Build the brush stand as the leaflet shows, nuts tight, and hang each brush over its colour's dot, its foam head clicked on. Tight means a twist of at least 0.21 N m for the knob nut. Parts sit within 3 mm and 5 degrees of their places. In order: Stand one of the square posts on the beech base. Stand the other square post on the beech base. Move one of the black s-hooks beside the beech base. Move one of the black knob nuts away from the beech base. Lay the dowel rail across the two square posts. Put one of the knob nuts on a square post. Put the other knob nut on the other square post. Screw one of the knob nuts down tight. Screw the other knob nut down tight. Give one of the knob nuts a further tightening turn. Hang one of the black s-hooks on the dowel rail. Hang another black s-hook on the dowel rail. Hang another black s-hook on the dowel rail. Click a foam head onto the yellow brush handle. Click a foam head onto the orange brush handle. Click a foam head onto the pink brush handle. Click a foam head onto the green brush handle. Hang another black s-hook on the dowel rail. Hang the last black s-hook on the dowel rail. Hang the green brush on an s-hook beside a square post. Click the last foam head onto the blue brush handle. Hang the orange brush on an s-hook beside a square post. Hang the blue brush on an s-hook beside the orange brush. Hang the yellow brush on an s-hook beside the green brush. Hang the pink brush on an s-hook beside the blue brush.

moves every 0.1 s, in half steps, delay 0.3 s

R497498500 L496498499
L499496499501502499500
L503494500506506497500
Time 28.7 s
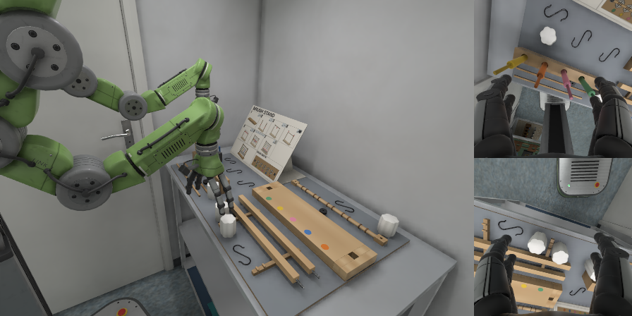C524 R480600398500600500425500566126t518426647i518574647m482574647r482426647e419564358 L463581503500600500575500434126t518574647i518426647m482426647r482574647e403546462

L507492501511510494500
L510488504516512493500
L510480507521512493500
L507470513525510491500
L501468513524504493500
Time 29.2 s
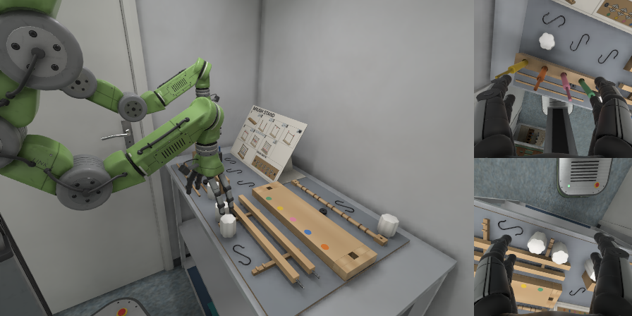C524 R480600398500600500425500566126t518426647i518574647m482574647r482426647e419564358 L465580503503600506571502430126t518574647i518426647m482426647r482574647e403547461

L494468511521498496500
L490474510516496499500
L490482507508494500500
L493490501503494500500
hold
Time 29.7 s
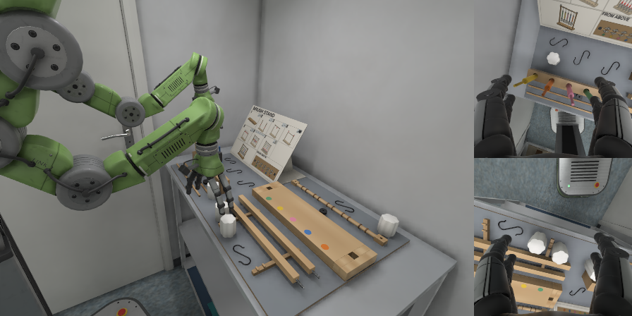C524 R480600398500600500425500566126t518426647i518574647m482574647r482426647e419564358 L467572507509596526569513429126t518574647i518426647m482426647r482574647e403550457

hold
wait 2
L496498499
L493496499
hold
hold
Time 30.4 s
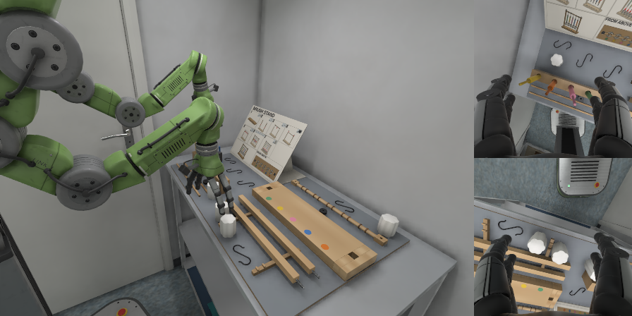C524 R480600398500600500425500566126t518426647i518574647m482574647r482426647e419564358 L466571508508595529571515431126t518574647i518426647m482426647r482574647e403550457

hold
B502501497
B510503490
B521507479
R501502504 B531510468
B538513459
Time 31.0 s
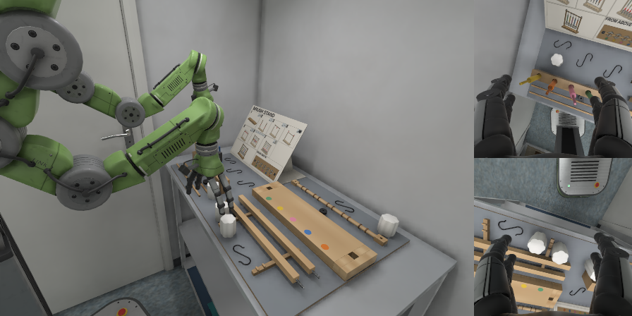C524 R480600398500600500425500566126t518426647i518574647m482574647r482426647e419564358 L466571508509595529571515431126t518574647i518426647m482426647r482574647e403551457

B544515454
B548515450
B549515449
B546514451
B542513456
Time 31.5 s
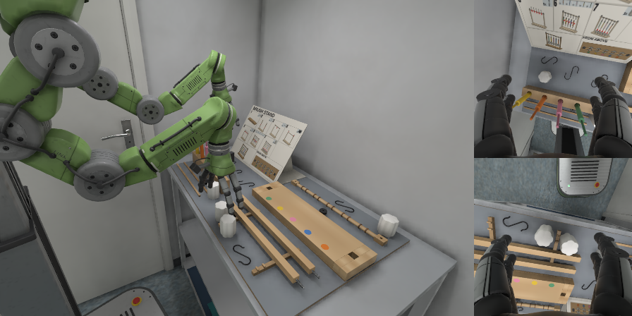C524 R490600400500600500434500575126t518426647i518574647m482574647r482426647e424564369 L490571511512595527561515422126t518574647i518426647m482426647r482574647e421550469

B535511463
B526509472
B516506482
hold
hold
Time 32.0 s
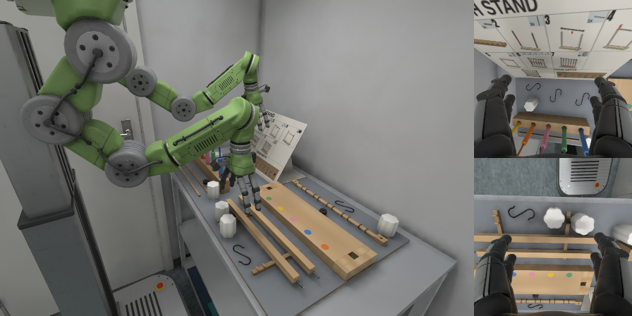C524 R504601401499600500448500585126t518426647i518574647m482574647r482426647e433564381 L524571510516595525547515413126t518574647i518426647m482426647r482574647e448551480

hold
hold
hold
hold
hold
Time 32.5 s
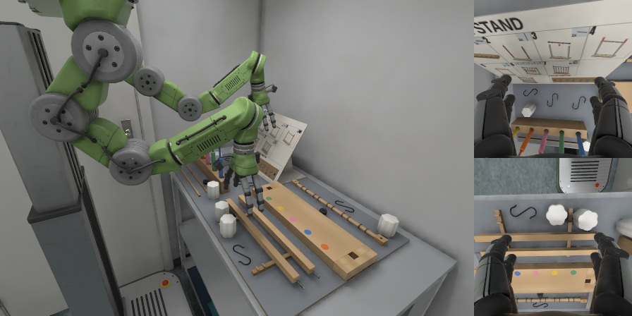C524 R505600400500600500451500587126t518426647i518574647m482574647r482426647e434564383 L529571509518595524544515411126t518574647i518426647m482426647r482574647e453551482

hold
hold
hold
R504506504
R518514513
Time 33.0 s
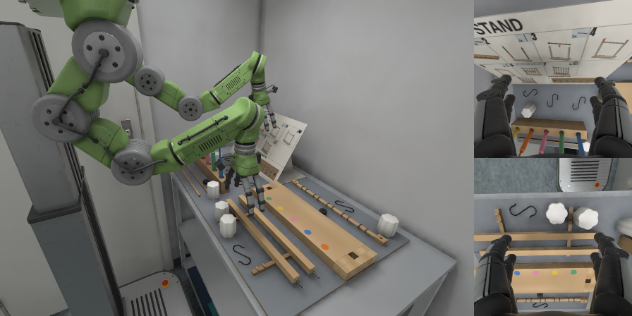C524 R506601400500600500451500587126t518426647i518574647m482574647r482426647e435564383 L529571509517595524544515411126t518574647i518426647m482426647r482574647e453550482

R534526520500498500500e533506510
R548536525499494499500t500503500i500498500m500498500r500502500e541504513
R560538531496482496500t500508500i500492500m500492500r500508500
R562536534494468494500t500512500i500488500m500488500r500512500
R560530528496450493500t500511500i500489500m500489500r500511500
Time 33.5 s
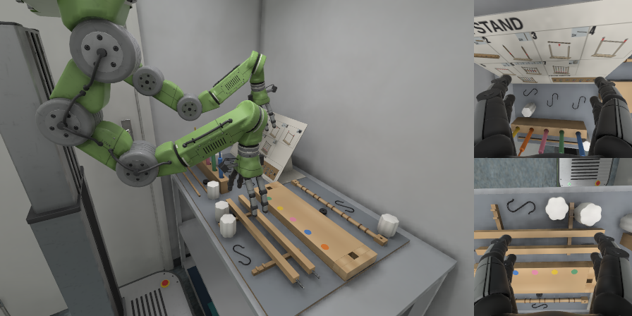C524 R510604402499600500450500587126t518426647i518574647m482574647r482426647e439565384 L529571509518595524544515411126t518574647i518426647m482426647r482574647e453550482

R551524520499434493500t500508500i500489500m500489500r500511500
R535516513501424496500t500506500i500489500m500489500r500511500
R523510506506418500500t500504500i500489500m500489500r500511500
R508504500511416503500t500505500i500489500m500489500r500511500
R494500494517418506500t500507500i500489500m500489500r500511500
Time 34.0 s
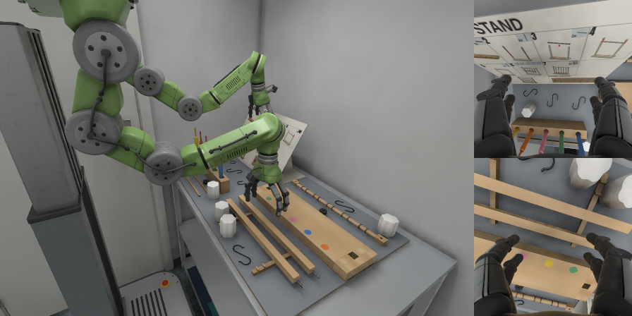C524 R525613410502600496426504567106t518439647i518561647m482561647r482439647e452567389 L529571509517595524544515411126t518574647i518426647m482426647r482574647e453551482

R486498489520422506500t500508500i500489500m500489500r500511500
R477496486518428504500t500509500i500489500m500489500r500511500
R474494486517440503500t500509500i500488500m500488500r500512500
R476494490514452503500t500509500i500488500m500488500r500512500
R482494493508468500500t500508500i500488500m500488500r500512500
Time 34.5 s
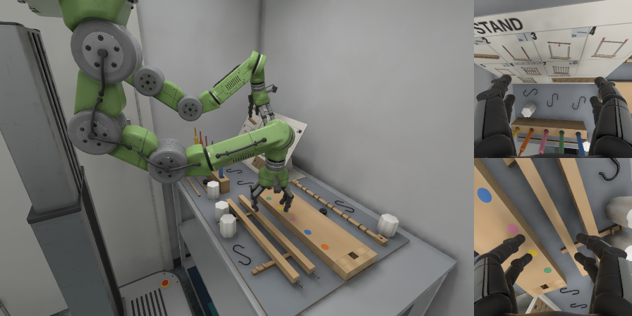C524 R528615410497600509401498490078t518450647i518543647m482543647r482457647e455565388 L529571509517595524544515411126t518574647i518426647m482426647r482574647e453551482

R489494494506482500500t500510500i500494500m500494500r500506500
R494496497503492500500t500512499i500494499m500494499r500506499
Rt500512500
Rt500503499i500493498m500493498r500507498
Rt500509497i500482495m500482495r500518495
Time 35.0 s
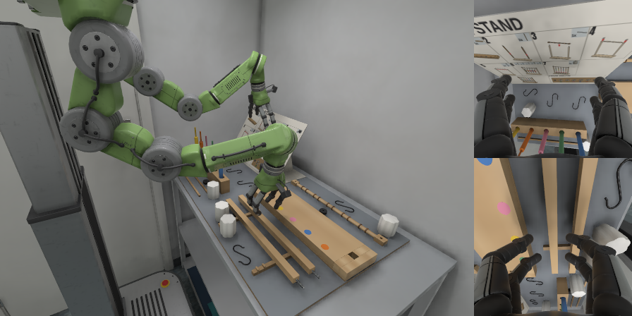C524 R523614408490598518412500452048t518463647i518527647m482527647r482473647e453562386 L529571509517595524544515411126t518574647i518426647m482426647r482574647e453551482

Rt500503500i500500501m500500501r500500501
Rt500508499i500495499m500495499r500505499
R496498501t500499502i500509503m500509503r500491503
R494498500t500499501i500506501m500506501r500494501
hold
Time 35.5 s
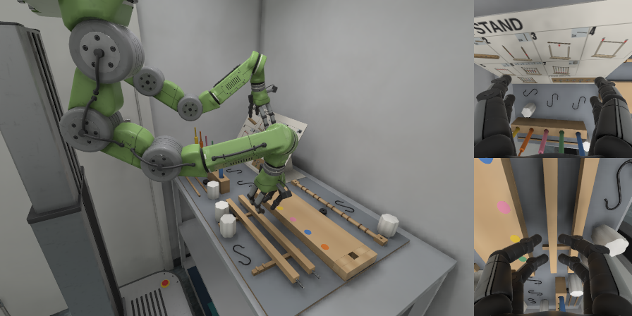C524 R523614408490598518413500451022t518477645i518515644m482515644r482485644e453562386 L529571509517595524544515411126t518574647i518426647m482426647r482574647e453551482

hold
hold
hold
R497504503
R497510503
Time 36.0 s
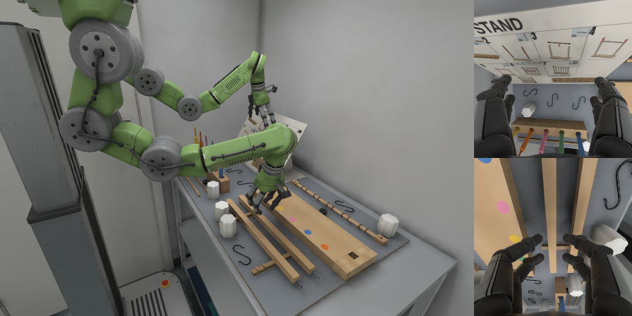C524 R523614408490598518413500451031t518476647i518524646m482524646r482476646e453562386 L529571509517595524544515411126t518574647i518426647m482426647r482574647e453551482

R499520504
R499528504499500501500
R496536504
R496538504
R496536504
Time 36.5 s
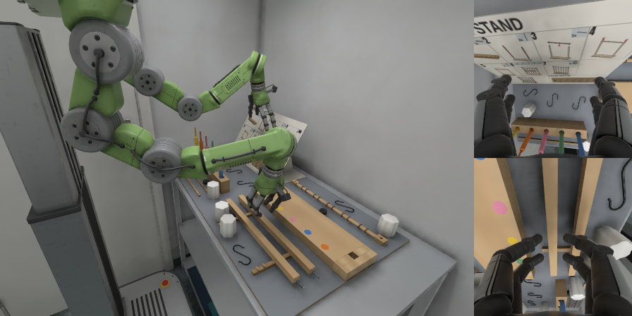C524 R523618408490598518413500451031t518476647i518524646m482524646r482476646e453563386 L529571509517595524544515411126t518574647i518426647m482426647r482574647e453551482

R496528501
R497518500
R499510499t500503500i500497500m500497500r500503500
Rt500509500i500493500m500492500r500508500
Rt500512500i500489501m500488500r500512500
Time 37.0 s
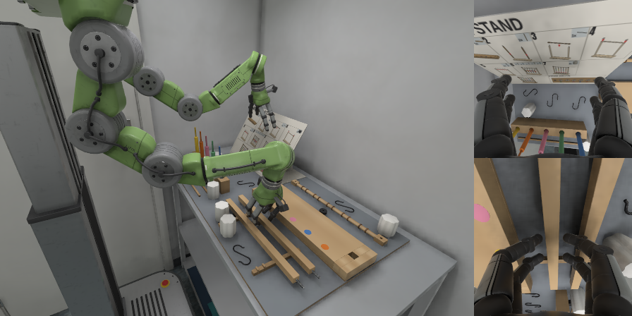C524 R523627409489598518413499451031t518476647i518523646m482524646r482476646e453567386 L529571509517595524544515411126t518574647i518426647m482426647r482574647e453551482

R497500500t500502499i500497499m500497499r500503499
Rt500509496i500486495m500487495r500513495
Rt500518491i500474486m500475487r500524487
Rt500525488i500467481m500467482r500533482
hold
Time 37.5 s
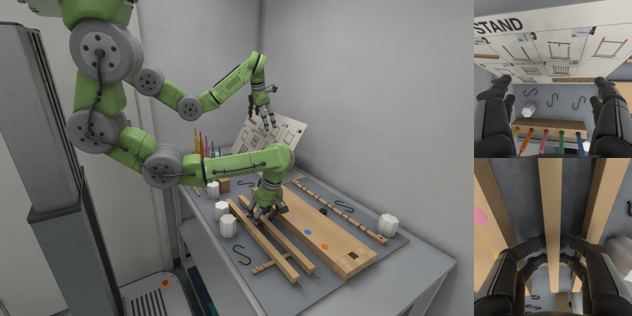C524 R523628409489598518413499451018t518483647i518517647m482517647r482483646e453567386 L529571509517595524544515411126t518574647i518426647m482426647r482574647e453551482

Rt500523488
R497496500i500468482
R497488500
R497476500
R499458499
R503444497497500500500
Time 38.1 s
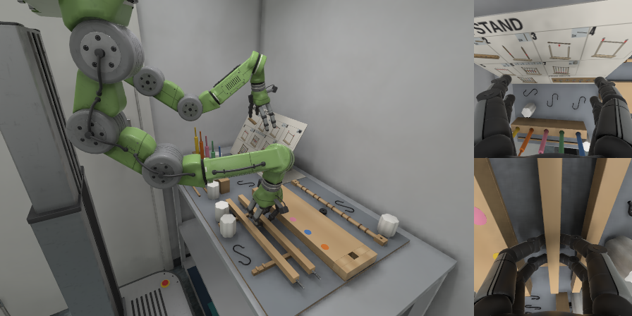C524 R523628409489598518413499451013t518485646i518515645m482515645r482485645e453567386 L529571509517595524544515411126t518574647i518426647m482426647r482574647e453551482

R511440491489500497500
R524444484480500494500
R545450471469498492500
R562454460456494488500
R572458453449490483500
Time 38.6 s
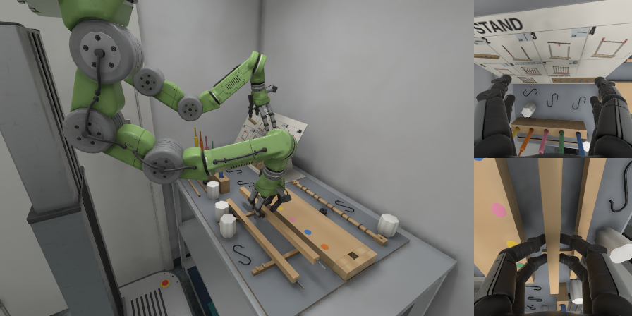C524 R523619408490598516413499451013t518485646i518515645m482515645r482485645e454563386 L529571509517595524544515411126t518574647i518426647m482426647r482574647e453551482

R573460452445486482500
R569458450445482482500
R565456452445478482500
R561454450443478480500
R559452449442480479500
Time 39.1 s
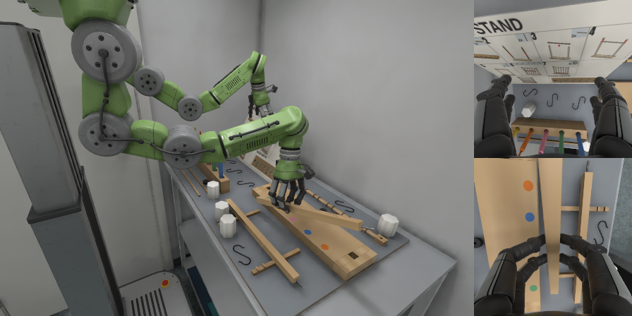C524 R541605395503597474416489448013t518485646i518515645m482515645r482485645e465555391 L529571509517595524544515411126t518574647i518426647m482426647r482574647e453551482

R559452452442486476500e513502515
R559452454445490471500
R562454460453494462500
R566458467462498454500
R563468473473502451500
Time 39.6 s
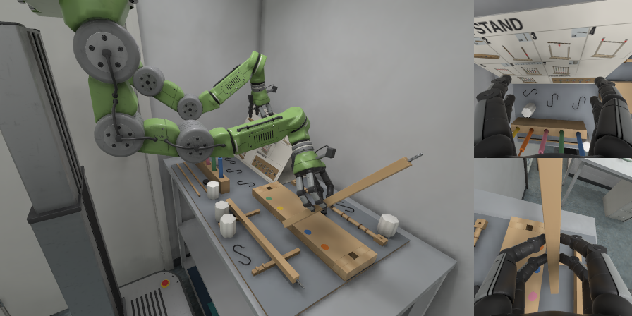C524 R560593380525569432422473444013t518486646i518515645m482515645r482485645e471554396 L529571509518595524544515411126t518574647i518426647m482426647r482574647e453551482

R554480480481502451500
R540496486488500460500
R524510493493498473500
R511516497497498486500
R501514499
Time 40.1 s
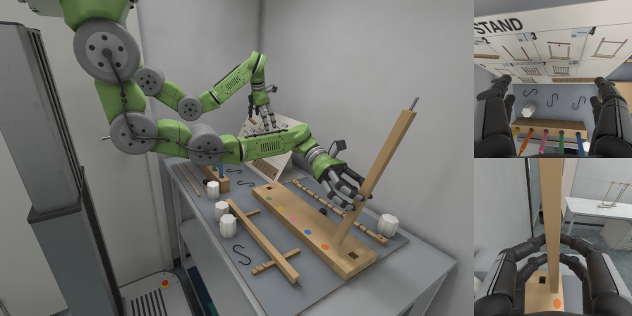C524 R578582371544529415413490452013t518486646i518515645m482515645r482485645e477558398 L529571509517595524544515411126t518574647i518426647m482426647r482574647e453551482

R497506500500500497500
R496502501
R496498501500498500500
hold
R497498500
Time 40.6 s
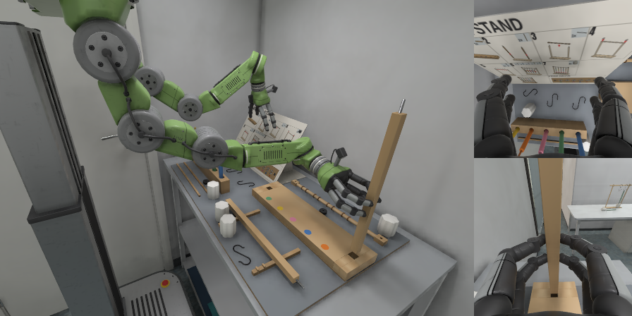C524 R582585369547521414413499452013t518486646i518515645m482515645r482485645e479559399 L529571509517595524544515411126t518574647i518426647m482426647r482574647e453551482

hold
R497502503
R497506503
R496508501
R496508501
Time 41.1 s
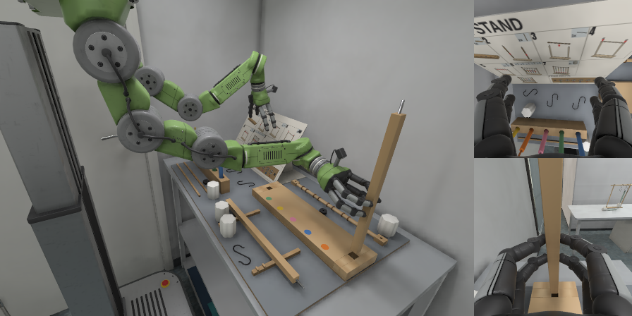C524 R582585369548521415413500451013t518486646i518515645m482515645r482485645e479559398 L529571509517595524544515411126t518574647i518426647m482426647r482574647e453551482

R496508501500502500500
R496506501
R497506500
R497508500
R496508501
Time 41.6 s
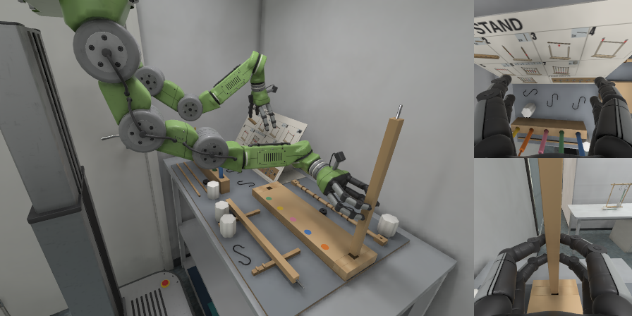C524 R582588370548521415413500451013t518486646i518515645m482515645r482485645e480560399 L529571509517595524544515411126t518574647i518426647m482426647r482574647e453551482

R496508501
R496508501
R497506500
R497506500
R496508501
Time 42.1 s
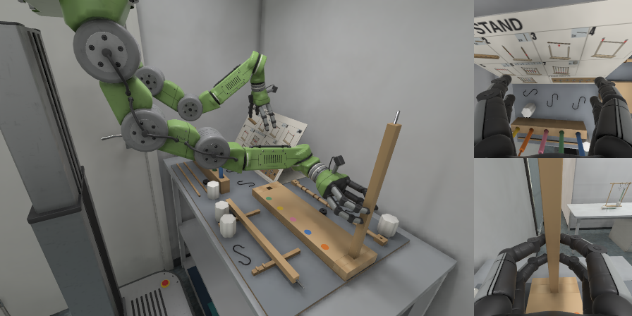C524 R582591370547521414412499452013t518486646i518515645m482515645r482485645e481560399 L529571509517595524544515411126t518574647i518426647m482426647r482574647e453551482

R496508501i500467481r500530484
R497508503
R496508501
R496508501
R496508501
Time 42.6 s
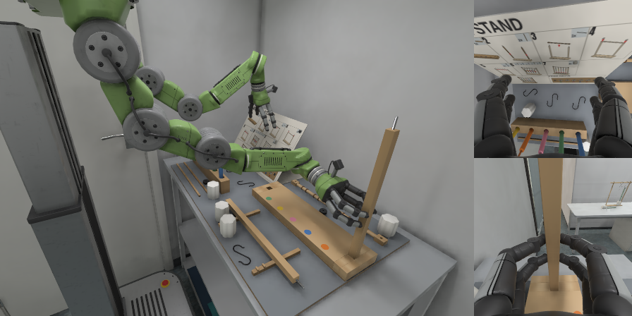C524 R582594370547521414412499452013t518486646i518515645m482515645r482485645e481560399 L529571509517595524544515411126t518574647i518426647m482426647r482574647e453551482

R497504500
hold
hold
hold
Rt500517492i500474487m500476489r500523489
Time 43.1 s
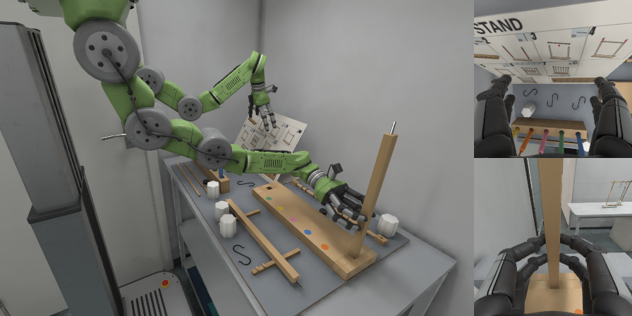C524 R582597370547521414412499452013t518486646i518515645m482515645r482485645e482560400 L529571509517595524544515411126t518574647i518426647m482426647r482574647e453551482

R496498501t500506498i500491497m500491497r500508497
Rt500499500i500501500m500501500r500499500
R496498501t500499500i500501500m500501500r500499500
Rt500499500i500501500m500501500r500499500
Rt500498500i500501500m500502500r500498500
Rt500494500i500505500m500505500r500494500
Rt500487500i500513500m500512500r500488500
Rt500489500i500511500
Rm500508501r500492501
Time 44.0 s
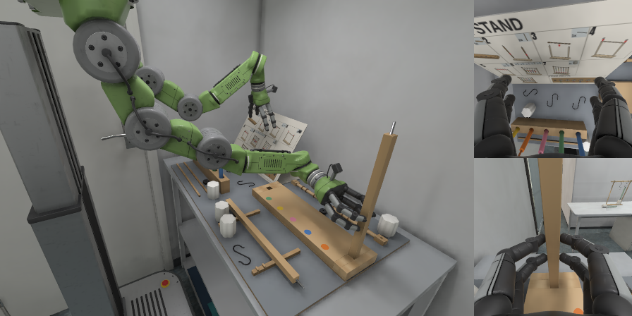C524 R582597370547521414412499452020t518482646i518518646m482518646r482482646e482560400 L529571509517595524544515411126t518574647i518426647m482426647r482574647e453551482

hold
Ri500501501
R494496503
R490494513
R483492526
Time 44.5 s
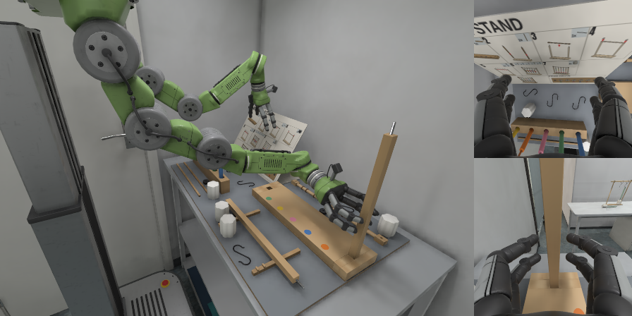C524 R582597370547521414412499452043t518470646i518529646m482530647r482470647e482560400 L529571509517595524544515411126t518574647i518426647m482426647r482574647e453551482

R478488537
R473486544
R476490535
R483492523
R492496511
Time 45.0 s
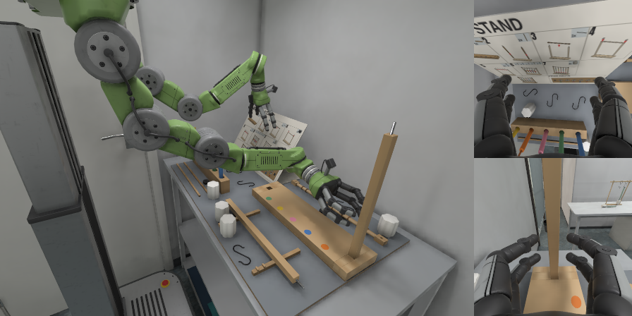C524 R579595376547521414413499452043t518470646i518530647m482530647r482470647e480561401 L529571509517595524544515411126t518574647i518426647m482426647r482574647e453551482

hold
hold
hold
R492500506504500499500
R483504514511500500500t500502501i500496500m500497500r500503500
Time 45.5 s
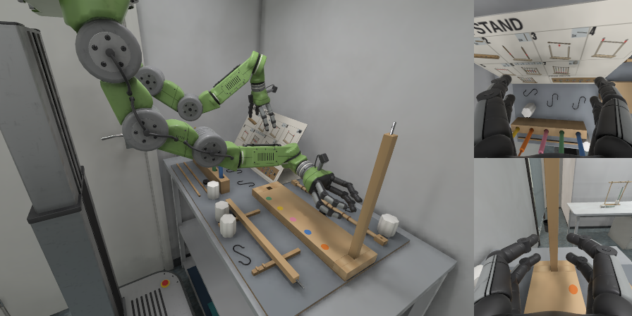C524 R576595381547521414412499452043t518470646i518530647m482530647r482470647e478561403 L529571509517595524544515411126t518574647i518426647m482426647r482574647e453551482

R472512526523500503500t500504501i500494500m500495500r500505500
R461520537533500504500t500504500m500495500r500505500
R449524548541498504500i500496499m500496499r500503499
R444526554547498507500t500508498i500488497m500488497r500511497
R447524551544498510500t500502499i500496499m500496499r500503499
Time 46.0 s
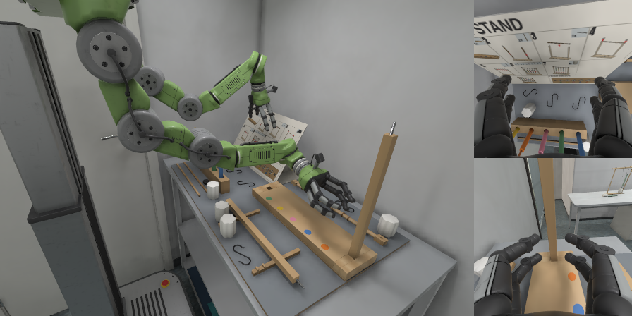C524 R572597385547532418412505452037t518473647i518526647m482527647r482473647e475562403 L529571509517595524544515411126t518574647i518426647m482426647r482574647e453551482

R455518543537496508500t500506499i500492498m500492498r500508498
R466512531527498507500t500498501i500506502m500505502r500496502
R477508520516498504500t500498501i500506501
R490504510508500503500
hold
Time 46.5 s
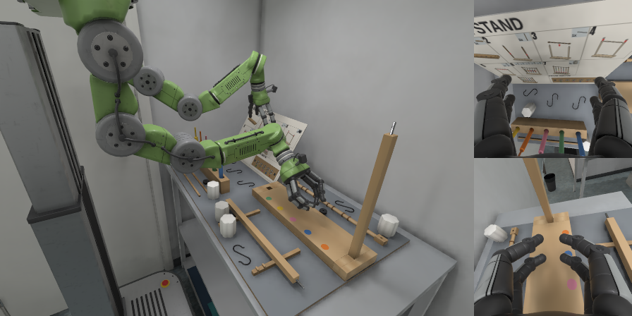C524 R559605399546563437413517453022t518479645i518517645m482518645r482481645e463564400 L529571509517595524544515411126t518574647i518426647m482426647r482574647e453551482

R499498499500500500500m500501500
R497498500
hold
B496494500
B489483500
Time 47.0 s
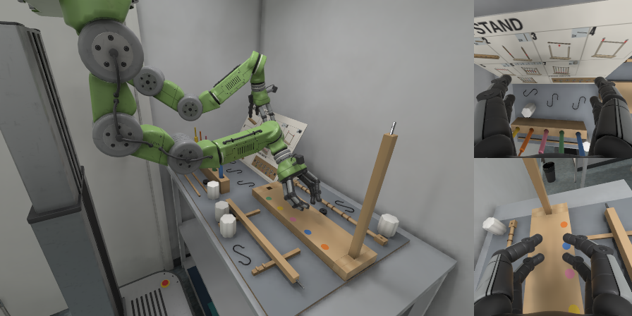C524 R557606401545567441413518454031t518476646i518524646m482524647r482477647e461564399 L529571509517595524544515411126t518574647i518426647m482426647r482574647e453551482

B481472500
B475463499
B470455499
B467451499
B466450499
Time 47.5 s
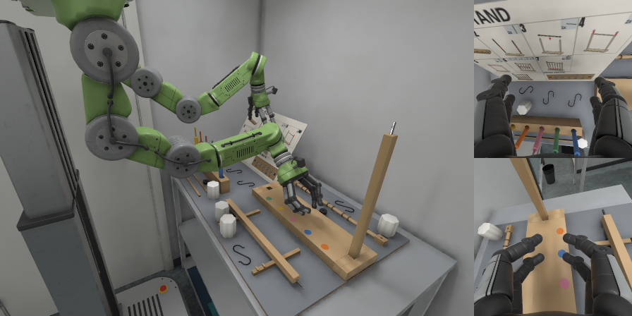C524 R557605392545566441413518454031t518476646i518524646m482524647r482477647e460565391 L528571501517596524544514411126t518574647i518426647m482426647r482574647e452551474

B468452499
B472457500
B477465500
B483475500
B490486500
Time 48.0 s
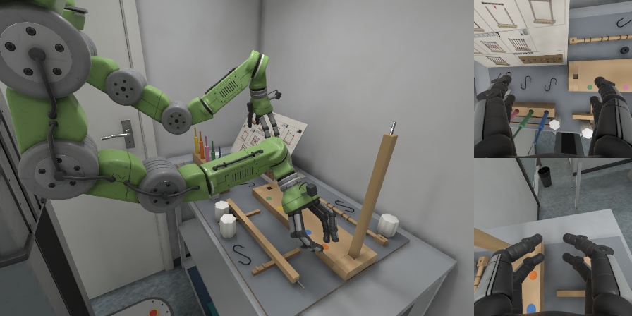C524 R554606357545567441413518454031t518476646i518524646m482524647r482477647e458565359 L526570465518595525544515411126t518574647i518426647m482426647r482574647e450551442

hold
hold
hold
hold
hold
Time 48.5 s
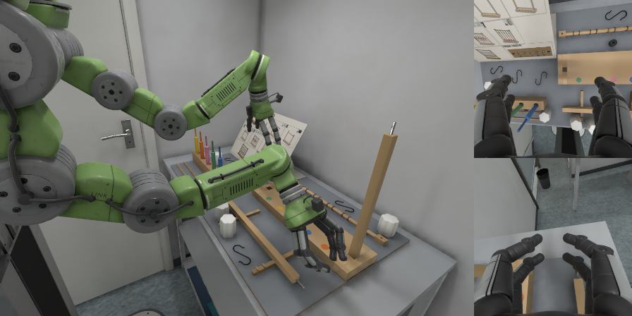C524 R553606346545567441413518454031t518476646i518524646m482524647r482477647e457564345 L525570455518595525544515411126t518574647i518426647m482426647r482574647e449551428

hold
hold
hold
hold
hold
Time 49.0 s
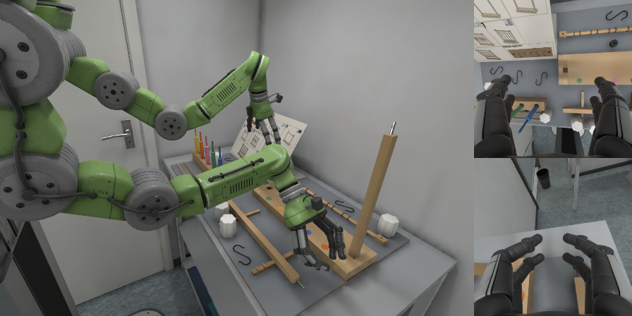C524 R553606346545567441413518454031t518476646i518524646m482524647r482477647e457565345 L525571455518595524543515411126t518574647i518426647m482426647r482574647e449551428

R490500510506500503500
R480504517513500507500
R466512534521502513500
R452518551530502518500
R442520567538500524500
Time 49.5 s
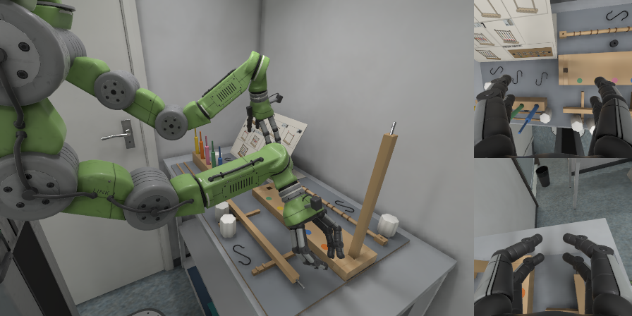C524 R552606348544569443413518455031t518476646i518524646m482524647r482477647e457564345 L525571455517595524544515411126t518574647i518426647m482426647r482574647e449551428

R438520580544498529500
R434518584547496532500
R434514584545494534500
R431512584544490535500
R434506584544488535500
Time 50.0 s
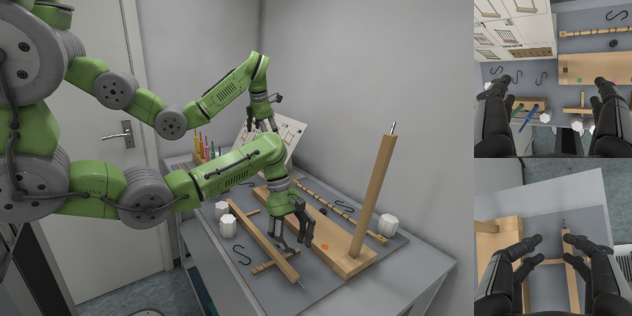C524 R538612366527591470409513460031t518476646i518524646m482524647r482477647e455563345 L525571455518595524544515411126t518574647i518426647m482426647r482574647e449551428

R437500575541488532500
R445498564534490528500
R459500544524492521500
R475498526516494513500
R487498513509496506500
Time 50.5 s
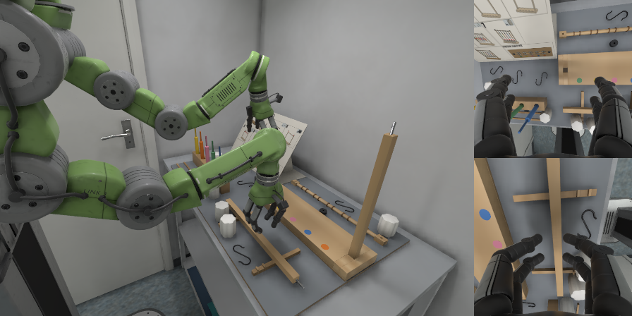C524 R520614389498600508411502454031t518476646i518524646m482524647r482477647e454563344 L525571455518595524544515411126t518574647i518426647m482426647r482574647e449551428

hold
hold
hold
hold
hold
R499500499
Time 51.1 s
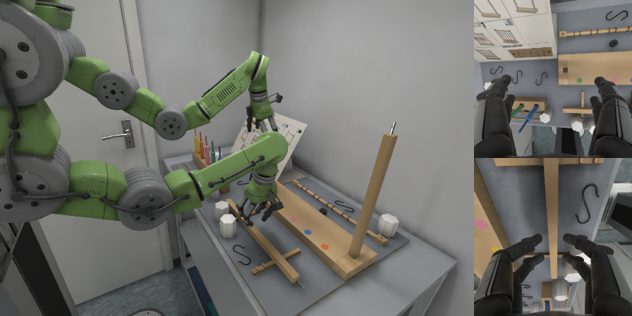C524 R515614395490598518413500451031t518476646i518524646m482524647r482477647e455564344 L525571455518595524544515411126t518574647i518426647m482426647r482574647e449551428

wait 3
R497504500
R497510500
R497518500
R497526500500502500500
R497534500
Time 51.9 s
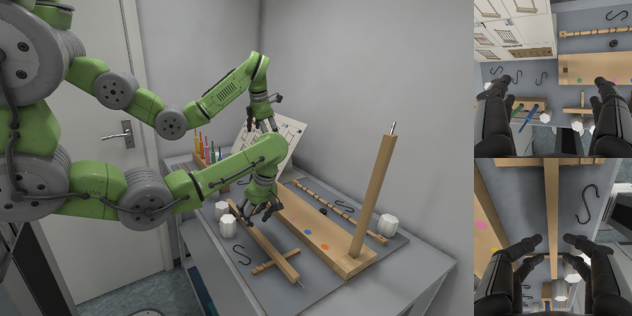C524 R515615394490598518413500451031t518476646i518524646m482524647r482477647e455564344 L525571455518595524544515411126t518574647i518426647m482426647r482574647e449551428

R499538499
R497534497
R496526499
R497516500
R499508501t500502500i500498500m500497500r500503500
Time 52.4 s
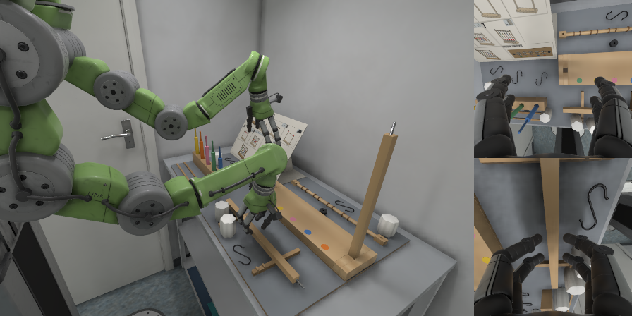C524 R515623394489598518413499451031t518476646i518524646m482524647r482477647e455567344 L525571455518595524544515411126t518574647i518426647m482426647r482574647e449551428

Rt500508500i500492500m500491500r500509500
Rt500512500i500489500m500487500r500512500
Ri500489500m500493500r500506500
Rt500499500i500495500m500499499
Rt500505497i500493497m500490496r500509496
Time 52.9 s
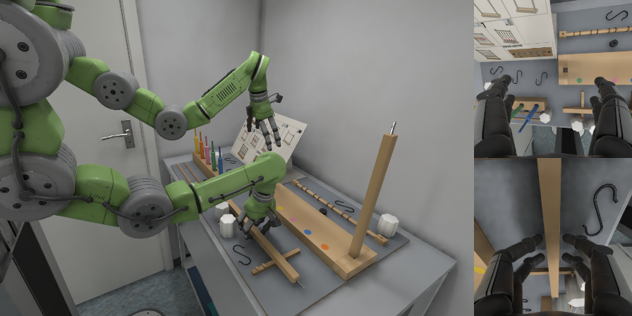C524 R515628394490598518413500451027t518479646i518522646m482521647r482479647e454568344 L525571455518595524544515411126t518574647i518426647m482426647r482574647e449551428

R497500500t500515493i500481491m500477490r500522490
Rt500523489i500471484m500467483r500533482
Rt500526487i500467481m500464480r500536479
Ri500466480m500464479r500536479
R499490499 L496494507503502497500
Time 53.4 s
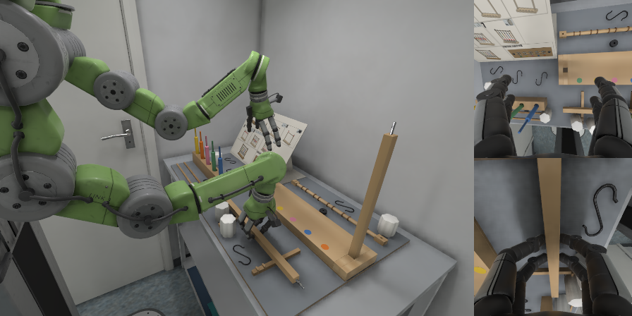C524 R515628394490598518413500451015t518485646i518515646m482515647r482485647e454568344 L525571455518595524544515411126t518574647i518426647m482426647r482574647e449551428

R499480499 L496490518507504496500
R497464500 L495484540510504496500
R497450503501498499500 L492478559511502494500
R501440513503494492500 L485472578510498493500
R504438524501490484500 L478468591507492493500
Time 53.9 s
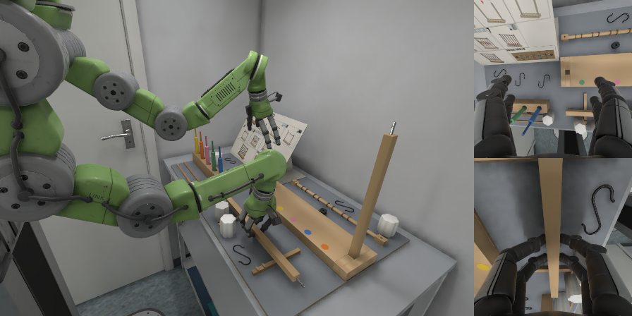C524 R515625394490598518413500451013t518486646i518515646m482515646r482486646e454568344 L525570458520594527542517411126t518574647i518426647m482426647r482574647e448551428

R507442538501484473500 L472464593503486494500
R512450548504476462500 L468464592500482497500
R516456555504472453500 L468470581497482500500
R519458561503470449500 L471476564496482499500
R517458562503470449500 L479482544497486500500
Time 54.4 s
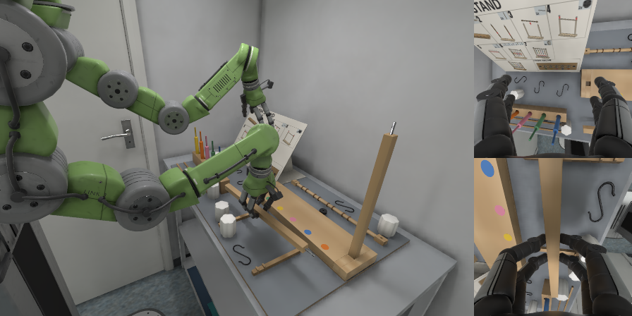C524 R517610401504598520419515443013t518486646i518515646m482515646r482486646e453565345 L520561482522591534549520415126t518574647i518426647m482426647r482574647e447549438

R516456561500470449500 L485488524497492500500
R514456559498470448500 L492492509
R514458559497470449500
R514456559495470448500
R514454559493470445500
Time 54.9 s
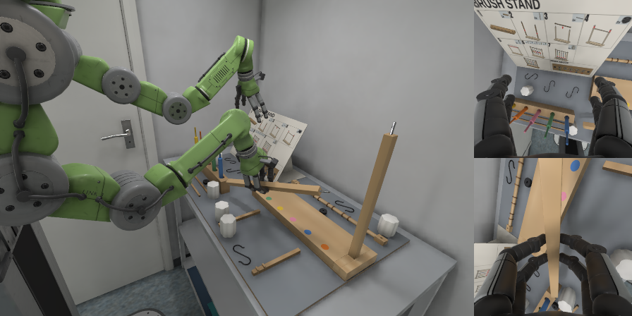C524 R524598418542587527454546424013t518486646i518515646m482515646r482486646e447567347 L515557495518592533559517421126t518574647i518426647m482426647r482574647e447544447

R513454558488472446500
R512454557487474448500
R512456557484474448500
R509458554481474448500
R509460548479476448500
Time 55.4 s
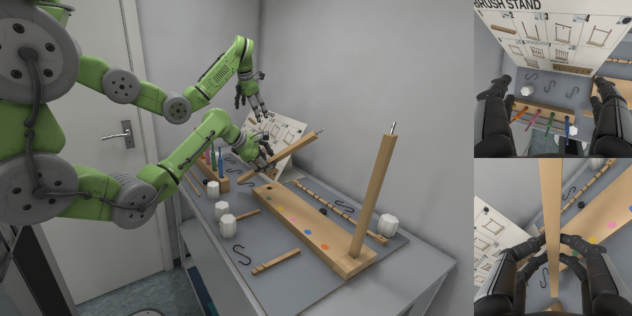C524 R528587433568564536497551414013t518486646i518515646m482515646r482486646e443569350 L515557495518592533559517421126t518574647i518426647m482426647r482574647e447544447

R509464542476478448500 L497496497
R509472537474480452500
R507482530476484459500
R504498521481488470500
R503510514489492480500
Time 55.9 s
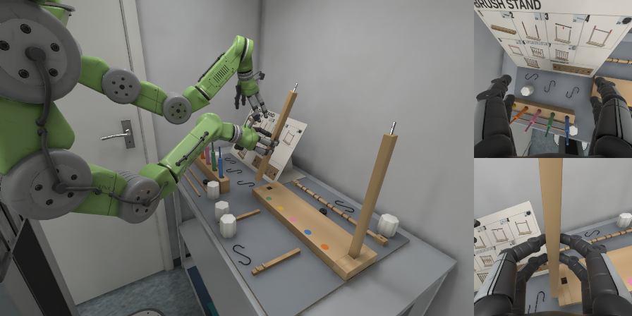C524 R532574449584532544539521411013t518486646i518515646m482515646r482486646e443570354 L515557495518592533559517421126t518574647i518426647m482426647r482574647e447544447

R501514504494496489500t500524488m500465480r500535480
R500516500
R500508497
hold
hold
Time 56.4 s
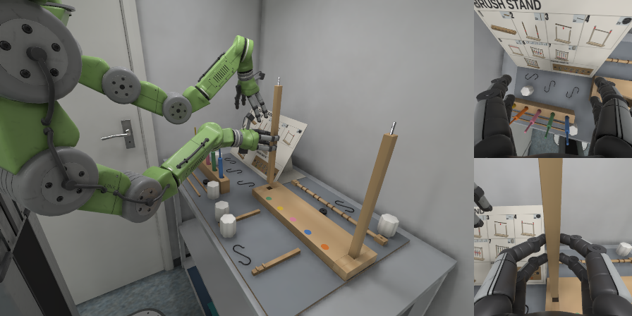C524 R534575454585521548549500413013t518486646i518515646m482515646r482486646e443571356 L515557495518592533559517421126t518574647i518426647m482426647r482574647e447544447

hold
hold
hold
R499496496 L497498494
hold
L499496496
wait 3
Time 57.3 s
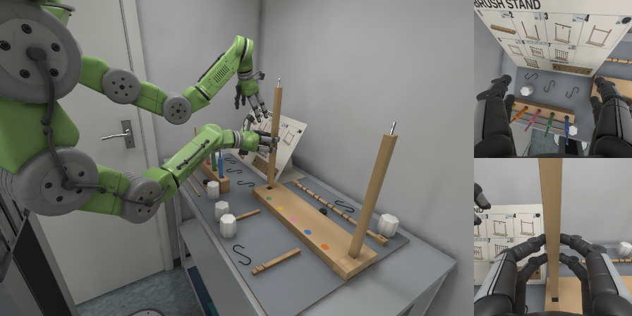C524 R534576454585521548549500413013t518486646i518515646m482515646r482486646e443571356 L515557495518592533559517421126t518574647i518426647m482426647r482574647e447544447

R497502497
R497506497
R497508497
R497508497
R497508497
R497508497
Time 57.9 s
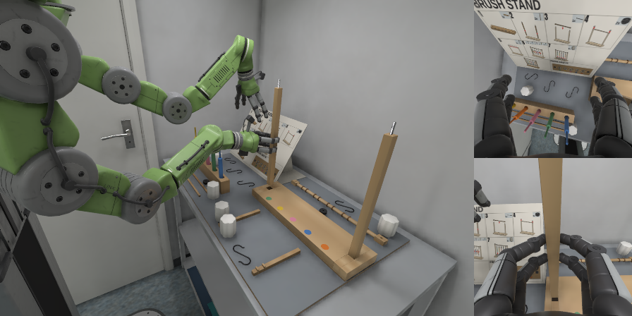C524 R534577454585521548549500413013t518486646i518515646m482515646r482486646e443572356 L515557495518592533559517421126t518574647i518426647m482426647r482574647e447544447

R497508497
R497510497
R499510499499500499500
R499508499
R499508499
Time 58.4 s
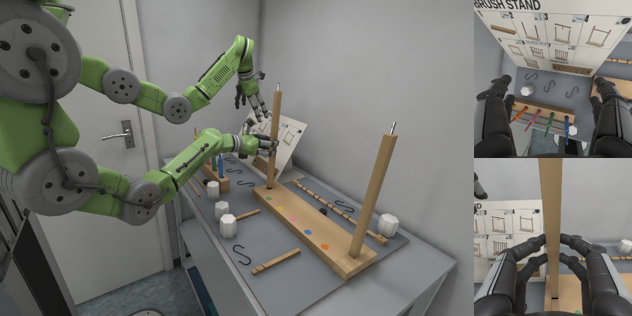C524 R533580453585521548549500413013t518486646i518515646m482515646r482486646e443572355 L515557495518592533559517421126t518574647i518426647m482426647r482574647e447544447

R497510497
R497510497
R497510497
R499508499
R499508499
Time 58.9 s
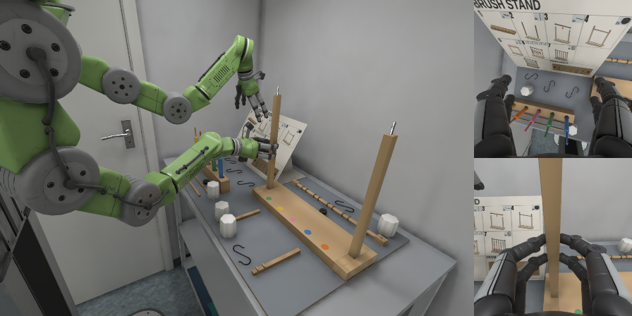C524 R533582454586520548549499413013t518486646i518515646m482515646r482486646e443573355 L515557495518592533559517421126t518574647i518426647m482426647r482574647e447544447

R499508499
R499510499
R499510499
R499508499
hold
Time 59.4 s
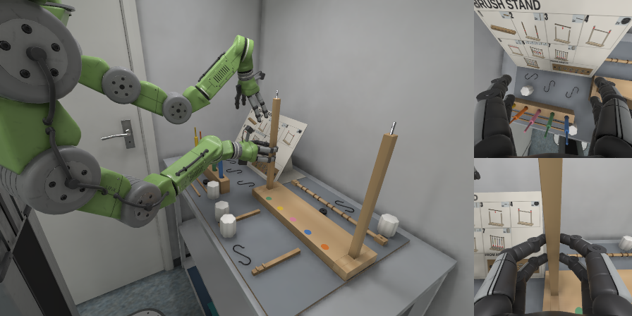C524 R533586454586521548549499413013t518486646i518515646m482515646r482486646e443573355 L515557495518592533559517421126t518574647i518426647m482426647r482574647e447544447

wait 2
Rt500518492i500473487m500473487r500527487 L497498497
R497500497t500506498i500490497m500490497r500510497
Rt500499500i500501500m500501500r500499500
Rt500499500i500501500m500501500
Rt500499500i500502500m500501500r500499500
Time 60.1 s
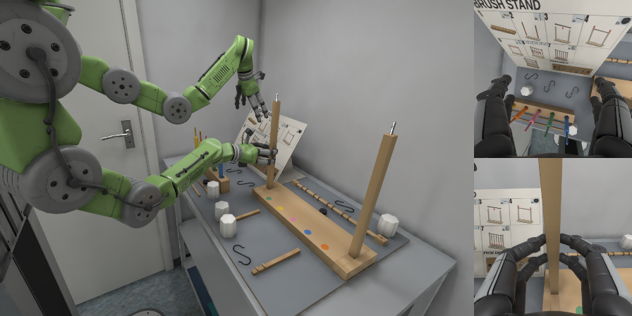C524 R533588454586520548549499413014t518485646i518515646m482515646r482485646e443574355 L515557495518592533559517421126t518574647i518426647m482426647r482574647e447544447

Rt500498499i500502499m500502499r500498499
Rt500494499i500505499m500506499r500494499
Rt500488500i500511500m500512500r500488500
Ri500511500m500512500r500488500
Rm500508500
Rt500497500i500504500r500496500
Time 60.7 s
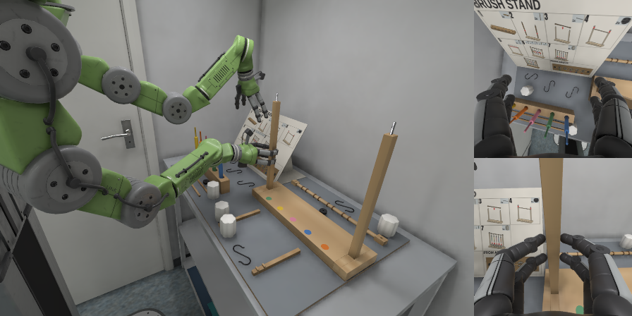C524 R533588454586521548549499413024t518480646i518520646m482520646r482480646e443574355 L515557495518592533559517421126t518574647i518426647m482426647r482574647e447544447

hold
R496498496
R486496489
R474492483
R463488478
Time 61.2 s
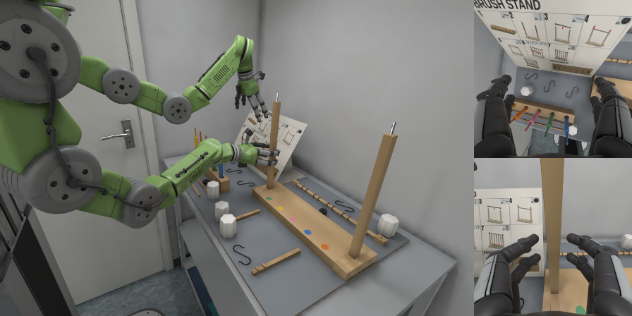C524 R533588454586520548549499413043t518470646i518530646m482530646r482470646e443574355 L515557495518592533559517421126t518574647i518426647m482426647r482574647e447544447

R457488475
R463490478
R476492485
R487496493
hold
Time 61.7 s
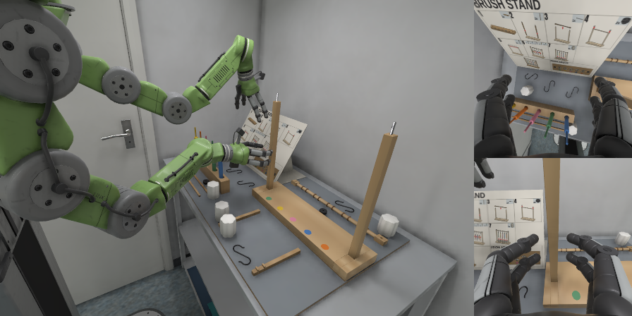C524 R525586449585521548549499413043t518470646i518530646m482530646r482470647e438575349 L515557495518592533559517421126t518574647i518426647m482426647r482574647e447544447

hold
hold
hold
Rt500493502i500507502m500506502r500493502
Rt500482504i500521504m500520504r500479504
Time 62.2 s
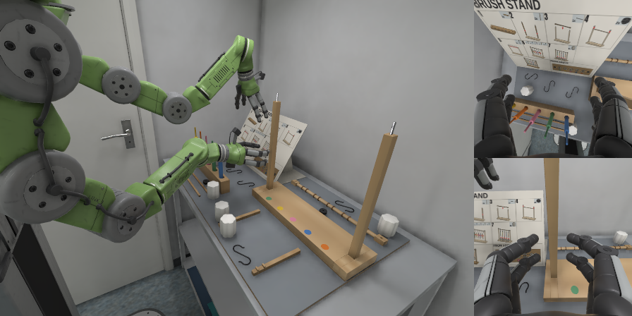C524 R523586447586520548549499413043t518470646i518530646m482530646r482470647e437576347 L515557495518592533559517421126t518574647i518426647m482426647r482574647e447544447

Rt500468503i500533502m500530502r500469502
Rt500466499i500533499m500537498r500467499
Rt500474496i500526496r500473496
Rt500486497i500515497m500516497r500484497
Rt500493498
hold
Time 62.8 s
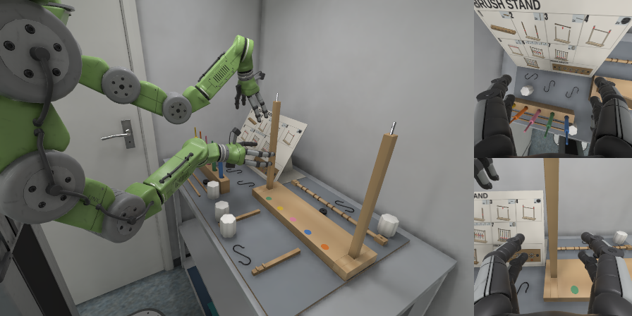C524 R522585447586520548549499413103t518440650i518559650m482558650r482442650e437576347 L515557495518592533559517421126t518574647i518426647m482426647r482574647e447544447

Rt500499500
R499496499
R501486499503502500500t500501500 L497492497
R504472499506502500500t500504500i500497500m500497500r500503500 L497482497t500497500i500503500m500503500r500497500
R510448499510504499500t500509500i500491500m500491500r500509500 L497468497t500492500i500509500m500509500r500491500
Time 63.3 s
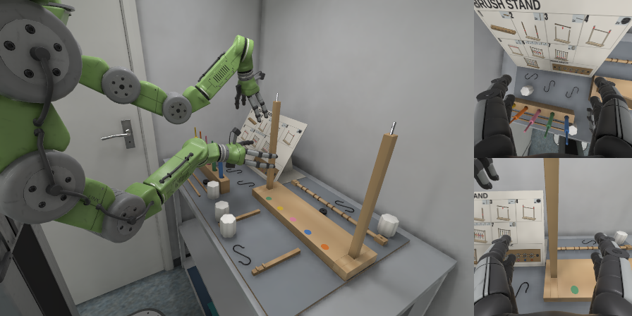C524 R522585447586520548549499413126t519425646i518574647m482574647r482426647e437576347 L515557495518592533559517421126t518574647i518426647m482426647r482574647e447544447

R517424497516504499500t500512500i500488500m500488500r500511500 L497458497t500488500i500512500m500512500r500488500
R521400496520506497500t500511500i500489500m500489500r500511500 L497450497t500489500i500511500m500511500r500489500
R521390493521506496500t500508500i500489500m500489500r500510500 L496452496t500492500i500511500m500511500r500489500
R524386493521506496500t500506500i500489500m500489500r500510500 L496464496t500494500i500511500m500511500r500489500
R527388493520506497500t500504500i500489500m500489500r500510500 L496476496t500495500i500511500m500511500r500489500
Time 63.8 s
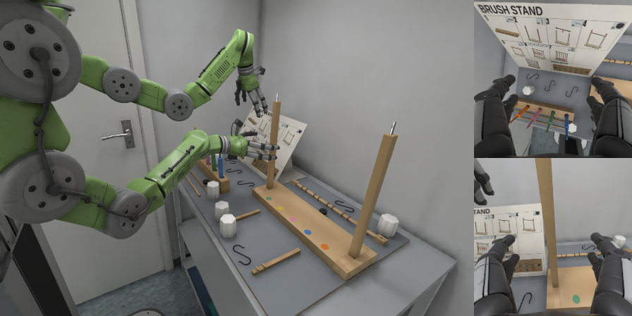C524 R524577447587517547547504412120t519432647i518568647m482568647r482432647e438574348 L515552495518592533559517421120t518568647i518432647m482432647r482568647e449540448

R528388491517508494500t500505500i500489500m500489500r500510500 Lt500495500i500511500m500511500r500489500
R528388489516508493500t500507500i500489497m500489497r500510499 L496496496t500493500i500511500m500511500r500489500
R531392483510510490500t500508500i500489493m500489493r500511495 Lt500492500i500511500m500511500r500489500
R532396479506512489500t500509500i500488487m500488487r500511490 Lt500491500i500512500m500512500r500488500
R532406476501512487500t500508497i500488486m500488486r500511487 Lt500491500i500512500m500512500r500488500
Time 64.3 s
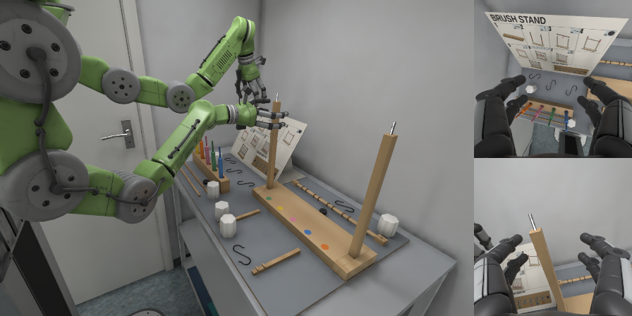C524 R532547446590506544542520412091t518444647i518551647m482551647r482448647e442569355 L515543495518592533559517421091t518556647i518449647m482449647r482551647e450535448

R530418476497512489500t500509493i500489490m500489490r500497503 Lt500491500i500512500m500512500r500488500
R520442483496510490500t500508490i500497495m500497495 Lt500492500i500512500m500512500r500488500
R511464489t500510488i500497499m500498499 Lt500489500i500513500m500513500r500488500
R504482493499502496500t500511490i500497500m500497500 Lt500488500i500506500m500506500r500494500
Rt500509493 Lt500488500i500506500m500506500r500494500
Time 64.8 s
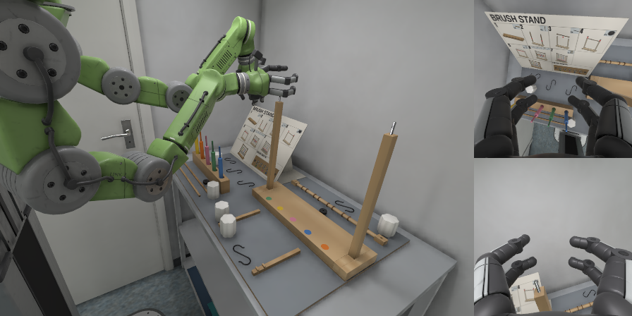C524 R542517441594494534535520408056t518458644i518530632m482530632r482464637e449561363 L515543495518592533559517421059t518542647i518467647m482467647r482533647e450535448

Rt500504500i500498499m500497499r500505499 Lt500488500
R499500499t500501503i500490496m500490496r500518495 Lt500494498i500512497m500512497r500488497
Rt500496501i500499500m500499500r500504493 Lt500498500i500501500m500501500r500499500
Rt500499498i500501501m500501501r500505487 Lt500498500i500499500m500499500r500501500
Rt500500497r500503489
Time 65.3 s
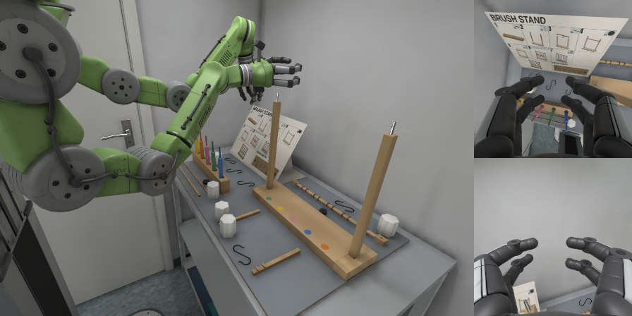C524 R544512439594491532533518407038t518472631i518526630m482526631r482458645e450560364 L515543495518592533559517421030t518525647i518479647m482479647r482521647e450535448

Rt500502498r500507492 B501499503
Rt500504499r500502497 B504495513
Rt500503500m500501500r500503499 B509490528
Rr500502500 B515485542
B519481553
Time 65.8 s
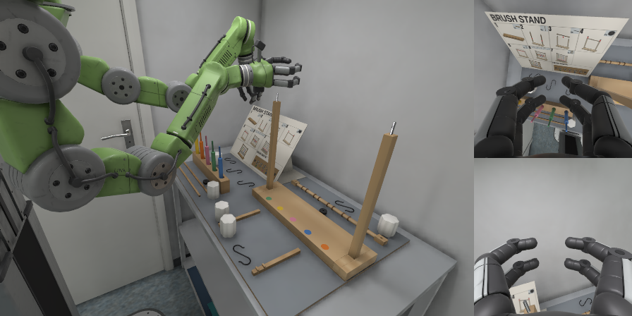C524 R544512439594491532533518407038t518471631i518525630m482525630r482470632e451560364 L515543495518592533559517421024t518521647i518481647m482481647r482519646e450535448

B522477562
B524476568
B526475571
B525475571
B524476568
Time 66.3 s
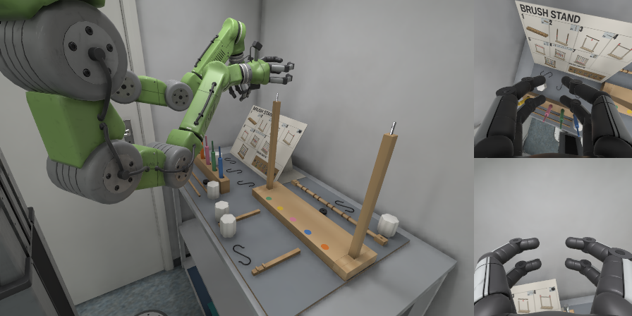C524 R541512462588491547548518414036t518474631i518525630m482526630r482474631e461560372 L502543511512592536572517433024t518520647i518480647m482480647r482520647e447535455

B522479562
B518482552
B514486540
B509490527
B504496513
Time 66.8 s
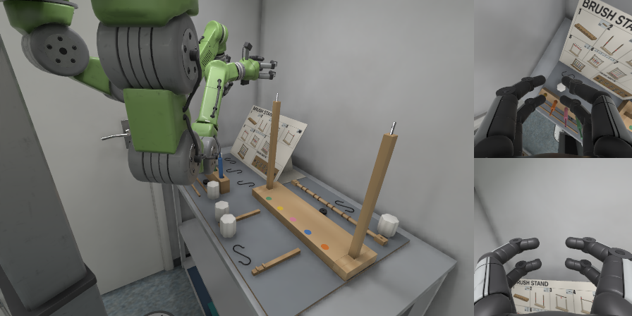C524 R528512495572491569569518430036t518474631i518525630m482526630r482474631e475560387 L479543532503592538587517453024t518520647i518480647m482480647r482520647e439535463

hold
hold
hold
hold
hold
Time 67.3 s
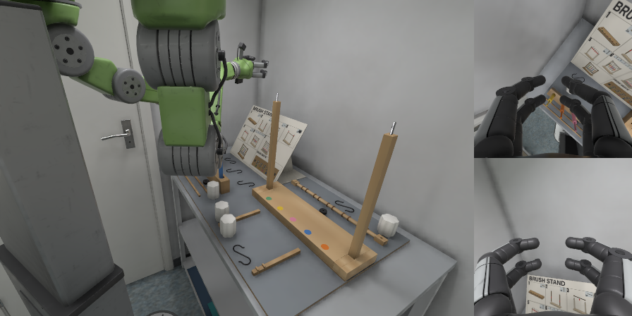C524 R522512505566491575575518436036t518474631i518525630m482526630r482474631e478560393 L469543538499592538591517461024t518520647i518480647m482480647r482520647e436535466

hold
hold
hold
hold
R499500496 L497498494
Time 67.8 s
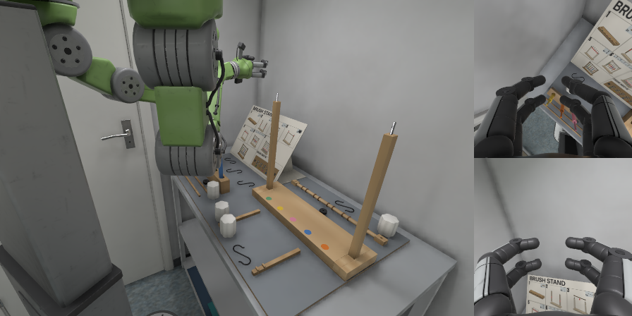C524 R522512505566491575575518436036t518474631i518525630m482526630r482474631e478560393 L469543538499592538591517461024t518520647i518480647m482480647r482520647e436535466

R500508497e501508504 L499508496e501508501
R501522499e501522504 L499520496e501522501
R501534499e501534504 L499532496e501534501
R500542497e501540501 L500542497e500542500
R500550497e501546499 L499552496e499548499
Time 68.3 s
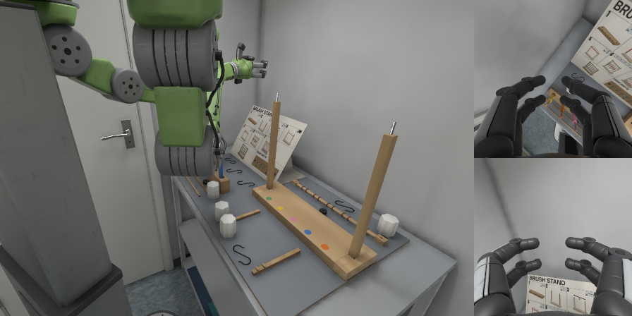C524 R521513505566491575575518436036t518474631i518525630m482526630r482474631e478560393 L469544538499592538591517461024t518520647i518480647m482480647r482520647e436536466

R499546496e500544500 L497546494e500546500
R499542496e501542501 L497540494e501544501
R499540496e501542504 L499538496e501540501
R500540497e501540504 L499538496e501540501
R500540497e500540503 L499540496e501542501
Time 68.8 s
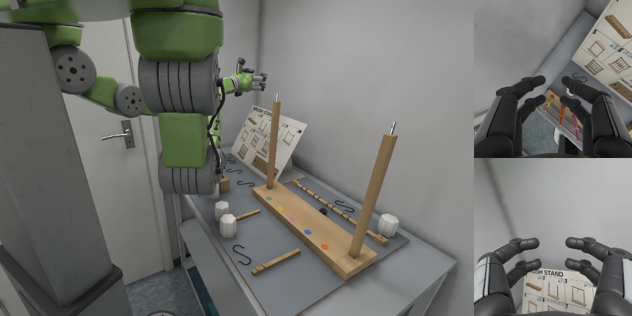C524 R522525505566491575575518436036t518474631i518525630m482526630r482474631e478572392 L469556538499592538591517461024t518520647i518480647m482480647r482520647e436548465

R500540497e501542504 L499540496e501542501
R499540499e501542504 L499538496e501540501
R499542499e500542503 L499540496e501540501
R500540497e500542503 L499540496e501540501
R500538497e501540504 L499536496e501540501
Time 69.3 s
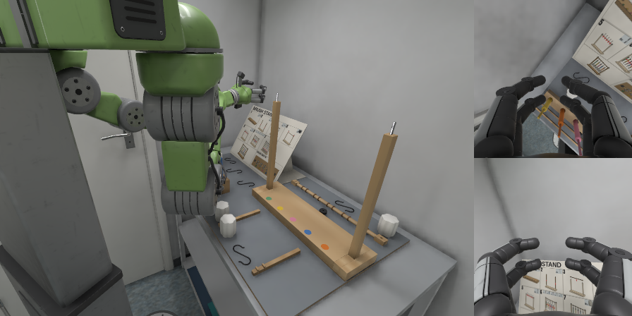C524 R522537505566491575575518436036t518474631i518525630m482526630r482474631e478584392 L469568538499592538591517461024t518520647i518480647m482480647r482520647e436560465

R500532497e500538506 L499530496e503534503
R500522497e501530507 L499520496e503524503
R500508497 L499508496
hold
hold
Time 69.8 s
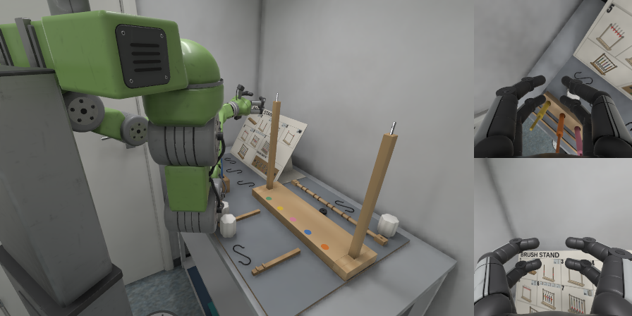C524 R522548505566491575575518436036t518474631i518525630m482526630r482474631e478595392 L469579538499592538591517461024t518520647i518480647m482480647r482520647e436571466

hold
hold
R504500496501502507500
R510500493501502516500
R518500490504504527500
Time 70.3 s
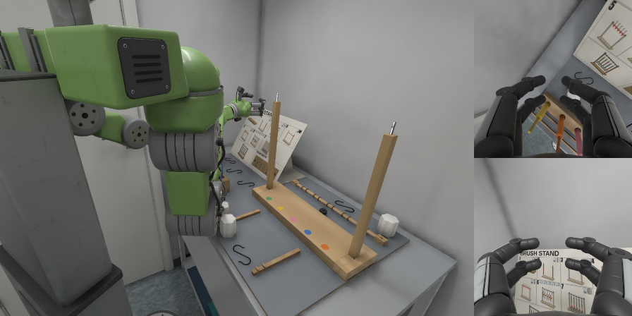C524 R522549505566491575575518436036t518474631i518525630m482526630r482474631e478597393 L469580538499592538591517461024t518520647i518480647m482480647r482520647e436572466

R528498489506508540500
R534498486507510552500
R540500483507512558500
R544500481506514559500
R545498480506516559500
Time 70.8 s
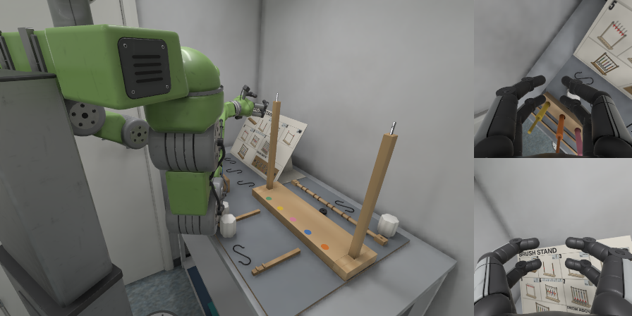C524 R526550503569502572567534434036t518474631i518526630m482526630r482474631e479594395 L469580538499592538591517461024t518520647i518480647m482480647r482520647e436572466

R544498479503520559500
R544500476500520559500
R547500470499522558500
R548504466496524558500
R551506460495524557500
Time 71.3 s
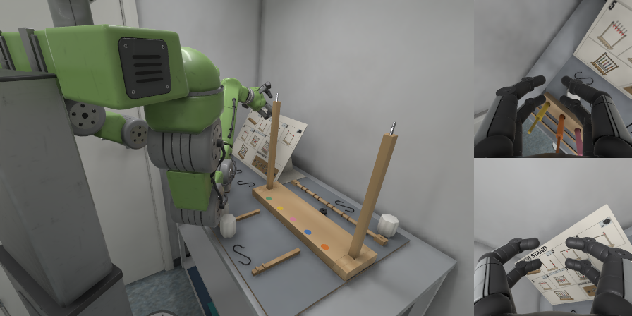C524 R538551499568537563528566431036t518474631i518526630m482526630r482474631e486582404 L469580538499592538591517461024t518520647i518480647m482480647r482520647e436572466

R555512453492522557500
R561520445489520554500
R568530437486518551500
R569542433483514543500
R569550430483510534500
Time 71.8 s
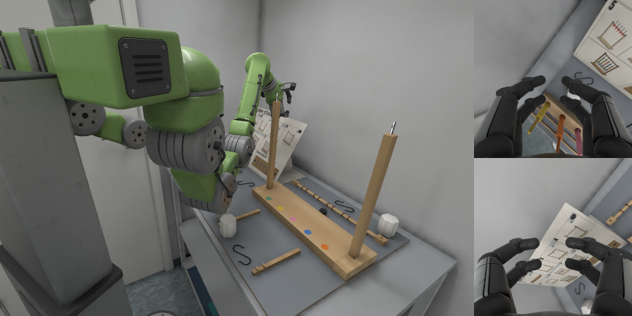C524 R551554489550572548475565428036t518474631i518526630m482526630r482474631e500565409 L469581538499592538591517461024t518520647i518480647m482480647r482520647e436572466

R569558433485506524500
R568566437485502518500
R565570443485500513500
R562570446484498510500
R558574445484496507500
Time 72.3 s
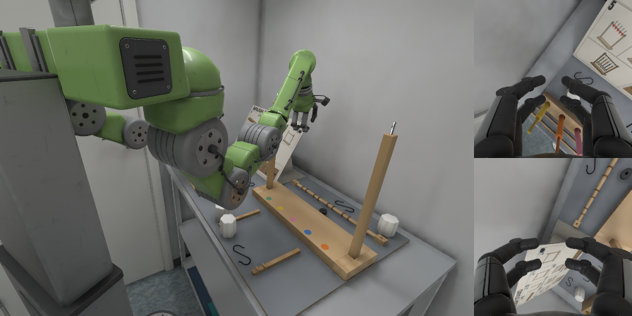C524 R568565473526591533447542426036t518474631i518526630m482526630r482474631e516557402 L469580538499592538591517461024t518520647i518480647m482480647r482520647e436572466

R556576440483494506500
R555576439484492504500
R555576442486490503500
R556580443484488501500
R556580443486486500500
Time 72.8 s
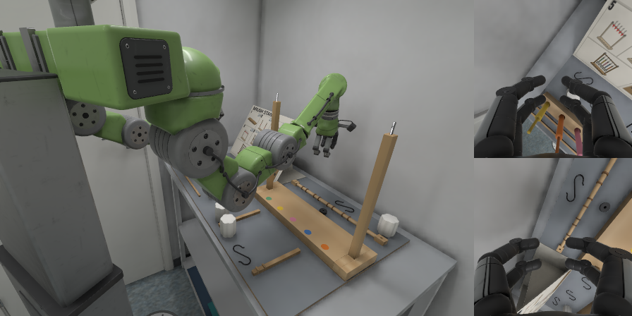C524 R587588455514598517445522419036t518474631i518526630m482526630r482474631e526560397 L469581538499592538591517461024t518520647i518480647m482480647r482520647e436572466

R556576443486484500500
R553574443486482500500
R546566447487482499500
R535554456489484497500
R522536469492488497500
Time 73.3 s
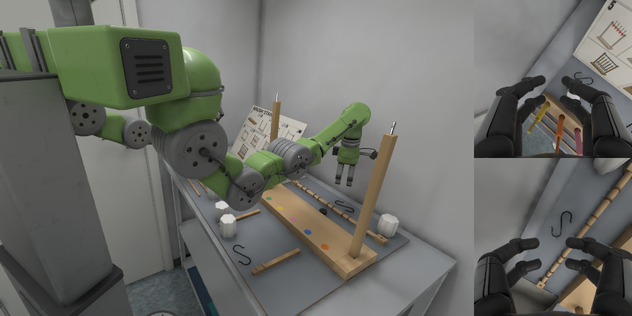C524 R602609440510599506454510412036t518474631i518526630m482526630r482474631e535564392 L469581538499592538591517461024t518520647i518480647m482480647r482520647e436572466

R511520480497492497500
R504506490500496497500
R497500497499498499500
hold
R497496500
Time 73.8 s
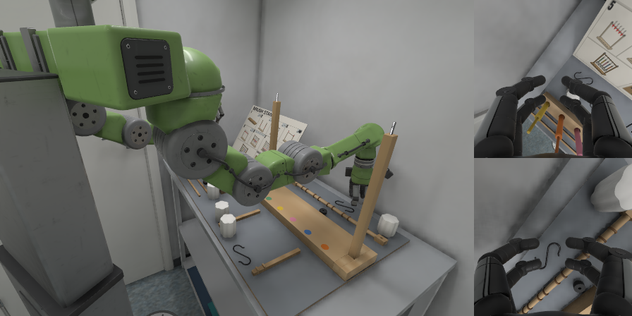C524 R613624428509600497468500405036t518474631i518526630m482526630r482474631e541566390 L469580538499592538591517461024t518520647i518480647m482480647r482520647e436572466

hold
hold
hold
hold
R493498499
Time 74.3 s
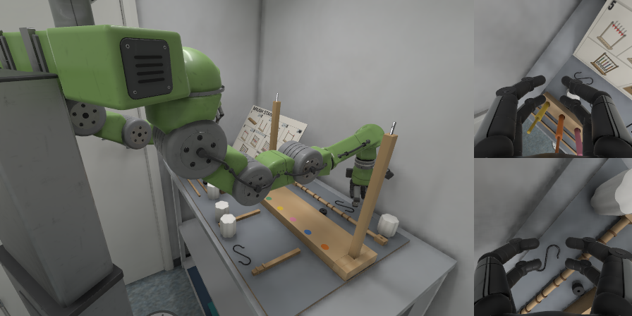C524 R613625428509599496469500405036t518474631i518526630m482526630r482474631e541566390 L469580538499592538591517461024t518520647i518480647m482480647r482520647e436572466

R492496500
hold
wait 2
R496504499
R496512499
R493524499
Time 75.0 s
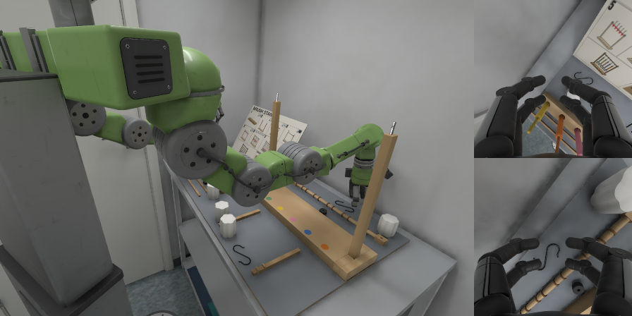C524 R613625428510599496469500405036t518474631i518526630m482526630r482474631e540566390 L469580538499592538591517461024t518520647i518480647m482480647r482520647e436572466

R493532499501500499500
R496534499
R496530499
R496520499
R496510499t500502500i500497500m500497500r500503500
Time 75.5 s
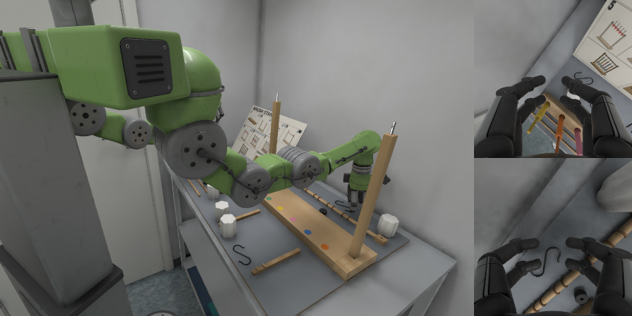C524 R612631428510599497469500405036t518474631i518526630m482526630r482474631e540569390 L469580538499592538591517461024t518520647i518480647m482480647r482520647e436572466

R497502500t500508500i500492500m500492500r500508500
Rt500511500i500489500m500488500r500512500
Rt500500499i500499500m500499500r500501500
Rt500499498i500497498m500497498r500503498
Rt500499499i500498498r500504498
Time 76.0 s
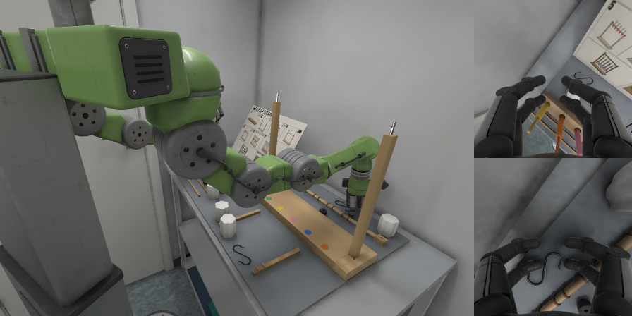C524 R612635428510599497469500405027t518478631i518521630m482522630r482478630e540571390 L469580538499592538591517461024t518520647i518480647m482480647r482520647e436572466

Ri500496498m500495498r500505498
R496496499t500502500
R496492499
R496490499t500501499r500505498
R496488499i500498500m500494498r500506498
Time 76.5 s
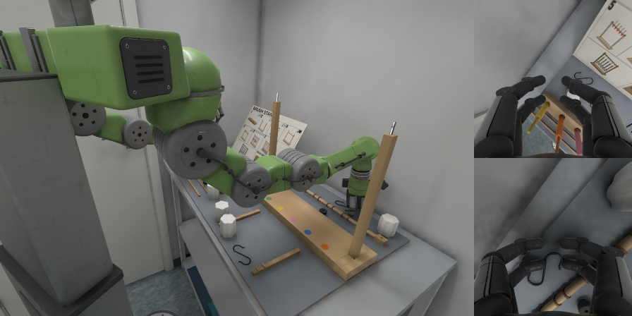C524 R612635429510599497469500405019t518481629i518516629m482520630r482480630e540571390 L469580538499592538591517461024t518520647i518480647m482480647r482520647e436572466

Rt500502499i500497499m500493497r500507497
Rm500492497r500508497
Ri500498499
hold
hold
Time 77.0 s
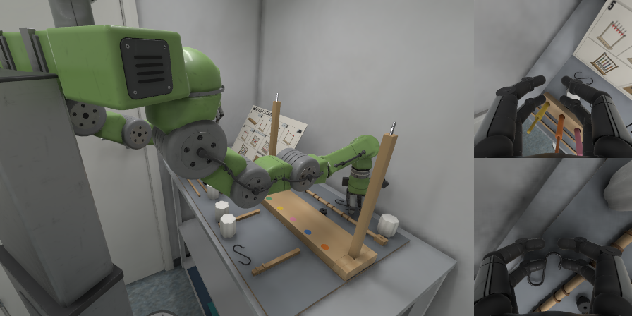C524 R612634429510599497469500405015t518482628i518513628m482520630r482480630e539571390 L469580538499592538591517461024t518520647i518480647m482480647r482520647e436572466

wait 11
R497490497 L496492496
R497480497e503476503 L496480496e501482501
R496466499e503460503 L496466496e501468501
R497454500e503454503 L494454497e501456501
R496448499e503452503 L494448494e500448500
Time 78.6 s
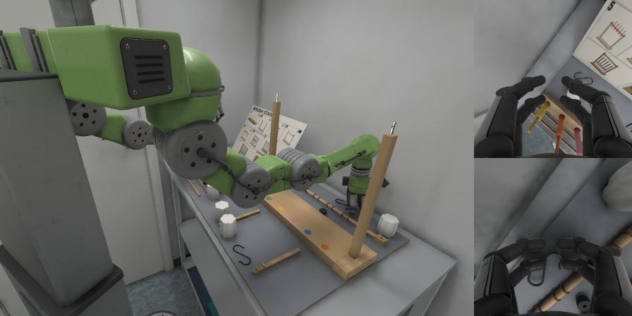C524 R612633428510599497469500405013t518483628i518512627m482520630r482480630e539571390 L469580538499592538591517461024t518520647i518480647m482480647r482520647e436572466

R496446499e503450503 L496446496e500446500
R496448499e503450503 L496450496e501450501
R496452499e503450503 L494450497e500452503
R497452497e503450503 L494450497e500452503
R497454497e503454503 L494454497e501456501
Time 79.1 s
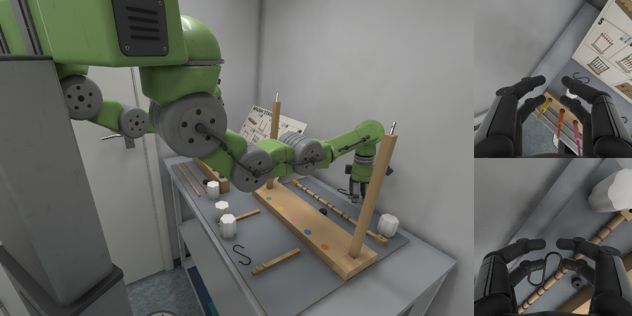C524 R612620429510599497469500405013t518483628i518512627m482520630r482480630e539559390 L469567538499592538591517461024t518520647i518480647m482480647r482520647e436560466

R496456499e503456503 L496458496e501460501
R496456499e503456503 L496458496e501460501
R496456499e503456503 L496458496e501460501
R496458499e503458503 L494460497e501460501
R496458499e503458503 L494458497e500460503
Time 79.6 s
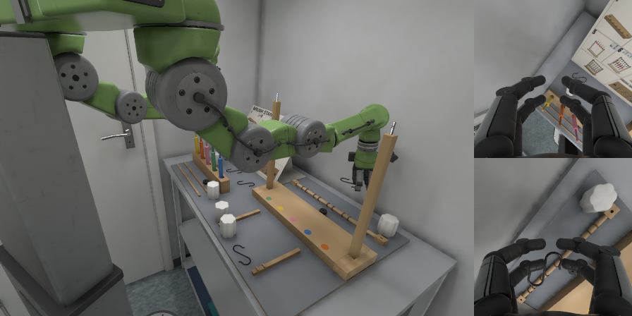C524 R612608429510599497469500405013t518483628i518512627m482520630r482480630e540547390 L469554538499592538591517461024t518520647i518480647m482480647r482520647e436547466

R496462499e503458503 L494462497e501464501
R496474499e501464504 L496474496e501474501
R496488499 L496488496
Re501492504 Le501496501
hold
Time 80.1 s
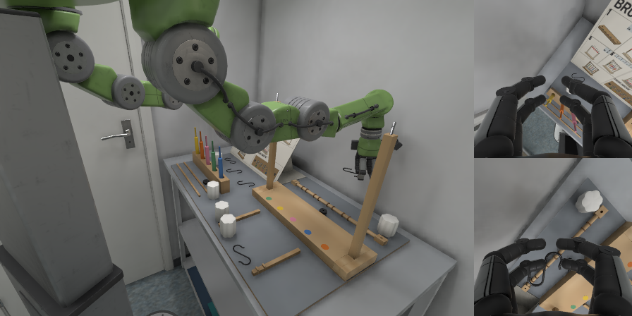C524 R612598429510599497469500405013t518483628i518512627m482520630r482480630e539536390 L469544538499592538591517461024t518520647i518480647m482480647r482520647e436537466

hold
hold
hold
hold
hold
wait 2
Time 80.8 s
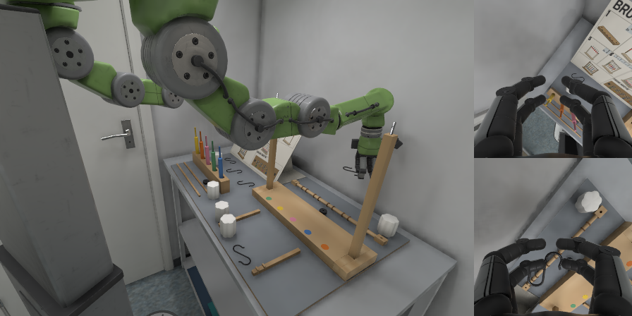C524 R612597429510599497469500405013t518483628i518512627m482520630r482480630e539533390 L469544538499592538591517461024t518520647i518480647m482480647r482520647e436535465

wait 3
R483498500501510499500t500501500i500499499m500491496r500509496
R466502500503522500500i500498499m500490496r500510496
R443510503504538501500t500502499
R421514506506556500500
R402518508508570500500
R391520508511576500500r500510495
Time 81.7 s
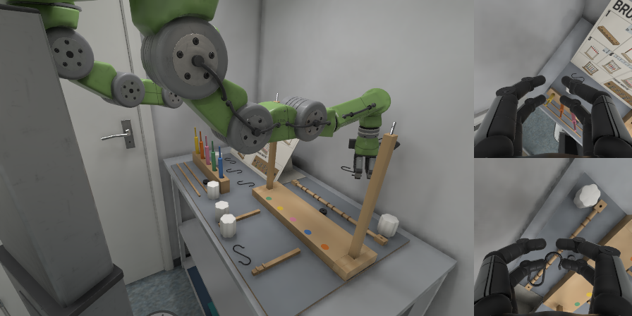C524 R609598429510599497461501408012t518484628i518512627m482520630r482480630e537536389 L469544538499592538591517461024t518520647i518480647m482480647r482520647e436535465

R384520506513578501500m500490495
R383522505511576503500
R385524505510574504500
R387522506511574506500
R388520505513572507500
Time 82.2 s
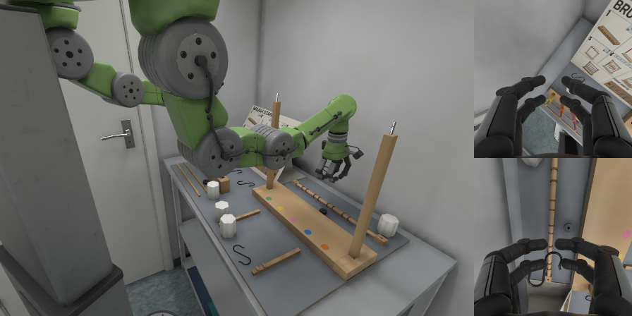C524 R583602431510599501414509450009t518485627i518510626m482520630r482480630e517554383 L469544538499592538591517461024t518520647i518480647m482480647r482520647e436535465

R387520503511572508500
R385522505510576510500
R385524508510582513500
R388526513507586516500
R390526520503590517500
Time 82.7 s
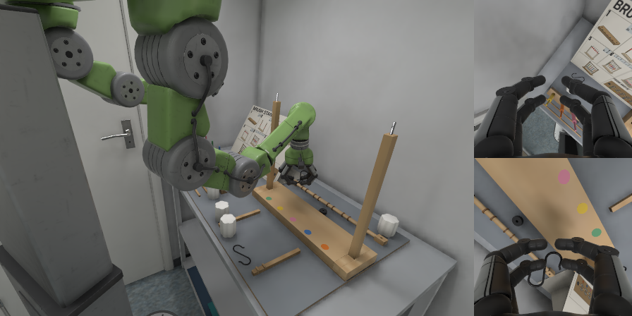C524 R556608432509599506401508512009t518485627i518510626m482520630r482480630e497568374 L469544538499592538591517461024t518520647i518480647m482480647r482520647e436535465

R394530525499592518500
R398534526494592520500
R405538525493584518500
R415540523493574518500
R435542520493556516500
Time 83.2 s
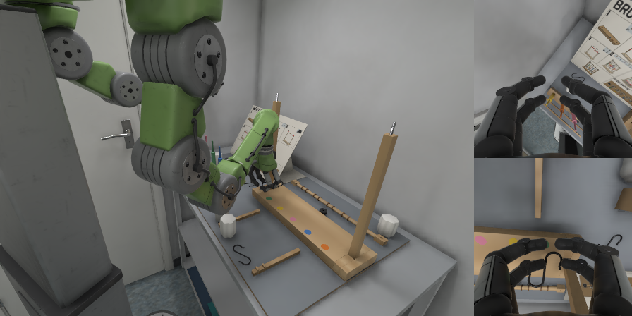C524 R526614436503600507440497580009t518485627i518510626m482520630r482480630e486576368 L469544538499592538591517461024t518520647i518480647m482480647r482520647e436535465

R456542513496536510500
R476540507497518506500
R490534501
R499524499501500501500
R500514500
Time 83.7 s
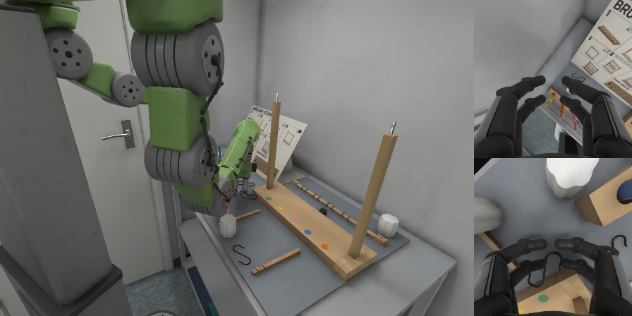C524 R503627442491600501506500600009t518485627i518510626m482520630r482480630e483580370 L469544538499592538591517461024t518520647i518480647m482480647r482520647e436535465

hold
hold
hold
hold
R500500497
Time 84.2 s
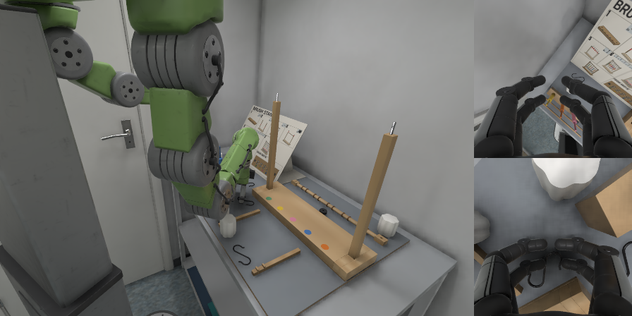C524 R502633443490599501509500600009t518485627i518510626m482520630r482480630e483581370 L469544538499592538591517461024t518520647i518480647m482480647r482520647e436535465

R503500497
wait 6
R499500499
R499502499t500503499i500495497m500485492r500515492
R499504499t500505497i500492495m500481489r500518489
R499504501r500519489
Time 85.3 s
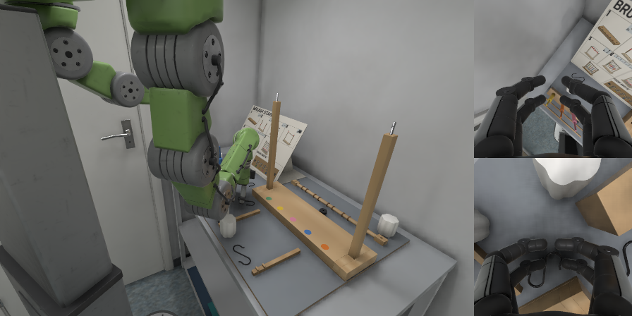C524 R502633443490599501509500600009t518485627i518510626m482520630r482480630e483581370 L469544538499592538591517461024t518520647i518480647m482480647r482520647e436535465

R499502501t500503499i500496498m500481490r500518490
Rt500497503i500504502m500487493r500513493
Rt500490504i500515506m500498498r500501498
Rt500484505i500522507m500506500r500493500
R499498499t500486503i500520506m500508500r500492500
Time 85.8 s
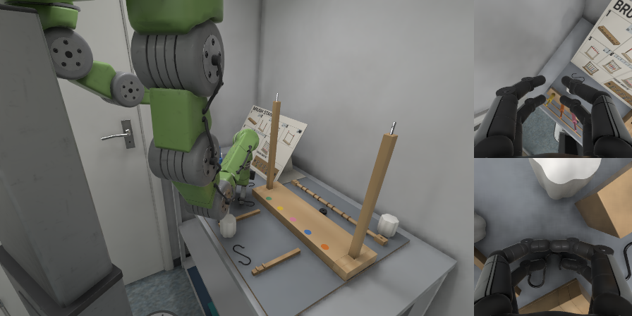C524 R502634443490599501509500600000t518490625i518504623m482520630r482480630e483581370 L469544538499592538591517461024t518520647i518480647m482480647r482520647e436535465

R499490499m500509501r500491501
R499480499m500504501r500496501
R500468497
R501458499
R500462500
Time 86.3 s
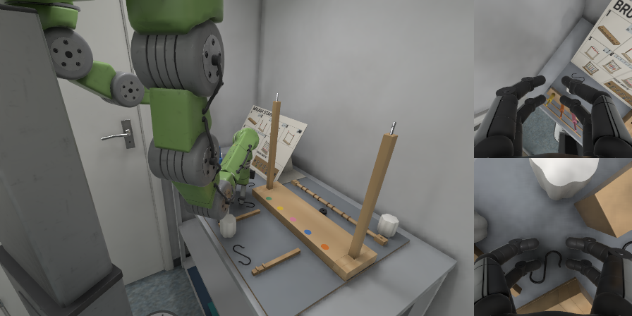C524 R502633443490599501509500600037t518473630i518526630m482528630r482473630e483581370 L469544538499592538591517461024t518520647i518480647m482480647r482520647e436535465

R497476500
R499488499
hold
hold
hold
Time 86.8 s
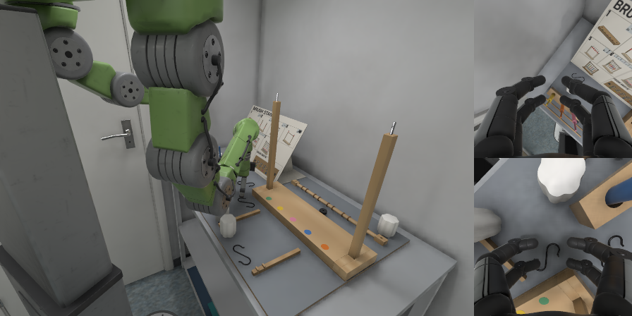C524 R502624444490599501509500600039t518472630i518527630m482528631r482472631e484580372 L469544538499592538591517461024t518520647i518480647m482480647r482520647e436535465

hold
Rt500495506i500505506m500505506r500495506
Rt500484513i500520514m500519514r500481514
Rt500468516i500536516m500536516r500465516
Rt500464511i500539510m500539510r500461510
Rt500471504
Rt500484499i500513499m500513499r500486499
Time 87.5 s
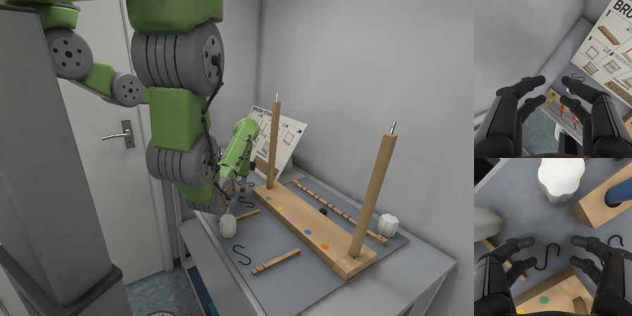C524 R502624443490599501509500600061t519462640i518539640m482539641r482461641e484579372 L469544538499592538591517461024t518520647i518480647m482480647r482520647e436535465

hold
Rt500497499r500499500
R500498497t500499500
R507494496501494496500
R520486491503484494500t500504500i500497500m500497500r500503500
R542478486503468489500t500510500i500491500m500492500r500508500
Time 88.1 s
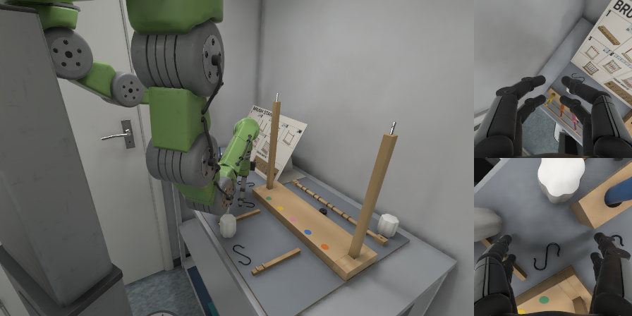C524 R502624443490599501509500600126t519426646i518573646m482574647r482426646e484579372 L469544538499592538591517461024t518520647i518480647m482480647r482520647e436535465

R562472477504452484500t500512500i500488500m500489500r500511500
R578472467504436482500t500510500i500488500m500489500r500511500
R589472459503426480500t500507500i500488500m500490500r500511500
R596476454498426482500t500506500i500488500m500490500r500511500
R602480454496430484500t500505500i500488500m500490500r500511500
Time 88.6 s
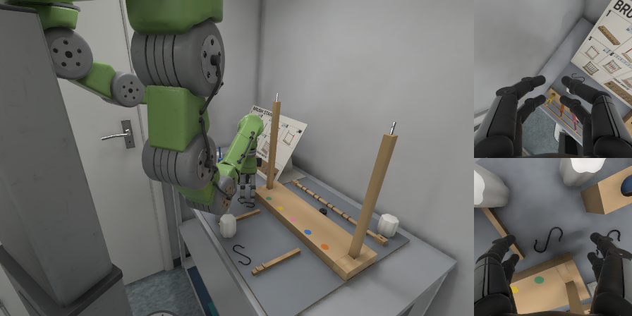C524 R511620441497600502485497599114t519435647i518565647m482566647r482434647e484578370 L469544538499592538591517461024t518520647i518480647m482480647r482520647e436535466

R606486458499446487500t500506500i500488500m500490500r500511500
R607492465501468487500t500506500i500488500m500489500r500511500
R606496475507494487500t500508500i500488500m500489500r500511500
R607498485513514487500t500508500i500488500m500489500r500511500
R610498491515528487500t500509500i500488500m500489500r500511500
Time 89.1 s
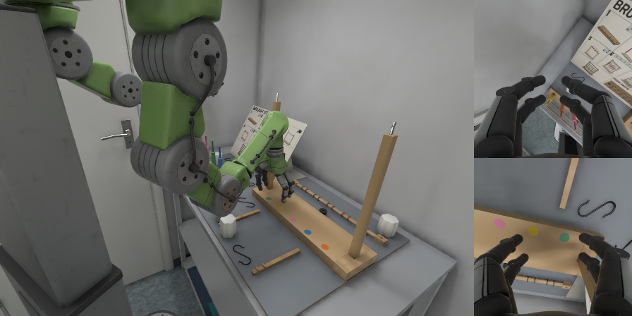C524 R539614430509599505429503570086t519445647i518548647m482551647r482450647e488575367 L469544538499592538591517461024t518520647i518480647m482480647r482520647e436535466

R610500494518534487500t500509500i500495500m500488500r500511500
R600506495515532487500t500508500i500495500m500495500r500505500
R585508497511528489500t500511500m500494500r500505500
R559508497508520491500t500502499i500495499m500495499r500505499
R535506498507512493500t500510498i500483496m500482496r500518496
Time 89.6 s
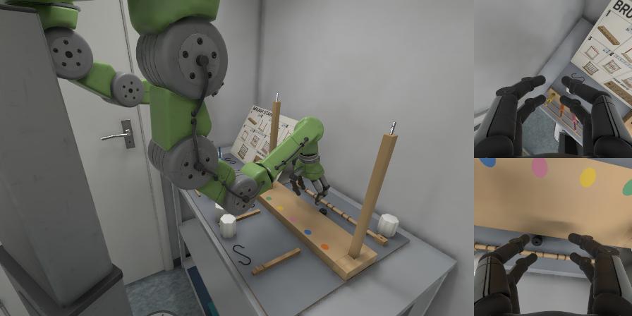C524 R566614426519597513435503576060t519456647i518532647m482537647r482464647e498575370 L469544538499592538591517461024t518520647i518480647m482480647r482520647e436535465

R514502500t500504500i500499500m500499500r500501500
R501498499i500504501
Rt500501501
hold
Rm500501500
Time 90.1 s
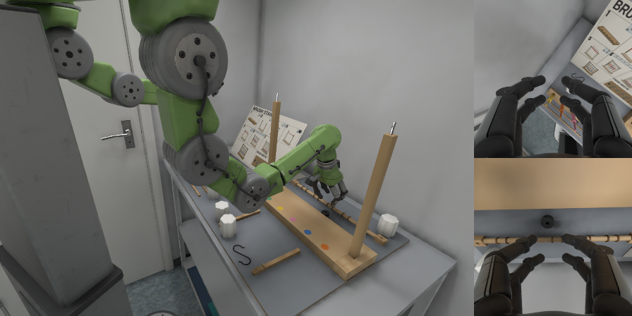C524 R584617425529594517450500587038t519468646i518522645m482523645r482478645e504575371 L469544538499592538591517461024t518520647i518480647m482480647r482520647e436535465

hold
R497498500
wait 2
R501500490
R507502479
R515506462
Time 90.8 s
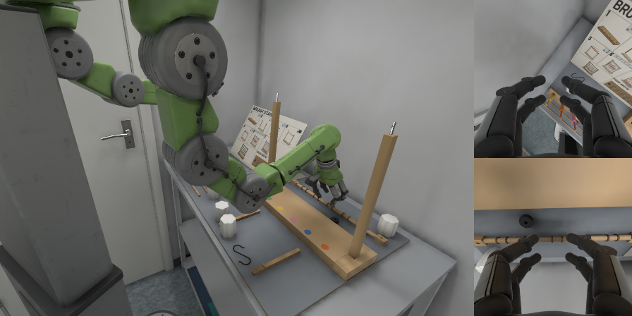C524 R584616425529594517451500587042t519471647i518529647m482529647r482471647e504575371 L469544538499592538591517461024t518520647i518480647m482480647r482520647e436535465

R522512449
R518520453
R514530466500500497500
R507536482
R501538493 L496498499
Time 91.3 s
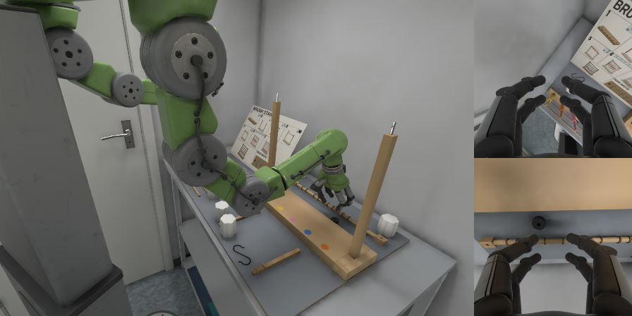C524 R588618418529594517451500587042t519471647i518529647m482529647r482471647e504576368 L469544538499592538591517461024t518520647i518480647m482480647r482520647e436535465

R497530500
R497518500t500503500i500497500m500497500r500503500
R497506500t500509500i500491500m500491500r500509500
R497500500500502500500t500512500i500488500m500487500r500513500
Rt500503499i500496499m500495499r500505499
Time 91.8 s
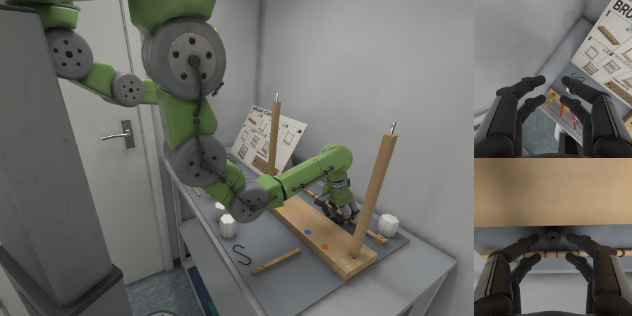C524 R590628413530594517451500587042t519471647i518529647m482529647r482471647e503578366 L469544538499592538591517461024t518520647i518480647m482480647r482520647e436535466

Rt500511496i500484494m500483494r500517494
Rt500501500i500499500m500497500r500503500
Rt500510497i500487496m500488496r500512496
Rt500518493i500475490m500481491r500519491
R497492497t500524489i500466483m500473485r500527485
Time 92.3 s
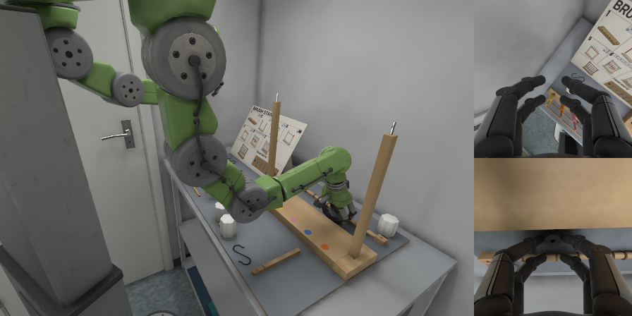C524 R590629413530594517451500587024t519480646i518520646m482517646r482483646e503578366 L469544538499592538591517461024t518520647i518480647m482480647r482520647e436535466

R497482497t500520491i500470486m500483491r500517491
R499468499t500519492i500473488m500486493r500514493
R497458500500502500500t500517494i500476490m500489495r500511495
R489452500499510501500t500515494i500478491m500491496r500509496
R477450503499518501500t500514495i500479492m500492497r500508497
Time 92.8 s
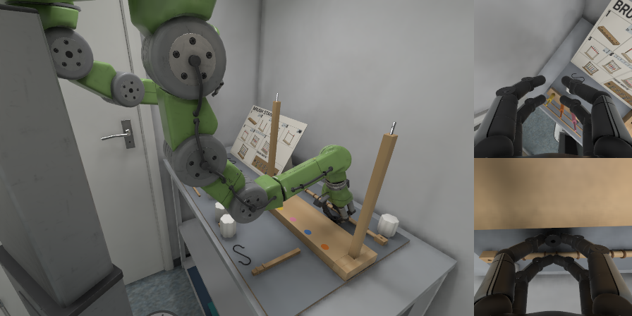C524 R590627413530594517451500587020t519482646i518518646m482505642r482495642e503578366 L469544538499592538591517461024t518520647i518480647m482480647r482520647e436535466

R462462504496530501500t500513495i500481493m500493497r500506497
R449476506493542501500t500512496i500483494m500495498r500505498
R439486505493552501500t500511496i500484494m500496498r500504498
R429494503493560501500t500510497i500485495m500497499r500503499
R417498502494566497500i500486495m500498499r500502499
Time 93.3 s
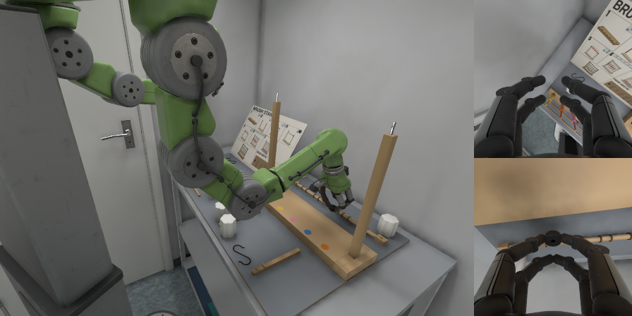C524 R586616414531594511464501593020t519482646i518519646m482506642r482494642e502576367 L469544538499592538591517461024t518520647i518480647m482480647r482520647e436535466

R409498500497572494500t500509497i500487496
R405496496500576494500i500488496m500499500r500501500e469494500 Le501502501
R401496495503576494500t500508497
R401500492501572496500i500489496m500500501r500500501
R401506489501568499500t500507497
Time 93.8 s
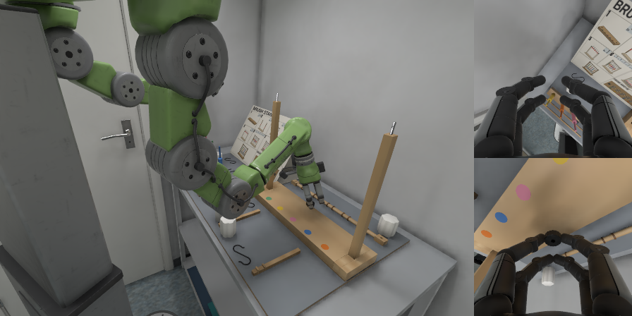C524 R565614414533594488521505598021t519482647i518519646m482507643r482493643e493577368 L469544538499592538591517461024t518520647i518480647m482480647r482520647e436535466

R404514486503564500500i500490497m500501500r500499500
R407520484503560503500t500506498i500491497
R418526481503554503500
R432532481503544500500t500508497i500489496m500499499r500501499e483480477 Le500502500
R455538486503530500500t500509497i500488496m500498499r500503499
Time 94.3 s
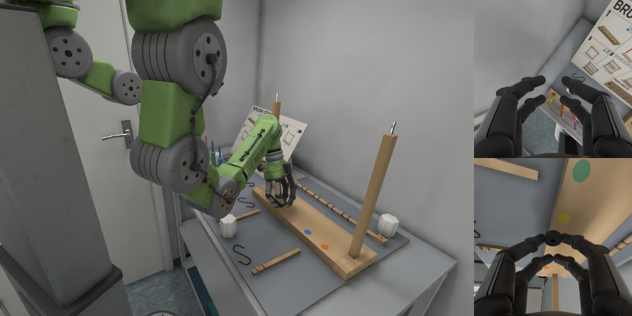C524 R541614412525593473573501569021t519482646i518519646m482507644r482492644e485576365 L469544538499592538591517461024t518520647i518480647m482480647r482520647e436535466

R475540492501518501500i500487496m500497499
R489536497501508501500t500510497i500486495m500497499r500503499
R496532499
R500522497t500509497i500487496
R500512497i500488496m500499500r500501500
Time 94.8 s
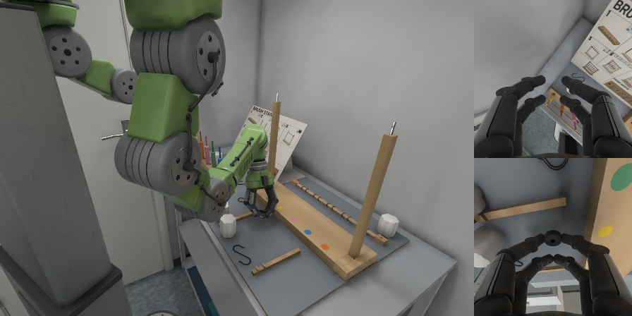C524 R523624408512594468594499534021t519482646i518519646m482507643r482493643e481574360 L469544538499592538591517461024t518520647i518480647m482480647r482520647e436535466

Rt500508497i500489496
Rt500507497m500501500r500499500
Rt500507498i500489497
Rt500506498
Rt500508497i500487495m500498499r500502499
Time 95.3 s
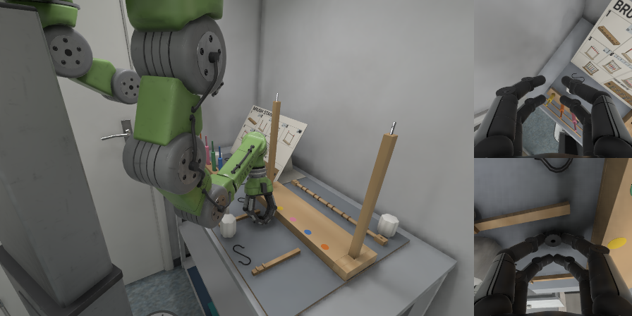C524 R522629408512594468594500533021t519482646i518519646m482507643r482493643e480577359 L469544538499592538591517461024t518520647i518480647m482480647r482520647e436535466

R501500496m500497499r500503499
R503498494t500506498i500490497m500498500r500502500
Rt500502499i500497499m500499500r500501500
Rt500499500i500501500m500501500r500499500
Rt500499500i500502500m500502500r500498500
R499498499t500498500i500502500m500503500r500497500
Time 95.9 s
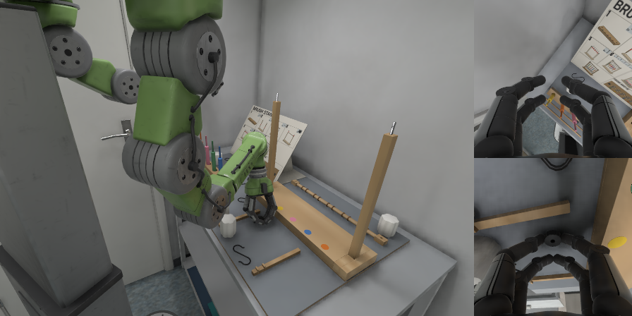C524 R523629407512594468594500533021t519481646i518519646m482507643r482493643e480577359 L469544538499592538591517461024t518520647i518480647m482480647r482520647e436535466

R499492499t500498500i500502500m500504500r500496500
R499484499t500495500i500505500m500509501r500491501
R499472499t500491500i500509500m500516502r500484502
R499462499499500501500t500493500i500506500m500515503r500485503
R499458499i500504500m500512502r500488502
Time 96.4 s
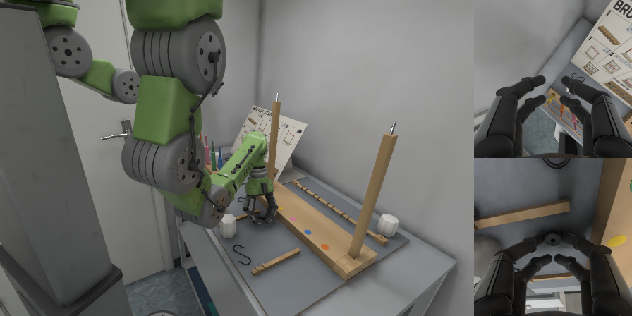C524 R523628407512594468594500533027t519479647i518522646m482510643r482490643e480577359 L469544538499592538591517461024t518520647i518480647m482480647r482520647e436535466

R500460497
R500470497
R500480497r500498500
Rm500501500
hold
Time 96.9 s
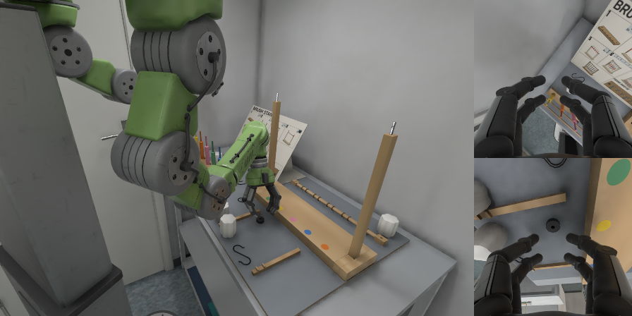C524 R523620407511594468594500533042t519471647i518529647m482526646r482474646e481571360 L469544538499592538591517461024t518520647i518480647m482480647r482520647e436535466

hold
hold
R507498501500498500500
R521496504501494499500t500503500i500497500m500498500r500502500
R545496508501488496500t500505500i500495500m500496500r500504500
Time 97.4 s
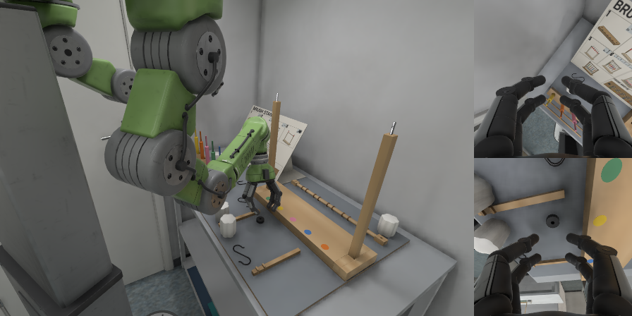C524 R523616407511594467594500533042t519471647i518529647m482528646r482471646e481568360 L469544538499592538591517461024t518520647i518480647m482480647r482520647e436535466

R568496514501484496500
R584494515503482494500t500505500i500495500m500496500r500504500
R596490514506482494500t500501500i500499500m500500501r500501500
R600492509508486497500t500505499i500492498m500493499r500507499
R602496505510490499500t500501500i500499500m500499500r500501500
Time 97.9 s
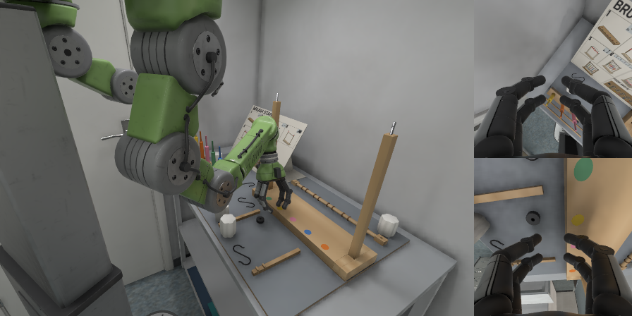C524 R535616410516594469591498542033t519475647i518525647m482525646r482475646e484570364 L469544538499592538591517461024t518520647i518480647m482480647r482520647e436535466

R605498499511494503500t500503499i500495499m500495499r500504499
R607500497514498506500t500499501i500502501m500501501r500499501
R610500494516500510500
R609502492517500511500r500499501
R607502491518500513500
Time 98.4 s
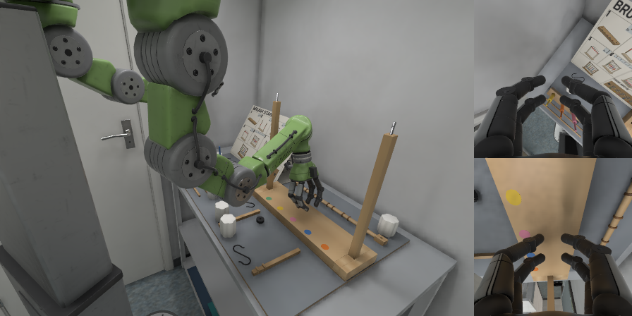C524 R564615412517596478586496550024t519479646i518520646m482521646r482479646e496571372 L469544538499592538591517461024t518520647i518480647m482480647r482520647e436536466

R603502490518500513500
R592500490518500510500
R575500490516500507500
R549498493510500504500
R530496496507500501500
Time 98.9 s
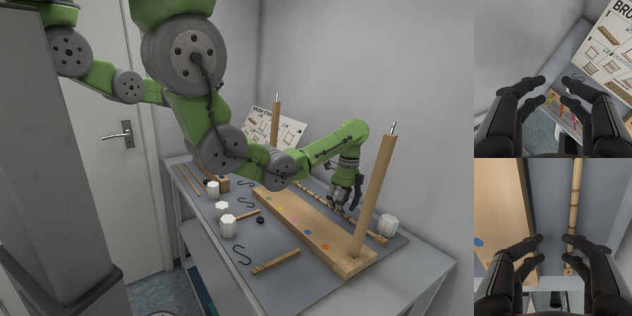C524 R590617411505599491587500549028t519478647i518522647m482522647r482478647e520563377 L469544538499592538591517461024t518520647i518480647m482480647r482520647e436536466

R511496497
Re506480503
R497496500500500500500
R496498499
hold
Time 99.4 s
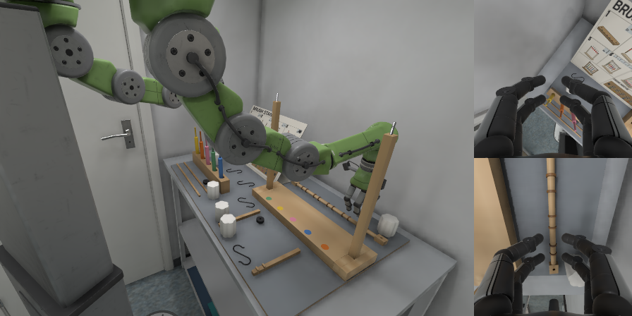C524 R603618409500600500587500549028t519478647i518522647m482522647r482478647e533556378 L469544538499592538591517461024t518520647i518480647m482480647r482520647e436536466

R497500500
R497506500
R496518499
R496534496501502499500
R499546496
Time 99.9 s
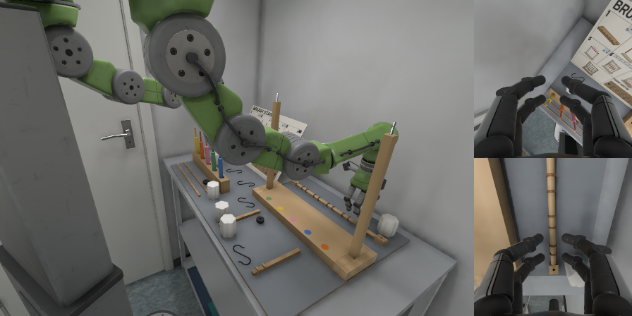C524 R603618410500600500587500549028t519478647i518522647m482522647r482478647e533555378 L469544538499592538591517461024t518520647i518480647m482480647r482520647e436535466

R497546497
R496538499
R494526500
R497512500
R496504499
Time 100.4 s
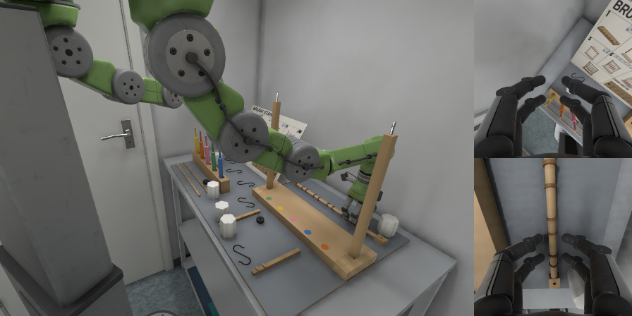C524 R603629409500600500587500549028t519478647i518522647m482522647r482478647e533557377 L469544538499592538591517461024t518520647i518480647m482480647r482520647e436535466

hold
hold
Rt500504500i500497500m500497500r500503500
Rt500506500i500495500m500495500r500505500
hold
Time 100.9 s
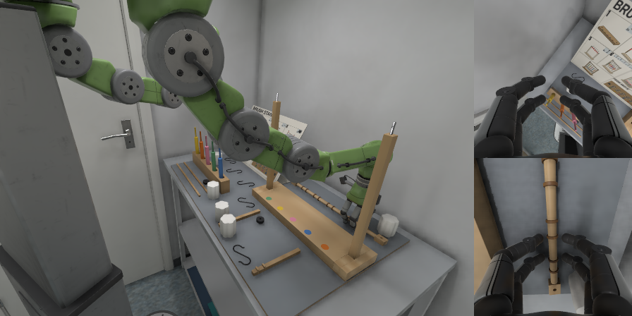C524 R603631409501600500587499549028t519478647i518522647m482522647r482478647e533557378 L469544538499592538591517461024t518520647i518480647m482480647r482520647e436535466

Rt500507499i500495500m500494500r500505500
Rt500507499i500495500m500495500r500505500
Rt500507499i500495500m500494500r500505500
Rt500507499i500498500m500499500r500501500
Rt500502499i500498499m500497499r500503499
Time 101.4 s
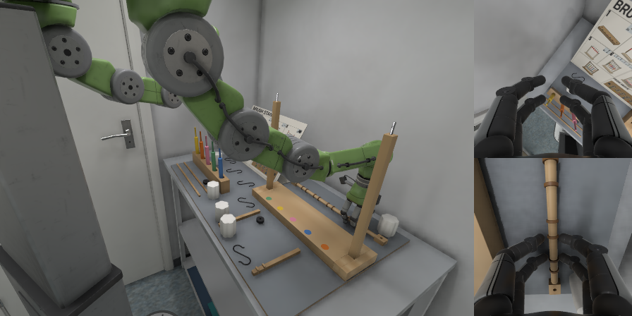C524 R603631409500600500587500549021t519480648i518516647m482517647r482483647e533557378 L469543538499592538591517461024t518520647i518480647m482480647r482520647e436535466

Rt500510496i500486494m500485494r500516494
Rt500519491i500474486m500473486r500528486
Rt500525488i500467482m500467481r500535481
R499494499t500524488i500469482r500534481 L497488497
R499476499i500470483e503468503 L497470497e500470500
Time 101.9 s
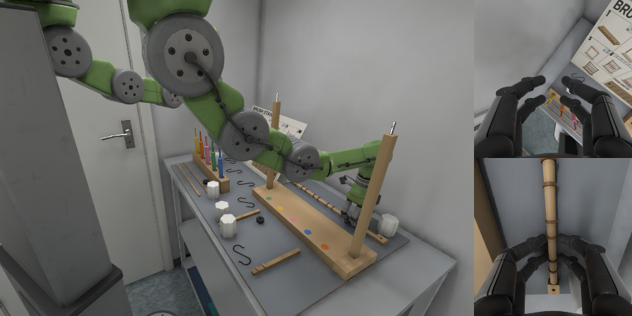C524 R603631409500600500587500549013t518484647i518513646m482514646r482485647e533557378 L469544538499592538591517461024t518520647i518480647m482480647r482520647e436535466

R499458499e503446503 L497458497e500456500
R496450499e503444503 L494452494e500454500
R493458499e503456503 L491460494e500462500
R494470497e504470501 L493472496e500474500
hold
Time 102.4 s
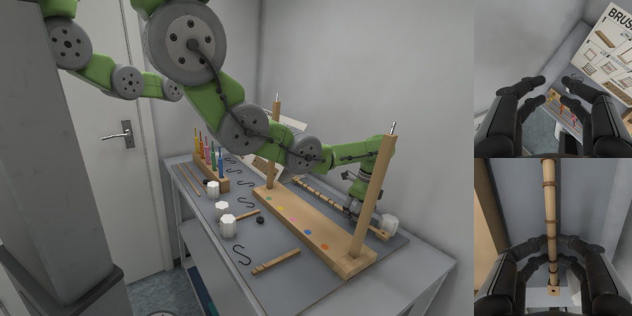C524 R604626409500600500587500549009t518487646i518511645m482513646r482485646e533552378 L470537538499592538591517461024t518520647i518480647m482480647r482520647e436530466

hold
R499498501
hold
hold
R496486496
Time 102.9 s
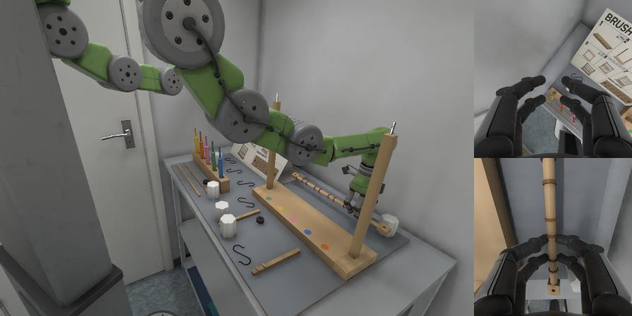C524 R603621409501600500587499549007t518487645i518511645m482513646r482486646e533546378 L469533538499592538591517461024t518520647i518480647m482480647r482520647e436524465

R497472497503498500500t501520490i500472484
R500454497504496499500
R503436494503496497500
R504420493503494497500
R507406496503492497500
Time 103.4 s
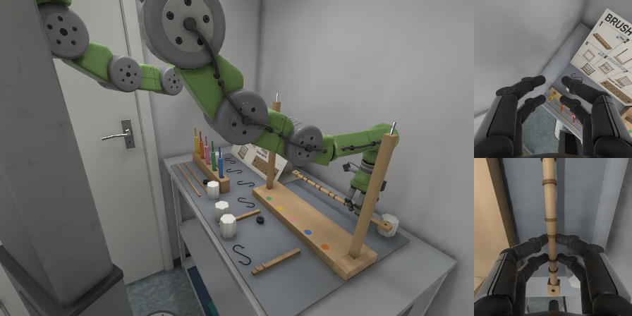C524 R604619409501600501587499549007t518487645i518511645m482513646r482485646e533546377 L469532538499592538591517461024t518520647i518480647m482480647r482520647e436524465

R506398500504492496500
R501394504507492496500
R501394510507490496500
R503390514506488494500
R500390517506488494500
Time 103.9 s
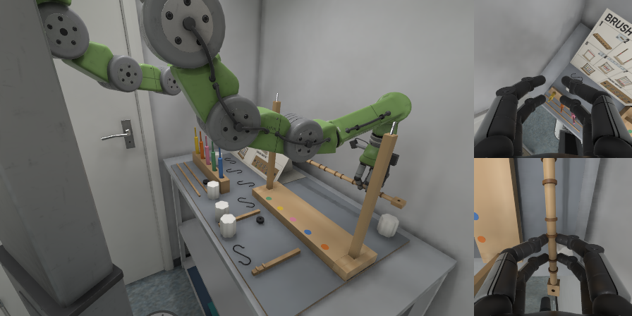C524 R606594409505600505583493555007t518487645i518511645m482513646r482485646e532543376 L469533538499592538591517461024t518520647i518480647m482480647r482520647e436524465

R499394518507488496500
R499398524507488496500e513440513 Le503498503
R496402530507488496500
R492404540506488494500
R488408547506490494500
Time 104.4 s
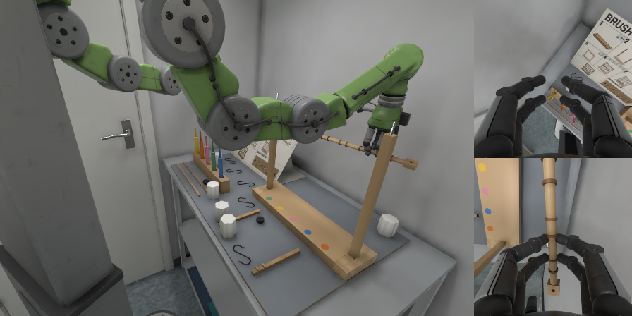C524 R607565413510599513576484563007t518487645i518511645m482513646r482485646e534532377 L469533538499592538591517461024t518520647i518480647m482480647r482520647e436524465

R483406554507490496500
R485406555507490496500i499472485
R485410555506490494500
R485414552506490494500
R483422545507490496500
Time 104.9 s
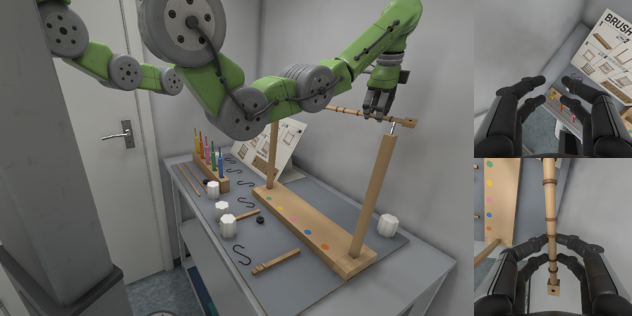C524 R605539426513597519568477569007t518487645i518511645m482513646r482485646e536517382 L469533538499592538591517461024t518520647i518480647m482480647r482520647e436524465

R485434535507492496500
R487454524504494496500
R492470514
R494484506
R496494499503500500500
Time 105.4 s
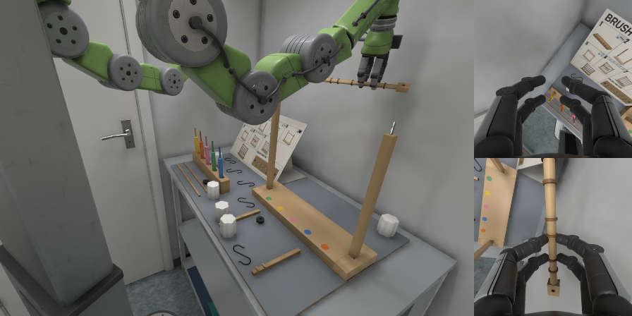C524 R602519439516595525561470573007t518487645i518511645m482513646r482485646e537502389 L469533538499592538591517461024t518520647i518480647m482480647r482520647e436524465

hold
hold
R496496499
hold
B500503497
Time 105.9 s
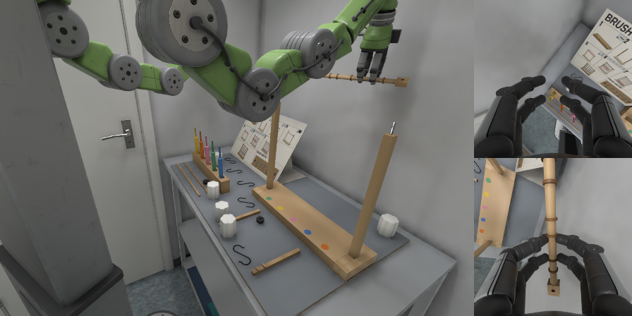C524 R602517441516595526560469574007t518487645i518511645m482513646r482485646e537500390 L469533538499592538591517461024t518520647i518480647m482480647r482520647e436524465

B500511488
B501522476
B501533464
B502542453
B502550444
B503556438
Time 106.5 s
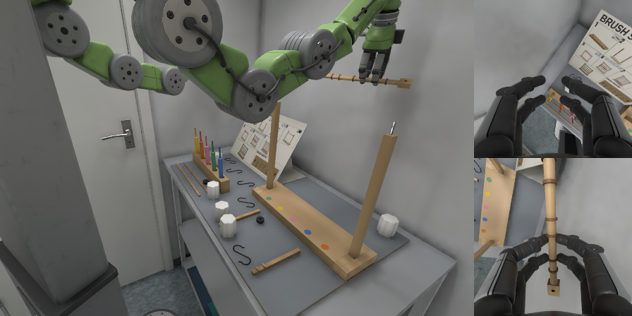C524 R602517436517595526563469571007t518487645i518511645m482513646r482485646e534500388 L473532538500592538589517458024t518520647i518480647m482480647r482520647e435524468

R496498499 B503559435
Ri499473485m499468481r499534480 B504560433
B504559434
B504555439
B503548446
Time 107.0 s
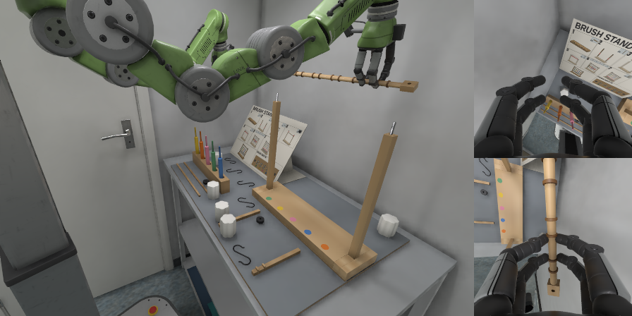C524 R590516414523595521577469556007t518487645i518511645m482513646r482485646e515500381 L486532541509592537578517440024t518520647i518480647m482480647r482520647e436524480

B502541454
R499500496500500500500 B501532465
B500521477
B500509489
hold
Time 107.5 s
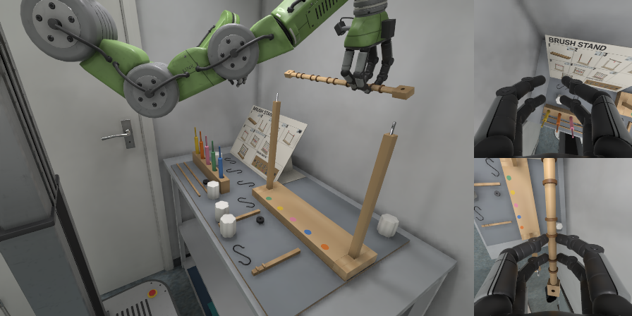C524 R575516394527595516587469538007t518487645i518511645m482513646r482485646e495500378 L502533541517593534563517424024t518520647i518480647m482480647r482520647e439524491

hold
hold
hold
hold
hold
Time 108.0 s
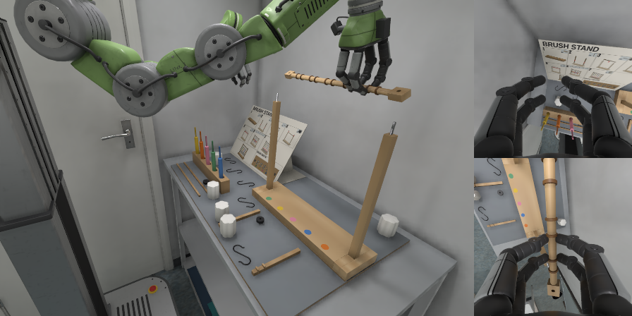C524 R572517389527595515589469534007t518487645i518511645m482513646r482485646e491500378 L506533540518592534559517421024t518520647i518480647m482480647r482520647e440524493

hold
hold
hold
R497500497500500503500 L499498490501502499500
R496500499499498504500t500519491i499473486m499467481r499534480 L500500483501504496500
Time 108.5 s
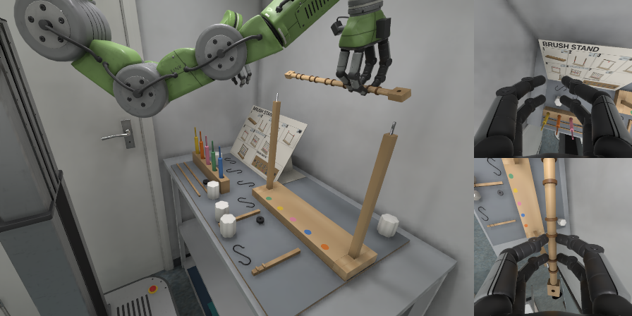C524 R572517390527595514589469534007t518487645i518511645m482513646r482485646e491500378 L505533540518592533560517421024t518520647i518480647m482480647r482520647e440524493

R494502500497496506500e504478504 L504504467503508492500
R493502501494496509500 L508506452501512487500
R493504501494496511500 L511508429499514484500
R494506500494494514500 L512510414494512483500
R496508499493494516500 L512514402486510486500
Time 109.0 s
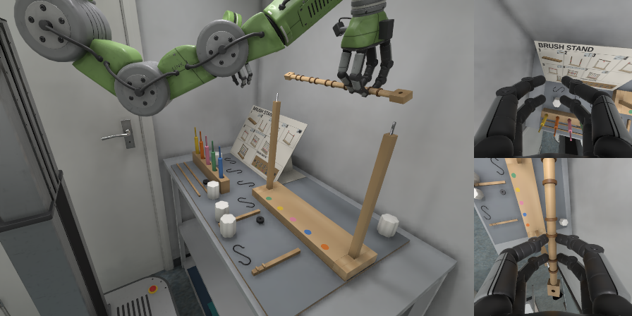C524 R572518389524596514589473536008t518487646i518511645m482513646r482485646e491498378 L507533536523591534557516420024t518520647i518480647m482480647r482520647e440527491

R494506500492494514500 L509516397480510489500
R494508500492494514500 L504516397475508492500
R493508501492494514500 L498514397472506494500
R493506501492494514500 L491512395470506496500
R494506500492494514500 L487512394470506499500
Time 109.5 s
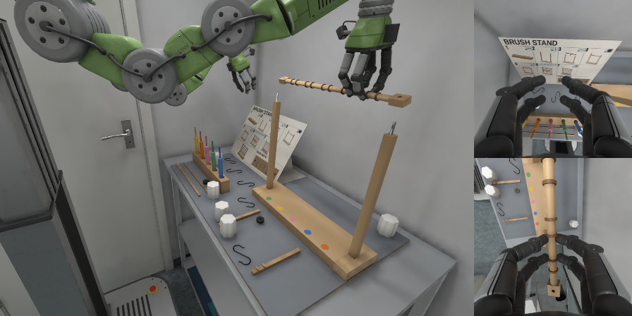C524 R572520389510599508590487542008t518487646i518511645m482513646r482485646e494488379 L512537511539589523549501413024t518520647i518480647m482480647r482520647e437537481

R494506500494496511500e525480508 L487512402472506500500
R493504501496496510500 L488510418477506500500
R494502500496496507500t501517492i499477489m499471484r499531483 L493506442483504500500
R494500500499498504500t501513495i499483493m499476488r499526487e510500504 L494504466489502500500
R493498501i499483493m499476488r499526487 L494500486
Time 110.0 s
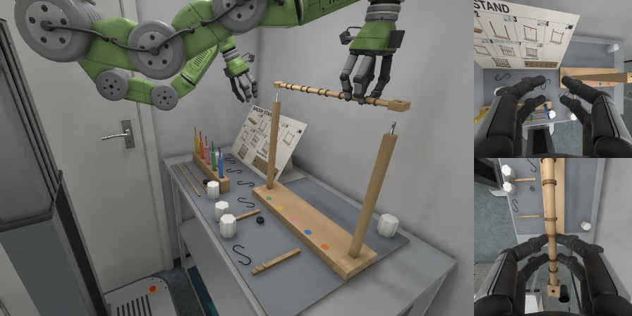C524 R571523389497600501588502547008t518487646i518511645m482513646r482485646e499479382 L511540485542591500545479413024t518520647i518480647m482480647r482520647e431539473

Ri499482492m499475487r499527486 L494498497e479470499
Ri499482491m499475487r499527486 L494496500499500501500
Ri499481491m499475487r499527486
Ri499481491m499475487r499527486 L496498501
Ri499482492m499475487r499527486
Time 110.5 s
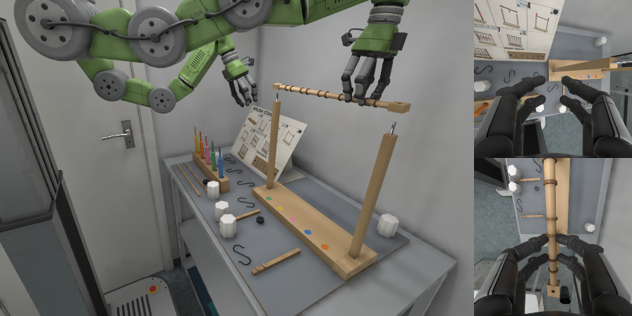C524 R571523388492600499587508548008t519487646i518511646m482513646r482485646e501478382 L510542473542590490543470415024t518520647i518480647m482480647r482520647e430541471

Ri499482492m499475487r499527486
Ri499482492m499475487r499527486 L494498503
Ri499482492m499475487r499527486 L494498506
Ri499482492m499475487r499527486 L494498506
Ri499482492m499475487r499527486
Ri499482492m499475487r499527486
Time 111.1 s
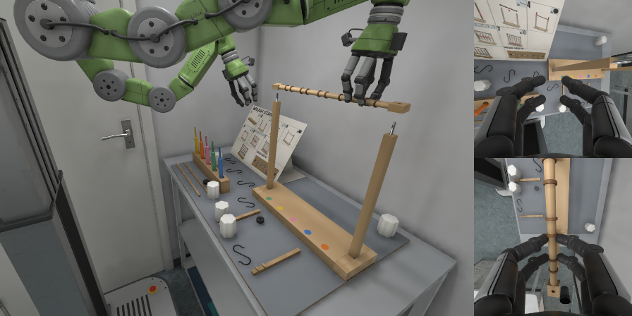C524 R571523388492600499587508548008t519487646i518511646m482513646r482485646e501478382 L510542473542590489543470415024t518520647i518480647m482480647r482520647e430540471

Ri499482492m499475487r499527486
R492500500i499482492m499475487r499527486
R492504500499500501500i499482491m499475487r499527486
R492508500i499482491m499475487r499527486
R493508501499500501500i499482492m499475487r499527486
R492508500i499482492m499475487r499527486
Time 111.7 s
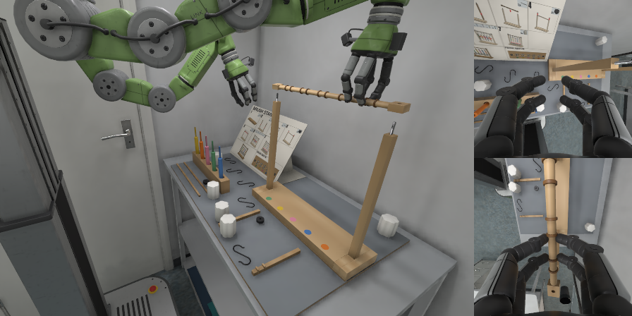C524 R571523388492600499587508548008t519487646i518511646m482513646r482485646e501478382 L510542474542590489543470415024t518520647i518480647m482480647r482520647e430540471

Rt501513494i499482492m499475487r499527486
Ri499482492m499475487r499527486
Ri499482492m499475487r499527486
Ri499482491m499475487r499527486
R493498501i499482491m499475487r499527486
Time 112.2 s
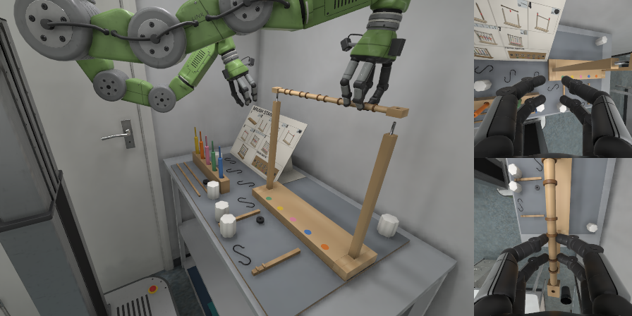C524 R571526388490600498587509548008t519487646i518511646m482513646r482485646e501480383 L510542474542590489543470415024t518520647i518480647m482480647r482520647e430540471

Rt500513494i499482491m499475487r499527486
R493500501i499482492m499475487r499527486
R493504501501500501500i499482492m499475487r499527486
R492508500500500503500i499482492m499475487r499527486
R492508500i499482492m499475487r499527486
Ri499482492m499475487r499527486
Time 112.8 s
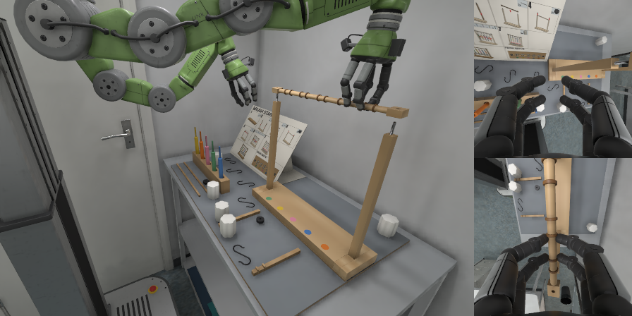C524 R571526388490600498587510548008t518487646i518511646m482513646r482485646e501480383 L510542474542590489543470415024t518520647i518480647m482480647r482520647e430540471

Rt501514493i499480490m499473486r499528485
R492498500t501516492i499477489m499470484r499531483
Rt501518490i499474486m499468481r499534480
Rt500519490i499472485m499466480r499535479
Ri499472485m499466480r499535479
Ri499472485m499466480r499534480
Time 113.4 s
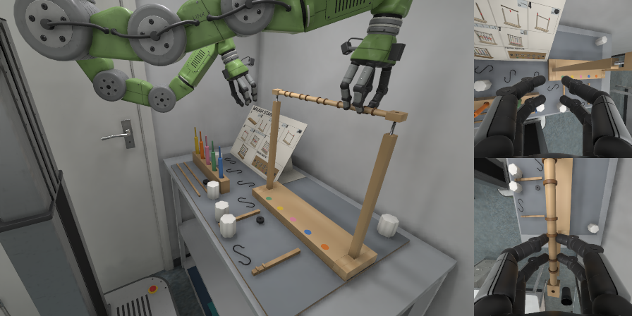C524 R571528388489599498587511548008t519487646i518511646m482513646r482486646e502480383 L510542474542590489543470415024t518520647i518480647m482480647r482520647e430540471

R492502500i499472485m499467481r499534480
R492508500i499472485m499467481r499534480
R492510500501500501500i499472485m499467481r499534480
R492508500i499472485m499467481r499534480
R492508500i499472485m499467481r499534480
R492508500i499472485m499467481r499534480
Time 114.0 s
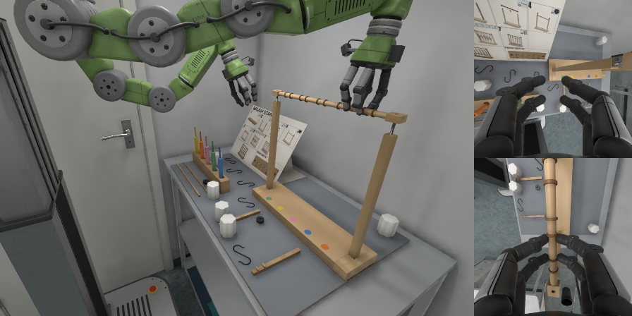C524 R571529388489599498587511548007t518488646i518511646m482513646r482486646e502481383 L510542474542590489543470415024t518520647i518480647m482480647r482520647e430540471

R492510500i499472485m499467481r499534480
R492510500501500501500i499472485m499467481r499534480
R492510500i499472485m499467481r499534480
R494508500i499472485m499467481r499534480
R493508499499500501500i499472485m499467481r499534480
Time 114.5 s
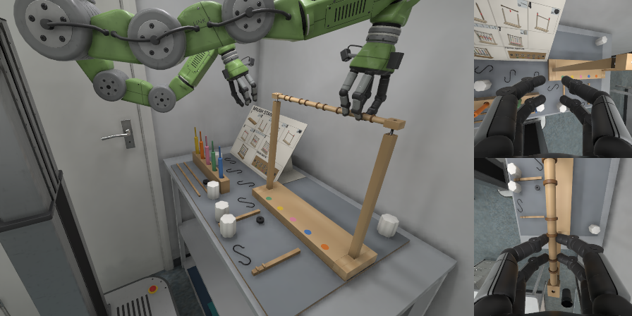C524 R572532388488599498587511548007t518488646i518511646m482513646r482486646e502484382 L510542474542590489543470415024t518520647i518480647m482480647r482520647e430540471

R492506500i499472485m499467481r499534480
R490504501i499472485m499467481r499534480
Ri499472485m499467480r499534480
Ri499472485m499467480r499534480
Ri499472485m499467481r499534480
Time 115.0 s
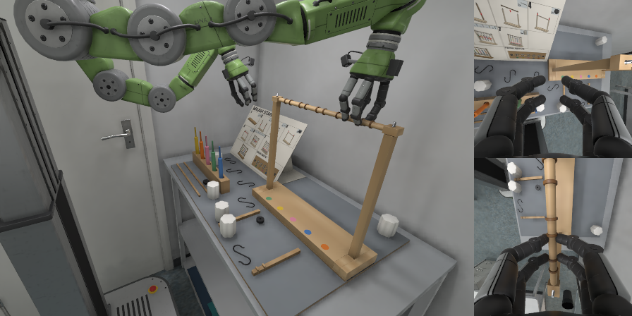C524 R572535388487599498587513548007t518488646i518511646m482513646r482486646e503485382 L510542474542590489543470415024t518520647i518480647m482480647r482520647e430540471

Ri499472485m499467481r499534480
Ri499472485m499467481r499534480
R493500501t501515493i499477488m499472485r499528485
Rt500506498i500491497m500489496r500512496
R492498500501500499500t500499500i500501500m500500501r500500501
R492490500503500497500t500499500m500501500r500499500
R490478499504500493500t500498500i500501500m500501500r500499500
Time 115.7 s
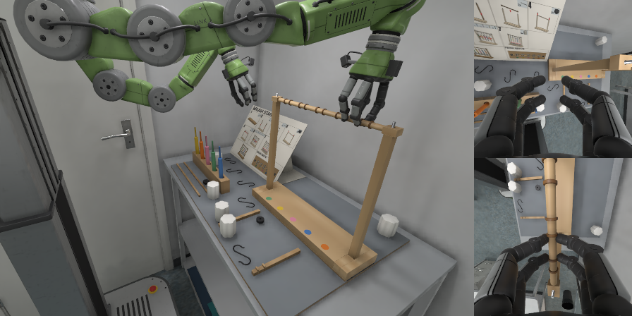C524 R572535388487599498587512548007t518488646i518511646m482513646r482486646e503485382 L510542474542590489543470415024t518520647i518480647m482480647r482520647e430540471

R487464499506500489500t500498499i500501499m500501499r500498499
R484458496506500489500t500495499i500506499m500505499r500496499
R486460497504500490500t500489500i500513500m500511499r500489499
R487472499504500493500t500488501i500514501m500513500r500488500
R492484500i500511501m500509501r500491501
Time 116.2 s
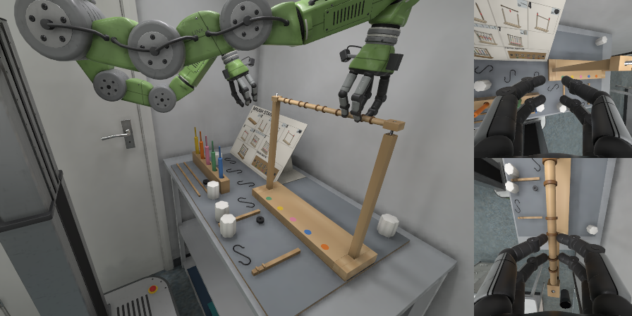C524 R571531388492600501587507549013t518485646i518513646m482516647r482483647e501487381 L511542474541590489543470415024t518520647i518480647m482480647r482520647e430540471

hold
hold
Rt500499500m500501500
hold
hold
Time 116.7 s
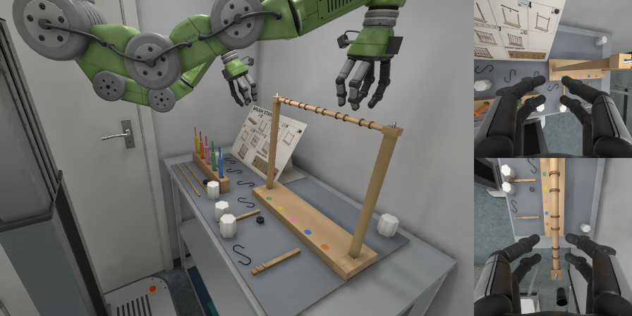C524 R570525388498600504587500549039t518472646i518527647m482528646r482472646e498486380 L510542474542590489543470415024t518520647i518480647m482480647r482520647e430540471

hold
R490496501
R490496501
hold
hold
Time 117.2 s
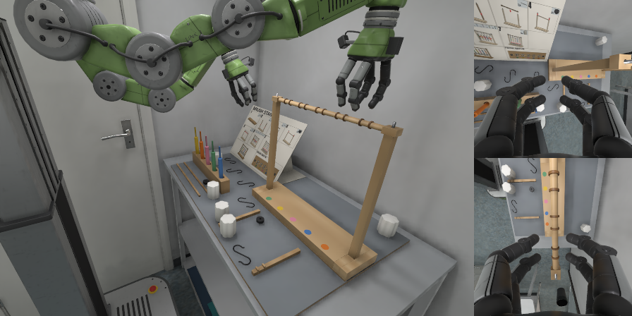C524 R570525388497600504587500549042t518471646i518529647m482529647r482471647e498486380 L510542474542590489543470415024t518520647i518480647m482480647r482520647e430540471

R493498499499502496500
R491498494496504490500
R486500489491510483500
R480500483489514477500e463554506
R473504479486518472500
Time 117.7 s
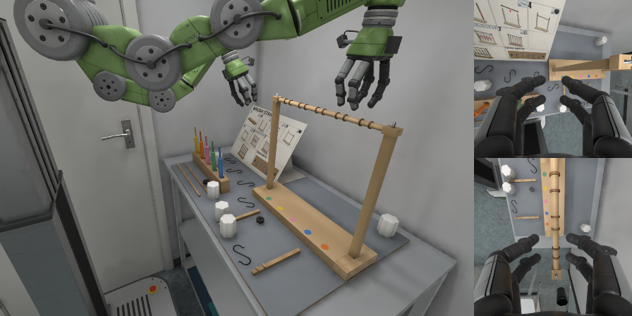C524 R570525388499600504588499548042t518471646i518529647m482529647r482471647e497487380 L510542474542590489543470415024t518520647i518480647m482480647r482520647e430540471

R465510476483524469500e439568507
R455522478484526470500
R448534482486528475500
R443554489490526482500
R441574500496522490500
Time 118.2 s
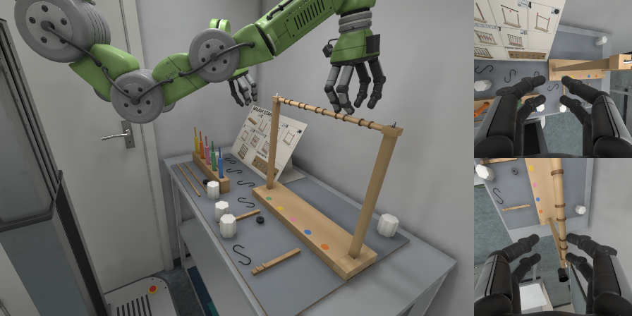C524 R566526383519598493591485538042t518471646i518529647m482529647r482471647e484503381 L510542474542590489543470415024t518520647i518480647m482480647r482520647e430540471

R445590513499516499500
R451600524501510504500
R455606531506504508500e459558504
R458606534509500511500
R461602534509498511500
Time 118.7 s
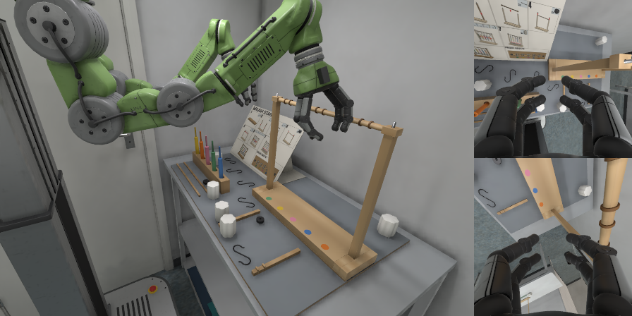C524 R551543380533592479594470518042t518471646i518529647m482529647r482471647e467528383 L510542474542590489543470415024t518520647i518480647m482480647r482520647e430540471

R462600533509498514500
R461600534509496514500
R461600534509494514500
R462600536510494516500
R461598537510494516500
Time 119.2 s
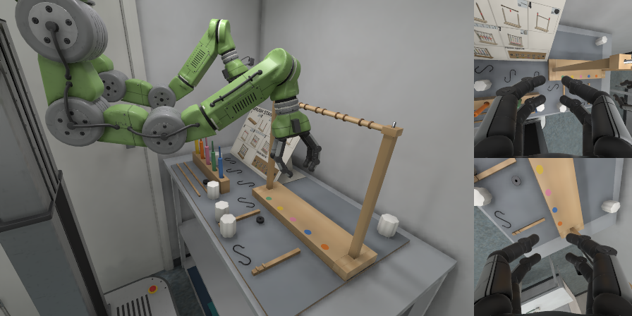C524 R540572389524596485596479515042t518471646i518529647m482529647r482471647e457543383 L510542474542590489543470415024t518520647i518480647m482480647r482520647e430540471

R461598537510492516500
R461594534511492514500
R462584530510494513500
R468572527506494511500
R477550520504494507500
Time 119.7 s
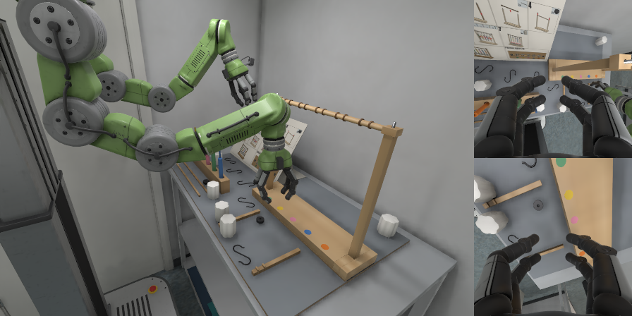C524 R530600400510599494598492520042t518471646i518529647m482529647r482471647e451555383 L510542474542590489543470415024t518520647i518480647m482480647r482520647e430540471

R485530513504496504500
R492512506
hold
hold
hold
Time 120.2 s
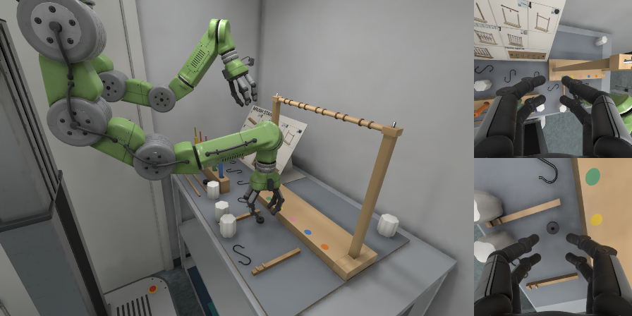C524 R522618406500600500597500525042t518471646i518529647m482529647r482471647e448560384 L510542474542590489543470415024t518520647i518480647m482480647r482520647e430540471

hold
R500498500
R501498499
R501498499
hold
hold
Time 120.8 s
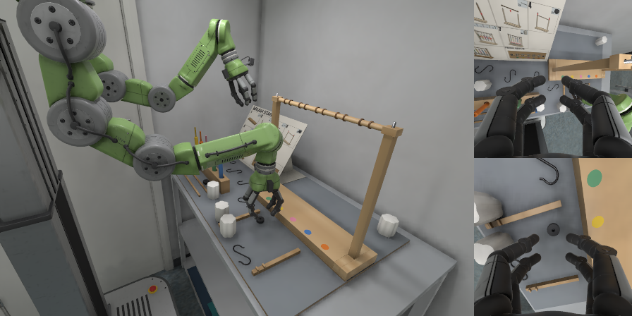C524 R522618406501600500597499525042t518471646i518529647m482529647r482471647e448560384 L510542474542590489543470415024t518520647i518480647m482480647r482520647e430540471

R497506500
R499516501
R499526501
R499534501
R496540501
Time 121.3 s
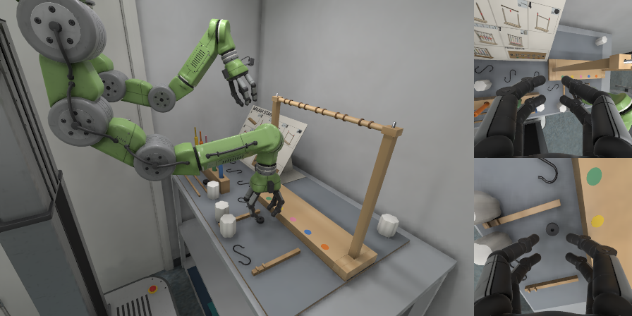C524 R523620406501600500597499525042t518471646i518529647m482529647r482471647e449560384 L510542474542590489543470415024t518520647i518480647m482480647r482520647e430540471

R496536501500502500500
R497526500
R499514499t500503500i500497500m500497500r500503500
Rt500508500i500492500m500491500r500509500
R497500500t500512500i500488500m500488500r500512500
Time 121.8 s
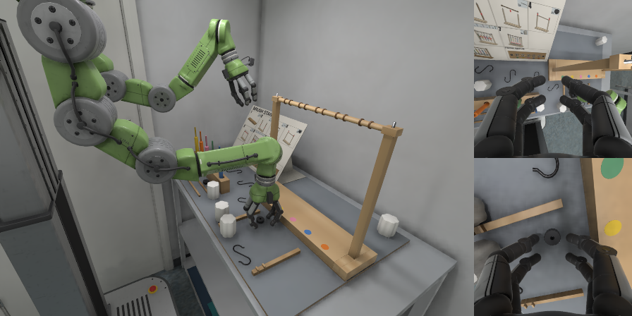C524 R523629406500600500597500524042t518471646i518529647m482529647r482471647e449562384 L510542474542590489543470415024t518520647i518480647m482480647r482520647e430540471

Rt500502499i500496499m500496499r500504499
Rt500511496i500484494m500484494r500516494
Rt500501500i500500499m500496500r500504500
Rt500508498i500489497m500489497r500511497
Rt500517494i500477491m500482493r500518493
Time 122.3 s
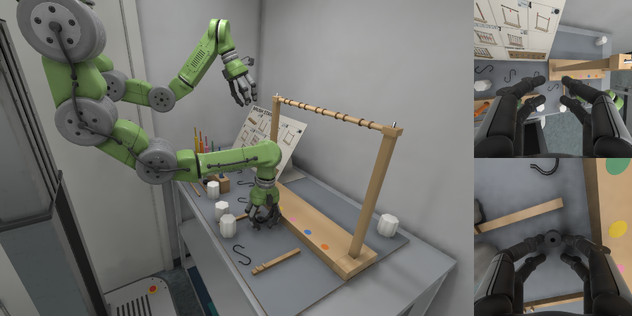C524 R523631406500600500597500524026t518479646i518521646m482520646r482480646e449563384 L510542474542590489543470415024t518520647i518480647m482480647r482520647e430540471

R497492500t500525488i500465482m500471483r500529483 L492504503497490500500
R497482500t500522490i500469485m500480488r500521488 L484510504496478501500t500502500i500497500m500497500r500503500e486508497
R499468501t500522491i500471487m500484492r500516492e504488501 L473520507492460503500t500508500i500491500m500491500r500509500e472512492
R499456501t500519492i500473488m500487493r500514493e504498501 L462530510486440506500t500508500i500491500e460520489
R497454500t500518493i500475490m500488495r500512495e504506501 L451542513482422507500t500506500e449526486
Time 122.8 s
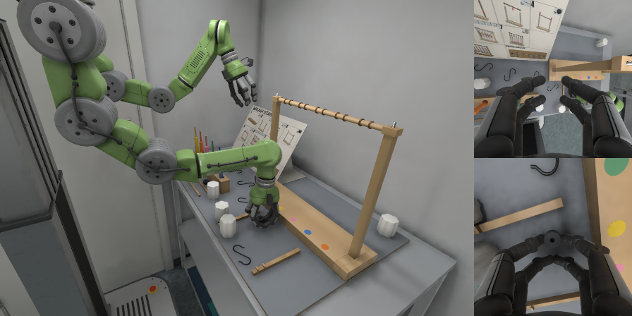C524 R523630406500600500597500524020t518482646i518517645m482505641r482495641e449563384 L510543474542590490548469418024t518520647i518480647m482480647r482520647e430541471

R499456499t500516494i500476490m500489495r500511495 L444546514480412506500
R500466500t500515494i500477491m500491496r500509496 L439548513480408506500
R499480501t500514495i500479492m500492496r500508496 L439548510480406506500
R497490500t500513495i500481493m500494497r500506497 L441548506480406506500
Rt500512496i500482494m500495498r500505498 L441548503482404507500
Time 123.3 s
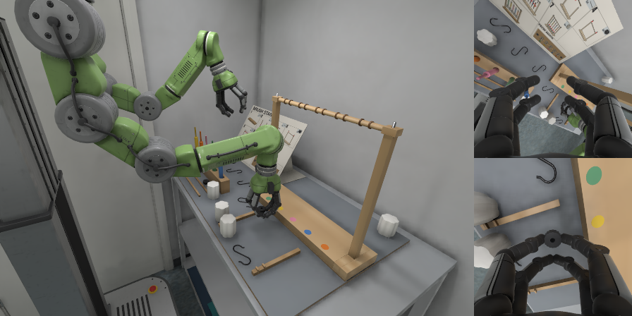C524 R523619406501600500597499524020t518482646i518518646m482506642r482494642e449562384 L498553478539592504588463471041t518529647i518471647m482472647r482529647e418547468

Ri500483494 L439550499484404504500
Rt500511496m500496498r500504498 L439550496486404503500
Ri500484494r500503498 L441552492489404503500
Rt500510496i500485495m500497499r500502499 L442556490489404503500
Ri500486495m500498499 L448564488490404501500
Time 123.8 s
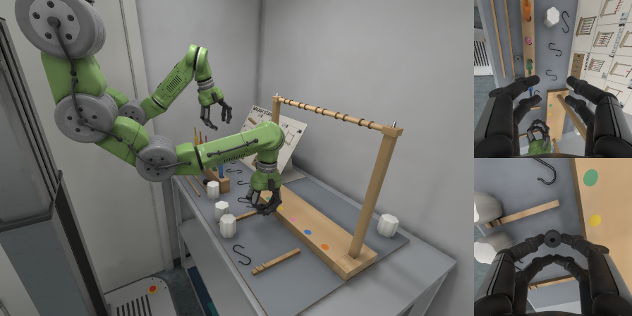C524 R523617406500600500597500524021t518482646i518518646m482506642r482494643e450561384 L481567479526595518576469558042t518529647i518471647m482471647r482529647e405554463

L453572485490408501500
L457584480487416501500
L465594482484424501500
Re501482501 L477600486482438499500
L490602490480452497500
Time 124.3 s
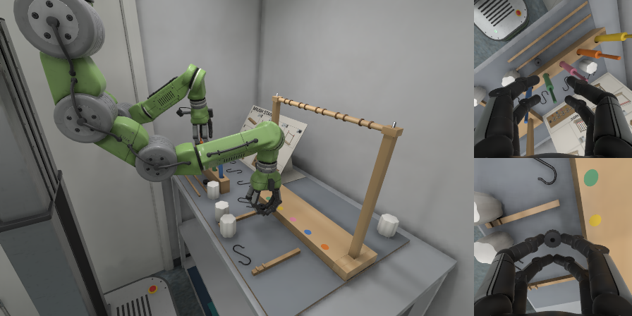C524 R523617406500600500597500524021t518481646i518518646m482507643r482493643e450561384 L466585475505597522502478597042t518529647i518471647m482471647r482529647e394556461

L494590494480466494500
L497574497483476492500
L499550499489486492500
R497498500 L499530499493494493500
L497514500
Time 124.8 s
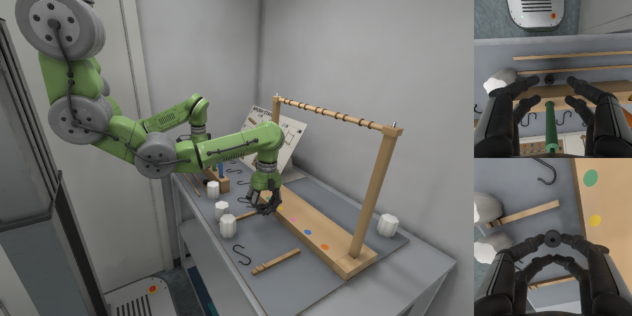C524 R523617406500600500597500524021t518481646i518518646m482507643r482493643e449559384 L462612472499600506455494589042t518529647i518471647m482471647r482529647e389571462

L497502500499500499500
Le500478500
hold
hold
hold
L499500499
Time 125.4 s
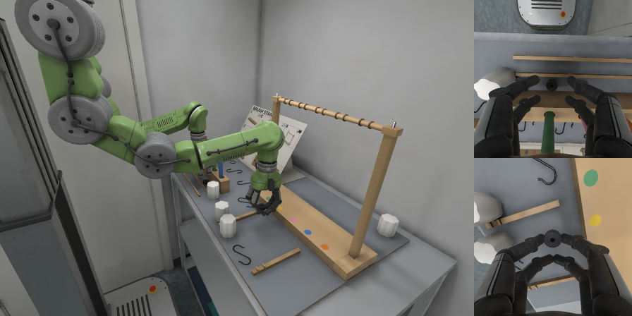C524 R523617406500600500597500524021t518481646i518518646m482507643r482493643e449559384 L463618472503600501451500587042t518529647i518471647m482471647r482529647e386573462

hold
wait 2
L497504500
L499510499
L497520497
L499528499
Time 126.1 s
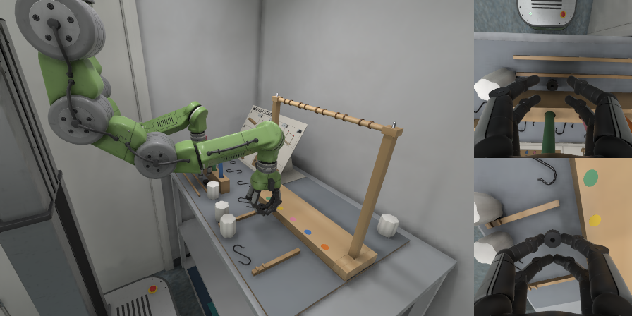C524 R523617406500600500597500524021t518481646i518518646m482507643r482493643e449559384 L463618472503600501451500587042t518529647i518471647m482471647r482529647e386573462

L499536499
L500538500
L499534499
L497526500
L497518500
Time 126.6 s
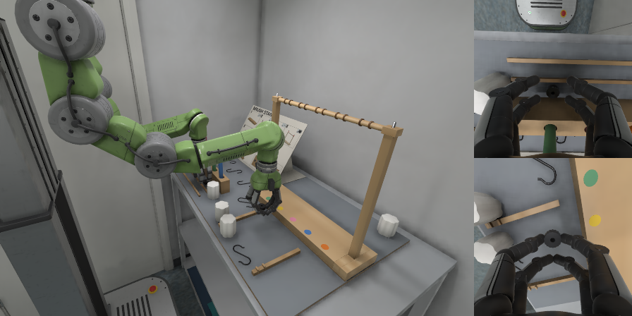C524 R523617406500600500597500524021t518481646i518518646m482507643r482493643e449559384 L463626471502600501451500587042t518529647i518471647m482471647r482529647e385573462

L497510500t500497500i500503500m500503500r500497500
Lt500491500i500508500m500508500r500492500
L496502501t500488500i500512500m500512500r500488500
Lt500487500i500512500m500512500r500488500
Lt500494500i500513500m500507500r500493500
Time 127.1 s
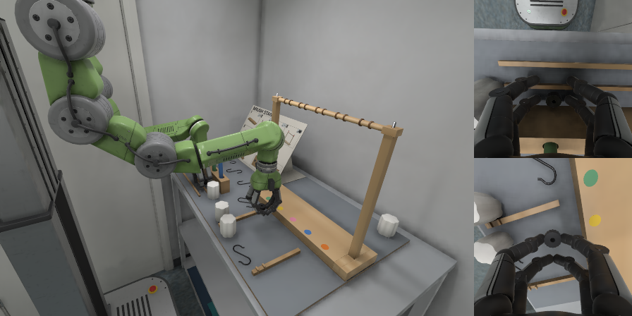C524 R523617406500600500597500524021t518481646i518518646m482507643r482493643e449559384 L463631471503600501451500587041t518528647i518471646m482473647r482528647e385574462

Li500509499m500502499r500498499
Lt500492496i500513495m500515494r500484494
Lt500484492i500525488m500528487r500472487
Lt500480489i500528484m500534482r500466482
Lt500487493i500518490m500533484r500468484
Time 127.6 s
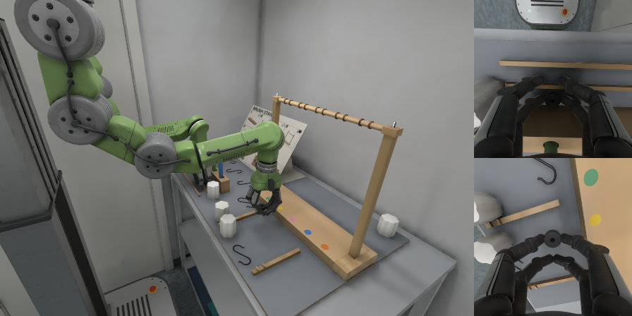C524 R523617406500600500597500524021t518481646i518518646m482507643r482493643e450559384 L463631471503600501451501587018t518515647i518481647m482480647r482521647e385574462

Lt500490495i500513493r500469485
Lt500491495m500531485
Lr500470485
hold
hold
hold
Li500512494r500470486
hold
hold
hold
hold
hold
Lt500492496
hold
hold
Lm500530486
Lr500471486
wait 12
L497492500
L496482499
L497464497
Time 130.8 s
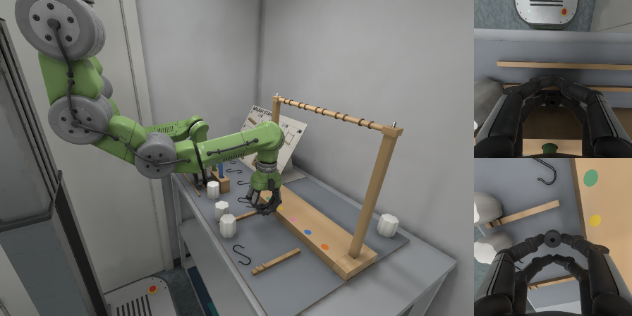C524 R523617406500600500597500524021t518481646i518518646m482507643r482493643e449559384 L463631471503600501451500587000t518505642i518494641m482481646r482518646e384574462

L497450497
L497438494497498503500
L496434490493494504500
L500430486489490503500
L503430480483486503500
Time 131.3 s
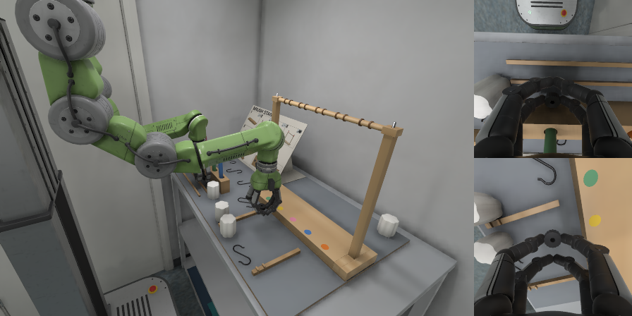C524 R523617406500600500597500524021t518481646i518518646m482507643r482493643e449559384 L463624471503600501451500587000t518505642i518494641m482481646r482518646e384573462

L507430479482486502500
L508430483482488499500
L511424486480490494500
L516412490479490490500
L525406500483490486500
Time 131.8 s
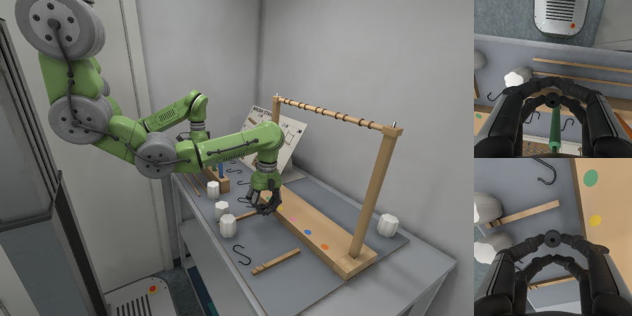C524 R523617406500600500597500524021t518481646i518518646m482507643r482493643e450559384 L463607467502600491444508582000t518505642i518494641m482481646r482518646e390570463

Re501502501 L535410515490490482500e518450513
Re501504501 L544426532498490479500i500511494e520462511
L553446546511488477500e524482513
L557462562524488476500e527496510
Re503496500 L554478573531490477500
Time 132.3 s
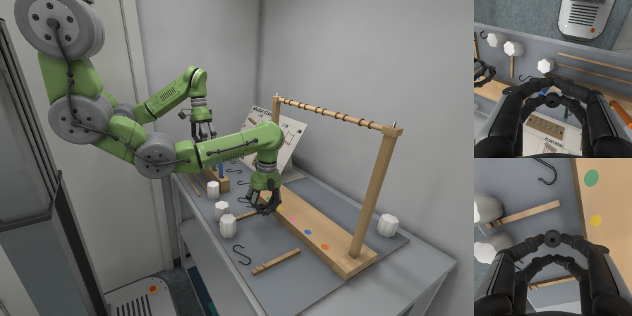C524 R523617406500600500597500524021t518481646i518518646m482507643r482493643e449559384 L470582465514596475438528573000t518505642i518494641m482481646r482518646e394557466

L548488573534492483500
L540494568532494487500
L527498552525496489500
L516498532518496493500
L506498517
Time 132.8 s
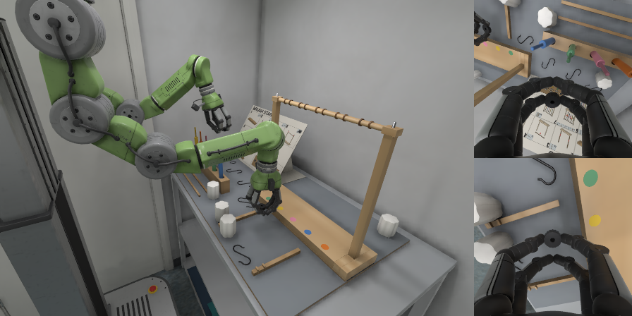C524 R523617406500600500597500524021t518481646i518518646m482507643r482493643e449559384 L486573483534594497436525573000t518505642i518494641m482481646r482518646e401554468

L500500506504498499500
hold
hold
hold
hold
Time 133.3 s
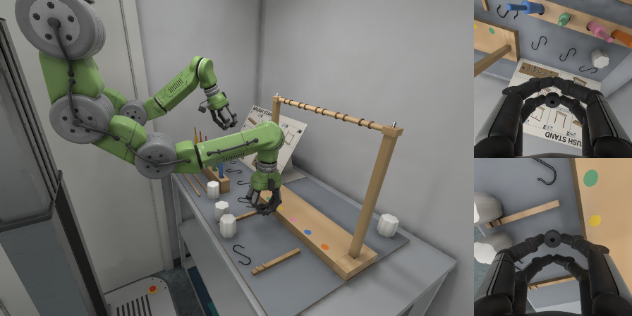C524 R523617406500600500597500524021t518481646i518518646m482507643r482493643e449559384 L491573491538592511435518574000t518505642i518494641m482481646r482518646e402555468

hold
B500498500
B499496500
B499494500
B499493500
B499493500
B499492500
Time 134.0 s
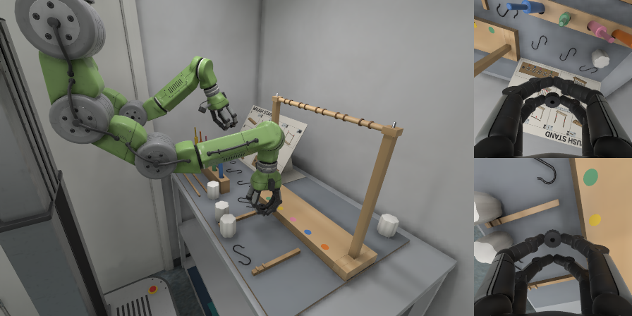C524 R523617406500600500597500524021t518481646i518518646m482507643r482493643e450559383 L491573491538592511435518574000t518505642i518494641m482481646r482518646e403556467

B498491500
B498490500
B498490500
B499490500
B499490499
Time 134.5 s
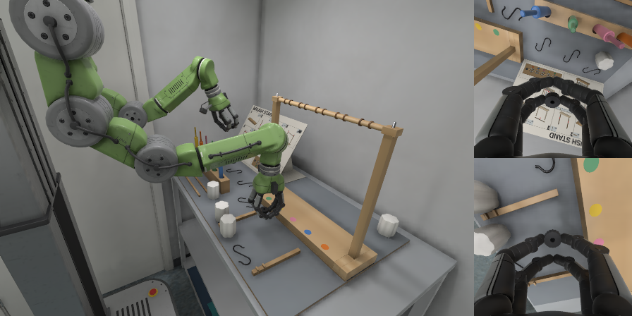C524 R525617402500600500597500524021t518481646i518518646m482507643r482493643e451559379 L492573487538592511435518574000t518505642i518494641m482481646r482518646e404556463

B499491499
B498491500
B498492500
B499494500
B499495500
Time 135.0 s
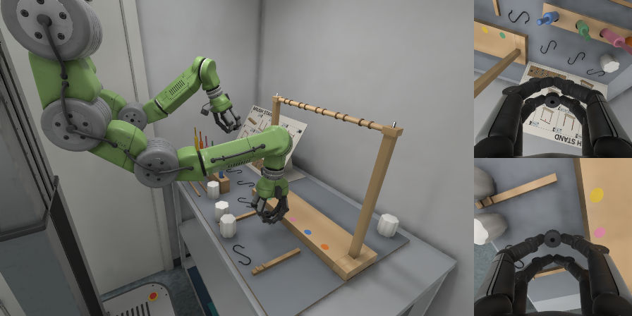C524 R527617396500600500597500524021t518481646i518518646m482507643r482493643e453559374 L495573481538592511435518574000t518505642i518494641m482481646r482518646e406556458

B499496500
B500497500
hold
hold
B499498500
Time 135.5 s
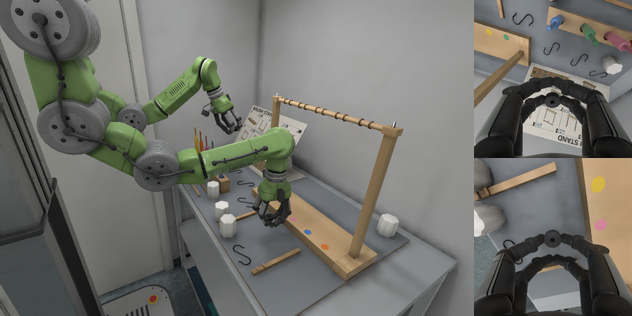C524 R528617393500600500597500524021t518481646i518518646m482507643r482493643e454559370 L496573478538592511435518574000t518505642i518494641m482481646r482518646e407556455

B499496500
B499495500
B499494500
B499492500
B499491500
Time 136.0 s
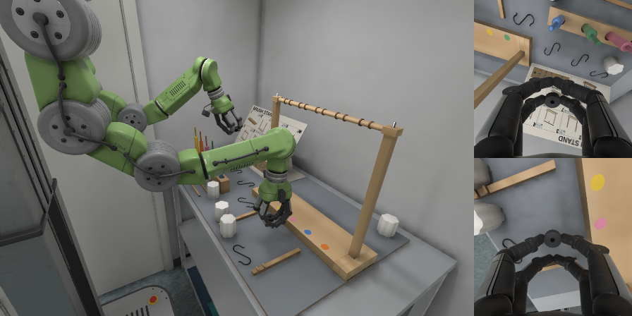C524 R528617392500600500597500524021t518481646i518518646m482507643r482493643e455559369 L496573477538592511435518574000t518505642i518494641m482481646r482518646e408556454

B499491500
B498490500
B498490499
B498490499
B499491500
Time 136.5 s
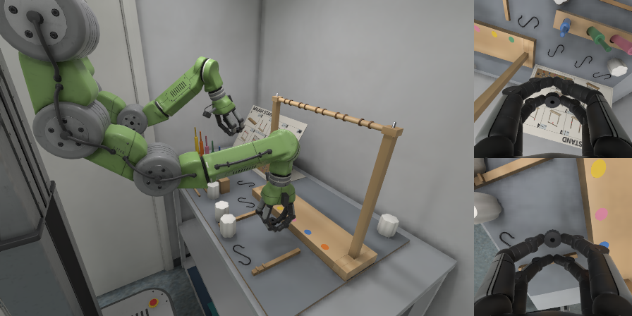C524 R530617388500600500597500524021t518481646i518518646m482507643r482493643e456559365 L498573473538592511435518574000t518505642i518494641m482481646r482518646e409556450

B499491500
B499492500
B498493500
B499494500
B499495500
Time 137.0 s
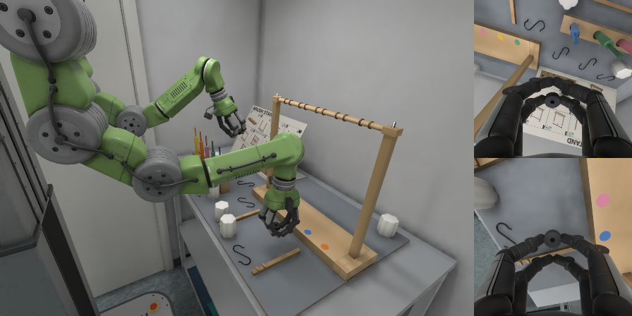C524 R532617382500600500597500524021t518481646i518518646m482507643r482493643e458559360 L499573467538592511435518574000t518505642i518494641m482481646r482518646e411556445

B499497500
hold
B500499500
B500498500
B500497500
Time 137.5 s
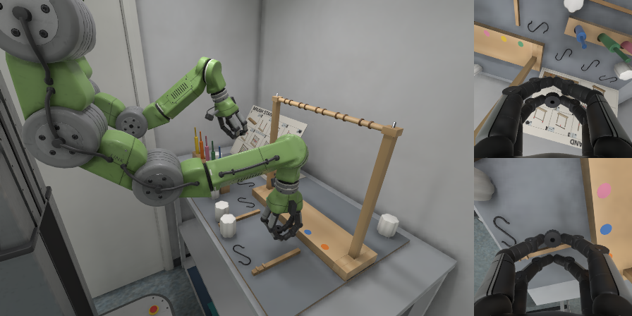C524 R533617379500600500597500524021t518481646i518518646m482507643r482493643e459559357 L501573464538592511435518574000t518505642i518494641m482481646r482518646e412556442

B500495500
B499493500
B498492500
B498492500
B499491500
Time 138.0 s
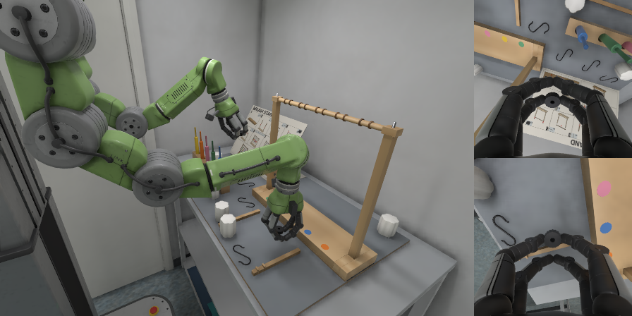C524 R533617379500600500597500524021t518481646i518518646m482507643r482493643e460559356 L501573464538592511435518574000t518505642i518494641m482481646r482518646e413556440

B499491499
B498490499
B498490500
B499490500
B499491500
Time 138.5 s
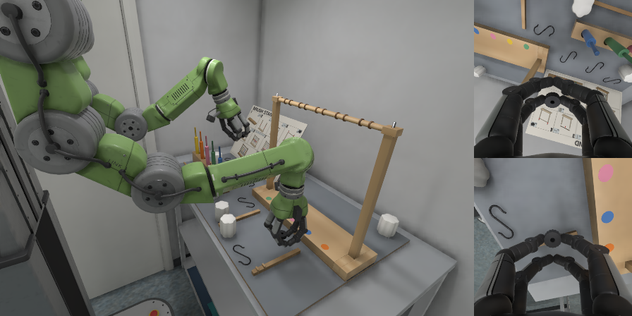C524 R535617374500600500597500524021t518481646i518518646m482507643r482493643e461559351 L502573459538592511435518574000t518505642i518494641m482481646r482518646e414556436

B498492500
B499493500
B499494500
B499496500
B499497500
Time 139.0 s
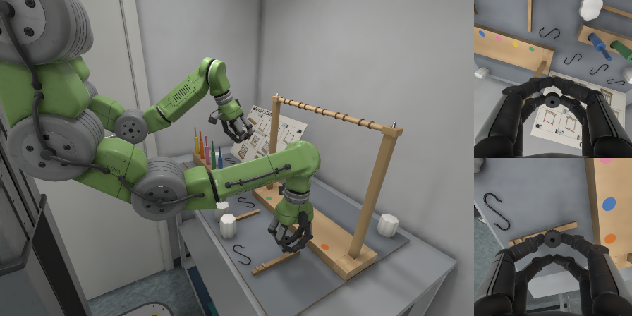C524 R537617368500600500597500524021t518481646i518518646m482507643r482493643e463559346 L505573453538592511435518574000t518505642i518494641m482481646r482518646e416556431

hold
hold
B500499500
B500497500
B499495500
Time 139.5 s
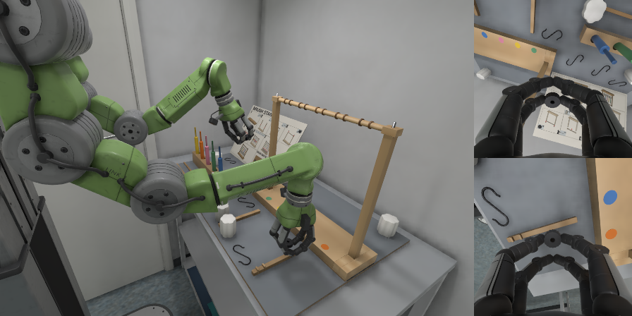C524 R537617366500600500597500524021t518481646i518518646m482507643r482493643e464559344 L505573451538592511435518574000t518505642i518494641m482481646r482518646e417556429

B499493500
B499492500
B499491500
B498491499
B498490499
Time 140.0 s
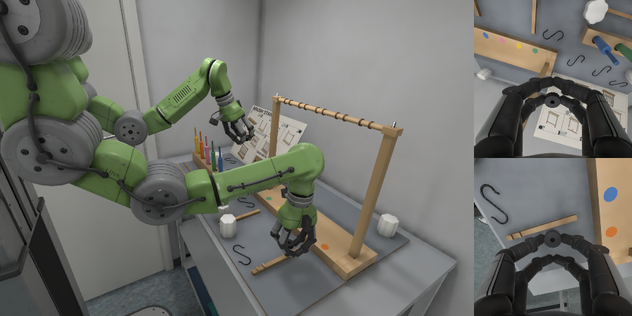C524 R538617365500600500597500524021t518481646i518518646m482507643r482493643e464559342 L506573450538592511435518574000t518505642i518494641m482481646r482518646e418556427

B498490500
B499490500
B499491500
B499491500
B498492500
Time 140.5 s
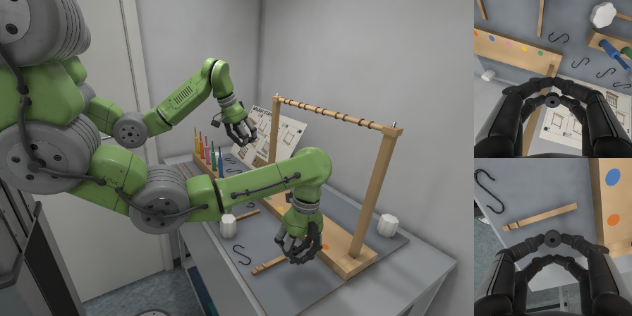C524 R540617359500600500597500523021t518481646i518518646m482507643r482493643e466559337 L508573444538592511436518574000t518505642i518494641m482481646r482518646e419556422

B499493500
B499495500
B499496500
B499497500
hold
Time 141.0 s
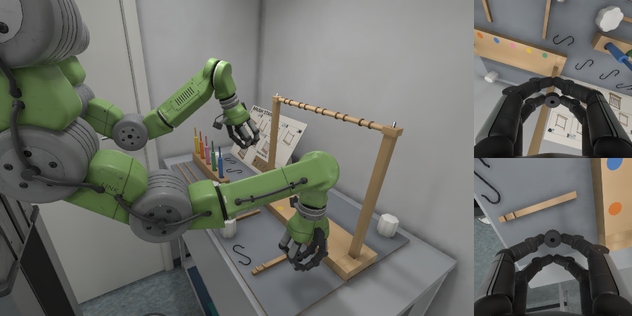C524 R542617355500600500597500523021t518481646i518518646m482507643r482493643e468559333 L510573440538592511436518574000t518505642i518494641m482481646r482518646e421556418

B500499500
B500498500
B500496500
B499495500
B499494500
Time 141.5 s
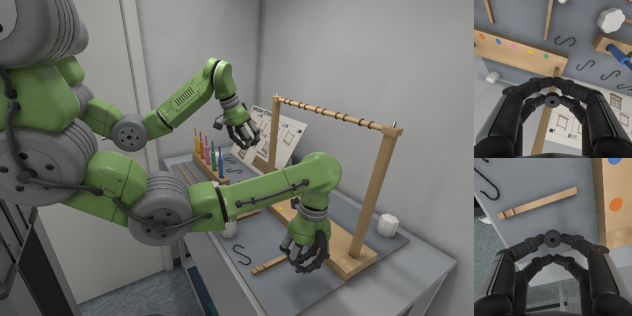C524 R542617353500600500597500523021t518481646i518518646m482507643r482493643e468559332 L510573439538592511436518574000t518505642i518494641m482481646r482518646e422556416

B499492499
B498491499
B498491500
B499490500
B499490500
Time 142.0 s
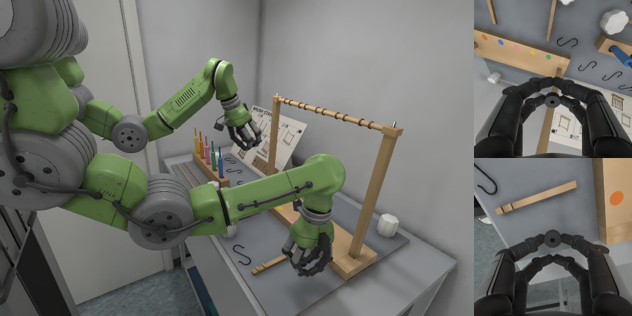C524 R543617351500600500597500523021t518481646i518518646m482507643r482493643e469559329 L511573436538592511436518574000t518505642i518494641m482481646r482518646e423556413

B498490500
B498491500
B499491500
B499492500
B499493500
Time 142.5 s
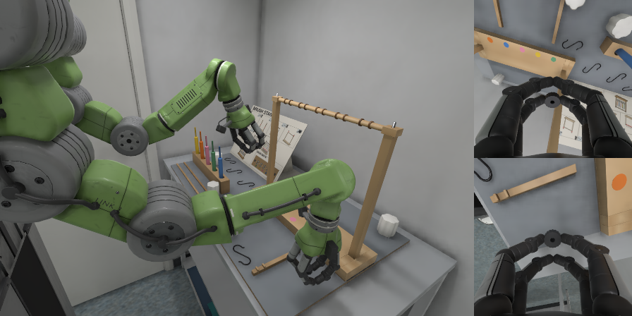C524 R545617345500600500597500523021t518481646i518518646m482507643r482493643e471559323 L513573431538592511436518574000t518505642i518494641m482481646r482518646e425556408

B499495500
B499496500
hold
hold
B500499500
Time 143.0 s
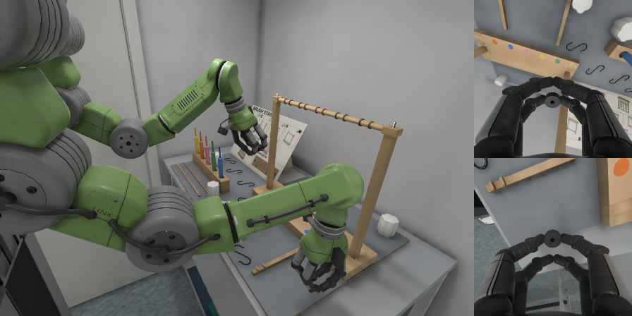C524 R546617341500600500597500523021t518481646i518518646m482507643r482493643e472559320 L515573426538592511436518574000t518505642i518494641m482481646r482518646e426556404

B500497500
B499496500
B499495499
B499493499
B499492500
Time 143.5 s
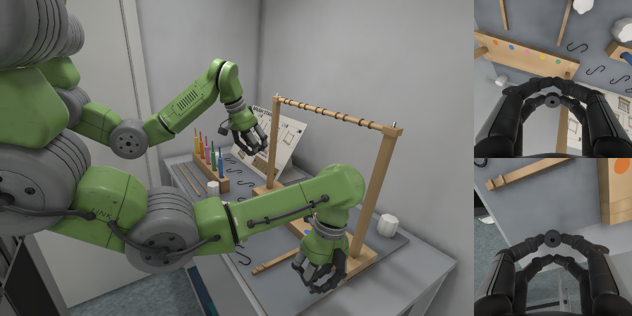C524 R547617341500600500597500523021t518481646i518518646m482507643r482493643e473559318 L515573426538592511436518574000t518505642i518494641m482481646r482518646e426556403

B498491500
B498491500
B499490500
B499490500
B498490500
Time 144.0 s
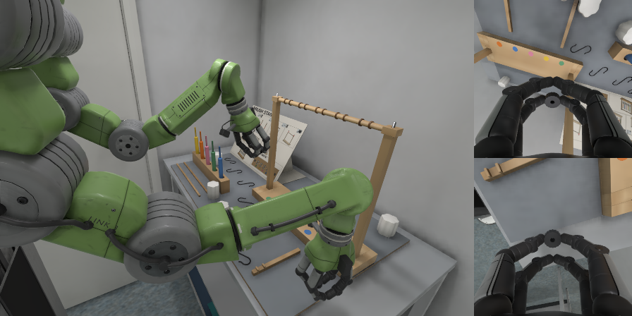C524 R548617336500600500597500523021t518481646i518518646m482507643r482493643e474559315 L516573422538592511436518575000t518505642i518494641m482481646r482518646e428556399

B498491500
B499491500
B499492500
B499493500
B499494499
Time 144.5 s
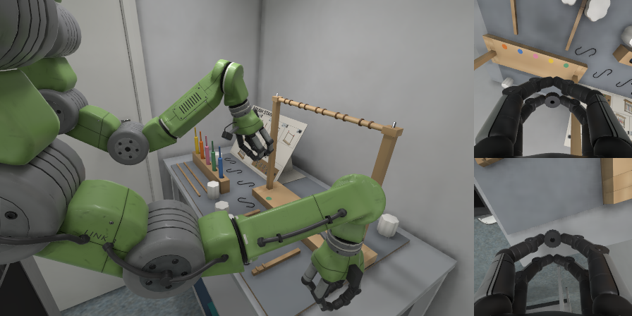C524 R550617331500600500597500523021t518481646i518518646m482507643r482493643e476559310 L518573417538592511436518575000t518505642i518494641m482481646r482518646e430556394

B499496499
B499497500
hold
B500498500
B500496500
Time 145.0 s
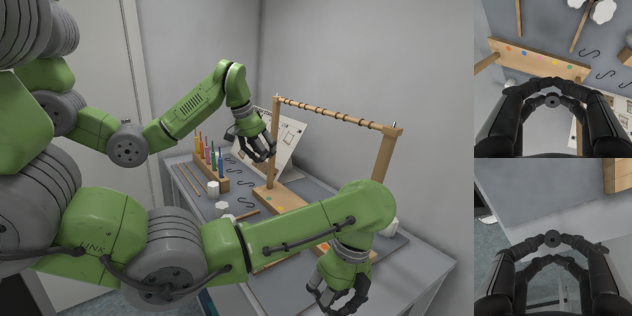C524 R551617328500600500597500523021t518481646i518518646m482507643r482493643e477559306 L520573413538592511436518575000t518505642i518494641m482481646r482518646e431556391

B499494500
B499495500
B499497500
hold
hold
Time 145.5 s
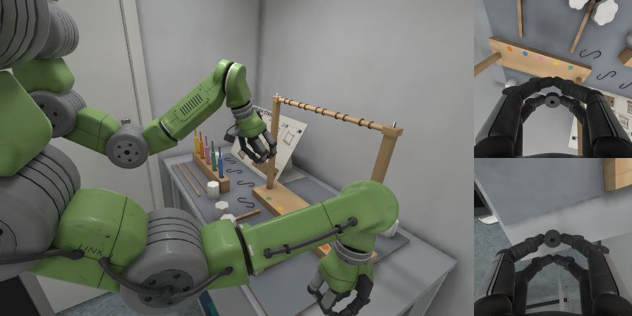C524 R552617326500600500597500523021t518481646i518518646m482507643r482493643e478559304 L520573412538592511436518575000t518505642i518494641m482481646r482518646e431556389

hold
hold
hold
hold
hold
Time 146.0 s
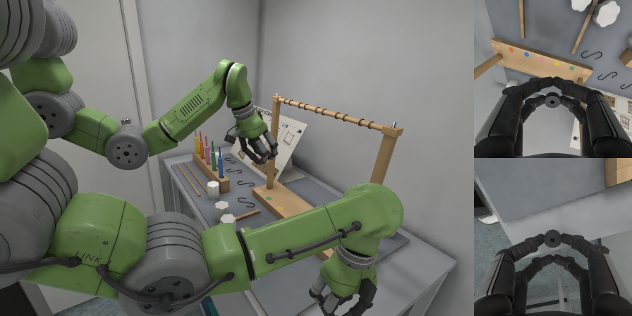C524 R552617325500600500597500523021t518481646i518518646m482507643r482493643e478559303 L520573410538592511436518575000t518505642i518494641m482481646r482518646e432556388

hold
hold
hold
hold
R501490501500490500500 L501488504496492499500
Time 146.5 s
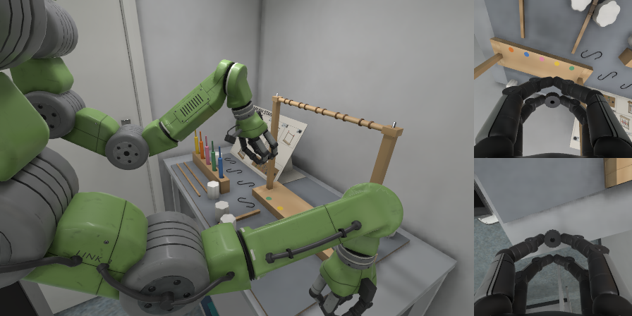C524 R552617325500600500597500523021t518481646i518518646m482507643r482493643e478559304 L520573410538592511436518575000t518505642i518494641m482481646r482518646e432556388

R507480504499476499500 L504472510492482497500
R516464507497456500500 L511452517486466497500
R521448510497438500500 L517434525477450497500
R526438514494420500500 L521416532472438497500
R528430517493408499500 L524404535470432496500
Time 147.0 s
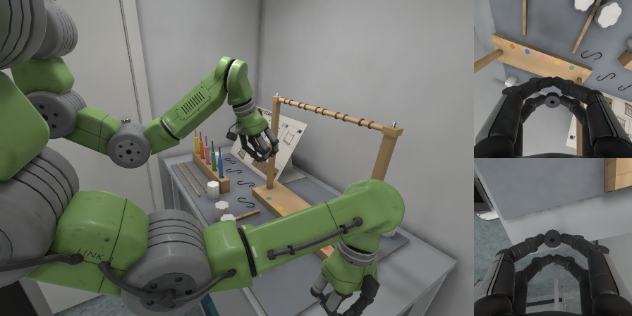C524 R553615326501600499595500531021t518481646i518518646m482507643r482493643e479558304 L521570411539592511431521570000t518505642i518494641m482481646r482518646e433554389

R530424518492404500500e518478510 L527400538470430496500e555412532
R527422518489404500500e521496513 L526402542469430497500e545396531
R524420521487404501500e523498514 L524406547470430499500e541392532
R523422523486402503500e523496517 L527414549473430502500e540392534
R523424523484402504500e523494517 L529428556476432504500e543396537
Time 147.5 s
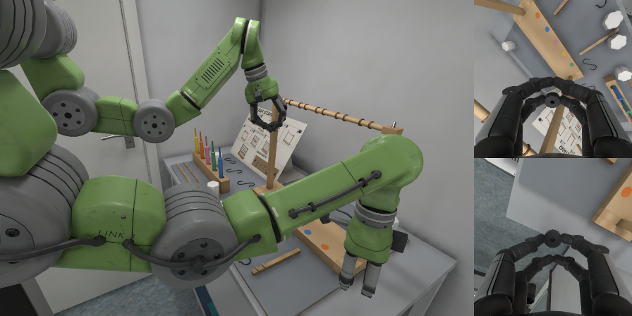C524 R561598329503600495546503589021t518481646i518518646m482507643r482493643e486550308 L528548420535593509407534513000t518505642i518494641m482481646r482518646e448537396

R521424524483404506500e524492518 L530440563479434507500e544400541
R520424523482404504500 L529458568483438511500
R517424520480404506500 L524476564486444514500
R510426518479404504500 L513490555489452517500
R507426518480404503500 L502500547490460518500
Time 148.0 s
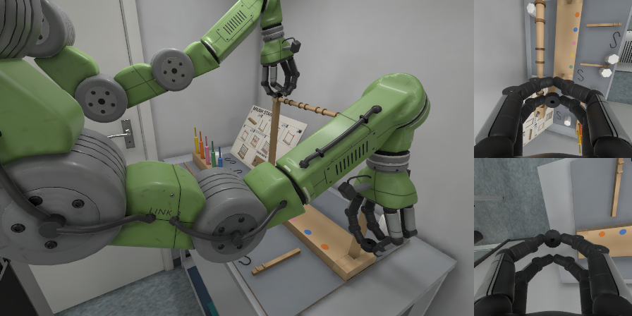C524 R568577335511599489458515590021t518481646i518518646m482507643r482493643e496547315 L536526435527596505420525445000t518505642i518494641m482482646r482518646e460507406

R507424518480404506500 L496506535493468518500
R509426514479406504500 L492508525496476516500
R509428514479406504500 L490506516497484511500
R509432517479406507500 L492504509499492507500
R510432518480408509500 L494502503500496503500
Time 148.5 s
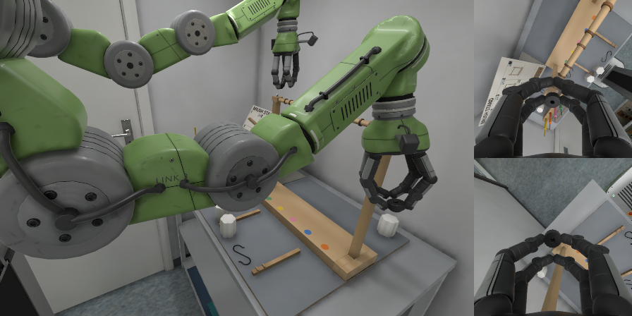C524 R572557341519597484404522517021t518481646i518518646m482507643r482493643e498531320 L540524450507600502449505414000t518505642i518494641m482482646r482518646e471489416

R513434521482408507500
R513438527483406509500
R511444534485406513500 Lm500529486
R510450541487408516500
R510456547492410520500
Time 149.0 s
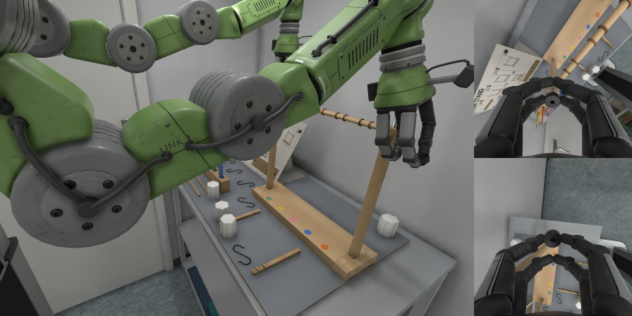C524 R576539347527595486427511433021t518482646i518518646m482507643r482493643e499515322 L539525452500600500457500410000t518505642i518494641m482482646r482518646e473484418

R506468548496418524500e547442524
R500478545499428524500
R497486540502442524500
R495492531502458521500e538466521 L493498496
R493496521500472514500
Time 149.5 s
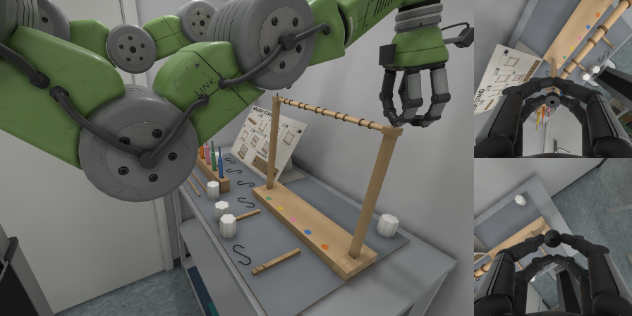C524 R579527357519598495496496400021t518482646i518518646m482507643r482493643e506496326 L539525452500600500457500410000t518505642i518494641m482482646r482518646e473484418

R493498513501484507500
R494498503503492503500
R494500497501498501500
hold
hold
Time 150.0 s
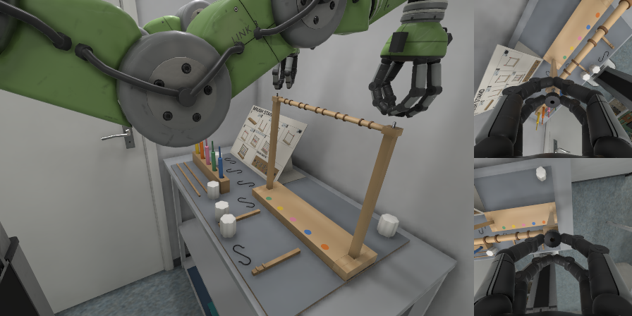C524 R578525367501600499539499408021t518482646i518518646m482507643r482493643e513486331 L539525452500600500457500410000t518505642i518494641m482482646r482518646e472485418

hold
hold
L493500496
R493498496 L491498494
hold
R496500496
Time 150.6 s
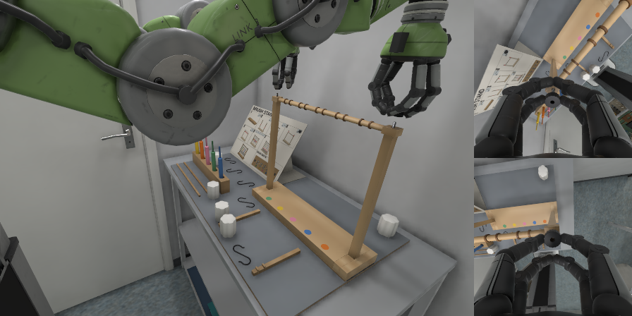C524 R578525367500600500541500409021t518482646i518518646m482507643r482493643e514486331 L539525452500600500457500410000t518505642i518494641m482482646r482518646e472484418

hold
L494500497
hold
hold
hold
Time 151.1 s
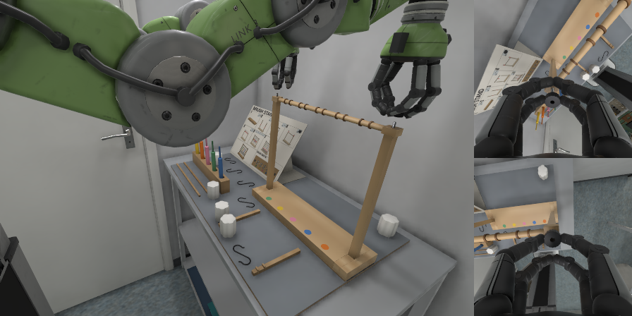C524 R578525367500600500541500409021t518482646i518518646m482507643r482493643e513486331 L539525452500600500457500410000t518505642i518494641m482482646r482518646e472485418

hold
R494498497
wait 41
R496502499 L496502496
R494506500 L496504496
R493508499 L496506496499500499500
R493508499 L496508496
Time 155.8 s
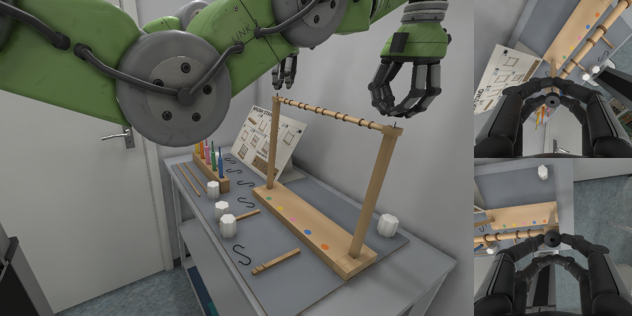C524 R578525367500600500541500409021t518482646i518518646m482507643r482493643e513486331 L539525452500600500457500410000t518505642i518494641m482482646r482518646e472485418

R494508497 L496510496
R496508499 L496510496
R497508497 L494510497
R494510497 L494510497
R496498499 L494498497i500512494
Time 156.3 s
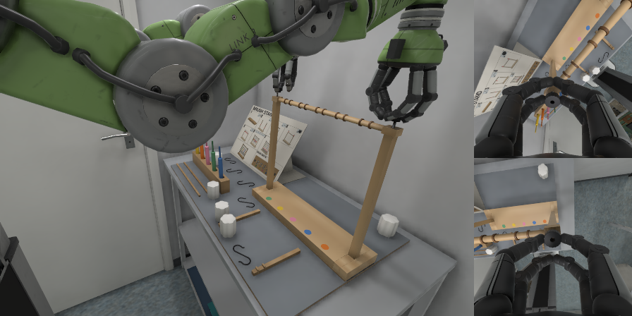C524 R578527367500600500541500409021t518482646i518518646m482507643r482493643e513488331 L539527452501600500457500410000t518505642i518494641m482482646r482518646e473487418

hold
hold
hold
hold
hold
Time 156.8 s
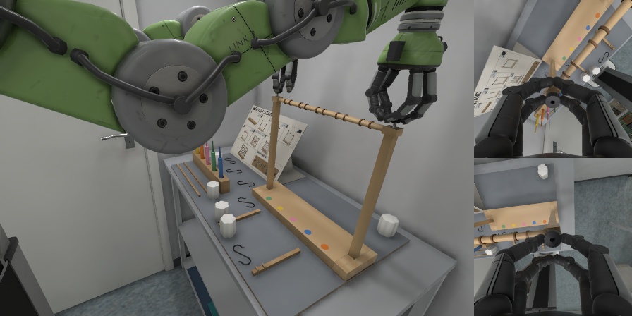C524 R578528367500600500541500409021t518482646i518518646m482507643r482493643e513489331 L539528451501600500456500410000t518505642i518494641m482482646r482518646e473488418

Lm500529486
R496498496
L494504497
L494508497
L494510497
L494498497
hold
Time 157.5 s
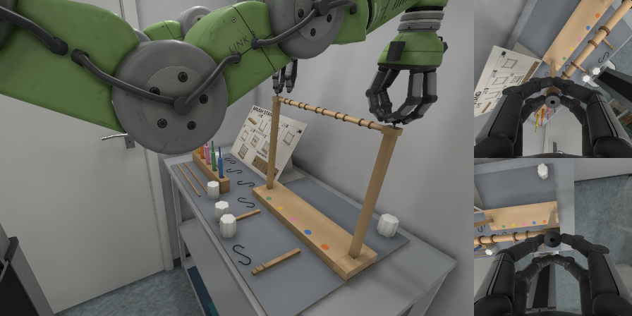C524 R578528367500600500541500409021t518482646i518518646m482507643r482493643e513489331 L539528452501600500457500410000t518505642i518494641m482482646r482518646e473488418

hold
L494500500
hold
hold
Rt500511496m500497499r500503499
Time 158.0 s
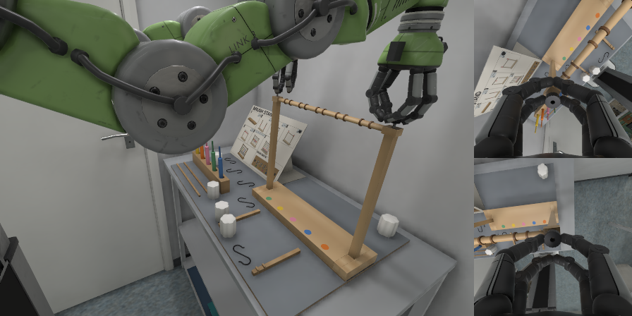C524 R578528367500600500541500409021t518482646i518518646m482507643r482493643e513489331 L539528451501600500457500410000t518505642i518494641m482482646r482518646e473488418

hold
R496502499
R496506499
R496508499
R496504499i500487496m500498499
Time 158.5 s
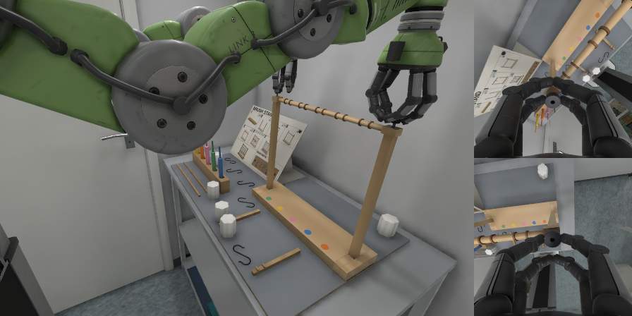C524 R578528367500600500541500409021t518482646i518518646m482507643r482493643e513489331 L539528451501600500457500410000t518505642i518494641m482482646r482518646e473488418

hold
hold
R494498497t500510496r500502499
hold
hold
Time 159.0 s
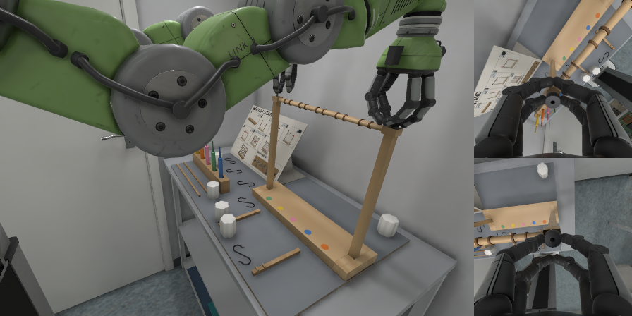C524 R578530367500600500541500409021t518482646i518519647m482507643r482493643e513490331 L539528452501600500457500410000t518505642i518494641m482482646r482518646e473488418

hold
L494498497
L494496497
L494492497
R496498499 L494490497
L493492496
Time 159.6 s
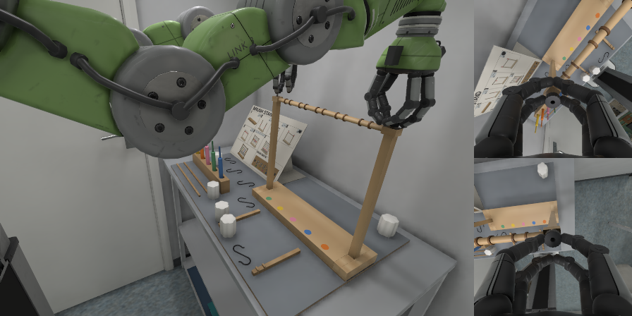C524 R578530367500600500541500409021t518482646i518519647m482507643r482493643e513490331 L539528452501600500457500410000t518505642i518494641m482482646r482518646e473488418

L492494497
hold
hold
L494498497
hold
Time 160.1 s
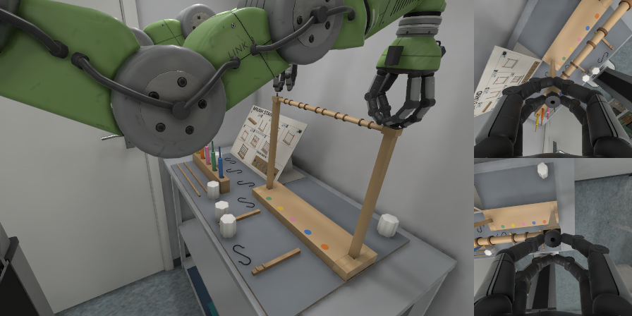C524 R578530367500600500541500409021t518482646i518519647m482507643r482493643e513490331 L539526451501600500457500410000t518505642i518494641m482482646r482518646e473487418

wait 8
L494500497
L493502499
L493506499501500501500
L493510499
L494510497
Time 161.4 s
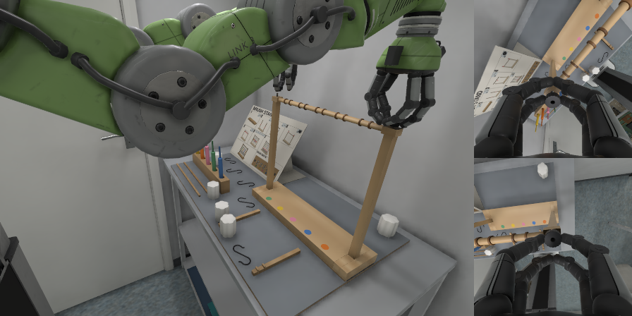C524 R578530367500600500541500409021t518482646i518519647m482507643r482493643e513490331 L540526452501600500457500410000t518505642i518494641m482482646r482518646e473486418

L494510497
L494512497
L493498499
hold
hold
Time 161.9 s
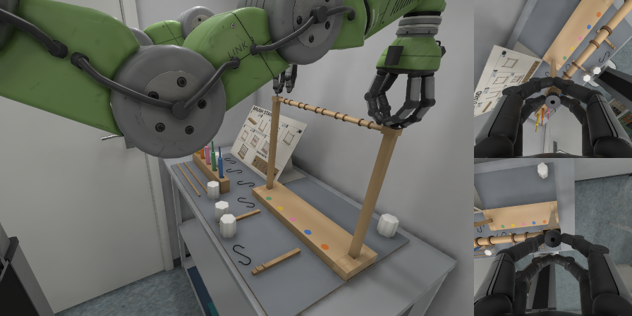C524 R578530367500600500541500409021t518482646i518519647m482507643r482493643e513490331 L540528452500600500457500410000t518505642i518494641m482482646r482518646e473488418

hold
hold
hold
hold
L494496497
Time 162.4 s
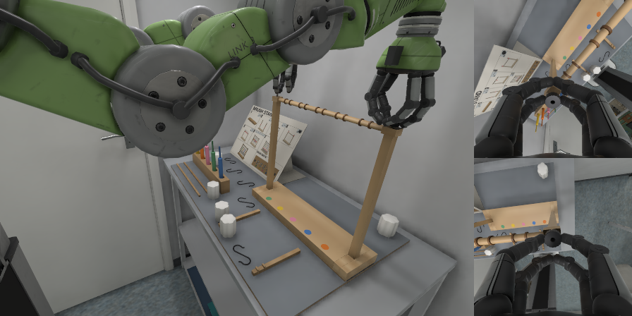C524 R578530367500600500541500409021t518482646i518519647m482507643r482493643e513490331 L540528452500600500457500410000t518505642i518494641m482482646r482518646e473487418

L494494497
L494492497
L494490497
Rt500509497i500485495 L493490496
L493492496
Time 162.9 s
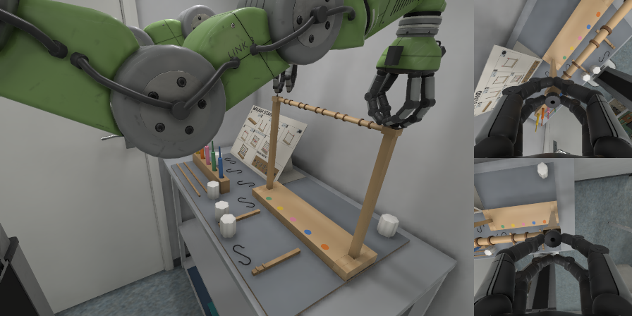C524 R578530367500600500541500409021t518482646i518519647m482507643r482493643e513490331 L539528452500600500457500410000t518505642i518494641m482482646r482518646e473487418

L493496496
hold
Ri500487495
hold
hold
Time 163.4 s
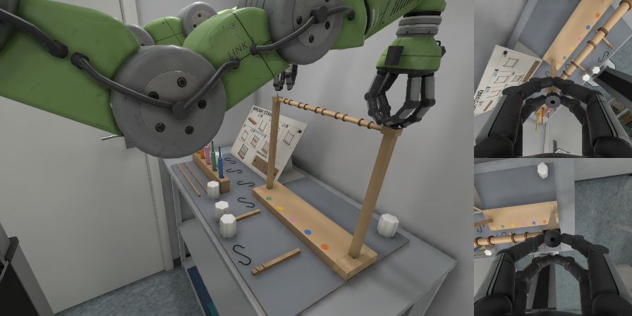C524 R578530367500600500541500409021t518482646i518519647m482507643r482493643e513490331 L540526452500600500457500410000t518505642i518494641m482482646r482518646e473486418

hold
Ri500487496m500499500r500501500
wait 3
Rt500509497i500488496
Rt500508497m500499500
Rr500501500 L493500499
L493504499
L493508499
L492510497500500497500
Ri500489496m500500499r500500499 L492510497
L492510497
L494498497
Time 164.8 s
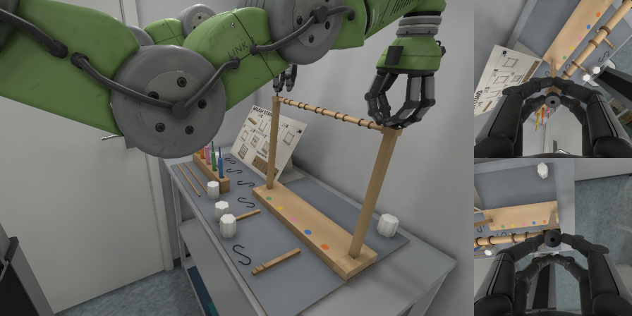C524 R578530367500600500541500409021t518482646i518519647m482507643r482493644e513490331 L539527452500600500457500410000t518505642i518494641m482482646r482518646e473487418

Ri500488496
hold
hold
hold
hold
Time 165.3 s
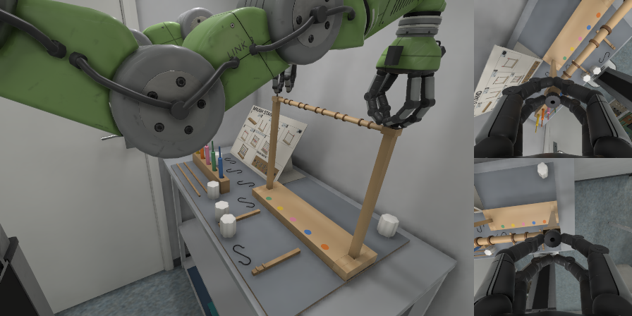C524 R577530367500600500541500409021t518481646i518519647m482508643r482492643e513490331 L539528452501600500457500410000t518505642i518494641m482482646r482518646e473488418

Rt500510497i500486495m500497499r500503499
Rt500511496i500484494m500495498r500505498
L494498497
Rm500497499 L494494497
Rt500510496i500485494r500503499 L494490497
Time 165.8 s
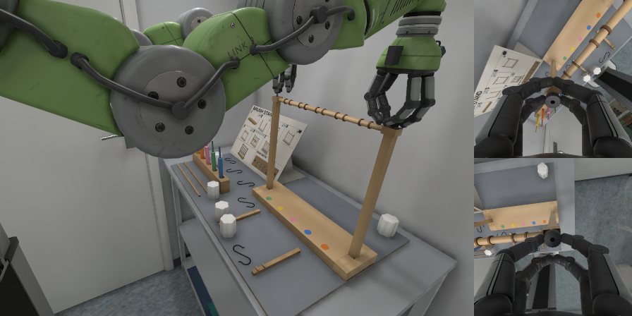C524 R578530367500600500541500409021t518482646i518519647m482507643r482493643e513490331 L539528452501600500457500410000t518505642i518494641m482482646r482518646e473488418

L494490497
Ri500486495m500498499r500502499 L494492497
L493494496
L493494496
hold
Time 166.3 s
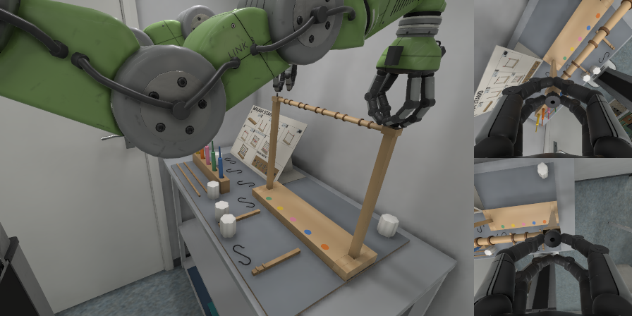C524 R578530367500600500541500409021t518482646i518518646m482507643r482493643e513490331 L539526452501600500457500410000t518505642i518494641m482482646r482518646e473487418

L494498497
hold
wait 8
L493504496
L493508496
L494510497500500503500
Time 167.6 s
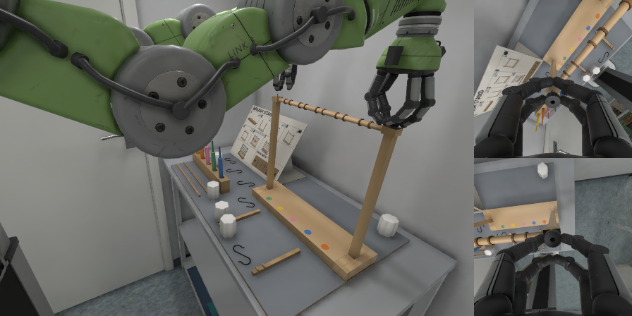C524 R578530367500600500541500409021t518482646i518519646m482507643r482493643e513490331 L539526452501600500457500410000t518505642i518494641m482482646r482518646e473486418

L494510497
L493510496
L492510497
L493498499
hold
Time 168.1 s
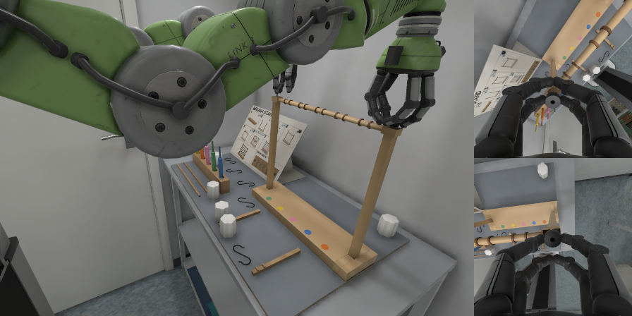C524 R578530367500600500541500409021t518482646i518519646m482507643r482493643e513490331 L539528452500600500457500410000t518505642i518494641m482482646r482518646e473488418

hold
hold
hold
hold
hold
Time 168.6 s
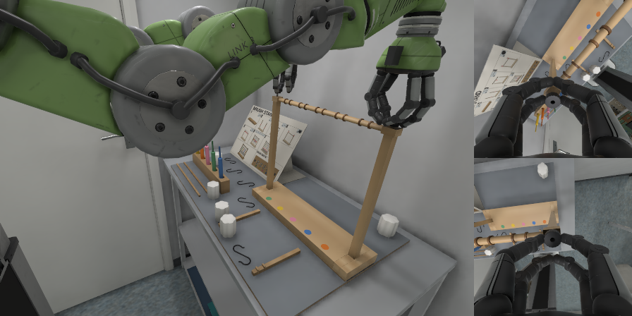C524 R578530367500600500541500409021t518482646i518518646m482507643r482493643e513490331 L539528452500600500457500410000t518505642i518494641m482482646r482518646e473488418

L493498496
L494496497
L494492497
L494490497
L493492496
hold
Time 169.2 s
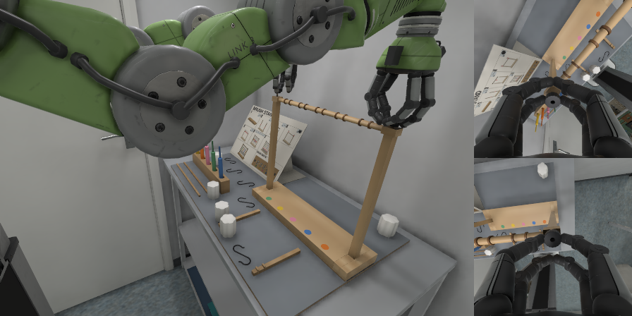C524 R578530367500600500541500409021t518482646i518519646m482507643r482493643e513490331 L539528452500600500457500410000t518505642i518494641m482482646r482518646e473487418

hold
hold
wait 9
L492500500500500497500
L492504500
L492508497
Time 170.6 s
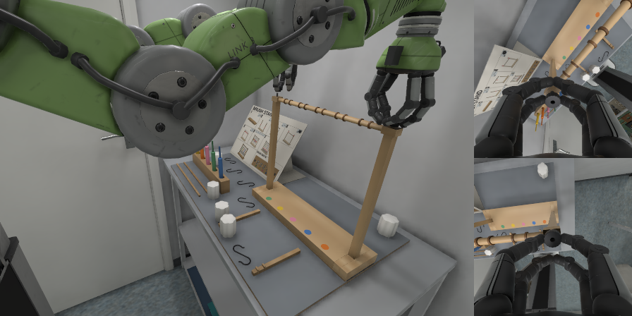C524 R578530367500600500541500409021t518482646i518519646m482507643r482493643e513490331 L539526452500600500457500410000t518505642i518494641m482482646r482518646e473486418

L493510496
L494510497
L494510497
L494508497
hold
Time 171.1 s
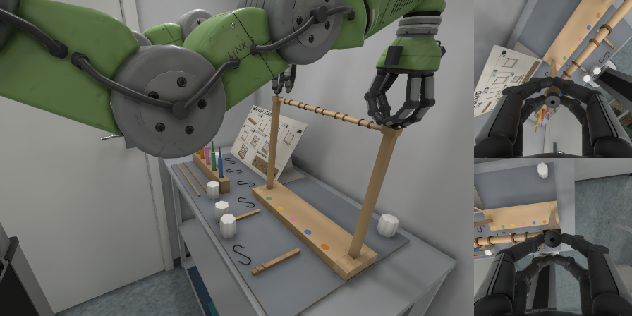C524 R578530367500600500541500409021t518482646i518519646m482507643r482493643e513490331 L539528452501600500457500410000t518505642i518494641m482482646r482518646e472489418

hold
hold
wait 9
R494498506500548500500 L489500492500550500500
R493498513500598500500 L483500486500600500500
R496498516500614500500e513512515 L480500486501614499500
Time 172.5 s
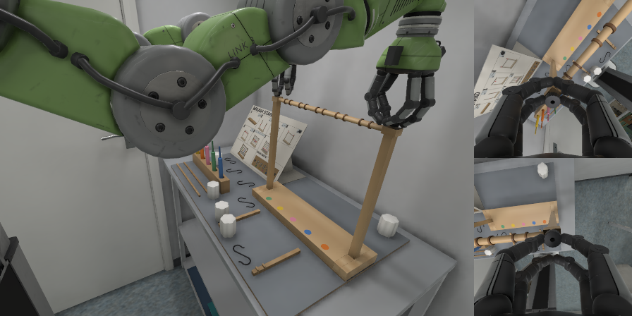C524 R578530367500600500541500409021t518482646i518519646m482507643r482493643e513490331 L539530452501600500457500410000t518505642i518494641m482482646r482518646e473491418

R499498516501614499500e511498514 L479500487500616500500e486500492
R503498514501616499500i500485494m500497499e511494514 L476500493501616501500e490504496
R507498513500616500500e514492514 L475498497501616501500e490504499
R510498510500616500500e517492511 L476498502501616501500e492502503
R511498506500616500500e516494510 L479500507500616500500e494502506
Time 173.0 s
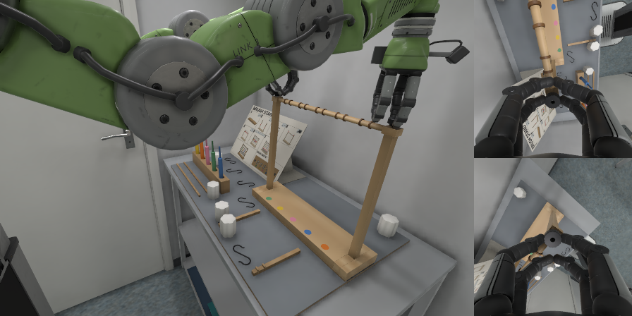C524 R578530371500600500463500407021t518482646i518519646m482507643r482493643e514492333 L536530449501600500405501470000t518505642i518494641m482482646r482518646e469490416

R511498500500614500500e516494507 L482498510499616501500e497502508
R511498497501614499500e514494503 L483498511501616501500e501500510
R511498491501616499500e513492501 L486498514501616501500e503502511
R511498489500616500500 L489500514501616501500e506500514
R508500486500616500500 L493500516500616500500e506494514
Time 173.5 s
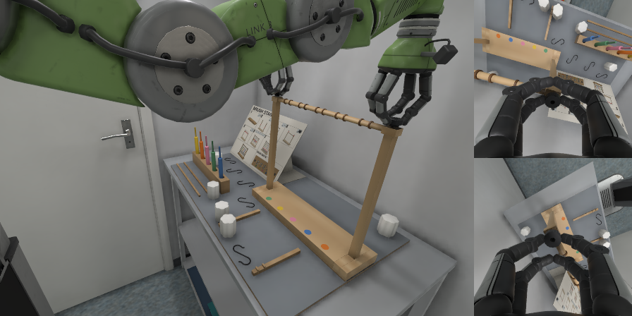C524 R583530374499600500400499502021t518482646i518519646m482506643r482493643e518490335 L531530451500600499439501579000t518505642i518494641m482482646r482518646e465491416

R506498483500616500500 L497500517500618500500e507492513
R503500480500614500500 L503500514501618499500e513492513
R498500479500614500500e503498492 L507500513501616499500e516494513
R494498477500616500500e497484489 L510498510501616501500e518492513
R490498479500616500500e494486489 L511498508503616500500e518490510
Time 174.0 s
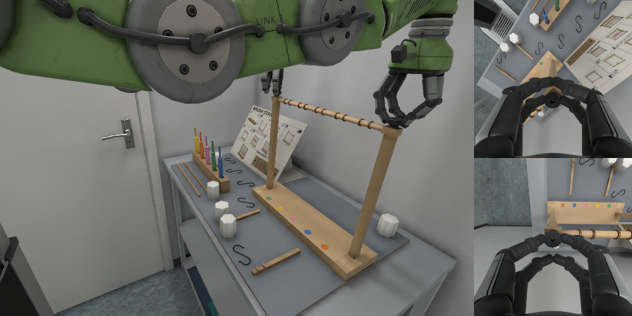C524 R587530371500600501457499590021t518482646i518519646m482506643r482493643e521491335 L530530456500600500544500590000t518505642i518494641m482482646r482518646e465490419

R486498480500614500500e493496490 L514498503501616499500e516488507
R483498483500614500500e494506492 L514498500501616499500e517488506
R480498486501616501500e494510494 L514498494501616499500e517492503
R479500487501616501500e491506494 L511498491501616499500e514492500
R477500492499614501500e492506497 L510498487500616500500e513492499
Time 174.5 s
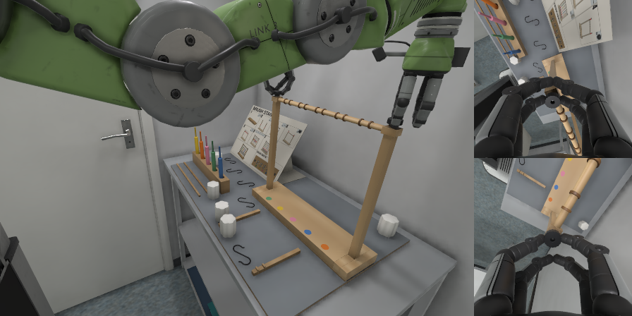C524 R586530366501600500560499580021t518482646i518518646m482506643r482493643e520490332 L534530459500600500600500501000t518505642i518494641m482482646r482518646e469487421

R477498494499608501500t500508497i500488496e496514501 L507500484500608500500m500529487e511496497
R483498497500570500500t500503499i500496499m500499500r500501500e499510501 L503500489500570497500t500498499i500505498m500521492r500479491e506500497
R493498499500518500500t500499500i500501500m500501500r500499500e503500500 L494500494500518497500t500510503i500492503m500506498r500494498e503502500
R501498501500456500500t500499500i500501500r500498500 L487500501500456500500t500518504i500483505m500495500r500505500e501514504
R508498503500408500500t500498500i500502500m500502500r500498500 L482500507500408500500t500517504i500482505m500493501r500506501e501528510
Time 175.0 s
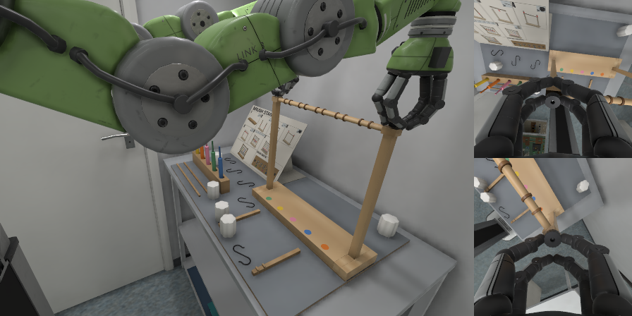C524 R582530364500600500600500495021t518482646i518518646m482506643r482493643e516493330 L539530457500600501557501418000t518505642i518494641m482482646r482518646e472485420

R511498506500388500500t500498500i500502500m500503500r500497500 L479500507500388500500t500511502r500506500e497532508
R510498507500384500500t500495500i500505500m500508501r500492501e514478508 L477500503500384500500e496522507
R504498510501384499500t500495500m500512503r500488503e513490510 L477500497500384500500m500499500r500502500e494512503
R501498510501384499500t500498500i500502500m500512503r500488503e507492510 L479500493500386500500r500500501e493506499
R497498511501384499500m500510502e507492510 L482498490500386500500r500499500e492500497
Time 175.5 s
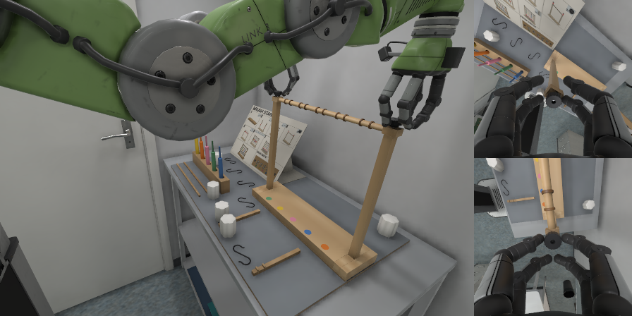C524 R584530365500600500586500550027t518478646i518522647m482509643r482490643e517489330 L536530458500600501592500462031t518524647i518477646m482476647r482524647e471490421

R494498509501384499500m500506501r500495501e504498510 L483498489499384501500e496502499
R492498509501386499500r500497501e503502508 L486498486499384501500e499504499
R490500507499386499500e500500508 L489498486500386500500e499504496
R489498506499384499500e499498507 L493498487500386500500e501500496
R486498503501384499500e499500504 L497498486499384499500e504496496
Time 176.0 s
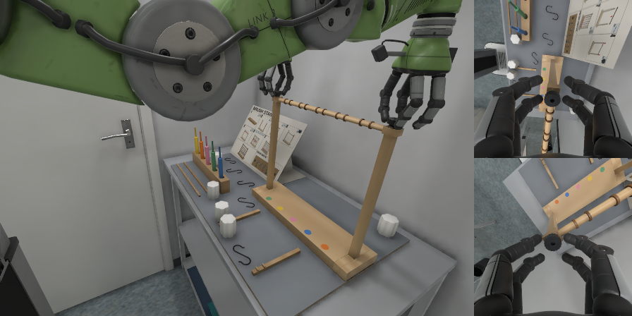C524 R585530369500600501493499600033t518476646i518525647m482523646r482477646e519486332 L532530457500600500575500566033t518525647i518476647m482475647r482524647e468492420

R486498500500384500500e497506503 L499496484499384499500e504494496
R486498497500384500500e500504503 L499496487499384501500e507496499
R487498496500384500500e497502500 L503498492499386501500e511496500
R489500494500384500500 L504498493500386500500e511500503
R490500493500384500500 L503498497500384500500e508500503
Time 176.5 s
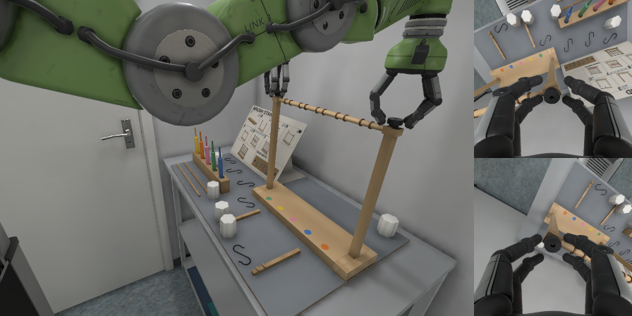C524 R583530371500600500408500539033t518476646i518525647m482524646r482476647e517487333 L532530454500600500476500597033t518525647i518476647m482475647r482524646e467493418

R490498490501384499500 L501498499499384499500e507498504
R493498490501384499500 L500498500499384499500e507498504
R494498492500384500500 L497498500500384500500e507500504
R497498494499386499500 L497498500500384500500e506500503
R499498496501386499500 L497500500500384500500e504500504
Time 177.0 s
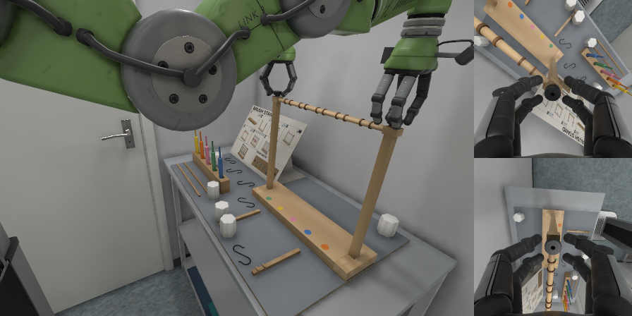C524 R582530370500600500418500443033t518476646i518525647m482524646r482476647e515483332 L534530453500600499406500533033t518525647i518476647m482475647r482524646e469492418

R499498496500384500500 L494498503501386499500e504500504
R499498496500392500500t500502500i500497500m500498501r500503500 L493498501501394499500t500497500i500503500m500503500r500498500
R496498499501432499500t500508500i500491500m500493501r500508500 L494500500500432500500t500491500i500508500m500509500r500492500
R494498497501474499500t500512500i500488500m500489500r500512500 L494500500500474500500t500488500i500512500m500512500r500488500
R494498497500496500500t500512500i500488500m500488500r500511500 Lt500489500i500512500m500512500r500488500
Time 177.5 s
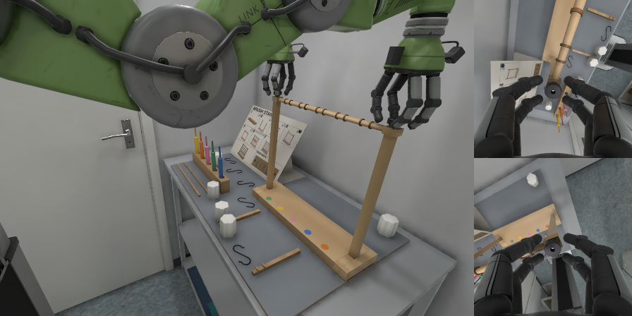C524 R582530369500600500523500403033t518476646i518525647m482524646r482476647e515482332 L535530454501600500436501423033t518525647i518476647m482475647r482524646e469492418

R494498497500510500500t500506498i500490497m500490497r500510497 L493498496500510500500t500496498i500506498m500506498r500494498
R494498497500552500500t500501500i500498500m500498500r500502500 L493498496500552500500t500488495i500517493m500517493r500484493
R497498497500594500500t500503499i500495498m500496498r500504498 L494498497500594500500t500499500i500501500m500501500r500499500e496476499
R497500497500612500500t500510497i500487495m500487495r500513495 L496498499500612500500t500495499i500506498m500507498r500494498
R494500497500616500500t500516493i500478489m500478489r500522489 L496498499500616500500t500492497i500512495m500512495r500488495e500486500
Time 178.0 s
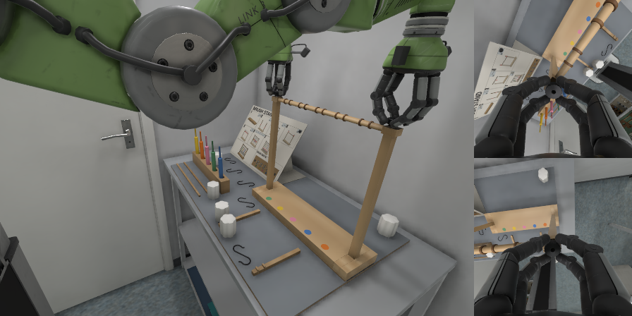C524 R582530369500600500535500406005t518489646i518510646m482511646r482490646e515482331 L534530454500600500446500416007t518512646i518489646m482488646r482512646e470493419

R494498497500616500500i500482491m500481491r500518491e507516504 L494498497500616500500t500488494i500518491m500518491r500482491e503498503
R494498497500614500500t500509496i500487494m500487494r500513494 L494498497500616500500t500492496i500514494m500513494r500486494
R494498497500614500500t500506497i500491496m500491496r500509496 L496498499500614500500t500494498i500511496m500510496r500489496
R494498497499616501500t500504499i500494498m500493498r500506498e509510506 L494498497500614500500t500496499i500508497m500507497r500491497
R494498497499616501500t500503499i500496498m500495498r500505498e507498504 L494498497501616499500t500497499i500506498m500505498r500493498
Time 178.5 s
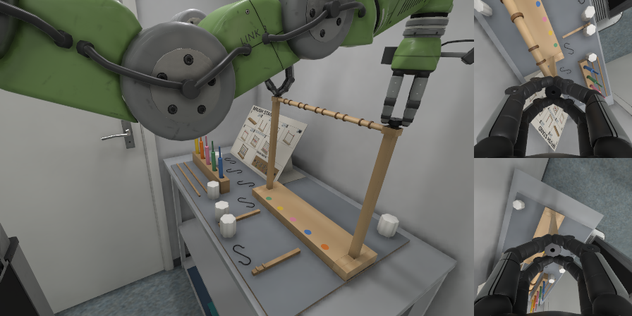C524 R582530369500600500435500424000t518493645i518504644m482506644r482495644e516489332 L534530454500600500400500507000t519506644i518494644m482495644r482507644e468489418

R494498497500616500500t500502499i500497499m500497499r500503499e504498501 L494500500501616499500t499499500i500504499m500503499r500496499
R494498497500616500500t500501500i500499500m500498500r500502500e504500501 L493500499500616500500t499500500i500502499m500501500r500498499
R497498497500614500500i500501500m500499500r500501500e504498501 L496500499500614500500t500501500i500501500m500499500r500499500
R497500497500614500500t500500501i500501500m500499500r500499500e504498501 L496500499500614500500t500501500i500499500m500499500r500501500
R494500497500616500500i500502500m500499500r500499500e503500500 L496500499501616501500t500502500m500498500
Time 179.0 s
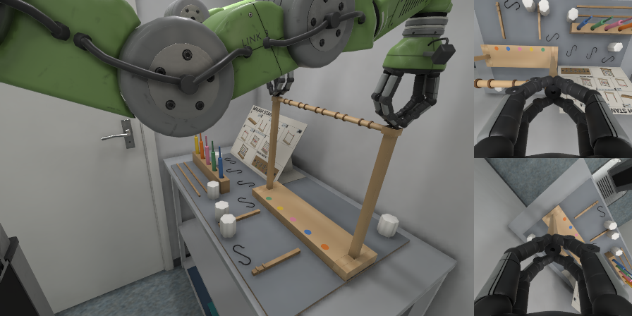C524 R582530369500600500401500513000t519493645i518505645m482507645r482494645e517491333 L534530454500600500451500587000t519506645i518493645m482495645r482507645e467483417

R494500497500616500500t500499500i500502501m500501500r500498501e504500501 L496500499503616500500t500502501m500498501r500502501
R494500497501616501500e504498501 L496500496501616499500i500499500
R494500497501616501500e504500501 L496500496500616500500t500499500i500502499m500500501r500499499
R494500497500616500500e504502501 L497500497500616500500m500501500r500498499
R494500497500616500500e503502503 L496500499500616500500i500502500
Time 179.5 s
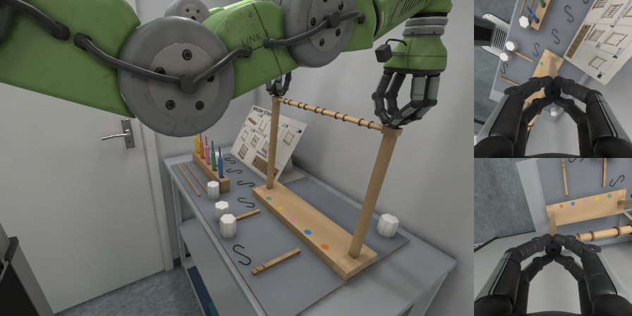C524 R583530369500600500477500597000t519491646i518507645m482508646r482493645e517491333 L534530454500600501565500576001t519509646i518492646m482493645r482509646e467483417

R494500497500616500500e504500501 L496500499500616500500m500499500r500499500
R497498497500616500500m500500501e504500501 L496498499500616500500t499500500i500501500
R497498497500614500500e506502503 L494498497501616499500t500501500r500500501
R494498497500614500500e506504503 L494500497501616499500i500500501m500498501
R494498497500608500500i500502501r500498501 L496498499500608500500i500499500r500501500
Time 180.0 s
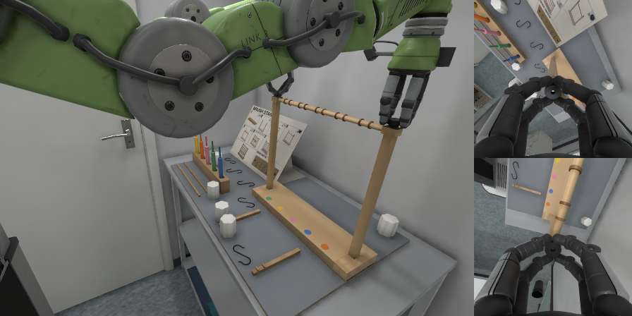C524 R582530368500600500577500564000t519491646i518507646m482509646r482493646e517491333 L534530454500600500597500476000t519508646i518492646m482494645r482509646e467483418

R494500497500568500500 L496500499500566500500
Rt500499500 L494500497500522500500t499501501m500498501
Rt500500501i500500501r500499500 Lt499500501
Ri500501500 Lt499499500i500502500m500501500r500498500
R494494497501500499500t500499500r500499500 L497494497m500501500
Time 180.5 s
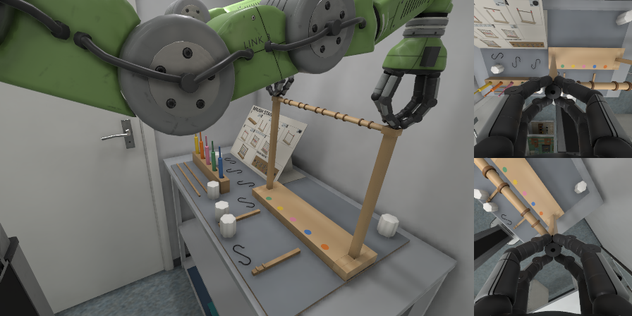C524 R582530368500600500599500485001t519491646i518508646m482509647r482492646e518493333 L534530454501600501547500411002t519509646i518491646m482493645r482510646e467483417

R494494497501502499500t500498500i500504500m500503500r500497500 L497494497500502500500t500502500i500499500m500498500r500501500e507502504
R494496497500496500500t500494500i500507501m500506500r500493501 L497496497500498500500t500507500i500494500m500493500r500506500e510514504
R494498497500454500500t500492500i500509501m500509500r500491501e500482500 L497496497500456500500t500509500i500491500m500489500r500509500
R494498497500410500500i500508501r500492501 L494496497500410500500t500509501i500491501m500489501r500508501
R494498497500392500500i500505500r500495500 L494498497500392500500t500505501m500493501e513538507
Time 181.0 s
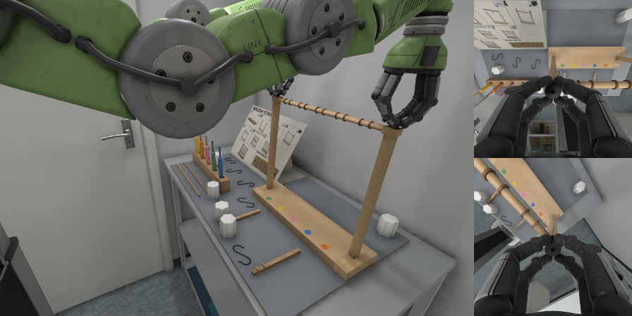C524 R582530368500600500599500484004t519489647i518509646m482510647r482491646e518493333 L535530454500600500546500411003t518509646i518491646m482492646r482509646e467483417

R494500497500388500500 L494502497500388500500t500502500
R494498497501386499500 L494500497500388500500i500499500r500501500e507514504
R494498497501386499500 L494498497500388500500m500501500e501498501
R494498497499386499500 L494498497500388500500e503498503
R494498497499386499500 L494498497500388500500e503500503
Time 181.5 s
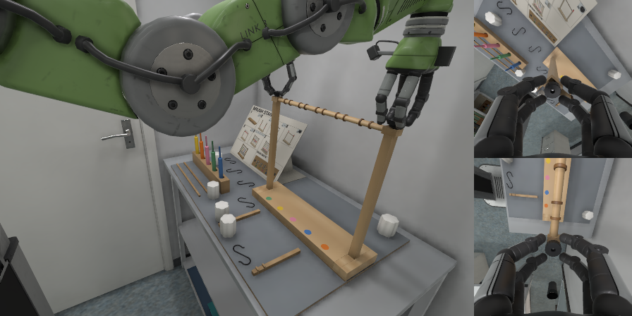C524 R582530368500600500575500567020t519482647i518518647m482518647r482482647e516488332 L535530454500600501598500479022t518519647i518481647m482481647r482518647e469491419

R496498499500388500500 L494498497500388500500e503500503
R497500497500388500500 L494500497500388500500e503498503
R496498499500386500500 L496498499500388500500m500499500e504498501
R494498497500386500500 L496498499500388500500e506500503
R494498497501386499500 L496498499500388500500e506500503
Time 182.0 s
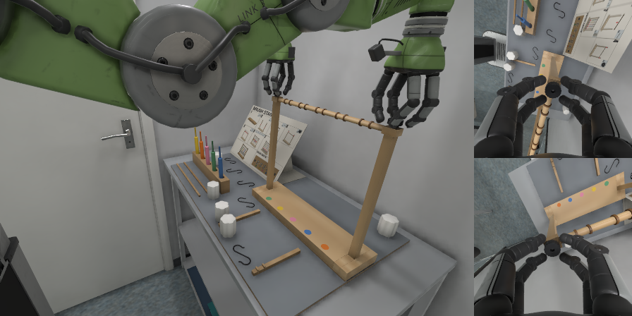C524 R582530369500600500476500597021t519482647i518519647m482518647r482481647e515482332 L534530454500600500565500576022t518519646i518481647m482482647r482518647e469491419

R496498496501386499500 L494498497500388500500e504498501
R496498496499386499500 L496498496500388500500e504498501
R494498497499386499500 L496500496500388500500e504502501
R496500499500386500500 L494500497499388499500e503502503
R496500499500386500500 L494500497499388499500e503500503
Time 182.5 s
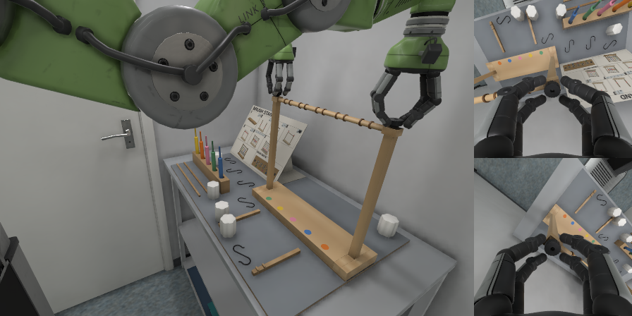C524 R582530369500600501406499534021t519482647i518519647m482518647r482481647e515482331 L535530454500600500475500597022t518519646i518481647m482481647r482518647e469491419

R494498497501386499500 L496498499500386500500e504498501
R494498497501386499500 L494498497500386500500e504498501
R496498496500388500500 L494498497500388500500e504500501
R496498496499386499500 L494498497500388500500e506502503
R496498499501386499500 L496498499500388500500e506502503
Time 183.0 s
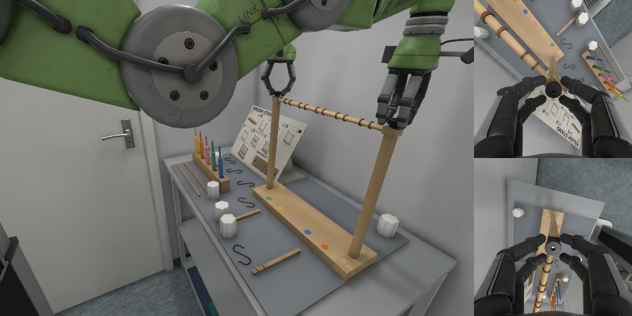C524 R582530369500600500435500424021t519482647i518519647m482518647r482481647e515482331 L535530454500600500401500513022t518519646i518481647m482481647r482518647e469491419

R496500499500394500500t500503500i500497500m500497500r500503500 L494500497500396500500t500498500i500503500m500503500r500497500e506504503
R494498497500432500500t500505500i500495500m500495500r500505500 L494498497501434499500t500496500i500505500m500505500r500495500
R494498497500474500500i500495500m500495500r500505500 L494498497501474499500t500496500i500505500r500495500
R496498496501498499500t500505500i500494500m500494500r500506500 L494498497499496499500t500496500i500505500m500505500r500495500
R494498497501512499500t500502499i500496498m500496498r500504498 L494498497500512500500t500496500i500505500m500505500r500496500
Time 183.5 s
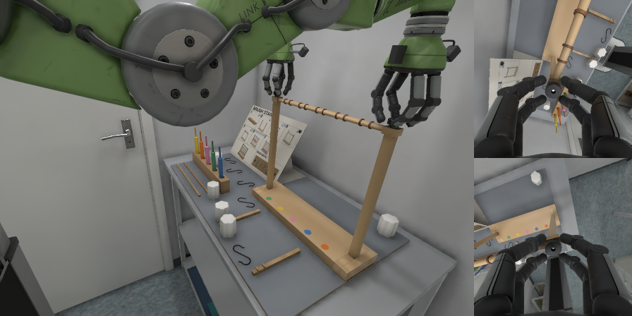C524 R582530369500600500530500405018t519483647i518518647m482517647r482482647e515481332 L535530454500600500435500424020t518518646i518482647m482482647r482517647e470491419

R494500497500552500500t500509496i500486494m500486494r500514494 L494498497500552500500t500496500
R494500497500594500500t500502500i500497499m500497499r500503499 L494498497500594500500t500498499i500505498m500505498r500495498
R494500497500612500500t500506498i500491497m500491497r500509497 L494498497500612500500t500493497i500512495m500511495r500488495
R496498499500614500500t500509496i500487494m500486494r500514494 L496498496500614500500t500499500i500502499m500502499r500498499e500486500
R496500499501614501500t500511495i500485493m500484493r500515493e509512506 L496498496500616500500t500497500i500505499m500504499r500495499e504496501
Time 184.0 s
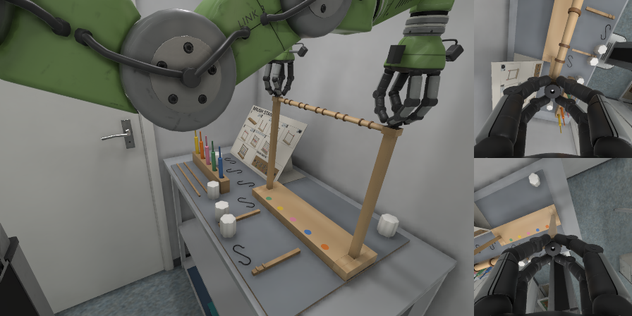C524 R582530369500600500508500400000t519491645i518507644m482507644r482493644e515483332 L535530454501600500420500440006t518512646i518489647m482489647r482511647e469491419

R494498497501616501500t500508496i500490495m500488494r500511495 L494498497500616500500t500494498i500509496m500508497r500491496
R494498497499616501500t500506498i500493497m500491496r500508497 L494498497500616500500t500493497i500511495m500510496r500489495
R494498497499614501500t500504498i500495498m500493497r500506497e509510506 L494498497501616499500t500496498i500508496m500507497r500493497
R494498497500616500500t500503499i500496499m500494498r500505498e506502503 L494498497501614499500t500499499i500504498m500503498r500496498
R494498497500616500500i500497500m500496499r500504499e504500501 L494498497500614500500t500501500i500502499m500501500r500497499
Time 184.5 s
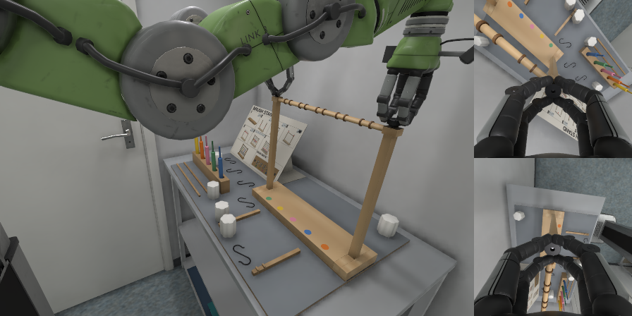C524 R582530369500600501415500448000t519493645i518504644m482506645r482494644e516489332 L535530454500600499410500544000t519508645i518493645m482494645r482507645e468488418

R494498497500614500500t500502500i500499500m500497499r500502500e504498501 L494496497500616500500m500500501r500498499
R494498497500616500500t500501500m500497499e504498501 L496498499500616500500m500501500
R494500497500616500500i500500499m500498500r500501500e506500503 L496498499501616499500r500497499
R496500499500616500500i500501500m500499500e504498501 L494498497501614499500
R494500497500616500500t499500500i500501501r500499500e504500501 L494498497501614501500
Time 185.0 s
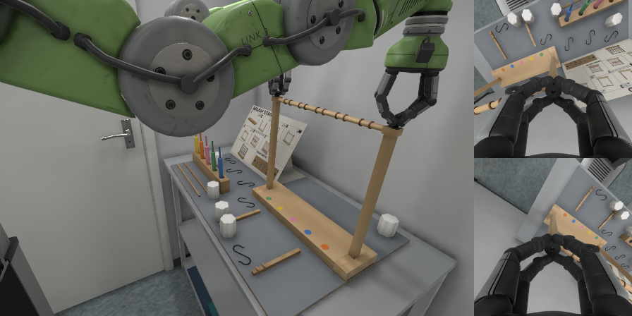C524 R582529369500600500410500543000t519492645i518505645m482507645r482494645e517491333 L534530454500600499488501599000t519508645i518493645m482494645r482508645e467483417

R493500496501614501500i500501501m500499500e504502501 L496498496501616501500
R494500497501616501500i500501501m500501500e506504503 L496498496501616499500
R496500496500616500500i500502501r500499501e506502503 L496498499501616499500
R496500496500616500500r500498501e504500501 L496498499500616500500
R494500497500616500500e504502501 L496498499500616500500
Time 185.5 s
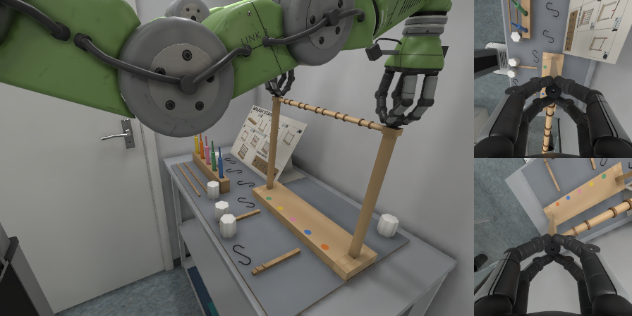C524 R582529369500600501508499600000t518491646i518506645m482507646r482493645e517491333 L534530454500600500589500546000t519508645i518493645m482494645r482508646e467482417

R494500497500616500500e504500501 L496498499500616500500
R497500497500616500500t500499500e504500501 L496498499500616500500
R496500496500616500500 L496498499500616500500
R494500497500608500500 L494498497501608499500
R494500497501566499500 L494498497501566499500
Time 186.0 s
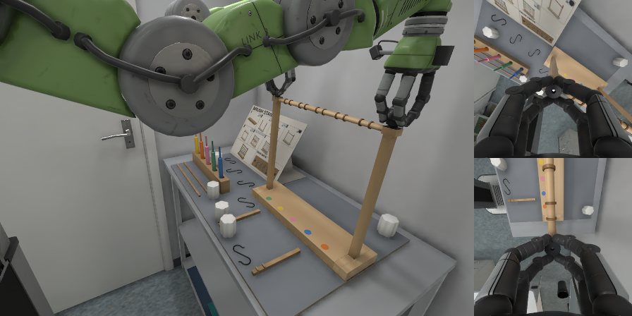C524 R582530369500600500593500537000t518491646i518507646m482509646r482493645e517491333 L535530454500600500581500442000t519508645i518493645m482494645r482508646e467482417

R494498497501522499500 L496498496500522500500
hold
L496498499
hold
Lr500497499
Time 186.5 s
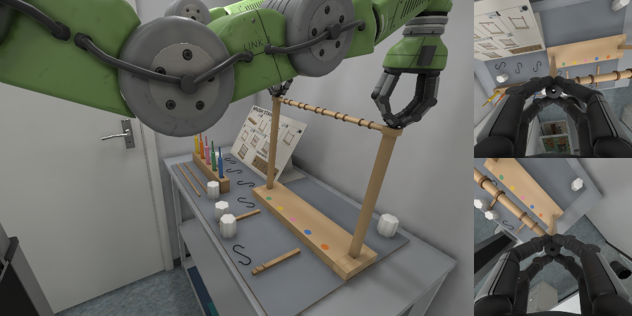C524 R582530369500600500597500475001t518490646i518507646m482509646r482493645e518494333 L535530454500600500531500405000t519508645i518493645m482494645r482508646e467483417

hold
R493502496 L496500496
R493504496 L496502496
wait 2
Rt500501500
hold
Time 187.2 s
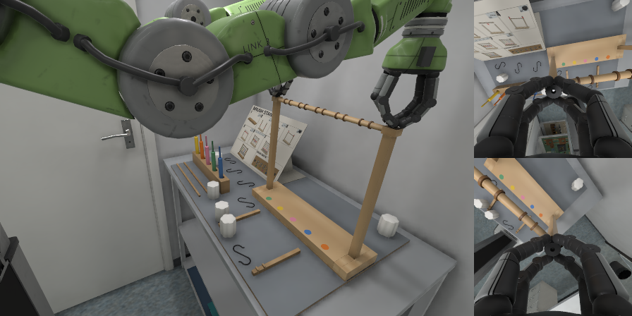C524 R582530369500600500597500475001t518490646i518507646m482509646r482493646e518494333 L535530454500600500532500405000t519508645i518493645m482494645r482508646e467483417

Rt500500501i500501500 Li500501500m500500499r500498499
R494500497500504500500t500497501i500504501m500503501r500496501 L496502499500504500500t499504501i500497501m500496501r500502500e507508504
R494500497500486500500t500493501i500509501m500508501r500491501 L496502499500486500500t499508501i500491501m500490501r500508500
R496498499500440500500t500492500i500510501m500510501r500490501e500480500 L496500499500438500500t500510502i500489501m500488502r500510501
R497496497500400500500i500509500r500491500 L496498499500400500500t500508501i500490501m500489501r500510501
R494498497500386500500i500505500m500504500r500495500 L497498497500388500500m500494501r500505501
R493500496500386500500i500502500r500498500 L496500496500386500500t500501500i500498500m500498500
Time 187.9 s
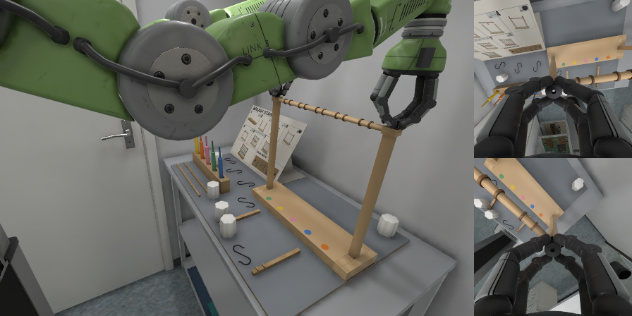C524 R582531369500600500598500479006t518488647i518510646m482511647r482490646e518494333 L535530454500600500535500406005t518511645i518491646m482491645r482510645e468484418

R494498497501386499500t500499500 L496498496500384500500
R496498496501386499500e501494501 L494500497500384500500e507516504
R496498496499386499500e507504504 L494498497500384500500e501502501
R494498497499384499500e507500504 L494498497500384500500e501498501
R496498499500384500500e506496503 L496498499500384500500e504498501
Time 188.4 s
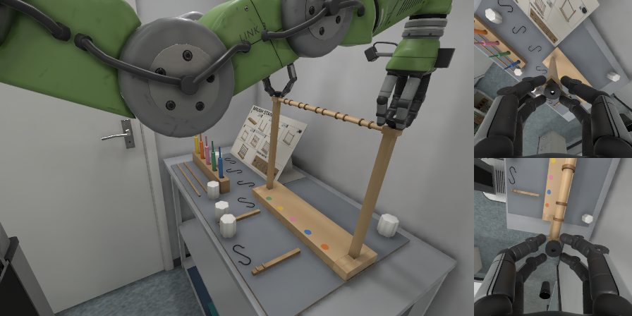C524 R582530369500600501568500573020t518482647i518519647m482518647r482481646e516488332 L535531454500600500598500483021t518519647i518482646m482481646r482519647e469491419

R494500497500386500500e506500503 L496498499500386500500e506498503
R494498497500386500500e506498503 L496498499500384500500e504500501
R494500497500384500500e506498503 L494498497500384500500e504498501
R496500496500384500500e506500503 L494498497500384500500e503498500
R496500496500384500500e506506503 L494500497500384500500e504496501
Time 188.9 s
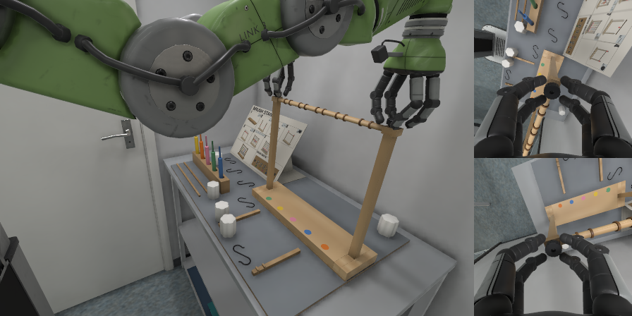C524 R582530369500600500476500597021t518481647i518519647m482518647r482481646e516488332 L535531454500600500568500573021t518519647i518482646m482481646r482519647e469491419

R494498497501384499500e503504503 L496500496500384500500e504494501
R494496497501386499500e500498503 L497496497500384500500
R494498497499386499500e503498503 L494498497500384500500e506504503
R496498499499384499500e504500504 L494500497499384499500e503498503
R496498499500384500500e506500503 L493498499499386499500e503496503
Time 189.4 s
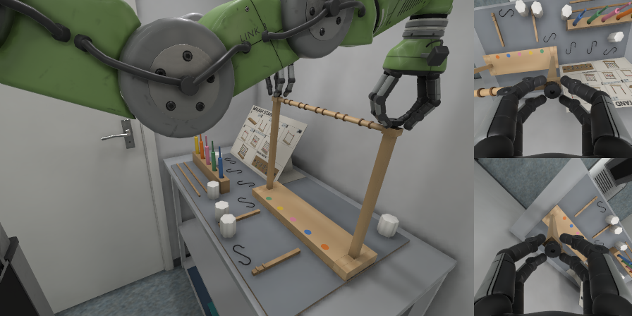C524 R582530369500600500401499511021t518481647i518519647m482518647r482481646e516489332 L535531454500600500454500589021t518519647i518482646m482481646r482519647e469491418

R497500497500384500500e504500501 L493498499500384500500e503498503
R497498497501386499500e504500501 L494498497500384500500e504496501
R494498497501386499500e504502501 L496498496500384500500e504496501
R494498497500384500500e504502501 L494498497500384500500e504498501
R496498496500402500500t500505500i500495500m500495500r500504500 L494498497500402500500t500496500i500504500m500504500r500495500
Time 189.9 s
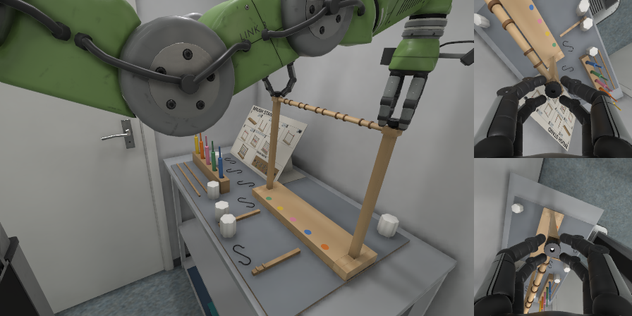C524 R582530369500600500436499423021t518481647i518519647m482518647r482481646e516488332 L535530454500600499401500511021t518519647i518482646m482481646r482519647e469491419

R496498496500446500500m500494500r500505500e504498501 L496500499501446499500t500495500e507506504
R494498497t500505500i500495500 Lt500495500i500504500m500504500r500495500
Rt500505500i500495500m500495500r500505500 Lt500495500i500505500m500505500r500495500
R496496499501520499500t500501499i500498499m500498499r500501499 L494498497500520500500t500496500r500496500
R494498497500564500500t500507497i500491496m500490496r500509497 L494498497500564500500t500499499i500502499m500502499r500497499
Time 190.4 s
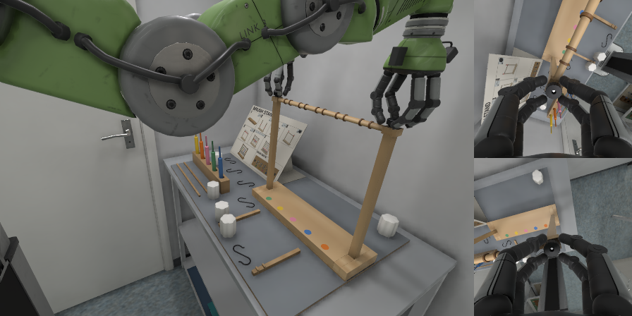C524 R582530369500600500530500405015t518485647i518516647m482515647r482484646e516488332 L535530454500600500438500421016t518516647i518484646m482484646r482516647e469491419

R494500497500600500500t500501500i500498500m500499500r500503500 L494498497500598500500t500494498i500509497m500509497r500490497
R496498496500610500500t500505499i500494499m500494498r500506499e507512504 L494498497500608500500t500499500i500501500m500501500r500499500e501488501
R494498497500612500500t500507497i500490496m500489495r500510496e506502503 L496498499500610500500t500496499i500505499m500505499r500494498e504496504
R494500497500612500500t500510496i500487494m500485493r500512494e504500504 L496498499500612500500t500494497i500509496m500509496r500490495e506498503
R494500500500612500500t500506497i500492496m500491496r500508496e504500504 L494498497500612500500t500494497r500490495e506498503
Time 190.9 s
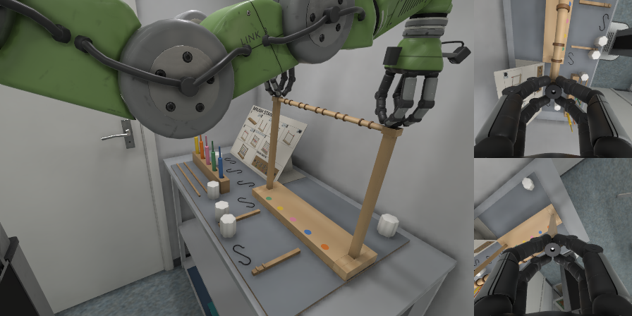C524 R582530369500600500488500401001t518491645i518508645m482508645r482491645e517491333 L535531454500600500412500453005t518510646i518490645m482489645r482510646e469489418

R496498499500612500500t500504499i500495498m500494498r500505498e506498503 L494498497500610500500t500496498i500507497m500506497r500493497e504500501
R494498497500612500500t500503499i500497499m500495498r500503499e504496501 L494498497500610500500t500498500i500505498m500504499r500495498e504498501
R493498496500612500500t500502500i500498500m500497499r500502500e504498501 L494496497500612500500i500504499m500503499e504496501
R494498497500612500500t500501500i500499500m500498500r500501500e504500501 L494498497500612500500t500499500i500503499m500502500r500496499e504500501
R494498497500612500500i500501500m500499500r500499500e504498501 L494498497501610499500t499500500i500502499m500501500r500498499e506500503
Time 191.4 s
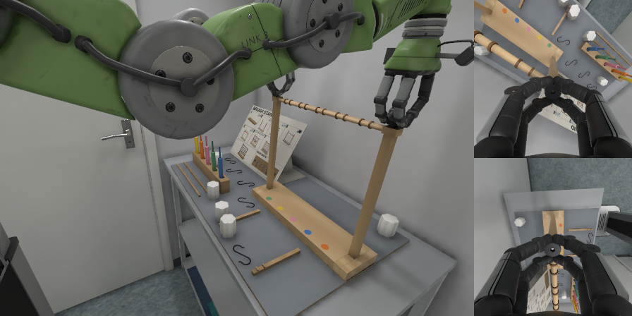C524 R582530369500600500407500462000t519493645i518505644m482506645r482493644e517491333 L535531454500600499416500554000t519506644i518493645m482494644r482506645e469489418

R494500497500612500500t499500500i500501500m500499500r500499500e504496501 L496498499501610499500t500501501i500501500m500500501r500499500e504500501
R494500497500612500500r500498500e504496501 L496498499500612500500t500501501i500500501m500499500e506500503
R494498497500612500500t500499500i500501501m500501500r500498501e504496501 L496498496500612500500t500502500m500498500r500500501e506500503
R496498496500612500500i500502501 L496498496500610500500t500502500i500499500m500498500e504500501
R496498496500612500500r500498501e506504500 L494498497501612499500m500498501e504498501
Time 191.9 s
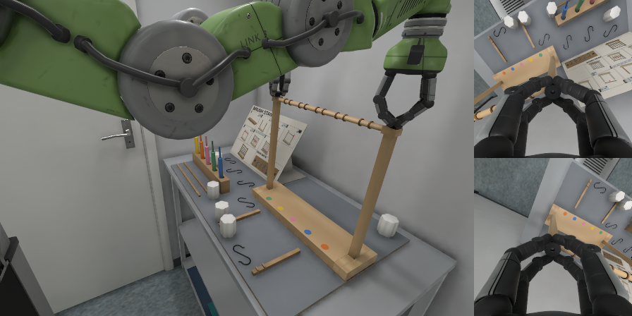C524 R582530369500600500422500563000t519492646i518507645m482507646r482492645e517491333 L535531454500600500506500600000t519507645i518492645m482493645r482507646e468489418

R496498496501612501500e503498500 L494498497501612499500m500498501r500500499e503498500
R494498497501612499500e503498500 L494500497500610500500e504500501
R494500497500612500500e501498501 L494500497500610500500r500501500e506504503
R494500497500612500500e506496503 L494498497501612499500i500502500m500499500r500499500e504504501
R494498497500612500500e504496501 L494498497501612499500t499499500i500503499m500501499r500498499e504502501
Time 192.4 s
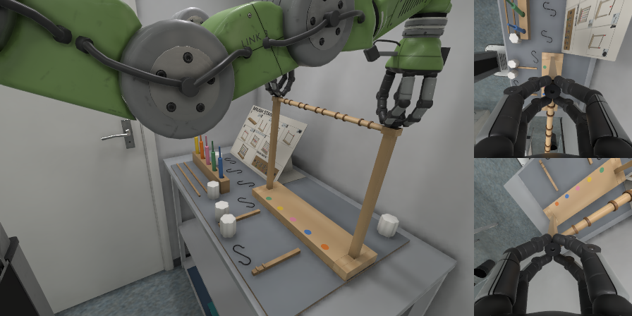C524 R582530368500600500518500598001t519491646i518508646m482508646r482491646e517491333 L535530454500600500590500543003t519508646i518490646m482491646r482508647e468488418

R496500499500596500500 L496498499500594500500
R496500499500552500500 L496498499500550500500e506498503
Li500502499m500499500
Lm500499501r500499500
Lt500501500i500501499
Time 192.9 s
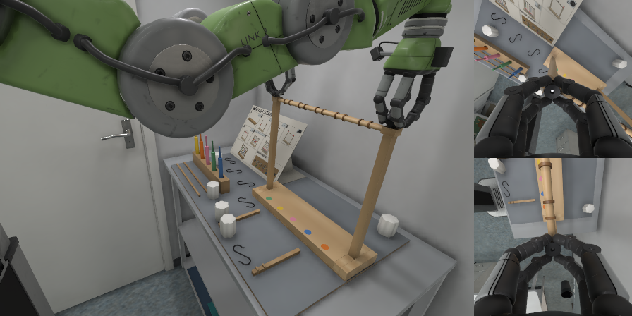C524 R582530368500600500590500543001t519491646i518508646m482508646r482491646e517491333 L535530454500600500588500453003t519508646i518490646m482492645r482508646e468488418

R494498497501500499500t500499500i500502500m500501500r500498500 L494498497500502500500i500501500m500498501r500501501
R494498497501502499500t500494501i500508501m500506501r500493501 L496498496500504500500t500507501i500495500m500493501r500507501
R494498497500486500500t500487501i500515501m500514501r500487501 L496498496500486500500t500514501i500488500m500486501r500514500
R496498496500440500500t500485500i500517501m500516500r500485500 L496500496500440500500t500516501i500486500m500483501r500517500
R499498496500402500500t500489500i500515501m500515500r500489500 L496500496500402500500i500488500
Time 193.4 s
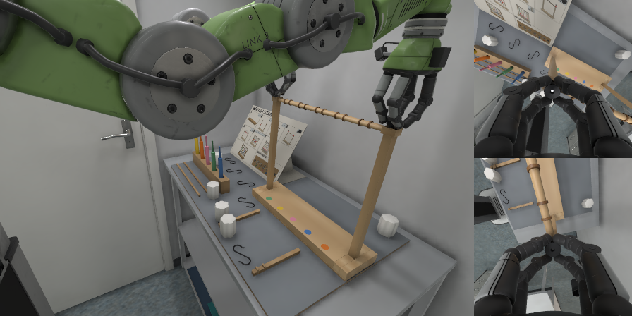C524 R582530368500600500595500530001t519491646i518508646m482508646r482490646e517492333 L535530454500600500581500441003t519509646i518489646m482492646r482508646e469489418

R500500497500390500500i500508500m500508500 L497500494500390500500e508514503
R501498499500388500500i500503500m500503500e504488501 L497498494500388500500e506502500
R500498500501386499500e507500504 L497498494500388500500e506498500
R497500500501386499500i500499500e507500504 L499500496500388500500e507498501
R497498500499388499500e506496506 L500498497500388500500e508496503
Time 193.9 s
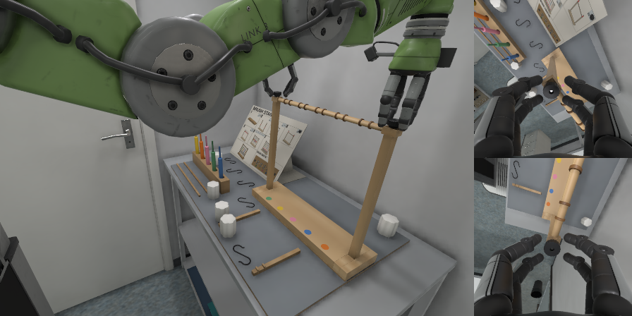C524 R583530368500600500560500580035t519475647i518526647m482526646r482475646e517488332 L535531454500600500600500499035t519526647i518475646m482475647r482525646e470492418

R497498503499388499500e507496507 L501498499500386500500e510496504
R496498504500386500500e506496506 L501498501500386500500e511494506
R493498504500386500500e503498506 L500498503500388500500e510496507
R490498504500388500500e500500506 L497498506500388500500e507496507
R487498504500388500500e500500506 L496500507500388500500e504496507
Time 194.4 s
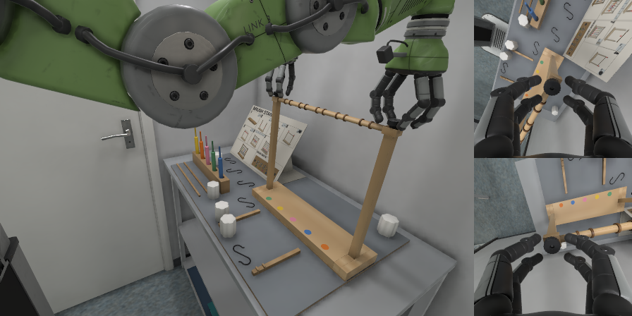C524 R584530370500600500458500591036t519474647i518526647m482526646r482474646e517487333 L536530453500600500548500588036t519526647i518474646m482474647r482526646e471491418

R486498503501386499500e496502504 L494498509500388500500e501494507
R483500500501386499500e494504503 L492498509501386499500e501494507
R482500499499388499500e494506503 L489498506501386499500e497498506
R482498496499388499500 L484500504500388500500e499506507
R483498492500386500500 L483498506499388499500e499508507
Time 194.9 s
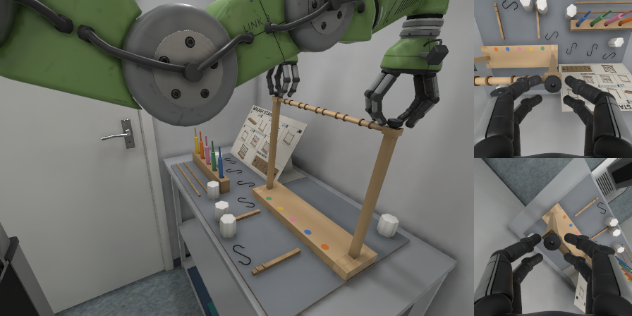C524 R582530372500600500400500505036t519474647i518526647m482526646r482474646e517487334 L537531456499600500446500584036t519526647i518474646m482474647r482526646e472490420

R484498490500386500500 L483496503499388499500e496506504
R486498486500386500500 L480498497500388500500e493506501
R486498483500388500500 L479500493500386500500e492506497
R491498480500388500500 L479500490500388500500e492506497
R494498483500404500500 L483498492500406500500e494510497
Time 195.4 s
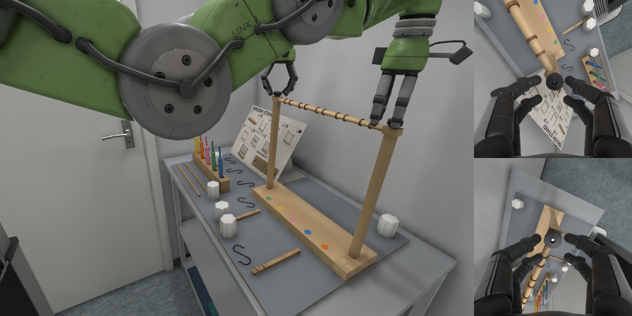C524 R579530371500600500449500414036t519474647i518526647m482526646r482474646e513484332 L535530458500600499400500492036t519526647i518474646m482474647r482526646e470491421

R496498490500450500500 L490500493500450500500
R497500494500486500500 L493500496500486500500
Re517532508 L496498499500498500500
R496498499
hold
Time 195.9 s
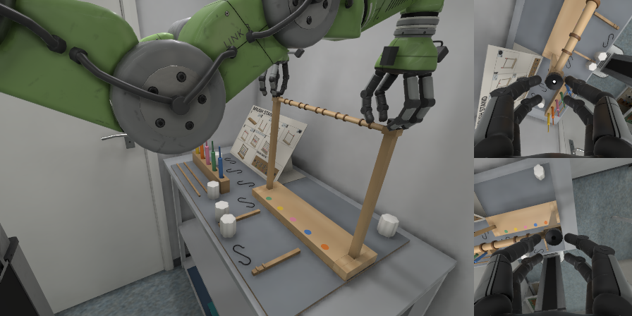C524 R577530367500600500532500405036t519474647i518526647m482526646r482474646e511486330 L531531457501600500442501419036t519526647i518474646m482474647r482526646e467493420

hold
L493498496500502500500t500497500i500501500m500502500r500499500
L491498494499504501500t500492500i500507500m500508500r500493500
L492498497499504501500t500487500i500511500m500512500r500488500
L493500499500504500500i500511500m500512500r500488500
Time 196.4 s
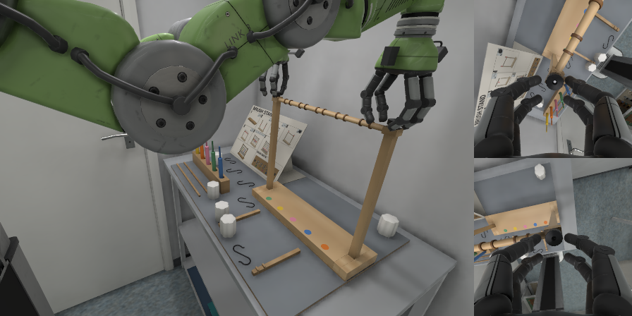C524 R577530367500600500533500406036t519474647i518526647m482526646r482474646e511486330 L532531457501600500443500418036t519526647i518474646m482474647r482526646e467493420

Lt500497500i500503500m500506500r500495500
Lt500500499i500499499m500504500r500495500
Lt500488495i500515494m500512495r500489495
Lt500479491i500527489m500522489r500478489
Lt500475488i500533484m500527484r500474485
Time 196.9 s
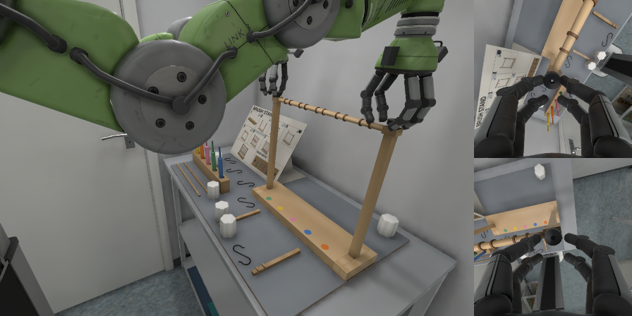C524 R577530367500600500533500406036t519474647i518526647m482526646r482474646e511486330 L531530457500600499440500420022t519517648i518479648m482486647r482515647e467493420

Lt500477489i500532485m500519488r500481489
Lt500478490i500531486m500517490r500483491
L496498499500510500500t500479491i500530487m500516491
L499498501500530500500r500484492
L500498503501546499500
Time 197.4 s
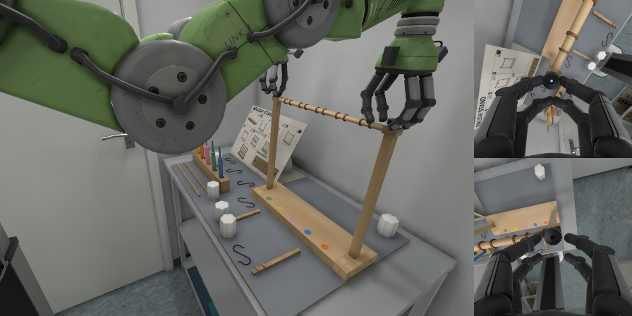C524 R577530367500600500533500406036t519474647i518526647m482526646r482474646e511486330 L531531457500600499440500420020t519515647i518479646m482495643r482506642e467493420

L501498501501552499500t500480491m500516492
L501498501500552500500i500529488m500515492r500485492
L504498501500550500500t499481491i500528488m500514492
L504498501500550500500m500514492r500486493
L503498500500552500500t499482492i500528489m500514493
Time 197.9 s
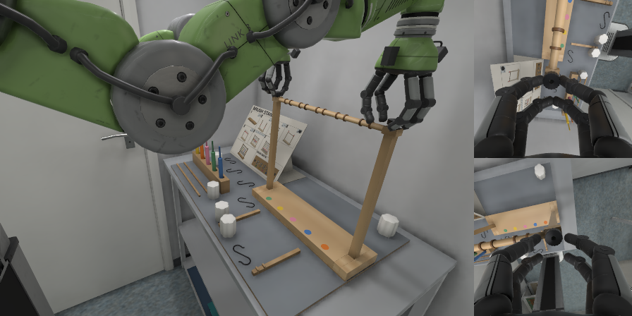C524 R577530367500600500533500406036t519474647i518526647m482526646r482474646e511486330 L532531457500600500416500446020t519515647i518479646m482495643r482506643e467491420

L503498497501552499500i500527489r500487494
L503498497501552499500e508500503
L503500497500552500500
L504498496500550500500
L504498493500550500500e510494501
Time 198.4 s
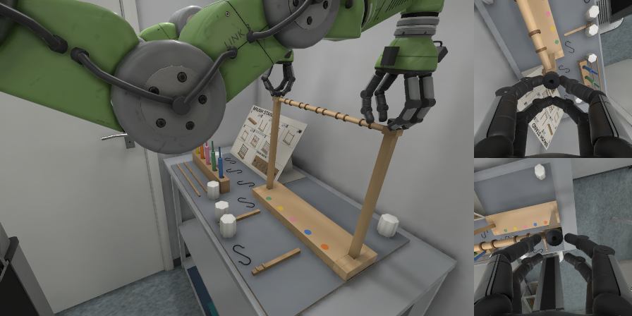C524 R577530368500600500533500406036t519474647i518526647m482526646r482474646e511486330 L534531458500600500400500492020t519515647i518479647m482495643r482506643e468487420

L506498491500552500500i500526489m500513493e510504501
L503498492500546500500
L500498492500532500500
L499498493500522497500
L499500493500520497500
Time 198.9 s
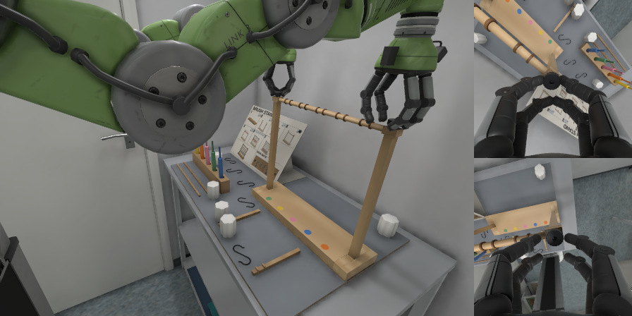C524 R577530368500600500533500406036t519474647i518526647m482526646r482474646e511486330 L536531458499600500406499534020t519515647i518479647m482495643r482506643e470486421

L497500494500518500500
L496498496500496500500
hold
Lt498482492i501526490m500512494r500488494
L494498494i501526490
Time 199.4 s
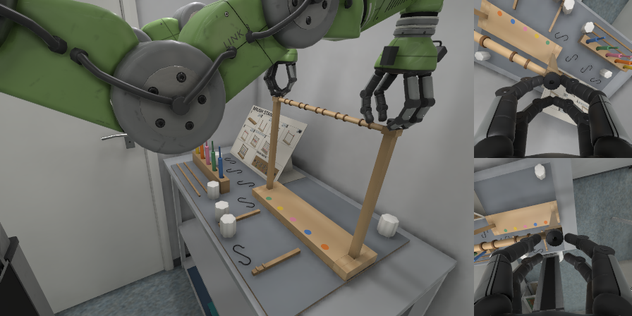C524 R577530368500600500533500406036t519474647i518526647m482526646r482474646e511486330 L537531458500600499416500554020t520515647i518479647m482495643r482506643e471485420

Li501526489
Li501526489
L496498496500504500500i501526489
L497496494500510500500i502526489
L499496490500514500500i502526489
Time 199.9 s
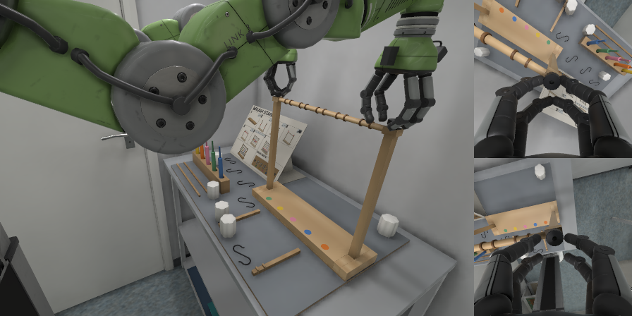C524 R577530368500600500533500406036t519474647i518526647m482526646r482474646e511486330 L537531458500600499413500550020t519515647i518479647m482495643r482506643e471486421

L499498490501512499500t499483492i502526489
Lt499482492i502526489
Lt500485494i502522492m500509496r500491496
Lt500489496i502515495m500503499r500497499
Lt500488495i502517494m500505497r500495498
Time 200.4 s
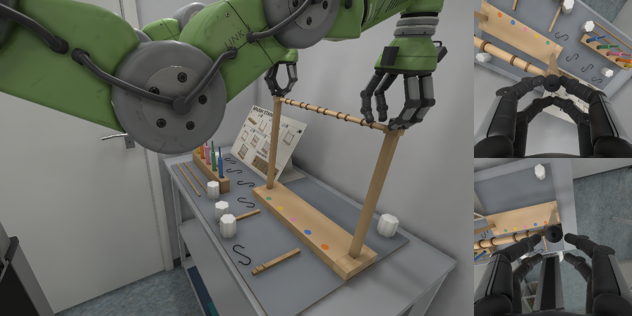C524 R577530368500600500533500406036t519474647i518526647m482526646r482474646e511486330 L537531457500600500418500557019t518515647i518480646m482495643r482506643e471485420

Lt500486494i502520493m500508496r500493497
Lt500491496i502512496m500501499r500499499
Lt500491497i502512497
L494498494500502500500i502512496
L497498494500522500500t500489496i502513496m500503499r500498499e506502503
L499500493500542500500i502514495
L500500492500548500500t500488496i502514495m500504498r500496499e507498501
L499498490500550500500t500487495i502516494m500506497r500494498
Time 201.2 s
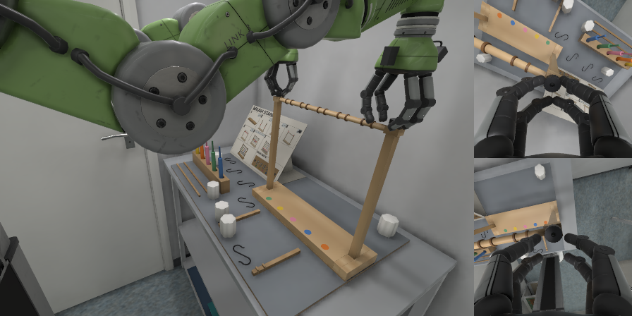C524 R577530368500600500533500406036t519474647i518526647m482526646r482474646e511486330 L537531457500600500418500558020t518516647i518480647m482493643r482507643e471485420

L499498490500550500500t500491496i502512496m500502499r500498499e506500500
L497498489500550500500t499492497i502511497e507502499
L497498489500548500500t499494498i502505499m500503499r500498499e504498499
L499498490500548500500t499492497i502505498m500505498r500496498e504500499
L500498489500550500500i502505498m500506498r500495498e504500499
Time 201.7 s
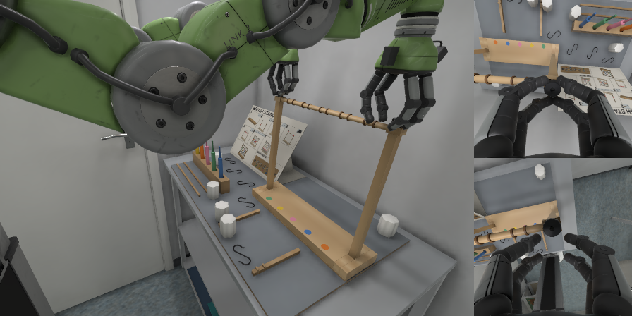C524 R577530368500600500533500406036t519474647i518526647m482526646r482474646e511486330 L538531456500600500447500585011t519512646i518485645m482494643r482506643e471485420

L499498487500550500500t500492496i502505498m500506497r500494498e503502497
L497498486500550500500t500492496i500507497m500507497r500492497e503504497
L499498484500550500500t500493498i500505499m500506498r500493498
Re506498503 L498496482500550500500t499495498i500503499m500505498r500494498e501504496
L497496480500548500500t499496499i500501500m500503499r500494498
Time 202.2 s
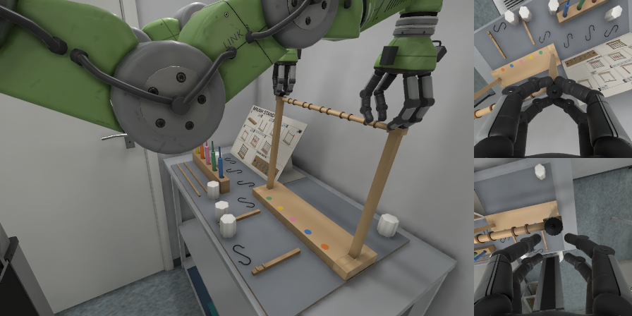C524 R577530368500600500533500406036t519474647i518526647m482526646r482474646e511486330 L538531455499600500492500600002t518510645i518492643m482495643r482507643e472486419

L497496480500548500500t499498499i500499501m500502500r500496499
Re504500504 L497498480500550500500t499499500i500497502m500500501r500498500e501506496
L496498482499550499500t499501500i500496502m500498501r500500501e501512496
L494500480500550500500i500496502m500497501r500499500e501510496
L494502480500550500500t498502500m500496501r500498499e500504494
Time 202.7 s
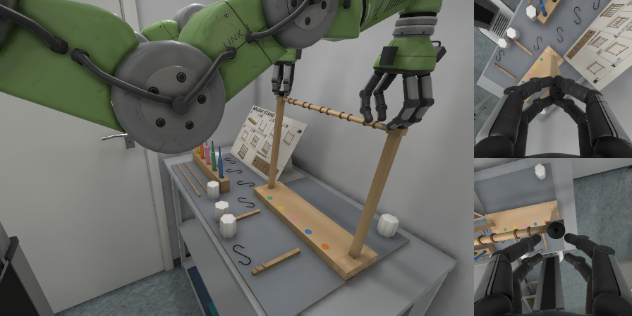C524 R577530368500600500533500406036t519474647i518526647m482526646r482474646e511486330 L538531453499600500542500591000t520508645i518494643m482495644r482508644e471486418

Re506498503 L496502479500550500500t498502501i500497501m500497501r500498499e501504496
L496500484500538500500t499505502i500498501m500495502r500502501e503504500
L497500492499524501500t499506503e504504501
L499500499500494500500t499507503e506498503
R497498500 Lt499507503
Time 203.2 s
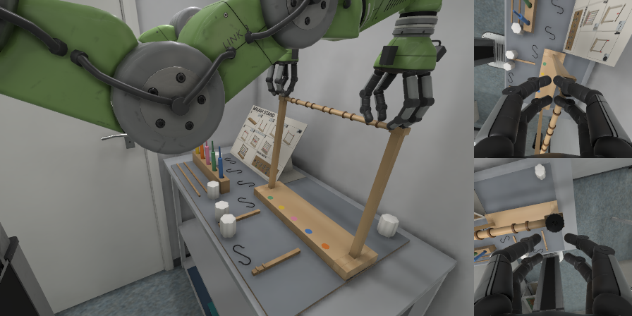C524 R577530368500600500533500406036t519474647i518526647m482526646r482474646e511486330 L537530451500600500579500562002t519507644i518489646m482492645r482509645e470488416

hold
Lt500506502
hold
hold
hold
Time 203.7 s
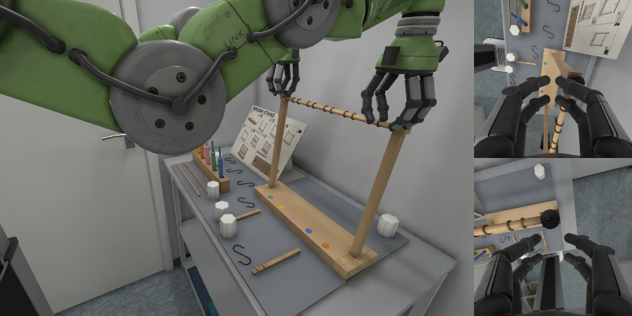C524 R577530367500600500533500406036t519474647i518526647m482526646r482474646e511486330 L537530449500600501581499559007t518511646i518488646m482488647r482512647e470488416

Lt500508501i500496500m500496500r500504500
Lt501514501i500492500m500492500r500508500
Lt501514500r500508500
Lt501512500
hold
Lt500504500
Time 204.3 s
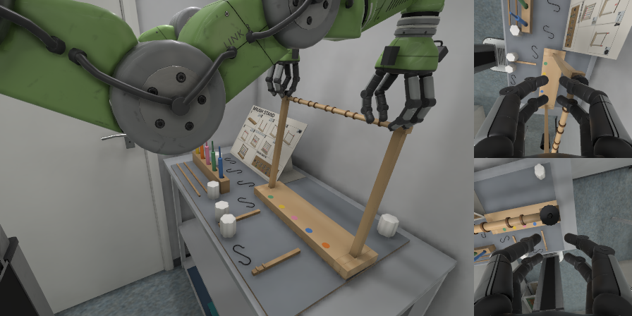C524 R577530367500600500533500406036t519474647i518526647m482526646r482474646e511486330 L537530449500600501581499559020t518519647i518483646m482483647r482516647e470489416

hold
L496496499t500501501
L496494499t500500501
L496492499t499499501
L496490499t499499501
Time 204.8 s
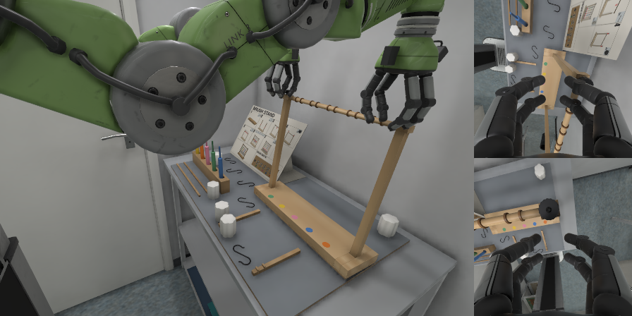C524 R577530367500600500533500406036t519474647i518526647m482526646r482474646e511486330 L537530450500600501581500559029t519525646i518480646m482480647r482520647e470489416

L496484499
L497482497t500501501
L497480497e507492504
L496482499e507498504
L496488499t501500500
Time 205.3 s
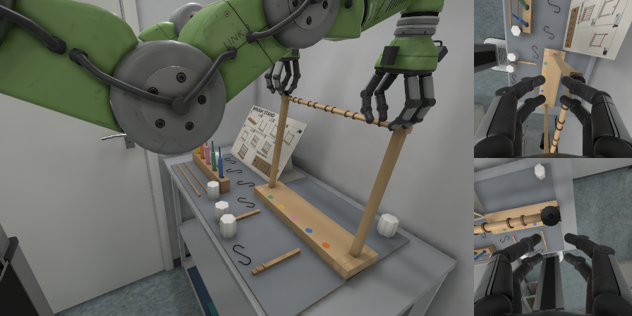C524 R577530367500600500533500406036t519474647i518526647m482526646r482474646e511486330 L537527450500600500581500559024t518520647i518480646m482480647r482520647e470486416

L496492499t500498499
hold
hold
hold
L494498497
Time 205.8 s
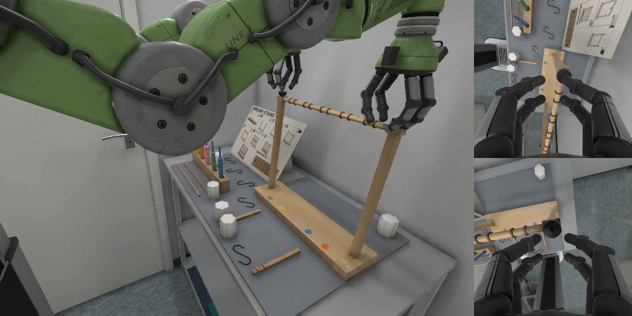C524 R577530367500600500533500406036t519474647i518526647m482526646r482474646e511486330 L537524450500600500581500559025t519521647i518480646m482480647r482520647e470485416

hold
L494496497
hold
hold
hold
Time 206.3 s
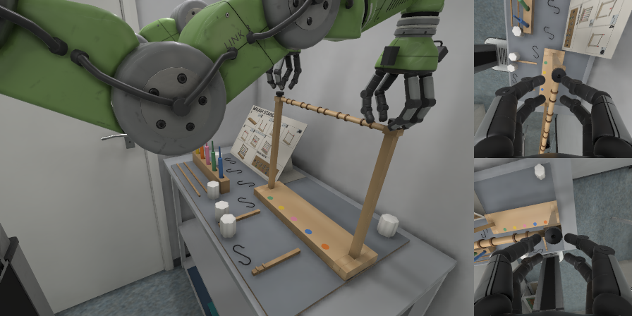C524 R577530367500600500533500406036t519474647i518526647m482526646r482474646e511486330 L537524450500600500581500559024t518520647i518480646m482480647r482520647e470484416

hold
hold
L503498500500460500500t500504500i500496500m500496500r500504500
L510498504500422500500t500507500i500493500m500493500r500507500
L510498507500410500500e520496511
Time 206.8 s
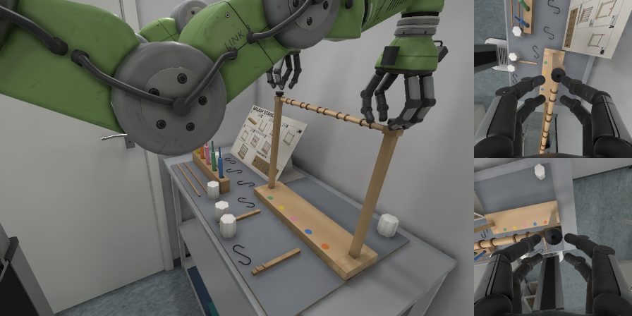C524 R577530367500600500533500406036t519474647i518526647m482526646r482474646e511486330 L537524450500600500581500559024t518520647i518480646m482480647r482520647e470484416

L507500510500410500500e514486511
L504500513500410500500e511488511
L500498514501408499500e510492513
L496496516501408499500
L492498514501408499500
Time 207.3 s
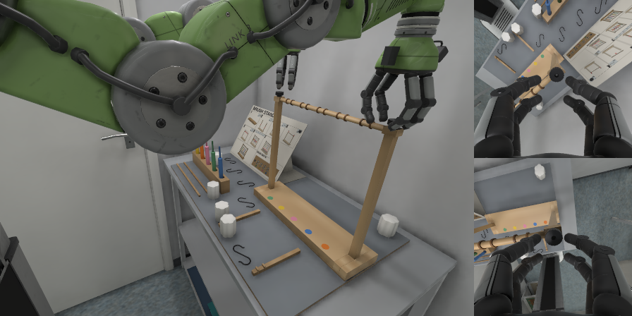C524 R577530367500600500533500406036t519474647i518526647m482526646r482474646e511486330 L541524452499600500521500598038t518527647i518473646m482473647r482527647e474483418

L489498511500410497500
L486500511499410499500
L482500510500408500500
L479500507500408500500
L477500503500410500500
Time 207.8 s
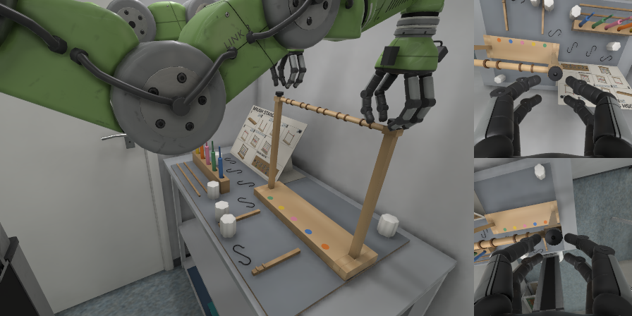C524 R577530367500600500533500406036t519474647i518526647m482526646r482474646e511486330 L541523457500600500439500579038t518527647i518473646m482473647r482527647e475481421

L476496502500416500500
L480500497500448500500
hold
hold
L491498494
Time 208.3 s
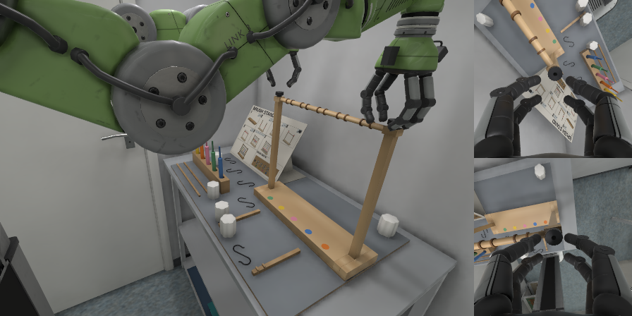C524 R577530367500600500533500406036t519474647i518526647m482526646r482474646e511486330 L538523460500600499400500509038t518527647i518473646m482473647r482527647e474486423

L491498494500500500500
hold
hold
L490502496
L489508494e497510497
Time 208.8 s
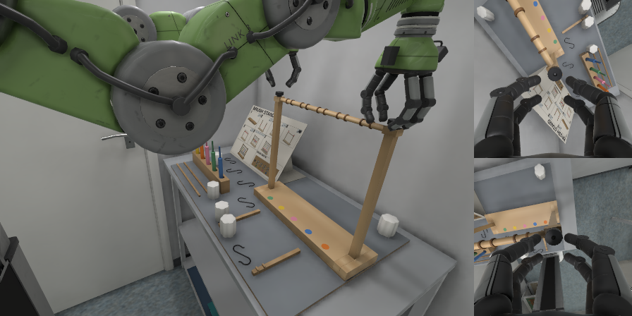C524 R577530367500600500533500406036t519474647i518526647m482526646r482474646e511486330 L538524460500600499400500506038t518527647i518473646m482473647r482527647e474487423

Re506502503 L487516493e496518496
Re506498503 L486522492e496524496
L490520493e497518497
L493520493
L493514496
L493510496
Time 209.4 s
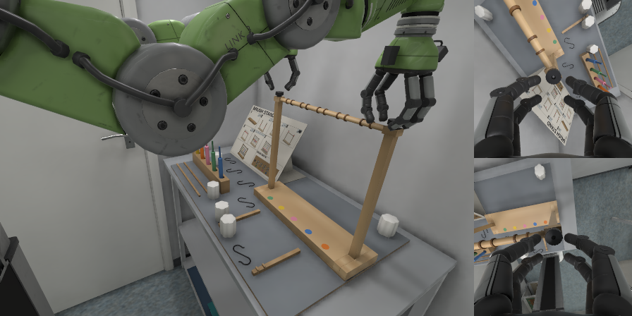C524 R577530367500600500533500406036t519474647i518526647m482526646r482474646e511486330 L537527459500600500400500506038t518527647i518473646m482473647r482527647e473491423

hold
L493500496
hold
hold
hold
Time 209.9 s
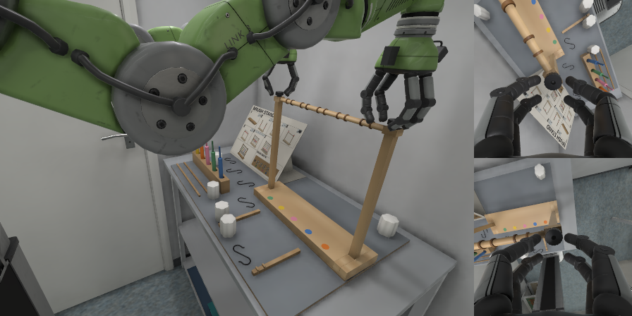C524 R577530367500600500533500406036t519474647i518526647m482526646r482474646e511486330 L537531459500600499400500506038t518527647i518473646m482473647r482527647e473494422

hold
hold
L491498494
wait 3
L492498497500502500500t500495500i500505500m500506500r500494500
L492498497501504499500t500489500i500511500m500512500r500489500e497492500
L492498497501504499500t500488500i500512500m500513500r500488500
L493498496500504500500t500490500i500511500m500507500r500489500
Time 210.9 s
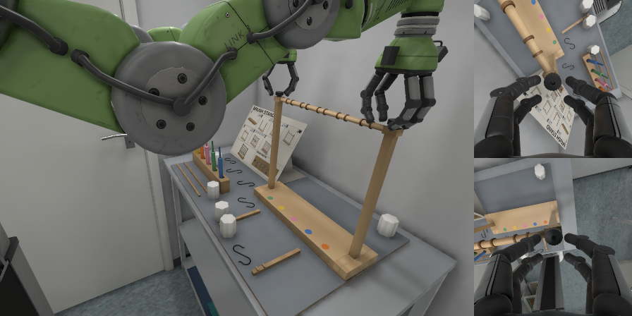C524 R577530367500600500533500406036t519474647i518526647m482526646r482474646e511486330 L537531459500600499400500506038t518527647i518473646m482473647r482527647e473494422

Lt500496497i500509496m500507496r500492496
Lt500486493i500523489m500519490r500482490
Lt500479488i500533482m500527484r500474484
Lt500477488
Li500532483m500519489
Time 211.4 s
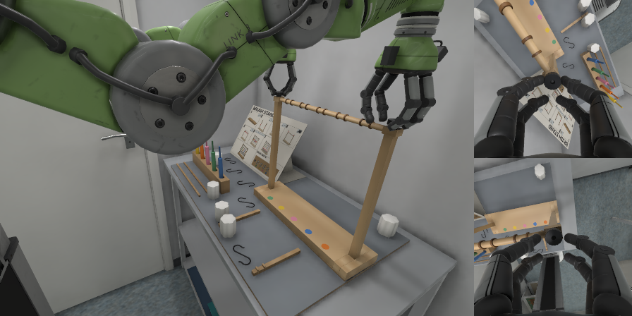C524 R577530367500600500533500406036t519474647i518526647m482526646r482474646e511486330 L536531459500600500400500510023t518519647i518480647m482487645r482511645e472493422

hold
L493494496
hold
L492494497
hold
hold
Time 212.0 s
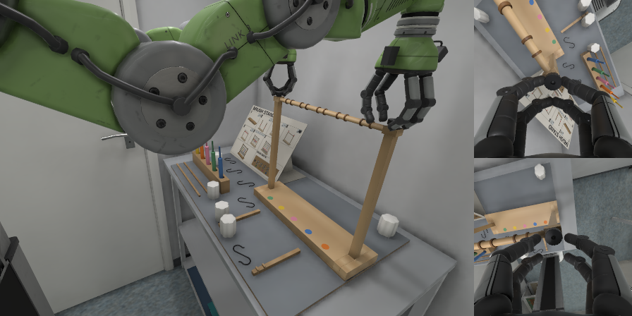C524 R577530367500600500533500406036t519474647i518526647m482526646r482474646e511486330 L536531459500600500401500510020t518518645i518482646m482495641r482505641e472493422

hold
L494496497500522500500e501482499
L499496496500544500500
L500496494500550500500
L500496494500550500500
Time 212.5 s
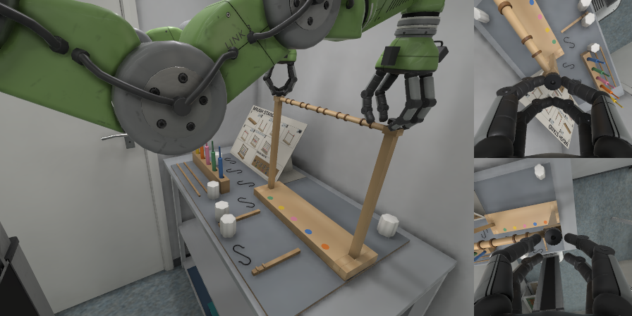C524 R577530367500600500533500406036t519474647i518526647m482526646r482474646e511486330 L536531459500600500401500510020t518518645i518482646m482495641r482505641e472493422

L500496494500552500500
L501496493500550500500
L499496493500538500500
L489500497500484500500
hold
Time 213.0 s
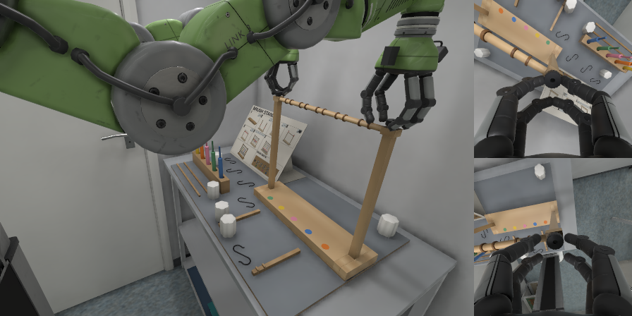C524 R577530367500600500533500406036t519474647i518526647m482526646r482474646e511486330 L538530458500600500417500556020t519517645i518481646m482495641r482505641e472488422

Lt499479490i500533482
hold
hold
L496494496500514500500
L499494496500526500500
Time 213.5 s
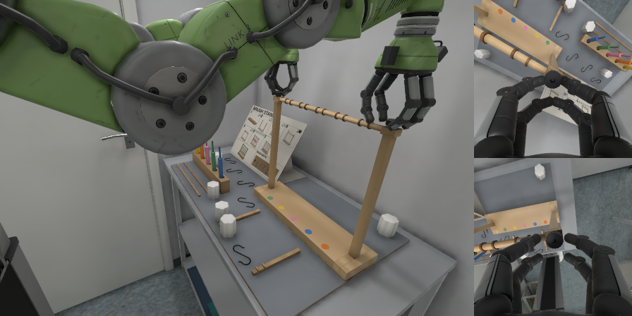C524 R577530367500600500533500406036t519474647i518526647m482526646r482474646e511486330 L538531459500600500415500553020t519517645i518482646m482495641r482505641e472488422

L496494496500520500500
L493494496
hold
hold
hold
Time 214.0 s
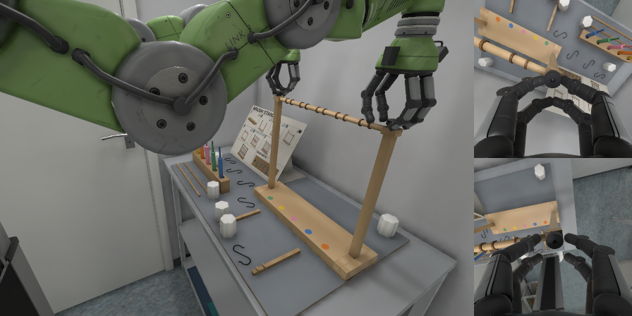C524 R577530367500600500533500406036t519474647i518526647m482526646r482474646e511486330 L539530458500600500422500563020t520517645i518481646m482495641r482505641e473486421

L490498499500490500500t499489496i501518493m500510495r500490495
L489498500500478500500t500501500i500501500m500501500r500499500
L490498499500482500500i500499500m500499500r500501500
L490498496500492500500t500502500i500499500m500499500r500501500
L490498496t500501500i500499500m500498500r500502500
L490498496500498500500t500502500i500498500m500498500r500502500
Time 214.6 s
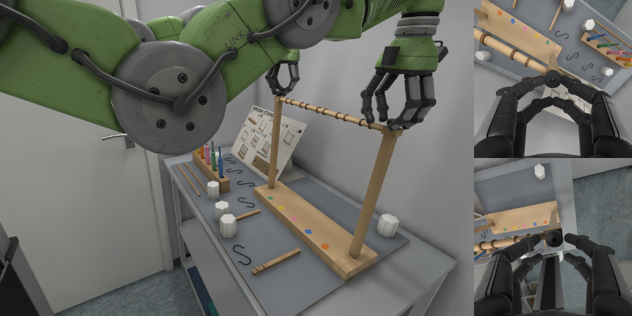C524 R577530367500600500533500406036t519474647i518526647m482526646r482474646e511486330 L539530459500600500416500554022t520519646i518480647m482494642r482506642e473487422

L492492497t500508500i500492499m500486502r500513502
L493484496t499507501i500492500m500484504r500516504
L493470496i500495500m500484504r500516504
L493462496r500510503
L493464496m500495501r500506501
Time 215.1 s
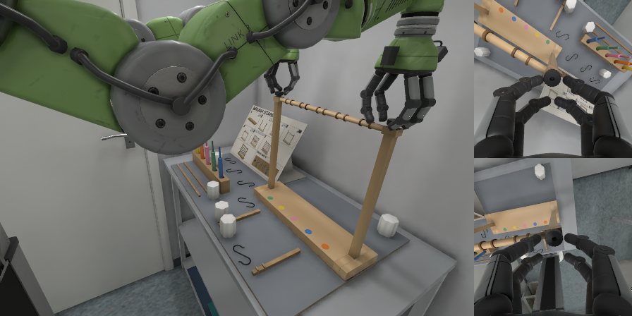C524 R577530367500600500533500406036t519474647i518526647m482526646r482474646e511486330 L538529459500600500414500552033t520524646i518475646m482486643r482513643e473487422

L491478494t500501500m500497501r500503501
L491488494
hold
Lm500499500r500501500
hold
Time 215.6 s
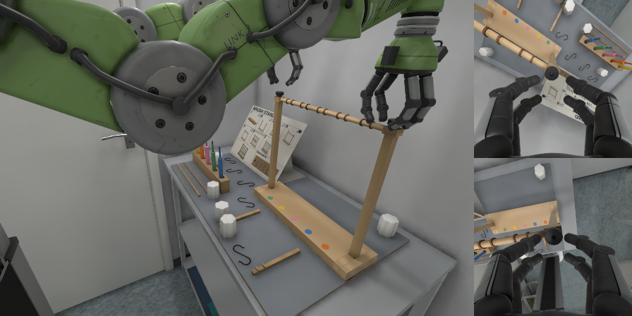C524 R577530367500600500533500406036t519474647i518526647m482526646r482474646e511486330 L538522459500600500415500552040t519528647i518472646m482473647r482527646e473479422

hold
hold
L493502496
L492504497
hold
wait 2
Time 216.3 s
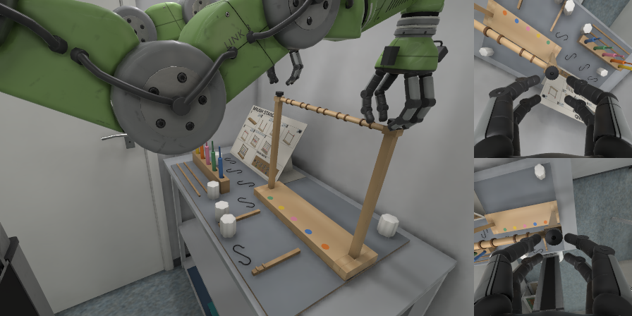C524 R577530367500600500533500406036t519474647i518526647m482526646r482474646e511486330 L539522459500600500415500552040t519528646i518472646m482472647r482528647e473479422

R500498497500502500500t500504500i500496500m500497500r500504500 L491500494
R503496497500504500500t500510500i500490500m500491500r500509500
R501498496500504500500t500513500i500488500m500489500r500512500e513506504
Rt500506500i500489500m500488500r500511500e510512504 L493498496
R496500499500502500500t500500499i500500499m500495500r500505500
Rm500495500r500503500
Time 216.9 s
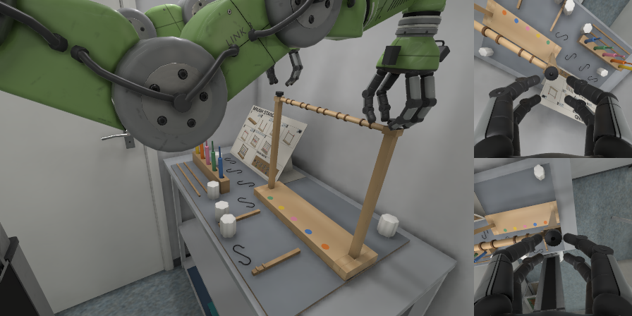C524 R578530367500600500532500405032t519476647i518524647m482525646r482476646e512486330 L538522459500600500415500552040t519528646i518472646m482472647r482528647e473480422

Rt500514495i500484494m500490495r500511495
Rt500523491i500471488m500478488r500523488
Rt500530486i500461479m500469481r500532480
Rt500528486i500461479m500476485r500525484
Rt500526487i500462480m500478487r500522486
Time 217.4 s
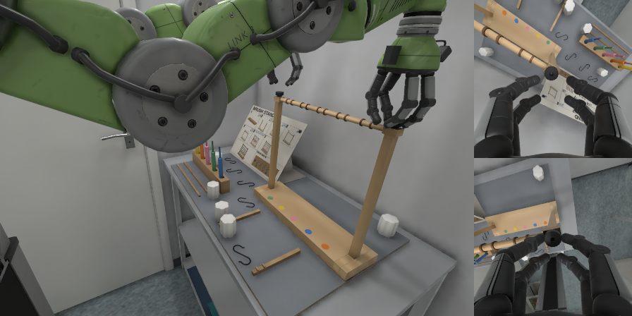C524 R578530367500600500530500405023t519481647i518520647m482512646r482489646e512487330 L538522459500600500415500552040t519528646i518472646m482472647r482528647e473479422

Rt500525488i500463481m500479488r500521487
R499498496i500464482m500480489r500520488
Ri500465482
Rt500524489i500466483m500481489r500520489
Rr500519489
hold
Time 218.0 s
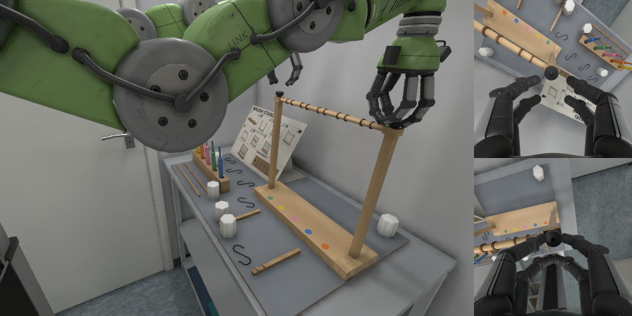C524 R578530368500600500530500405019t519483647i518519647m482506642r482495642e513487330 L538522459500600500415500552040t519528646i518472646m482472647r482528647e473479422

R494498497500512500500e507512504 Le503500503
R494500500500532500500t499523489i500467484m500482490
R496500504500548500500
R496500504500552500500
R496500504500552500500
R496500504500552500500
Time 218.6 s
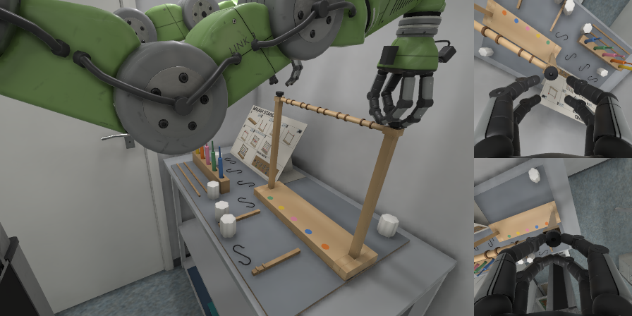C524 R578530368500600500514500401020t518483647i518519647m482506642r482495643e513489331 L538522459500600500415500552040t519528646i518472646m482472647r482528647e473479422

R497500506500552500500
R499500504500552500500
R499500504500550500500e507494507
R499500504500550500500
R500500506500552500500
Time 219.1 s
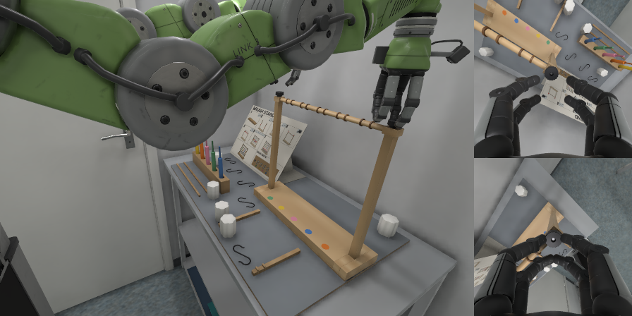C524 R578530370500600500465500406019t517483647i518519647m482506642r482495643e514492333 L538522459500600500415500552040t519528646i518472646m482472647r482528647e473479422

R501500504500552500500e510498507
R500500503500552500500
R500500503500552500500e507496504
R501498501501552499500
R501498501501552499500e510496504
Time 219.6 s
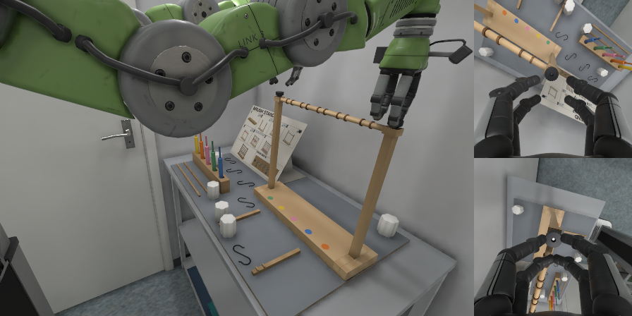C524 R580530372500600500425500434019t517483647i518519647m482506642r482495643e516491334 L538522459500600500415500552040t519528646i518472646m482472647r482528647e473480422

R503498500500552500500t502523490i499467484
R503498500500552500500i498467484
R501498499501544499500i498467484e508496503
R499498499501530499500i498467484r500518490
R497500497500522500500i498467485
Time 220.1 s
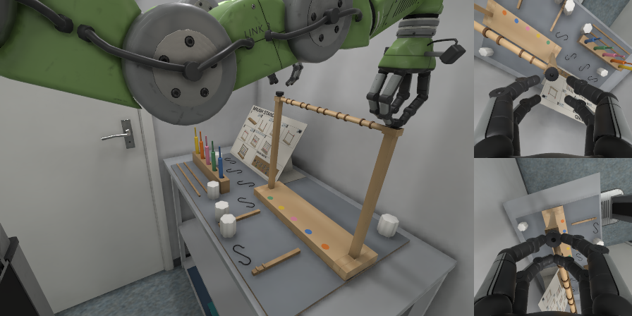C524 R582530373500600500404500473019t517483647i518519647m482506642r482495643e517490335 L538522459500600500415500552040t519528646i518472646m482472647r482528647e473480422

R497500497500518500500t501522490i498468485m500483491
R497500497500518500500i498468485r500517490
R494498497500498500500i498468485
Ri498468485r500517491
Ri497468485
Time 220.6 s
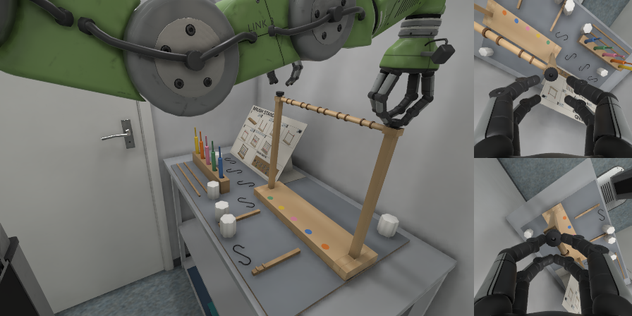C524 R583530374500600500400500501019t517484647i518519647m482506642r482495643e518489336 L538522459500600500415500552040t519528646i518472646m482472647r482528647e473480422

Ri497468485
Ri497468485
Ri497469485m500484491
R494498494500510500500t502521491i497469486
R493498493500520500500i497469486m500484492r500516491e500496497
R493500493500518500500i497469486e500494497
Ri496469486
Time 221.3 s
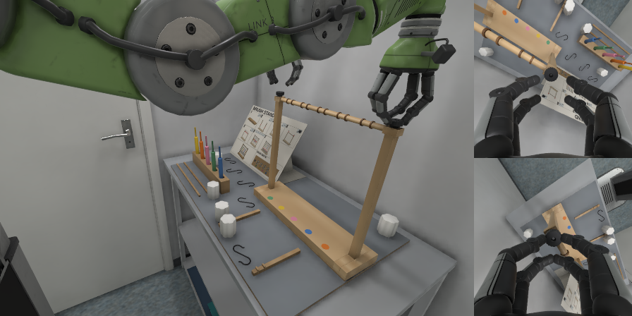C524 R583530374500600500400500499019t517484647i518519647m482506642r482495643e518489336 L538522459500600500415500552040t519528646i518472646m482472647r482528647e473480422

Ri496469486
Ri496469486
Ri496469486m500485492
Ri496470486
Ri496470486
Ri496470486
Rt502520491i496470486
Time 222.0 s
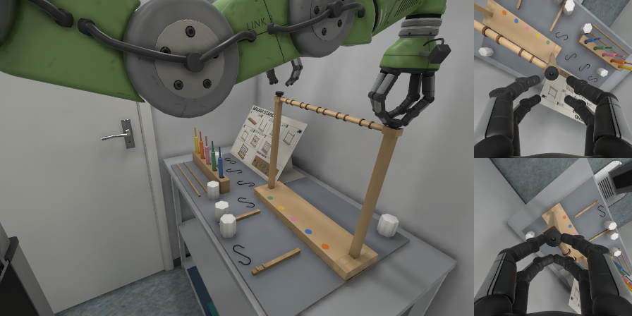C524 R583530373500600500400500509020t517483647i518519647m482506643r482495643e518488335 L538522459500600500415500552040t519528646i518472646m482472647r482528647e473480422

R496500496500514500500i495470486
R499500496500526500500i495470486
R497500497501522499500t502521491i495469486
Ri495469486
R493502496500504500500i495469486
Ri495469486
Ri495469486
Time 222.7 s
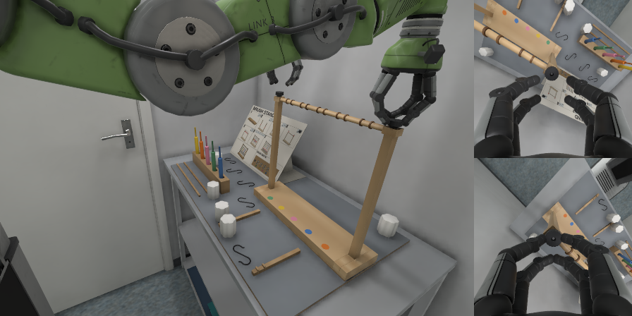C524 R584530373500600500402500521020t518483647i518519647m482506643r482495643e519489335 L538522459500600500415500552040t519528646i518472646m482472647r482528647e473480422

Ri495470486
Ri495470486
Ri495470486r500515492
Rt501518493i497474489m500487494r500513493
R494502497500492500500t501508498i498488497m500494498r500506498
R492502497500478500500t500499500i500500501m500501500r500499500
R492502497501480501500i500501500
Rt500498500i500502500m500502500r500499500
R496500496500498500500t500498499i500502499r500498499
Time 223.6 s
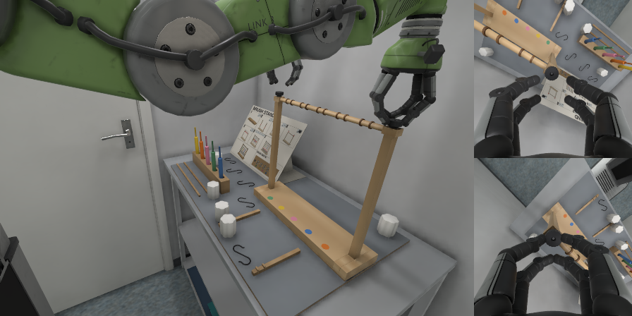C524 R584530373500600500402500519020t518483647i518519647m482506643r482495643e519489335 L538522459500600500415500552040t519528646i518472646m482472647r482528647e473480422

R494500497501498499500t500496499i500504499m500505500r500495500
R493492496501498499500t500491499i500509499m500514502r500484502
R493482496t501492500i500508500m500517503r500482503
R493470496i500504500m500514503r500485503
R494460497m500509501
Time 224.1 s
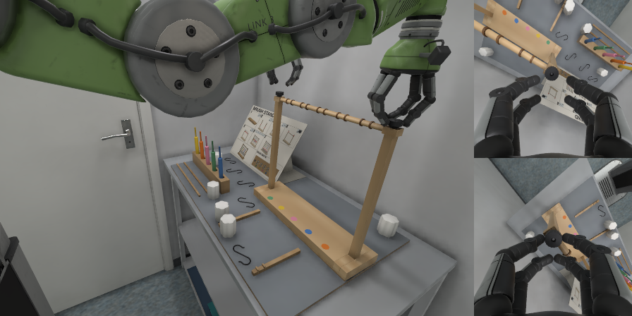C524 R583531373500600500400500509027t518479647i518522647m482509643r482492643e518489335 L538522459500600500415500552040t519528646i518472646m482472647r482528647e473480422

R494464497i500499500m500504501r500496501
R494472497
R493486496m500501500r500498500
hold
hold
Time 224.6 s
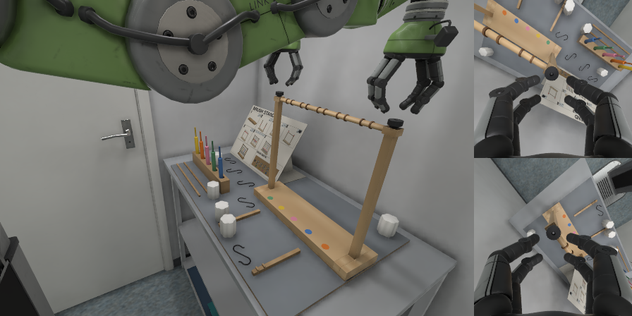C524 R583523373500600500400500509041t519472647i518529647m482527646r482474646e518482335 L538522459500600500415500552040t519528646i518472646m482472647r482528647e473480422

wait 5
Ri500501501m500502501r500499501
Rt500490503i500510503m500511503r500490503
Rt500476504i500526504m500527504r500474504
Rt500463501i500534501m500534501r500462501
Rt500464497i500535497m500535497r500465497
Rt500478496i500524496m500524496r500477496
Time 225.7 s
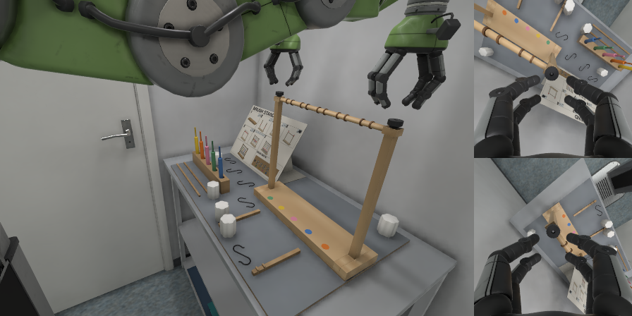C524 R583521373500600500400500509045t519470647i518531648m482530647r482470648e518481335 L538522459500600500415500552040t519528646i518472646m482472647r482528647e473480422

Rt500490497r500489497
Rt500496499
hold
Rt500499500
R491500494t500501500
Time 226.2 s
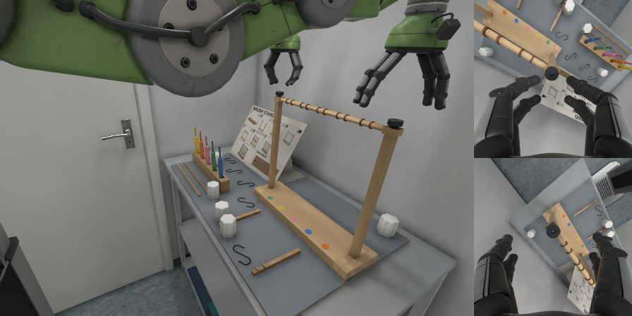C524 R583521373500600500400500509126t519427647i518573647m482572647r482428647e518481335 L538522459500600500415500552040t519528646i518472646m482472647r482528647e473480422

R491504494500504497500
R491512494501508493500t500505500i500495500m500496500r500504500
R489518492501514487500t500510500i500490500m500490500r500510500
R484526485503524483500t500512500i500489500m500488500r500511500
R477534480506534480500t500510500i500490499m500489499r500510499e466580486 Le503500503
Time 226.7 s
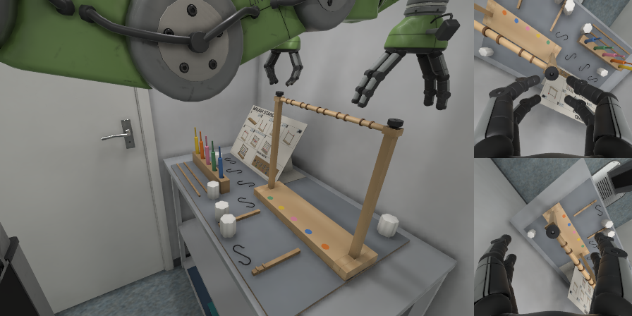C524 R583522373501600500400501510126t519426647i518574647m482574647r482426647e518482335 L538522459500600500415500552040t519528646i518472646m482472647r482528647e473480422

R470542476508546480500t500507499i500490499m500489499r500510499
R459548473511558483500t500506500i500490500m500489500r500511500e448582476
R449556478517568489500t500505500i500489500m500488500r500512500
R436564488524572493500t500506500i500488500m500487498r500512499
R428572502525566497500t500507500i500489497m500488494r500512495
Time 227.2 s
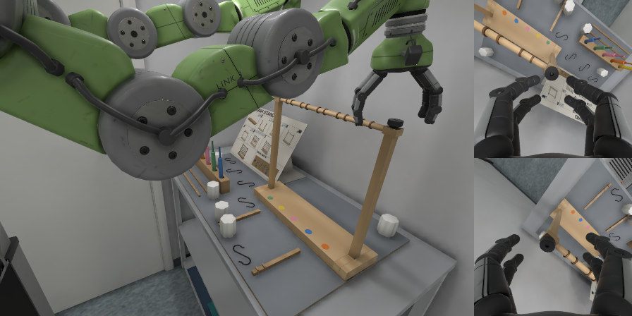C524 R579530370518598503408515537102t519441647i518559647m482558646r482441647e508503331 L538522459499600500415500552040t519528646i518472646m482472647r482528647e473480422

R422576516528552503500t500508500i500488492m500487488r500512490
R421578529527538507500t500509499i500487485m500488486r500513485
R421578534526526511500t500509496i500489487m500489490r500511489
R420576536524518513500t500509492i500490491m500495495r500509493
R418572537521512513500t500509489i500497497m500497499r500503498e450564482 Le503500503
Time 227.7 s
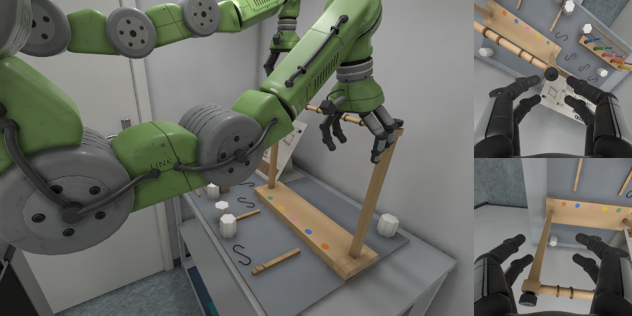C524 R562547368528595511447506584075t519450647i518541644m482539641r482460642e491531325 L538522459500600500415500552040t519528646i518472646m482472647r482528647e473480422

R420568536518506513500t500512488i500497499m500497499r500504499
R427560529514504511500t500510492i500497500r500502500
R441548523513502510500t500507496i500498499
R459532516509502508500t500500503i500491497m500491497r500509497
R477518509504500504500t500495502i500499500m500499500r500501500
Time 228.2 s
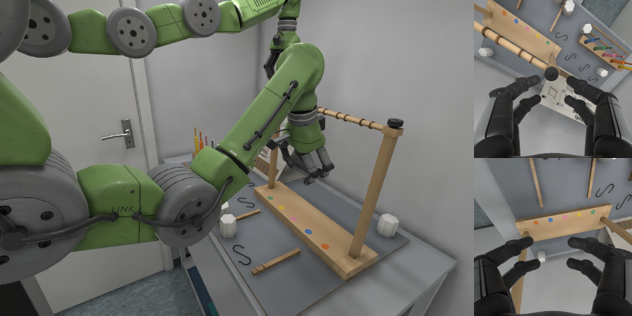C524 R540568379521594527462483591047t519466635i518529631m482528631r482472631e477551320 L538522459499600500415500552040t519528646i518472646m482472647r482528647e473480422

Rt500501499
Rt500506496i500500499m500501500r500500499
Rt500499498i500502501m500502501r500498501
Rt500502499
Ri500502501
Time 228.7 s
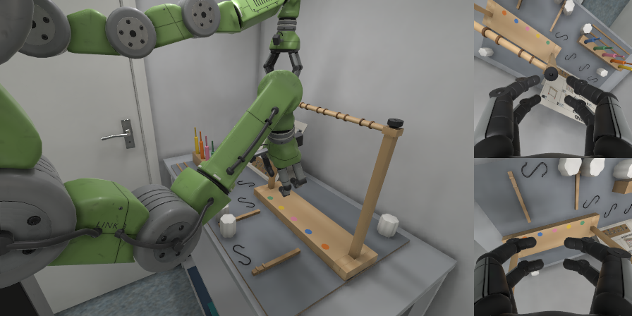C524 R531576383517593532465475590039t519469633i518524630m482524630r482476630e472557317 L538522459500600500415500552040t519528646i518472646m482472647r482528647e473480422

hold
R501500499r500499500
hold
R500498500
hold
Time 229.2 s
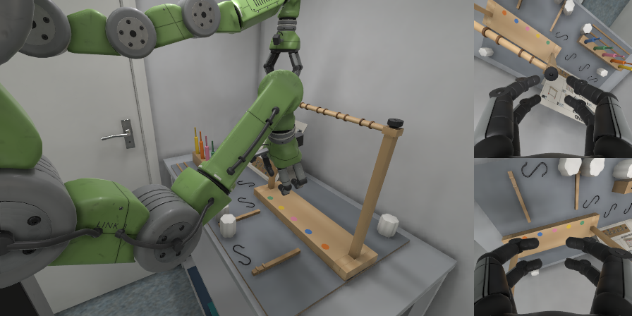C524 R531576383517593532465475590036t519474631i518526631m482526631r482475631e472557317 L538522459500600500415500552040t519528646i518472646m482472647r482528647e473480422

hold
hold
B501502500
B502509500
B505518500
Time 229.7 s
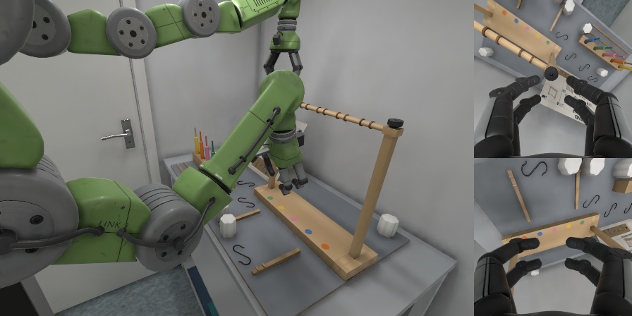C524 R531576383517593532464475590036t519474630i518526630m482526631r482474631e472557317 L538522459500600500415500552040t519528646i518472646m482472647r482528647e473480422

B508527500
B511535501
R496500510 B512543501
B514549501
B515554501
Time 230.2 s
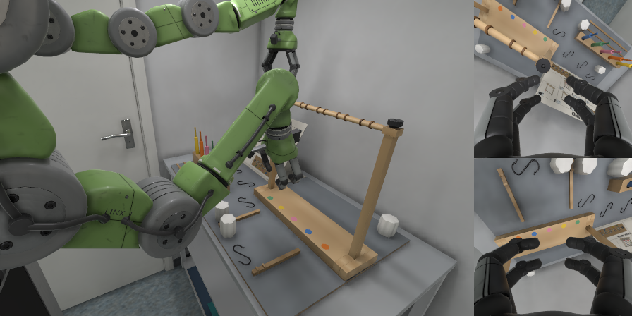C524 R530576389517593533465474590036t519474630i518526630m482526631r482474631e470557325 L537522464499600500415499552040t519528646i518472646m482472647r482528647e471480429

B516557501
B517558501
B517558501
B516556501
B515553501
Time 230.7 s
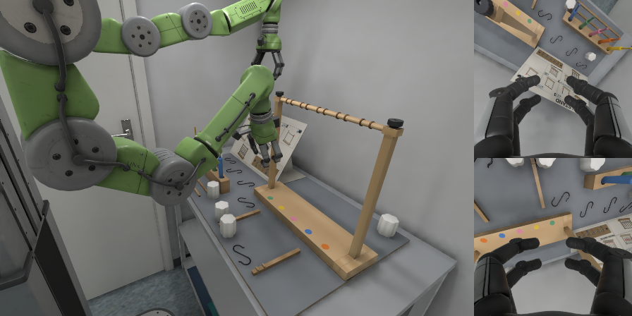C524 R522576422517593532464475590036t519474630i518526630m482526631r482474631e464557353 L529522498500600500414500552040t519528646i518472646m482472647r482528647e464480457

B514549501
B513544500
B511536500
B508527501
B505519501
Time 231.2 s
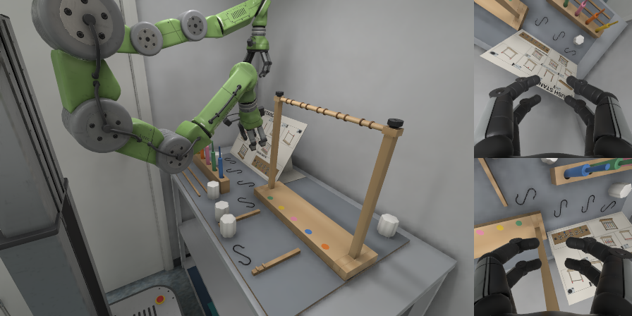C524 R515576453517593532464475590036t519474630i518526630m482526631r482474631e457557384 L521522529500600499414500551040t519528646i518472646m482472647r482528647e457480488

B502510500
hold
hold
hold
hold
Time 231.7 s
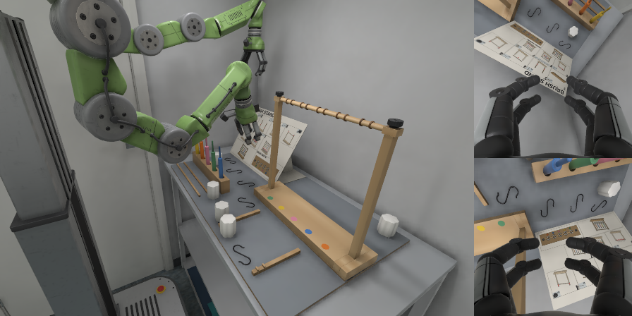C524 R512576465517593532464475590036t519474630i518526630m482526631r482474631e454557397 L519522541500600499414500551040t519528646i518472646m482472647r482528647e454480502

hold
hold
hold
hold
hold
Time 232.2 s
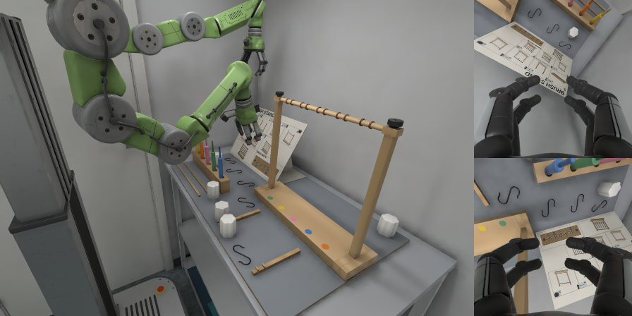C524 R513576463517593533464475590036t519474630i518526630m482526631r482474631e454557397 L519522539500600500414500551040t519528646i518472646m482472647r482528647e454480502

R499500496
R499508493499504501500
R496520490497508503500
R491538483496516507500
R489556475492524511500
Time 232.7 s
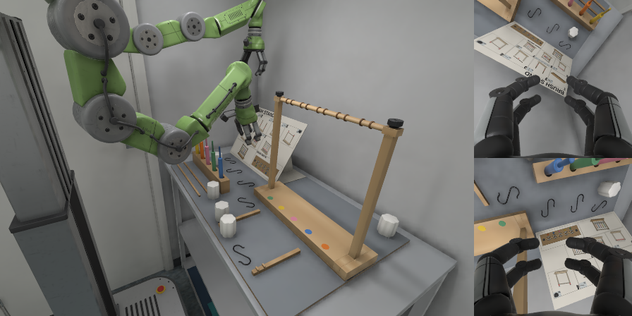C524 R513576464517593532464475590036t519474630i518526630m482526631r482474631e454557397 L518522539500600500414500551040t519528646i518472646m482472647r482528647e454480502

R489574466489530514500
R487584462489536514500
R486588458486536514500
R484588459485534513500
R481588462485532513500
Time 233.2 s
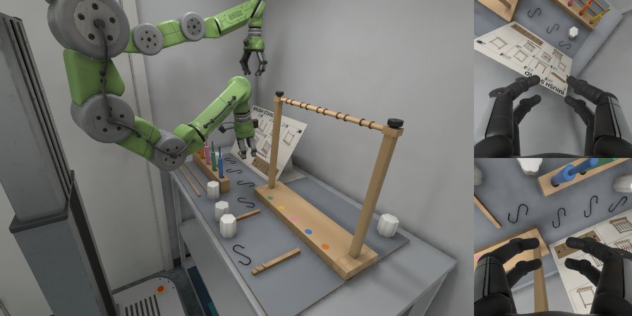C524 R510591457513597522486480597036t519474630i518526630m482526631r482474631e451560394 L518522540500600500414500551040t519528646i518472646m482472647r482528647e454480502

R479586465486528511500
R476574470487522510500
R476560476489514509500
R482542485493508507500
R486526492497504506500
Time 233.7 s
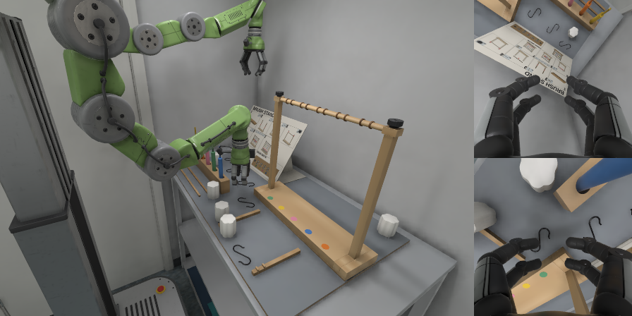C524 R505616446505600505518494598036t519474630i518526630m482526631r482474631e447566391 L519522540500600500414500551040t519528646i518472646m482472647r482528647e454480502

R493510496
hold
R499498499
hold
hold
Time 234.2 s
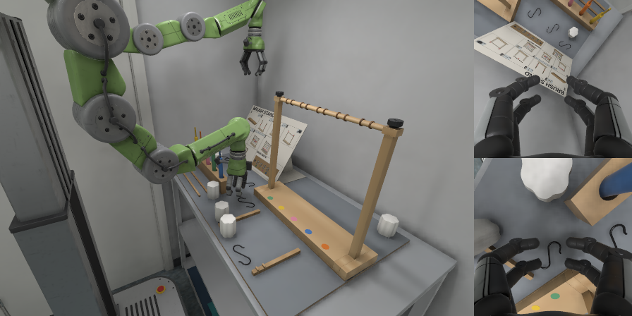C524 R502625443500600501524499597036t519474630i518526630m482526631r482474631e446567390 L519522540500600500414500551040t519528646i518472646m482472647r482528647e454480502

hold
R499496499
R500494500
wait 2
R497506500e506514506
R497514500499500499500e506514506
R500526500
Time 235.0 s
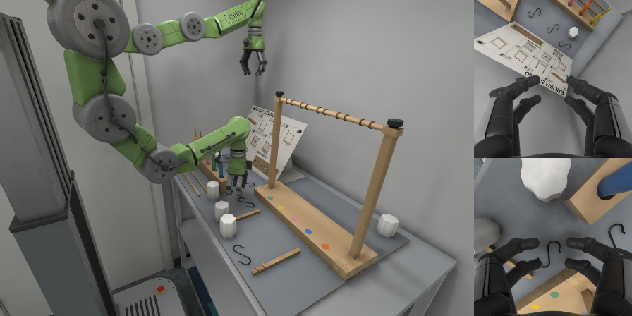C524 R502624444500600501524499597036t519474630i518526630m482526631r482474631e446567390 L518522540500600500414500551040t519528646i518472646m482472647r482528647e454480502

R501536501
R499540499
R500534500500500500500
R499524499
R499514499t500503500i500497500m500497500r500503500
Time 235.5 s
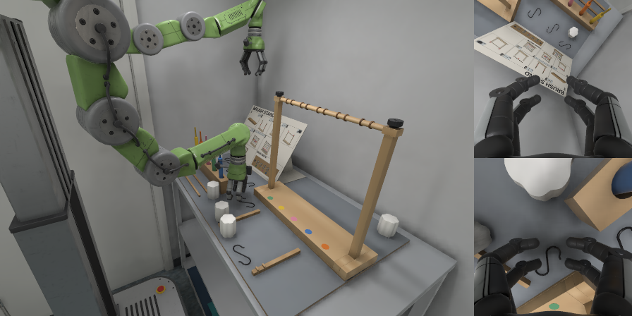C524 R502631444500600500524500597036t519474630i518526630m482526631r482474631e446569390 L519522540500600500414500551040t519528646i518472646m482472647r482528647e454480502

Rt500508500i500492500m500492500r500509500
R499502499500502500500t500507500i500494500m500494500r500507500
Rt500501499i500497499m500497499r500504499
R499502499500498500500t500501499i500495498m500495498r500505498
Ri500497498m500496498r500504498
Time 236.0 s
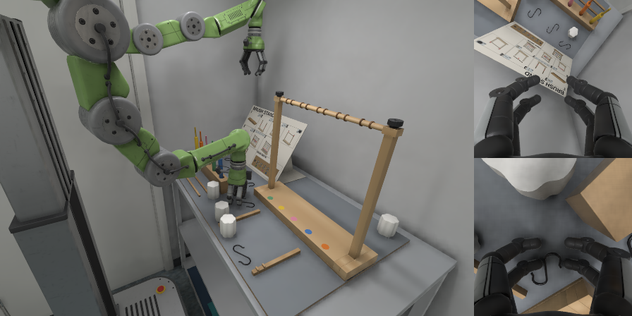C524 R502635444500600500524500597027t519479630i518522630m482522631r482478631e446570391 L518522540500600500414500551040t519528646i518472646m482472647r482528647e454480502

R497500497500500500500i500497499
R497498497
R497494497
R499492499t500501500i500499500m500496499r500504499
R499492499t500502499i500498499m500495498r500505498
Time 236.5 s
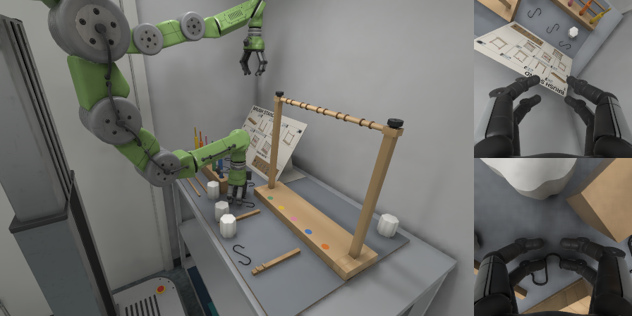C524 R502636444500600499524501597020t519481629i518517628m482520630r482480630e446570391 L519522540500600500414500551040t519528646i518472646m482472647r482528647e454480502

R499500499m500494498r500506498
Rt500502499i500497499m500493497r500507497
hold
R499498499
hold
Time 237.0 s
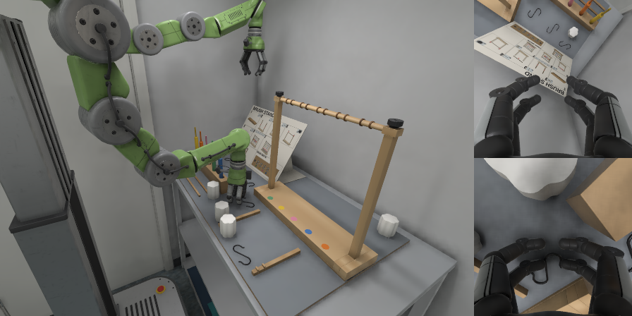C524 R502635444500600499524501597017t519483629i518515628m482519630r482480630e446570390 L519522540500600500414500551040t519528646i518472646m482472647r482528647e454480502

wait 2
Rt500499500i500501500m500494497r500506497
Ri500503501m500496498r500504498
R499496499t500498501i500504502m500497499r500503499
R499490499t500498501i500504502m500498499r500502499
R499484499t500498501
R499482499t500498501i500502501m500499500r500501500
R497484497
R499488499i500502501
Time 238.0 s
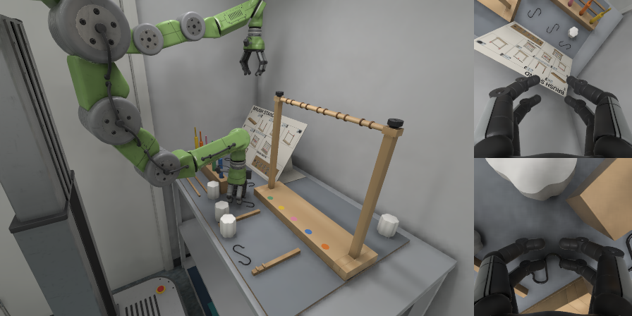C524 R502634444500600500524500597019t519482629i518517629m482519630r482480630e446570390 L519522540500600500414500551040t519528646i518472646m482472647r482528647e454480502

Rt500499500m500499500
Ri500501500m500500499r500500499
Rm500500499
hold
Rt500502500i500499500m500498500r500502500
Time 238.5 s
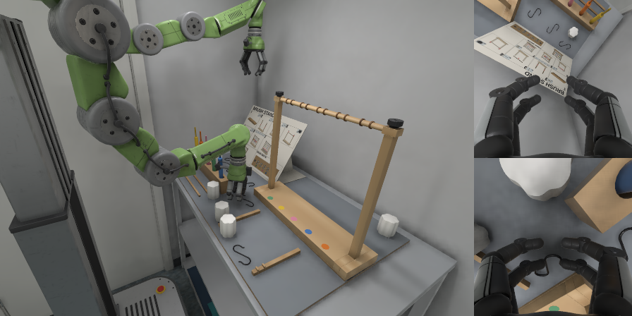C524 R502631444500600500524500597023t519480630i518519630m482519630r482480630e446570390 L518522540500600500414500551040t519528646i518472646m482472647r482528647e454480502

hold
Rt500501500
hold
hold
hold
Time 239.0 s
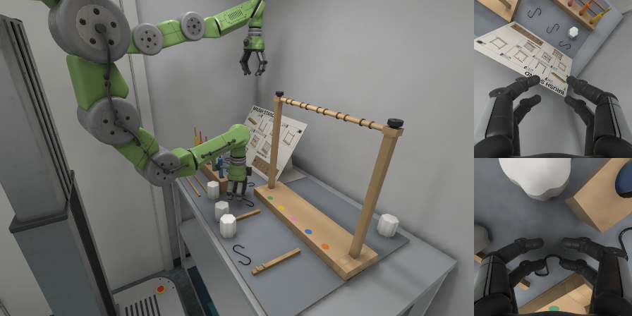C524 R502631444500600499524501597022t519481630i518519630m482519630r482480630e446570390 L519522540500600500414500551040t519528646i518472646m482472647r482528647e454480502

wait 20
Rt500502499i500497499m500496498r500505498
Rt500504499i500494498m500492497r500508497
Rt500505498i500492497m500490496r500510496
Ri500494497
R499496499
R499492499
R499480499
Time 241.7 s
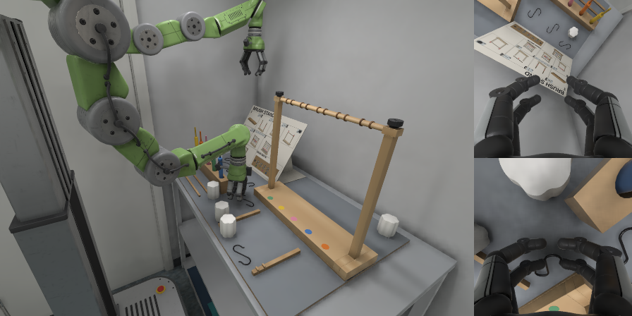C524 R502631444500600499524501597012t519485628i518513628m482519630r482480631e446570390 L519522540500600500414500551040t519528646i518472646m482472647r482528647e454480502

R500468497499500499500
R508452491496500493500
R518440482491498489500
R530430470486494483500
R541422459479494476500
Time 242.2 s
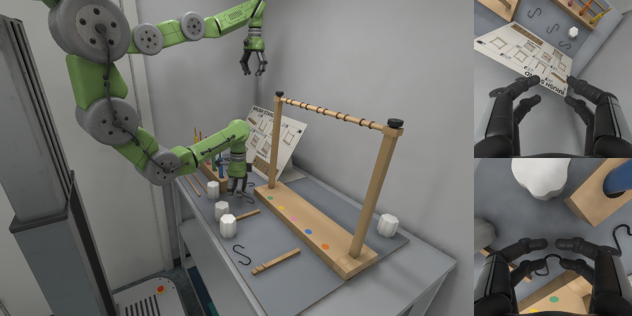C524 R502627444501600499524501597009t519486628i518511626m482519630r482480631e446569391 L519522540500600500414500551040t519528646i518472646m482472647r482528647e454480502

R545416455474494472500
R545412452472492472500r500510495
R545412449470494473500
R544412447470496473500
R544410447469496475500
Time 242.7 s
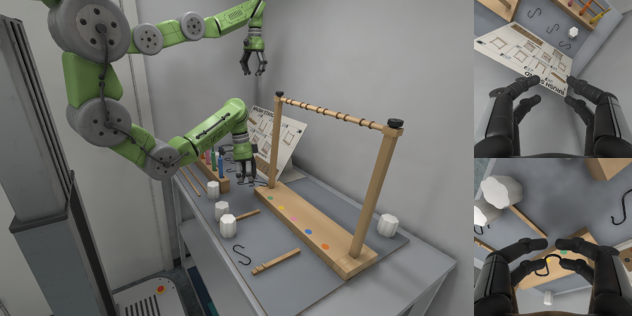C524 R512607435520597485520510597009t519486628i518511626m482519630r482480631e446565391 L518522540500600500414500551040t519528646i518472646m482472647r482528647e454480502

R544408447467496476500
R542406446465498479500
R541406447463500483500
R538408450463500486500
R535408453460500489500
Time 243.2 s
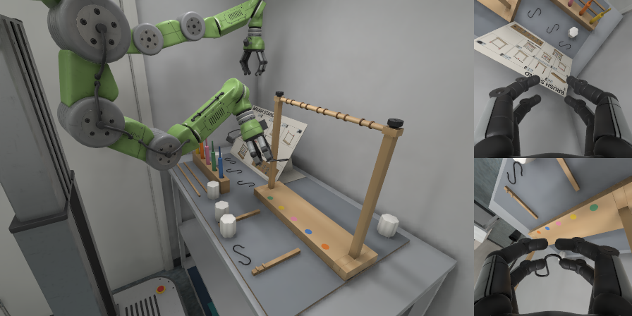C524 R526580419544580460521534592008t519486628i518511626m482519630r482480631e448559393 L518522540500600500414500551040t519528646i518472646m482472647r482528647e454480502

R535408453458500495500
R534408452456500502500
R534410455455500509500
R535414459452498517500
R537420463451494530500
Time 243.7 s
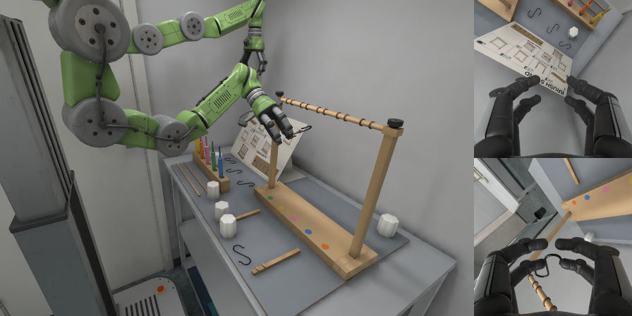C524 R537554405550557435524563574008t519486628i518511626m482519630r482480631e453551397 L519522540500600500414500551040t519528646i518472646m482472647r482528647e454480502

R539426466448490541500
R546432467444488554500
R554438469442486564500
R559448474444484574500
R564458478448484581500
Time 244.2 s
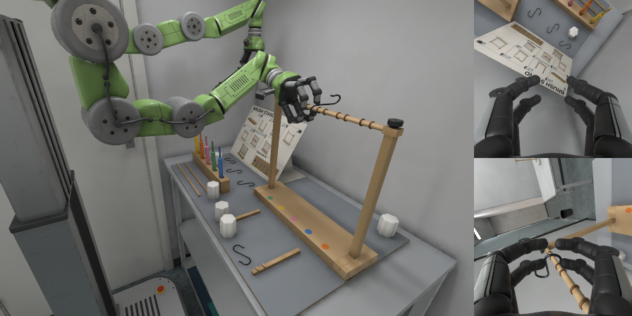C524 R548531394542534416497593537008t519486628i518511626m482519630r482480631e463539402 L519522540500600500414500551040t519528646i518472646m482472647r482528647e454480502

R564470481452482585500
R562482483457482586500
R558494484464482588500
R554504486469482591500e545464505
R551514488475480593500e545478505
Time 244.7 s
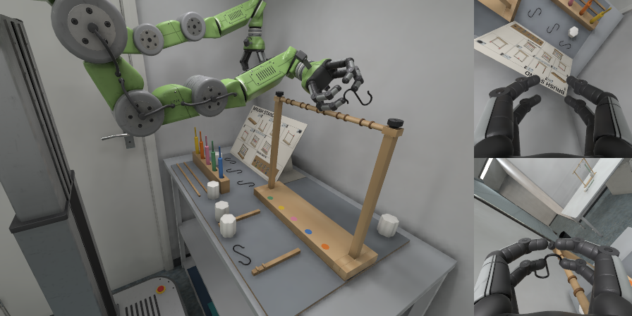C524 R566519388535519408429569487008t519486628i518511626m482519630r482480631e478526405 L519522540500600500414500551040t519528646i518472646m482472647r482528647e454480502

R547520487479478592500e544488504 Le503498503
R537522488482480584500
R527522490488484572500
R517516494495488551500
R507508496496492530500
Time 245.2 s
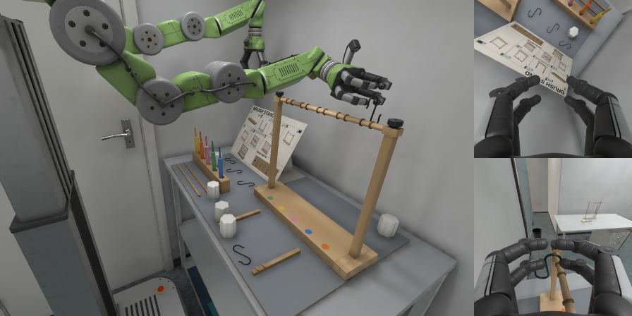C524 R579522385532522408406494466008t519486628i518511626m482519630r482480631e490517406 L519522540500600500414500551040t519528646i518472646m482472647r482528647e454480502

R500502497497494514500
hold
hold
R496500499501500499500
hold
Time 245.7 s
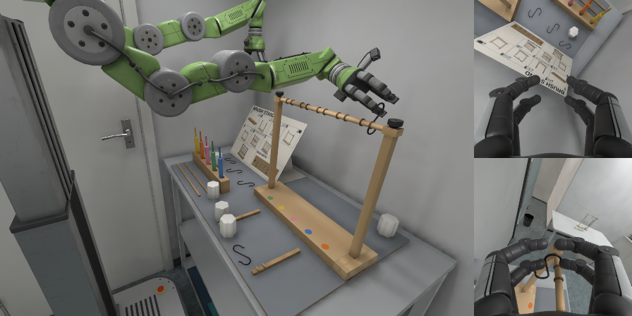C524 R584525383530528409421453460008t519486628i518511626m482519630r482480631e495511406 L519522540500600500414500551040t519528646i518472646m482472647r482528647e454480502

hold
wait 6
R493502499501498499500
R486508497e492522497
R480514494504496499500e484540493
R477516492506494497500e479544490 Le501500501
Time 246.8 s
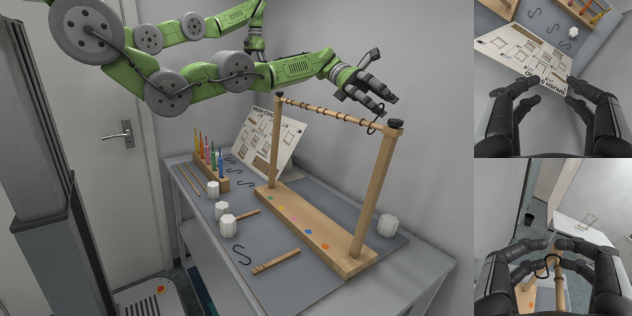C524 R584526383530529409421454459008t519486628i518511626m482519630r482480631e495511406 L519522540500600500414500551040t519528646i518472646m482472647r482528647e454480502

R480518492
R483518494
R484518496
R486520494500500500500
R489514497
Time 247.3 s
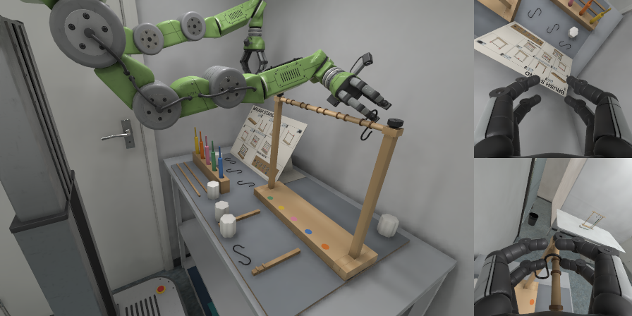C524 R581530382534531411422457455008t519486628i518511626m482519630r482480631e489520403 L519522540500600500414500551040t519528646i518472646m482472647r482528647e454479502

R492508497
hold
R494500497
hold
hold
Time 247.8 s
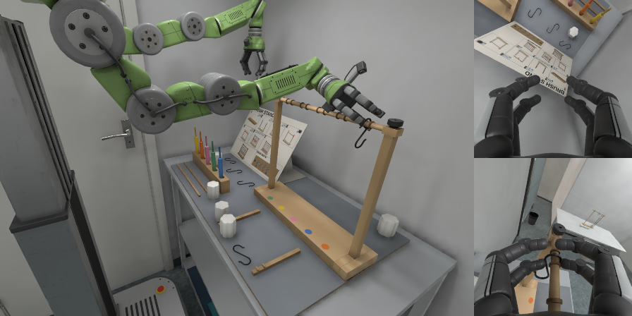C524 R578535381534531411422457454008t519486628i518511626m482519630r482480631e487524402 L519522540500600500414500551040t519528646i518472646m482472647r482528647e454479502

hold
hold
hold
R496498499
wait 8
R496498499499500499500
R496496499
hold
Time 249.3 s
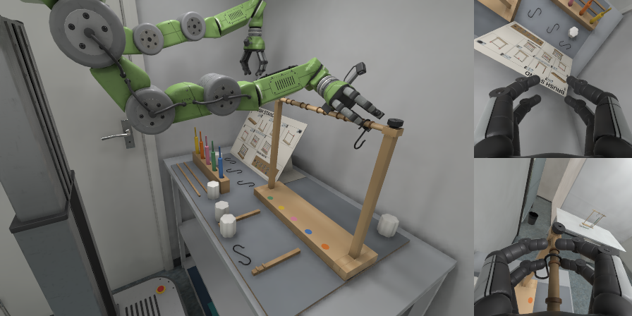C524 R578535381534531411422457455008t519486628i518511626m482519630r482480631e487524402 L519522540500600500414500551040t519528646i518472646m482472647r482528647e454480502

R496496499499498501500
hold
hold
hold
Ri500501500
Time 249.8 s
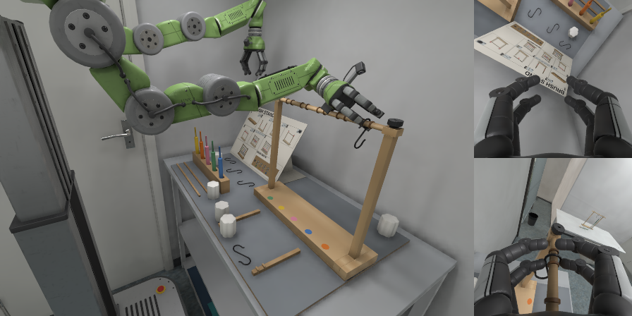C524 R578534381535530411423456455008t519486628i518511626m482519630r482480631e486525402 L519522540500600500414500551040t519528646i518472646m482472647r482528647e454480502

R499500499500500497500t500496501i500505502m500495497r500505497
R497498500499500499500t500490502i500512503m500504499r500497499
R496498499t500486504i500517504m500509500r500492500
Rt500488503m500511501r500490500
Rm500508501r500493501
R497494500
R499492501m500501500
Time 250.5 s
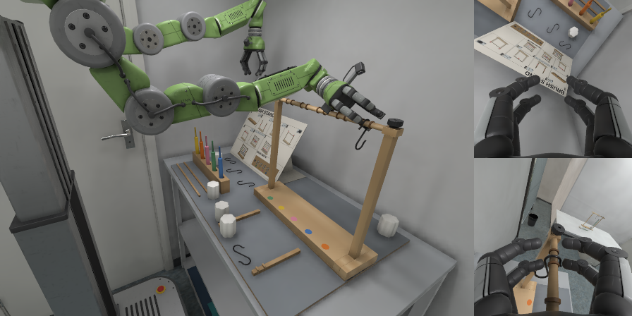C524 R578534381535529411422456455032t519475631i518523630m482524630r482476630e486525402 L519522540500600500414500551040t519528646i518472646m482472647r482528647e454480502

R497486508t500501499
R496482518t500501499
R494480525
R490480527
R489484523
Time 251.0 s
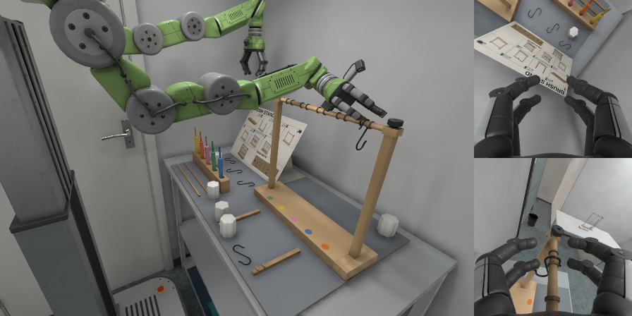C524 R578532383535529411422456455041t519471631i518528630m482529631r482471631e486524403 L519522540500600500414500551040t519528646i518472646m482472647r482528647e454480502

R492490514
R494494506
hold
hold
R499500510499496507500
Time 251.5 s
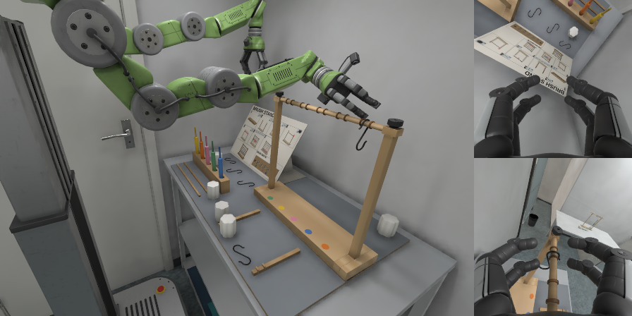C524 R576529389535529411422456455041t519471631i518528630m482529631r482471631e487520406 L519522540500600500414500551040t519528646i518472646m482472647r482528647e454480502

R499504527497490517500t500503500i500498500m500497500r500503500
R497508548495480531500t500502499i500497499m500497499r500503499e502496521 Le503500503
R496510564492472542500t500505498i500493497m500493497r500508497e499494527 Le503500503
R493516581493468550500t500499500i500499500m500499500r500502500e500488534 Le503500503
R492526591497466551500t500502500i500495499m500495499r500505499e502482538 Le503502503
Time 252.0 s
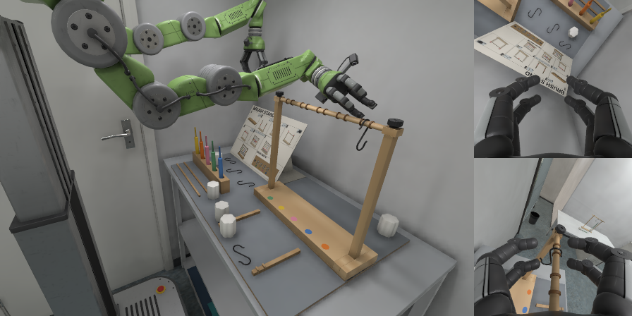C524 R577530393537531413430448452039t519472631i518528630m482528631r482472631e487519408 L519522539500600500414500551040t519528646i518472646m482472647r482528647e454480502

R489536593503466548500t500499501i500502502m500502502r500497501e503478540 Le503502503
R484544593507468547500
R478550591512472542500r500497501
R474554586516476538500
R469558582517478534500
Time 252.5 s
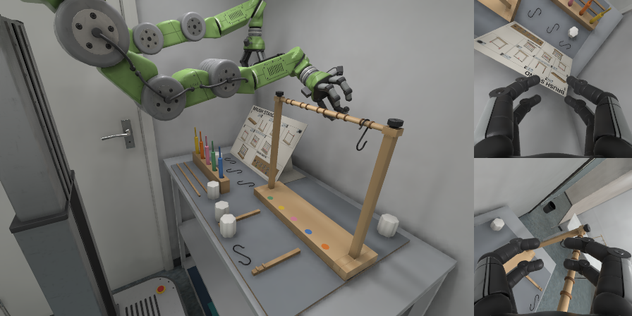C524 R575538417545548424477424439033t519474630i518524630m482524630r482477630e486516417 L519522540500600500414500551040t519528646i518472646m482472647r482528647e454480502

R466560582520478531500
R461562579521478530500
R457562578521480527500
R457564572523482525500
R457568567523482523500
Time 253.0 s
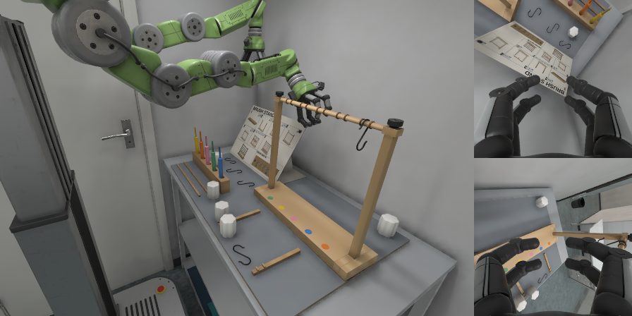C524 R568554442539571442517432429036t519474630i518526631m482526631r482474630e486511425 L519522540500600500414500551040t519528646i518472646m482472647r482528647e454480502

R454570561524482521500
R451572558526484520500
R448572555526488517500
R447576551527490515500
R442580547528494514500
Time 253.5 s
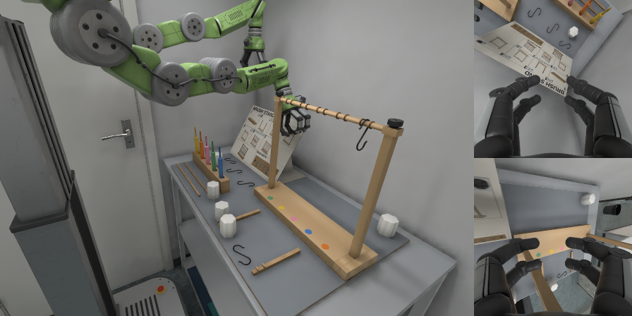C524 R556573463530588464544454423036t519474630i518526631m482526631r482474630e484516429 L519522540500600500414500551040t519528646i518472646m482472647r482528647e454480502

R441584540526500514500
R441584529524508513500
R439584516523514511500
R439588499521522510500
R441590489520526511500
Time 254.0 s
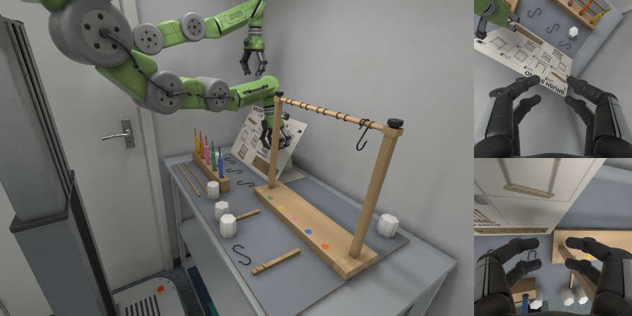C524 R541595478518597486553479418036t519474630i518526631m482526631r482474630e478529428 L519522540500600500414500551040t519528646i518472646m482472647r482528647e454480502

R448582479516524510500
R457568475511522508500
R470546479506516506500
R483526486503510503500
R491512492
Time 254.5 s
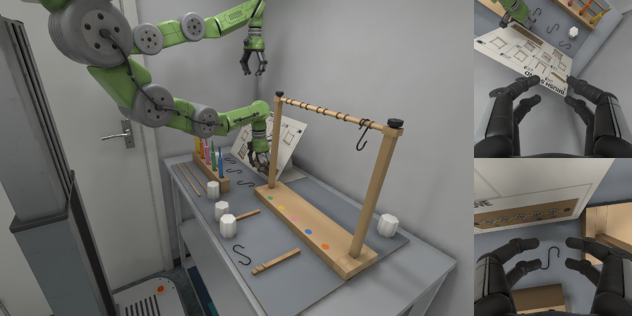C524 R525619477507600500536497407036t519474630i518526631m482526631r482474630e470547420 L519522540500600500414500551040t519528646i518472646m482472647r482528647e454480502

hold
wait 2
R497498497
R497500497e506484503
R497504497
R496510496501502501500
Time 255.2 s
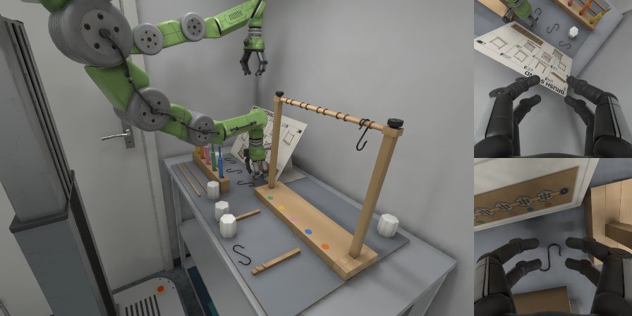C524 R522624475505600501530500405036t519474630i518526631m482526631r482474630e467552416 L519522540500600500414500551040t519528646i518472646m482472647r482528647e454480502

R496522493
R497530492
R497534494
R497532497
R497524497
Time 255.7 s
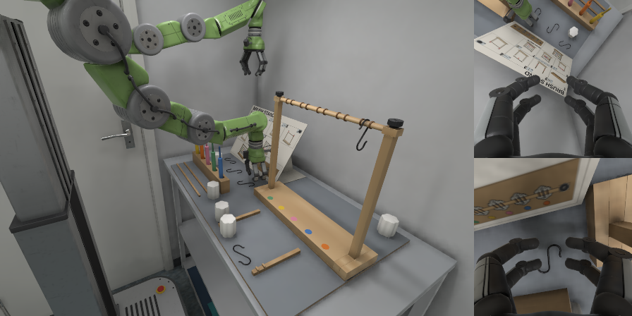C524 R521627475505600502530500404036t519474630i518526631m482526631r482474630e468551416 L519522540500600500414500551040t519528646i518472646m482472647r482528647e454480502

R497514497t500504500i500497500m500497500r500503500
R497504497500502500500t500510500i500492500m500491500r500508500
Rt500504500i500497500m500496500r500504500
Rt500502499i500497498m500496498r500503498
R499498499501498499500t500502498i500494497m500494497r500506497
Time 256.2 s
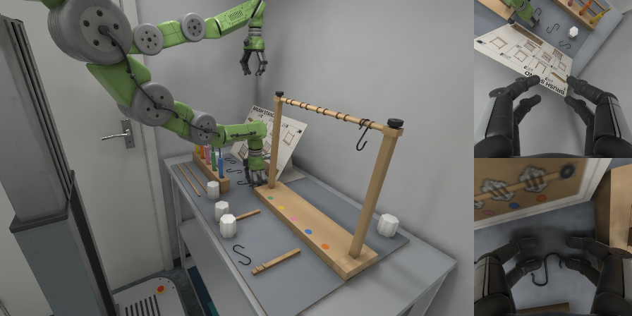C524 R521635474504600502530500404035t519474630i518525631m482526630r482475630e469551417 L519522540500600500414500551040t519528646i518472646m482472647r482528647e454480502

Rt500504498i500493497m500493497r500507497
R499496499500500500500t500504499i500494498
hold
R499492496
R499490496i500499500
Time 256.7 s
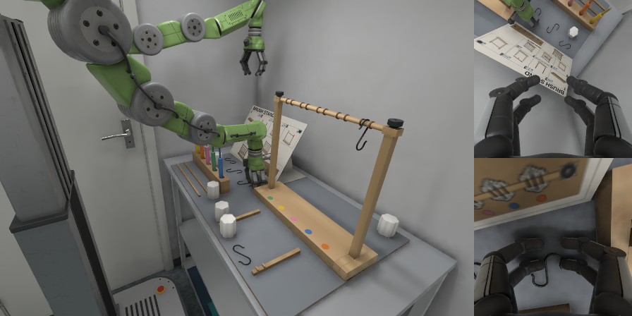C524 R521635474505600502530500404019t519482629i518517628m482520629r482480629e468551417 L519522540500600500414500551040t519528646i518472646m482472647r482528647e454480502

R497492497
R497494497
hold
hold
hold
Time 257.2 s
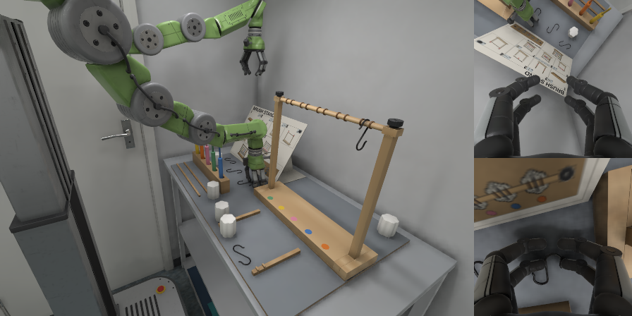C524 R521634474504600502529500404013t519484629i518514627m482520630r482480630e468551417 L519522540500600500414500551040t519528646i518472646m482472647r482528647e454480502

hold
hold
R500498497
hold
hold
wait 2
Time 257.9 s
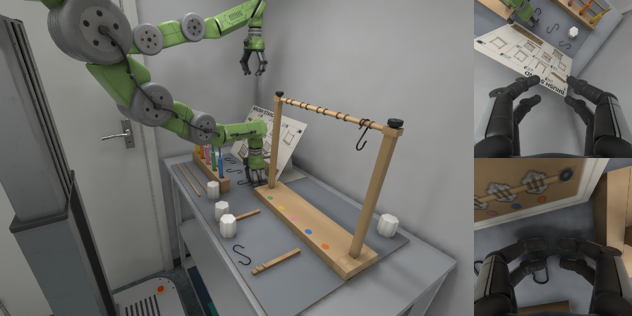C524 R521634474504600502529500404013t519484629i518513627m482520630r482480630e468551417 L519522540500600500414500551040t519528646i518472646m482472647r482528647e454480502

Ri500501500m500495498r500505498
R499496496500502500500t500499501i500503501m500496499r500504499
R496494496t500498501i500504502m500498499r500503499
R497492497t500497501i500504502r500502500
R497486497m500499499r500501499
R499482499i500502501m500499500
R499484499t500499500i500502500m500500501r500500499
R500488497m500500501
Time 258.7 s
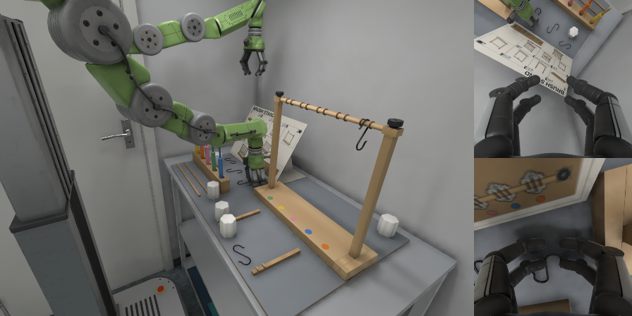C524 R521633474504600501528500404018t519483629i518517629m482520630r482480630e468551417 L519522540500600500414500551040t519528646i518472646m482472647r482528647e454480502

Rt500501500i500499500m500498500r500502500
hold
hold
Rt500504501i500497501m500496500r500503501
Ri500496501m500496500r500504501
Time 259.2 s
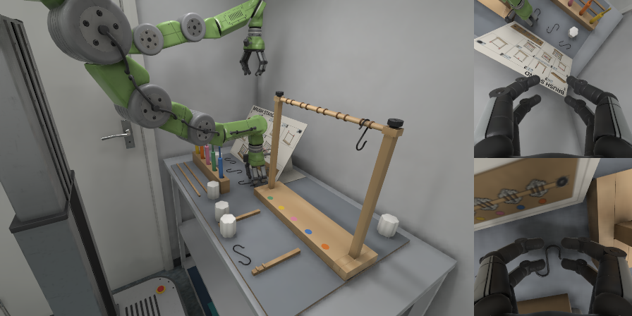C524 R522630474504600502528500404022t519481630i518519629m482520630r482480629e468551416 L519522540500600500414500551040t519528646i518472646m482472647r482528647e454480502

Rt500500501i500499501m500499501r500501501
Rt500499500i500499500m500499500r500501500
hold
R499498499500498500500t500496500i500504500m500504500r500496500
R501498499500494500500t500492500i500509500m500509500r500491500
R501500499500492500500t500491501i500510500m500510500r500490500
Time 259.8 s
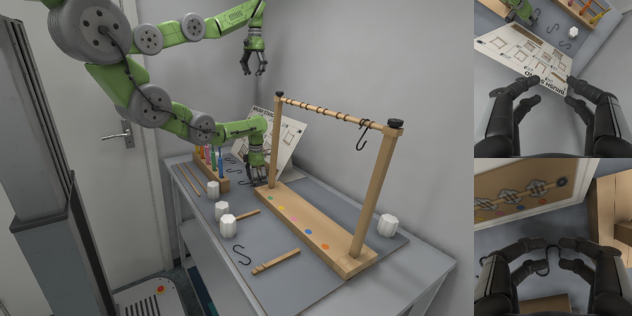C524 R522630474504600501528500404015t519484631i518515631m482516631r482484630e468551417 L519522540500600500414500551040t519528646i518472646m482472647r482528647e454480502

R501502499500492500500
R501504499500494500500t500497500
R500510497500496500500
R497518497
R496520499500498500500
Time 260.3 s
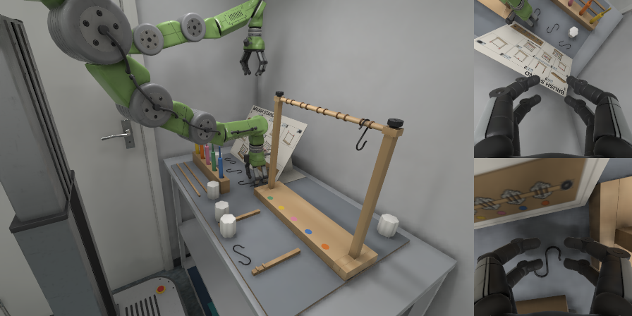C524 R522631474504600501533500406033t519475631i518524631m482525630r482475630e469550417 L519522540500600500414500551040t519528646i518472646m482472647r482528647e454480502

R499514499
R497508497t500507500i500494500m500495500r500505500
R497502497i500489500m500489500r500511500
Ri500489500m500488500r500512500
Ri500495500m500495500r500505500
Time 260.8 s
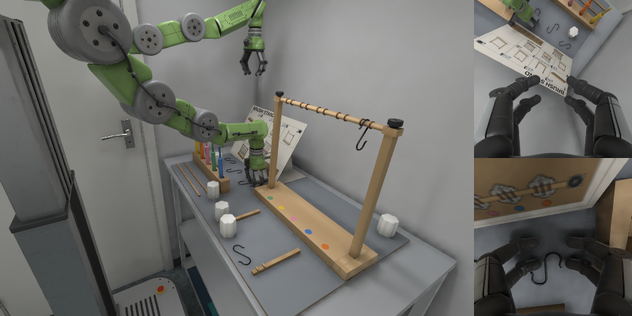C524 R522635474504600501536500407036t519474631i518526631m482526630r482474630e470549419 L519522540500600500414500551040t519528646i518472646m482472647r482528647e454480502

R499502496t500501500i500497500m500501500r500499500
Rt500501500
R499500496t500503500
R499496496t500504500i500499500
R497494497t500500499i500498499m500498499r500502499
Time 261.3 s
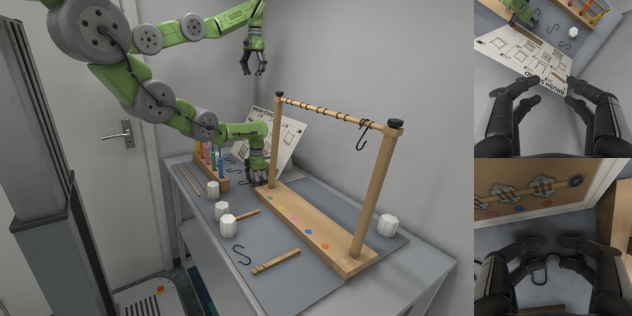C524 R522635475504600501536500407018t519481631i518516631m482520631r482480631e470549419 L518522540500600500414500551040t519528646i518472646m482472647r482528647e454480502

R497492497t500501498i500495497m500494498r500506498
R497490497t500502498i500493497m500492497r500508497
R497494497i500494497m500492497r500508497
Rt500503499i500495498m500491496r500509496
hold
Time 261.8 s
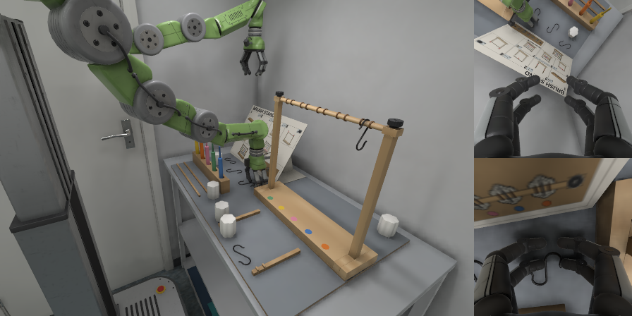C524 R522635475504600501536500407013t519483630i518513630m482520630r482480630e470550418 L519522540500600500414500551040t519528646i518472646m482472647r482528647e454480502

hold
Rt500499500i500501501m500493497r500508497
Rt500498501i500503502m500494498r500506498
R497492497m500495498r500505498
R497488497t500498501i500503501m500496498r500504498
R499484496i500503501m500496499r500504499
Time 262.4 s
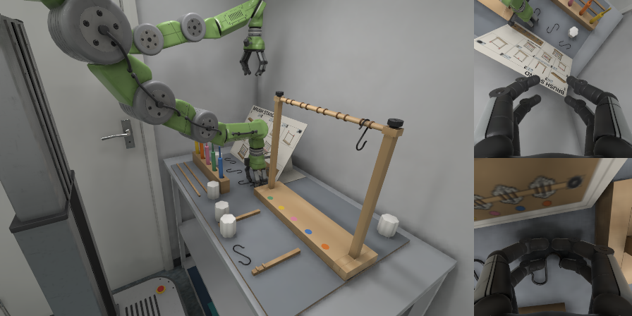C524 R522634475504600501536500407003t519487628i518506627m482520630r482480630e470550418 L519522540500600500414500551040t519528646i518472646m482472647r482528647e454480502

R500480497m500497499r500503499
R499482499t500499501
R497488497i500501501
hold
hold
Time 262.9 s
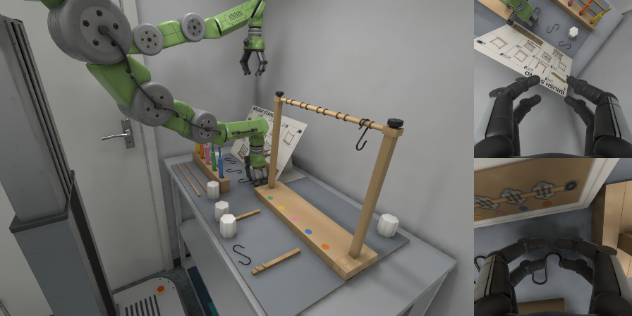C524 R522631475504600501536500407010t519484629i518510629m482520631r482480631e469550418 L519522540500600500414500551040t519528646i518472646m482472647r482528647e454480502

Ri500501500r500502499
Rm500498499
hold
hold
hold
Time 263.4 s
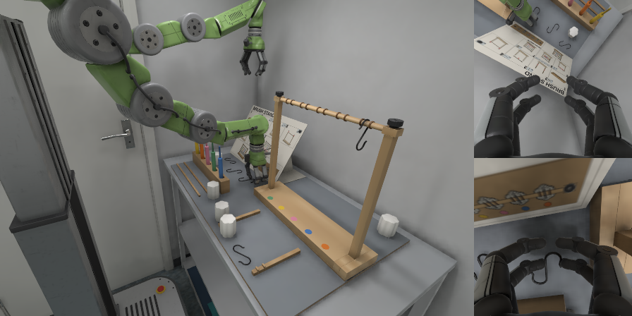C524 R522630475504600501536500407012t519484630i518511630m482520631r482480631e469550417 L519522540500600500414500551040t519528646i518472646m482472647r482528647e454480502

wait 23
Ri500499500m500496499r500504499
Rt500503498i500496498m500493497r500507497
Rt500505497i500493496m500490495r500510495
Ri500493496
R497494497
R497488497i500498500
R499476499
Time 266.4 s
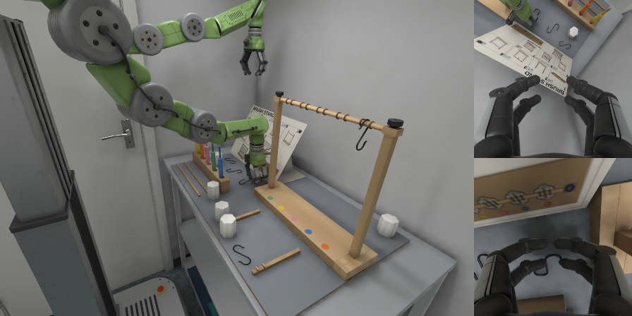C524 R522630475504600501536500407004t519487628i518508627m482520631r482480631e469550417 L519522540500600500414500551040t519528646i518472646m482472647r482528647e454480502

R503462500
R513446504499500499500
R525430508496498496500t500499500i500501500
R537414511493496493500t500499501m500491496r500509496
R547408510491494489500t500499501i500502501
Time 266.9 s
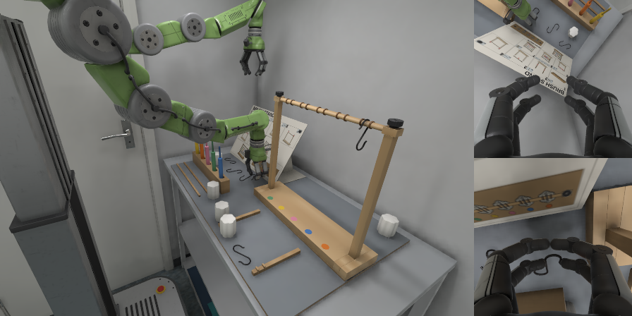C524 R523624475504600501536500407000t519489627i518505626m482520631r482480631e469550417 L519522540500600500414500551040t519528646i518472646m482472647r482528647e454480502

R558406504490496487500t500499501
R564408495486498486500
R566410481483502483500
R563412467482506482500
R562416454480514480500
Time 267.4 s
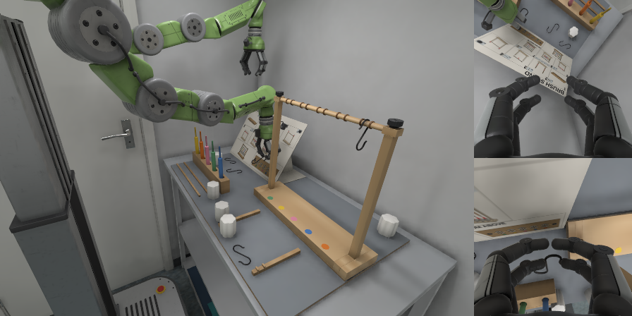C524 R535603477512599496538491408002t519488628i518506627m482520631r482480631e474538423 L519522540500600500414500551040t519528646i518472646m482472647r482528647e454480502

R561418445479518479500
R556422437479522476500
R552426433479524476500
R549428428477526475500
R543428422477526475500
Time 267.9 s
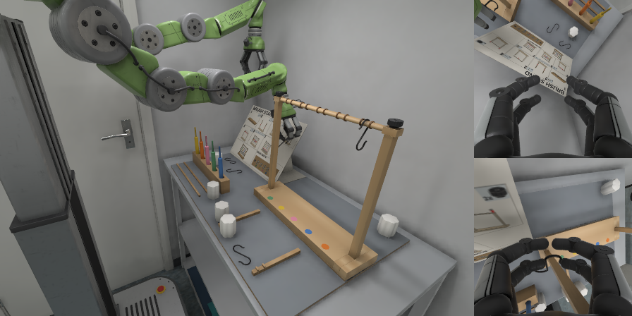C524 R555577466529592475524467409003t519487628i518506627m482520631r482480631e482523427 L519522540500600500414500551040t519528646i518472646m482472647r482528647e454480502

R538428419477528475500
R535428416476528473500
R531430412477528472500
R525430409477528472500
R524434405479530470500
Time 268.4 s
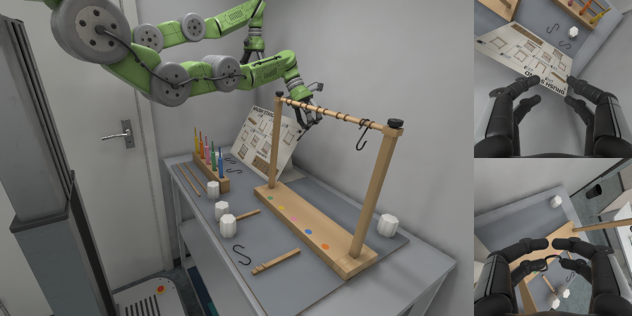C524 R569557446539576449492447415003t519487628i518506627m482520631r482480631e486514426 L519522540500600500414500551040t519528646i518472646m482472647r482528647e454480502

R519436404480530469500e520504483
R515438400479534468500t500499502i500508503m500501502r500500502
R511442398480536466500m500502503r500498503
R505450404483532466500
R498464417484528470500
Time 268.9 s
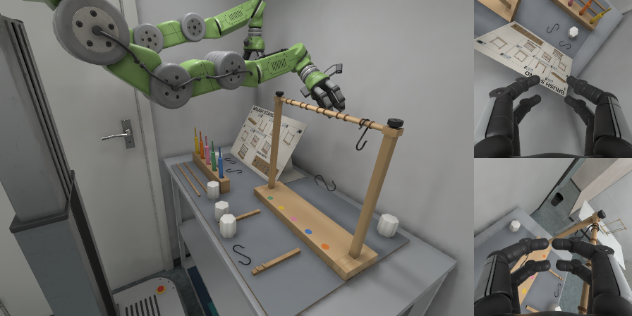C524 R576538420540553425455440434003t519487628i518507627m482511627r482489627e489511421 L519522540500600500414500551040t519528646i518472646m482472647r482528647e454480502

R494476441490522479500
R493486462494514486500
R493492482496508493500
hold
hold
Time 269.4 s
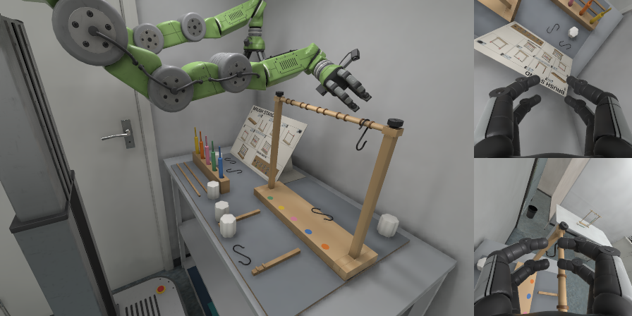C524 R578527399529534411426449456012t519486630i518514630m482514630r482486630e493512414 L519522540500600500414500551040t519528646i518472646m482472647r482528647e454480502

hold
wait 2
R496500496
R493500496
hold
hold
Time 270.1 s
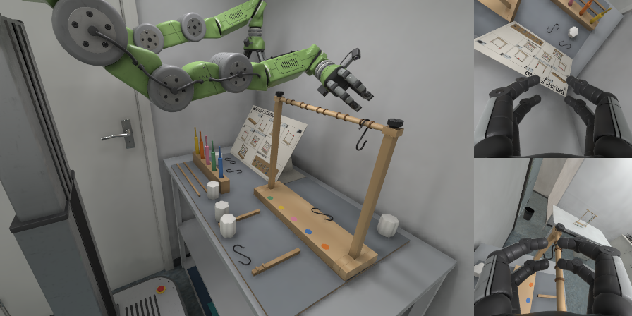C524 R578526398528532410424449458012t519486630i518514630m482514630r482486630e494512414 L519522540500600500414500551040t519528646i518472646m482472647r482528647e454480502

hold
B503500500
B509500500
B514500499
B513500499
hold
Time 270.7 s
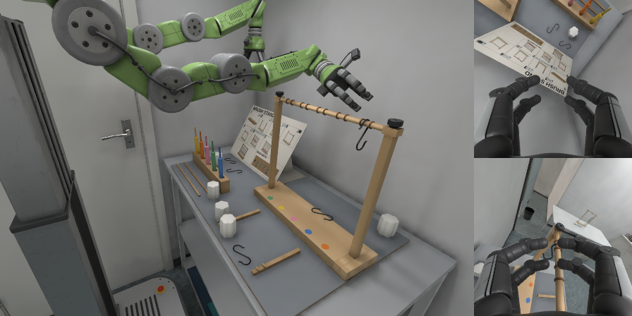C524 R577526398528532410424449458012t519486630i518514630m482514630r482486630e494513414 L519522540500600500414500551040t519528646i518472646m482472647r482528647e454480502

hold
hold
hold
hold
hold
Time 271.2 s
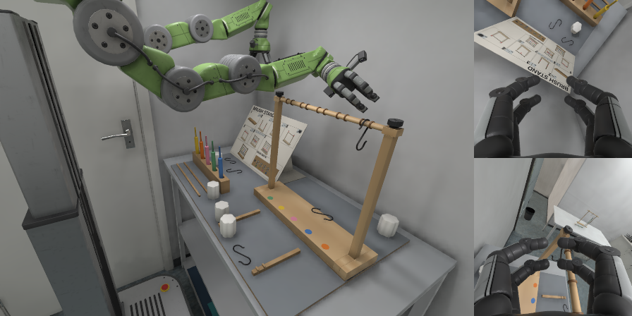C524 R583528401528532409425449459012t519486630i518514630m482514630r482486630e498513416 L525523543499600499414499551040t519528646i518472646m482472647r482528647e458480504

hold
hold
hold
hold
R482494490503504489500
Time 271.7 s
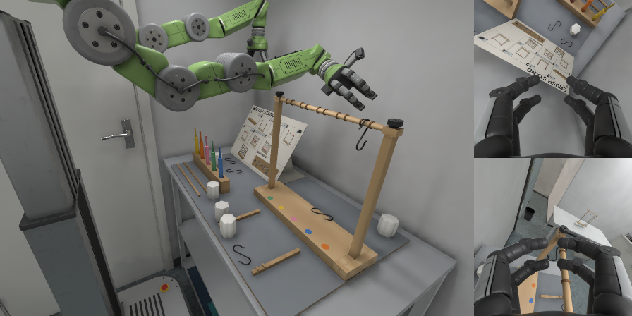C524 R581526399528532410424449459012t519486630i518514630m482514630r482486630e498512416 L523522542500600500414500551040t519528646i518472646m482472647r482528647e458480504

R473492485504508476500t500497500i500502500m500503500r500497500
R463492480507514456500t500492501i500508501m500508501r500491501
R453492476510520436500t500488500i500512500m500512500r500488500
R443496469517526421500i500510500m500510500r500490500
R436500465522528412500
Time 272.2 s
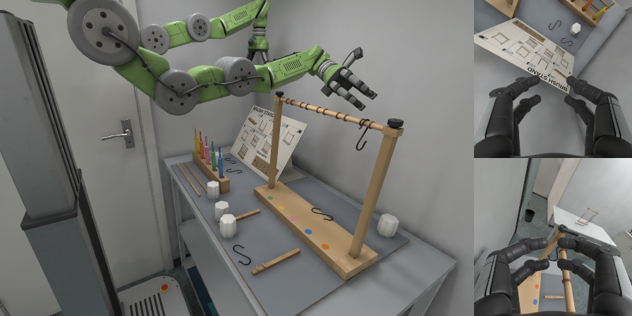C524 R579526398528532409419457460013t519486630i518514630m482514630r482486630e496515415 L523522542500600500414500551040t519528646i518472646m482472647r482528647e458480504

R433510468529530411500t500498500
R438524472536530412500
R443540478543528416500
R449554483548528423500
R455570492551528435500
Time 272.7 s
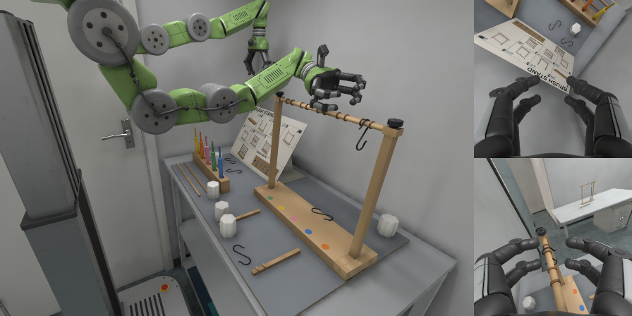C524 R565526391529528409407531480036t519474630i518526631m482526630r482474630e484533408 L523522542499600500414500551040t519528646i518472646m482472647r482528647e458480504

R460582497552524447500
R465592502552522459500
R467598504552524467500
R470602504552526476500
R472606506552526484500
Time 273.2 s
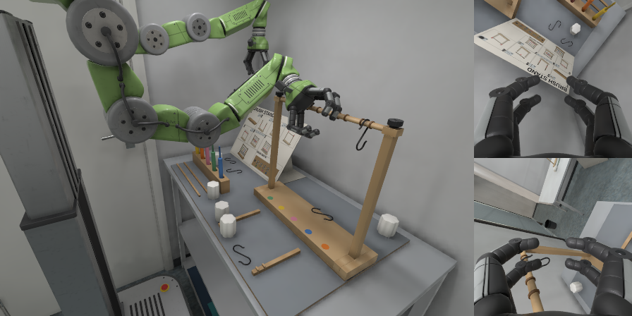C524 R552542387533548418448581526037t519473631i518526631m482526630r482474630e472548401 L523522542500600500414500551040t519528646i518472646m482472647r482528647e458480504

R472606511552528490500
R472604517552530493500e481526476
R470604519551534497500e479518473
R466602517550536501500e480522472
R465598516550538504500
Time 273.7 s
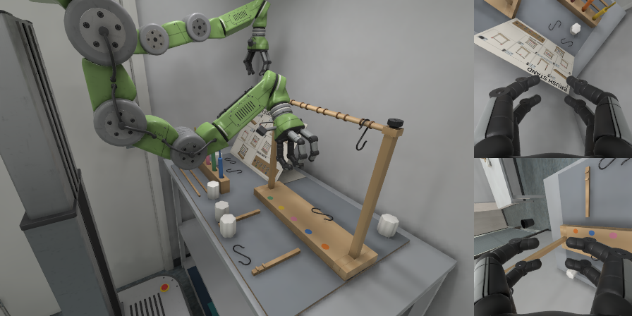C524 R544569390530573439475568569037t519473631i518526631m482526630r482474630e465559394 L523522542500600500414500551040t519528646i518472646m482472647r482528647e458480504

R466594514548540508500
R468588516545540511500
R470582516542538511500
R486568520533532510500
R504552527524524507500
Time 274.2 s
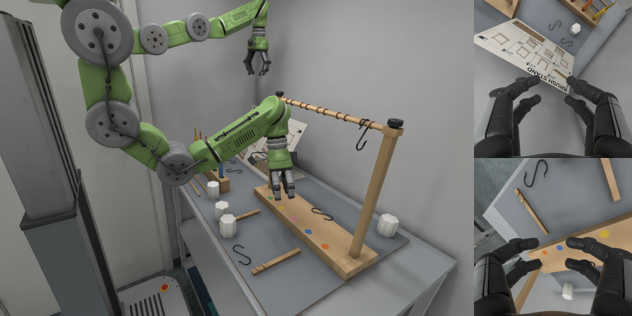C524 R535601396512596474509525596037t519473631i518526631m482526630r482474630e459567386 L523522542500600500414500551040t519528646i518472646m482472647r482528647e458480504

R526534537514514503500
R543520539507506501500
R553512541
R558510541
R560506542
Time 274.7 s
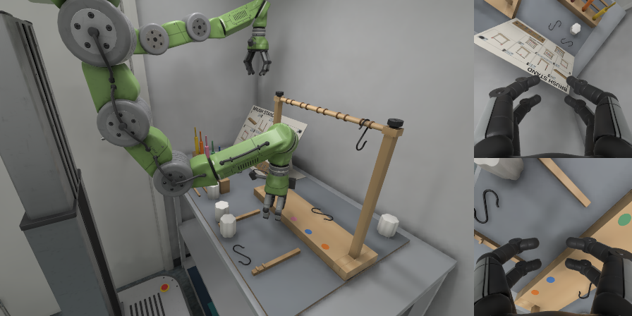C524 R532618402500600499533501594037t519473631i518526631m482526630r482474630e460572384 L523522542500600500414500551040t519528646i518472646m482472647r482528647e458480504

R558500541
R553496538
R545494531
R533494521
R520496511
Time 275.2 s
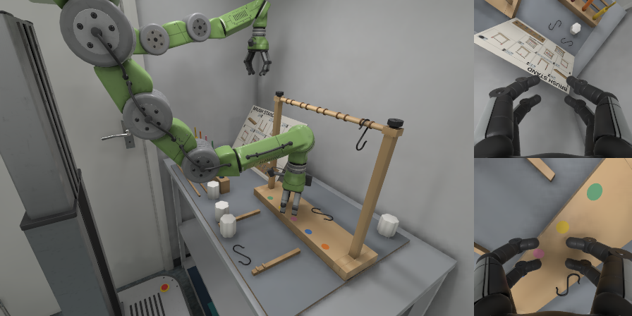C524 R548622414499600500535500594037t519473631i518526631m482526630r482474630e476564391 L523522542500600500414500551040t519528646i518472646m482472647r482528647e458480504

R507496504
R500496500
hold
hold
hold
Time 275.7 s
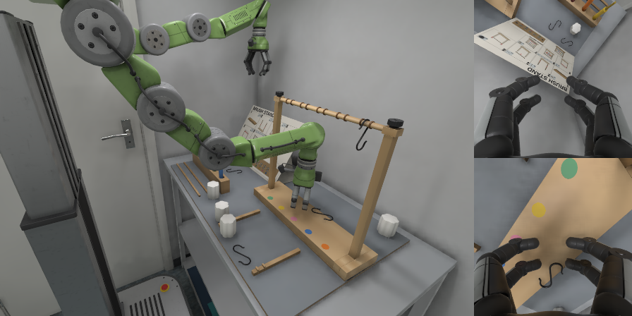C524 R558621421500600500534500594037t519473631i518526631m482526630r482474630e484558395 L523522542500600500414500551040t519528646i518472646m482472647r482528647e458480504

hold
R500498500
hold
hold
R497498500
hold
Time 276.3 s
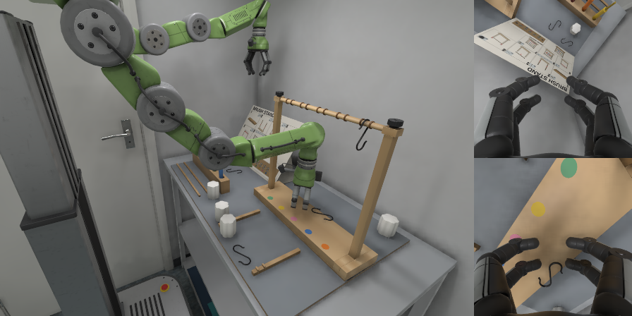C524 R558621421500600500534500594037t519473631i518526631m482526630r482474630e484558395 L523522542500600500414500551040t519528646i518472646m482472647r482528647e458480504

hold
R503498497
R510498496
R521498493
R530500490
R531506491
R525512491499500499500
R516518493
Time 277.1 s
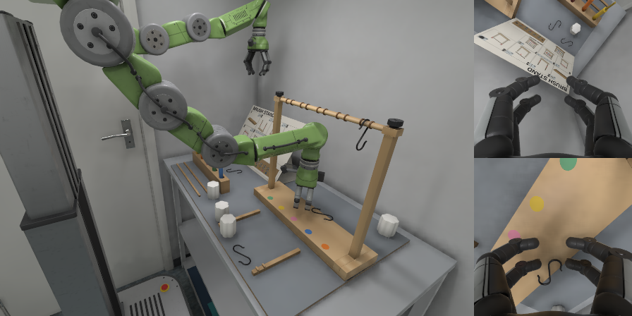C524 R560622420500600500534500594037t519473631i518526631m482526630r482474630e487556395 L523522542500600500414500551040t519528646i518472646m482472647r482528647e458480504

R507522496
R500516497
R496510499t500505500i500497500m500497500r500503500
Rt500510500i500492500m500492500r500508500
R494502500t500512500i500488500m500488500r500512500
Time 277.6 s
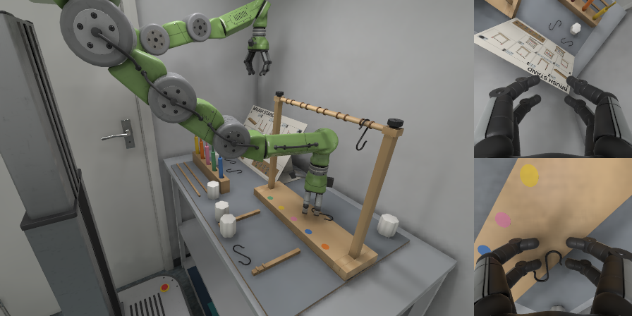C524 R567626418500600500534500594037t519473631i518526631m482526630r482474630e494550396 L524522542500600500414500551040t519528646i518472646m482472647r482528647e458480504

Rt500500499i500499499m500498499r500501499
R494502497500498500500t500497499i500500498m500496497r500501498
Rt500498498i500499497m500494495r500502497
R492498497500500500500
R492496497t500504499i500494498m500490496r500506498
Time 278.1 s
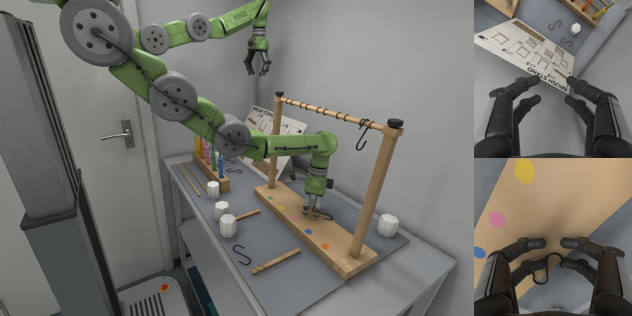C524 R568627419501600500534500594018t519484630i518518630m482522632r482482631e494550396 L523522542500600500414500551040t519528646i518472646m482472647r482528647e458480504

R493492499
R493488499t500503500i500497500
R494498497
hold
R497498500m500492497
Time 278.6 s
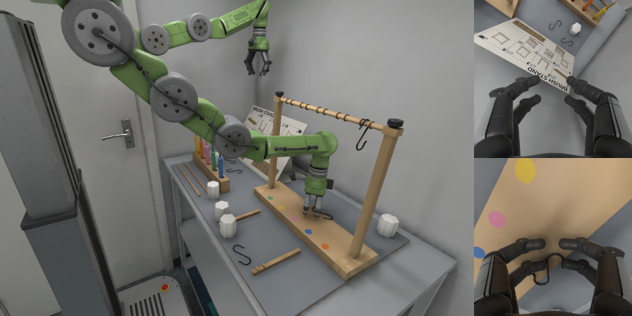C524 R568628419501600500534500594015t519484628i518515627m482523630r482483628e494550396 L524522542500600500414500551040t519528646i518472646m482472647r482528647e458480504

hold
hold
hold
R496498499t500499500i500501500m500494497r500505498
Rt500498501i500502501m500496498r500503499
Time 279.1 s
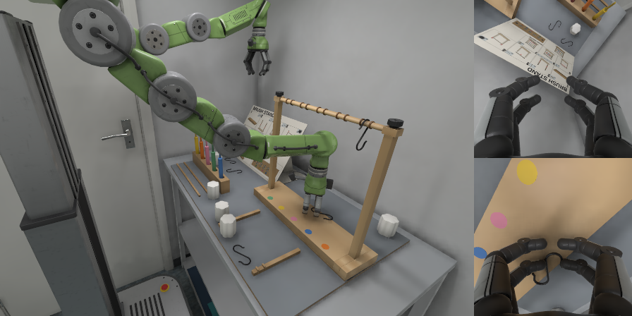C524 R567627419501600500534500594013t519485628i518514627m482520630r482481629e494550396 L523522542500600500414500551040t519528646i518472646m482472647r482528647e458480504

R496494499t500498501i500503502m500497499r500502500
R496488499t500498501i500504502m500498499r500501500
R497480500t500498501
R496478499i500503501m500499500r500501500
R496482499r500500499
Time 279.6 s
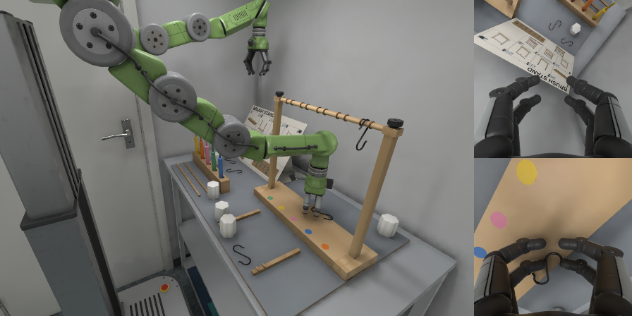C524 R567627419501600500534500594016t519483629i518515628m482520630r482481629e494550396 L523522542500600500414500551040t519528646i518472646m482472647r482528647e458480504

R496488499t500499500r500499500
Rt500501500i500499500m500498500r500502500
Rr500502500
hold
hold
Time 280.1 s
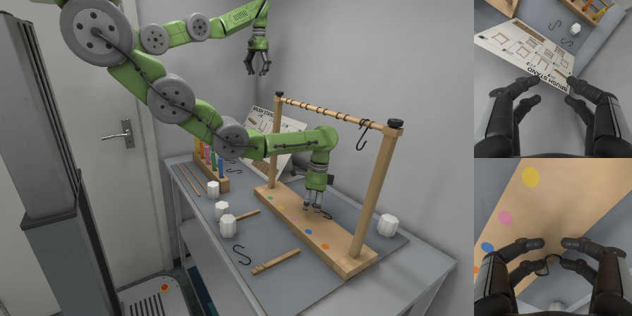C524 R567623419501600500534500594022t519481630i518519630m482520630r482480630e493551395 L523522542500600500414500551040t519528646i518472646m482472647r482528647e458480504

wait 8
Rt500502499i500497499m500495498r500504498
Rt500504498i500494497m500492496r500508496
Rt500506497i500492496m500489494r500511495
Rt500504498m500489495
R497496500i500497499
R496494499
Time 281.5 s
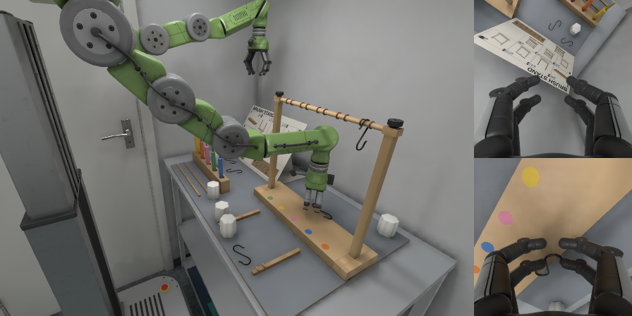C524 R567623419501600500534500594013t519485629i518514628m482519631r482480630e493551396 L523522542500600500414500551040t519528646i518472646m482472647r482528647e458480504

R489490494
R479488490
R465488482
R453490473
R442494468
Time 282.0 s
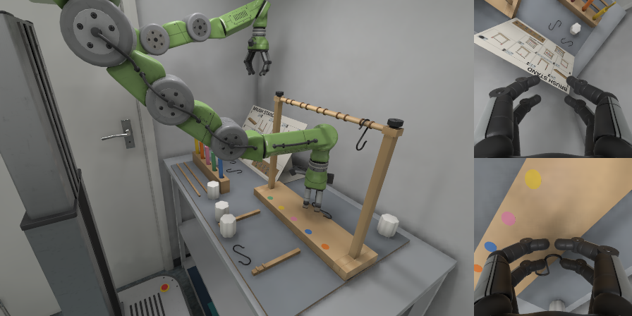C524 R567622418501600500534500594006t519488627i518510626m482519631r482481630e492552395 L523522542500600500414500551040t519528646i518472646m482472647r482528647e458480504

R435496464
R429494461
R428488462
R428480459
R433472457494500500500
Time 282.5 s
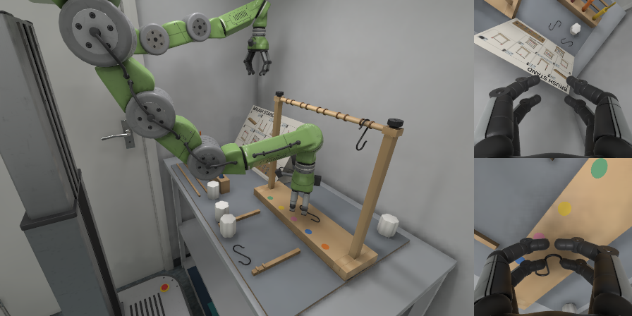C524 R554620411501600500534499594006t519488627i518510626m482519631r482481630e478563390 L523522542500600500414500551040t519528646i518472646m482472647r482528647e458480504

R450458462487498496500
R472444469480494492500
R494428475470490487500
R514416477460488483500
R524406479456488482500
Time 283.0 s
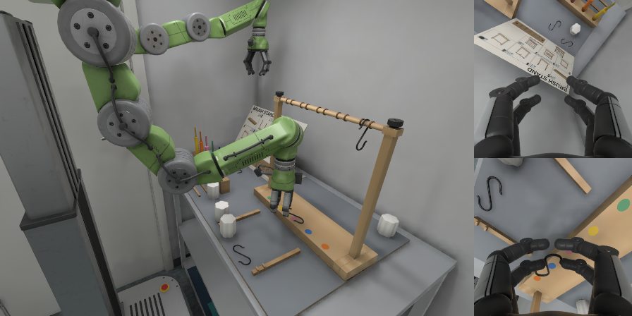C524 R536611399505600494533504594006t519488627i518510626m482519631r482481630e462570384 L523522542500600500414500551040t519528646i518472646m482472647r482528647e458480504

R525402480455488480500
R523398480453490482500
R523394480452492483500
R518392482452492486500
R514390483453494488500
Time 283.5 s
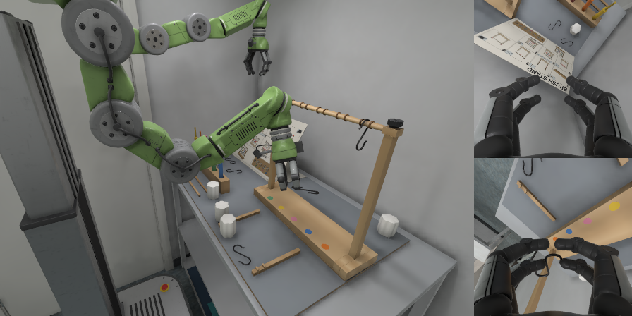C524 R541587392524589461525533591006t519488627i518510626m482519631r482481630e462565388 L523522542500600500414500551040t519528646i518472646m482472647r482528647e458480504

R514390483453496493500
R514394486453496499500
R513398487452494506500
R513404490452492514500
R514412497453490527500
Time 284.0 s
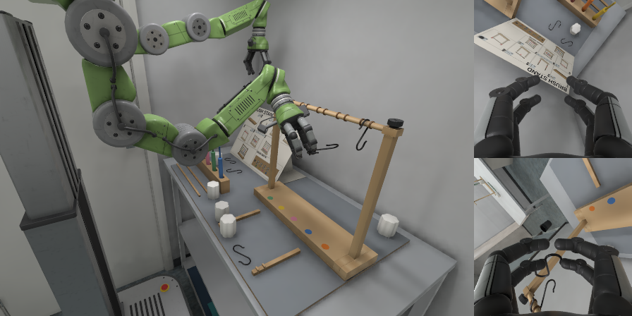C524 R547556386535562429525566570006t519488627i518510626m482519631r482481630e466556395 L523522542500600500414500551040t519528646i518472646m482472647r482528647e458480504

R517422503454486541500
R527430507452482554500
R535436510452480565500
R540446514454478575500
R543454520457476581500
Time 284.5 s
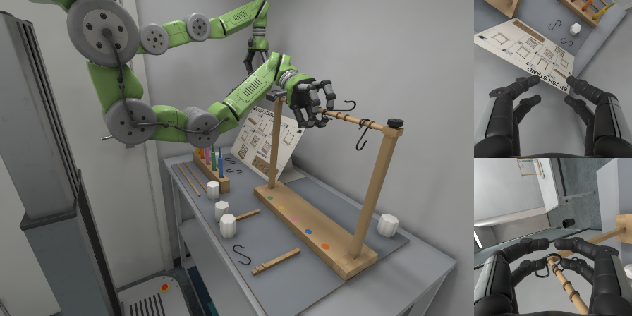C524 R552532385532535412497593536006t519488627i518510626m482519631r482481630e473546402 L523522542500600500414500551040t519528646i518472646m482472647r482528647e458480504

R545464520462476584500
R548476520467476588500
R547492521472474591500
R543504522476472592500
R535514521481472593500
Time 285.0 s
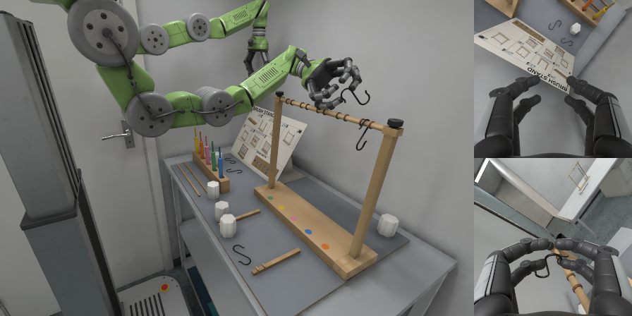C524 R564519390530521407428569492006t519488627i518510626m482519631r482481630e483533408 L523522542500600500414500551040t519528646i518472646m482472647r482528647e458480504

R528524517486474593500
R520526514491476583500
R513522510493478572500
R509516506496484552500e518480507
R503508503499490530500e514492506
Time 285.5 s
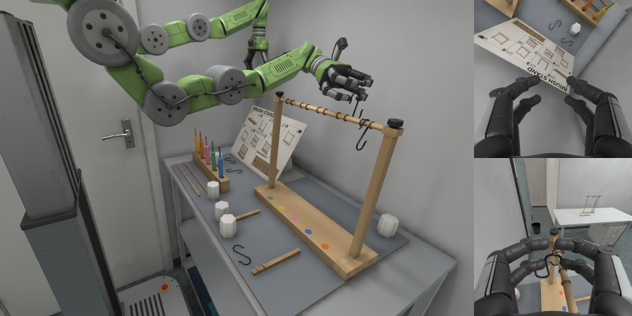C524 R575522396530530409407486465006t519488627i518510626m482519631r482481630e491520412 L523522542500600500414500551040t519528646i518472646m482472647r482528647e458480504

R500502500501494513500e508494503
R497500497501498504500
hold
R496498499
hold
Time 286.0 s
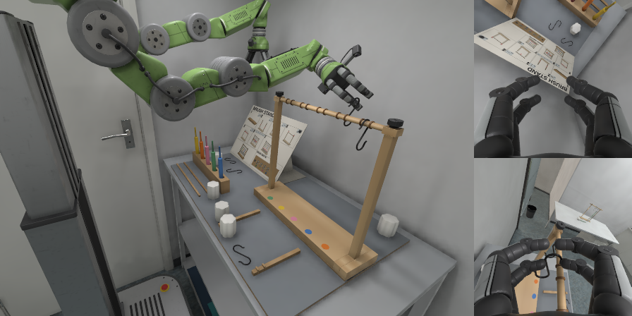C524 R577526398528537411422455457006t519488627i518510626m482519631r482481630e494514413 L523522542500600500414500551040t519528646i518472646m482472647r482528647e458480504

hold
R496498499
R492502497499498499500
R484508496496498496500
R477514494494498494500
R475514494494496494500
R477518494496498496500
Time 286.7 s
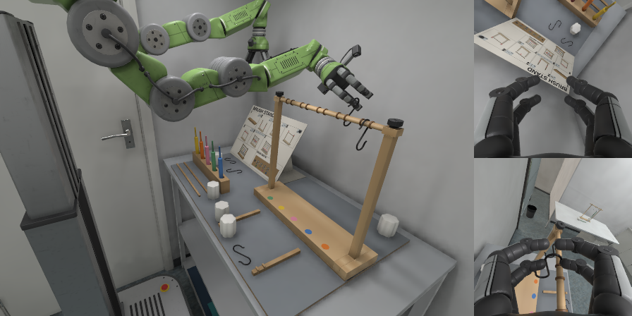C524 R577526398528537412422455456006t519488627i518510626m482519631r482481630e493515413 L523522542500600500414500551040t519528646i518472646m482472647r482528647e458480504

R483520494
R486520494497500500500
R487518496
R487516496
R490510496
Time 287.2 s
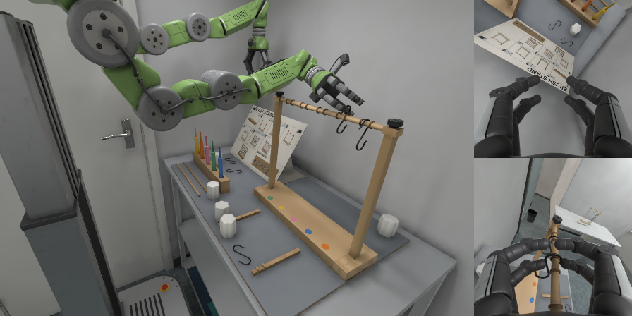C524 R572531396532532411421457456006t519488627i518510626m482519631r482481630e487523411 L523522542500600500414500551040t519528646i518472646m482472647r482528647e458480504

hold
hold
hold
R497500497
R496500496
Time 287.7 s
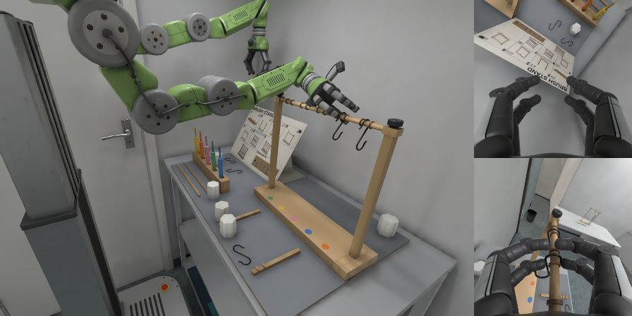C524 R570535396532531411421456457006t519488627i518510626m482519631r482481630e485526410 L523522542500600500414500551040t519528646i518472646m482472647r482528647e458480504

R497500494
hold
hold
hold
Rt500498501i500501501m500491496r500509496
Rt500492503i500508503m500498498r500502499
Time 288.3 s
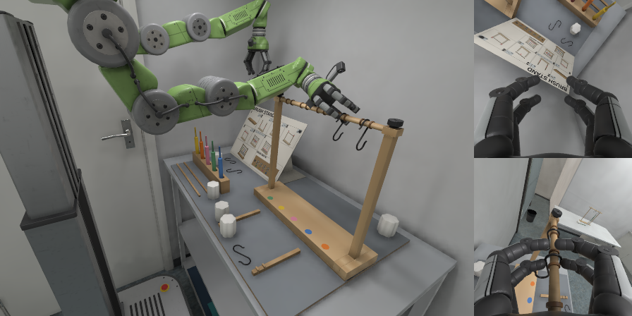C524 R570535395532532411421456457006t519488627i518510626m482519631r482481630e485527410 L523522542500600500414500551040t519528646i518472646m482472647r482528647e458480504

Rt500486504i500516504m500507500r500493500
Rt500485504i500517504m500510500r500490501
Ri500513502
Rr500494500
R499494499m500502500r500498500
R499490501t500500499i500501500
R497484508
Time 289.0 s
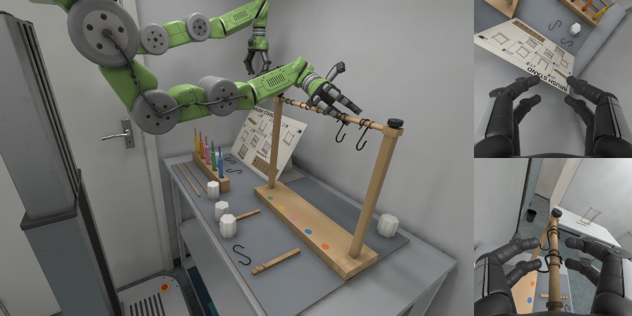C524 R570535395532531411421456457038t519472632i518526631m482527631r482473631e485527410 L523522542500600500414500551040t519528646i518472646m482472647r482528647e458480504

R497480517
R496478524
R493480530
R493484524
R494490514
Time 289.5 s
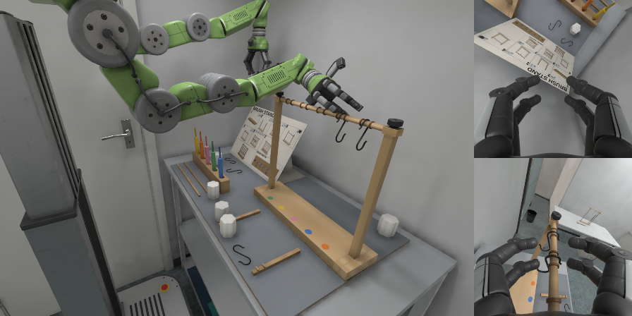C524 R570533397532531411421456457042t519471631i518529631m482529631r482471631e486524411 L523522542500600500414500551040t519528646i518472646m482472647r482528647e458480504

R496494504
hold
hold
R497498497
hold
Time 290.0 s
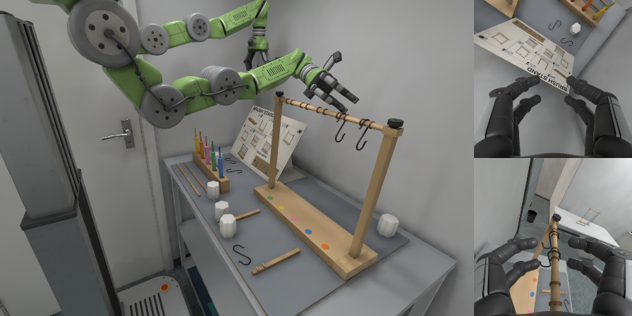C524 R570529403532531410421456457042t519471631i518529631m482529631r482471631e487521414 L523522542500600500414500551040t519528646i518472646m482472647r482528647e458480504

R496496499501502499500
R493492499504502493500
R487486499506500483500t500501500i500499500m500499500r500501500
R480482497507500476500t500504498i500495498m500495498r500505498
R472478494508500469500t500503500i500498500m500498500r500502500
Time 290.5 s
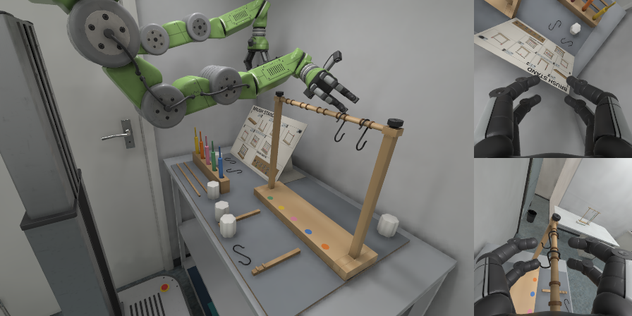C524 R569528403531532410421457457042t519471631i518529631m482529631r482471631e487520414 L523522542500600500414500551040t519528646i518472646m482472647r482528647e458480504

R462476490510498465500t500502499i500496499m500496499r500504499
R453480488510498467500t500504499i500493498m500493498r500507498
R448488488507496473500t500499500i500499500m500499500r500501500
R442496485506494480500t500499501i500502501m500502501r500498501
R436502482504494487500e442528468
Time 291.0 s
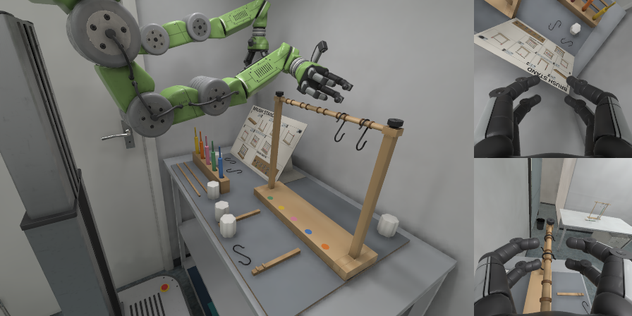C524 R563523402541530414413484453035t519474630i518526630m482525630r482474630e479527411 L523522542500600500414500551040t519528646i518472646m482472647r482528647e458480504

R438504483501492493500r500498501
R445506485500492494500
R456506488500494497500
R470504490
R484504493500500500500
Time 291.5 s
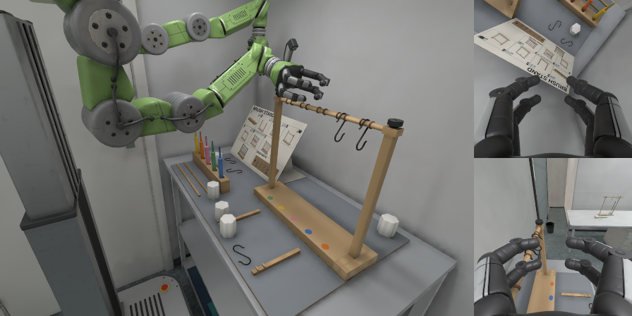C524 R547523398552527419416499446036t519474631i518526630m482526630r482474630e463537403 L523522542500600500414500551040t519528646i518472646m482472647r482528647e458480504

R494502497
hold
hold
hold
B501504500
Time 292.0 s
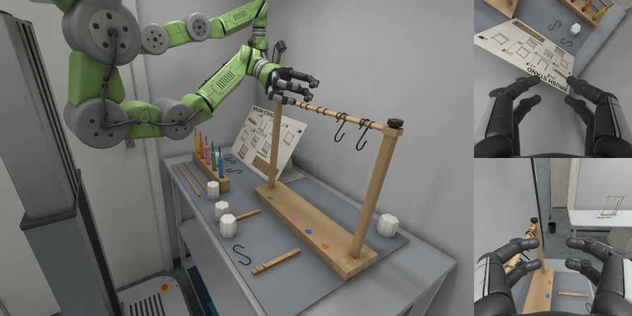C524 R542524397555527420418500443036t519474631i518526630m482526630r482474631e457540398 L523522542500600500414500551040t519528646i518472646m482472647r482528647e458480504

B503515500
B505529500
B506537500
B506536500
B504527500
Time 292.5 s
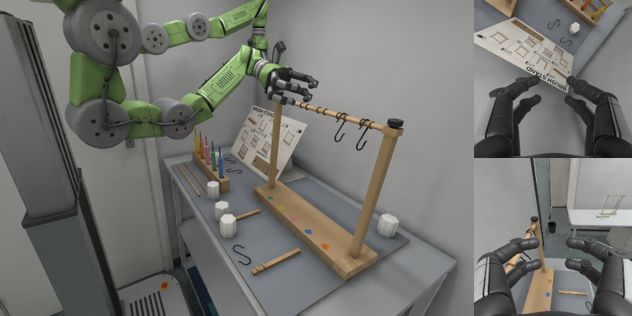C524 R542524399554527420417500444036t519474631i518526630m482526630r482474631e456540401 L523521544499600501414499551040t519528646i518472646m482472647r482528647e457480507

hold
hold
hold
hold
hold
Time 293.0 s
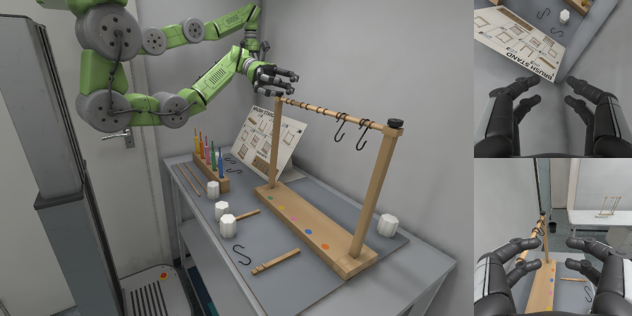C524 R535523418554525420417499444036t519474631i518526630m482526630r482474631e451540416 L515523563500600498414501551040t519528646i518472646m482472647r482528647e452480522

hold
hold
hold
hold
hold
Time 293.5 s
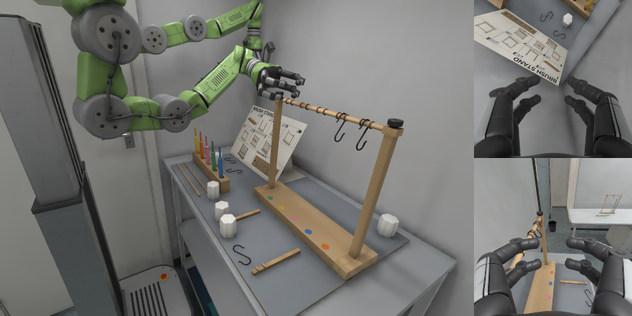C524 R537524412554527420417500444036t519474631i518526630m482526630r482474631e451540415 L518522557499600500414500551040t519528646i518472646m482472647r482528647e452480521

R497510492501496504500
R489522506500492511500 L496498490
R475540526497488520500
R466558540497482525500e479516493
R461572548497474534500e475524492
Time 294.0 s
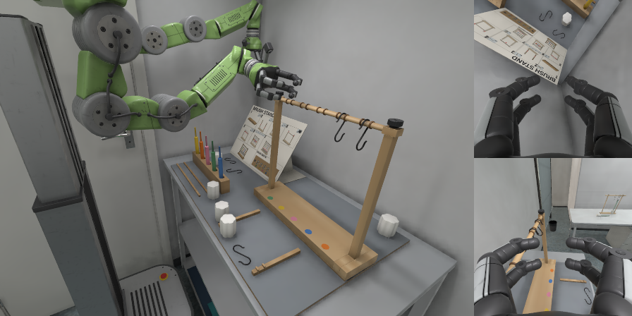C524 R536525414555528421419498442036t519474631i518526630m482526630r482474631e450540415 L518522558500600500414500551040t519528646i518472646m482472647r482528647e452480521

R461582551499470538500e476520490
R466584554500470540500e482512493
R472584557502470538500e489506500
R476586561506472537500e494504503
R478586565509472534500
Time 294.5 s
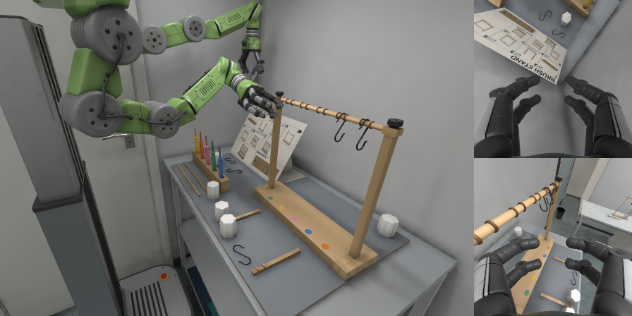C524 R527544427561543434438474426036t519474631i518526630m482526630r482474631e443545412 L517522559500600500414500551040t519528646i518472646m482472647r482528647e452480521

R481584571510474532500
R482582575511476531500
R483580574513476530500
R483578571514478528500
R485576572516478530500
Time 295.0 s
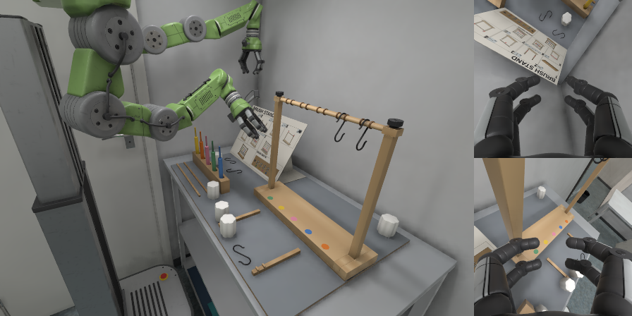C524 R521569446558566452470463412036t519474631i518526630m482526630r482474631e442547413 L517522558500600500414500551040t519528646i518472646m482472647r482528647e452480521

R485576575516478530500
R485574575517480528500
R486574576517480528500
R488574581517480528500
R486572582519480530500
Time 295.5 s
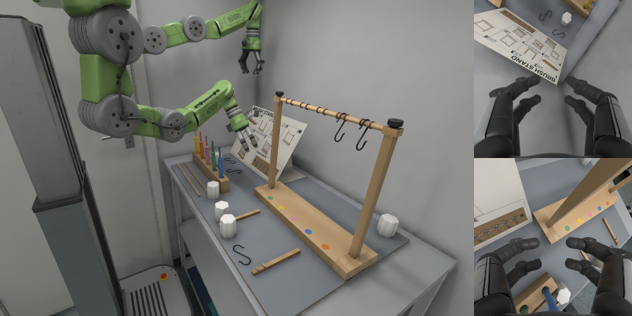C524 R516592467545585471498469405036t519474631i518526630m482526630r482474631e446551420 L517522558500600500414500551040t519528646i518472646m482472647r482528647e452480521

R486570582520480528500
R486568579521480527500
R483560571521482524500
R485548558518486521500
R490534541514490514500
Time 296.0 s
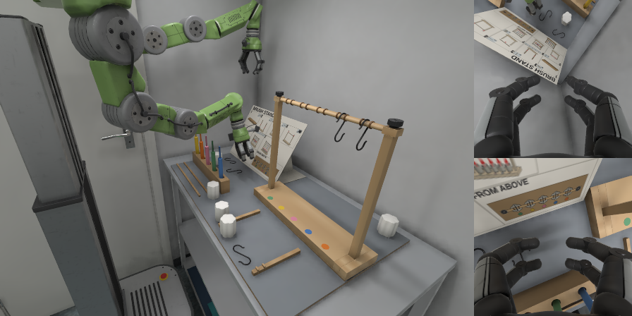C524 R511613490523597490522485404036t519474631i518526630m482526630r482474631e453552431 L517522559500600500414500551040t519528646i518472646m482472647r482528647e452480521

R497520525511494508500
R500508511507498504500
hold
hold
hold
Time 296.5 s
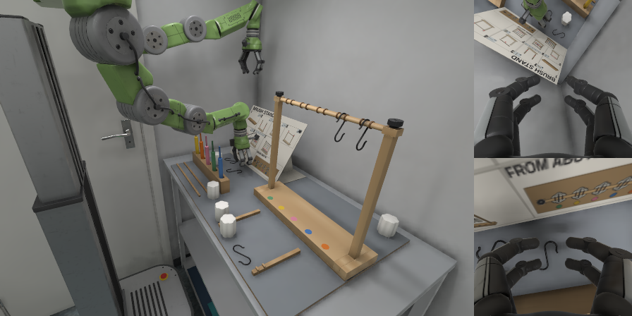C524 R508624503508600502533500406036t519474631i518526630m482526630r482474631e459551438 L517522559500600500414500551040t519528646i518472646m482472647r482528647e452480521

R499506499e506484506
R499516499500498500500e507486510 Le503502503
R500526503
R500538503
R500538503
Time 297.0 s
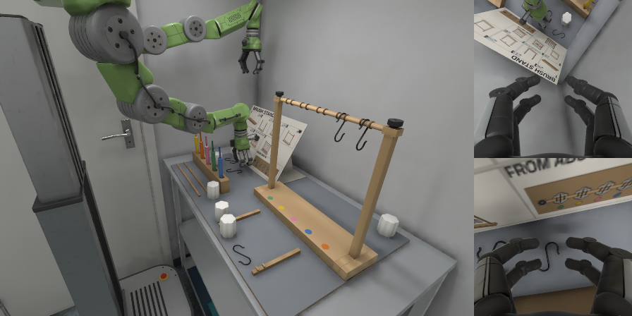C524 R508624504508600503533500406036t519474631i518526630m482526630r482474631e459550438 L517522559500600500414500551040t519528646i518472646m482472647r482528647e452480521

R500532500
R499522499
R499512496t500504500i500497500m500498500r500503500
R497504494t500510500i500492500m500492500r500508500
R499506493t500511500i500488501m500489501r500512501
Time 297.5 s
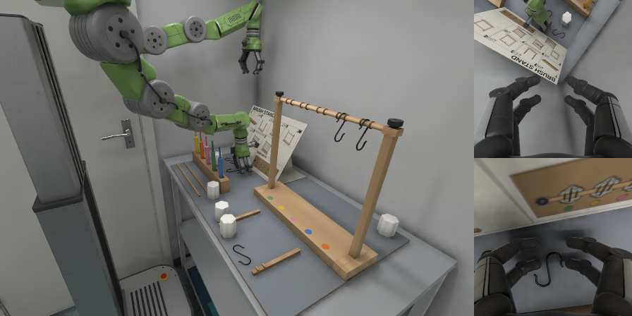C524 R508634505508600503534500406036t519474631i518526630m482526630r482474631e461549441 L517522559500600500414500551040t519528646i518472646m482472647r482528647e452480521

R499506496t500506500i500493501m500492501r500508501
R499504496500498500500t500498499i500498499m500498500r500502500
Rt500498498i500499497m500497498r500503498
hold
R499500496
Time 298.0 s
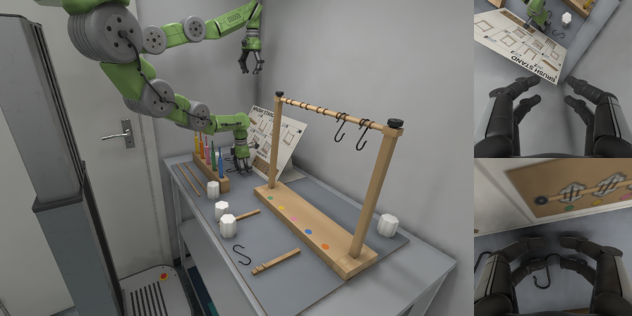C524 R508635505508600503534500406016t519484631i518517631m482521631r482481631e462549442 L517522558500600500414500551040t519528646i518472646m482472647r482528647e452480521

R499496496r500503499
R499494496
R499492496
Ri500499500m500496499r500504499
Rt500503500i500496499m500493498r500507498
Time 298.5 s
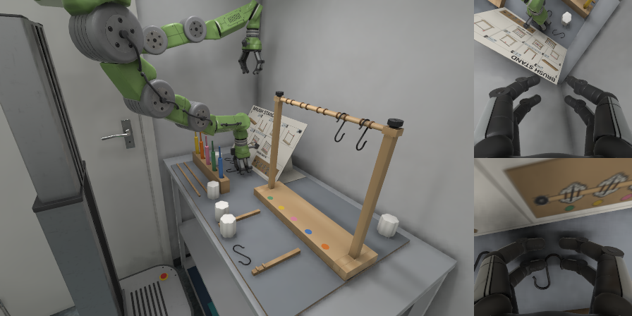C524 R508635505508600503535500406017t519482629i518516628m482521629r482481630e461549442 L517522559500600500414500551040t519528646i518472646m482472647r482528647e452480521

R497498497500502500500i500495499m500492498r500508498
Rt500504499i500495499m500491497r500509497
Ri500497499
hold
Rt500499500i500501500m500492496r500507496
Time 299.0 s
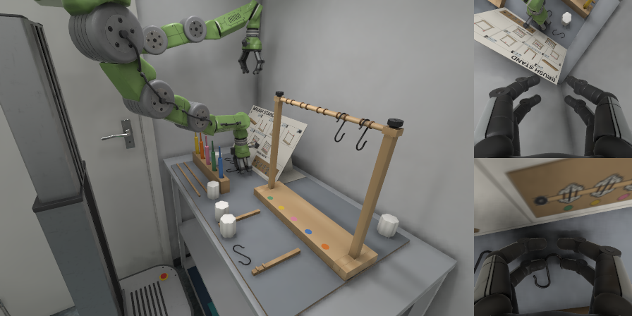C524 R508634505508600503534500406011t519485629i518512628m482520630r482481630e461549441 L517522559500600500414500551040t519528646i518472646m482472647r482528647e452480521

R500496497t500498501i500503501m500494497r500506497
Rt500497501i500504502m500495498r500504498
R500492497m500496499
R497486497t500498501i500503502m500497499r500503499
R497480497
R497478497i500502501m500498499r500502499
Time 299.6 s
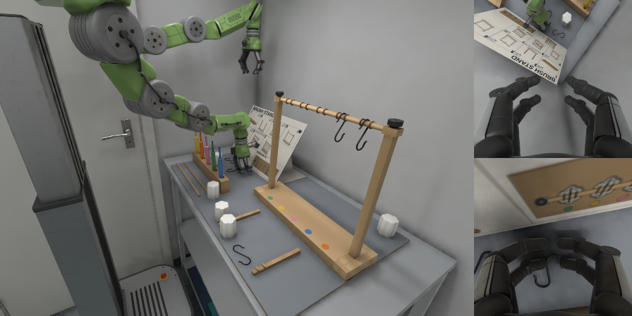C524 R508634505508600503534500406013t519484629i518513628m482520630r482481631e461549441 L517522559500600500414500551040t519528646i518472646m482472647r482528647e452480521

R499480496
R499484496
Rt500499500i500501500
hold
hold
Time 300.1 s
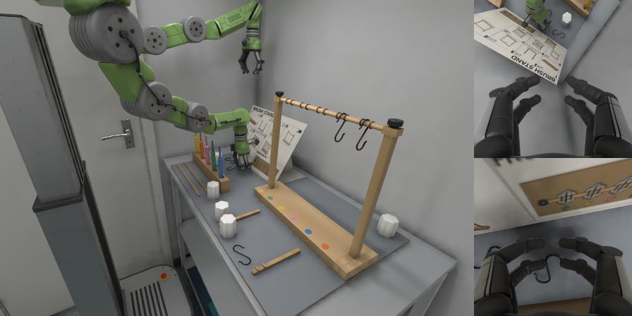C524 R508630505508600503534500406017t519483630i518516630m482520631r482481631e460549440 L517522559500600500414500551040t519528646i518472646m482472647r482528647e452480521

hold
Rr500501499
hold
hold
hold
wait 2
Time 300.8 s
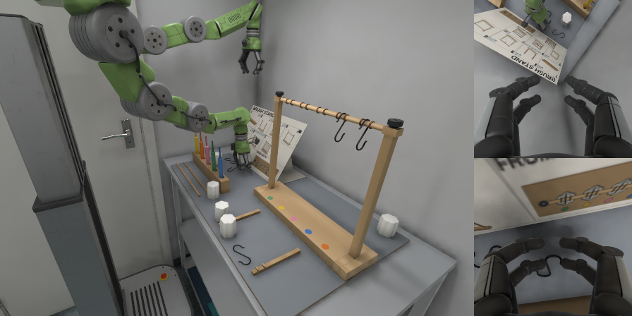C524 R508629505508600503534500406018t519482630i518517630m482520630r482481631e460549440 L517522559500600500414500551040t519528646i518472646m482472647r482528647e452480521

hold
Rt500501500i500499500m500497499r500503499
Rt500503499i500496498m500494497r500506497
Rt500505498i500492496m500490495r500510495
Rt500505498i500492496r500511495
R500496497
R499490496i500498499
R497480497m500489495
R500470497
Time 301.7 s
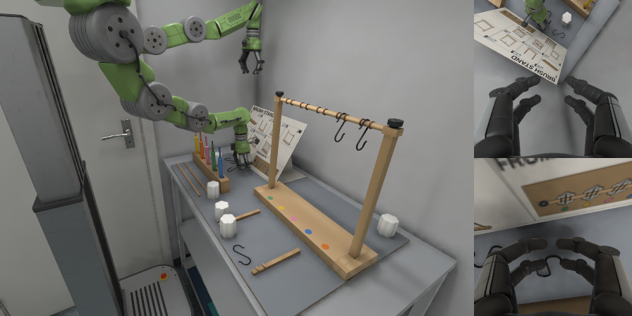C524 R508629505508600503534500406008t519486628i518510627m482520630r482481630e460549440 L517522559500600500414500551040t519528646i518472646m482472647r482528647e452480521

R504450496499502499500
R510434490496504499500
R521418484494506497500
R532406481493508496500
R541402479490510496500
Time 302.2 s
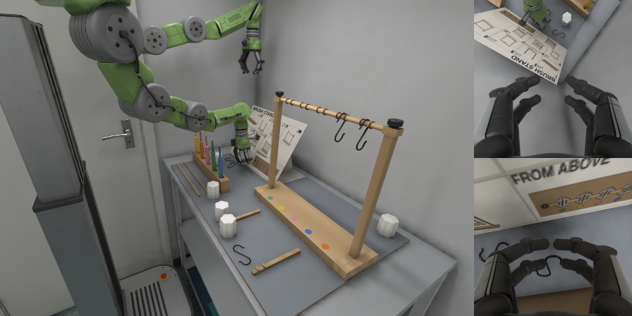C524 R509622504509600503534500406004t519488627i518508626m482520630r482481630e460548439 L517522559500600500414500551040t519528646i518472646m482472647r482528647e452480521

R545400480489512494500
R545398477490512493500
R544396473490512493500
R544396473490512493500
R544400473491512492500
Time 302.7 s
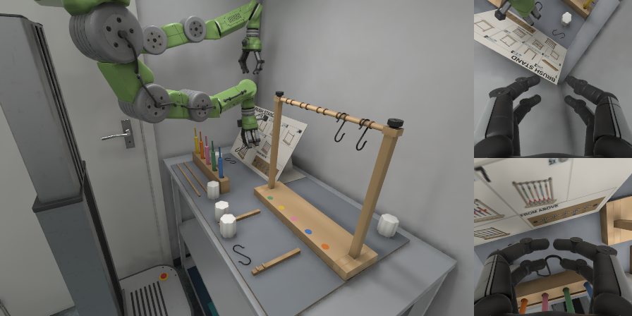C524 R517600500512599497527494404004t519488627i518508626m482520630r482481631e464539440 L517522559500600500414500551040t519528646i518472646m482472647r482528647e452480521

R545402469490512490500
R545402463490512490500
R548404457489512489500
R549410453489512486500
R549416447489512486500
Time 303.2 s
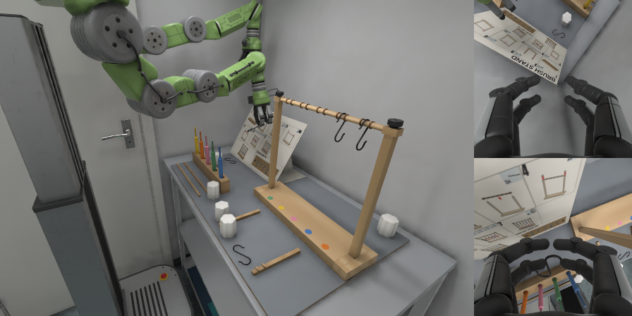C524 R531570493520597487514484402004t519488627i518508626m482520630r482481631e470523443 L517522559500600500414500551040t519528646i518472646m482472647r482528647e452480521

R549422439486514486500e524456498
R549430430483516483500e523470497
R551438423483518480500e521480493
R546446416480522477500e520492491
R543454411480528475500e517500491
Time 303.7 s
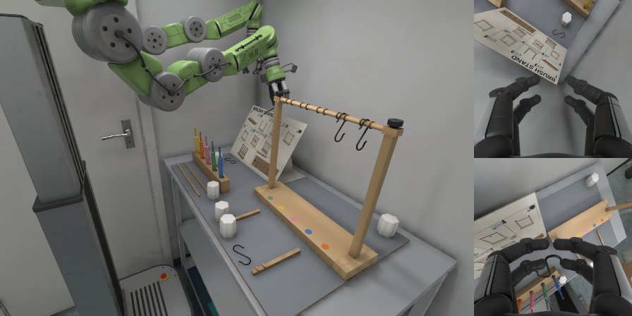C524 R546546479529592474499473404004t519488627i518508626m482520630r482481631e475508442 L517522559500600500414500551040t519528646i518472646m482472647r482528647e452480521

R536464406479530473500e514506489
R533472401476532470500
R529478399476534470500
R525482398476536470500
R523486394476536468500
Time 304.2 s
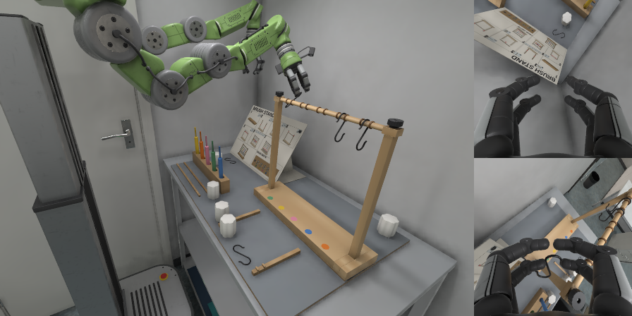C524 R559532456538578451471460413004t519488627i518508626m482520630r482481631e479506438 L517522559500600500414500551040t519528646i518472646m482472647r482528647e452480521

R519490392476534468500
R515492400477530472500
R512496416480524477500
R507498442486518483500
R501498465490510490500
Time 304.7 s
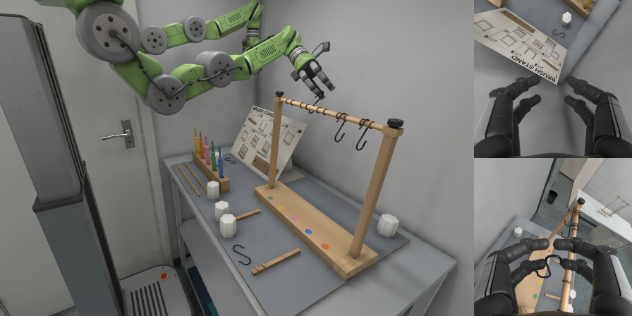C524 R567526427537553424434458438004t519488627i518508626m482520630r482481631e482512431 L517522559500600500414500551040t519528646i518472646m482472647r482528647e452480521

R499498484494504494500
R497498494
hold
hold
hold
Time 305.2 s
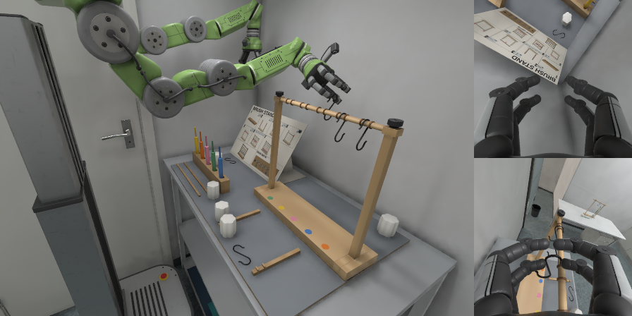C524 R569526413531539414420461454004t519488627i518508626m482520630r482481631e484517427 L518522558500600500414500551040t519528646i518472646m482472647r482528647e452480521

hold
hold
R496500501
hold
R496498499
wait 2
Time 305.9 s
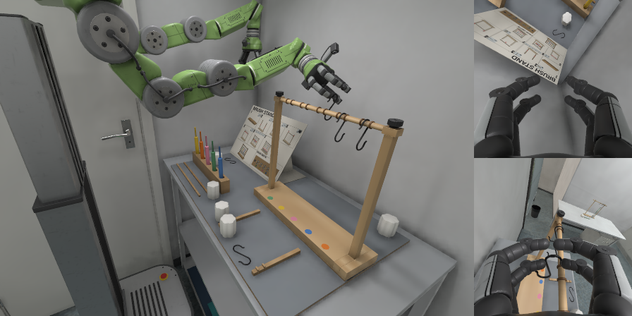C524 R569526413531539413420461454004t519488627i518508626m482520630r482481631e484517427 L517522558500600500414500551040t519528646i518472646m482472647r482528647e452480521

hold
R492502497
R486508494499500499500
R479514493496500499500
R476516493494500497500
R479518493
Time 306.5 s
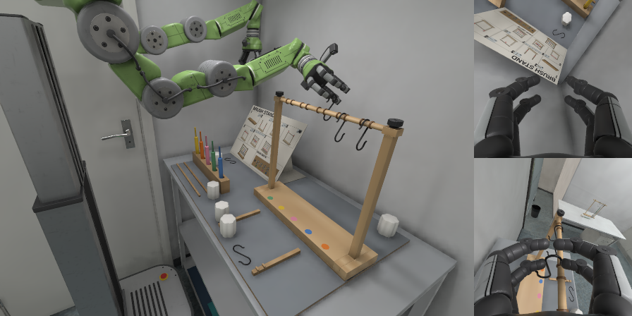C524 R568526412531539413420461454004t519488627i518508626m482520630r482481631e484517427 L517522558500600500414500551040t519528646i518472646m482472647r482528647e452480521

R482518493499500499500
R483520494
R486518494
R487514496
R490510496
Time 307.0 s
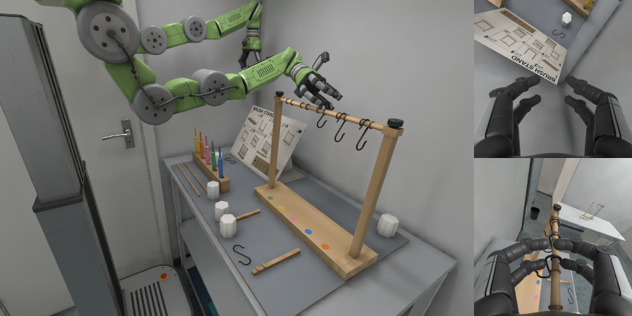C524 R564531411533536413420461454004t519488627i518508626m482520630r482481631e479524425 L517522558500600500414500551040t519528646i518472646m482472647r482528647e452480521

hold
R496500499
hold
hold
Ri500501501
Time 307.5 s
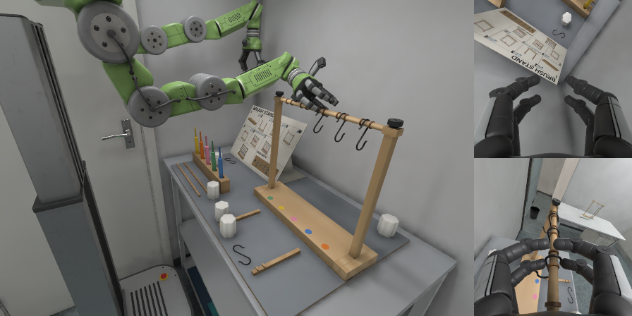C524 R562534410532536412420461455004t519488627i518508626m482520630r482481631e477526424 L517522558500600500414500551040t519528646i518472646m482472647r482528647e452480521

Rt500496501i500505502m500494497r500506496
Rt500489503i500514504m500503500r500497499
Rt500484504i500519504m500509500r500491500
Rt500486504i500516503m500510501r500490501
Rr500492501
R497496500m500503500
R500492503t500500499r500499500
R499486510499498499500
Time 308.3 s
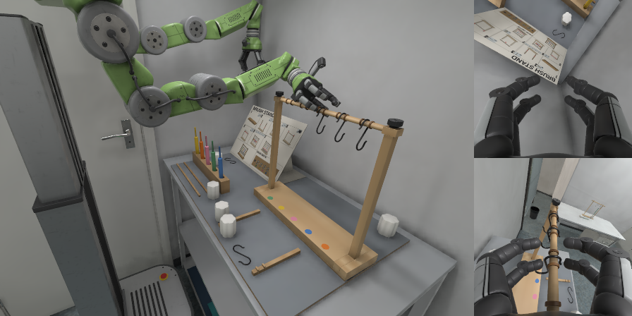C524 R562534410532536412420461455035t519473631i518525630m482526630r482474630e477526424 L517522558500600500414500551040t519528646i518472646m482472647r482528647e452480521

R496482518t500501498
R494478525
R492480528
R492484523
R493490513
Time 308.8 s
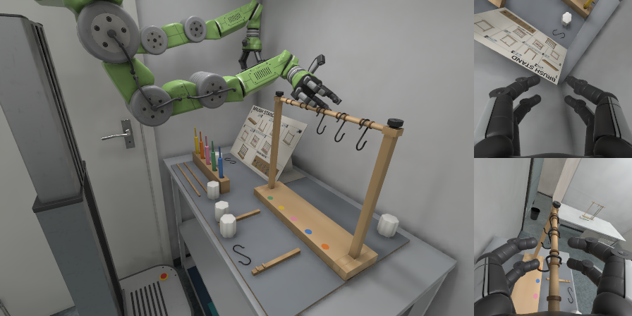C524 R562532412533535412420461454042t519471631i518528631m482529630r482471631e477525426 L517522558500600500414500551040t519528646i518472646m482472647r482528647e452480521

hold
hold
hold
hold
hold
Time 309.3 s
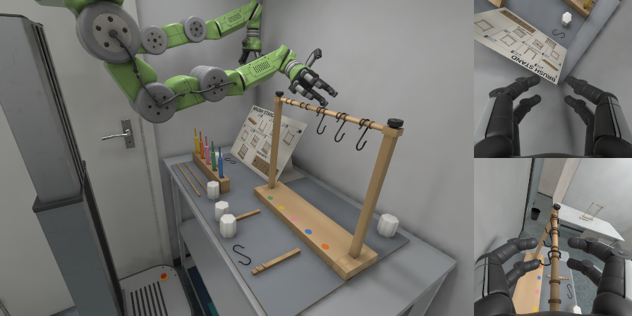C524 R561528418533535412420461454041t519471630i518529631m482529630r482471631e478521429 L517522559500600500414500551040t519528646i518472646m482472647r482528647e452480521

hold
R497498506499496504500 L491508494500498500500
R499500516497490511500 L490520493501496499500t500503500i500497500m500497500r500503500
R503500531496480518500 L489540489501494499500t500509500i500491500m500491500r500509500
R504502547496470527500 L487556485501492499500t500511500i500488500m500488500r500511500
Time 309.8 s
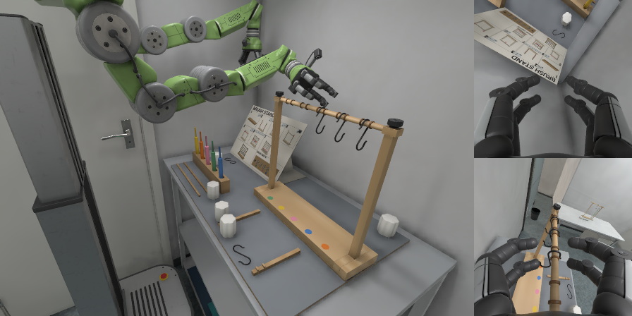C524 R561528418533535412420461454041t519471630i518529631m482529630r482471631e478521429 L517522558500600500414500551040t519528646i518472646m482472647r482528647e452480521

R505508564496462533500e496494510 L482574479501492499500r500509500e483568483
R503516576497456534500 L474588472501490499500
R498524585502454533500e493498513 L469594466501490499500i500498500e469590475
R493530592506454531500 L466594463501492499500
R493536595511456525500 L460594461499494499500r500501500
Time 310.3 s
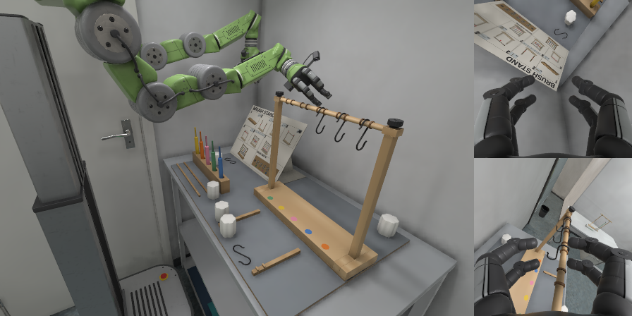C524 R563530429544540420442445441041t519471630i518529631m482529630r482471631e476520432 L516535556501600501411500546060t519538647i518462647m482462647r482538647e450496519

R492542593517460523500 L456592459
R484550591523466517500 L453590456
R474556584528474511500 L450588454
R459560575534484508500 L447586454499502501500
R445562564538494507500 L445582454499504501500
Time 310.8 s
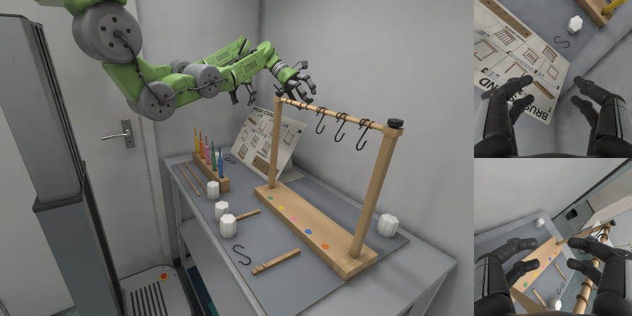C524 R563540455559558444487439422041t519471630i518529631m482529630r482471631e472520437 L506561546503600502408502540063t519539646i518460646m482460647r482540647e439523510

R432562548541506507500 L442580454500506503500
R422562530542518505500 L442578454499508504500
R417560508541526504500 L443582455499508504500
R415558486538532507500 L447582456500508503500e445544468
R419558462533534510500e479522476 L452572461499508501500e449536472
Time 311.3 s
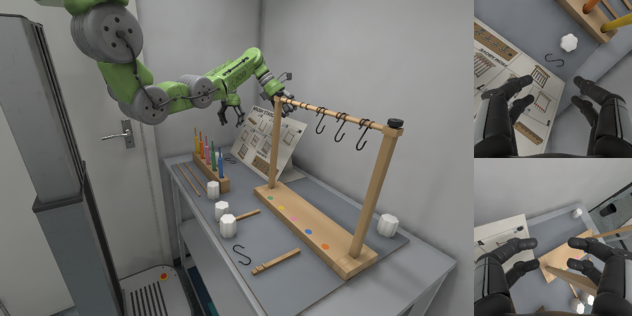C524 R551557476559576472499466406041t519471630i518529631m482529630r482471631e465530437 L492584534503600502410502543063t519539646i518460646m482460647r482540647e423545500

R425556442526532511500e459548442 L457560466499508501500e476518487
R433556425521530513500 L467544476499506501500
R444554417516530515500 L479526485500504500500
R456552411513528521500 L490510493
R466552407513526524500 L497502497
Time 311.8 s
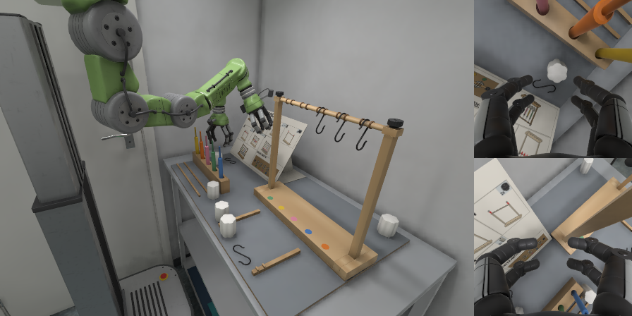C524 R528573472548586484474496404041t519471630i518529631m482529630r482471631e453543424 L478605523500600500413500550063t519539646i518460646m482460647r482540647e409556492

R478550403513528527500
R487548397511528528500
R497546393513528527500
R502542393514528525500
R502538404514524523500
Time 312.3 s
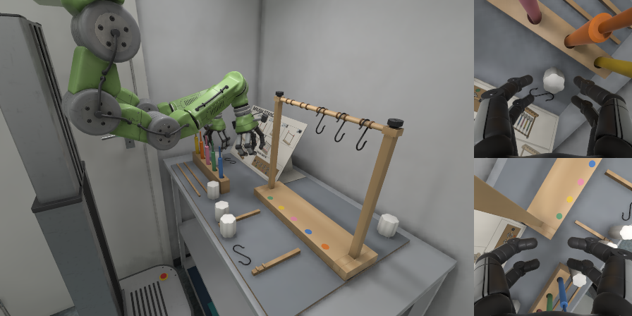C524 R516588448527596488450503413041t519471630i518529631m482529630r482471631e444552407 L476609521500600500414500551063t519539646i518460646m482460647r482540647e405558491

R502532421511520517500
R503522446506514511500 L497500500
R501512467504508507500 Le506508503
R500504486
R499498496
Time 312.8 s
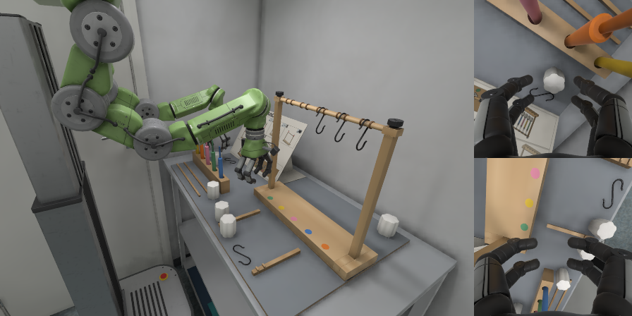C524 R516599422503600498431501427041t519471630i518529631m482529630r482471631e443554398 L476609521500600500414500551063t519539646i518460646m482460647r482540647e405558491

hold
hold
hold
hold
L500498500
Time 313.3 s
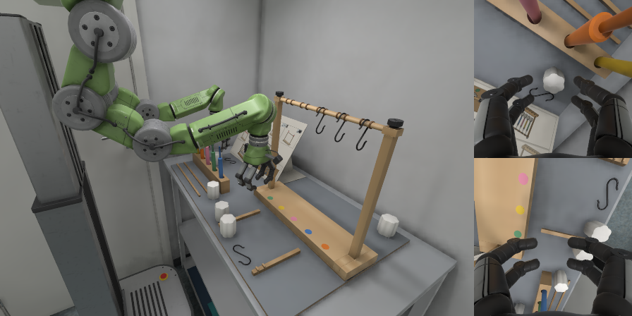C524 R517601417500600500429500430041t519471630i518529631m482529630r482471631e444554397 L476609521500600500414500551063t519539646i518460646m482460647r482540647e405559491

L503496503
L501494504
L500496503
hold
hold
L497504500
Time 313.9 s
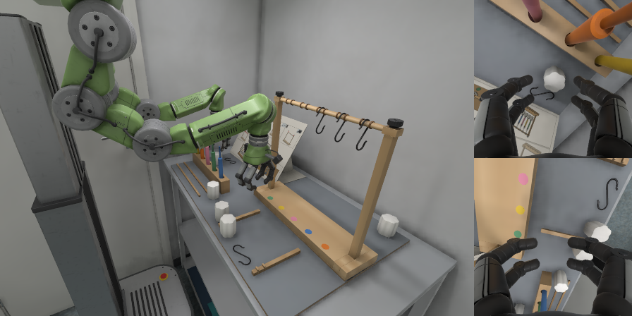C524 R517601417500600500429500430041t519471630i518529631m482529630r482471631e444554398 L476608522500600500414500551063t519539646i518460646m482460647r482540647e406558491

L499512501
L499522501
L497530503
L497538503500500500500
L496542501
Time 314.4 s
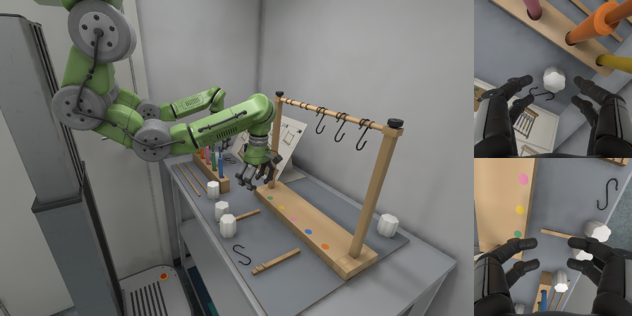C524 R517601417500600500429500430041t519471630i518529631m482529630r482471631e444554398 L476610522500600500414500551063t519539646i518460646m482460647r482540647e406559491

L494536500499500499500
L496528499
L497518500
L497510500t500497500i500503500m500503500r500497500
L497504500500502500500t500492500i500508500m500508500r500492500
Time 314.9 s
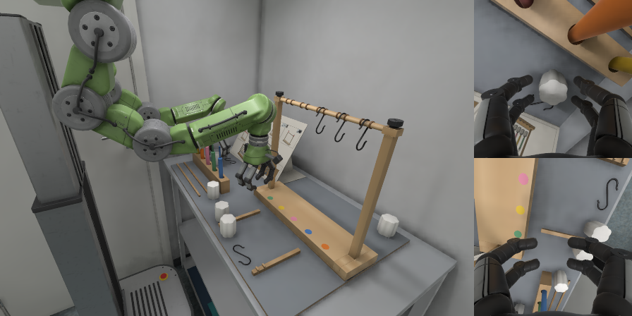C524 R517601417500600500429500430041t519471630i518529631m482529630r482471631e444554398 L476620523500600499414500551063t519539646i518460646m482460647r482540647e406562491

Lt500488500i500512500m500512500r500488500
Lt500488500i500512500m500512500r500488500
L499500499500498500500t500488500i500512500m500512500r500488500
Lt500497499i500504499m500505499r500496499
Lt500489497i500516495m500516495r500484495
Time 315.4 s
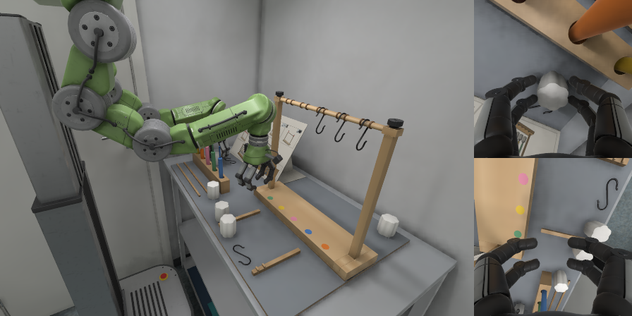C524 R517601417500600500429500430041t519471630i518529631m482529630r482471631e444554398 L476623523500600499415500552046t519530647i518468647m482468647r482532647e405563491

Lt500481493i500527489m500529488r500472489
Lt500475489i500534484m500536483r500464483
Li500532485r500466484
Lt499478490i500530486m500533485r500467485
L497498500t499480492i500529487m500532486r500469486
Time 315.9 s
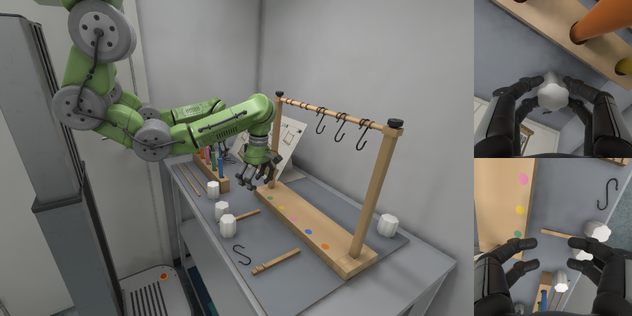C524 R517601417500600500429500430041t519471630i518529631m482529630r482471631e444554398 L476623523500600499414500551027t519521646i518479645m482477646r482523646e406563491

L497490500m500531486
L497480503t499481492r500470487
L500464508500498500500
L504448516500496500500
L511434531501492499500
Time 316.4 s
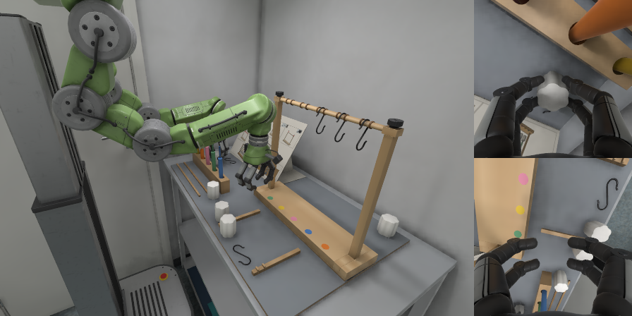C524 R517601417500600500429500430041t519471630i518529631m482529630r482471631e444554398 L476622523500600499414500551026t519520645i518479645m482477645r482522645e405563491

L519426547501488499500
L523418556500484500500i500528488m500530487
L524412564501484499500r500471487
L524410566501484499500
L524412566501486499500
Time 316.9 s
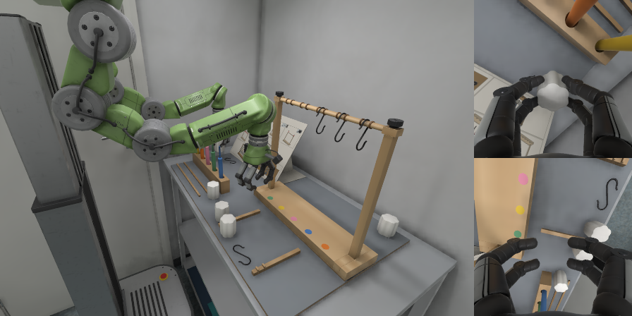C524 R517601417500600500429500430041t519471630i518529631m482529630r482471631e444554398 L479605531501600500411501545026t519520645i518479645m482477645r482522645e410557495

L523410565501488499500
L520412562501490499500
L514420556501492499500
L510432547503494497500
L506452531503496497500
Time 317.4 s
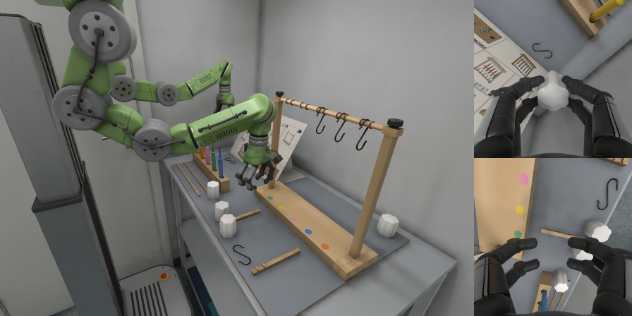C524 R517601417500600500429500430041t519471630i518529631m482529630r482471631e444554397 L486581550502600501405502532026t519520645i518479645m482477645r482522645e422542507

L502470518501498499500
L499486507
hold
R499500499
hold
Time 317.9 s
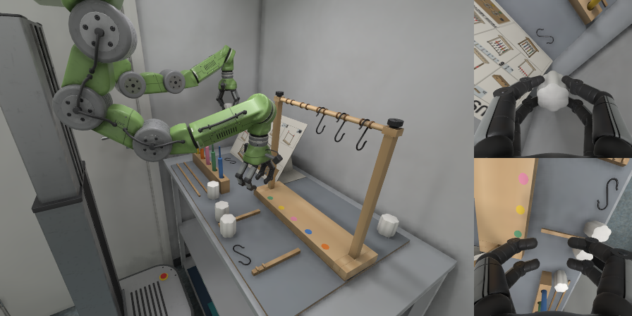C524 R517601417500600500429500430041t519471630i518529631m482529630r482471631e444554397 L489568559503600502404503528025t519520645i518479645m482477645r482522645e428531515

L499498499 B499500500
B492499501
B480497501
B466494500
B454492500
B446491500
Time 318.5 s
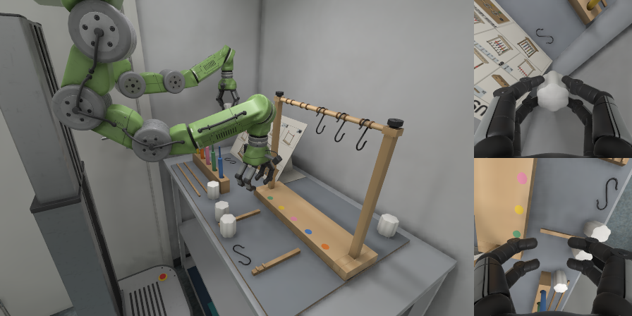C524 R516601417499600500429499430041t519471630i518529631m482529630r482471631e443554397 L488568559503600502404502528025t519520645i518479645m482477645r482522645e427530514

B442491500
B443491500
B448491500
R507502507499500501500 Lt498482492i501527488m501529487r501471487 B457492500
B469495501
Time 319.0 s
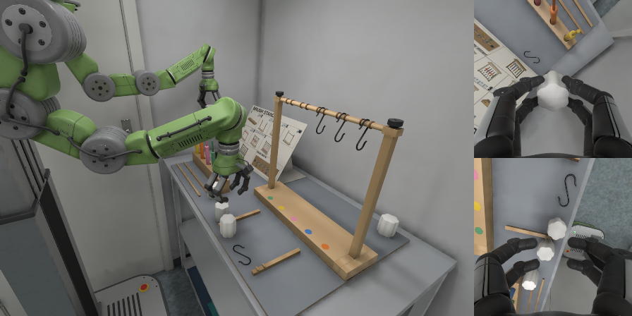C524 R492600398500600500429500430041t519471630i518529631m482529630r482471631e422554381 L464566540504600502404503528025t519520645i518479645m482477645r482522645e406530498

Li501528488m501529487r501471487 B483497500
R504502504 Li501528487m501530487r501471487
Lt499481492i501528487m501530487r501471487
Li501528487m501530487r501471487
Li501528488m501530487r501471487
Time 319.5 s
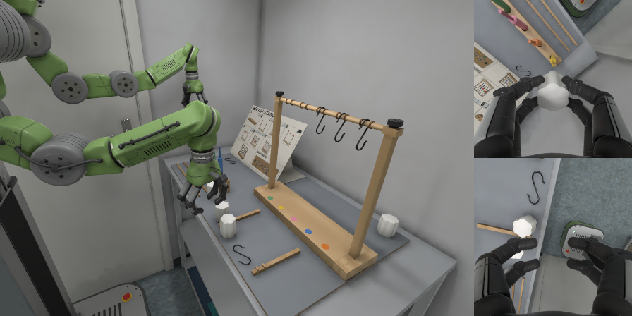C524 R478600387500600500429500430041t519471630i518529631m482529630r482471631e407554368 L450566529504600503404503528026t519521645i518479645m482477645r482522645e391530485

Li501528488m501530487r501470487
Li501528488m501530487r501471487
Li501528487m501530487r501471487
Li501528487m501530487r501471487
Li501528488m501530487r501471487
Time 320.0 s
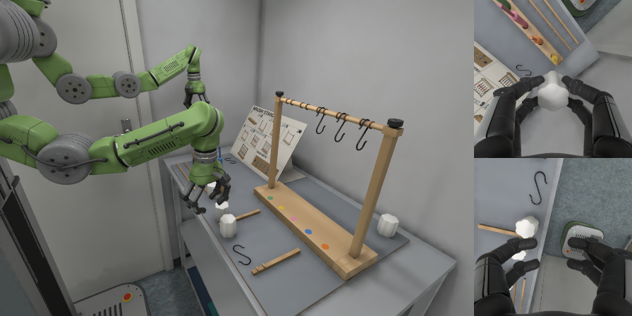C524 R480601388499600499429499430041t519471630i518529631m482529630r482471631e407554368 L452567530503600502404503528025t519520645i518479645m482477645r482522645e391530485

Li501528488m501530487r501471487
L499500499500504500500i501528488m501529487r501471487
L494498497500514500500i501528487m501529487r501471487
L494496494501524501500i501528487m501529487r501471487
L494498494501532501500i501528487m501530487r501471487
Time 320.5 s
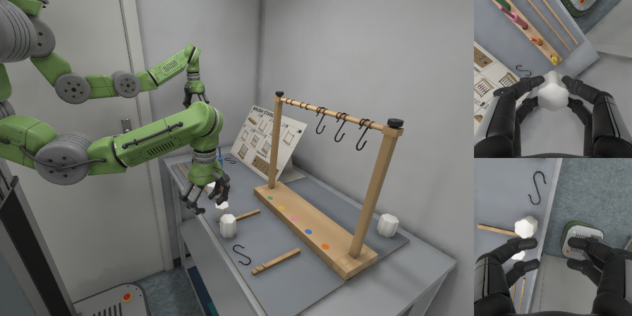C524 R480601388499600500429499430041t519471630i518529631m482529630r482471631e407554368 L452567530503600502404503528025t519520645i518479645m482477645r482522645e391530485

L496500496501536501500i501528488m502530487r502471487
L497500497501536501500i502528488m502530487r502471487
L499500496501538501500i502528487m502530487r502471487
L499500496501538501500i502528487m502529487r502471487
L497500494501536501500i502528487m502529487r502471487
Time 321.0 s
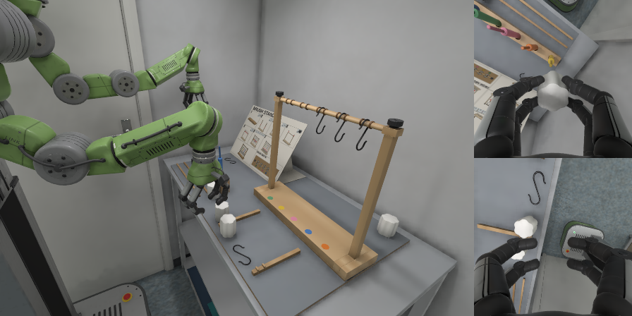C524 R479601387499600500429499430041t519471630i518529631m482529630r482471631e407554368 L451567529503600502415501553025t519520645i518479645m482477645r482522645e390529484

L494500494501536501500i502528488m502529487r502471487
L496500496501536501500i502528488m502530487r502471487
L496500496501538501500i502528487m502530487r502471487
L497500494501538501500i502528487m502529487r502471487
L497500494501536501500i502528487m502529487r502471487
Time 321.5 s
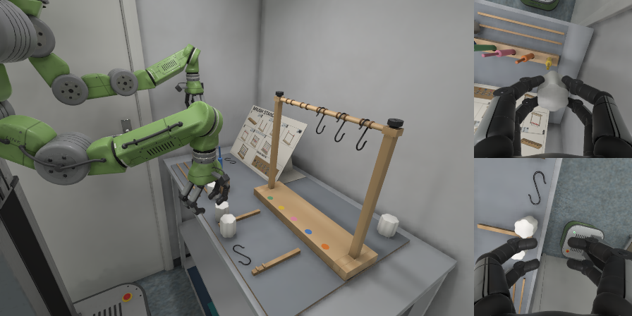C524 R479601388499600500429499430041t519471630i518529631m482529630r482471631e407554368 L451568528502600502436500577025t519520645i518479645m482477645r482522645e389528483

L497500494501536501500i502528488m502529488r502471487
L497500494501536501500i502528488m502530488r502471487
L497500494501536501500i502528487m502530487r502471487
L497500494501538501500i502528487m502529487r502471487
L496500496501538501500i502528487m502529487r502471487
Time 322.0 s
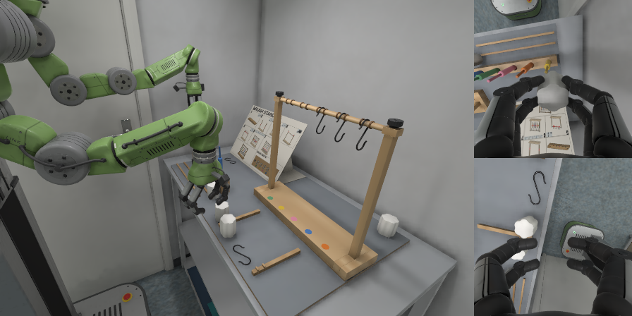C524 R479601388499600500429499430041t519471630i518529631m482529630r482471631e407554368 L451568527502600503471498596025t519520645i518479645m482477645r482522645e389527482

L496498496501536501500i502528487m502529487r502471487
L496500496501536501500i502528487m502529487r502471487
L497500497501536501500i502528487m502529487r502471487
L499500496501536501500i502528487m502529487r502471487
L497500494501538501500i502528488m502529488r502471488
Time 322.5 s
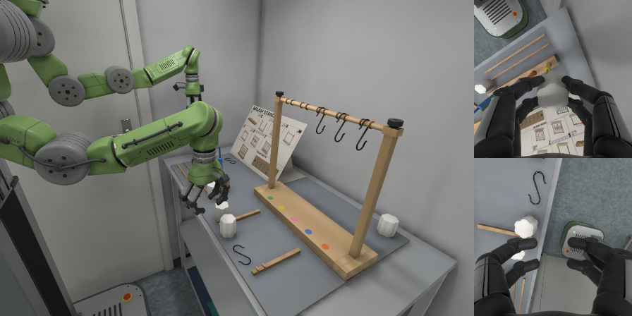C524 R479601388499600500429499430041t519471630i518529631m482529630r482471631e407554368 L450569526501600504506496600025t519520645i518479645m482477646r482522645e388526481

L496500496501538501500t498482493i502528488m502529488r502471488
Re503502500 L496500496501536501500i502528487m502529487r502471487e496488496
L497498494501536501500i502528487m502529487r502471487
L497498494501536501500i502527488m502529487r502471487
L496500496501536501500i502527488m502529487r502471487
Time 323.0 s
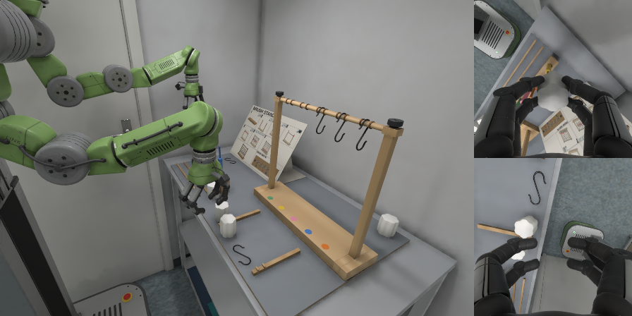C524 R479601388499600500429499430041t519471630i518529631m482529630r482471631e407554368 L450569525501600504541495591025t519520645i518479645m482477646r482522645e387524480

L494500497501536501500i502527488m502529487r502471487
L496500496501536501500i502527488m502529488r502471488
L496500496501538501500i502527488m502529488r502471488
L496500496501538501500i502527488m502529488r502471488
L496500496501536501500i502527488m502529487r502471487e500506497
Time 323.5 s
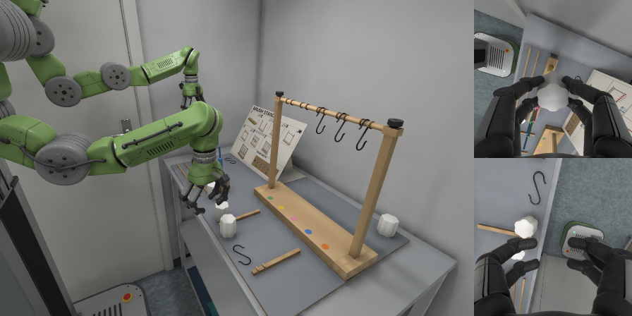C524 R479601388499600500429499430041t519471630i518529631m482529630r482471631e407555368 L450569525501600505568495574026t519521645i518479645m482477646r482522645e386522479

L497500494501536501500i502527489m502529488r502471488
L497500494501536501500i502527488m502529488r502471488
L499500496501534501500i502527488m502529488r502471488
L497506497501528501500i502527488m502529488r502471488
L497510497500518500500i502527489m502529488r502471488
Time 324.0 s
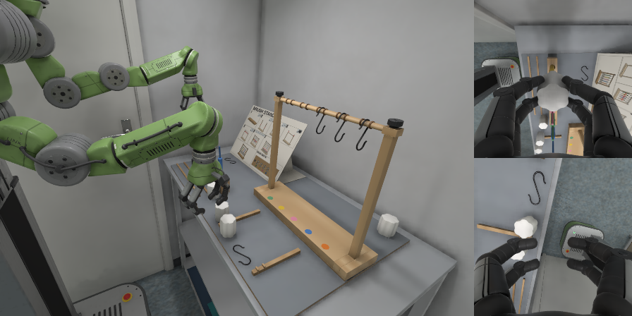C524 R479601388499600499429499430041t519471630i518529631m482529630r482471631e407555368 L449570523502600506591496542026t519521645i518479645m482477646r482522645e385522478

L497510497500508500500i502527489m502529488r502471488
L499508499i502527488m502529488r502471487
L499510499i502527488m502528488r502471488
L497510500i502527488m502528488r502471488
L497510500i502527488m502528488r502471488
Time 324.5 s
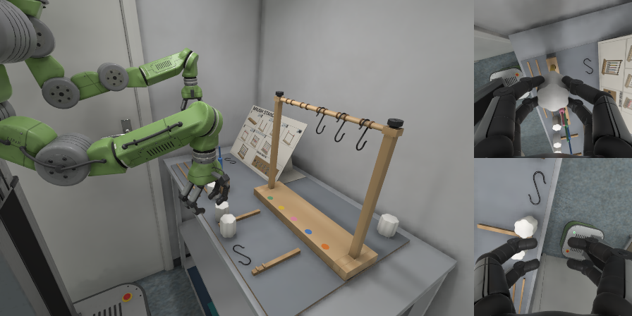C524 R479601388499600500429499430041t519471630i518529631m482529630r482471631e407555368 L449572523502600506597496524026t519521645i518479645m482477646r482522645e384523477

L497514500i502527488m502528488r502471487
L497518500500500500500i502527488m502528488r502471487
L497522500i502527488m502528488r502471487
L497528500i502527488m502529488r502471487
L497532500t499481492m500529487
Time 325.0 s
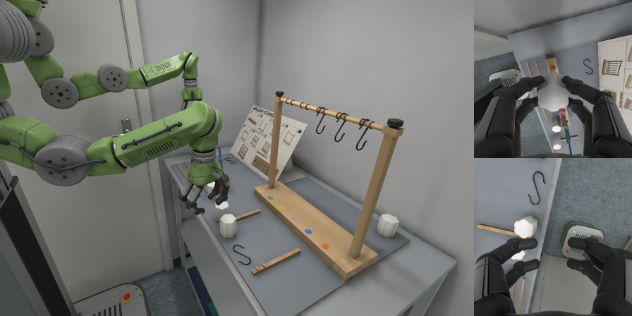C524 R479601387500600500429499430041t519471630i518529631m482529630r482471631e407555368 L450573523503600507597495524025t519521645i518479645m482478645r482522645e384524477

L500502503500500500500
hold
hold
L496502499
hold
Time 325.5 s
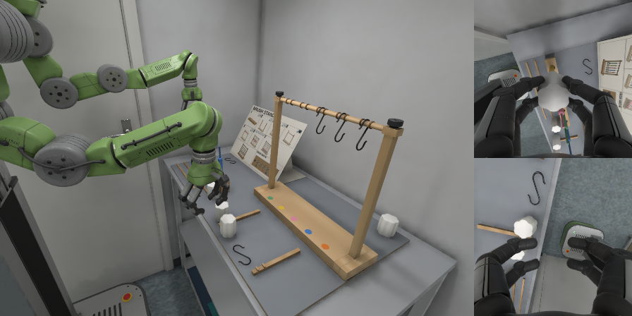C524 R479601387499600500429499430041t519471630i518529631m482529630r482471631e407555368 L450573523504600507597495524025t519521645i518480645m482478645r482523645e384524477

hold
Lt499480492i500528488m500530487r500469487
hold
L497494500
L497486497
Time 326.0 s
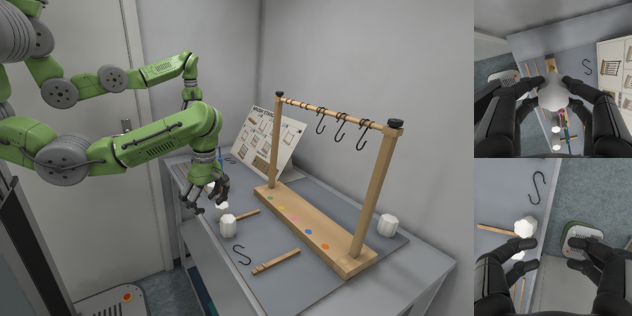C524 R479601387499600500429499430041t519471630i518529631m482529630r482471631e407555368 L450573523504600507597495524025t519521645i518480645m482478645r482523645e384524477

L497478492
L499474484
L500482472499500501500
L501488465
L503494472e503506492
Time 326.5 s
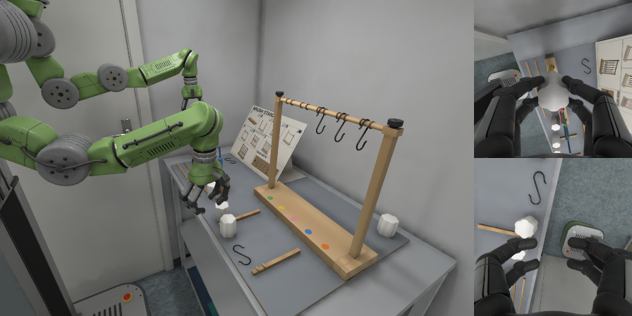C524 R480601388499600499429499430041t519471630i518529631m482529630r482471631e407555368 L450570523504600507597495524025t520521645i518479645m482478645r482523645e384523477

Re504500501 L501498482e504510496
L499500490e504504499
Le504500501
L497498500497500500500
hold
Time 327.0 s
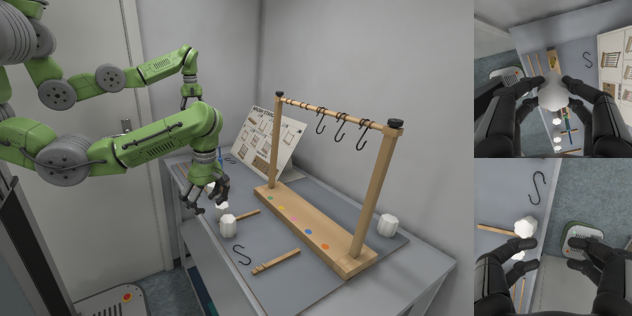C524 R480601387499600500429499430041t519471630i518529631m482529630r482471631e407555368 L451568516503600507597496524025t520521645i518479645m482478645r482523645e384524474

L497498500500500500500
hold
L497500503
L494502509
L493502510501500499500
L493502510
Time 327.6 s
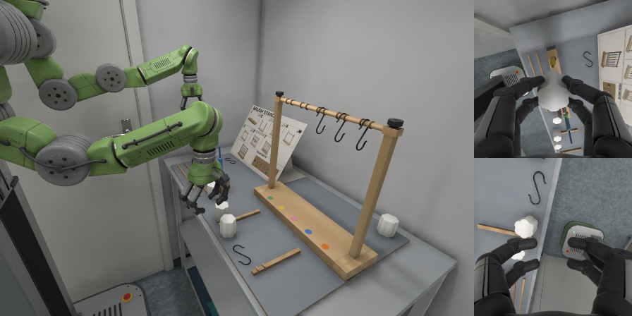C524 R479601388499600500429499430041t519471630i518529631m482529630r482471631e407555368 L451568516503600506597496524025t520521645i518479645m482478645r482523645e384523474

L493502510
L493502510
L494502509501500499500
L496502510
L494504509
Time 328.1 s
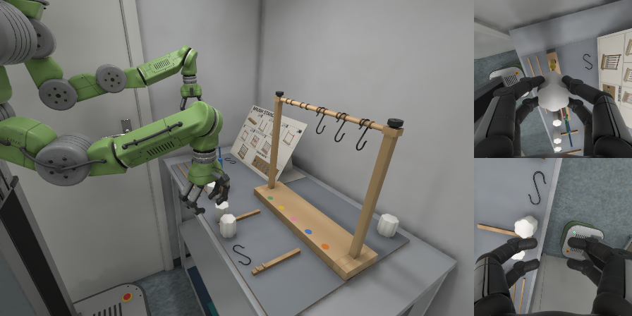C524 R479601388499600500429499430041t519471630i518529631m482529630r482471631e407555368 L450569519503600506597495524025t520521645i518479645m482478645r482523645e383524475

L494502509
L494502509501500499500
L497506506
L499510501
L497510500
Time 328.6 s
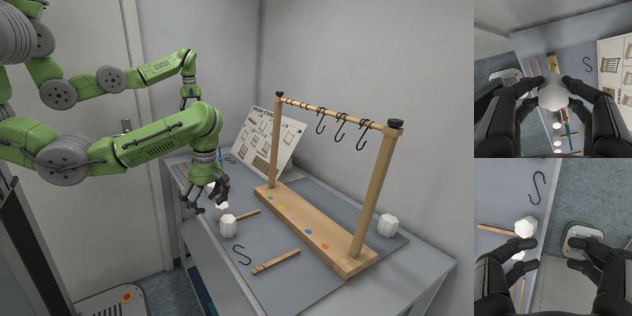C524 R479601388499600500429499430041t519471630i518529631m482529630r482471631e407555368 L449570521504600507597495524025t520521645i518479645m482478645r482523645e383525476

L497510500t499481492i501528488m501529487r501470487
L499510501
L499510501
L497508500
L497510500
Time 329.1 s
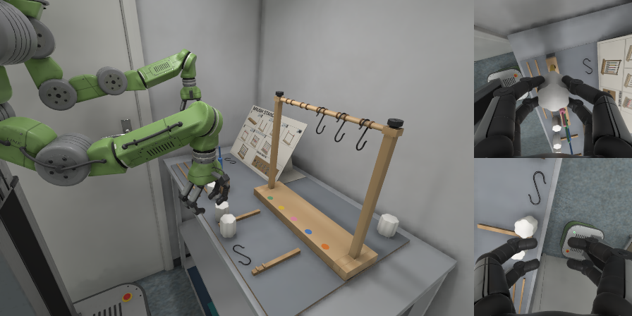C524 R479601388499600500429499430041t519471630i518529631m482529630r482471631e407555368 L449573522504600507597494524025t520521645i518479645m482478645r482523645e383526476

L497510500
L499510501
L499510501
L497512500
L499514499
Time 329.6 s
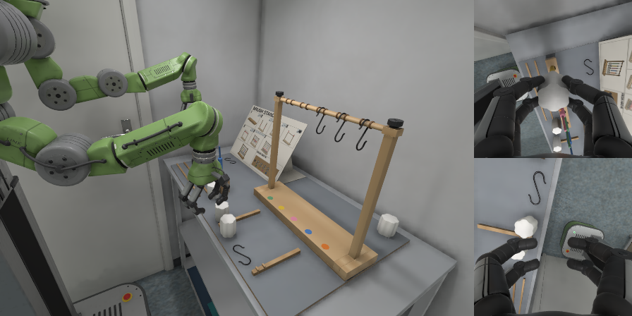C524 R479601388499600500429499430041t519471630i518529631m482529630r482471631e407555368 L449576523504600507597494524025t520521645i518479645m482478645r482523645e383528476

L499514499
L497514497
L496518499
L497520500t498481492i501528487m501530487r501469486
L497522500
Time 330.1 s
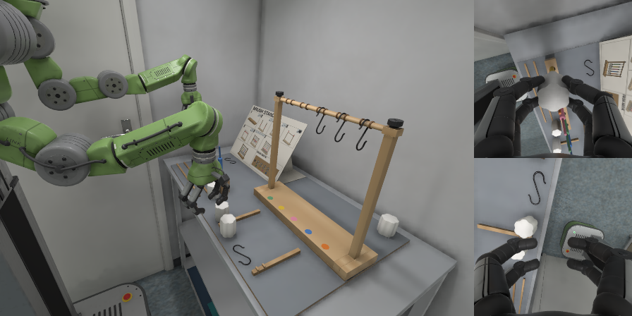C524 R479601387499600500429499430041t519471630i518529631m482529630r482471631e407555368 L449578523504600508597494524025t520521645i518480645m482478645r482523645e383529476

L499522501
L497520500
hold
hold
L496506499t499486495i501521492m501522492r501478492
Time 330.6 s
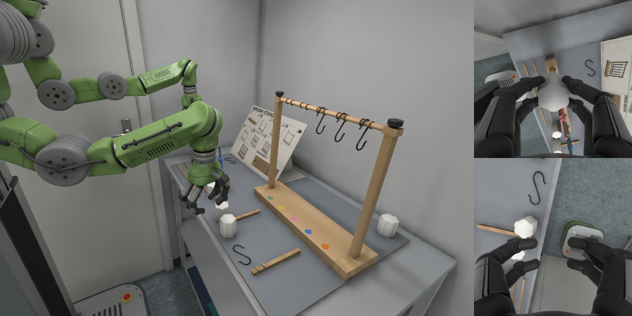C524 R479601387499600500429499430041t519471630i518529631m482529630r482471631e407555368 L449581523505600508597494524025t519521645i518480645m482478645r482523645e383531476

Lt500496498i500506498m500507498r500493498
L497502500t500501500i500499500m500499500r500501500
L496496499t500501500i500499500m500499500r500501500
L496486499t499502500i500498500m500498500r500501500
L496470496t499502500i500498500m500498500r500502500
L494450494t499507500i500493500m500493500r500506500
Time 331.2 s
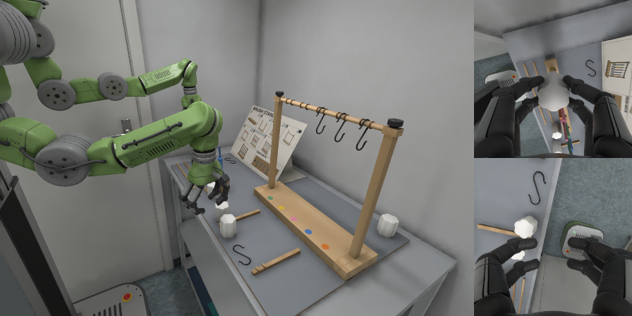C524 R479601388499600500429499430041t519471630i518529631m482529630r482471631e407555368 L449581523504600507597494524028t520522645i518478645m482477645r482524645e383531476

L494440494t499515501i500485501m500485501r500514501
L496448496t499516501i500484501m500484501r500516501
L497466497t500510501i500489501m500490501r500509501
L499484499t500503500i500496500m500497500
Li500499500
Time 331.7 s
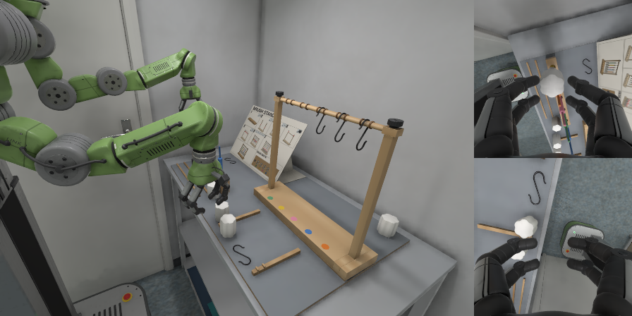C524 R479601388499600500429499430041t519471630i518529631m482529630r482471631e407555368 L448570522505600508597494524049t519533646i518468646m482467646r482533646e382527476

Lt500499500m500501500
hold
hold
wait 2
L499498499
hold
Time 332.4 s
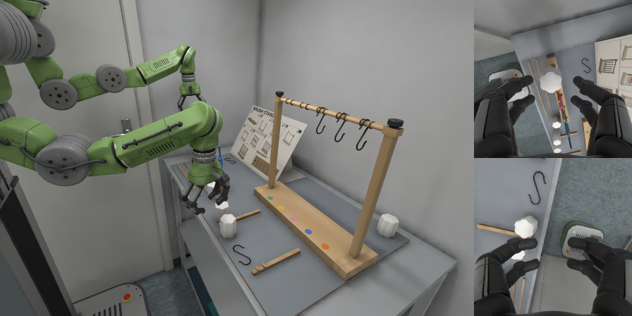C524 R479601388499600500429499430041t519471630i518529631m482529630r482471631e407555368 L448568522504600507597494524062t519539647i518461646m482461646r482539647e383524476

hold
L501500487499492499500
L506500472497480497500t500501500i500499500m500499500r500501500
L514502449494464494500
L521504428491450492500
L525510409489438492500
L525514398486428492500
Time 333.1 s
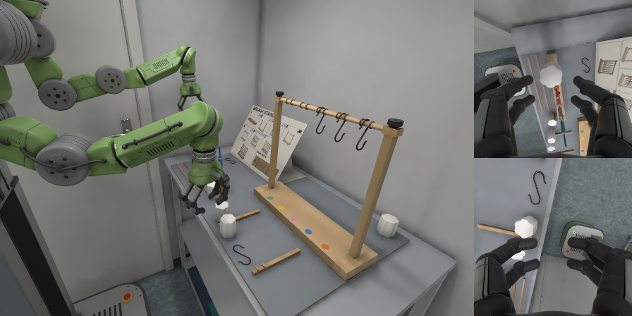C524 R479601388499600499429499430041t519471630i518529631m482529630r482471631e407555368 L450568518505600506593493535063t519539647i518461646m482461646r482540647e383525475

L522520392484422496500
L519528392484420499500
L519536398484420501500
L519546401486418503500
Re503498500 L524552408489418506500e518534470
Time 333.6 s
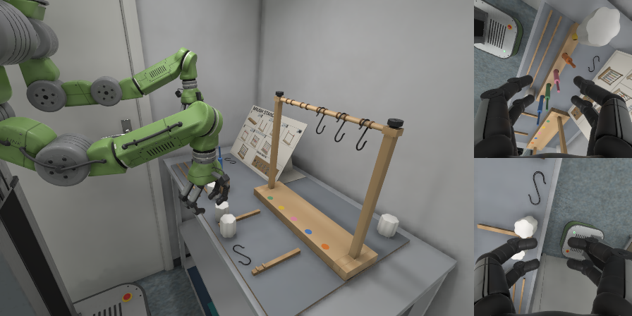C524 R479601387499600500429499430041t519471630i518529631m482529630r482471631e407555368 L457572491509600500552495585064t519540647i518460646m482461646r482540647e383534466

L526560416492420509500
L534564426494426509500
L538568433497434508500
L539570440500442506500
L541570447501450504500
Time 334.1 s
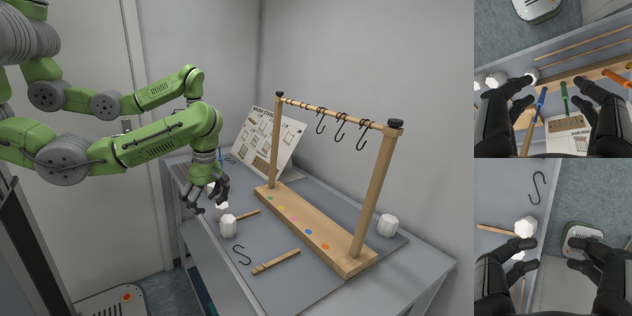C524 R479601388499600500429499430041t519471630i518529631m482529630r482471631e407555368 L464587466505600497478504597064t519540647i518460646m482460646r482540647e386545457

L537560457503462503500
L531548466503470500500
L523534477501480499500
L514520489500490497500
L506508497500496497500
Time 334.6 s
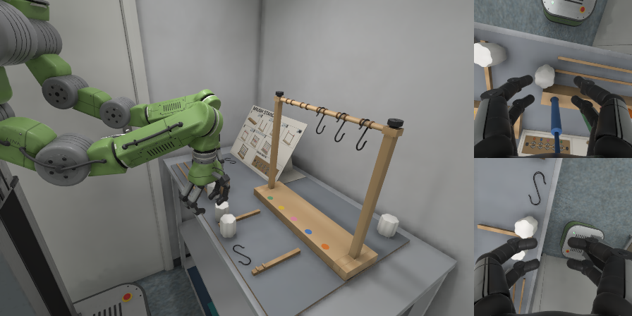C524 R480601387499600500429499430041t519471630i518529631m482529630r482471631e407555368 L475605451499600500436499577064t519540647i518460646m482460646r482540647e397549451

hold
hold
hold
hold
hold
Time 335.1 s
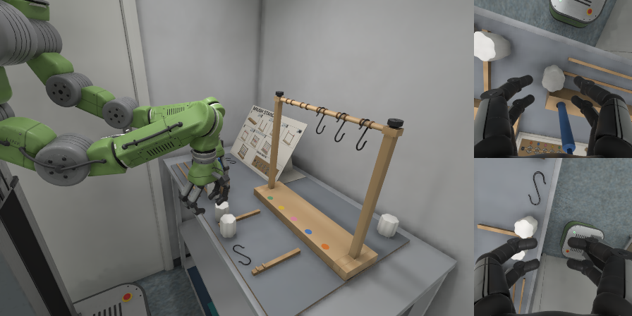C524 R479601387499600500429499430041t519471630i518529631m482529630r482471631e407555368 L478609448499600500430499571064t519540647i518460646m482460646r482540647e401549449

L497498503
hold
L497498503
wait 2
L497504500e500488500
L496510499
L496518499
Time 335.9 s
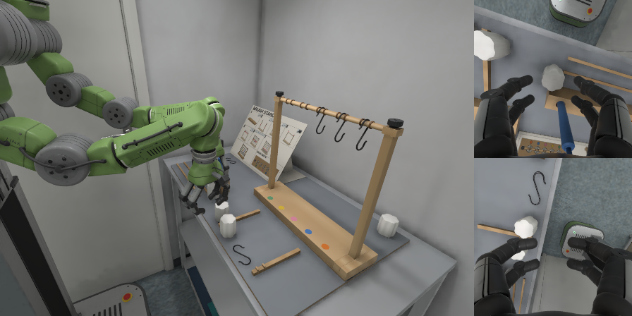C524 R480601387499600500429499430041t519471630i518529631m482529630r482471631e407555368 L478609449499600500430500572064t519540647i518460646m482460646r482540647e401549449

L494528497
L496532499
L496534501
L496530501500500497500
L494526500
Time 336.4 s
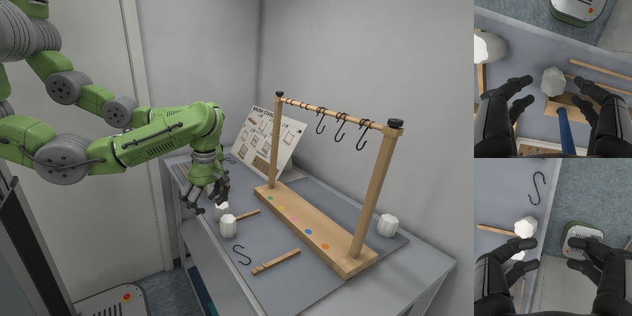C524 R480601387499600500429499430041t519471630i518529631m482529630r482471631e407554368 L477615448499600500430499572064t519540647i518460646m482460646r482540647e401548449

L496518501
L497510500t500497500i500503500m500503500r500497500
L497504500t500492500i500508500m500508500r500492500
Lt500488500i500512500m500512500r500488500
L499498501t500488500i500512500m500512500r500488500
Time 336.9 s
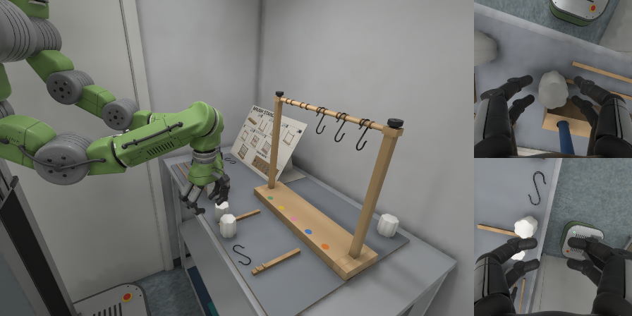C524 R480601387499600500429499430041t519471630i518529631m482529630r482471631e407554368 L477622448500600500430500572064t519540647i518460646m482460646r482540647e400550449

L499498501500498500500t500488500i500512500m500512500r500488500
Lt500497499i500503499m500503499r500496499
Lt500489497i500514496m500515496r500484495
Lt500483493i500524491m500526490r500474490
L499498501499502499500t500478492i500530488m500532487r500468487
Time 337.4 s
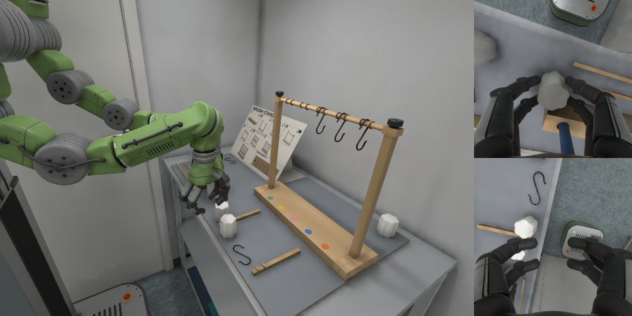C524 R480601387499600500429499430041t519471630i518529631m482529630r482471631e407554368 L477623448500600500430500571033t519524647i518475646m482475646r482526647e400550449

Lt500480492i500529488r500469487
L496500501500500500500t499485495i500522492m500524491r500476491
L496498501t499486494i500521492m500523491
L497490500t499487495i500521493m500522492r500477492
L496480501i500520493
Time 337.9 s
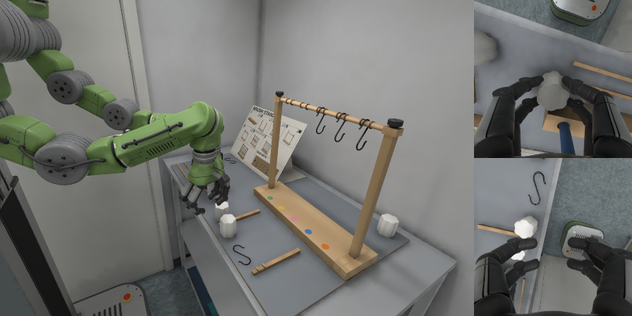C524 R480601387499600500429499430041t519471630i518529631m482529630r482471631e407554368 L478623448500600499430501572027t519521645i518478645m482477645r482523646e400550449

L489466503
L482450507497498500500
L473434513493496501500t500485495i500522492m500524491r500475491
L465426521490496501500t500483493i500525490m500527489r500472489
L458420531487494501500t499481492i500528488m500530487r500469487
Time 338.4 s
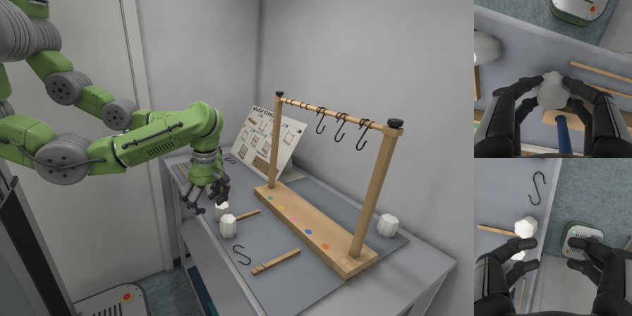C524 R480601387499600500429499430041t519471630i518529631m482529630r482471631e407554368 L476617448500600499430501571027t519521646i518478645m482477646r482524646e399550449

L455418540486490503500t499480491i500529487m500531486r500468485
L458420551486486503500r500468486
L464422560486482503500
L472424568489476503500t499481492
L476426575490470504500
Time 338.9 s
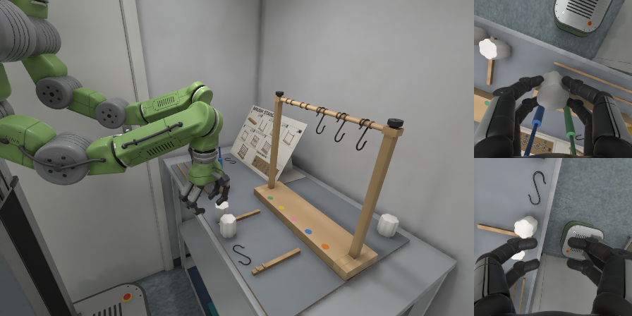C524 R479601387499600500429499430041t519471630i518529631m482529630r482471631e407554368 L468598455501599490426507567026t519521645i518478645m482477645r482523646e391551454

L479430581493466504500
L483434585497464503500
L485444589503462503500
L485452595507462504500
L485468600513464504500t499483493i500526489m500528488r500471488
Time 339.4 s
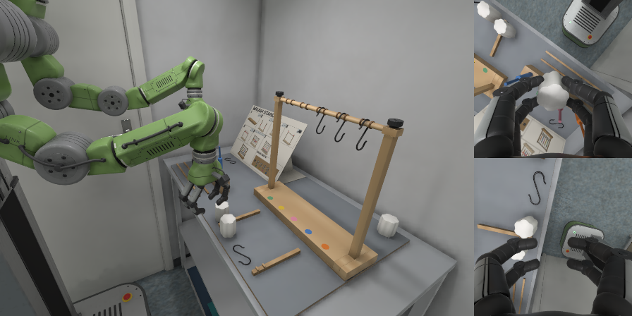C524 R480601387499600500429499430041t519471630i518529631m482529630r482471631e407554368 L460576476504598480410512543026t519520645i518478645m482477645r482523646e388542464

L489482605518466504500t499486494i500522491m500525490r500475490
L491494595520472506500t499487495i500521492m500523491r500476491
L493498578518478504500t499484494i500524490m500527489r500473489
L497500554514484503500t499481493i500528488m500530487r500469487
L499500533510490501500t499480492i500529487m500532485r500468485
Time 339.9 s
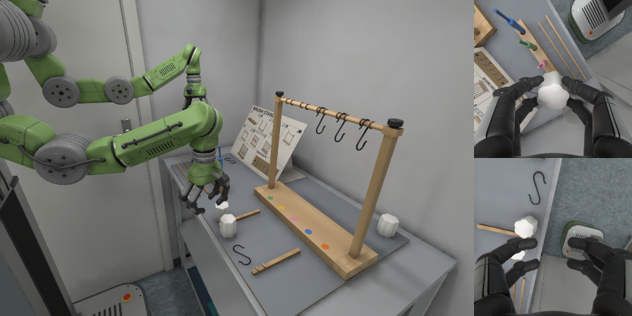C524 R479601388499600500429499430041t519471630i518529631m482529630r482471631e407554368 L457567503506600492401507511026t519521645i518478645m482477646r482523646e390534474

L497500514t499483493i500526489m500529488r500471488
L496500501503500500500t499488496i500519493m500522492r500478492
Lm500521492
hold
L499498499i500518493
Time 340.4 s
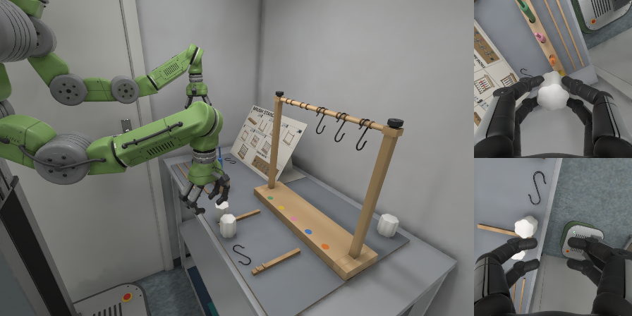C524 R479601388499600500429499430041t519471630i518529631m482529630r482471631e407554368 L457568515504600501400504501026t519520645i518479645m482477645r482523646e392534478

hold
hold
L499498496
hold
hold
hold
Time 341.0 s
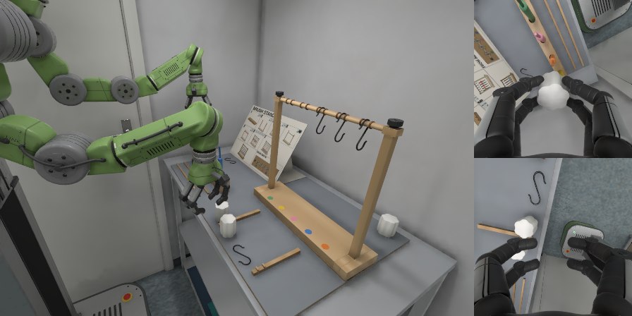C524 R479601388499600500429499430041t519471630i518529631m482529630r482471631e407554368 L457568514504600502400504501027t519521646i518478645m482477646r482524646e392534478

L497500497
L499502493
L497502489
L497502489499500499500
L497500489497500500500
L497500489497500500500
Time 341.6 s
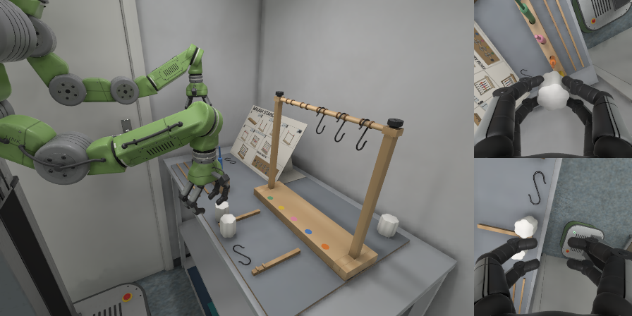C524 R479601388499600500429499430041t519471630i518529631m482529630r482471631e407554368 L457568513504600502400504501027t519521646i518478645m482477646r482524646e392535477

L499502490e500496497
Re501498501 L499502490e499494496
L497502489499500499500
L499502487
L499502487497500500500
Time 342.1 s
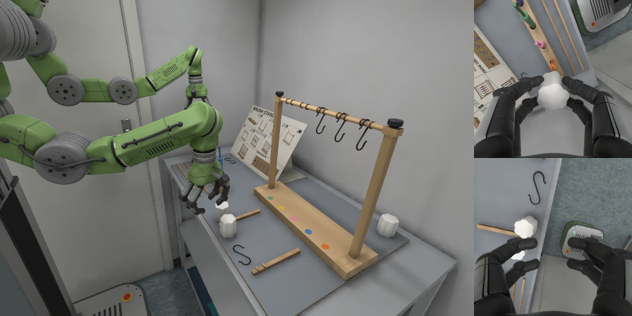C524 R479601388499600499429499430041t519471630i518529631m482529630r482471631e407554368 L457569510504600500400504501027t519521646i518478645m482477646r482524646e392535476

L499504490
L497508494
L497510497
L497510497
L499508499
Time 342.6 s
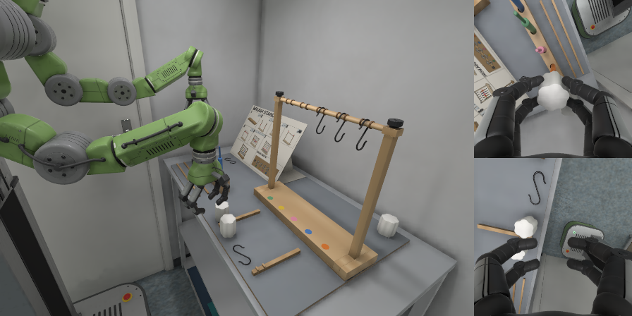C524 R479601388499600500429499430041t519471630i518529631m482529630r482471631e407554368 L458570508504600499400504501027t519521646i518478645m482477646r482524646e391535475

L497508500
L497510500
L497510500
L499510499
L499510499
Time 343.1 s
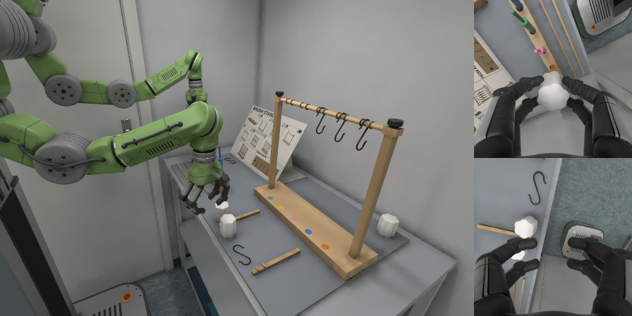C524 R479601388499600500429499430041t519471630i518529631m482529630r482471631e407554368 L458573507504600498400504501027t519521646i518478645m482477646r482524646e391538475

L499510499
L497510500
L497512500t499486495i501520493m501523491r501476491
L497512500t499484494i501523491m501526489r501473489
L499512499t499482492i501526489m501529487r501470487
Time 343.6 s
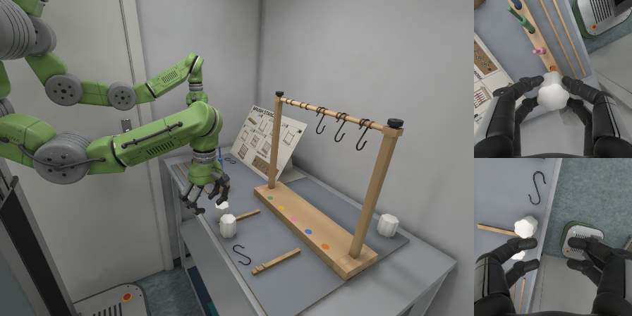C524 R479601387499600500429499430041t519471630i518529631m482529630r482471631e407554368 L458576507504600498400504501027t519521646i518478645m482477646r482524646e391540475

L499514499i501527489m501530487r501470487
L499516499m501529488r501470487
L497518500t499482492i501527488m501530487r501469486
L497520500t499481492i501528488m501531486r501469486
L497516500i501528488m501531486r501468486
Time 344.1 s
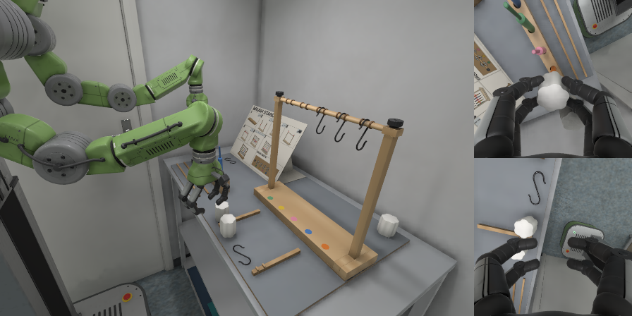C524 R479601387499600500429499430041t519471630i518529631m482529630r482471631e407554368 L458578507505600499400505501026t519520645i518479645m482477645r482523645e391541474

L497512500m501531486
Li501528487m501531486r501469486
hold
hold
Lt500488496i500518494m500520493r500480493
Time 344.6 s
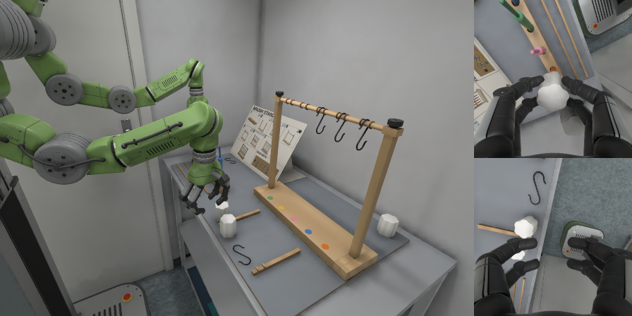C524 R479601387499600500429499430041t519471630i518529631m482529630r482471631e407554368 L458581507504600499400504501026t519520645i518479645m482477645r482523645e390543474

L496504499t500498499i500503499m500504499r500496499
L496500499t500501500i500499500m500499500r500501500
L497496500t500501500i500499500m500499500r500501500
L497486500t500502500i500499500m500498500r500501500
L494470500t500502500i500498500m500498500r500502500
L493452499t499509500i500492500m500492500r500507500
L494442497t499515501i500484501m500485501r500515501
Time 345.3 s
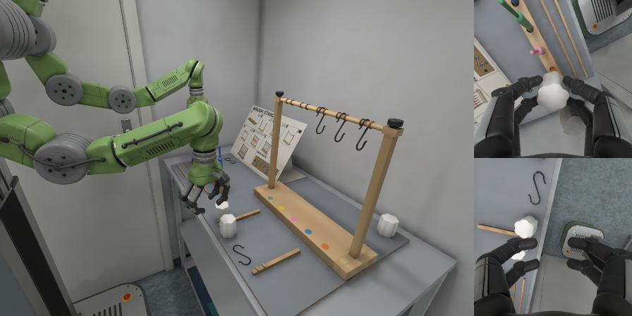C524 R479601388499600500429499430041t519471630i518529631m482529630r482471631e407554368 L458581507504600499400504501030t519522645i518476645m482475646r482525646e390543474

L494450497m500487501r500512501
L496466499i500491501m500493501
L499482499r500502500
Lt500501500
hold
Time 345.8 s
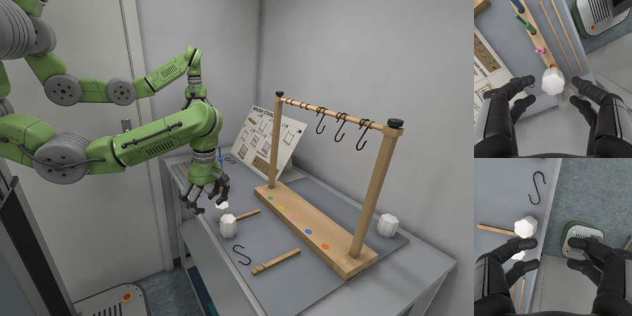C524 R479601387499600500429499430041t519471630i518529631m482529630r482471631e407554368 L457568507505600499400505501059t518537646i518462646m482461647r482538647e391535475

hold
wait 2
L496498499
L494498500
hold
L497500500
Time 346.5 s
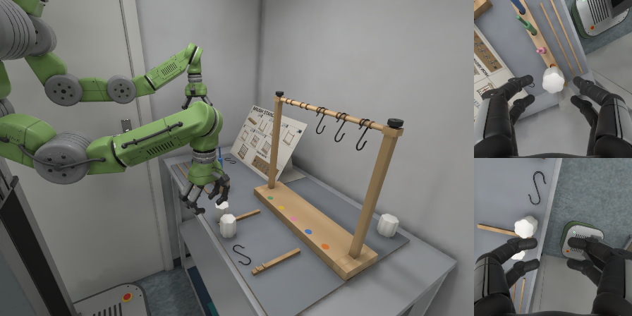C524 R479601388499600500429499430041t519471630i518529631m482529630r482471631e407554368 L457567507504600499400504501062t518539646i518461647m482461647r482539647e391533475

hold
hold
Rt500498502i500502502m500502502r500498502
Rt500490509i500512510m500511510r500489510
Rt500475516i500528516m500528516r500473516
Rt500466514i500534514m500534514r500466514
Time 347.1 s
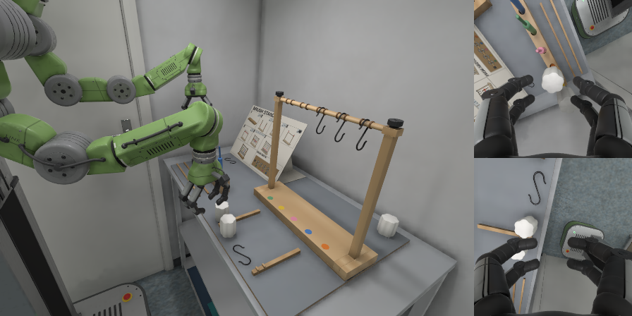C524 R479601388499600500429499430041t519471630i518529631m482529630r482471631e407554368 L457567507504600498400504501062t518539646i518461647m482461647r482539647e391534475

Rt500470507i500529507m500529507r500471507
Rt500480501i500517501m500517501r500483501
Rt500489499i500510499m500510499r500490499
hold
Rt500496500
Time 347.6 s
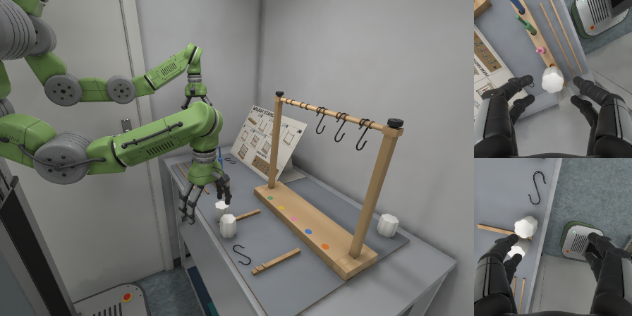C524 R479601388499600500429499430110t519437648i518564647m482564647r482436648e407554368 L457567507504600499400504501062t518539646i518461647m482461647r482539647e391534475

Rt500499500i500501500r500499500
hold
R500500500500506500500
R503502503497516500500
R509502508494532500500t500506500i500494500m500493500r500506500
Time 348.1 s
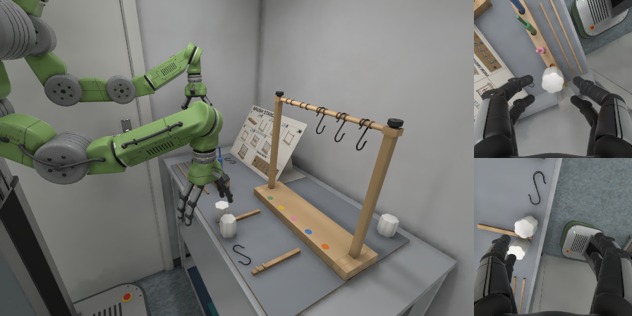C524 R479601388499600500429499430126t519425647i518574646m482573646r482426646e407554368 L457567507504600499400504501062t518539646i518461647m482461647r482539647e391534475

R516504513493554499500t500511500i500488500m500488500r500512500
R521508518490574499500t500511500i500488500m500488500r500512500
R523512520489588497500t500509500i500489500m500488500r500511500
R524512518490596496500t500507500i500489500m500488500r500511500
R523510517491598494500t500506500i500489500m500488500r500511500
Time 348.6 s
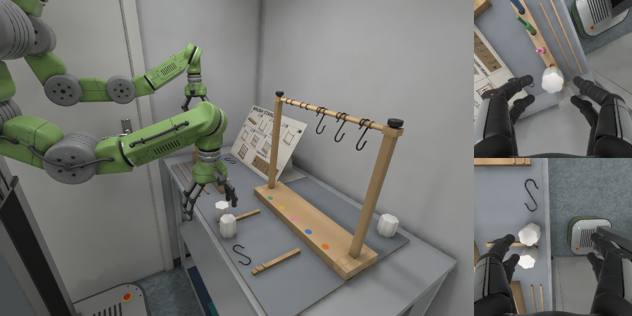C524 R483602390499600495410497457115t519434647i518565647m482565647r482435647e410555369 L457567507504600499400504501062t518539646i518461647m482461647r482539647e391534475

R523508514494598492500t500506499i500489500m500488500r500511500
R520506511497598492500t500506499i500489500m500488500r500511500
R518504507497598492500t500507500i500489500m500495500r500511500
R517504506499600493500t500508500i500495500m500495500r500504500
R513506504500600492500t500509500i500496500m500497500r500504500
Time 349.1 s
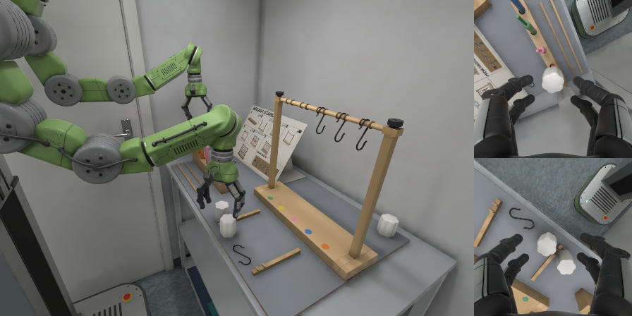C524 R489605394496599490407500537090t519444647i518551647m482549646r482449647e420557374 L457567507504600499400504501062t518539646i518461647m482461647r482539647e391534475

R510504501501598490500t500509500i500498500
R507504501503598492500t500503500i500489499m500489499r500512499
R504504501501598493500t500501500i500499500m500499500r500501500
R501506501501598493500t500504500i500496500m500496500r500504500
R501506501501598493500t500502500i500504500m500504500r500496500
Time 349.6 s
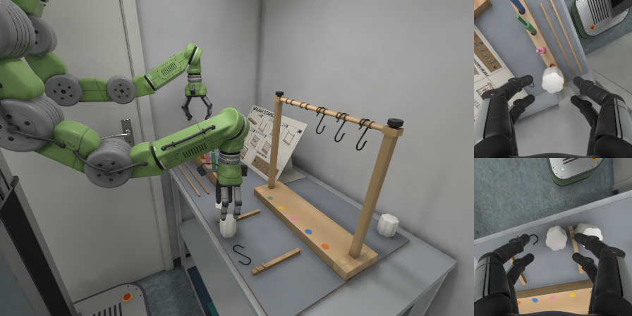C524 R494607395495600494486505599067t519458647i518541647m482541647r482459647e425560375 L457567507504600499400504501062t518539646i518461647m482461647r482539647e391534475

R499504501501592493500m500503500
R497504503503582494500r500497500
R496504501503566494500
R497502500501544496500
R497500500501524499500
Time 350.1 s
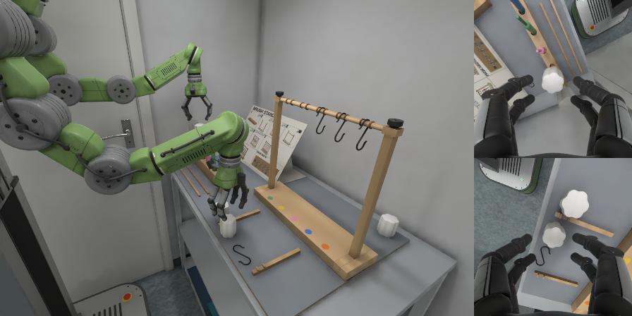C524 R495609396498600499569502572063t519460647i518539647m482539646r482461647e425564374 L457567507504600499400504501062t518539646i518461647m482461647r482539647e391534475

hold
hold
R497506500
R496516501
R496528501
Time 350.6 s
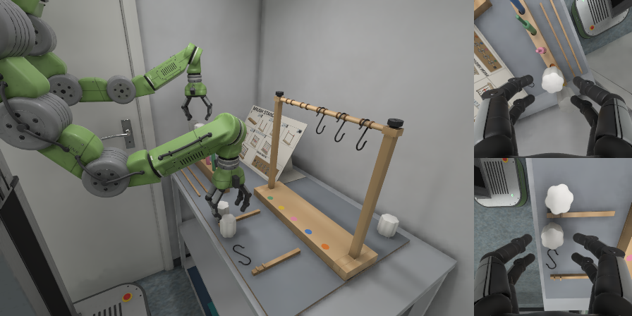C524 R495610396500600500587500549064t519460647i518540646m482540646r482460647e423566374 L457567507504600499400504501062t518539646i518461647m482461647r482539647e391534475

R497536503499500499500
R496538501
R494536500
R496526499
R496514499t500503500i500497500m500497500r500503500
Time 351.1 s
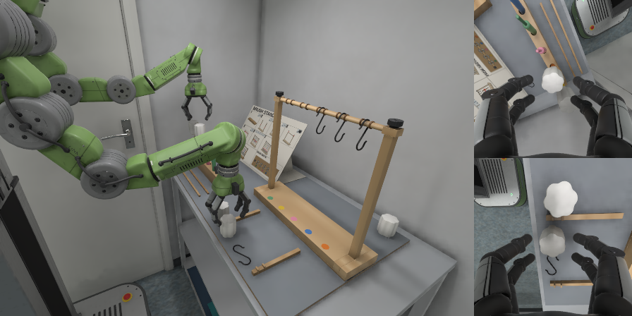C524 R494617397500600500587500549064t519460647i518540646m482540646r482460647e422567374 L457567507504600499400504501062t518539646i518461647m482461647r482539647e391534475

R497506500t500508500i500492500m500492500r500508500
Rt500512500i500488500m500488500r500512500
Rt500512500i500488500m500488500r500512500
R499498499500498500500t500512500i500488500m500488500r500512500
Rt500503499i500496499m500496499r500505499
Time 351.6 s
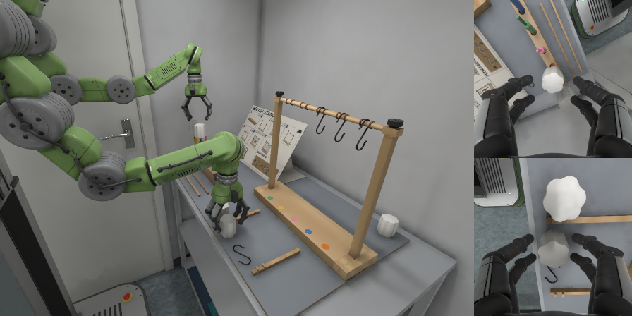C524 R494622397500600500587500549055t519465647i518536646m482536646r482464647e421568373 L457567507504600499400504501062t518539646i518461647m482461647r482539647e391534475

Rt500511497i500484496m500484496r500517495
Rt500519492i500473489m500473489r500528488
Rt500521491i500470487m500470487r500531486
Rt499519492i500470487m500471487r500531486
hold
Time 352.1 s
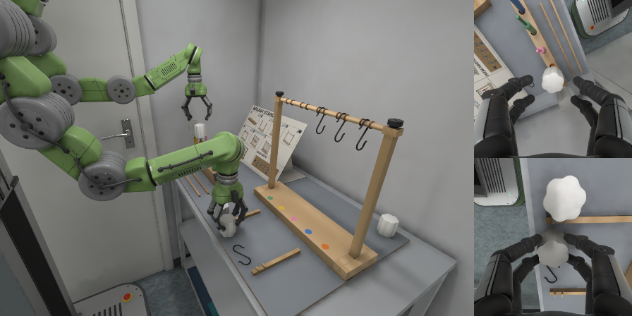C524 R494622397500600500587500550032t519476646i518525646m482524646r482475646e421568373 L457567507504600499400504501062t518539646i518461647m482461647r482539647e391534475

R497496500t499519492i500469486m500470486r500532486 L497498500
R497490500t499520492m500469486 L499496507503502497500
R500480500i500468485r500533485 L499492516507504496500
R506462506496496496500t499521491m500468485e506496500 L500488531511506494500e500494506
R511446517491492489500i500467485r500534485e510492516 L500482548516508493500e497486508
R517432534487486482500e511488525 L500470565520504491500e501488516
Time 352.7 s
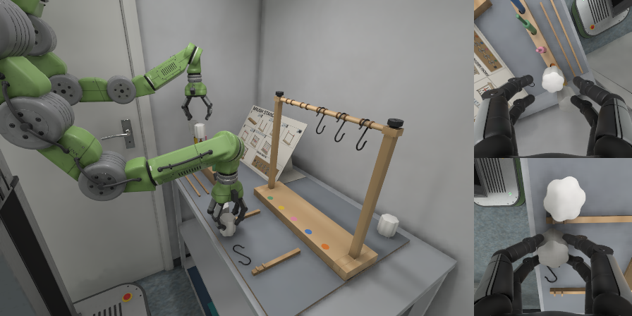C524 R494621397500600500587500550027t519479645i518522645m482522645r482477645e421568373 L457567508505600499400505502062t518539646i518461647m482461647r482539647e391534475

R520424551484480476500e511484534 L498460579521498490500
R517424571486476477500e513482541 L492452585517490491500
R513428583490476479500e516478547 L489448585514484494500
R506434590493476482500 L489452574510482496500
R500438593497478486500t499520492i500468485m500469486r500532485 L489460557506484497500
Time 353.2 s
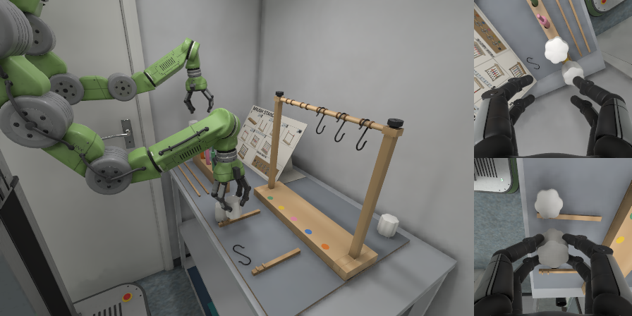C524 R499606404514599492581494559027t519479645i518522645m482522645r482478645e422566378 L458561523512598514401511507062t518539646i518461647m482461647r482539647e390531478

R493442598501478490500 L490470538504486499500
R489446602503478494500 L493478521501490499500
R485450600503480497500
R481452599504482499500i500469486r500532486
R475452599506482500500
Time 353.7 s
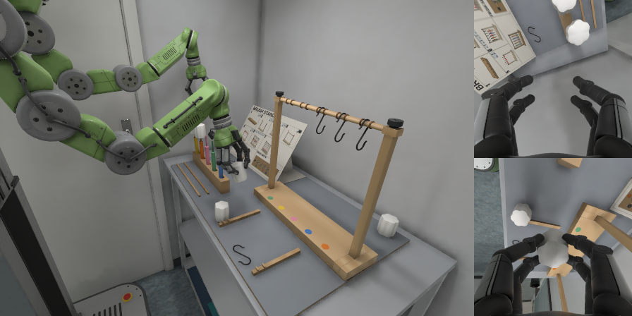C524 R501590427530595491566487574026t519479645i518522645m482522645r482478645e426560391 L456550541512597522401514494062t518539646i518461647m482461647r482539647e393524486

R471452601506484503500 L497498497
R462456598506486508500
R451464595504490513500
R441474591504494518500t499519492m500470486r500531486
R435480585503498523500
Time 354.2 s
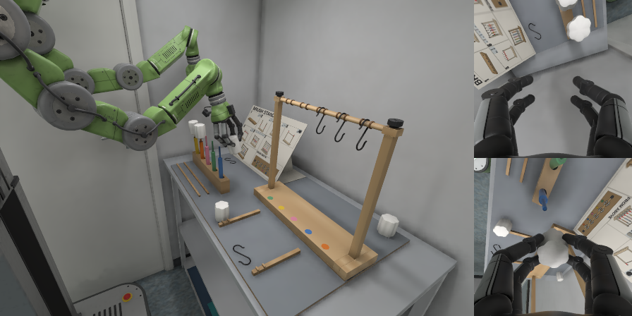C524 R496577455533595499551483584026t519479645i518522645m482522645r482478645e429549407 L456548543512597523401514491062t518539646i518461647m482461647r482539647e393523487

R435486571502500527500
R441488554499502527500
R455492534499504521500
R470496516500504514500
R486498503
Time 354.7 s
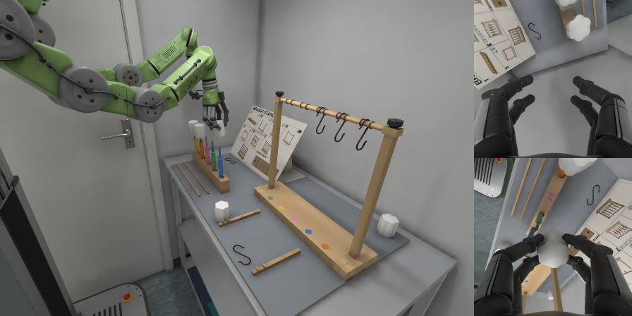C524 R479569484514599502549491587026t519479645i518522645m482522645r482478645e430534422 L455548543512597523401514491062t518539646i518461647m482461647r482539647e393523487

hold
hold
hold
hold
hold
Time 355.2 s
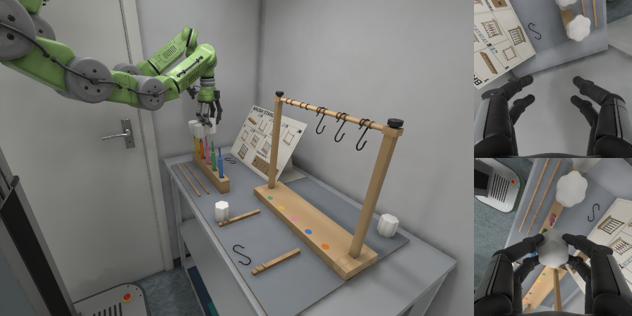C524 R472569489503600501551498586026t519479645i518522645m482522645r482478645e430528426 L456548543512597523401514491062t518539646i518461647m482461647r482539647e393523487

hold
R500496492 L500496494
hold
hold
L499498496
hold
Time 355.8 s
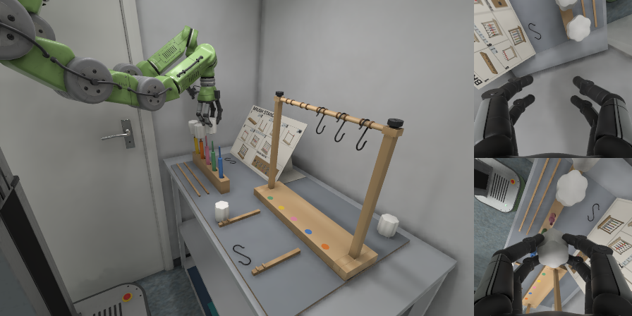C524 R473568489503600501551498586026t519479645i518522645m482522645r482478645e431529426 L456548543512597523401514491062t518539646i518461647m482461647r482539647e393523487

R496498496
R492500497
R489500500501500501500
R489500500
R487500499i501469486m501470486r501531486
R487500499503500500500i501469486m501470487r501531486
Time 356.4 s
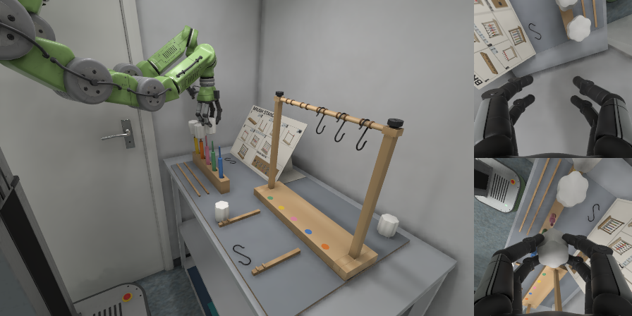C524 R472569489503600501551498586026t519479645i518522645m482522645r482478645e430529426 L456548543512597523401514491062t518539646i518461647m482461647r482539647e393523487

R490500499i501469486m501470487r501531486
R490500499501498501500i501470486m501470486r501531486
R489500500i501470486m501470486r501531486
R489500500501500501500i501470486m501470487r501531487
R489500500i501469486m501470487r501531487
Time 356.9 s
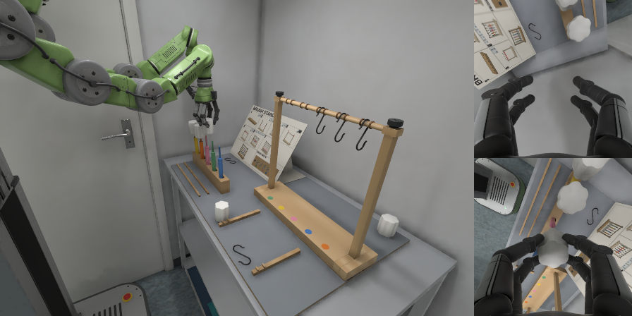C524 R469569490502600503551497586026t519479645i518522645m482522645r482478645e429530426 L456548543512597523401514491062t518539646i518461647m482461647r482539647e393523487

R490504499501500501500i501469486m501470487r501531486
R494506497t498519493i501470486m501470487r501531486
R497508497i502470486m502470487r502531486
R497508497i502470486m502470486r502531486
R499510496i502470487m502471487r502530487
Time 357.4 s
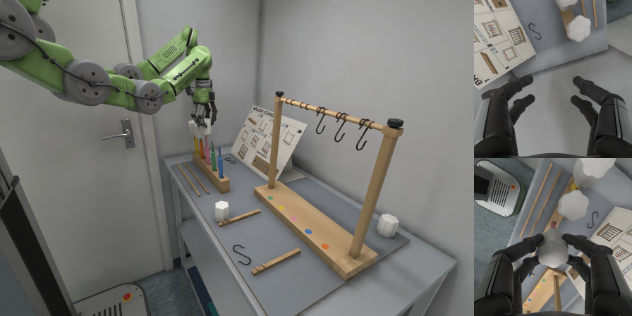C524 R467570492501600503551497586026t519479645i518522645m482522645r482477646e428531426 L456548543512597523401514491062t518539646i518461647m482461647r482539647e393523487

R499510496t499518492i502471486m502471487r502530487
R499510496501500499500i502471486m502471487r502530487
R499510496t499518493i502471487m502472488r502529488
R499510496i502471487m502471487r502530487
R499508496i502471487m502471487r502530487
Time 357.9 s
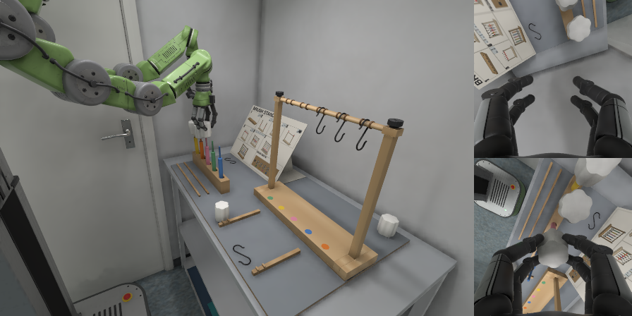C524 R467574492501600503551496586026t519479645i518522645m482522645r482477646e428532426 L456548543512597523401514491062t518539646i518461647m482461647r482539647e393523487

R497508494i502471487m502471488r502530487
R497510494i502471487m502471487r502530487
R499512496i502471487m502472487r502530487
R499514496i502471487m502472487r502529487
R499512496i502471488m502472488r502529488
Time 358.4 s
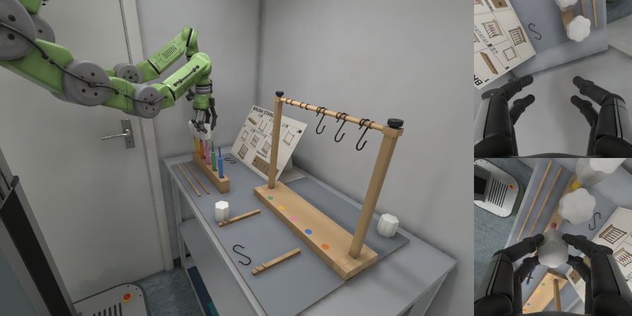C524 R466576492502600504551496586026t519479645i518522645m482522645r482477646e427534425 L456548543512597523401514491062t518539646i518461647m482461647r482539647e393523487

R499514496i502471487m502472488r502530487
R499518496i502471487m502472488r502530487
R500520494i502471487m502472488r502530487
R500520494i502471487m502472488r502530487
R497516494i502471487m502472488r502530488
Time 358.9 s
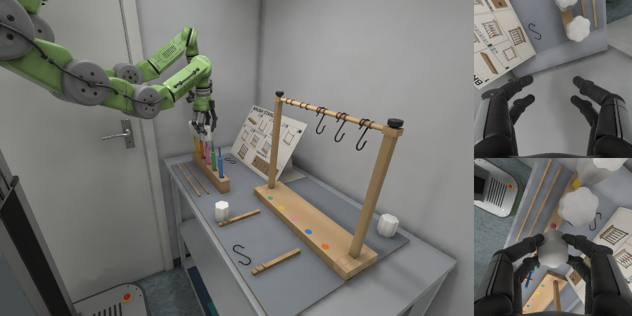C524 R466578492502600504551495586026t519479645i518522645m482522645r482477645e427535425 L455548543512597523401514491062t518539646i518461647m482461647r482539647e393523487

Ri502471487m502472488r502530488
Ri502471487m502472488r502530488
Ri502471487m502472488r502530488
Rt499517493i502472488m502473489r502528488
Rt499508498i501486496m501486496r501514496
R500502494t500499500i500500501m500500501r500501500
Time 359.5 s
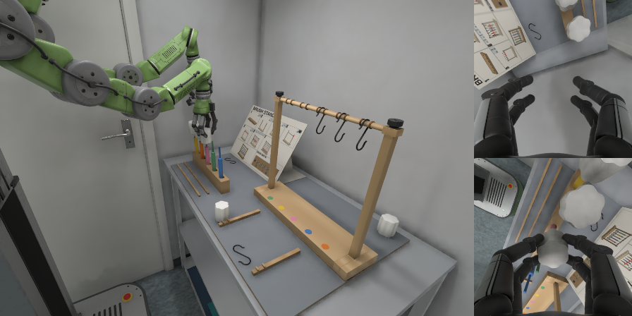C524 R466581492502600504551496586026t519479645i518522645m482522645r482477646e427536425 L456548543512597523401514491062t518539646i518461647m482461647r482539647e393523487

R499500496i500501500m500501500r500499500
R497498494t500499500i500501500m500501500r500499500
R497488494t500498500i500502500m500502500r500499500
R499474496t500497500i500503500m500503500r500497500
R500456494t499489500i500510500m500511500r500490500
R499440493t499483500i500517500m500517500r500484500
R497442492t499487500i500513500m500513500r500488500
R499458493t499494501i500507501m500507501r500494501
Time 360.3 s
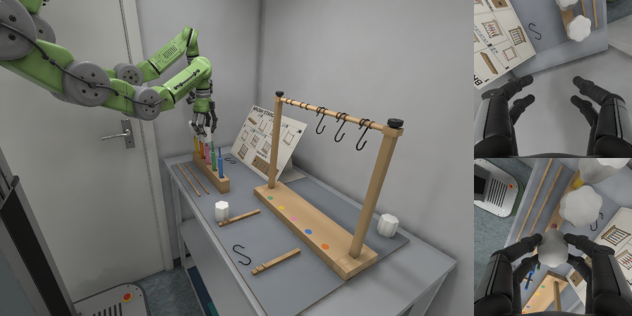C524 R466578492502600504551496586033t520476646i518525646m482525646r482474646e427535425 L456548543512597523401514491062t518539646i518461647m482461647r482539647e393523487

R499476493
hold
R499498496
hold
hold
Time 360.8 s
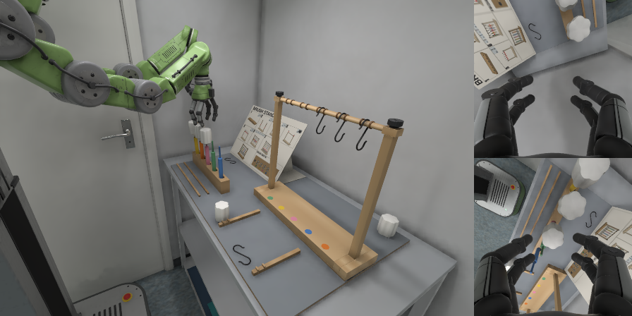C524 R466567491502600504551496586063t518461647i518540647m482540646r482461647e428531426 L456548543512597523401514491062t518539646i518461647m482461647r482539647e393523487

R503498492501502499500
R510502484503504494500t500499500
R522508472504506490500i500501500m500501500r500499500
R535514453506512489500
R545522435506518486500
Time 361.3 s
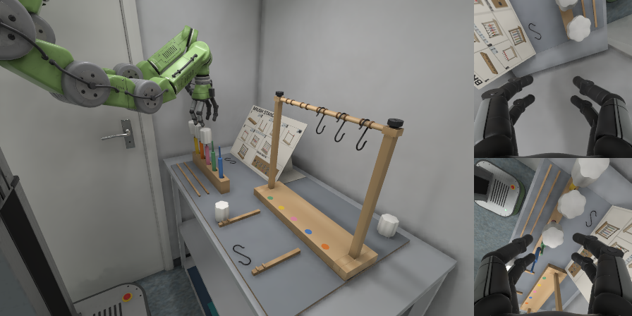C524 R467567490503600505551495586062t518461647i518539647m482539647r482461647e428531426 L456548543512597523401514491062t518539646i518461647m482461647r482539647e393523487

R550530421506522486500
R546538411504524487500
R541540408501524490500
R536542406499520496500
R531544407497516500500
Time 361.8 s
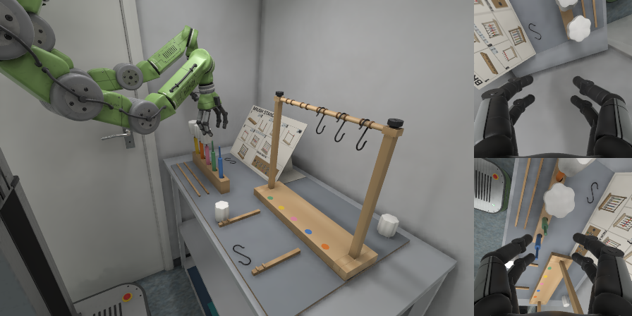C524 R479573475515598508563484576063t518460647i518540647m482540647r482460647e428543415 L456548543512597523401514491062t518539646i518461647m482461647r482539647e393523487

R525548407496512501500
R518552408496508504500
R511556409494502509500
R505560409494498511500
R501562408496496513500
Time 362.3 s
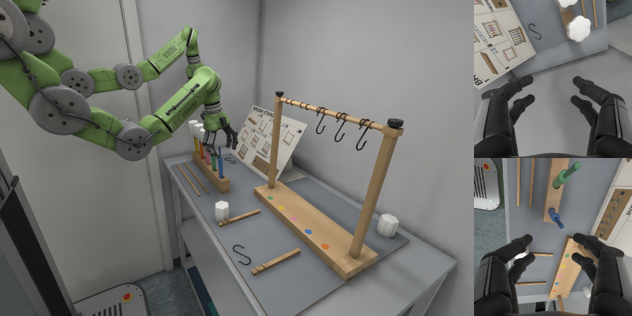C524 R488586450518598505573483566064t518460647i518540647m482540647r482460647e426556399 L456548543512597523401514491062t518539646i518461647m482461647r482539647e393523487

R498562408497496514500
R498556417497496514500
R500550429496496513500
R500538446496496510500
R498522465
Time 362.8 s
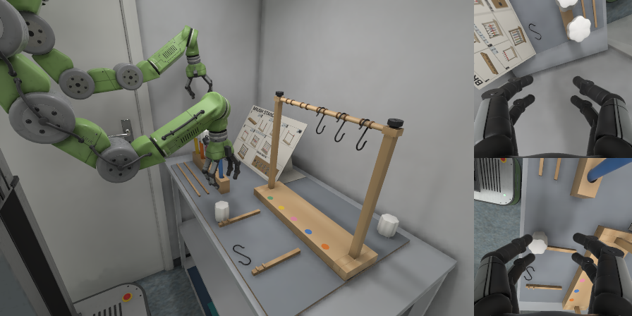C524 R489603425507600502573494568064t518460647i518540647m482540647r482460647e423564385 L456548543512597523401514491062t518539646i518461647m482461647r482539647e393523487

R498508482500498503500
R499502493
hold
hold
hold
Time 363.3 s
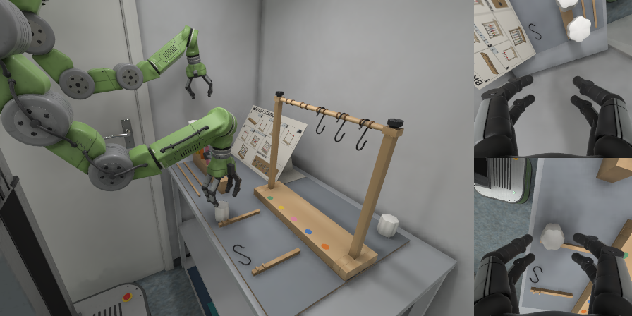C524 R489610414500600501572500570064t518460647i518540647m482540647r482460647e422566380 L456548543512597523401514491062t518539646i518461647m482461647r482539647e393523487

hold
hold
R497498500
R499498501
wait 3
R499506499
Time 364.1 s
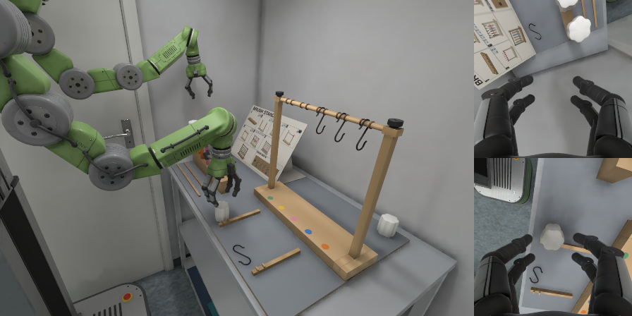C524 R489610415500600500571500570064t518460647i518540647m482540647r482460647e422566380 L456548543512597523401514491062t518539646i518461647m482461647r482539647e393523487

R499514499
R496526499499500499500
R496536499
R496538499
R496536499
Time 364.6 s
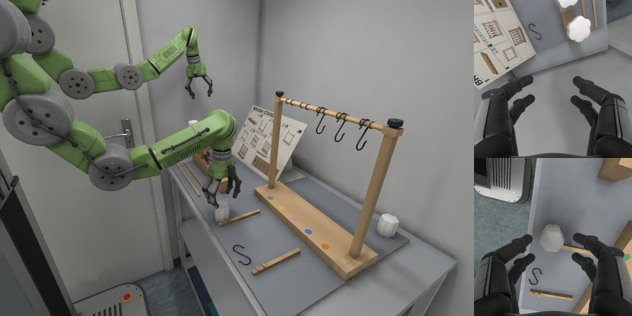C524 R489612415500600500571500570064t518460647i518540647m482540647r482460647e422566380 L456548543512597523401514491062t518539646i518461647m482461647r482539647e393523487

R499526499
R499514499t500503500i500497500m500497500r500503500
R499504499501502499500t500509500i500492500m500492500r500509500
Rt500512500i500488500m500488500r500512500
R497498497500500500500t500512500i500488500m500488500r500512500
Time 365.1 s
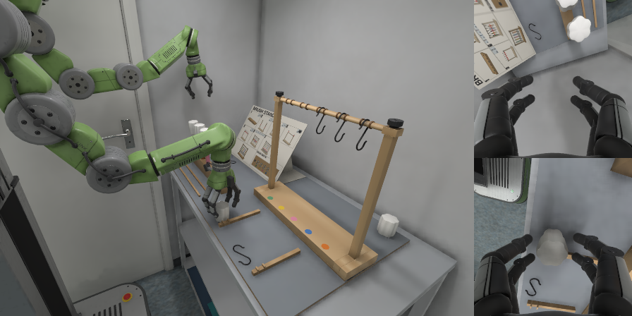C524 R489622415500600500571500570064t518460647i518540647m482540647r482460647e420567379 L456548543512597523401514491062t518539646i518461647m482461647r482539647e393523487

R497498497500498500500t500512500i500487500m500488500r500513500
Rt500506500i500494500m500493500r500506500
Rt500505500i500494500m500499500r500506500
Rt500506498i500492497m500491497r500509497
Rt500514494i500480492m500478492r500521491
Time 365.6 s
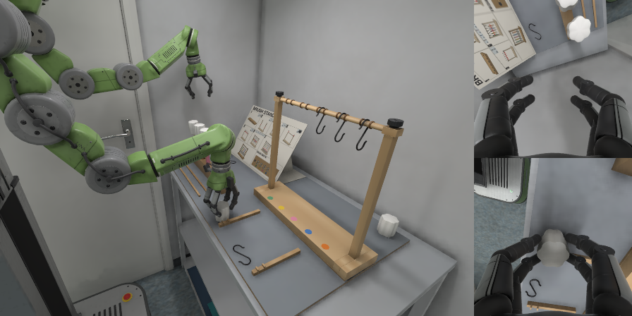C524 R488622415500600500571500570033t518476647i518525647m482527647r482475647e420567379 L456548543512597523401514491062t518539646i518461647m482461647r482539647e393523487

Rt500520491i500472487m500469487r500529487
Rt500517493i500476490m500473490r500525490
R499498499
R499490499i500476491m500473490r500525490
R499480501
R501464510500498497500
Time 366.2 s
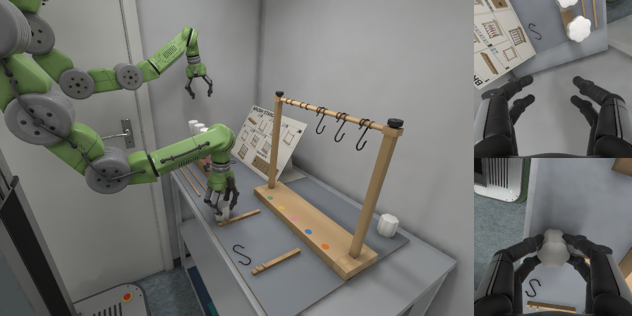C524 R488622415500600500571500570026t519480646i518522646m482525646r482478646e420567379 L456548543512597523401514491062t518539646i518461647m482461647r482539647e393523487

R504450518501496496500
R506438534501490493500
R509432554501484490500m500474491
R510430569503480486500
R513430578503478483500
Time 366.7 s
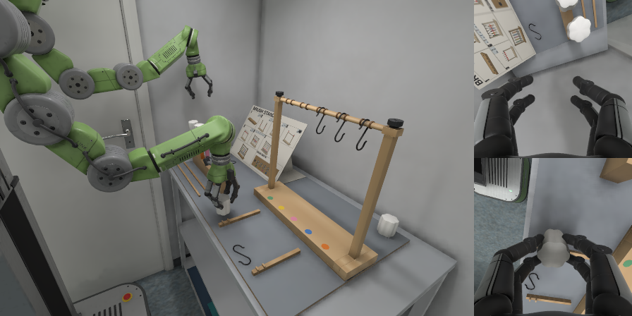C524 R489615417502600501570498571026t519480646i518522646m482525646r482478646e421566380 L456548543512597523401514491062t518539646i518461647m482461647r482539647e393523487

R515430582503478483500
R513430581501478484500
R510426581501478484500
R507428578503480486500
R500430579501484490500t499515494i500477491m500475490
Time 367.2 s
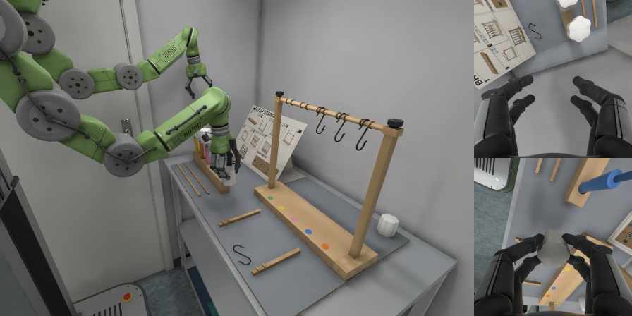C524 R493598434514599503557489582026t519480646i518522646m482525646r482478646e426561390 L456548543512597523401514491062t518539646i518461647m482461647r482539647e393523487

R493434581501488496500
R478440576500496506500
R464448568499504516500
R452460554497510523500
R449472537496514524500
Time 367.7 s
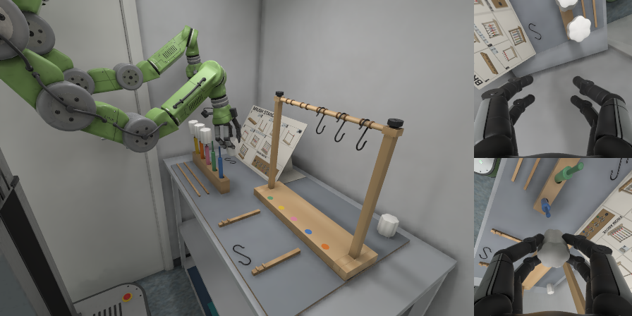C524 R495577459524597508539483591026t519480646i518522646m482525646r482478646e431550405 L456548543512597523401514491062t518539646i518461647m482461647r482539647e393523487

R459484521496514521500
R472492509497510514500
R484494499
hold
hold
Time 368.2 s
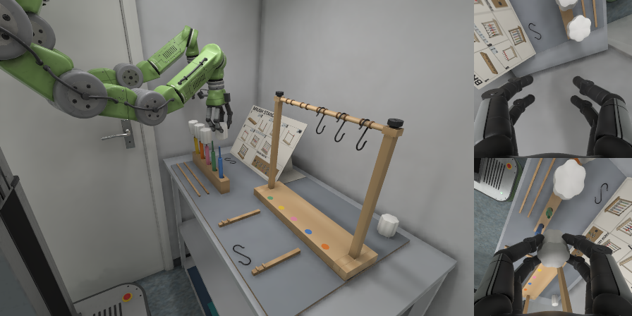C524 R483569473506600503549495587026t519480646i518521646m482525646r482478646e434536416 L456548543512597523401514491062t518539646i518461647m482461647r482539647e393523487

hold
hold
hold
hold
R499498493499500501500
hold
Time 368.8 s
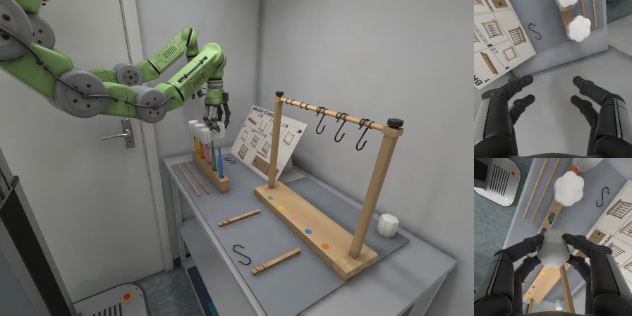C524 R482568474504600502551496586026t519480646i518521646m482525646r482478646e434535417 L456548543512597523401514491062t518539646i518461647m482461647r482539647e393523487

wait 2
R494498497
R490498499i501477491m501474490r501525490
R487498499503500500500i501477491m501474490r501525490
R487498501i501478491m501474490r501525490
R487500501501500501500i501478491m501474490r501525490
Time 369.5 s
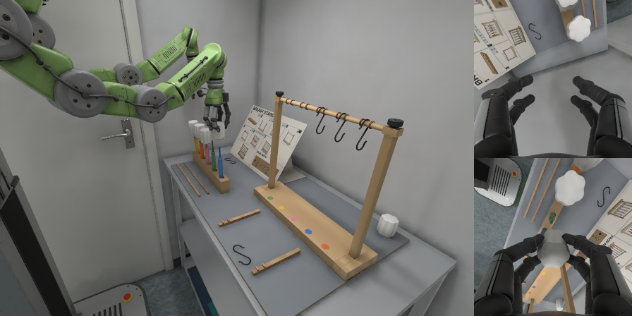C524 R481568473503600501551497586026t519480646i518521646m482525646r482478646e434534417 L456548543512597523401514491062t518539646i518461647m482461647r482539647e393523487

R489500500i501478491m501474490r501525490
R489500500i501478491m501474490r501525490
R487500501501500501500i501478492m501474490r501525490
R486500500i501478492m501474490r501525490
R486500500501500501500i501478492m501474490r501525490
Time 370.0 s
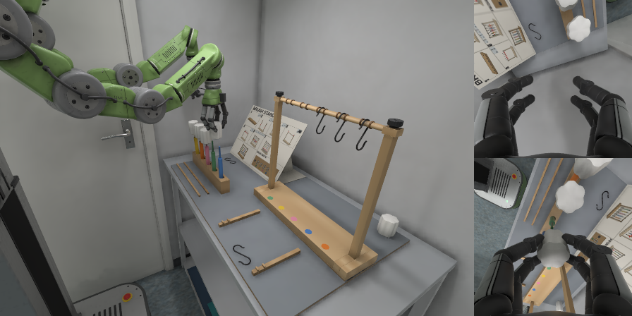C524 R479569475503600503551496586026t519480646i518521646m482524646r482478646e432535417 L456548543512597523401514491062t518539646i518461647m482461647r482539647e393523487

R489500500i501478492m501474490r501525490
R489500500501500501500i501478492m501474490r501525490
R492502500i502478492m501474490r502525490
R493506499i502478492m502474490r502525490
R494508497i502478492m502474490r502525490
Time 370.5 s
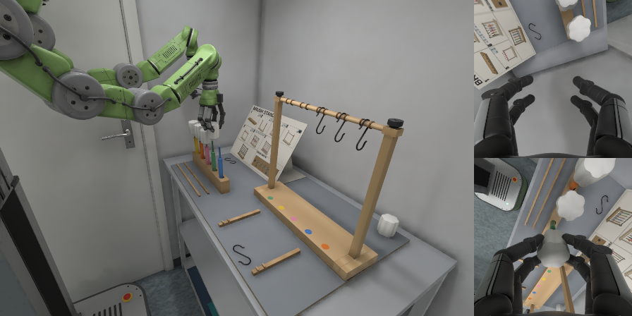C524 R476569476502600504551496586026t519480646i518521646m482525646r482478646e431536417 L456548543512597523401514491062t518539646i518461647m482461647r482539647e393523487

R496508496i502478492m502474490r502525490
R496508496i502478492m502474490r502525490
R499508496t499515495i502478492m502474490r502525490
R499510496i502478492m502474490r502525490
R497510494i502478492m502474490r502525490
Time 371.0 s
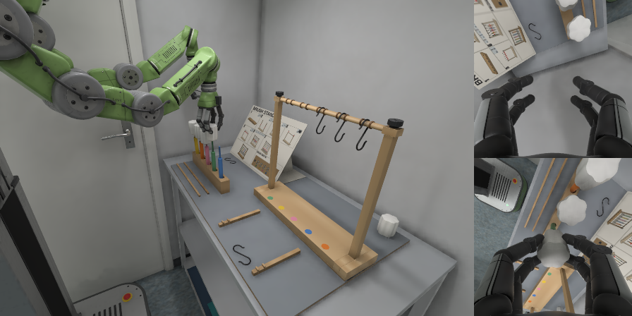C524 R474572477501600504551496586026t519480646i518521646m482525646r482478646e430538417 L456548543512597523401514491062t518539646i518461647m482461647r482539647e393523487

R497514494i502478492m502475490r502524490
R499518496i502479492m502475490r502524490
R499522496t499514495i502479492m502475491r502524491 L501500499
R500526494i502478492m502475491r502524491
R499530493t500516494i500476491r500525491
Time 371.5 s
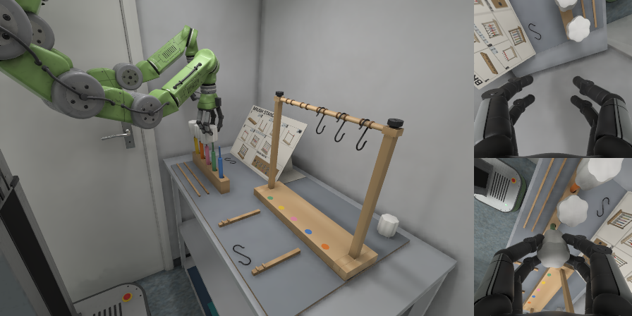C524 R474573477502600505551495586025t519480646i518521646m482524646r482478646e430539417 L455548543512597523401514491062t518539646i518461647m482461647r482539647e393523487

R500500497500500500500
hold
hold
Ri500476490m500474491r500526489
hold
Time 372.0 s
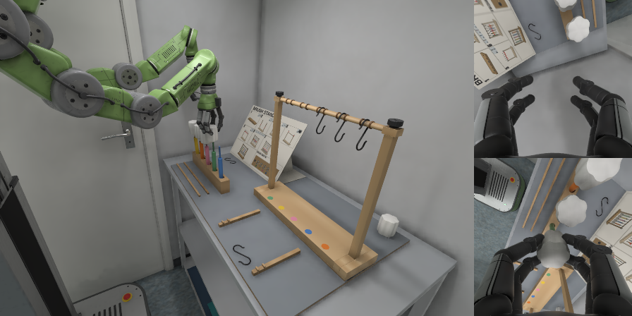C524 R474573477503600505551494586025t519480646i518521646m482524645r482477646e430539417 L455548543512597523401514491062t518539646i518461647m482461647r482539647e393523487

hold
R497496494
R500488494
R506480491
R510478487499500501500
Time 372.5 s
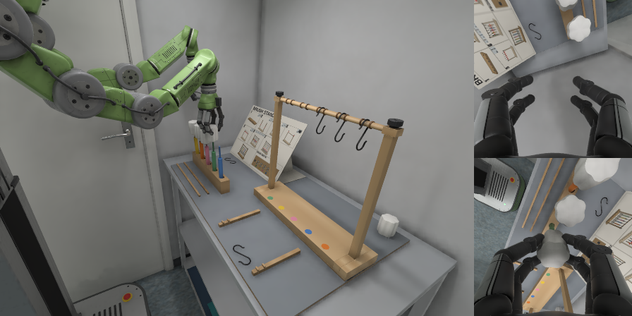C524 R474573478503600505551494586025t520480646i518521646m482524645r482477646e430539417 L456548543512597523401514491062t518539646i518461647m482461647r482539647e393523487

R517482480
R524488476499500501500
R520494480i500477491m500475491r500525490
R514494486499500501500
R507496490
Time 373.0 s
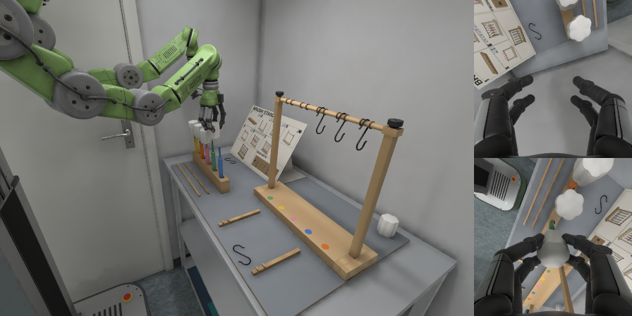C524 R477569476502600504551495586025t520480646i518521646m482524646r482477646e432537417 L456548543512597523401514491062t518539646i518461647m482461647r482539647e393523487

R500496494
hold
hold
hold
hold
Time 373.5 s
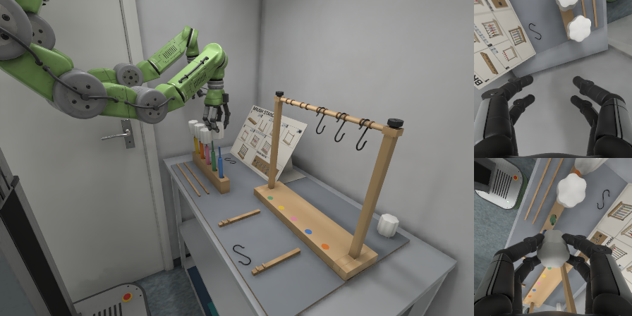C524 R481568473501600503551497586025t520480646i518521646m482524646r482477646e434535416 L456548543512597523401514491062t518539646i518461647m482461647r482539647e393523487

R494500497
R492500500
R490500501501500501500
R489500503
R487500501
R487498501
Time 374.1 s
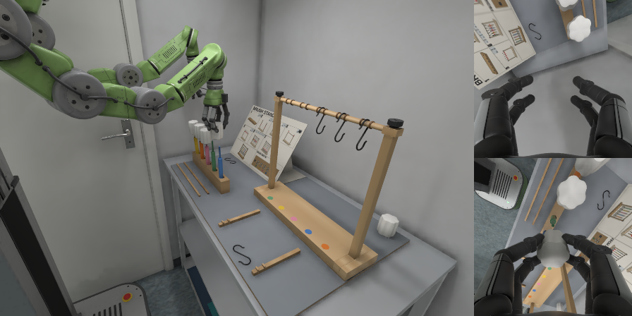C524 R480569473501600503551497586025t520480646i518521646m482524646r482477646e434535416 L456548543512597523401514491062t518539646i518461647m482461647r482539647e393523487

R487498501
R490500501501500501500
R490500501
R489500503
R490502501
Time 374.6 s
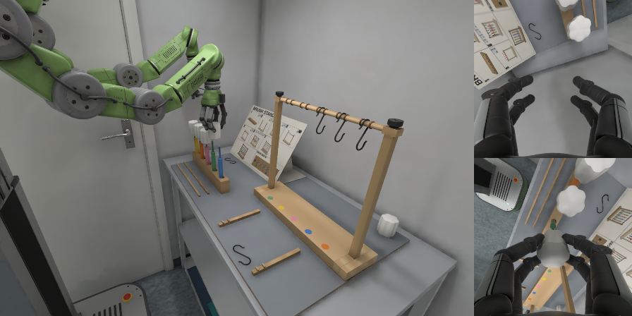C524 R477569475500600504551497586025t520480646i518521646m482524646r482477646e432536417 L456548543512597523401514491062t518539646i518461647m482461647r482539647e393523487

R493504499
R494506497
R496508496503500500500
R497508497
R499510496
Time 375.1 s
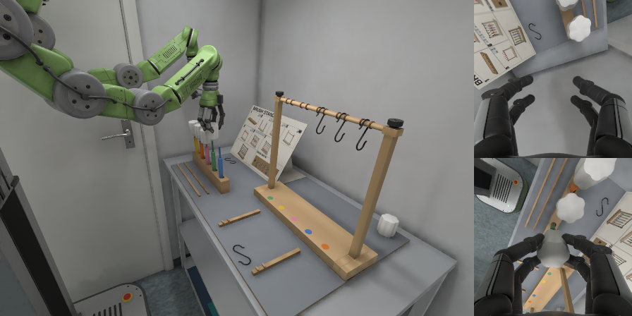C524 R475570477500600504551497586025t520480646i518521646m482524646r482477646e432537417 L456548543512597523401514491062t518539646i518461647m482461647r482539647e393523487

R500508497
R500508497t499515494i501477491m501475491r501525490
R499508496
R499510496
R499510496
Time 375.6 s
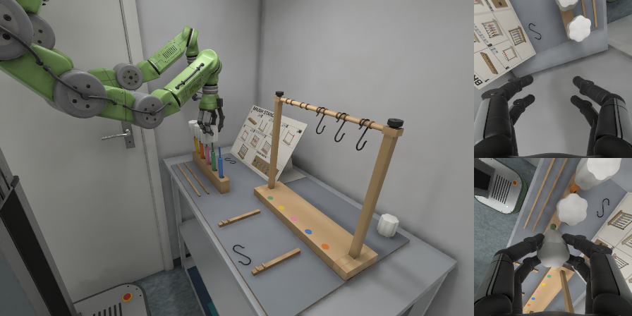C524 R475573477499600505551496586025t520480646i518521646m482524646r482477646e431539417 L456548543512597523401514491062t518539646i518461647m482461647r482539647e393523487

R499508496
R497510494
R497512494
R499512496
R499512496
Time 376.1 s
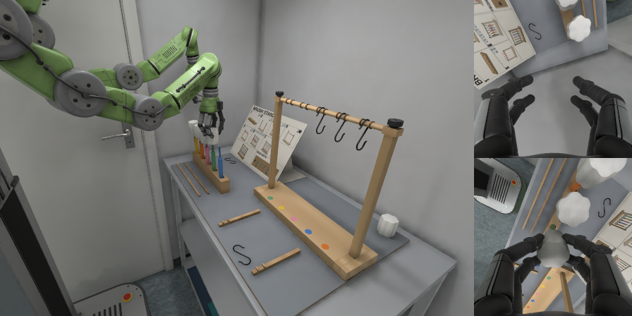C524 R475576477500600505551496586025t520480646i518521646m482524646r482477646e431540416 L456548543512597523401514491062t518539646i518461647m482461647r482539647e393523487

R497516494
R497518494
R499522496
R499520496i501477491m501474490r501525490
hold
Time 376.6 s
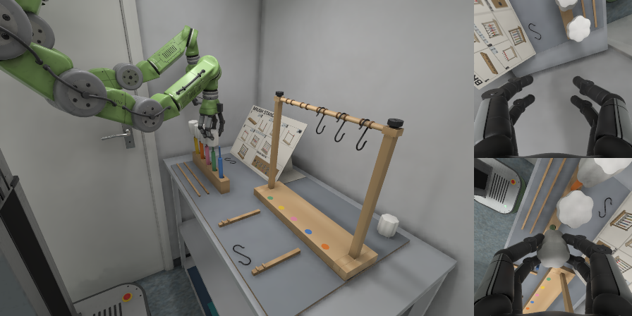C524 R475578477500600506551495586025t520480646i518521646m482524645r482478646e431541416 L456548543512597523401514491062t518539646i518461647m482461647r482539647e393523487

R497510494
hold
Re497478497
hold
hold
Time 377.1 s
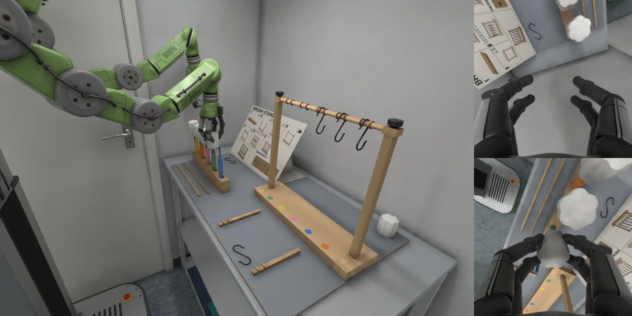C524 R475581477500600506551495586025t520480646i518521646m482524645r482478646e430542415 L456548543512597523401514491062t518539646i518461647m482461647r482539647e393523487

Rt499512496i501481494m501479493r501521493
R497504494t499504499i500493498m500492498r500508498
R497500494t500499500i500501500m500500501r500499500
R496496496t500499500i500501500m500501500
R497486494t500499500i500502500m500501500r500499500
R497470494t500498500i500502500m500502500r500499500
R499450496t500494500i500505500m500505500r500496500
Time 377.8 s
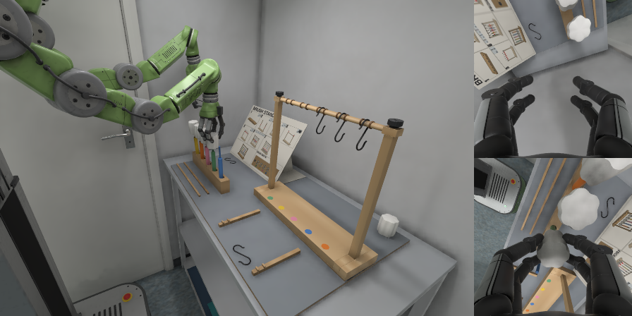C524 R475581477500600505551496586028t520479646i518523646m482525646r482476646e430543415 L456548543512597523401514491062t518539646i518461647m482461647r482539647e393523487

R499440496t499486500i500512500m500512500r500488500
R499448496t499483500i500514500m500514500r500484500
R499464493t499488500m500509500r500489500
R497482494t499495500m500503500r500495500
R499494496
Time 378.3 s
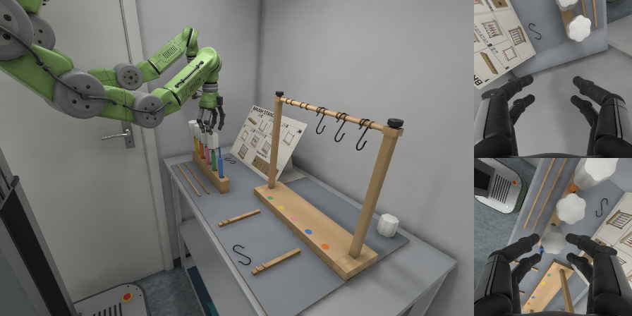C524 R475570477500600506551495586046t519469646i518531646m482533646r482469646e431538417 L456548543512597523401514491062t518539646i518461647m482461647r482539647e393523487

hold
hold
R504500484501500496500 L494502486500504500500
R511504469504500493500t500503500i500497500m500497500r500503500 L491508472500510500500t500497500i500503500m500503500r500497500
R518510445508500491500t500508500i500492500m500492500r500508500 L484518451500516500500t500492500i500508500m500508500r500492500
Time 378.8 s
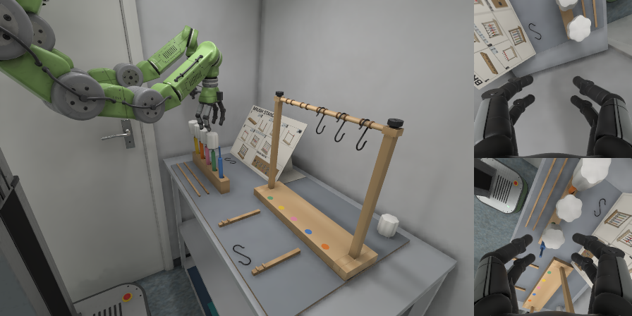C524 R475567476499600505551496586062t518461646i518539646m482539646r482461646e432535417 L456548543512597523401514491062t518539646i518461647m482461647r482539647e393523487

R525514424513500487500t500512500i500488500m500488500r500512500 L478528431501524501500t500488500i500512500m500512500r500488500
R528522407513500484500t500501500i500499500m500499500r500501500 L475536411500532503500t500488500i500512500m500512500r500488500
R528528398511500486500t500507498i500489498m500489498r500511498 L474540401499536504500t500498499i500504499m500504499r500496499
R525536395508498489500t500502500i500498500m500498500r500502500 L473542400497538506500t500489497i500516495m500516495r500484495
R522542395506496491500t500504501i500496501m500496501r500504501 L473544403497538506500t500497500i500504500m500504500r500496500
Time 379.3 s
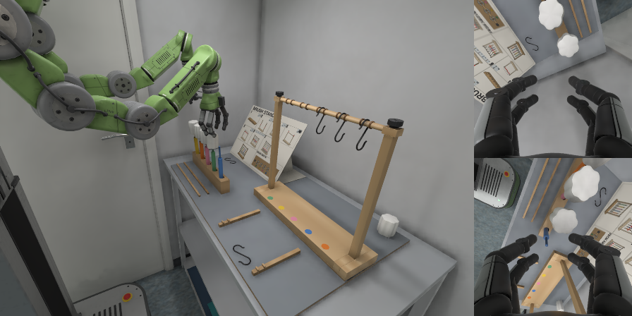C524 R480570464509599513550484585045t518470646i518531646m482531646r482469646e430544408 L452554531515597521401514507045t518529647i518469647m482469647r482531647e388530481

R519544395504498496500t500500501i500501501m500501501r500499501 L473548405497538508500t500494499i500509498m500510498r500491498
R519542395t500509498i500486497m500486497r500515497 L470552405496536510500t500487496i500518494m500519494r500481494
R514542395501500501500t500502500i500498500m500498500r500502500 L468554407494534511500t500502501i500498501m500497501r500502501
R507544394500502503500t500506499i500492498m500492498r500508498 L468558407494530514500i500493503r500507503
R501544397499504504500t500497501i500506501m500506501r500494501 L473562408494526517500t500509503
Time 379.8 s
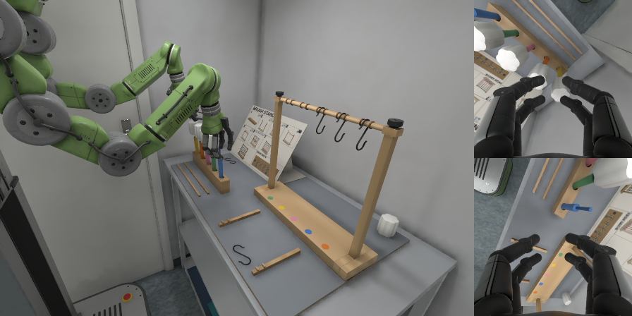C524 R487581435516596521547474584039t518472647i518527647m482528646r482472647e424560387 L445566504517598514409509541024t518521645i518481645m482481645r482519645e375541466

R499542401500504506500i500504501m500504501 L475562408493524516500t500503501
R498542400499504507500 L474564410493524516500
R498542397497506508500 L473566408492524514500
R494540395497508508500 L470560411492526511500e472516480
R491538393497510508500i500501500 L467556417494528509500e467516482
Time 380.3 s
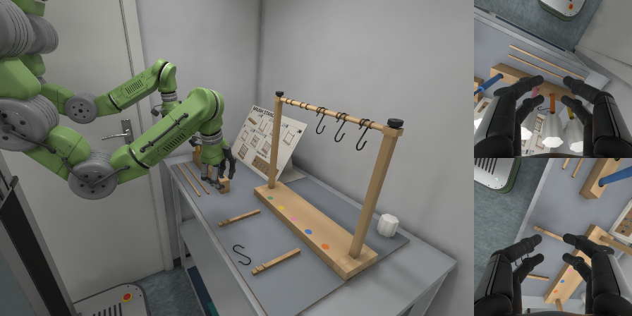C524 R489593407513597522550475583033t518475646i518524646m482525646r482475646e416567373 L437583479506600507422501563030t518523646i518477646m482477646r482522647e365547456

R485536393497510508500 L467552425493528504500
R482538395497512508500 L471544435493526501500
R480538398497514508500 L480530455496520499500
R478538400497514508500 L489518472497514497500
R475536397494516509500 L493508487
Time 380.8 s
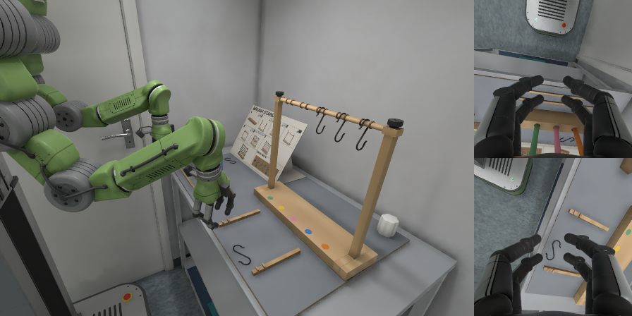C524 R486604377506598520558480579035t518474646i518526646m482525646r482474646e411569364 L429599456499600501441498581030t518523646i518477647m482477646r482523647e356553451

R471534395493518510500
R466528396493518510500
R460522398493520507500
R453518400490520507500
R447516403489518506500
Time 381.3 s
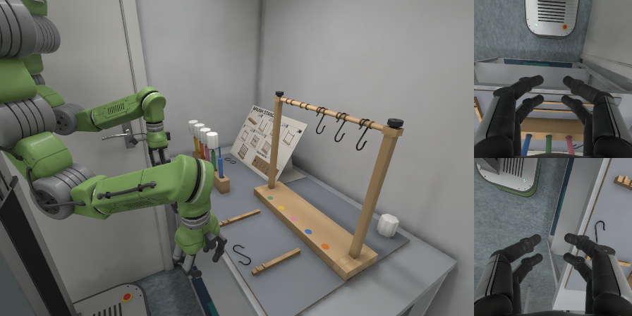C524 R480614348501598518571487569036t518474646i518526646m482525646r482474646e407570359 L427602450500600499448500585030t518523646i518477647m482477646r482523647e352556450

R443516404486518503500
R442514406484518501500
R444512417483516500500
R452510432484514499500
R467504454489510500500
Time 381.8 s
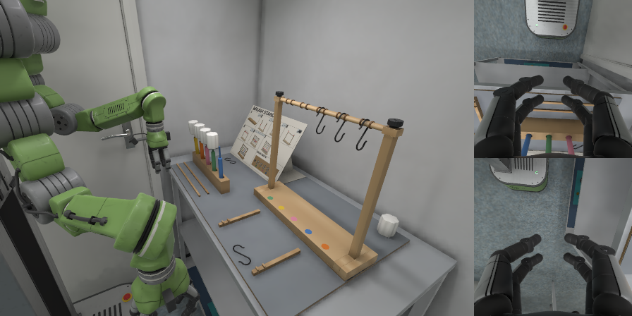C524 R466620321499600510583495556036t518474646i518526646m482525646r482474646e403571356 L427602450500600499448500585030t518523646i518477647m482477646r482523647e352556450

R481498470492506500500
R491498486
hold
L499500501500502500500
hold
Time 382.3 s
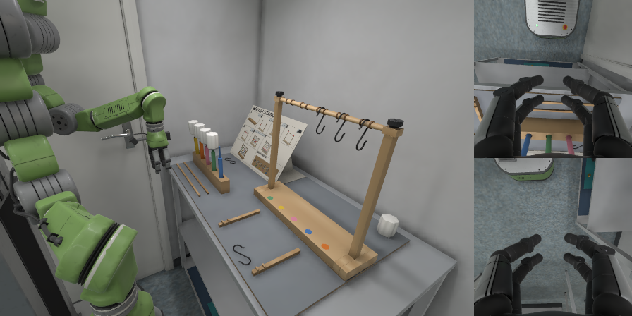C524 R457621306500600500588499548036t518474646i518526646m482525646r482474646e399571356 L427602450500600499448500585030t518523646i518477647m482477646r482523647e352556450

hold
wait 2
R497498503
R497498506 L497500503
hold
hold
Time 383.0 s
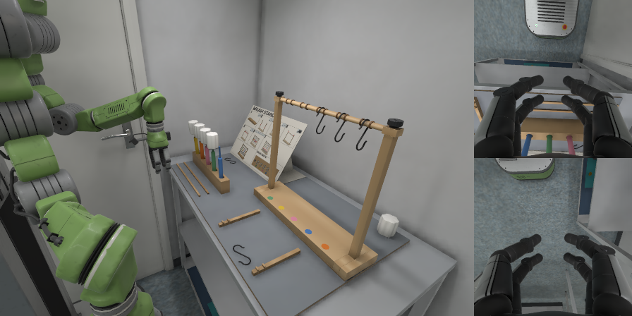C524 R457621306500600500588500548036t518474646i518526646m482525646r482474646e399571356 L427602450500600499449500586030t518523646i518477647m482477646r482523647e352556450

hold
Rt500496502i500504502m500505502r500496502
Rt500483504i500517504m500518504r500483504
Rt500468503i500534503m500534503r500469503
Rt500462500i500537500m500537500r500464500
Rt500470497i500533496m500533496r500467497
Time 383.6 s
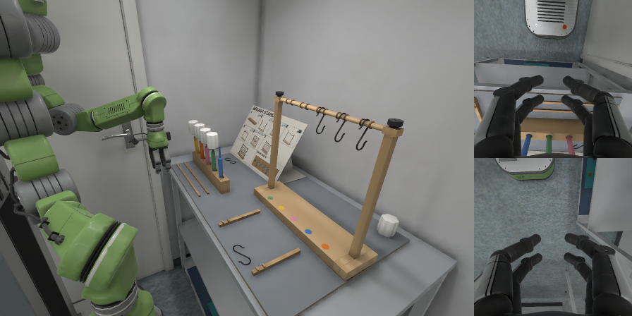C524 R457621306500600500588500548040t518472647i518528647m482528647r482472647e399572356 L427602451500600499449500586030t518523646i518477647m482477646r482523647e352556450

hold
Rt500490497
Rr500496499
hold
Rt501500500
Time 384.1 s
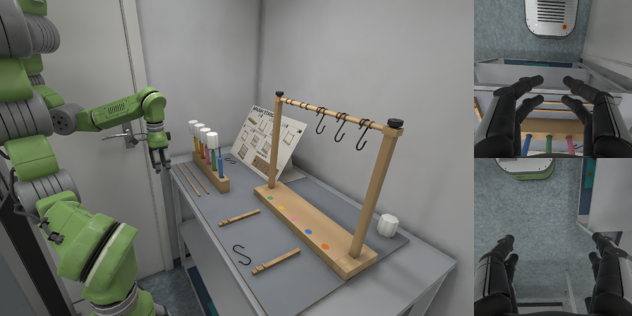C524 R457621306500600500588500548126t518429648i518572647m482572647r482428648e399572356 L427602451500600499449500586030t518523646i518477647m482477646r482523647e352556450

B502500505
B505501517
Rt500501500 B509502531
B514503545
B517504556
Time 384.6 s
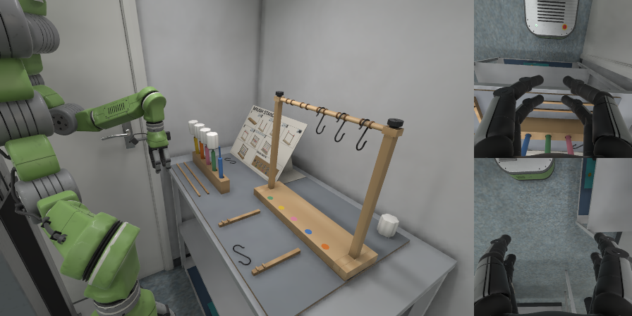C524 R458621308500600500587500549126t519425646i518574647m482574647r482426647e399572357 L427602452500600500448500585030t518523646i518477647m482477646r482523647e352556450

B520505564
B521505569
B521505571
B520505568
L494498497 B519505562
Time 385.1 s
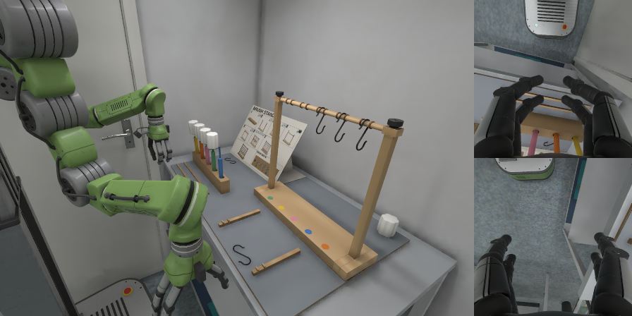C524 R480621338500600500575500566126t519426646i518574647m482574647r482426647e411572372 L421602473500600499432500573030t518523646i518477647m482477646r482523647e348556455

B516504554
B513503543
B509502529
B504501514
hold
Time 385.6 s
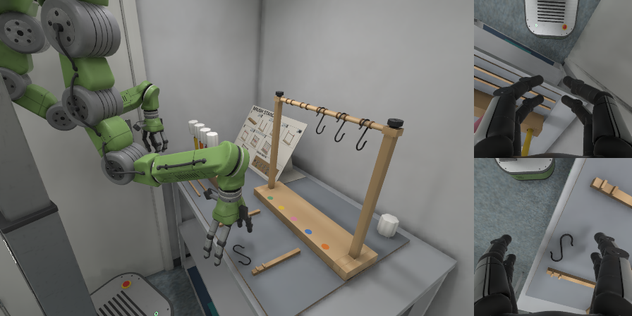C524 R497621378500600500558500582126t519426646i518574647m482574647r482426647e423572396 L408602495500600499416500555030t518523646i518477647m482477646r482523647e341556461

hold
hold
hold
hold
hold
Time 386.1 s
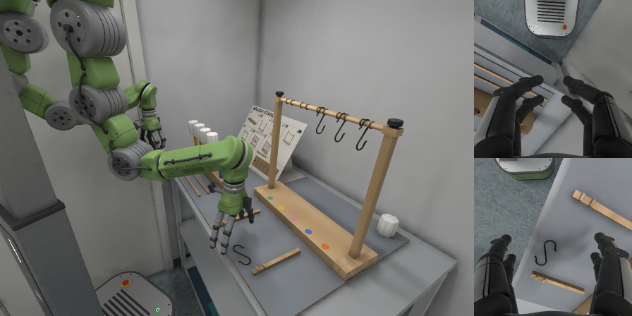C524 R499621384500600500555500584126t519426646i518574647m482574647r482426647e425572402 L405602498500600499414500552030t518523646i518477647m482477646r482523647e339556462

hold
hold
hold
R497506494e500512500
R496518493
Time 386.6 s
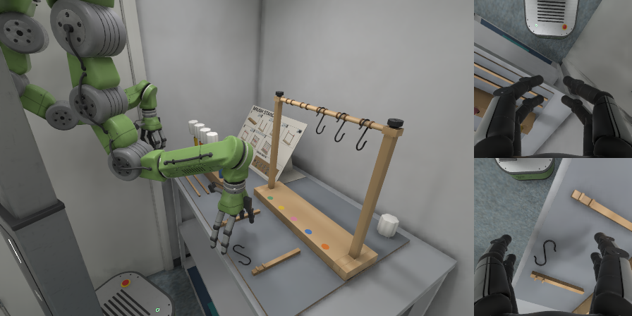C524 R499621385500600500555500584126t519426646i518574647m482574647r482426647e425572402 L406602498500600499414500552030t518523646i518477647m482477646r482523647e339556462

R496532490
R497542489
R497548492
R496544496
R496530499
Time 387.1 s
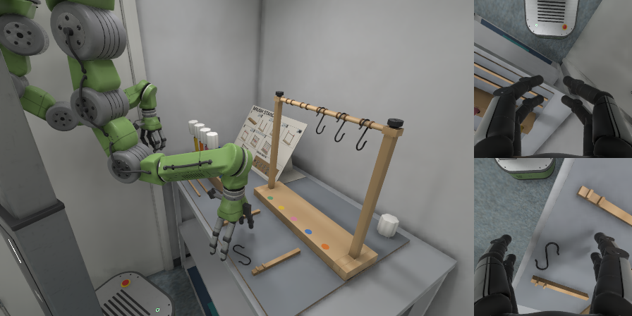C524 R499627383500600500555500584126t519426646i518574647m482574647r482426647e425573402 L406602498500600499414500552030t518523646i518477647m482477646r482523647e340556462

R496528499t500503501i500496501m500496501r500503500
Rt500509500i500489501m500489501r500509500
R499522504t500512500i500484501m500485501r500512499
Rt500510499i500483502m500484502r500510499
Rt500507500i500481503m500482503r500510500
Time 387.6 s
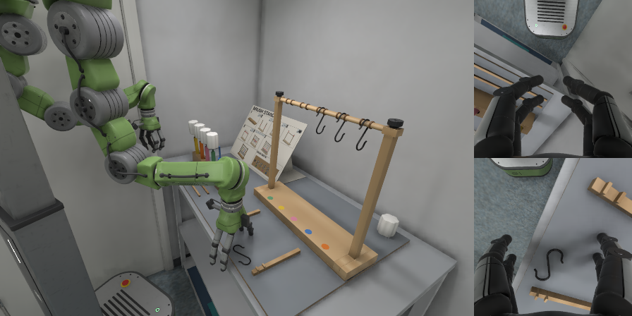C524 R499633382503600503554496584126t519428647i518577645m482577645r482428647e424574401 L404602498500600499414501552030t518523646i518477647m482477646r482523647e340556462

Rt500506500i500479504m500480503r500499500
Rm500480503
R491516494t500504500i500479504m500480504
R491514494t500503500i500479504m500480504
R491510494t500503500m500480504
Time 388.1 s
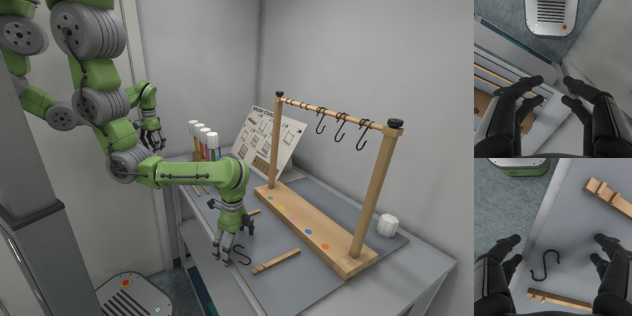C524 R500633383504600504554495584113t519442647i518572643m482571643r482436646e423574402 L405602499500600499414501552030t518523646i518477647m482477646r482523647e340556462

R491508492t500503500m500480503
Rt500503500i500480503
Ri500481503m500482503
Rt500502500m500482502
Rt500502500i500481502m500482502
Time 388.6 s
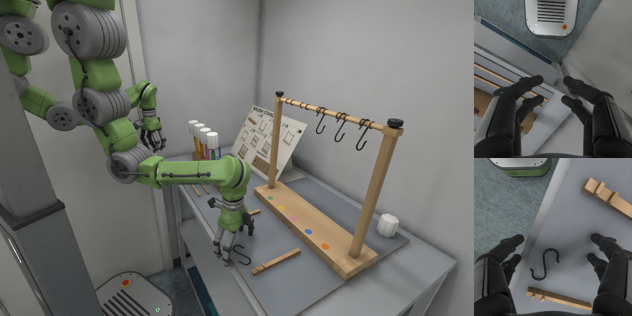C524 R500633383503600503555496584103t519447647i518566644m482565644r482436646e424574402 L405602498500600499414500552030t518523646i518477647m482477646r482523647e340557462

Rt500502500
Rt500503500m500482502
Ri500481503m500482502
R491510494t500502500i500482502m500482501
R490504493493500507500t500502500i500482502
R490494493492500509500i500483500m500483497
R492482497492500509500t500502500i500484497m500484492
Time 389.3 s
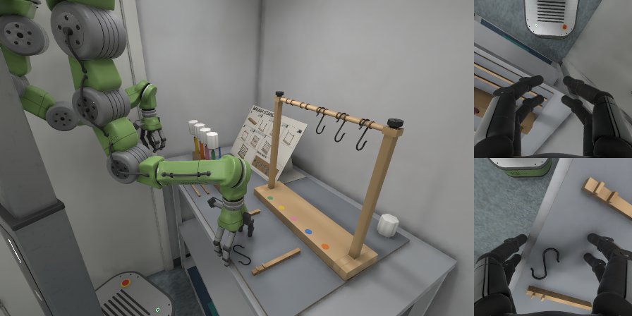C524 R500633383503600503555496584094t519452647i518562644m482561644r482436646e424574401 L405602498500600499414500552030t518523646i518477647m482477646r482523647e340556462

R496474501492498506500t500502500i500486491m500486486
R497474503t500503499i500486486m500488488
R496484501497500503500t500504497i500488488m500490493
Rt500506494i500490493m500497498
Rt500507491i500497498m500496500
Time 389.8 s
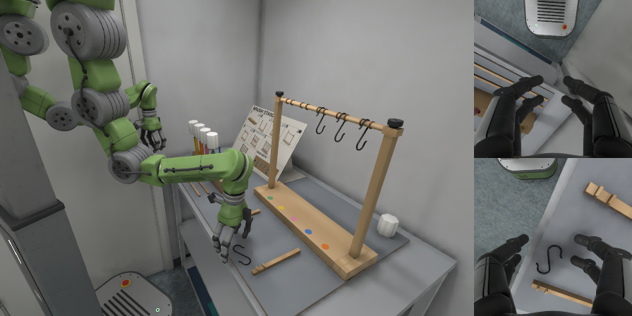C524 R499629382499600498554502584070t519454647i518540642m482536638r482436646e425574401 L406602498500600499414500552030t518523646i518477647m482477646r482523647e340556462

Rt500510487i500497500m500498500
Rt500510490
Rt500508494
R497498500t500505499r500501501
Rt500499505i500494497m500493497r500513502
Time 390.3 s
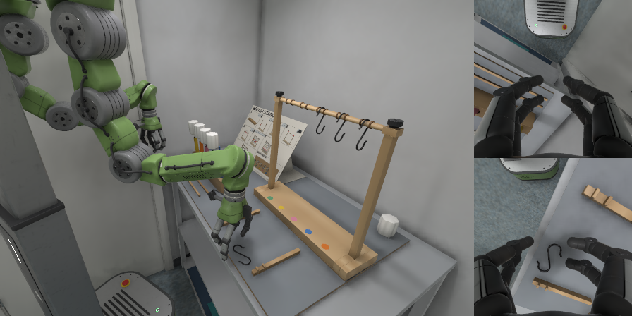C524 R498627382497600497554504584045t519467634i518527631m482526631r482436646e425573402 L406602498500600499414500552030t518523646i518477647m482477646r482523647e340556462

Rt500492505i500499500m500499500r500503500
Rt500499498i500501500m500501500r500506499
Rt500500495r500507499
Rt500502496r500511500
Rt500500499r500512500
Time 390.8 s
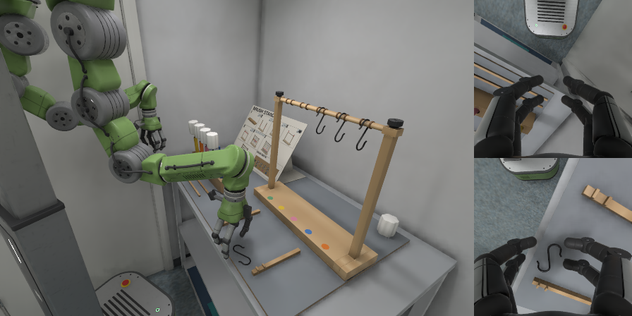C524 R498627382497600497554504584040t519467636i518524630m482523630r482442647e425573402 L406602498500600499414500552030t518523646i518477647m482477646r482523647e340556462

Rt500501500r500512495
Rt500501500r500512491
Rt500496503r500512485
Rr500511488
Rr500510492
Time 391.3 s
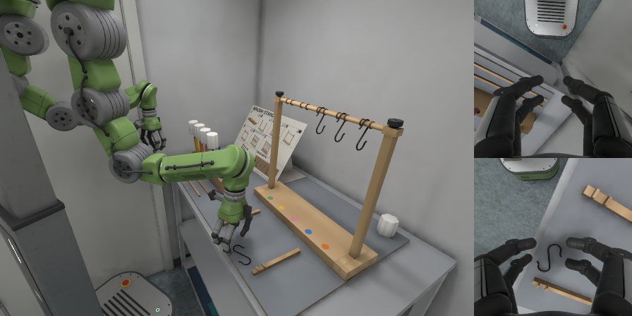C524 R498627382497600497554504584040t519470631i518526630m482526630r482458644e425573402 L406602498500600499414500552030t518523646i518477647m482477646r482523647e340556462

Rt500507497i500490497m500491497r500507502
Rt500504497i500500501m500500501r500500499
Rt500505498i500501501m500501501r500502499
Rt500503500
R499502499t500503500
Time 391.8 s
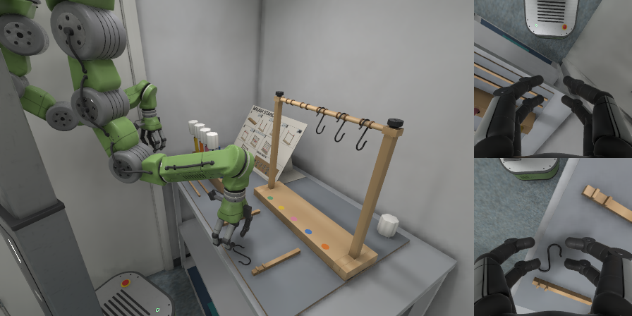C524 R498627382497600497554504584037t519469632i518522629m482523629r482473633e425573402 L406602498500600499414500552030t518523646i518477647m482477646r482523647e340556462

R499508499501500499500i500501500
R500514500503500497500
R501522499504500496500
R500528497504500496500
R499528499
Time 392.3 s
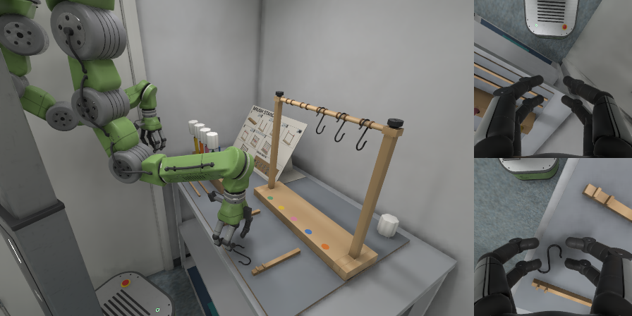C524 R499629382498600498554503584036t519473631i518526631m482525631r482474631e425573402 L406602498500600499414500552030t518523646i518477647m482477646r482523647e340556462

R499522501
R497514500
R497506500t500506500i500494500m500494500r500506500
Rt500511500i500489500m500489500r500511500
R496506499t500511500i500489500r500511500
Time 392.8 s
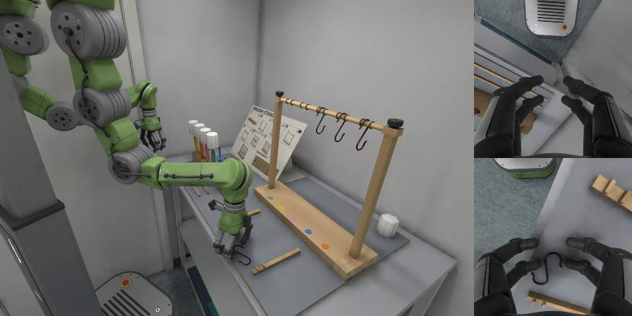C524 R499635382500600500554500584036t519474631i518526630m482525630r482474630e425574401 L406602498500600499414500552030t518523646i518477647m482477646r482523647e340556462

R496506499500498500500t500500499i500498499m500498499r500502499
Rt500498499i500499498m500497498r500503498
hold
R494500500
R494496500
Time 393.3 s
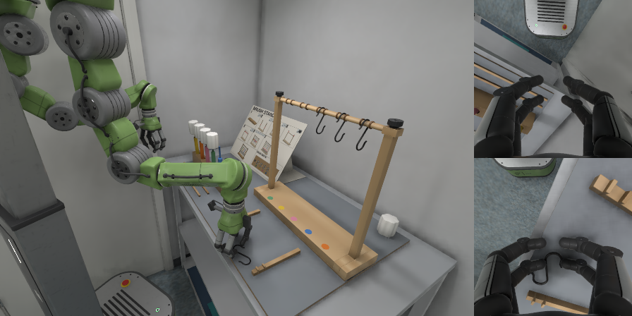C524 R499635382501600500554500584017t519484630i518516630m482520631r482481631e424574402 L405602498500600499414500552030t518523646i518477647m482477646r482523647e340556462

R497494500
R500492500m500496499
R497498500t500501499i500499499m500495498r500504498
Ri500498499m500494498r500505498
Rt500502499i500497499m500494497r500506497
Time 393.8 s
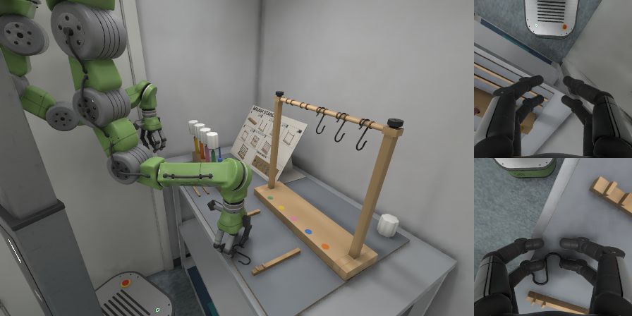C524 R499635383500600500554500584020t519481630i518517629m482520630r482480630e424574402 L406602498500600499414500552030t518523646i518477647m482477646r482523647e340556462

hold
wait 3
Rt500499500i500502500m500495498r500504498
R497494500t500498501i500503501m500497499r500503499
R497490500t500497501i500504501m500498499r500502499
R499484499i500503501m500499499r500501499
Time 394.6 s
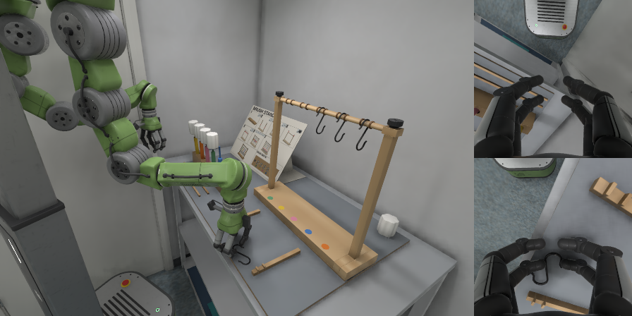C524 R499635383500600500554500584016t519483628i518514628m482520630r482480630e424574402 L406602498500600499414500552030t518523646i518477647m482477646r482523647e340556462

R500480500t500498501i500503502r500501500
R497484500r500501500
R497490500i500502501m500500501r500500501
R499492499t500499500m500500501r500500499
R499496499500502500500t500502500i500499500m500498500r500502500
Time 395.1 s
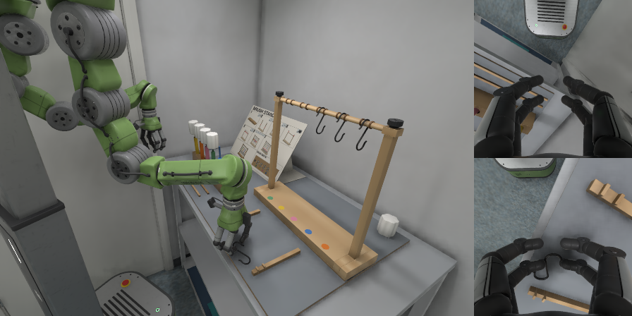C524 R499633382500600500554500584022t519480629i518518628m482520630r482480630e424574402 L406602498500600499414500552030t518523646i518477647m482477646r482523647e340556462

hold
hold
R497498500t500504501i500497501m500496501r500503501
Rt500504501i500496501m500496501r500504501
Ri500496501
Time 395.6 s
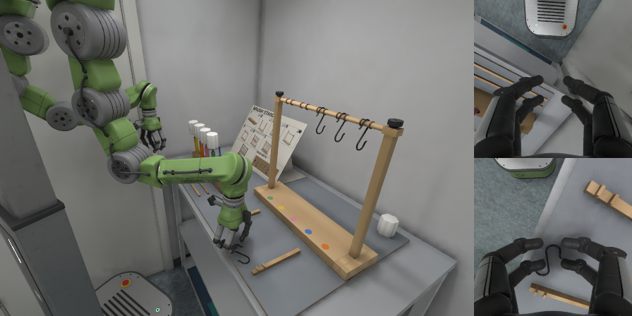C524 R499631383500600500554500584022t519481630i518519630m482518630r482481630e424574402 L406602498500600499414500552030t518523646i518477647m482477646r482523647e340556462

Rt500500499i500498499m500498499r500502499
Rt500500499i500499499r500501499
Rt500497499i500502499m500502499r500498499
R494498500500498500500t500493500i500508500m500508500r500492500
R493498501500496500500t500491501i500511501m500511501r500489501
R494498503500496500500t500492501m500510501
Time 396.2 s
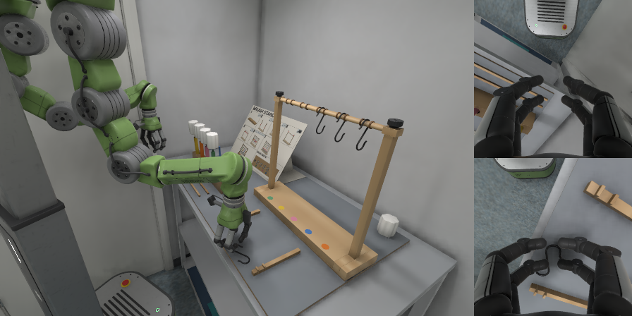C524 R499631383500600500554500584014t519484630i518515630m482514630r482486630e424574402 L406602498500600499414500552030t518523646i518477647m482477646r482523647e340556462

R494498503500496500500
R494500500
R494500500501498499500r500499500
hold
R496498499500498500500
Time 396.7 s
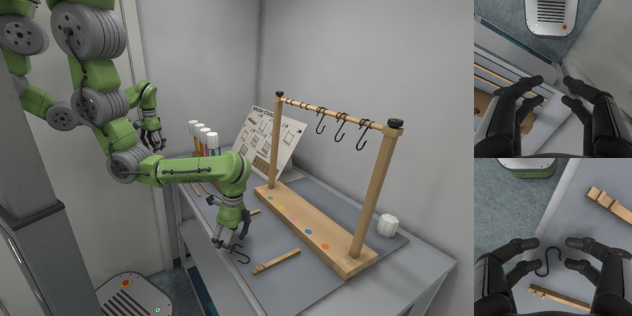C524 R498631383500600500552500586035t519474631i518525631m482525631r482475631e423574402 L406602498500600499414500552030t518523646i518477647m482477646r482523647e340556462

hold
hold
hold
R497502500
R497508500
R499514499
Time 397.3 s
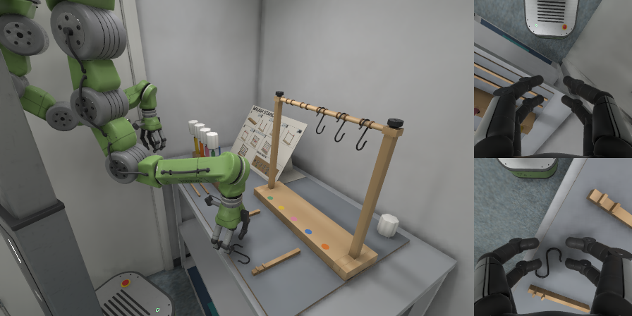C524 R497631383500600500550500586036t519473631i518526631m482526631r482474631e423574402 L406602498500600499414500552030t518523646i518477647m482477646r482523647e340556462

R499518499
R499516501
R499510501t500504500i500497500m500497500r500503500
R497504500500502500500t500510500i500491500m500492500r500509500
Rt500507500i500494500m500494500r500506500
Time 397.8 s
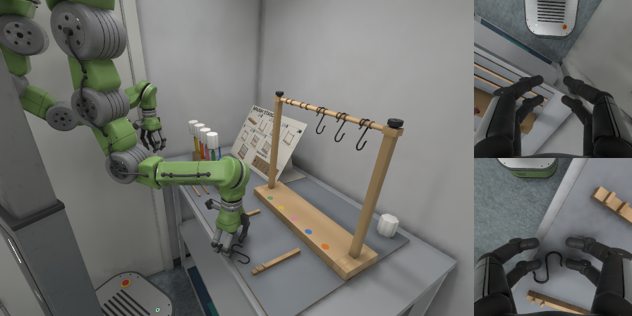C524 R497634383500600500550500586036t519473631i518526631m482526631r482474631e423574402 L406602498500600499414500552030t518523646i518477647m482477646r482523647e340556462

Rt500501499i500497499m500497499r500504499
Rt500501498i500495497m500495497r500505497
Ri500497498m500496498r500504498
R497502500i500497499
hold
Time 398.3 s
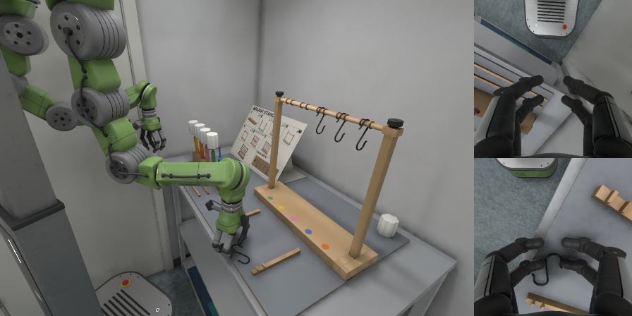C524 R497636383500600500551500586023t519480630i518520630m482521630r482480630e423574402 L405602498500600499414500552030t518523646i518477647m482477646r482523647e340556462

hold
R497498500
R497494500
R499490499m500496499
R499490499t500501500i500499500m500495499r500505499
R497494500i500498499m500495498r500506498
R497496500t500502499i500497498m500494497
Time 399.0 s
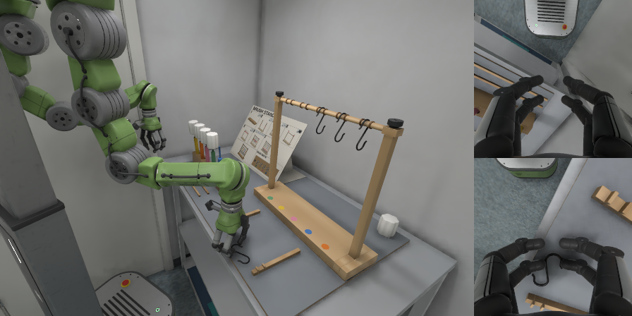C524 R497635383500600500551500586018t519482629i518516629m482520630r482480630e422574402 L406602498500600499414500552030t518523646i518477647m482477646r482523647e340556462

Ri500497499m500493497r500507497
hold
Ri500499500
hold
hold
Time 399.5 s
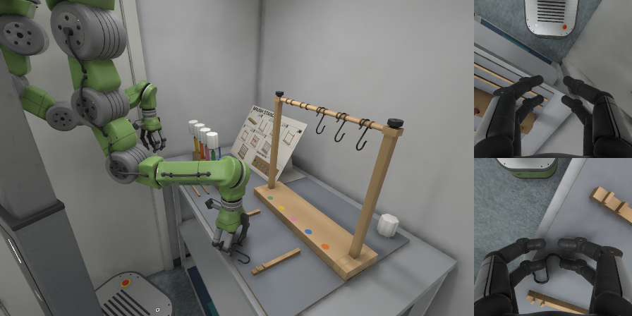C524 R497634383500600500551500586014t519484628i518514627m482520630r482480630e423574402 L406602498500600499414500552030t518523646i518477647m482477646r482523647e340556462

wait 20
R497500500t500502500i500498499m500491496r500509496
R497502500t500506497i500491495m500484491r500516491
R497504500t500509495i500487492m500480488r500520488
R499502499t500507496i500490494m500480489
Rt499500500i500499500m500485492r500515492
R497500500t500491505i500511506m500495498r500505498
Rt500487506i500518508m500503501r500497501
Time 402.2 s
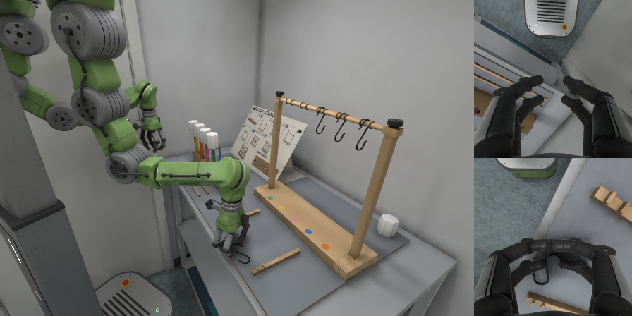C524 R497635383500600500551500586000t519491625i518504622m482520630r482481630e423574402 L406602498500600499414500552030t518523646i518477647m482477646r482523647e340556462

Rt500488505i500518507m500504501r500496501
Rt500493502m500505501r500495501
Ri500505501m500503500r500497500
Rm500501500
hold
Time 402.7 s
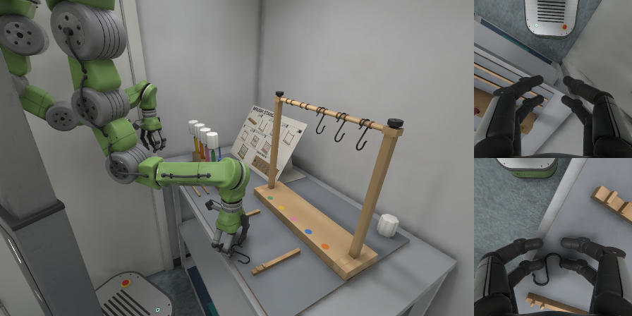C524 R497635383500600500551500586026t518478631i518520630m482522630r482478631e423574402 L406602498500600499414500552030t518523646i518477647m482477646r482523647e340556462

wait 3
R497500500
hold
R497502500
hold
hold
Rt500506500i500495500m500495500r500505500
Rr500510500
Rt500502500r500505500
Rt500499499i500495500m500495500r500505500
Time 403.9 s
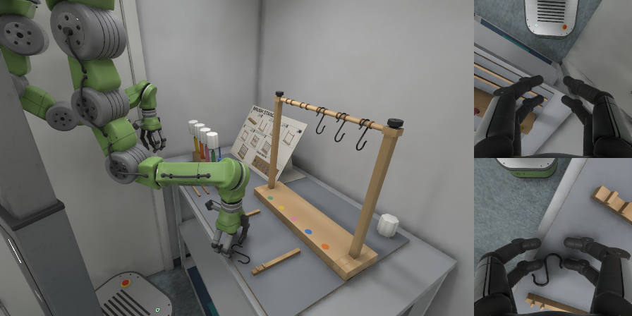C524 R497635383500600500551500586031t518477631i518523630m482524630r482476630e422574402 L405602498500600499414500552030t518523646i518477647m482477646r482523647e340556462

Ri500495500m500499500r500499500
Rt500501499i500498499m500498499r500503499
R500502500t500504498i500497498m500495497r500506497
hold
Rt500502499m500495498
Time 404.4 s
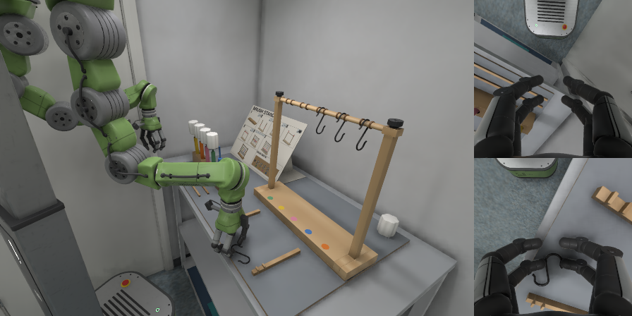C524 R497635383500600500551500586022t518478630i518516630m482520631r482480631e422574402 L405602498500600499414500552030t518523646i518477647m482477646r482523647e340556462

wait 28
R499498501
R499496501
R499494499r500507498
R499494499t500501499i500498499m500493497r500508497
hold
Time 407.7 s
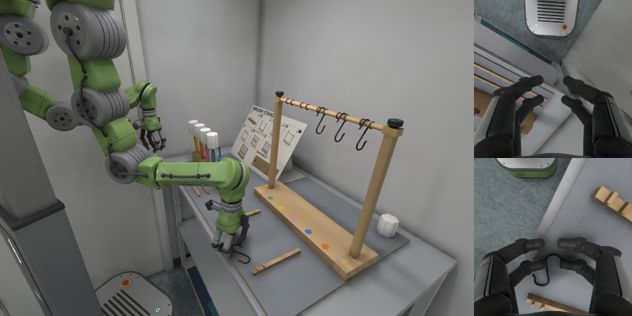C524 R497635383500600500551500586016t518482629i518514629m482520630r482481630e422574402 L405602498500600499414500552030t518523646i518477647m482477646r482523647e340556462

Rt500502499i500497498m500492496r500509496
Ri500497499m500491496r500510496
Rt500502500i500497499m500490496r500511495
Rt500502500i500497499m500489495r500512495
Ri500497499m500488495r500512494
Rt500502499i500497499m500487494r500513494
Rt500502499i500497499r500514493
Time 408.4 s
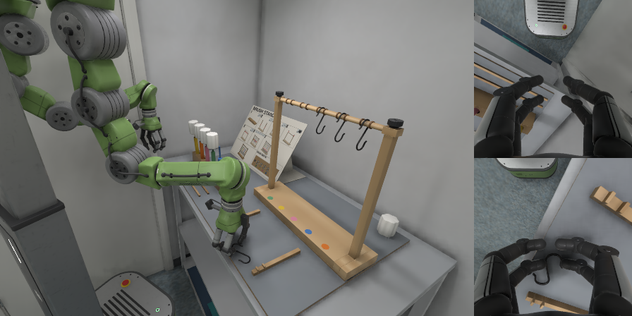C524 R497635383500600500551500586010t518484628i518510627m482520630r482481631e423574402 L406602498500600499414500552030t518523646i518477647m482477646r482523647e340556462

Rt500501499i500500499m500488494r500513493
Rt500496502i500506503m500494498r500506497
R497498500t500493503i500511504m500499499r500502499
R497494500
R497490500i500506502
R497486500
R496482499
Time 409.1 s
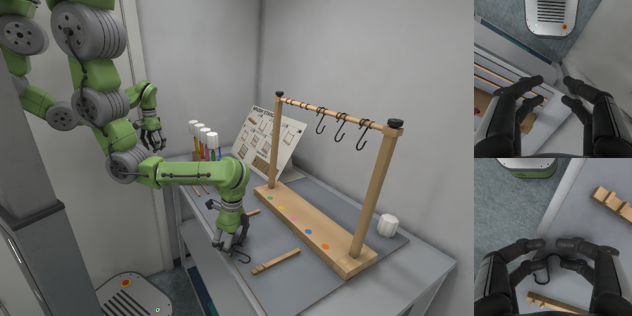C524 R497635383500600500551500586016t518482629i518513629m482521631r482481631e423574402 L406602498500600499414500552030t518523646i518477647m482477646r482523647e340556462

R496482499m500498500
R499488499
R500494500
hold
Rm500498499
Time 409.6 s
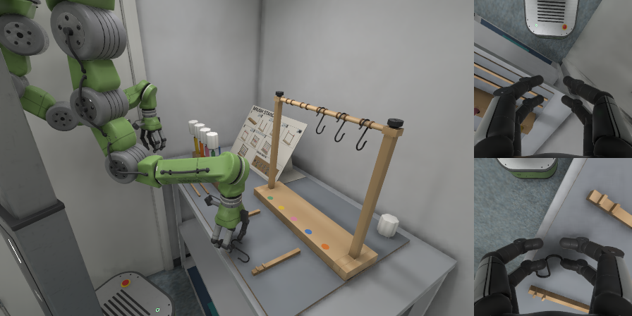C524 R497631383500600500551500586022t518479630i518517630m482521630r482482631e422574402 L406602498500600499414500552030t518523646i518477647m482477646r482523647e340556462

R497498500
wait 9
Rt500502499i500497499m500495498r500504498
Rt500504498i500494497m500491496r500508496
Rt500506498i500491496m500489495r500511495
Rt500504498
R497496500t500502499i500496499m500489495
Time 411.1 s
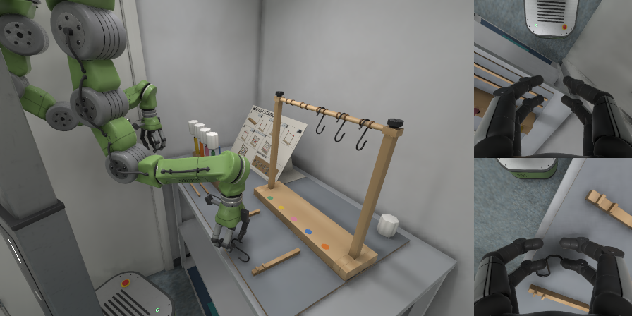C524 R497631383500600500551500586021t518480630i518517630m482521631r482482631e423574402 L406602498500600499414500552030t518523646i518477647m482477646r482523647e340556462

R499492499i500499500
R499480499
R501466499499498499500
R510450501493494499500
R521438504484490499500
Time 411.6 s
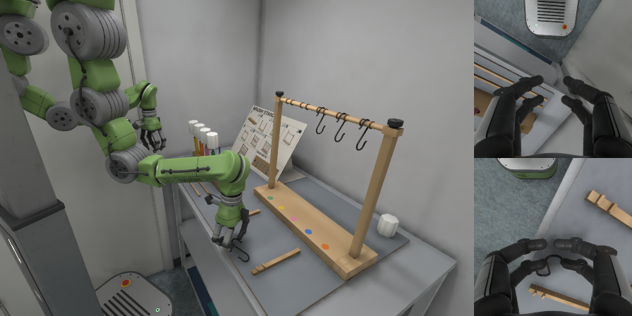C524 R497630383500600500551500586007t518485627i518508626m482521631r482482631e423574402 L406602498500600499414500552030t518523646i518477647m482477646r482523647e340556462

R537426508475482497500
R547418510467476496500
R554412511463474495500
R557406514459474493500
R555400515459474493500
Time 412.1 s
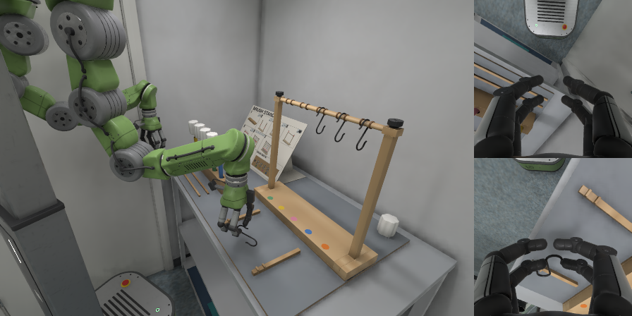C524 R503615384502599489544509590007t518485627i518509626m482521631r482482631e427572402 L405602498500600499414500552030t518523646i518477647m482477646r482523647e340556462

R552396515458476492500
R550396515458480492500
R544396515459482493500
R543398517459486496500
R541398518459488499500
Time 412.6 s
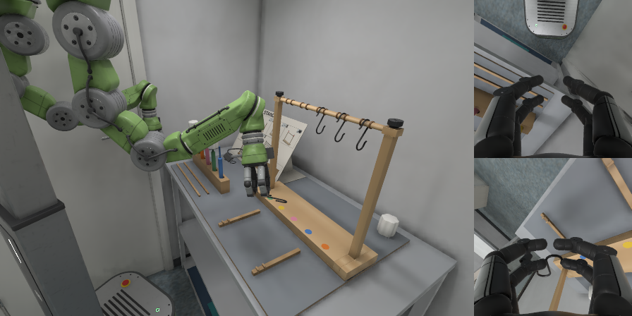C524 R519589387515588454523542588007t518485627i518509626m482521631r482482631e439565407 L406602498500600499414500552030t518523646i518477647m482477646r482523647e340556462

R537398522462488502500
R531398525462490504500
R528398528460490509500
R530398530460490514500
R530404532462488521500
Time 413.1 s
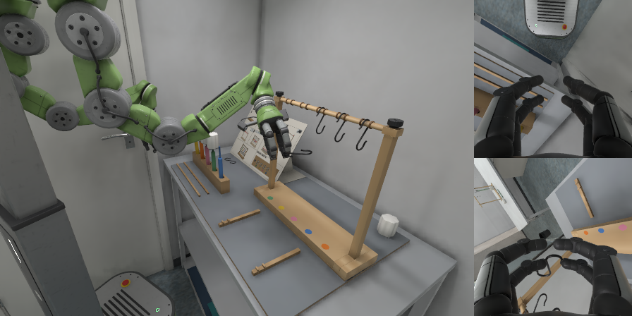C524 R531560391525565428513572569007t518485627i518509626m482521631r482482631e451556416 L406602498500600499414500552030t518523646i518477647m482477646r482523647e340556462

R531414534463486528500
R533428535463482537500
R533438538465480547500
R534446542465478558500
R536454546465474569500
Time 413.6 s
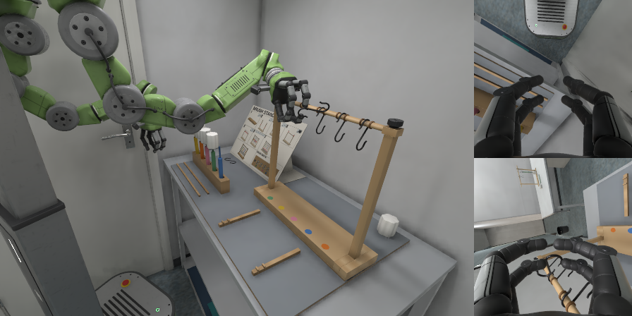C524 R541533400525539411492592539007t518485627i518509626m482521631r482482631e462543426 L406602498500600499414500552030t518523646i518477647m482477646r482523647e339556462

R536468546466470579500
R533480546471470586500
R530494544475470588500
R526504542478468591500
R523514539482468592500
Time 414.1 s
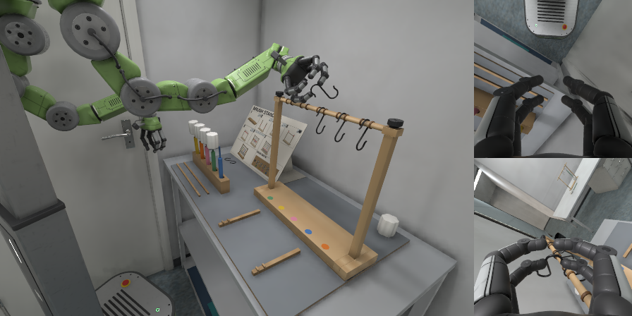C524 R552519412527524407434575501007t518485627i518509626m482521631r482482631e471530435 L406602498500600499414500552030t518523646i518477647m482477646r482523647e339556462

R519520535485468589500
R513522530489470582500
R507520524492474571500
R503512517496482550500
R499508510499490530500e507490504
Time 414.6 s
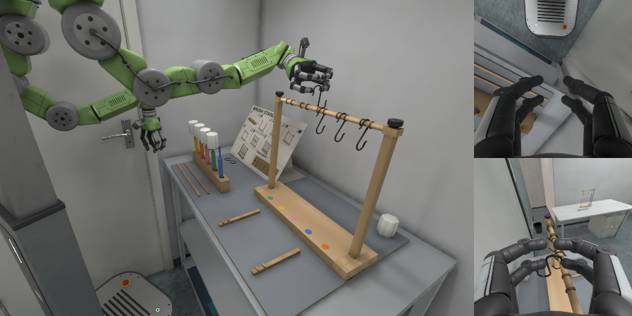C524 R560522424530530409406496467007t518485627i518509626m482521631r482482631e475517441 L406602498500600499414500552030t518523646i518477647m482477646r482523647e339556462

R497504503500494514500e503504503
hold
R496496499
hold
hold
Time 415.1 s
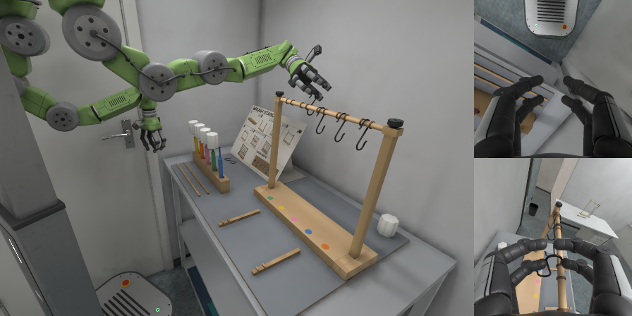C524 R561526428529538412421457456007t518485627i518509626m482521631r482482631e477511443 L406602498500600499414500552030t518523646i518477647m482477646r482523647e339557462

hold
hold
hold
R494496497
hold
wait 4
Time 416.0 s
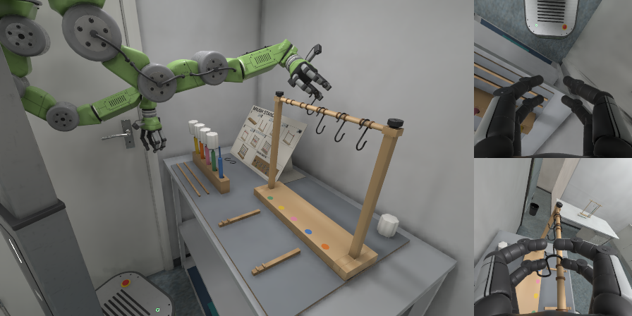C524 R561526428529538412421457455007t518485627i518509626m482521631r482482631e477511442 L406602498500600499414500552030t518523646i518477647m482477646r482523647e339557462

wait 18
R492502497501500499500
R484508496504500499500
R479514493504500499500
R477516492504500499500
R479518493
R483516494503502500500
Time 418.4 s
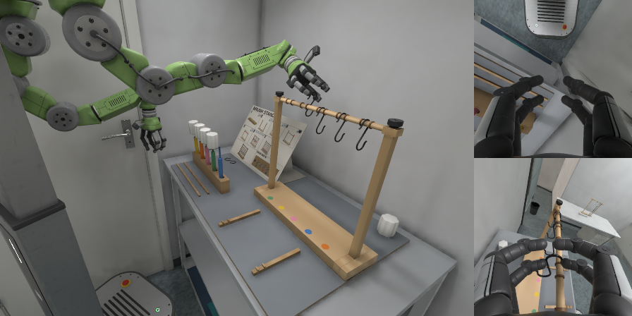C524 R560527427530540413421459454007t518485627i518509626m482521631r482482631e476513442 L406602498500600499414500552030t518523646i518477647m482477646r482523647e339557462

R484518496
R486518497
R487514499
R489508497
R490504499
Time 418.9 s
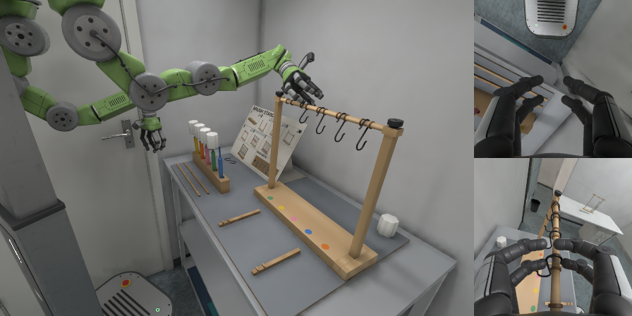C524 R555533426529542414421460454007t518485627i518509626m482521631r482482631e472519440 L406602498500600499414500552030t518523646i518477647m482477646r482523647e339557462

hold
hold
hold
hold
hold
hold
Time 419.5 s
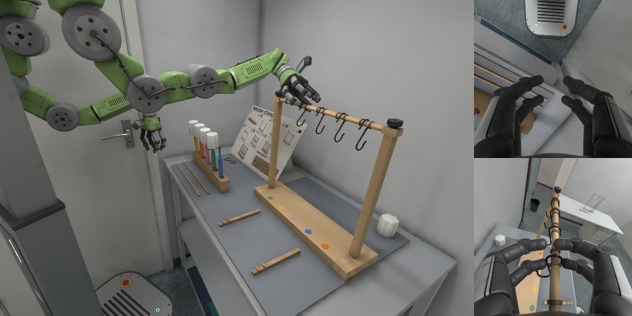C524 R554535426529542414421460454007t518485627i518509626m482521631r482482631e471521439 L406602498500600499414500552030t518523646i518477647m482477646r482523647e339557462

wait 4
R497500497500498500500
R497500497499498499500
hold
R494498497497498500500
hold
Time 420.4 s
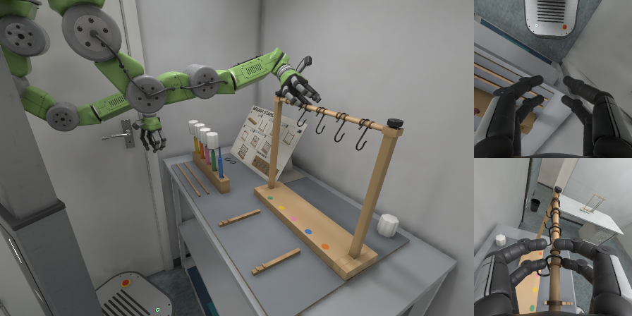C524 R554535426530542414421460453007t518485627i518509626m482521631r482482631e471521439 L406602498500600499414500552030t518523646i518477647m482477646r482523647e339557462

R497498497500500500500
hold
hold
R496498499
hold
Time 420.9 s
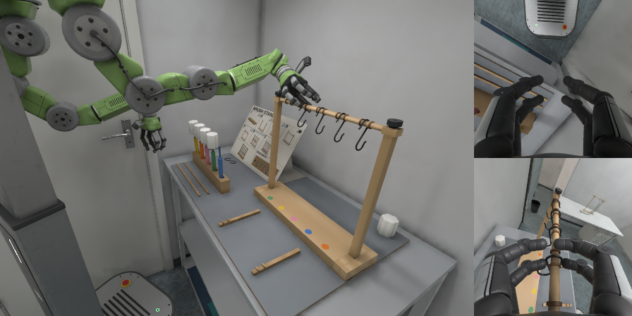C524 R554535425530541414422459453007t518485627i518509626m482521631r482482631e470522439 L406602498500600499414500552030t518523646i518477647m482477646r482523647e339557462

Rt500497501i500505501m500493496r500506496
Rt500490504i500514504m500502499r500496499
Rt500486505i500519504m500508500r500490500
Rt500489502i500516503m500509501r500489501
hold
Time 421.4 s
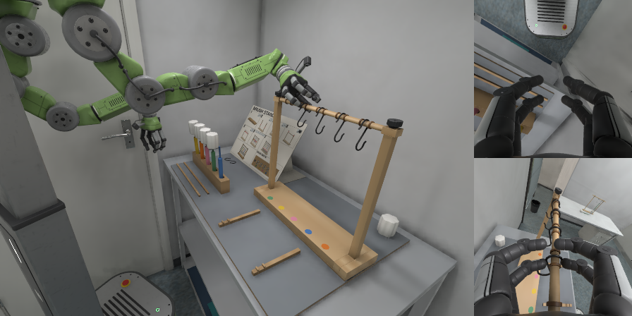C524 R554535425530541414422459453011t518484628i518511627m482521630r482482630e470522439 L406602498500600499414500552030t518523646i518477647m482477646r482523647e339557462

Rm500503500r500496500
R497494500r500499500
R499490501
R499484510
R497478517
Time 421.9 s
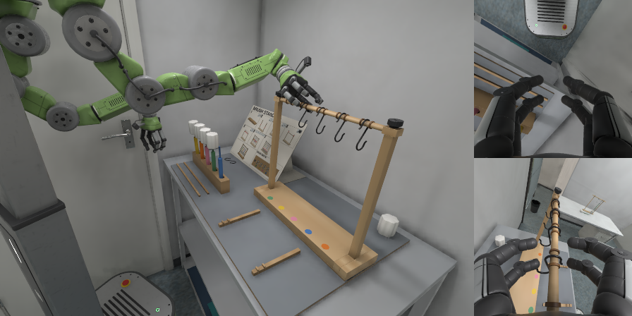C524 R554535425530541414422459453041t518471631i518528630m482529631r482471631e470522439 L406602498500600499414500552030t518523646i518477647m482477646r482523647e339557462

R493476524
R492476525
R493482521
R493488513
R494492506
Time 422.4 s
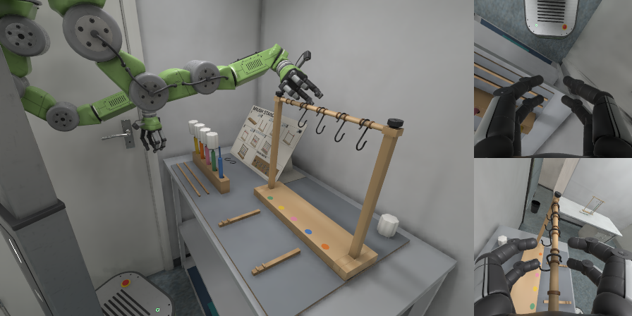C524 R554530430530541414422459453042t518471631i518529630m482529630r482471631e471518441 L406602498500600499414500552030t518523646i518477647m482477646r482523647e339557462

hold
hold
hold
hold
hold
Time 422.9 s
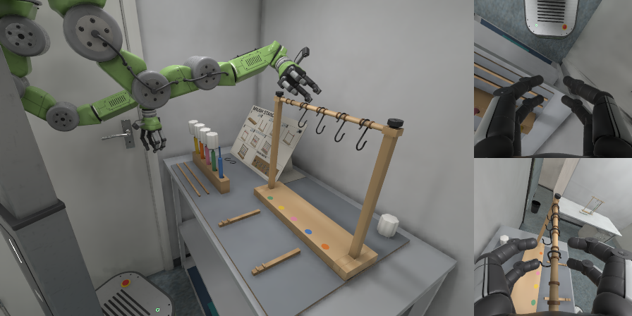C524 R554528433530541414422459453042t518471631i518529630m482529630r482471631e471515443 L406602498500600499414500552030t518523646i518477647m482477646r482523647e339557462

R492494500503502489500
R484492501506506477500t500503500i500497500m500497500r500503500
R475490503513512462500t500503499m500497499r500503499
R463488506518518445500t500506498i500493498m500493498r500507497
R453492507524522431500t500501500i500499500m500499500r500502500
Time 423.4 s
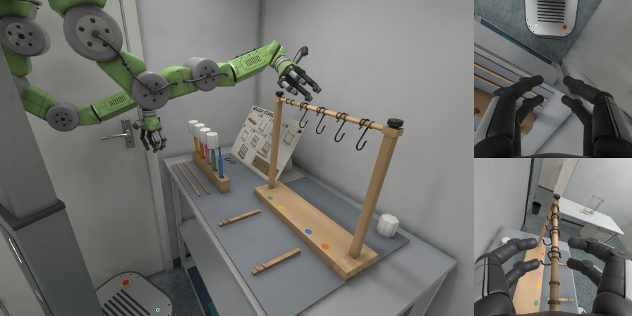C524 R553528433531540414420462453042t518471631i518529630m482529630r482471631e471516443 L406602498500600499414500552030t518523646i518477647m482477646r482523647e339557462

R448496510531526421500t500502500i500495499m500495499r500505499
R445502513536528418500t500499501i500502501m500502501r500498501
R446510514539528421500m500502501r500498501
R448520516545528423500
R449524517549530425500t500499500
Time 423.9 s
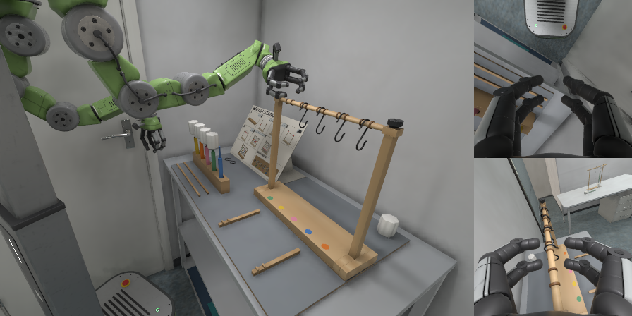C524 R543526435540538417409529470032t518475630i518523630m482523629r482477630e462527442 L405602498500600499414500552030t518523646i518477647m482477646r482523647e339557462

R449528520553530426500
R452532526558530430500
R456536533560528439500
R463536540561526447500
R471536544558524459500
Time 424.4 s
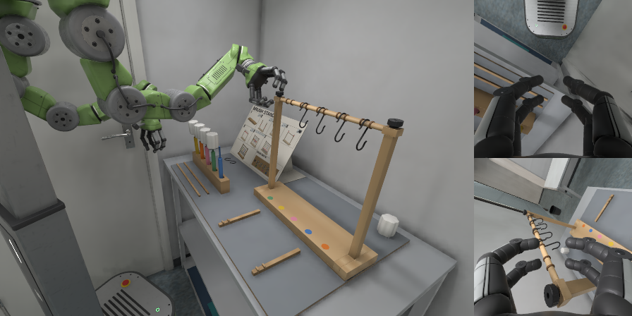C524 R531531440547543423446583513035t518474630i518525630m482526630r482474631e451540440 L406602498500600499414500552030t518523646i518477647m482477646r482523647e339557462

R475534548556522469500
R479532550555520473500
R482530550552522479500
R480528551552524484500
R478530551554526488500
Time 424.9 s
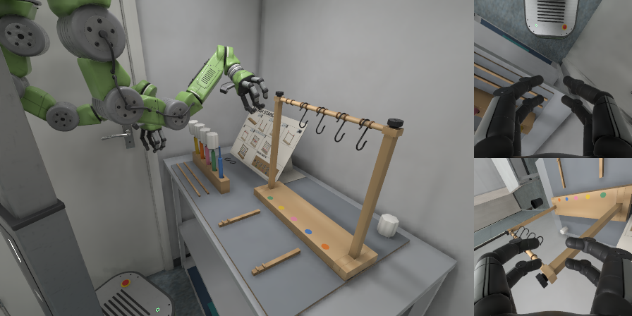C524 R521543453555560441498571570036t518474630i518525630m482526630r482474631e445547440 L405602498500600499414500552030t518523646i518477647m482477646r482523647e340557462

R475530548551528491500
R473530547551530494500
R473530550549532498500
R473530550547536501500
R473530547544540504500
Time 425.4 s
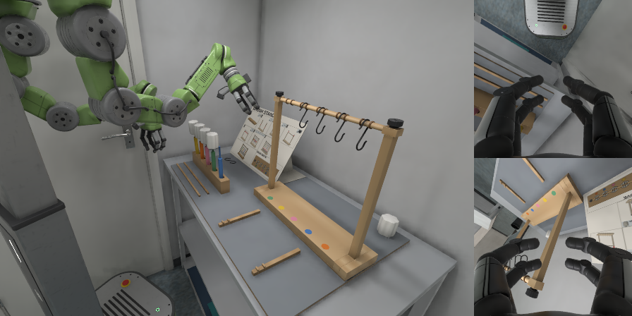C524 R516551466552575459524533591036t518474630i518526630m482526630r482474631e443545441 L405602498500600499414500552030t518523646i518477647m482477646r482523647e339557462

R471528544544542507500
R466528545541544510500
R463530548537544514500
R459530547534546517500
R455528543530548518500
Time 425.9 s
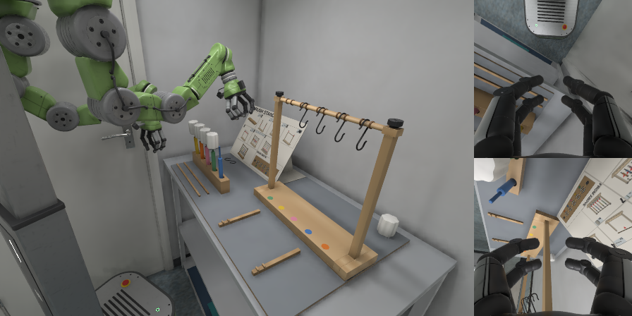C524 R508561482538590480560492580036t518474630i518526630m482526630r482474631e442542441 L405602498500600499414500552030t518523646i518477647m482477646r482523647e340557462

R454524541526550522500
R454520538521550524500
R458516534517546523500
R463512528514540520500
R473508519509528514500
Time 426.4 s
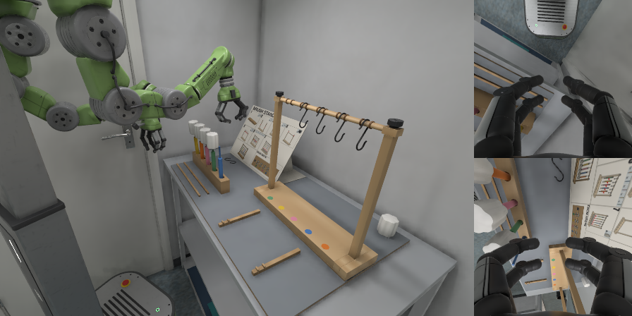C524 R495570495515599493591489541036t518474630i518526630m482526630r482474631e443539443 L405602498500600499414500552030t518523646i518477647m482477646r482523647e339557462

R483502511506516508500
R490500504504508504500
hold
hold
hold
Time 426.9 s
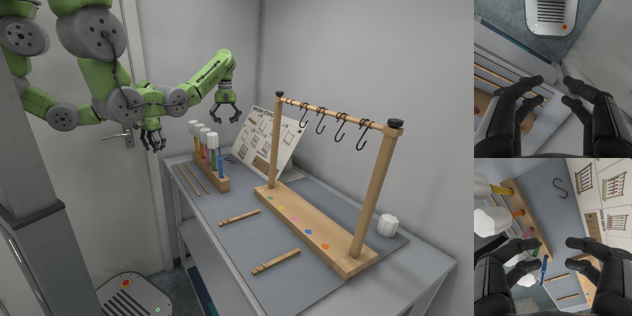C524 R488572502501600500599499514036t518474630i518526630m482526630r482474631e444538444 L405602498500600499414500552030t518523646i518477647m482477646r482523647e339557462

hold
hold
R501498499
hold
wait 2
B503498500
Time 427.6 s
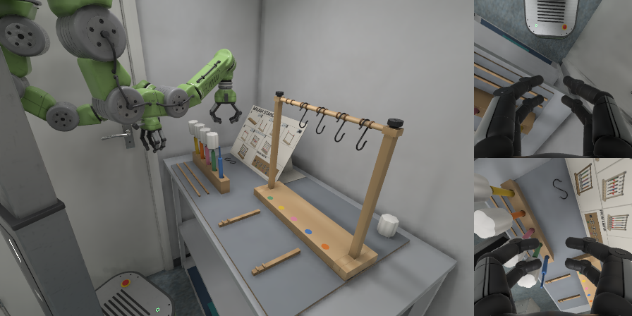C524 R488573502501600501599499513036t518474630i518526630m482526630r482474631e444538444 L405602498500600499414500552030t518523646i518477647m482477646r482523647e339557462

B513492500
B525485500
B533480499
B534480499
B527484499
B514491500
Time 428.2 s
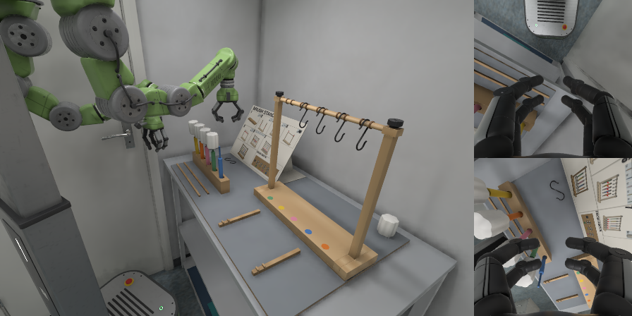C524 R492571504501600501599499513036t518474630i518526630m482526630r482474631e450538447 L409602500501600500414501552030t518523646i518477647m482477646r482523647e345557465

hold
hold
hold
hold
hold
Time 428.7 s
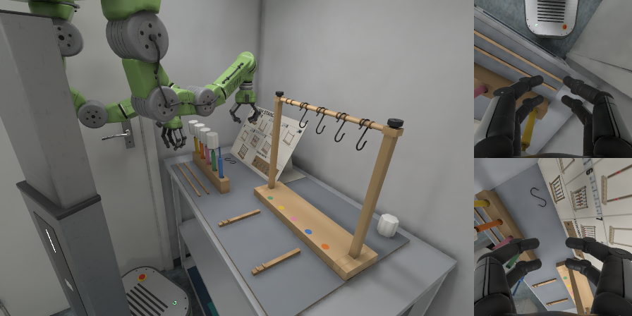C524 R508574511500600500599500513036t518474630i518526630m482526630r482474631e462538452 L426603508499600499414500552030t518523646i518477647m482477646r482523647e357557470

hold
hold
hold
hold
R486504500501490499500 L491496494
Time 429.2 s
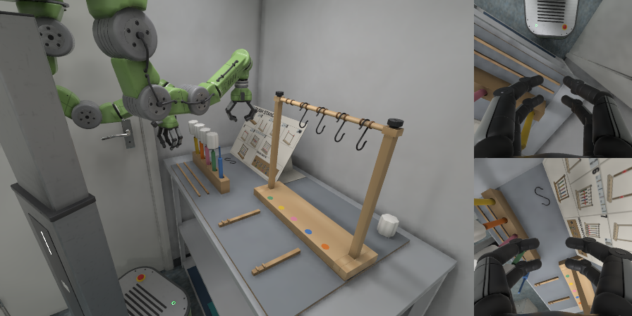C524 R505573510500600500599500513036t518474630i518526630m482526630r482474631e462538453 L423602507500600499414500552030t518523646i518477647m482477646r482523647e357557471

R487520513499478499500
R486542526497462500500
R480562537497448500500
R472578543497436500500
R461586545499430501500
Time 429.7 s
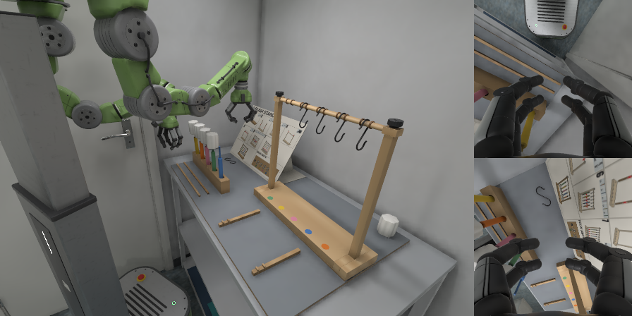C524 R504575511501600500598499521036t518474630i518526630m482526630r482474631e462540453 L423602506500600499414500552030t518523646i518477647m482477646r482523647e357557470

R452588548499432501500
R449588551500436503500
R451590553501440501500
R452590551504446501500
R456578544506454500500
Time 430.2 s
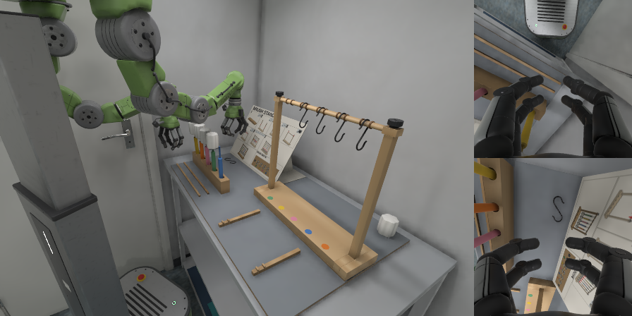C524 R496597523500600496570503572036t518474630i518526630m482526630r482474631e459548460 L423602507500600499414500552030t518523646i518477647m482477646r482523647e357557471

R463564537508462500500
R473546524508472500500
R485528513507484499500
R490512504
R497500500
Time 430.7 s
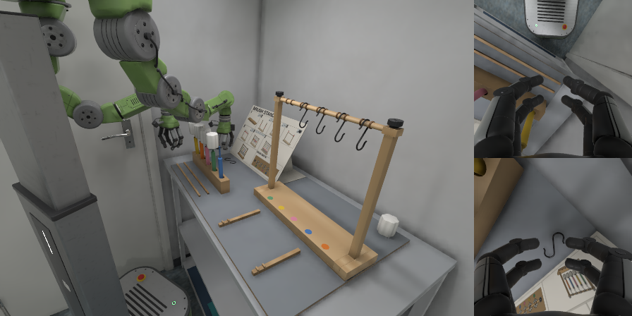C524 R485619537500600498529502596036t518474630i518526630m482526631r482474631e455550467 L423602507500600499414500552030t518523646i518477647m482477646r482523647e357557471

hold
hold
hold
hold
R500498497
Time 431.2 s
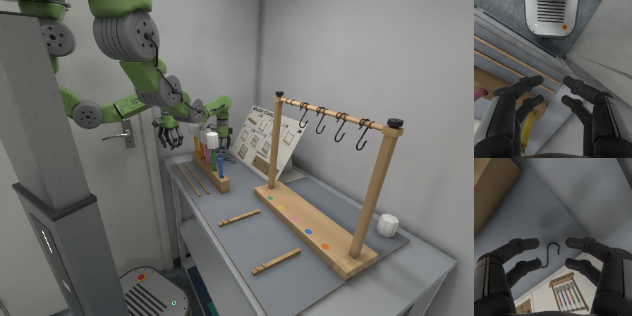C524 R483623539500600501522499598036t518474630i518526630m482526631r482474631e454550467 L423602507500600499414500552030t518523646i518477647m482477646r482523647e357557471

R501498499500498500500
hold
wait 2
R500506497
R501518496500502500500
R503530494
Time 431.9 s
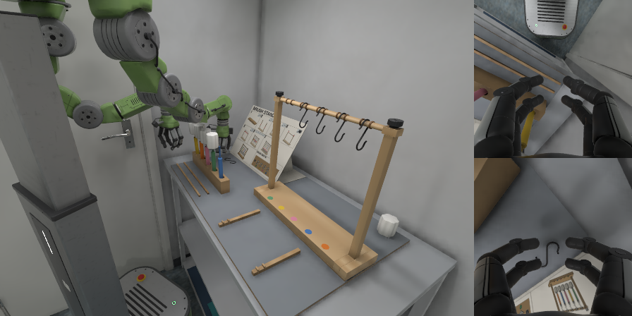C524 R483623539500600501521499598036t518474630i518526630m482526631r482474631e454550468 L423602507500600499414500552030t518523646i518477647m482477646r482523647e357557471

R503540494
R501542496
R500536494500500500500
R499524496
R500514497t500504500i500498500m500497500r500503500
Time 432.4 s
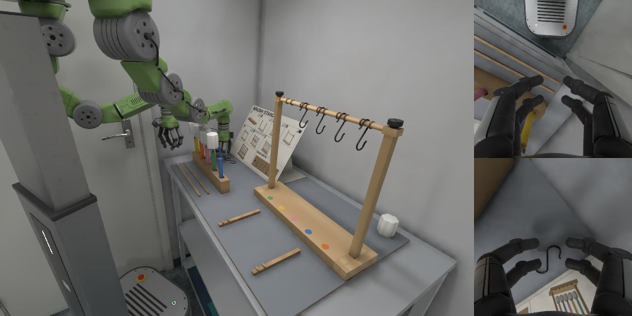C524 R484630538500600500522500598036t518474630i518526630m482526631r482474631e455550469 L423602507500600499414500552030t518523646i518477647m482477646r482523647e357557471

R499506499t500509500i500492500m500492500r500508500
R499504496500502500500t500512500i500489500m500489500r500512500
R499504496500500500500t500501500i500498500m500498500r500503500
Rt500499499i500498499m500498499r500501499
Rt500498499i500499498m500497498r500503498 L500500500
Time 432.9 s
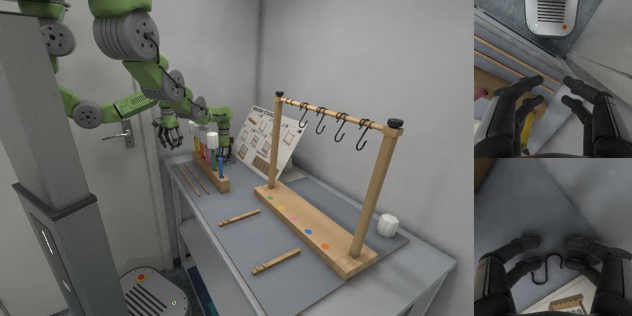C524 R484636538500600500522500597030t518477630i518524630m482524630r482475630e456548471 L423602507500600499414500552030t518523646i518477647m482477646r482523647e357557471

Rt500501500i500497499m500496499r500504499
R499500496t500502500i500497499m500495499r500505499
R499496496
R500492497
R500492497i500499500m500495498
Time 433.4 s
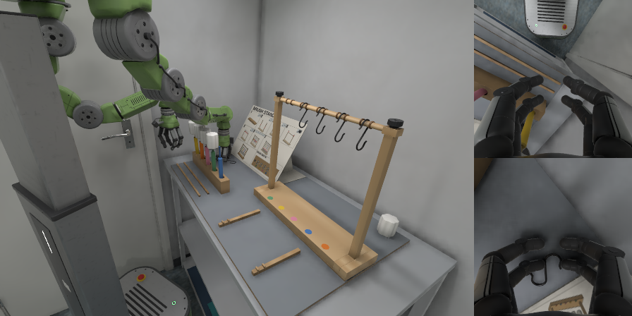C524 R484636538500600500522500597019t518482629i518517629m482520629r482480629e456548470 L423602507500600499414500552030t518523646i518477647m482477646r482523647e357557471

R499492499i500498500m500494498r500506498
R497498497t500501499i500498499m500494497r500507497
Rt500502499i500497499m500493497
Rr500508497
hold
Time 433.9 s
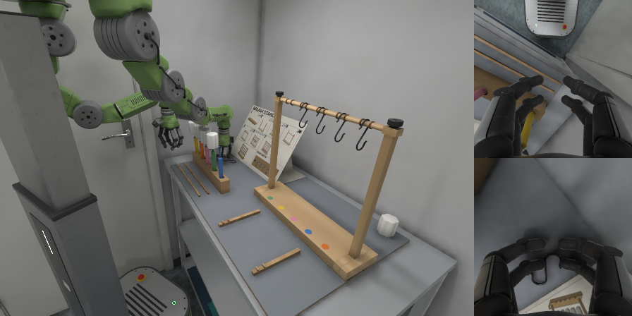C524 R484635538500600500522500598015t518483629i518514628m482519630r482480630e455549470 L423602507500600499414500552030t518523646i518477647m482477646r482523647e357557471

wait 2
R500498497t500499500i500501500r500507497
Rt500498501i500503501m500495498r500505498
R499494499i500504501m500496498r500504498
R499490499t500498501i500504502m500497499r500503499
R499486499t500498501m500498499r500502499
R500482497i500502501
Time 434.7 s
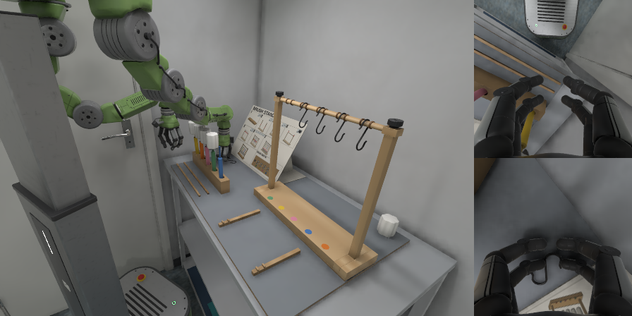C524 R484635538500600500522500598013t518484628i518513628m482519630r482480630e456549470 L423602507500600499414500552030t518523646i518477647m482477646r482523647e357557471

R500482497i500502500m500499499r500501499
R499488499t500499500i500502500
hold
R497496497m500499500
R497498497500502500500
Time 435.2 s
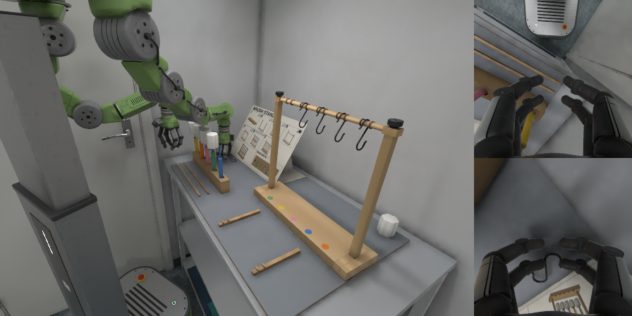C524 R484632538500600500522500598019t518482630i518517629m482519630r482480630e455550469 L423602507500600499414500552030t518523646i518477647m482477646r482523647e357557471

hold
hold
hold
hold
Ri500500501
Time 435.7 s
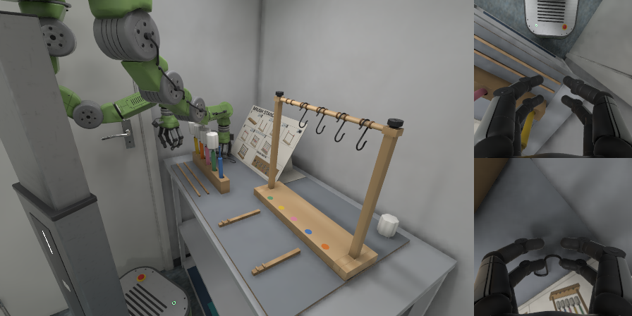C524 R484631538500600500523500597021t518481630i518518629m482519630r482480630e455550469 L423602507500600499414500552030t518523646i518477647m482477646r482523647e357557471

R497498497
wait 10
Ri500499499m500498499r500502499
Rt500503499i500496498m500495498r500505498
Rt500505498i500492496m500491496r500509496
Rt500505498m500490496r500510496
R500494497
R500490497m500490495
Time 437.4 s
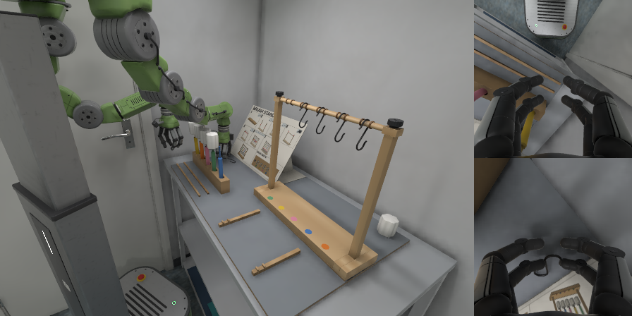C524 R484631538500600500523500597020t518481630i518518630m482519630r482480630e455550469 L423602507500600499414500552030t518523646i518477647m482477646r482523647e357557471

R500480497
R501468496499498499500
R511454486494496497500
R523444477491494494500
R541438462484490490500
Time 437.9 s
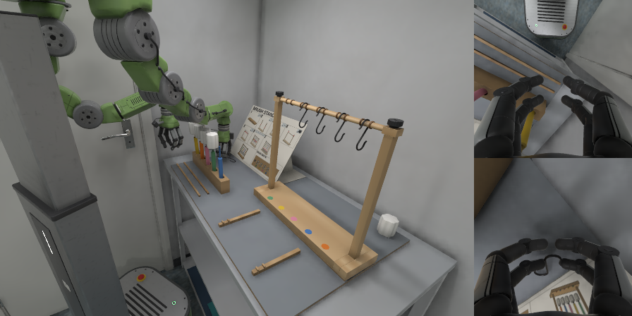C524 R484629538500600500523500597008t518486628i518511626m482519630r482480630e455550468 L423602507500600499414500552030t518523646i518477647m482477646r482523647e357557471

R555434447479488487500
R563432445474484486500r500510495
R566432444472482486500
R568430443472484486500
R566428439472484486500
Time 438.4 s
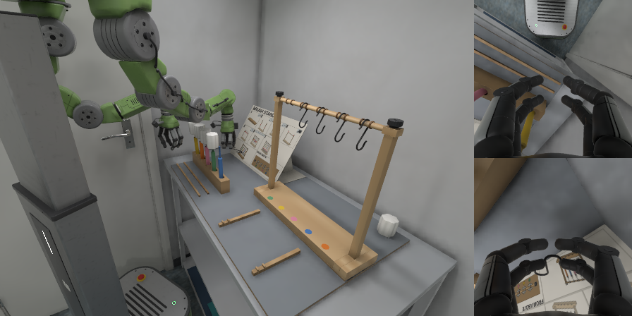C524 R491615532506600492517506598008t518486628i518511626m482519630r482480630e456549466 L423602507500600499414500552030t518523646i518477647m482477646r482523647e357557471

R568426437470482487500
R569426439469480489500
R569426442467480490500
R568428443465478493500
R566428442463476497500
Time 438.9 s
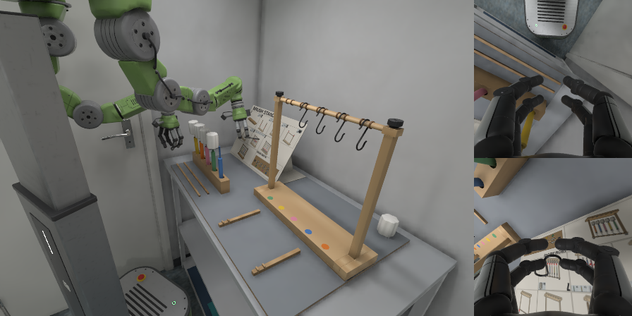C524 R512594514523592470502531595008t518486628i518511626m482519630r482480630e460541465 L423602507500600499414500552030t518523646i518477647m482477646r482523647e357557471

R566428439463474500500
R565430437460470506500
R565430437455466514500
R570432437451462524500e538468504 Le501498501
R573434437448460533500e542482503
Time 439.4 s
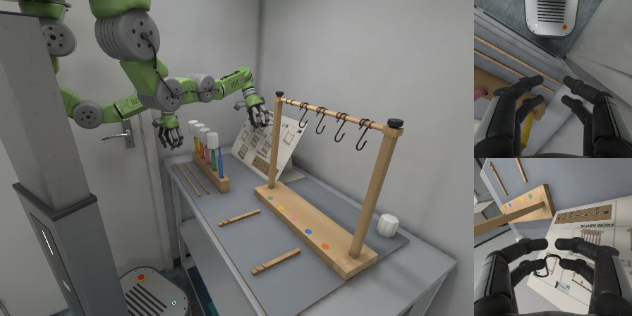C524 R531575498536579450484558580008t518486628i518511626m482519630r482480630e466529465 L423602507500600499414500552030t518523646i518477647m482477646r482523647e357557471

R572436436446458543500e544482501 Le501498501
R566434436447456551500e544480498 Le501496501
R563434433445458558500e544472496
R560436430445458564500e545470494 Le501498501
R558438430448460570500e548470491 Le501496501
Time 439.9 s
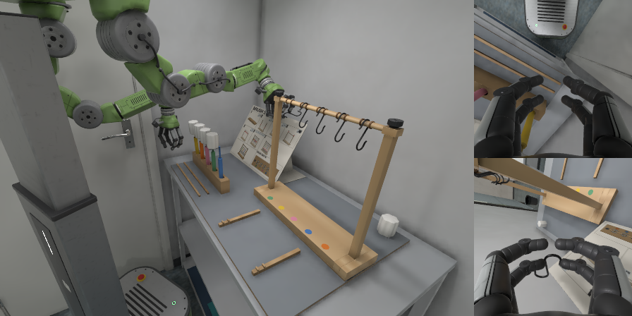C524 R551557481539562432443574535008t518486628i518511626m482519630r482480630e476521464 L423602507500600499414500552030t518523646i518477647m482477646r482523647e357557471

R553438432452464574500
R549436433454466578500
R545436438457468578500
R538444445464472574500
R531452452471476564500
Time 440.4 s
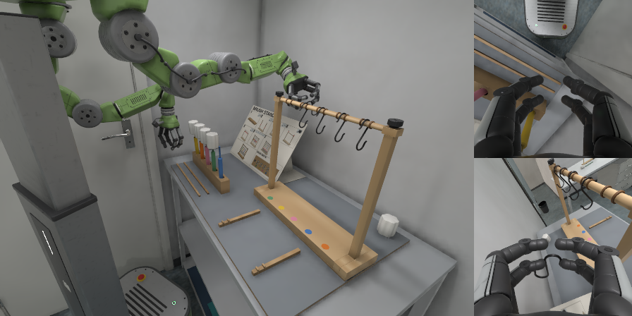C524 R568539462532548418406525478008t518486628i518511626m482519630r482480630e489510462 L423602507500600499415500552030t518523646i518477647m482477646r482523647e357556470

R518466465479482544500e514482494 Le504508501
R508476477487488527500
Re507552499
R497494497500500503500
R496498499500500500500
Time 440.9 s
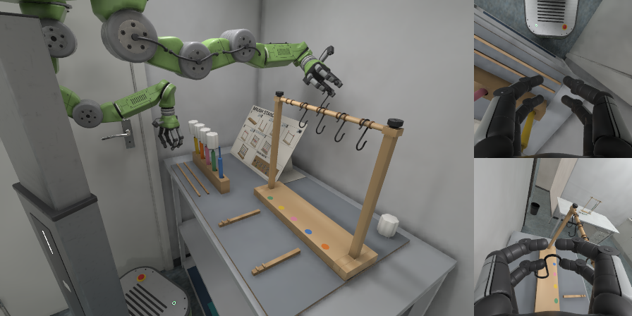C524 R578527448525539411418460459008t518486628i518511626m482519630r482480630e499496459 L423602507500600499414500552030t518523646i518477647m482477646r482523647e357557470

hold
R493500499
hold
hold
hold
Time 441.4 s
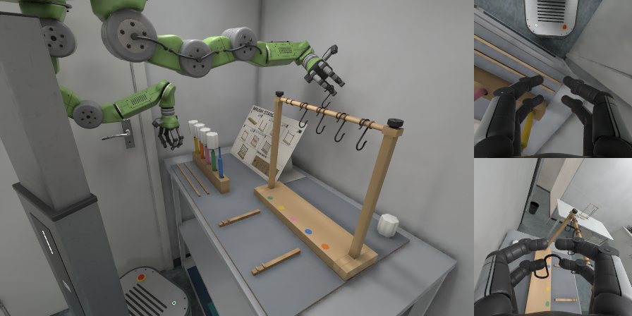C524 R579525447525538411424451458008t518486628i518511626m482519630r482480630e499495459 L423602507500600499414500552030t518523646i518477647m482477646r482523647e357557471

hold
hold
R492496497
hold
R492498497
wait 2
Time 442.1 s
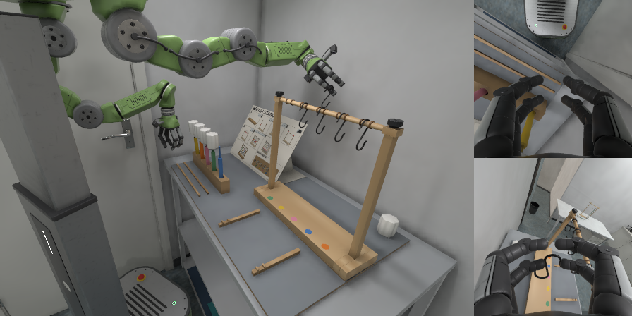C524 R579524447525538411423452458008t518486628i518511626m482519630r482480630e499495459 L423602507500600499414500552030t518523646i518477647m482477646r482523647e357557471

hold
B498502501
B489508503
B475516506
Rm500491496 B465523509
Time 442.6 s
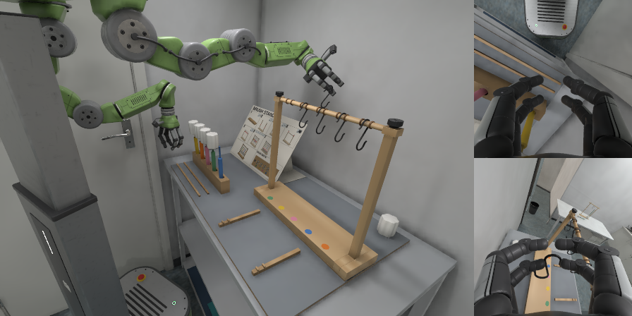C524 R578525447525538411423452458008t518486628i518511626m482519630r482480630e499496458 L423602507500600499414500552030t518523646i518477647m482477646r482523647e357557471

B462526510
R474490489 B467523509
B478515506
hold
hold
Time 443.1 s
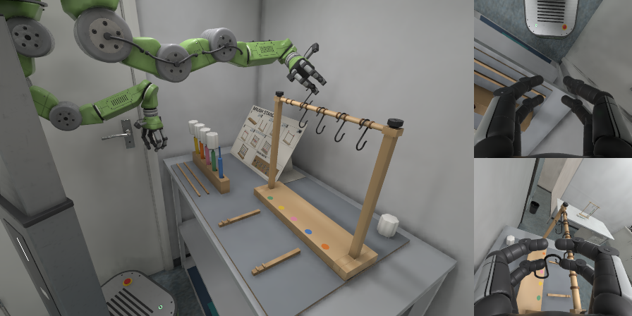C524 R560523445528538412424453455008t518486628i518511626m482519630r482480630e482495455 L403602500500600499413501549030t518523646i518477647m482477646r482523647e340557463

hold
hold
hold
hold
hold
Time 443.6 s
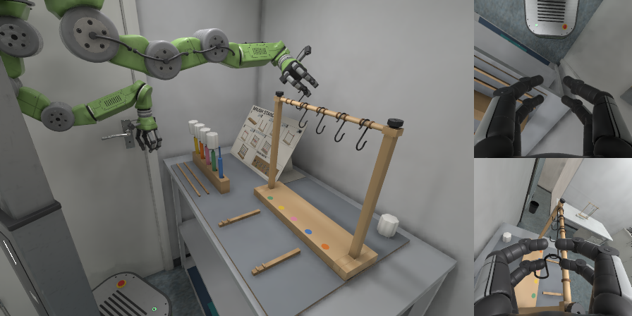C524 R558526445528538412425451455008t518486628i518511626m482519630r482480630e476496454 L401603500499600499413500549030t518523646i518477647m482477646r482523647e335557461

hold
hold
hold
hold
hold
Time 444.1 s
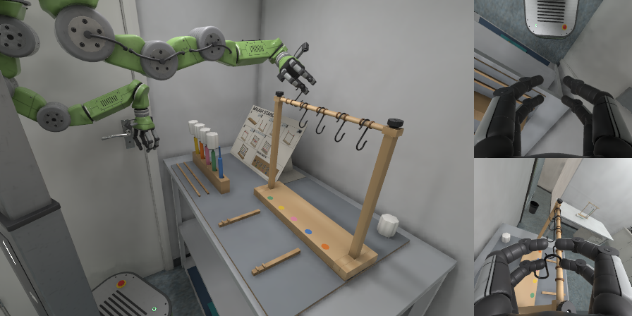C524 R555524444529538412425452455008t518486628i518511626m482519630r482480630e476495453 L398602499500600499413501549030t518523646i518477647m482477646r482523647e334557460

hold
L490498496
hold
hold
hold
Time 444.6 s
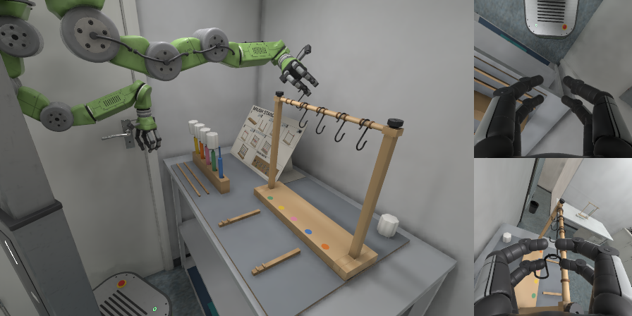C524 R557525445528538412425451455008t518486628i518511626m482519630r482480630e476495453 L400602499500600499413500549030t518523646i518477647m482477646r482523647e334557460

hold
hold
hold
R492496497
hold
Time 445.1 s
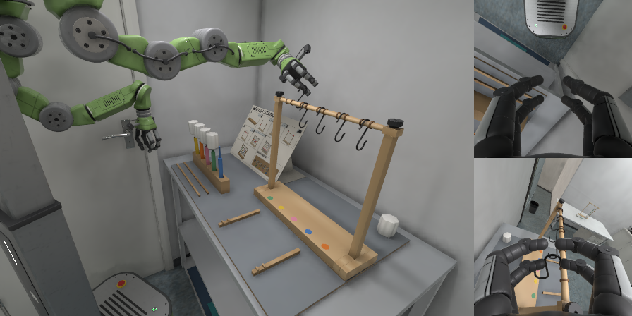C524 R557525445528538412425452455008t518486628i518511626m482519630r482480630e476496454 L399602499500600499413500549030t518523646i518477647m482477646r482523647e334557460

hold
hold
hold
hold
hold
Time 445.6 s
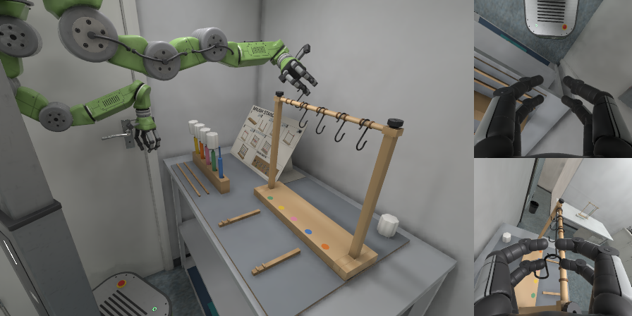C524 R556525445528538412425452455008t518486628i518511626m482519630r482480630e476496454 L399602499500600499413500549030t518523646i518477647m482477646r482523647e334557460

hold
hold
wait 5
R492500497499500499500
R487504496497498494500
R483508494494496492500e480546494
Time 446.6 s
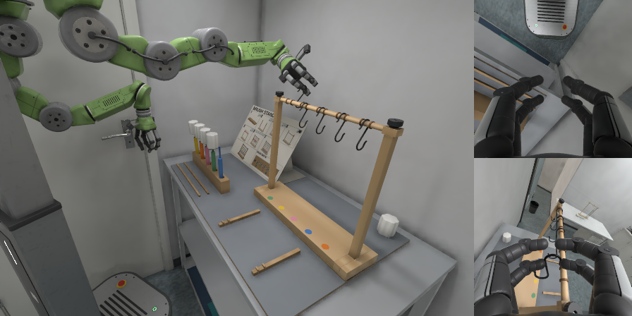C524 R556525445528538412425452455008t518486628i518511626m482519630r482480630e476496454 L399602499500600499413500549030t518523646i518477647m482477646r482523647e334557460

R482512493494496492500e479552493 Le503500503
R480512492494498494500e482544493
R477510492496500496500e483538494 Le503498503
R476512490497500497500e484536493 Le501498501
R476514490e484530493 Le501496501
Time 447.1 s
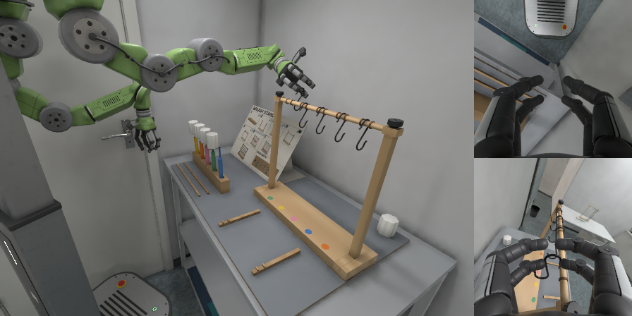C524 R554527444532534412424454455008t518486628i518511626m482519630r482480630e472504452 L399603499500600499413500549030t518523646i518477647m482477646r482523647e334557460

R479514493e489526494 Le501496501
R482514493e492526497 Le501496501
R484518493e494526497 Le501496501
R487518496
R490514496
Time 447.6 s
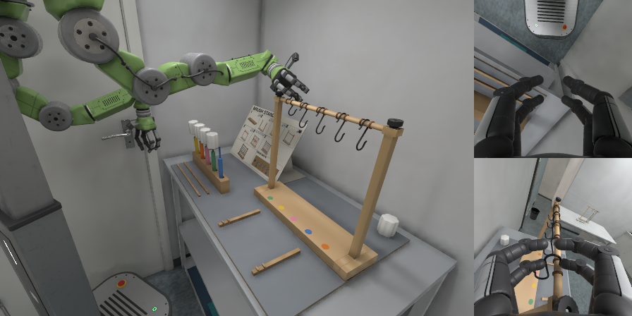C524 R549530442534531411423455455008t518486628i518511626m482519630r482480630e467514450 L399602499500600499413500549030t518523646i518477647m482477646r482523647e334556460

R492508497
hold
hold
R496500499
hold
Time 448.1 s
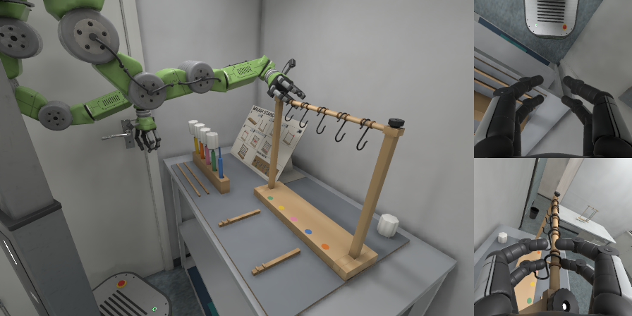C524 R547535441533531411423454455008t518486628i518511626m482519630r482480630e465519448 L399602499500600499413500549030t518523646i518477647m482477646r482523647e334556460

hold
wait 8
R496500499500500497500
R494500500497500494500
R494500500496498496500
R494498500496498496500
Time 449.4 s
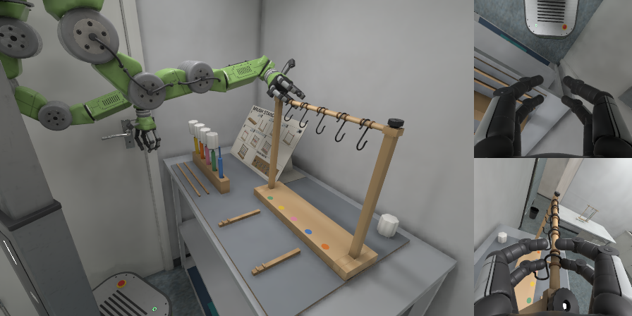C524 R547535441533531411423455455008t518486628i518511626m482519630r482480630e465519448 L399602499500600499413500549030t518523646i518477647m482477646r482523647e334556460

R494498500
hold
hold
hold
Rt500499500i500501500m500491496r500509496
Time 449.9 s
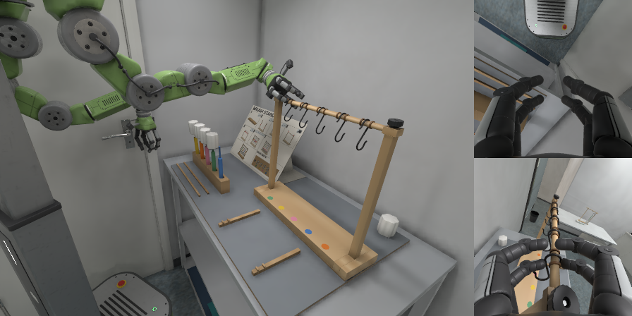C524 R546535441535528411422456456008t518486628i518511626m482519630r482480630e464521448 L399602499500600499413500549030t518523646i518477647m482477646r482523647e334556460

R496498499501500499500t500494501i500506502m500497498r500503498
Rt500488503i500514504m500506500r500495500
R496498499499500501500t500486504i500517504m500510500r500491500
R496496499499500501500m500511501r500490501
Rm500506501r500494501
R497496500
R497492503
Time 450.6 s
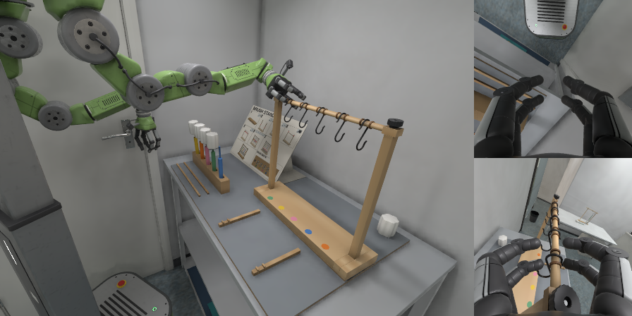C524 R546535441535528410422456456034t518474631i518524630m482525630r482475630e464521448 L399602499500600499413500549030t518523646i518477647m482477646r482523647e334556460

R496486510t500500499
R494482520501500499500
R490478527
R490478530
R492482523
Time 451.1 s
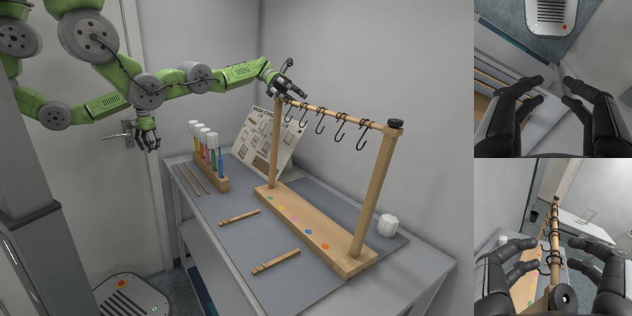C524 R546533443535528411422456456042t518471631i518528631m482529631r482471631e464519449 L399602499500600499413500549030t518523646i518477647m482477646r482523647e334556460

R493488513
R493494504
hold
hold
hold
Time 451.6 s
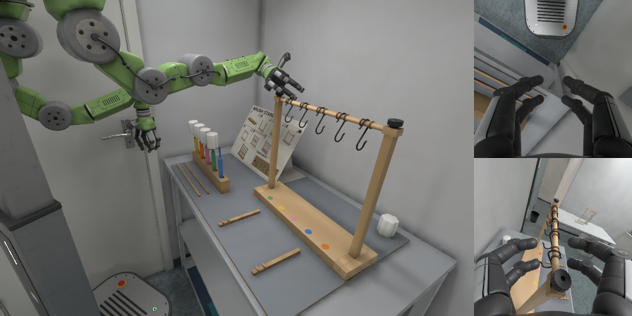C524 R545529449535528411422456456042t518471631i518528631m482529631r482471631e465514453 L399602499500600499413500549030t518523646i518477647m482477646r482523647e334556460

hold
hold
hold
R497492497
R497484497499500499500e503502503
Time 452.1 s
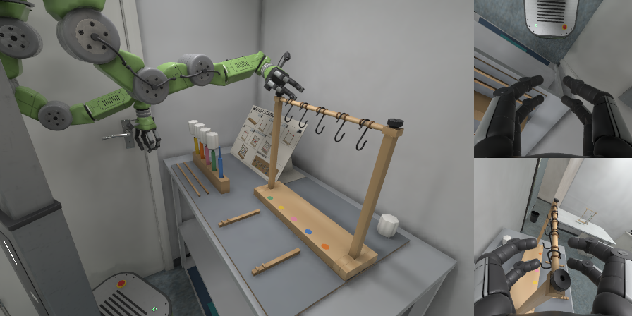C524 R545529449535528411422456456042t518471631i518528631m482529631r482471631e465514453 L399602499500600499413500549030t518523646i518477647m482477646r482523647e334556460

R494476500500500492500e497512503 Le503500503
R490470501501498484500e492512500
R484466504503498475500e483518500 Le501496501
R476466507501498465500
R462472510503496458500
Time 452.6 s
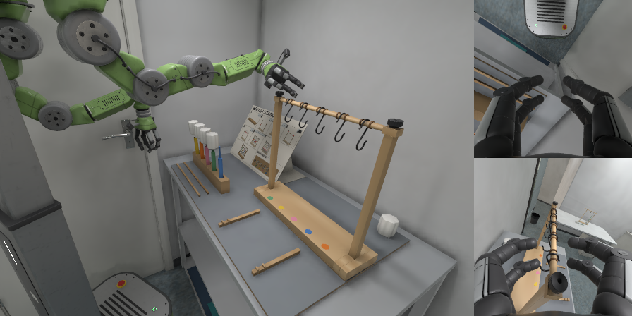C524 R545525449537526411420460455042t518471631i518528631m482529631r482471631e465515453 L399602499500600499413500549030t518523646i518477647m482477646r482523647e334556460

R449480512504492456500
R435490514504488462500
R424494515504486467500
R414500513504484473500
R411504513503482477500
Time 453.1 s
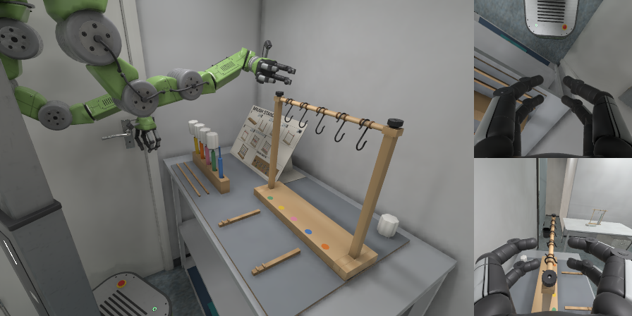C524 R538519452547516414414488450042t518471631i518528631m482529631r482471631e455525451 L399602499500600499413500549030t518523646i518477647m482477646r482523647e334555460

R418506512501484484500
R431508510500488489500
R452508509500492492500
R472506506500494497500
R486504503500498500500
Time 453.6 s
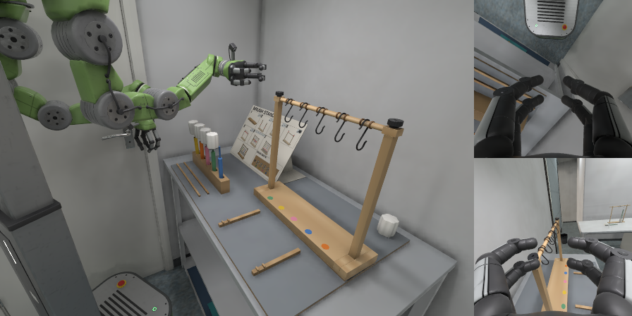C524 R515518456565506425425511435042t518471631i518528631m482529631r482471631e436540443 L399602499500600499413500549030t518523646i518477647m482477646r482523647e334555460

hold
L499498499
hold
hold
R497498497
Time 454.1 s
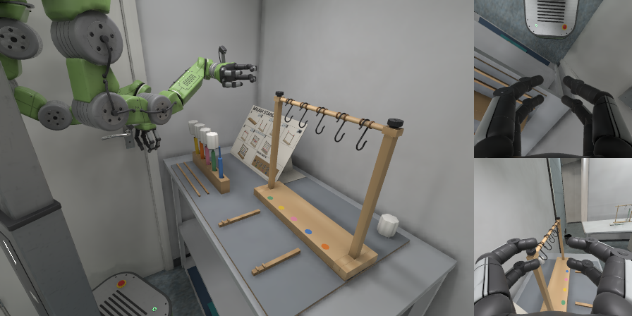C524 R510520458569505427427513432042t518471631i518528631m482529631r482471631e431543440 L399602499500600499413500549030t518523646i518477647m482477646r482523647e334555460

hold
R499500499
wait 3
B498498497
B495493487
R500498494 B490485472
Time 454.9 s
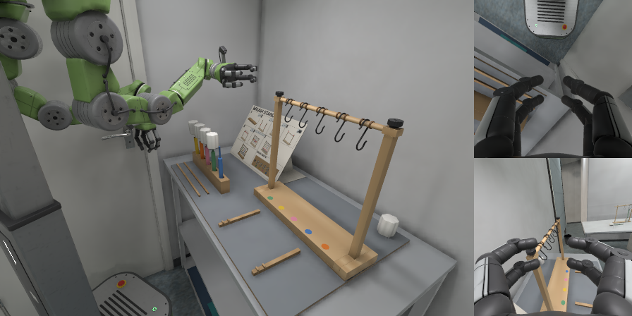C524 R510520458568505427427513433042t518471631i518528631m482529631r482471631e431543440 L399602499500600499413500549030t518523646i518477647m482477646r482523647e334555460

B485477458
B480471447
B476466438
B473463432
B472462429
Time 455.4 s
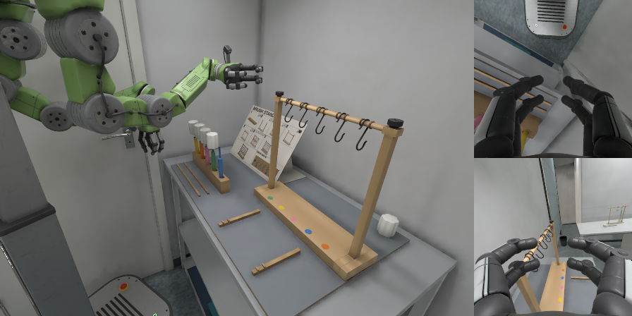C524 R513519446564504423423513437042t518471631i518528631m482529631r482471631e436543428 L405603493500600499416501554030t518523646i518477647m482477646r482523647e341555455

B472462428
B474464432
B477468439
B481472448
B485478459
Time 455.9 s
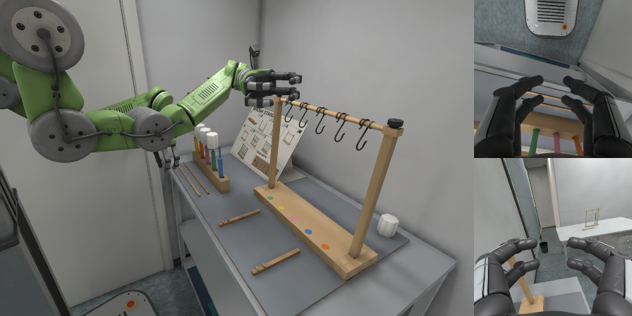C524 R526520374540505409409513461042t518471631i518528631m482529631r482471631e445543384 L435602450500600499434500575030t518523646i518477647m482477646r482523647e360555435

B490485473
B495493488
hold
hold
hold
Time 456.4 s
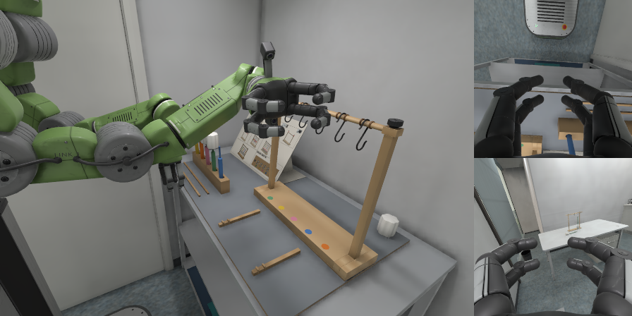C524 R522520328523505403403513478042t518471631i518528631m482529631r482471631e445543354 L446602419499600500448500586030t518523646i518477647m482477646r482523647e371555419

hold
hold
hold
hold
hold
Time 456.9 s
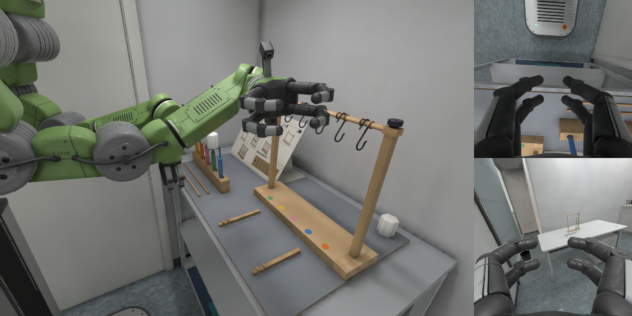C524 R522520330523504403403513478042t518471631i518528631m482529631r482471631e445543353 L446603420500600499449501586030t518523646i518477647m482477646r482523647e371555418

hold
hold
Rt500497504i500504504m500504504r500496504
Rt500485512i500516512m500516512r500484512
Rt500469516i500532516m500532516r500468516
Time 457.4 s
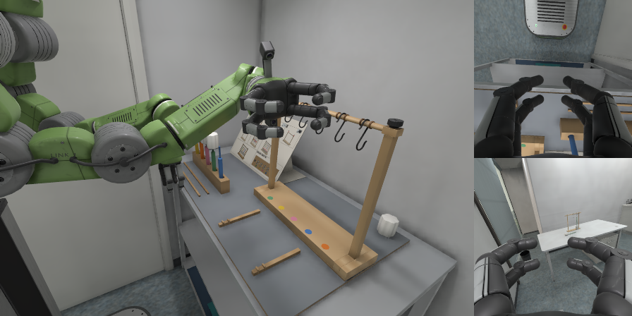C524 R522520328523505403403513478042t518471631i518528631m482529631r482471631e445543353 L446602419500600499449500586030t518523646i518477647m482477646r482523647e371555418

Rt500466512i500535512m500534512r500466512
Rt500471504i500529504m500529504r500471504
Ri500516500r500484500
Rt500492499m500507499
hold
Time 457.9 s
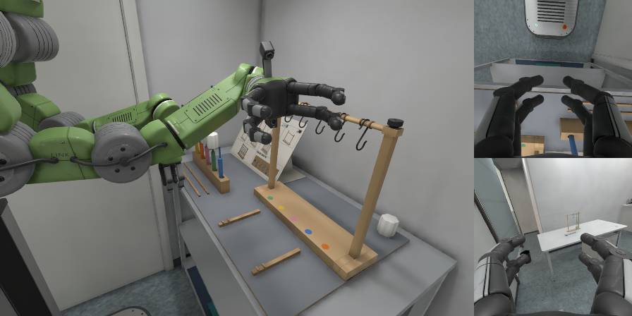C524 R522520328523505403403513478099t518443647i518558647m482558647r482442647e445543353 L446602419500600499449500586030t518523646i518477647m482477646r482523647e371555418

hold
L500496506506502500500
L501492516513504501500t500499500i500502500m500501500r500498500
L506484534525506503500t500498499i500503499m500503499r500496499
L509476551538510504500t500493498i500511497m500510497r500489497
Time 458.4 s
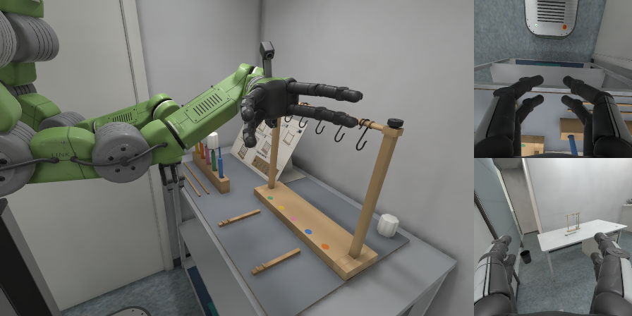C524 R522520328523505403403513478126t518426647i518574646m482574646r482426647e445543353 L446602420500600500449500586030t518523646i518477647m482477646r482523647e371555418

L513468564548514505500t500498500i500502500m500502500r500499500
L515462573555518510500t500496499i500506498m500506498r500494498
L513456578559520511500t500502502i500496502m500497502r500504502
L510452578561518512500t500501501r500503501
L507446575559518514500t500502501
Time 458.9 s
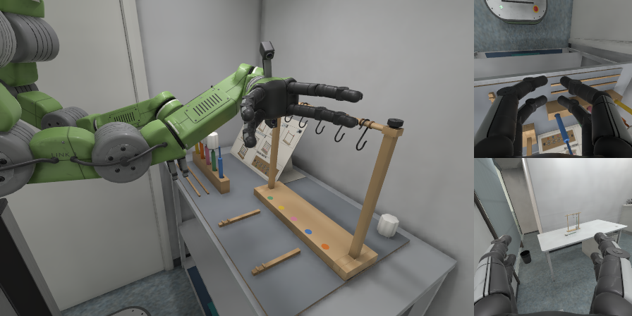C524 R522520328523505403403513478126t518426647i518574646m482574646r482426647e445543353 L449597431497596527456475586018t518518645i518484645m482483645r482516645e374551418

L506442574561518515500
L506442568559518517500e506508497
L507440561558518521500e504510499
L507436558558516524500
L510432558558514524500
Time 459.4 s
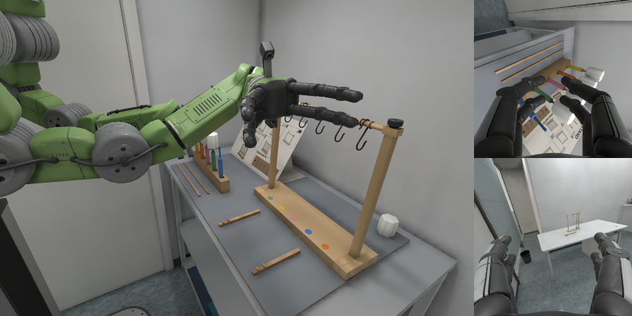C524 R522520328523505403403513478126t518426647i518574646m482574646r482426647e445543353 L452581456496563577479424561024t518520647i518480647m482480647r482520647e378548416

L510430555558512524500
L512428551557510525500
R493502507500496500500 L510430544557508528500
R489506520500492497500t500502500i500498500m500498500r500502500 L507430541558506529500
R482510541500486497500t500507500i500492500m500492500r500507500 L506430537557504531500
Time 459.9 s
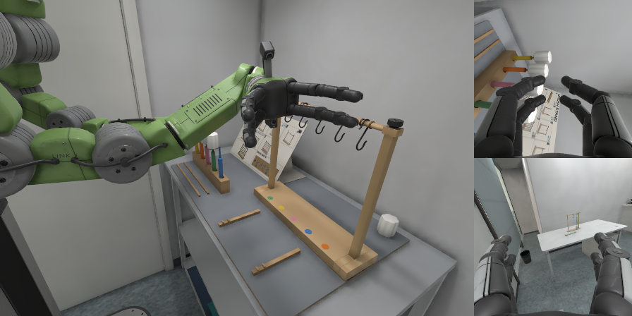C524 R522520328523505403403513478126t518426647i518574646m482574646r482426647e445544353 L456562472499515599504401515024t518520647i518480647m482480647r482520647e379550416

R475516562500478497500t500512500i500488500m500488500r500512500 L506430531557502531500
R469522582500470494500t500511500i500488500m500488500r500511500 L506432525555500532500
R465526598500466494500t500509500i500489500m500489500r500510500 L506434523554498534500
R462526601500464497500t500506500i500489500m500489500r500510500 L507438521554496534500e500500514
R462528601500464497500t500505500i500489500m500488500r500510500 L509442520554492534500
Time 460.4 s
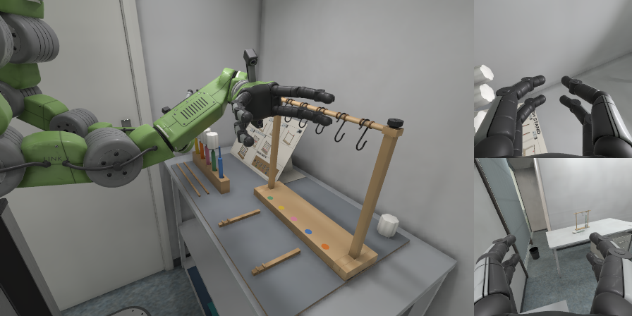C524 R518523340537504407408515464113t518435647i518564647m482564647r482435647e439546353 L459541482506464593532412464024t518520647i518480647m482480647r482520647e379553419

R461528599499464496500t500505500i500489500m500489500r500510500 L511444517554490534500
R459528598497464497500t500507500i500489500m500488500r500511500 L513448513553488535500
R458526596497464500500t500508500i500488500m500488500r500511500 L511448511551484534500
R457526595497464500500t500509500i500488500m500488500r500511500 L510452510551482534500
R457526598496462499500t500509500i500488500m500488500r500511500 L510454510551482531500
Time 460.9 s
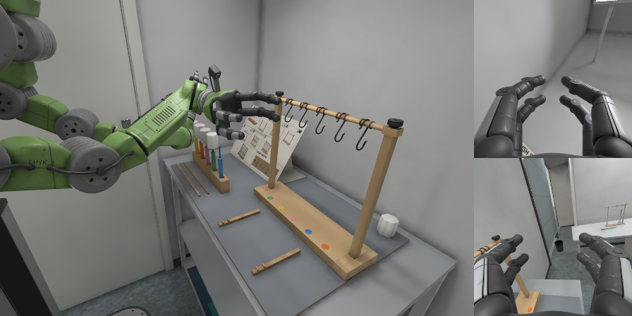C524 R509531369567501425426517435087t518445647i518548647m482548647r482450647e426551354 L462523487518427566558454433024t518520647i518480647m482480647r482520647e379554423

R458524596496464499500t500509500i500488500m500488500r500512500 L510458507551480531500
R458524596496464499500t500508500i500494500m500495500r500512500 L510460504551478531500
R458526596496464499500t500510500i500495500m500495500r500506500 L510462504550478529500
R457524595494464500500t500512500i500496500m500497500r500506500 L510464504550478529500
R454522592494466500500t500506499i500497499r500503499 L509466506552478529500
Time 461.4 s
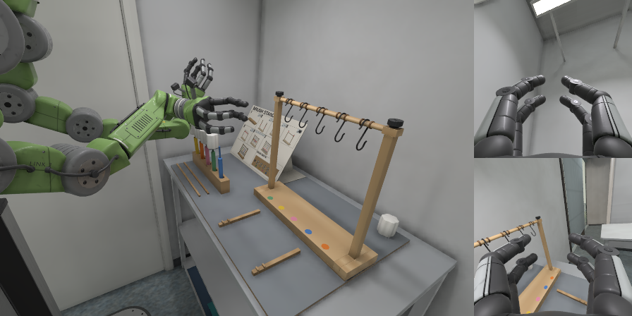C524 R498538397588499452453515413056t518459647i518531647m482530647r482466647e418555355 L467511488534411531577508437024t518520647i518480647m482480647r482520647e380554429

R451522592496466499500t500508498i500485496m500485496r500516496 L509468508552478529500
R451524592496464499500t500504500i500499500m500499500r500501500 L507472510551478528500e504480533
R448526589493464499500t500507499i500493499m500493498r500507498 L506474511551480528500
R447528588493466499500t500501501i500506502m500506502r500494502 L506478511552482529500
R445528589493466499500r500496501 L504480513551482531500
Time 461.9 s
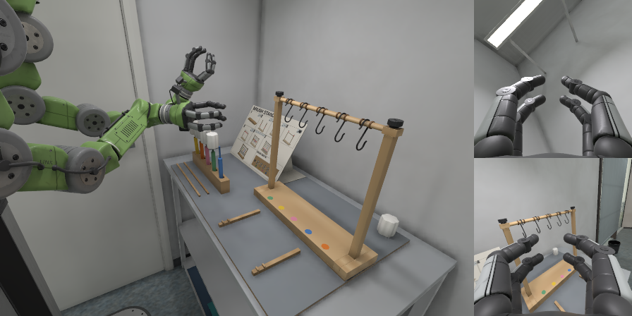C524 R486544424598496483484511402034t518472646i518521645m482521645r482479645e414556358 L470502490555417498579553470024t518520647i518480647m482480647r482520647e380552436

R444526588494466500500m500505501 L503480517550484532500
R444524588496466499500 L499482518550486535500
R445520587494468497500 L497484520550486535500
R450516579493470499500 L496484521548488537500
R454514570494474500500 L494484525547488541500
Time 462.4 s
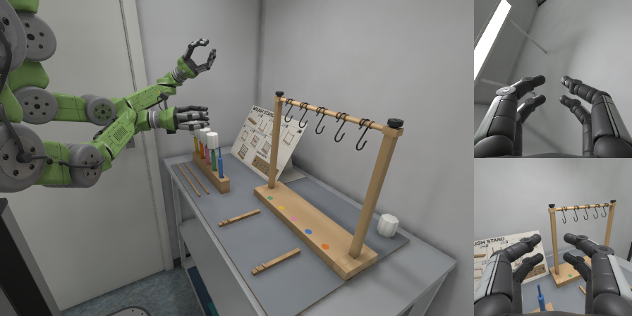C524 R471552450599495514514505401035t518474647i518525647m482525647r482475647e410557363 L472497494578443474561578515024t518520647i518480647m482480647r482520647e381546445

R466510548497480500500 L490486527545488545500
R480506528499486501500 L486486528543488545500
R492502514 L483486526538490541500
L485488524533492538500
L489490517524494530500
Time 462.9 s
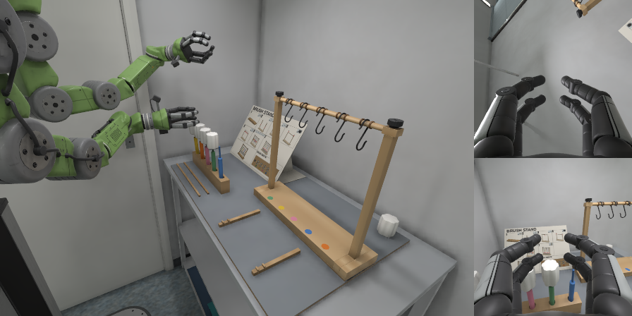C524 R459557470593494536536500407036t518474647i518526647m482526646r482475647e407556369 L471495502594489469527578556024t518520647i518480647m482480647r482520647e381536457

L494492509514496520500
L497496503507498510500
hold
L499498496501498501500
hold
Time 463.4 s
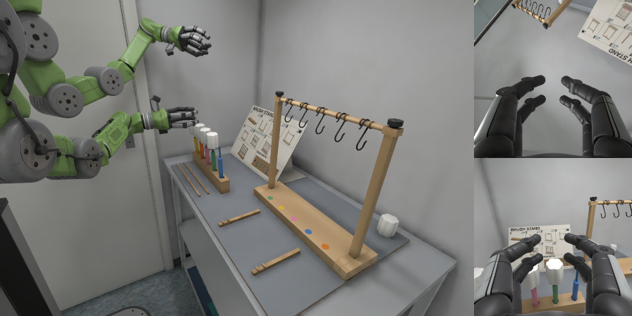C524 R458557471593495538538500407036t518474647i518526647m482526646r482475647e407556370 L468494508595521476504568574024t518520647i518480647m482480647r482520647e382525464

hold
hold
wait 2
R503498494 L501498493
hold
hold
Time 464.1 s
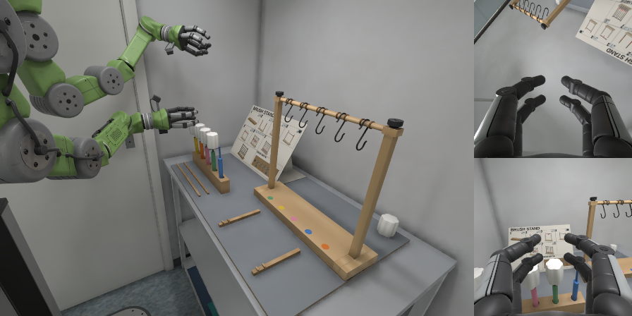C524 R458557471593495538538500407036t518474647i518526647m482526646r482475647e407556370 L468494508595522477503567574024t518520647i518480647m482480647r482520647e383525465

hold
L499498496
hold
R500504497 L499502496
R501512496e500510503 L499510496e499506499
R500522494e500518503 L499522496e499516499
R499528496e500522503 L500528494e500524500
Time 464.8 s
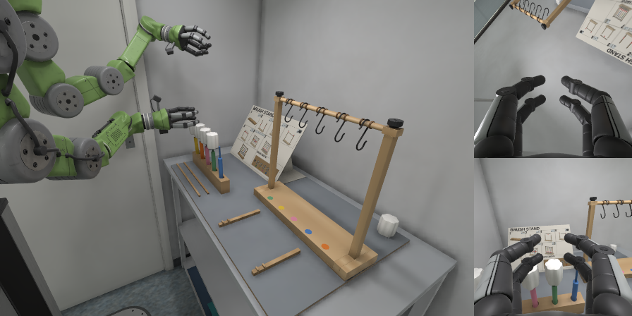C524 R458557471593495538538501407036t518474647i518526647m482526646r482475647e407556370 L468494508595522477503567574024t518520647i518480647m482480647r482520647e383525464

R499524499e500522503 L499524496e499522501
R499522499e500522503 L499522496e500520503
R499520496e500520503 L499520496e500520503
R499516496e500518503 L499516496e501518504
R500516497e500518503 L499516496e501518504
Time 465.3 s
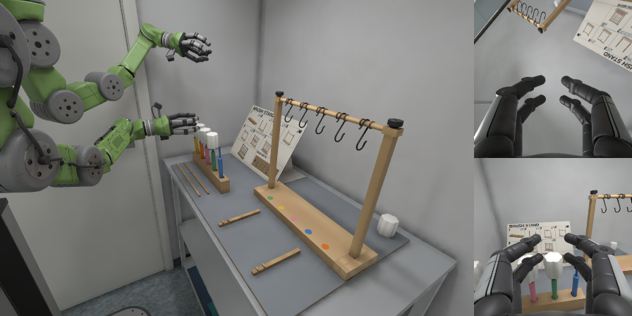C524 R459563471593495538538500407036t518474647i518526647m482526646r482475647e407561370 L468501508595522477503567574024t518520647i518480647m482480647r482520647e382529463

R500518497e500520503 L499516496e501518504
R499520496e500520503 L499520496e500520503
R499518496e500520503 L499520496e500518503
R500518497e500520503 L499518496e500518503
R500518497e500520503 L499516496e501518504
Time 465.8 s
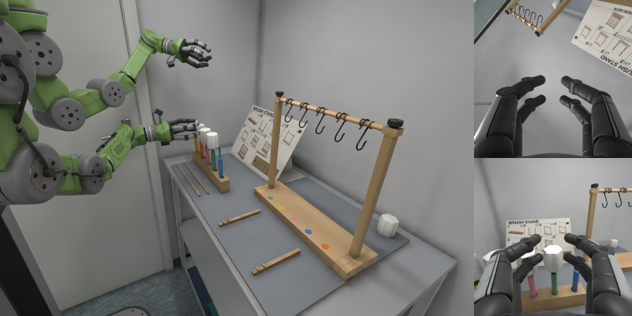C524 R459569471593495538538501407036t518474647i518526647m482526646r482475647e407566370 L468506507595522477503567574024t518520647i518480647m482480647r482520647e382535463

R500518497e500520503 L499516496e501518504
R499518496e500520503 L500518497e501518504
R499518496e500520503 L500518497e500520503
R500518497e500520503 L500520494e500520503
R500520497e500520503 L499520496e500520503
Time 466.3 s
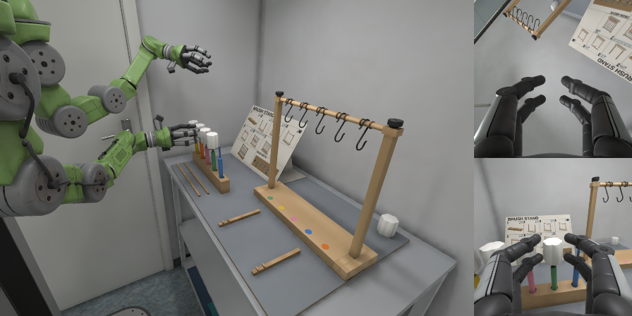C524 R459575471593495538538500407036t518474647i518526647m482526646r482475647e407572370 L468512507595522477503567574024t518520647i518480647m482480647r482520647e382541463

R499520496e500520503 L499520496e500520503
R497520497e500520503 L499518496e500520503
R499520499e500520503 L499520496e500520503
R500516497e500520503 L499516496e500518503
R500516497e500520503 L499516496e500518503
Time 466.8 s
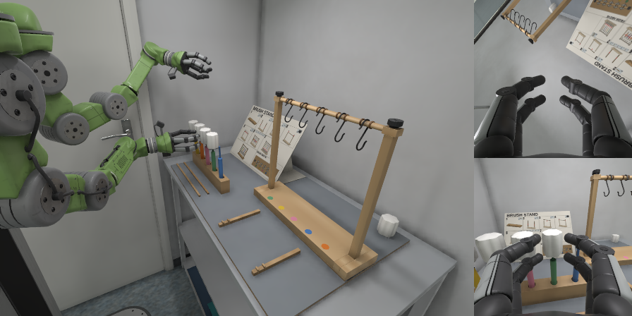C524 R459580470593495538538500407036t518474647i518526647m482526646r482475647e407578370 L468517507595522477503567574024t518520647i518480647m482480647r482520647e382547463

R500518497e500520503 L499518496e500518503
R499520496e500520503 L500520497e500520503
R499520496e500520503 L500520497e500520503
R500518497e500518503 L499516496e500518503
R500516497e500518503 L499516496e500518503
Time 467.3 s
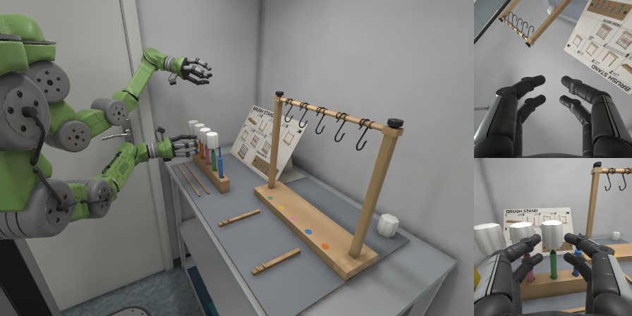C524 R459586471593495538538500407036t518474647i518526647m482526646r482475647e407584370 L468524507595522477503567574024t518520647i518480647m482480647r482520647e382552463

R500518497e500518503 L499518496e500518503
R497518497e500518503 L499518496e500518503
R497516497e500518503 L499516496e500516503
R500514497e500518503 L500514497e501516504
R500516497e500518503 L500516497e501518504
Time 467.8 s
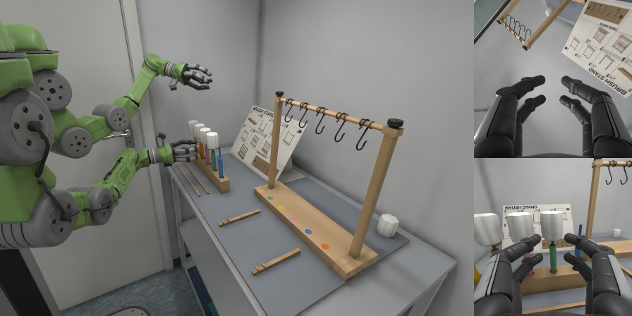C524 R459592470593495538538500407036t518474647i518526647m482526646r482475647e407589370 L468529507595522477503567574024t518520647i518480647m482480647r482520647e382558463

R500518497e500518503 L499518496e500518503
R500518497e500518503 L499518496e500518503
R500516497e500518503 L499516496e500518503
R499516496e500518503 L499516496e500518503
R499518496e500518503 L500518497e500516503
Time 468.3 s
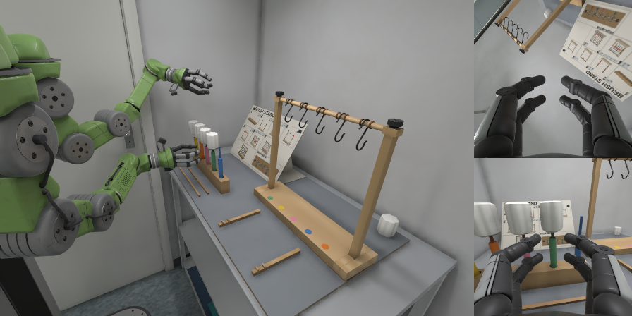C524 R459597471593495538538500407036t518474647i518526647m482526646r482475647e407594370 L468534507595522477503567574024t518520647i518480647m482480647r482520647e382563463

R500516497e500518503 L500518497e500516503
R499516499e500518503 L499516496e500516503
R499514499e500518503 L499514496e500516503
R499516496e500518503 L499516496e500518503
R500518497e500518503 L499516496e500518503
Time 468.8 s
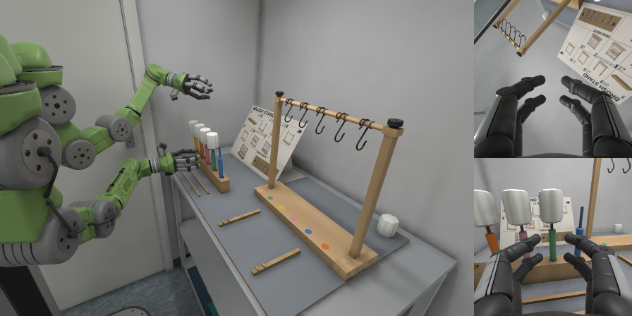C524 R459602470593495538538500407036t518474647i518526647m482526646r482475647e407599370 L468539507595522477503567574024t518520647i518480647m482480647r482520647e382568463

R500518497e500518503 L499516496e500518503
R500516497e500518503 L500516497e501516504
R499516496e500518503 L500516497e500516503
R499516496e500516503 L499516496e500516503
R500514497e500514503 L499514496e500516503
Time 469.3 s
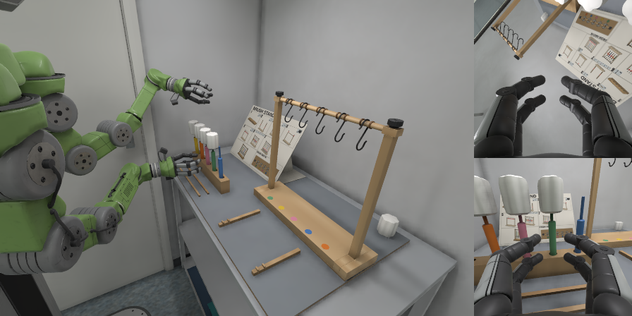C524 R459607471593495538538500407036t518474647i518526647m482526646r482475647e407604370 L468544507595522477503567574024t518520647i518480647m482480647r482520647e382573463

R499514499e500514503 L500514497e500514503
R499514499e500516503 L500512497e500514503
Re500516503 L499508496e501512504
R500500497e501512501 Le503508506
Re500504500
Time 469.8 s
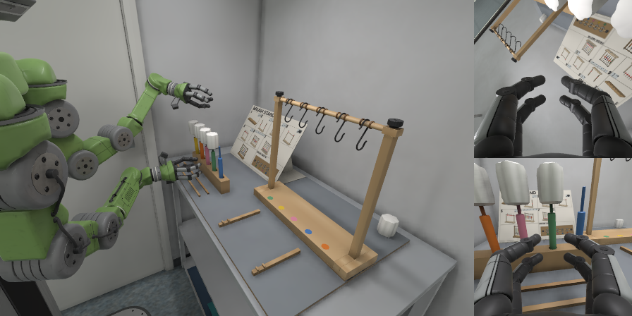C524 R458612471593495538538500407036t518474647i518526647m482526646r482475647e407609370 L469549507595522477503567574024t518520647i518480647m482480647r482520647e382578463

hold
hold
R504500499e503510503
R511500503 L499498499
R523498508
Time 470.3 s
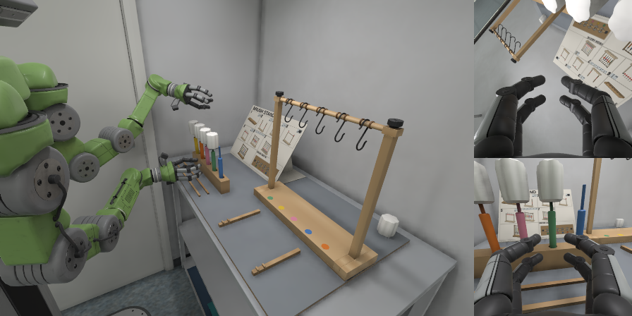C524 R459612471593495538538501407036t518474647i518526647m482526646r482475647e407611370 L468550507595522477503567574024t518520647i518480647m482480647r482520647e383580464

R533494515
R540496517500498497500
R543496517
R538498513
R530494510
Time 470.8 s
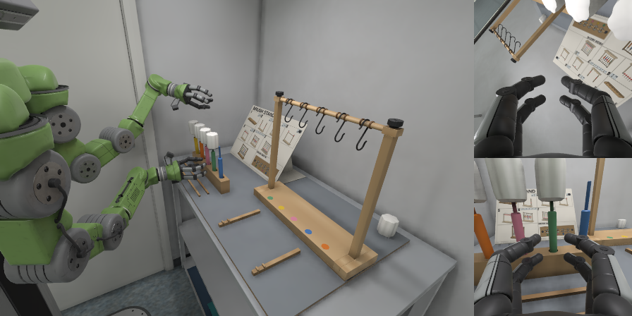C524 R465612474593495538538500407036t518474647i518526647m482526646r482475647e408612372 L468550507595522477503567574024t518520647i518480647m482480647r482520647e383580464

R521496504
R510496501t500503500i500497500m500497500r500503500
R504500499t500505500i500495500m500495500r500505500
R500500497501500501500t500505500i500495500r500505500
R500500497t500505500i500495500m500495500r500505500
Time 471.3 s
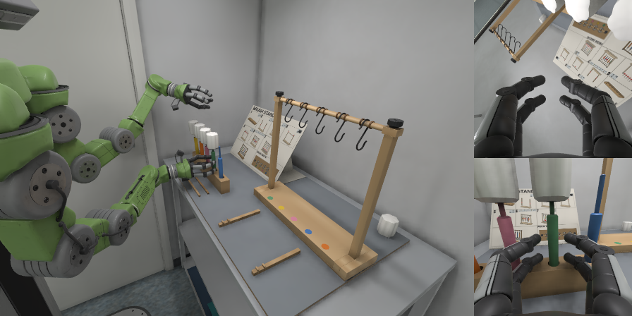C524 R473611477592494538538500408036t518474647i518526647m482526646r482475647e412611375 L468550507595522477503567574024t518520647i518480647m482480647r482520647e383580464

R500498497500500500500t500505500i500495500m500495500r500505500
Rt500505500i500495500m500495500r500505500
Rt500505500i500495500m500495500r500505500
Rt500505500i500495500m500495500r500506500
Rt500505500i500495500m500495500r500506500
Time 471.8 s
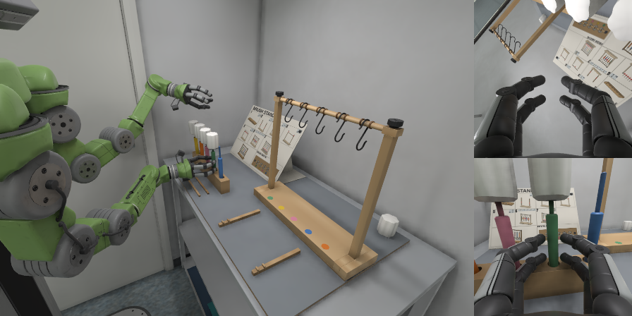C524 R474611477592494538538500408021t518482647i518519647m482519647r482482647e412610376 L468550507595522477503567574024t518520647i518480647m482480647r482520647e383580464

Rt500501500i500498500m500499500r500501500
R499494496t500507497i500490496m500490496r500509496
R499486496t500512494i500481491m500482492r500518491
R499472496t500517492i500476488m500476488r500524488
R497460497m500477489
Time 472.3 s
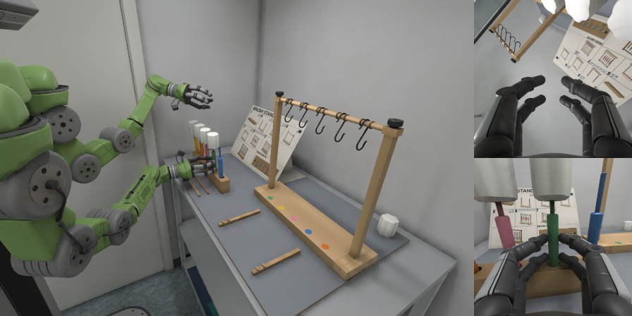C524 R474611477592494538538500408014t518486647i518516648m482516647r482485648e412610376 L468550507595522477503567574024t518520647i518480647m482480647r482520647e383580464

R494446494t500515493r500522489
R493438490 L499498496
R493434479501500499500
R493438465504500496500
R494448441511502497500
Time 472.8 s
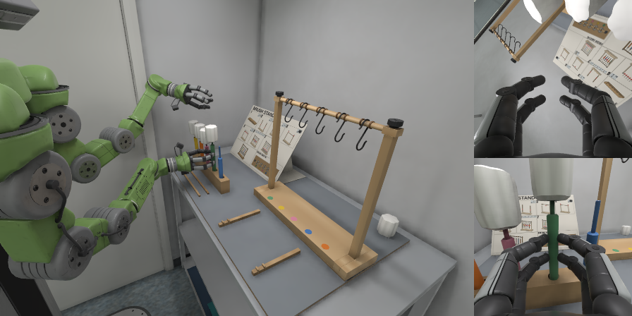C524 R473601476592494538538500408010t518487646i518514646m482514646r482487646e412609375 L468550507595522477503567574024t518520647i518480647m482480647r482520647e383580464

R495454419518504498500
R500458407525512497500
R507462402530518496500
R512468411527518490500
R514476424520518486500
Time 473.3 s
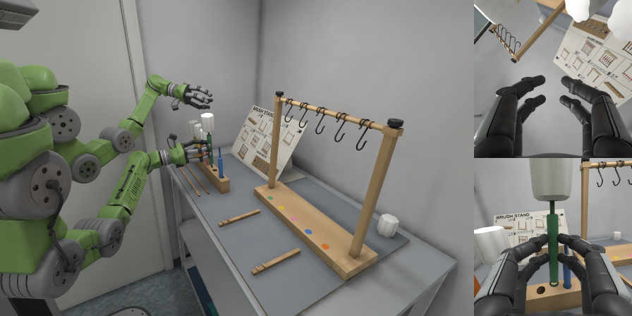C524 R472586462593489536537509407010t518487646i518514646m482514646r482487646e411610365 L468550507595522477503567574024t518520647i518480647m482480647r482520647e383580464

R511482443513514487500
R507488465508508491500
R504494482506504494500
R501498493
R500498497501502499500
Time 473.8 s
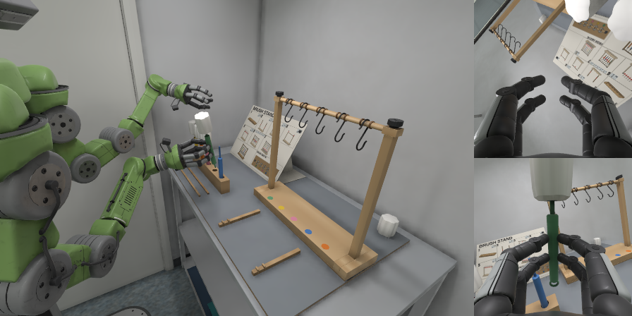C524 R475579442595476521527524407010t518487646i518514646m482514646r482487646e411614354 L468550507595522477503567574024t518520647i518480647m482480647r482520647e383580464

hold
hold
B503495500
B510486500
B517475500
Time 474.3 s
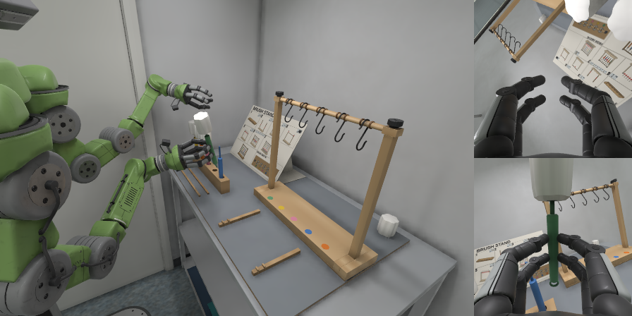C524 R475578441595474519525525407010t518487646i518514646m482514646r482487646e411615354 L468550507595522477503567574024t518520647i518480647m482480647r482520647e383580464

B522466500
B527459500
B532454500
B534450500
B535448500
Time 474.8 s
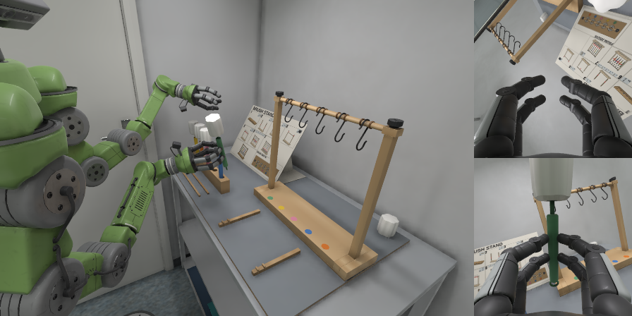C524 R488579434595474519525525407010t518487646i518514646m482514646r482487646e422615348 L481550501595522477503567574024t518520647i518480647m482480647r482520647e394580459

B535447500
B534449500
B532453500
B528459500
B523467500
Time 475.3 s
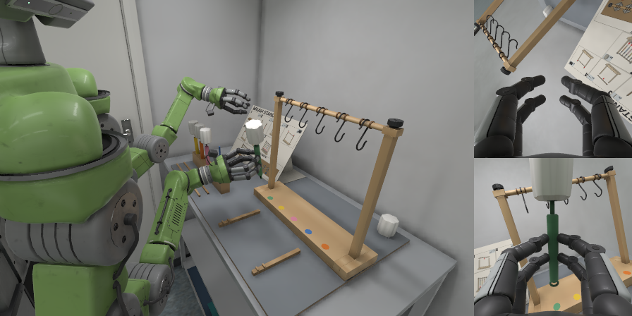C524 R519579419595474519525525407010t518487646i518514646m482514646r482487646e452615333 L512550486595522477503567574024t518520647i518480647m482480647r482520647e423580444

B516476500
B510485500
hold
hold
hold
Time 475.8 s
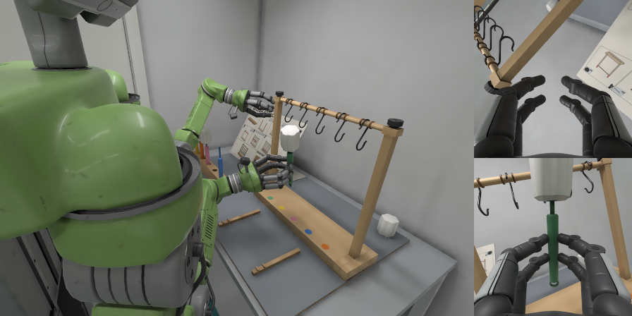C524 R539579408595474519525525407010t518487646i518514646m482514646r482487646e474615322 L533550475595522477502567574024t518520647i518480647m482480647r482520647e445580433

hold
hold
hold
hold
hold
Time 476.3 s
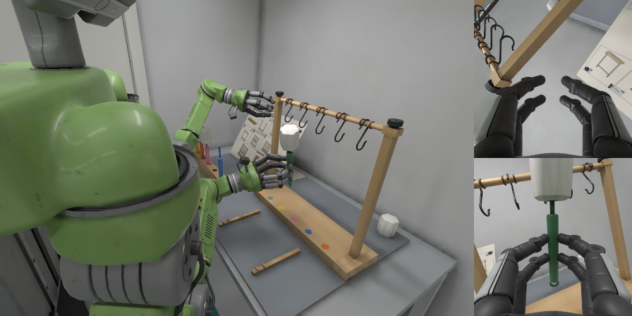C524 R539578409595474519526525407010t518487646i518514646m482514646r482487646e475615322 L532550476595522477503567574024t518520647i518480647m482480647r482520647e447580432

hold
hold
R500500500508496503500
R500500506520492506500
R499500513535486510500
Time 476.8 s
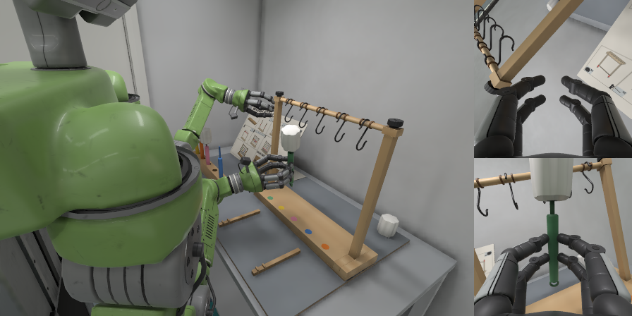C524 R539578408595474519525525407010t518487646i518514646m482514646r482487646e475615322 L532550475595522477503567574024t518520647i518480647m482480647r482520647e447580432

R497502520550478515500
R497502525565472522500
R497500528575470526500
R496498530578468529500
R495498531578468532500
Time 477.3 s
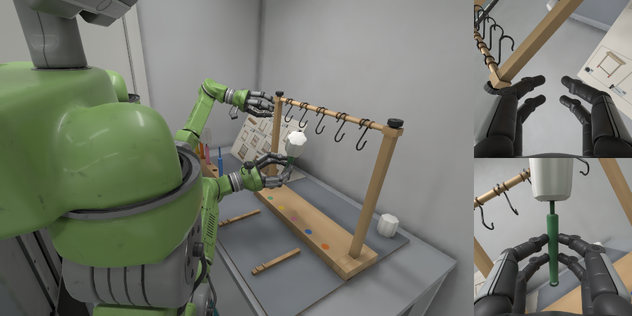C524 R539579413594476524533555424010t518487646i518514646m482514646r482487646e476615323 L533550475595522477503567574024t518520647i518480647m482480647r482520647e447580432

R494498528578470535500
R497496525579470536500
R499498524579470539500
R500498523578472541500
R503496523575474541500
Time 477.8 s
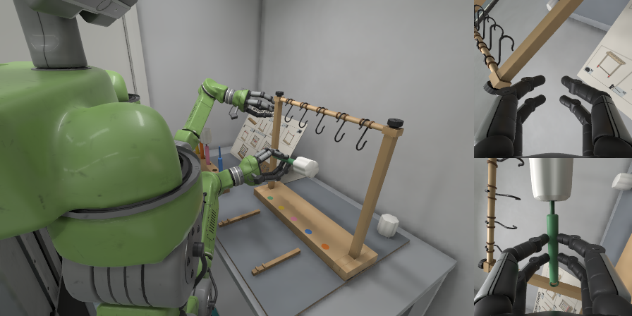C524 R538579422592483535521597493010t518487646i518514646m482514646r482487646e476617327 L533550475595522477503567574024t518520647i518480647m482480647r482520647e447580432

R506496520574474542500
R506498520574474545500
R506500520571474545500
R507500516561478541500
R506500511550482535500
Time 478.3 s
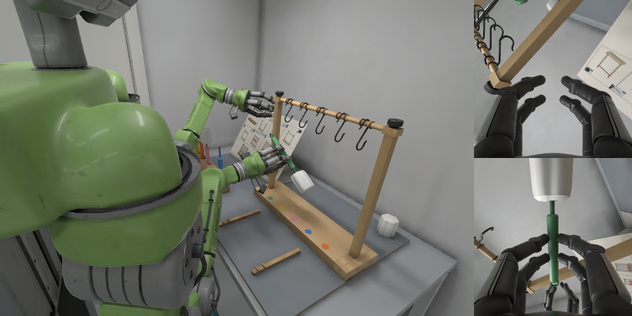C524 R539579429587487548477576561010t518488646i518514646m482514646r482487646e477618329 L533550475595522477503567574024t518520647i518480647m482480647r482520647e447580432

R504500507535486524500
R503500503523492514500
R500500500510496507500
R499498499
hold
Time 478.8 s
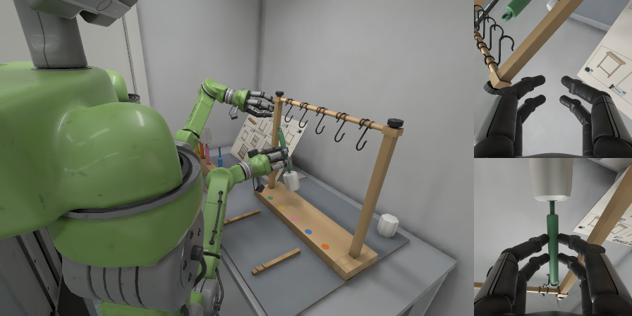C524 R541579434582489557448529580010t518488646i518514646m482514646r482487646e479620330 L533550475595522477503567574024t518520647i518480647m482480647r482520647e447580432

hold
R511498503504500493500
R524496510507500487500
R538496518511502480500
R550496524514502474500
R552496527511500474500
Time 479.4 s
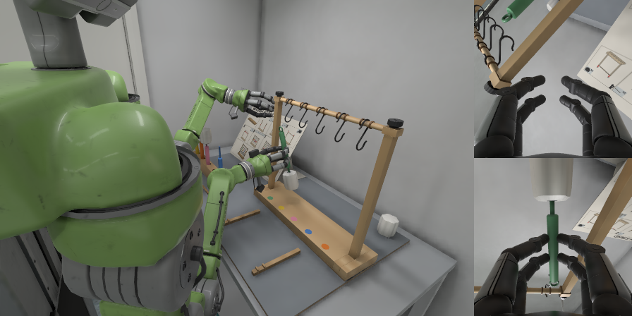C524 R542579434581487557447526581010t518488646i518514646m482514646r482487646e479620330 L532550475595522477503567574024t518520647i518480647m482480647r482520647e447580432

R551494522510498479500
R545482517508498483500
R537472514506500489500
R523462508503500494500
R510458501
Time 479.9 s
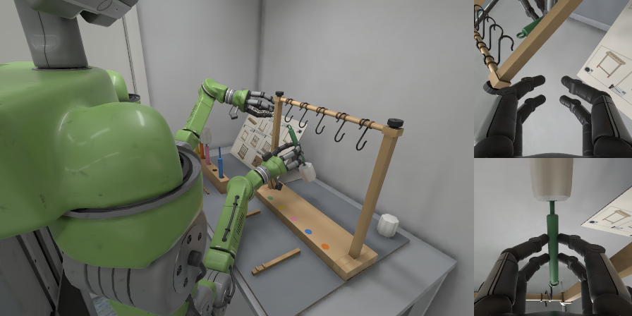C524 R553578441577467554453528584010t518488646i518514646m482514646r482487646e485621336 L533550475595522477503567574024t518520647i518480647m482480647r482520647e447580432

R500466497
R494476494
R494488494
hold
hold
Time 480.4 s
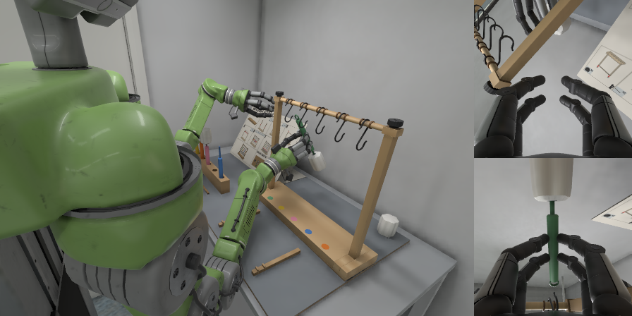C524 R560569444574460553455528585010t518488646i518514646m482514646r482487646e489618341 L533550475595522477503567574024t518520647i518480647m482480647r482520647e447580432

R499498499
R499498499
R496498499
R492500497503498500500
R487504493
R482510487500500500500
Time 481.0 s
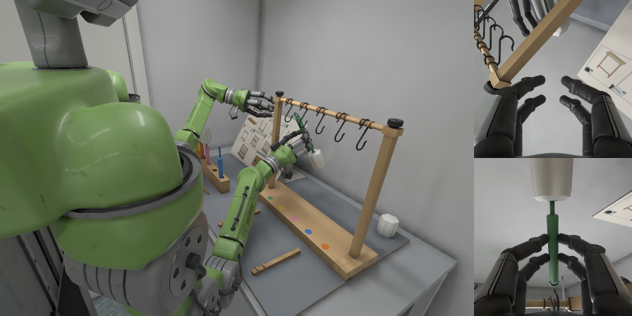C524 R560567444574460553455528585010t518488646i518514646m482514646r482487646e489617341 L533550475595522477503567574024t518520647i518480647m482480647r482520647e447580432

R479512487
R479514487500500503500
R477514489499498513500
R477510489497498520500
R476508490496498524500
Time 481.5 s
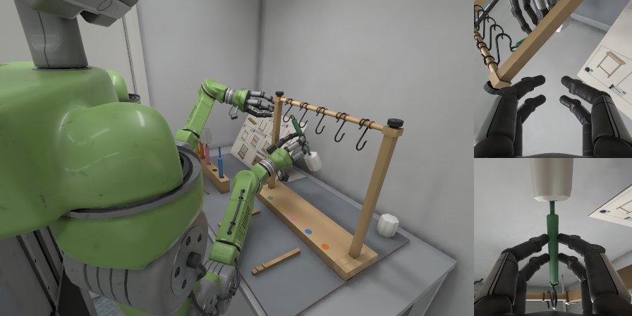C524 R556569442574460554454527584010t518488646i518514646m482514646r482487646e487619339 L533550475595522477503567574024t518520647i518480647m482480647r482520647e447580432

R473508493497496528500
R473504493499496530500
R470502493500496531500
R472504494500496531500
R473502496500498528500
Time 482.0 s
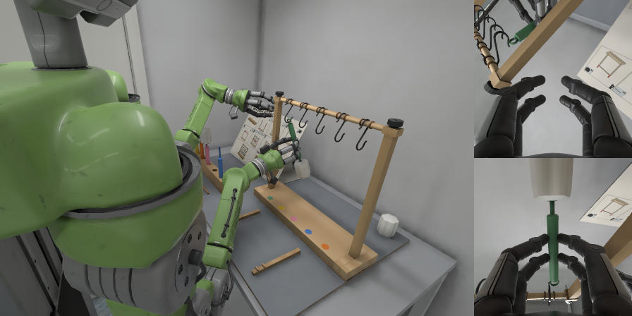C524 R550574440579476556447520583010t518488646i518514646m482514646r482487646e483619336 L533550475595522477503567574024t518520647i518480647m482480647r482520647e447580432

R479502499503498523500r500521491
R484502501507498516500
R494500500506500508500
R499498499
hold
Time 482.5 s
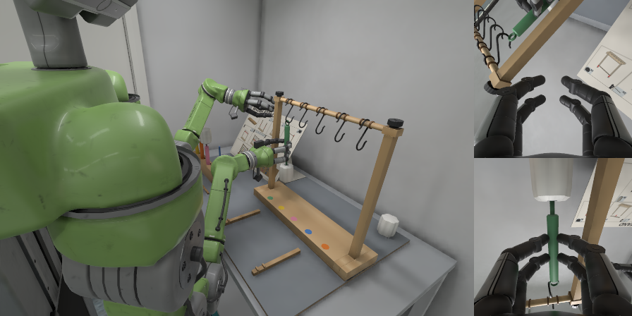C524 R542576440581497559441504581010t518488646i518513646m482514646r482488646e480616337 L533550475595522477503567574024t518520647i518480647m482480647r482520647e447580432

hold
hold
hold
hold
hold
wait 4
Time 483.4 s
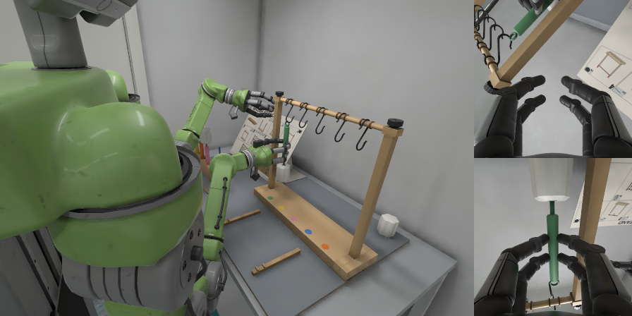C524 R542576440581498559441500581010t518488646i518513646m482514646r482488646e480616338 L533550475595522477503567574024t518520647i518480647m482480647r482520647e447580432

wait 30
Rt500514494m500477489r500521490
hold
hold
L497500494497498500500
R500498500500500497500 L493500490493496501500
R504496501500500492500 L486504486486492500500
R511494503499502484500 L482508482477486500500
R517494503497504477500e503500503 L476512476469480500500e480538463
R524494501498504470500e503496500 L472516472463478500500e477552461
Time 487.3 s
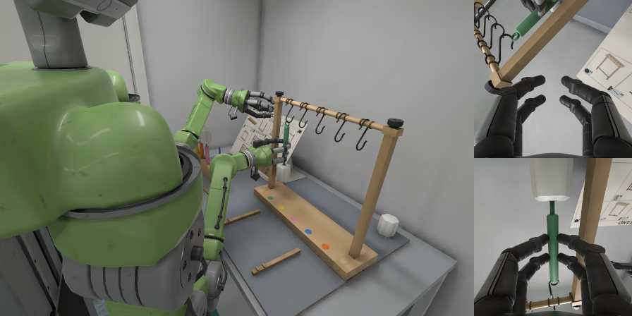C524 R542576441581497559441501581009t518488646i518513646m482514646r482488646e480616338 L532550474595522478501570572024t518520647i518480647m482480647r482520647e446581431

R528492500497504466500e506496494 L470516473463478500500e479550462
R528492500497504466500e507498496 L474512478469480500500e480536461
R530490501500504469500e506500497 L482508485477484497500e486524469
R530488504503504472500e507498501 L489504489486490497500e493518482
R528486508503502477500e509494506 L494502492493496499500e497510494
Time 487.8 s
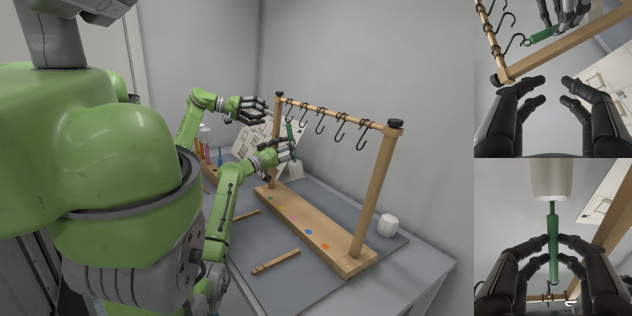C524 R548573442580478556447518583009t518488646i518513646m482513646r482488646e482615337 L525554469598517492489588546024t518520647i518480647m482480647r482520647e441592421

R528484508501500484500
R525480506501500493500
R523480503501500496500
R517484497501500499500
R513486493
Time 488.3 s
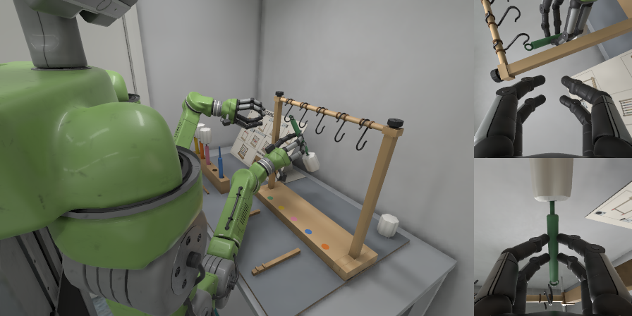C524 R556570445575461554454528584009t518488646i518513646m482513646r482488646e486614339 L523555467599515497487592536024t518520647i518480647m482480647r482520647e438596415

R507492490
hold
R500498494
hold
hold
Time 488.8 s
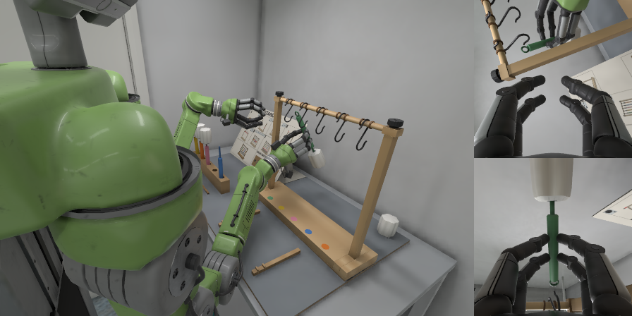C524 R560567444574460554454528584009t518488646i518513646m482513646r482488646e488613340 L523555467599515497487592536024t518520647i518480647m482480647r482520647e438596415

R496498496
R493498493
R491500492
R490500493500502500500
R490500493
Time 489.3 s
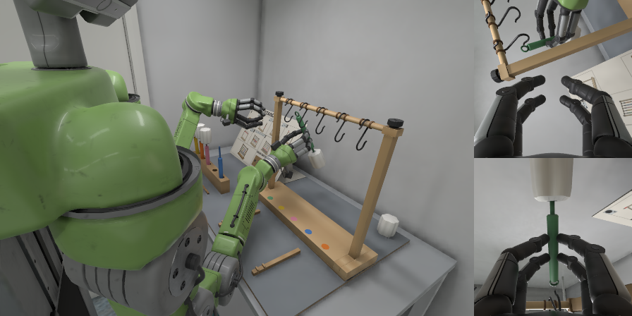C524 R560567444574460554454528584009t518488646i518513646m482513646r482488646e488613340 L523555467599515497487592536024t518520647i518480647m482480647r482520647e438596416

R493500493
hold
R499496496500500500500
hold
hold
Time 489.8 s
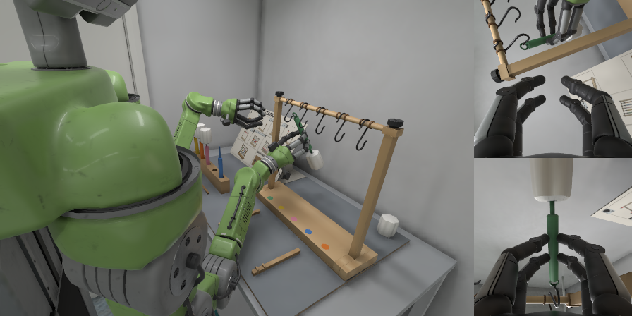C524 R558567443575461553454528585009t518488646i518513646m482513646r482488646e487614339 L523555467599515497487592536024t518520647i518480647m482480647r482520647e438596416

R497500497
R496502496499500499500
R493502493
R491504492
R490506493
R489508494
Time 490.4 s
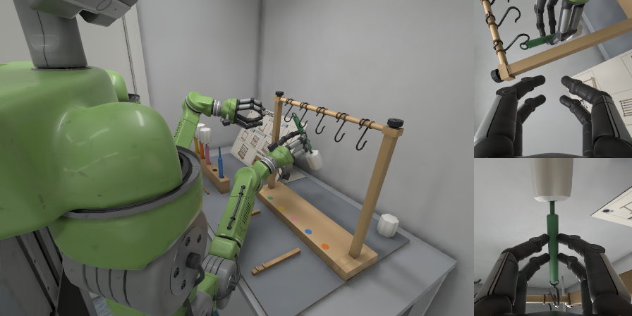C524 R557567442575461554455528584009t518488646i518513646m482513646r482488646e487614338 L523555467599515497487592536024t518520647i518480647m482480647r482520647e438596416

R487510493500500503500
R486512492499500504500
R483514492497500511500
R482512493497498520500
R476508493499498527500
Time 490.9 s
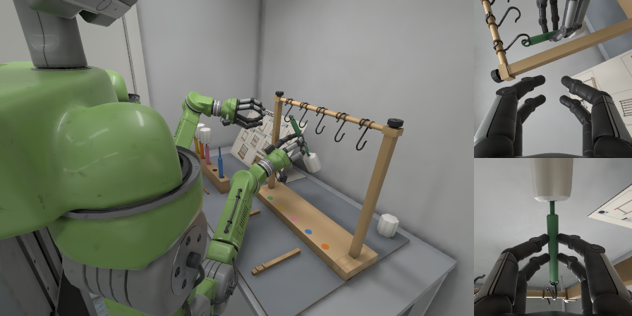C524 R555570441575462554454528584009t518488646i518513646m482513646r482488646e485615337 L523555467599515497487592536024t518520647i518480647m482480647r482520647e438596416

R475506492499498530500
R473504493499498530500
R472502494499498530500
R472500497502498530500
R475502497503500528500
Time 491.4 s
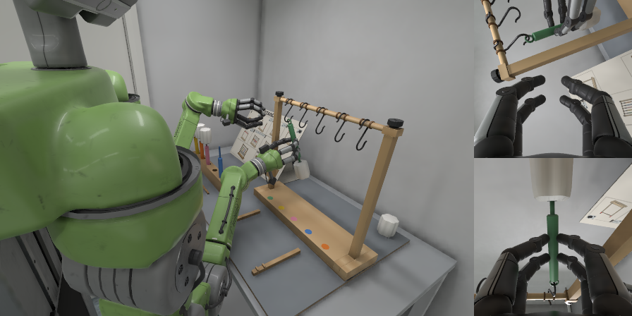C524 R549574440580478556448521583009t518488646i518513646m482513646r482488646e482613334 L523555467599515497487592536024t518520647i518480647m482480647r482520647e438596416

R480502500504500521500t500511495i500482492m500480490r500518491
R487500501504500516500t500506498i500489496m500487494r500512495
R493500501503500508500t500503499i500494498m500492496r500507497
hold
hold
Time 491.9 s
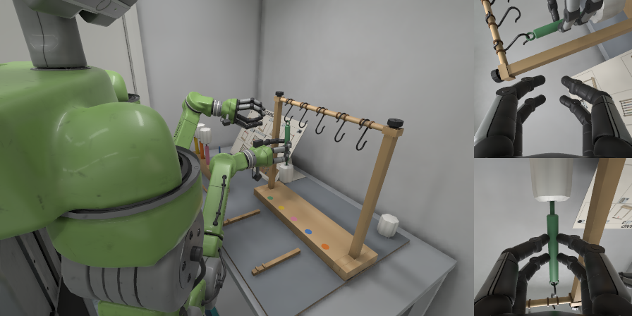C524 R542575440582498557444505582009t518488646i518513646m482513646r482488646e480609335 L523555467599515497487592536024t518520647i518480647m482480647r482520647e438596416

Rm500492497
hold
R499500496500502503500
hold
R497500494497502503500
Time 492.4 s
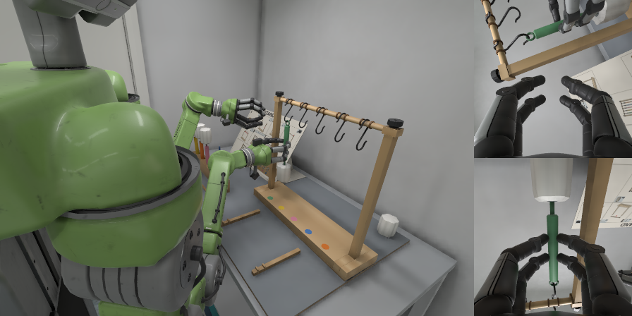C524 R542575440582500557443502582010t518487647i518513646m482513645r482486646e480609336 L523555467599515497487592536024t518520647i518480647m482480647r482520647e438596416

R499500493497504503500
hold
R500500497
hold
hold
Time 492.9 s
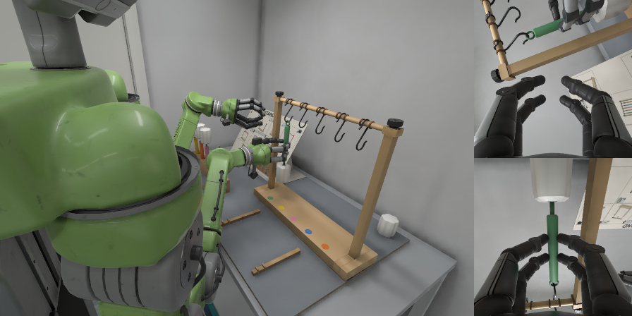C524 R541575439584503555445502584010t518487647i518513646m482513645r482487646e479608337 L523555467599515497487592536024t518520647i518480647m482480647r482520647e438596416

Rt500502499i500497499m500496499r500504498
Rt500499500i500500501m500499500r500501500
Ri500501500m500501500r500499500
Rt500498500i500502500m500502500r500498500
Rt500494500i500506499m500507500r500494500
Rt500491500i500509500m500509501r500491500
hold
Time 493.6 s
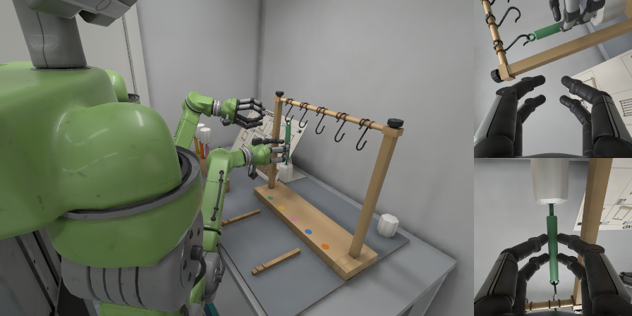C524 R541576440584503554446502584011t518486646i518514647m482513646r482487646e479608337 L523555467599515497487592536024t518520647i518480647m482480647r482520647e438596416

hold
hold
hold
R496498496
R489498492
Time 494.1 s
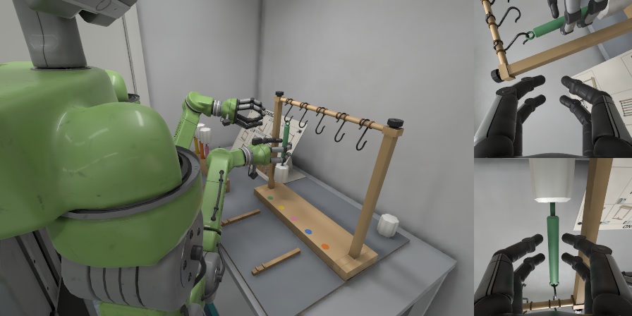C524 R541576440584503554446502584029t518477647i518522647m482522647r482478646e479608337 L523555467599515497487592536024t518520647i518480647m482480647r482520647e438596416

R479496485
R466496475
R459498471
R457498469
R465496473
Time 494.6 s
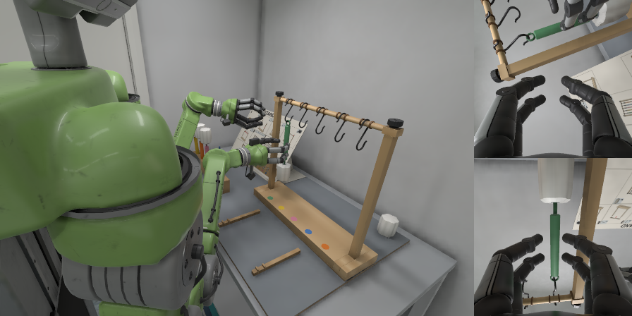C524 R538575438584503555445502584030t518477647i518523647m482522647r482477646e478608336 L523555467599515497487592536024t518520647i518480647m482480647r482520647e438596416

R474496483
R487498490
R494500494
hold
hold
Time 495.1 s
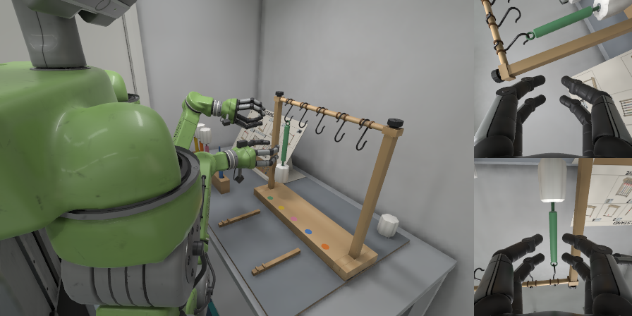C524 R529575432584503555445502584030t518477647i518523647m482522647r482477646e475611330 L523555467599515497487592536024t518520647i518480647m482480647r482520647e438596416

hold
R504500493494502500500
R513504487486504497500t500497500i500503500m500503500r500497500
R527510476475506492500t500492500i500509500m500509500r500492500
R541516467463510489500t500487500i500514500m500514500r500486500
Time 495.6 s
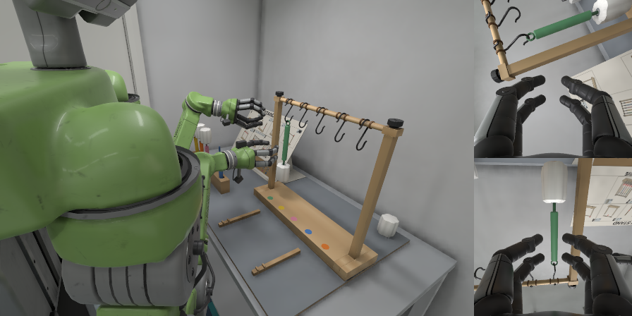C524 R529575431584503554446502584030t518477647i518523647m482522647r482477646e475611330 L523555467599515497487592536024t518520647i518480647m482480647r482520647e438596416

R555520462449512486500t500486500i500515500m500515500r500485500
R566524461438512486500
R578528461426510486500
R586532464418508486500i500502500r500498500
R593538471411502488500
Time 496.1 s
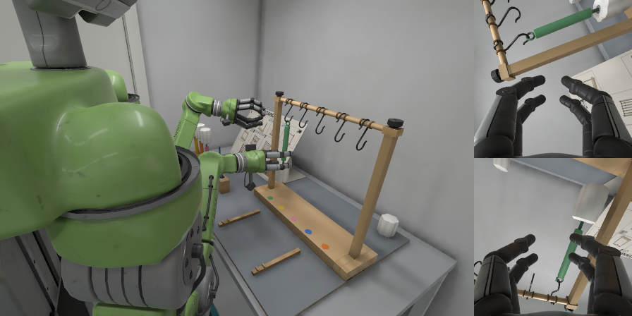C524 R540580424589513544454537581057t518463647i518537647m482536647r482464647e477609328 L523555467599515497487592536024t518520647i518480647m482480647r482520647e438596416

R597542478405496491500
R600544478404490495500
R600546475404486498500
R597546475405482502500
R595544475407478503500
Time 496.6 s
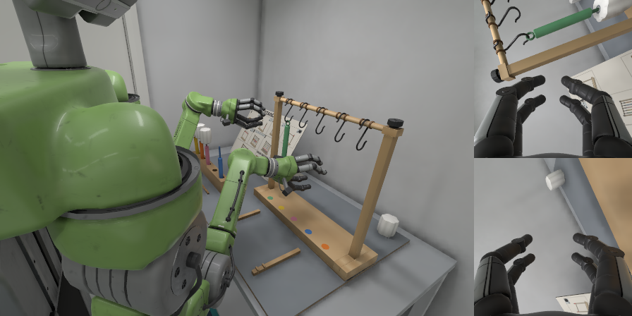C524 R566591416592531524463589525064t518460647i518540647m482540647r482460647e484602332 L523555467599515497487592536024t518520647i518480647m482480647r482520647e438596416

R593542474408472508500
R590540474411468510500
R589534473414466513500
R583532470417464516500
R573526471425464516500e557460522
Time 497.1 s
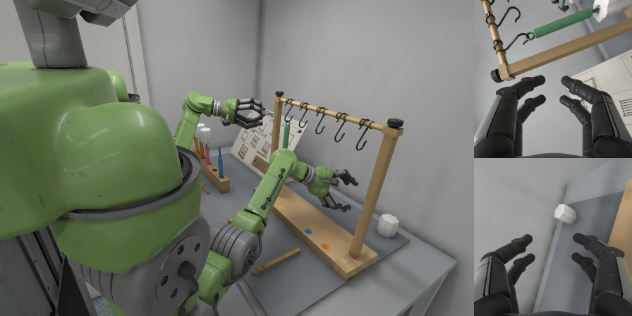C524 R593605409587548506465571439064t518460647i518540647m482540647r482460647e497592339 L523555467599515497487592536024t518520647i518480647m482480647r482520647e438596416

R561522476436466516500e551480522 Le501498501
R544514484455476512500
R527506490473484507500
R511500494489492503500
R501500496 L497498497
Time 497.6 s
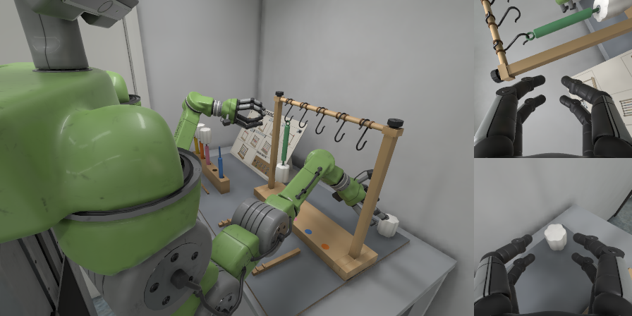C524 R613614402579561494485509401064t518460647i518540647m482540647r482460647e512582346 L523555467599515497487592536024t518520647i518480647m482480647r482520647e438596415

hold
hold
hold
hold
R501502499
R504508499
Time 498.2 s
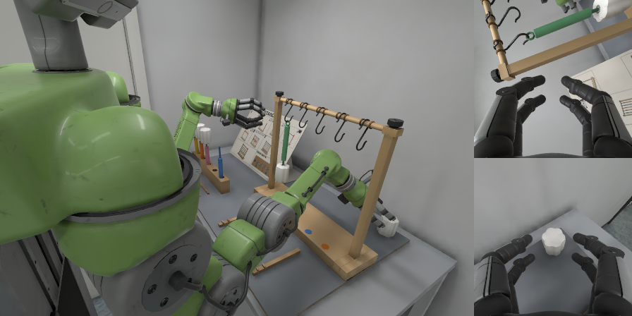C524 R615615401578562492490500400064t518460647i518540647m482540647r482460647e516580347 L523555467599515497487592536024t518520647i518480647m482480647r482520647e438596415

R511516497499500499500
R516524496
R518528493
R521528493
R520526494
R516520496
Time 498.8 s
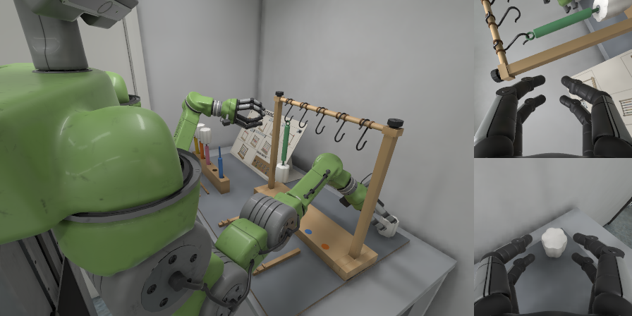C524 R618618401578561492490499400064t518460647i518540647m482540647r482460647e517581348 L523555467599515497487592536024t518520647i518480647m482480647r482520647e438596415

R508514497
R506506497t500503500i500497500m500497500r500503500
Rt500508500i500492500m500492500r500508500
Rt500512500i500488500m500488500r500512500
Rt500512500i500488500m500488500r500512500
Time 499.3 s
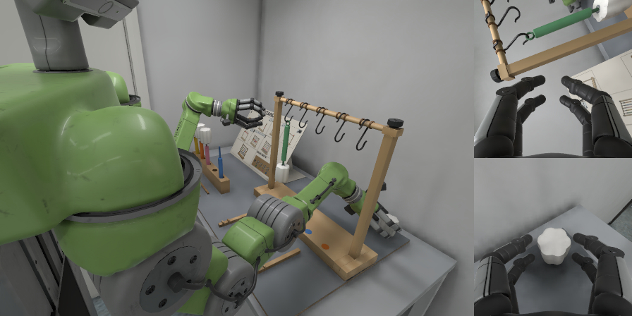C524 R623625401578561492490499400064t518460647i518540647m482540647r482460647e520582349 L523555467599515497487592536024t518520647i518480647m482480647r482520647e438596415

Rt500512500i500488500m500488500r500512500e500522497
Rt500503499i500496499m500496499r500504499
R499500496t500511496i500482494m500484495r500515495
Rt500521492i500468487m500471488r500527489
Rt500526489i500462483m500465484r500534485
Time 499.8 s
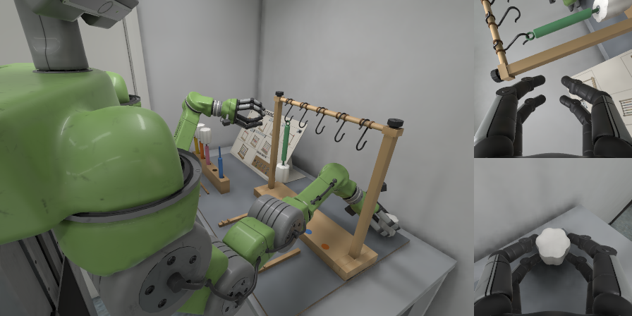C524 R623625401579561492490499400041t518472647i518529647m482528647r482472647e521583349 L523555467599515497487592536024t518520647i518480647m482480647r482520647e438596415

Rt500520493i500472489m500475490r500525490
Rt500517494i500474491m500478492r500522492
Rm500477492
hold
hold
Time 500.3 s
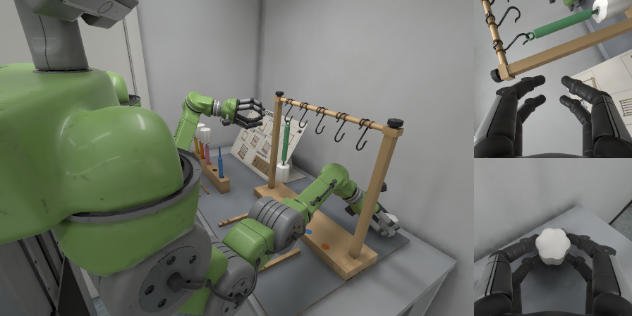C524 R623625400579561492490499400037t518474646i518527646m482525646r482476646e521583349 L523555467599515497487592536024t518520647i518480647m482480647r482520647e438596415

R500490497 L490492501503500500500
R497480497 L480486509504500499500
R486466500500498497500e492506497 L466476523506498497500e499494507
R472456503499498496500e482510496 L451464536510498496500e487482530
R452448509499496493500t500518494i500472490m500475491r500524492 L435454543513496496500e485480538
R432448514497492492500t500521492i500468487m500472488r500527489 L425450547511492497500
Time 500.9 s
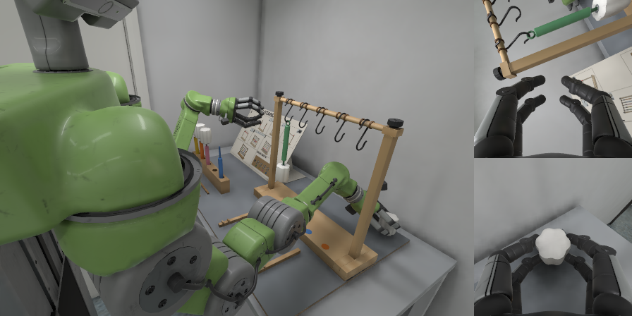C524 R623623400579561492490499400037t519474646i518527646m482525646r482475646e520583349 L521554469599515497488592538024t518520647i518480647m482480647r482520647e438596416

R412452517494488492500t500524491i500465485m500469486r500531487 L422448547511490497500
R401456520494488492500t500525490i500464484m500467485r500532486 L422446547513490499500
R397456522494488492500 L427446546511490500500
R395456520494486494500 L430446546508488500500
R395458523494484497500 L434454541508488500500
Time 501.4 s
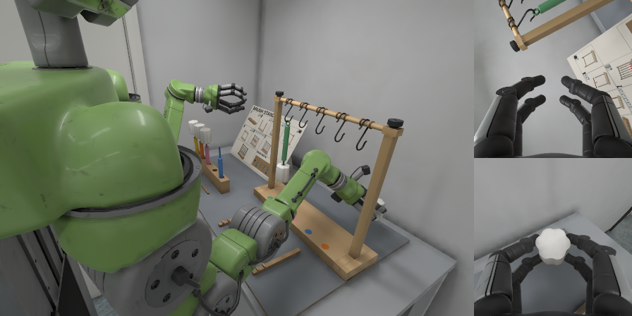C524 R608611404583556497498497400037t519474646i518527646m482525646r482476646e509587345 L503542481599511503488588546024t518520647i518480647m482480647r482520647e432590426

R394458525493484499500 L441462534508490500500
R395458523493482501500 L459474521506492500500
R395458520493480501500 L477484511503494500500
R397458522492480500500e462500496 L490492504e497496503
R397456527492478500500e466502506 Le499496501
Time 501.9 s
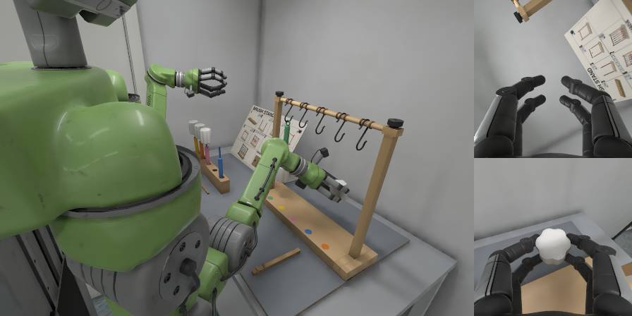C524 R579599411585552506512492401037t519475646i518527646m482525646r482476646e494589340 L484529494598511514483583553024t518520647i518480647m482480647r482520647e424581435

R400456533493476501500 L500498497
R403460536494474500500
R405466542496472501500
R408468547497470503500
R413468554500468503500
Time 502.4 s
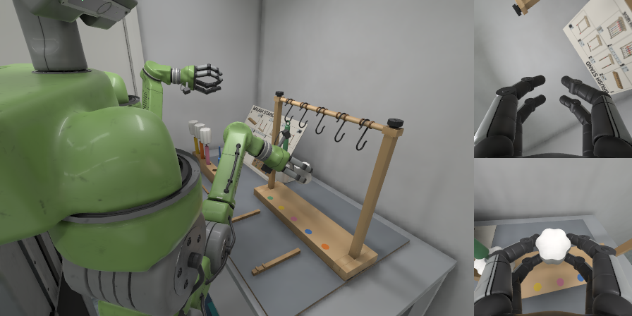C524 R551587419582553520533486407036t519475645i518527646m482525646r482476646e483588339 L481527496598511516482583553024t518520647i518480647m482480647r482520647e423579436

R415470563501468501500
R417474570503468503500
R417476573504468504500
R418476574506468506500
R420476573506470506500
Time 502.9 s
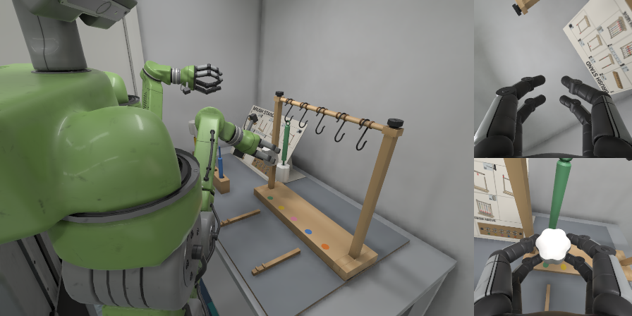C524 R526579434573555541557484420036t519475645i518527646m482525646r482476646e476584342 L481527496598511516482583553024t518520647i518480647m482480647r482520647e423579436

R420478570506474508500
R420480567504476510500t499524491i501463483m501468485r501531486
R427484560503478511500
R437490553503482511500
R455494537503488508500
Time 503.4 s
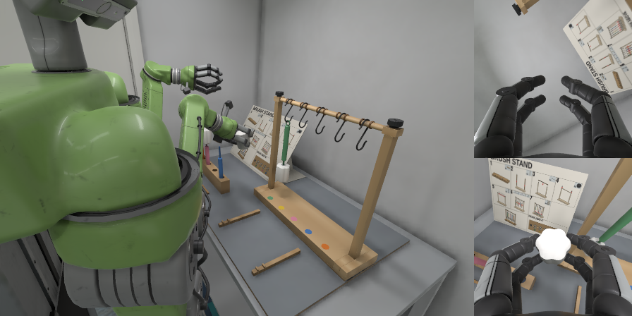C524 R505574453558556559576489436036t519475645i518527646m482525646r482476646e471578352 L481527496598511516482583553024t518520647i518480647m482480647r482520647e423579436

R472496520501492504500
R486496506
Rt500518494i501471489m501476491r501523491
R500498497t500516495i501474491m501478492r501521493
R500500497501500501500i501474490m501478492r501521492
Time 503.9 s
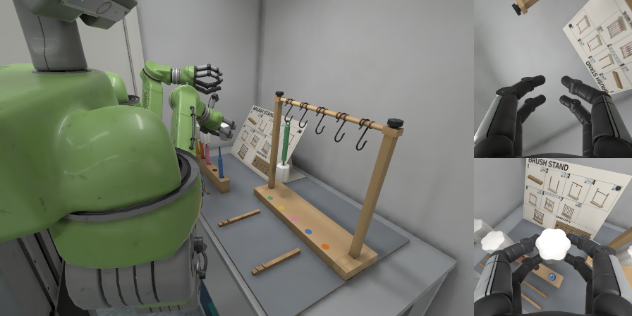C524 R488571468543560568586497448036t518475646i518527646m482524646r482476645e468572359 L481527496598511516482583553024t518520647i518480647m482480647r482520647e423579436

R500498497i501473490m501478492r501521492
hold
R500498497
R499500496
R497500492
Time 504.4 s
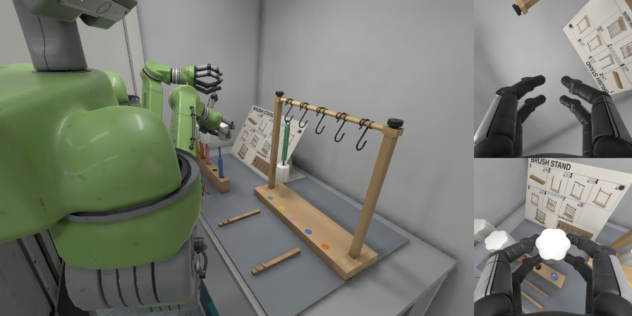C524 R487571469542560568586498449037t519474646i518527646m482524646r482476646e468572359 L481527496598511516482583553024t518520647i518480647m482480647r482520647e423579436

R493500487496500501500
R490502482493500501500i501474490m501478492r501521492
R490502479492500503500i501474490m501478492r501521492
R489504477490500504500i501474490m501478492r501521492
R486502477492500506500i501474490m501478492r501521492
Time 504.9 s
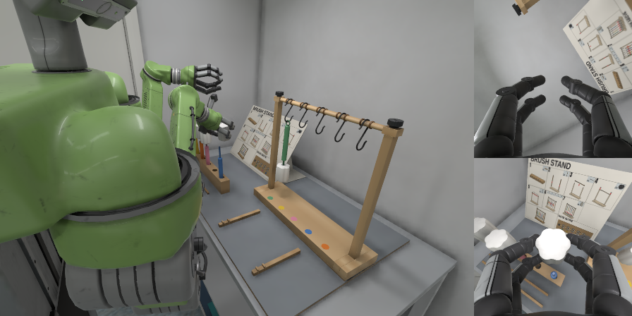C524 R486571468542561568586497449037t519474646i518527646m482524646r482476646e468572359 L481527496598511516482583553024t518520647i518480647m482480647r482520647e423579436

R486504477493500504500i501474490m501478492r501521492
R490502482493500501500i501474490m501478492r501521492
R493502487493500501500i501474490m501478492r501521492
Ri501474490m501478492r501521492
Ri501474490m501478492r501521492
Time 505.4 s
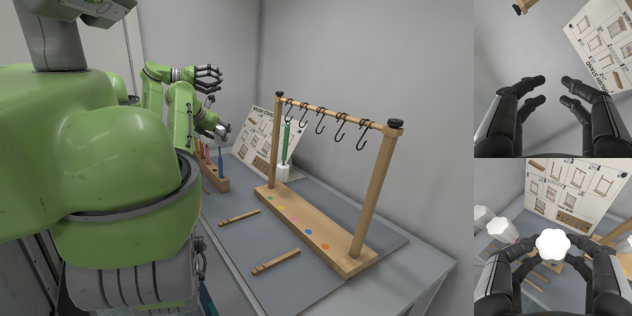C524 R483572462540567563586497449037t519474646i518527646m482524646r482476646e467570357 L481527496598511516482583553024t518520647i518480647m482480647r482520647e423579436

R499498496i501474490m501478492r501521492
Ri501474490m501478492r501521492
Ri501474490m501478492r501521492
R499502496i501474490m501478492r501521492
R500506497i501474490m502478492r502521492
R499508499i502474490m502478492r502521492
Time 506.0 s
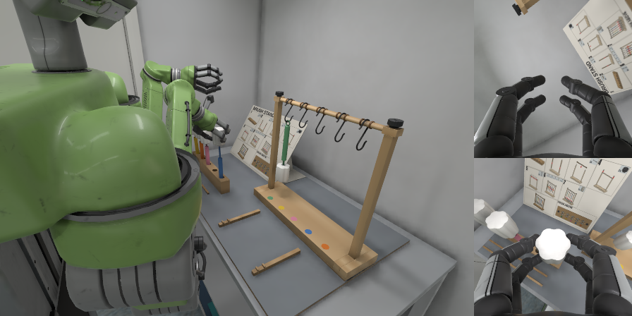C524 R482573461539569561586496449037t519474646i518527646m482524646r482476646e467569357 L481527496598511516482583553024t518520647i518480647m482480647r482520647e423579436

R500510497i502474490m502478492r502521492
R500510497i502474490m502478492r502521492
R500508497500502500500i502474490m502478492r502521492
R500510497i502474490m502478492r502521492
R499510496i502474490m502478492r502521492
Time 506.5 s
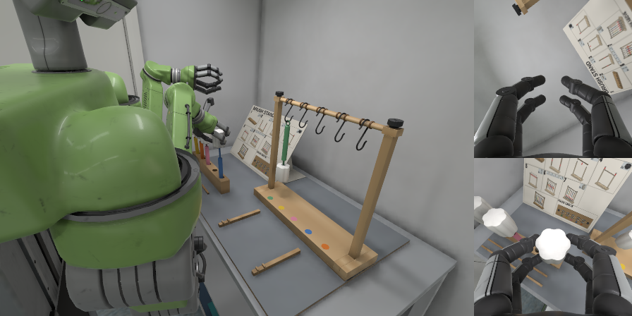C524 R482575461539569561586496449037t519474646i518527646m482524646r482476646e467571357 L481527496598511516482583553024t518520647i518480647m482480647r482520647e423579436

R499510496i502474490m502478492r502521492
R500510497i502474490m502478492r502521492
R500512497i502474490m502479492r502521492
R500514497t499519494i502471489m502476491r502524491
R500514497t499522492i502467486m502472488r502528488
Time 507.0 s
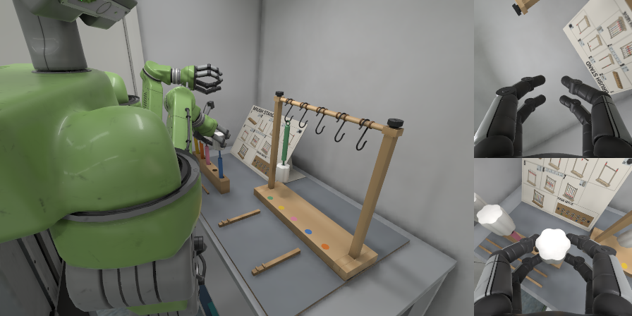C524 R482578461540569560586496449037t519474646i518527646m482524646r482476646e467572356 L481527496598511516482583553024t518520647i518480647m482480647r482520647e423579436

R500514497t499524491i502464484m502469486r502531486
R500516497i502464484m502468486r502532486
R500518497499500501500i502464484m502468486r502531487
R501522499i502464484m502468486r502531487
R503522497i502464484m502468486r502531487
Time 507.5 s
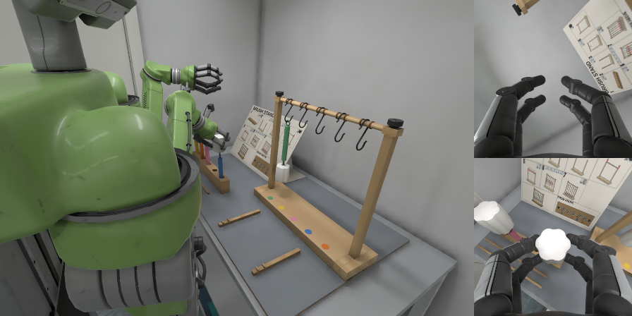C524 R482580461540569561586496449036t518474646i518527646m482524646r482476645e467574356 L481527496598511516482583553024t518520647i518480647m482480647r482520647e423579436

R501520496i502464484m502468486r502531487
R500514497i502464484m502468486r502531487
Ri502464484m502468486r502531487
Ri502464484m502468486r502531487
Ri502464484m502468486r502531487
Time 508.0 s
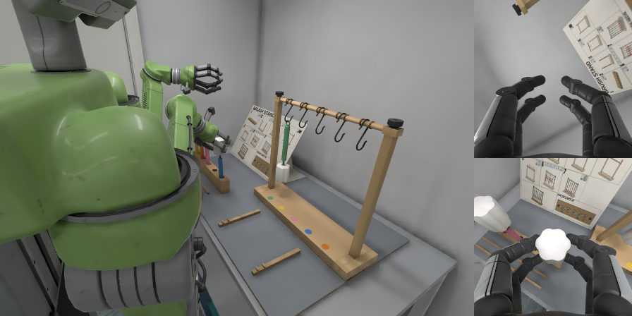C524 R483583461539569561586496449036t518474646i518527646m482524646r482476645e467576355 L481527496598511516482583553024t518520647i518480647m482480647r482520647e423579436

R500498497500500500500i502464484m502468486r502531487
Ri502464484m502468486r502531487
Ri502464484m502468486r502531487
Ri502464484m502468486r502531487
Ri502464484m502468486r502531487
R500500497t500514496i501479493m501481494r501518494
R499504499t500501500i500498500m500498500r500502500
R500504500t500499500i500501500m500501500r500499500
Rt500498500i500501500m500502500r500499500
R500500497497500500500t500498500i500501500m500502500r500498500
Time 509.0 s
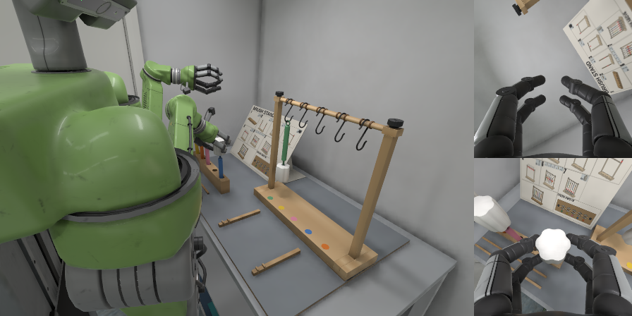C524 R483583461539569561586496449037t518474646i518527646m482524646r482476646e467576355 L481527496598511516482583553024t518520647i518480647m482480647r482520647e423579436

R496488493t500498500i500502500m500502500r500498500
R491470486t500492500i500508500m500509500r500490500
R484454476t500490500i500510500m500511500r500488500
R483450475i500508500
R487462479i500504500m500506500
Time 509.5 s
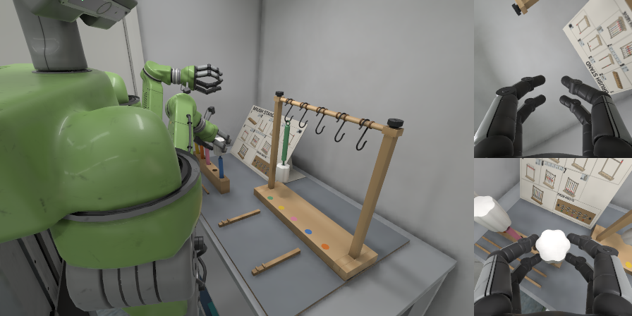C524 R482582460539570560586496449044t518471646i518530646m482527646r482473646e467575355 L481527497598511516482583553024t518520647i518480647m482480647r482520647e423579436

R494476486r500498501
R499488493
hold
hold
hold
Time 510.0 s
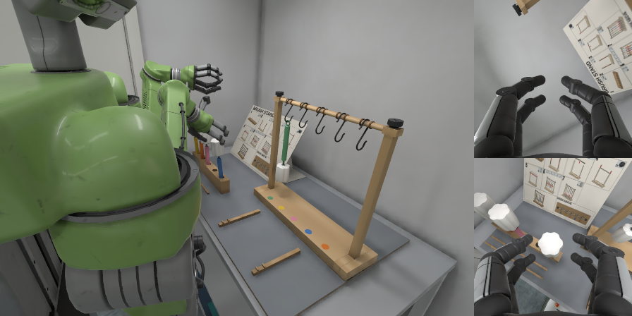C524 R479573456539570560586496449062t518461646i518539646m482538646r482461646e465571354 L481527496598511516482583553024t518520647i518480647m482480647r482520647e423579436

R499494496t500500501 L499494496
R499482496e500484500 L499482496e499484501
R499466496e500468500 L499466496e499466501
R499454496e500456503 L499452496e500456503
R499450496e500452503 L499448496e500452506
R500450497e500452503 L499448496e499452504
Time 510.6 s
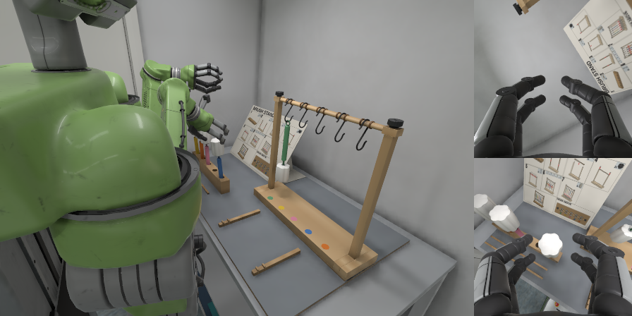C524 R480571456539570560586496449062t518461647i518539646m482538646r482461647e465569354 L481526496598511516482583553024t518520647i518480647m482480647r482520647e423578436

R500458497e501458501 L500456497e500456500
R500470497e501468499 L500470497e501468496
Re501482499
hold
hold
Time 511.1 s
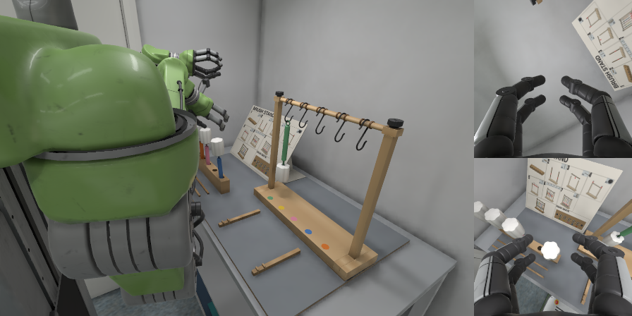C524 R480558456539570560586496449062t518461647i518539646m482538646r482461647e465557354 L481513496598511516482583553024t518520647i518480647m482480647r482520647e423565436

hold
hold
R506500497503498497500
R516502496508498494500t500503500i500497501m500497501r500503500
R533506496514496489500t500509500i500492501m500492501r500508500
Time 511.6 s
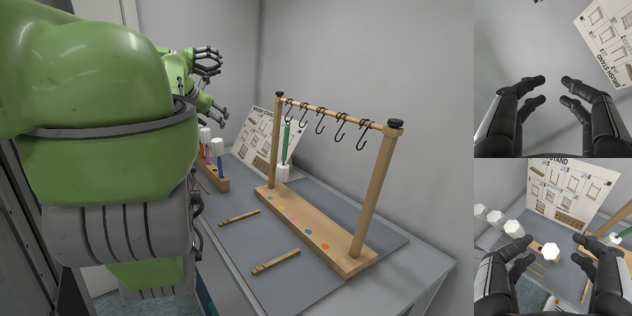C524 R480557456539570560586496449062t518461647i518539646m482538646r482461647e466555354 L481511496598511516482583553024t518520647i518480647m482480647r482520647e423563436

R549512495518496482500t500512499i500488500m500488500r500512499
R565522494524494473500t500503499i500495499m500496499r500505499
R571526491530494467500t500512497i500483496m500483496r500517496 L501498496
R568530486529494462500t500503500i500496500m500497500r500503500 L508494491501504501500
R559534483528494460500t500507499i500490498m500490498r500509498 L521488484504508501500
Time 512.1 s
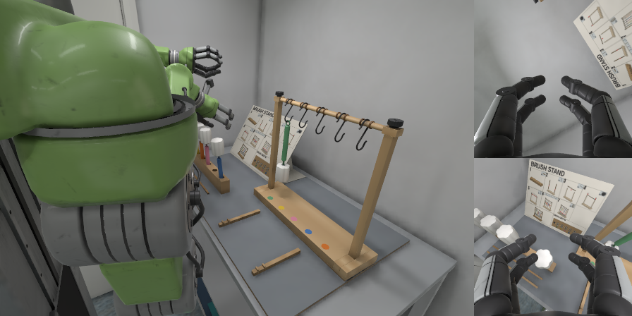C524 R487558456543560567587493450048t518469647i518533647m482532647r482467647e468562349 L481511496598511516482583553024t518520647i518480647m482480647r482520647e423563436

R547542481527496459500t500514496i500480494m500481494r500519494 L541480473508512503500
R535546481525496460500t500498501i500503501m500503501r500497501 L559470460513518504500
R521556479522494463500 L576464452517522503500
R508568475521496465500 L586460447518526501500
R494574472518496470500r500494502 L590460443517526500500
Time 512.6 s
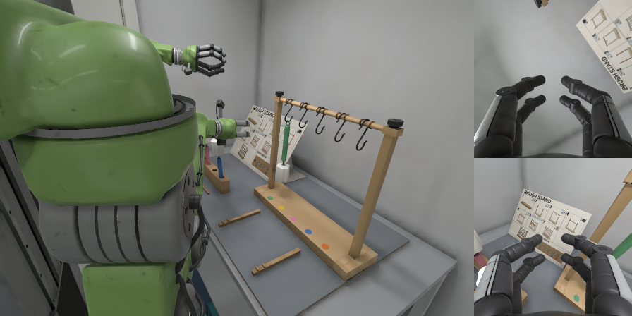C524 R504567453553524581584476452023t518479645i518518644m482518644r482481644e473584333 L486509493599512511484581557024t518520647i518480647m482480647r482520647e425561437

R480574472515498476500 L590458440516522499500
R469578469514502489500 L589458439516520496500
R460580466517506503500 L587458440516520496500
R450578465520510517500 L589458442514520494500
R447574465521512530500 L589458442513518493500
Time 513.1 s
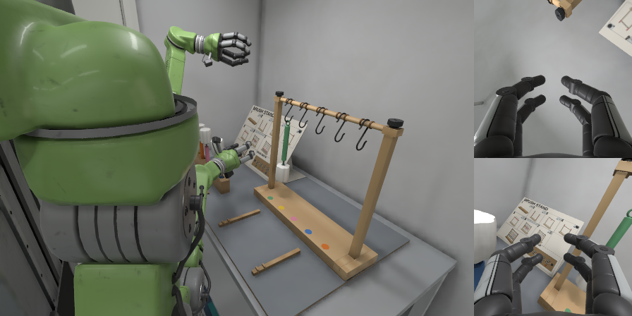C524 R506582448553497585578462450035t518474647i518525646m482526646r482474646e474601318 L508500481599513492496572570024t518520647i518480647m482480647r482520647e438553441

R449562466521512535500 L589458444511518491500
R452548472517512534500 L589458444510518493500
R466530480511510525500 L589460442510516493500
R480518486507506516500 L589460442508514491500
R491508492503502508500 L590460446506514491500
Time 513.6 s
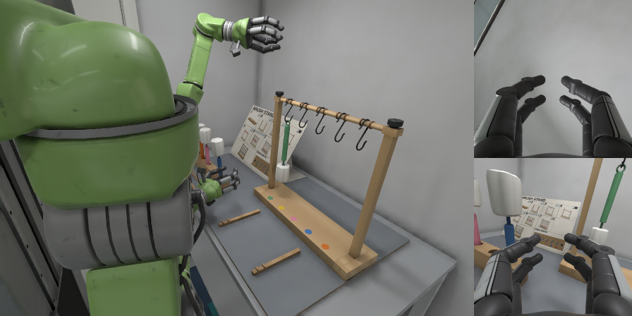C524 R494603439560490579577481439036t518474647i518526647m482526646r482474647e471610313 L533489465596511475514561578024t518520647i518480647m482480647r482520647e454544440

L590460446504514493500
R499498499 L589458442504512493500
L586456442504510493500
L576460449501508493500
L563466456500506494500
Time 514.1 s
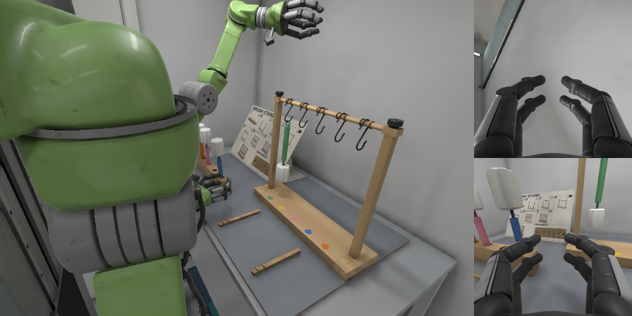C524 R488609435566495575575500434036t518474647i518526647m482526646r482474647e470610314 L560477448591507458532554578024t518520647i518480647m482480647r482520647e471532436

L545478469500504497500
L527488481500502497500
L511494491
hold
hold
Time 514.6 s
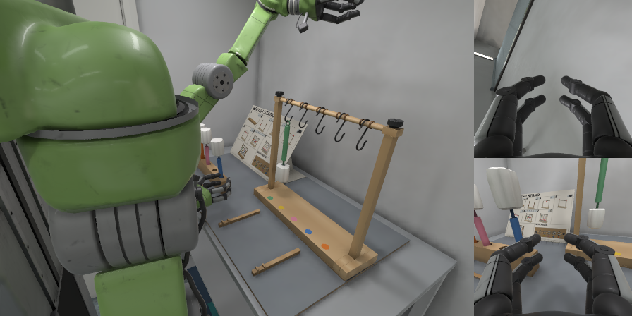C524 R488609435566495575575499434036t518474647i518526647m482526646r482474647e470610314 L580468435587504451541551576024t518520647i518480647m482480647r482520647e482519431

hold
hold
hold
B499502499
B496508498
B493516495
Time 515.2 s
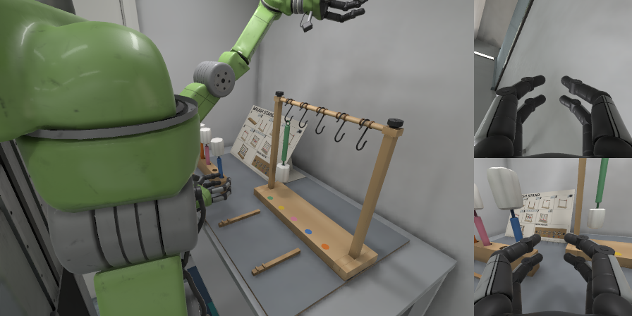C524 R488609435566495575575499434036t518474647i518526647m482526646r482474647e470610314 L581467434587503451541550576024t518520647i518480647m482480647r482520647e483518430

B489524492
B485532490
B482539488
B480546485
B478551483
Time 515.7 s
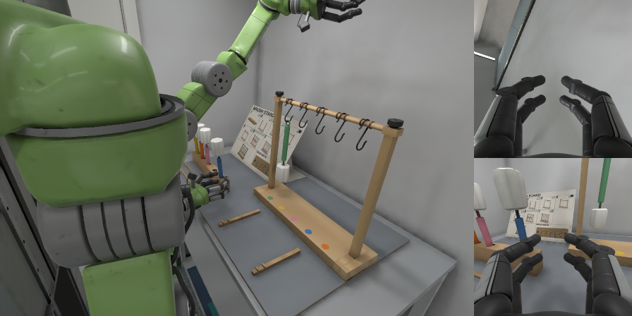C524 R485609438567495574574500433036t518474647i518526647m482526646r482474647e464610318 L578468435586504449542550575024t518520647i518480647m482480647r482520647e478518434

B476555482
B474557482
B473559481
B473560481
B474560481
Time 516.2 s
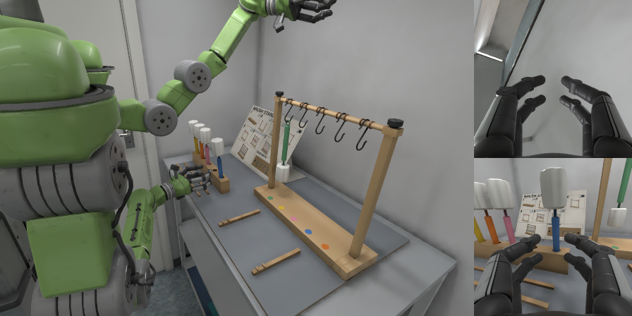C524 R468609452571495570570499429036t518474647i518526647m482526646r482474647e440610333 L561467445583503444547550573024t518520647i518480647m482480647r482520647e462518448

B475558482
B476555482
B477550484
B480545486
B483539487
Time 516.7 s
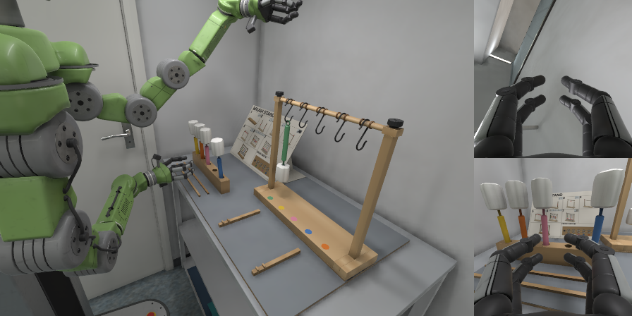C524 R447609472576495565565499424036t518474647i518526647m482526646r482474647e412610355 L540467458579503439552550569024t518520647i518480647m482480647r482520647e442518468

B486532489
R501500496 B489524492
B492515495
B496507498
hold
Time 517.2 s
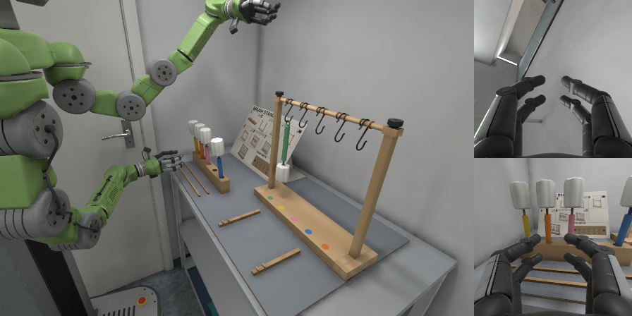C524 R434609487580495560560499420036t518474647i518526647m482526646r482474647e393610371 L526467468575503434555550566024t518520647i518480647m482480647r482520647e429518482

hold
hold
hold
hold
hold
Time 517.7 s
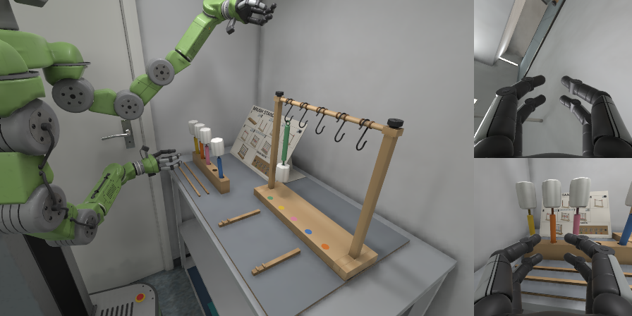C524 R432609489580495560560500420036t518474647i518526647m482526646r482474647e389610374 L524468468575503434556550566024t518520647i518480647m482480647r482520647e426518485

hold
hold
R506500500
R510500507
R521500515
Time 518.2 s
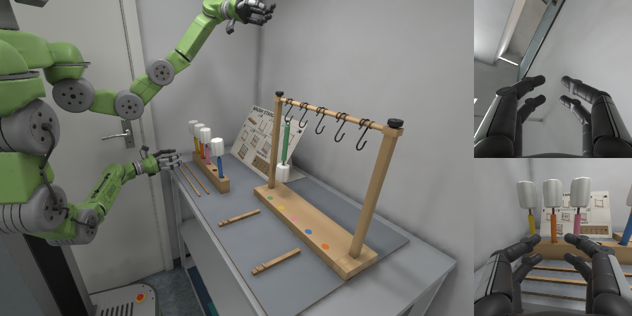C524 R432609489580495560560499420036t518474647i518526647m482526646r482474647e389610374 L523467469575503434556550566024t518520647i518480647m482480647r482520647e426518485

R531500522 L496498499
R540502528
R545502531
R550504529500500500500
R550504529
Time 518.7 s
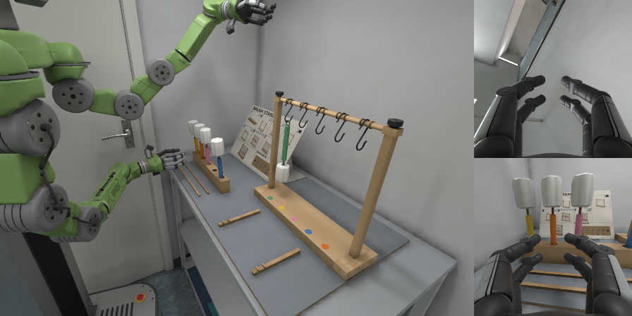C524 R436610492580495560560499420036t518474647i518526647m482526646r482474647e390610378 L523467469575503434556550566024t518520647i518480647m482480647r482520647e426518485

R547502532
R543500531500500500500
R534500525
R527498518
R517498511499500501500
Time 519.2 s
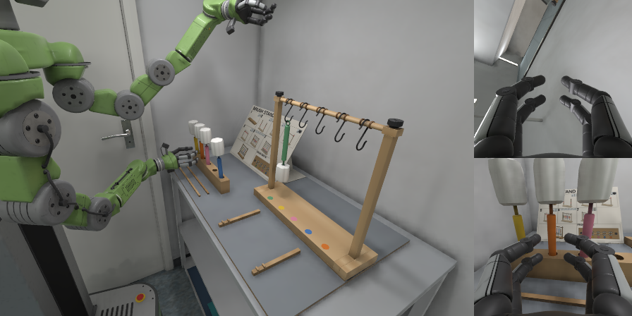C524 R451611502580494559559499419036t518474647i518526647m482526646r482474647e393608388 L523467469575503434556550566024t518520647i518480647m482480647r482520647e426518485

R510498507t500503500i500497500m500498500r500503500
Rt500505500i500495500m500496500r500505500
Rt500505500r500505500
Rt500505500i500495500m500496500r500505500
R499498499t500505500i500495500m500496500r500505500
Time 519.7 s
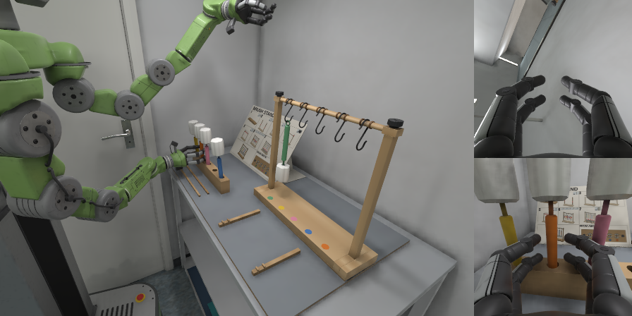C524 R458611507581495559559499419035t518474647i518525647m482526646r482474647e396606394 L523467469575503434556550566024t518520647i518480647m482480647r482520647e426518485

Rt500505500i500495500m500496500r500505500
Rt500505500i500495500m500496500r500505500
Rt500505500i500495500m500496500r500506500
Rt500505500i500495500m500496500r500506500
Rt500499500i500500499m500496501r500501500
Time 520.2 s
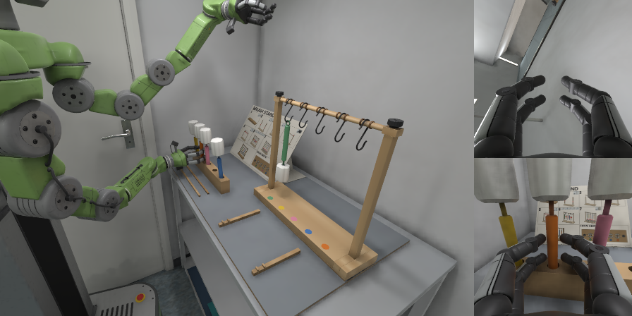C524 R458611508581495559559499419019t518483647i518518647m482520646r482482647e396605394 L523467469575503434556550566024t518520647i518480647m482480647r482520647e426518485

R500492497t500502499i500497499m500499500r500503499
R500484497t500508497i500488496m500491497r500511496
R497468497t500515494i500480492m500484492r500520491
R496454496t500517492i500475488m500478489r500525487
R494442494m500479490r500524488
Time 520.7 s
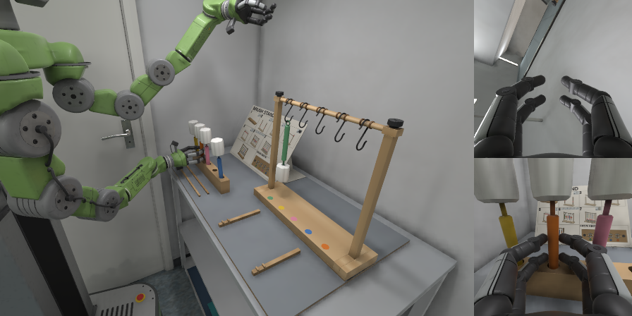C524 R458611508581495559559499419016t518485647i518517647m482516647r482485648e396605394 L523467469575503434556550566024t518520647i518480647m482480647r482520647e426518485

R493432496i500476489
R486428492
R476430485
R457444475
R445456465503500500500
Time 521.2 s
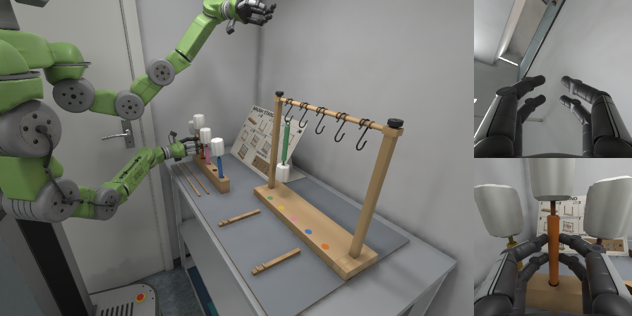C524 R457598507581495559559499419012t518487646i518515646m482515646r482487647e395603393 L523467469575503434556550566024t518520647i518480647m482480647r482520647e426518485

R442468459511500500500
R447476456521500501500
R467480456535498501500
R490480456550498504500
R503480458558496504500
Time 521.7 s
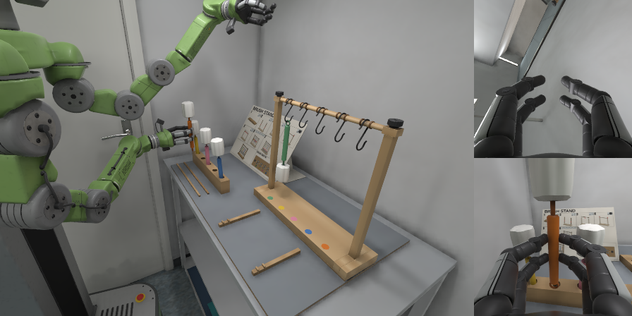C524 R445584500580494559560502420012t518487646i518515646m482515646r482487647e392603387 L523467469575503434556550566024t518520647i518480647m482480647r482520647e426518485

R508478458564494504500
R510476456565490502500
R510472453564488501500
R515468448562488497500
R520462443561486493500
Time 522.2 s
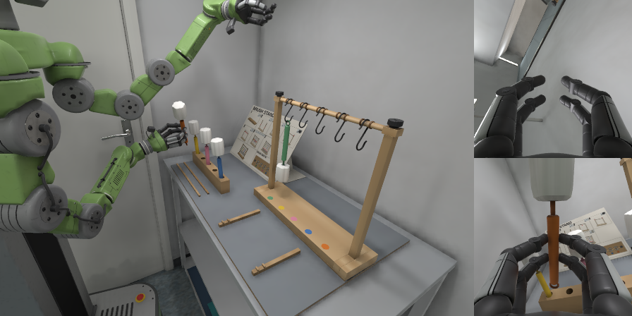C524 R442577489579471554562539432012t518487646i518515646m482515646r482487647e391609378 L523468469575503434556550566024t518520647i518480647m482480647r482520647e426518485

R527458436558488487500
R535458428552494479500
R546458419539504469500
R555460413524518462500 L499500496
R563468411504534459500 L501504487501500499500
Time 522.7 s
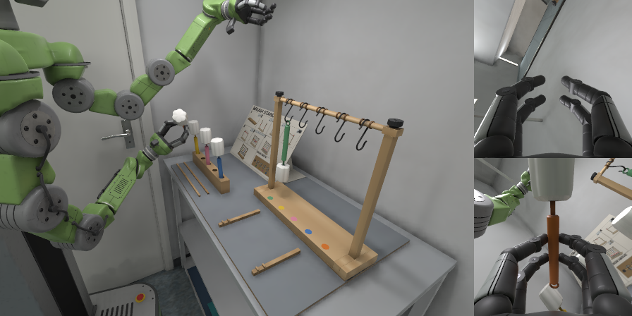C524 R447567474571441538570565472012t518487646i518515646m482515646r482487647e393613373 L523467469575503434556550566024t518520647i518480647m482480647r482520647e426518485

R573478412488550458500 L506512475
R582486415474562461500 L512526453503502497500
R589492422464568465500 L521538436504502493500
R593500426456572471500 L528546421506502491500
R593506429449576475500 L532552411506502491500
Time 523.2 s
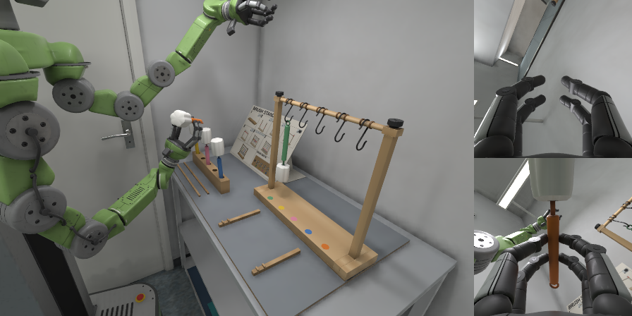C524 R463557450549415517583541463012t518487646i518515646m482515646r482487647e397615371 L524469467575503434556550566024t518520647i518480647m482480647r482520647e426520484

R594512430446578478500 L531552409504502493500
R596514432443576480500 L529554411504500493500
R594516436441574483500 L528556412504500493500
R594518439439572485500 L526558411503500492500
R587520443441568486500 L526560414501498493500
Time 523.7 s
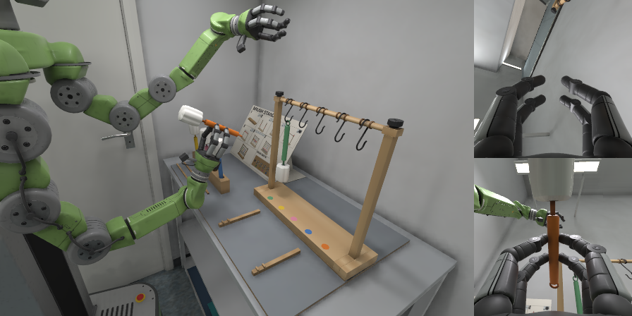C524 R489558431537411527542490410012t518487646i518515646m482515646r482487646e402615368 L532482446574501433561543567024t518520647i518480647m482480647r482520647e430533473

R578518450443560489500 L528560415503498494500
R569514456449552492500 L528560415503498494500
R561514459452546492500 L525560415503496494500
R556514466453542490500 L522560415501496496500
R556512469453542490500 L521560416501496496500
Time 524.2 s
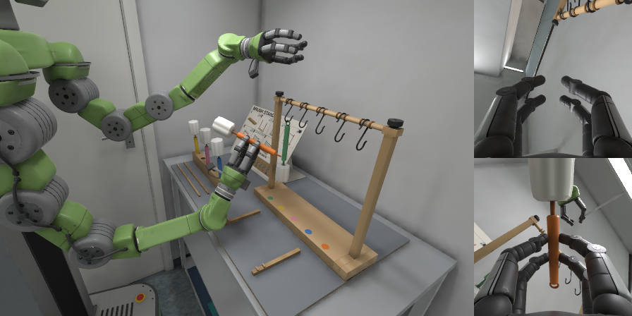C524 R514564415549426546477438425012t518487646i518515646m482515646r482487646e409614364 L541498422575498433562537569024t518520647i518480647m482480647r482520647e432545459

R555510467452540492500 L522560415501494496500
R555510464450538493500 L521560416500494497500
R555510464449538492500 L518554425500494497500
R555512464448538493500 L515544439501494499500
R555512467448536493500 L510528459501496499500
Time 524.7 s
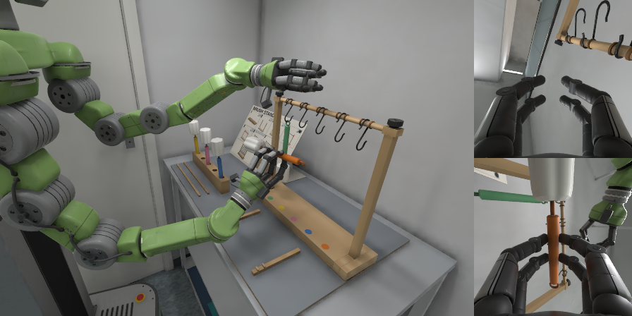C524 R530568405562442553450419470012t518487646i518515646m482515646r482487646e415612362 L548514400576497436562533572024t518520647i518480647m482480647r482520647e432553446

R554514469448534493500 L504514476
R552516470446532495500 L500508492500498500500
R552516470445532493500
R551514471445530493500
R549514470445528496500 L496496501
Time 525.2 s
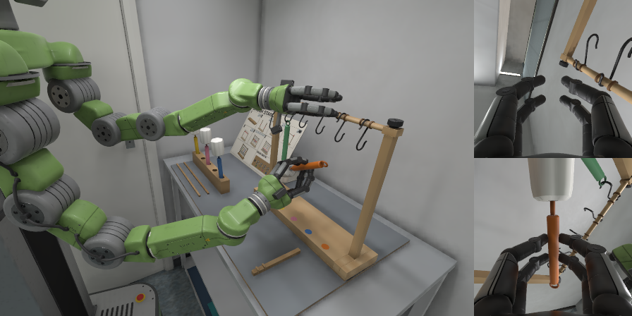C524 R549573394578465551443425535012t518487646i518515646m482515646r482487646e423608360 L554526383579496439559531575024t518520647i518480647m482480647r482520647e432555437

R542514471448526496500
R534512477456522496500
R523508486469514497500
R514502491482510499500
R504498496492506500500
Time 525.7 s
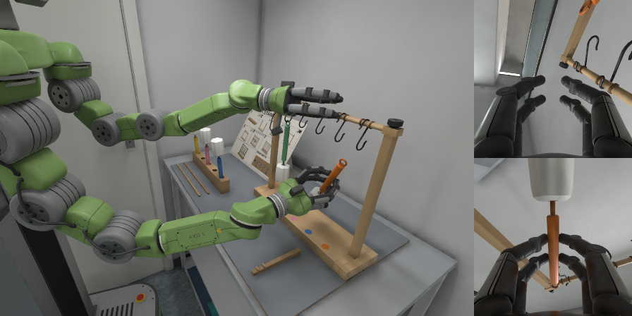C524 R563578385590484541456460580012t518487646i518515646m482515646r482487646e430602359 L554527382580496440558531575024t518520647i518480647m482480647r482520647e432555437

R499498501
hold
hold
L496498501
hold
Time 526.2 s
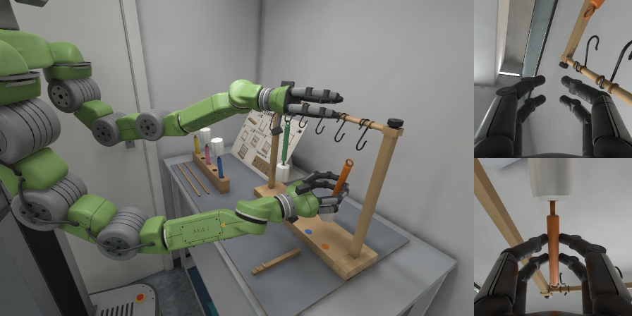C524 R568580382593489536463475589012t518487646i518515646m482515646r482487646e433600360 L554527382580496440558531575024t518520647i518480647m482480647r482520647e432555437

L494498503
R494496506 L493496507
hold
R496496504
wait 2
R503498508500500497500
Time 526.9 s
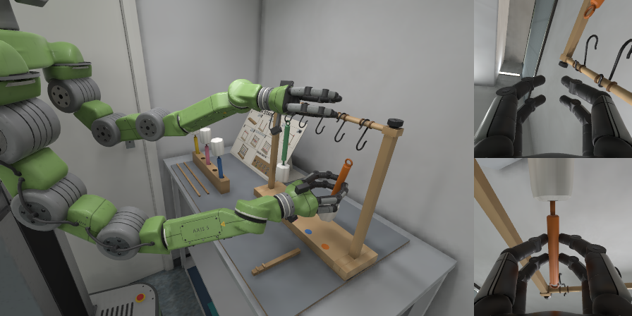C524 R567580383593489536463474589012t518487646i518515646m482515646r482487646e432600360 L553526383580496440558531575024t518520647i518480647m482480647r482520647e432555437

R511496514501498493500
R526496522504498487500
R538496527508500483500
R544496527510500482500
R544496527510500482500
R541492527508500483500
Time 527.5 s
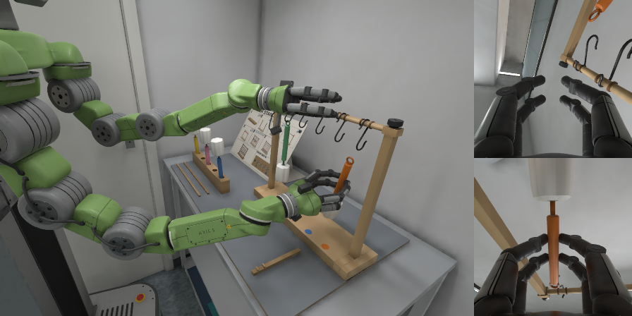C524 R571579385592483537460475588012t518487646i518515646m482515646r482487646e436601361 L553526383580496440558531575024t518520647i518480647m482480647r482520647e432555437

R538486524507502484500
R534476520507502487500
R527468515506502491500 L494498503
R514460508
R501458504
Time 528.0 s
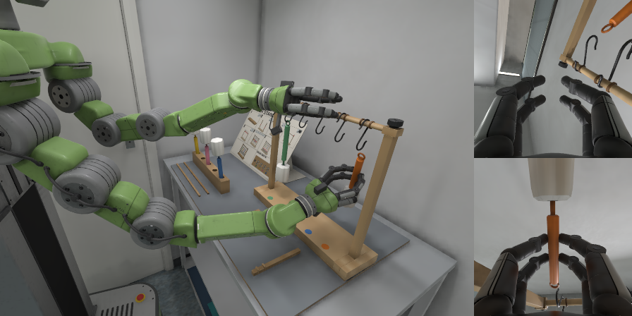C524 R582578392588466535456474586012t518487646i518515646m482515646r482487646e451594365 L554527383580496440558531575024t518520647i518480647m482480647r482520647e432555437

R493464499
R489472497
R490484499
hold
hold
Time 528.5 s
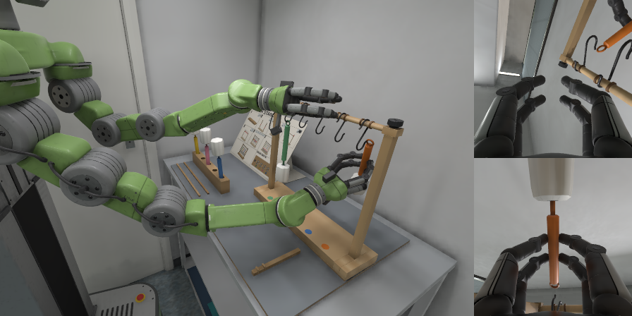C524 R588568394586461533455474586012t518487646i518515646m482515646r482487646e456588366 L553527383580496440558531575024t518520647i518480647m482480647r482520647e432555437

R494498500
R492498500
R490498499500500497500
R490498499
R493498499
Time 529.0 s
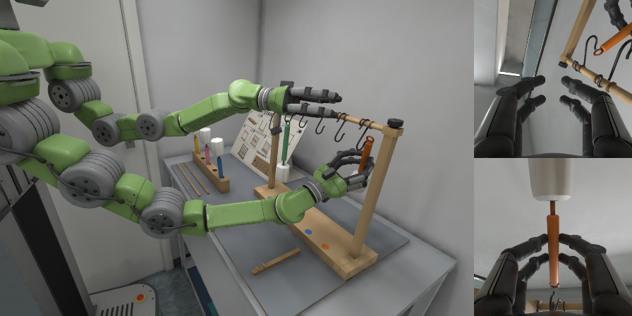C524 R587567394586461533456474586012t518487646i518515646m482515646r482487646e455589366 L554527383580496440558531575024t518520647i518480647m482480647r482520647e432555437

hold
hold
hold
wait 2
R494496500
hold
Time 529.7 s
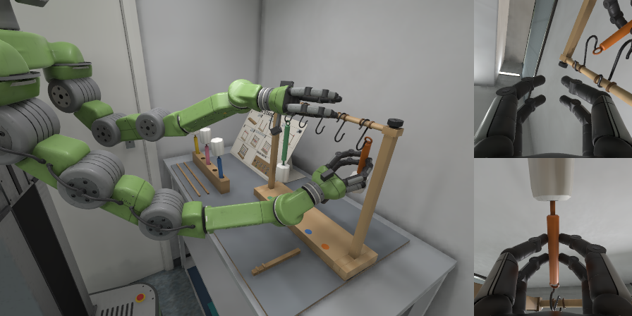C524 R586567393586460533455474586012t518487646i518515646m482515646r482487646e455590366 L553527383580496440558531575024t518520647i518480647m482480647r482520647e432555437

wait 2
R492496500i500477490m500478490
R490496499
R489498497
R486500497500502500500
R486504497
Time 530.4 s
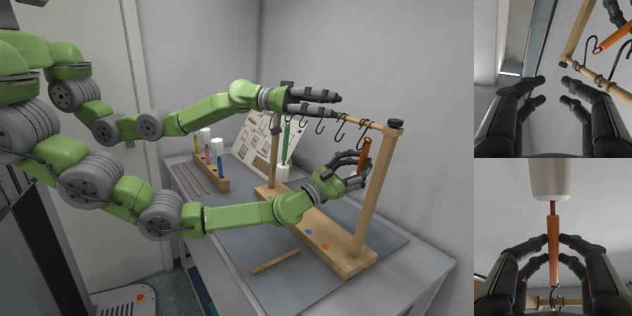C524 R585567393586460533455474586012t518487646i518515646m482515646r482487646e454591366 L553527383580496440558531575024t518520647i518480647m482480647r482520647e432555437

R489504497500500500500
R489510494499500501500
R484512493496500504500
R482514490490500510500
R479514487486502514500
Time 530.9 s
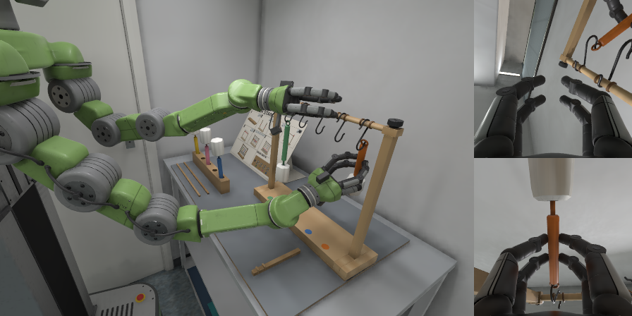C524 R583569392586461532456474586012t518487646i518515646m482515646r482487646e452593365 L553527383580496440558531575024t518520647i518480647m482480647r482520647e432555437

R479508485482504516500
R479506482479504516500
R477502480477504517500
R477502480476504519500
R480500480475504517500
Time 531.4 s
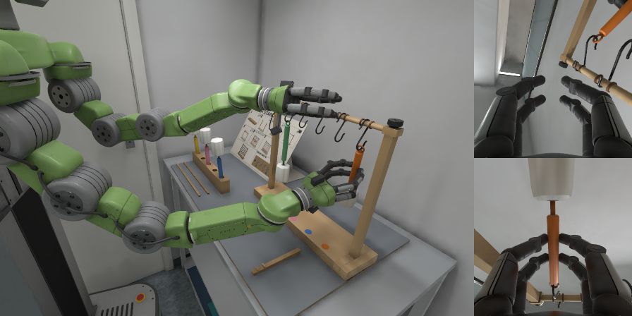C524 R579573389590475534461480590012t518487646i518515646m482515646r482487646e446598363 L553527383580496440558531575024t518520647i518480647m482480647r482520647e432555437

R484500482475504514500
R490500484477504509500
R496502487483504503500
R497500494490502501500
R496500499
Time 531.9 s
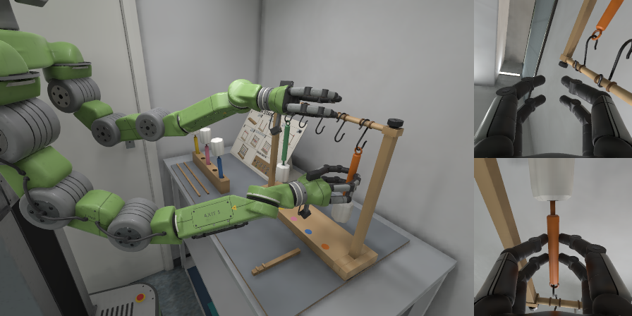C524 R574575383594496534466496594012t518487646i518515646m482515646r482487646e440594361 L553527383580496440558531575024t518520647i518480647m482480647r482520647e432555437

hold
hold
Rt500513495i500481493m500482492r500519492
Rt500505498i500493497m500493497r500507497
Rt500499500i500501500m500501500r500499500
Rt500499500m500501500r500499500
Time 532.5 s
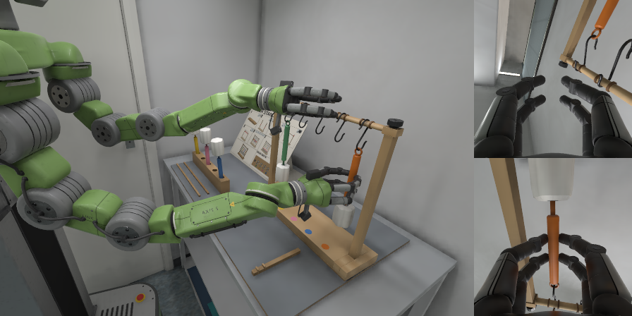C524 R574575381594500533467501594012t518487646i518515646m482515646r482487646e439593360 L553527383580496440558531575024t518520647i518480647m482480647r482520647e432555437

Rt500498500i500501500m500501500r500498500
Rt500498500i500502500m500502500r500498500
Rt500495500i500505500m500505500r500494500
Rt500493500i500506500m500507501r500493500
Rm500505501
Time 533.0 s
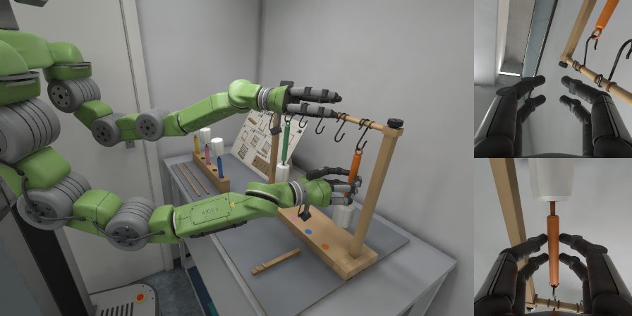C524 R574576381594500533467501594016t518485647i518517647m482517646r482485647e439593360 L553527383580496440558531575024t518520647i518480647m482480647r482520647e432555437

Ri500502500
hold
R492496500
R483496497
R467498493
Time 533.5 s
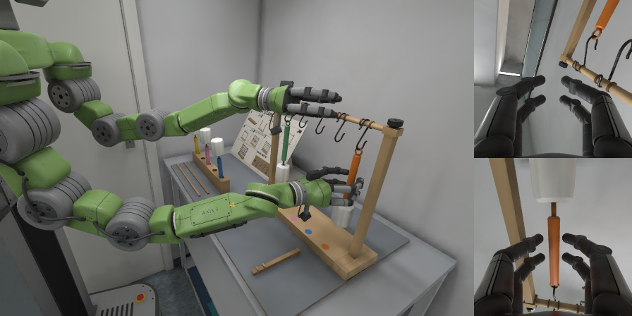C524 R574576381594500533467501594029t518478647i518523647m482523647r482478647e439593360 L553527383580496440558531575024t518520647i518480647m482480647r482520647e432555437

R455498489
R449498486
R449498486
R460498489
R475498492
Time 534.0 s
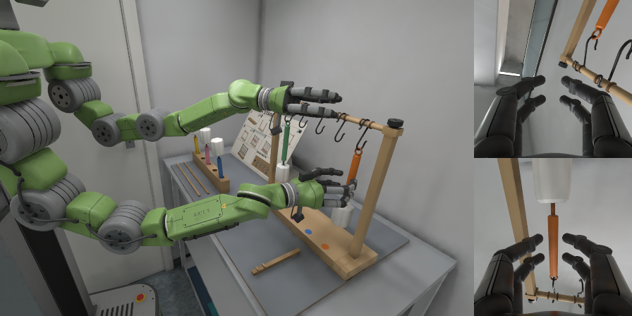C524 R568576380594500533467501594029t518477647i518523647m482523647r482477647e433595359 L553527383580496440558531575024t518520647i518480647m482480647r482520647e432555437

hold
hold
hold
hold
R496486499503498497500t500503500i500497500m500497500r500503500
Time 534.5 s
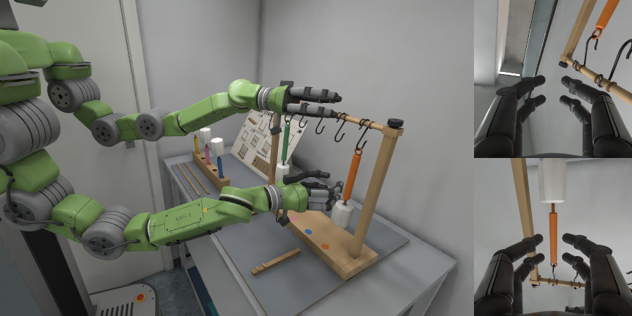C524 R560576377594500533467501594029t518477647i518523647m482523647r482477647e426598358 L553527383580496440558531575024t518520647i518480647m482480647r482520647e432555437

R497470497503496494500t500504499i500494498m500494498r500506498
R500452494504492487500t500502500i500498500m500497500r500503500
R500434494508490483500m500499500
R501424493510488482500
R503422492508488480500
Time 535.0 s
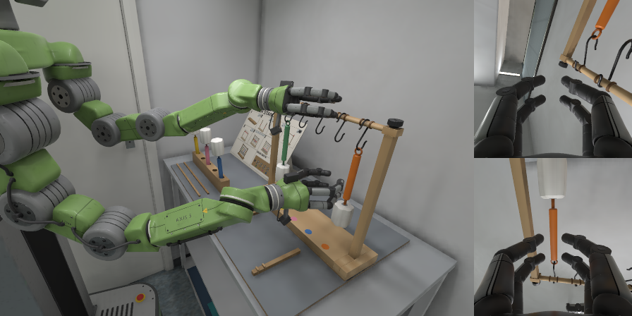C524 R560573376594497534466501594025t518479647i518521647m482521647r482479647e427598358 L553527383580496440558531575024t518520647i518480647m482480647r482520647e432555437

R504424493508488480500
R507430496508490483500
R513448504506494489500
R516466510501496493500
R514482511
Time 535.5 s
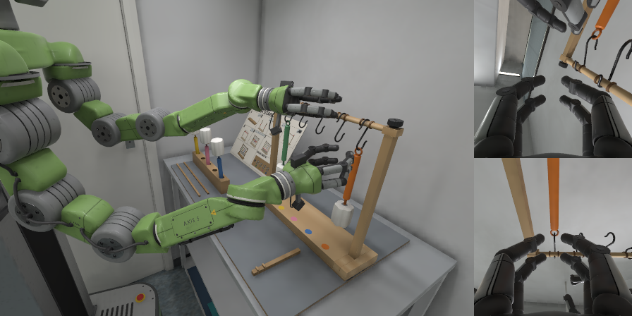C524 R561553374588479543456500590024t518480647i518520647m482520647r482480647e434596355 L553527383580496440558531575024t518520647i518480647m482480647r482520647e432555437

R509488508
R503496506
R499496501501500499500
hold
hold
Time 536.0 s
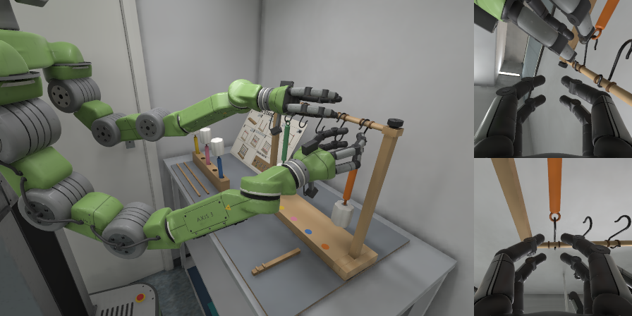C524 R565545376585472546453501588025t518480647i518520647m482520647r482480647e441592354 L553527383580496440558531575024t518520647i518480647m482480647r482520647e432555437

R499498504t500503500i500497500m500497500r500503500
R503498508t500503499i500495499m500496499r500505499
R509496511t500507498i500490497m500491497r500510497
R510494513t500501499i500498499m500498499r500502499
R510494513499502501500t500504499i500495498m500495498r500505498
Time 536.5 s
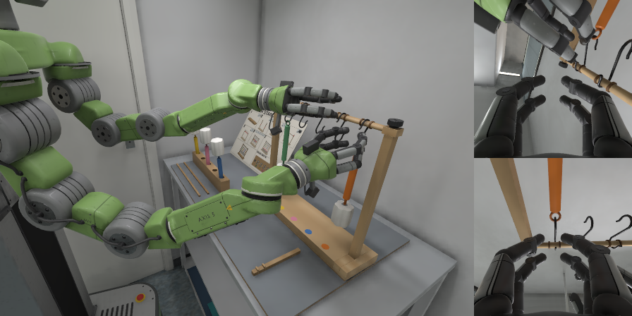C524 R566545376584472545453500588024t518480647i518520647m482520647r482481647e441592354 L553527383580496440558531575024t518520647i518480647m482480647r482520647e432555437

R510492510t500498502i500504502m500503502r500496502
R509492508500500500500
R507494507t500498501
R503494506
Rt500504500i500497500m500497500r500503500
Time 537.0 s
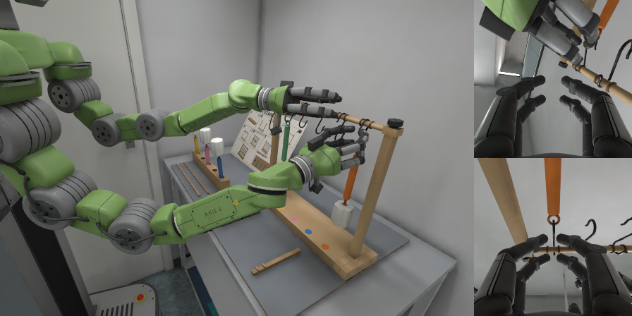C524 R569544378585472545453500588012t518485646i518513645m482513645r482487645e444590356 L553527383580496440558531575024t518520647i518480647m482480647r482520647e432555437

Rt500505500i500495500m500495500r500506500
Rt500505500i500494500m500495500
R499498501t500506500i500494500m500495500r500506500
Rt500505500i500494500m500495500r500506500
Rt500505500i500494500m500495500r500506500
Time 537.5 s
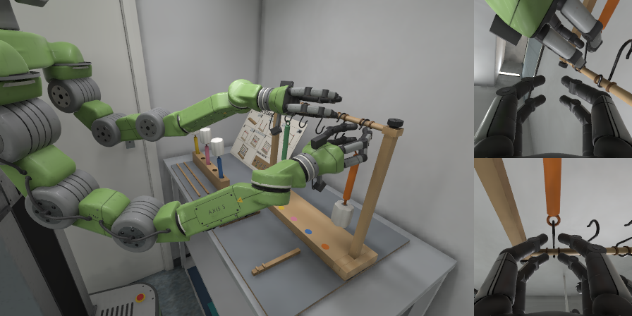C524 R571543379585472545453500588013t518486647i518515647m482514647r482486647e445589356 L553527383580496440558531575024t518520647i518480647m482480647r482520647e432555437

Rt500505500i500494500m500495500
Rt500503499i500495498m500496498r500505498
Rt500506496i500490495m500491495r500509495
Rt500509495i500486492m500486493r500514492
Rt500510495
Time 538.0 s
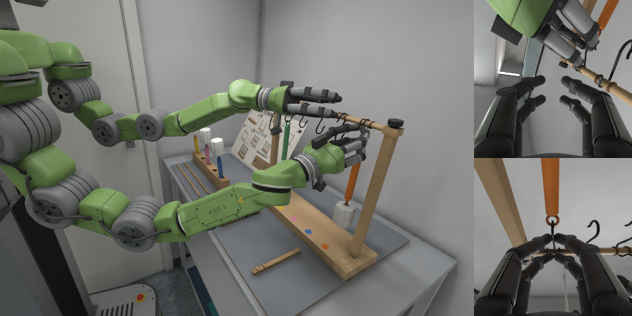C524 R571543379585472545453500588001t518492647i518509648m482509647r482492648e446589356 L553527383580496440558531575024t518520647i518480647m482480647r482520647e432555437

Rm500487494
Rt500508496i500490495m500489495r500510495
Rt500506497i500492496m500491496r500508497
R499500501t500504498i500493497m500493497r500507497
Rt500505498i500492497m500492497r500508497
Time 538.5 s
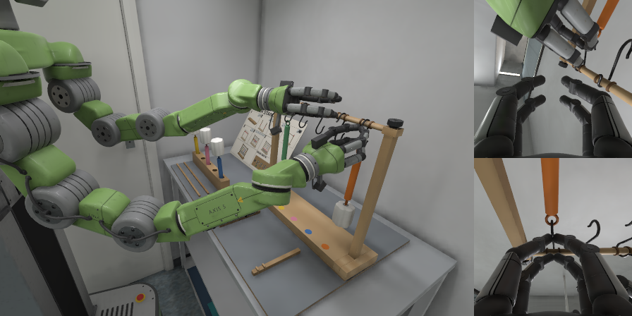C524 R571543379585472545453500588000t518493646i518507646m482508646r482494646e446589356 L553527383580496440558531575024t518520647i518480647m482480647r482520647e432555437

Rt500507497i500490496m500491496r500509496
Rt500508496i500489495m500489495r500511495
hold
hold
hold
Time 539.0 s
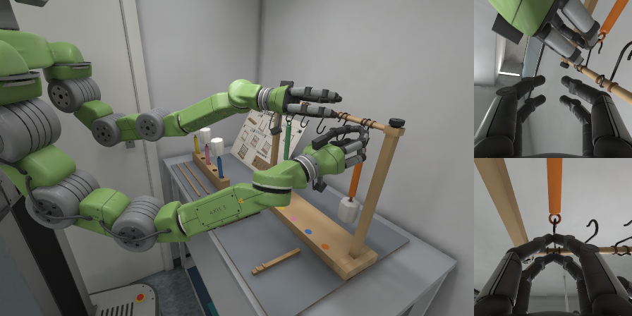C524 R571544379585472545453500588000t518494646i518506646m482506646r482496646e446589356 L553527383580496440558531575024t518520647i518480647m482480647r482520647e432555437

hold
hold
hold
hold
hold
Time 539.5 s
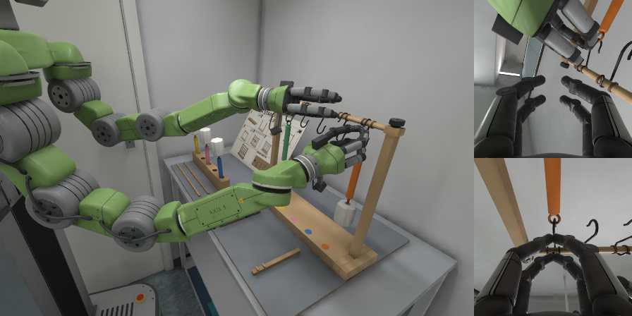C524 R571544379585472545453500588000t518494646i518506646m482506646r482495646e446589356 L553527383580496440558531575024t518520647i518480647m482480647r482520647e432555437

hold
hold
hold
hold
hold
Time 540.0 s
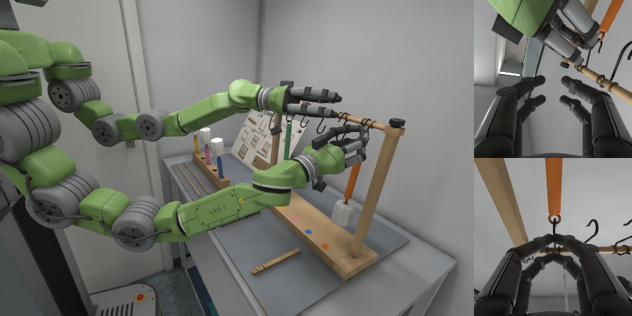C524 R571544379585472545453500588000t518494646i518506646m482506646r482495646e446589356 L553527383580496440558531575024t518520647i518480647m482480647r482520647e432555437

hold
hold
hold
hold
hold
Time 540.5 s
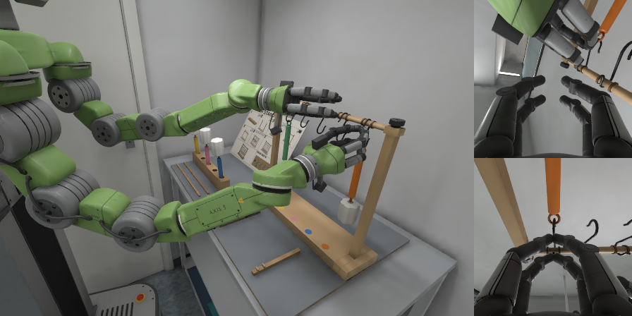C524 R571544379585472545453500588000t518494646i518506646m482506646r482495646e446589356 L553527383580496440558531575024t518520647i518480647m482480647r482520647e432555437

hold
Rt500508497m500490495r500510495
hold
hold
Rt500508496i500488495r500512494
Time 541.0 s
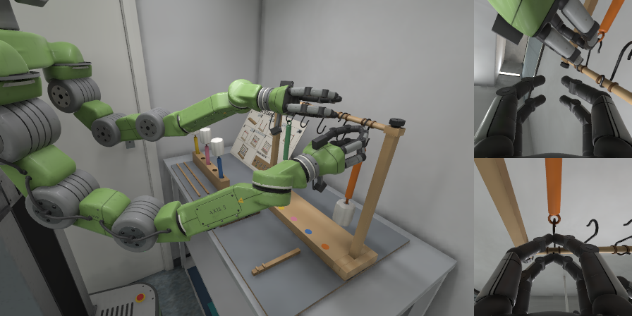C524 R571544379585472545453500588000t518494646i518506646m482505645r482497645e446589356 L553527383580496440558531575024t518520647i518480647m482480647r482520647e432555437

Rm500488495
hold
Ri500488494
hold
hold
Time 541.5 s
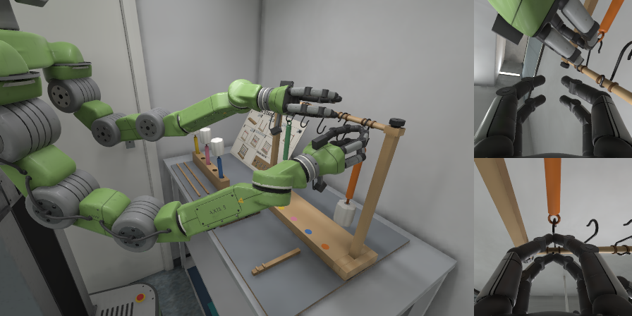C524 R571544379585472545453500588000t518494646i518506646m482506646r482495646e446589356 L553527383580496440558531575024t518520647i518480647m482480647r482520647e432555437

hold
hold
hold
hold
hold
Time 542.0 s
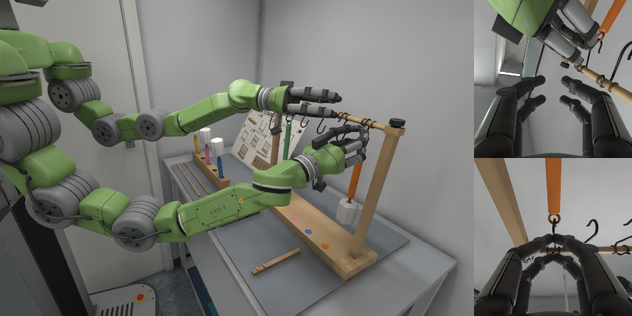C524 R571544379585472545453500588000t518494646i518505646m482507646r482495646e446589356 L553527383580496440558531575024t518520647i518480647m482480647r482520647e432555437

hold
hold
hold
R496498501
R493498501
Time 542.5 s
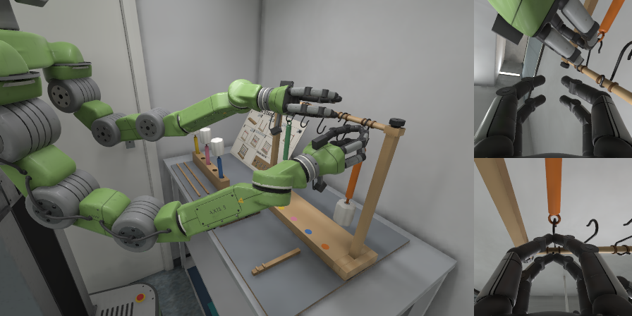C524 R571544379585472545453500588000t518494646i518505646m482507646r482495646e446589356 L553527383580496440558531575024t518520647i518480647m482480647r482520647e432555437

R492498500
R492498500
R492500500
R492500497
R492498497i500489495m500489495r500511495
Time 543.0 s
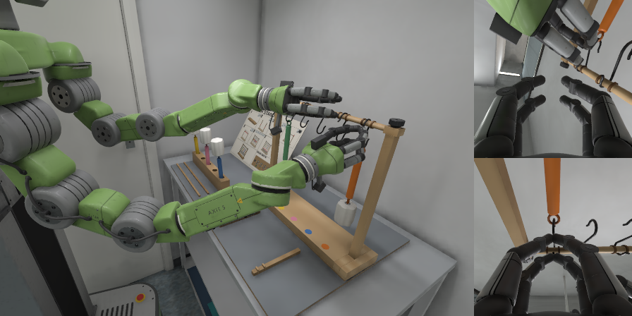C524 R571544379585472545453500588000t518494646i518505646m482507646r482495646e445589356 L553527383580496440558531575024t518520647i518480647m482480647r482520647e432555437

R492498500i500488495m500489495r500511495
R492498500
R490498499i500488494
R490498499t500509496
R492500500m500487494
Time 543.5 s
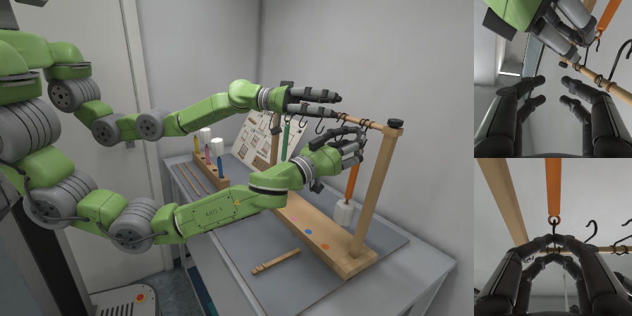C524 R569544378585472545453500588000t518494646i518505646m482506646r482496646e444590356 L553527383580496440558531575024t518520647i518480647m482480647r482520647e432555437

R493500499
R494498500
hold
hold
hold
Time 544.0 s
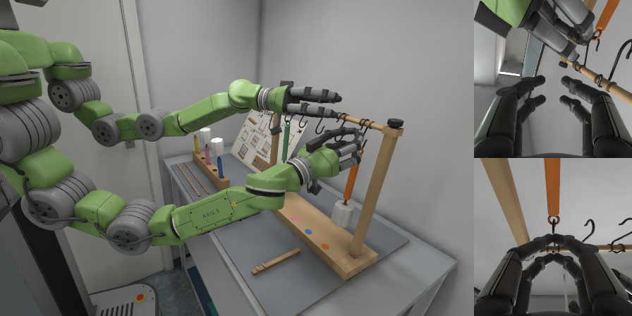C524 R568545377585472545453500588000t518494646i518505646m482507646r482496646e443591355 L553527383580496440558531575024t518520647i518480647m482480647r482520647e432555437

hold
hold
R496496501
hold
hold
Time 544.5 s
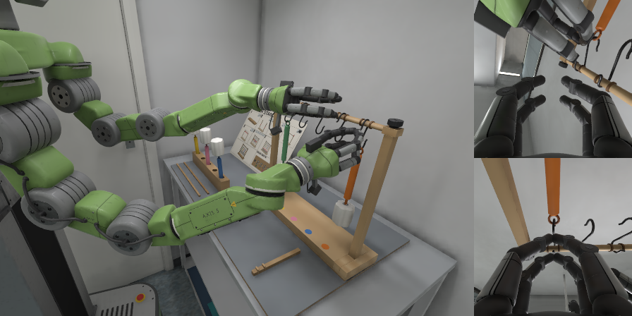C524 R568545377585472545453500588000t518494646i518505646m482507646r482496646e443591355 L553527383580496440558531575024t518520647i518480647m482480647r482520647e432555437

hold
hold
hold
Rt500506497i500491495m500490495r500509495
Rt500498499i500500498m500499498r500499498
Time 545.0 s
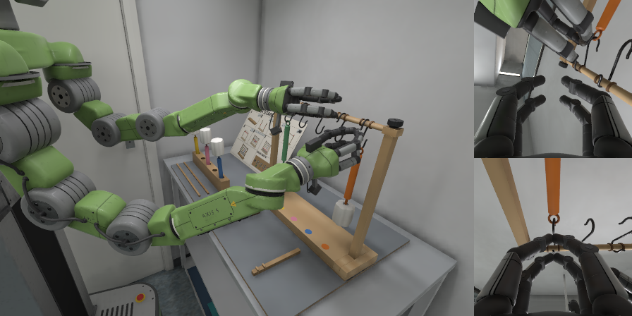C524 R568544377585472545453500588000t518494646i518505646m482507646r482496646e443591355 L553527383580496440558531575024t518520647i518480647m482480647r482520647e432555437

Rt500490500i500510500m500509500r500489500
Rt500488501i500513501m500512501r500487501
R497498503501500499500t500490501
R501498504503500494500
R506496508503500492500m500502500
R509496511504500493500
R507496510503500494500r500499500
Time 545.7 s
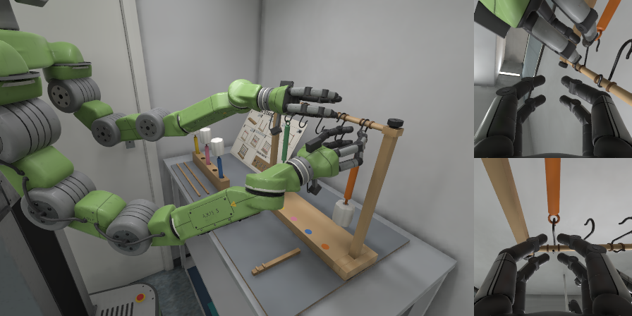C524 R568545377585472545453500588017t518483647i518516646m482516647r482484646e443591355 L553527383580496440558531575024t518520647i518480647m482480647r482520647e432555437

R506494506
R503494503
R500496503
hold
R497498503
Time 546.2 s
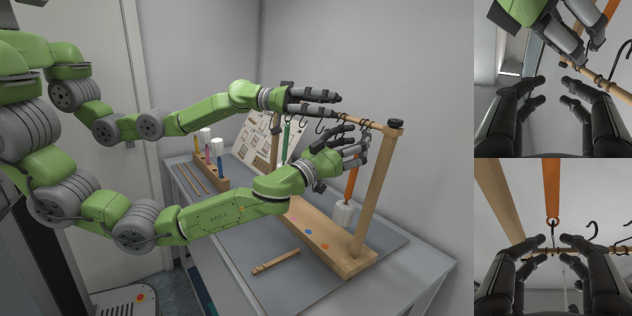C524 R571544379583466544453500588021t518481647i518519646m482518647r482482647e445591356 L554527383580496440558531575024t518520647i518480647m482480647r482520647e432555437

hold
hold
R497496503
R500496503
R500496503
R500494503
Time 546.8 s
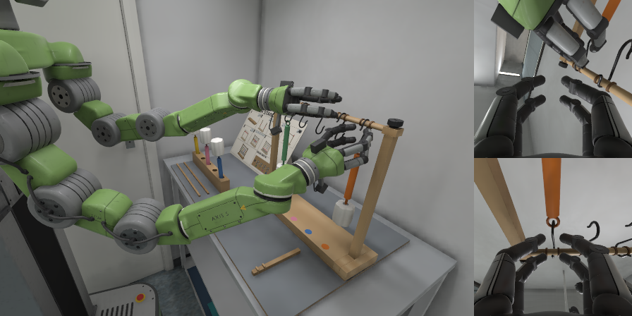C524 R571544380583466544453500588021t518481647i518519646m482518647r482482647e446591356 L553527383580496440558531575024t518520647i518480647m482480647r482520647e432555437

hold
R496496501
hold
R496498501t500503500i500498500m500497500r500503500
Rt500505500i500495500m500495500r500505500
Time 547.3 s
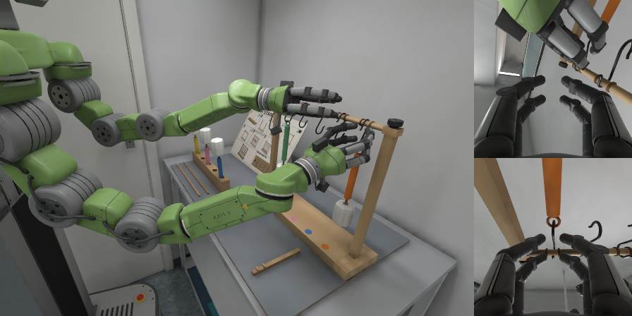C524 R572543380583466544453500588021t518481647i518519646m482518647r482482647e447590356 L553527383580496440558531575024t518520647i518480647m482480647r482520647e432555437

Rt500505500m500495500r500505500
Rt500504500i500495500r500504500
R496498501t500504498i500495498m500494498r500506498
Rt500502500i500498500m500498500r500502500
Rt500501500i500499500m500498500r500502500
R496496501t500503499i500495498m500495498r500505498
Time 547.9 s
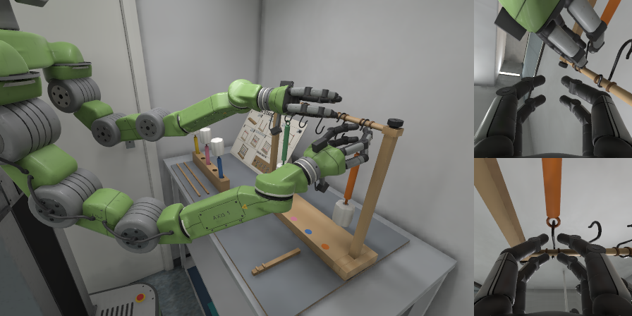C524 R572543380583466544453500588011t518487647i518514646m482513647r482486647e446590356 L553527383580496440558531575024t518520647i518480647m482480647r482520647e432555437

Rt500502500i500498500m500498500r500502500
Rt500503499i500497499m500496499r500504499
Rt500505498i500494498m500493497r500507497
Rt500503499i500496499m500495498r500505498
Rt500501499i500497499m500497498r500503498
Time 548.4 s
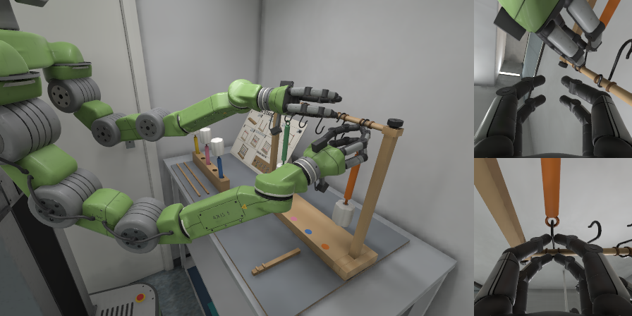C524 R572543380583466544453500588003t518490646i518509645m482509646r482491646e446590356 L553527383580496440558531575024t518520647i518480647m482480647r482520647e432555437

Rt500502499m500496498r500504498
Ri500496498m500495498r500505498
Rt500503499i500495498m500494498r500506498
Rt500503499
Ri500495498
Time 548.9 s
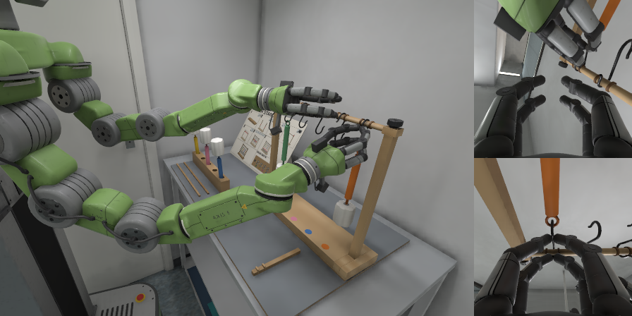C524 R572543380583466544453500588000t518492645i518508645m482508645r482492645e446590356 L553527383580496440558531575024t518520647i518480647m482480647r482520647e432555437

Rm500494497
R496496501i500496498
Rt500503499i500497499m500496498r500504498
Rm500496499
Ri500496499r500505498
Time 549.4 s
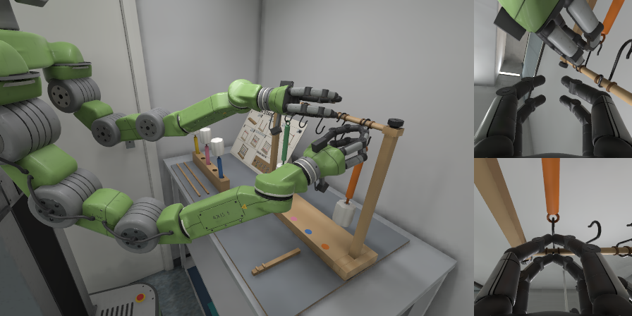C524 R572543380583466544453500588000t518493645i518505644m482505644r482495644e446590356 L553527383580496440558531575024t518520647i518480647m482480647r482520647e432555437

Rm500496499
Ri500495498m500495498
hold
Rt500504499
Rt500497502i500504502m500504502r500495502
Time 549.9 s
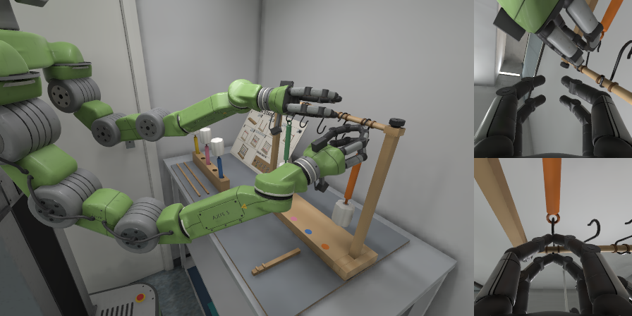C524 R572543380583466544453500588000t518493645i518506645m482505645r482495644e446590356 L553527383580496440558531575024t518520647i518480647m482480647r482520647e432555437

Rm500504502r500496502
hold
Rt500499500
hold
hold
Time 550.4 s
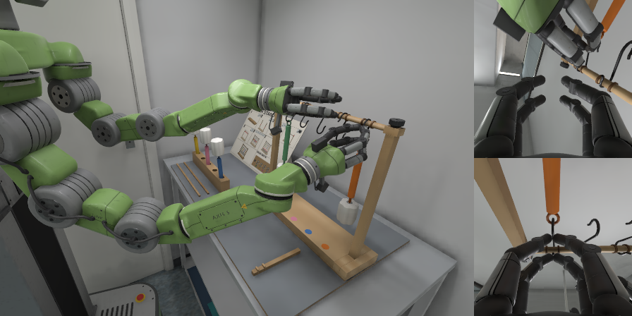C524 R572543380583466544453500588002t518491647i518509646m482508646r482492646e446590356 L553527383580496440558531575024t518520647i518480647m482480647r482520647e432555437

hold
hold
hold
hold
hold
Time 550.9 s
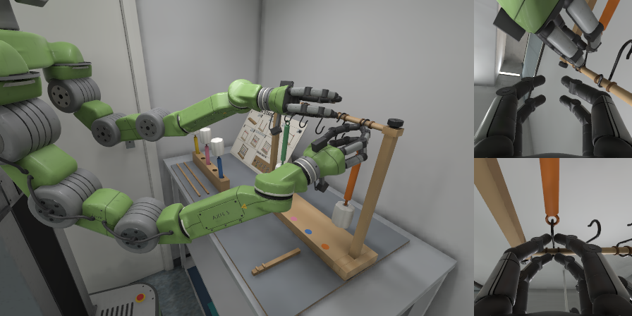C524 R572543380583466544453500588003t518490647i518509646m482509647r482491646e446590356 L553527383580496440558531575024t518520647i518480647m482480647r482520647e432555437

hold
hold
hold
hold
hold
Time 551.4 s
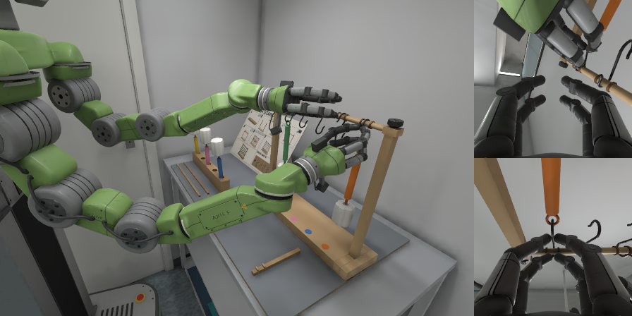C524 R572543380583466544453500588003t518490647i518509646m482509647r482491646e446590356 L553527383580496440558531575024t518520647i518480647m482480647r482520647e432555437

hold
hold
hold
hold
hold
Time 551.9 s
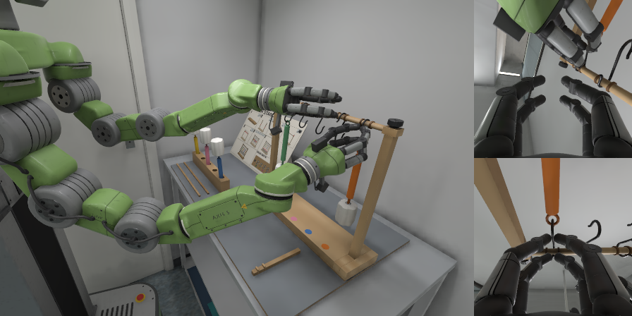C524 R572543380583466544453500588003t518490647i518509646m482509647r482491646e446590356 L553527383580496440558531575024t518520647i518480647m482480647r482520647e432555437

hold
hold
hold
hold
hold
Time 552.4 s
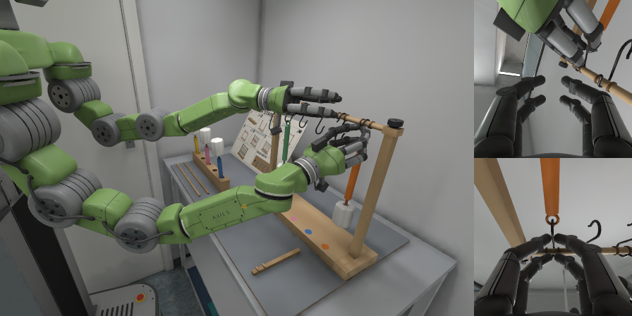C524 R572543380583466544453500588003t518490647i518509646m482509647r482491646e446590356 L553527383580496440558531575024t518520647i518480647m482480647r482520647e432555437

hold
hold
hold
hold
hold
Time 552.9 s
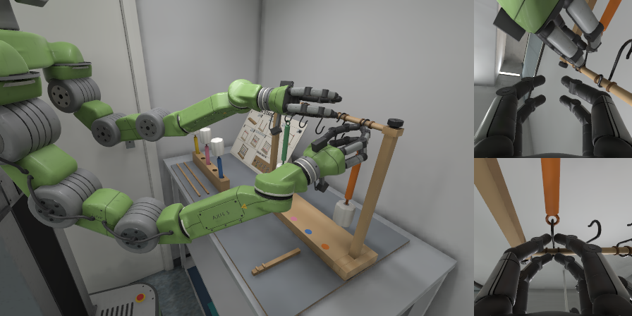C524 R572543380583466544453500588003t518490647i518509646m482509647r482491646e446590356 L553527383580496440558531575024t518520647i518480647m482480647r482520647e432555437

hold
hold
Rt500495500i500505500m500505500r500495500
hold
Rr500495500
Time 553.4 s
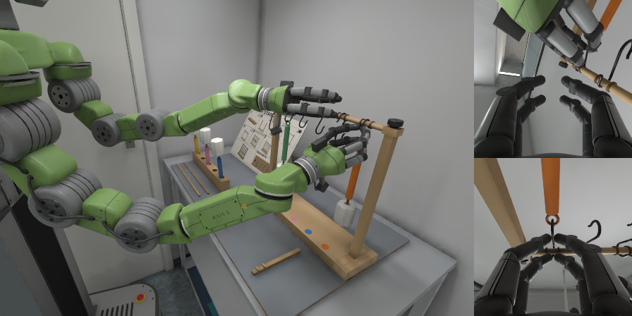C524 R572543380583466544453500588003t518490647i518509646m482509647r482491646e446590356 L553527383580496440558531575024t518520647i518480647m482480647r482520647e432555437

R496498501
R497498503m500501500
hold
R499498504
R500500503
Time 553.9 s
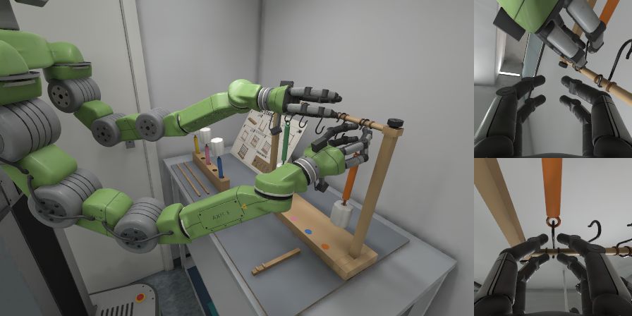C524 R572543380583466544453500588013t518486647i518514646m482514647r482486647e446590356 L553527383580496440558531575024t518520647i518480647m482480647r482520647e432555437

hold
hold
hold
Rt500502500i500498500m500498500r500503500
Rt500503499i500496499m500495499r500504499
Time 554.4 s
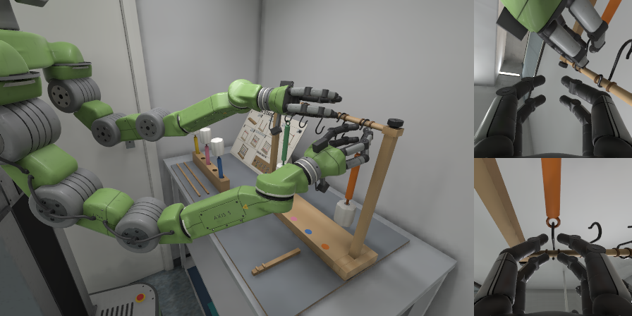C524 R572544380583466544453500588013t518486647i518514646m482514647r482485647e447590356 L553527383580496440558531575024t518520647i518480647m482480647r482520647e432555437

Rt500502500i500498500m500498500r500502500
R496498501501500501500t500501500i500499500m500498500r500502500
Rt500504499i500494498m500494498r500506498
Rt500501500i500499500m500498500r500501500
Rt500501499i500498499m500498499r500502499
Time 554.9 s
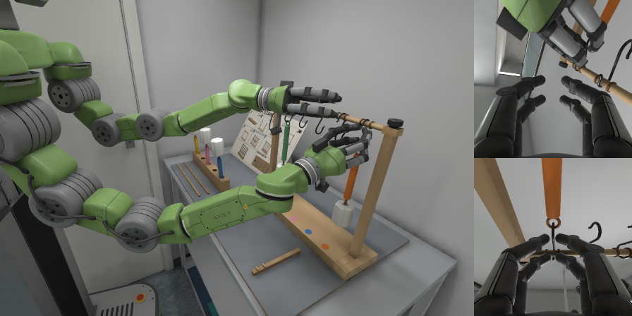C524 R572544380583466544453500588008t518488646i518512646m482511646r482488646e447590356 L553527383580496440558531575024t518520647i518480647m482480647r482520647e432555437

R497496503499500499500t500503499i500495498m500494498r500505498
Rt500507497i500490496m500489495r500511495
Rt500507497i500490496m500489495r500511495
Rm500489495r500511496
Rt500501500i500498500m500496499r500504499
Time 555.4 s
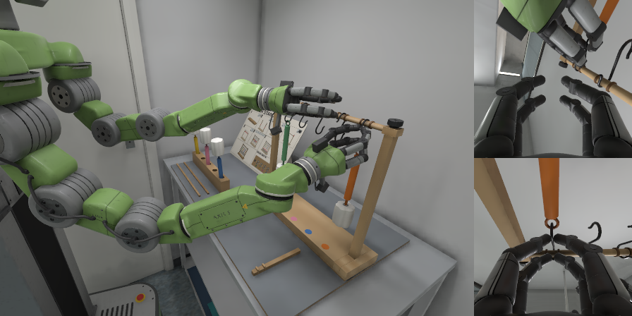C524 R572544380583466544453500588003t518490645i518509645m482509646r482491645e447590357 L553527383580496440558531575024t518520647i518480647m482480647r482520647e432555437

Ri500500501m500498500r500502500
Rt500497502i500506503m500505502r500495502
Rt500499501i500501501m500500501r500500501
Rr500501500
Rt500498501i500503501m500503501r500497501
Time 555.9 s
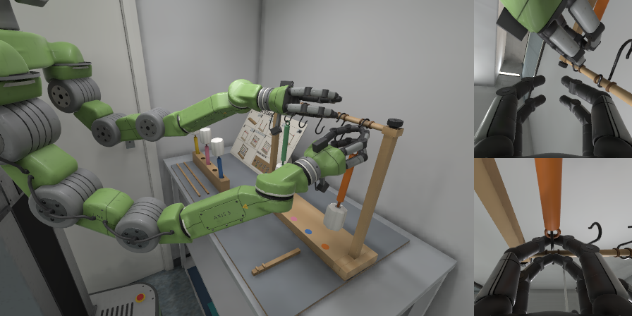C524 R572544380583466544453500588000t518494644i518504644m482505644r482495644e447590357 L553527383580496440558531575024t518520647i518480647m482480647r482520647e432555437

hold
Rm500504501
hold
Rm500501500
hold
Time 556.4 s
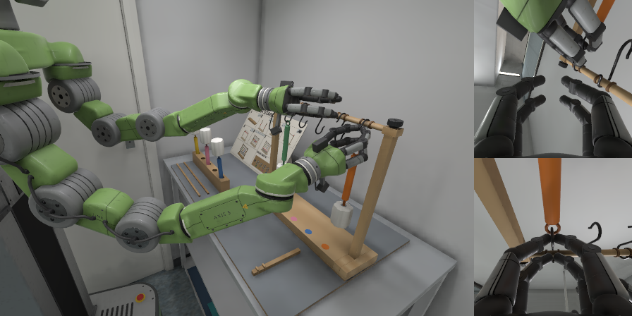C524 R572544380583466544453500588001t518491646i518508646m482508646r482492646e447590357 L553527383580496440558531575024t518520647i518480647m482480647r482520647e432555437

hold
hold
hold
hold
hold
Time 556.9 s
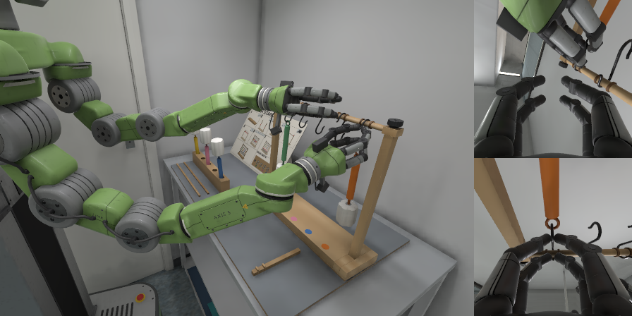C524 R572543380583466544453500588003t518490646i518509646m482510646r482490646e447590357 L553527383580496440558531575024t518520647i518480647m482480647r482520647e432555437

hold
hold
hold
hold
hold
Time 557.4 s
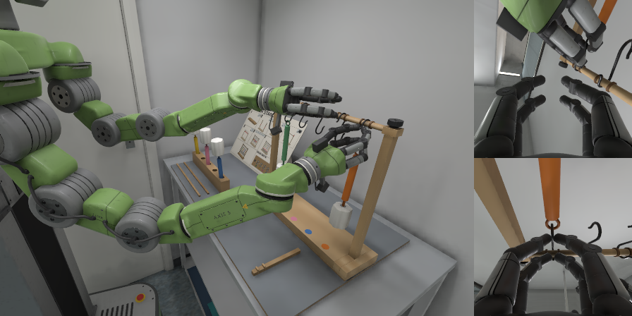C524 R572543380583466544453500588003t518490646i518509646m482510646r482490646e447590357 L553527383580496440558531575024t518520647i518480647m482480647r482520647e432555437

hold
hold
hold
hold
hold
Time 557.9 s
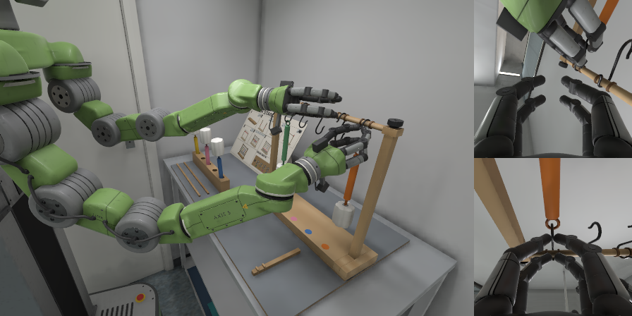C524 R572543380583466544453500588003t518490646i518509646m482510646r482490646e447590357 L553527383580496440558531575024t518520647i518480647m482480647r482520647e432555437

hold
hold
hold
R497498500
R496498499
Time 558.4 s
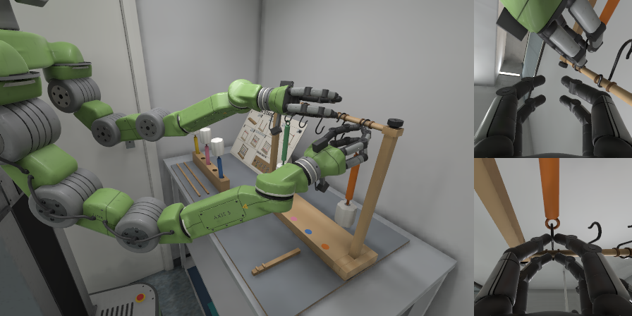C524 R572543380583466544453500588003t518490646i518509646m482510646r482490646e447590357 L553527383580496440558531575024t518520647i518480647m482480647r482520647e432555437

hold
R496496499
hold
hold
hold
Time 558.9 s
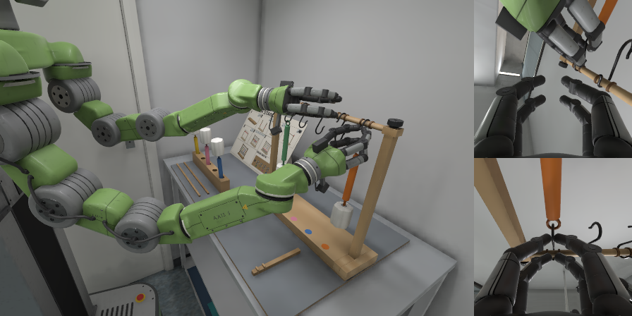C524 R572544380583466544453500588003t518490646i518509646m482510646r482490646e447590356 L553527383580496440558531575024t518520647i518480647m482480647r482520647e432555437

hold
hold
hold
R496496501
hold
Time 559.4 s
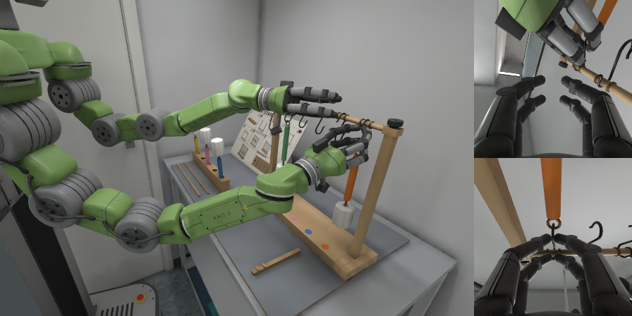C524 R572543380583466544453500588003t518490646i518509646m482510646r482490646e447590356 L553527383580496440558531575024t518520647i518480647m482480647r482520647e432555437

hold
R496498501
hold
hold
hold
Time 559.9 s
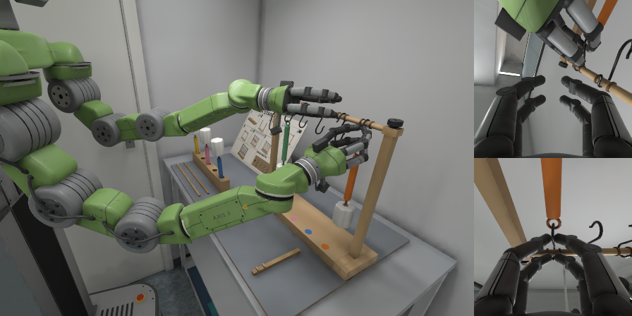C524 R572543380583466544453500588003t518490646i518509646m482510646r482490646e447590356 L553527383580496440558531575024t518520647i518480647m482480647r482520647e432555437

R496498501
hold
hold
hold
hold
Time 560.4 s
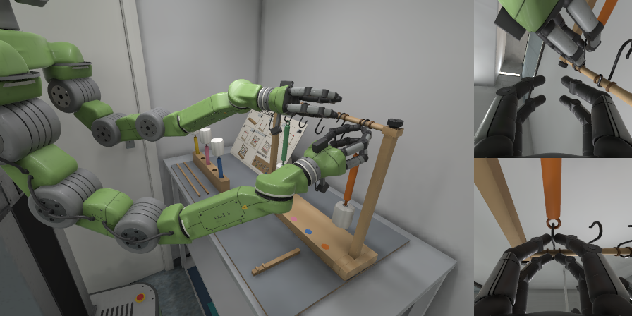C524 R572544379583466544453500588003t518490646i518509646m482510646r482490646e446590356 L553527383580496440558531575024t518520647i518480647m482480647r482520647e432555437

hold
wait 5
R494496503
hold
hold
hold
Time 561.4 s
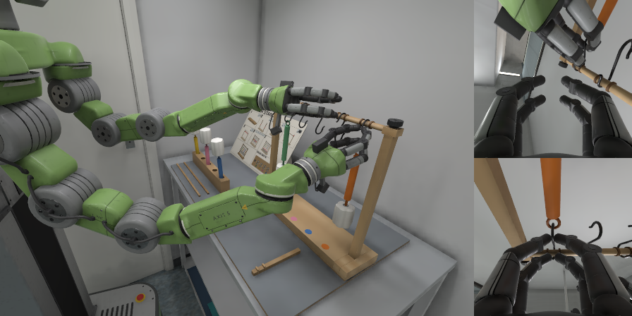C524 R572544379583466544453500588003t518490646i518509646m482510646r482490646e446590356 L553527383580496440558531575024t518520647i518480647m482480647r482520647e432555437

R497498503
hold
hold
hold
hold
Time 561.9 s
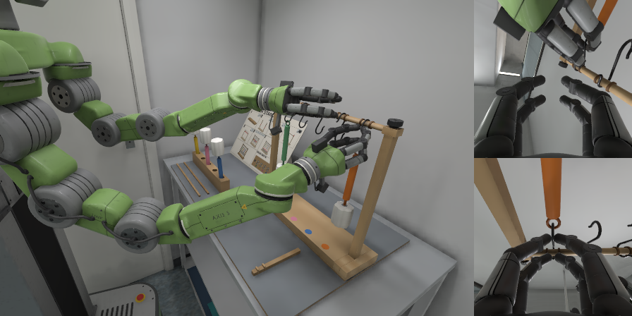C524 R572543380583466544453500588003t518490646i518509646m482510646r482490646e446590356 L553527383580496440558531575024t518520647i518480647m482480647r482520647e432555437

hold
hold
hold
hold
Rt500496500i500504500m500504500r500496500
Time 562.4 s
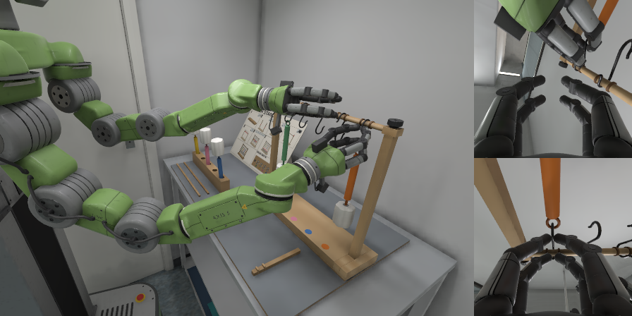C524 R572543380583466544453500588003t518490646i518509646m482510646r482490646e446590356 L553527383580496440558531575024t518520647i518480647m482480647r482520647e432555437

Rt500494500i500507500m500506500r500494500
hold
Rt500497500
R492498500
R489500497t500497500i500503500m500503500r500497500
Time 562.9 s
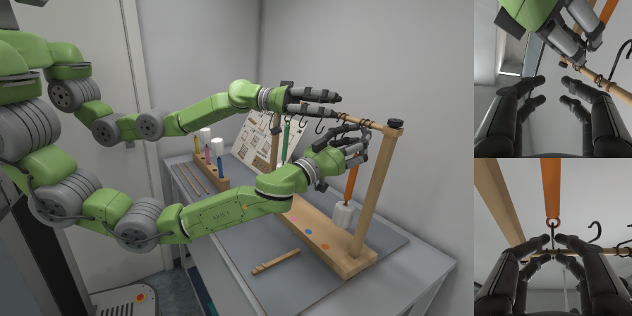C524 R572543380583466544453500588009t518487646i518512646m482512646r482488646e446590356 L553527383580496440558531575024t518520647i518480647m482480647r482520647e432555437

R482504493t500496500i500504500m500504500r500495500
R476508490t500496500m500504500
R472508486
R469510486
R473508490
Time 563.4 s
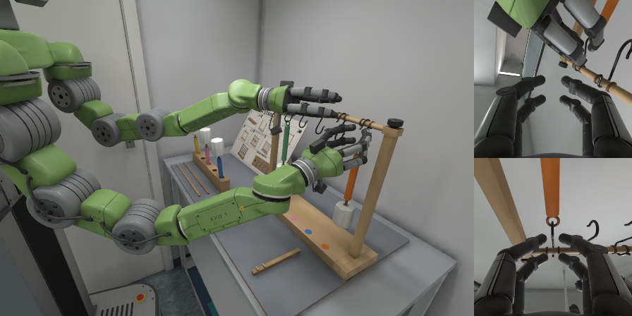C524 R570544379583466544453500588018t518483646i518517646m482517646r482484646e445592356 L553527383580496440558531575024t518520647i518480647m482480647r482520647e432555437

R480502494
R489498497
hold
hold
hold
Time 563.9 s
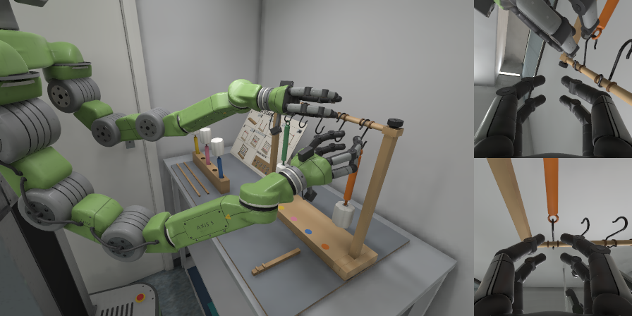C524 R563547375583466544453500588024t518480646i518520646m482520646r482480646e439595355 L553527383580496440558531575024t518520647i518480647m482480647r482520647e432555437

L492494509500500503500
L487490516500500506500
R492500506507498501500 L479484527501500510500
R483502511516494501500t500497500i500504500m500503500r500497500 L475478537503500514500
R473506521528488503500t500494500i500506500m500506500r500494500 L472478540504500516500
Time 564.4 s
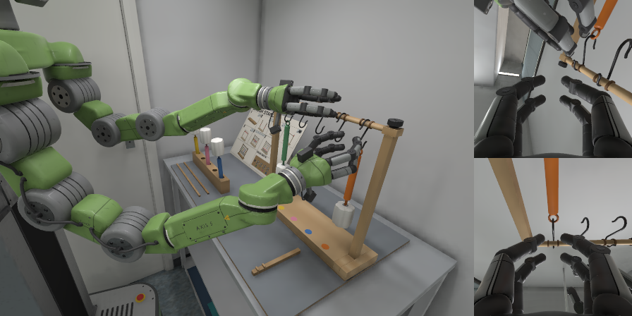C524 R563547375583466544453500588024t518480646i518520646m482520646r482480646e439596355 L553526384580497440558532575024t518520647i518480647m482480647r482520647e432555438

R465510530541484504500 L472480537504500516500
R458516537552478507500 L479484530504500513500
R452518540557474508500 L487488518503500508500
R452522543559472511500 L494492509
R454524544561470512500 L496496504
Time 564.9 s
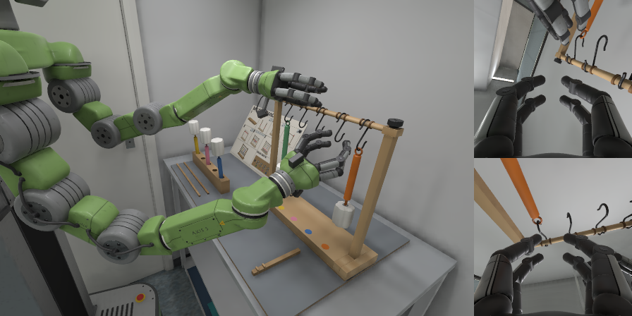C524 R557549380580458543445476580034t518475646i518525646m482525646r482475646e435599357 L547522393579509440553537576024t518520647i518480647m482480647r482520647e429551442

R455524543559470511500 L496498501
R455526543558468512500
R456530544559468514500
R456530547561468515500
R454532547561466515500
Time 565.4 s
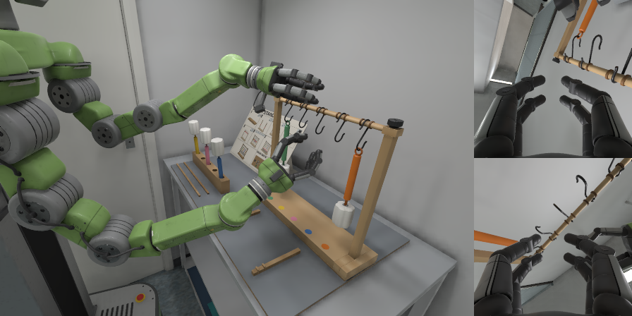C524 R546555390575445536434437542035t518474646i518526646m482526646r482474646e424608362 L546521395579512440552538577024t518520647i518480647m482480647r482520647e428550443

R452532548561466515500
R451534550562466517500
R449540554564466518500
R448544558564468521500
R444550563565468522500
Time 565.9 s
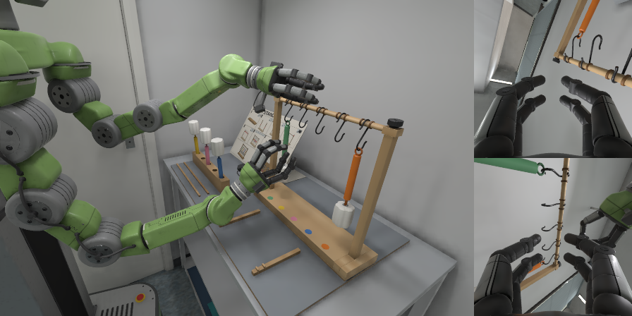C524 R535564403575439526443421479036t518474646i518526646m482526646r482474646e414613366 L546521395579512440552538577024t518520647i518480647m482480647r482520647e428549443

R437550564564470524500
R430554563560472528500
R424554560552474529500
R421554557544474529500
R423554556534474531500
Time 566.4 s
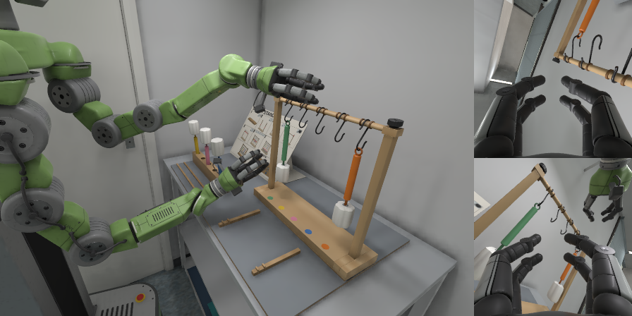C524 R518579420582445512477448418036t518474646i518526646m482526646r482474646e404615368 L546521395579512440552538577024t518520647i518480647m482480647r482520647e428549443

R421552554526474531500
R420550553519472530500
R420550550516470530500
R417544550513468530500
R415542549510468530500
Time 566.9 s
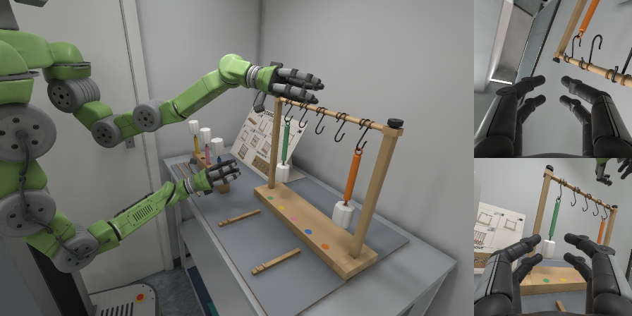C524 R497596436593467518511478403036t518474646i518526646m482526646r482474646e394616363 L546521395579512440552538577024t518520647i518480647m482480647r482520647e429549443

R421536543507470527500
R432532537506472523500
R452522529504480516500
R470512519501488510500
R486506509
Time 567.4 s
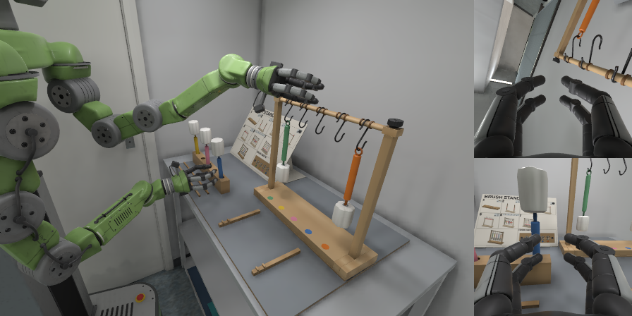C524 R474609450590489541541496409036t518474646i518526646m482526646r482474646e388615353 L546521395579512440552538577024t518520647i518480647m482480647r482520647e429549443

R494502503500496500500
R499498501
hold
hold
hold
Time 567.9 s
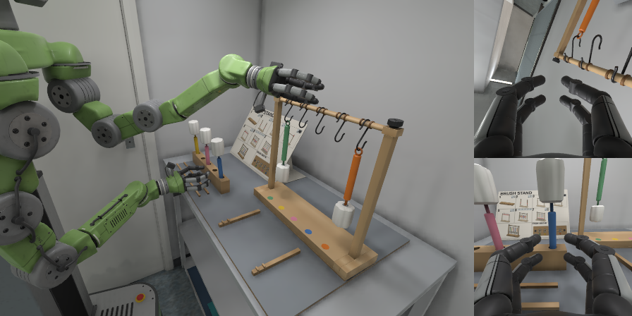C524 R469612453587495549549500413036t518474646i518526646m482526646r482474646e387615350 L546521395579512440552538577024t518520647i518480647m482480647r482520647e429549443

R499500499
L497498500
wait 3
R503498503 L497498500
R509498508
R517498514
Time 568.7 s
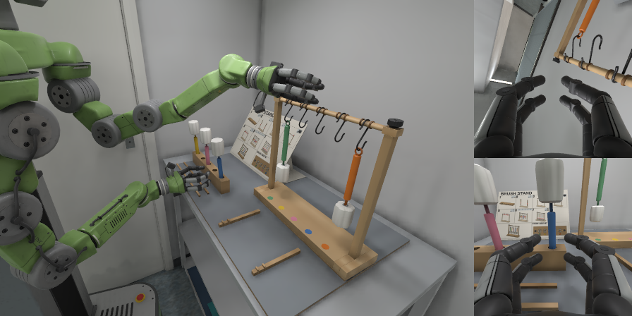C524 R469612453587494549549500413036t518474646i518526646m482526646r482474646e387615350 L546521395579512440552538577024t518520647i518480647m482480647r482520647e429549443

R527500518500502500500
R535498524
R537498525499500501500
R534496522
R528496517
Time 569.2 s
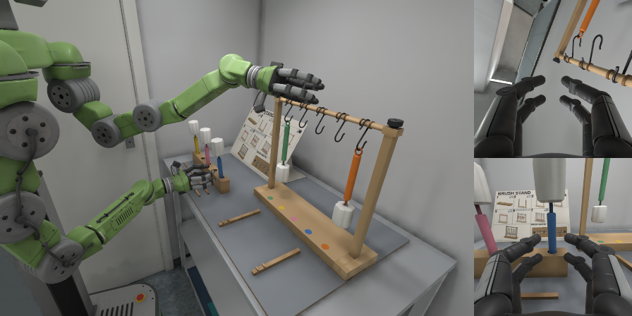C524 R474612456587494548548500412036t518474646i518526646m482526646r482474646e389615354 L546521395579512440552538577024t518520647i518480647m482480647r482520647e429549443

R518496510
R509498506t500502500i500498500m500497500r500502500
Rt500505500i500496500m500495500r500504500
R499498501501500501500i500496500r500504500
R497498500t500504500i500496500m500495500r500504500
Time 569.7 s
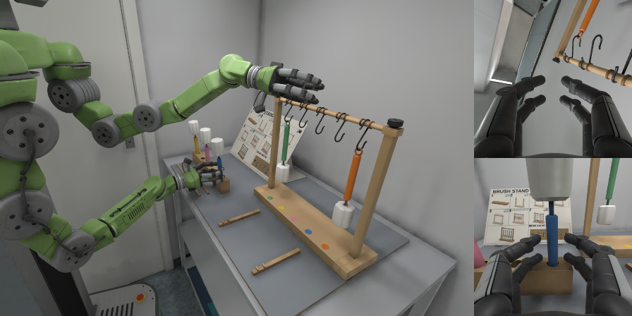C524 R483611461587495549549500413035t518474646i518526646m482526646r482474646e392615362 L546521395579512440552538577024t518520647i518480647m482480647r482520647e429549443

R497500500t500504500i500496500m500495500r500504500
R497500500499500499500t500504500i500496500m500495500r500504500
Rt500504500i500496500m500495500r500504500
Rt500504500i500496500m500495500r500504500
Rt500504500i500496500m500495500r500504500
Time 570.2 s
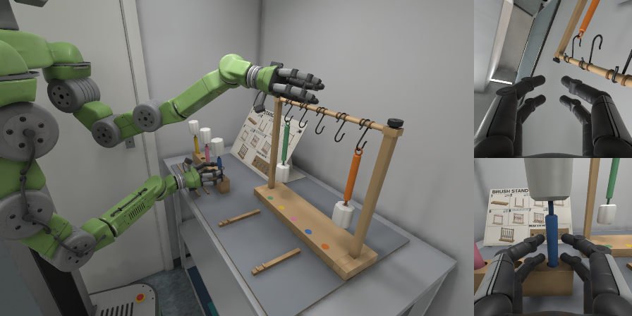C524 R483611461587495549549501413023t518481646i518520646m482519646r482479646e392615362 L546521395579512440552538577024t518520647i518480647m482480647r482520647e429549443

Rt500502500i500496500m500499500r500504500
Rt500499500i500499500r500504500
Rt500503499i500496499m500495498r500503499
Rt500510496i500488495m500485494r500511495
R497496500t500516493i500480491m500477490r500519491
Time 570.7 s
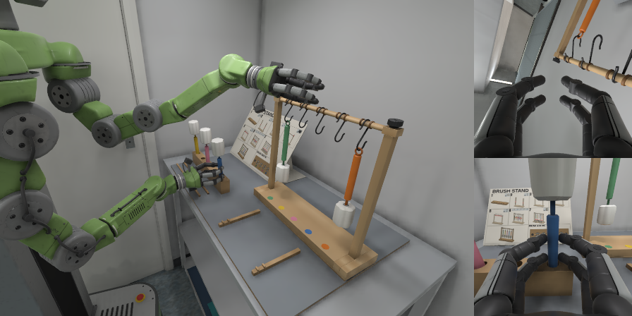C524 R483611461587495549549500413016t518484647i518516647m482515647r482484647e392615362 L546521395579512440552538577024t518520647i518480647m482480647r482520647e429549443

R497490500t500517493i500478490m500476489r500522490
R497478500
R496464499t500515493
R496452499r500520491
R497440500
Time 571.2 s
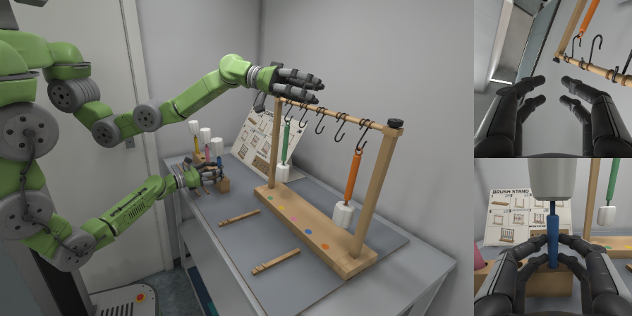C524 R483610461587495549549500413012t518486646i518515646m482513646r482486646e392615362 L546521395579512440552538577024t518520647i518480647m482480647r482520647e429549443

R500432497501502499500e506494511
R507434490500506494500e507496513
R523438483500512489500e507496516
R545448469498520482500e513498521
R563462456496526473500 L497500500
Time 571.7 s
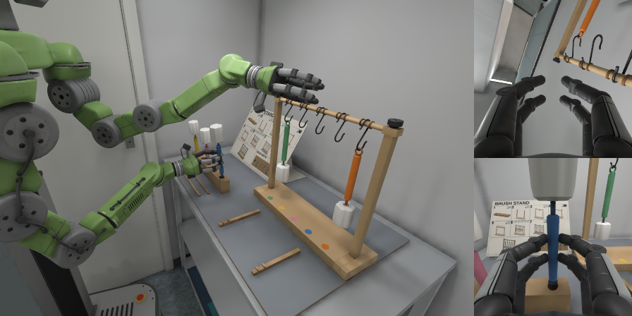C524 R483595460588494547548500412012t518486646i518515646m482513646r482486646e393613363 L546521395579512440552538577024t518520647i518480647m482480647r482520647e429549443

R577468444491532466500
R583472436486532460500
R580474427479530459500
R572478422469526461500
R566480419460524463500
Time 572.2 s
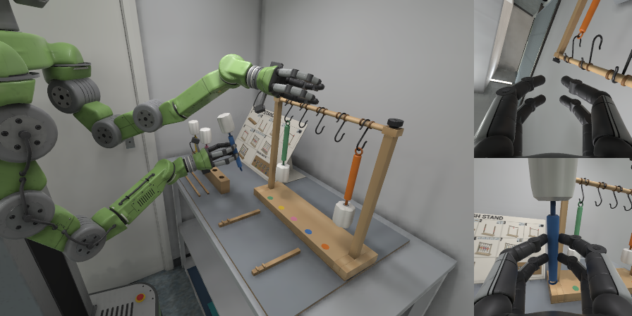C524 R500582448593475528525486404012t518486646i518515646m482513646r482486646e397613368 L546521395579512440552538577024t518520647i518480647m482480647r482520647e429549443

R562482418456524468500
R556484421452524469500
R551486423449524472500
R548488429446526478500
R546488433446526480500
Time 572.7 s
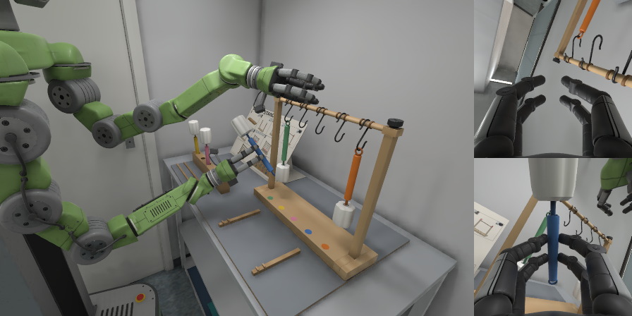C524 R519576426585451521492450414012t518486646i518515646m482513646r482486646e403615369 L546521395579512440552538577024t518520647i518480647m482480647r482520647e429550443

R544490436448526482500
R541492442446526483500
R539494449443526486500
R539494455441526486500
R538498462438526486500
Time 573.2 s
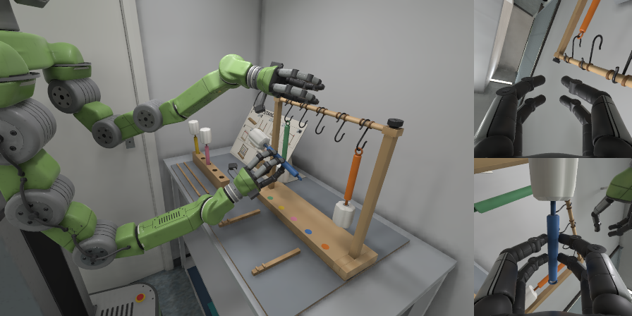C524 R533574407580446527462420453012t518486646i518515646m482513646r482486646e409616366 L546521395579512440552538577024t518520647i518480647m482480647r482520647e429550443

R537502469436526488500
R538502476435524489500
R538504484432524489500
R537508491429522489500
R535510496426520489500
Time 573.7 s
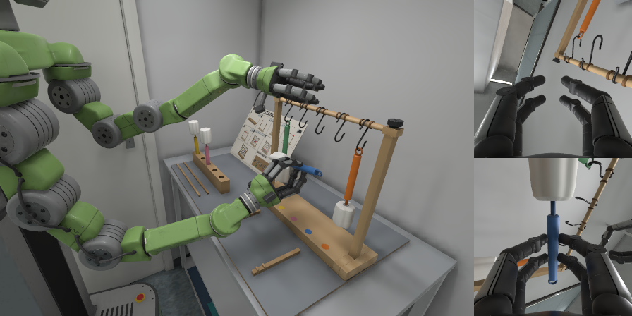C524 R545574396581455537447416514012t518486646i518515646m482513646r482486646e416613363 L546521395579512440552538577024t518520647i518480647m482480647r482520647e429550443

R535512501425518488500
R533514504429516489500
R528514506435514492500
R523512506446512492500
R514508506463508495500
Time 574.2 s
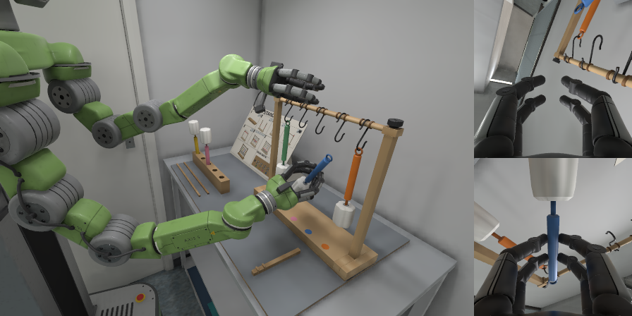C524 R556577394585473546447454571012t518486646i518515646m482513646r482486646e425607362 L546521395579512440552538577024t518520647i518480647m482480647r482520647e429550443

R507504504479504499500
hold
hold
hold
hold
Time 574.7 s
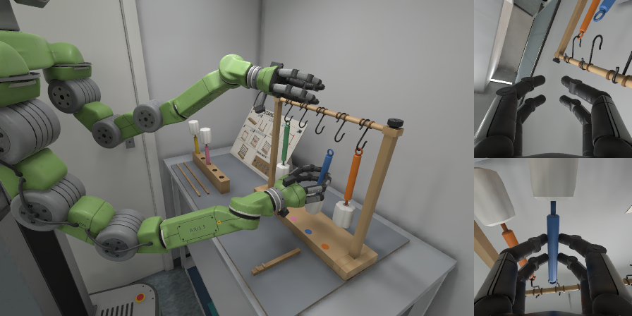C524 R561580395587486546452486587012t519486646i518515646m482513646r482486646e429603362 L546521395579512440552538577024t518520647i518480647m482480647r482520647e429550443

hold
R496496504
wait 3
R510496507503500492500
R526496514506500483500
R534498520507500479500
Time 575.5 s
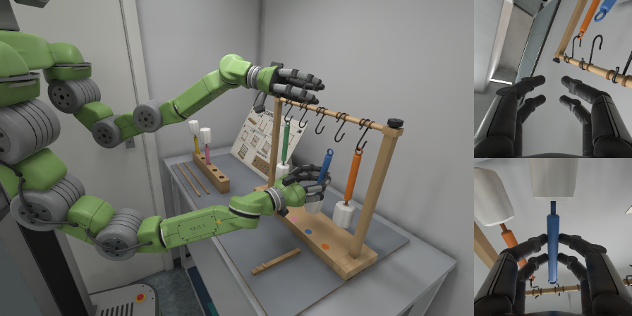C524 R561580396588486546452486587012t519486646i518515646m482513646r482486646e429603362 L546521395579512440552538577024t518520647i518480647m482480647r482520647e429550443

R538500524510500476500
R541498527511500474500
R548492528511502474500
R550484527508504477500
R544474524508504483500
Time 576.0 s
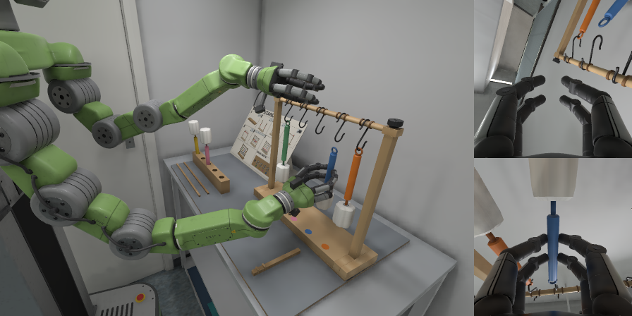C524 R568580399584471546450489586012t519486646i518515646m482513646r482486646e438604364 L546521395579512440552538577024t518520647i518480647m482480647r482520647e429550443

R534466520506502489500
R516456513
R500454506
R492466500500500500500
R490474499
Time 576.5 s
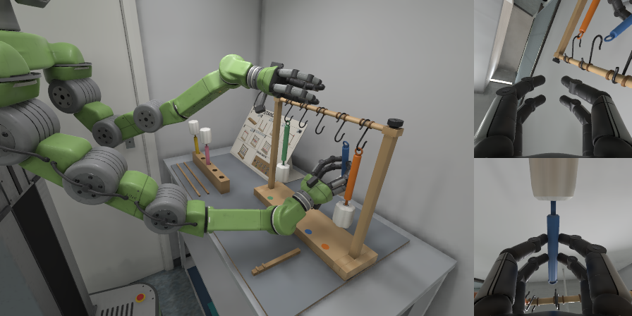C524 R581575406577451541449490585012t519486646i518515646m482513646r482486646e458586369 L546521395579512440552538577024t518520647i518480647m482480647r482520647e428550443

hold
R496494501
hold
hold
hold
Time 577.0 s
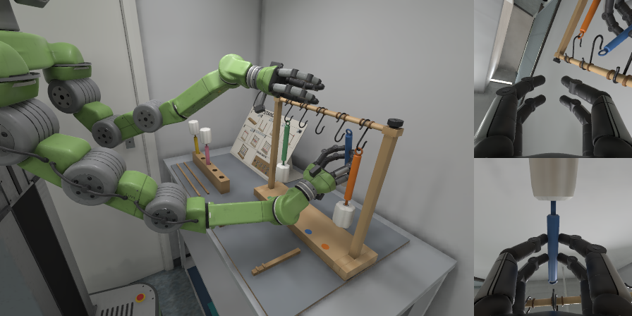C524 R581567406577451541449491585012t519486646i518515646m482513646r482486646e456588369 L546521394579512440552538577024t518520647i518480647m482480647r482520647e428550443

hold
R493496501
R493496501
hold
hold
R494496500
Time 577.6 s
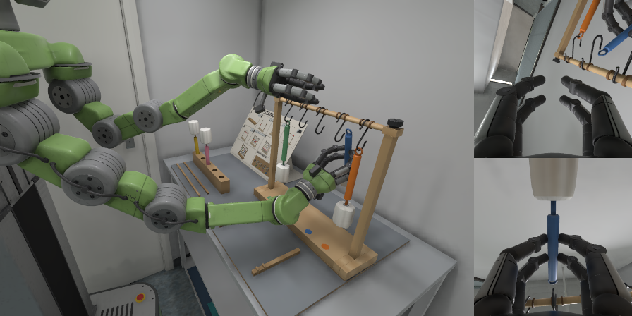C524 R581567406577451541449491585012t519486646i518515646m482513646r482486646e456588369 L546521395579512440552538577024t518520647i518480647m482480647r482520647e428550443

R493496499
R489496497
R487494496500502500500
R489496497
R492496500
hold
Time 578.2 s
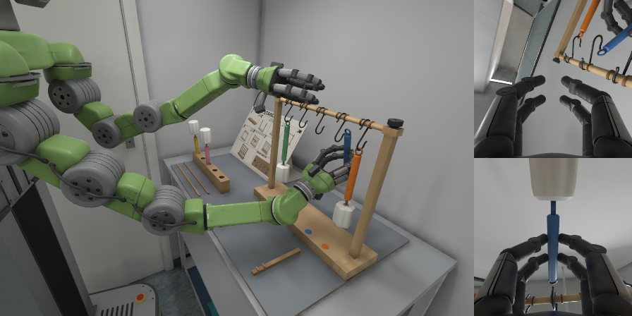C524 R580567406577451541449491586012t519486646i518515646m482513646r482486646e455590369 L546521395579512440552538577024t518520647i518480647m482480647r482520647e428550443

hold
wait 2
R493498499
R490500499
R489502497497500500500
R489502497
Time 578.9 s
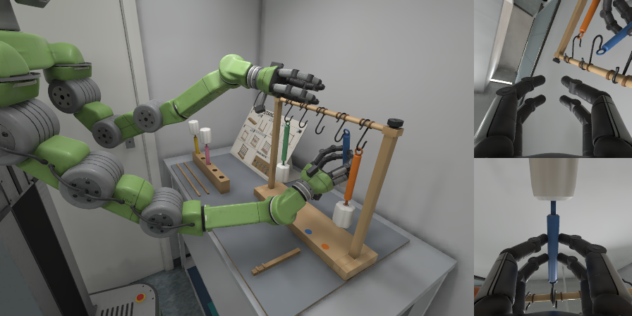C524 R579567405578451540450490586012t519486646i518515646m482513646r482486646e454591369 L546521395579512440552538577024t518520647i518480647m482480647r482520647e428550443

R489504497
R487506499
R486508497
R486512494499498501500
R483512492493498507500
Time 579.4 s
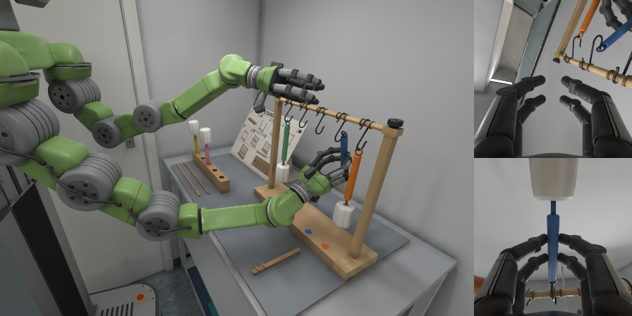C524 R577569404578452541450491586012t519486646i518515646m482513646r482486646e451594368 L546521395579512440552538577024t518520647i518480647m482480647r482520647e428550443

R480512489487500513500
R477510486486500517500
R476506485483498517500
R474502483482498518500
R476500482480498520500e482506485
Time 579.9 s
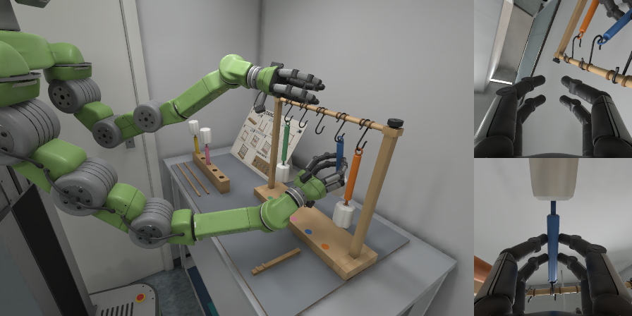C524 R574573402580459543450493586012t519486646i518515646m482513646r482486646e446599366 L546521395579512440552538577024t518520647i518480647m482480647r482520647e428550443

R479498482477496520500e487502485
R480500483479496518500e493500487
R486502486483498514500
R490502490486498509500
hold
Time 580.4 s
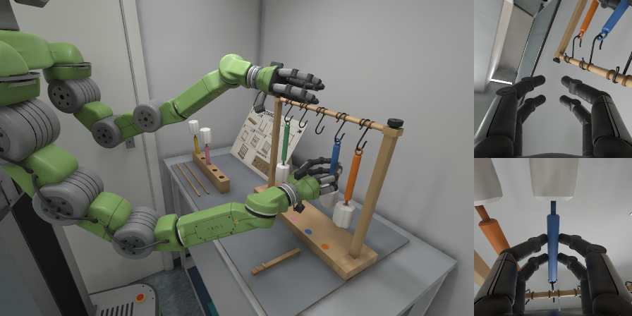C524 R568574398584482550449499586012t519486646i518515646m482513646r482486646e439602362 L546521395579512440552538577024t518520647i518480647m482480647r482520647e429549443

R497500500497498503500
hold
Ri500478490
hold
hold
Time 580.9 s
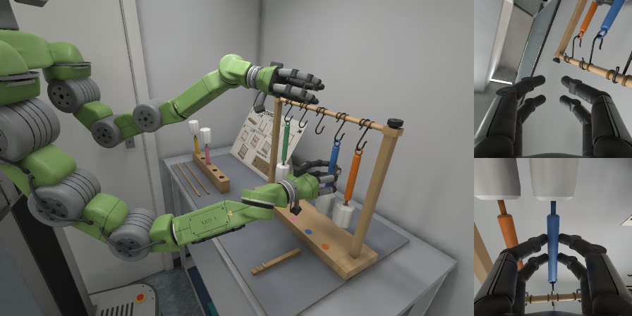C524 R566575395585493553447504585012t518486646i518515646m482513646r482486646e439601360 L546521395579512440552538577024t518520647i518480647m482480647r482520647e428549443

R499502501
hold
R499504504
hold
Rt500511496i500483493m500483493r500516494
Rt500504499i500494498m500494498r500506498
Rt500499500i500501500m500501500r500499500
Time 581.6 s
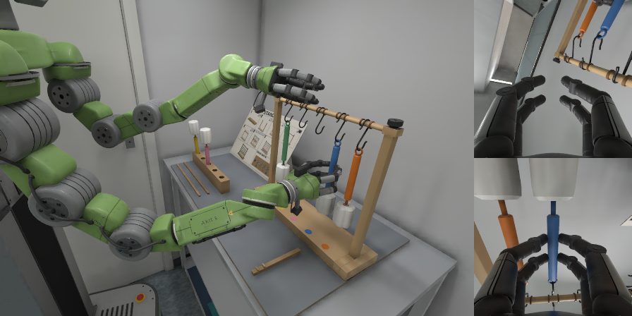C524 R566575395584493553447504585012t518486646i518514646m482513646r482486646e439601360 L546521395579512440552538577024t518520647i518480647m482480647r482520647e429549443

Rm500501500r500499500
Rt500498500i500502500m500502500r500498500
Ri500502500m500502500r500498500
Rt500494500i500506500m500507500r500495500
Rt500494500m500507500r500495500
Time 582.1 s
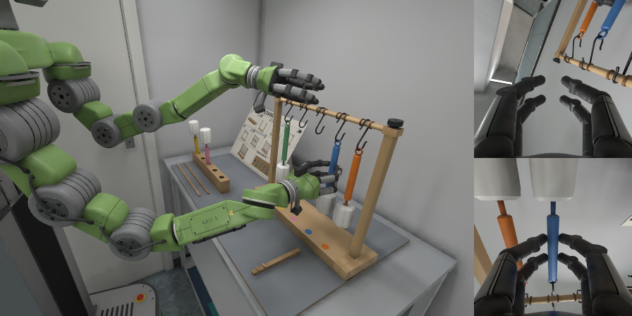C524 R567576395584494553447504585016t518485647i518516646m482515647r482484646e439601360 L546521395579512440552538577024t518520647i518480647m482480647r482520647e429549443

hold
Rr500497500
R496496501t500499500
R490498496
R483500492
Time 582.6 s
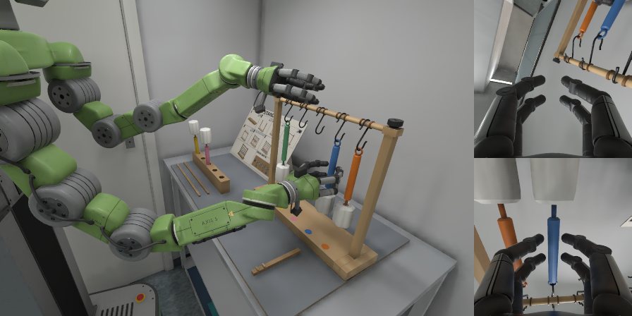C524 R567576395584494553447504585028t518478647i518522646m482522647r482479646e439601360 L546521395579512440552538577024t518520647i518480647m482480647r482520647e428549443

R470500485
R457498480
R453498476
R455500475
R466500483
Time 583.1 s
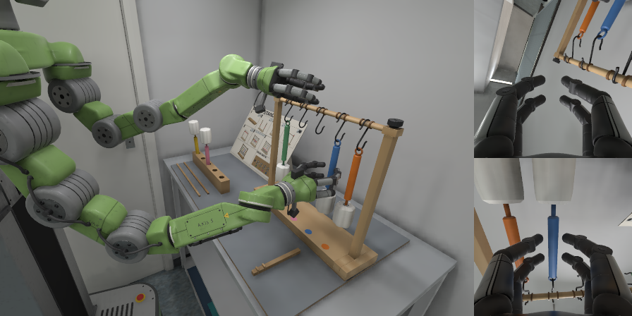C524 R563577393585494553447504585029t518477647i518522646m482523647r482477646e436603360 L546521395579512440552538577024t518520647i518480647m482480647r482520647e428549443

R480500489
R490500496
hold
hold
hold
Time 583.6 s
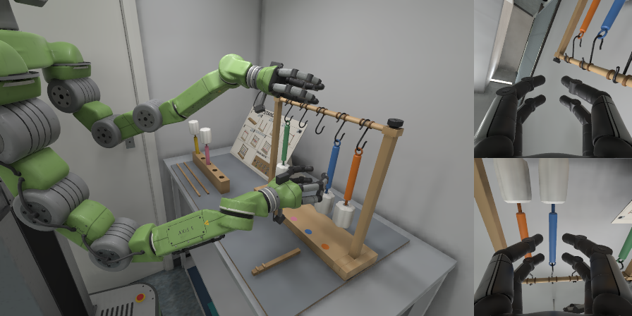C524 R554577388585494553447504585029t518477647i518522646m482523647r482477646e428607358 L546521394579512440552538577024t518520647i518480647m482480647r482520647e429549443

hold
hold
R499498501
hold
hold
R499498501
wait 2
R501498496500502500500
R504496487499504501500
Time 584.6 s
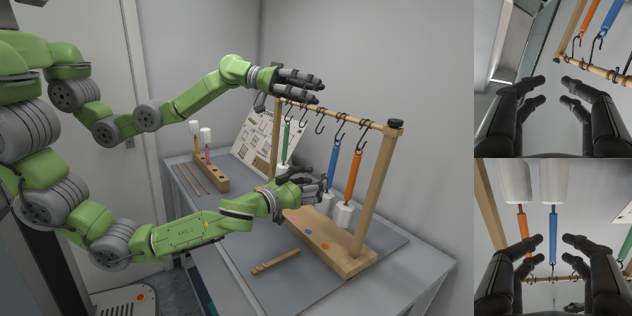C524 R554577387584494553447504585029t518477647i518522646m482523647r482477646e428607358 L546521395579512440552538577024t518520647i518480647m482480647r482520647e428549443

R511492474499506504500
R518490465500510506500
R525488460500510506500
R528490463500510506500
R527492479500508506500
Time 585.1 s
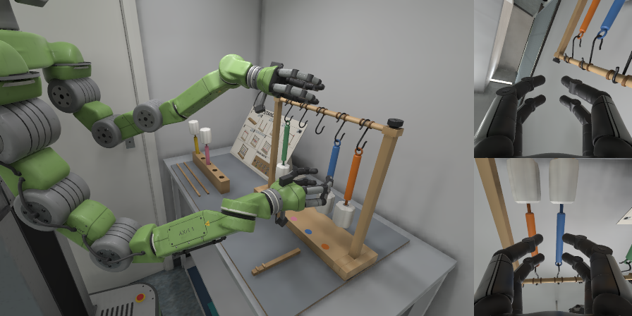C524 R556576383586496550450503587029t518477647i518522646m482523647r482477646e429606357 L546521395579512440552538577024t518520647i518480647m482480647r482520647e428549443

R524496493
R518496501
R510496504500502500500
R501498504
hold
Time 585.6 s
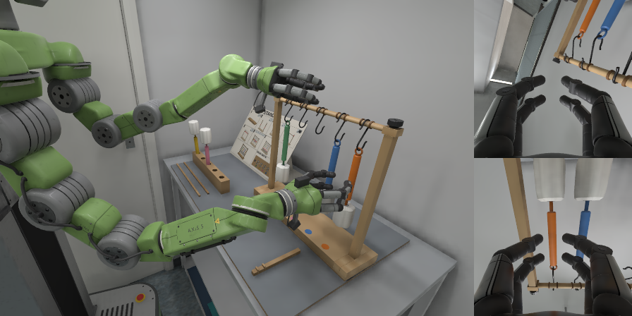C524 R564575376589499545455501589029t518477647i518522646m482523647r482477646e435602355 L546521395579512440552538577024t518520647i518480647m482480647r482520647e428549443

R497498503
hold
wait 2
R504498504
R510498507
R518496513
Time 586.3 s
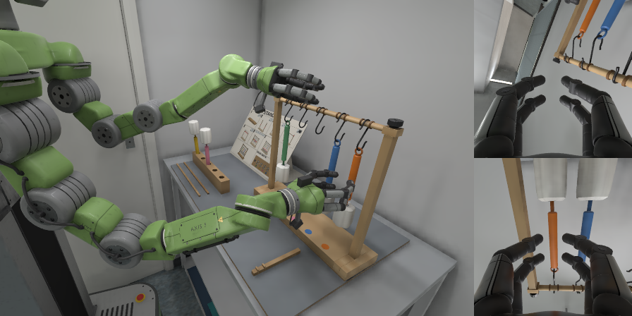C524 R565575377590499544456501590029t518477647i518522646m482523647r482477646e436602356 L546521395579512440552538577024t518520647i518480647m482480647r482520647e428549443

R524496515500500503500
R524498515
R518500513
R511498508
R506498506
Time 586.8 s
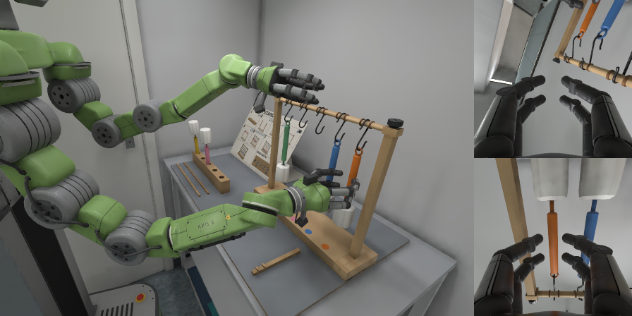C524 R570575379590500544456500590029t518477647i518522646m482523647r482477646e440599356 L546521395579512440552538577024t518520647i518480647m482480647r482520647e428549443

hold
Rt500503500i500498500m500497500r500502500
Rt500505500i500496500m500495500r500504500
R497496503503500500500t500505500i500496500m500495500r500504500
Rt500505500i500496500m500495500r500504500
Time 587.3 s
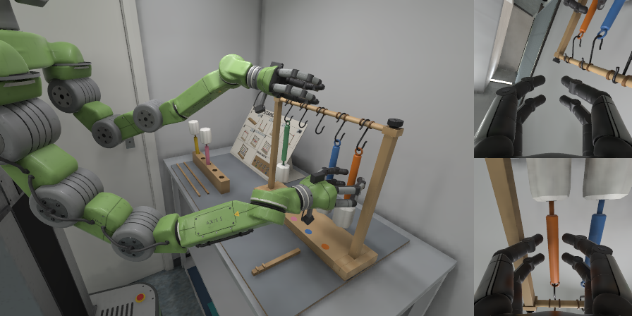C524 R574575381590501544456500590029t518477647i518522646m482523647r482477646e443597357 L546521395579512440552538577024t518520647i518480647m482480647r482520647e428549443

R496498501500500500500t500505500i500496500m500495500r500504500
Rt500505500i500496500m500495500r500504500
Rt500505500i500496500m500494500r500504500
Rt500500499i500501500m500499500r500504500
Rt500503499i500496499m500495498r500503499
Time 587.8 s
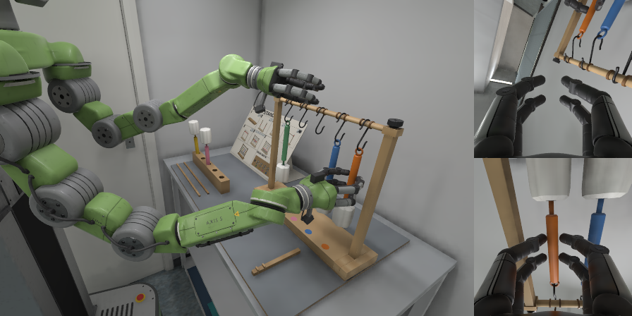C524 R574575381590500544456499590017t518484647i518518646m482516647r482482646e443597357 L546521395579512440552538577024t518520647i518480647m482480647r482520647e428549443

Rt500507497i500489496m500489495r500509496
Rt500512495i500483493m500482492r500514494
Rt500512495i500483493m500482492r500516493
Rr500515494
R499498501499500499500
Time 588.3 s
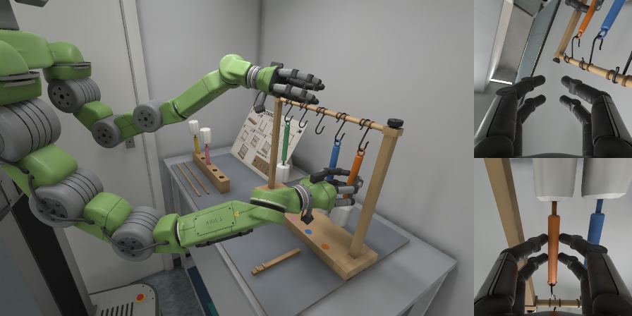C524 R574575381590500544456499590014t518486647i518516647m482514647r482484646e443597357 L546521395579512440552538577024t518520647i518480647m482480647r482520647e428549443

hold
R499498501496502499500
R499498501494502497500
R499498501494502497500
R499498501496502496500
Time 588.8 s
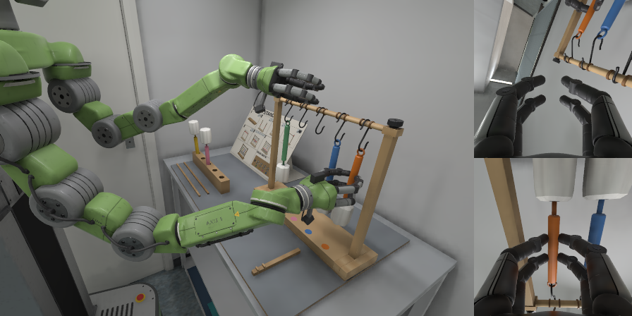C524 R574575381590500544456500590012t518487646i518515646m482513646r482485646e443597357 L546521395579512440552538577024t518520647i518480647m482480647r482520647e428549443

R497498503497502497500
R496496501499502499500
hold
hold
hold
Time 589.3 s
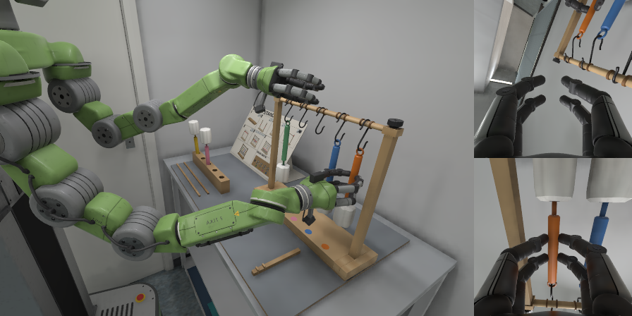C524 R574575381591500542458505590012t518487646i518515646m482513646r482485646e443598357 L546521395579512440552538577024t518520647i518480647m482480647r482520647e428549443

hold
hold
R497498503
hold
hold
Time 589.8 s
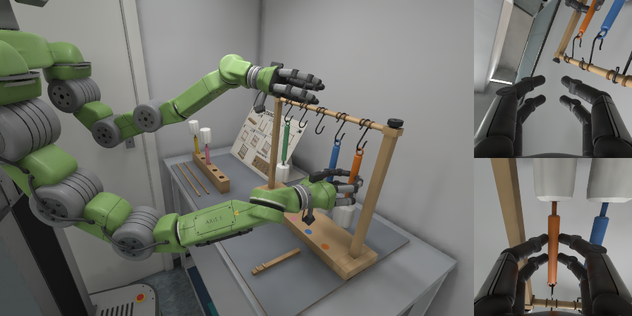C524 R574575381591500542458505591012t518487646i518515646m482513646r482485646e443598357 L546521395579512440552538577024t518520647i518480647m482480647r482520647e428549443

R499498501
hold
Rt500508497i500488496m500487495r500511496
Rt500503499i500496499m500496499r500504499
Rt500499500i500501500m500501500r500499500
Rt500499500i500501500m500501500r500499500
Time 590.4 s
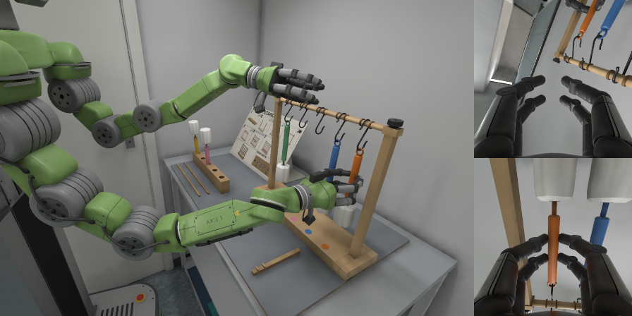C524 R574575381591499542458505591012t518487646i518515646m482513646r482485646e443598358 L546521395579512440552538577024t518520647i518480647m482480647r482520647e428549443

Rt500498500i500502500m500502500r500498500
Rt500498500i500502500m500502500r500498500
R496498501t500494500i500505500m500506500r500494500
Rt500493500i500506500m500507500r500494500
Ri500504500r500496500
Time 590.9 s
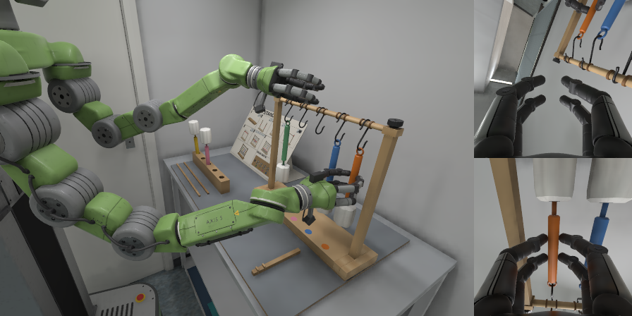C524 R574576381591500542458505591017t518485647i518518647m482516647r482483646e443598358 L546521395579512440552538577024t518520647i518480647m482480647r482520647e428549443

hold
Rt500499500
R489498497
R480496492
R467496487
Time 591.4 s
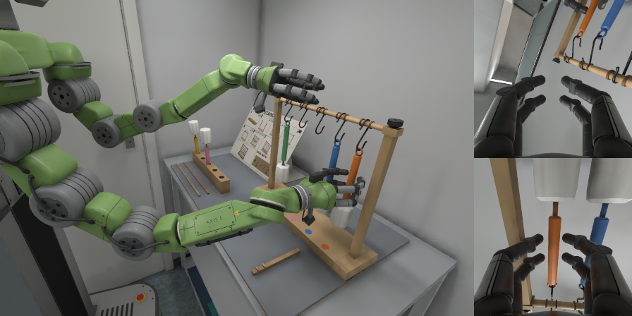C524 R574576381591500542458505591029t518478647i518523647m482523647r482478646e443598358 L546521395579512440552538577024t518520647i518480647m482480647r482520647e428549443

R456498485
R452498480
R453496479
R465496485
R479498493
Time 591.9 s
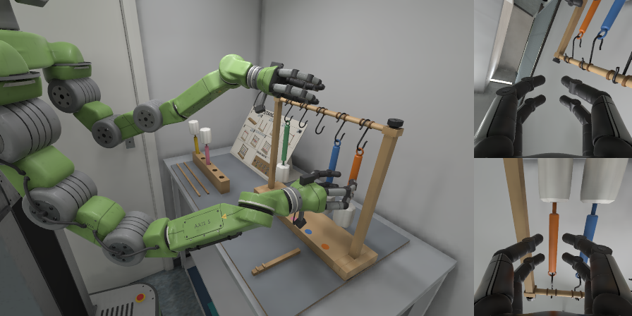C524 R567576377591500542458505591029t518477647i518523647m482523647r482478646e437601357 L546521395579512440552538577024t518520647i518480647m482480647r482520647e428549443

R489498497
hold
hold
hold
L496496501
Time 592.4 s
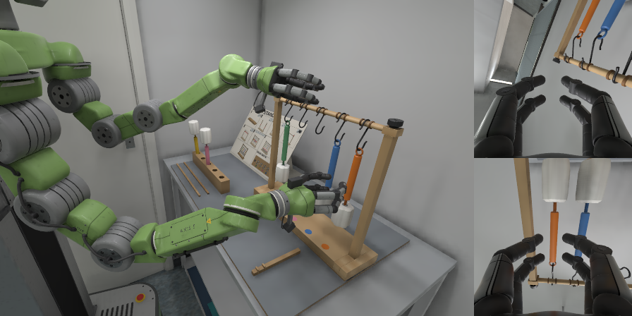C524 R560575374591500542458505591029t518477647i518523647m482523647r482478646e431604355 L546521395579512440552538577024t518520647i518480647m482480647r482520647e429549443

R497488503e506492500 L496488501e504490501
R499472501e506478500 L496474501e504474501
R497456500e507466499 L496458501e504460501
R496454501e506462500 L496454501e504458501
R496460501e503464500 L496460501e504464501
R497464503e503464500 L496466501e504466501
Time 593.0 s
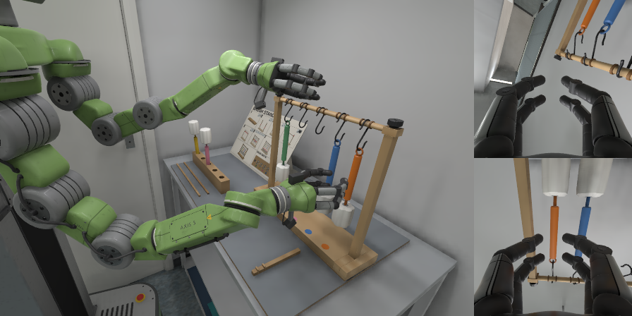C524 R560571374591500542458505591029t518477647i518523647m482523647r482478646e432602355 L546517395579512440552538577024t518520647i518480647m482480647r482520647e429547443

R499466501e503464500 L497466503e501466501
R497464503e503464500 L497464503e501464501
R496468501e501466501 L496468501e501466501
R496480501e500472500 L496480501e501476501
hold
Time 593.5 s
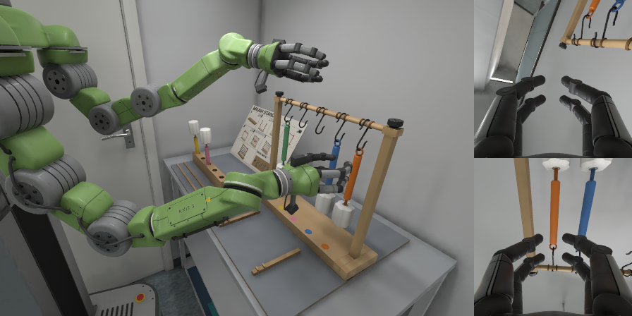C524 R560561374591500542458505591029t518477647i518523647m482523647r482478646e432592355 L546507395579512440552538577024t518520647i518480647m482480647r482520647e429537443

hold
hold
hold
R493496507506498500500 L492500497500502500500
R486498514513496501500t500497500i500503500m500502499r500497500 L487502487500504500500
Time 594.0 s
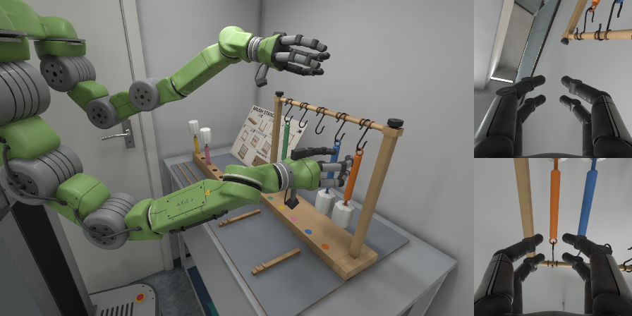C524 R560558374591500542458505591029t518477647i518523647m482523647r482478646e431587355 L546503395579512440552538577024t518520647i518480647m482480647r482520647e429532443

R478502526524492501500m500503499r500496500 L483506475500508503500
R470504536538488501500t500497500i500503500m500503500 L479510465500512503500
R463504543548484503500 L474512452501514501500
R459506547554480505500 L470514445503516503500
R458508548557480505500 L467516442501516504500
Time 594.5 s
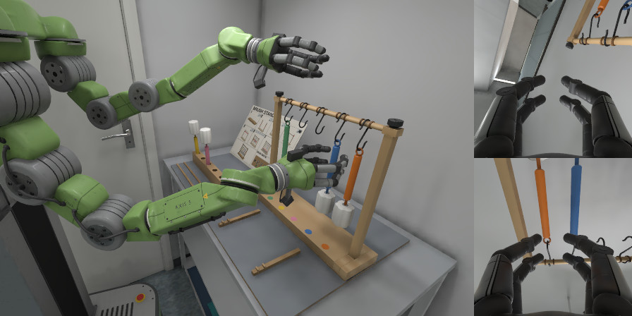C524 R558558377589496545455495589033t518475647i518524647m482524646r482476646e429588356 L545505391577513437554538575024t518520647i518480647m482480647r482520647e428532442

R456512550558480507500 L469518444501518504500
R455510551558478510500 L470520442501518504500
R456512550557476511500 L471520444501516504500
R458512548558476512500 L471520444503518503500
R456514550559476514500 L471518444503518503500
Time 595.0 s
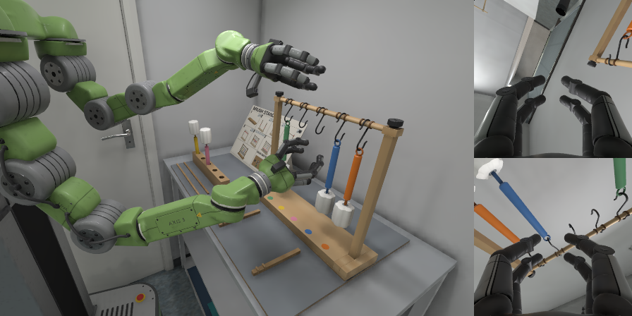C524 R546561391581474552443447563036t518474647i518526647m482526647r482474646e421594359 L536510374565517426565539566024t518520647i518480647m482480647r482520647e428534438

R456516553559474514500 L474514449501516504500
R455518554559474517500 L477512458501512504500
R452518554561474518500 L483508472501508501500
R451520555559474517500 L487504485500506500500
R449522557561474518500 L491498494
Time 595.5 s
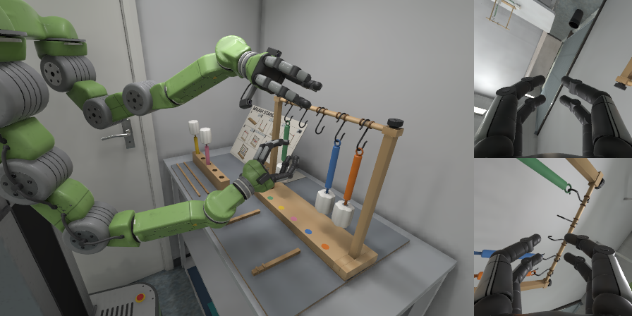C524 R535565405574455550444418510036t518474647i518526647m482526647r482474646e412598362 L530516358553520417572540556024t518520647i518480647m482480647r482520647e428533432

R449524557562474519500
R448528561564474521500
R445532564565476522500
R440534564565480525500
R434536561561482527500
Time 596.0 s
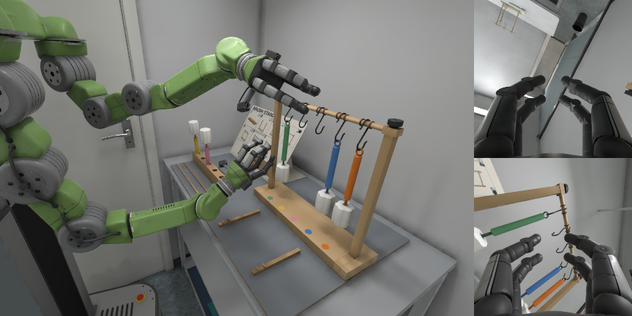C524 R522571420573443538465421449036t518474647i518526647m482526647r482474646e405600365 L528517355549521416574541554024t518520647i518480647m482480647r482520647e428532431

R428538561555486527500
R421542563551488528500
R417546561544490532500
R417548558537492534500
R414548556530494532500
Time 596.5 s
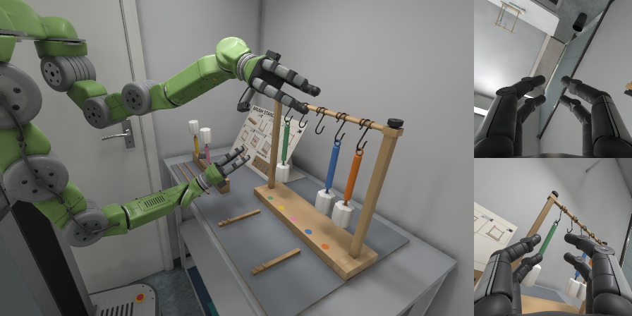C524 R504582437582446518493459409036t518474647i518526647m482526647r482474646e401601370 L528517355550521416574541554024t518520647i518480647m482480647r482520647e429532431

R413546554524494532500
R411546553517494534500
R411548550514494534500
R418544543511496531500
R432534537507498527500
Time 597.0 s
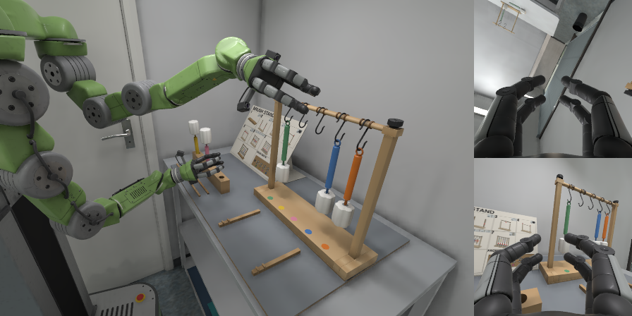C524 R481597452595471511508488401036t518474647i518526647m482526647r482474646e396601374 L528517355550521416574541554024t518520647i518480647m482480647r482520647e429532431

R453522527504498518500
R470512516503498511500
R486504506
R496498501501500501500
R500498500
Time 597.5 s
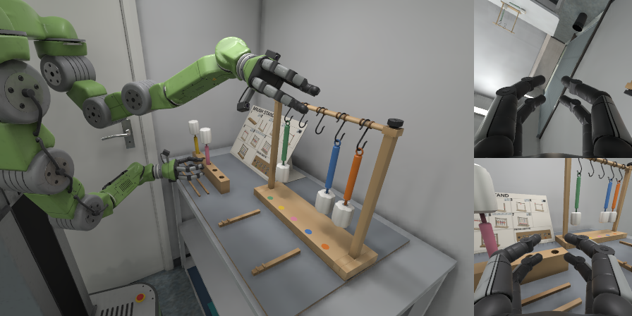C524 R463608462599493512512498401036t518474647i518526647m482526647r482474646e393600378 L528517355550521416574541554024t518520647i518480647m482480647r482520647e429532431

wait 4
R499500499
hold
hold
hold
B500501504
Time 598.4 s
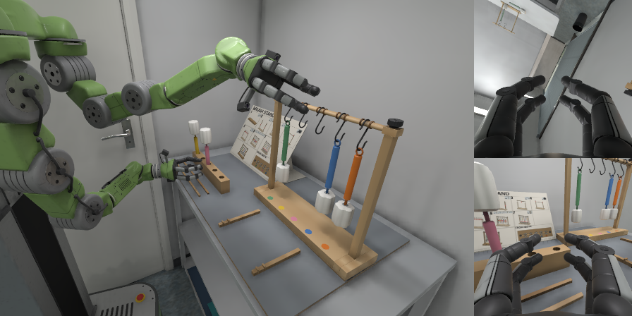C524 R462609462599495512512499401036t518474647i518526647m482526647r482474646e393599379 L528517355550521416574541554024t518520647i518480647m482480647r482520647e429532431

B499504516
R499498501 B498508532
B497512547
B496515558
B495516565
B495516566
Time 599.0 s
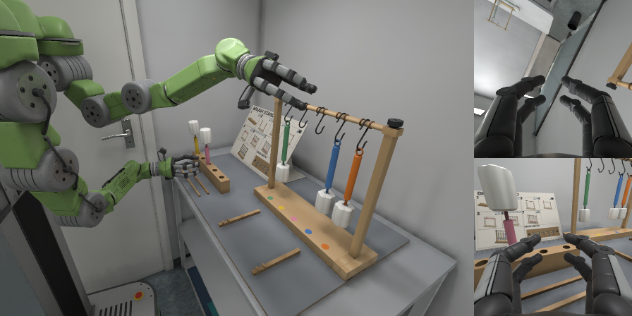C524 R457608471598495519519500402036t518474647i518526647m482526647r482474646e393599382 L530517368555521419570541559024t518520647i518480647m482480647r482520647e426532436

B496516563
B497514555
B497511543
B498507528
B499503512
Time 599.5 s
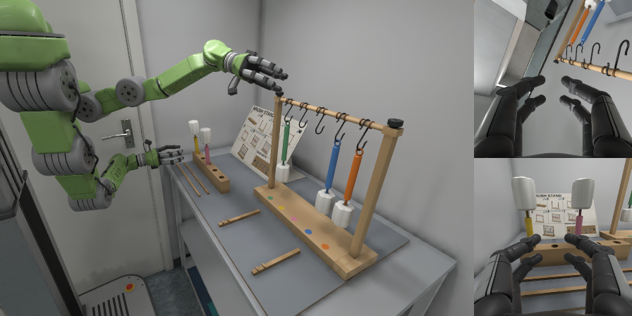C524 R431608501591495542542499409036t518474647i518526647m482526647r482474646e391599398 L526516419573521435554541574024t518520647i518480647m482480647r482520647e410532458

hold
hold
hold
hold
hold
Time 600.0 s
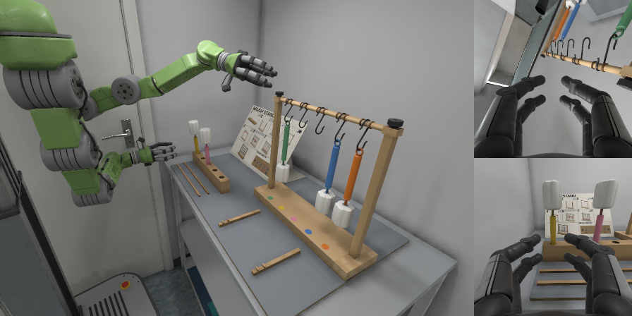C524 R423608508587495548548499412036t518474647i518526647m482526647r482474646e389599404 L523517433577521440549541577024t518520647i518480647m482480647r482520647e403532466

R503500506
R516502510
R531504517
R545506525
R557506534
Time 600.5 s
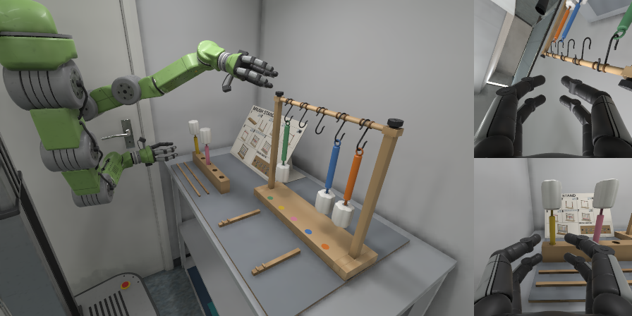C524 R424609509587495548548499412036t518474647i518526647m482526647r482474646e389599404 L523517432577521440549541577024t518520647i518480647m482480647r482520647e403532466

R562504539
R561504538500498500500
R554504534
R544502527
R534498520
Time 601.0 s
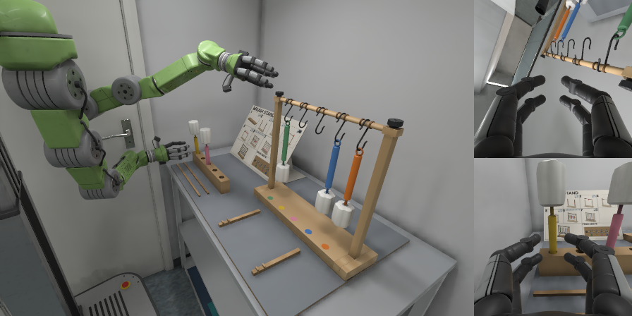C524 R439610517588494548548499412036t518474647i518526647m482526647r482474646e391598411 L523517432577521440549541577024t518520647i518480647m482480647r482520647e403532466

R521498513
R511498506t500503500i500497500m500497500r500502500
R504498501t500505500i500495500m500494500r500504500
Rt500505500i500495500r500504500
R497498500t500505500i500495500m500494500r500504500
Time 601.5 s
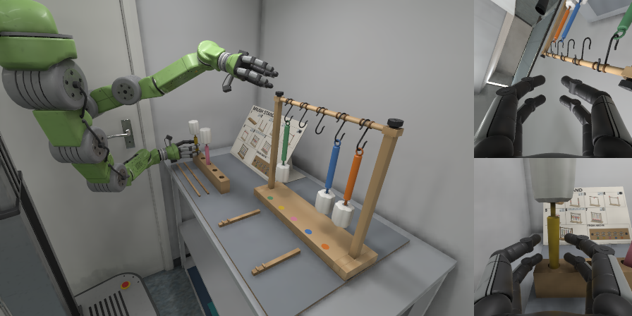C524 R449611523587494548549499413036t518474647i518526647m482526647r482474646e394596417 L523517432577521440549541577024t518520647i518480647m482480647r482520647e403532466

R497500500499500499500t500505500i500495500m500494500r500504500
R497500500t500505500i500495500m500494500r500504500
R497498500500500500500t500505500i500495500m500494500r500504500
Rt500505500i500495500m500494500r500504500
Rt500505500i500495500m500499500r500504501
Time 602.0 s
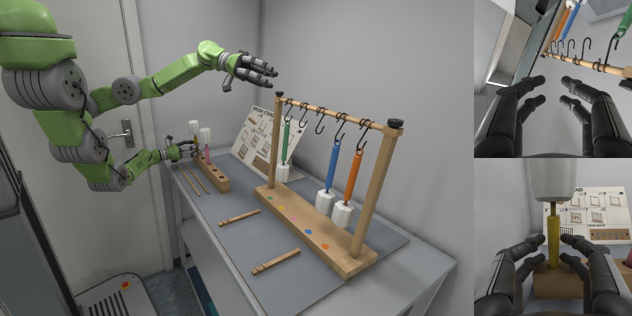C524 R449611523587494549549499413021t518482647i518519647m482518647r482479646e394596418 L523517432577521440549541577024t518520647i518480647m482480647r482520647e403532466

Rt500500499i500497499r500504500
Rt500500499i500499499r500505500
Rm500499499r500503500
R497492500t500509498i500491497m500489496r500508497
R497482500t500515495i500482493m500480492r500516493
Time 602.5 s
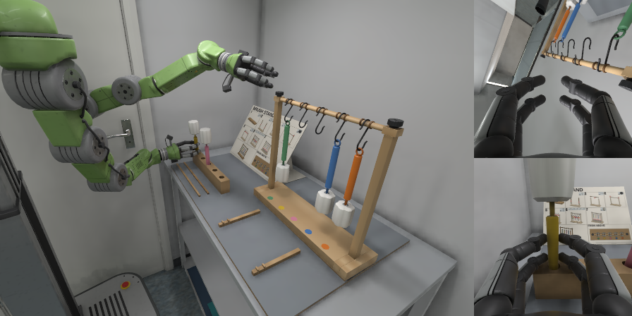C524 R449611524587495549549499413014t518485647i518515647m482516647r482484647e394596418 L523517432577521440549541577024t518520647i518480647m482480647r482520647e403532466

R496468499t500518493i500475489m500474488r500523489
R496456499t500517492
R494444497
R494434497
R494422494500498494500
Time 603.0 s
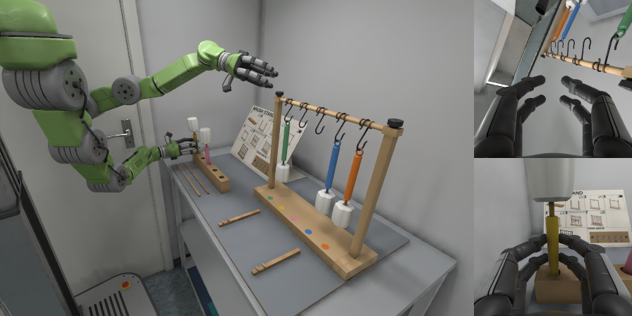C524 R449606524587495549549499413010t518487647i518513646m482514647r482486646e394596417 L523517432577521440549541577024t518520647i518480647m482480647r482520647e403532466

R497412492499498487500
R508404486498498476500
R518400479497496463500
R525398469494494455500
R531398463493496448500
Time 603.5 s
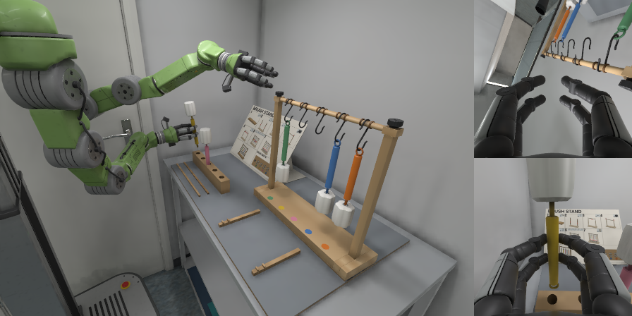C524 R448585522586490550550495413010t518487647i518513646m482513647r482486646e394596414 L523517432577521440549541577024t518520647i518480647m482480647r482520647e403532466

R532400459491500443500
R534404455487504442500
R539410452484510442500
R545420449483514444500
R551436446481518448500
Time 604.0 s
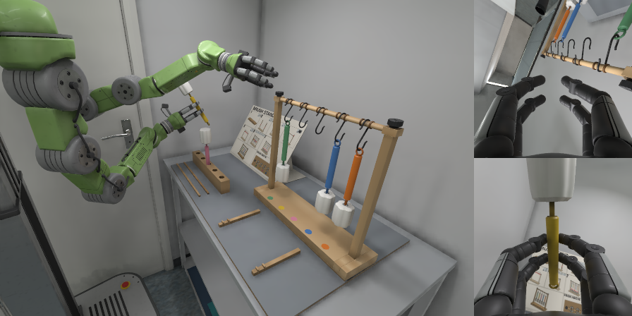C524 R456559514574460554545470416010t518487647i518513646m482513647r482486646e397598405 L523517432577521440549541577024t518520647i518480647m482480647r482520647e403532466

R555452445480522449500
R558468445480524452500
R558480445480524458500
R553490443483524460500
R551498440484522465500
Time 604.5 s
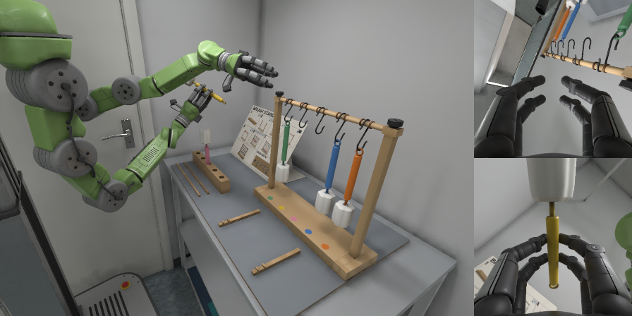C524 R470538498554435554505438422010t518487647i518513646m482513647r482486646e401599399 L523517432577521440549541577024t518520647i518480647m482480647r482520647e403532466

R551506440483520466500
R549514442480520466500
R548522440477518466500
R549530436473518468500
R551538432467520468500
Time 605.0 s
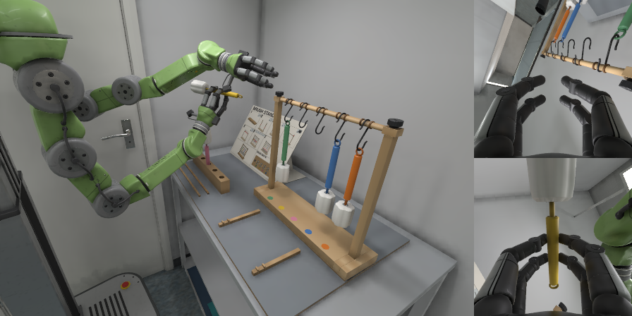C524 R486537482541428556466431436010t518487647i518513646m482513647r482486646e404600396 L523517432577521440549541577024t518520647i518480647m482480647r482520647e403532466

R549544428462524468500
R545544423456526471500
R543542422455528472500
R542542426452528472500
R539542432452530472500
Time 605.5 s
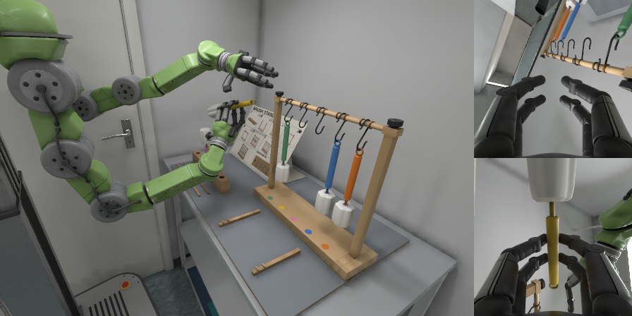C524 R499546465532435569438431464010t518487646i518513646m482513647r482486646e408600392 L524517432577521440549541577024t518520647i518480647m482480647r482520647e403532466

R538540436453532473500
R538538439452532475500
R541536442452532475500
R542534443452532475500
R542532446453534473500
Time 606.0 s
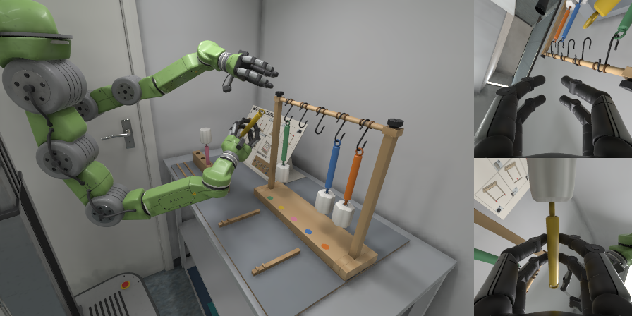C524 R512561444541463583417448518010t518487646i518513646m482513647r482486646e410599387 L524517432577521440549541577024t518520647i518480647m482480647r482520647e403533466

R542532452455536472500
R545530457457538472500
R549528462462538473500
R556528471469540478500
R562526483479540482500
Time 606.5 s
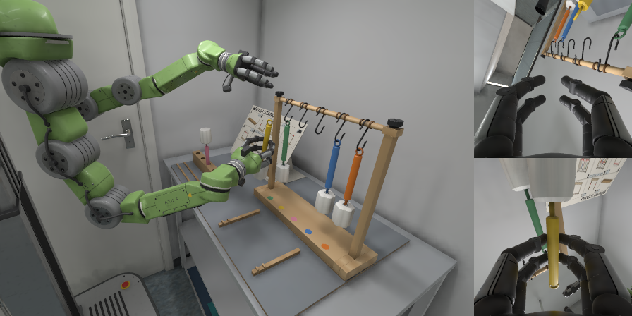C524 R526571428562487578421488560010t518487646i518513646m482513647r482486646e412599384 L524517432577521440549541577024t518520647i518480647m482480647r482520647e403533466

R561522490491536486500
R554516494500530492500
R537510500504522496500
R523506503506514497500
hold
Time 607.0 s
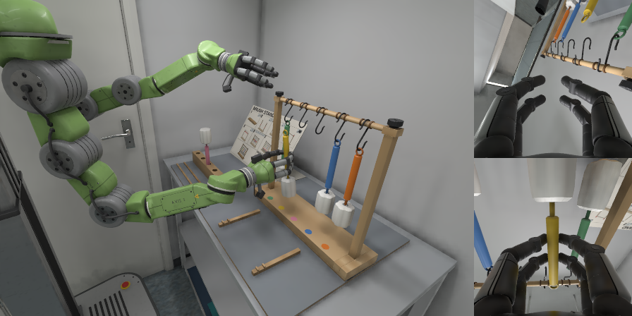C524 R543579421583489555447515583010t518487646i518513646m482513647r482486646e414599386 L524517432577521440549541577024t518520647i518480647m482480647r482520647e403533466

R499498501
R497498500501502501500
hold
hold
hold
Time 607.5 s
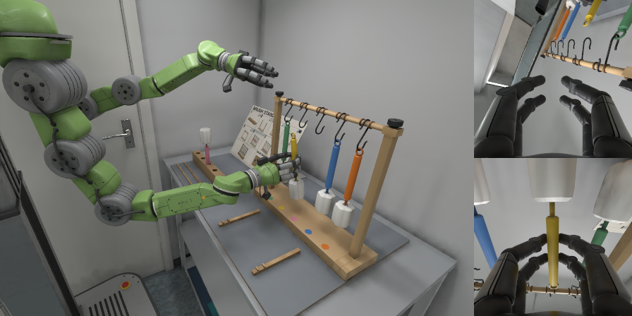C524 R548580421587486547454514588010t518487646i518513646m482513647r482486646e416599387 L524517432577521440549541577024t518520647i518480647m482480647r482520647e403533466

hold
R496496501
hold
R496496501
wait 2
R504498501500500494500
R513498504501500490500
R527500513506500486500
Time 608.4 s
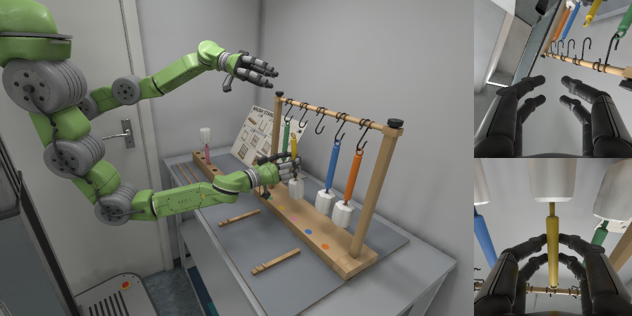C524 R548580421587486547455513588010t518487646i518513646m482513647r482486646e416599387 L524517432577521440549541577024t518520647i518480647m482480647r482520647e403533466

R540498520508500480500i500478490m500477489r500522489
R548496525510500479500
R550492527510500479500
R547488527510502482500
R543482525508502483500
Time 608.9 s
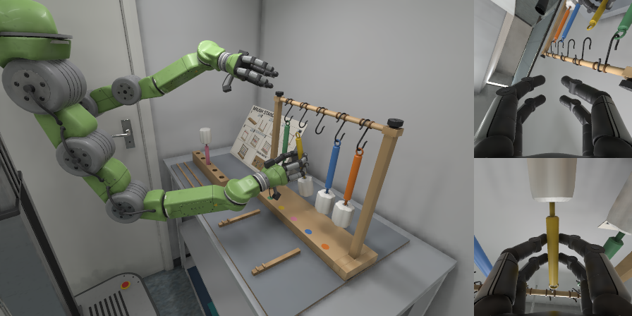C524 R555580425584473546456515589010t518487646i518513646m482513647r482487646e423597388 L524517432577521440549541577024t518520647i518480647m482480647r482520647e403533466

R533472521506500489500
R523464517504500493500
R510460510
R500460503
R493468499
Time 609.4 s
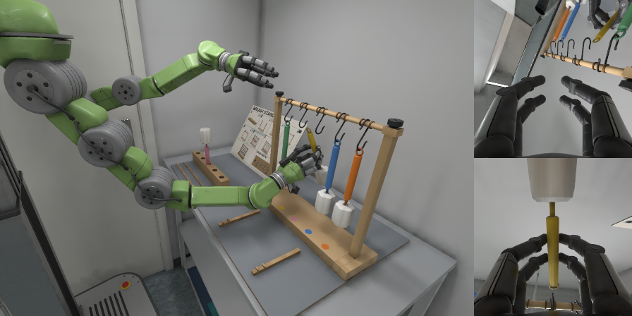C524 R567576431579458543458514590010t518487646i518514646m482513647r482487646e441588392 L524517432577521440549541577024t518520647i518480647m482480647r482520647e403533466

R492478497
R494486497
hold
hold
hold
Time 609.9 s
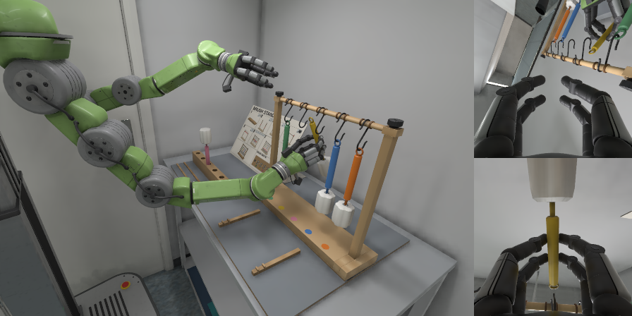C524 R568567432579456543459514590010t518487646i518514646m482513647r482487646e442587393 L523517432577521440549541577024t518520647i518480647m482480647r482520647e403533466

R492496500500500497500
R489496500
R489496500501500499500
R490496501503500497500
R493496501
hold
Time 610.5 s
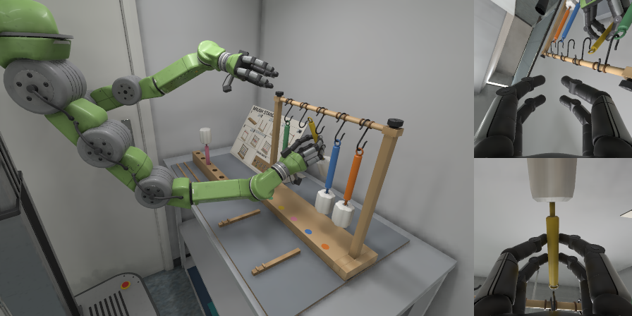C524 R567567432579455543459514590010t518487646i518514646m482513647r482487646e442588393 L524517432577521440549541577024t518520647i518480647m482480647r482520647e403533466

R496496499
hold
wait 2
R496496499
R492498497
R490498496499500501500
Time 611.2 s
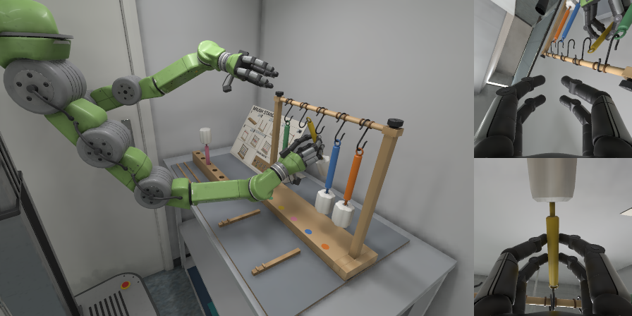C524 R567567431578454542459514590010t518487646i518514646m482513647r482487646e441588393 L524517432577521440549541577024t518520647i518480647m482480647r482520647e403533466

R489500494
R487502496
R487506496
R487508496
R486514494499500501500
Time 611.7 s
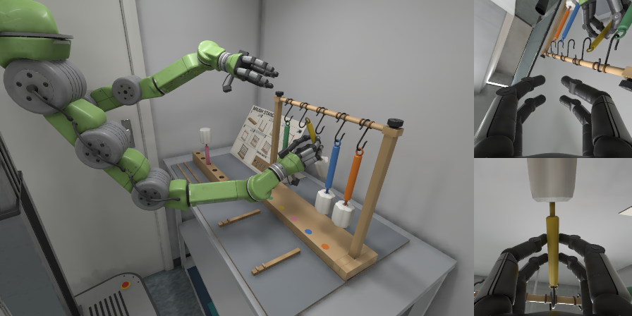C524 R565568430578455543459514590010t518487646i518514646m482513647r482487646e440589392 L524517432577521440549541577024t518520647i518480647m482480647r482520647e403533466

R482514493496498510500
R479512493494496517500
R475510494493498521500
R473508493493498524500
R472504492493496527500
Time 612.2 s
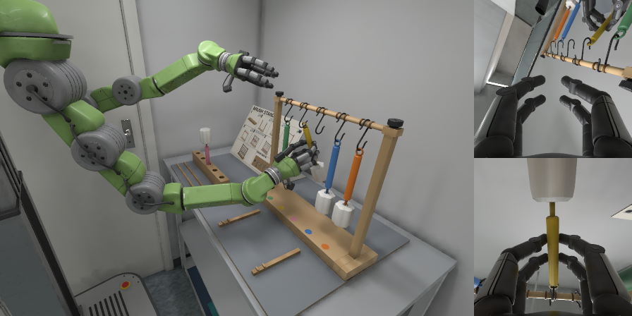C524 R562572429580460544457513589010t518487646i518514646m482513647r482487646e435592391 L524517432577521440549541577024t518520647i518480647m482480647r482520647e403533466

R472502492494496528500
R472502492494498528500e477506494
R475502492496498527500e483506494
R480504494499498521500e492502497
R484502499500498514500e496500499
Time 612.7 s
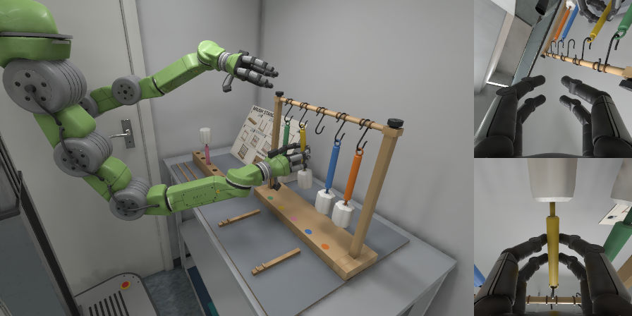C524 R556574427586481548453509588010t518487646i518514646m482513647r482487646e425595389 L523517432577521440549541577024t518520647i518480647m482480647r482520647e403533466

R490500501500498508500
hold
hold
R497500500
R497502500
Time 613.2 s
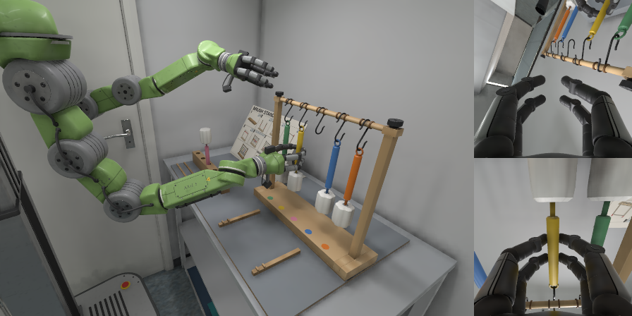C524 R552576426587497550450502587010t518487646i518514646m482513647r482487646e422596388 L523517432577521440549541577024t518520647i518480647m482480647r482520647e403533466

hold
R499502501
hold
Rt500512495i500482493m500482492r500517492
Rt500504499i500494498m500494498r500506498
Rt500499500i500501500m500501500r500499500
Rt500499500m500501500r500499500
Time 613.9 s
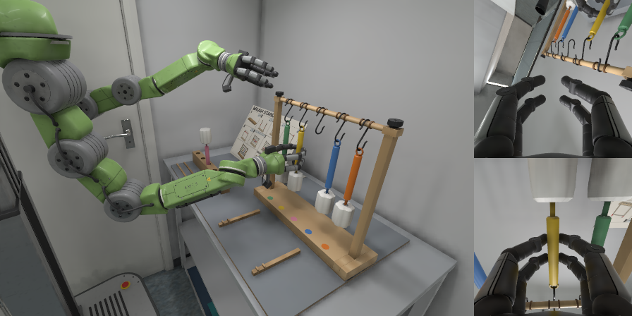C524 R552576426587496550450502587010t518487646i518514646m482513647r482487646e422596388 L523517432577521440549541577024t518520647i518480647m482480647r482520647e403533466

Rt500498500i500501500m500501500r500499500
Rt500498500i500502500m500502500r500498500
Rt500494500i500505500m500506500r500495500
Rt500493500i500507500m500507500r500492500
Rr500494500
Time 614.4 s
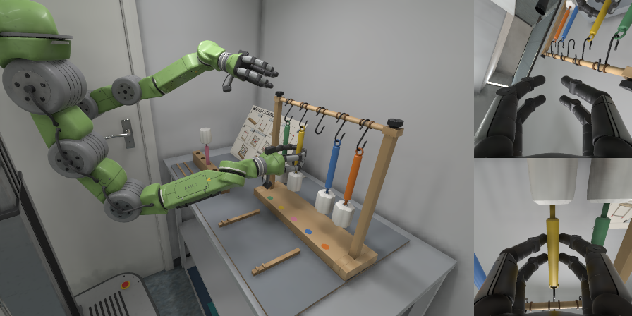C524 R552576426587497550450502587015t518485647i518516647m482516647r482484646e422596388 L524517432577521440549541577024t518520647i518480647m482480647r482520647e403533466

Rt500497500
hold
hold
hold
R490498496
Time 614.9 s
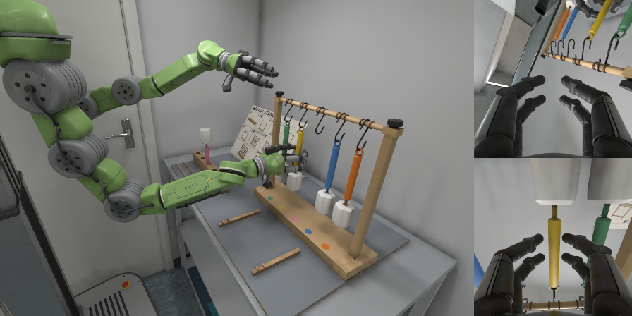C524 R552576426587497550450502587029t518478647i518522647m482522647r482477647e422596388 L524517432577521440549541577024t518520647i518480647m482480647r482520647e403533466

R482498490
R467498485
R457498480
R453498476
R455498475
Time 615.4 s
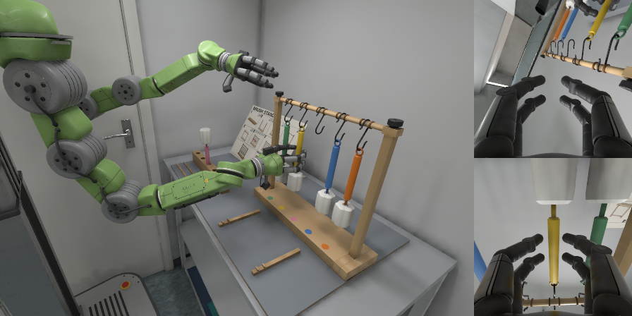C524 R550576425587497550450502587029t518477647i518523647m482523647r482477647e421597388 L524517432577521440549541577024t518520647i518480647m482480647r482520647e403533466

R465498482
R479498490
R490498496
hold
hold
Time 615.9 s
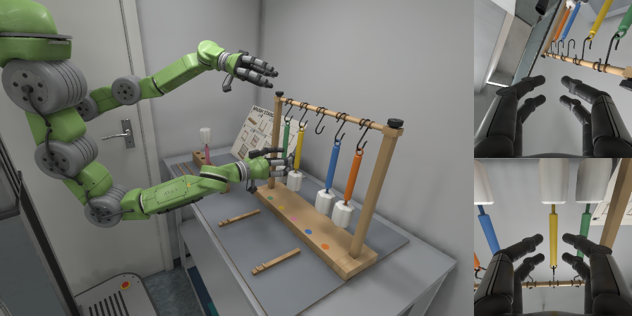C524 R539576419587497550450502587029t518477647i518523647m482523647r482477647e410599386 L523517432577521440549541577024t518520647i518480647m482480647r482520647e403533466

hold
R490496507
R483496517500498500500
R475494531500496503500
R469490543500496503500
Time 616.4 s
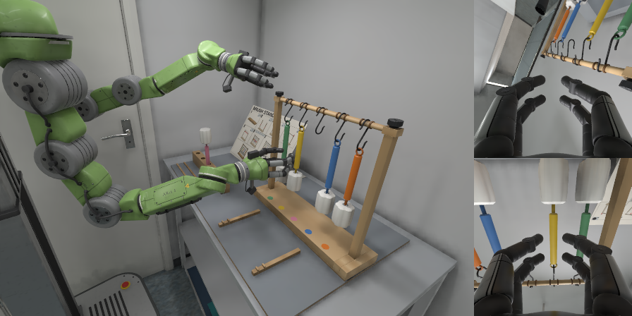C524 R538577419587497550450502587029t518477647i518523647m482523647r482477647e409600386 L524517432577521440549541577024t518520647i518480647m482480647r482520647e403533466

R469492548500494503500
R473492547500494503500
R489494540500496503500
R504498530
R510498518500498500500
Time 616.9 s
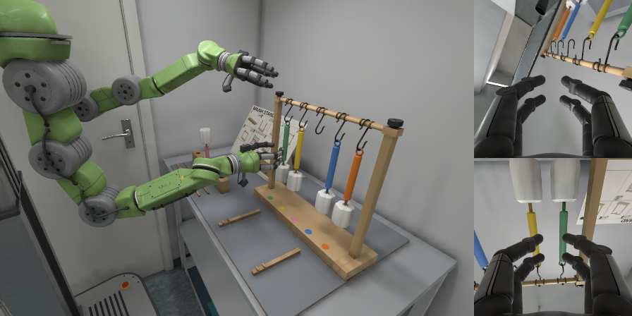C524 R532575429585499553447500585029t518477647i518523647m482523647r482477647e405600387 L523517432577521440549541577024t518520647i518480647m482480647r482520647e403533466

R510498510
hold
hold
hold
hold
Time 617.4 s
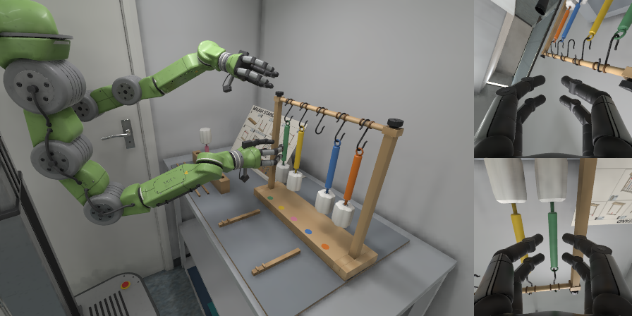C524 R534575435584500554446500584029t518477647i518523647m482523647r482477647e408599388 L524517432577521440549541577024t518520647i518480647m482480647r482520647e403533466

R503496506
R511498511
R520498514
R524498518
R524496518497500500500
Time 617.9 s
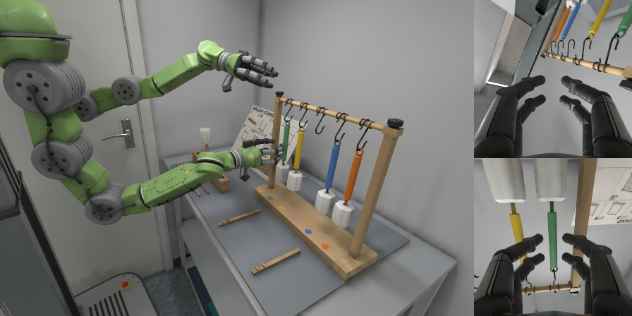C524 R534575436584500555445500584029t518477647i518523647m482523647r482477647e409599388 L523517432577521440549541577024t518520647i518480647m482480647r482520647e403533466

R518496515
R511496511500500500500
R506498506
hold
Rt500503500i500496500m500496500r500503500
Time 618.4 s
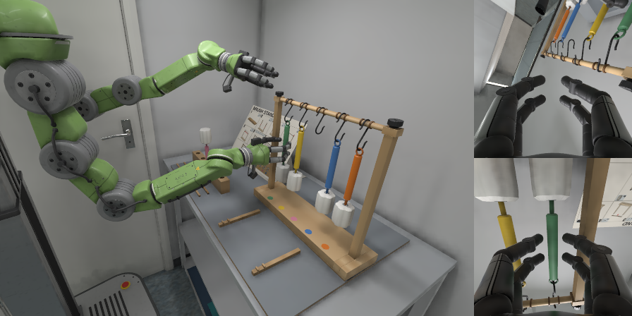C524 R541575440584500555445501584029t518477647i518523647m482523647r482477647e415597390 L524517432577521440549541577024t518520647i518480647m482480647r482520647e403533466

R497498500501500501500t500506500i500494500m500494500r500505500
Rm500494500
Rt500506500i500494500m500494500r500505500
R494498500t500505500i500494500m500494500r500505500
Rt500505500i500494500m500494500r500505500
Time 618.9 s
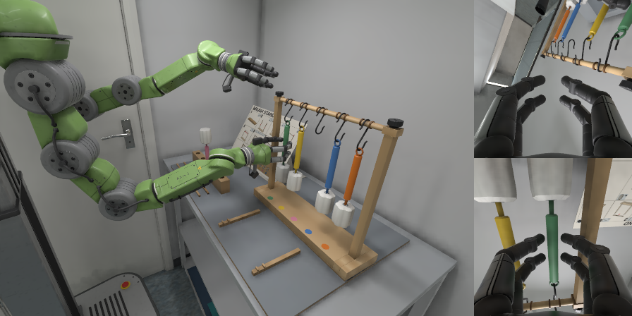C524 R542575441584500555445500584024t518480647i518520647m482520647r482479647e417597390 L524517432577521440549541577024t518520647i518480647m482480647r482520647e403533466

R497496500t500500499i500499499m500498499r500505500
Rt500504498i500493497m500494497r500505498
Rt500509496i500487494m500487494r500511495
R497498500t500514495i500482492m500481492r500516493
Ri500482493r500516493
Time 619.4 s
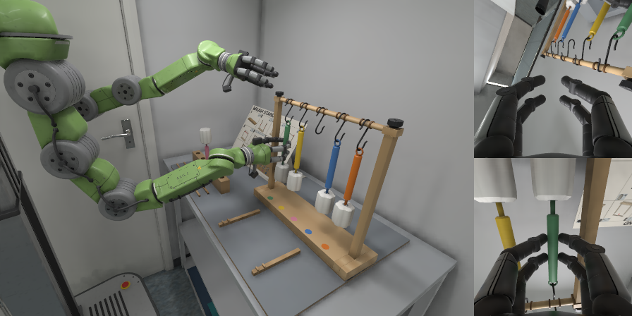C524 R542575441584500555445500584015t518484647i518516648m482515648r482484647e416597390 L523517432577521440549541577024t518520647i518480647m482480647r482520647e403533466

hold
Rt500512495i500482493m500483493
hold
R496496501499502499500
R496496501499504499500
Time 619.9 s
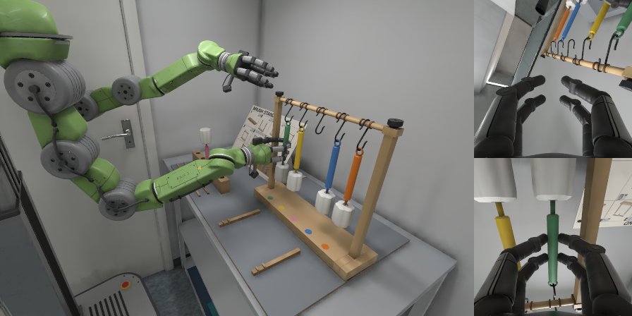C524 R542575441584500555445500584012t518486647i518514647m482513647r482485646e417597390 L524517432577521440549541577024t518520647i518480647m482480647r482520647e403533466

R497498500500508500500
R499498501500510500500
R497498503500508500500
R496498501501508499500
R496498501501508499500
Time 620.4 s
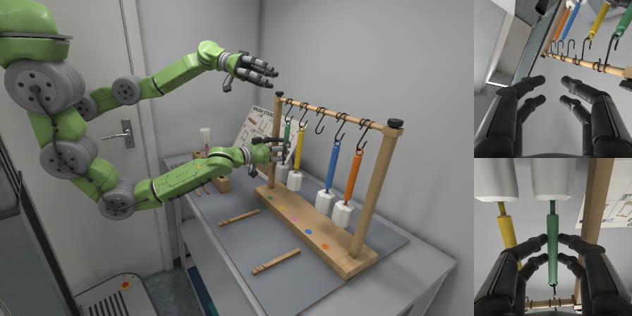C524 R542575441586501551449500586012t518486647i518514647m482513647r482485646e416597391 L524517432577521440549541577024t518520647i518480647m482480647r482520647e403533466

R496496501500506500500
R496496501500504500500
hold
hold
hold
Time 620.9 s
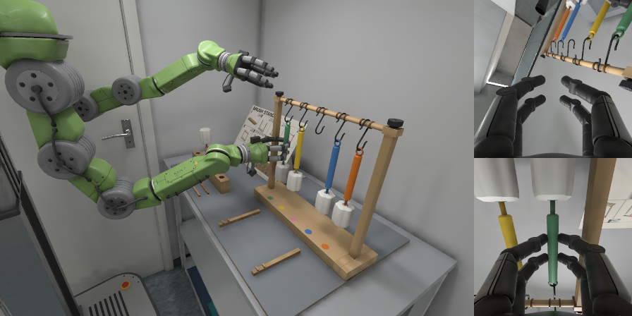C524 R542575441589500545455500589012t518486647i518514647m482513647r482485646e415597391 L524517432577521440549541577024t518520647i518480647m482480647r482520647e403533466

R497498503
hold
R496498501
hold
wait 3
R496500501
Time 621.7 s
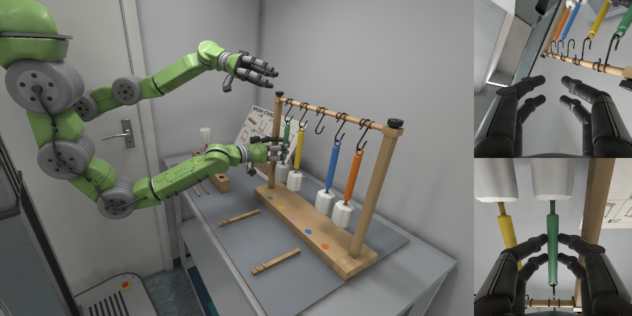C524 R542575441589500545455500589012t518486647i518514647m482513647r482485646e414597392 L524517432577521440549541577024t518520647i518480647m482480647r482520647e403533466

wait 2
Rt500509496i500487495m500487495r500512495
Rt500503499i500495499m500496499r500504499
Rt500499500i500501500m500501500r500499500
Rt500499500i500501500m500501500r500499500
Rt500498500i500502500m500502500r500498500
Rt500498500i500502500m500502500r500498500
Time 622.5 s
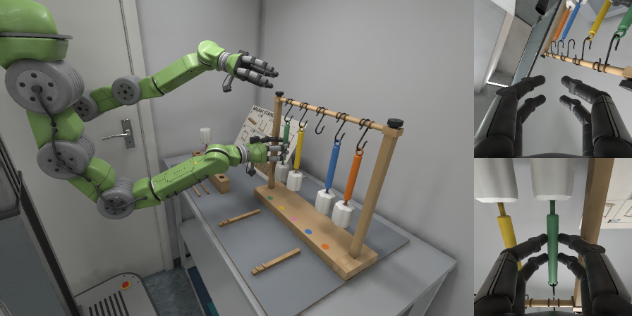C524 R542575441589500545455500589013t518486647i518515647m482514647r482485646e414597392 L523517432577521440549541577024t518520647i518480647m482480647r482520647e403533466

Rt500494500i500506500m500506500r500495500
R497498500t500494500i500506500m500507500r500494500
hold
hold
Rr500499500
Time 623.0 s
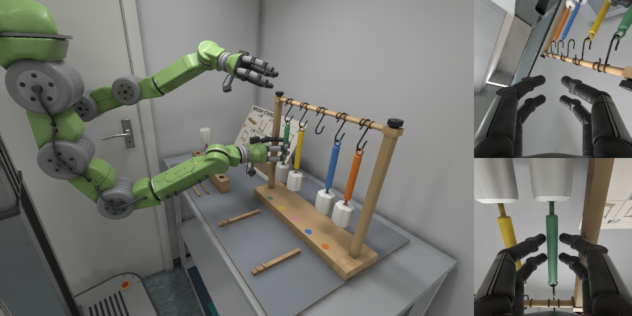C524 R542575441589500545455500589023t518480647i518519647m482519647r482481647e414597392 L524517432577521440549541577024t518520647i518480647m482480647r482520647e403533466

Ri500501499
hold
R489496497
R480496492
R467498485
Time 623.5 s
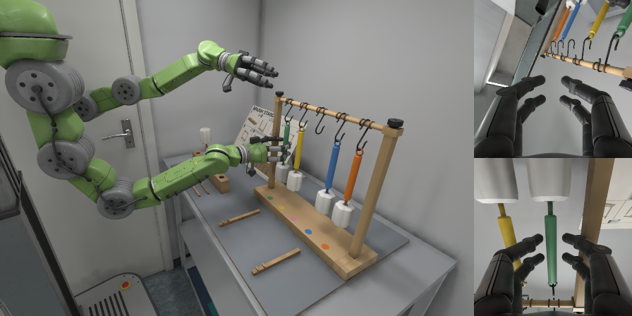C524 R542575441589500545455500589029t518477647i518523647m482523647r482477647e414597392 L524517432577521440549541577024t518520647i518480647m482480647r482520647e403533466

R459496479
R453496476
R453496479
R463498486
R476498490
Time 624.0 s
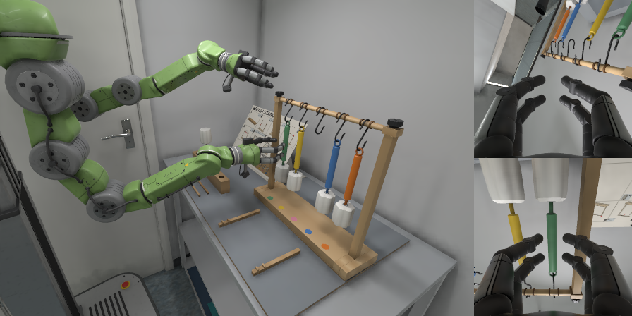C524 R534575437589500545455500589030t518477647i518523646m482523647r482477647e408598390 L524517432577521440549541577024t518520647i518480647m482480647r482520647e403533466

R487498496
hold
hold
hold
R496496501504498501500 L497498492
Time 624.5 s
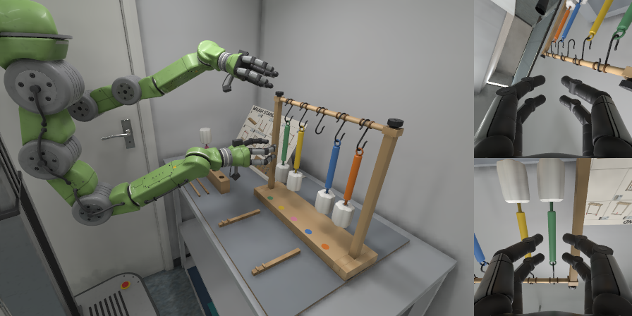C524 R528575434589500545455500589030t518477647i518523646m482523647r482477647e400599387 L523517432577521440549541577024t518520647i518480647m482480647r482520647e403533466

R494494506513494504500t500498499i500502500m500502499r500498500 L500498483
R494494511525488508500t500497499i500503500m500503499r500497500 L506498472
R496494516537482511500t500497500 L511498463
R494492520547478515500m500502500 L511498458
R493488524554476517500 L510498459
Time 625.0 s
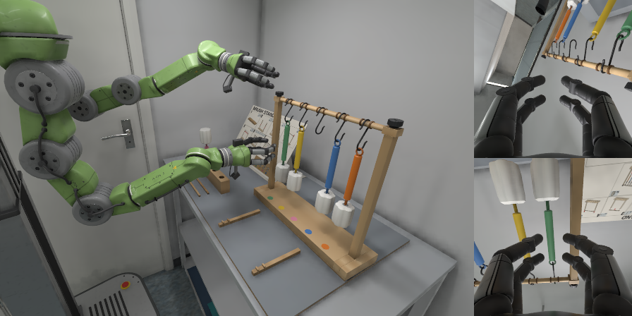C524 R527575435588499548452492588032t518476647i518524646m482524647r482476647e401599387 L524517430577521440549541577024t518520647i518480647m482480647r482520647e403532465

R490488524554474517500 L507496467
R489488523554474517500 L501496482
R489486526554474517500 L497498492
R489488526554472517500
R487490524555472518500
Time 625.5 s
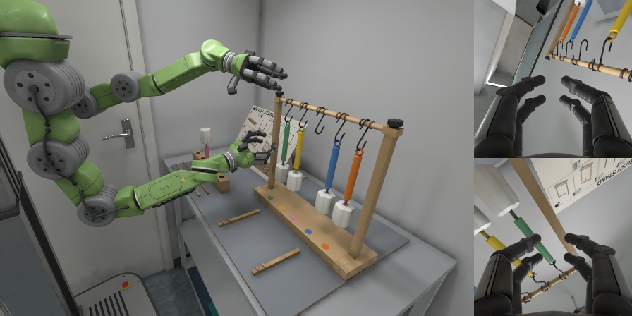C524 R526572441577485562441448561036t518474647i518526646m482526646r482474647e403600387 L528517419577521440549541577024t518520647i518480647m482480647r482520647e406529460

R487490521555474518500
R485492521555476518500
R483492520554476520500
R483494520554478520500
R480494520557478520500
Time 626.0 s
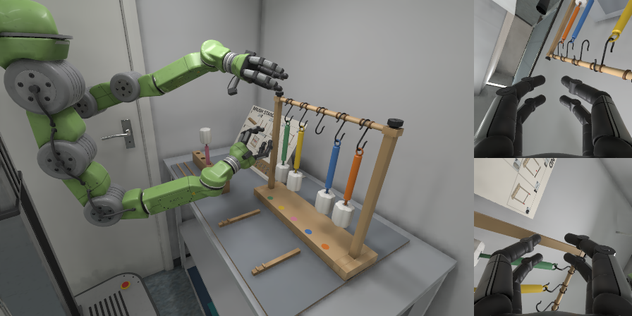C524 R523570448565464567444418510036t518474647i518526646m482526646r482474647e407601388 L528517419577521440549541577024t518520647i518480647m482480647r482520647e406529459

R480496520557480522500
R480498520555480521500
R477500520555480521500
R475502517555482524500
R475506517555482524500
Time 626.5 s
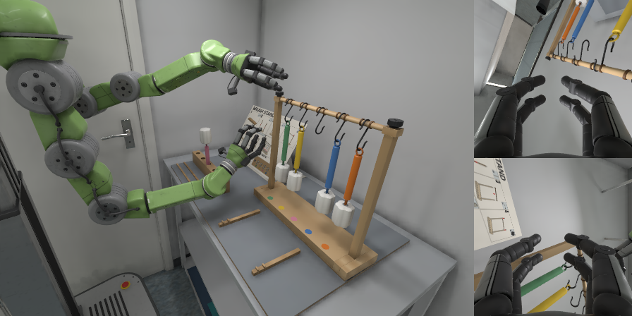C524 R519568454562444555465418456036t518474647i518526646m482526646r482474647e408601390 L528517419577521440549541577024t518520647i518480647m482480647r482520647e406529459

R473508516555484524500
R472508517557486525500
R470512516555486524500
R466516514555488524500
R460520514555492527500
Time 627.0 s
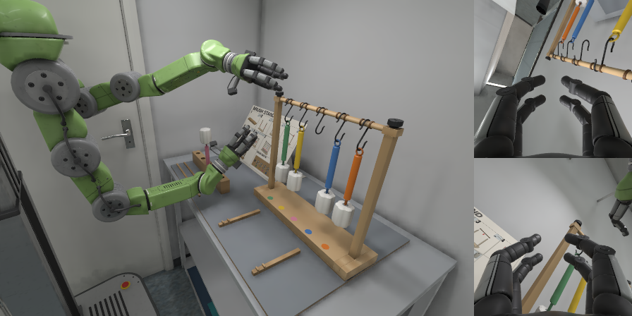C524 R513570458568435533492448415036t518474647i518526646m482526646r482474647e406601393 L528517419577521440549541577024t518520647i518480647m482480647r482520647e406529459

R452528517554494528500
R444536517552494529500
R429548517545494531500
R418556520537496531500
R414564522524492532500
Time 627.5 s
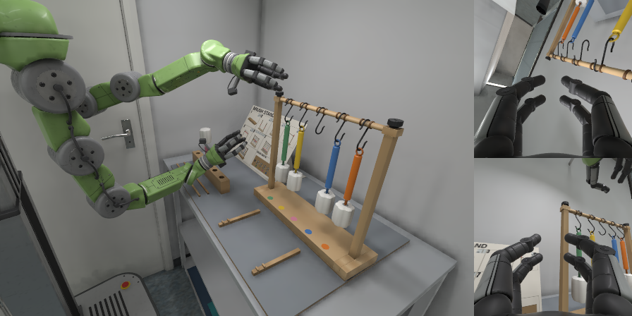C524 R503577462582444507507498400036t518474647i518526646m482526646r482474647e404601397 L528517419577521440549541577024t518520647i518480647m482480647r482520647e406529459

R412564523510488530500
R411560527494482525500
R411556536483476523500
R410554540476468519500
R410548546472462514500
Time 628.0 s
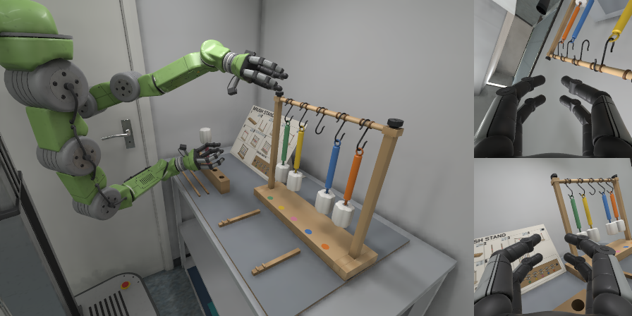C524 R481595468595470504512524404036t518474647i518526646m482526646r482474647e397602393 L528517419577521440549541577024t518520647i518480647m482480647r482520647e406529459

R418540546472462511500
R431532541475464509500
R452522531482472504500
R470512521489482500500
R484502510
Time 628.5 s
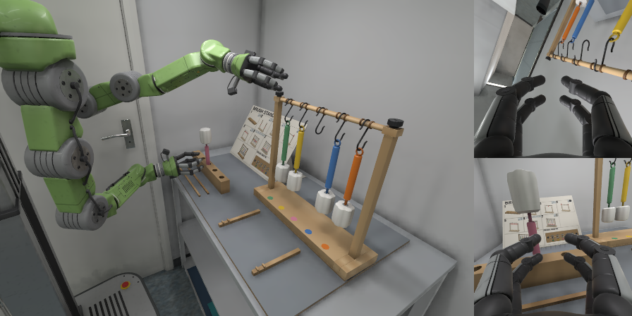C524 R457610480592490538538506408036t518474647i518526646m482526646r482474647e394602381 L528517419577521440549541577024t518520647i518480647m482480647r482520647e406528459

R494498503
R497498500500498500500
hold
hold
hold
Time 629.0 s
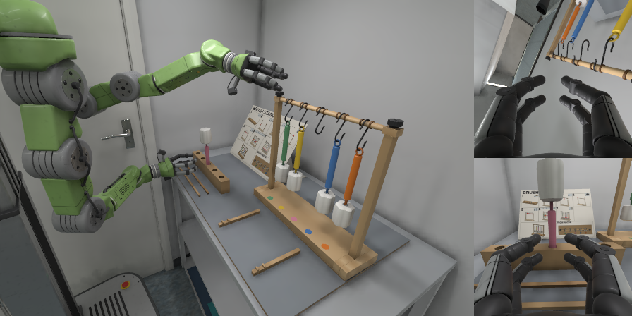C524 R452613484587494548548500412036t518474647i518526646m482526646r482474647e394602378 L528517419577521440549541577024t518520647i518480647m482480647r482520647e406528459

hold
R504498504
R511496508
R521494515
R530494521
R535494524499500501500
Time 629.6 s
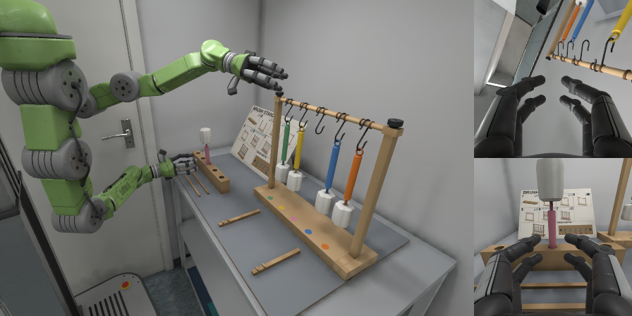C524 R453612485587494549549500413036t518474647i518526646m482526646r482474647e394602378 L528517419577521440549541577024t518520647i518480647m482480647r482520647e406528459

R538494524
R533496521
R523498514
R513498510
R506496506t500503500i500498500m500498500r500503500
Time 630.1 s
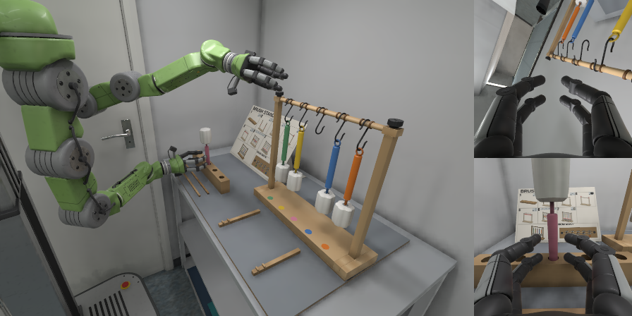C524 R462611490587495549549499413036t518474647i518526646m482526646r482474647e394602384 L528517419577521440549541577024t518520647i518480647m482480647r482520647e406528459

Rt500505500i500495500m500496500r500505500
R499498501t500505500m500496500r500505500
Rt500505500i500495500m500496500r500505500
R497498500499500499500t500505500i500495500m500496500r500505500
R497498500t500505500i500495500m500496500r500505500
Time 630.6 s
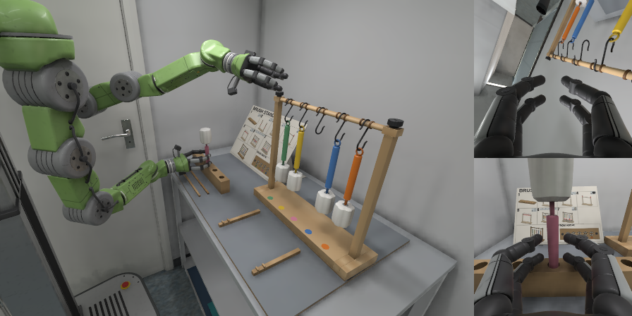C524 R466611492587495549549500413030t518478647i518524646m482524646r482477647e395602387 L528517419577521440549541577024t518520647i518480647m482480647r482520647e406529459

Rt500505500i500495500m500496500r500505500
Rt500505500i500495500m500496500r500505500
Rt500505500i500495500m500496500r500505500
Rt500500499i500500499m500496500r500506500
Rt500502499i500497499m500499500r500502499
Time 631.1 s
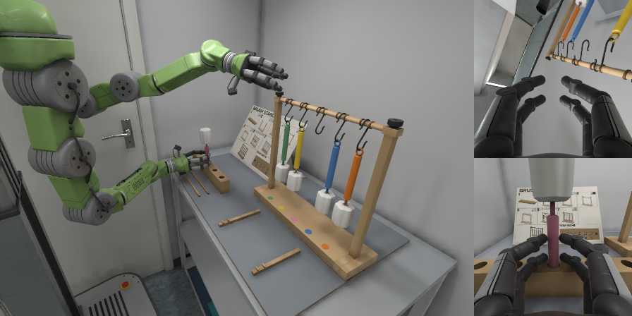C524 R466611492587495549549499413016t518485647i518517647m482518646r482484647e395602387 L528517419577521440549541577024t518520647i518480647m482480647r482520647e406529459

R499498499t500508496i500488495m500490496r500510495
R500492500t500515494i500480492m500482492r500518491
R497484500t500517492i500475489m500477489r500524488
R496470499t500516493m500478490r500523489
R496456499
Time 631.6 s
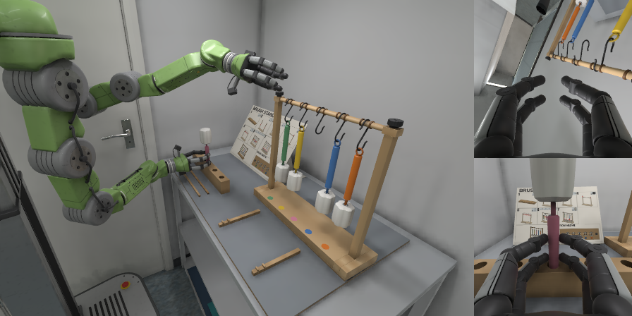C524 R466611492587495549549499413013t518487646i518516646m482516646r482486647e395602387 L528517419577521440549541577024t518520647i518480647m482480647r482520647e406529459

R496440499
R496432499501502499500
R504428496503504494500
R518428490503508489500
R539436477504518479500
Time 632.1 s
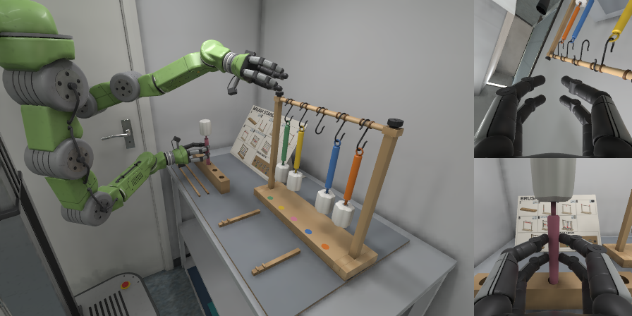C524 R466599492587495549549499413012t518488646i518516646m482515646r482487646e395602386 L528517419577521440549541577024t518520647i518480647m482480647r482520647e406529459

R559444466507524470500
R575452456507528459500
R583456450504530453500
R582462446497528452500
R576466443490526451500
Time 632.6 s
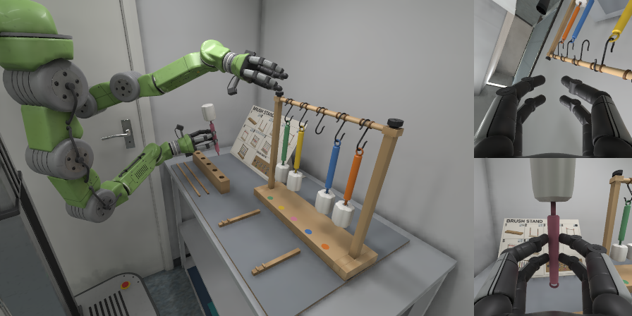C524 R477582485591477535535495406012t518488646i518515646m482515646r482487646e396601390 L528517419577521440549541577024t518520647i518480647m482480647r482520647e406529459

R568468443479524451500
R562470440469522452500
R556476437462520456500
R551482435457522461500
R542486435453522465500
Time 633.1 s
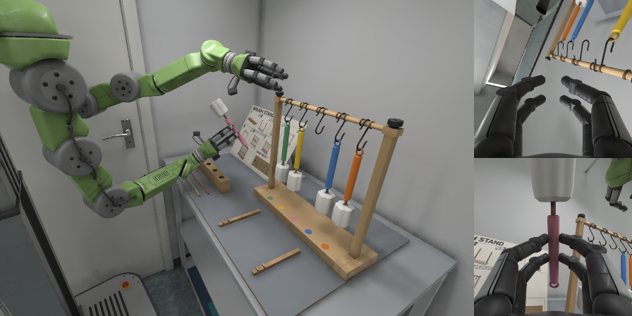C524 R497572471579442519508478403012t518488646i518515646m482515646r482487646e402601396 L528517419577521440549541577024t518520647i518480647m482480647r482520647e406529459

R535488436452524466500
R531492438449524469500
R531496438449524472500
R529500439449526475500
R527502442448526476500
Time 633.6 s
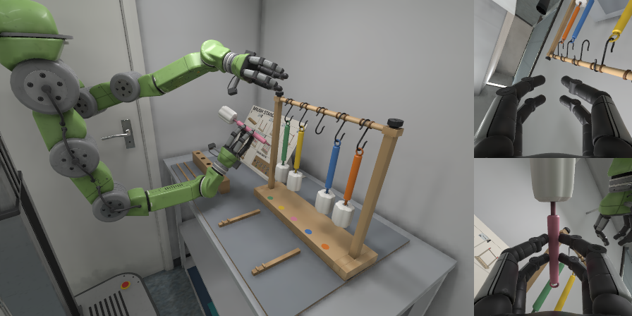C524 R511567454560427533475444421012t518488646i518515646m482515646r482487646e407601393 L528517419577521440549541577024t518520647i518480647m482480647r482520647e406529459

R522506440448526479500
R521510439448528479500
R521510439448530479500
R522512440448530482500
R522514440448530485500
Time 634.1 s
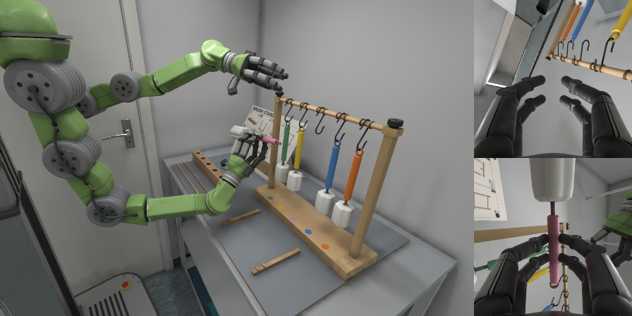C524 R520568435554438556442424471012t518488646i518515646m482515646r482487646e409601388 L528517419577521440549541577024t518520647i518480647m482480647r482520647e406529459

R521514439446532483500
R521516442448532485500
R522516446448532485500
R524514453449534483500
R522514457449534483500
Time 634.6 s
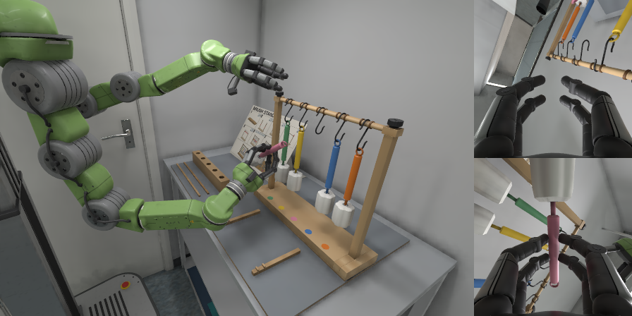C524 R527573418563459566429435528012t518488646i518515646m482515646r482487646e409600384 L528517419577521440549541577024t518520647i518480647m482480647r482520647e406529459

R524512462449534483500
R527508465452534483500
R527508470456532485500
R528508480462528487500
R532504493472520492500
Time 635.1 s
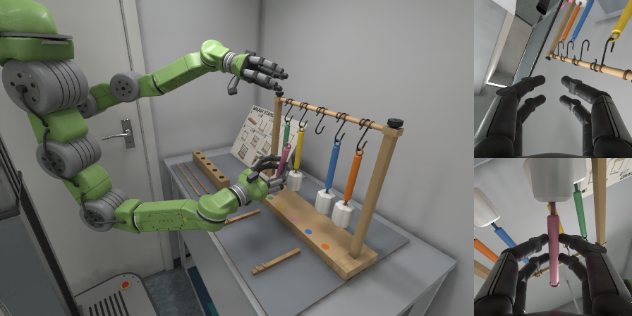C524 R535578406579479558438472573011t518488646i518515646m482515646r482487646e409600383 L528517419577521440549541577024t518520647i518480647m482480647r482520647e406529459

R537500505483512494500
R540500517492506497500
R540502525
R535500524500502500500
R530498521
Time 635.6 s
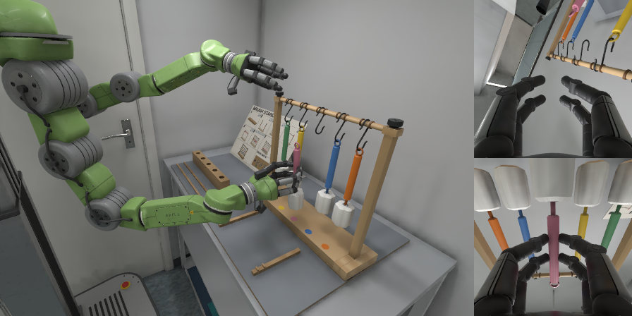C524 R545580403587486547452499588011t518488646i518515646m482515646r482487646e413599383 L528517419577521440549541577024t518520647i518480647m482480647r482520647e406529459

R520496514
R510496507
R503496503
hold
hold
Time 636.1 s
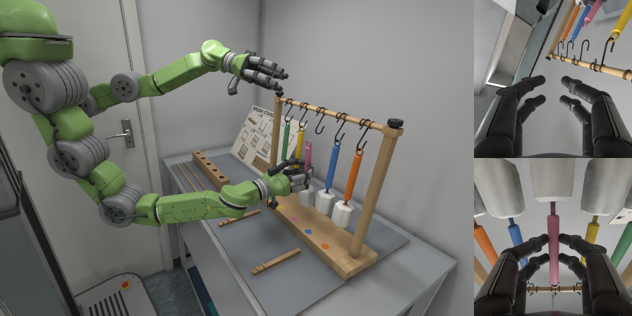C524 R554581408587486546453500588011t518488646i518515646m482515646r482487646e421597384 L528517419577521440549541577024t518520647i518480647m482480647r482520647e406529459

R506496506501498496500
R517496514504498490500
R530496521507500484500
R540496525508500480500
R544496527510500479500
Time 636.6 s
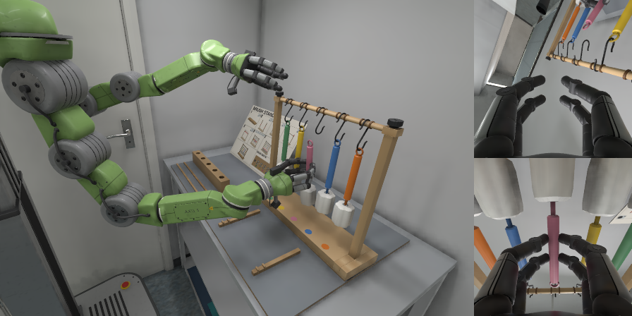C524 R556580409587483547452500588011t518488646i518515646m482515646r482487646e423597384 L528517419577521440549541577024t518520647i518480647m482480647r482520647e406529459

R543494525511500480500
R543490525508502483500
R538482524507502484500
R531472520506502489500
R524466513503500494500
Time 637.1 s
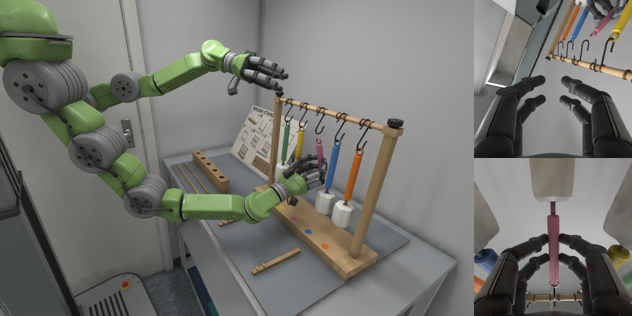C524 R566580415582466545452500588011t518488646i518515646m482515646r482487646e437591386 L528517419577521440549541577024t518520647i518480647m482480647r482520647e406529459

R514460506500500497500
R501460499
R494466497500500500500
R493476496
R494486497
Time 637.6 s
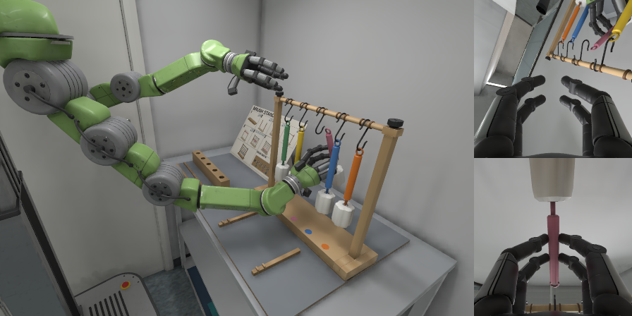C524 R575571419579456543453501588011t518488646i518515646m482515646r482487646e450582389 L528517419577521440549541577024t518520647i518480647m482480647r482520647e406529459

Rt500515494r500521490
hold
hold
R492496500
R487496499
R486496497
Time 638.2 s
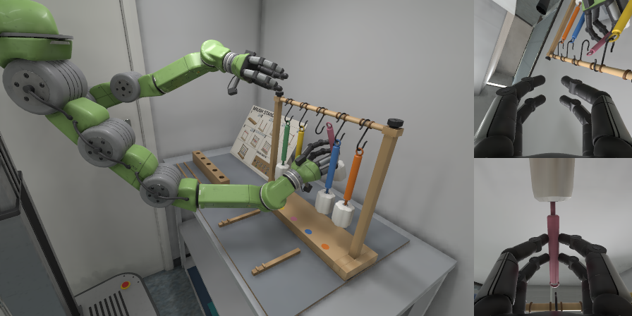C524 R575568419579457543453501588011t518488646i518515646m482515646r482487646e448583388 L528517419577521440549541577024t518520647i518480647m482480647r482520647e406529459

R486496497
R489494500
R490496501
hold
hold
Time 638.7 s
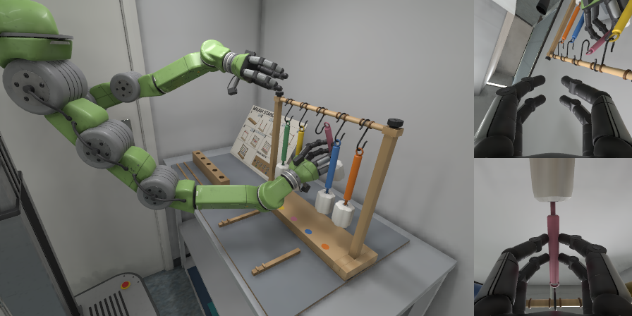C524 R573567418579457543453501588011t518488646i518515646m482515646r482487646e446585388 L528517419577521440549541577024t518520647i518480647m482480647r482520647e406529459

hold
R494498497
R492498497500500503500
R490500496
R489502494
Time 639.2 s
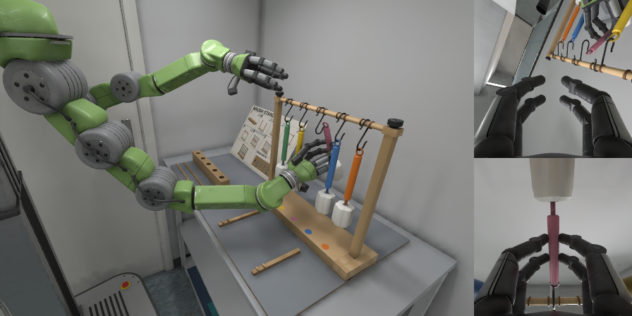C524 R572567418579457543453501588011t518488646i518515646m482515646r482487646e445586388 L528517419577521440549541577024t518520647i518480647m482480647r482520647e406529459

R489504494
R489504494
R487508496
R484512496499500501500
R482512493496500507500
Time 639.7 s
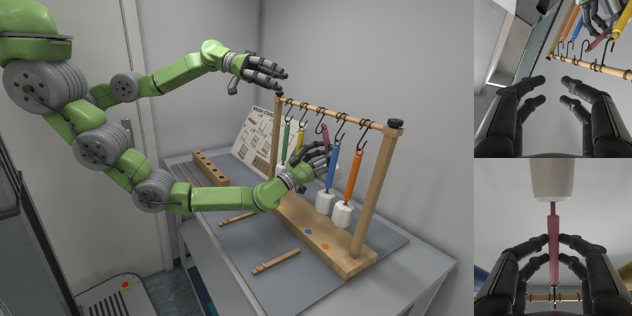C524 R570569417580458543453500588011t518488646i518515646m482515646r482487646e443587387 L528517419577521440549541577024t518520647i518480647m482480647r482520647e406529459

R477508489492502514500
R476508487490502518500
R476506487489500520500
R474504489489500523500
R474500489487502524500
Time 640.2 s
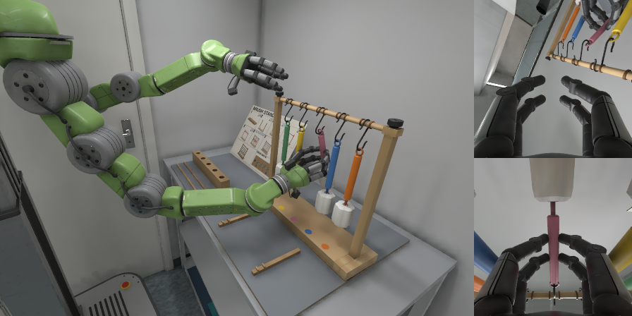C524 R566573415583466544454501589011t518488646i518515646m482515646r482487646e437591386 L528517419577521440549541577024t518520647i518480647m482480647r482520647e406529459

R473498487487504524500
R473500487487504524500
R479500490490504521500
R486500494494504514500
R493502499496502507500
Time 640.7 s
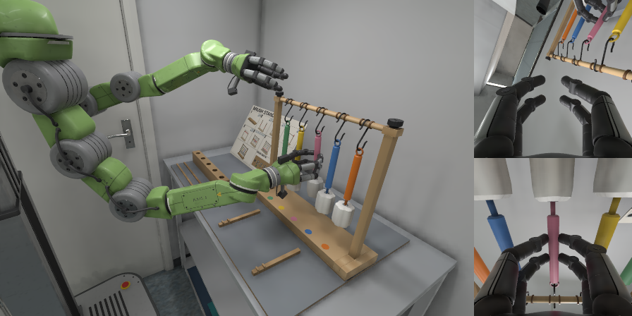C524 R560575412589490545455501589011t518488647i518515646m482515646r482487646e428593385 L528517419577521440549541577024t518520647i518480647m482480647r482520647e406529459

R496500501
hold
hold
hold
hold
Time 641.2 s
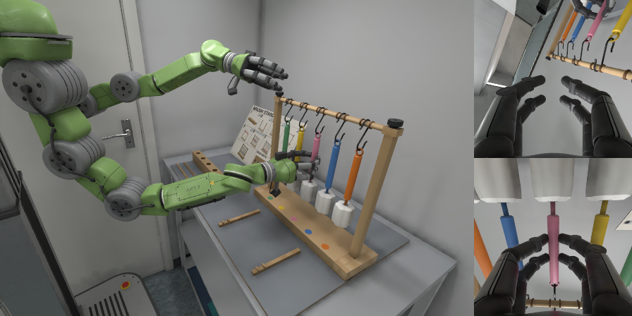C524 R558575410590500543457501590011t518488647i518515646m482515646r482487646e426593385 L528517419577521440549541577024t518520647i518480647m482480647r482520647e406529459

hold
R497498500
R500498500
R500500500
hold
R496500501
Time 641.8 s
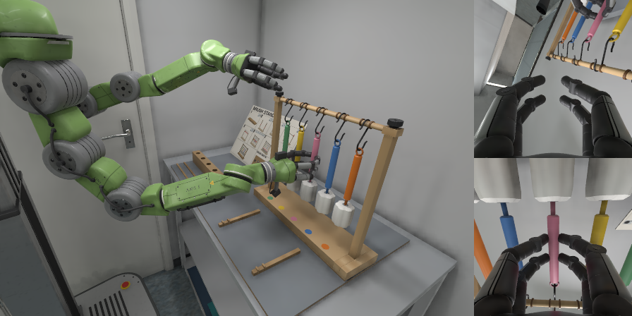C524 R558575410590500543457501590011t518488647i518515646m482515646r482487646e426593385 L528517419577521440549541577024t518520647i518480647m482480647r482520647e406529459

Rt500512495i500482493m500483493r500516494
Rt500504498i500494498m500494498r500506498
Rt500499500i500501500m500501500r500499500
Rt500499500i500501500
Rt500498500i500502500m500502500r500499500
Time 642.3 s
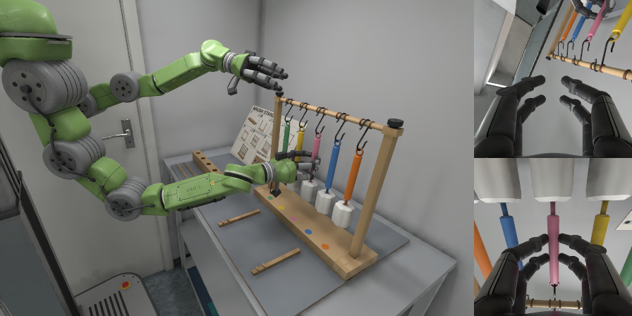C524 R558575411590500543457501590011t518487647i518515646m482515646r482487646e426593385 L528517419577521440549541577024t518520647i518480647m482480647r482520647e406529459

Rt500498500i500502500m500502500r500498500
Rt500493500i500505500m500506500r500494500
Rt500492500i500506500m500507500r500492500
Rt500494500i500504500m500505500
Rm500502501
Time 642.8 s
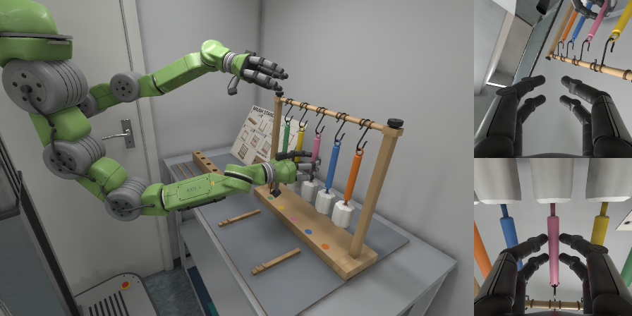C524 R558576411590501543457501590017t518485647i518518647m482518646r482485647e426593385 L528517419577521440549541577024t518520647i518480647m482480647r482520647e406529459

hold
R492496497
R483496492m500499500
R469498486
R455496480e467518496
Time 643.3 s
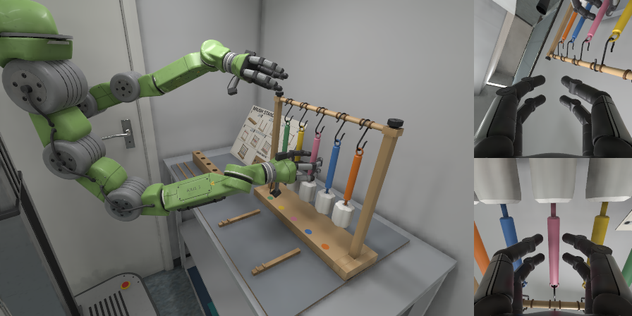C524 R558576411590500543457501590029t518477647i518523647m482524647r482477647e426593385 L528517419577521440549541577024t518520647i518480647m482480647r482520647e406529459

R448496479
R450494479
R463496483
R476498490
hold
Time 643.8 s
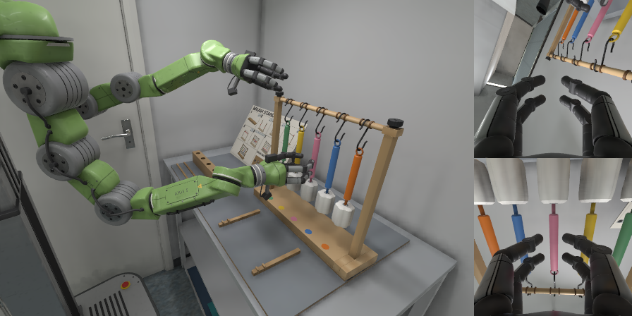C524 R551576407590501543457501590029t518477647i518523647m482523647r482477647e418596384 L528517419577521440549541577024t518520647i518480647m482480647r482520647e406529459

hold
R497498500
hold
hold
hold
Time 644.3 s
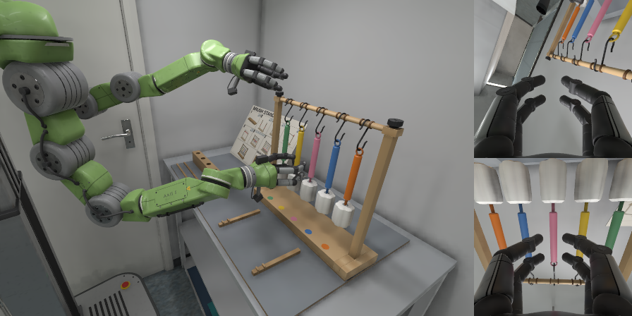C524 R544576404590501543457501590029t518477647i518523647m482523647r482477647e413597384 L528517419577521440549541577024t518520647i518480647m482480647r482520647e406529459

R493498496e496488499 L489498503
R487500490t500498500i500502500m500502500r500498500 L479498507t500503500i500497500m500497500r500503500
R479498482t500492500i500508500m500508500r500492500 L468498513t500508500i500492500m500491500r500509500
R470498473t500487500i500513500m500513500r500487500 L455502517t500513500i500487500m500486500r500514500
R466496461t500483500i500517500m500517500r500483500 L444496523t500517500i500483500m500483500r500517500
R467498448t500482500i500519500m500518500r500482500 L437498527t500516500i500483500m500484500r500516500
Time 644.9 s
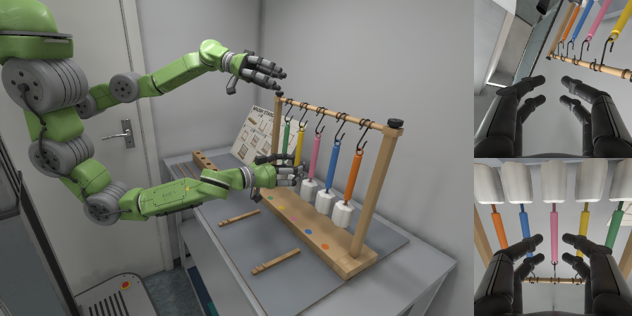C524 R543576403590500543457501590030t518477647i518523647m482523647r482477647e412595384 L526516420577521440549541577025t518521647i518480647m482480647r482520647e405530460

R473498442t500482500i500519500m500519500r500481500 L435498529
R480498441 L439498527t500505500
R487498448 L445498524
R491498455 L452500523
R494498469 L465500516
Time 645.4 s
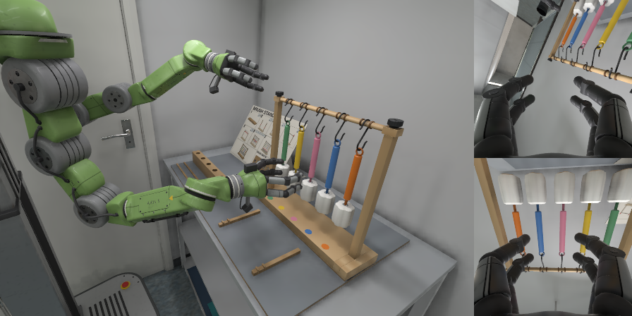C524 R535576391590500543457501590076t518453647i518545647m482545647r482455647e406597382 L512517426578521440549540577066t518542647i518459647m482460647r482540647e395540463

R496500482 L479498510
L489498506
R497498497
hold
hold
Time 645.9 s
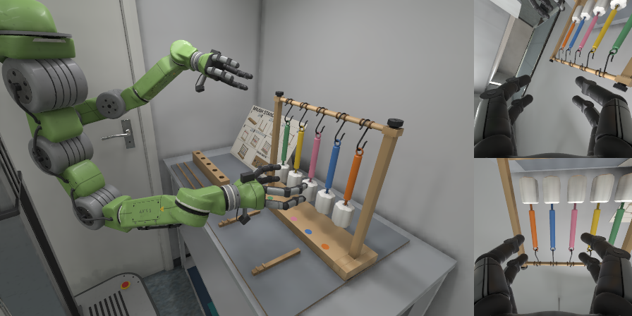C524 R534576380590500543457501590089t518447647i518552647m482553647r482447647e407596380 L501517431577521440549541577070t518543647i518457647m482458647r482542647e387545465

hold
hold
hold
hold
hold
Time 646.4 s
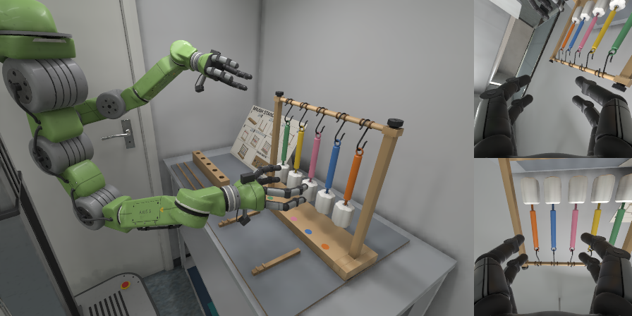C524 R534576380590500543457501590089t518447647i518552647m482553647r482447647e407596380 L501517431577521440549541577070t518543647i518457647m482458647r482542647e387545465

hold
hold
hold
hold
hold
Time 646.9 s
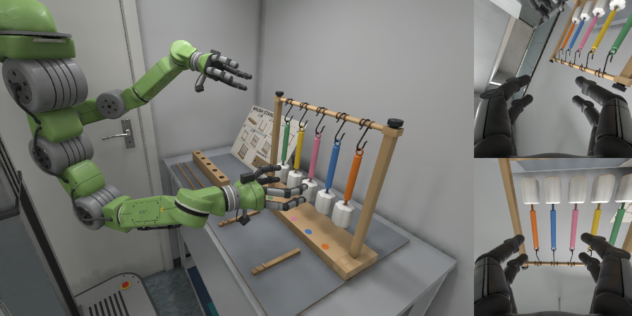C524 R534576380590500543457501590089t518447647i518552647m482553647r482447647e407596380 L501517431577521440549541577070t518543647i518457647m482458647r482542647e387545465

done
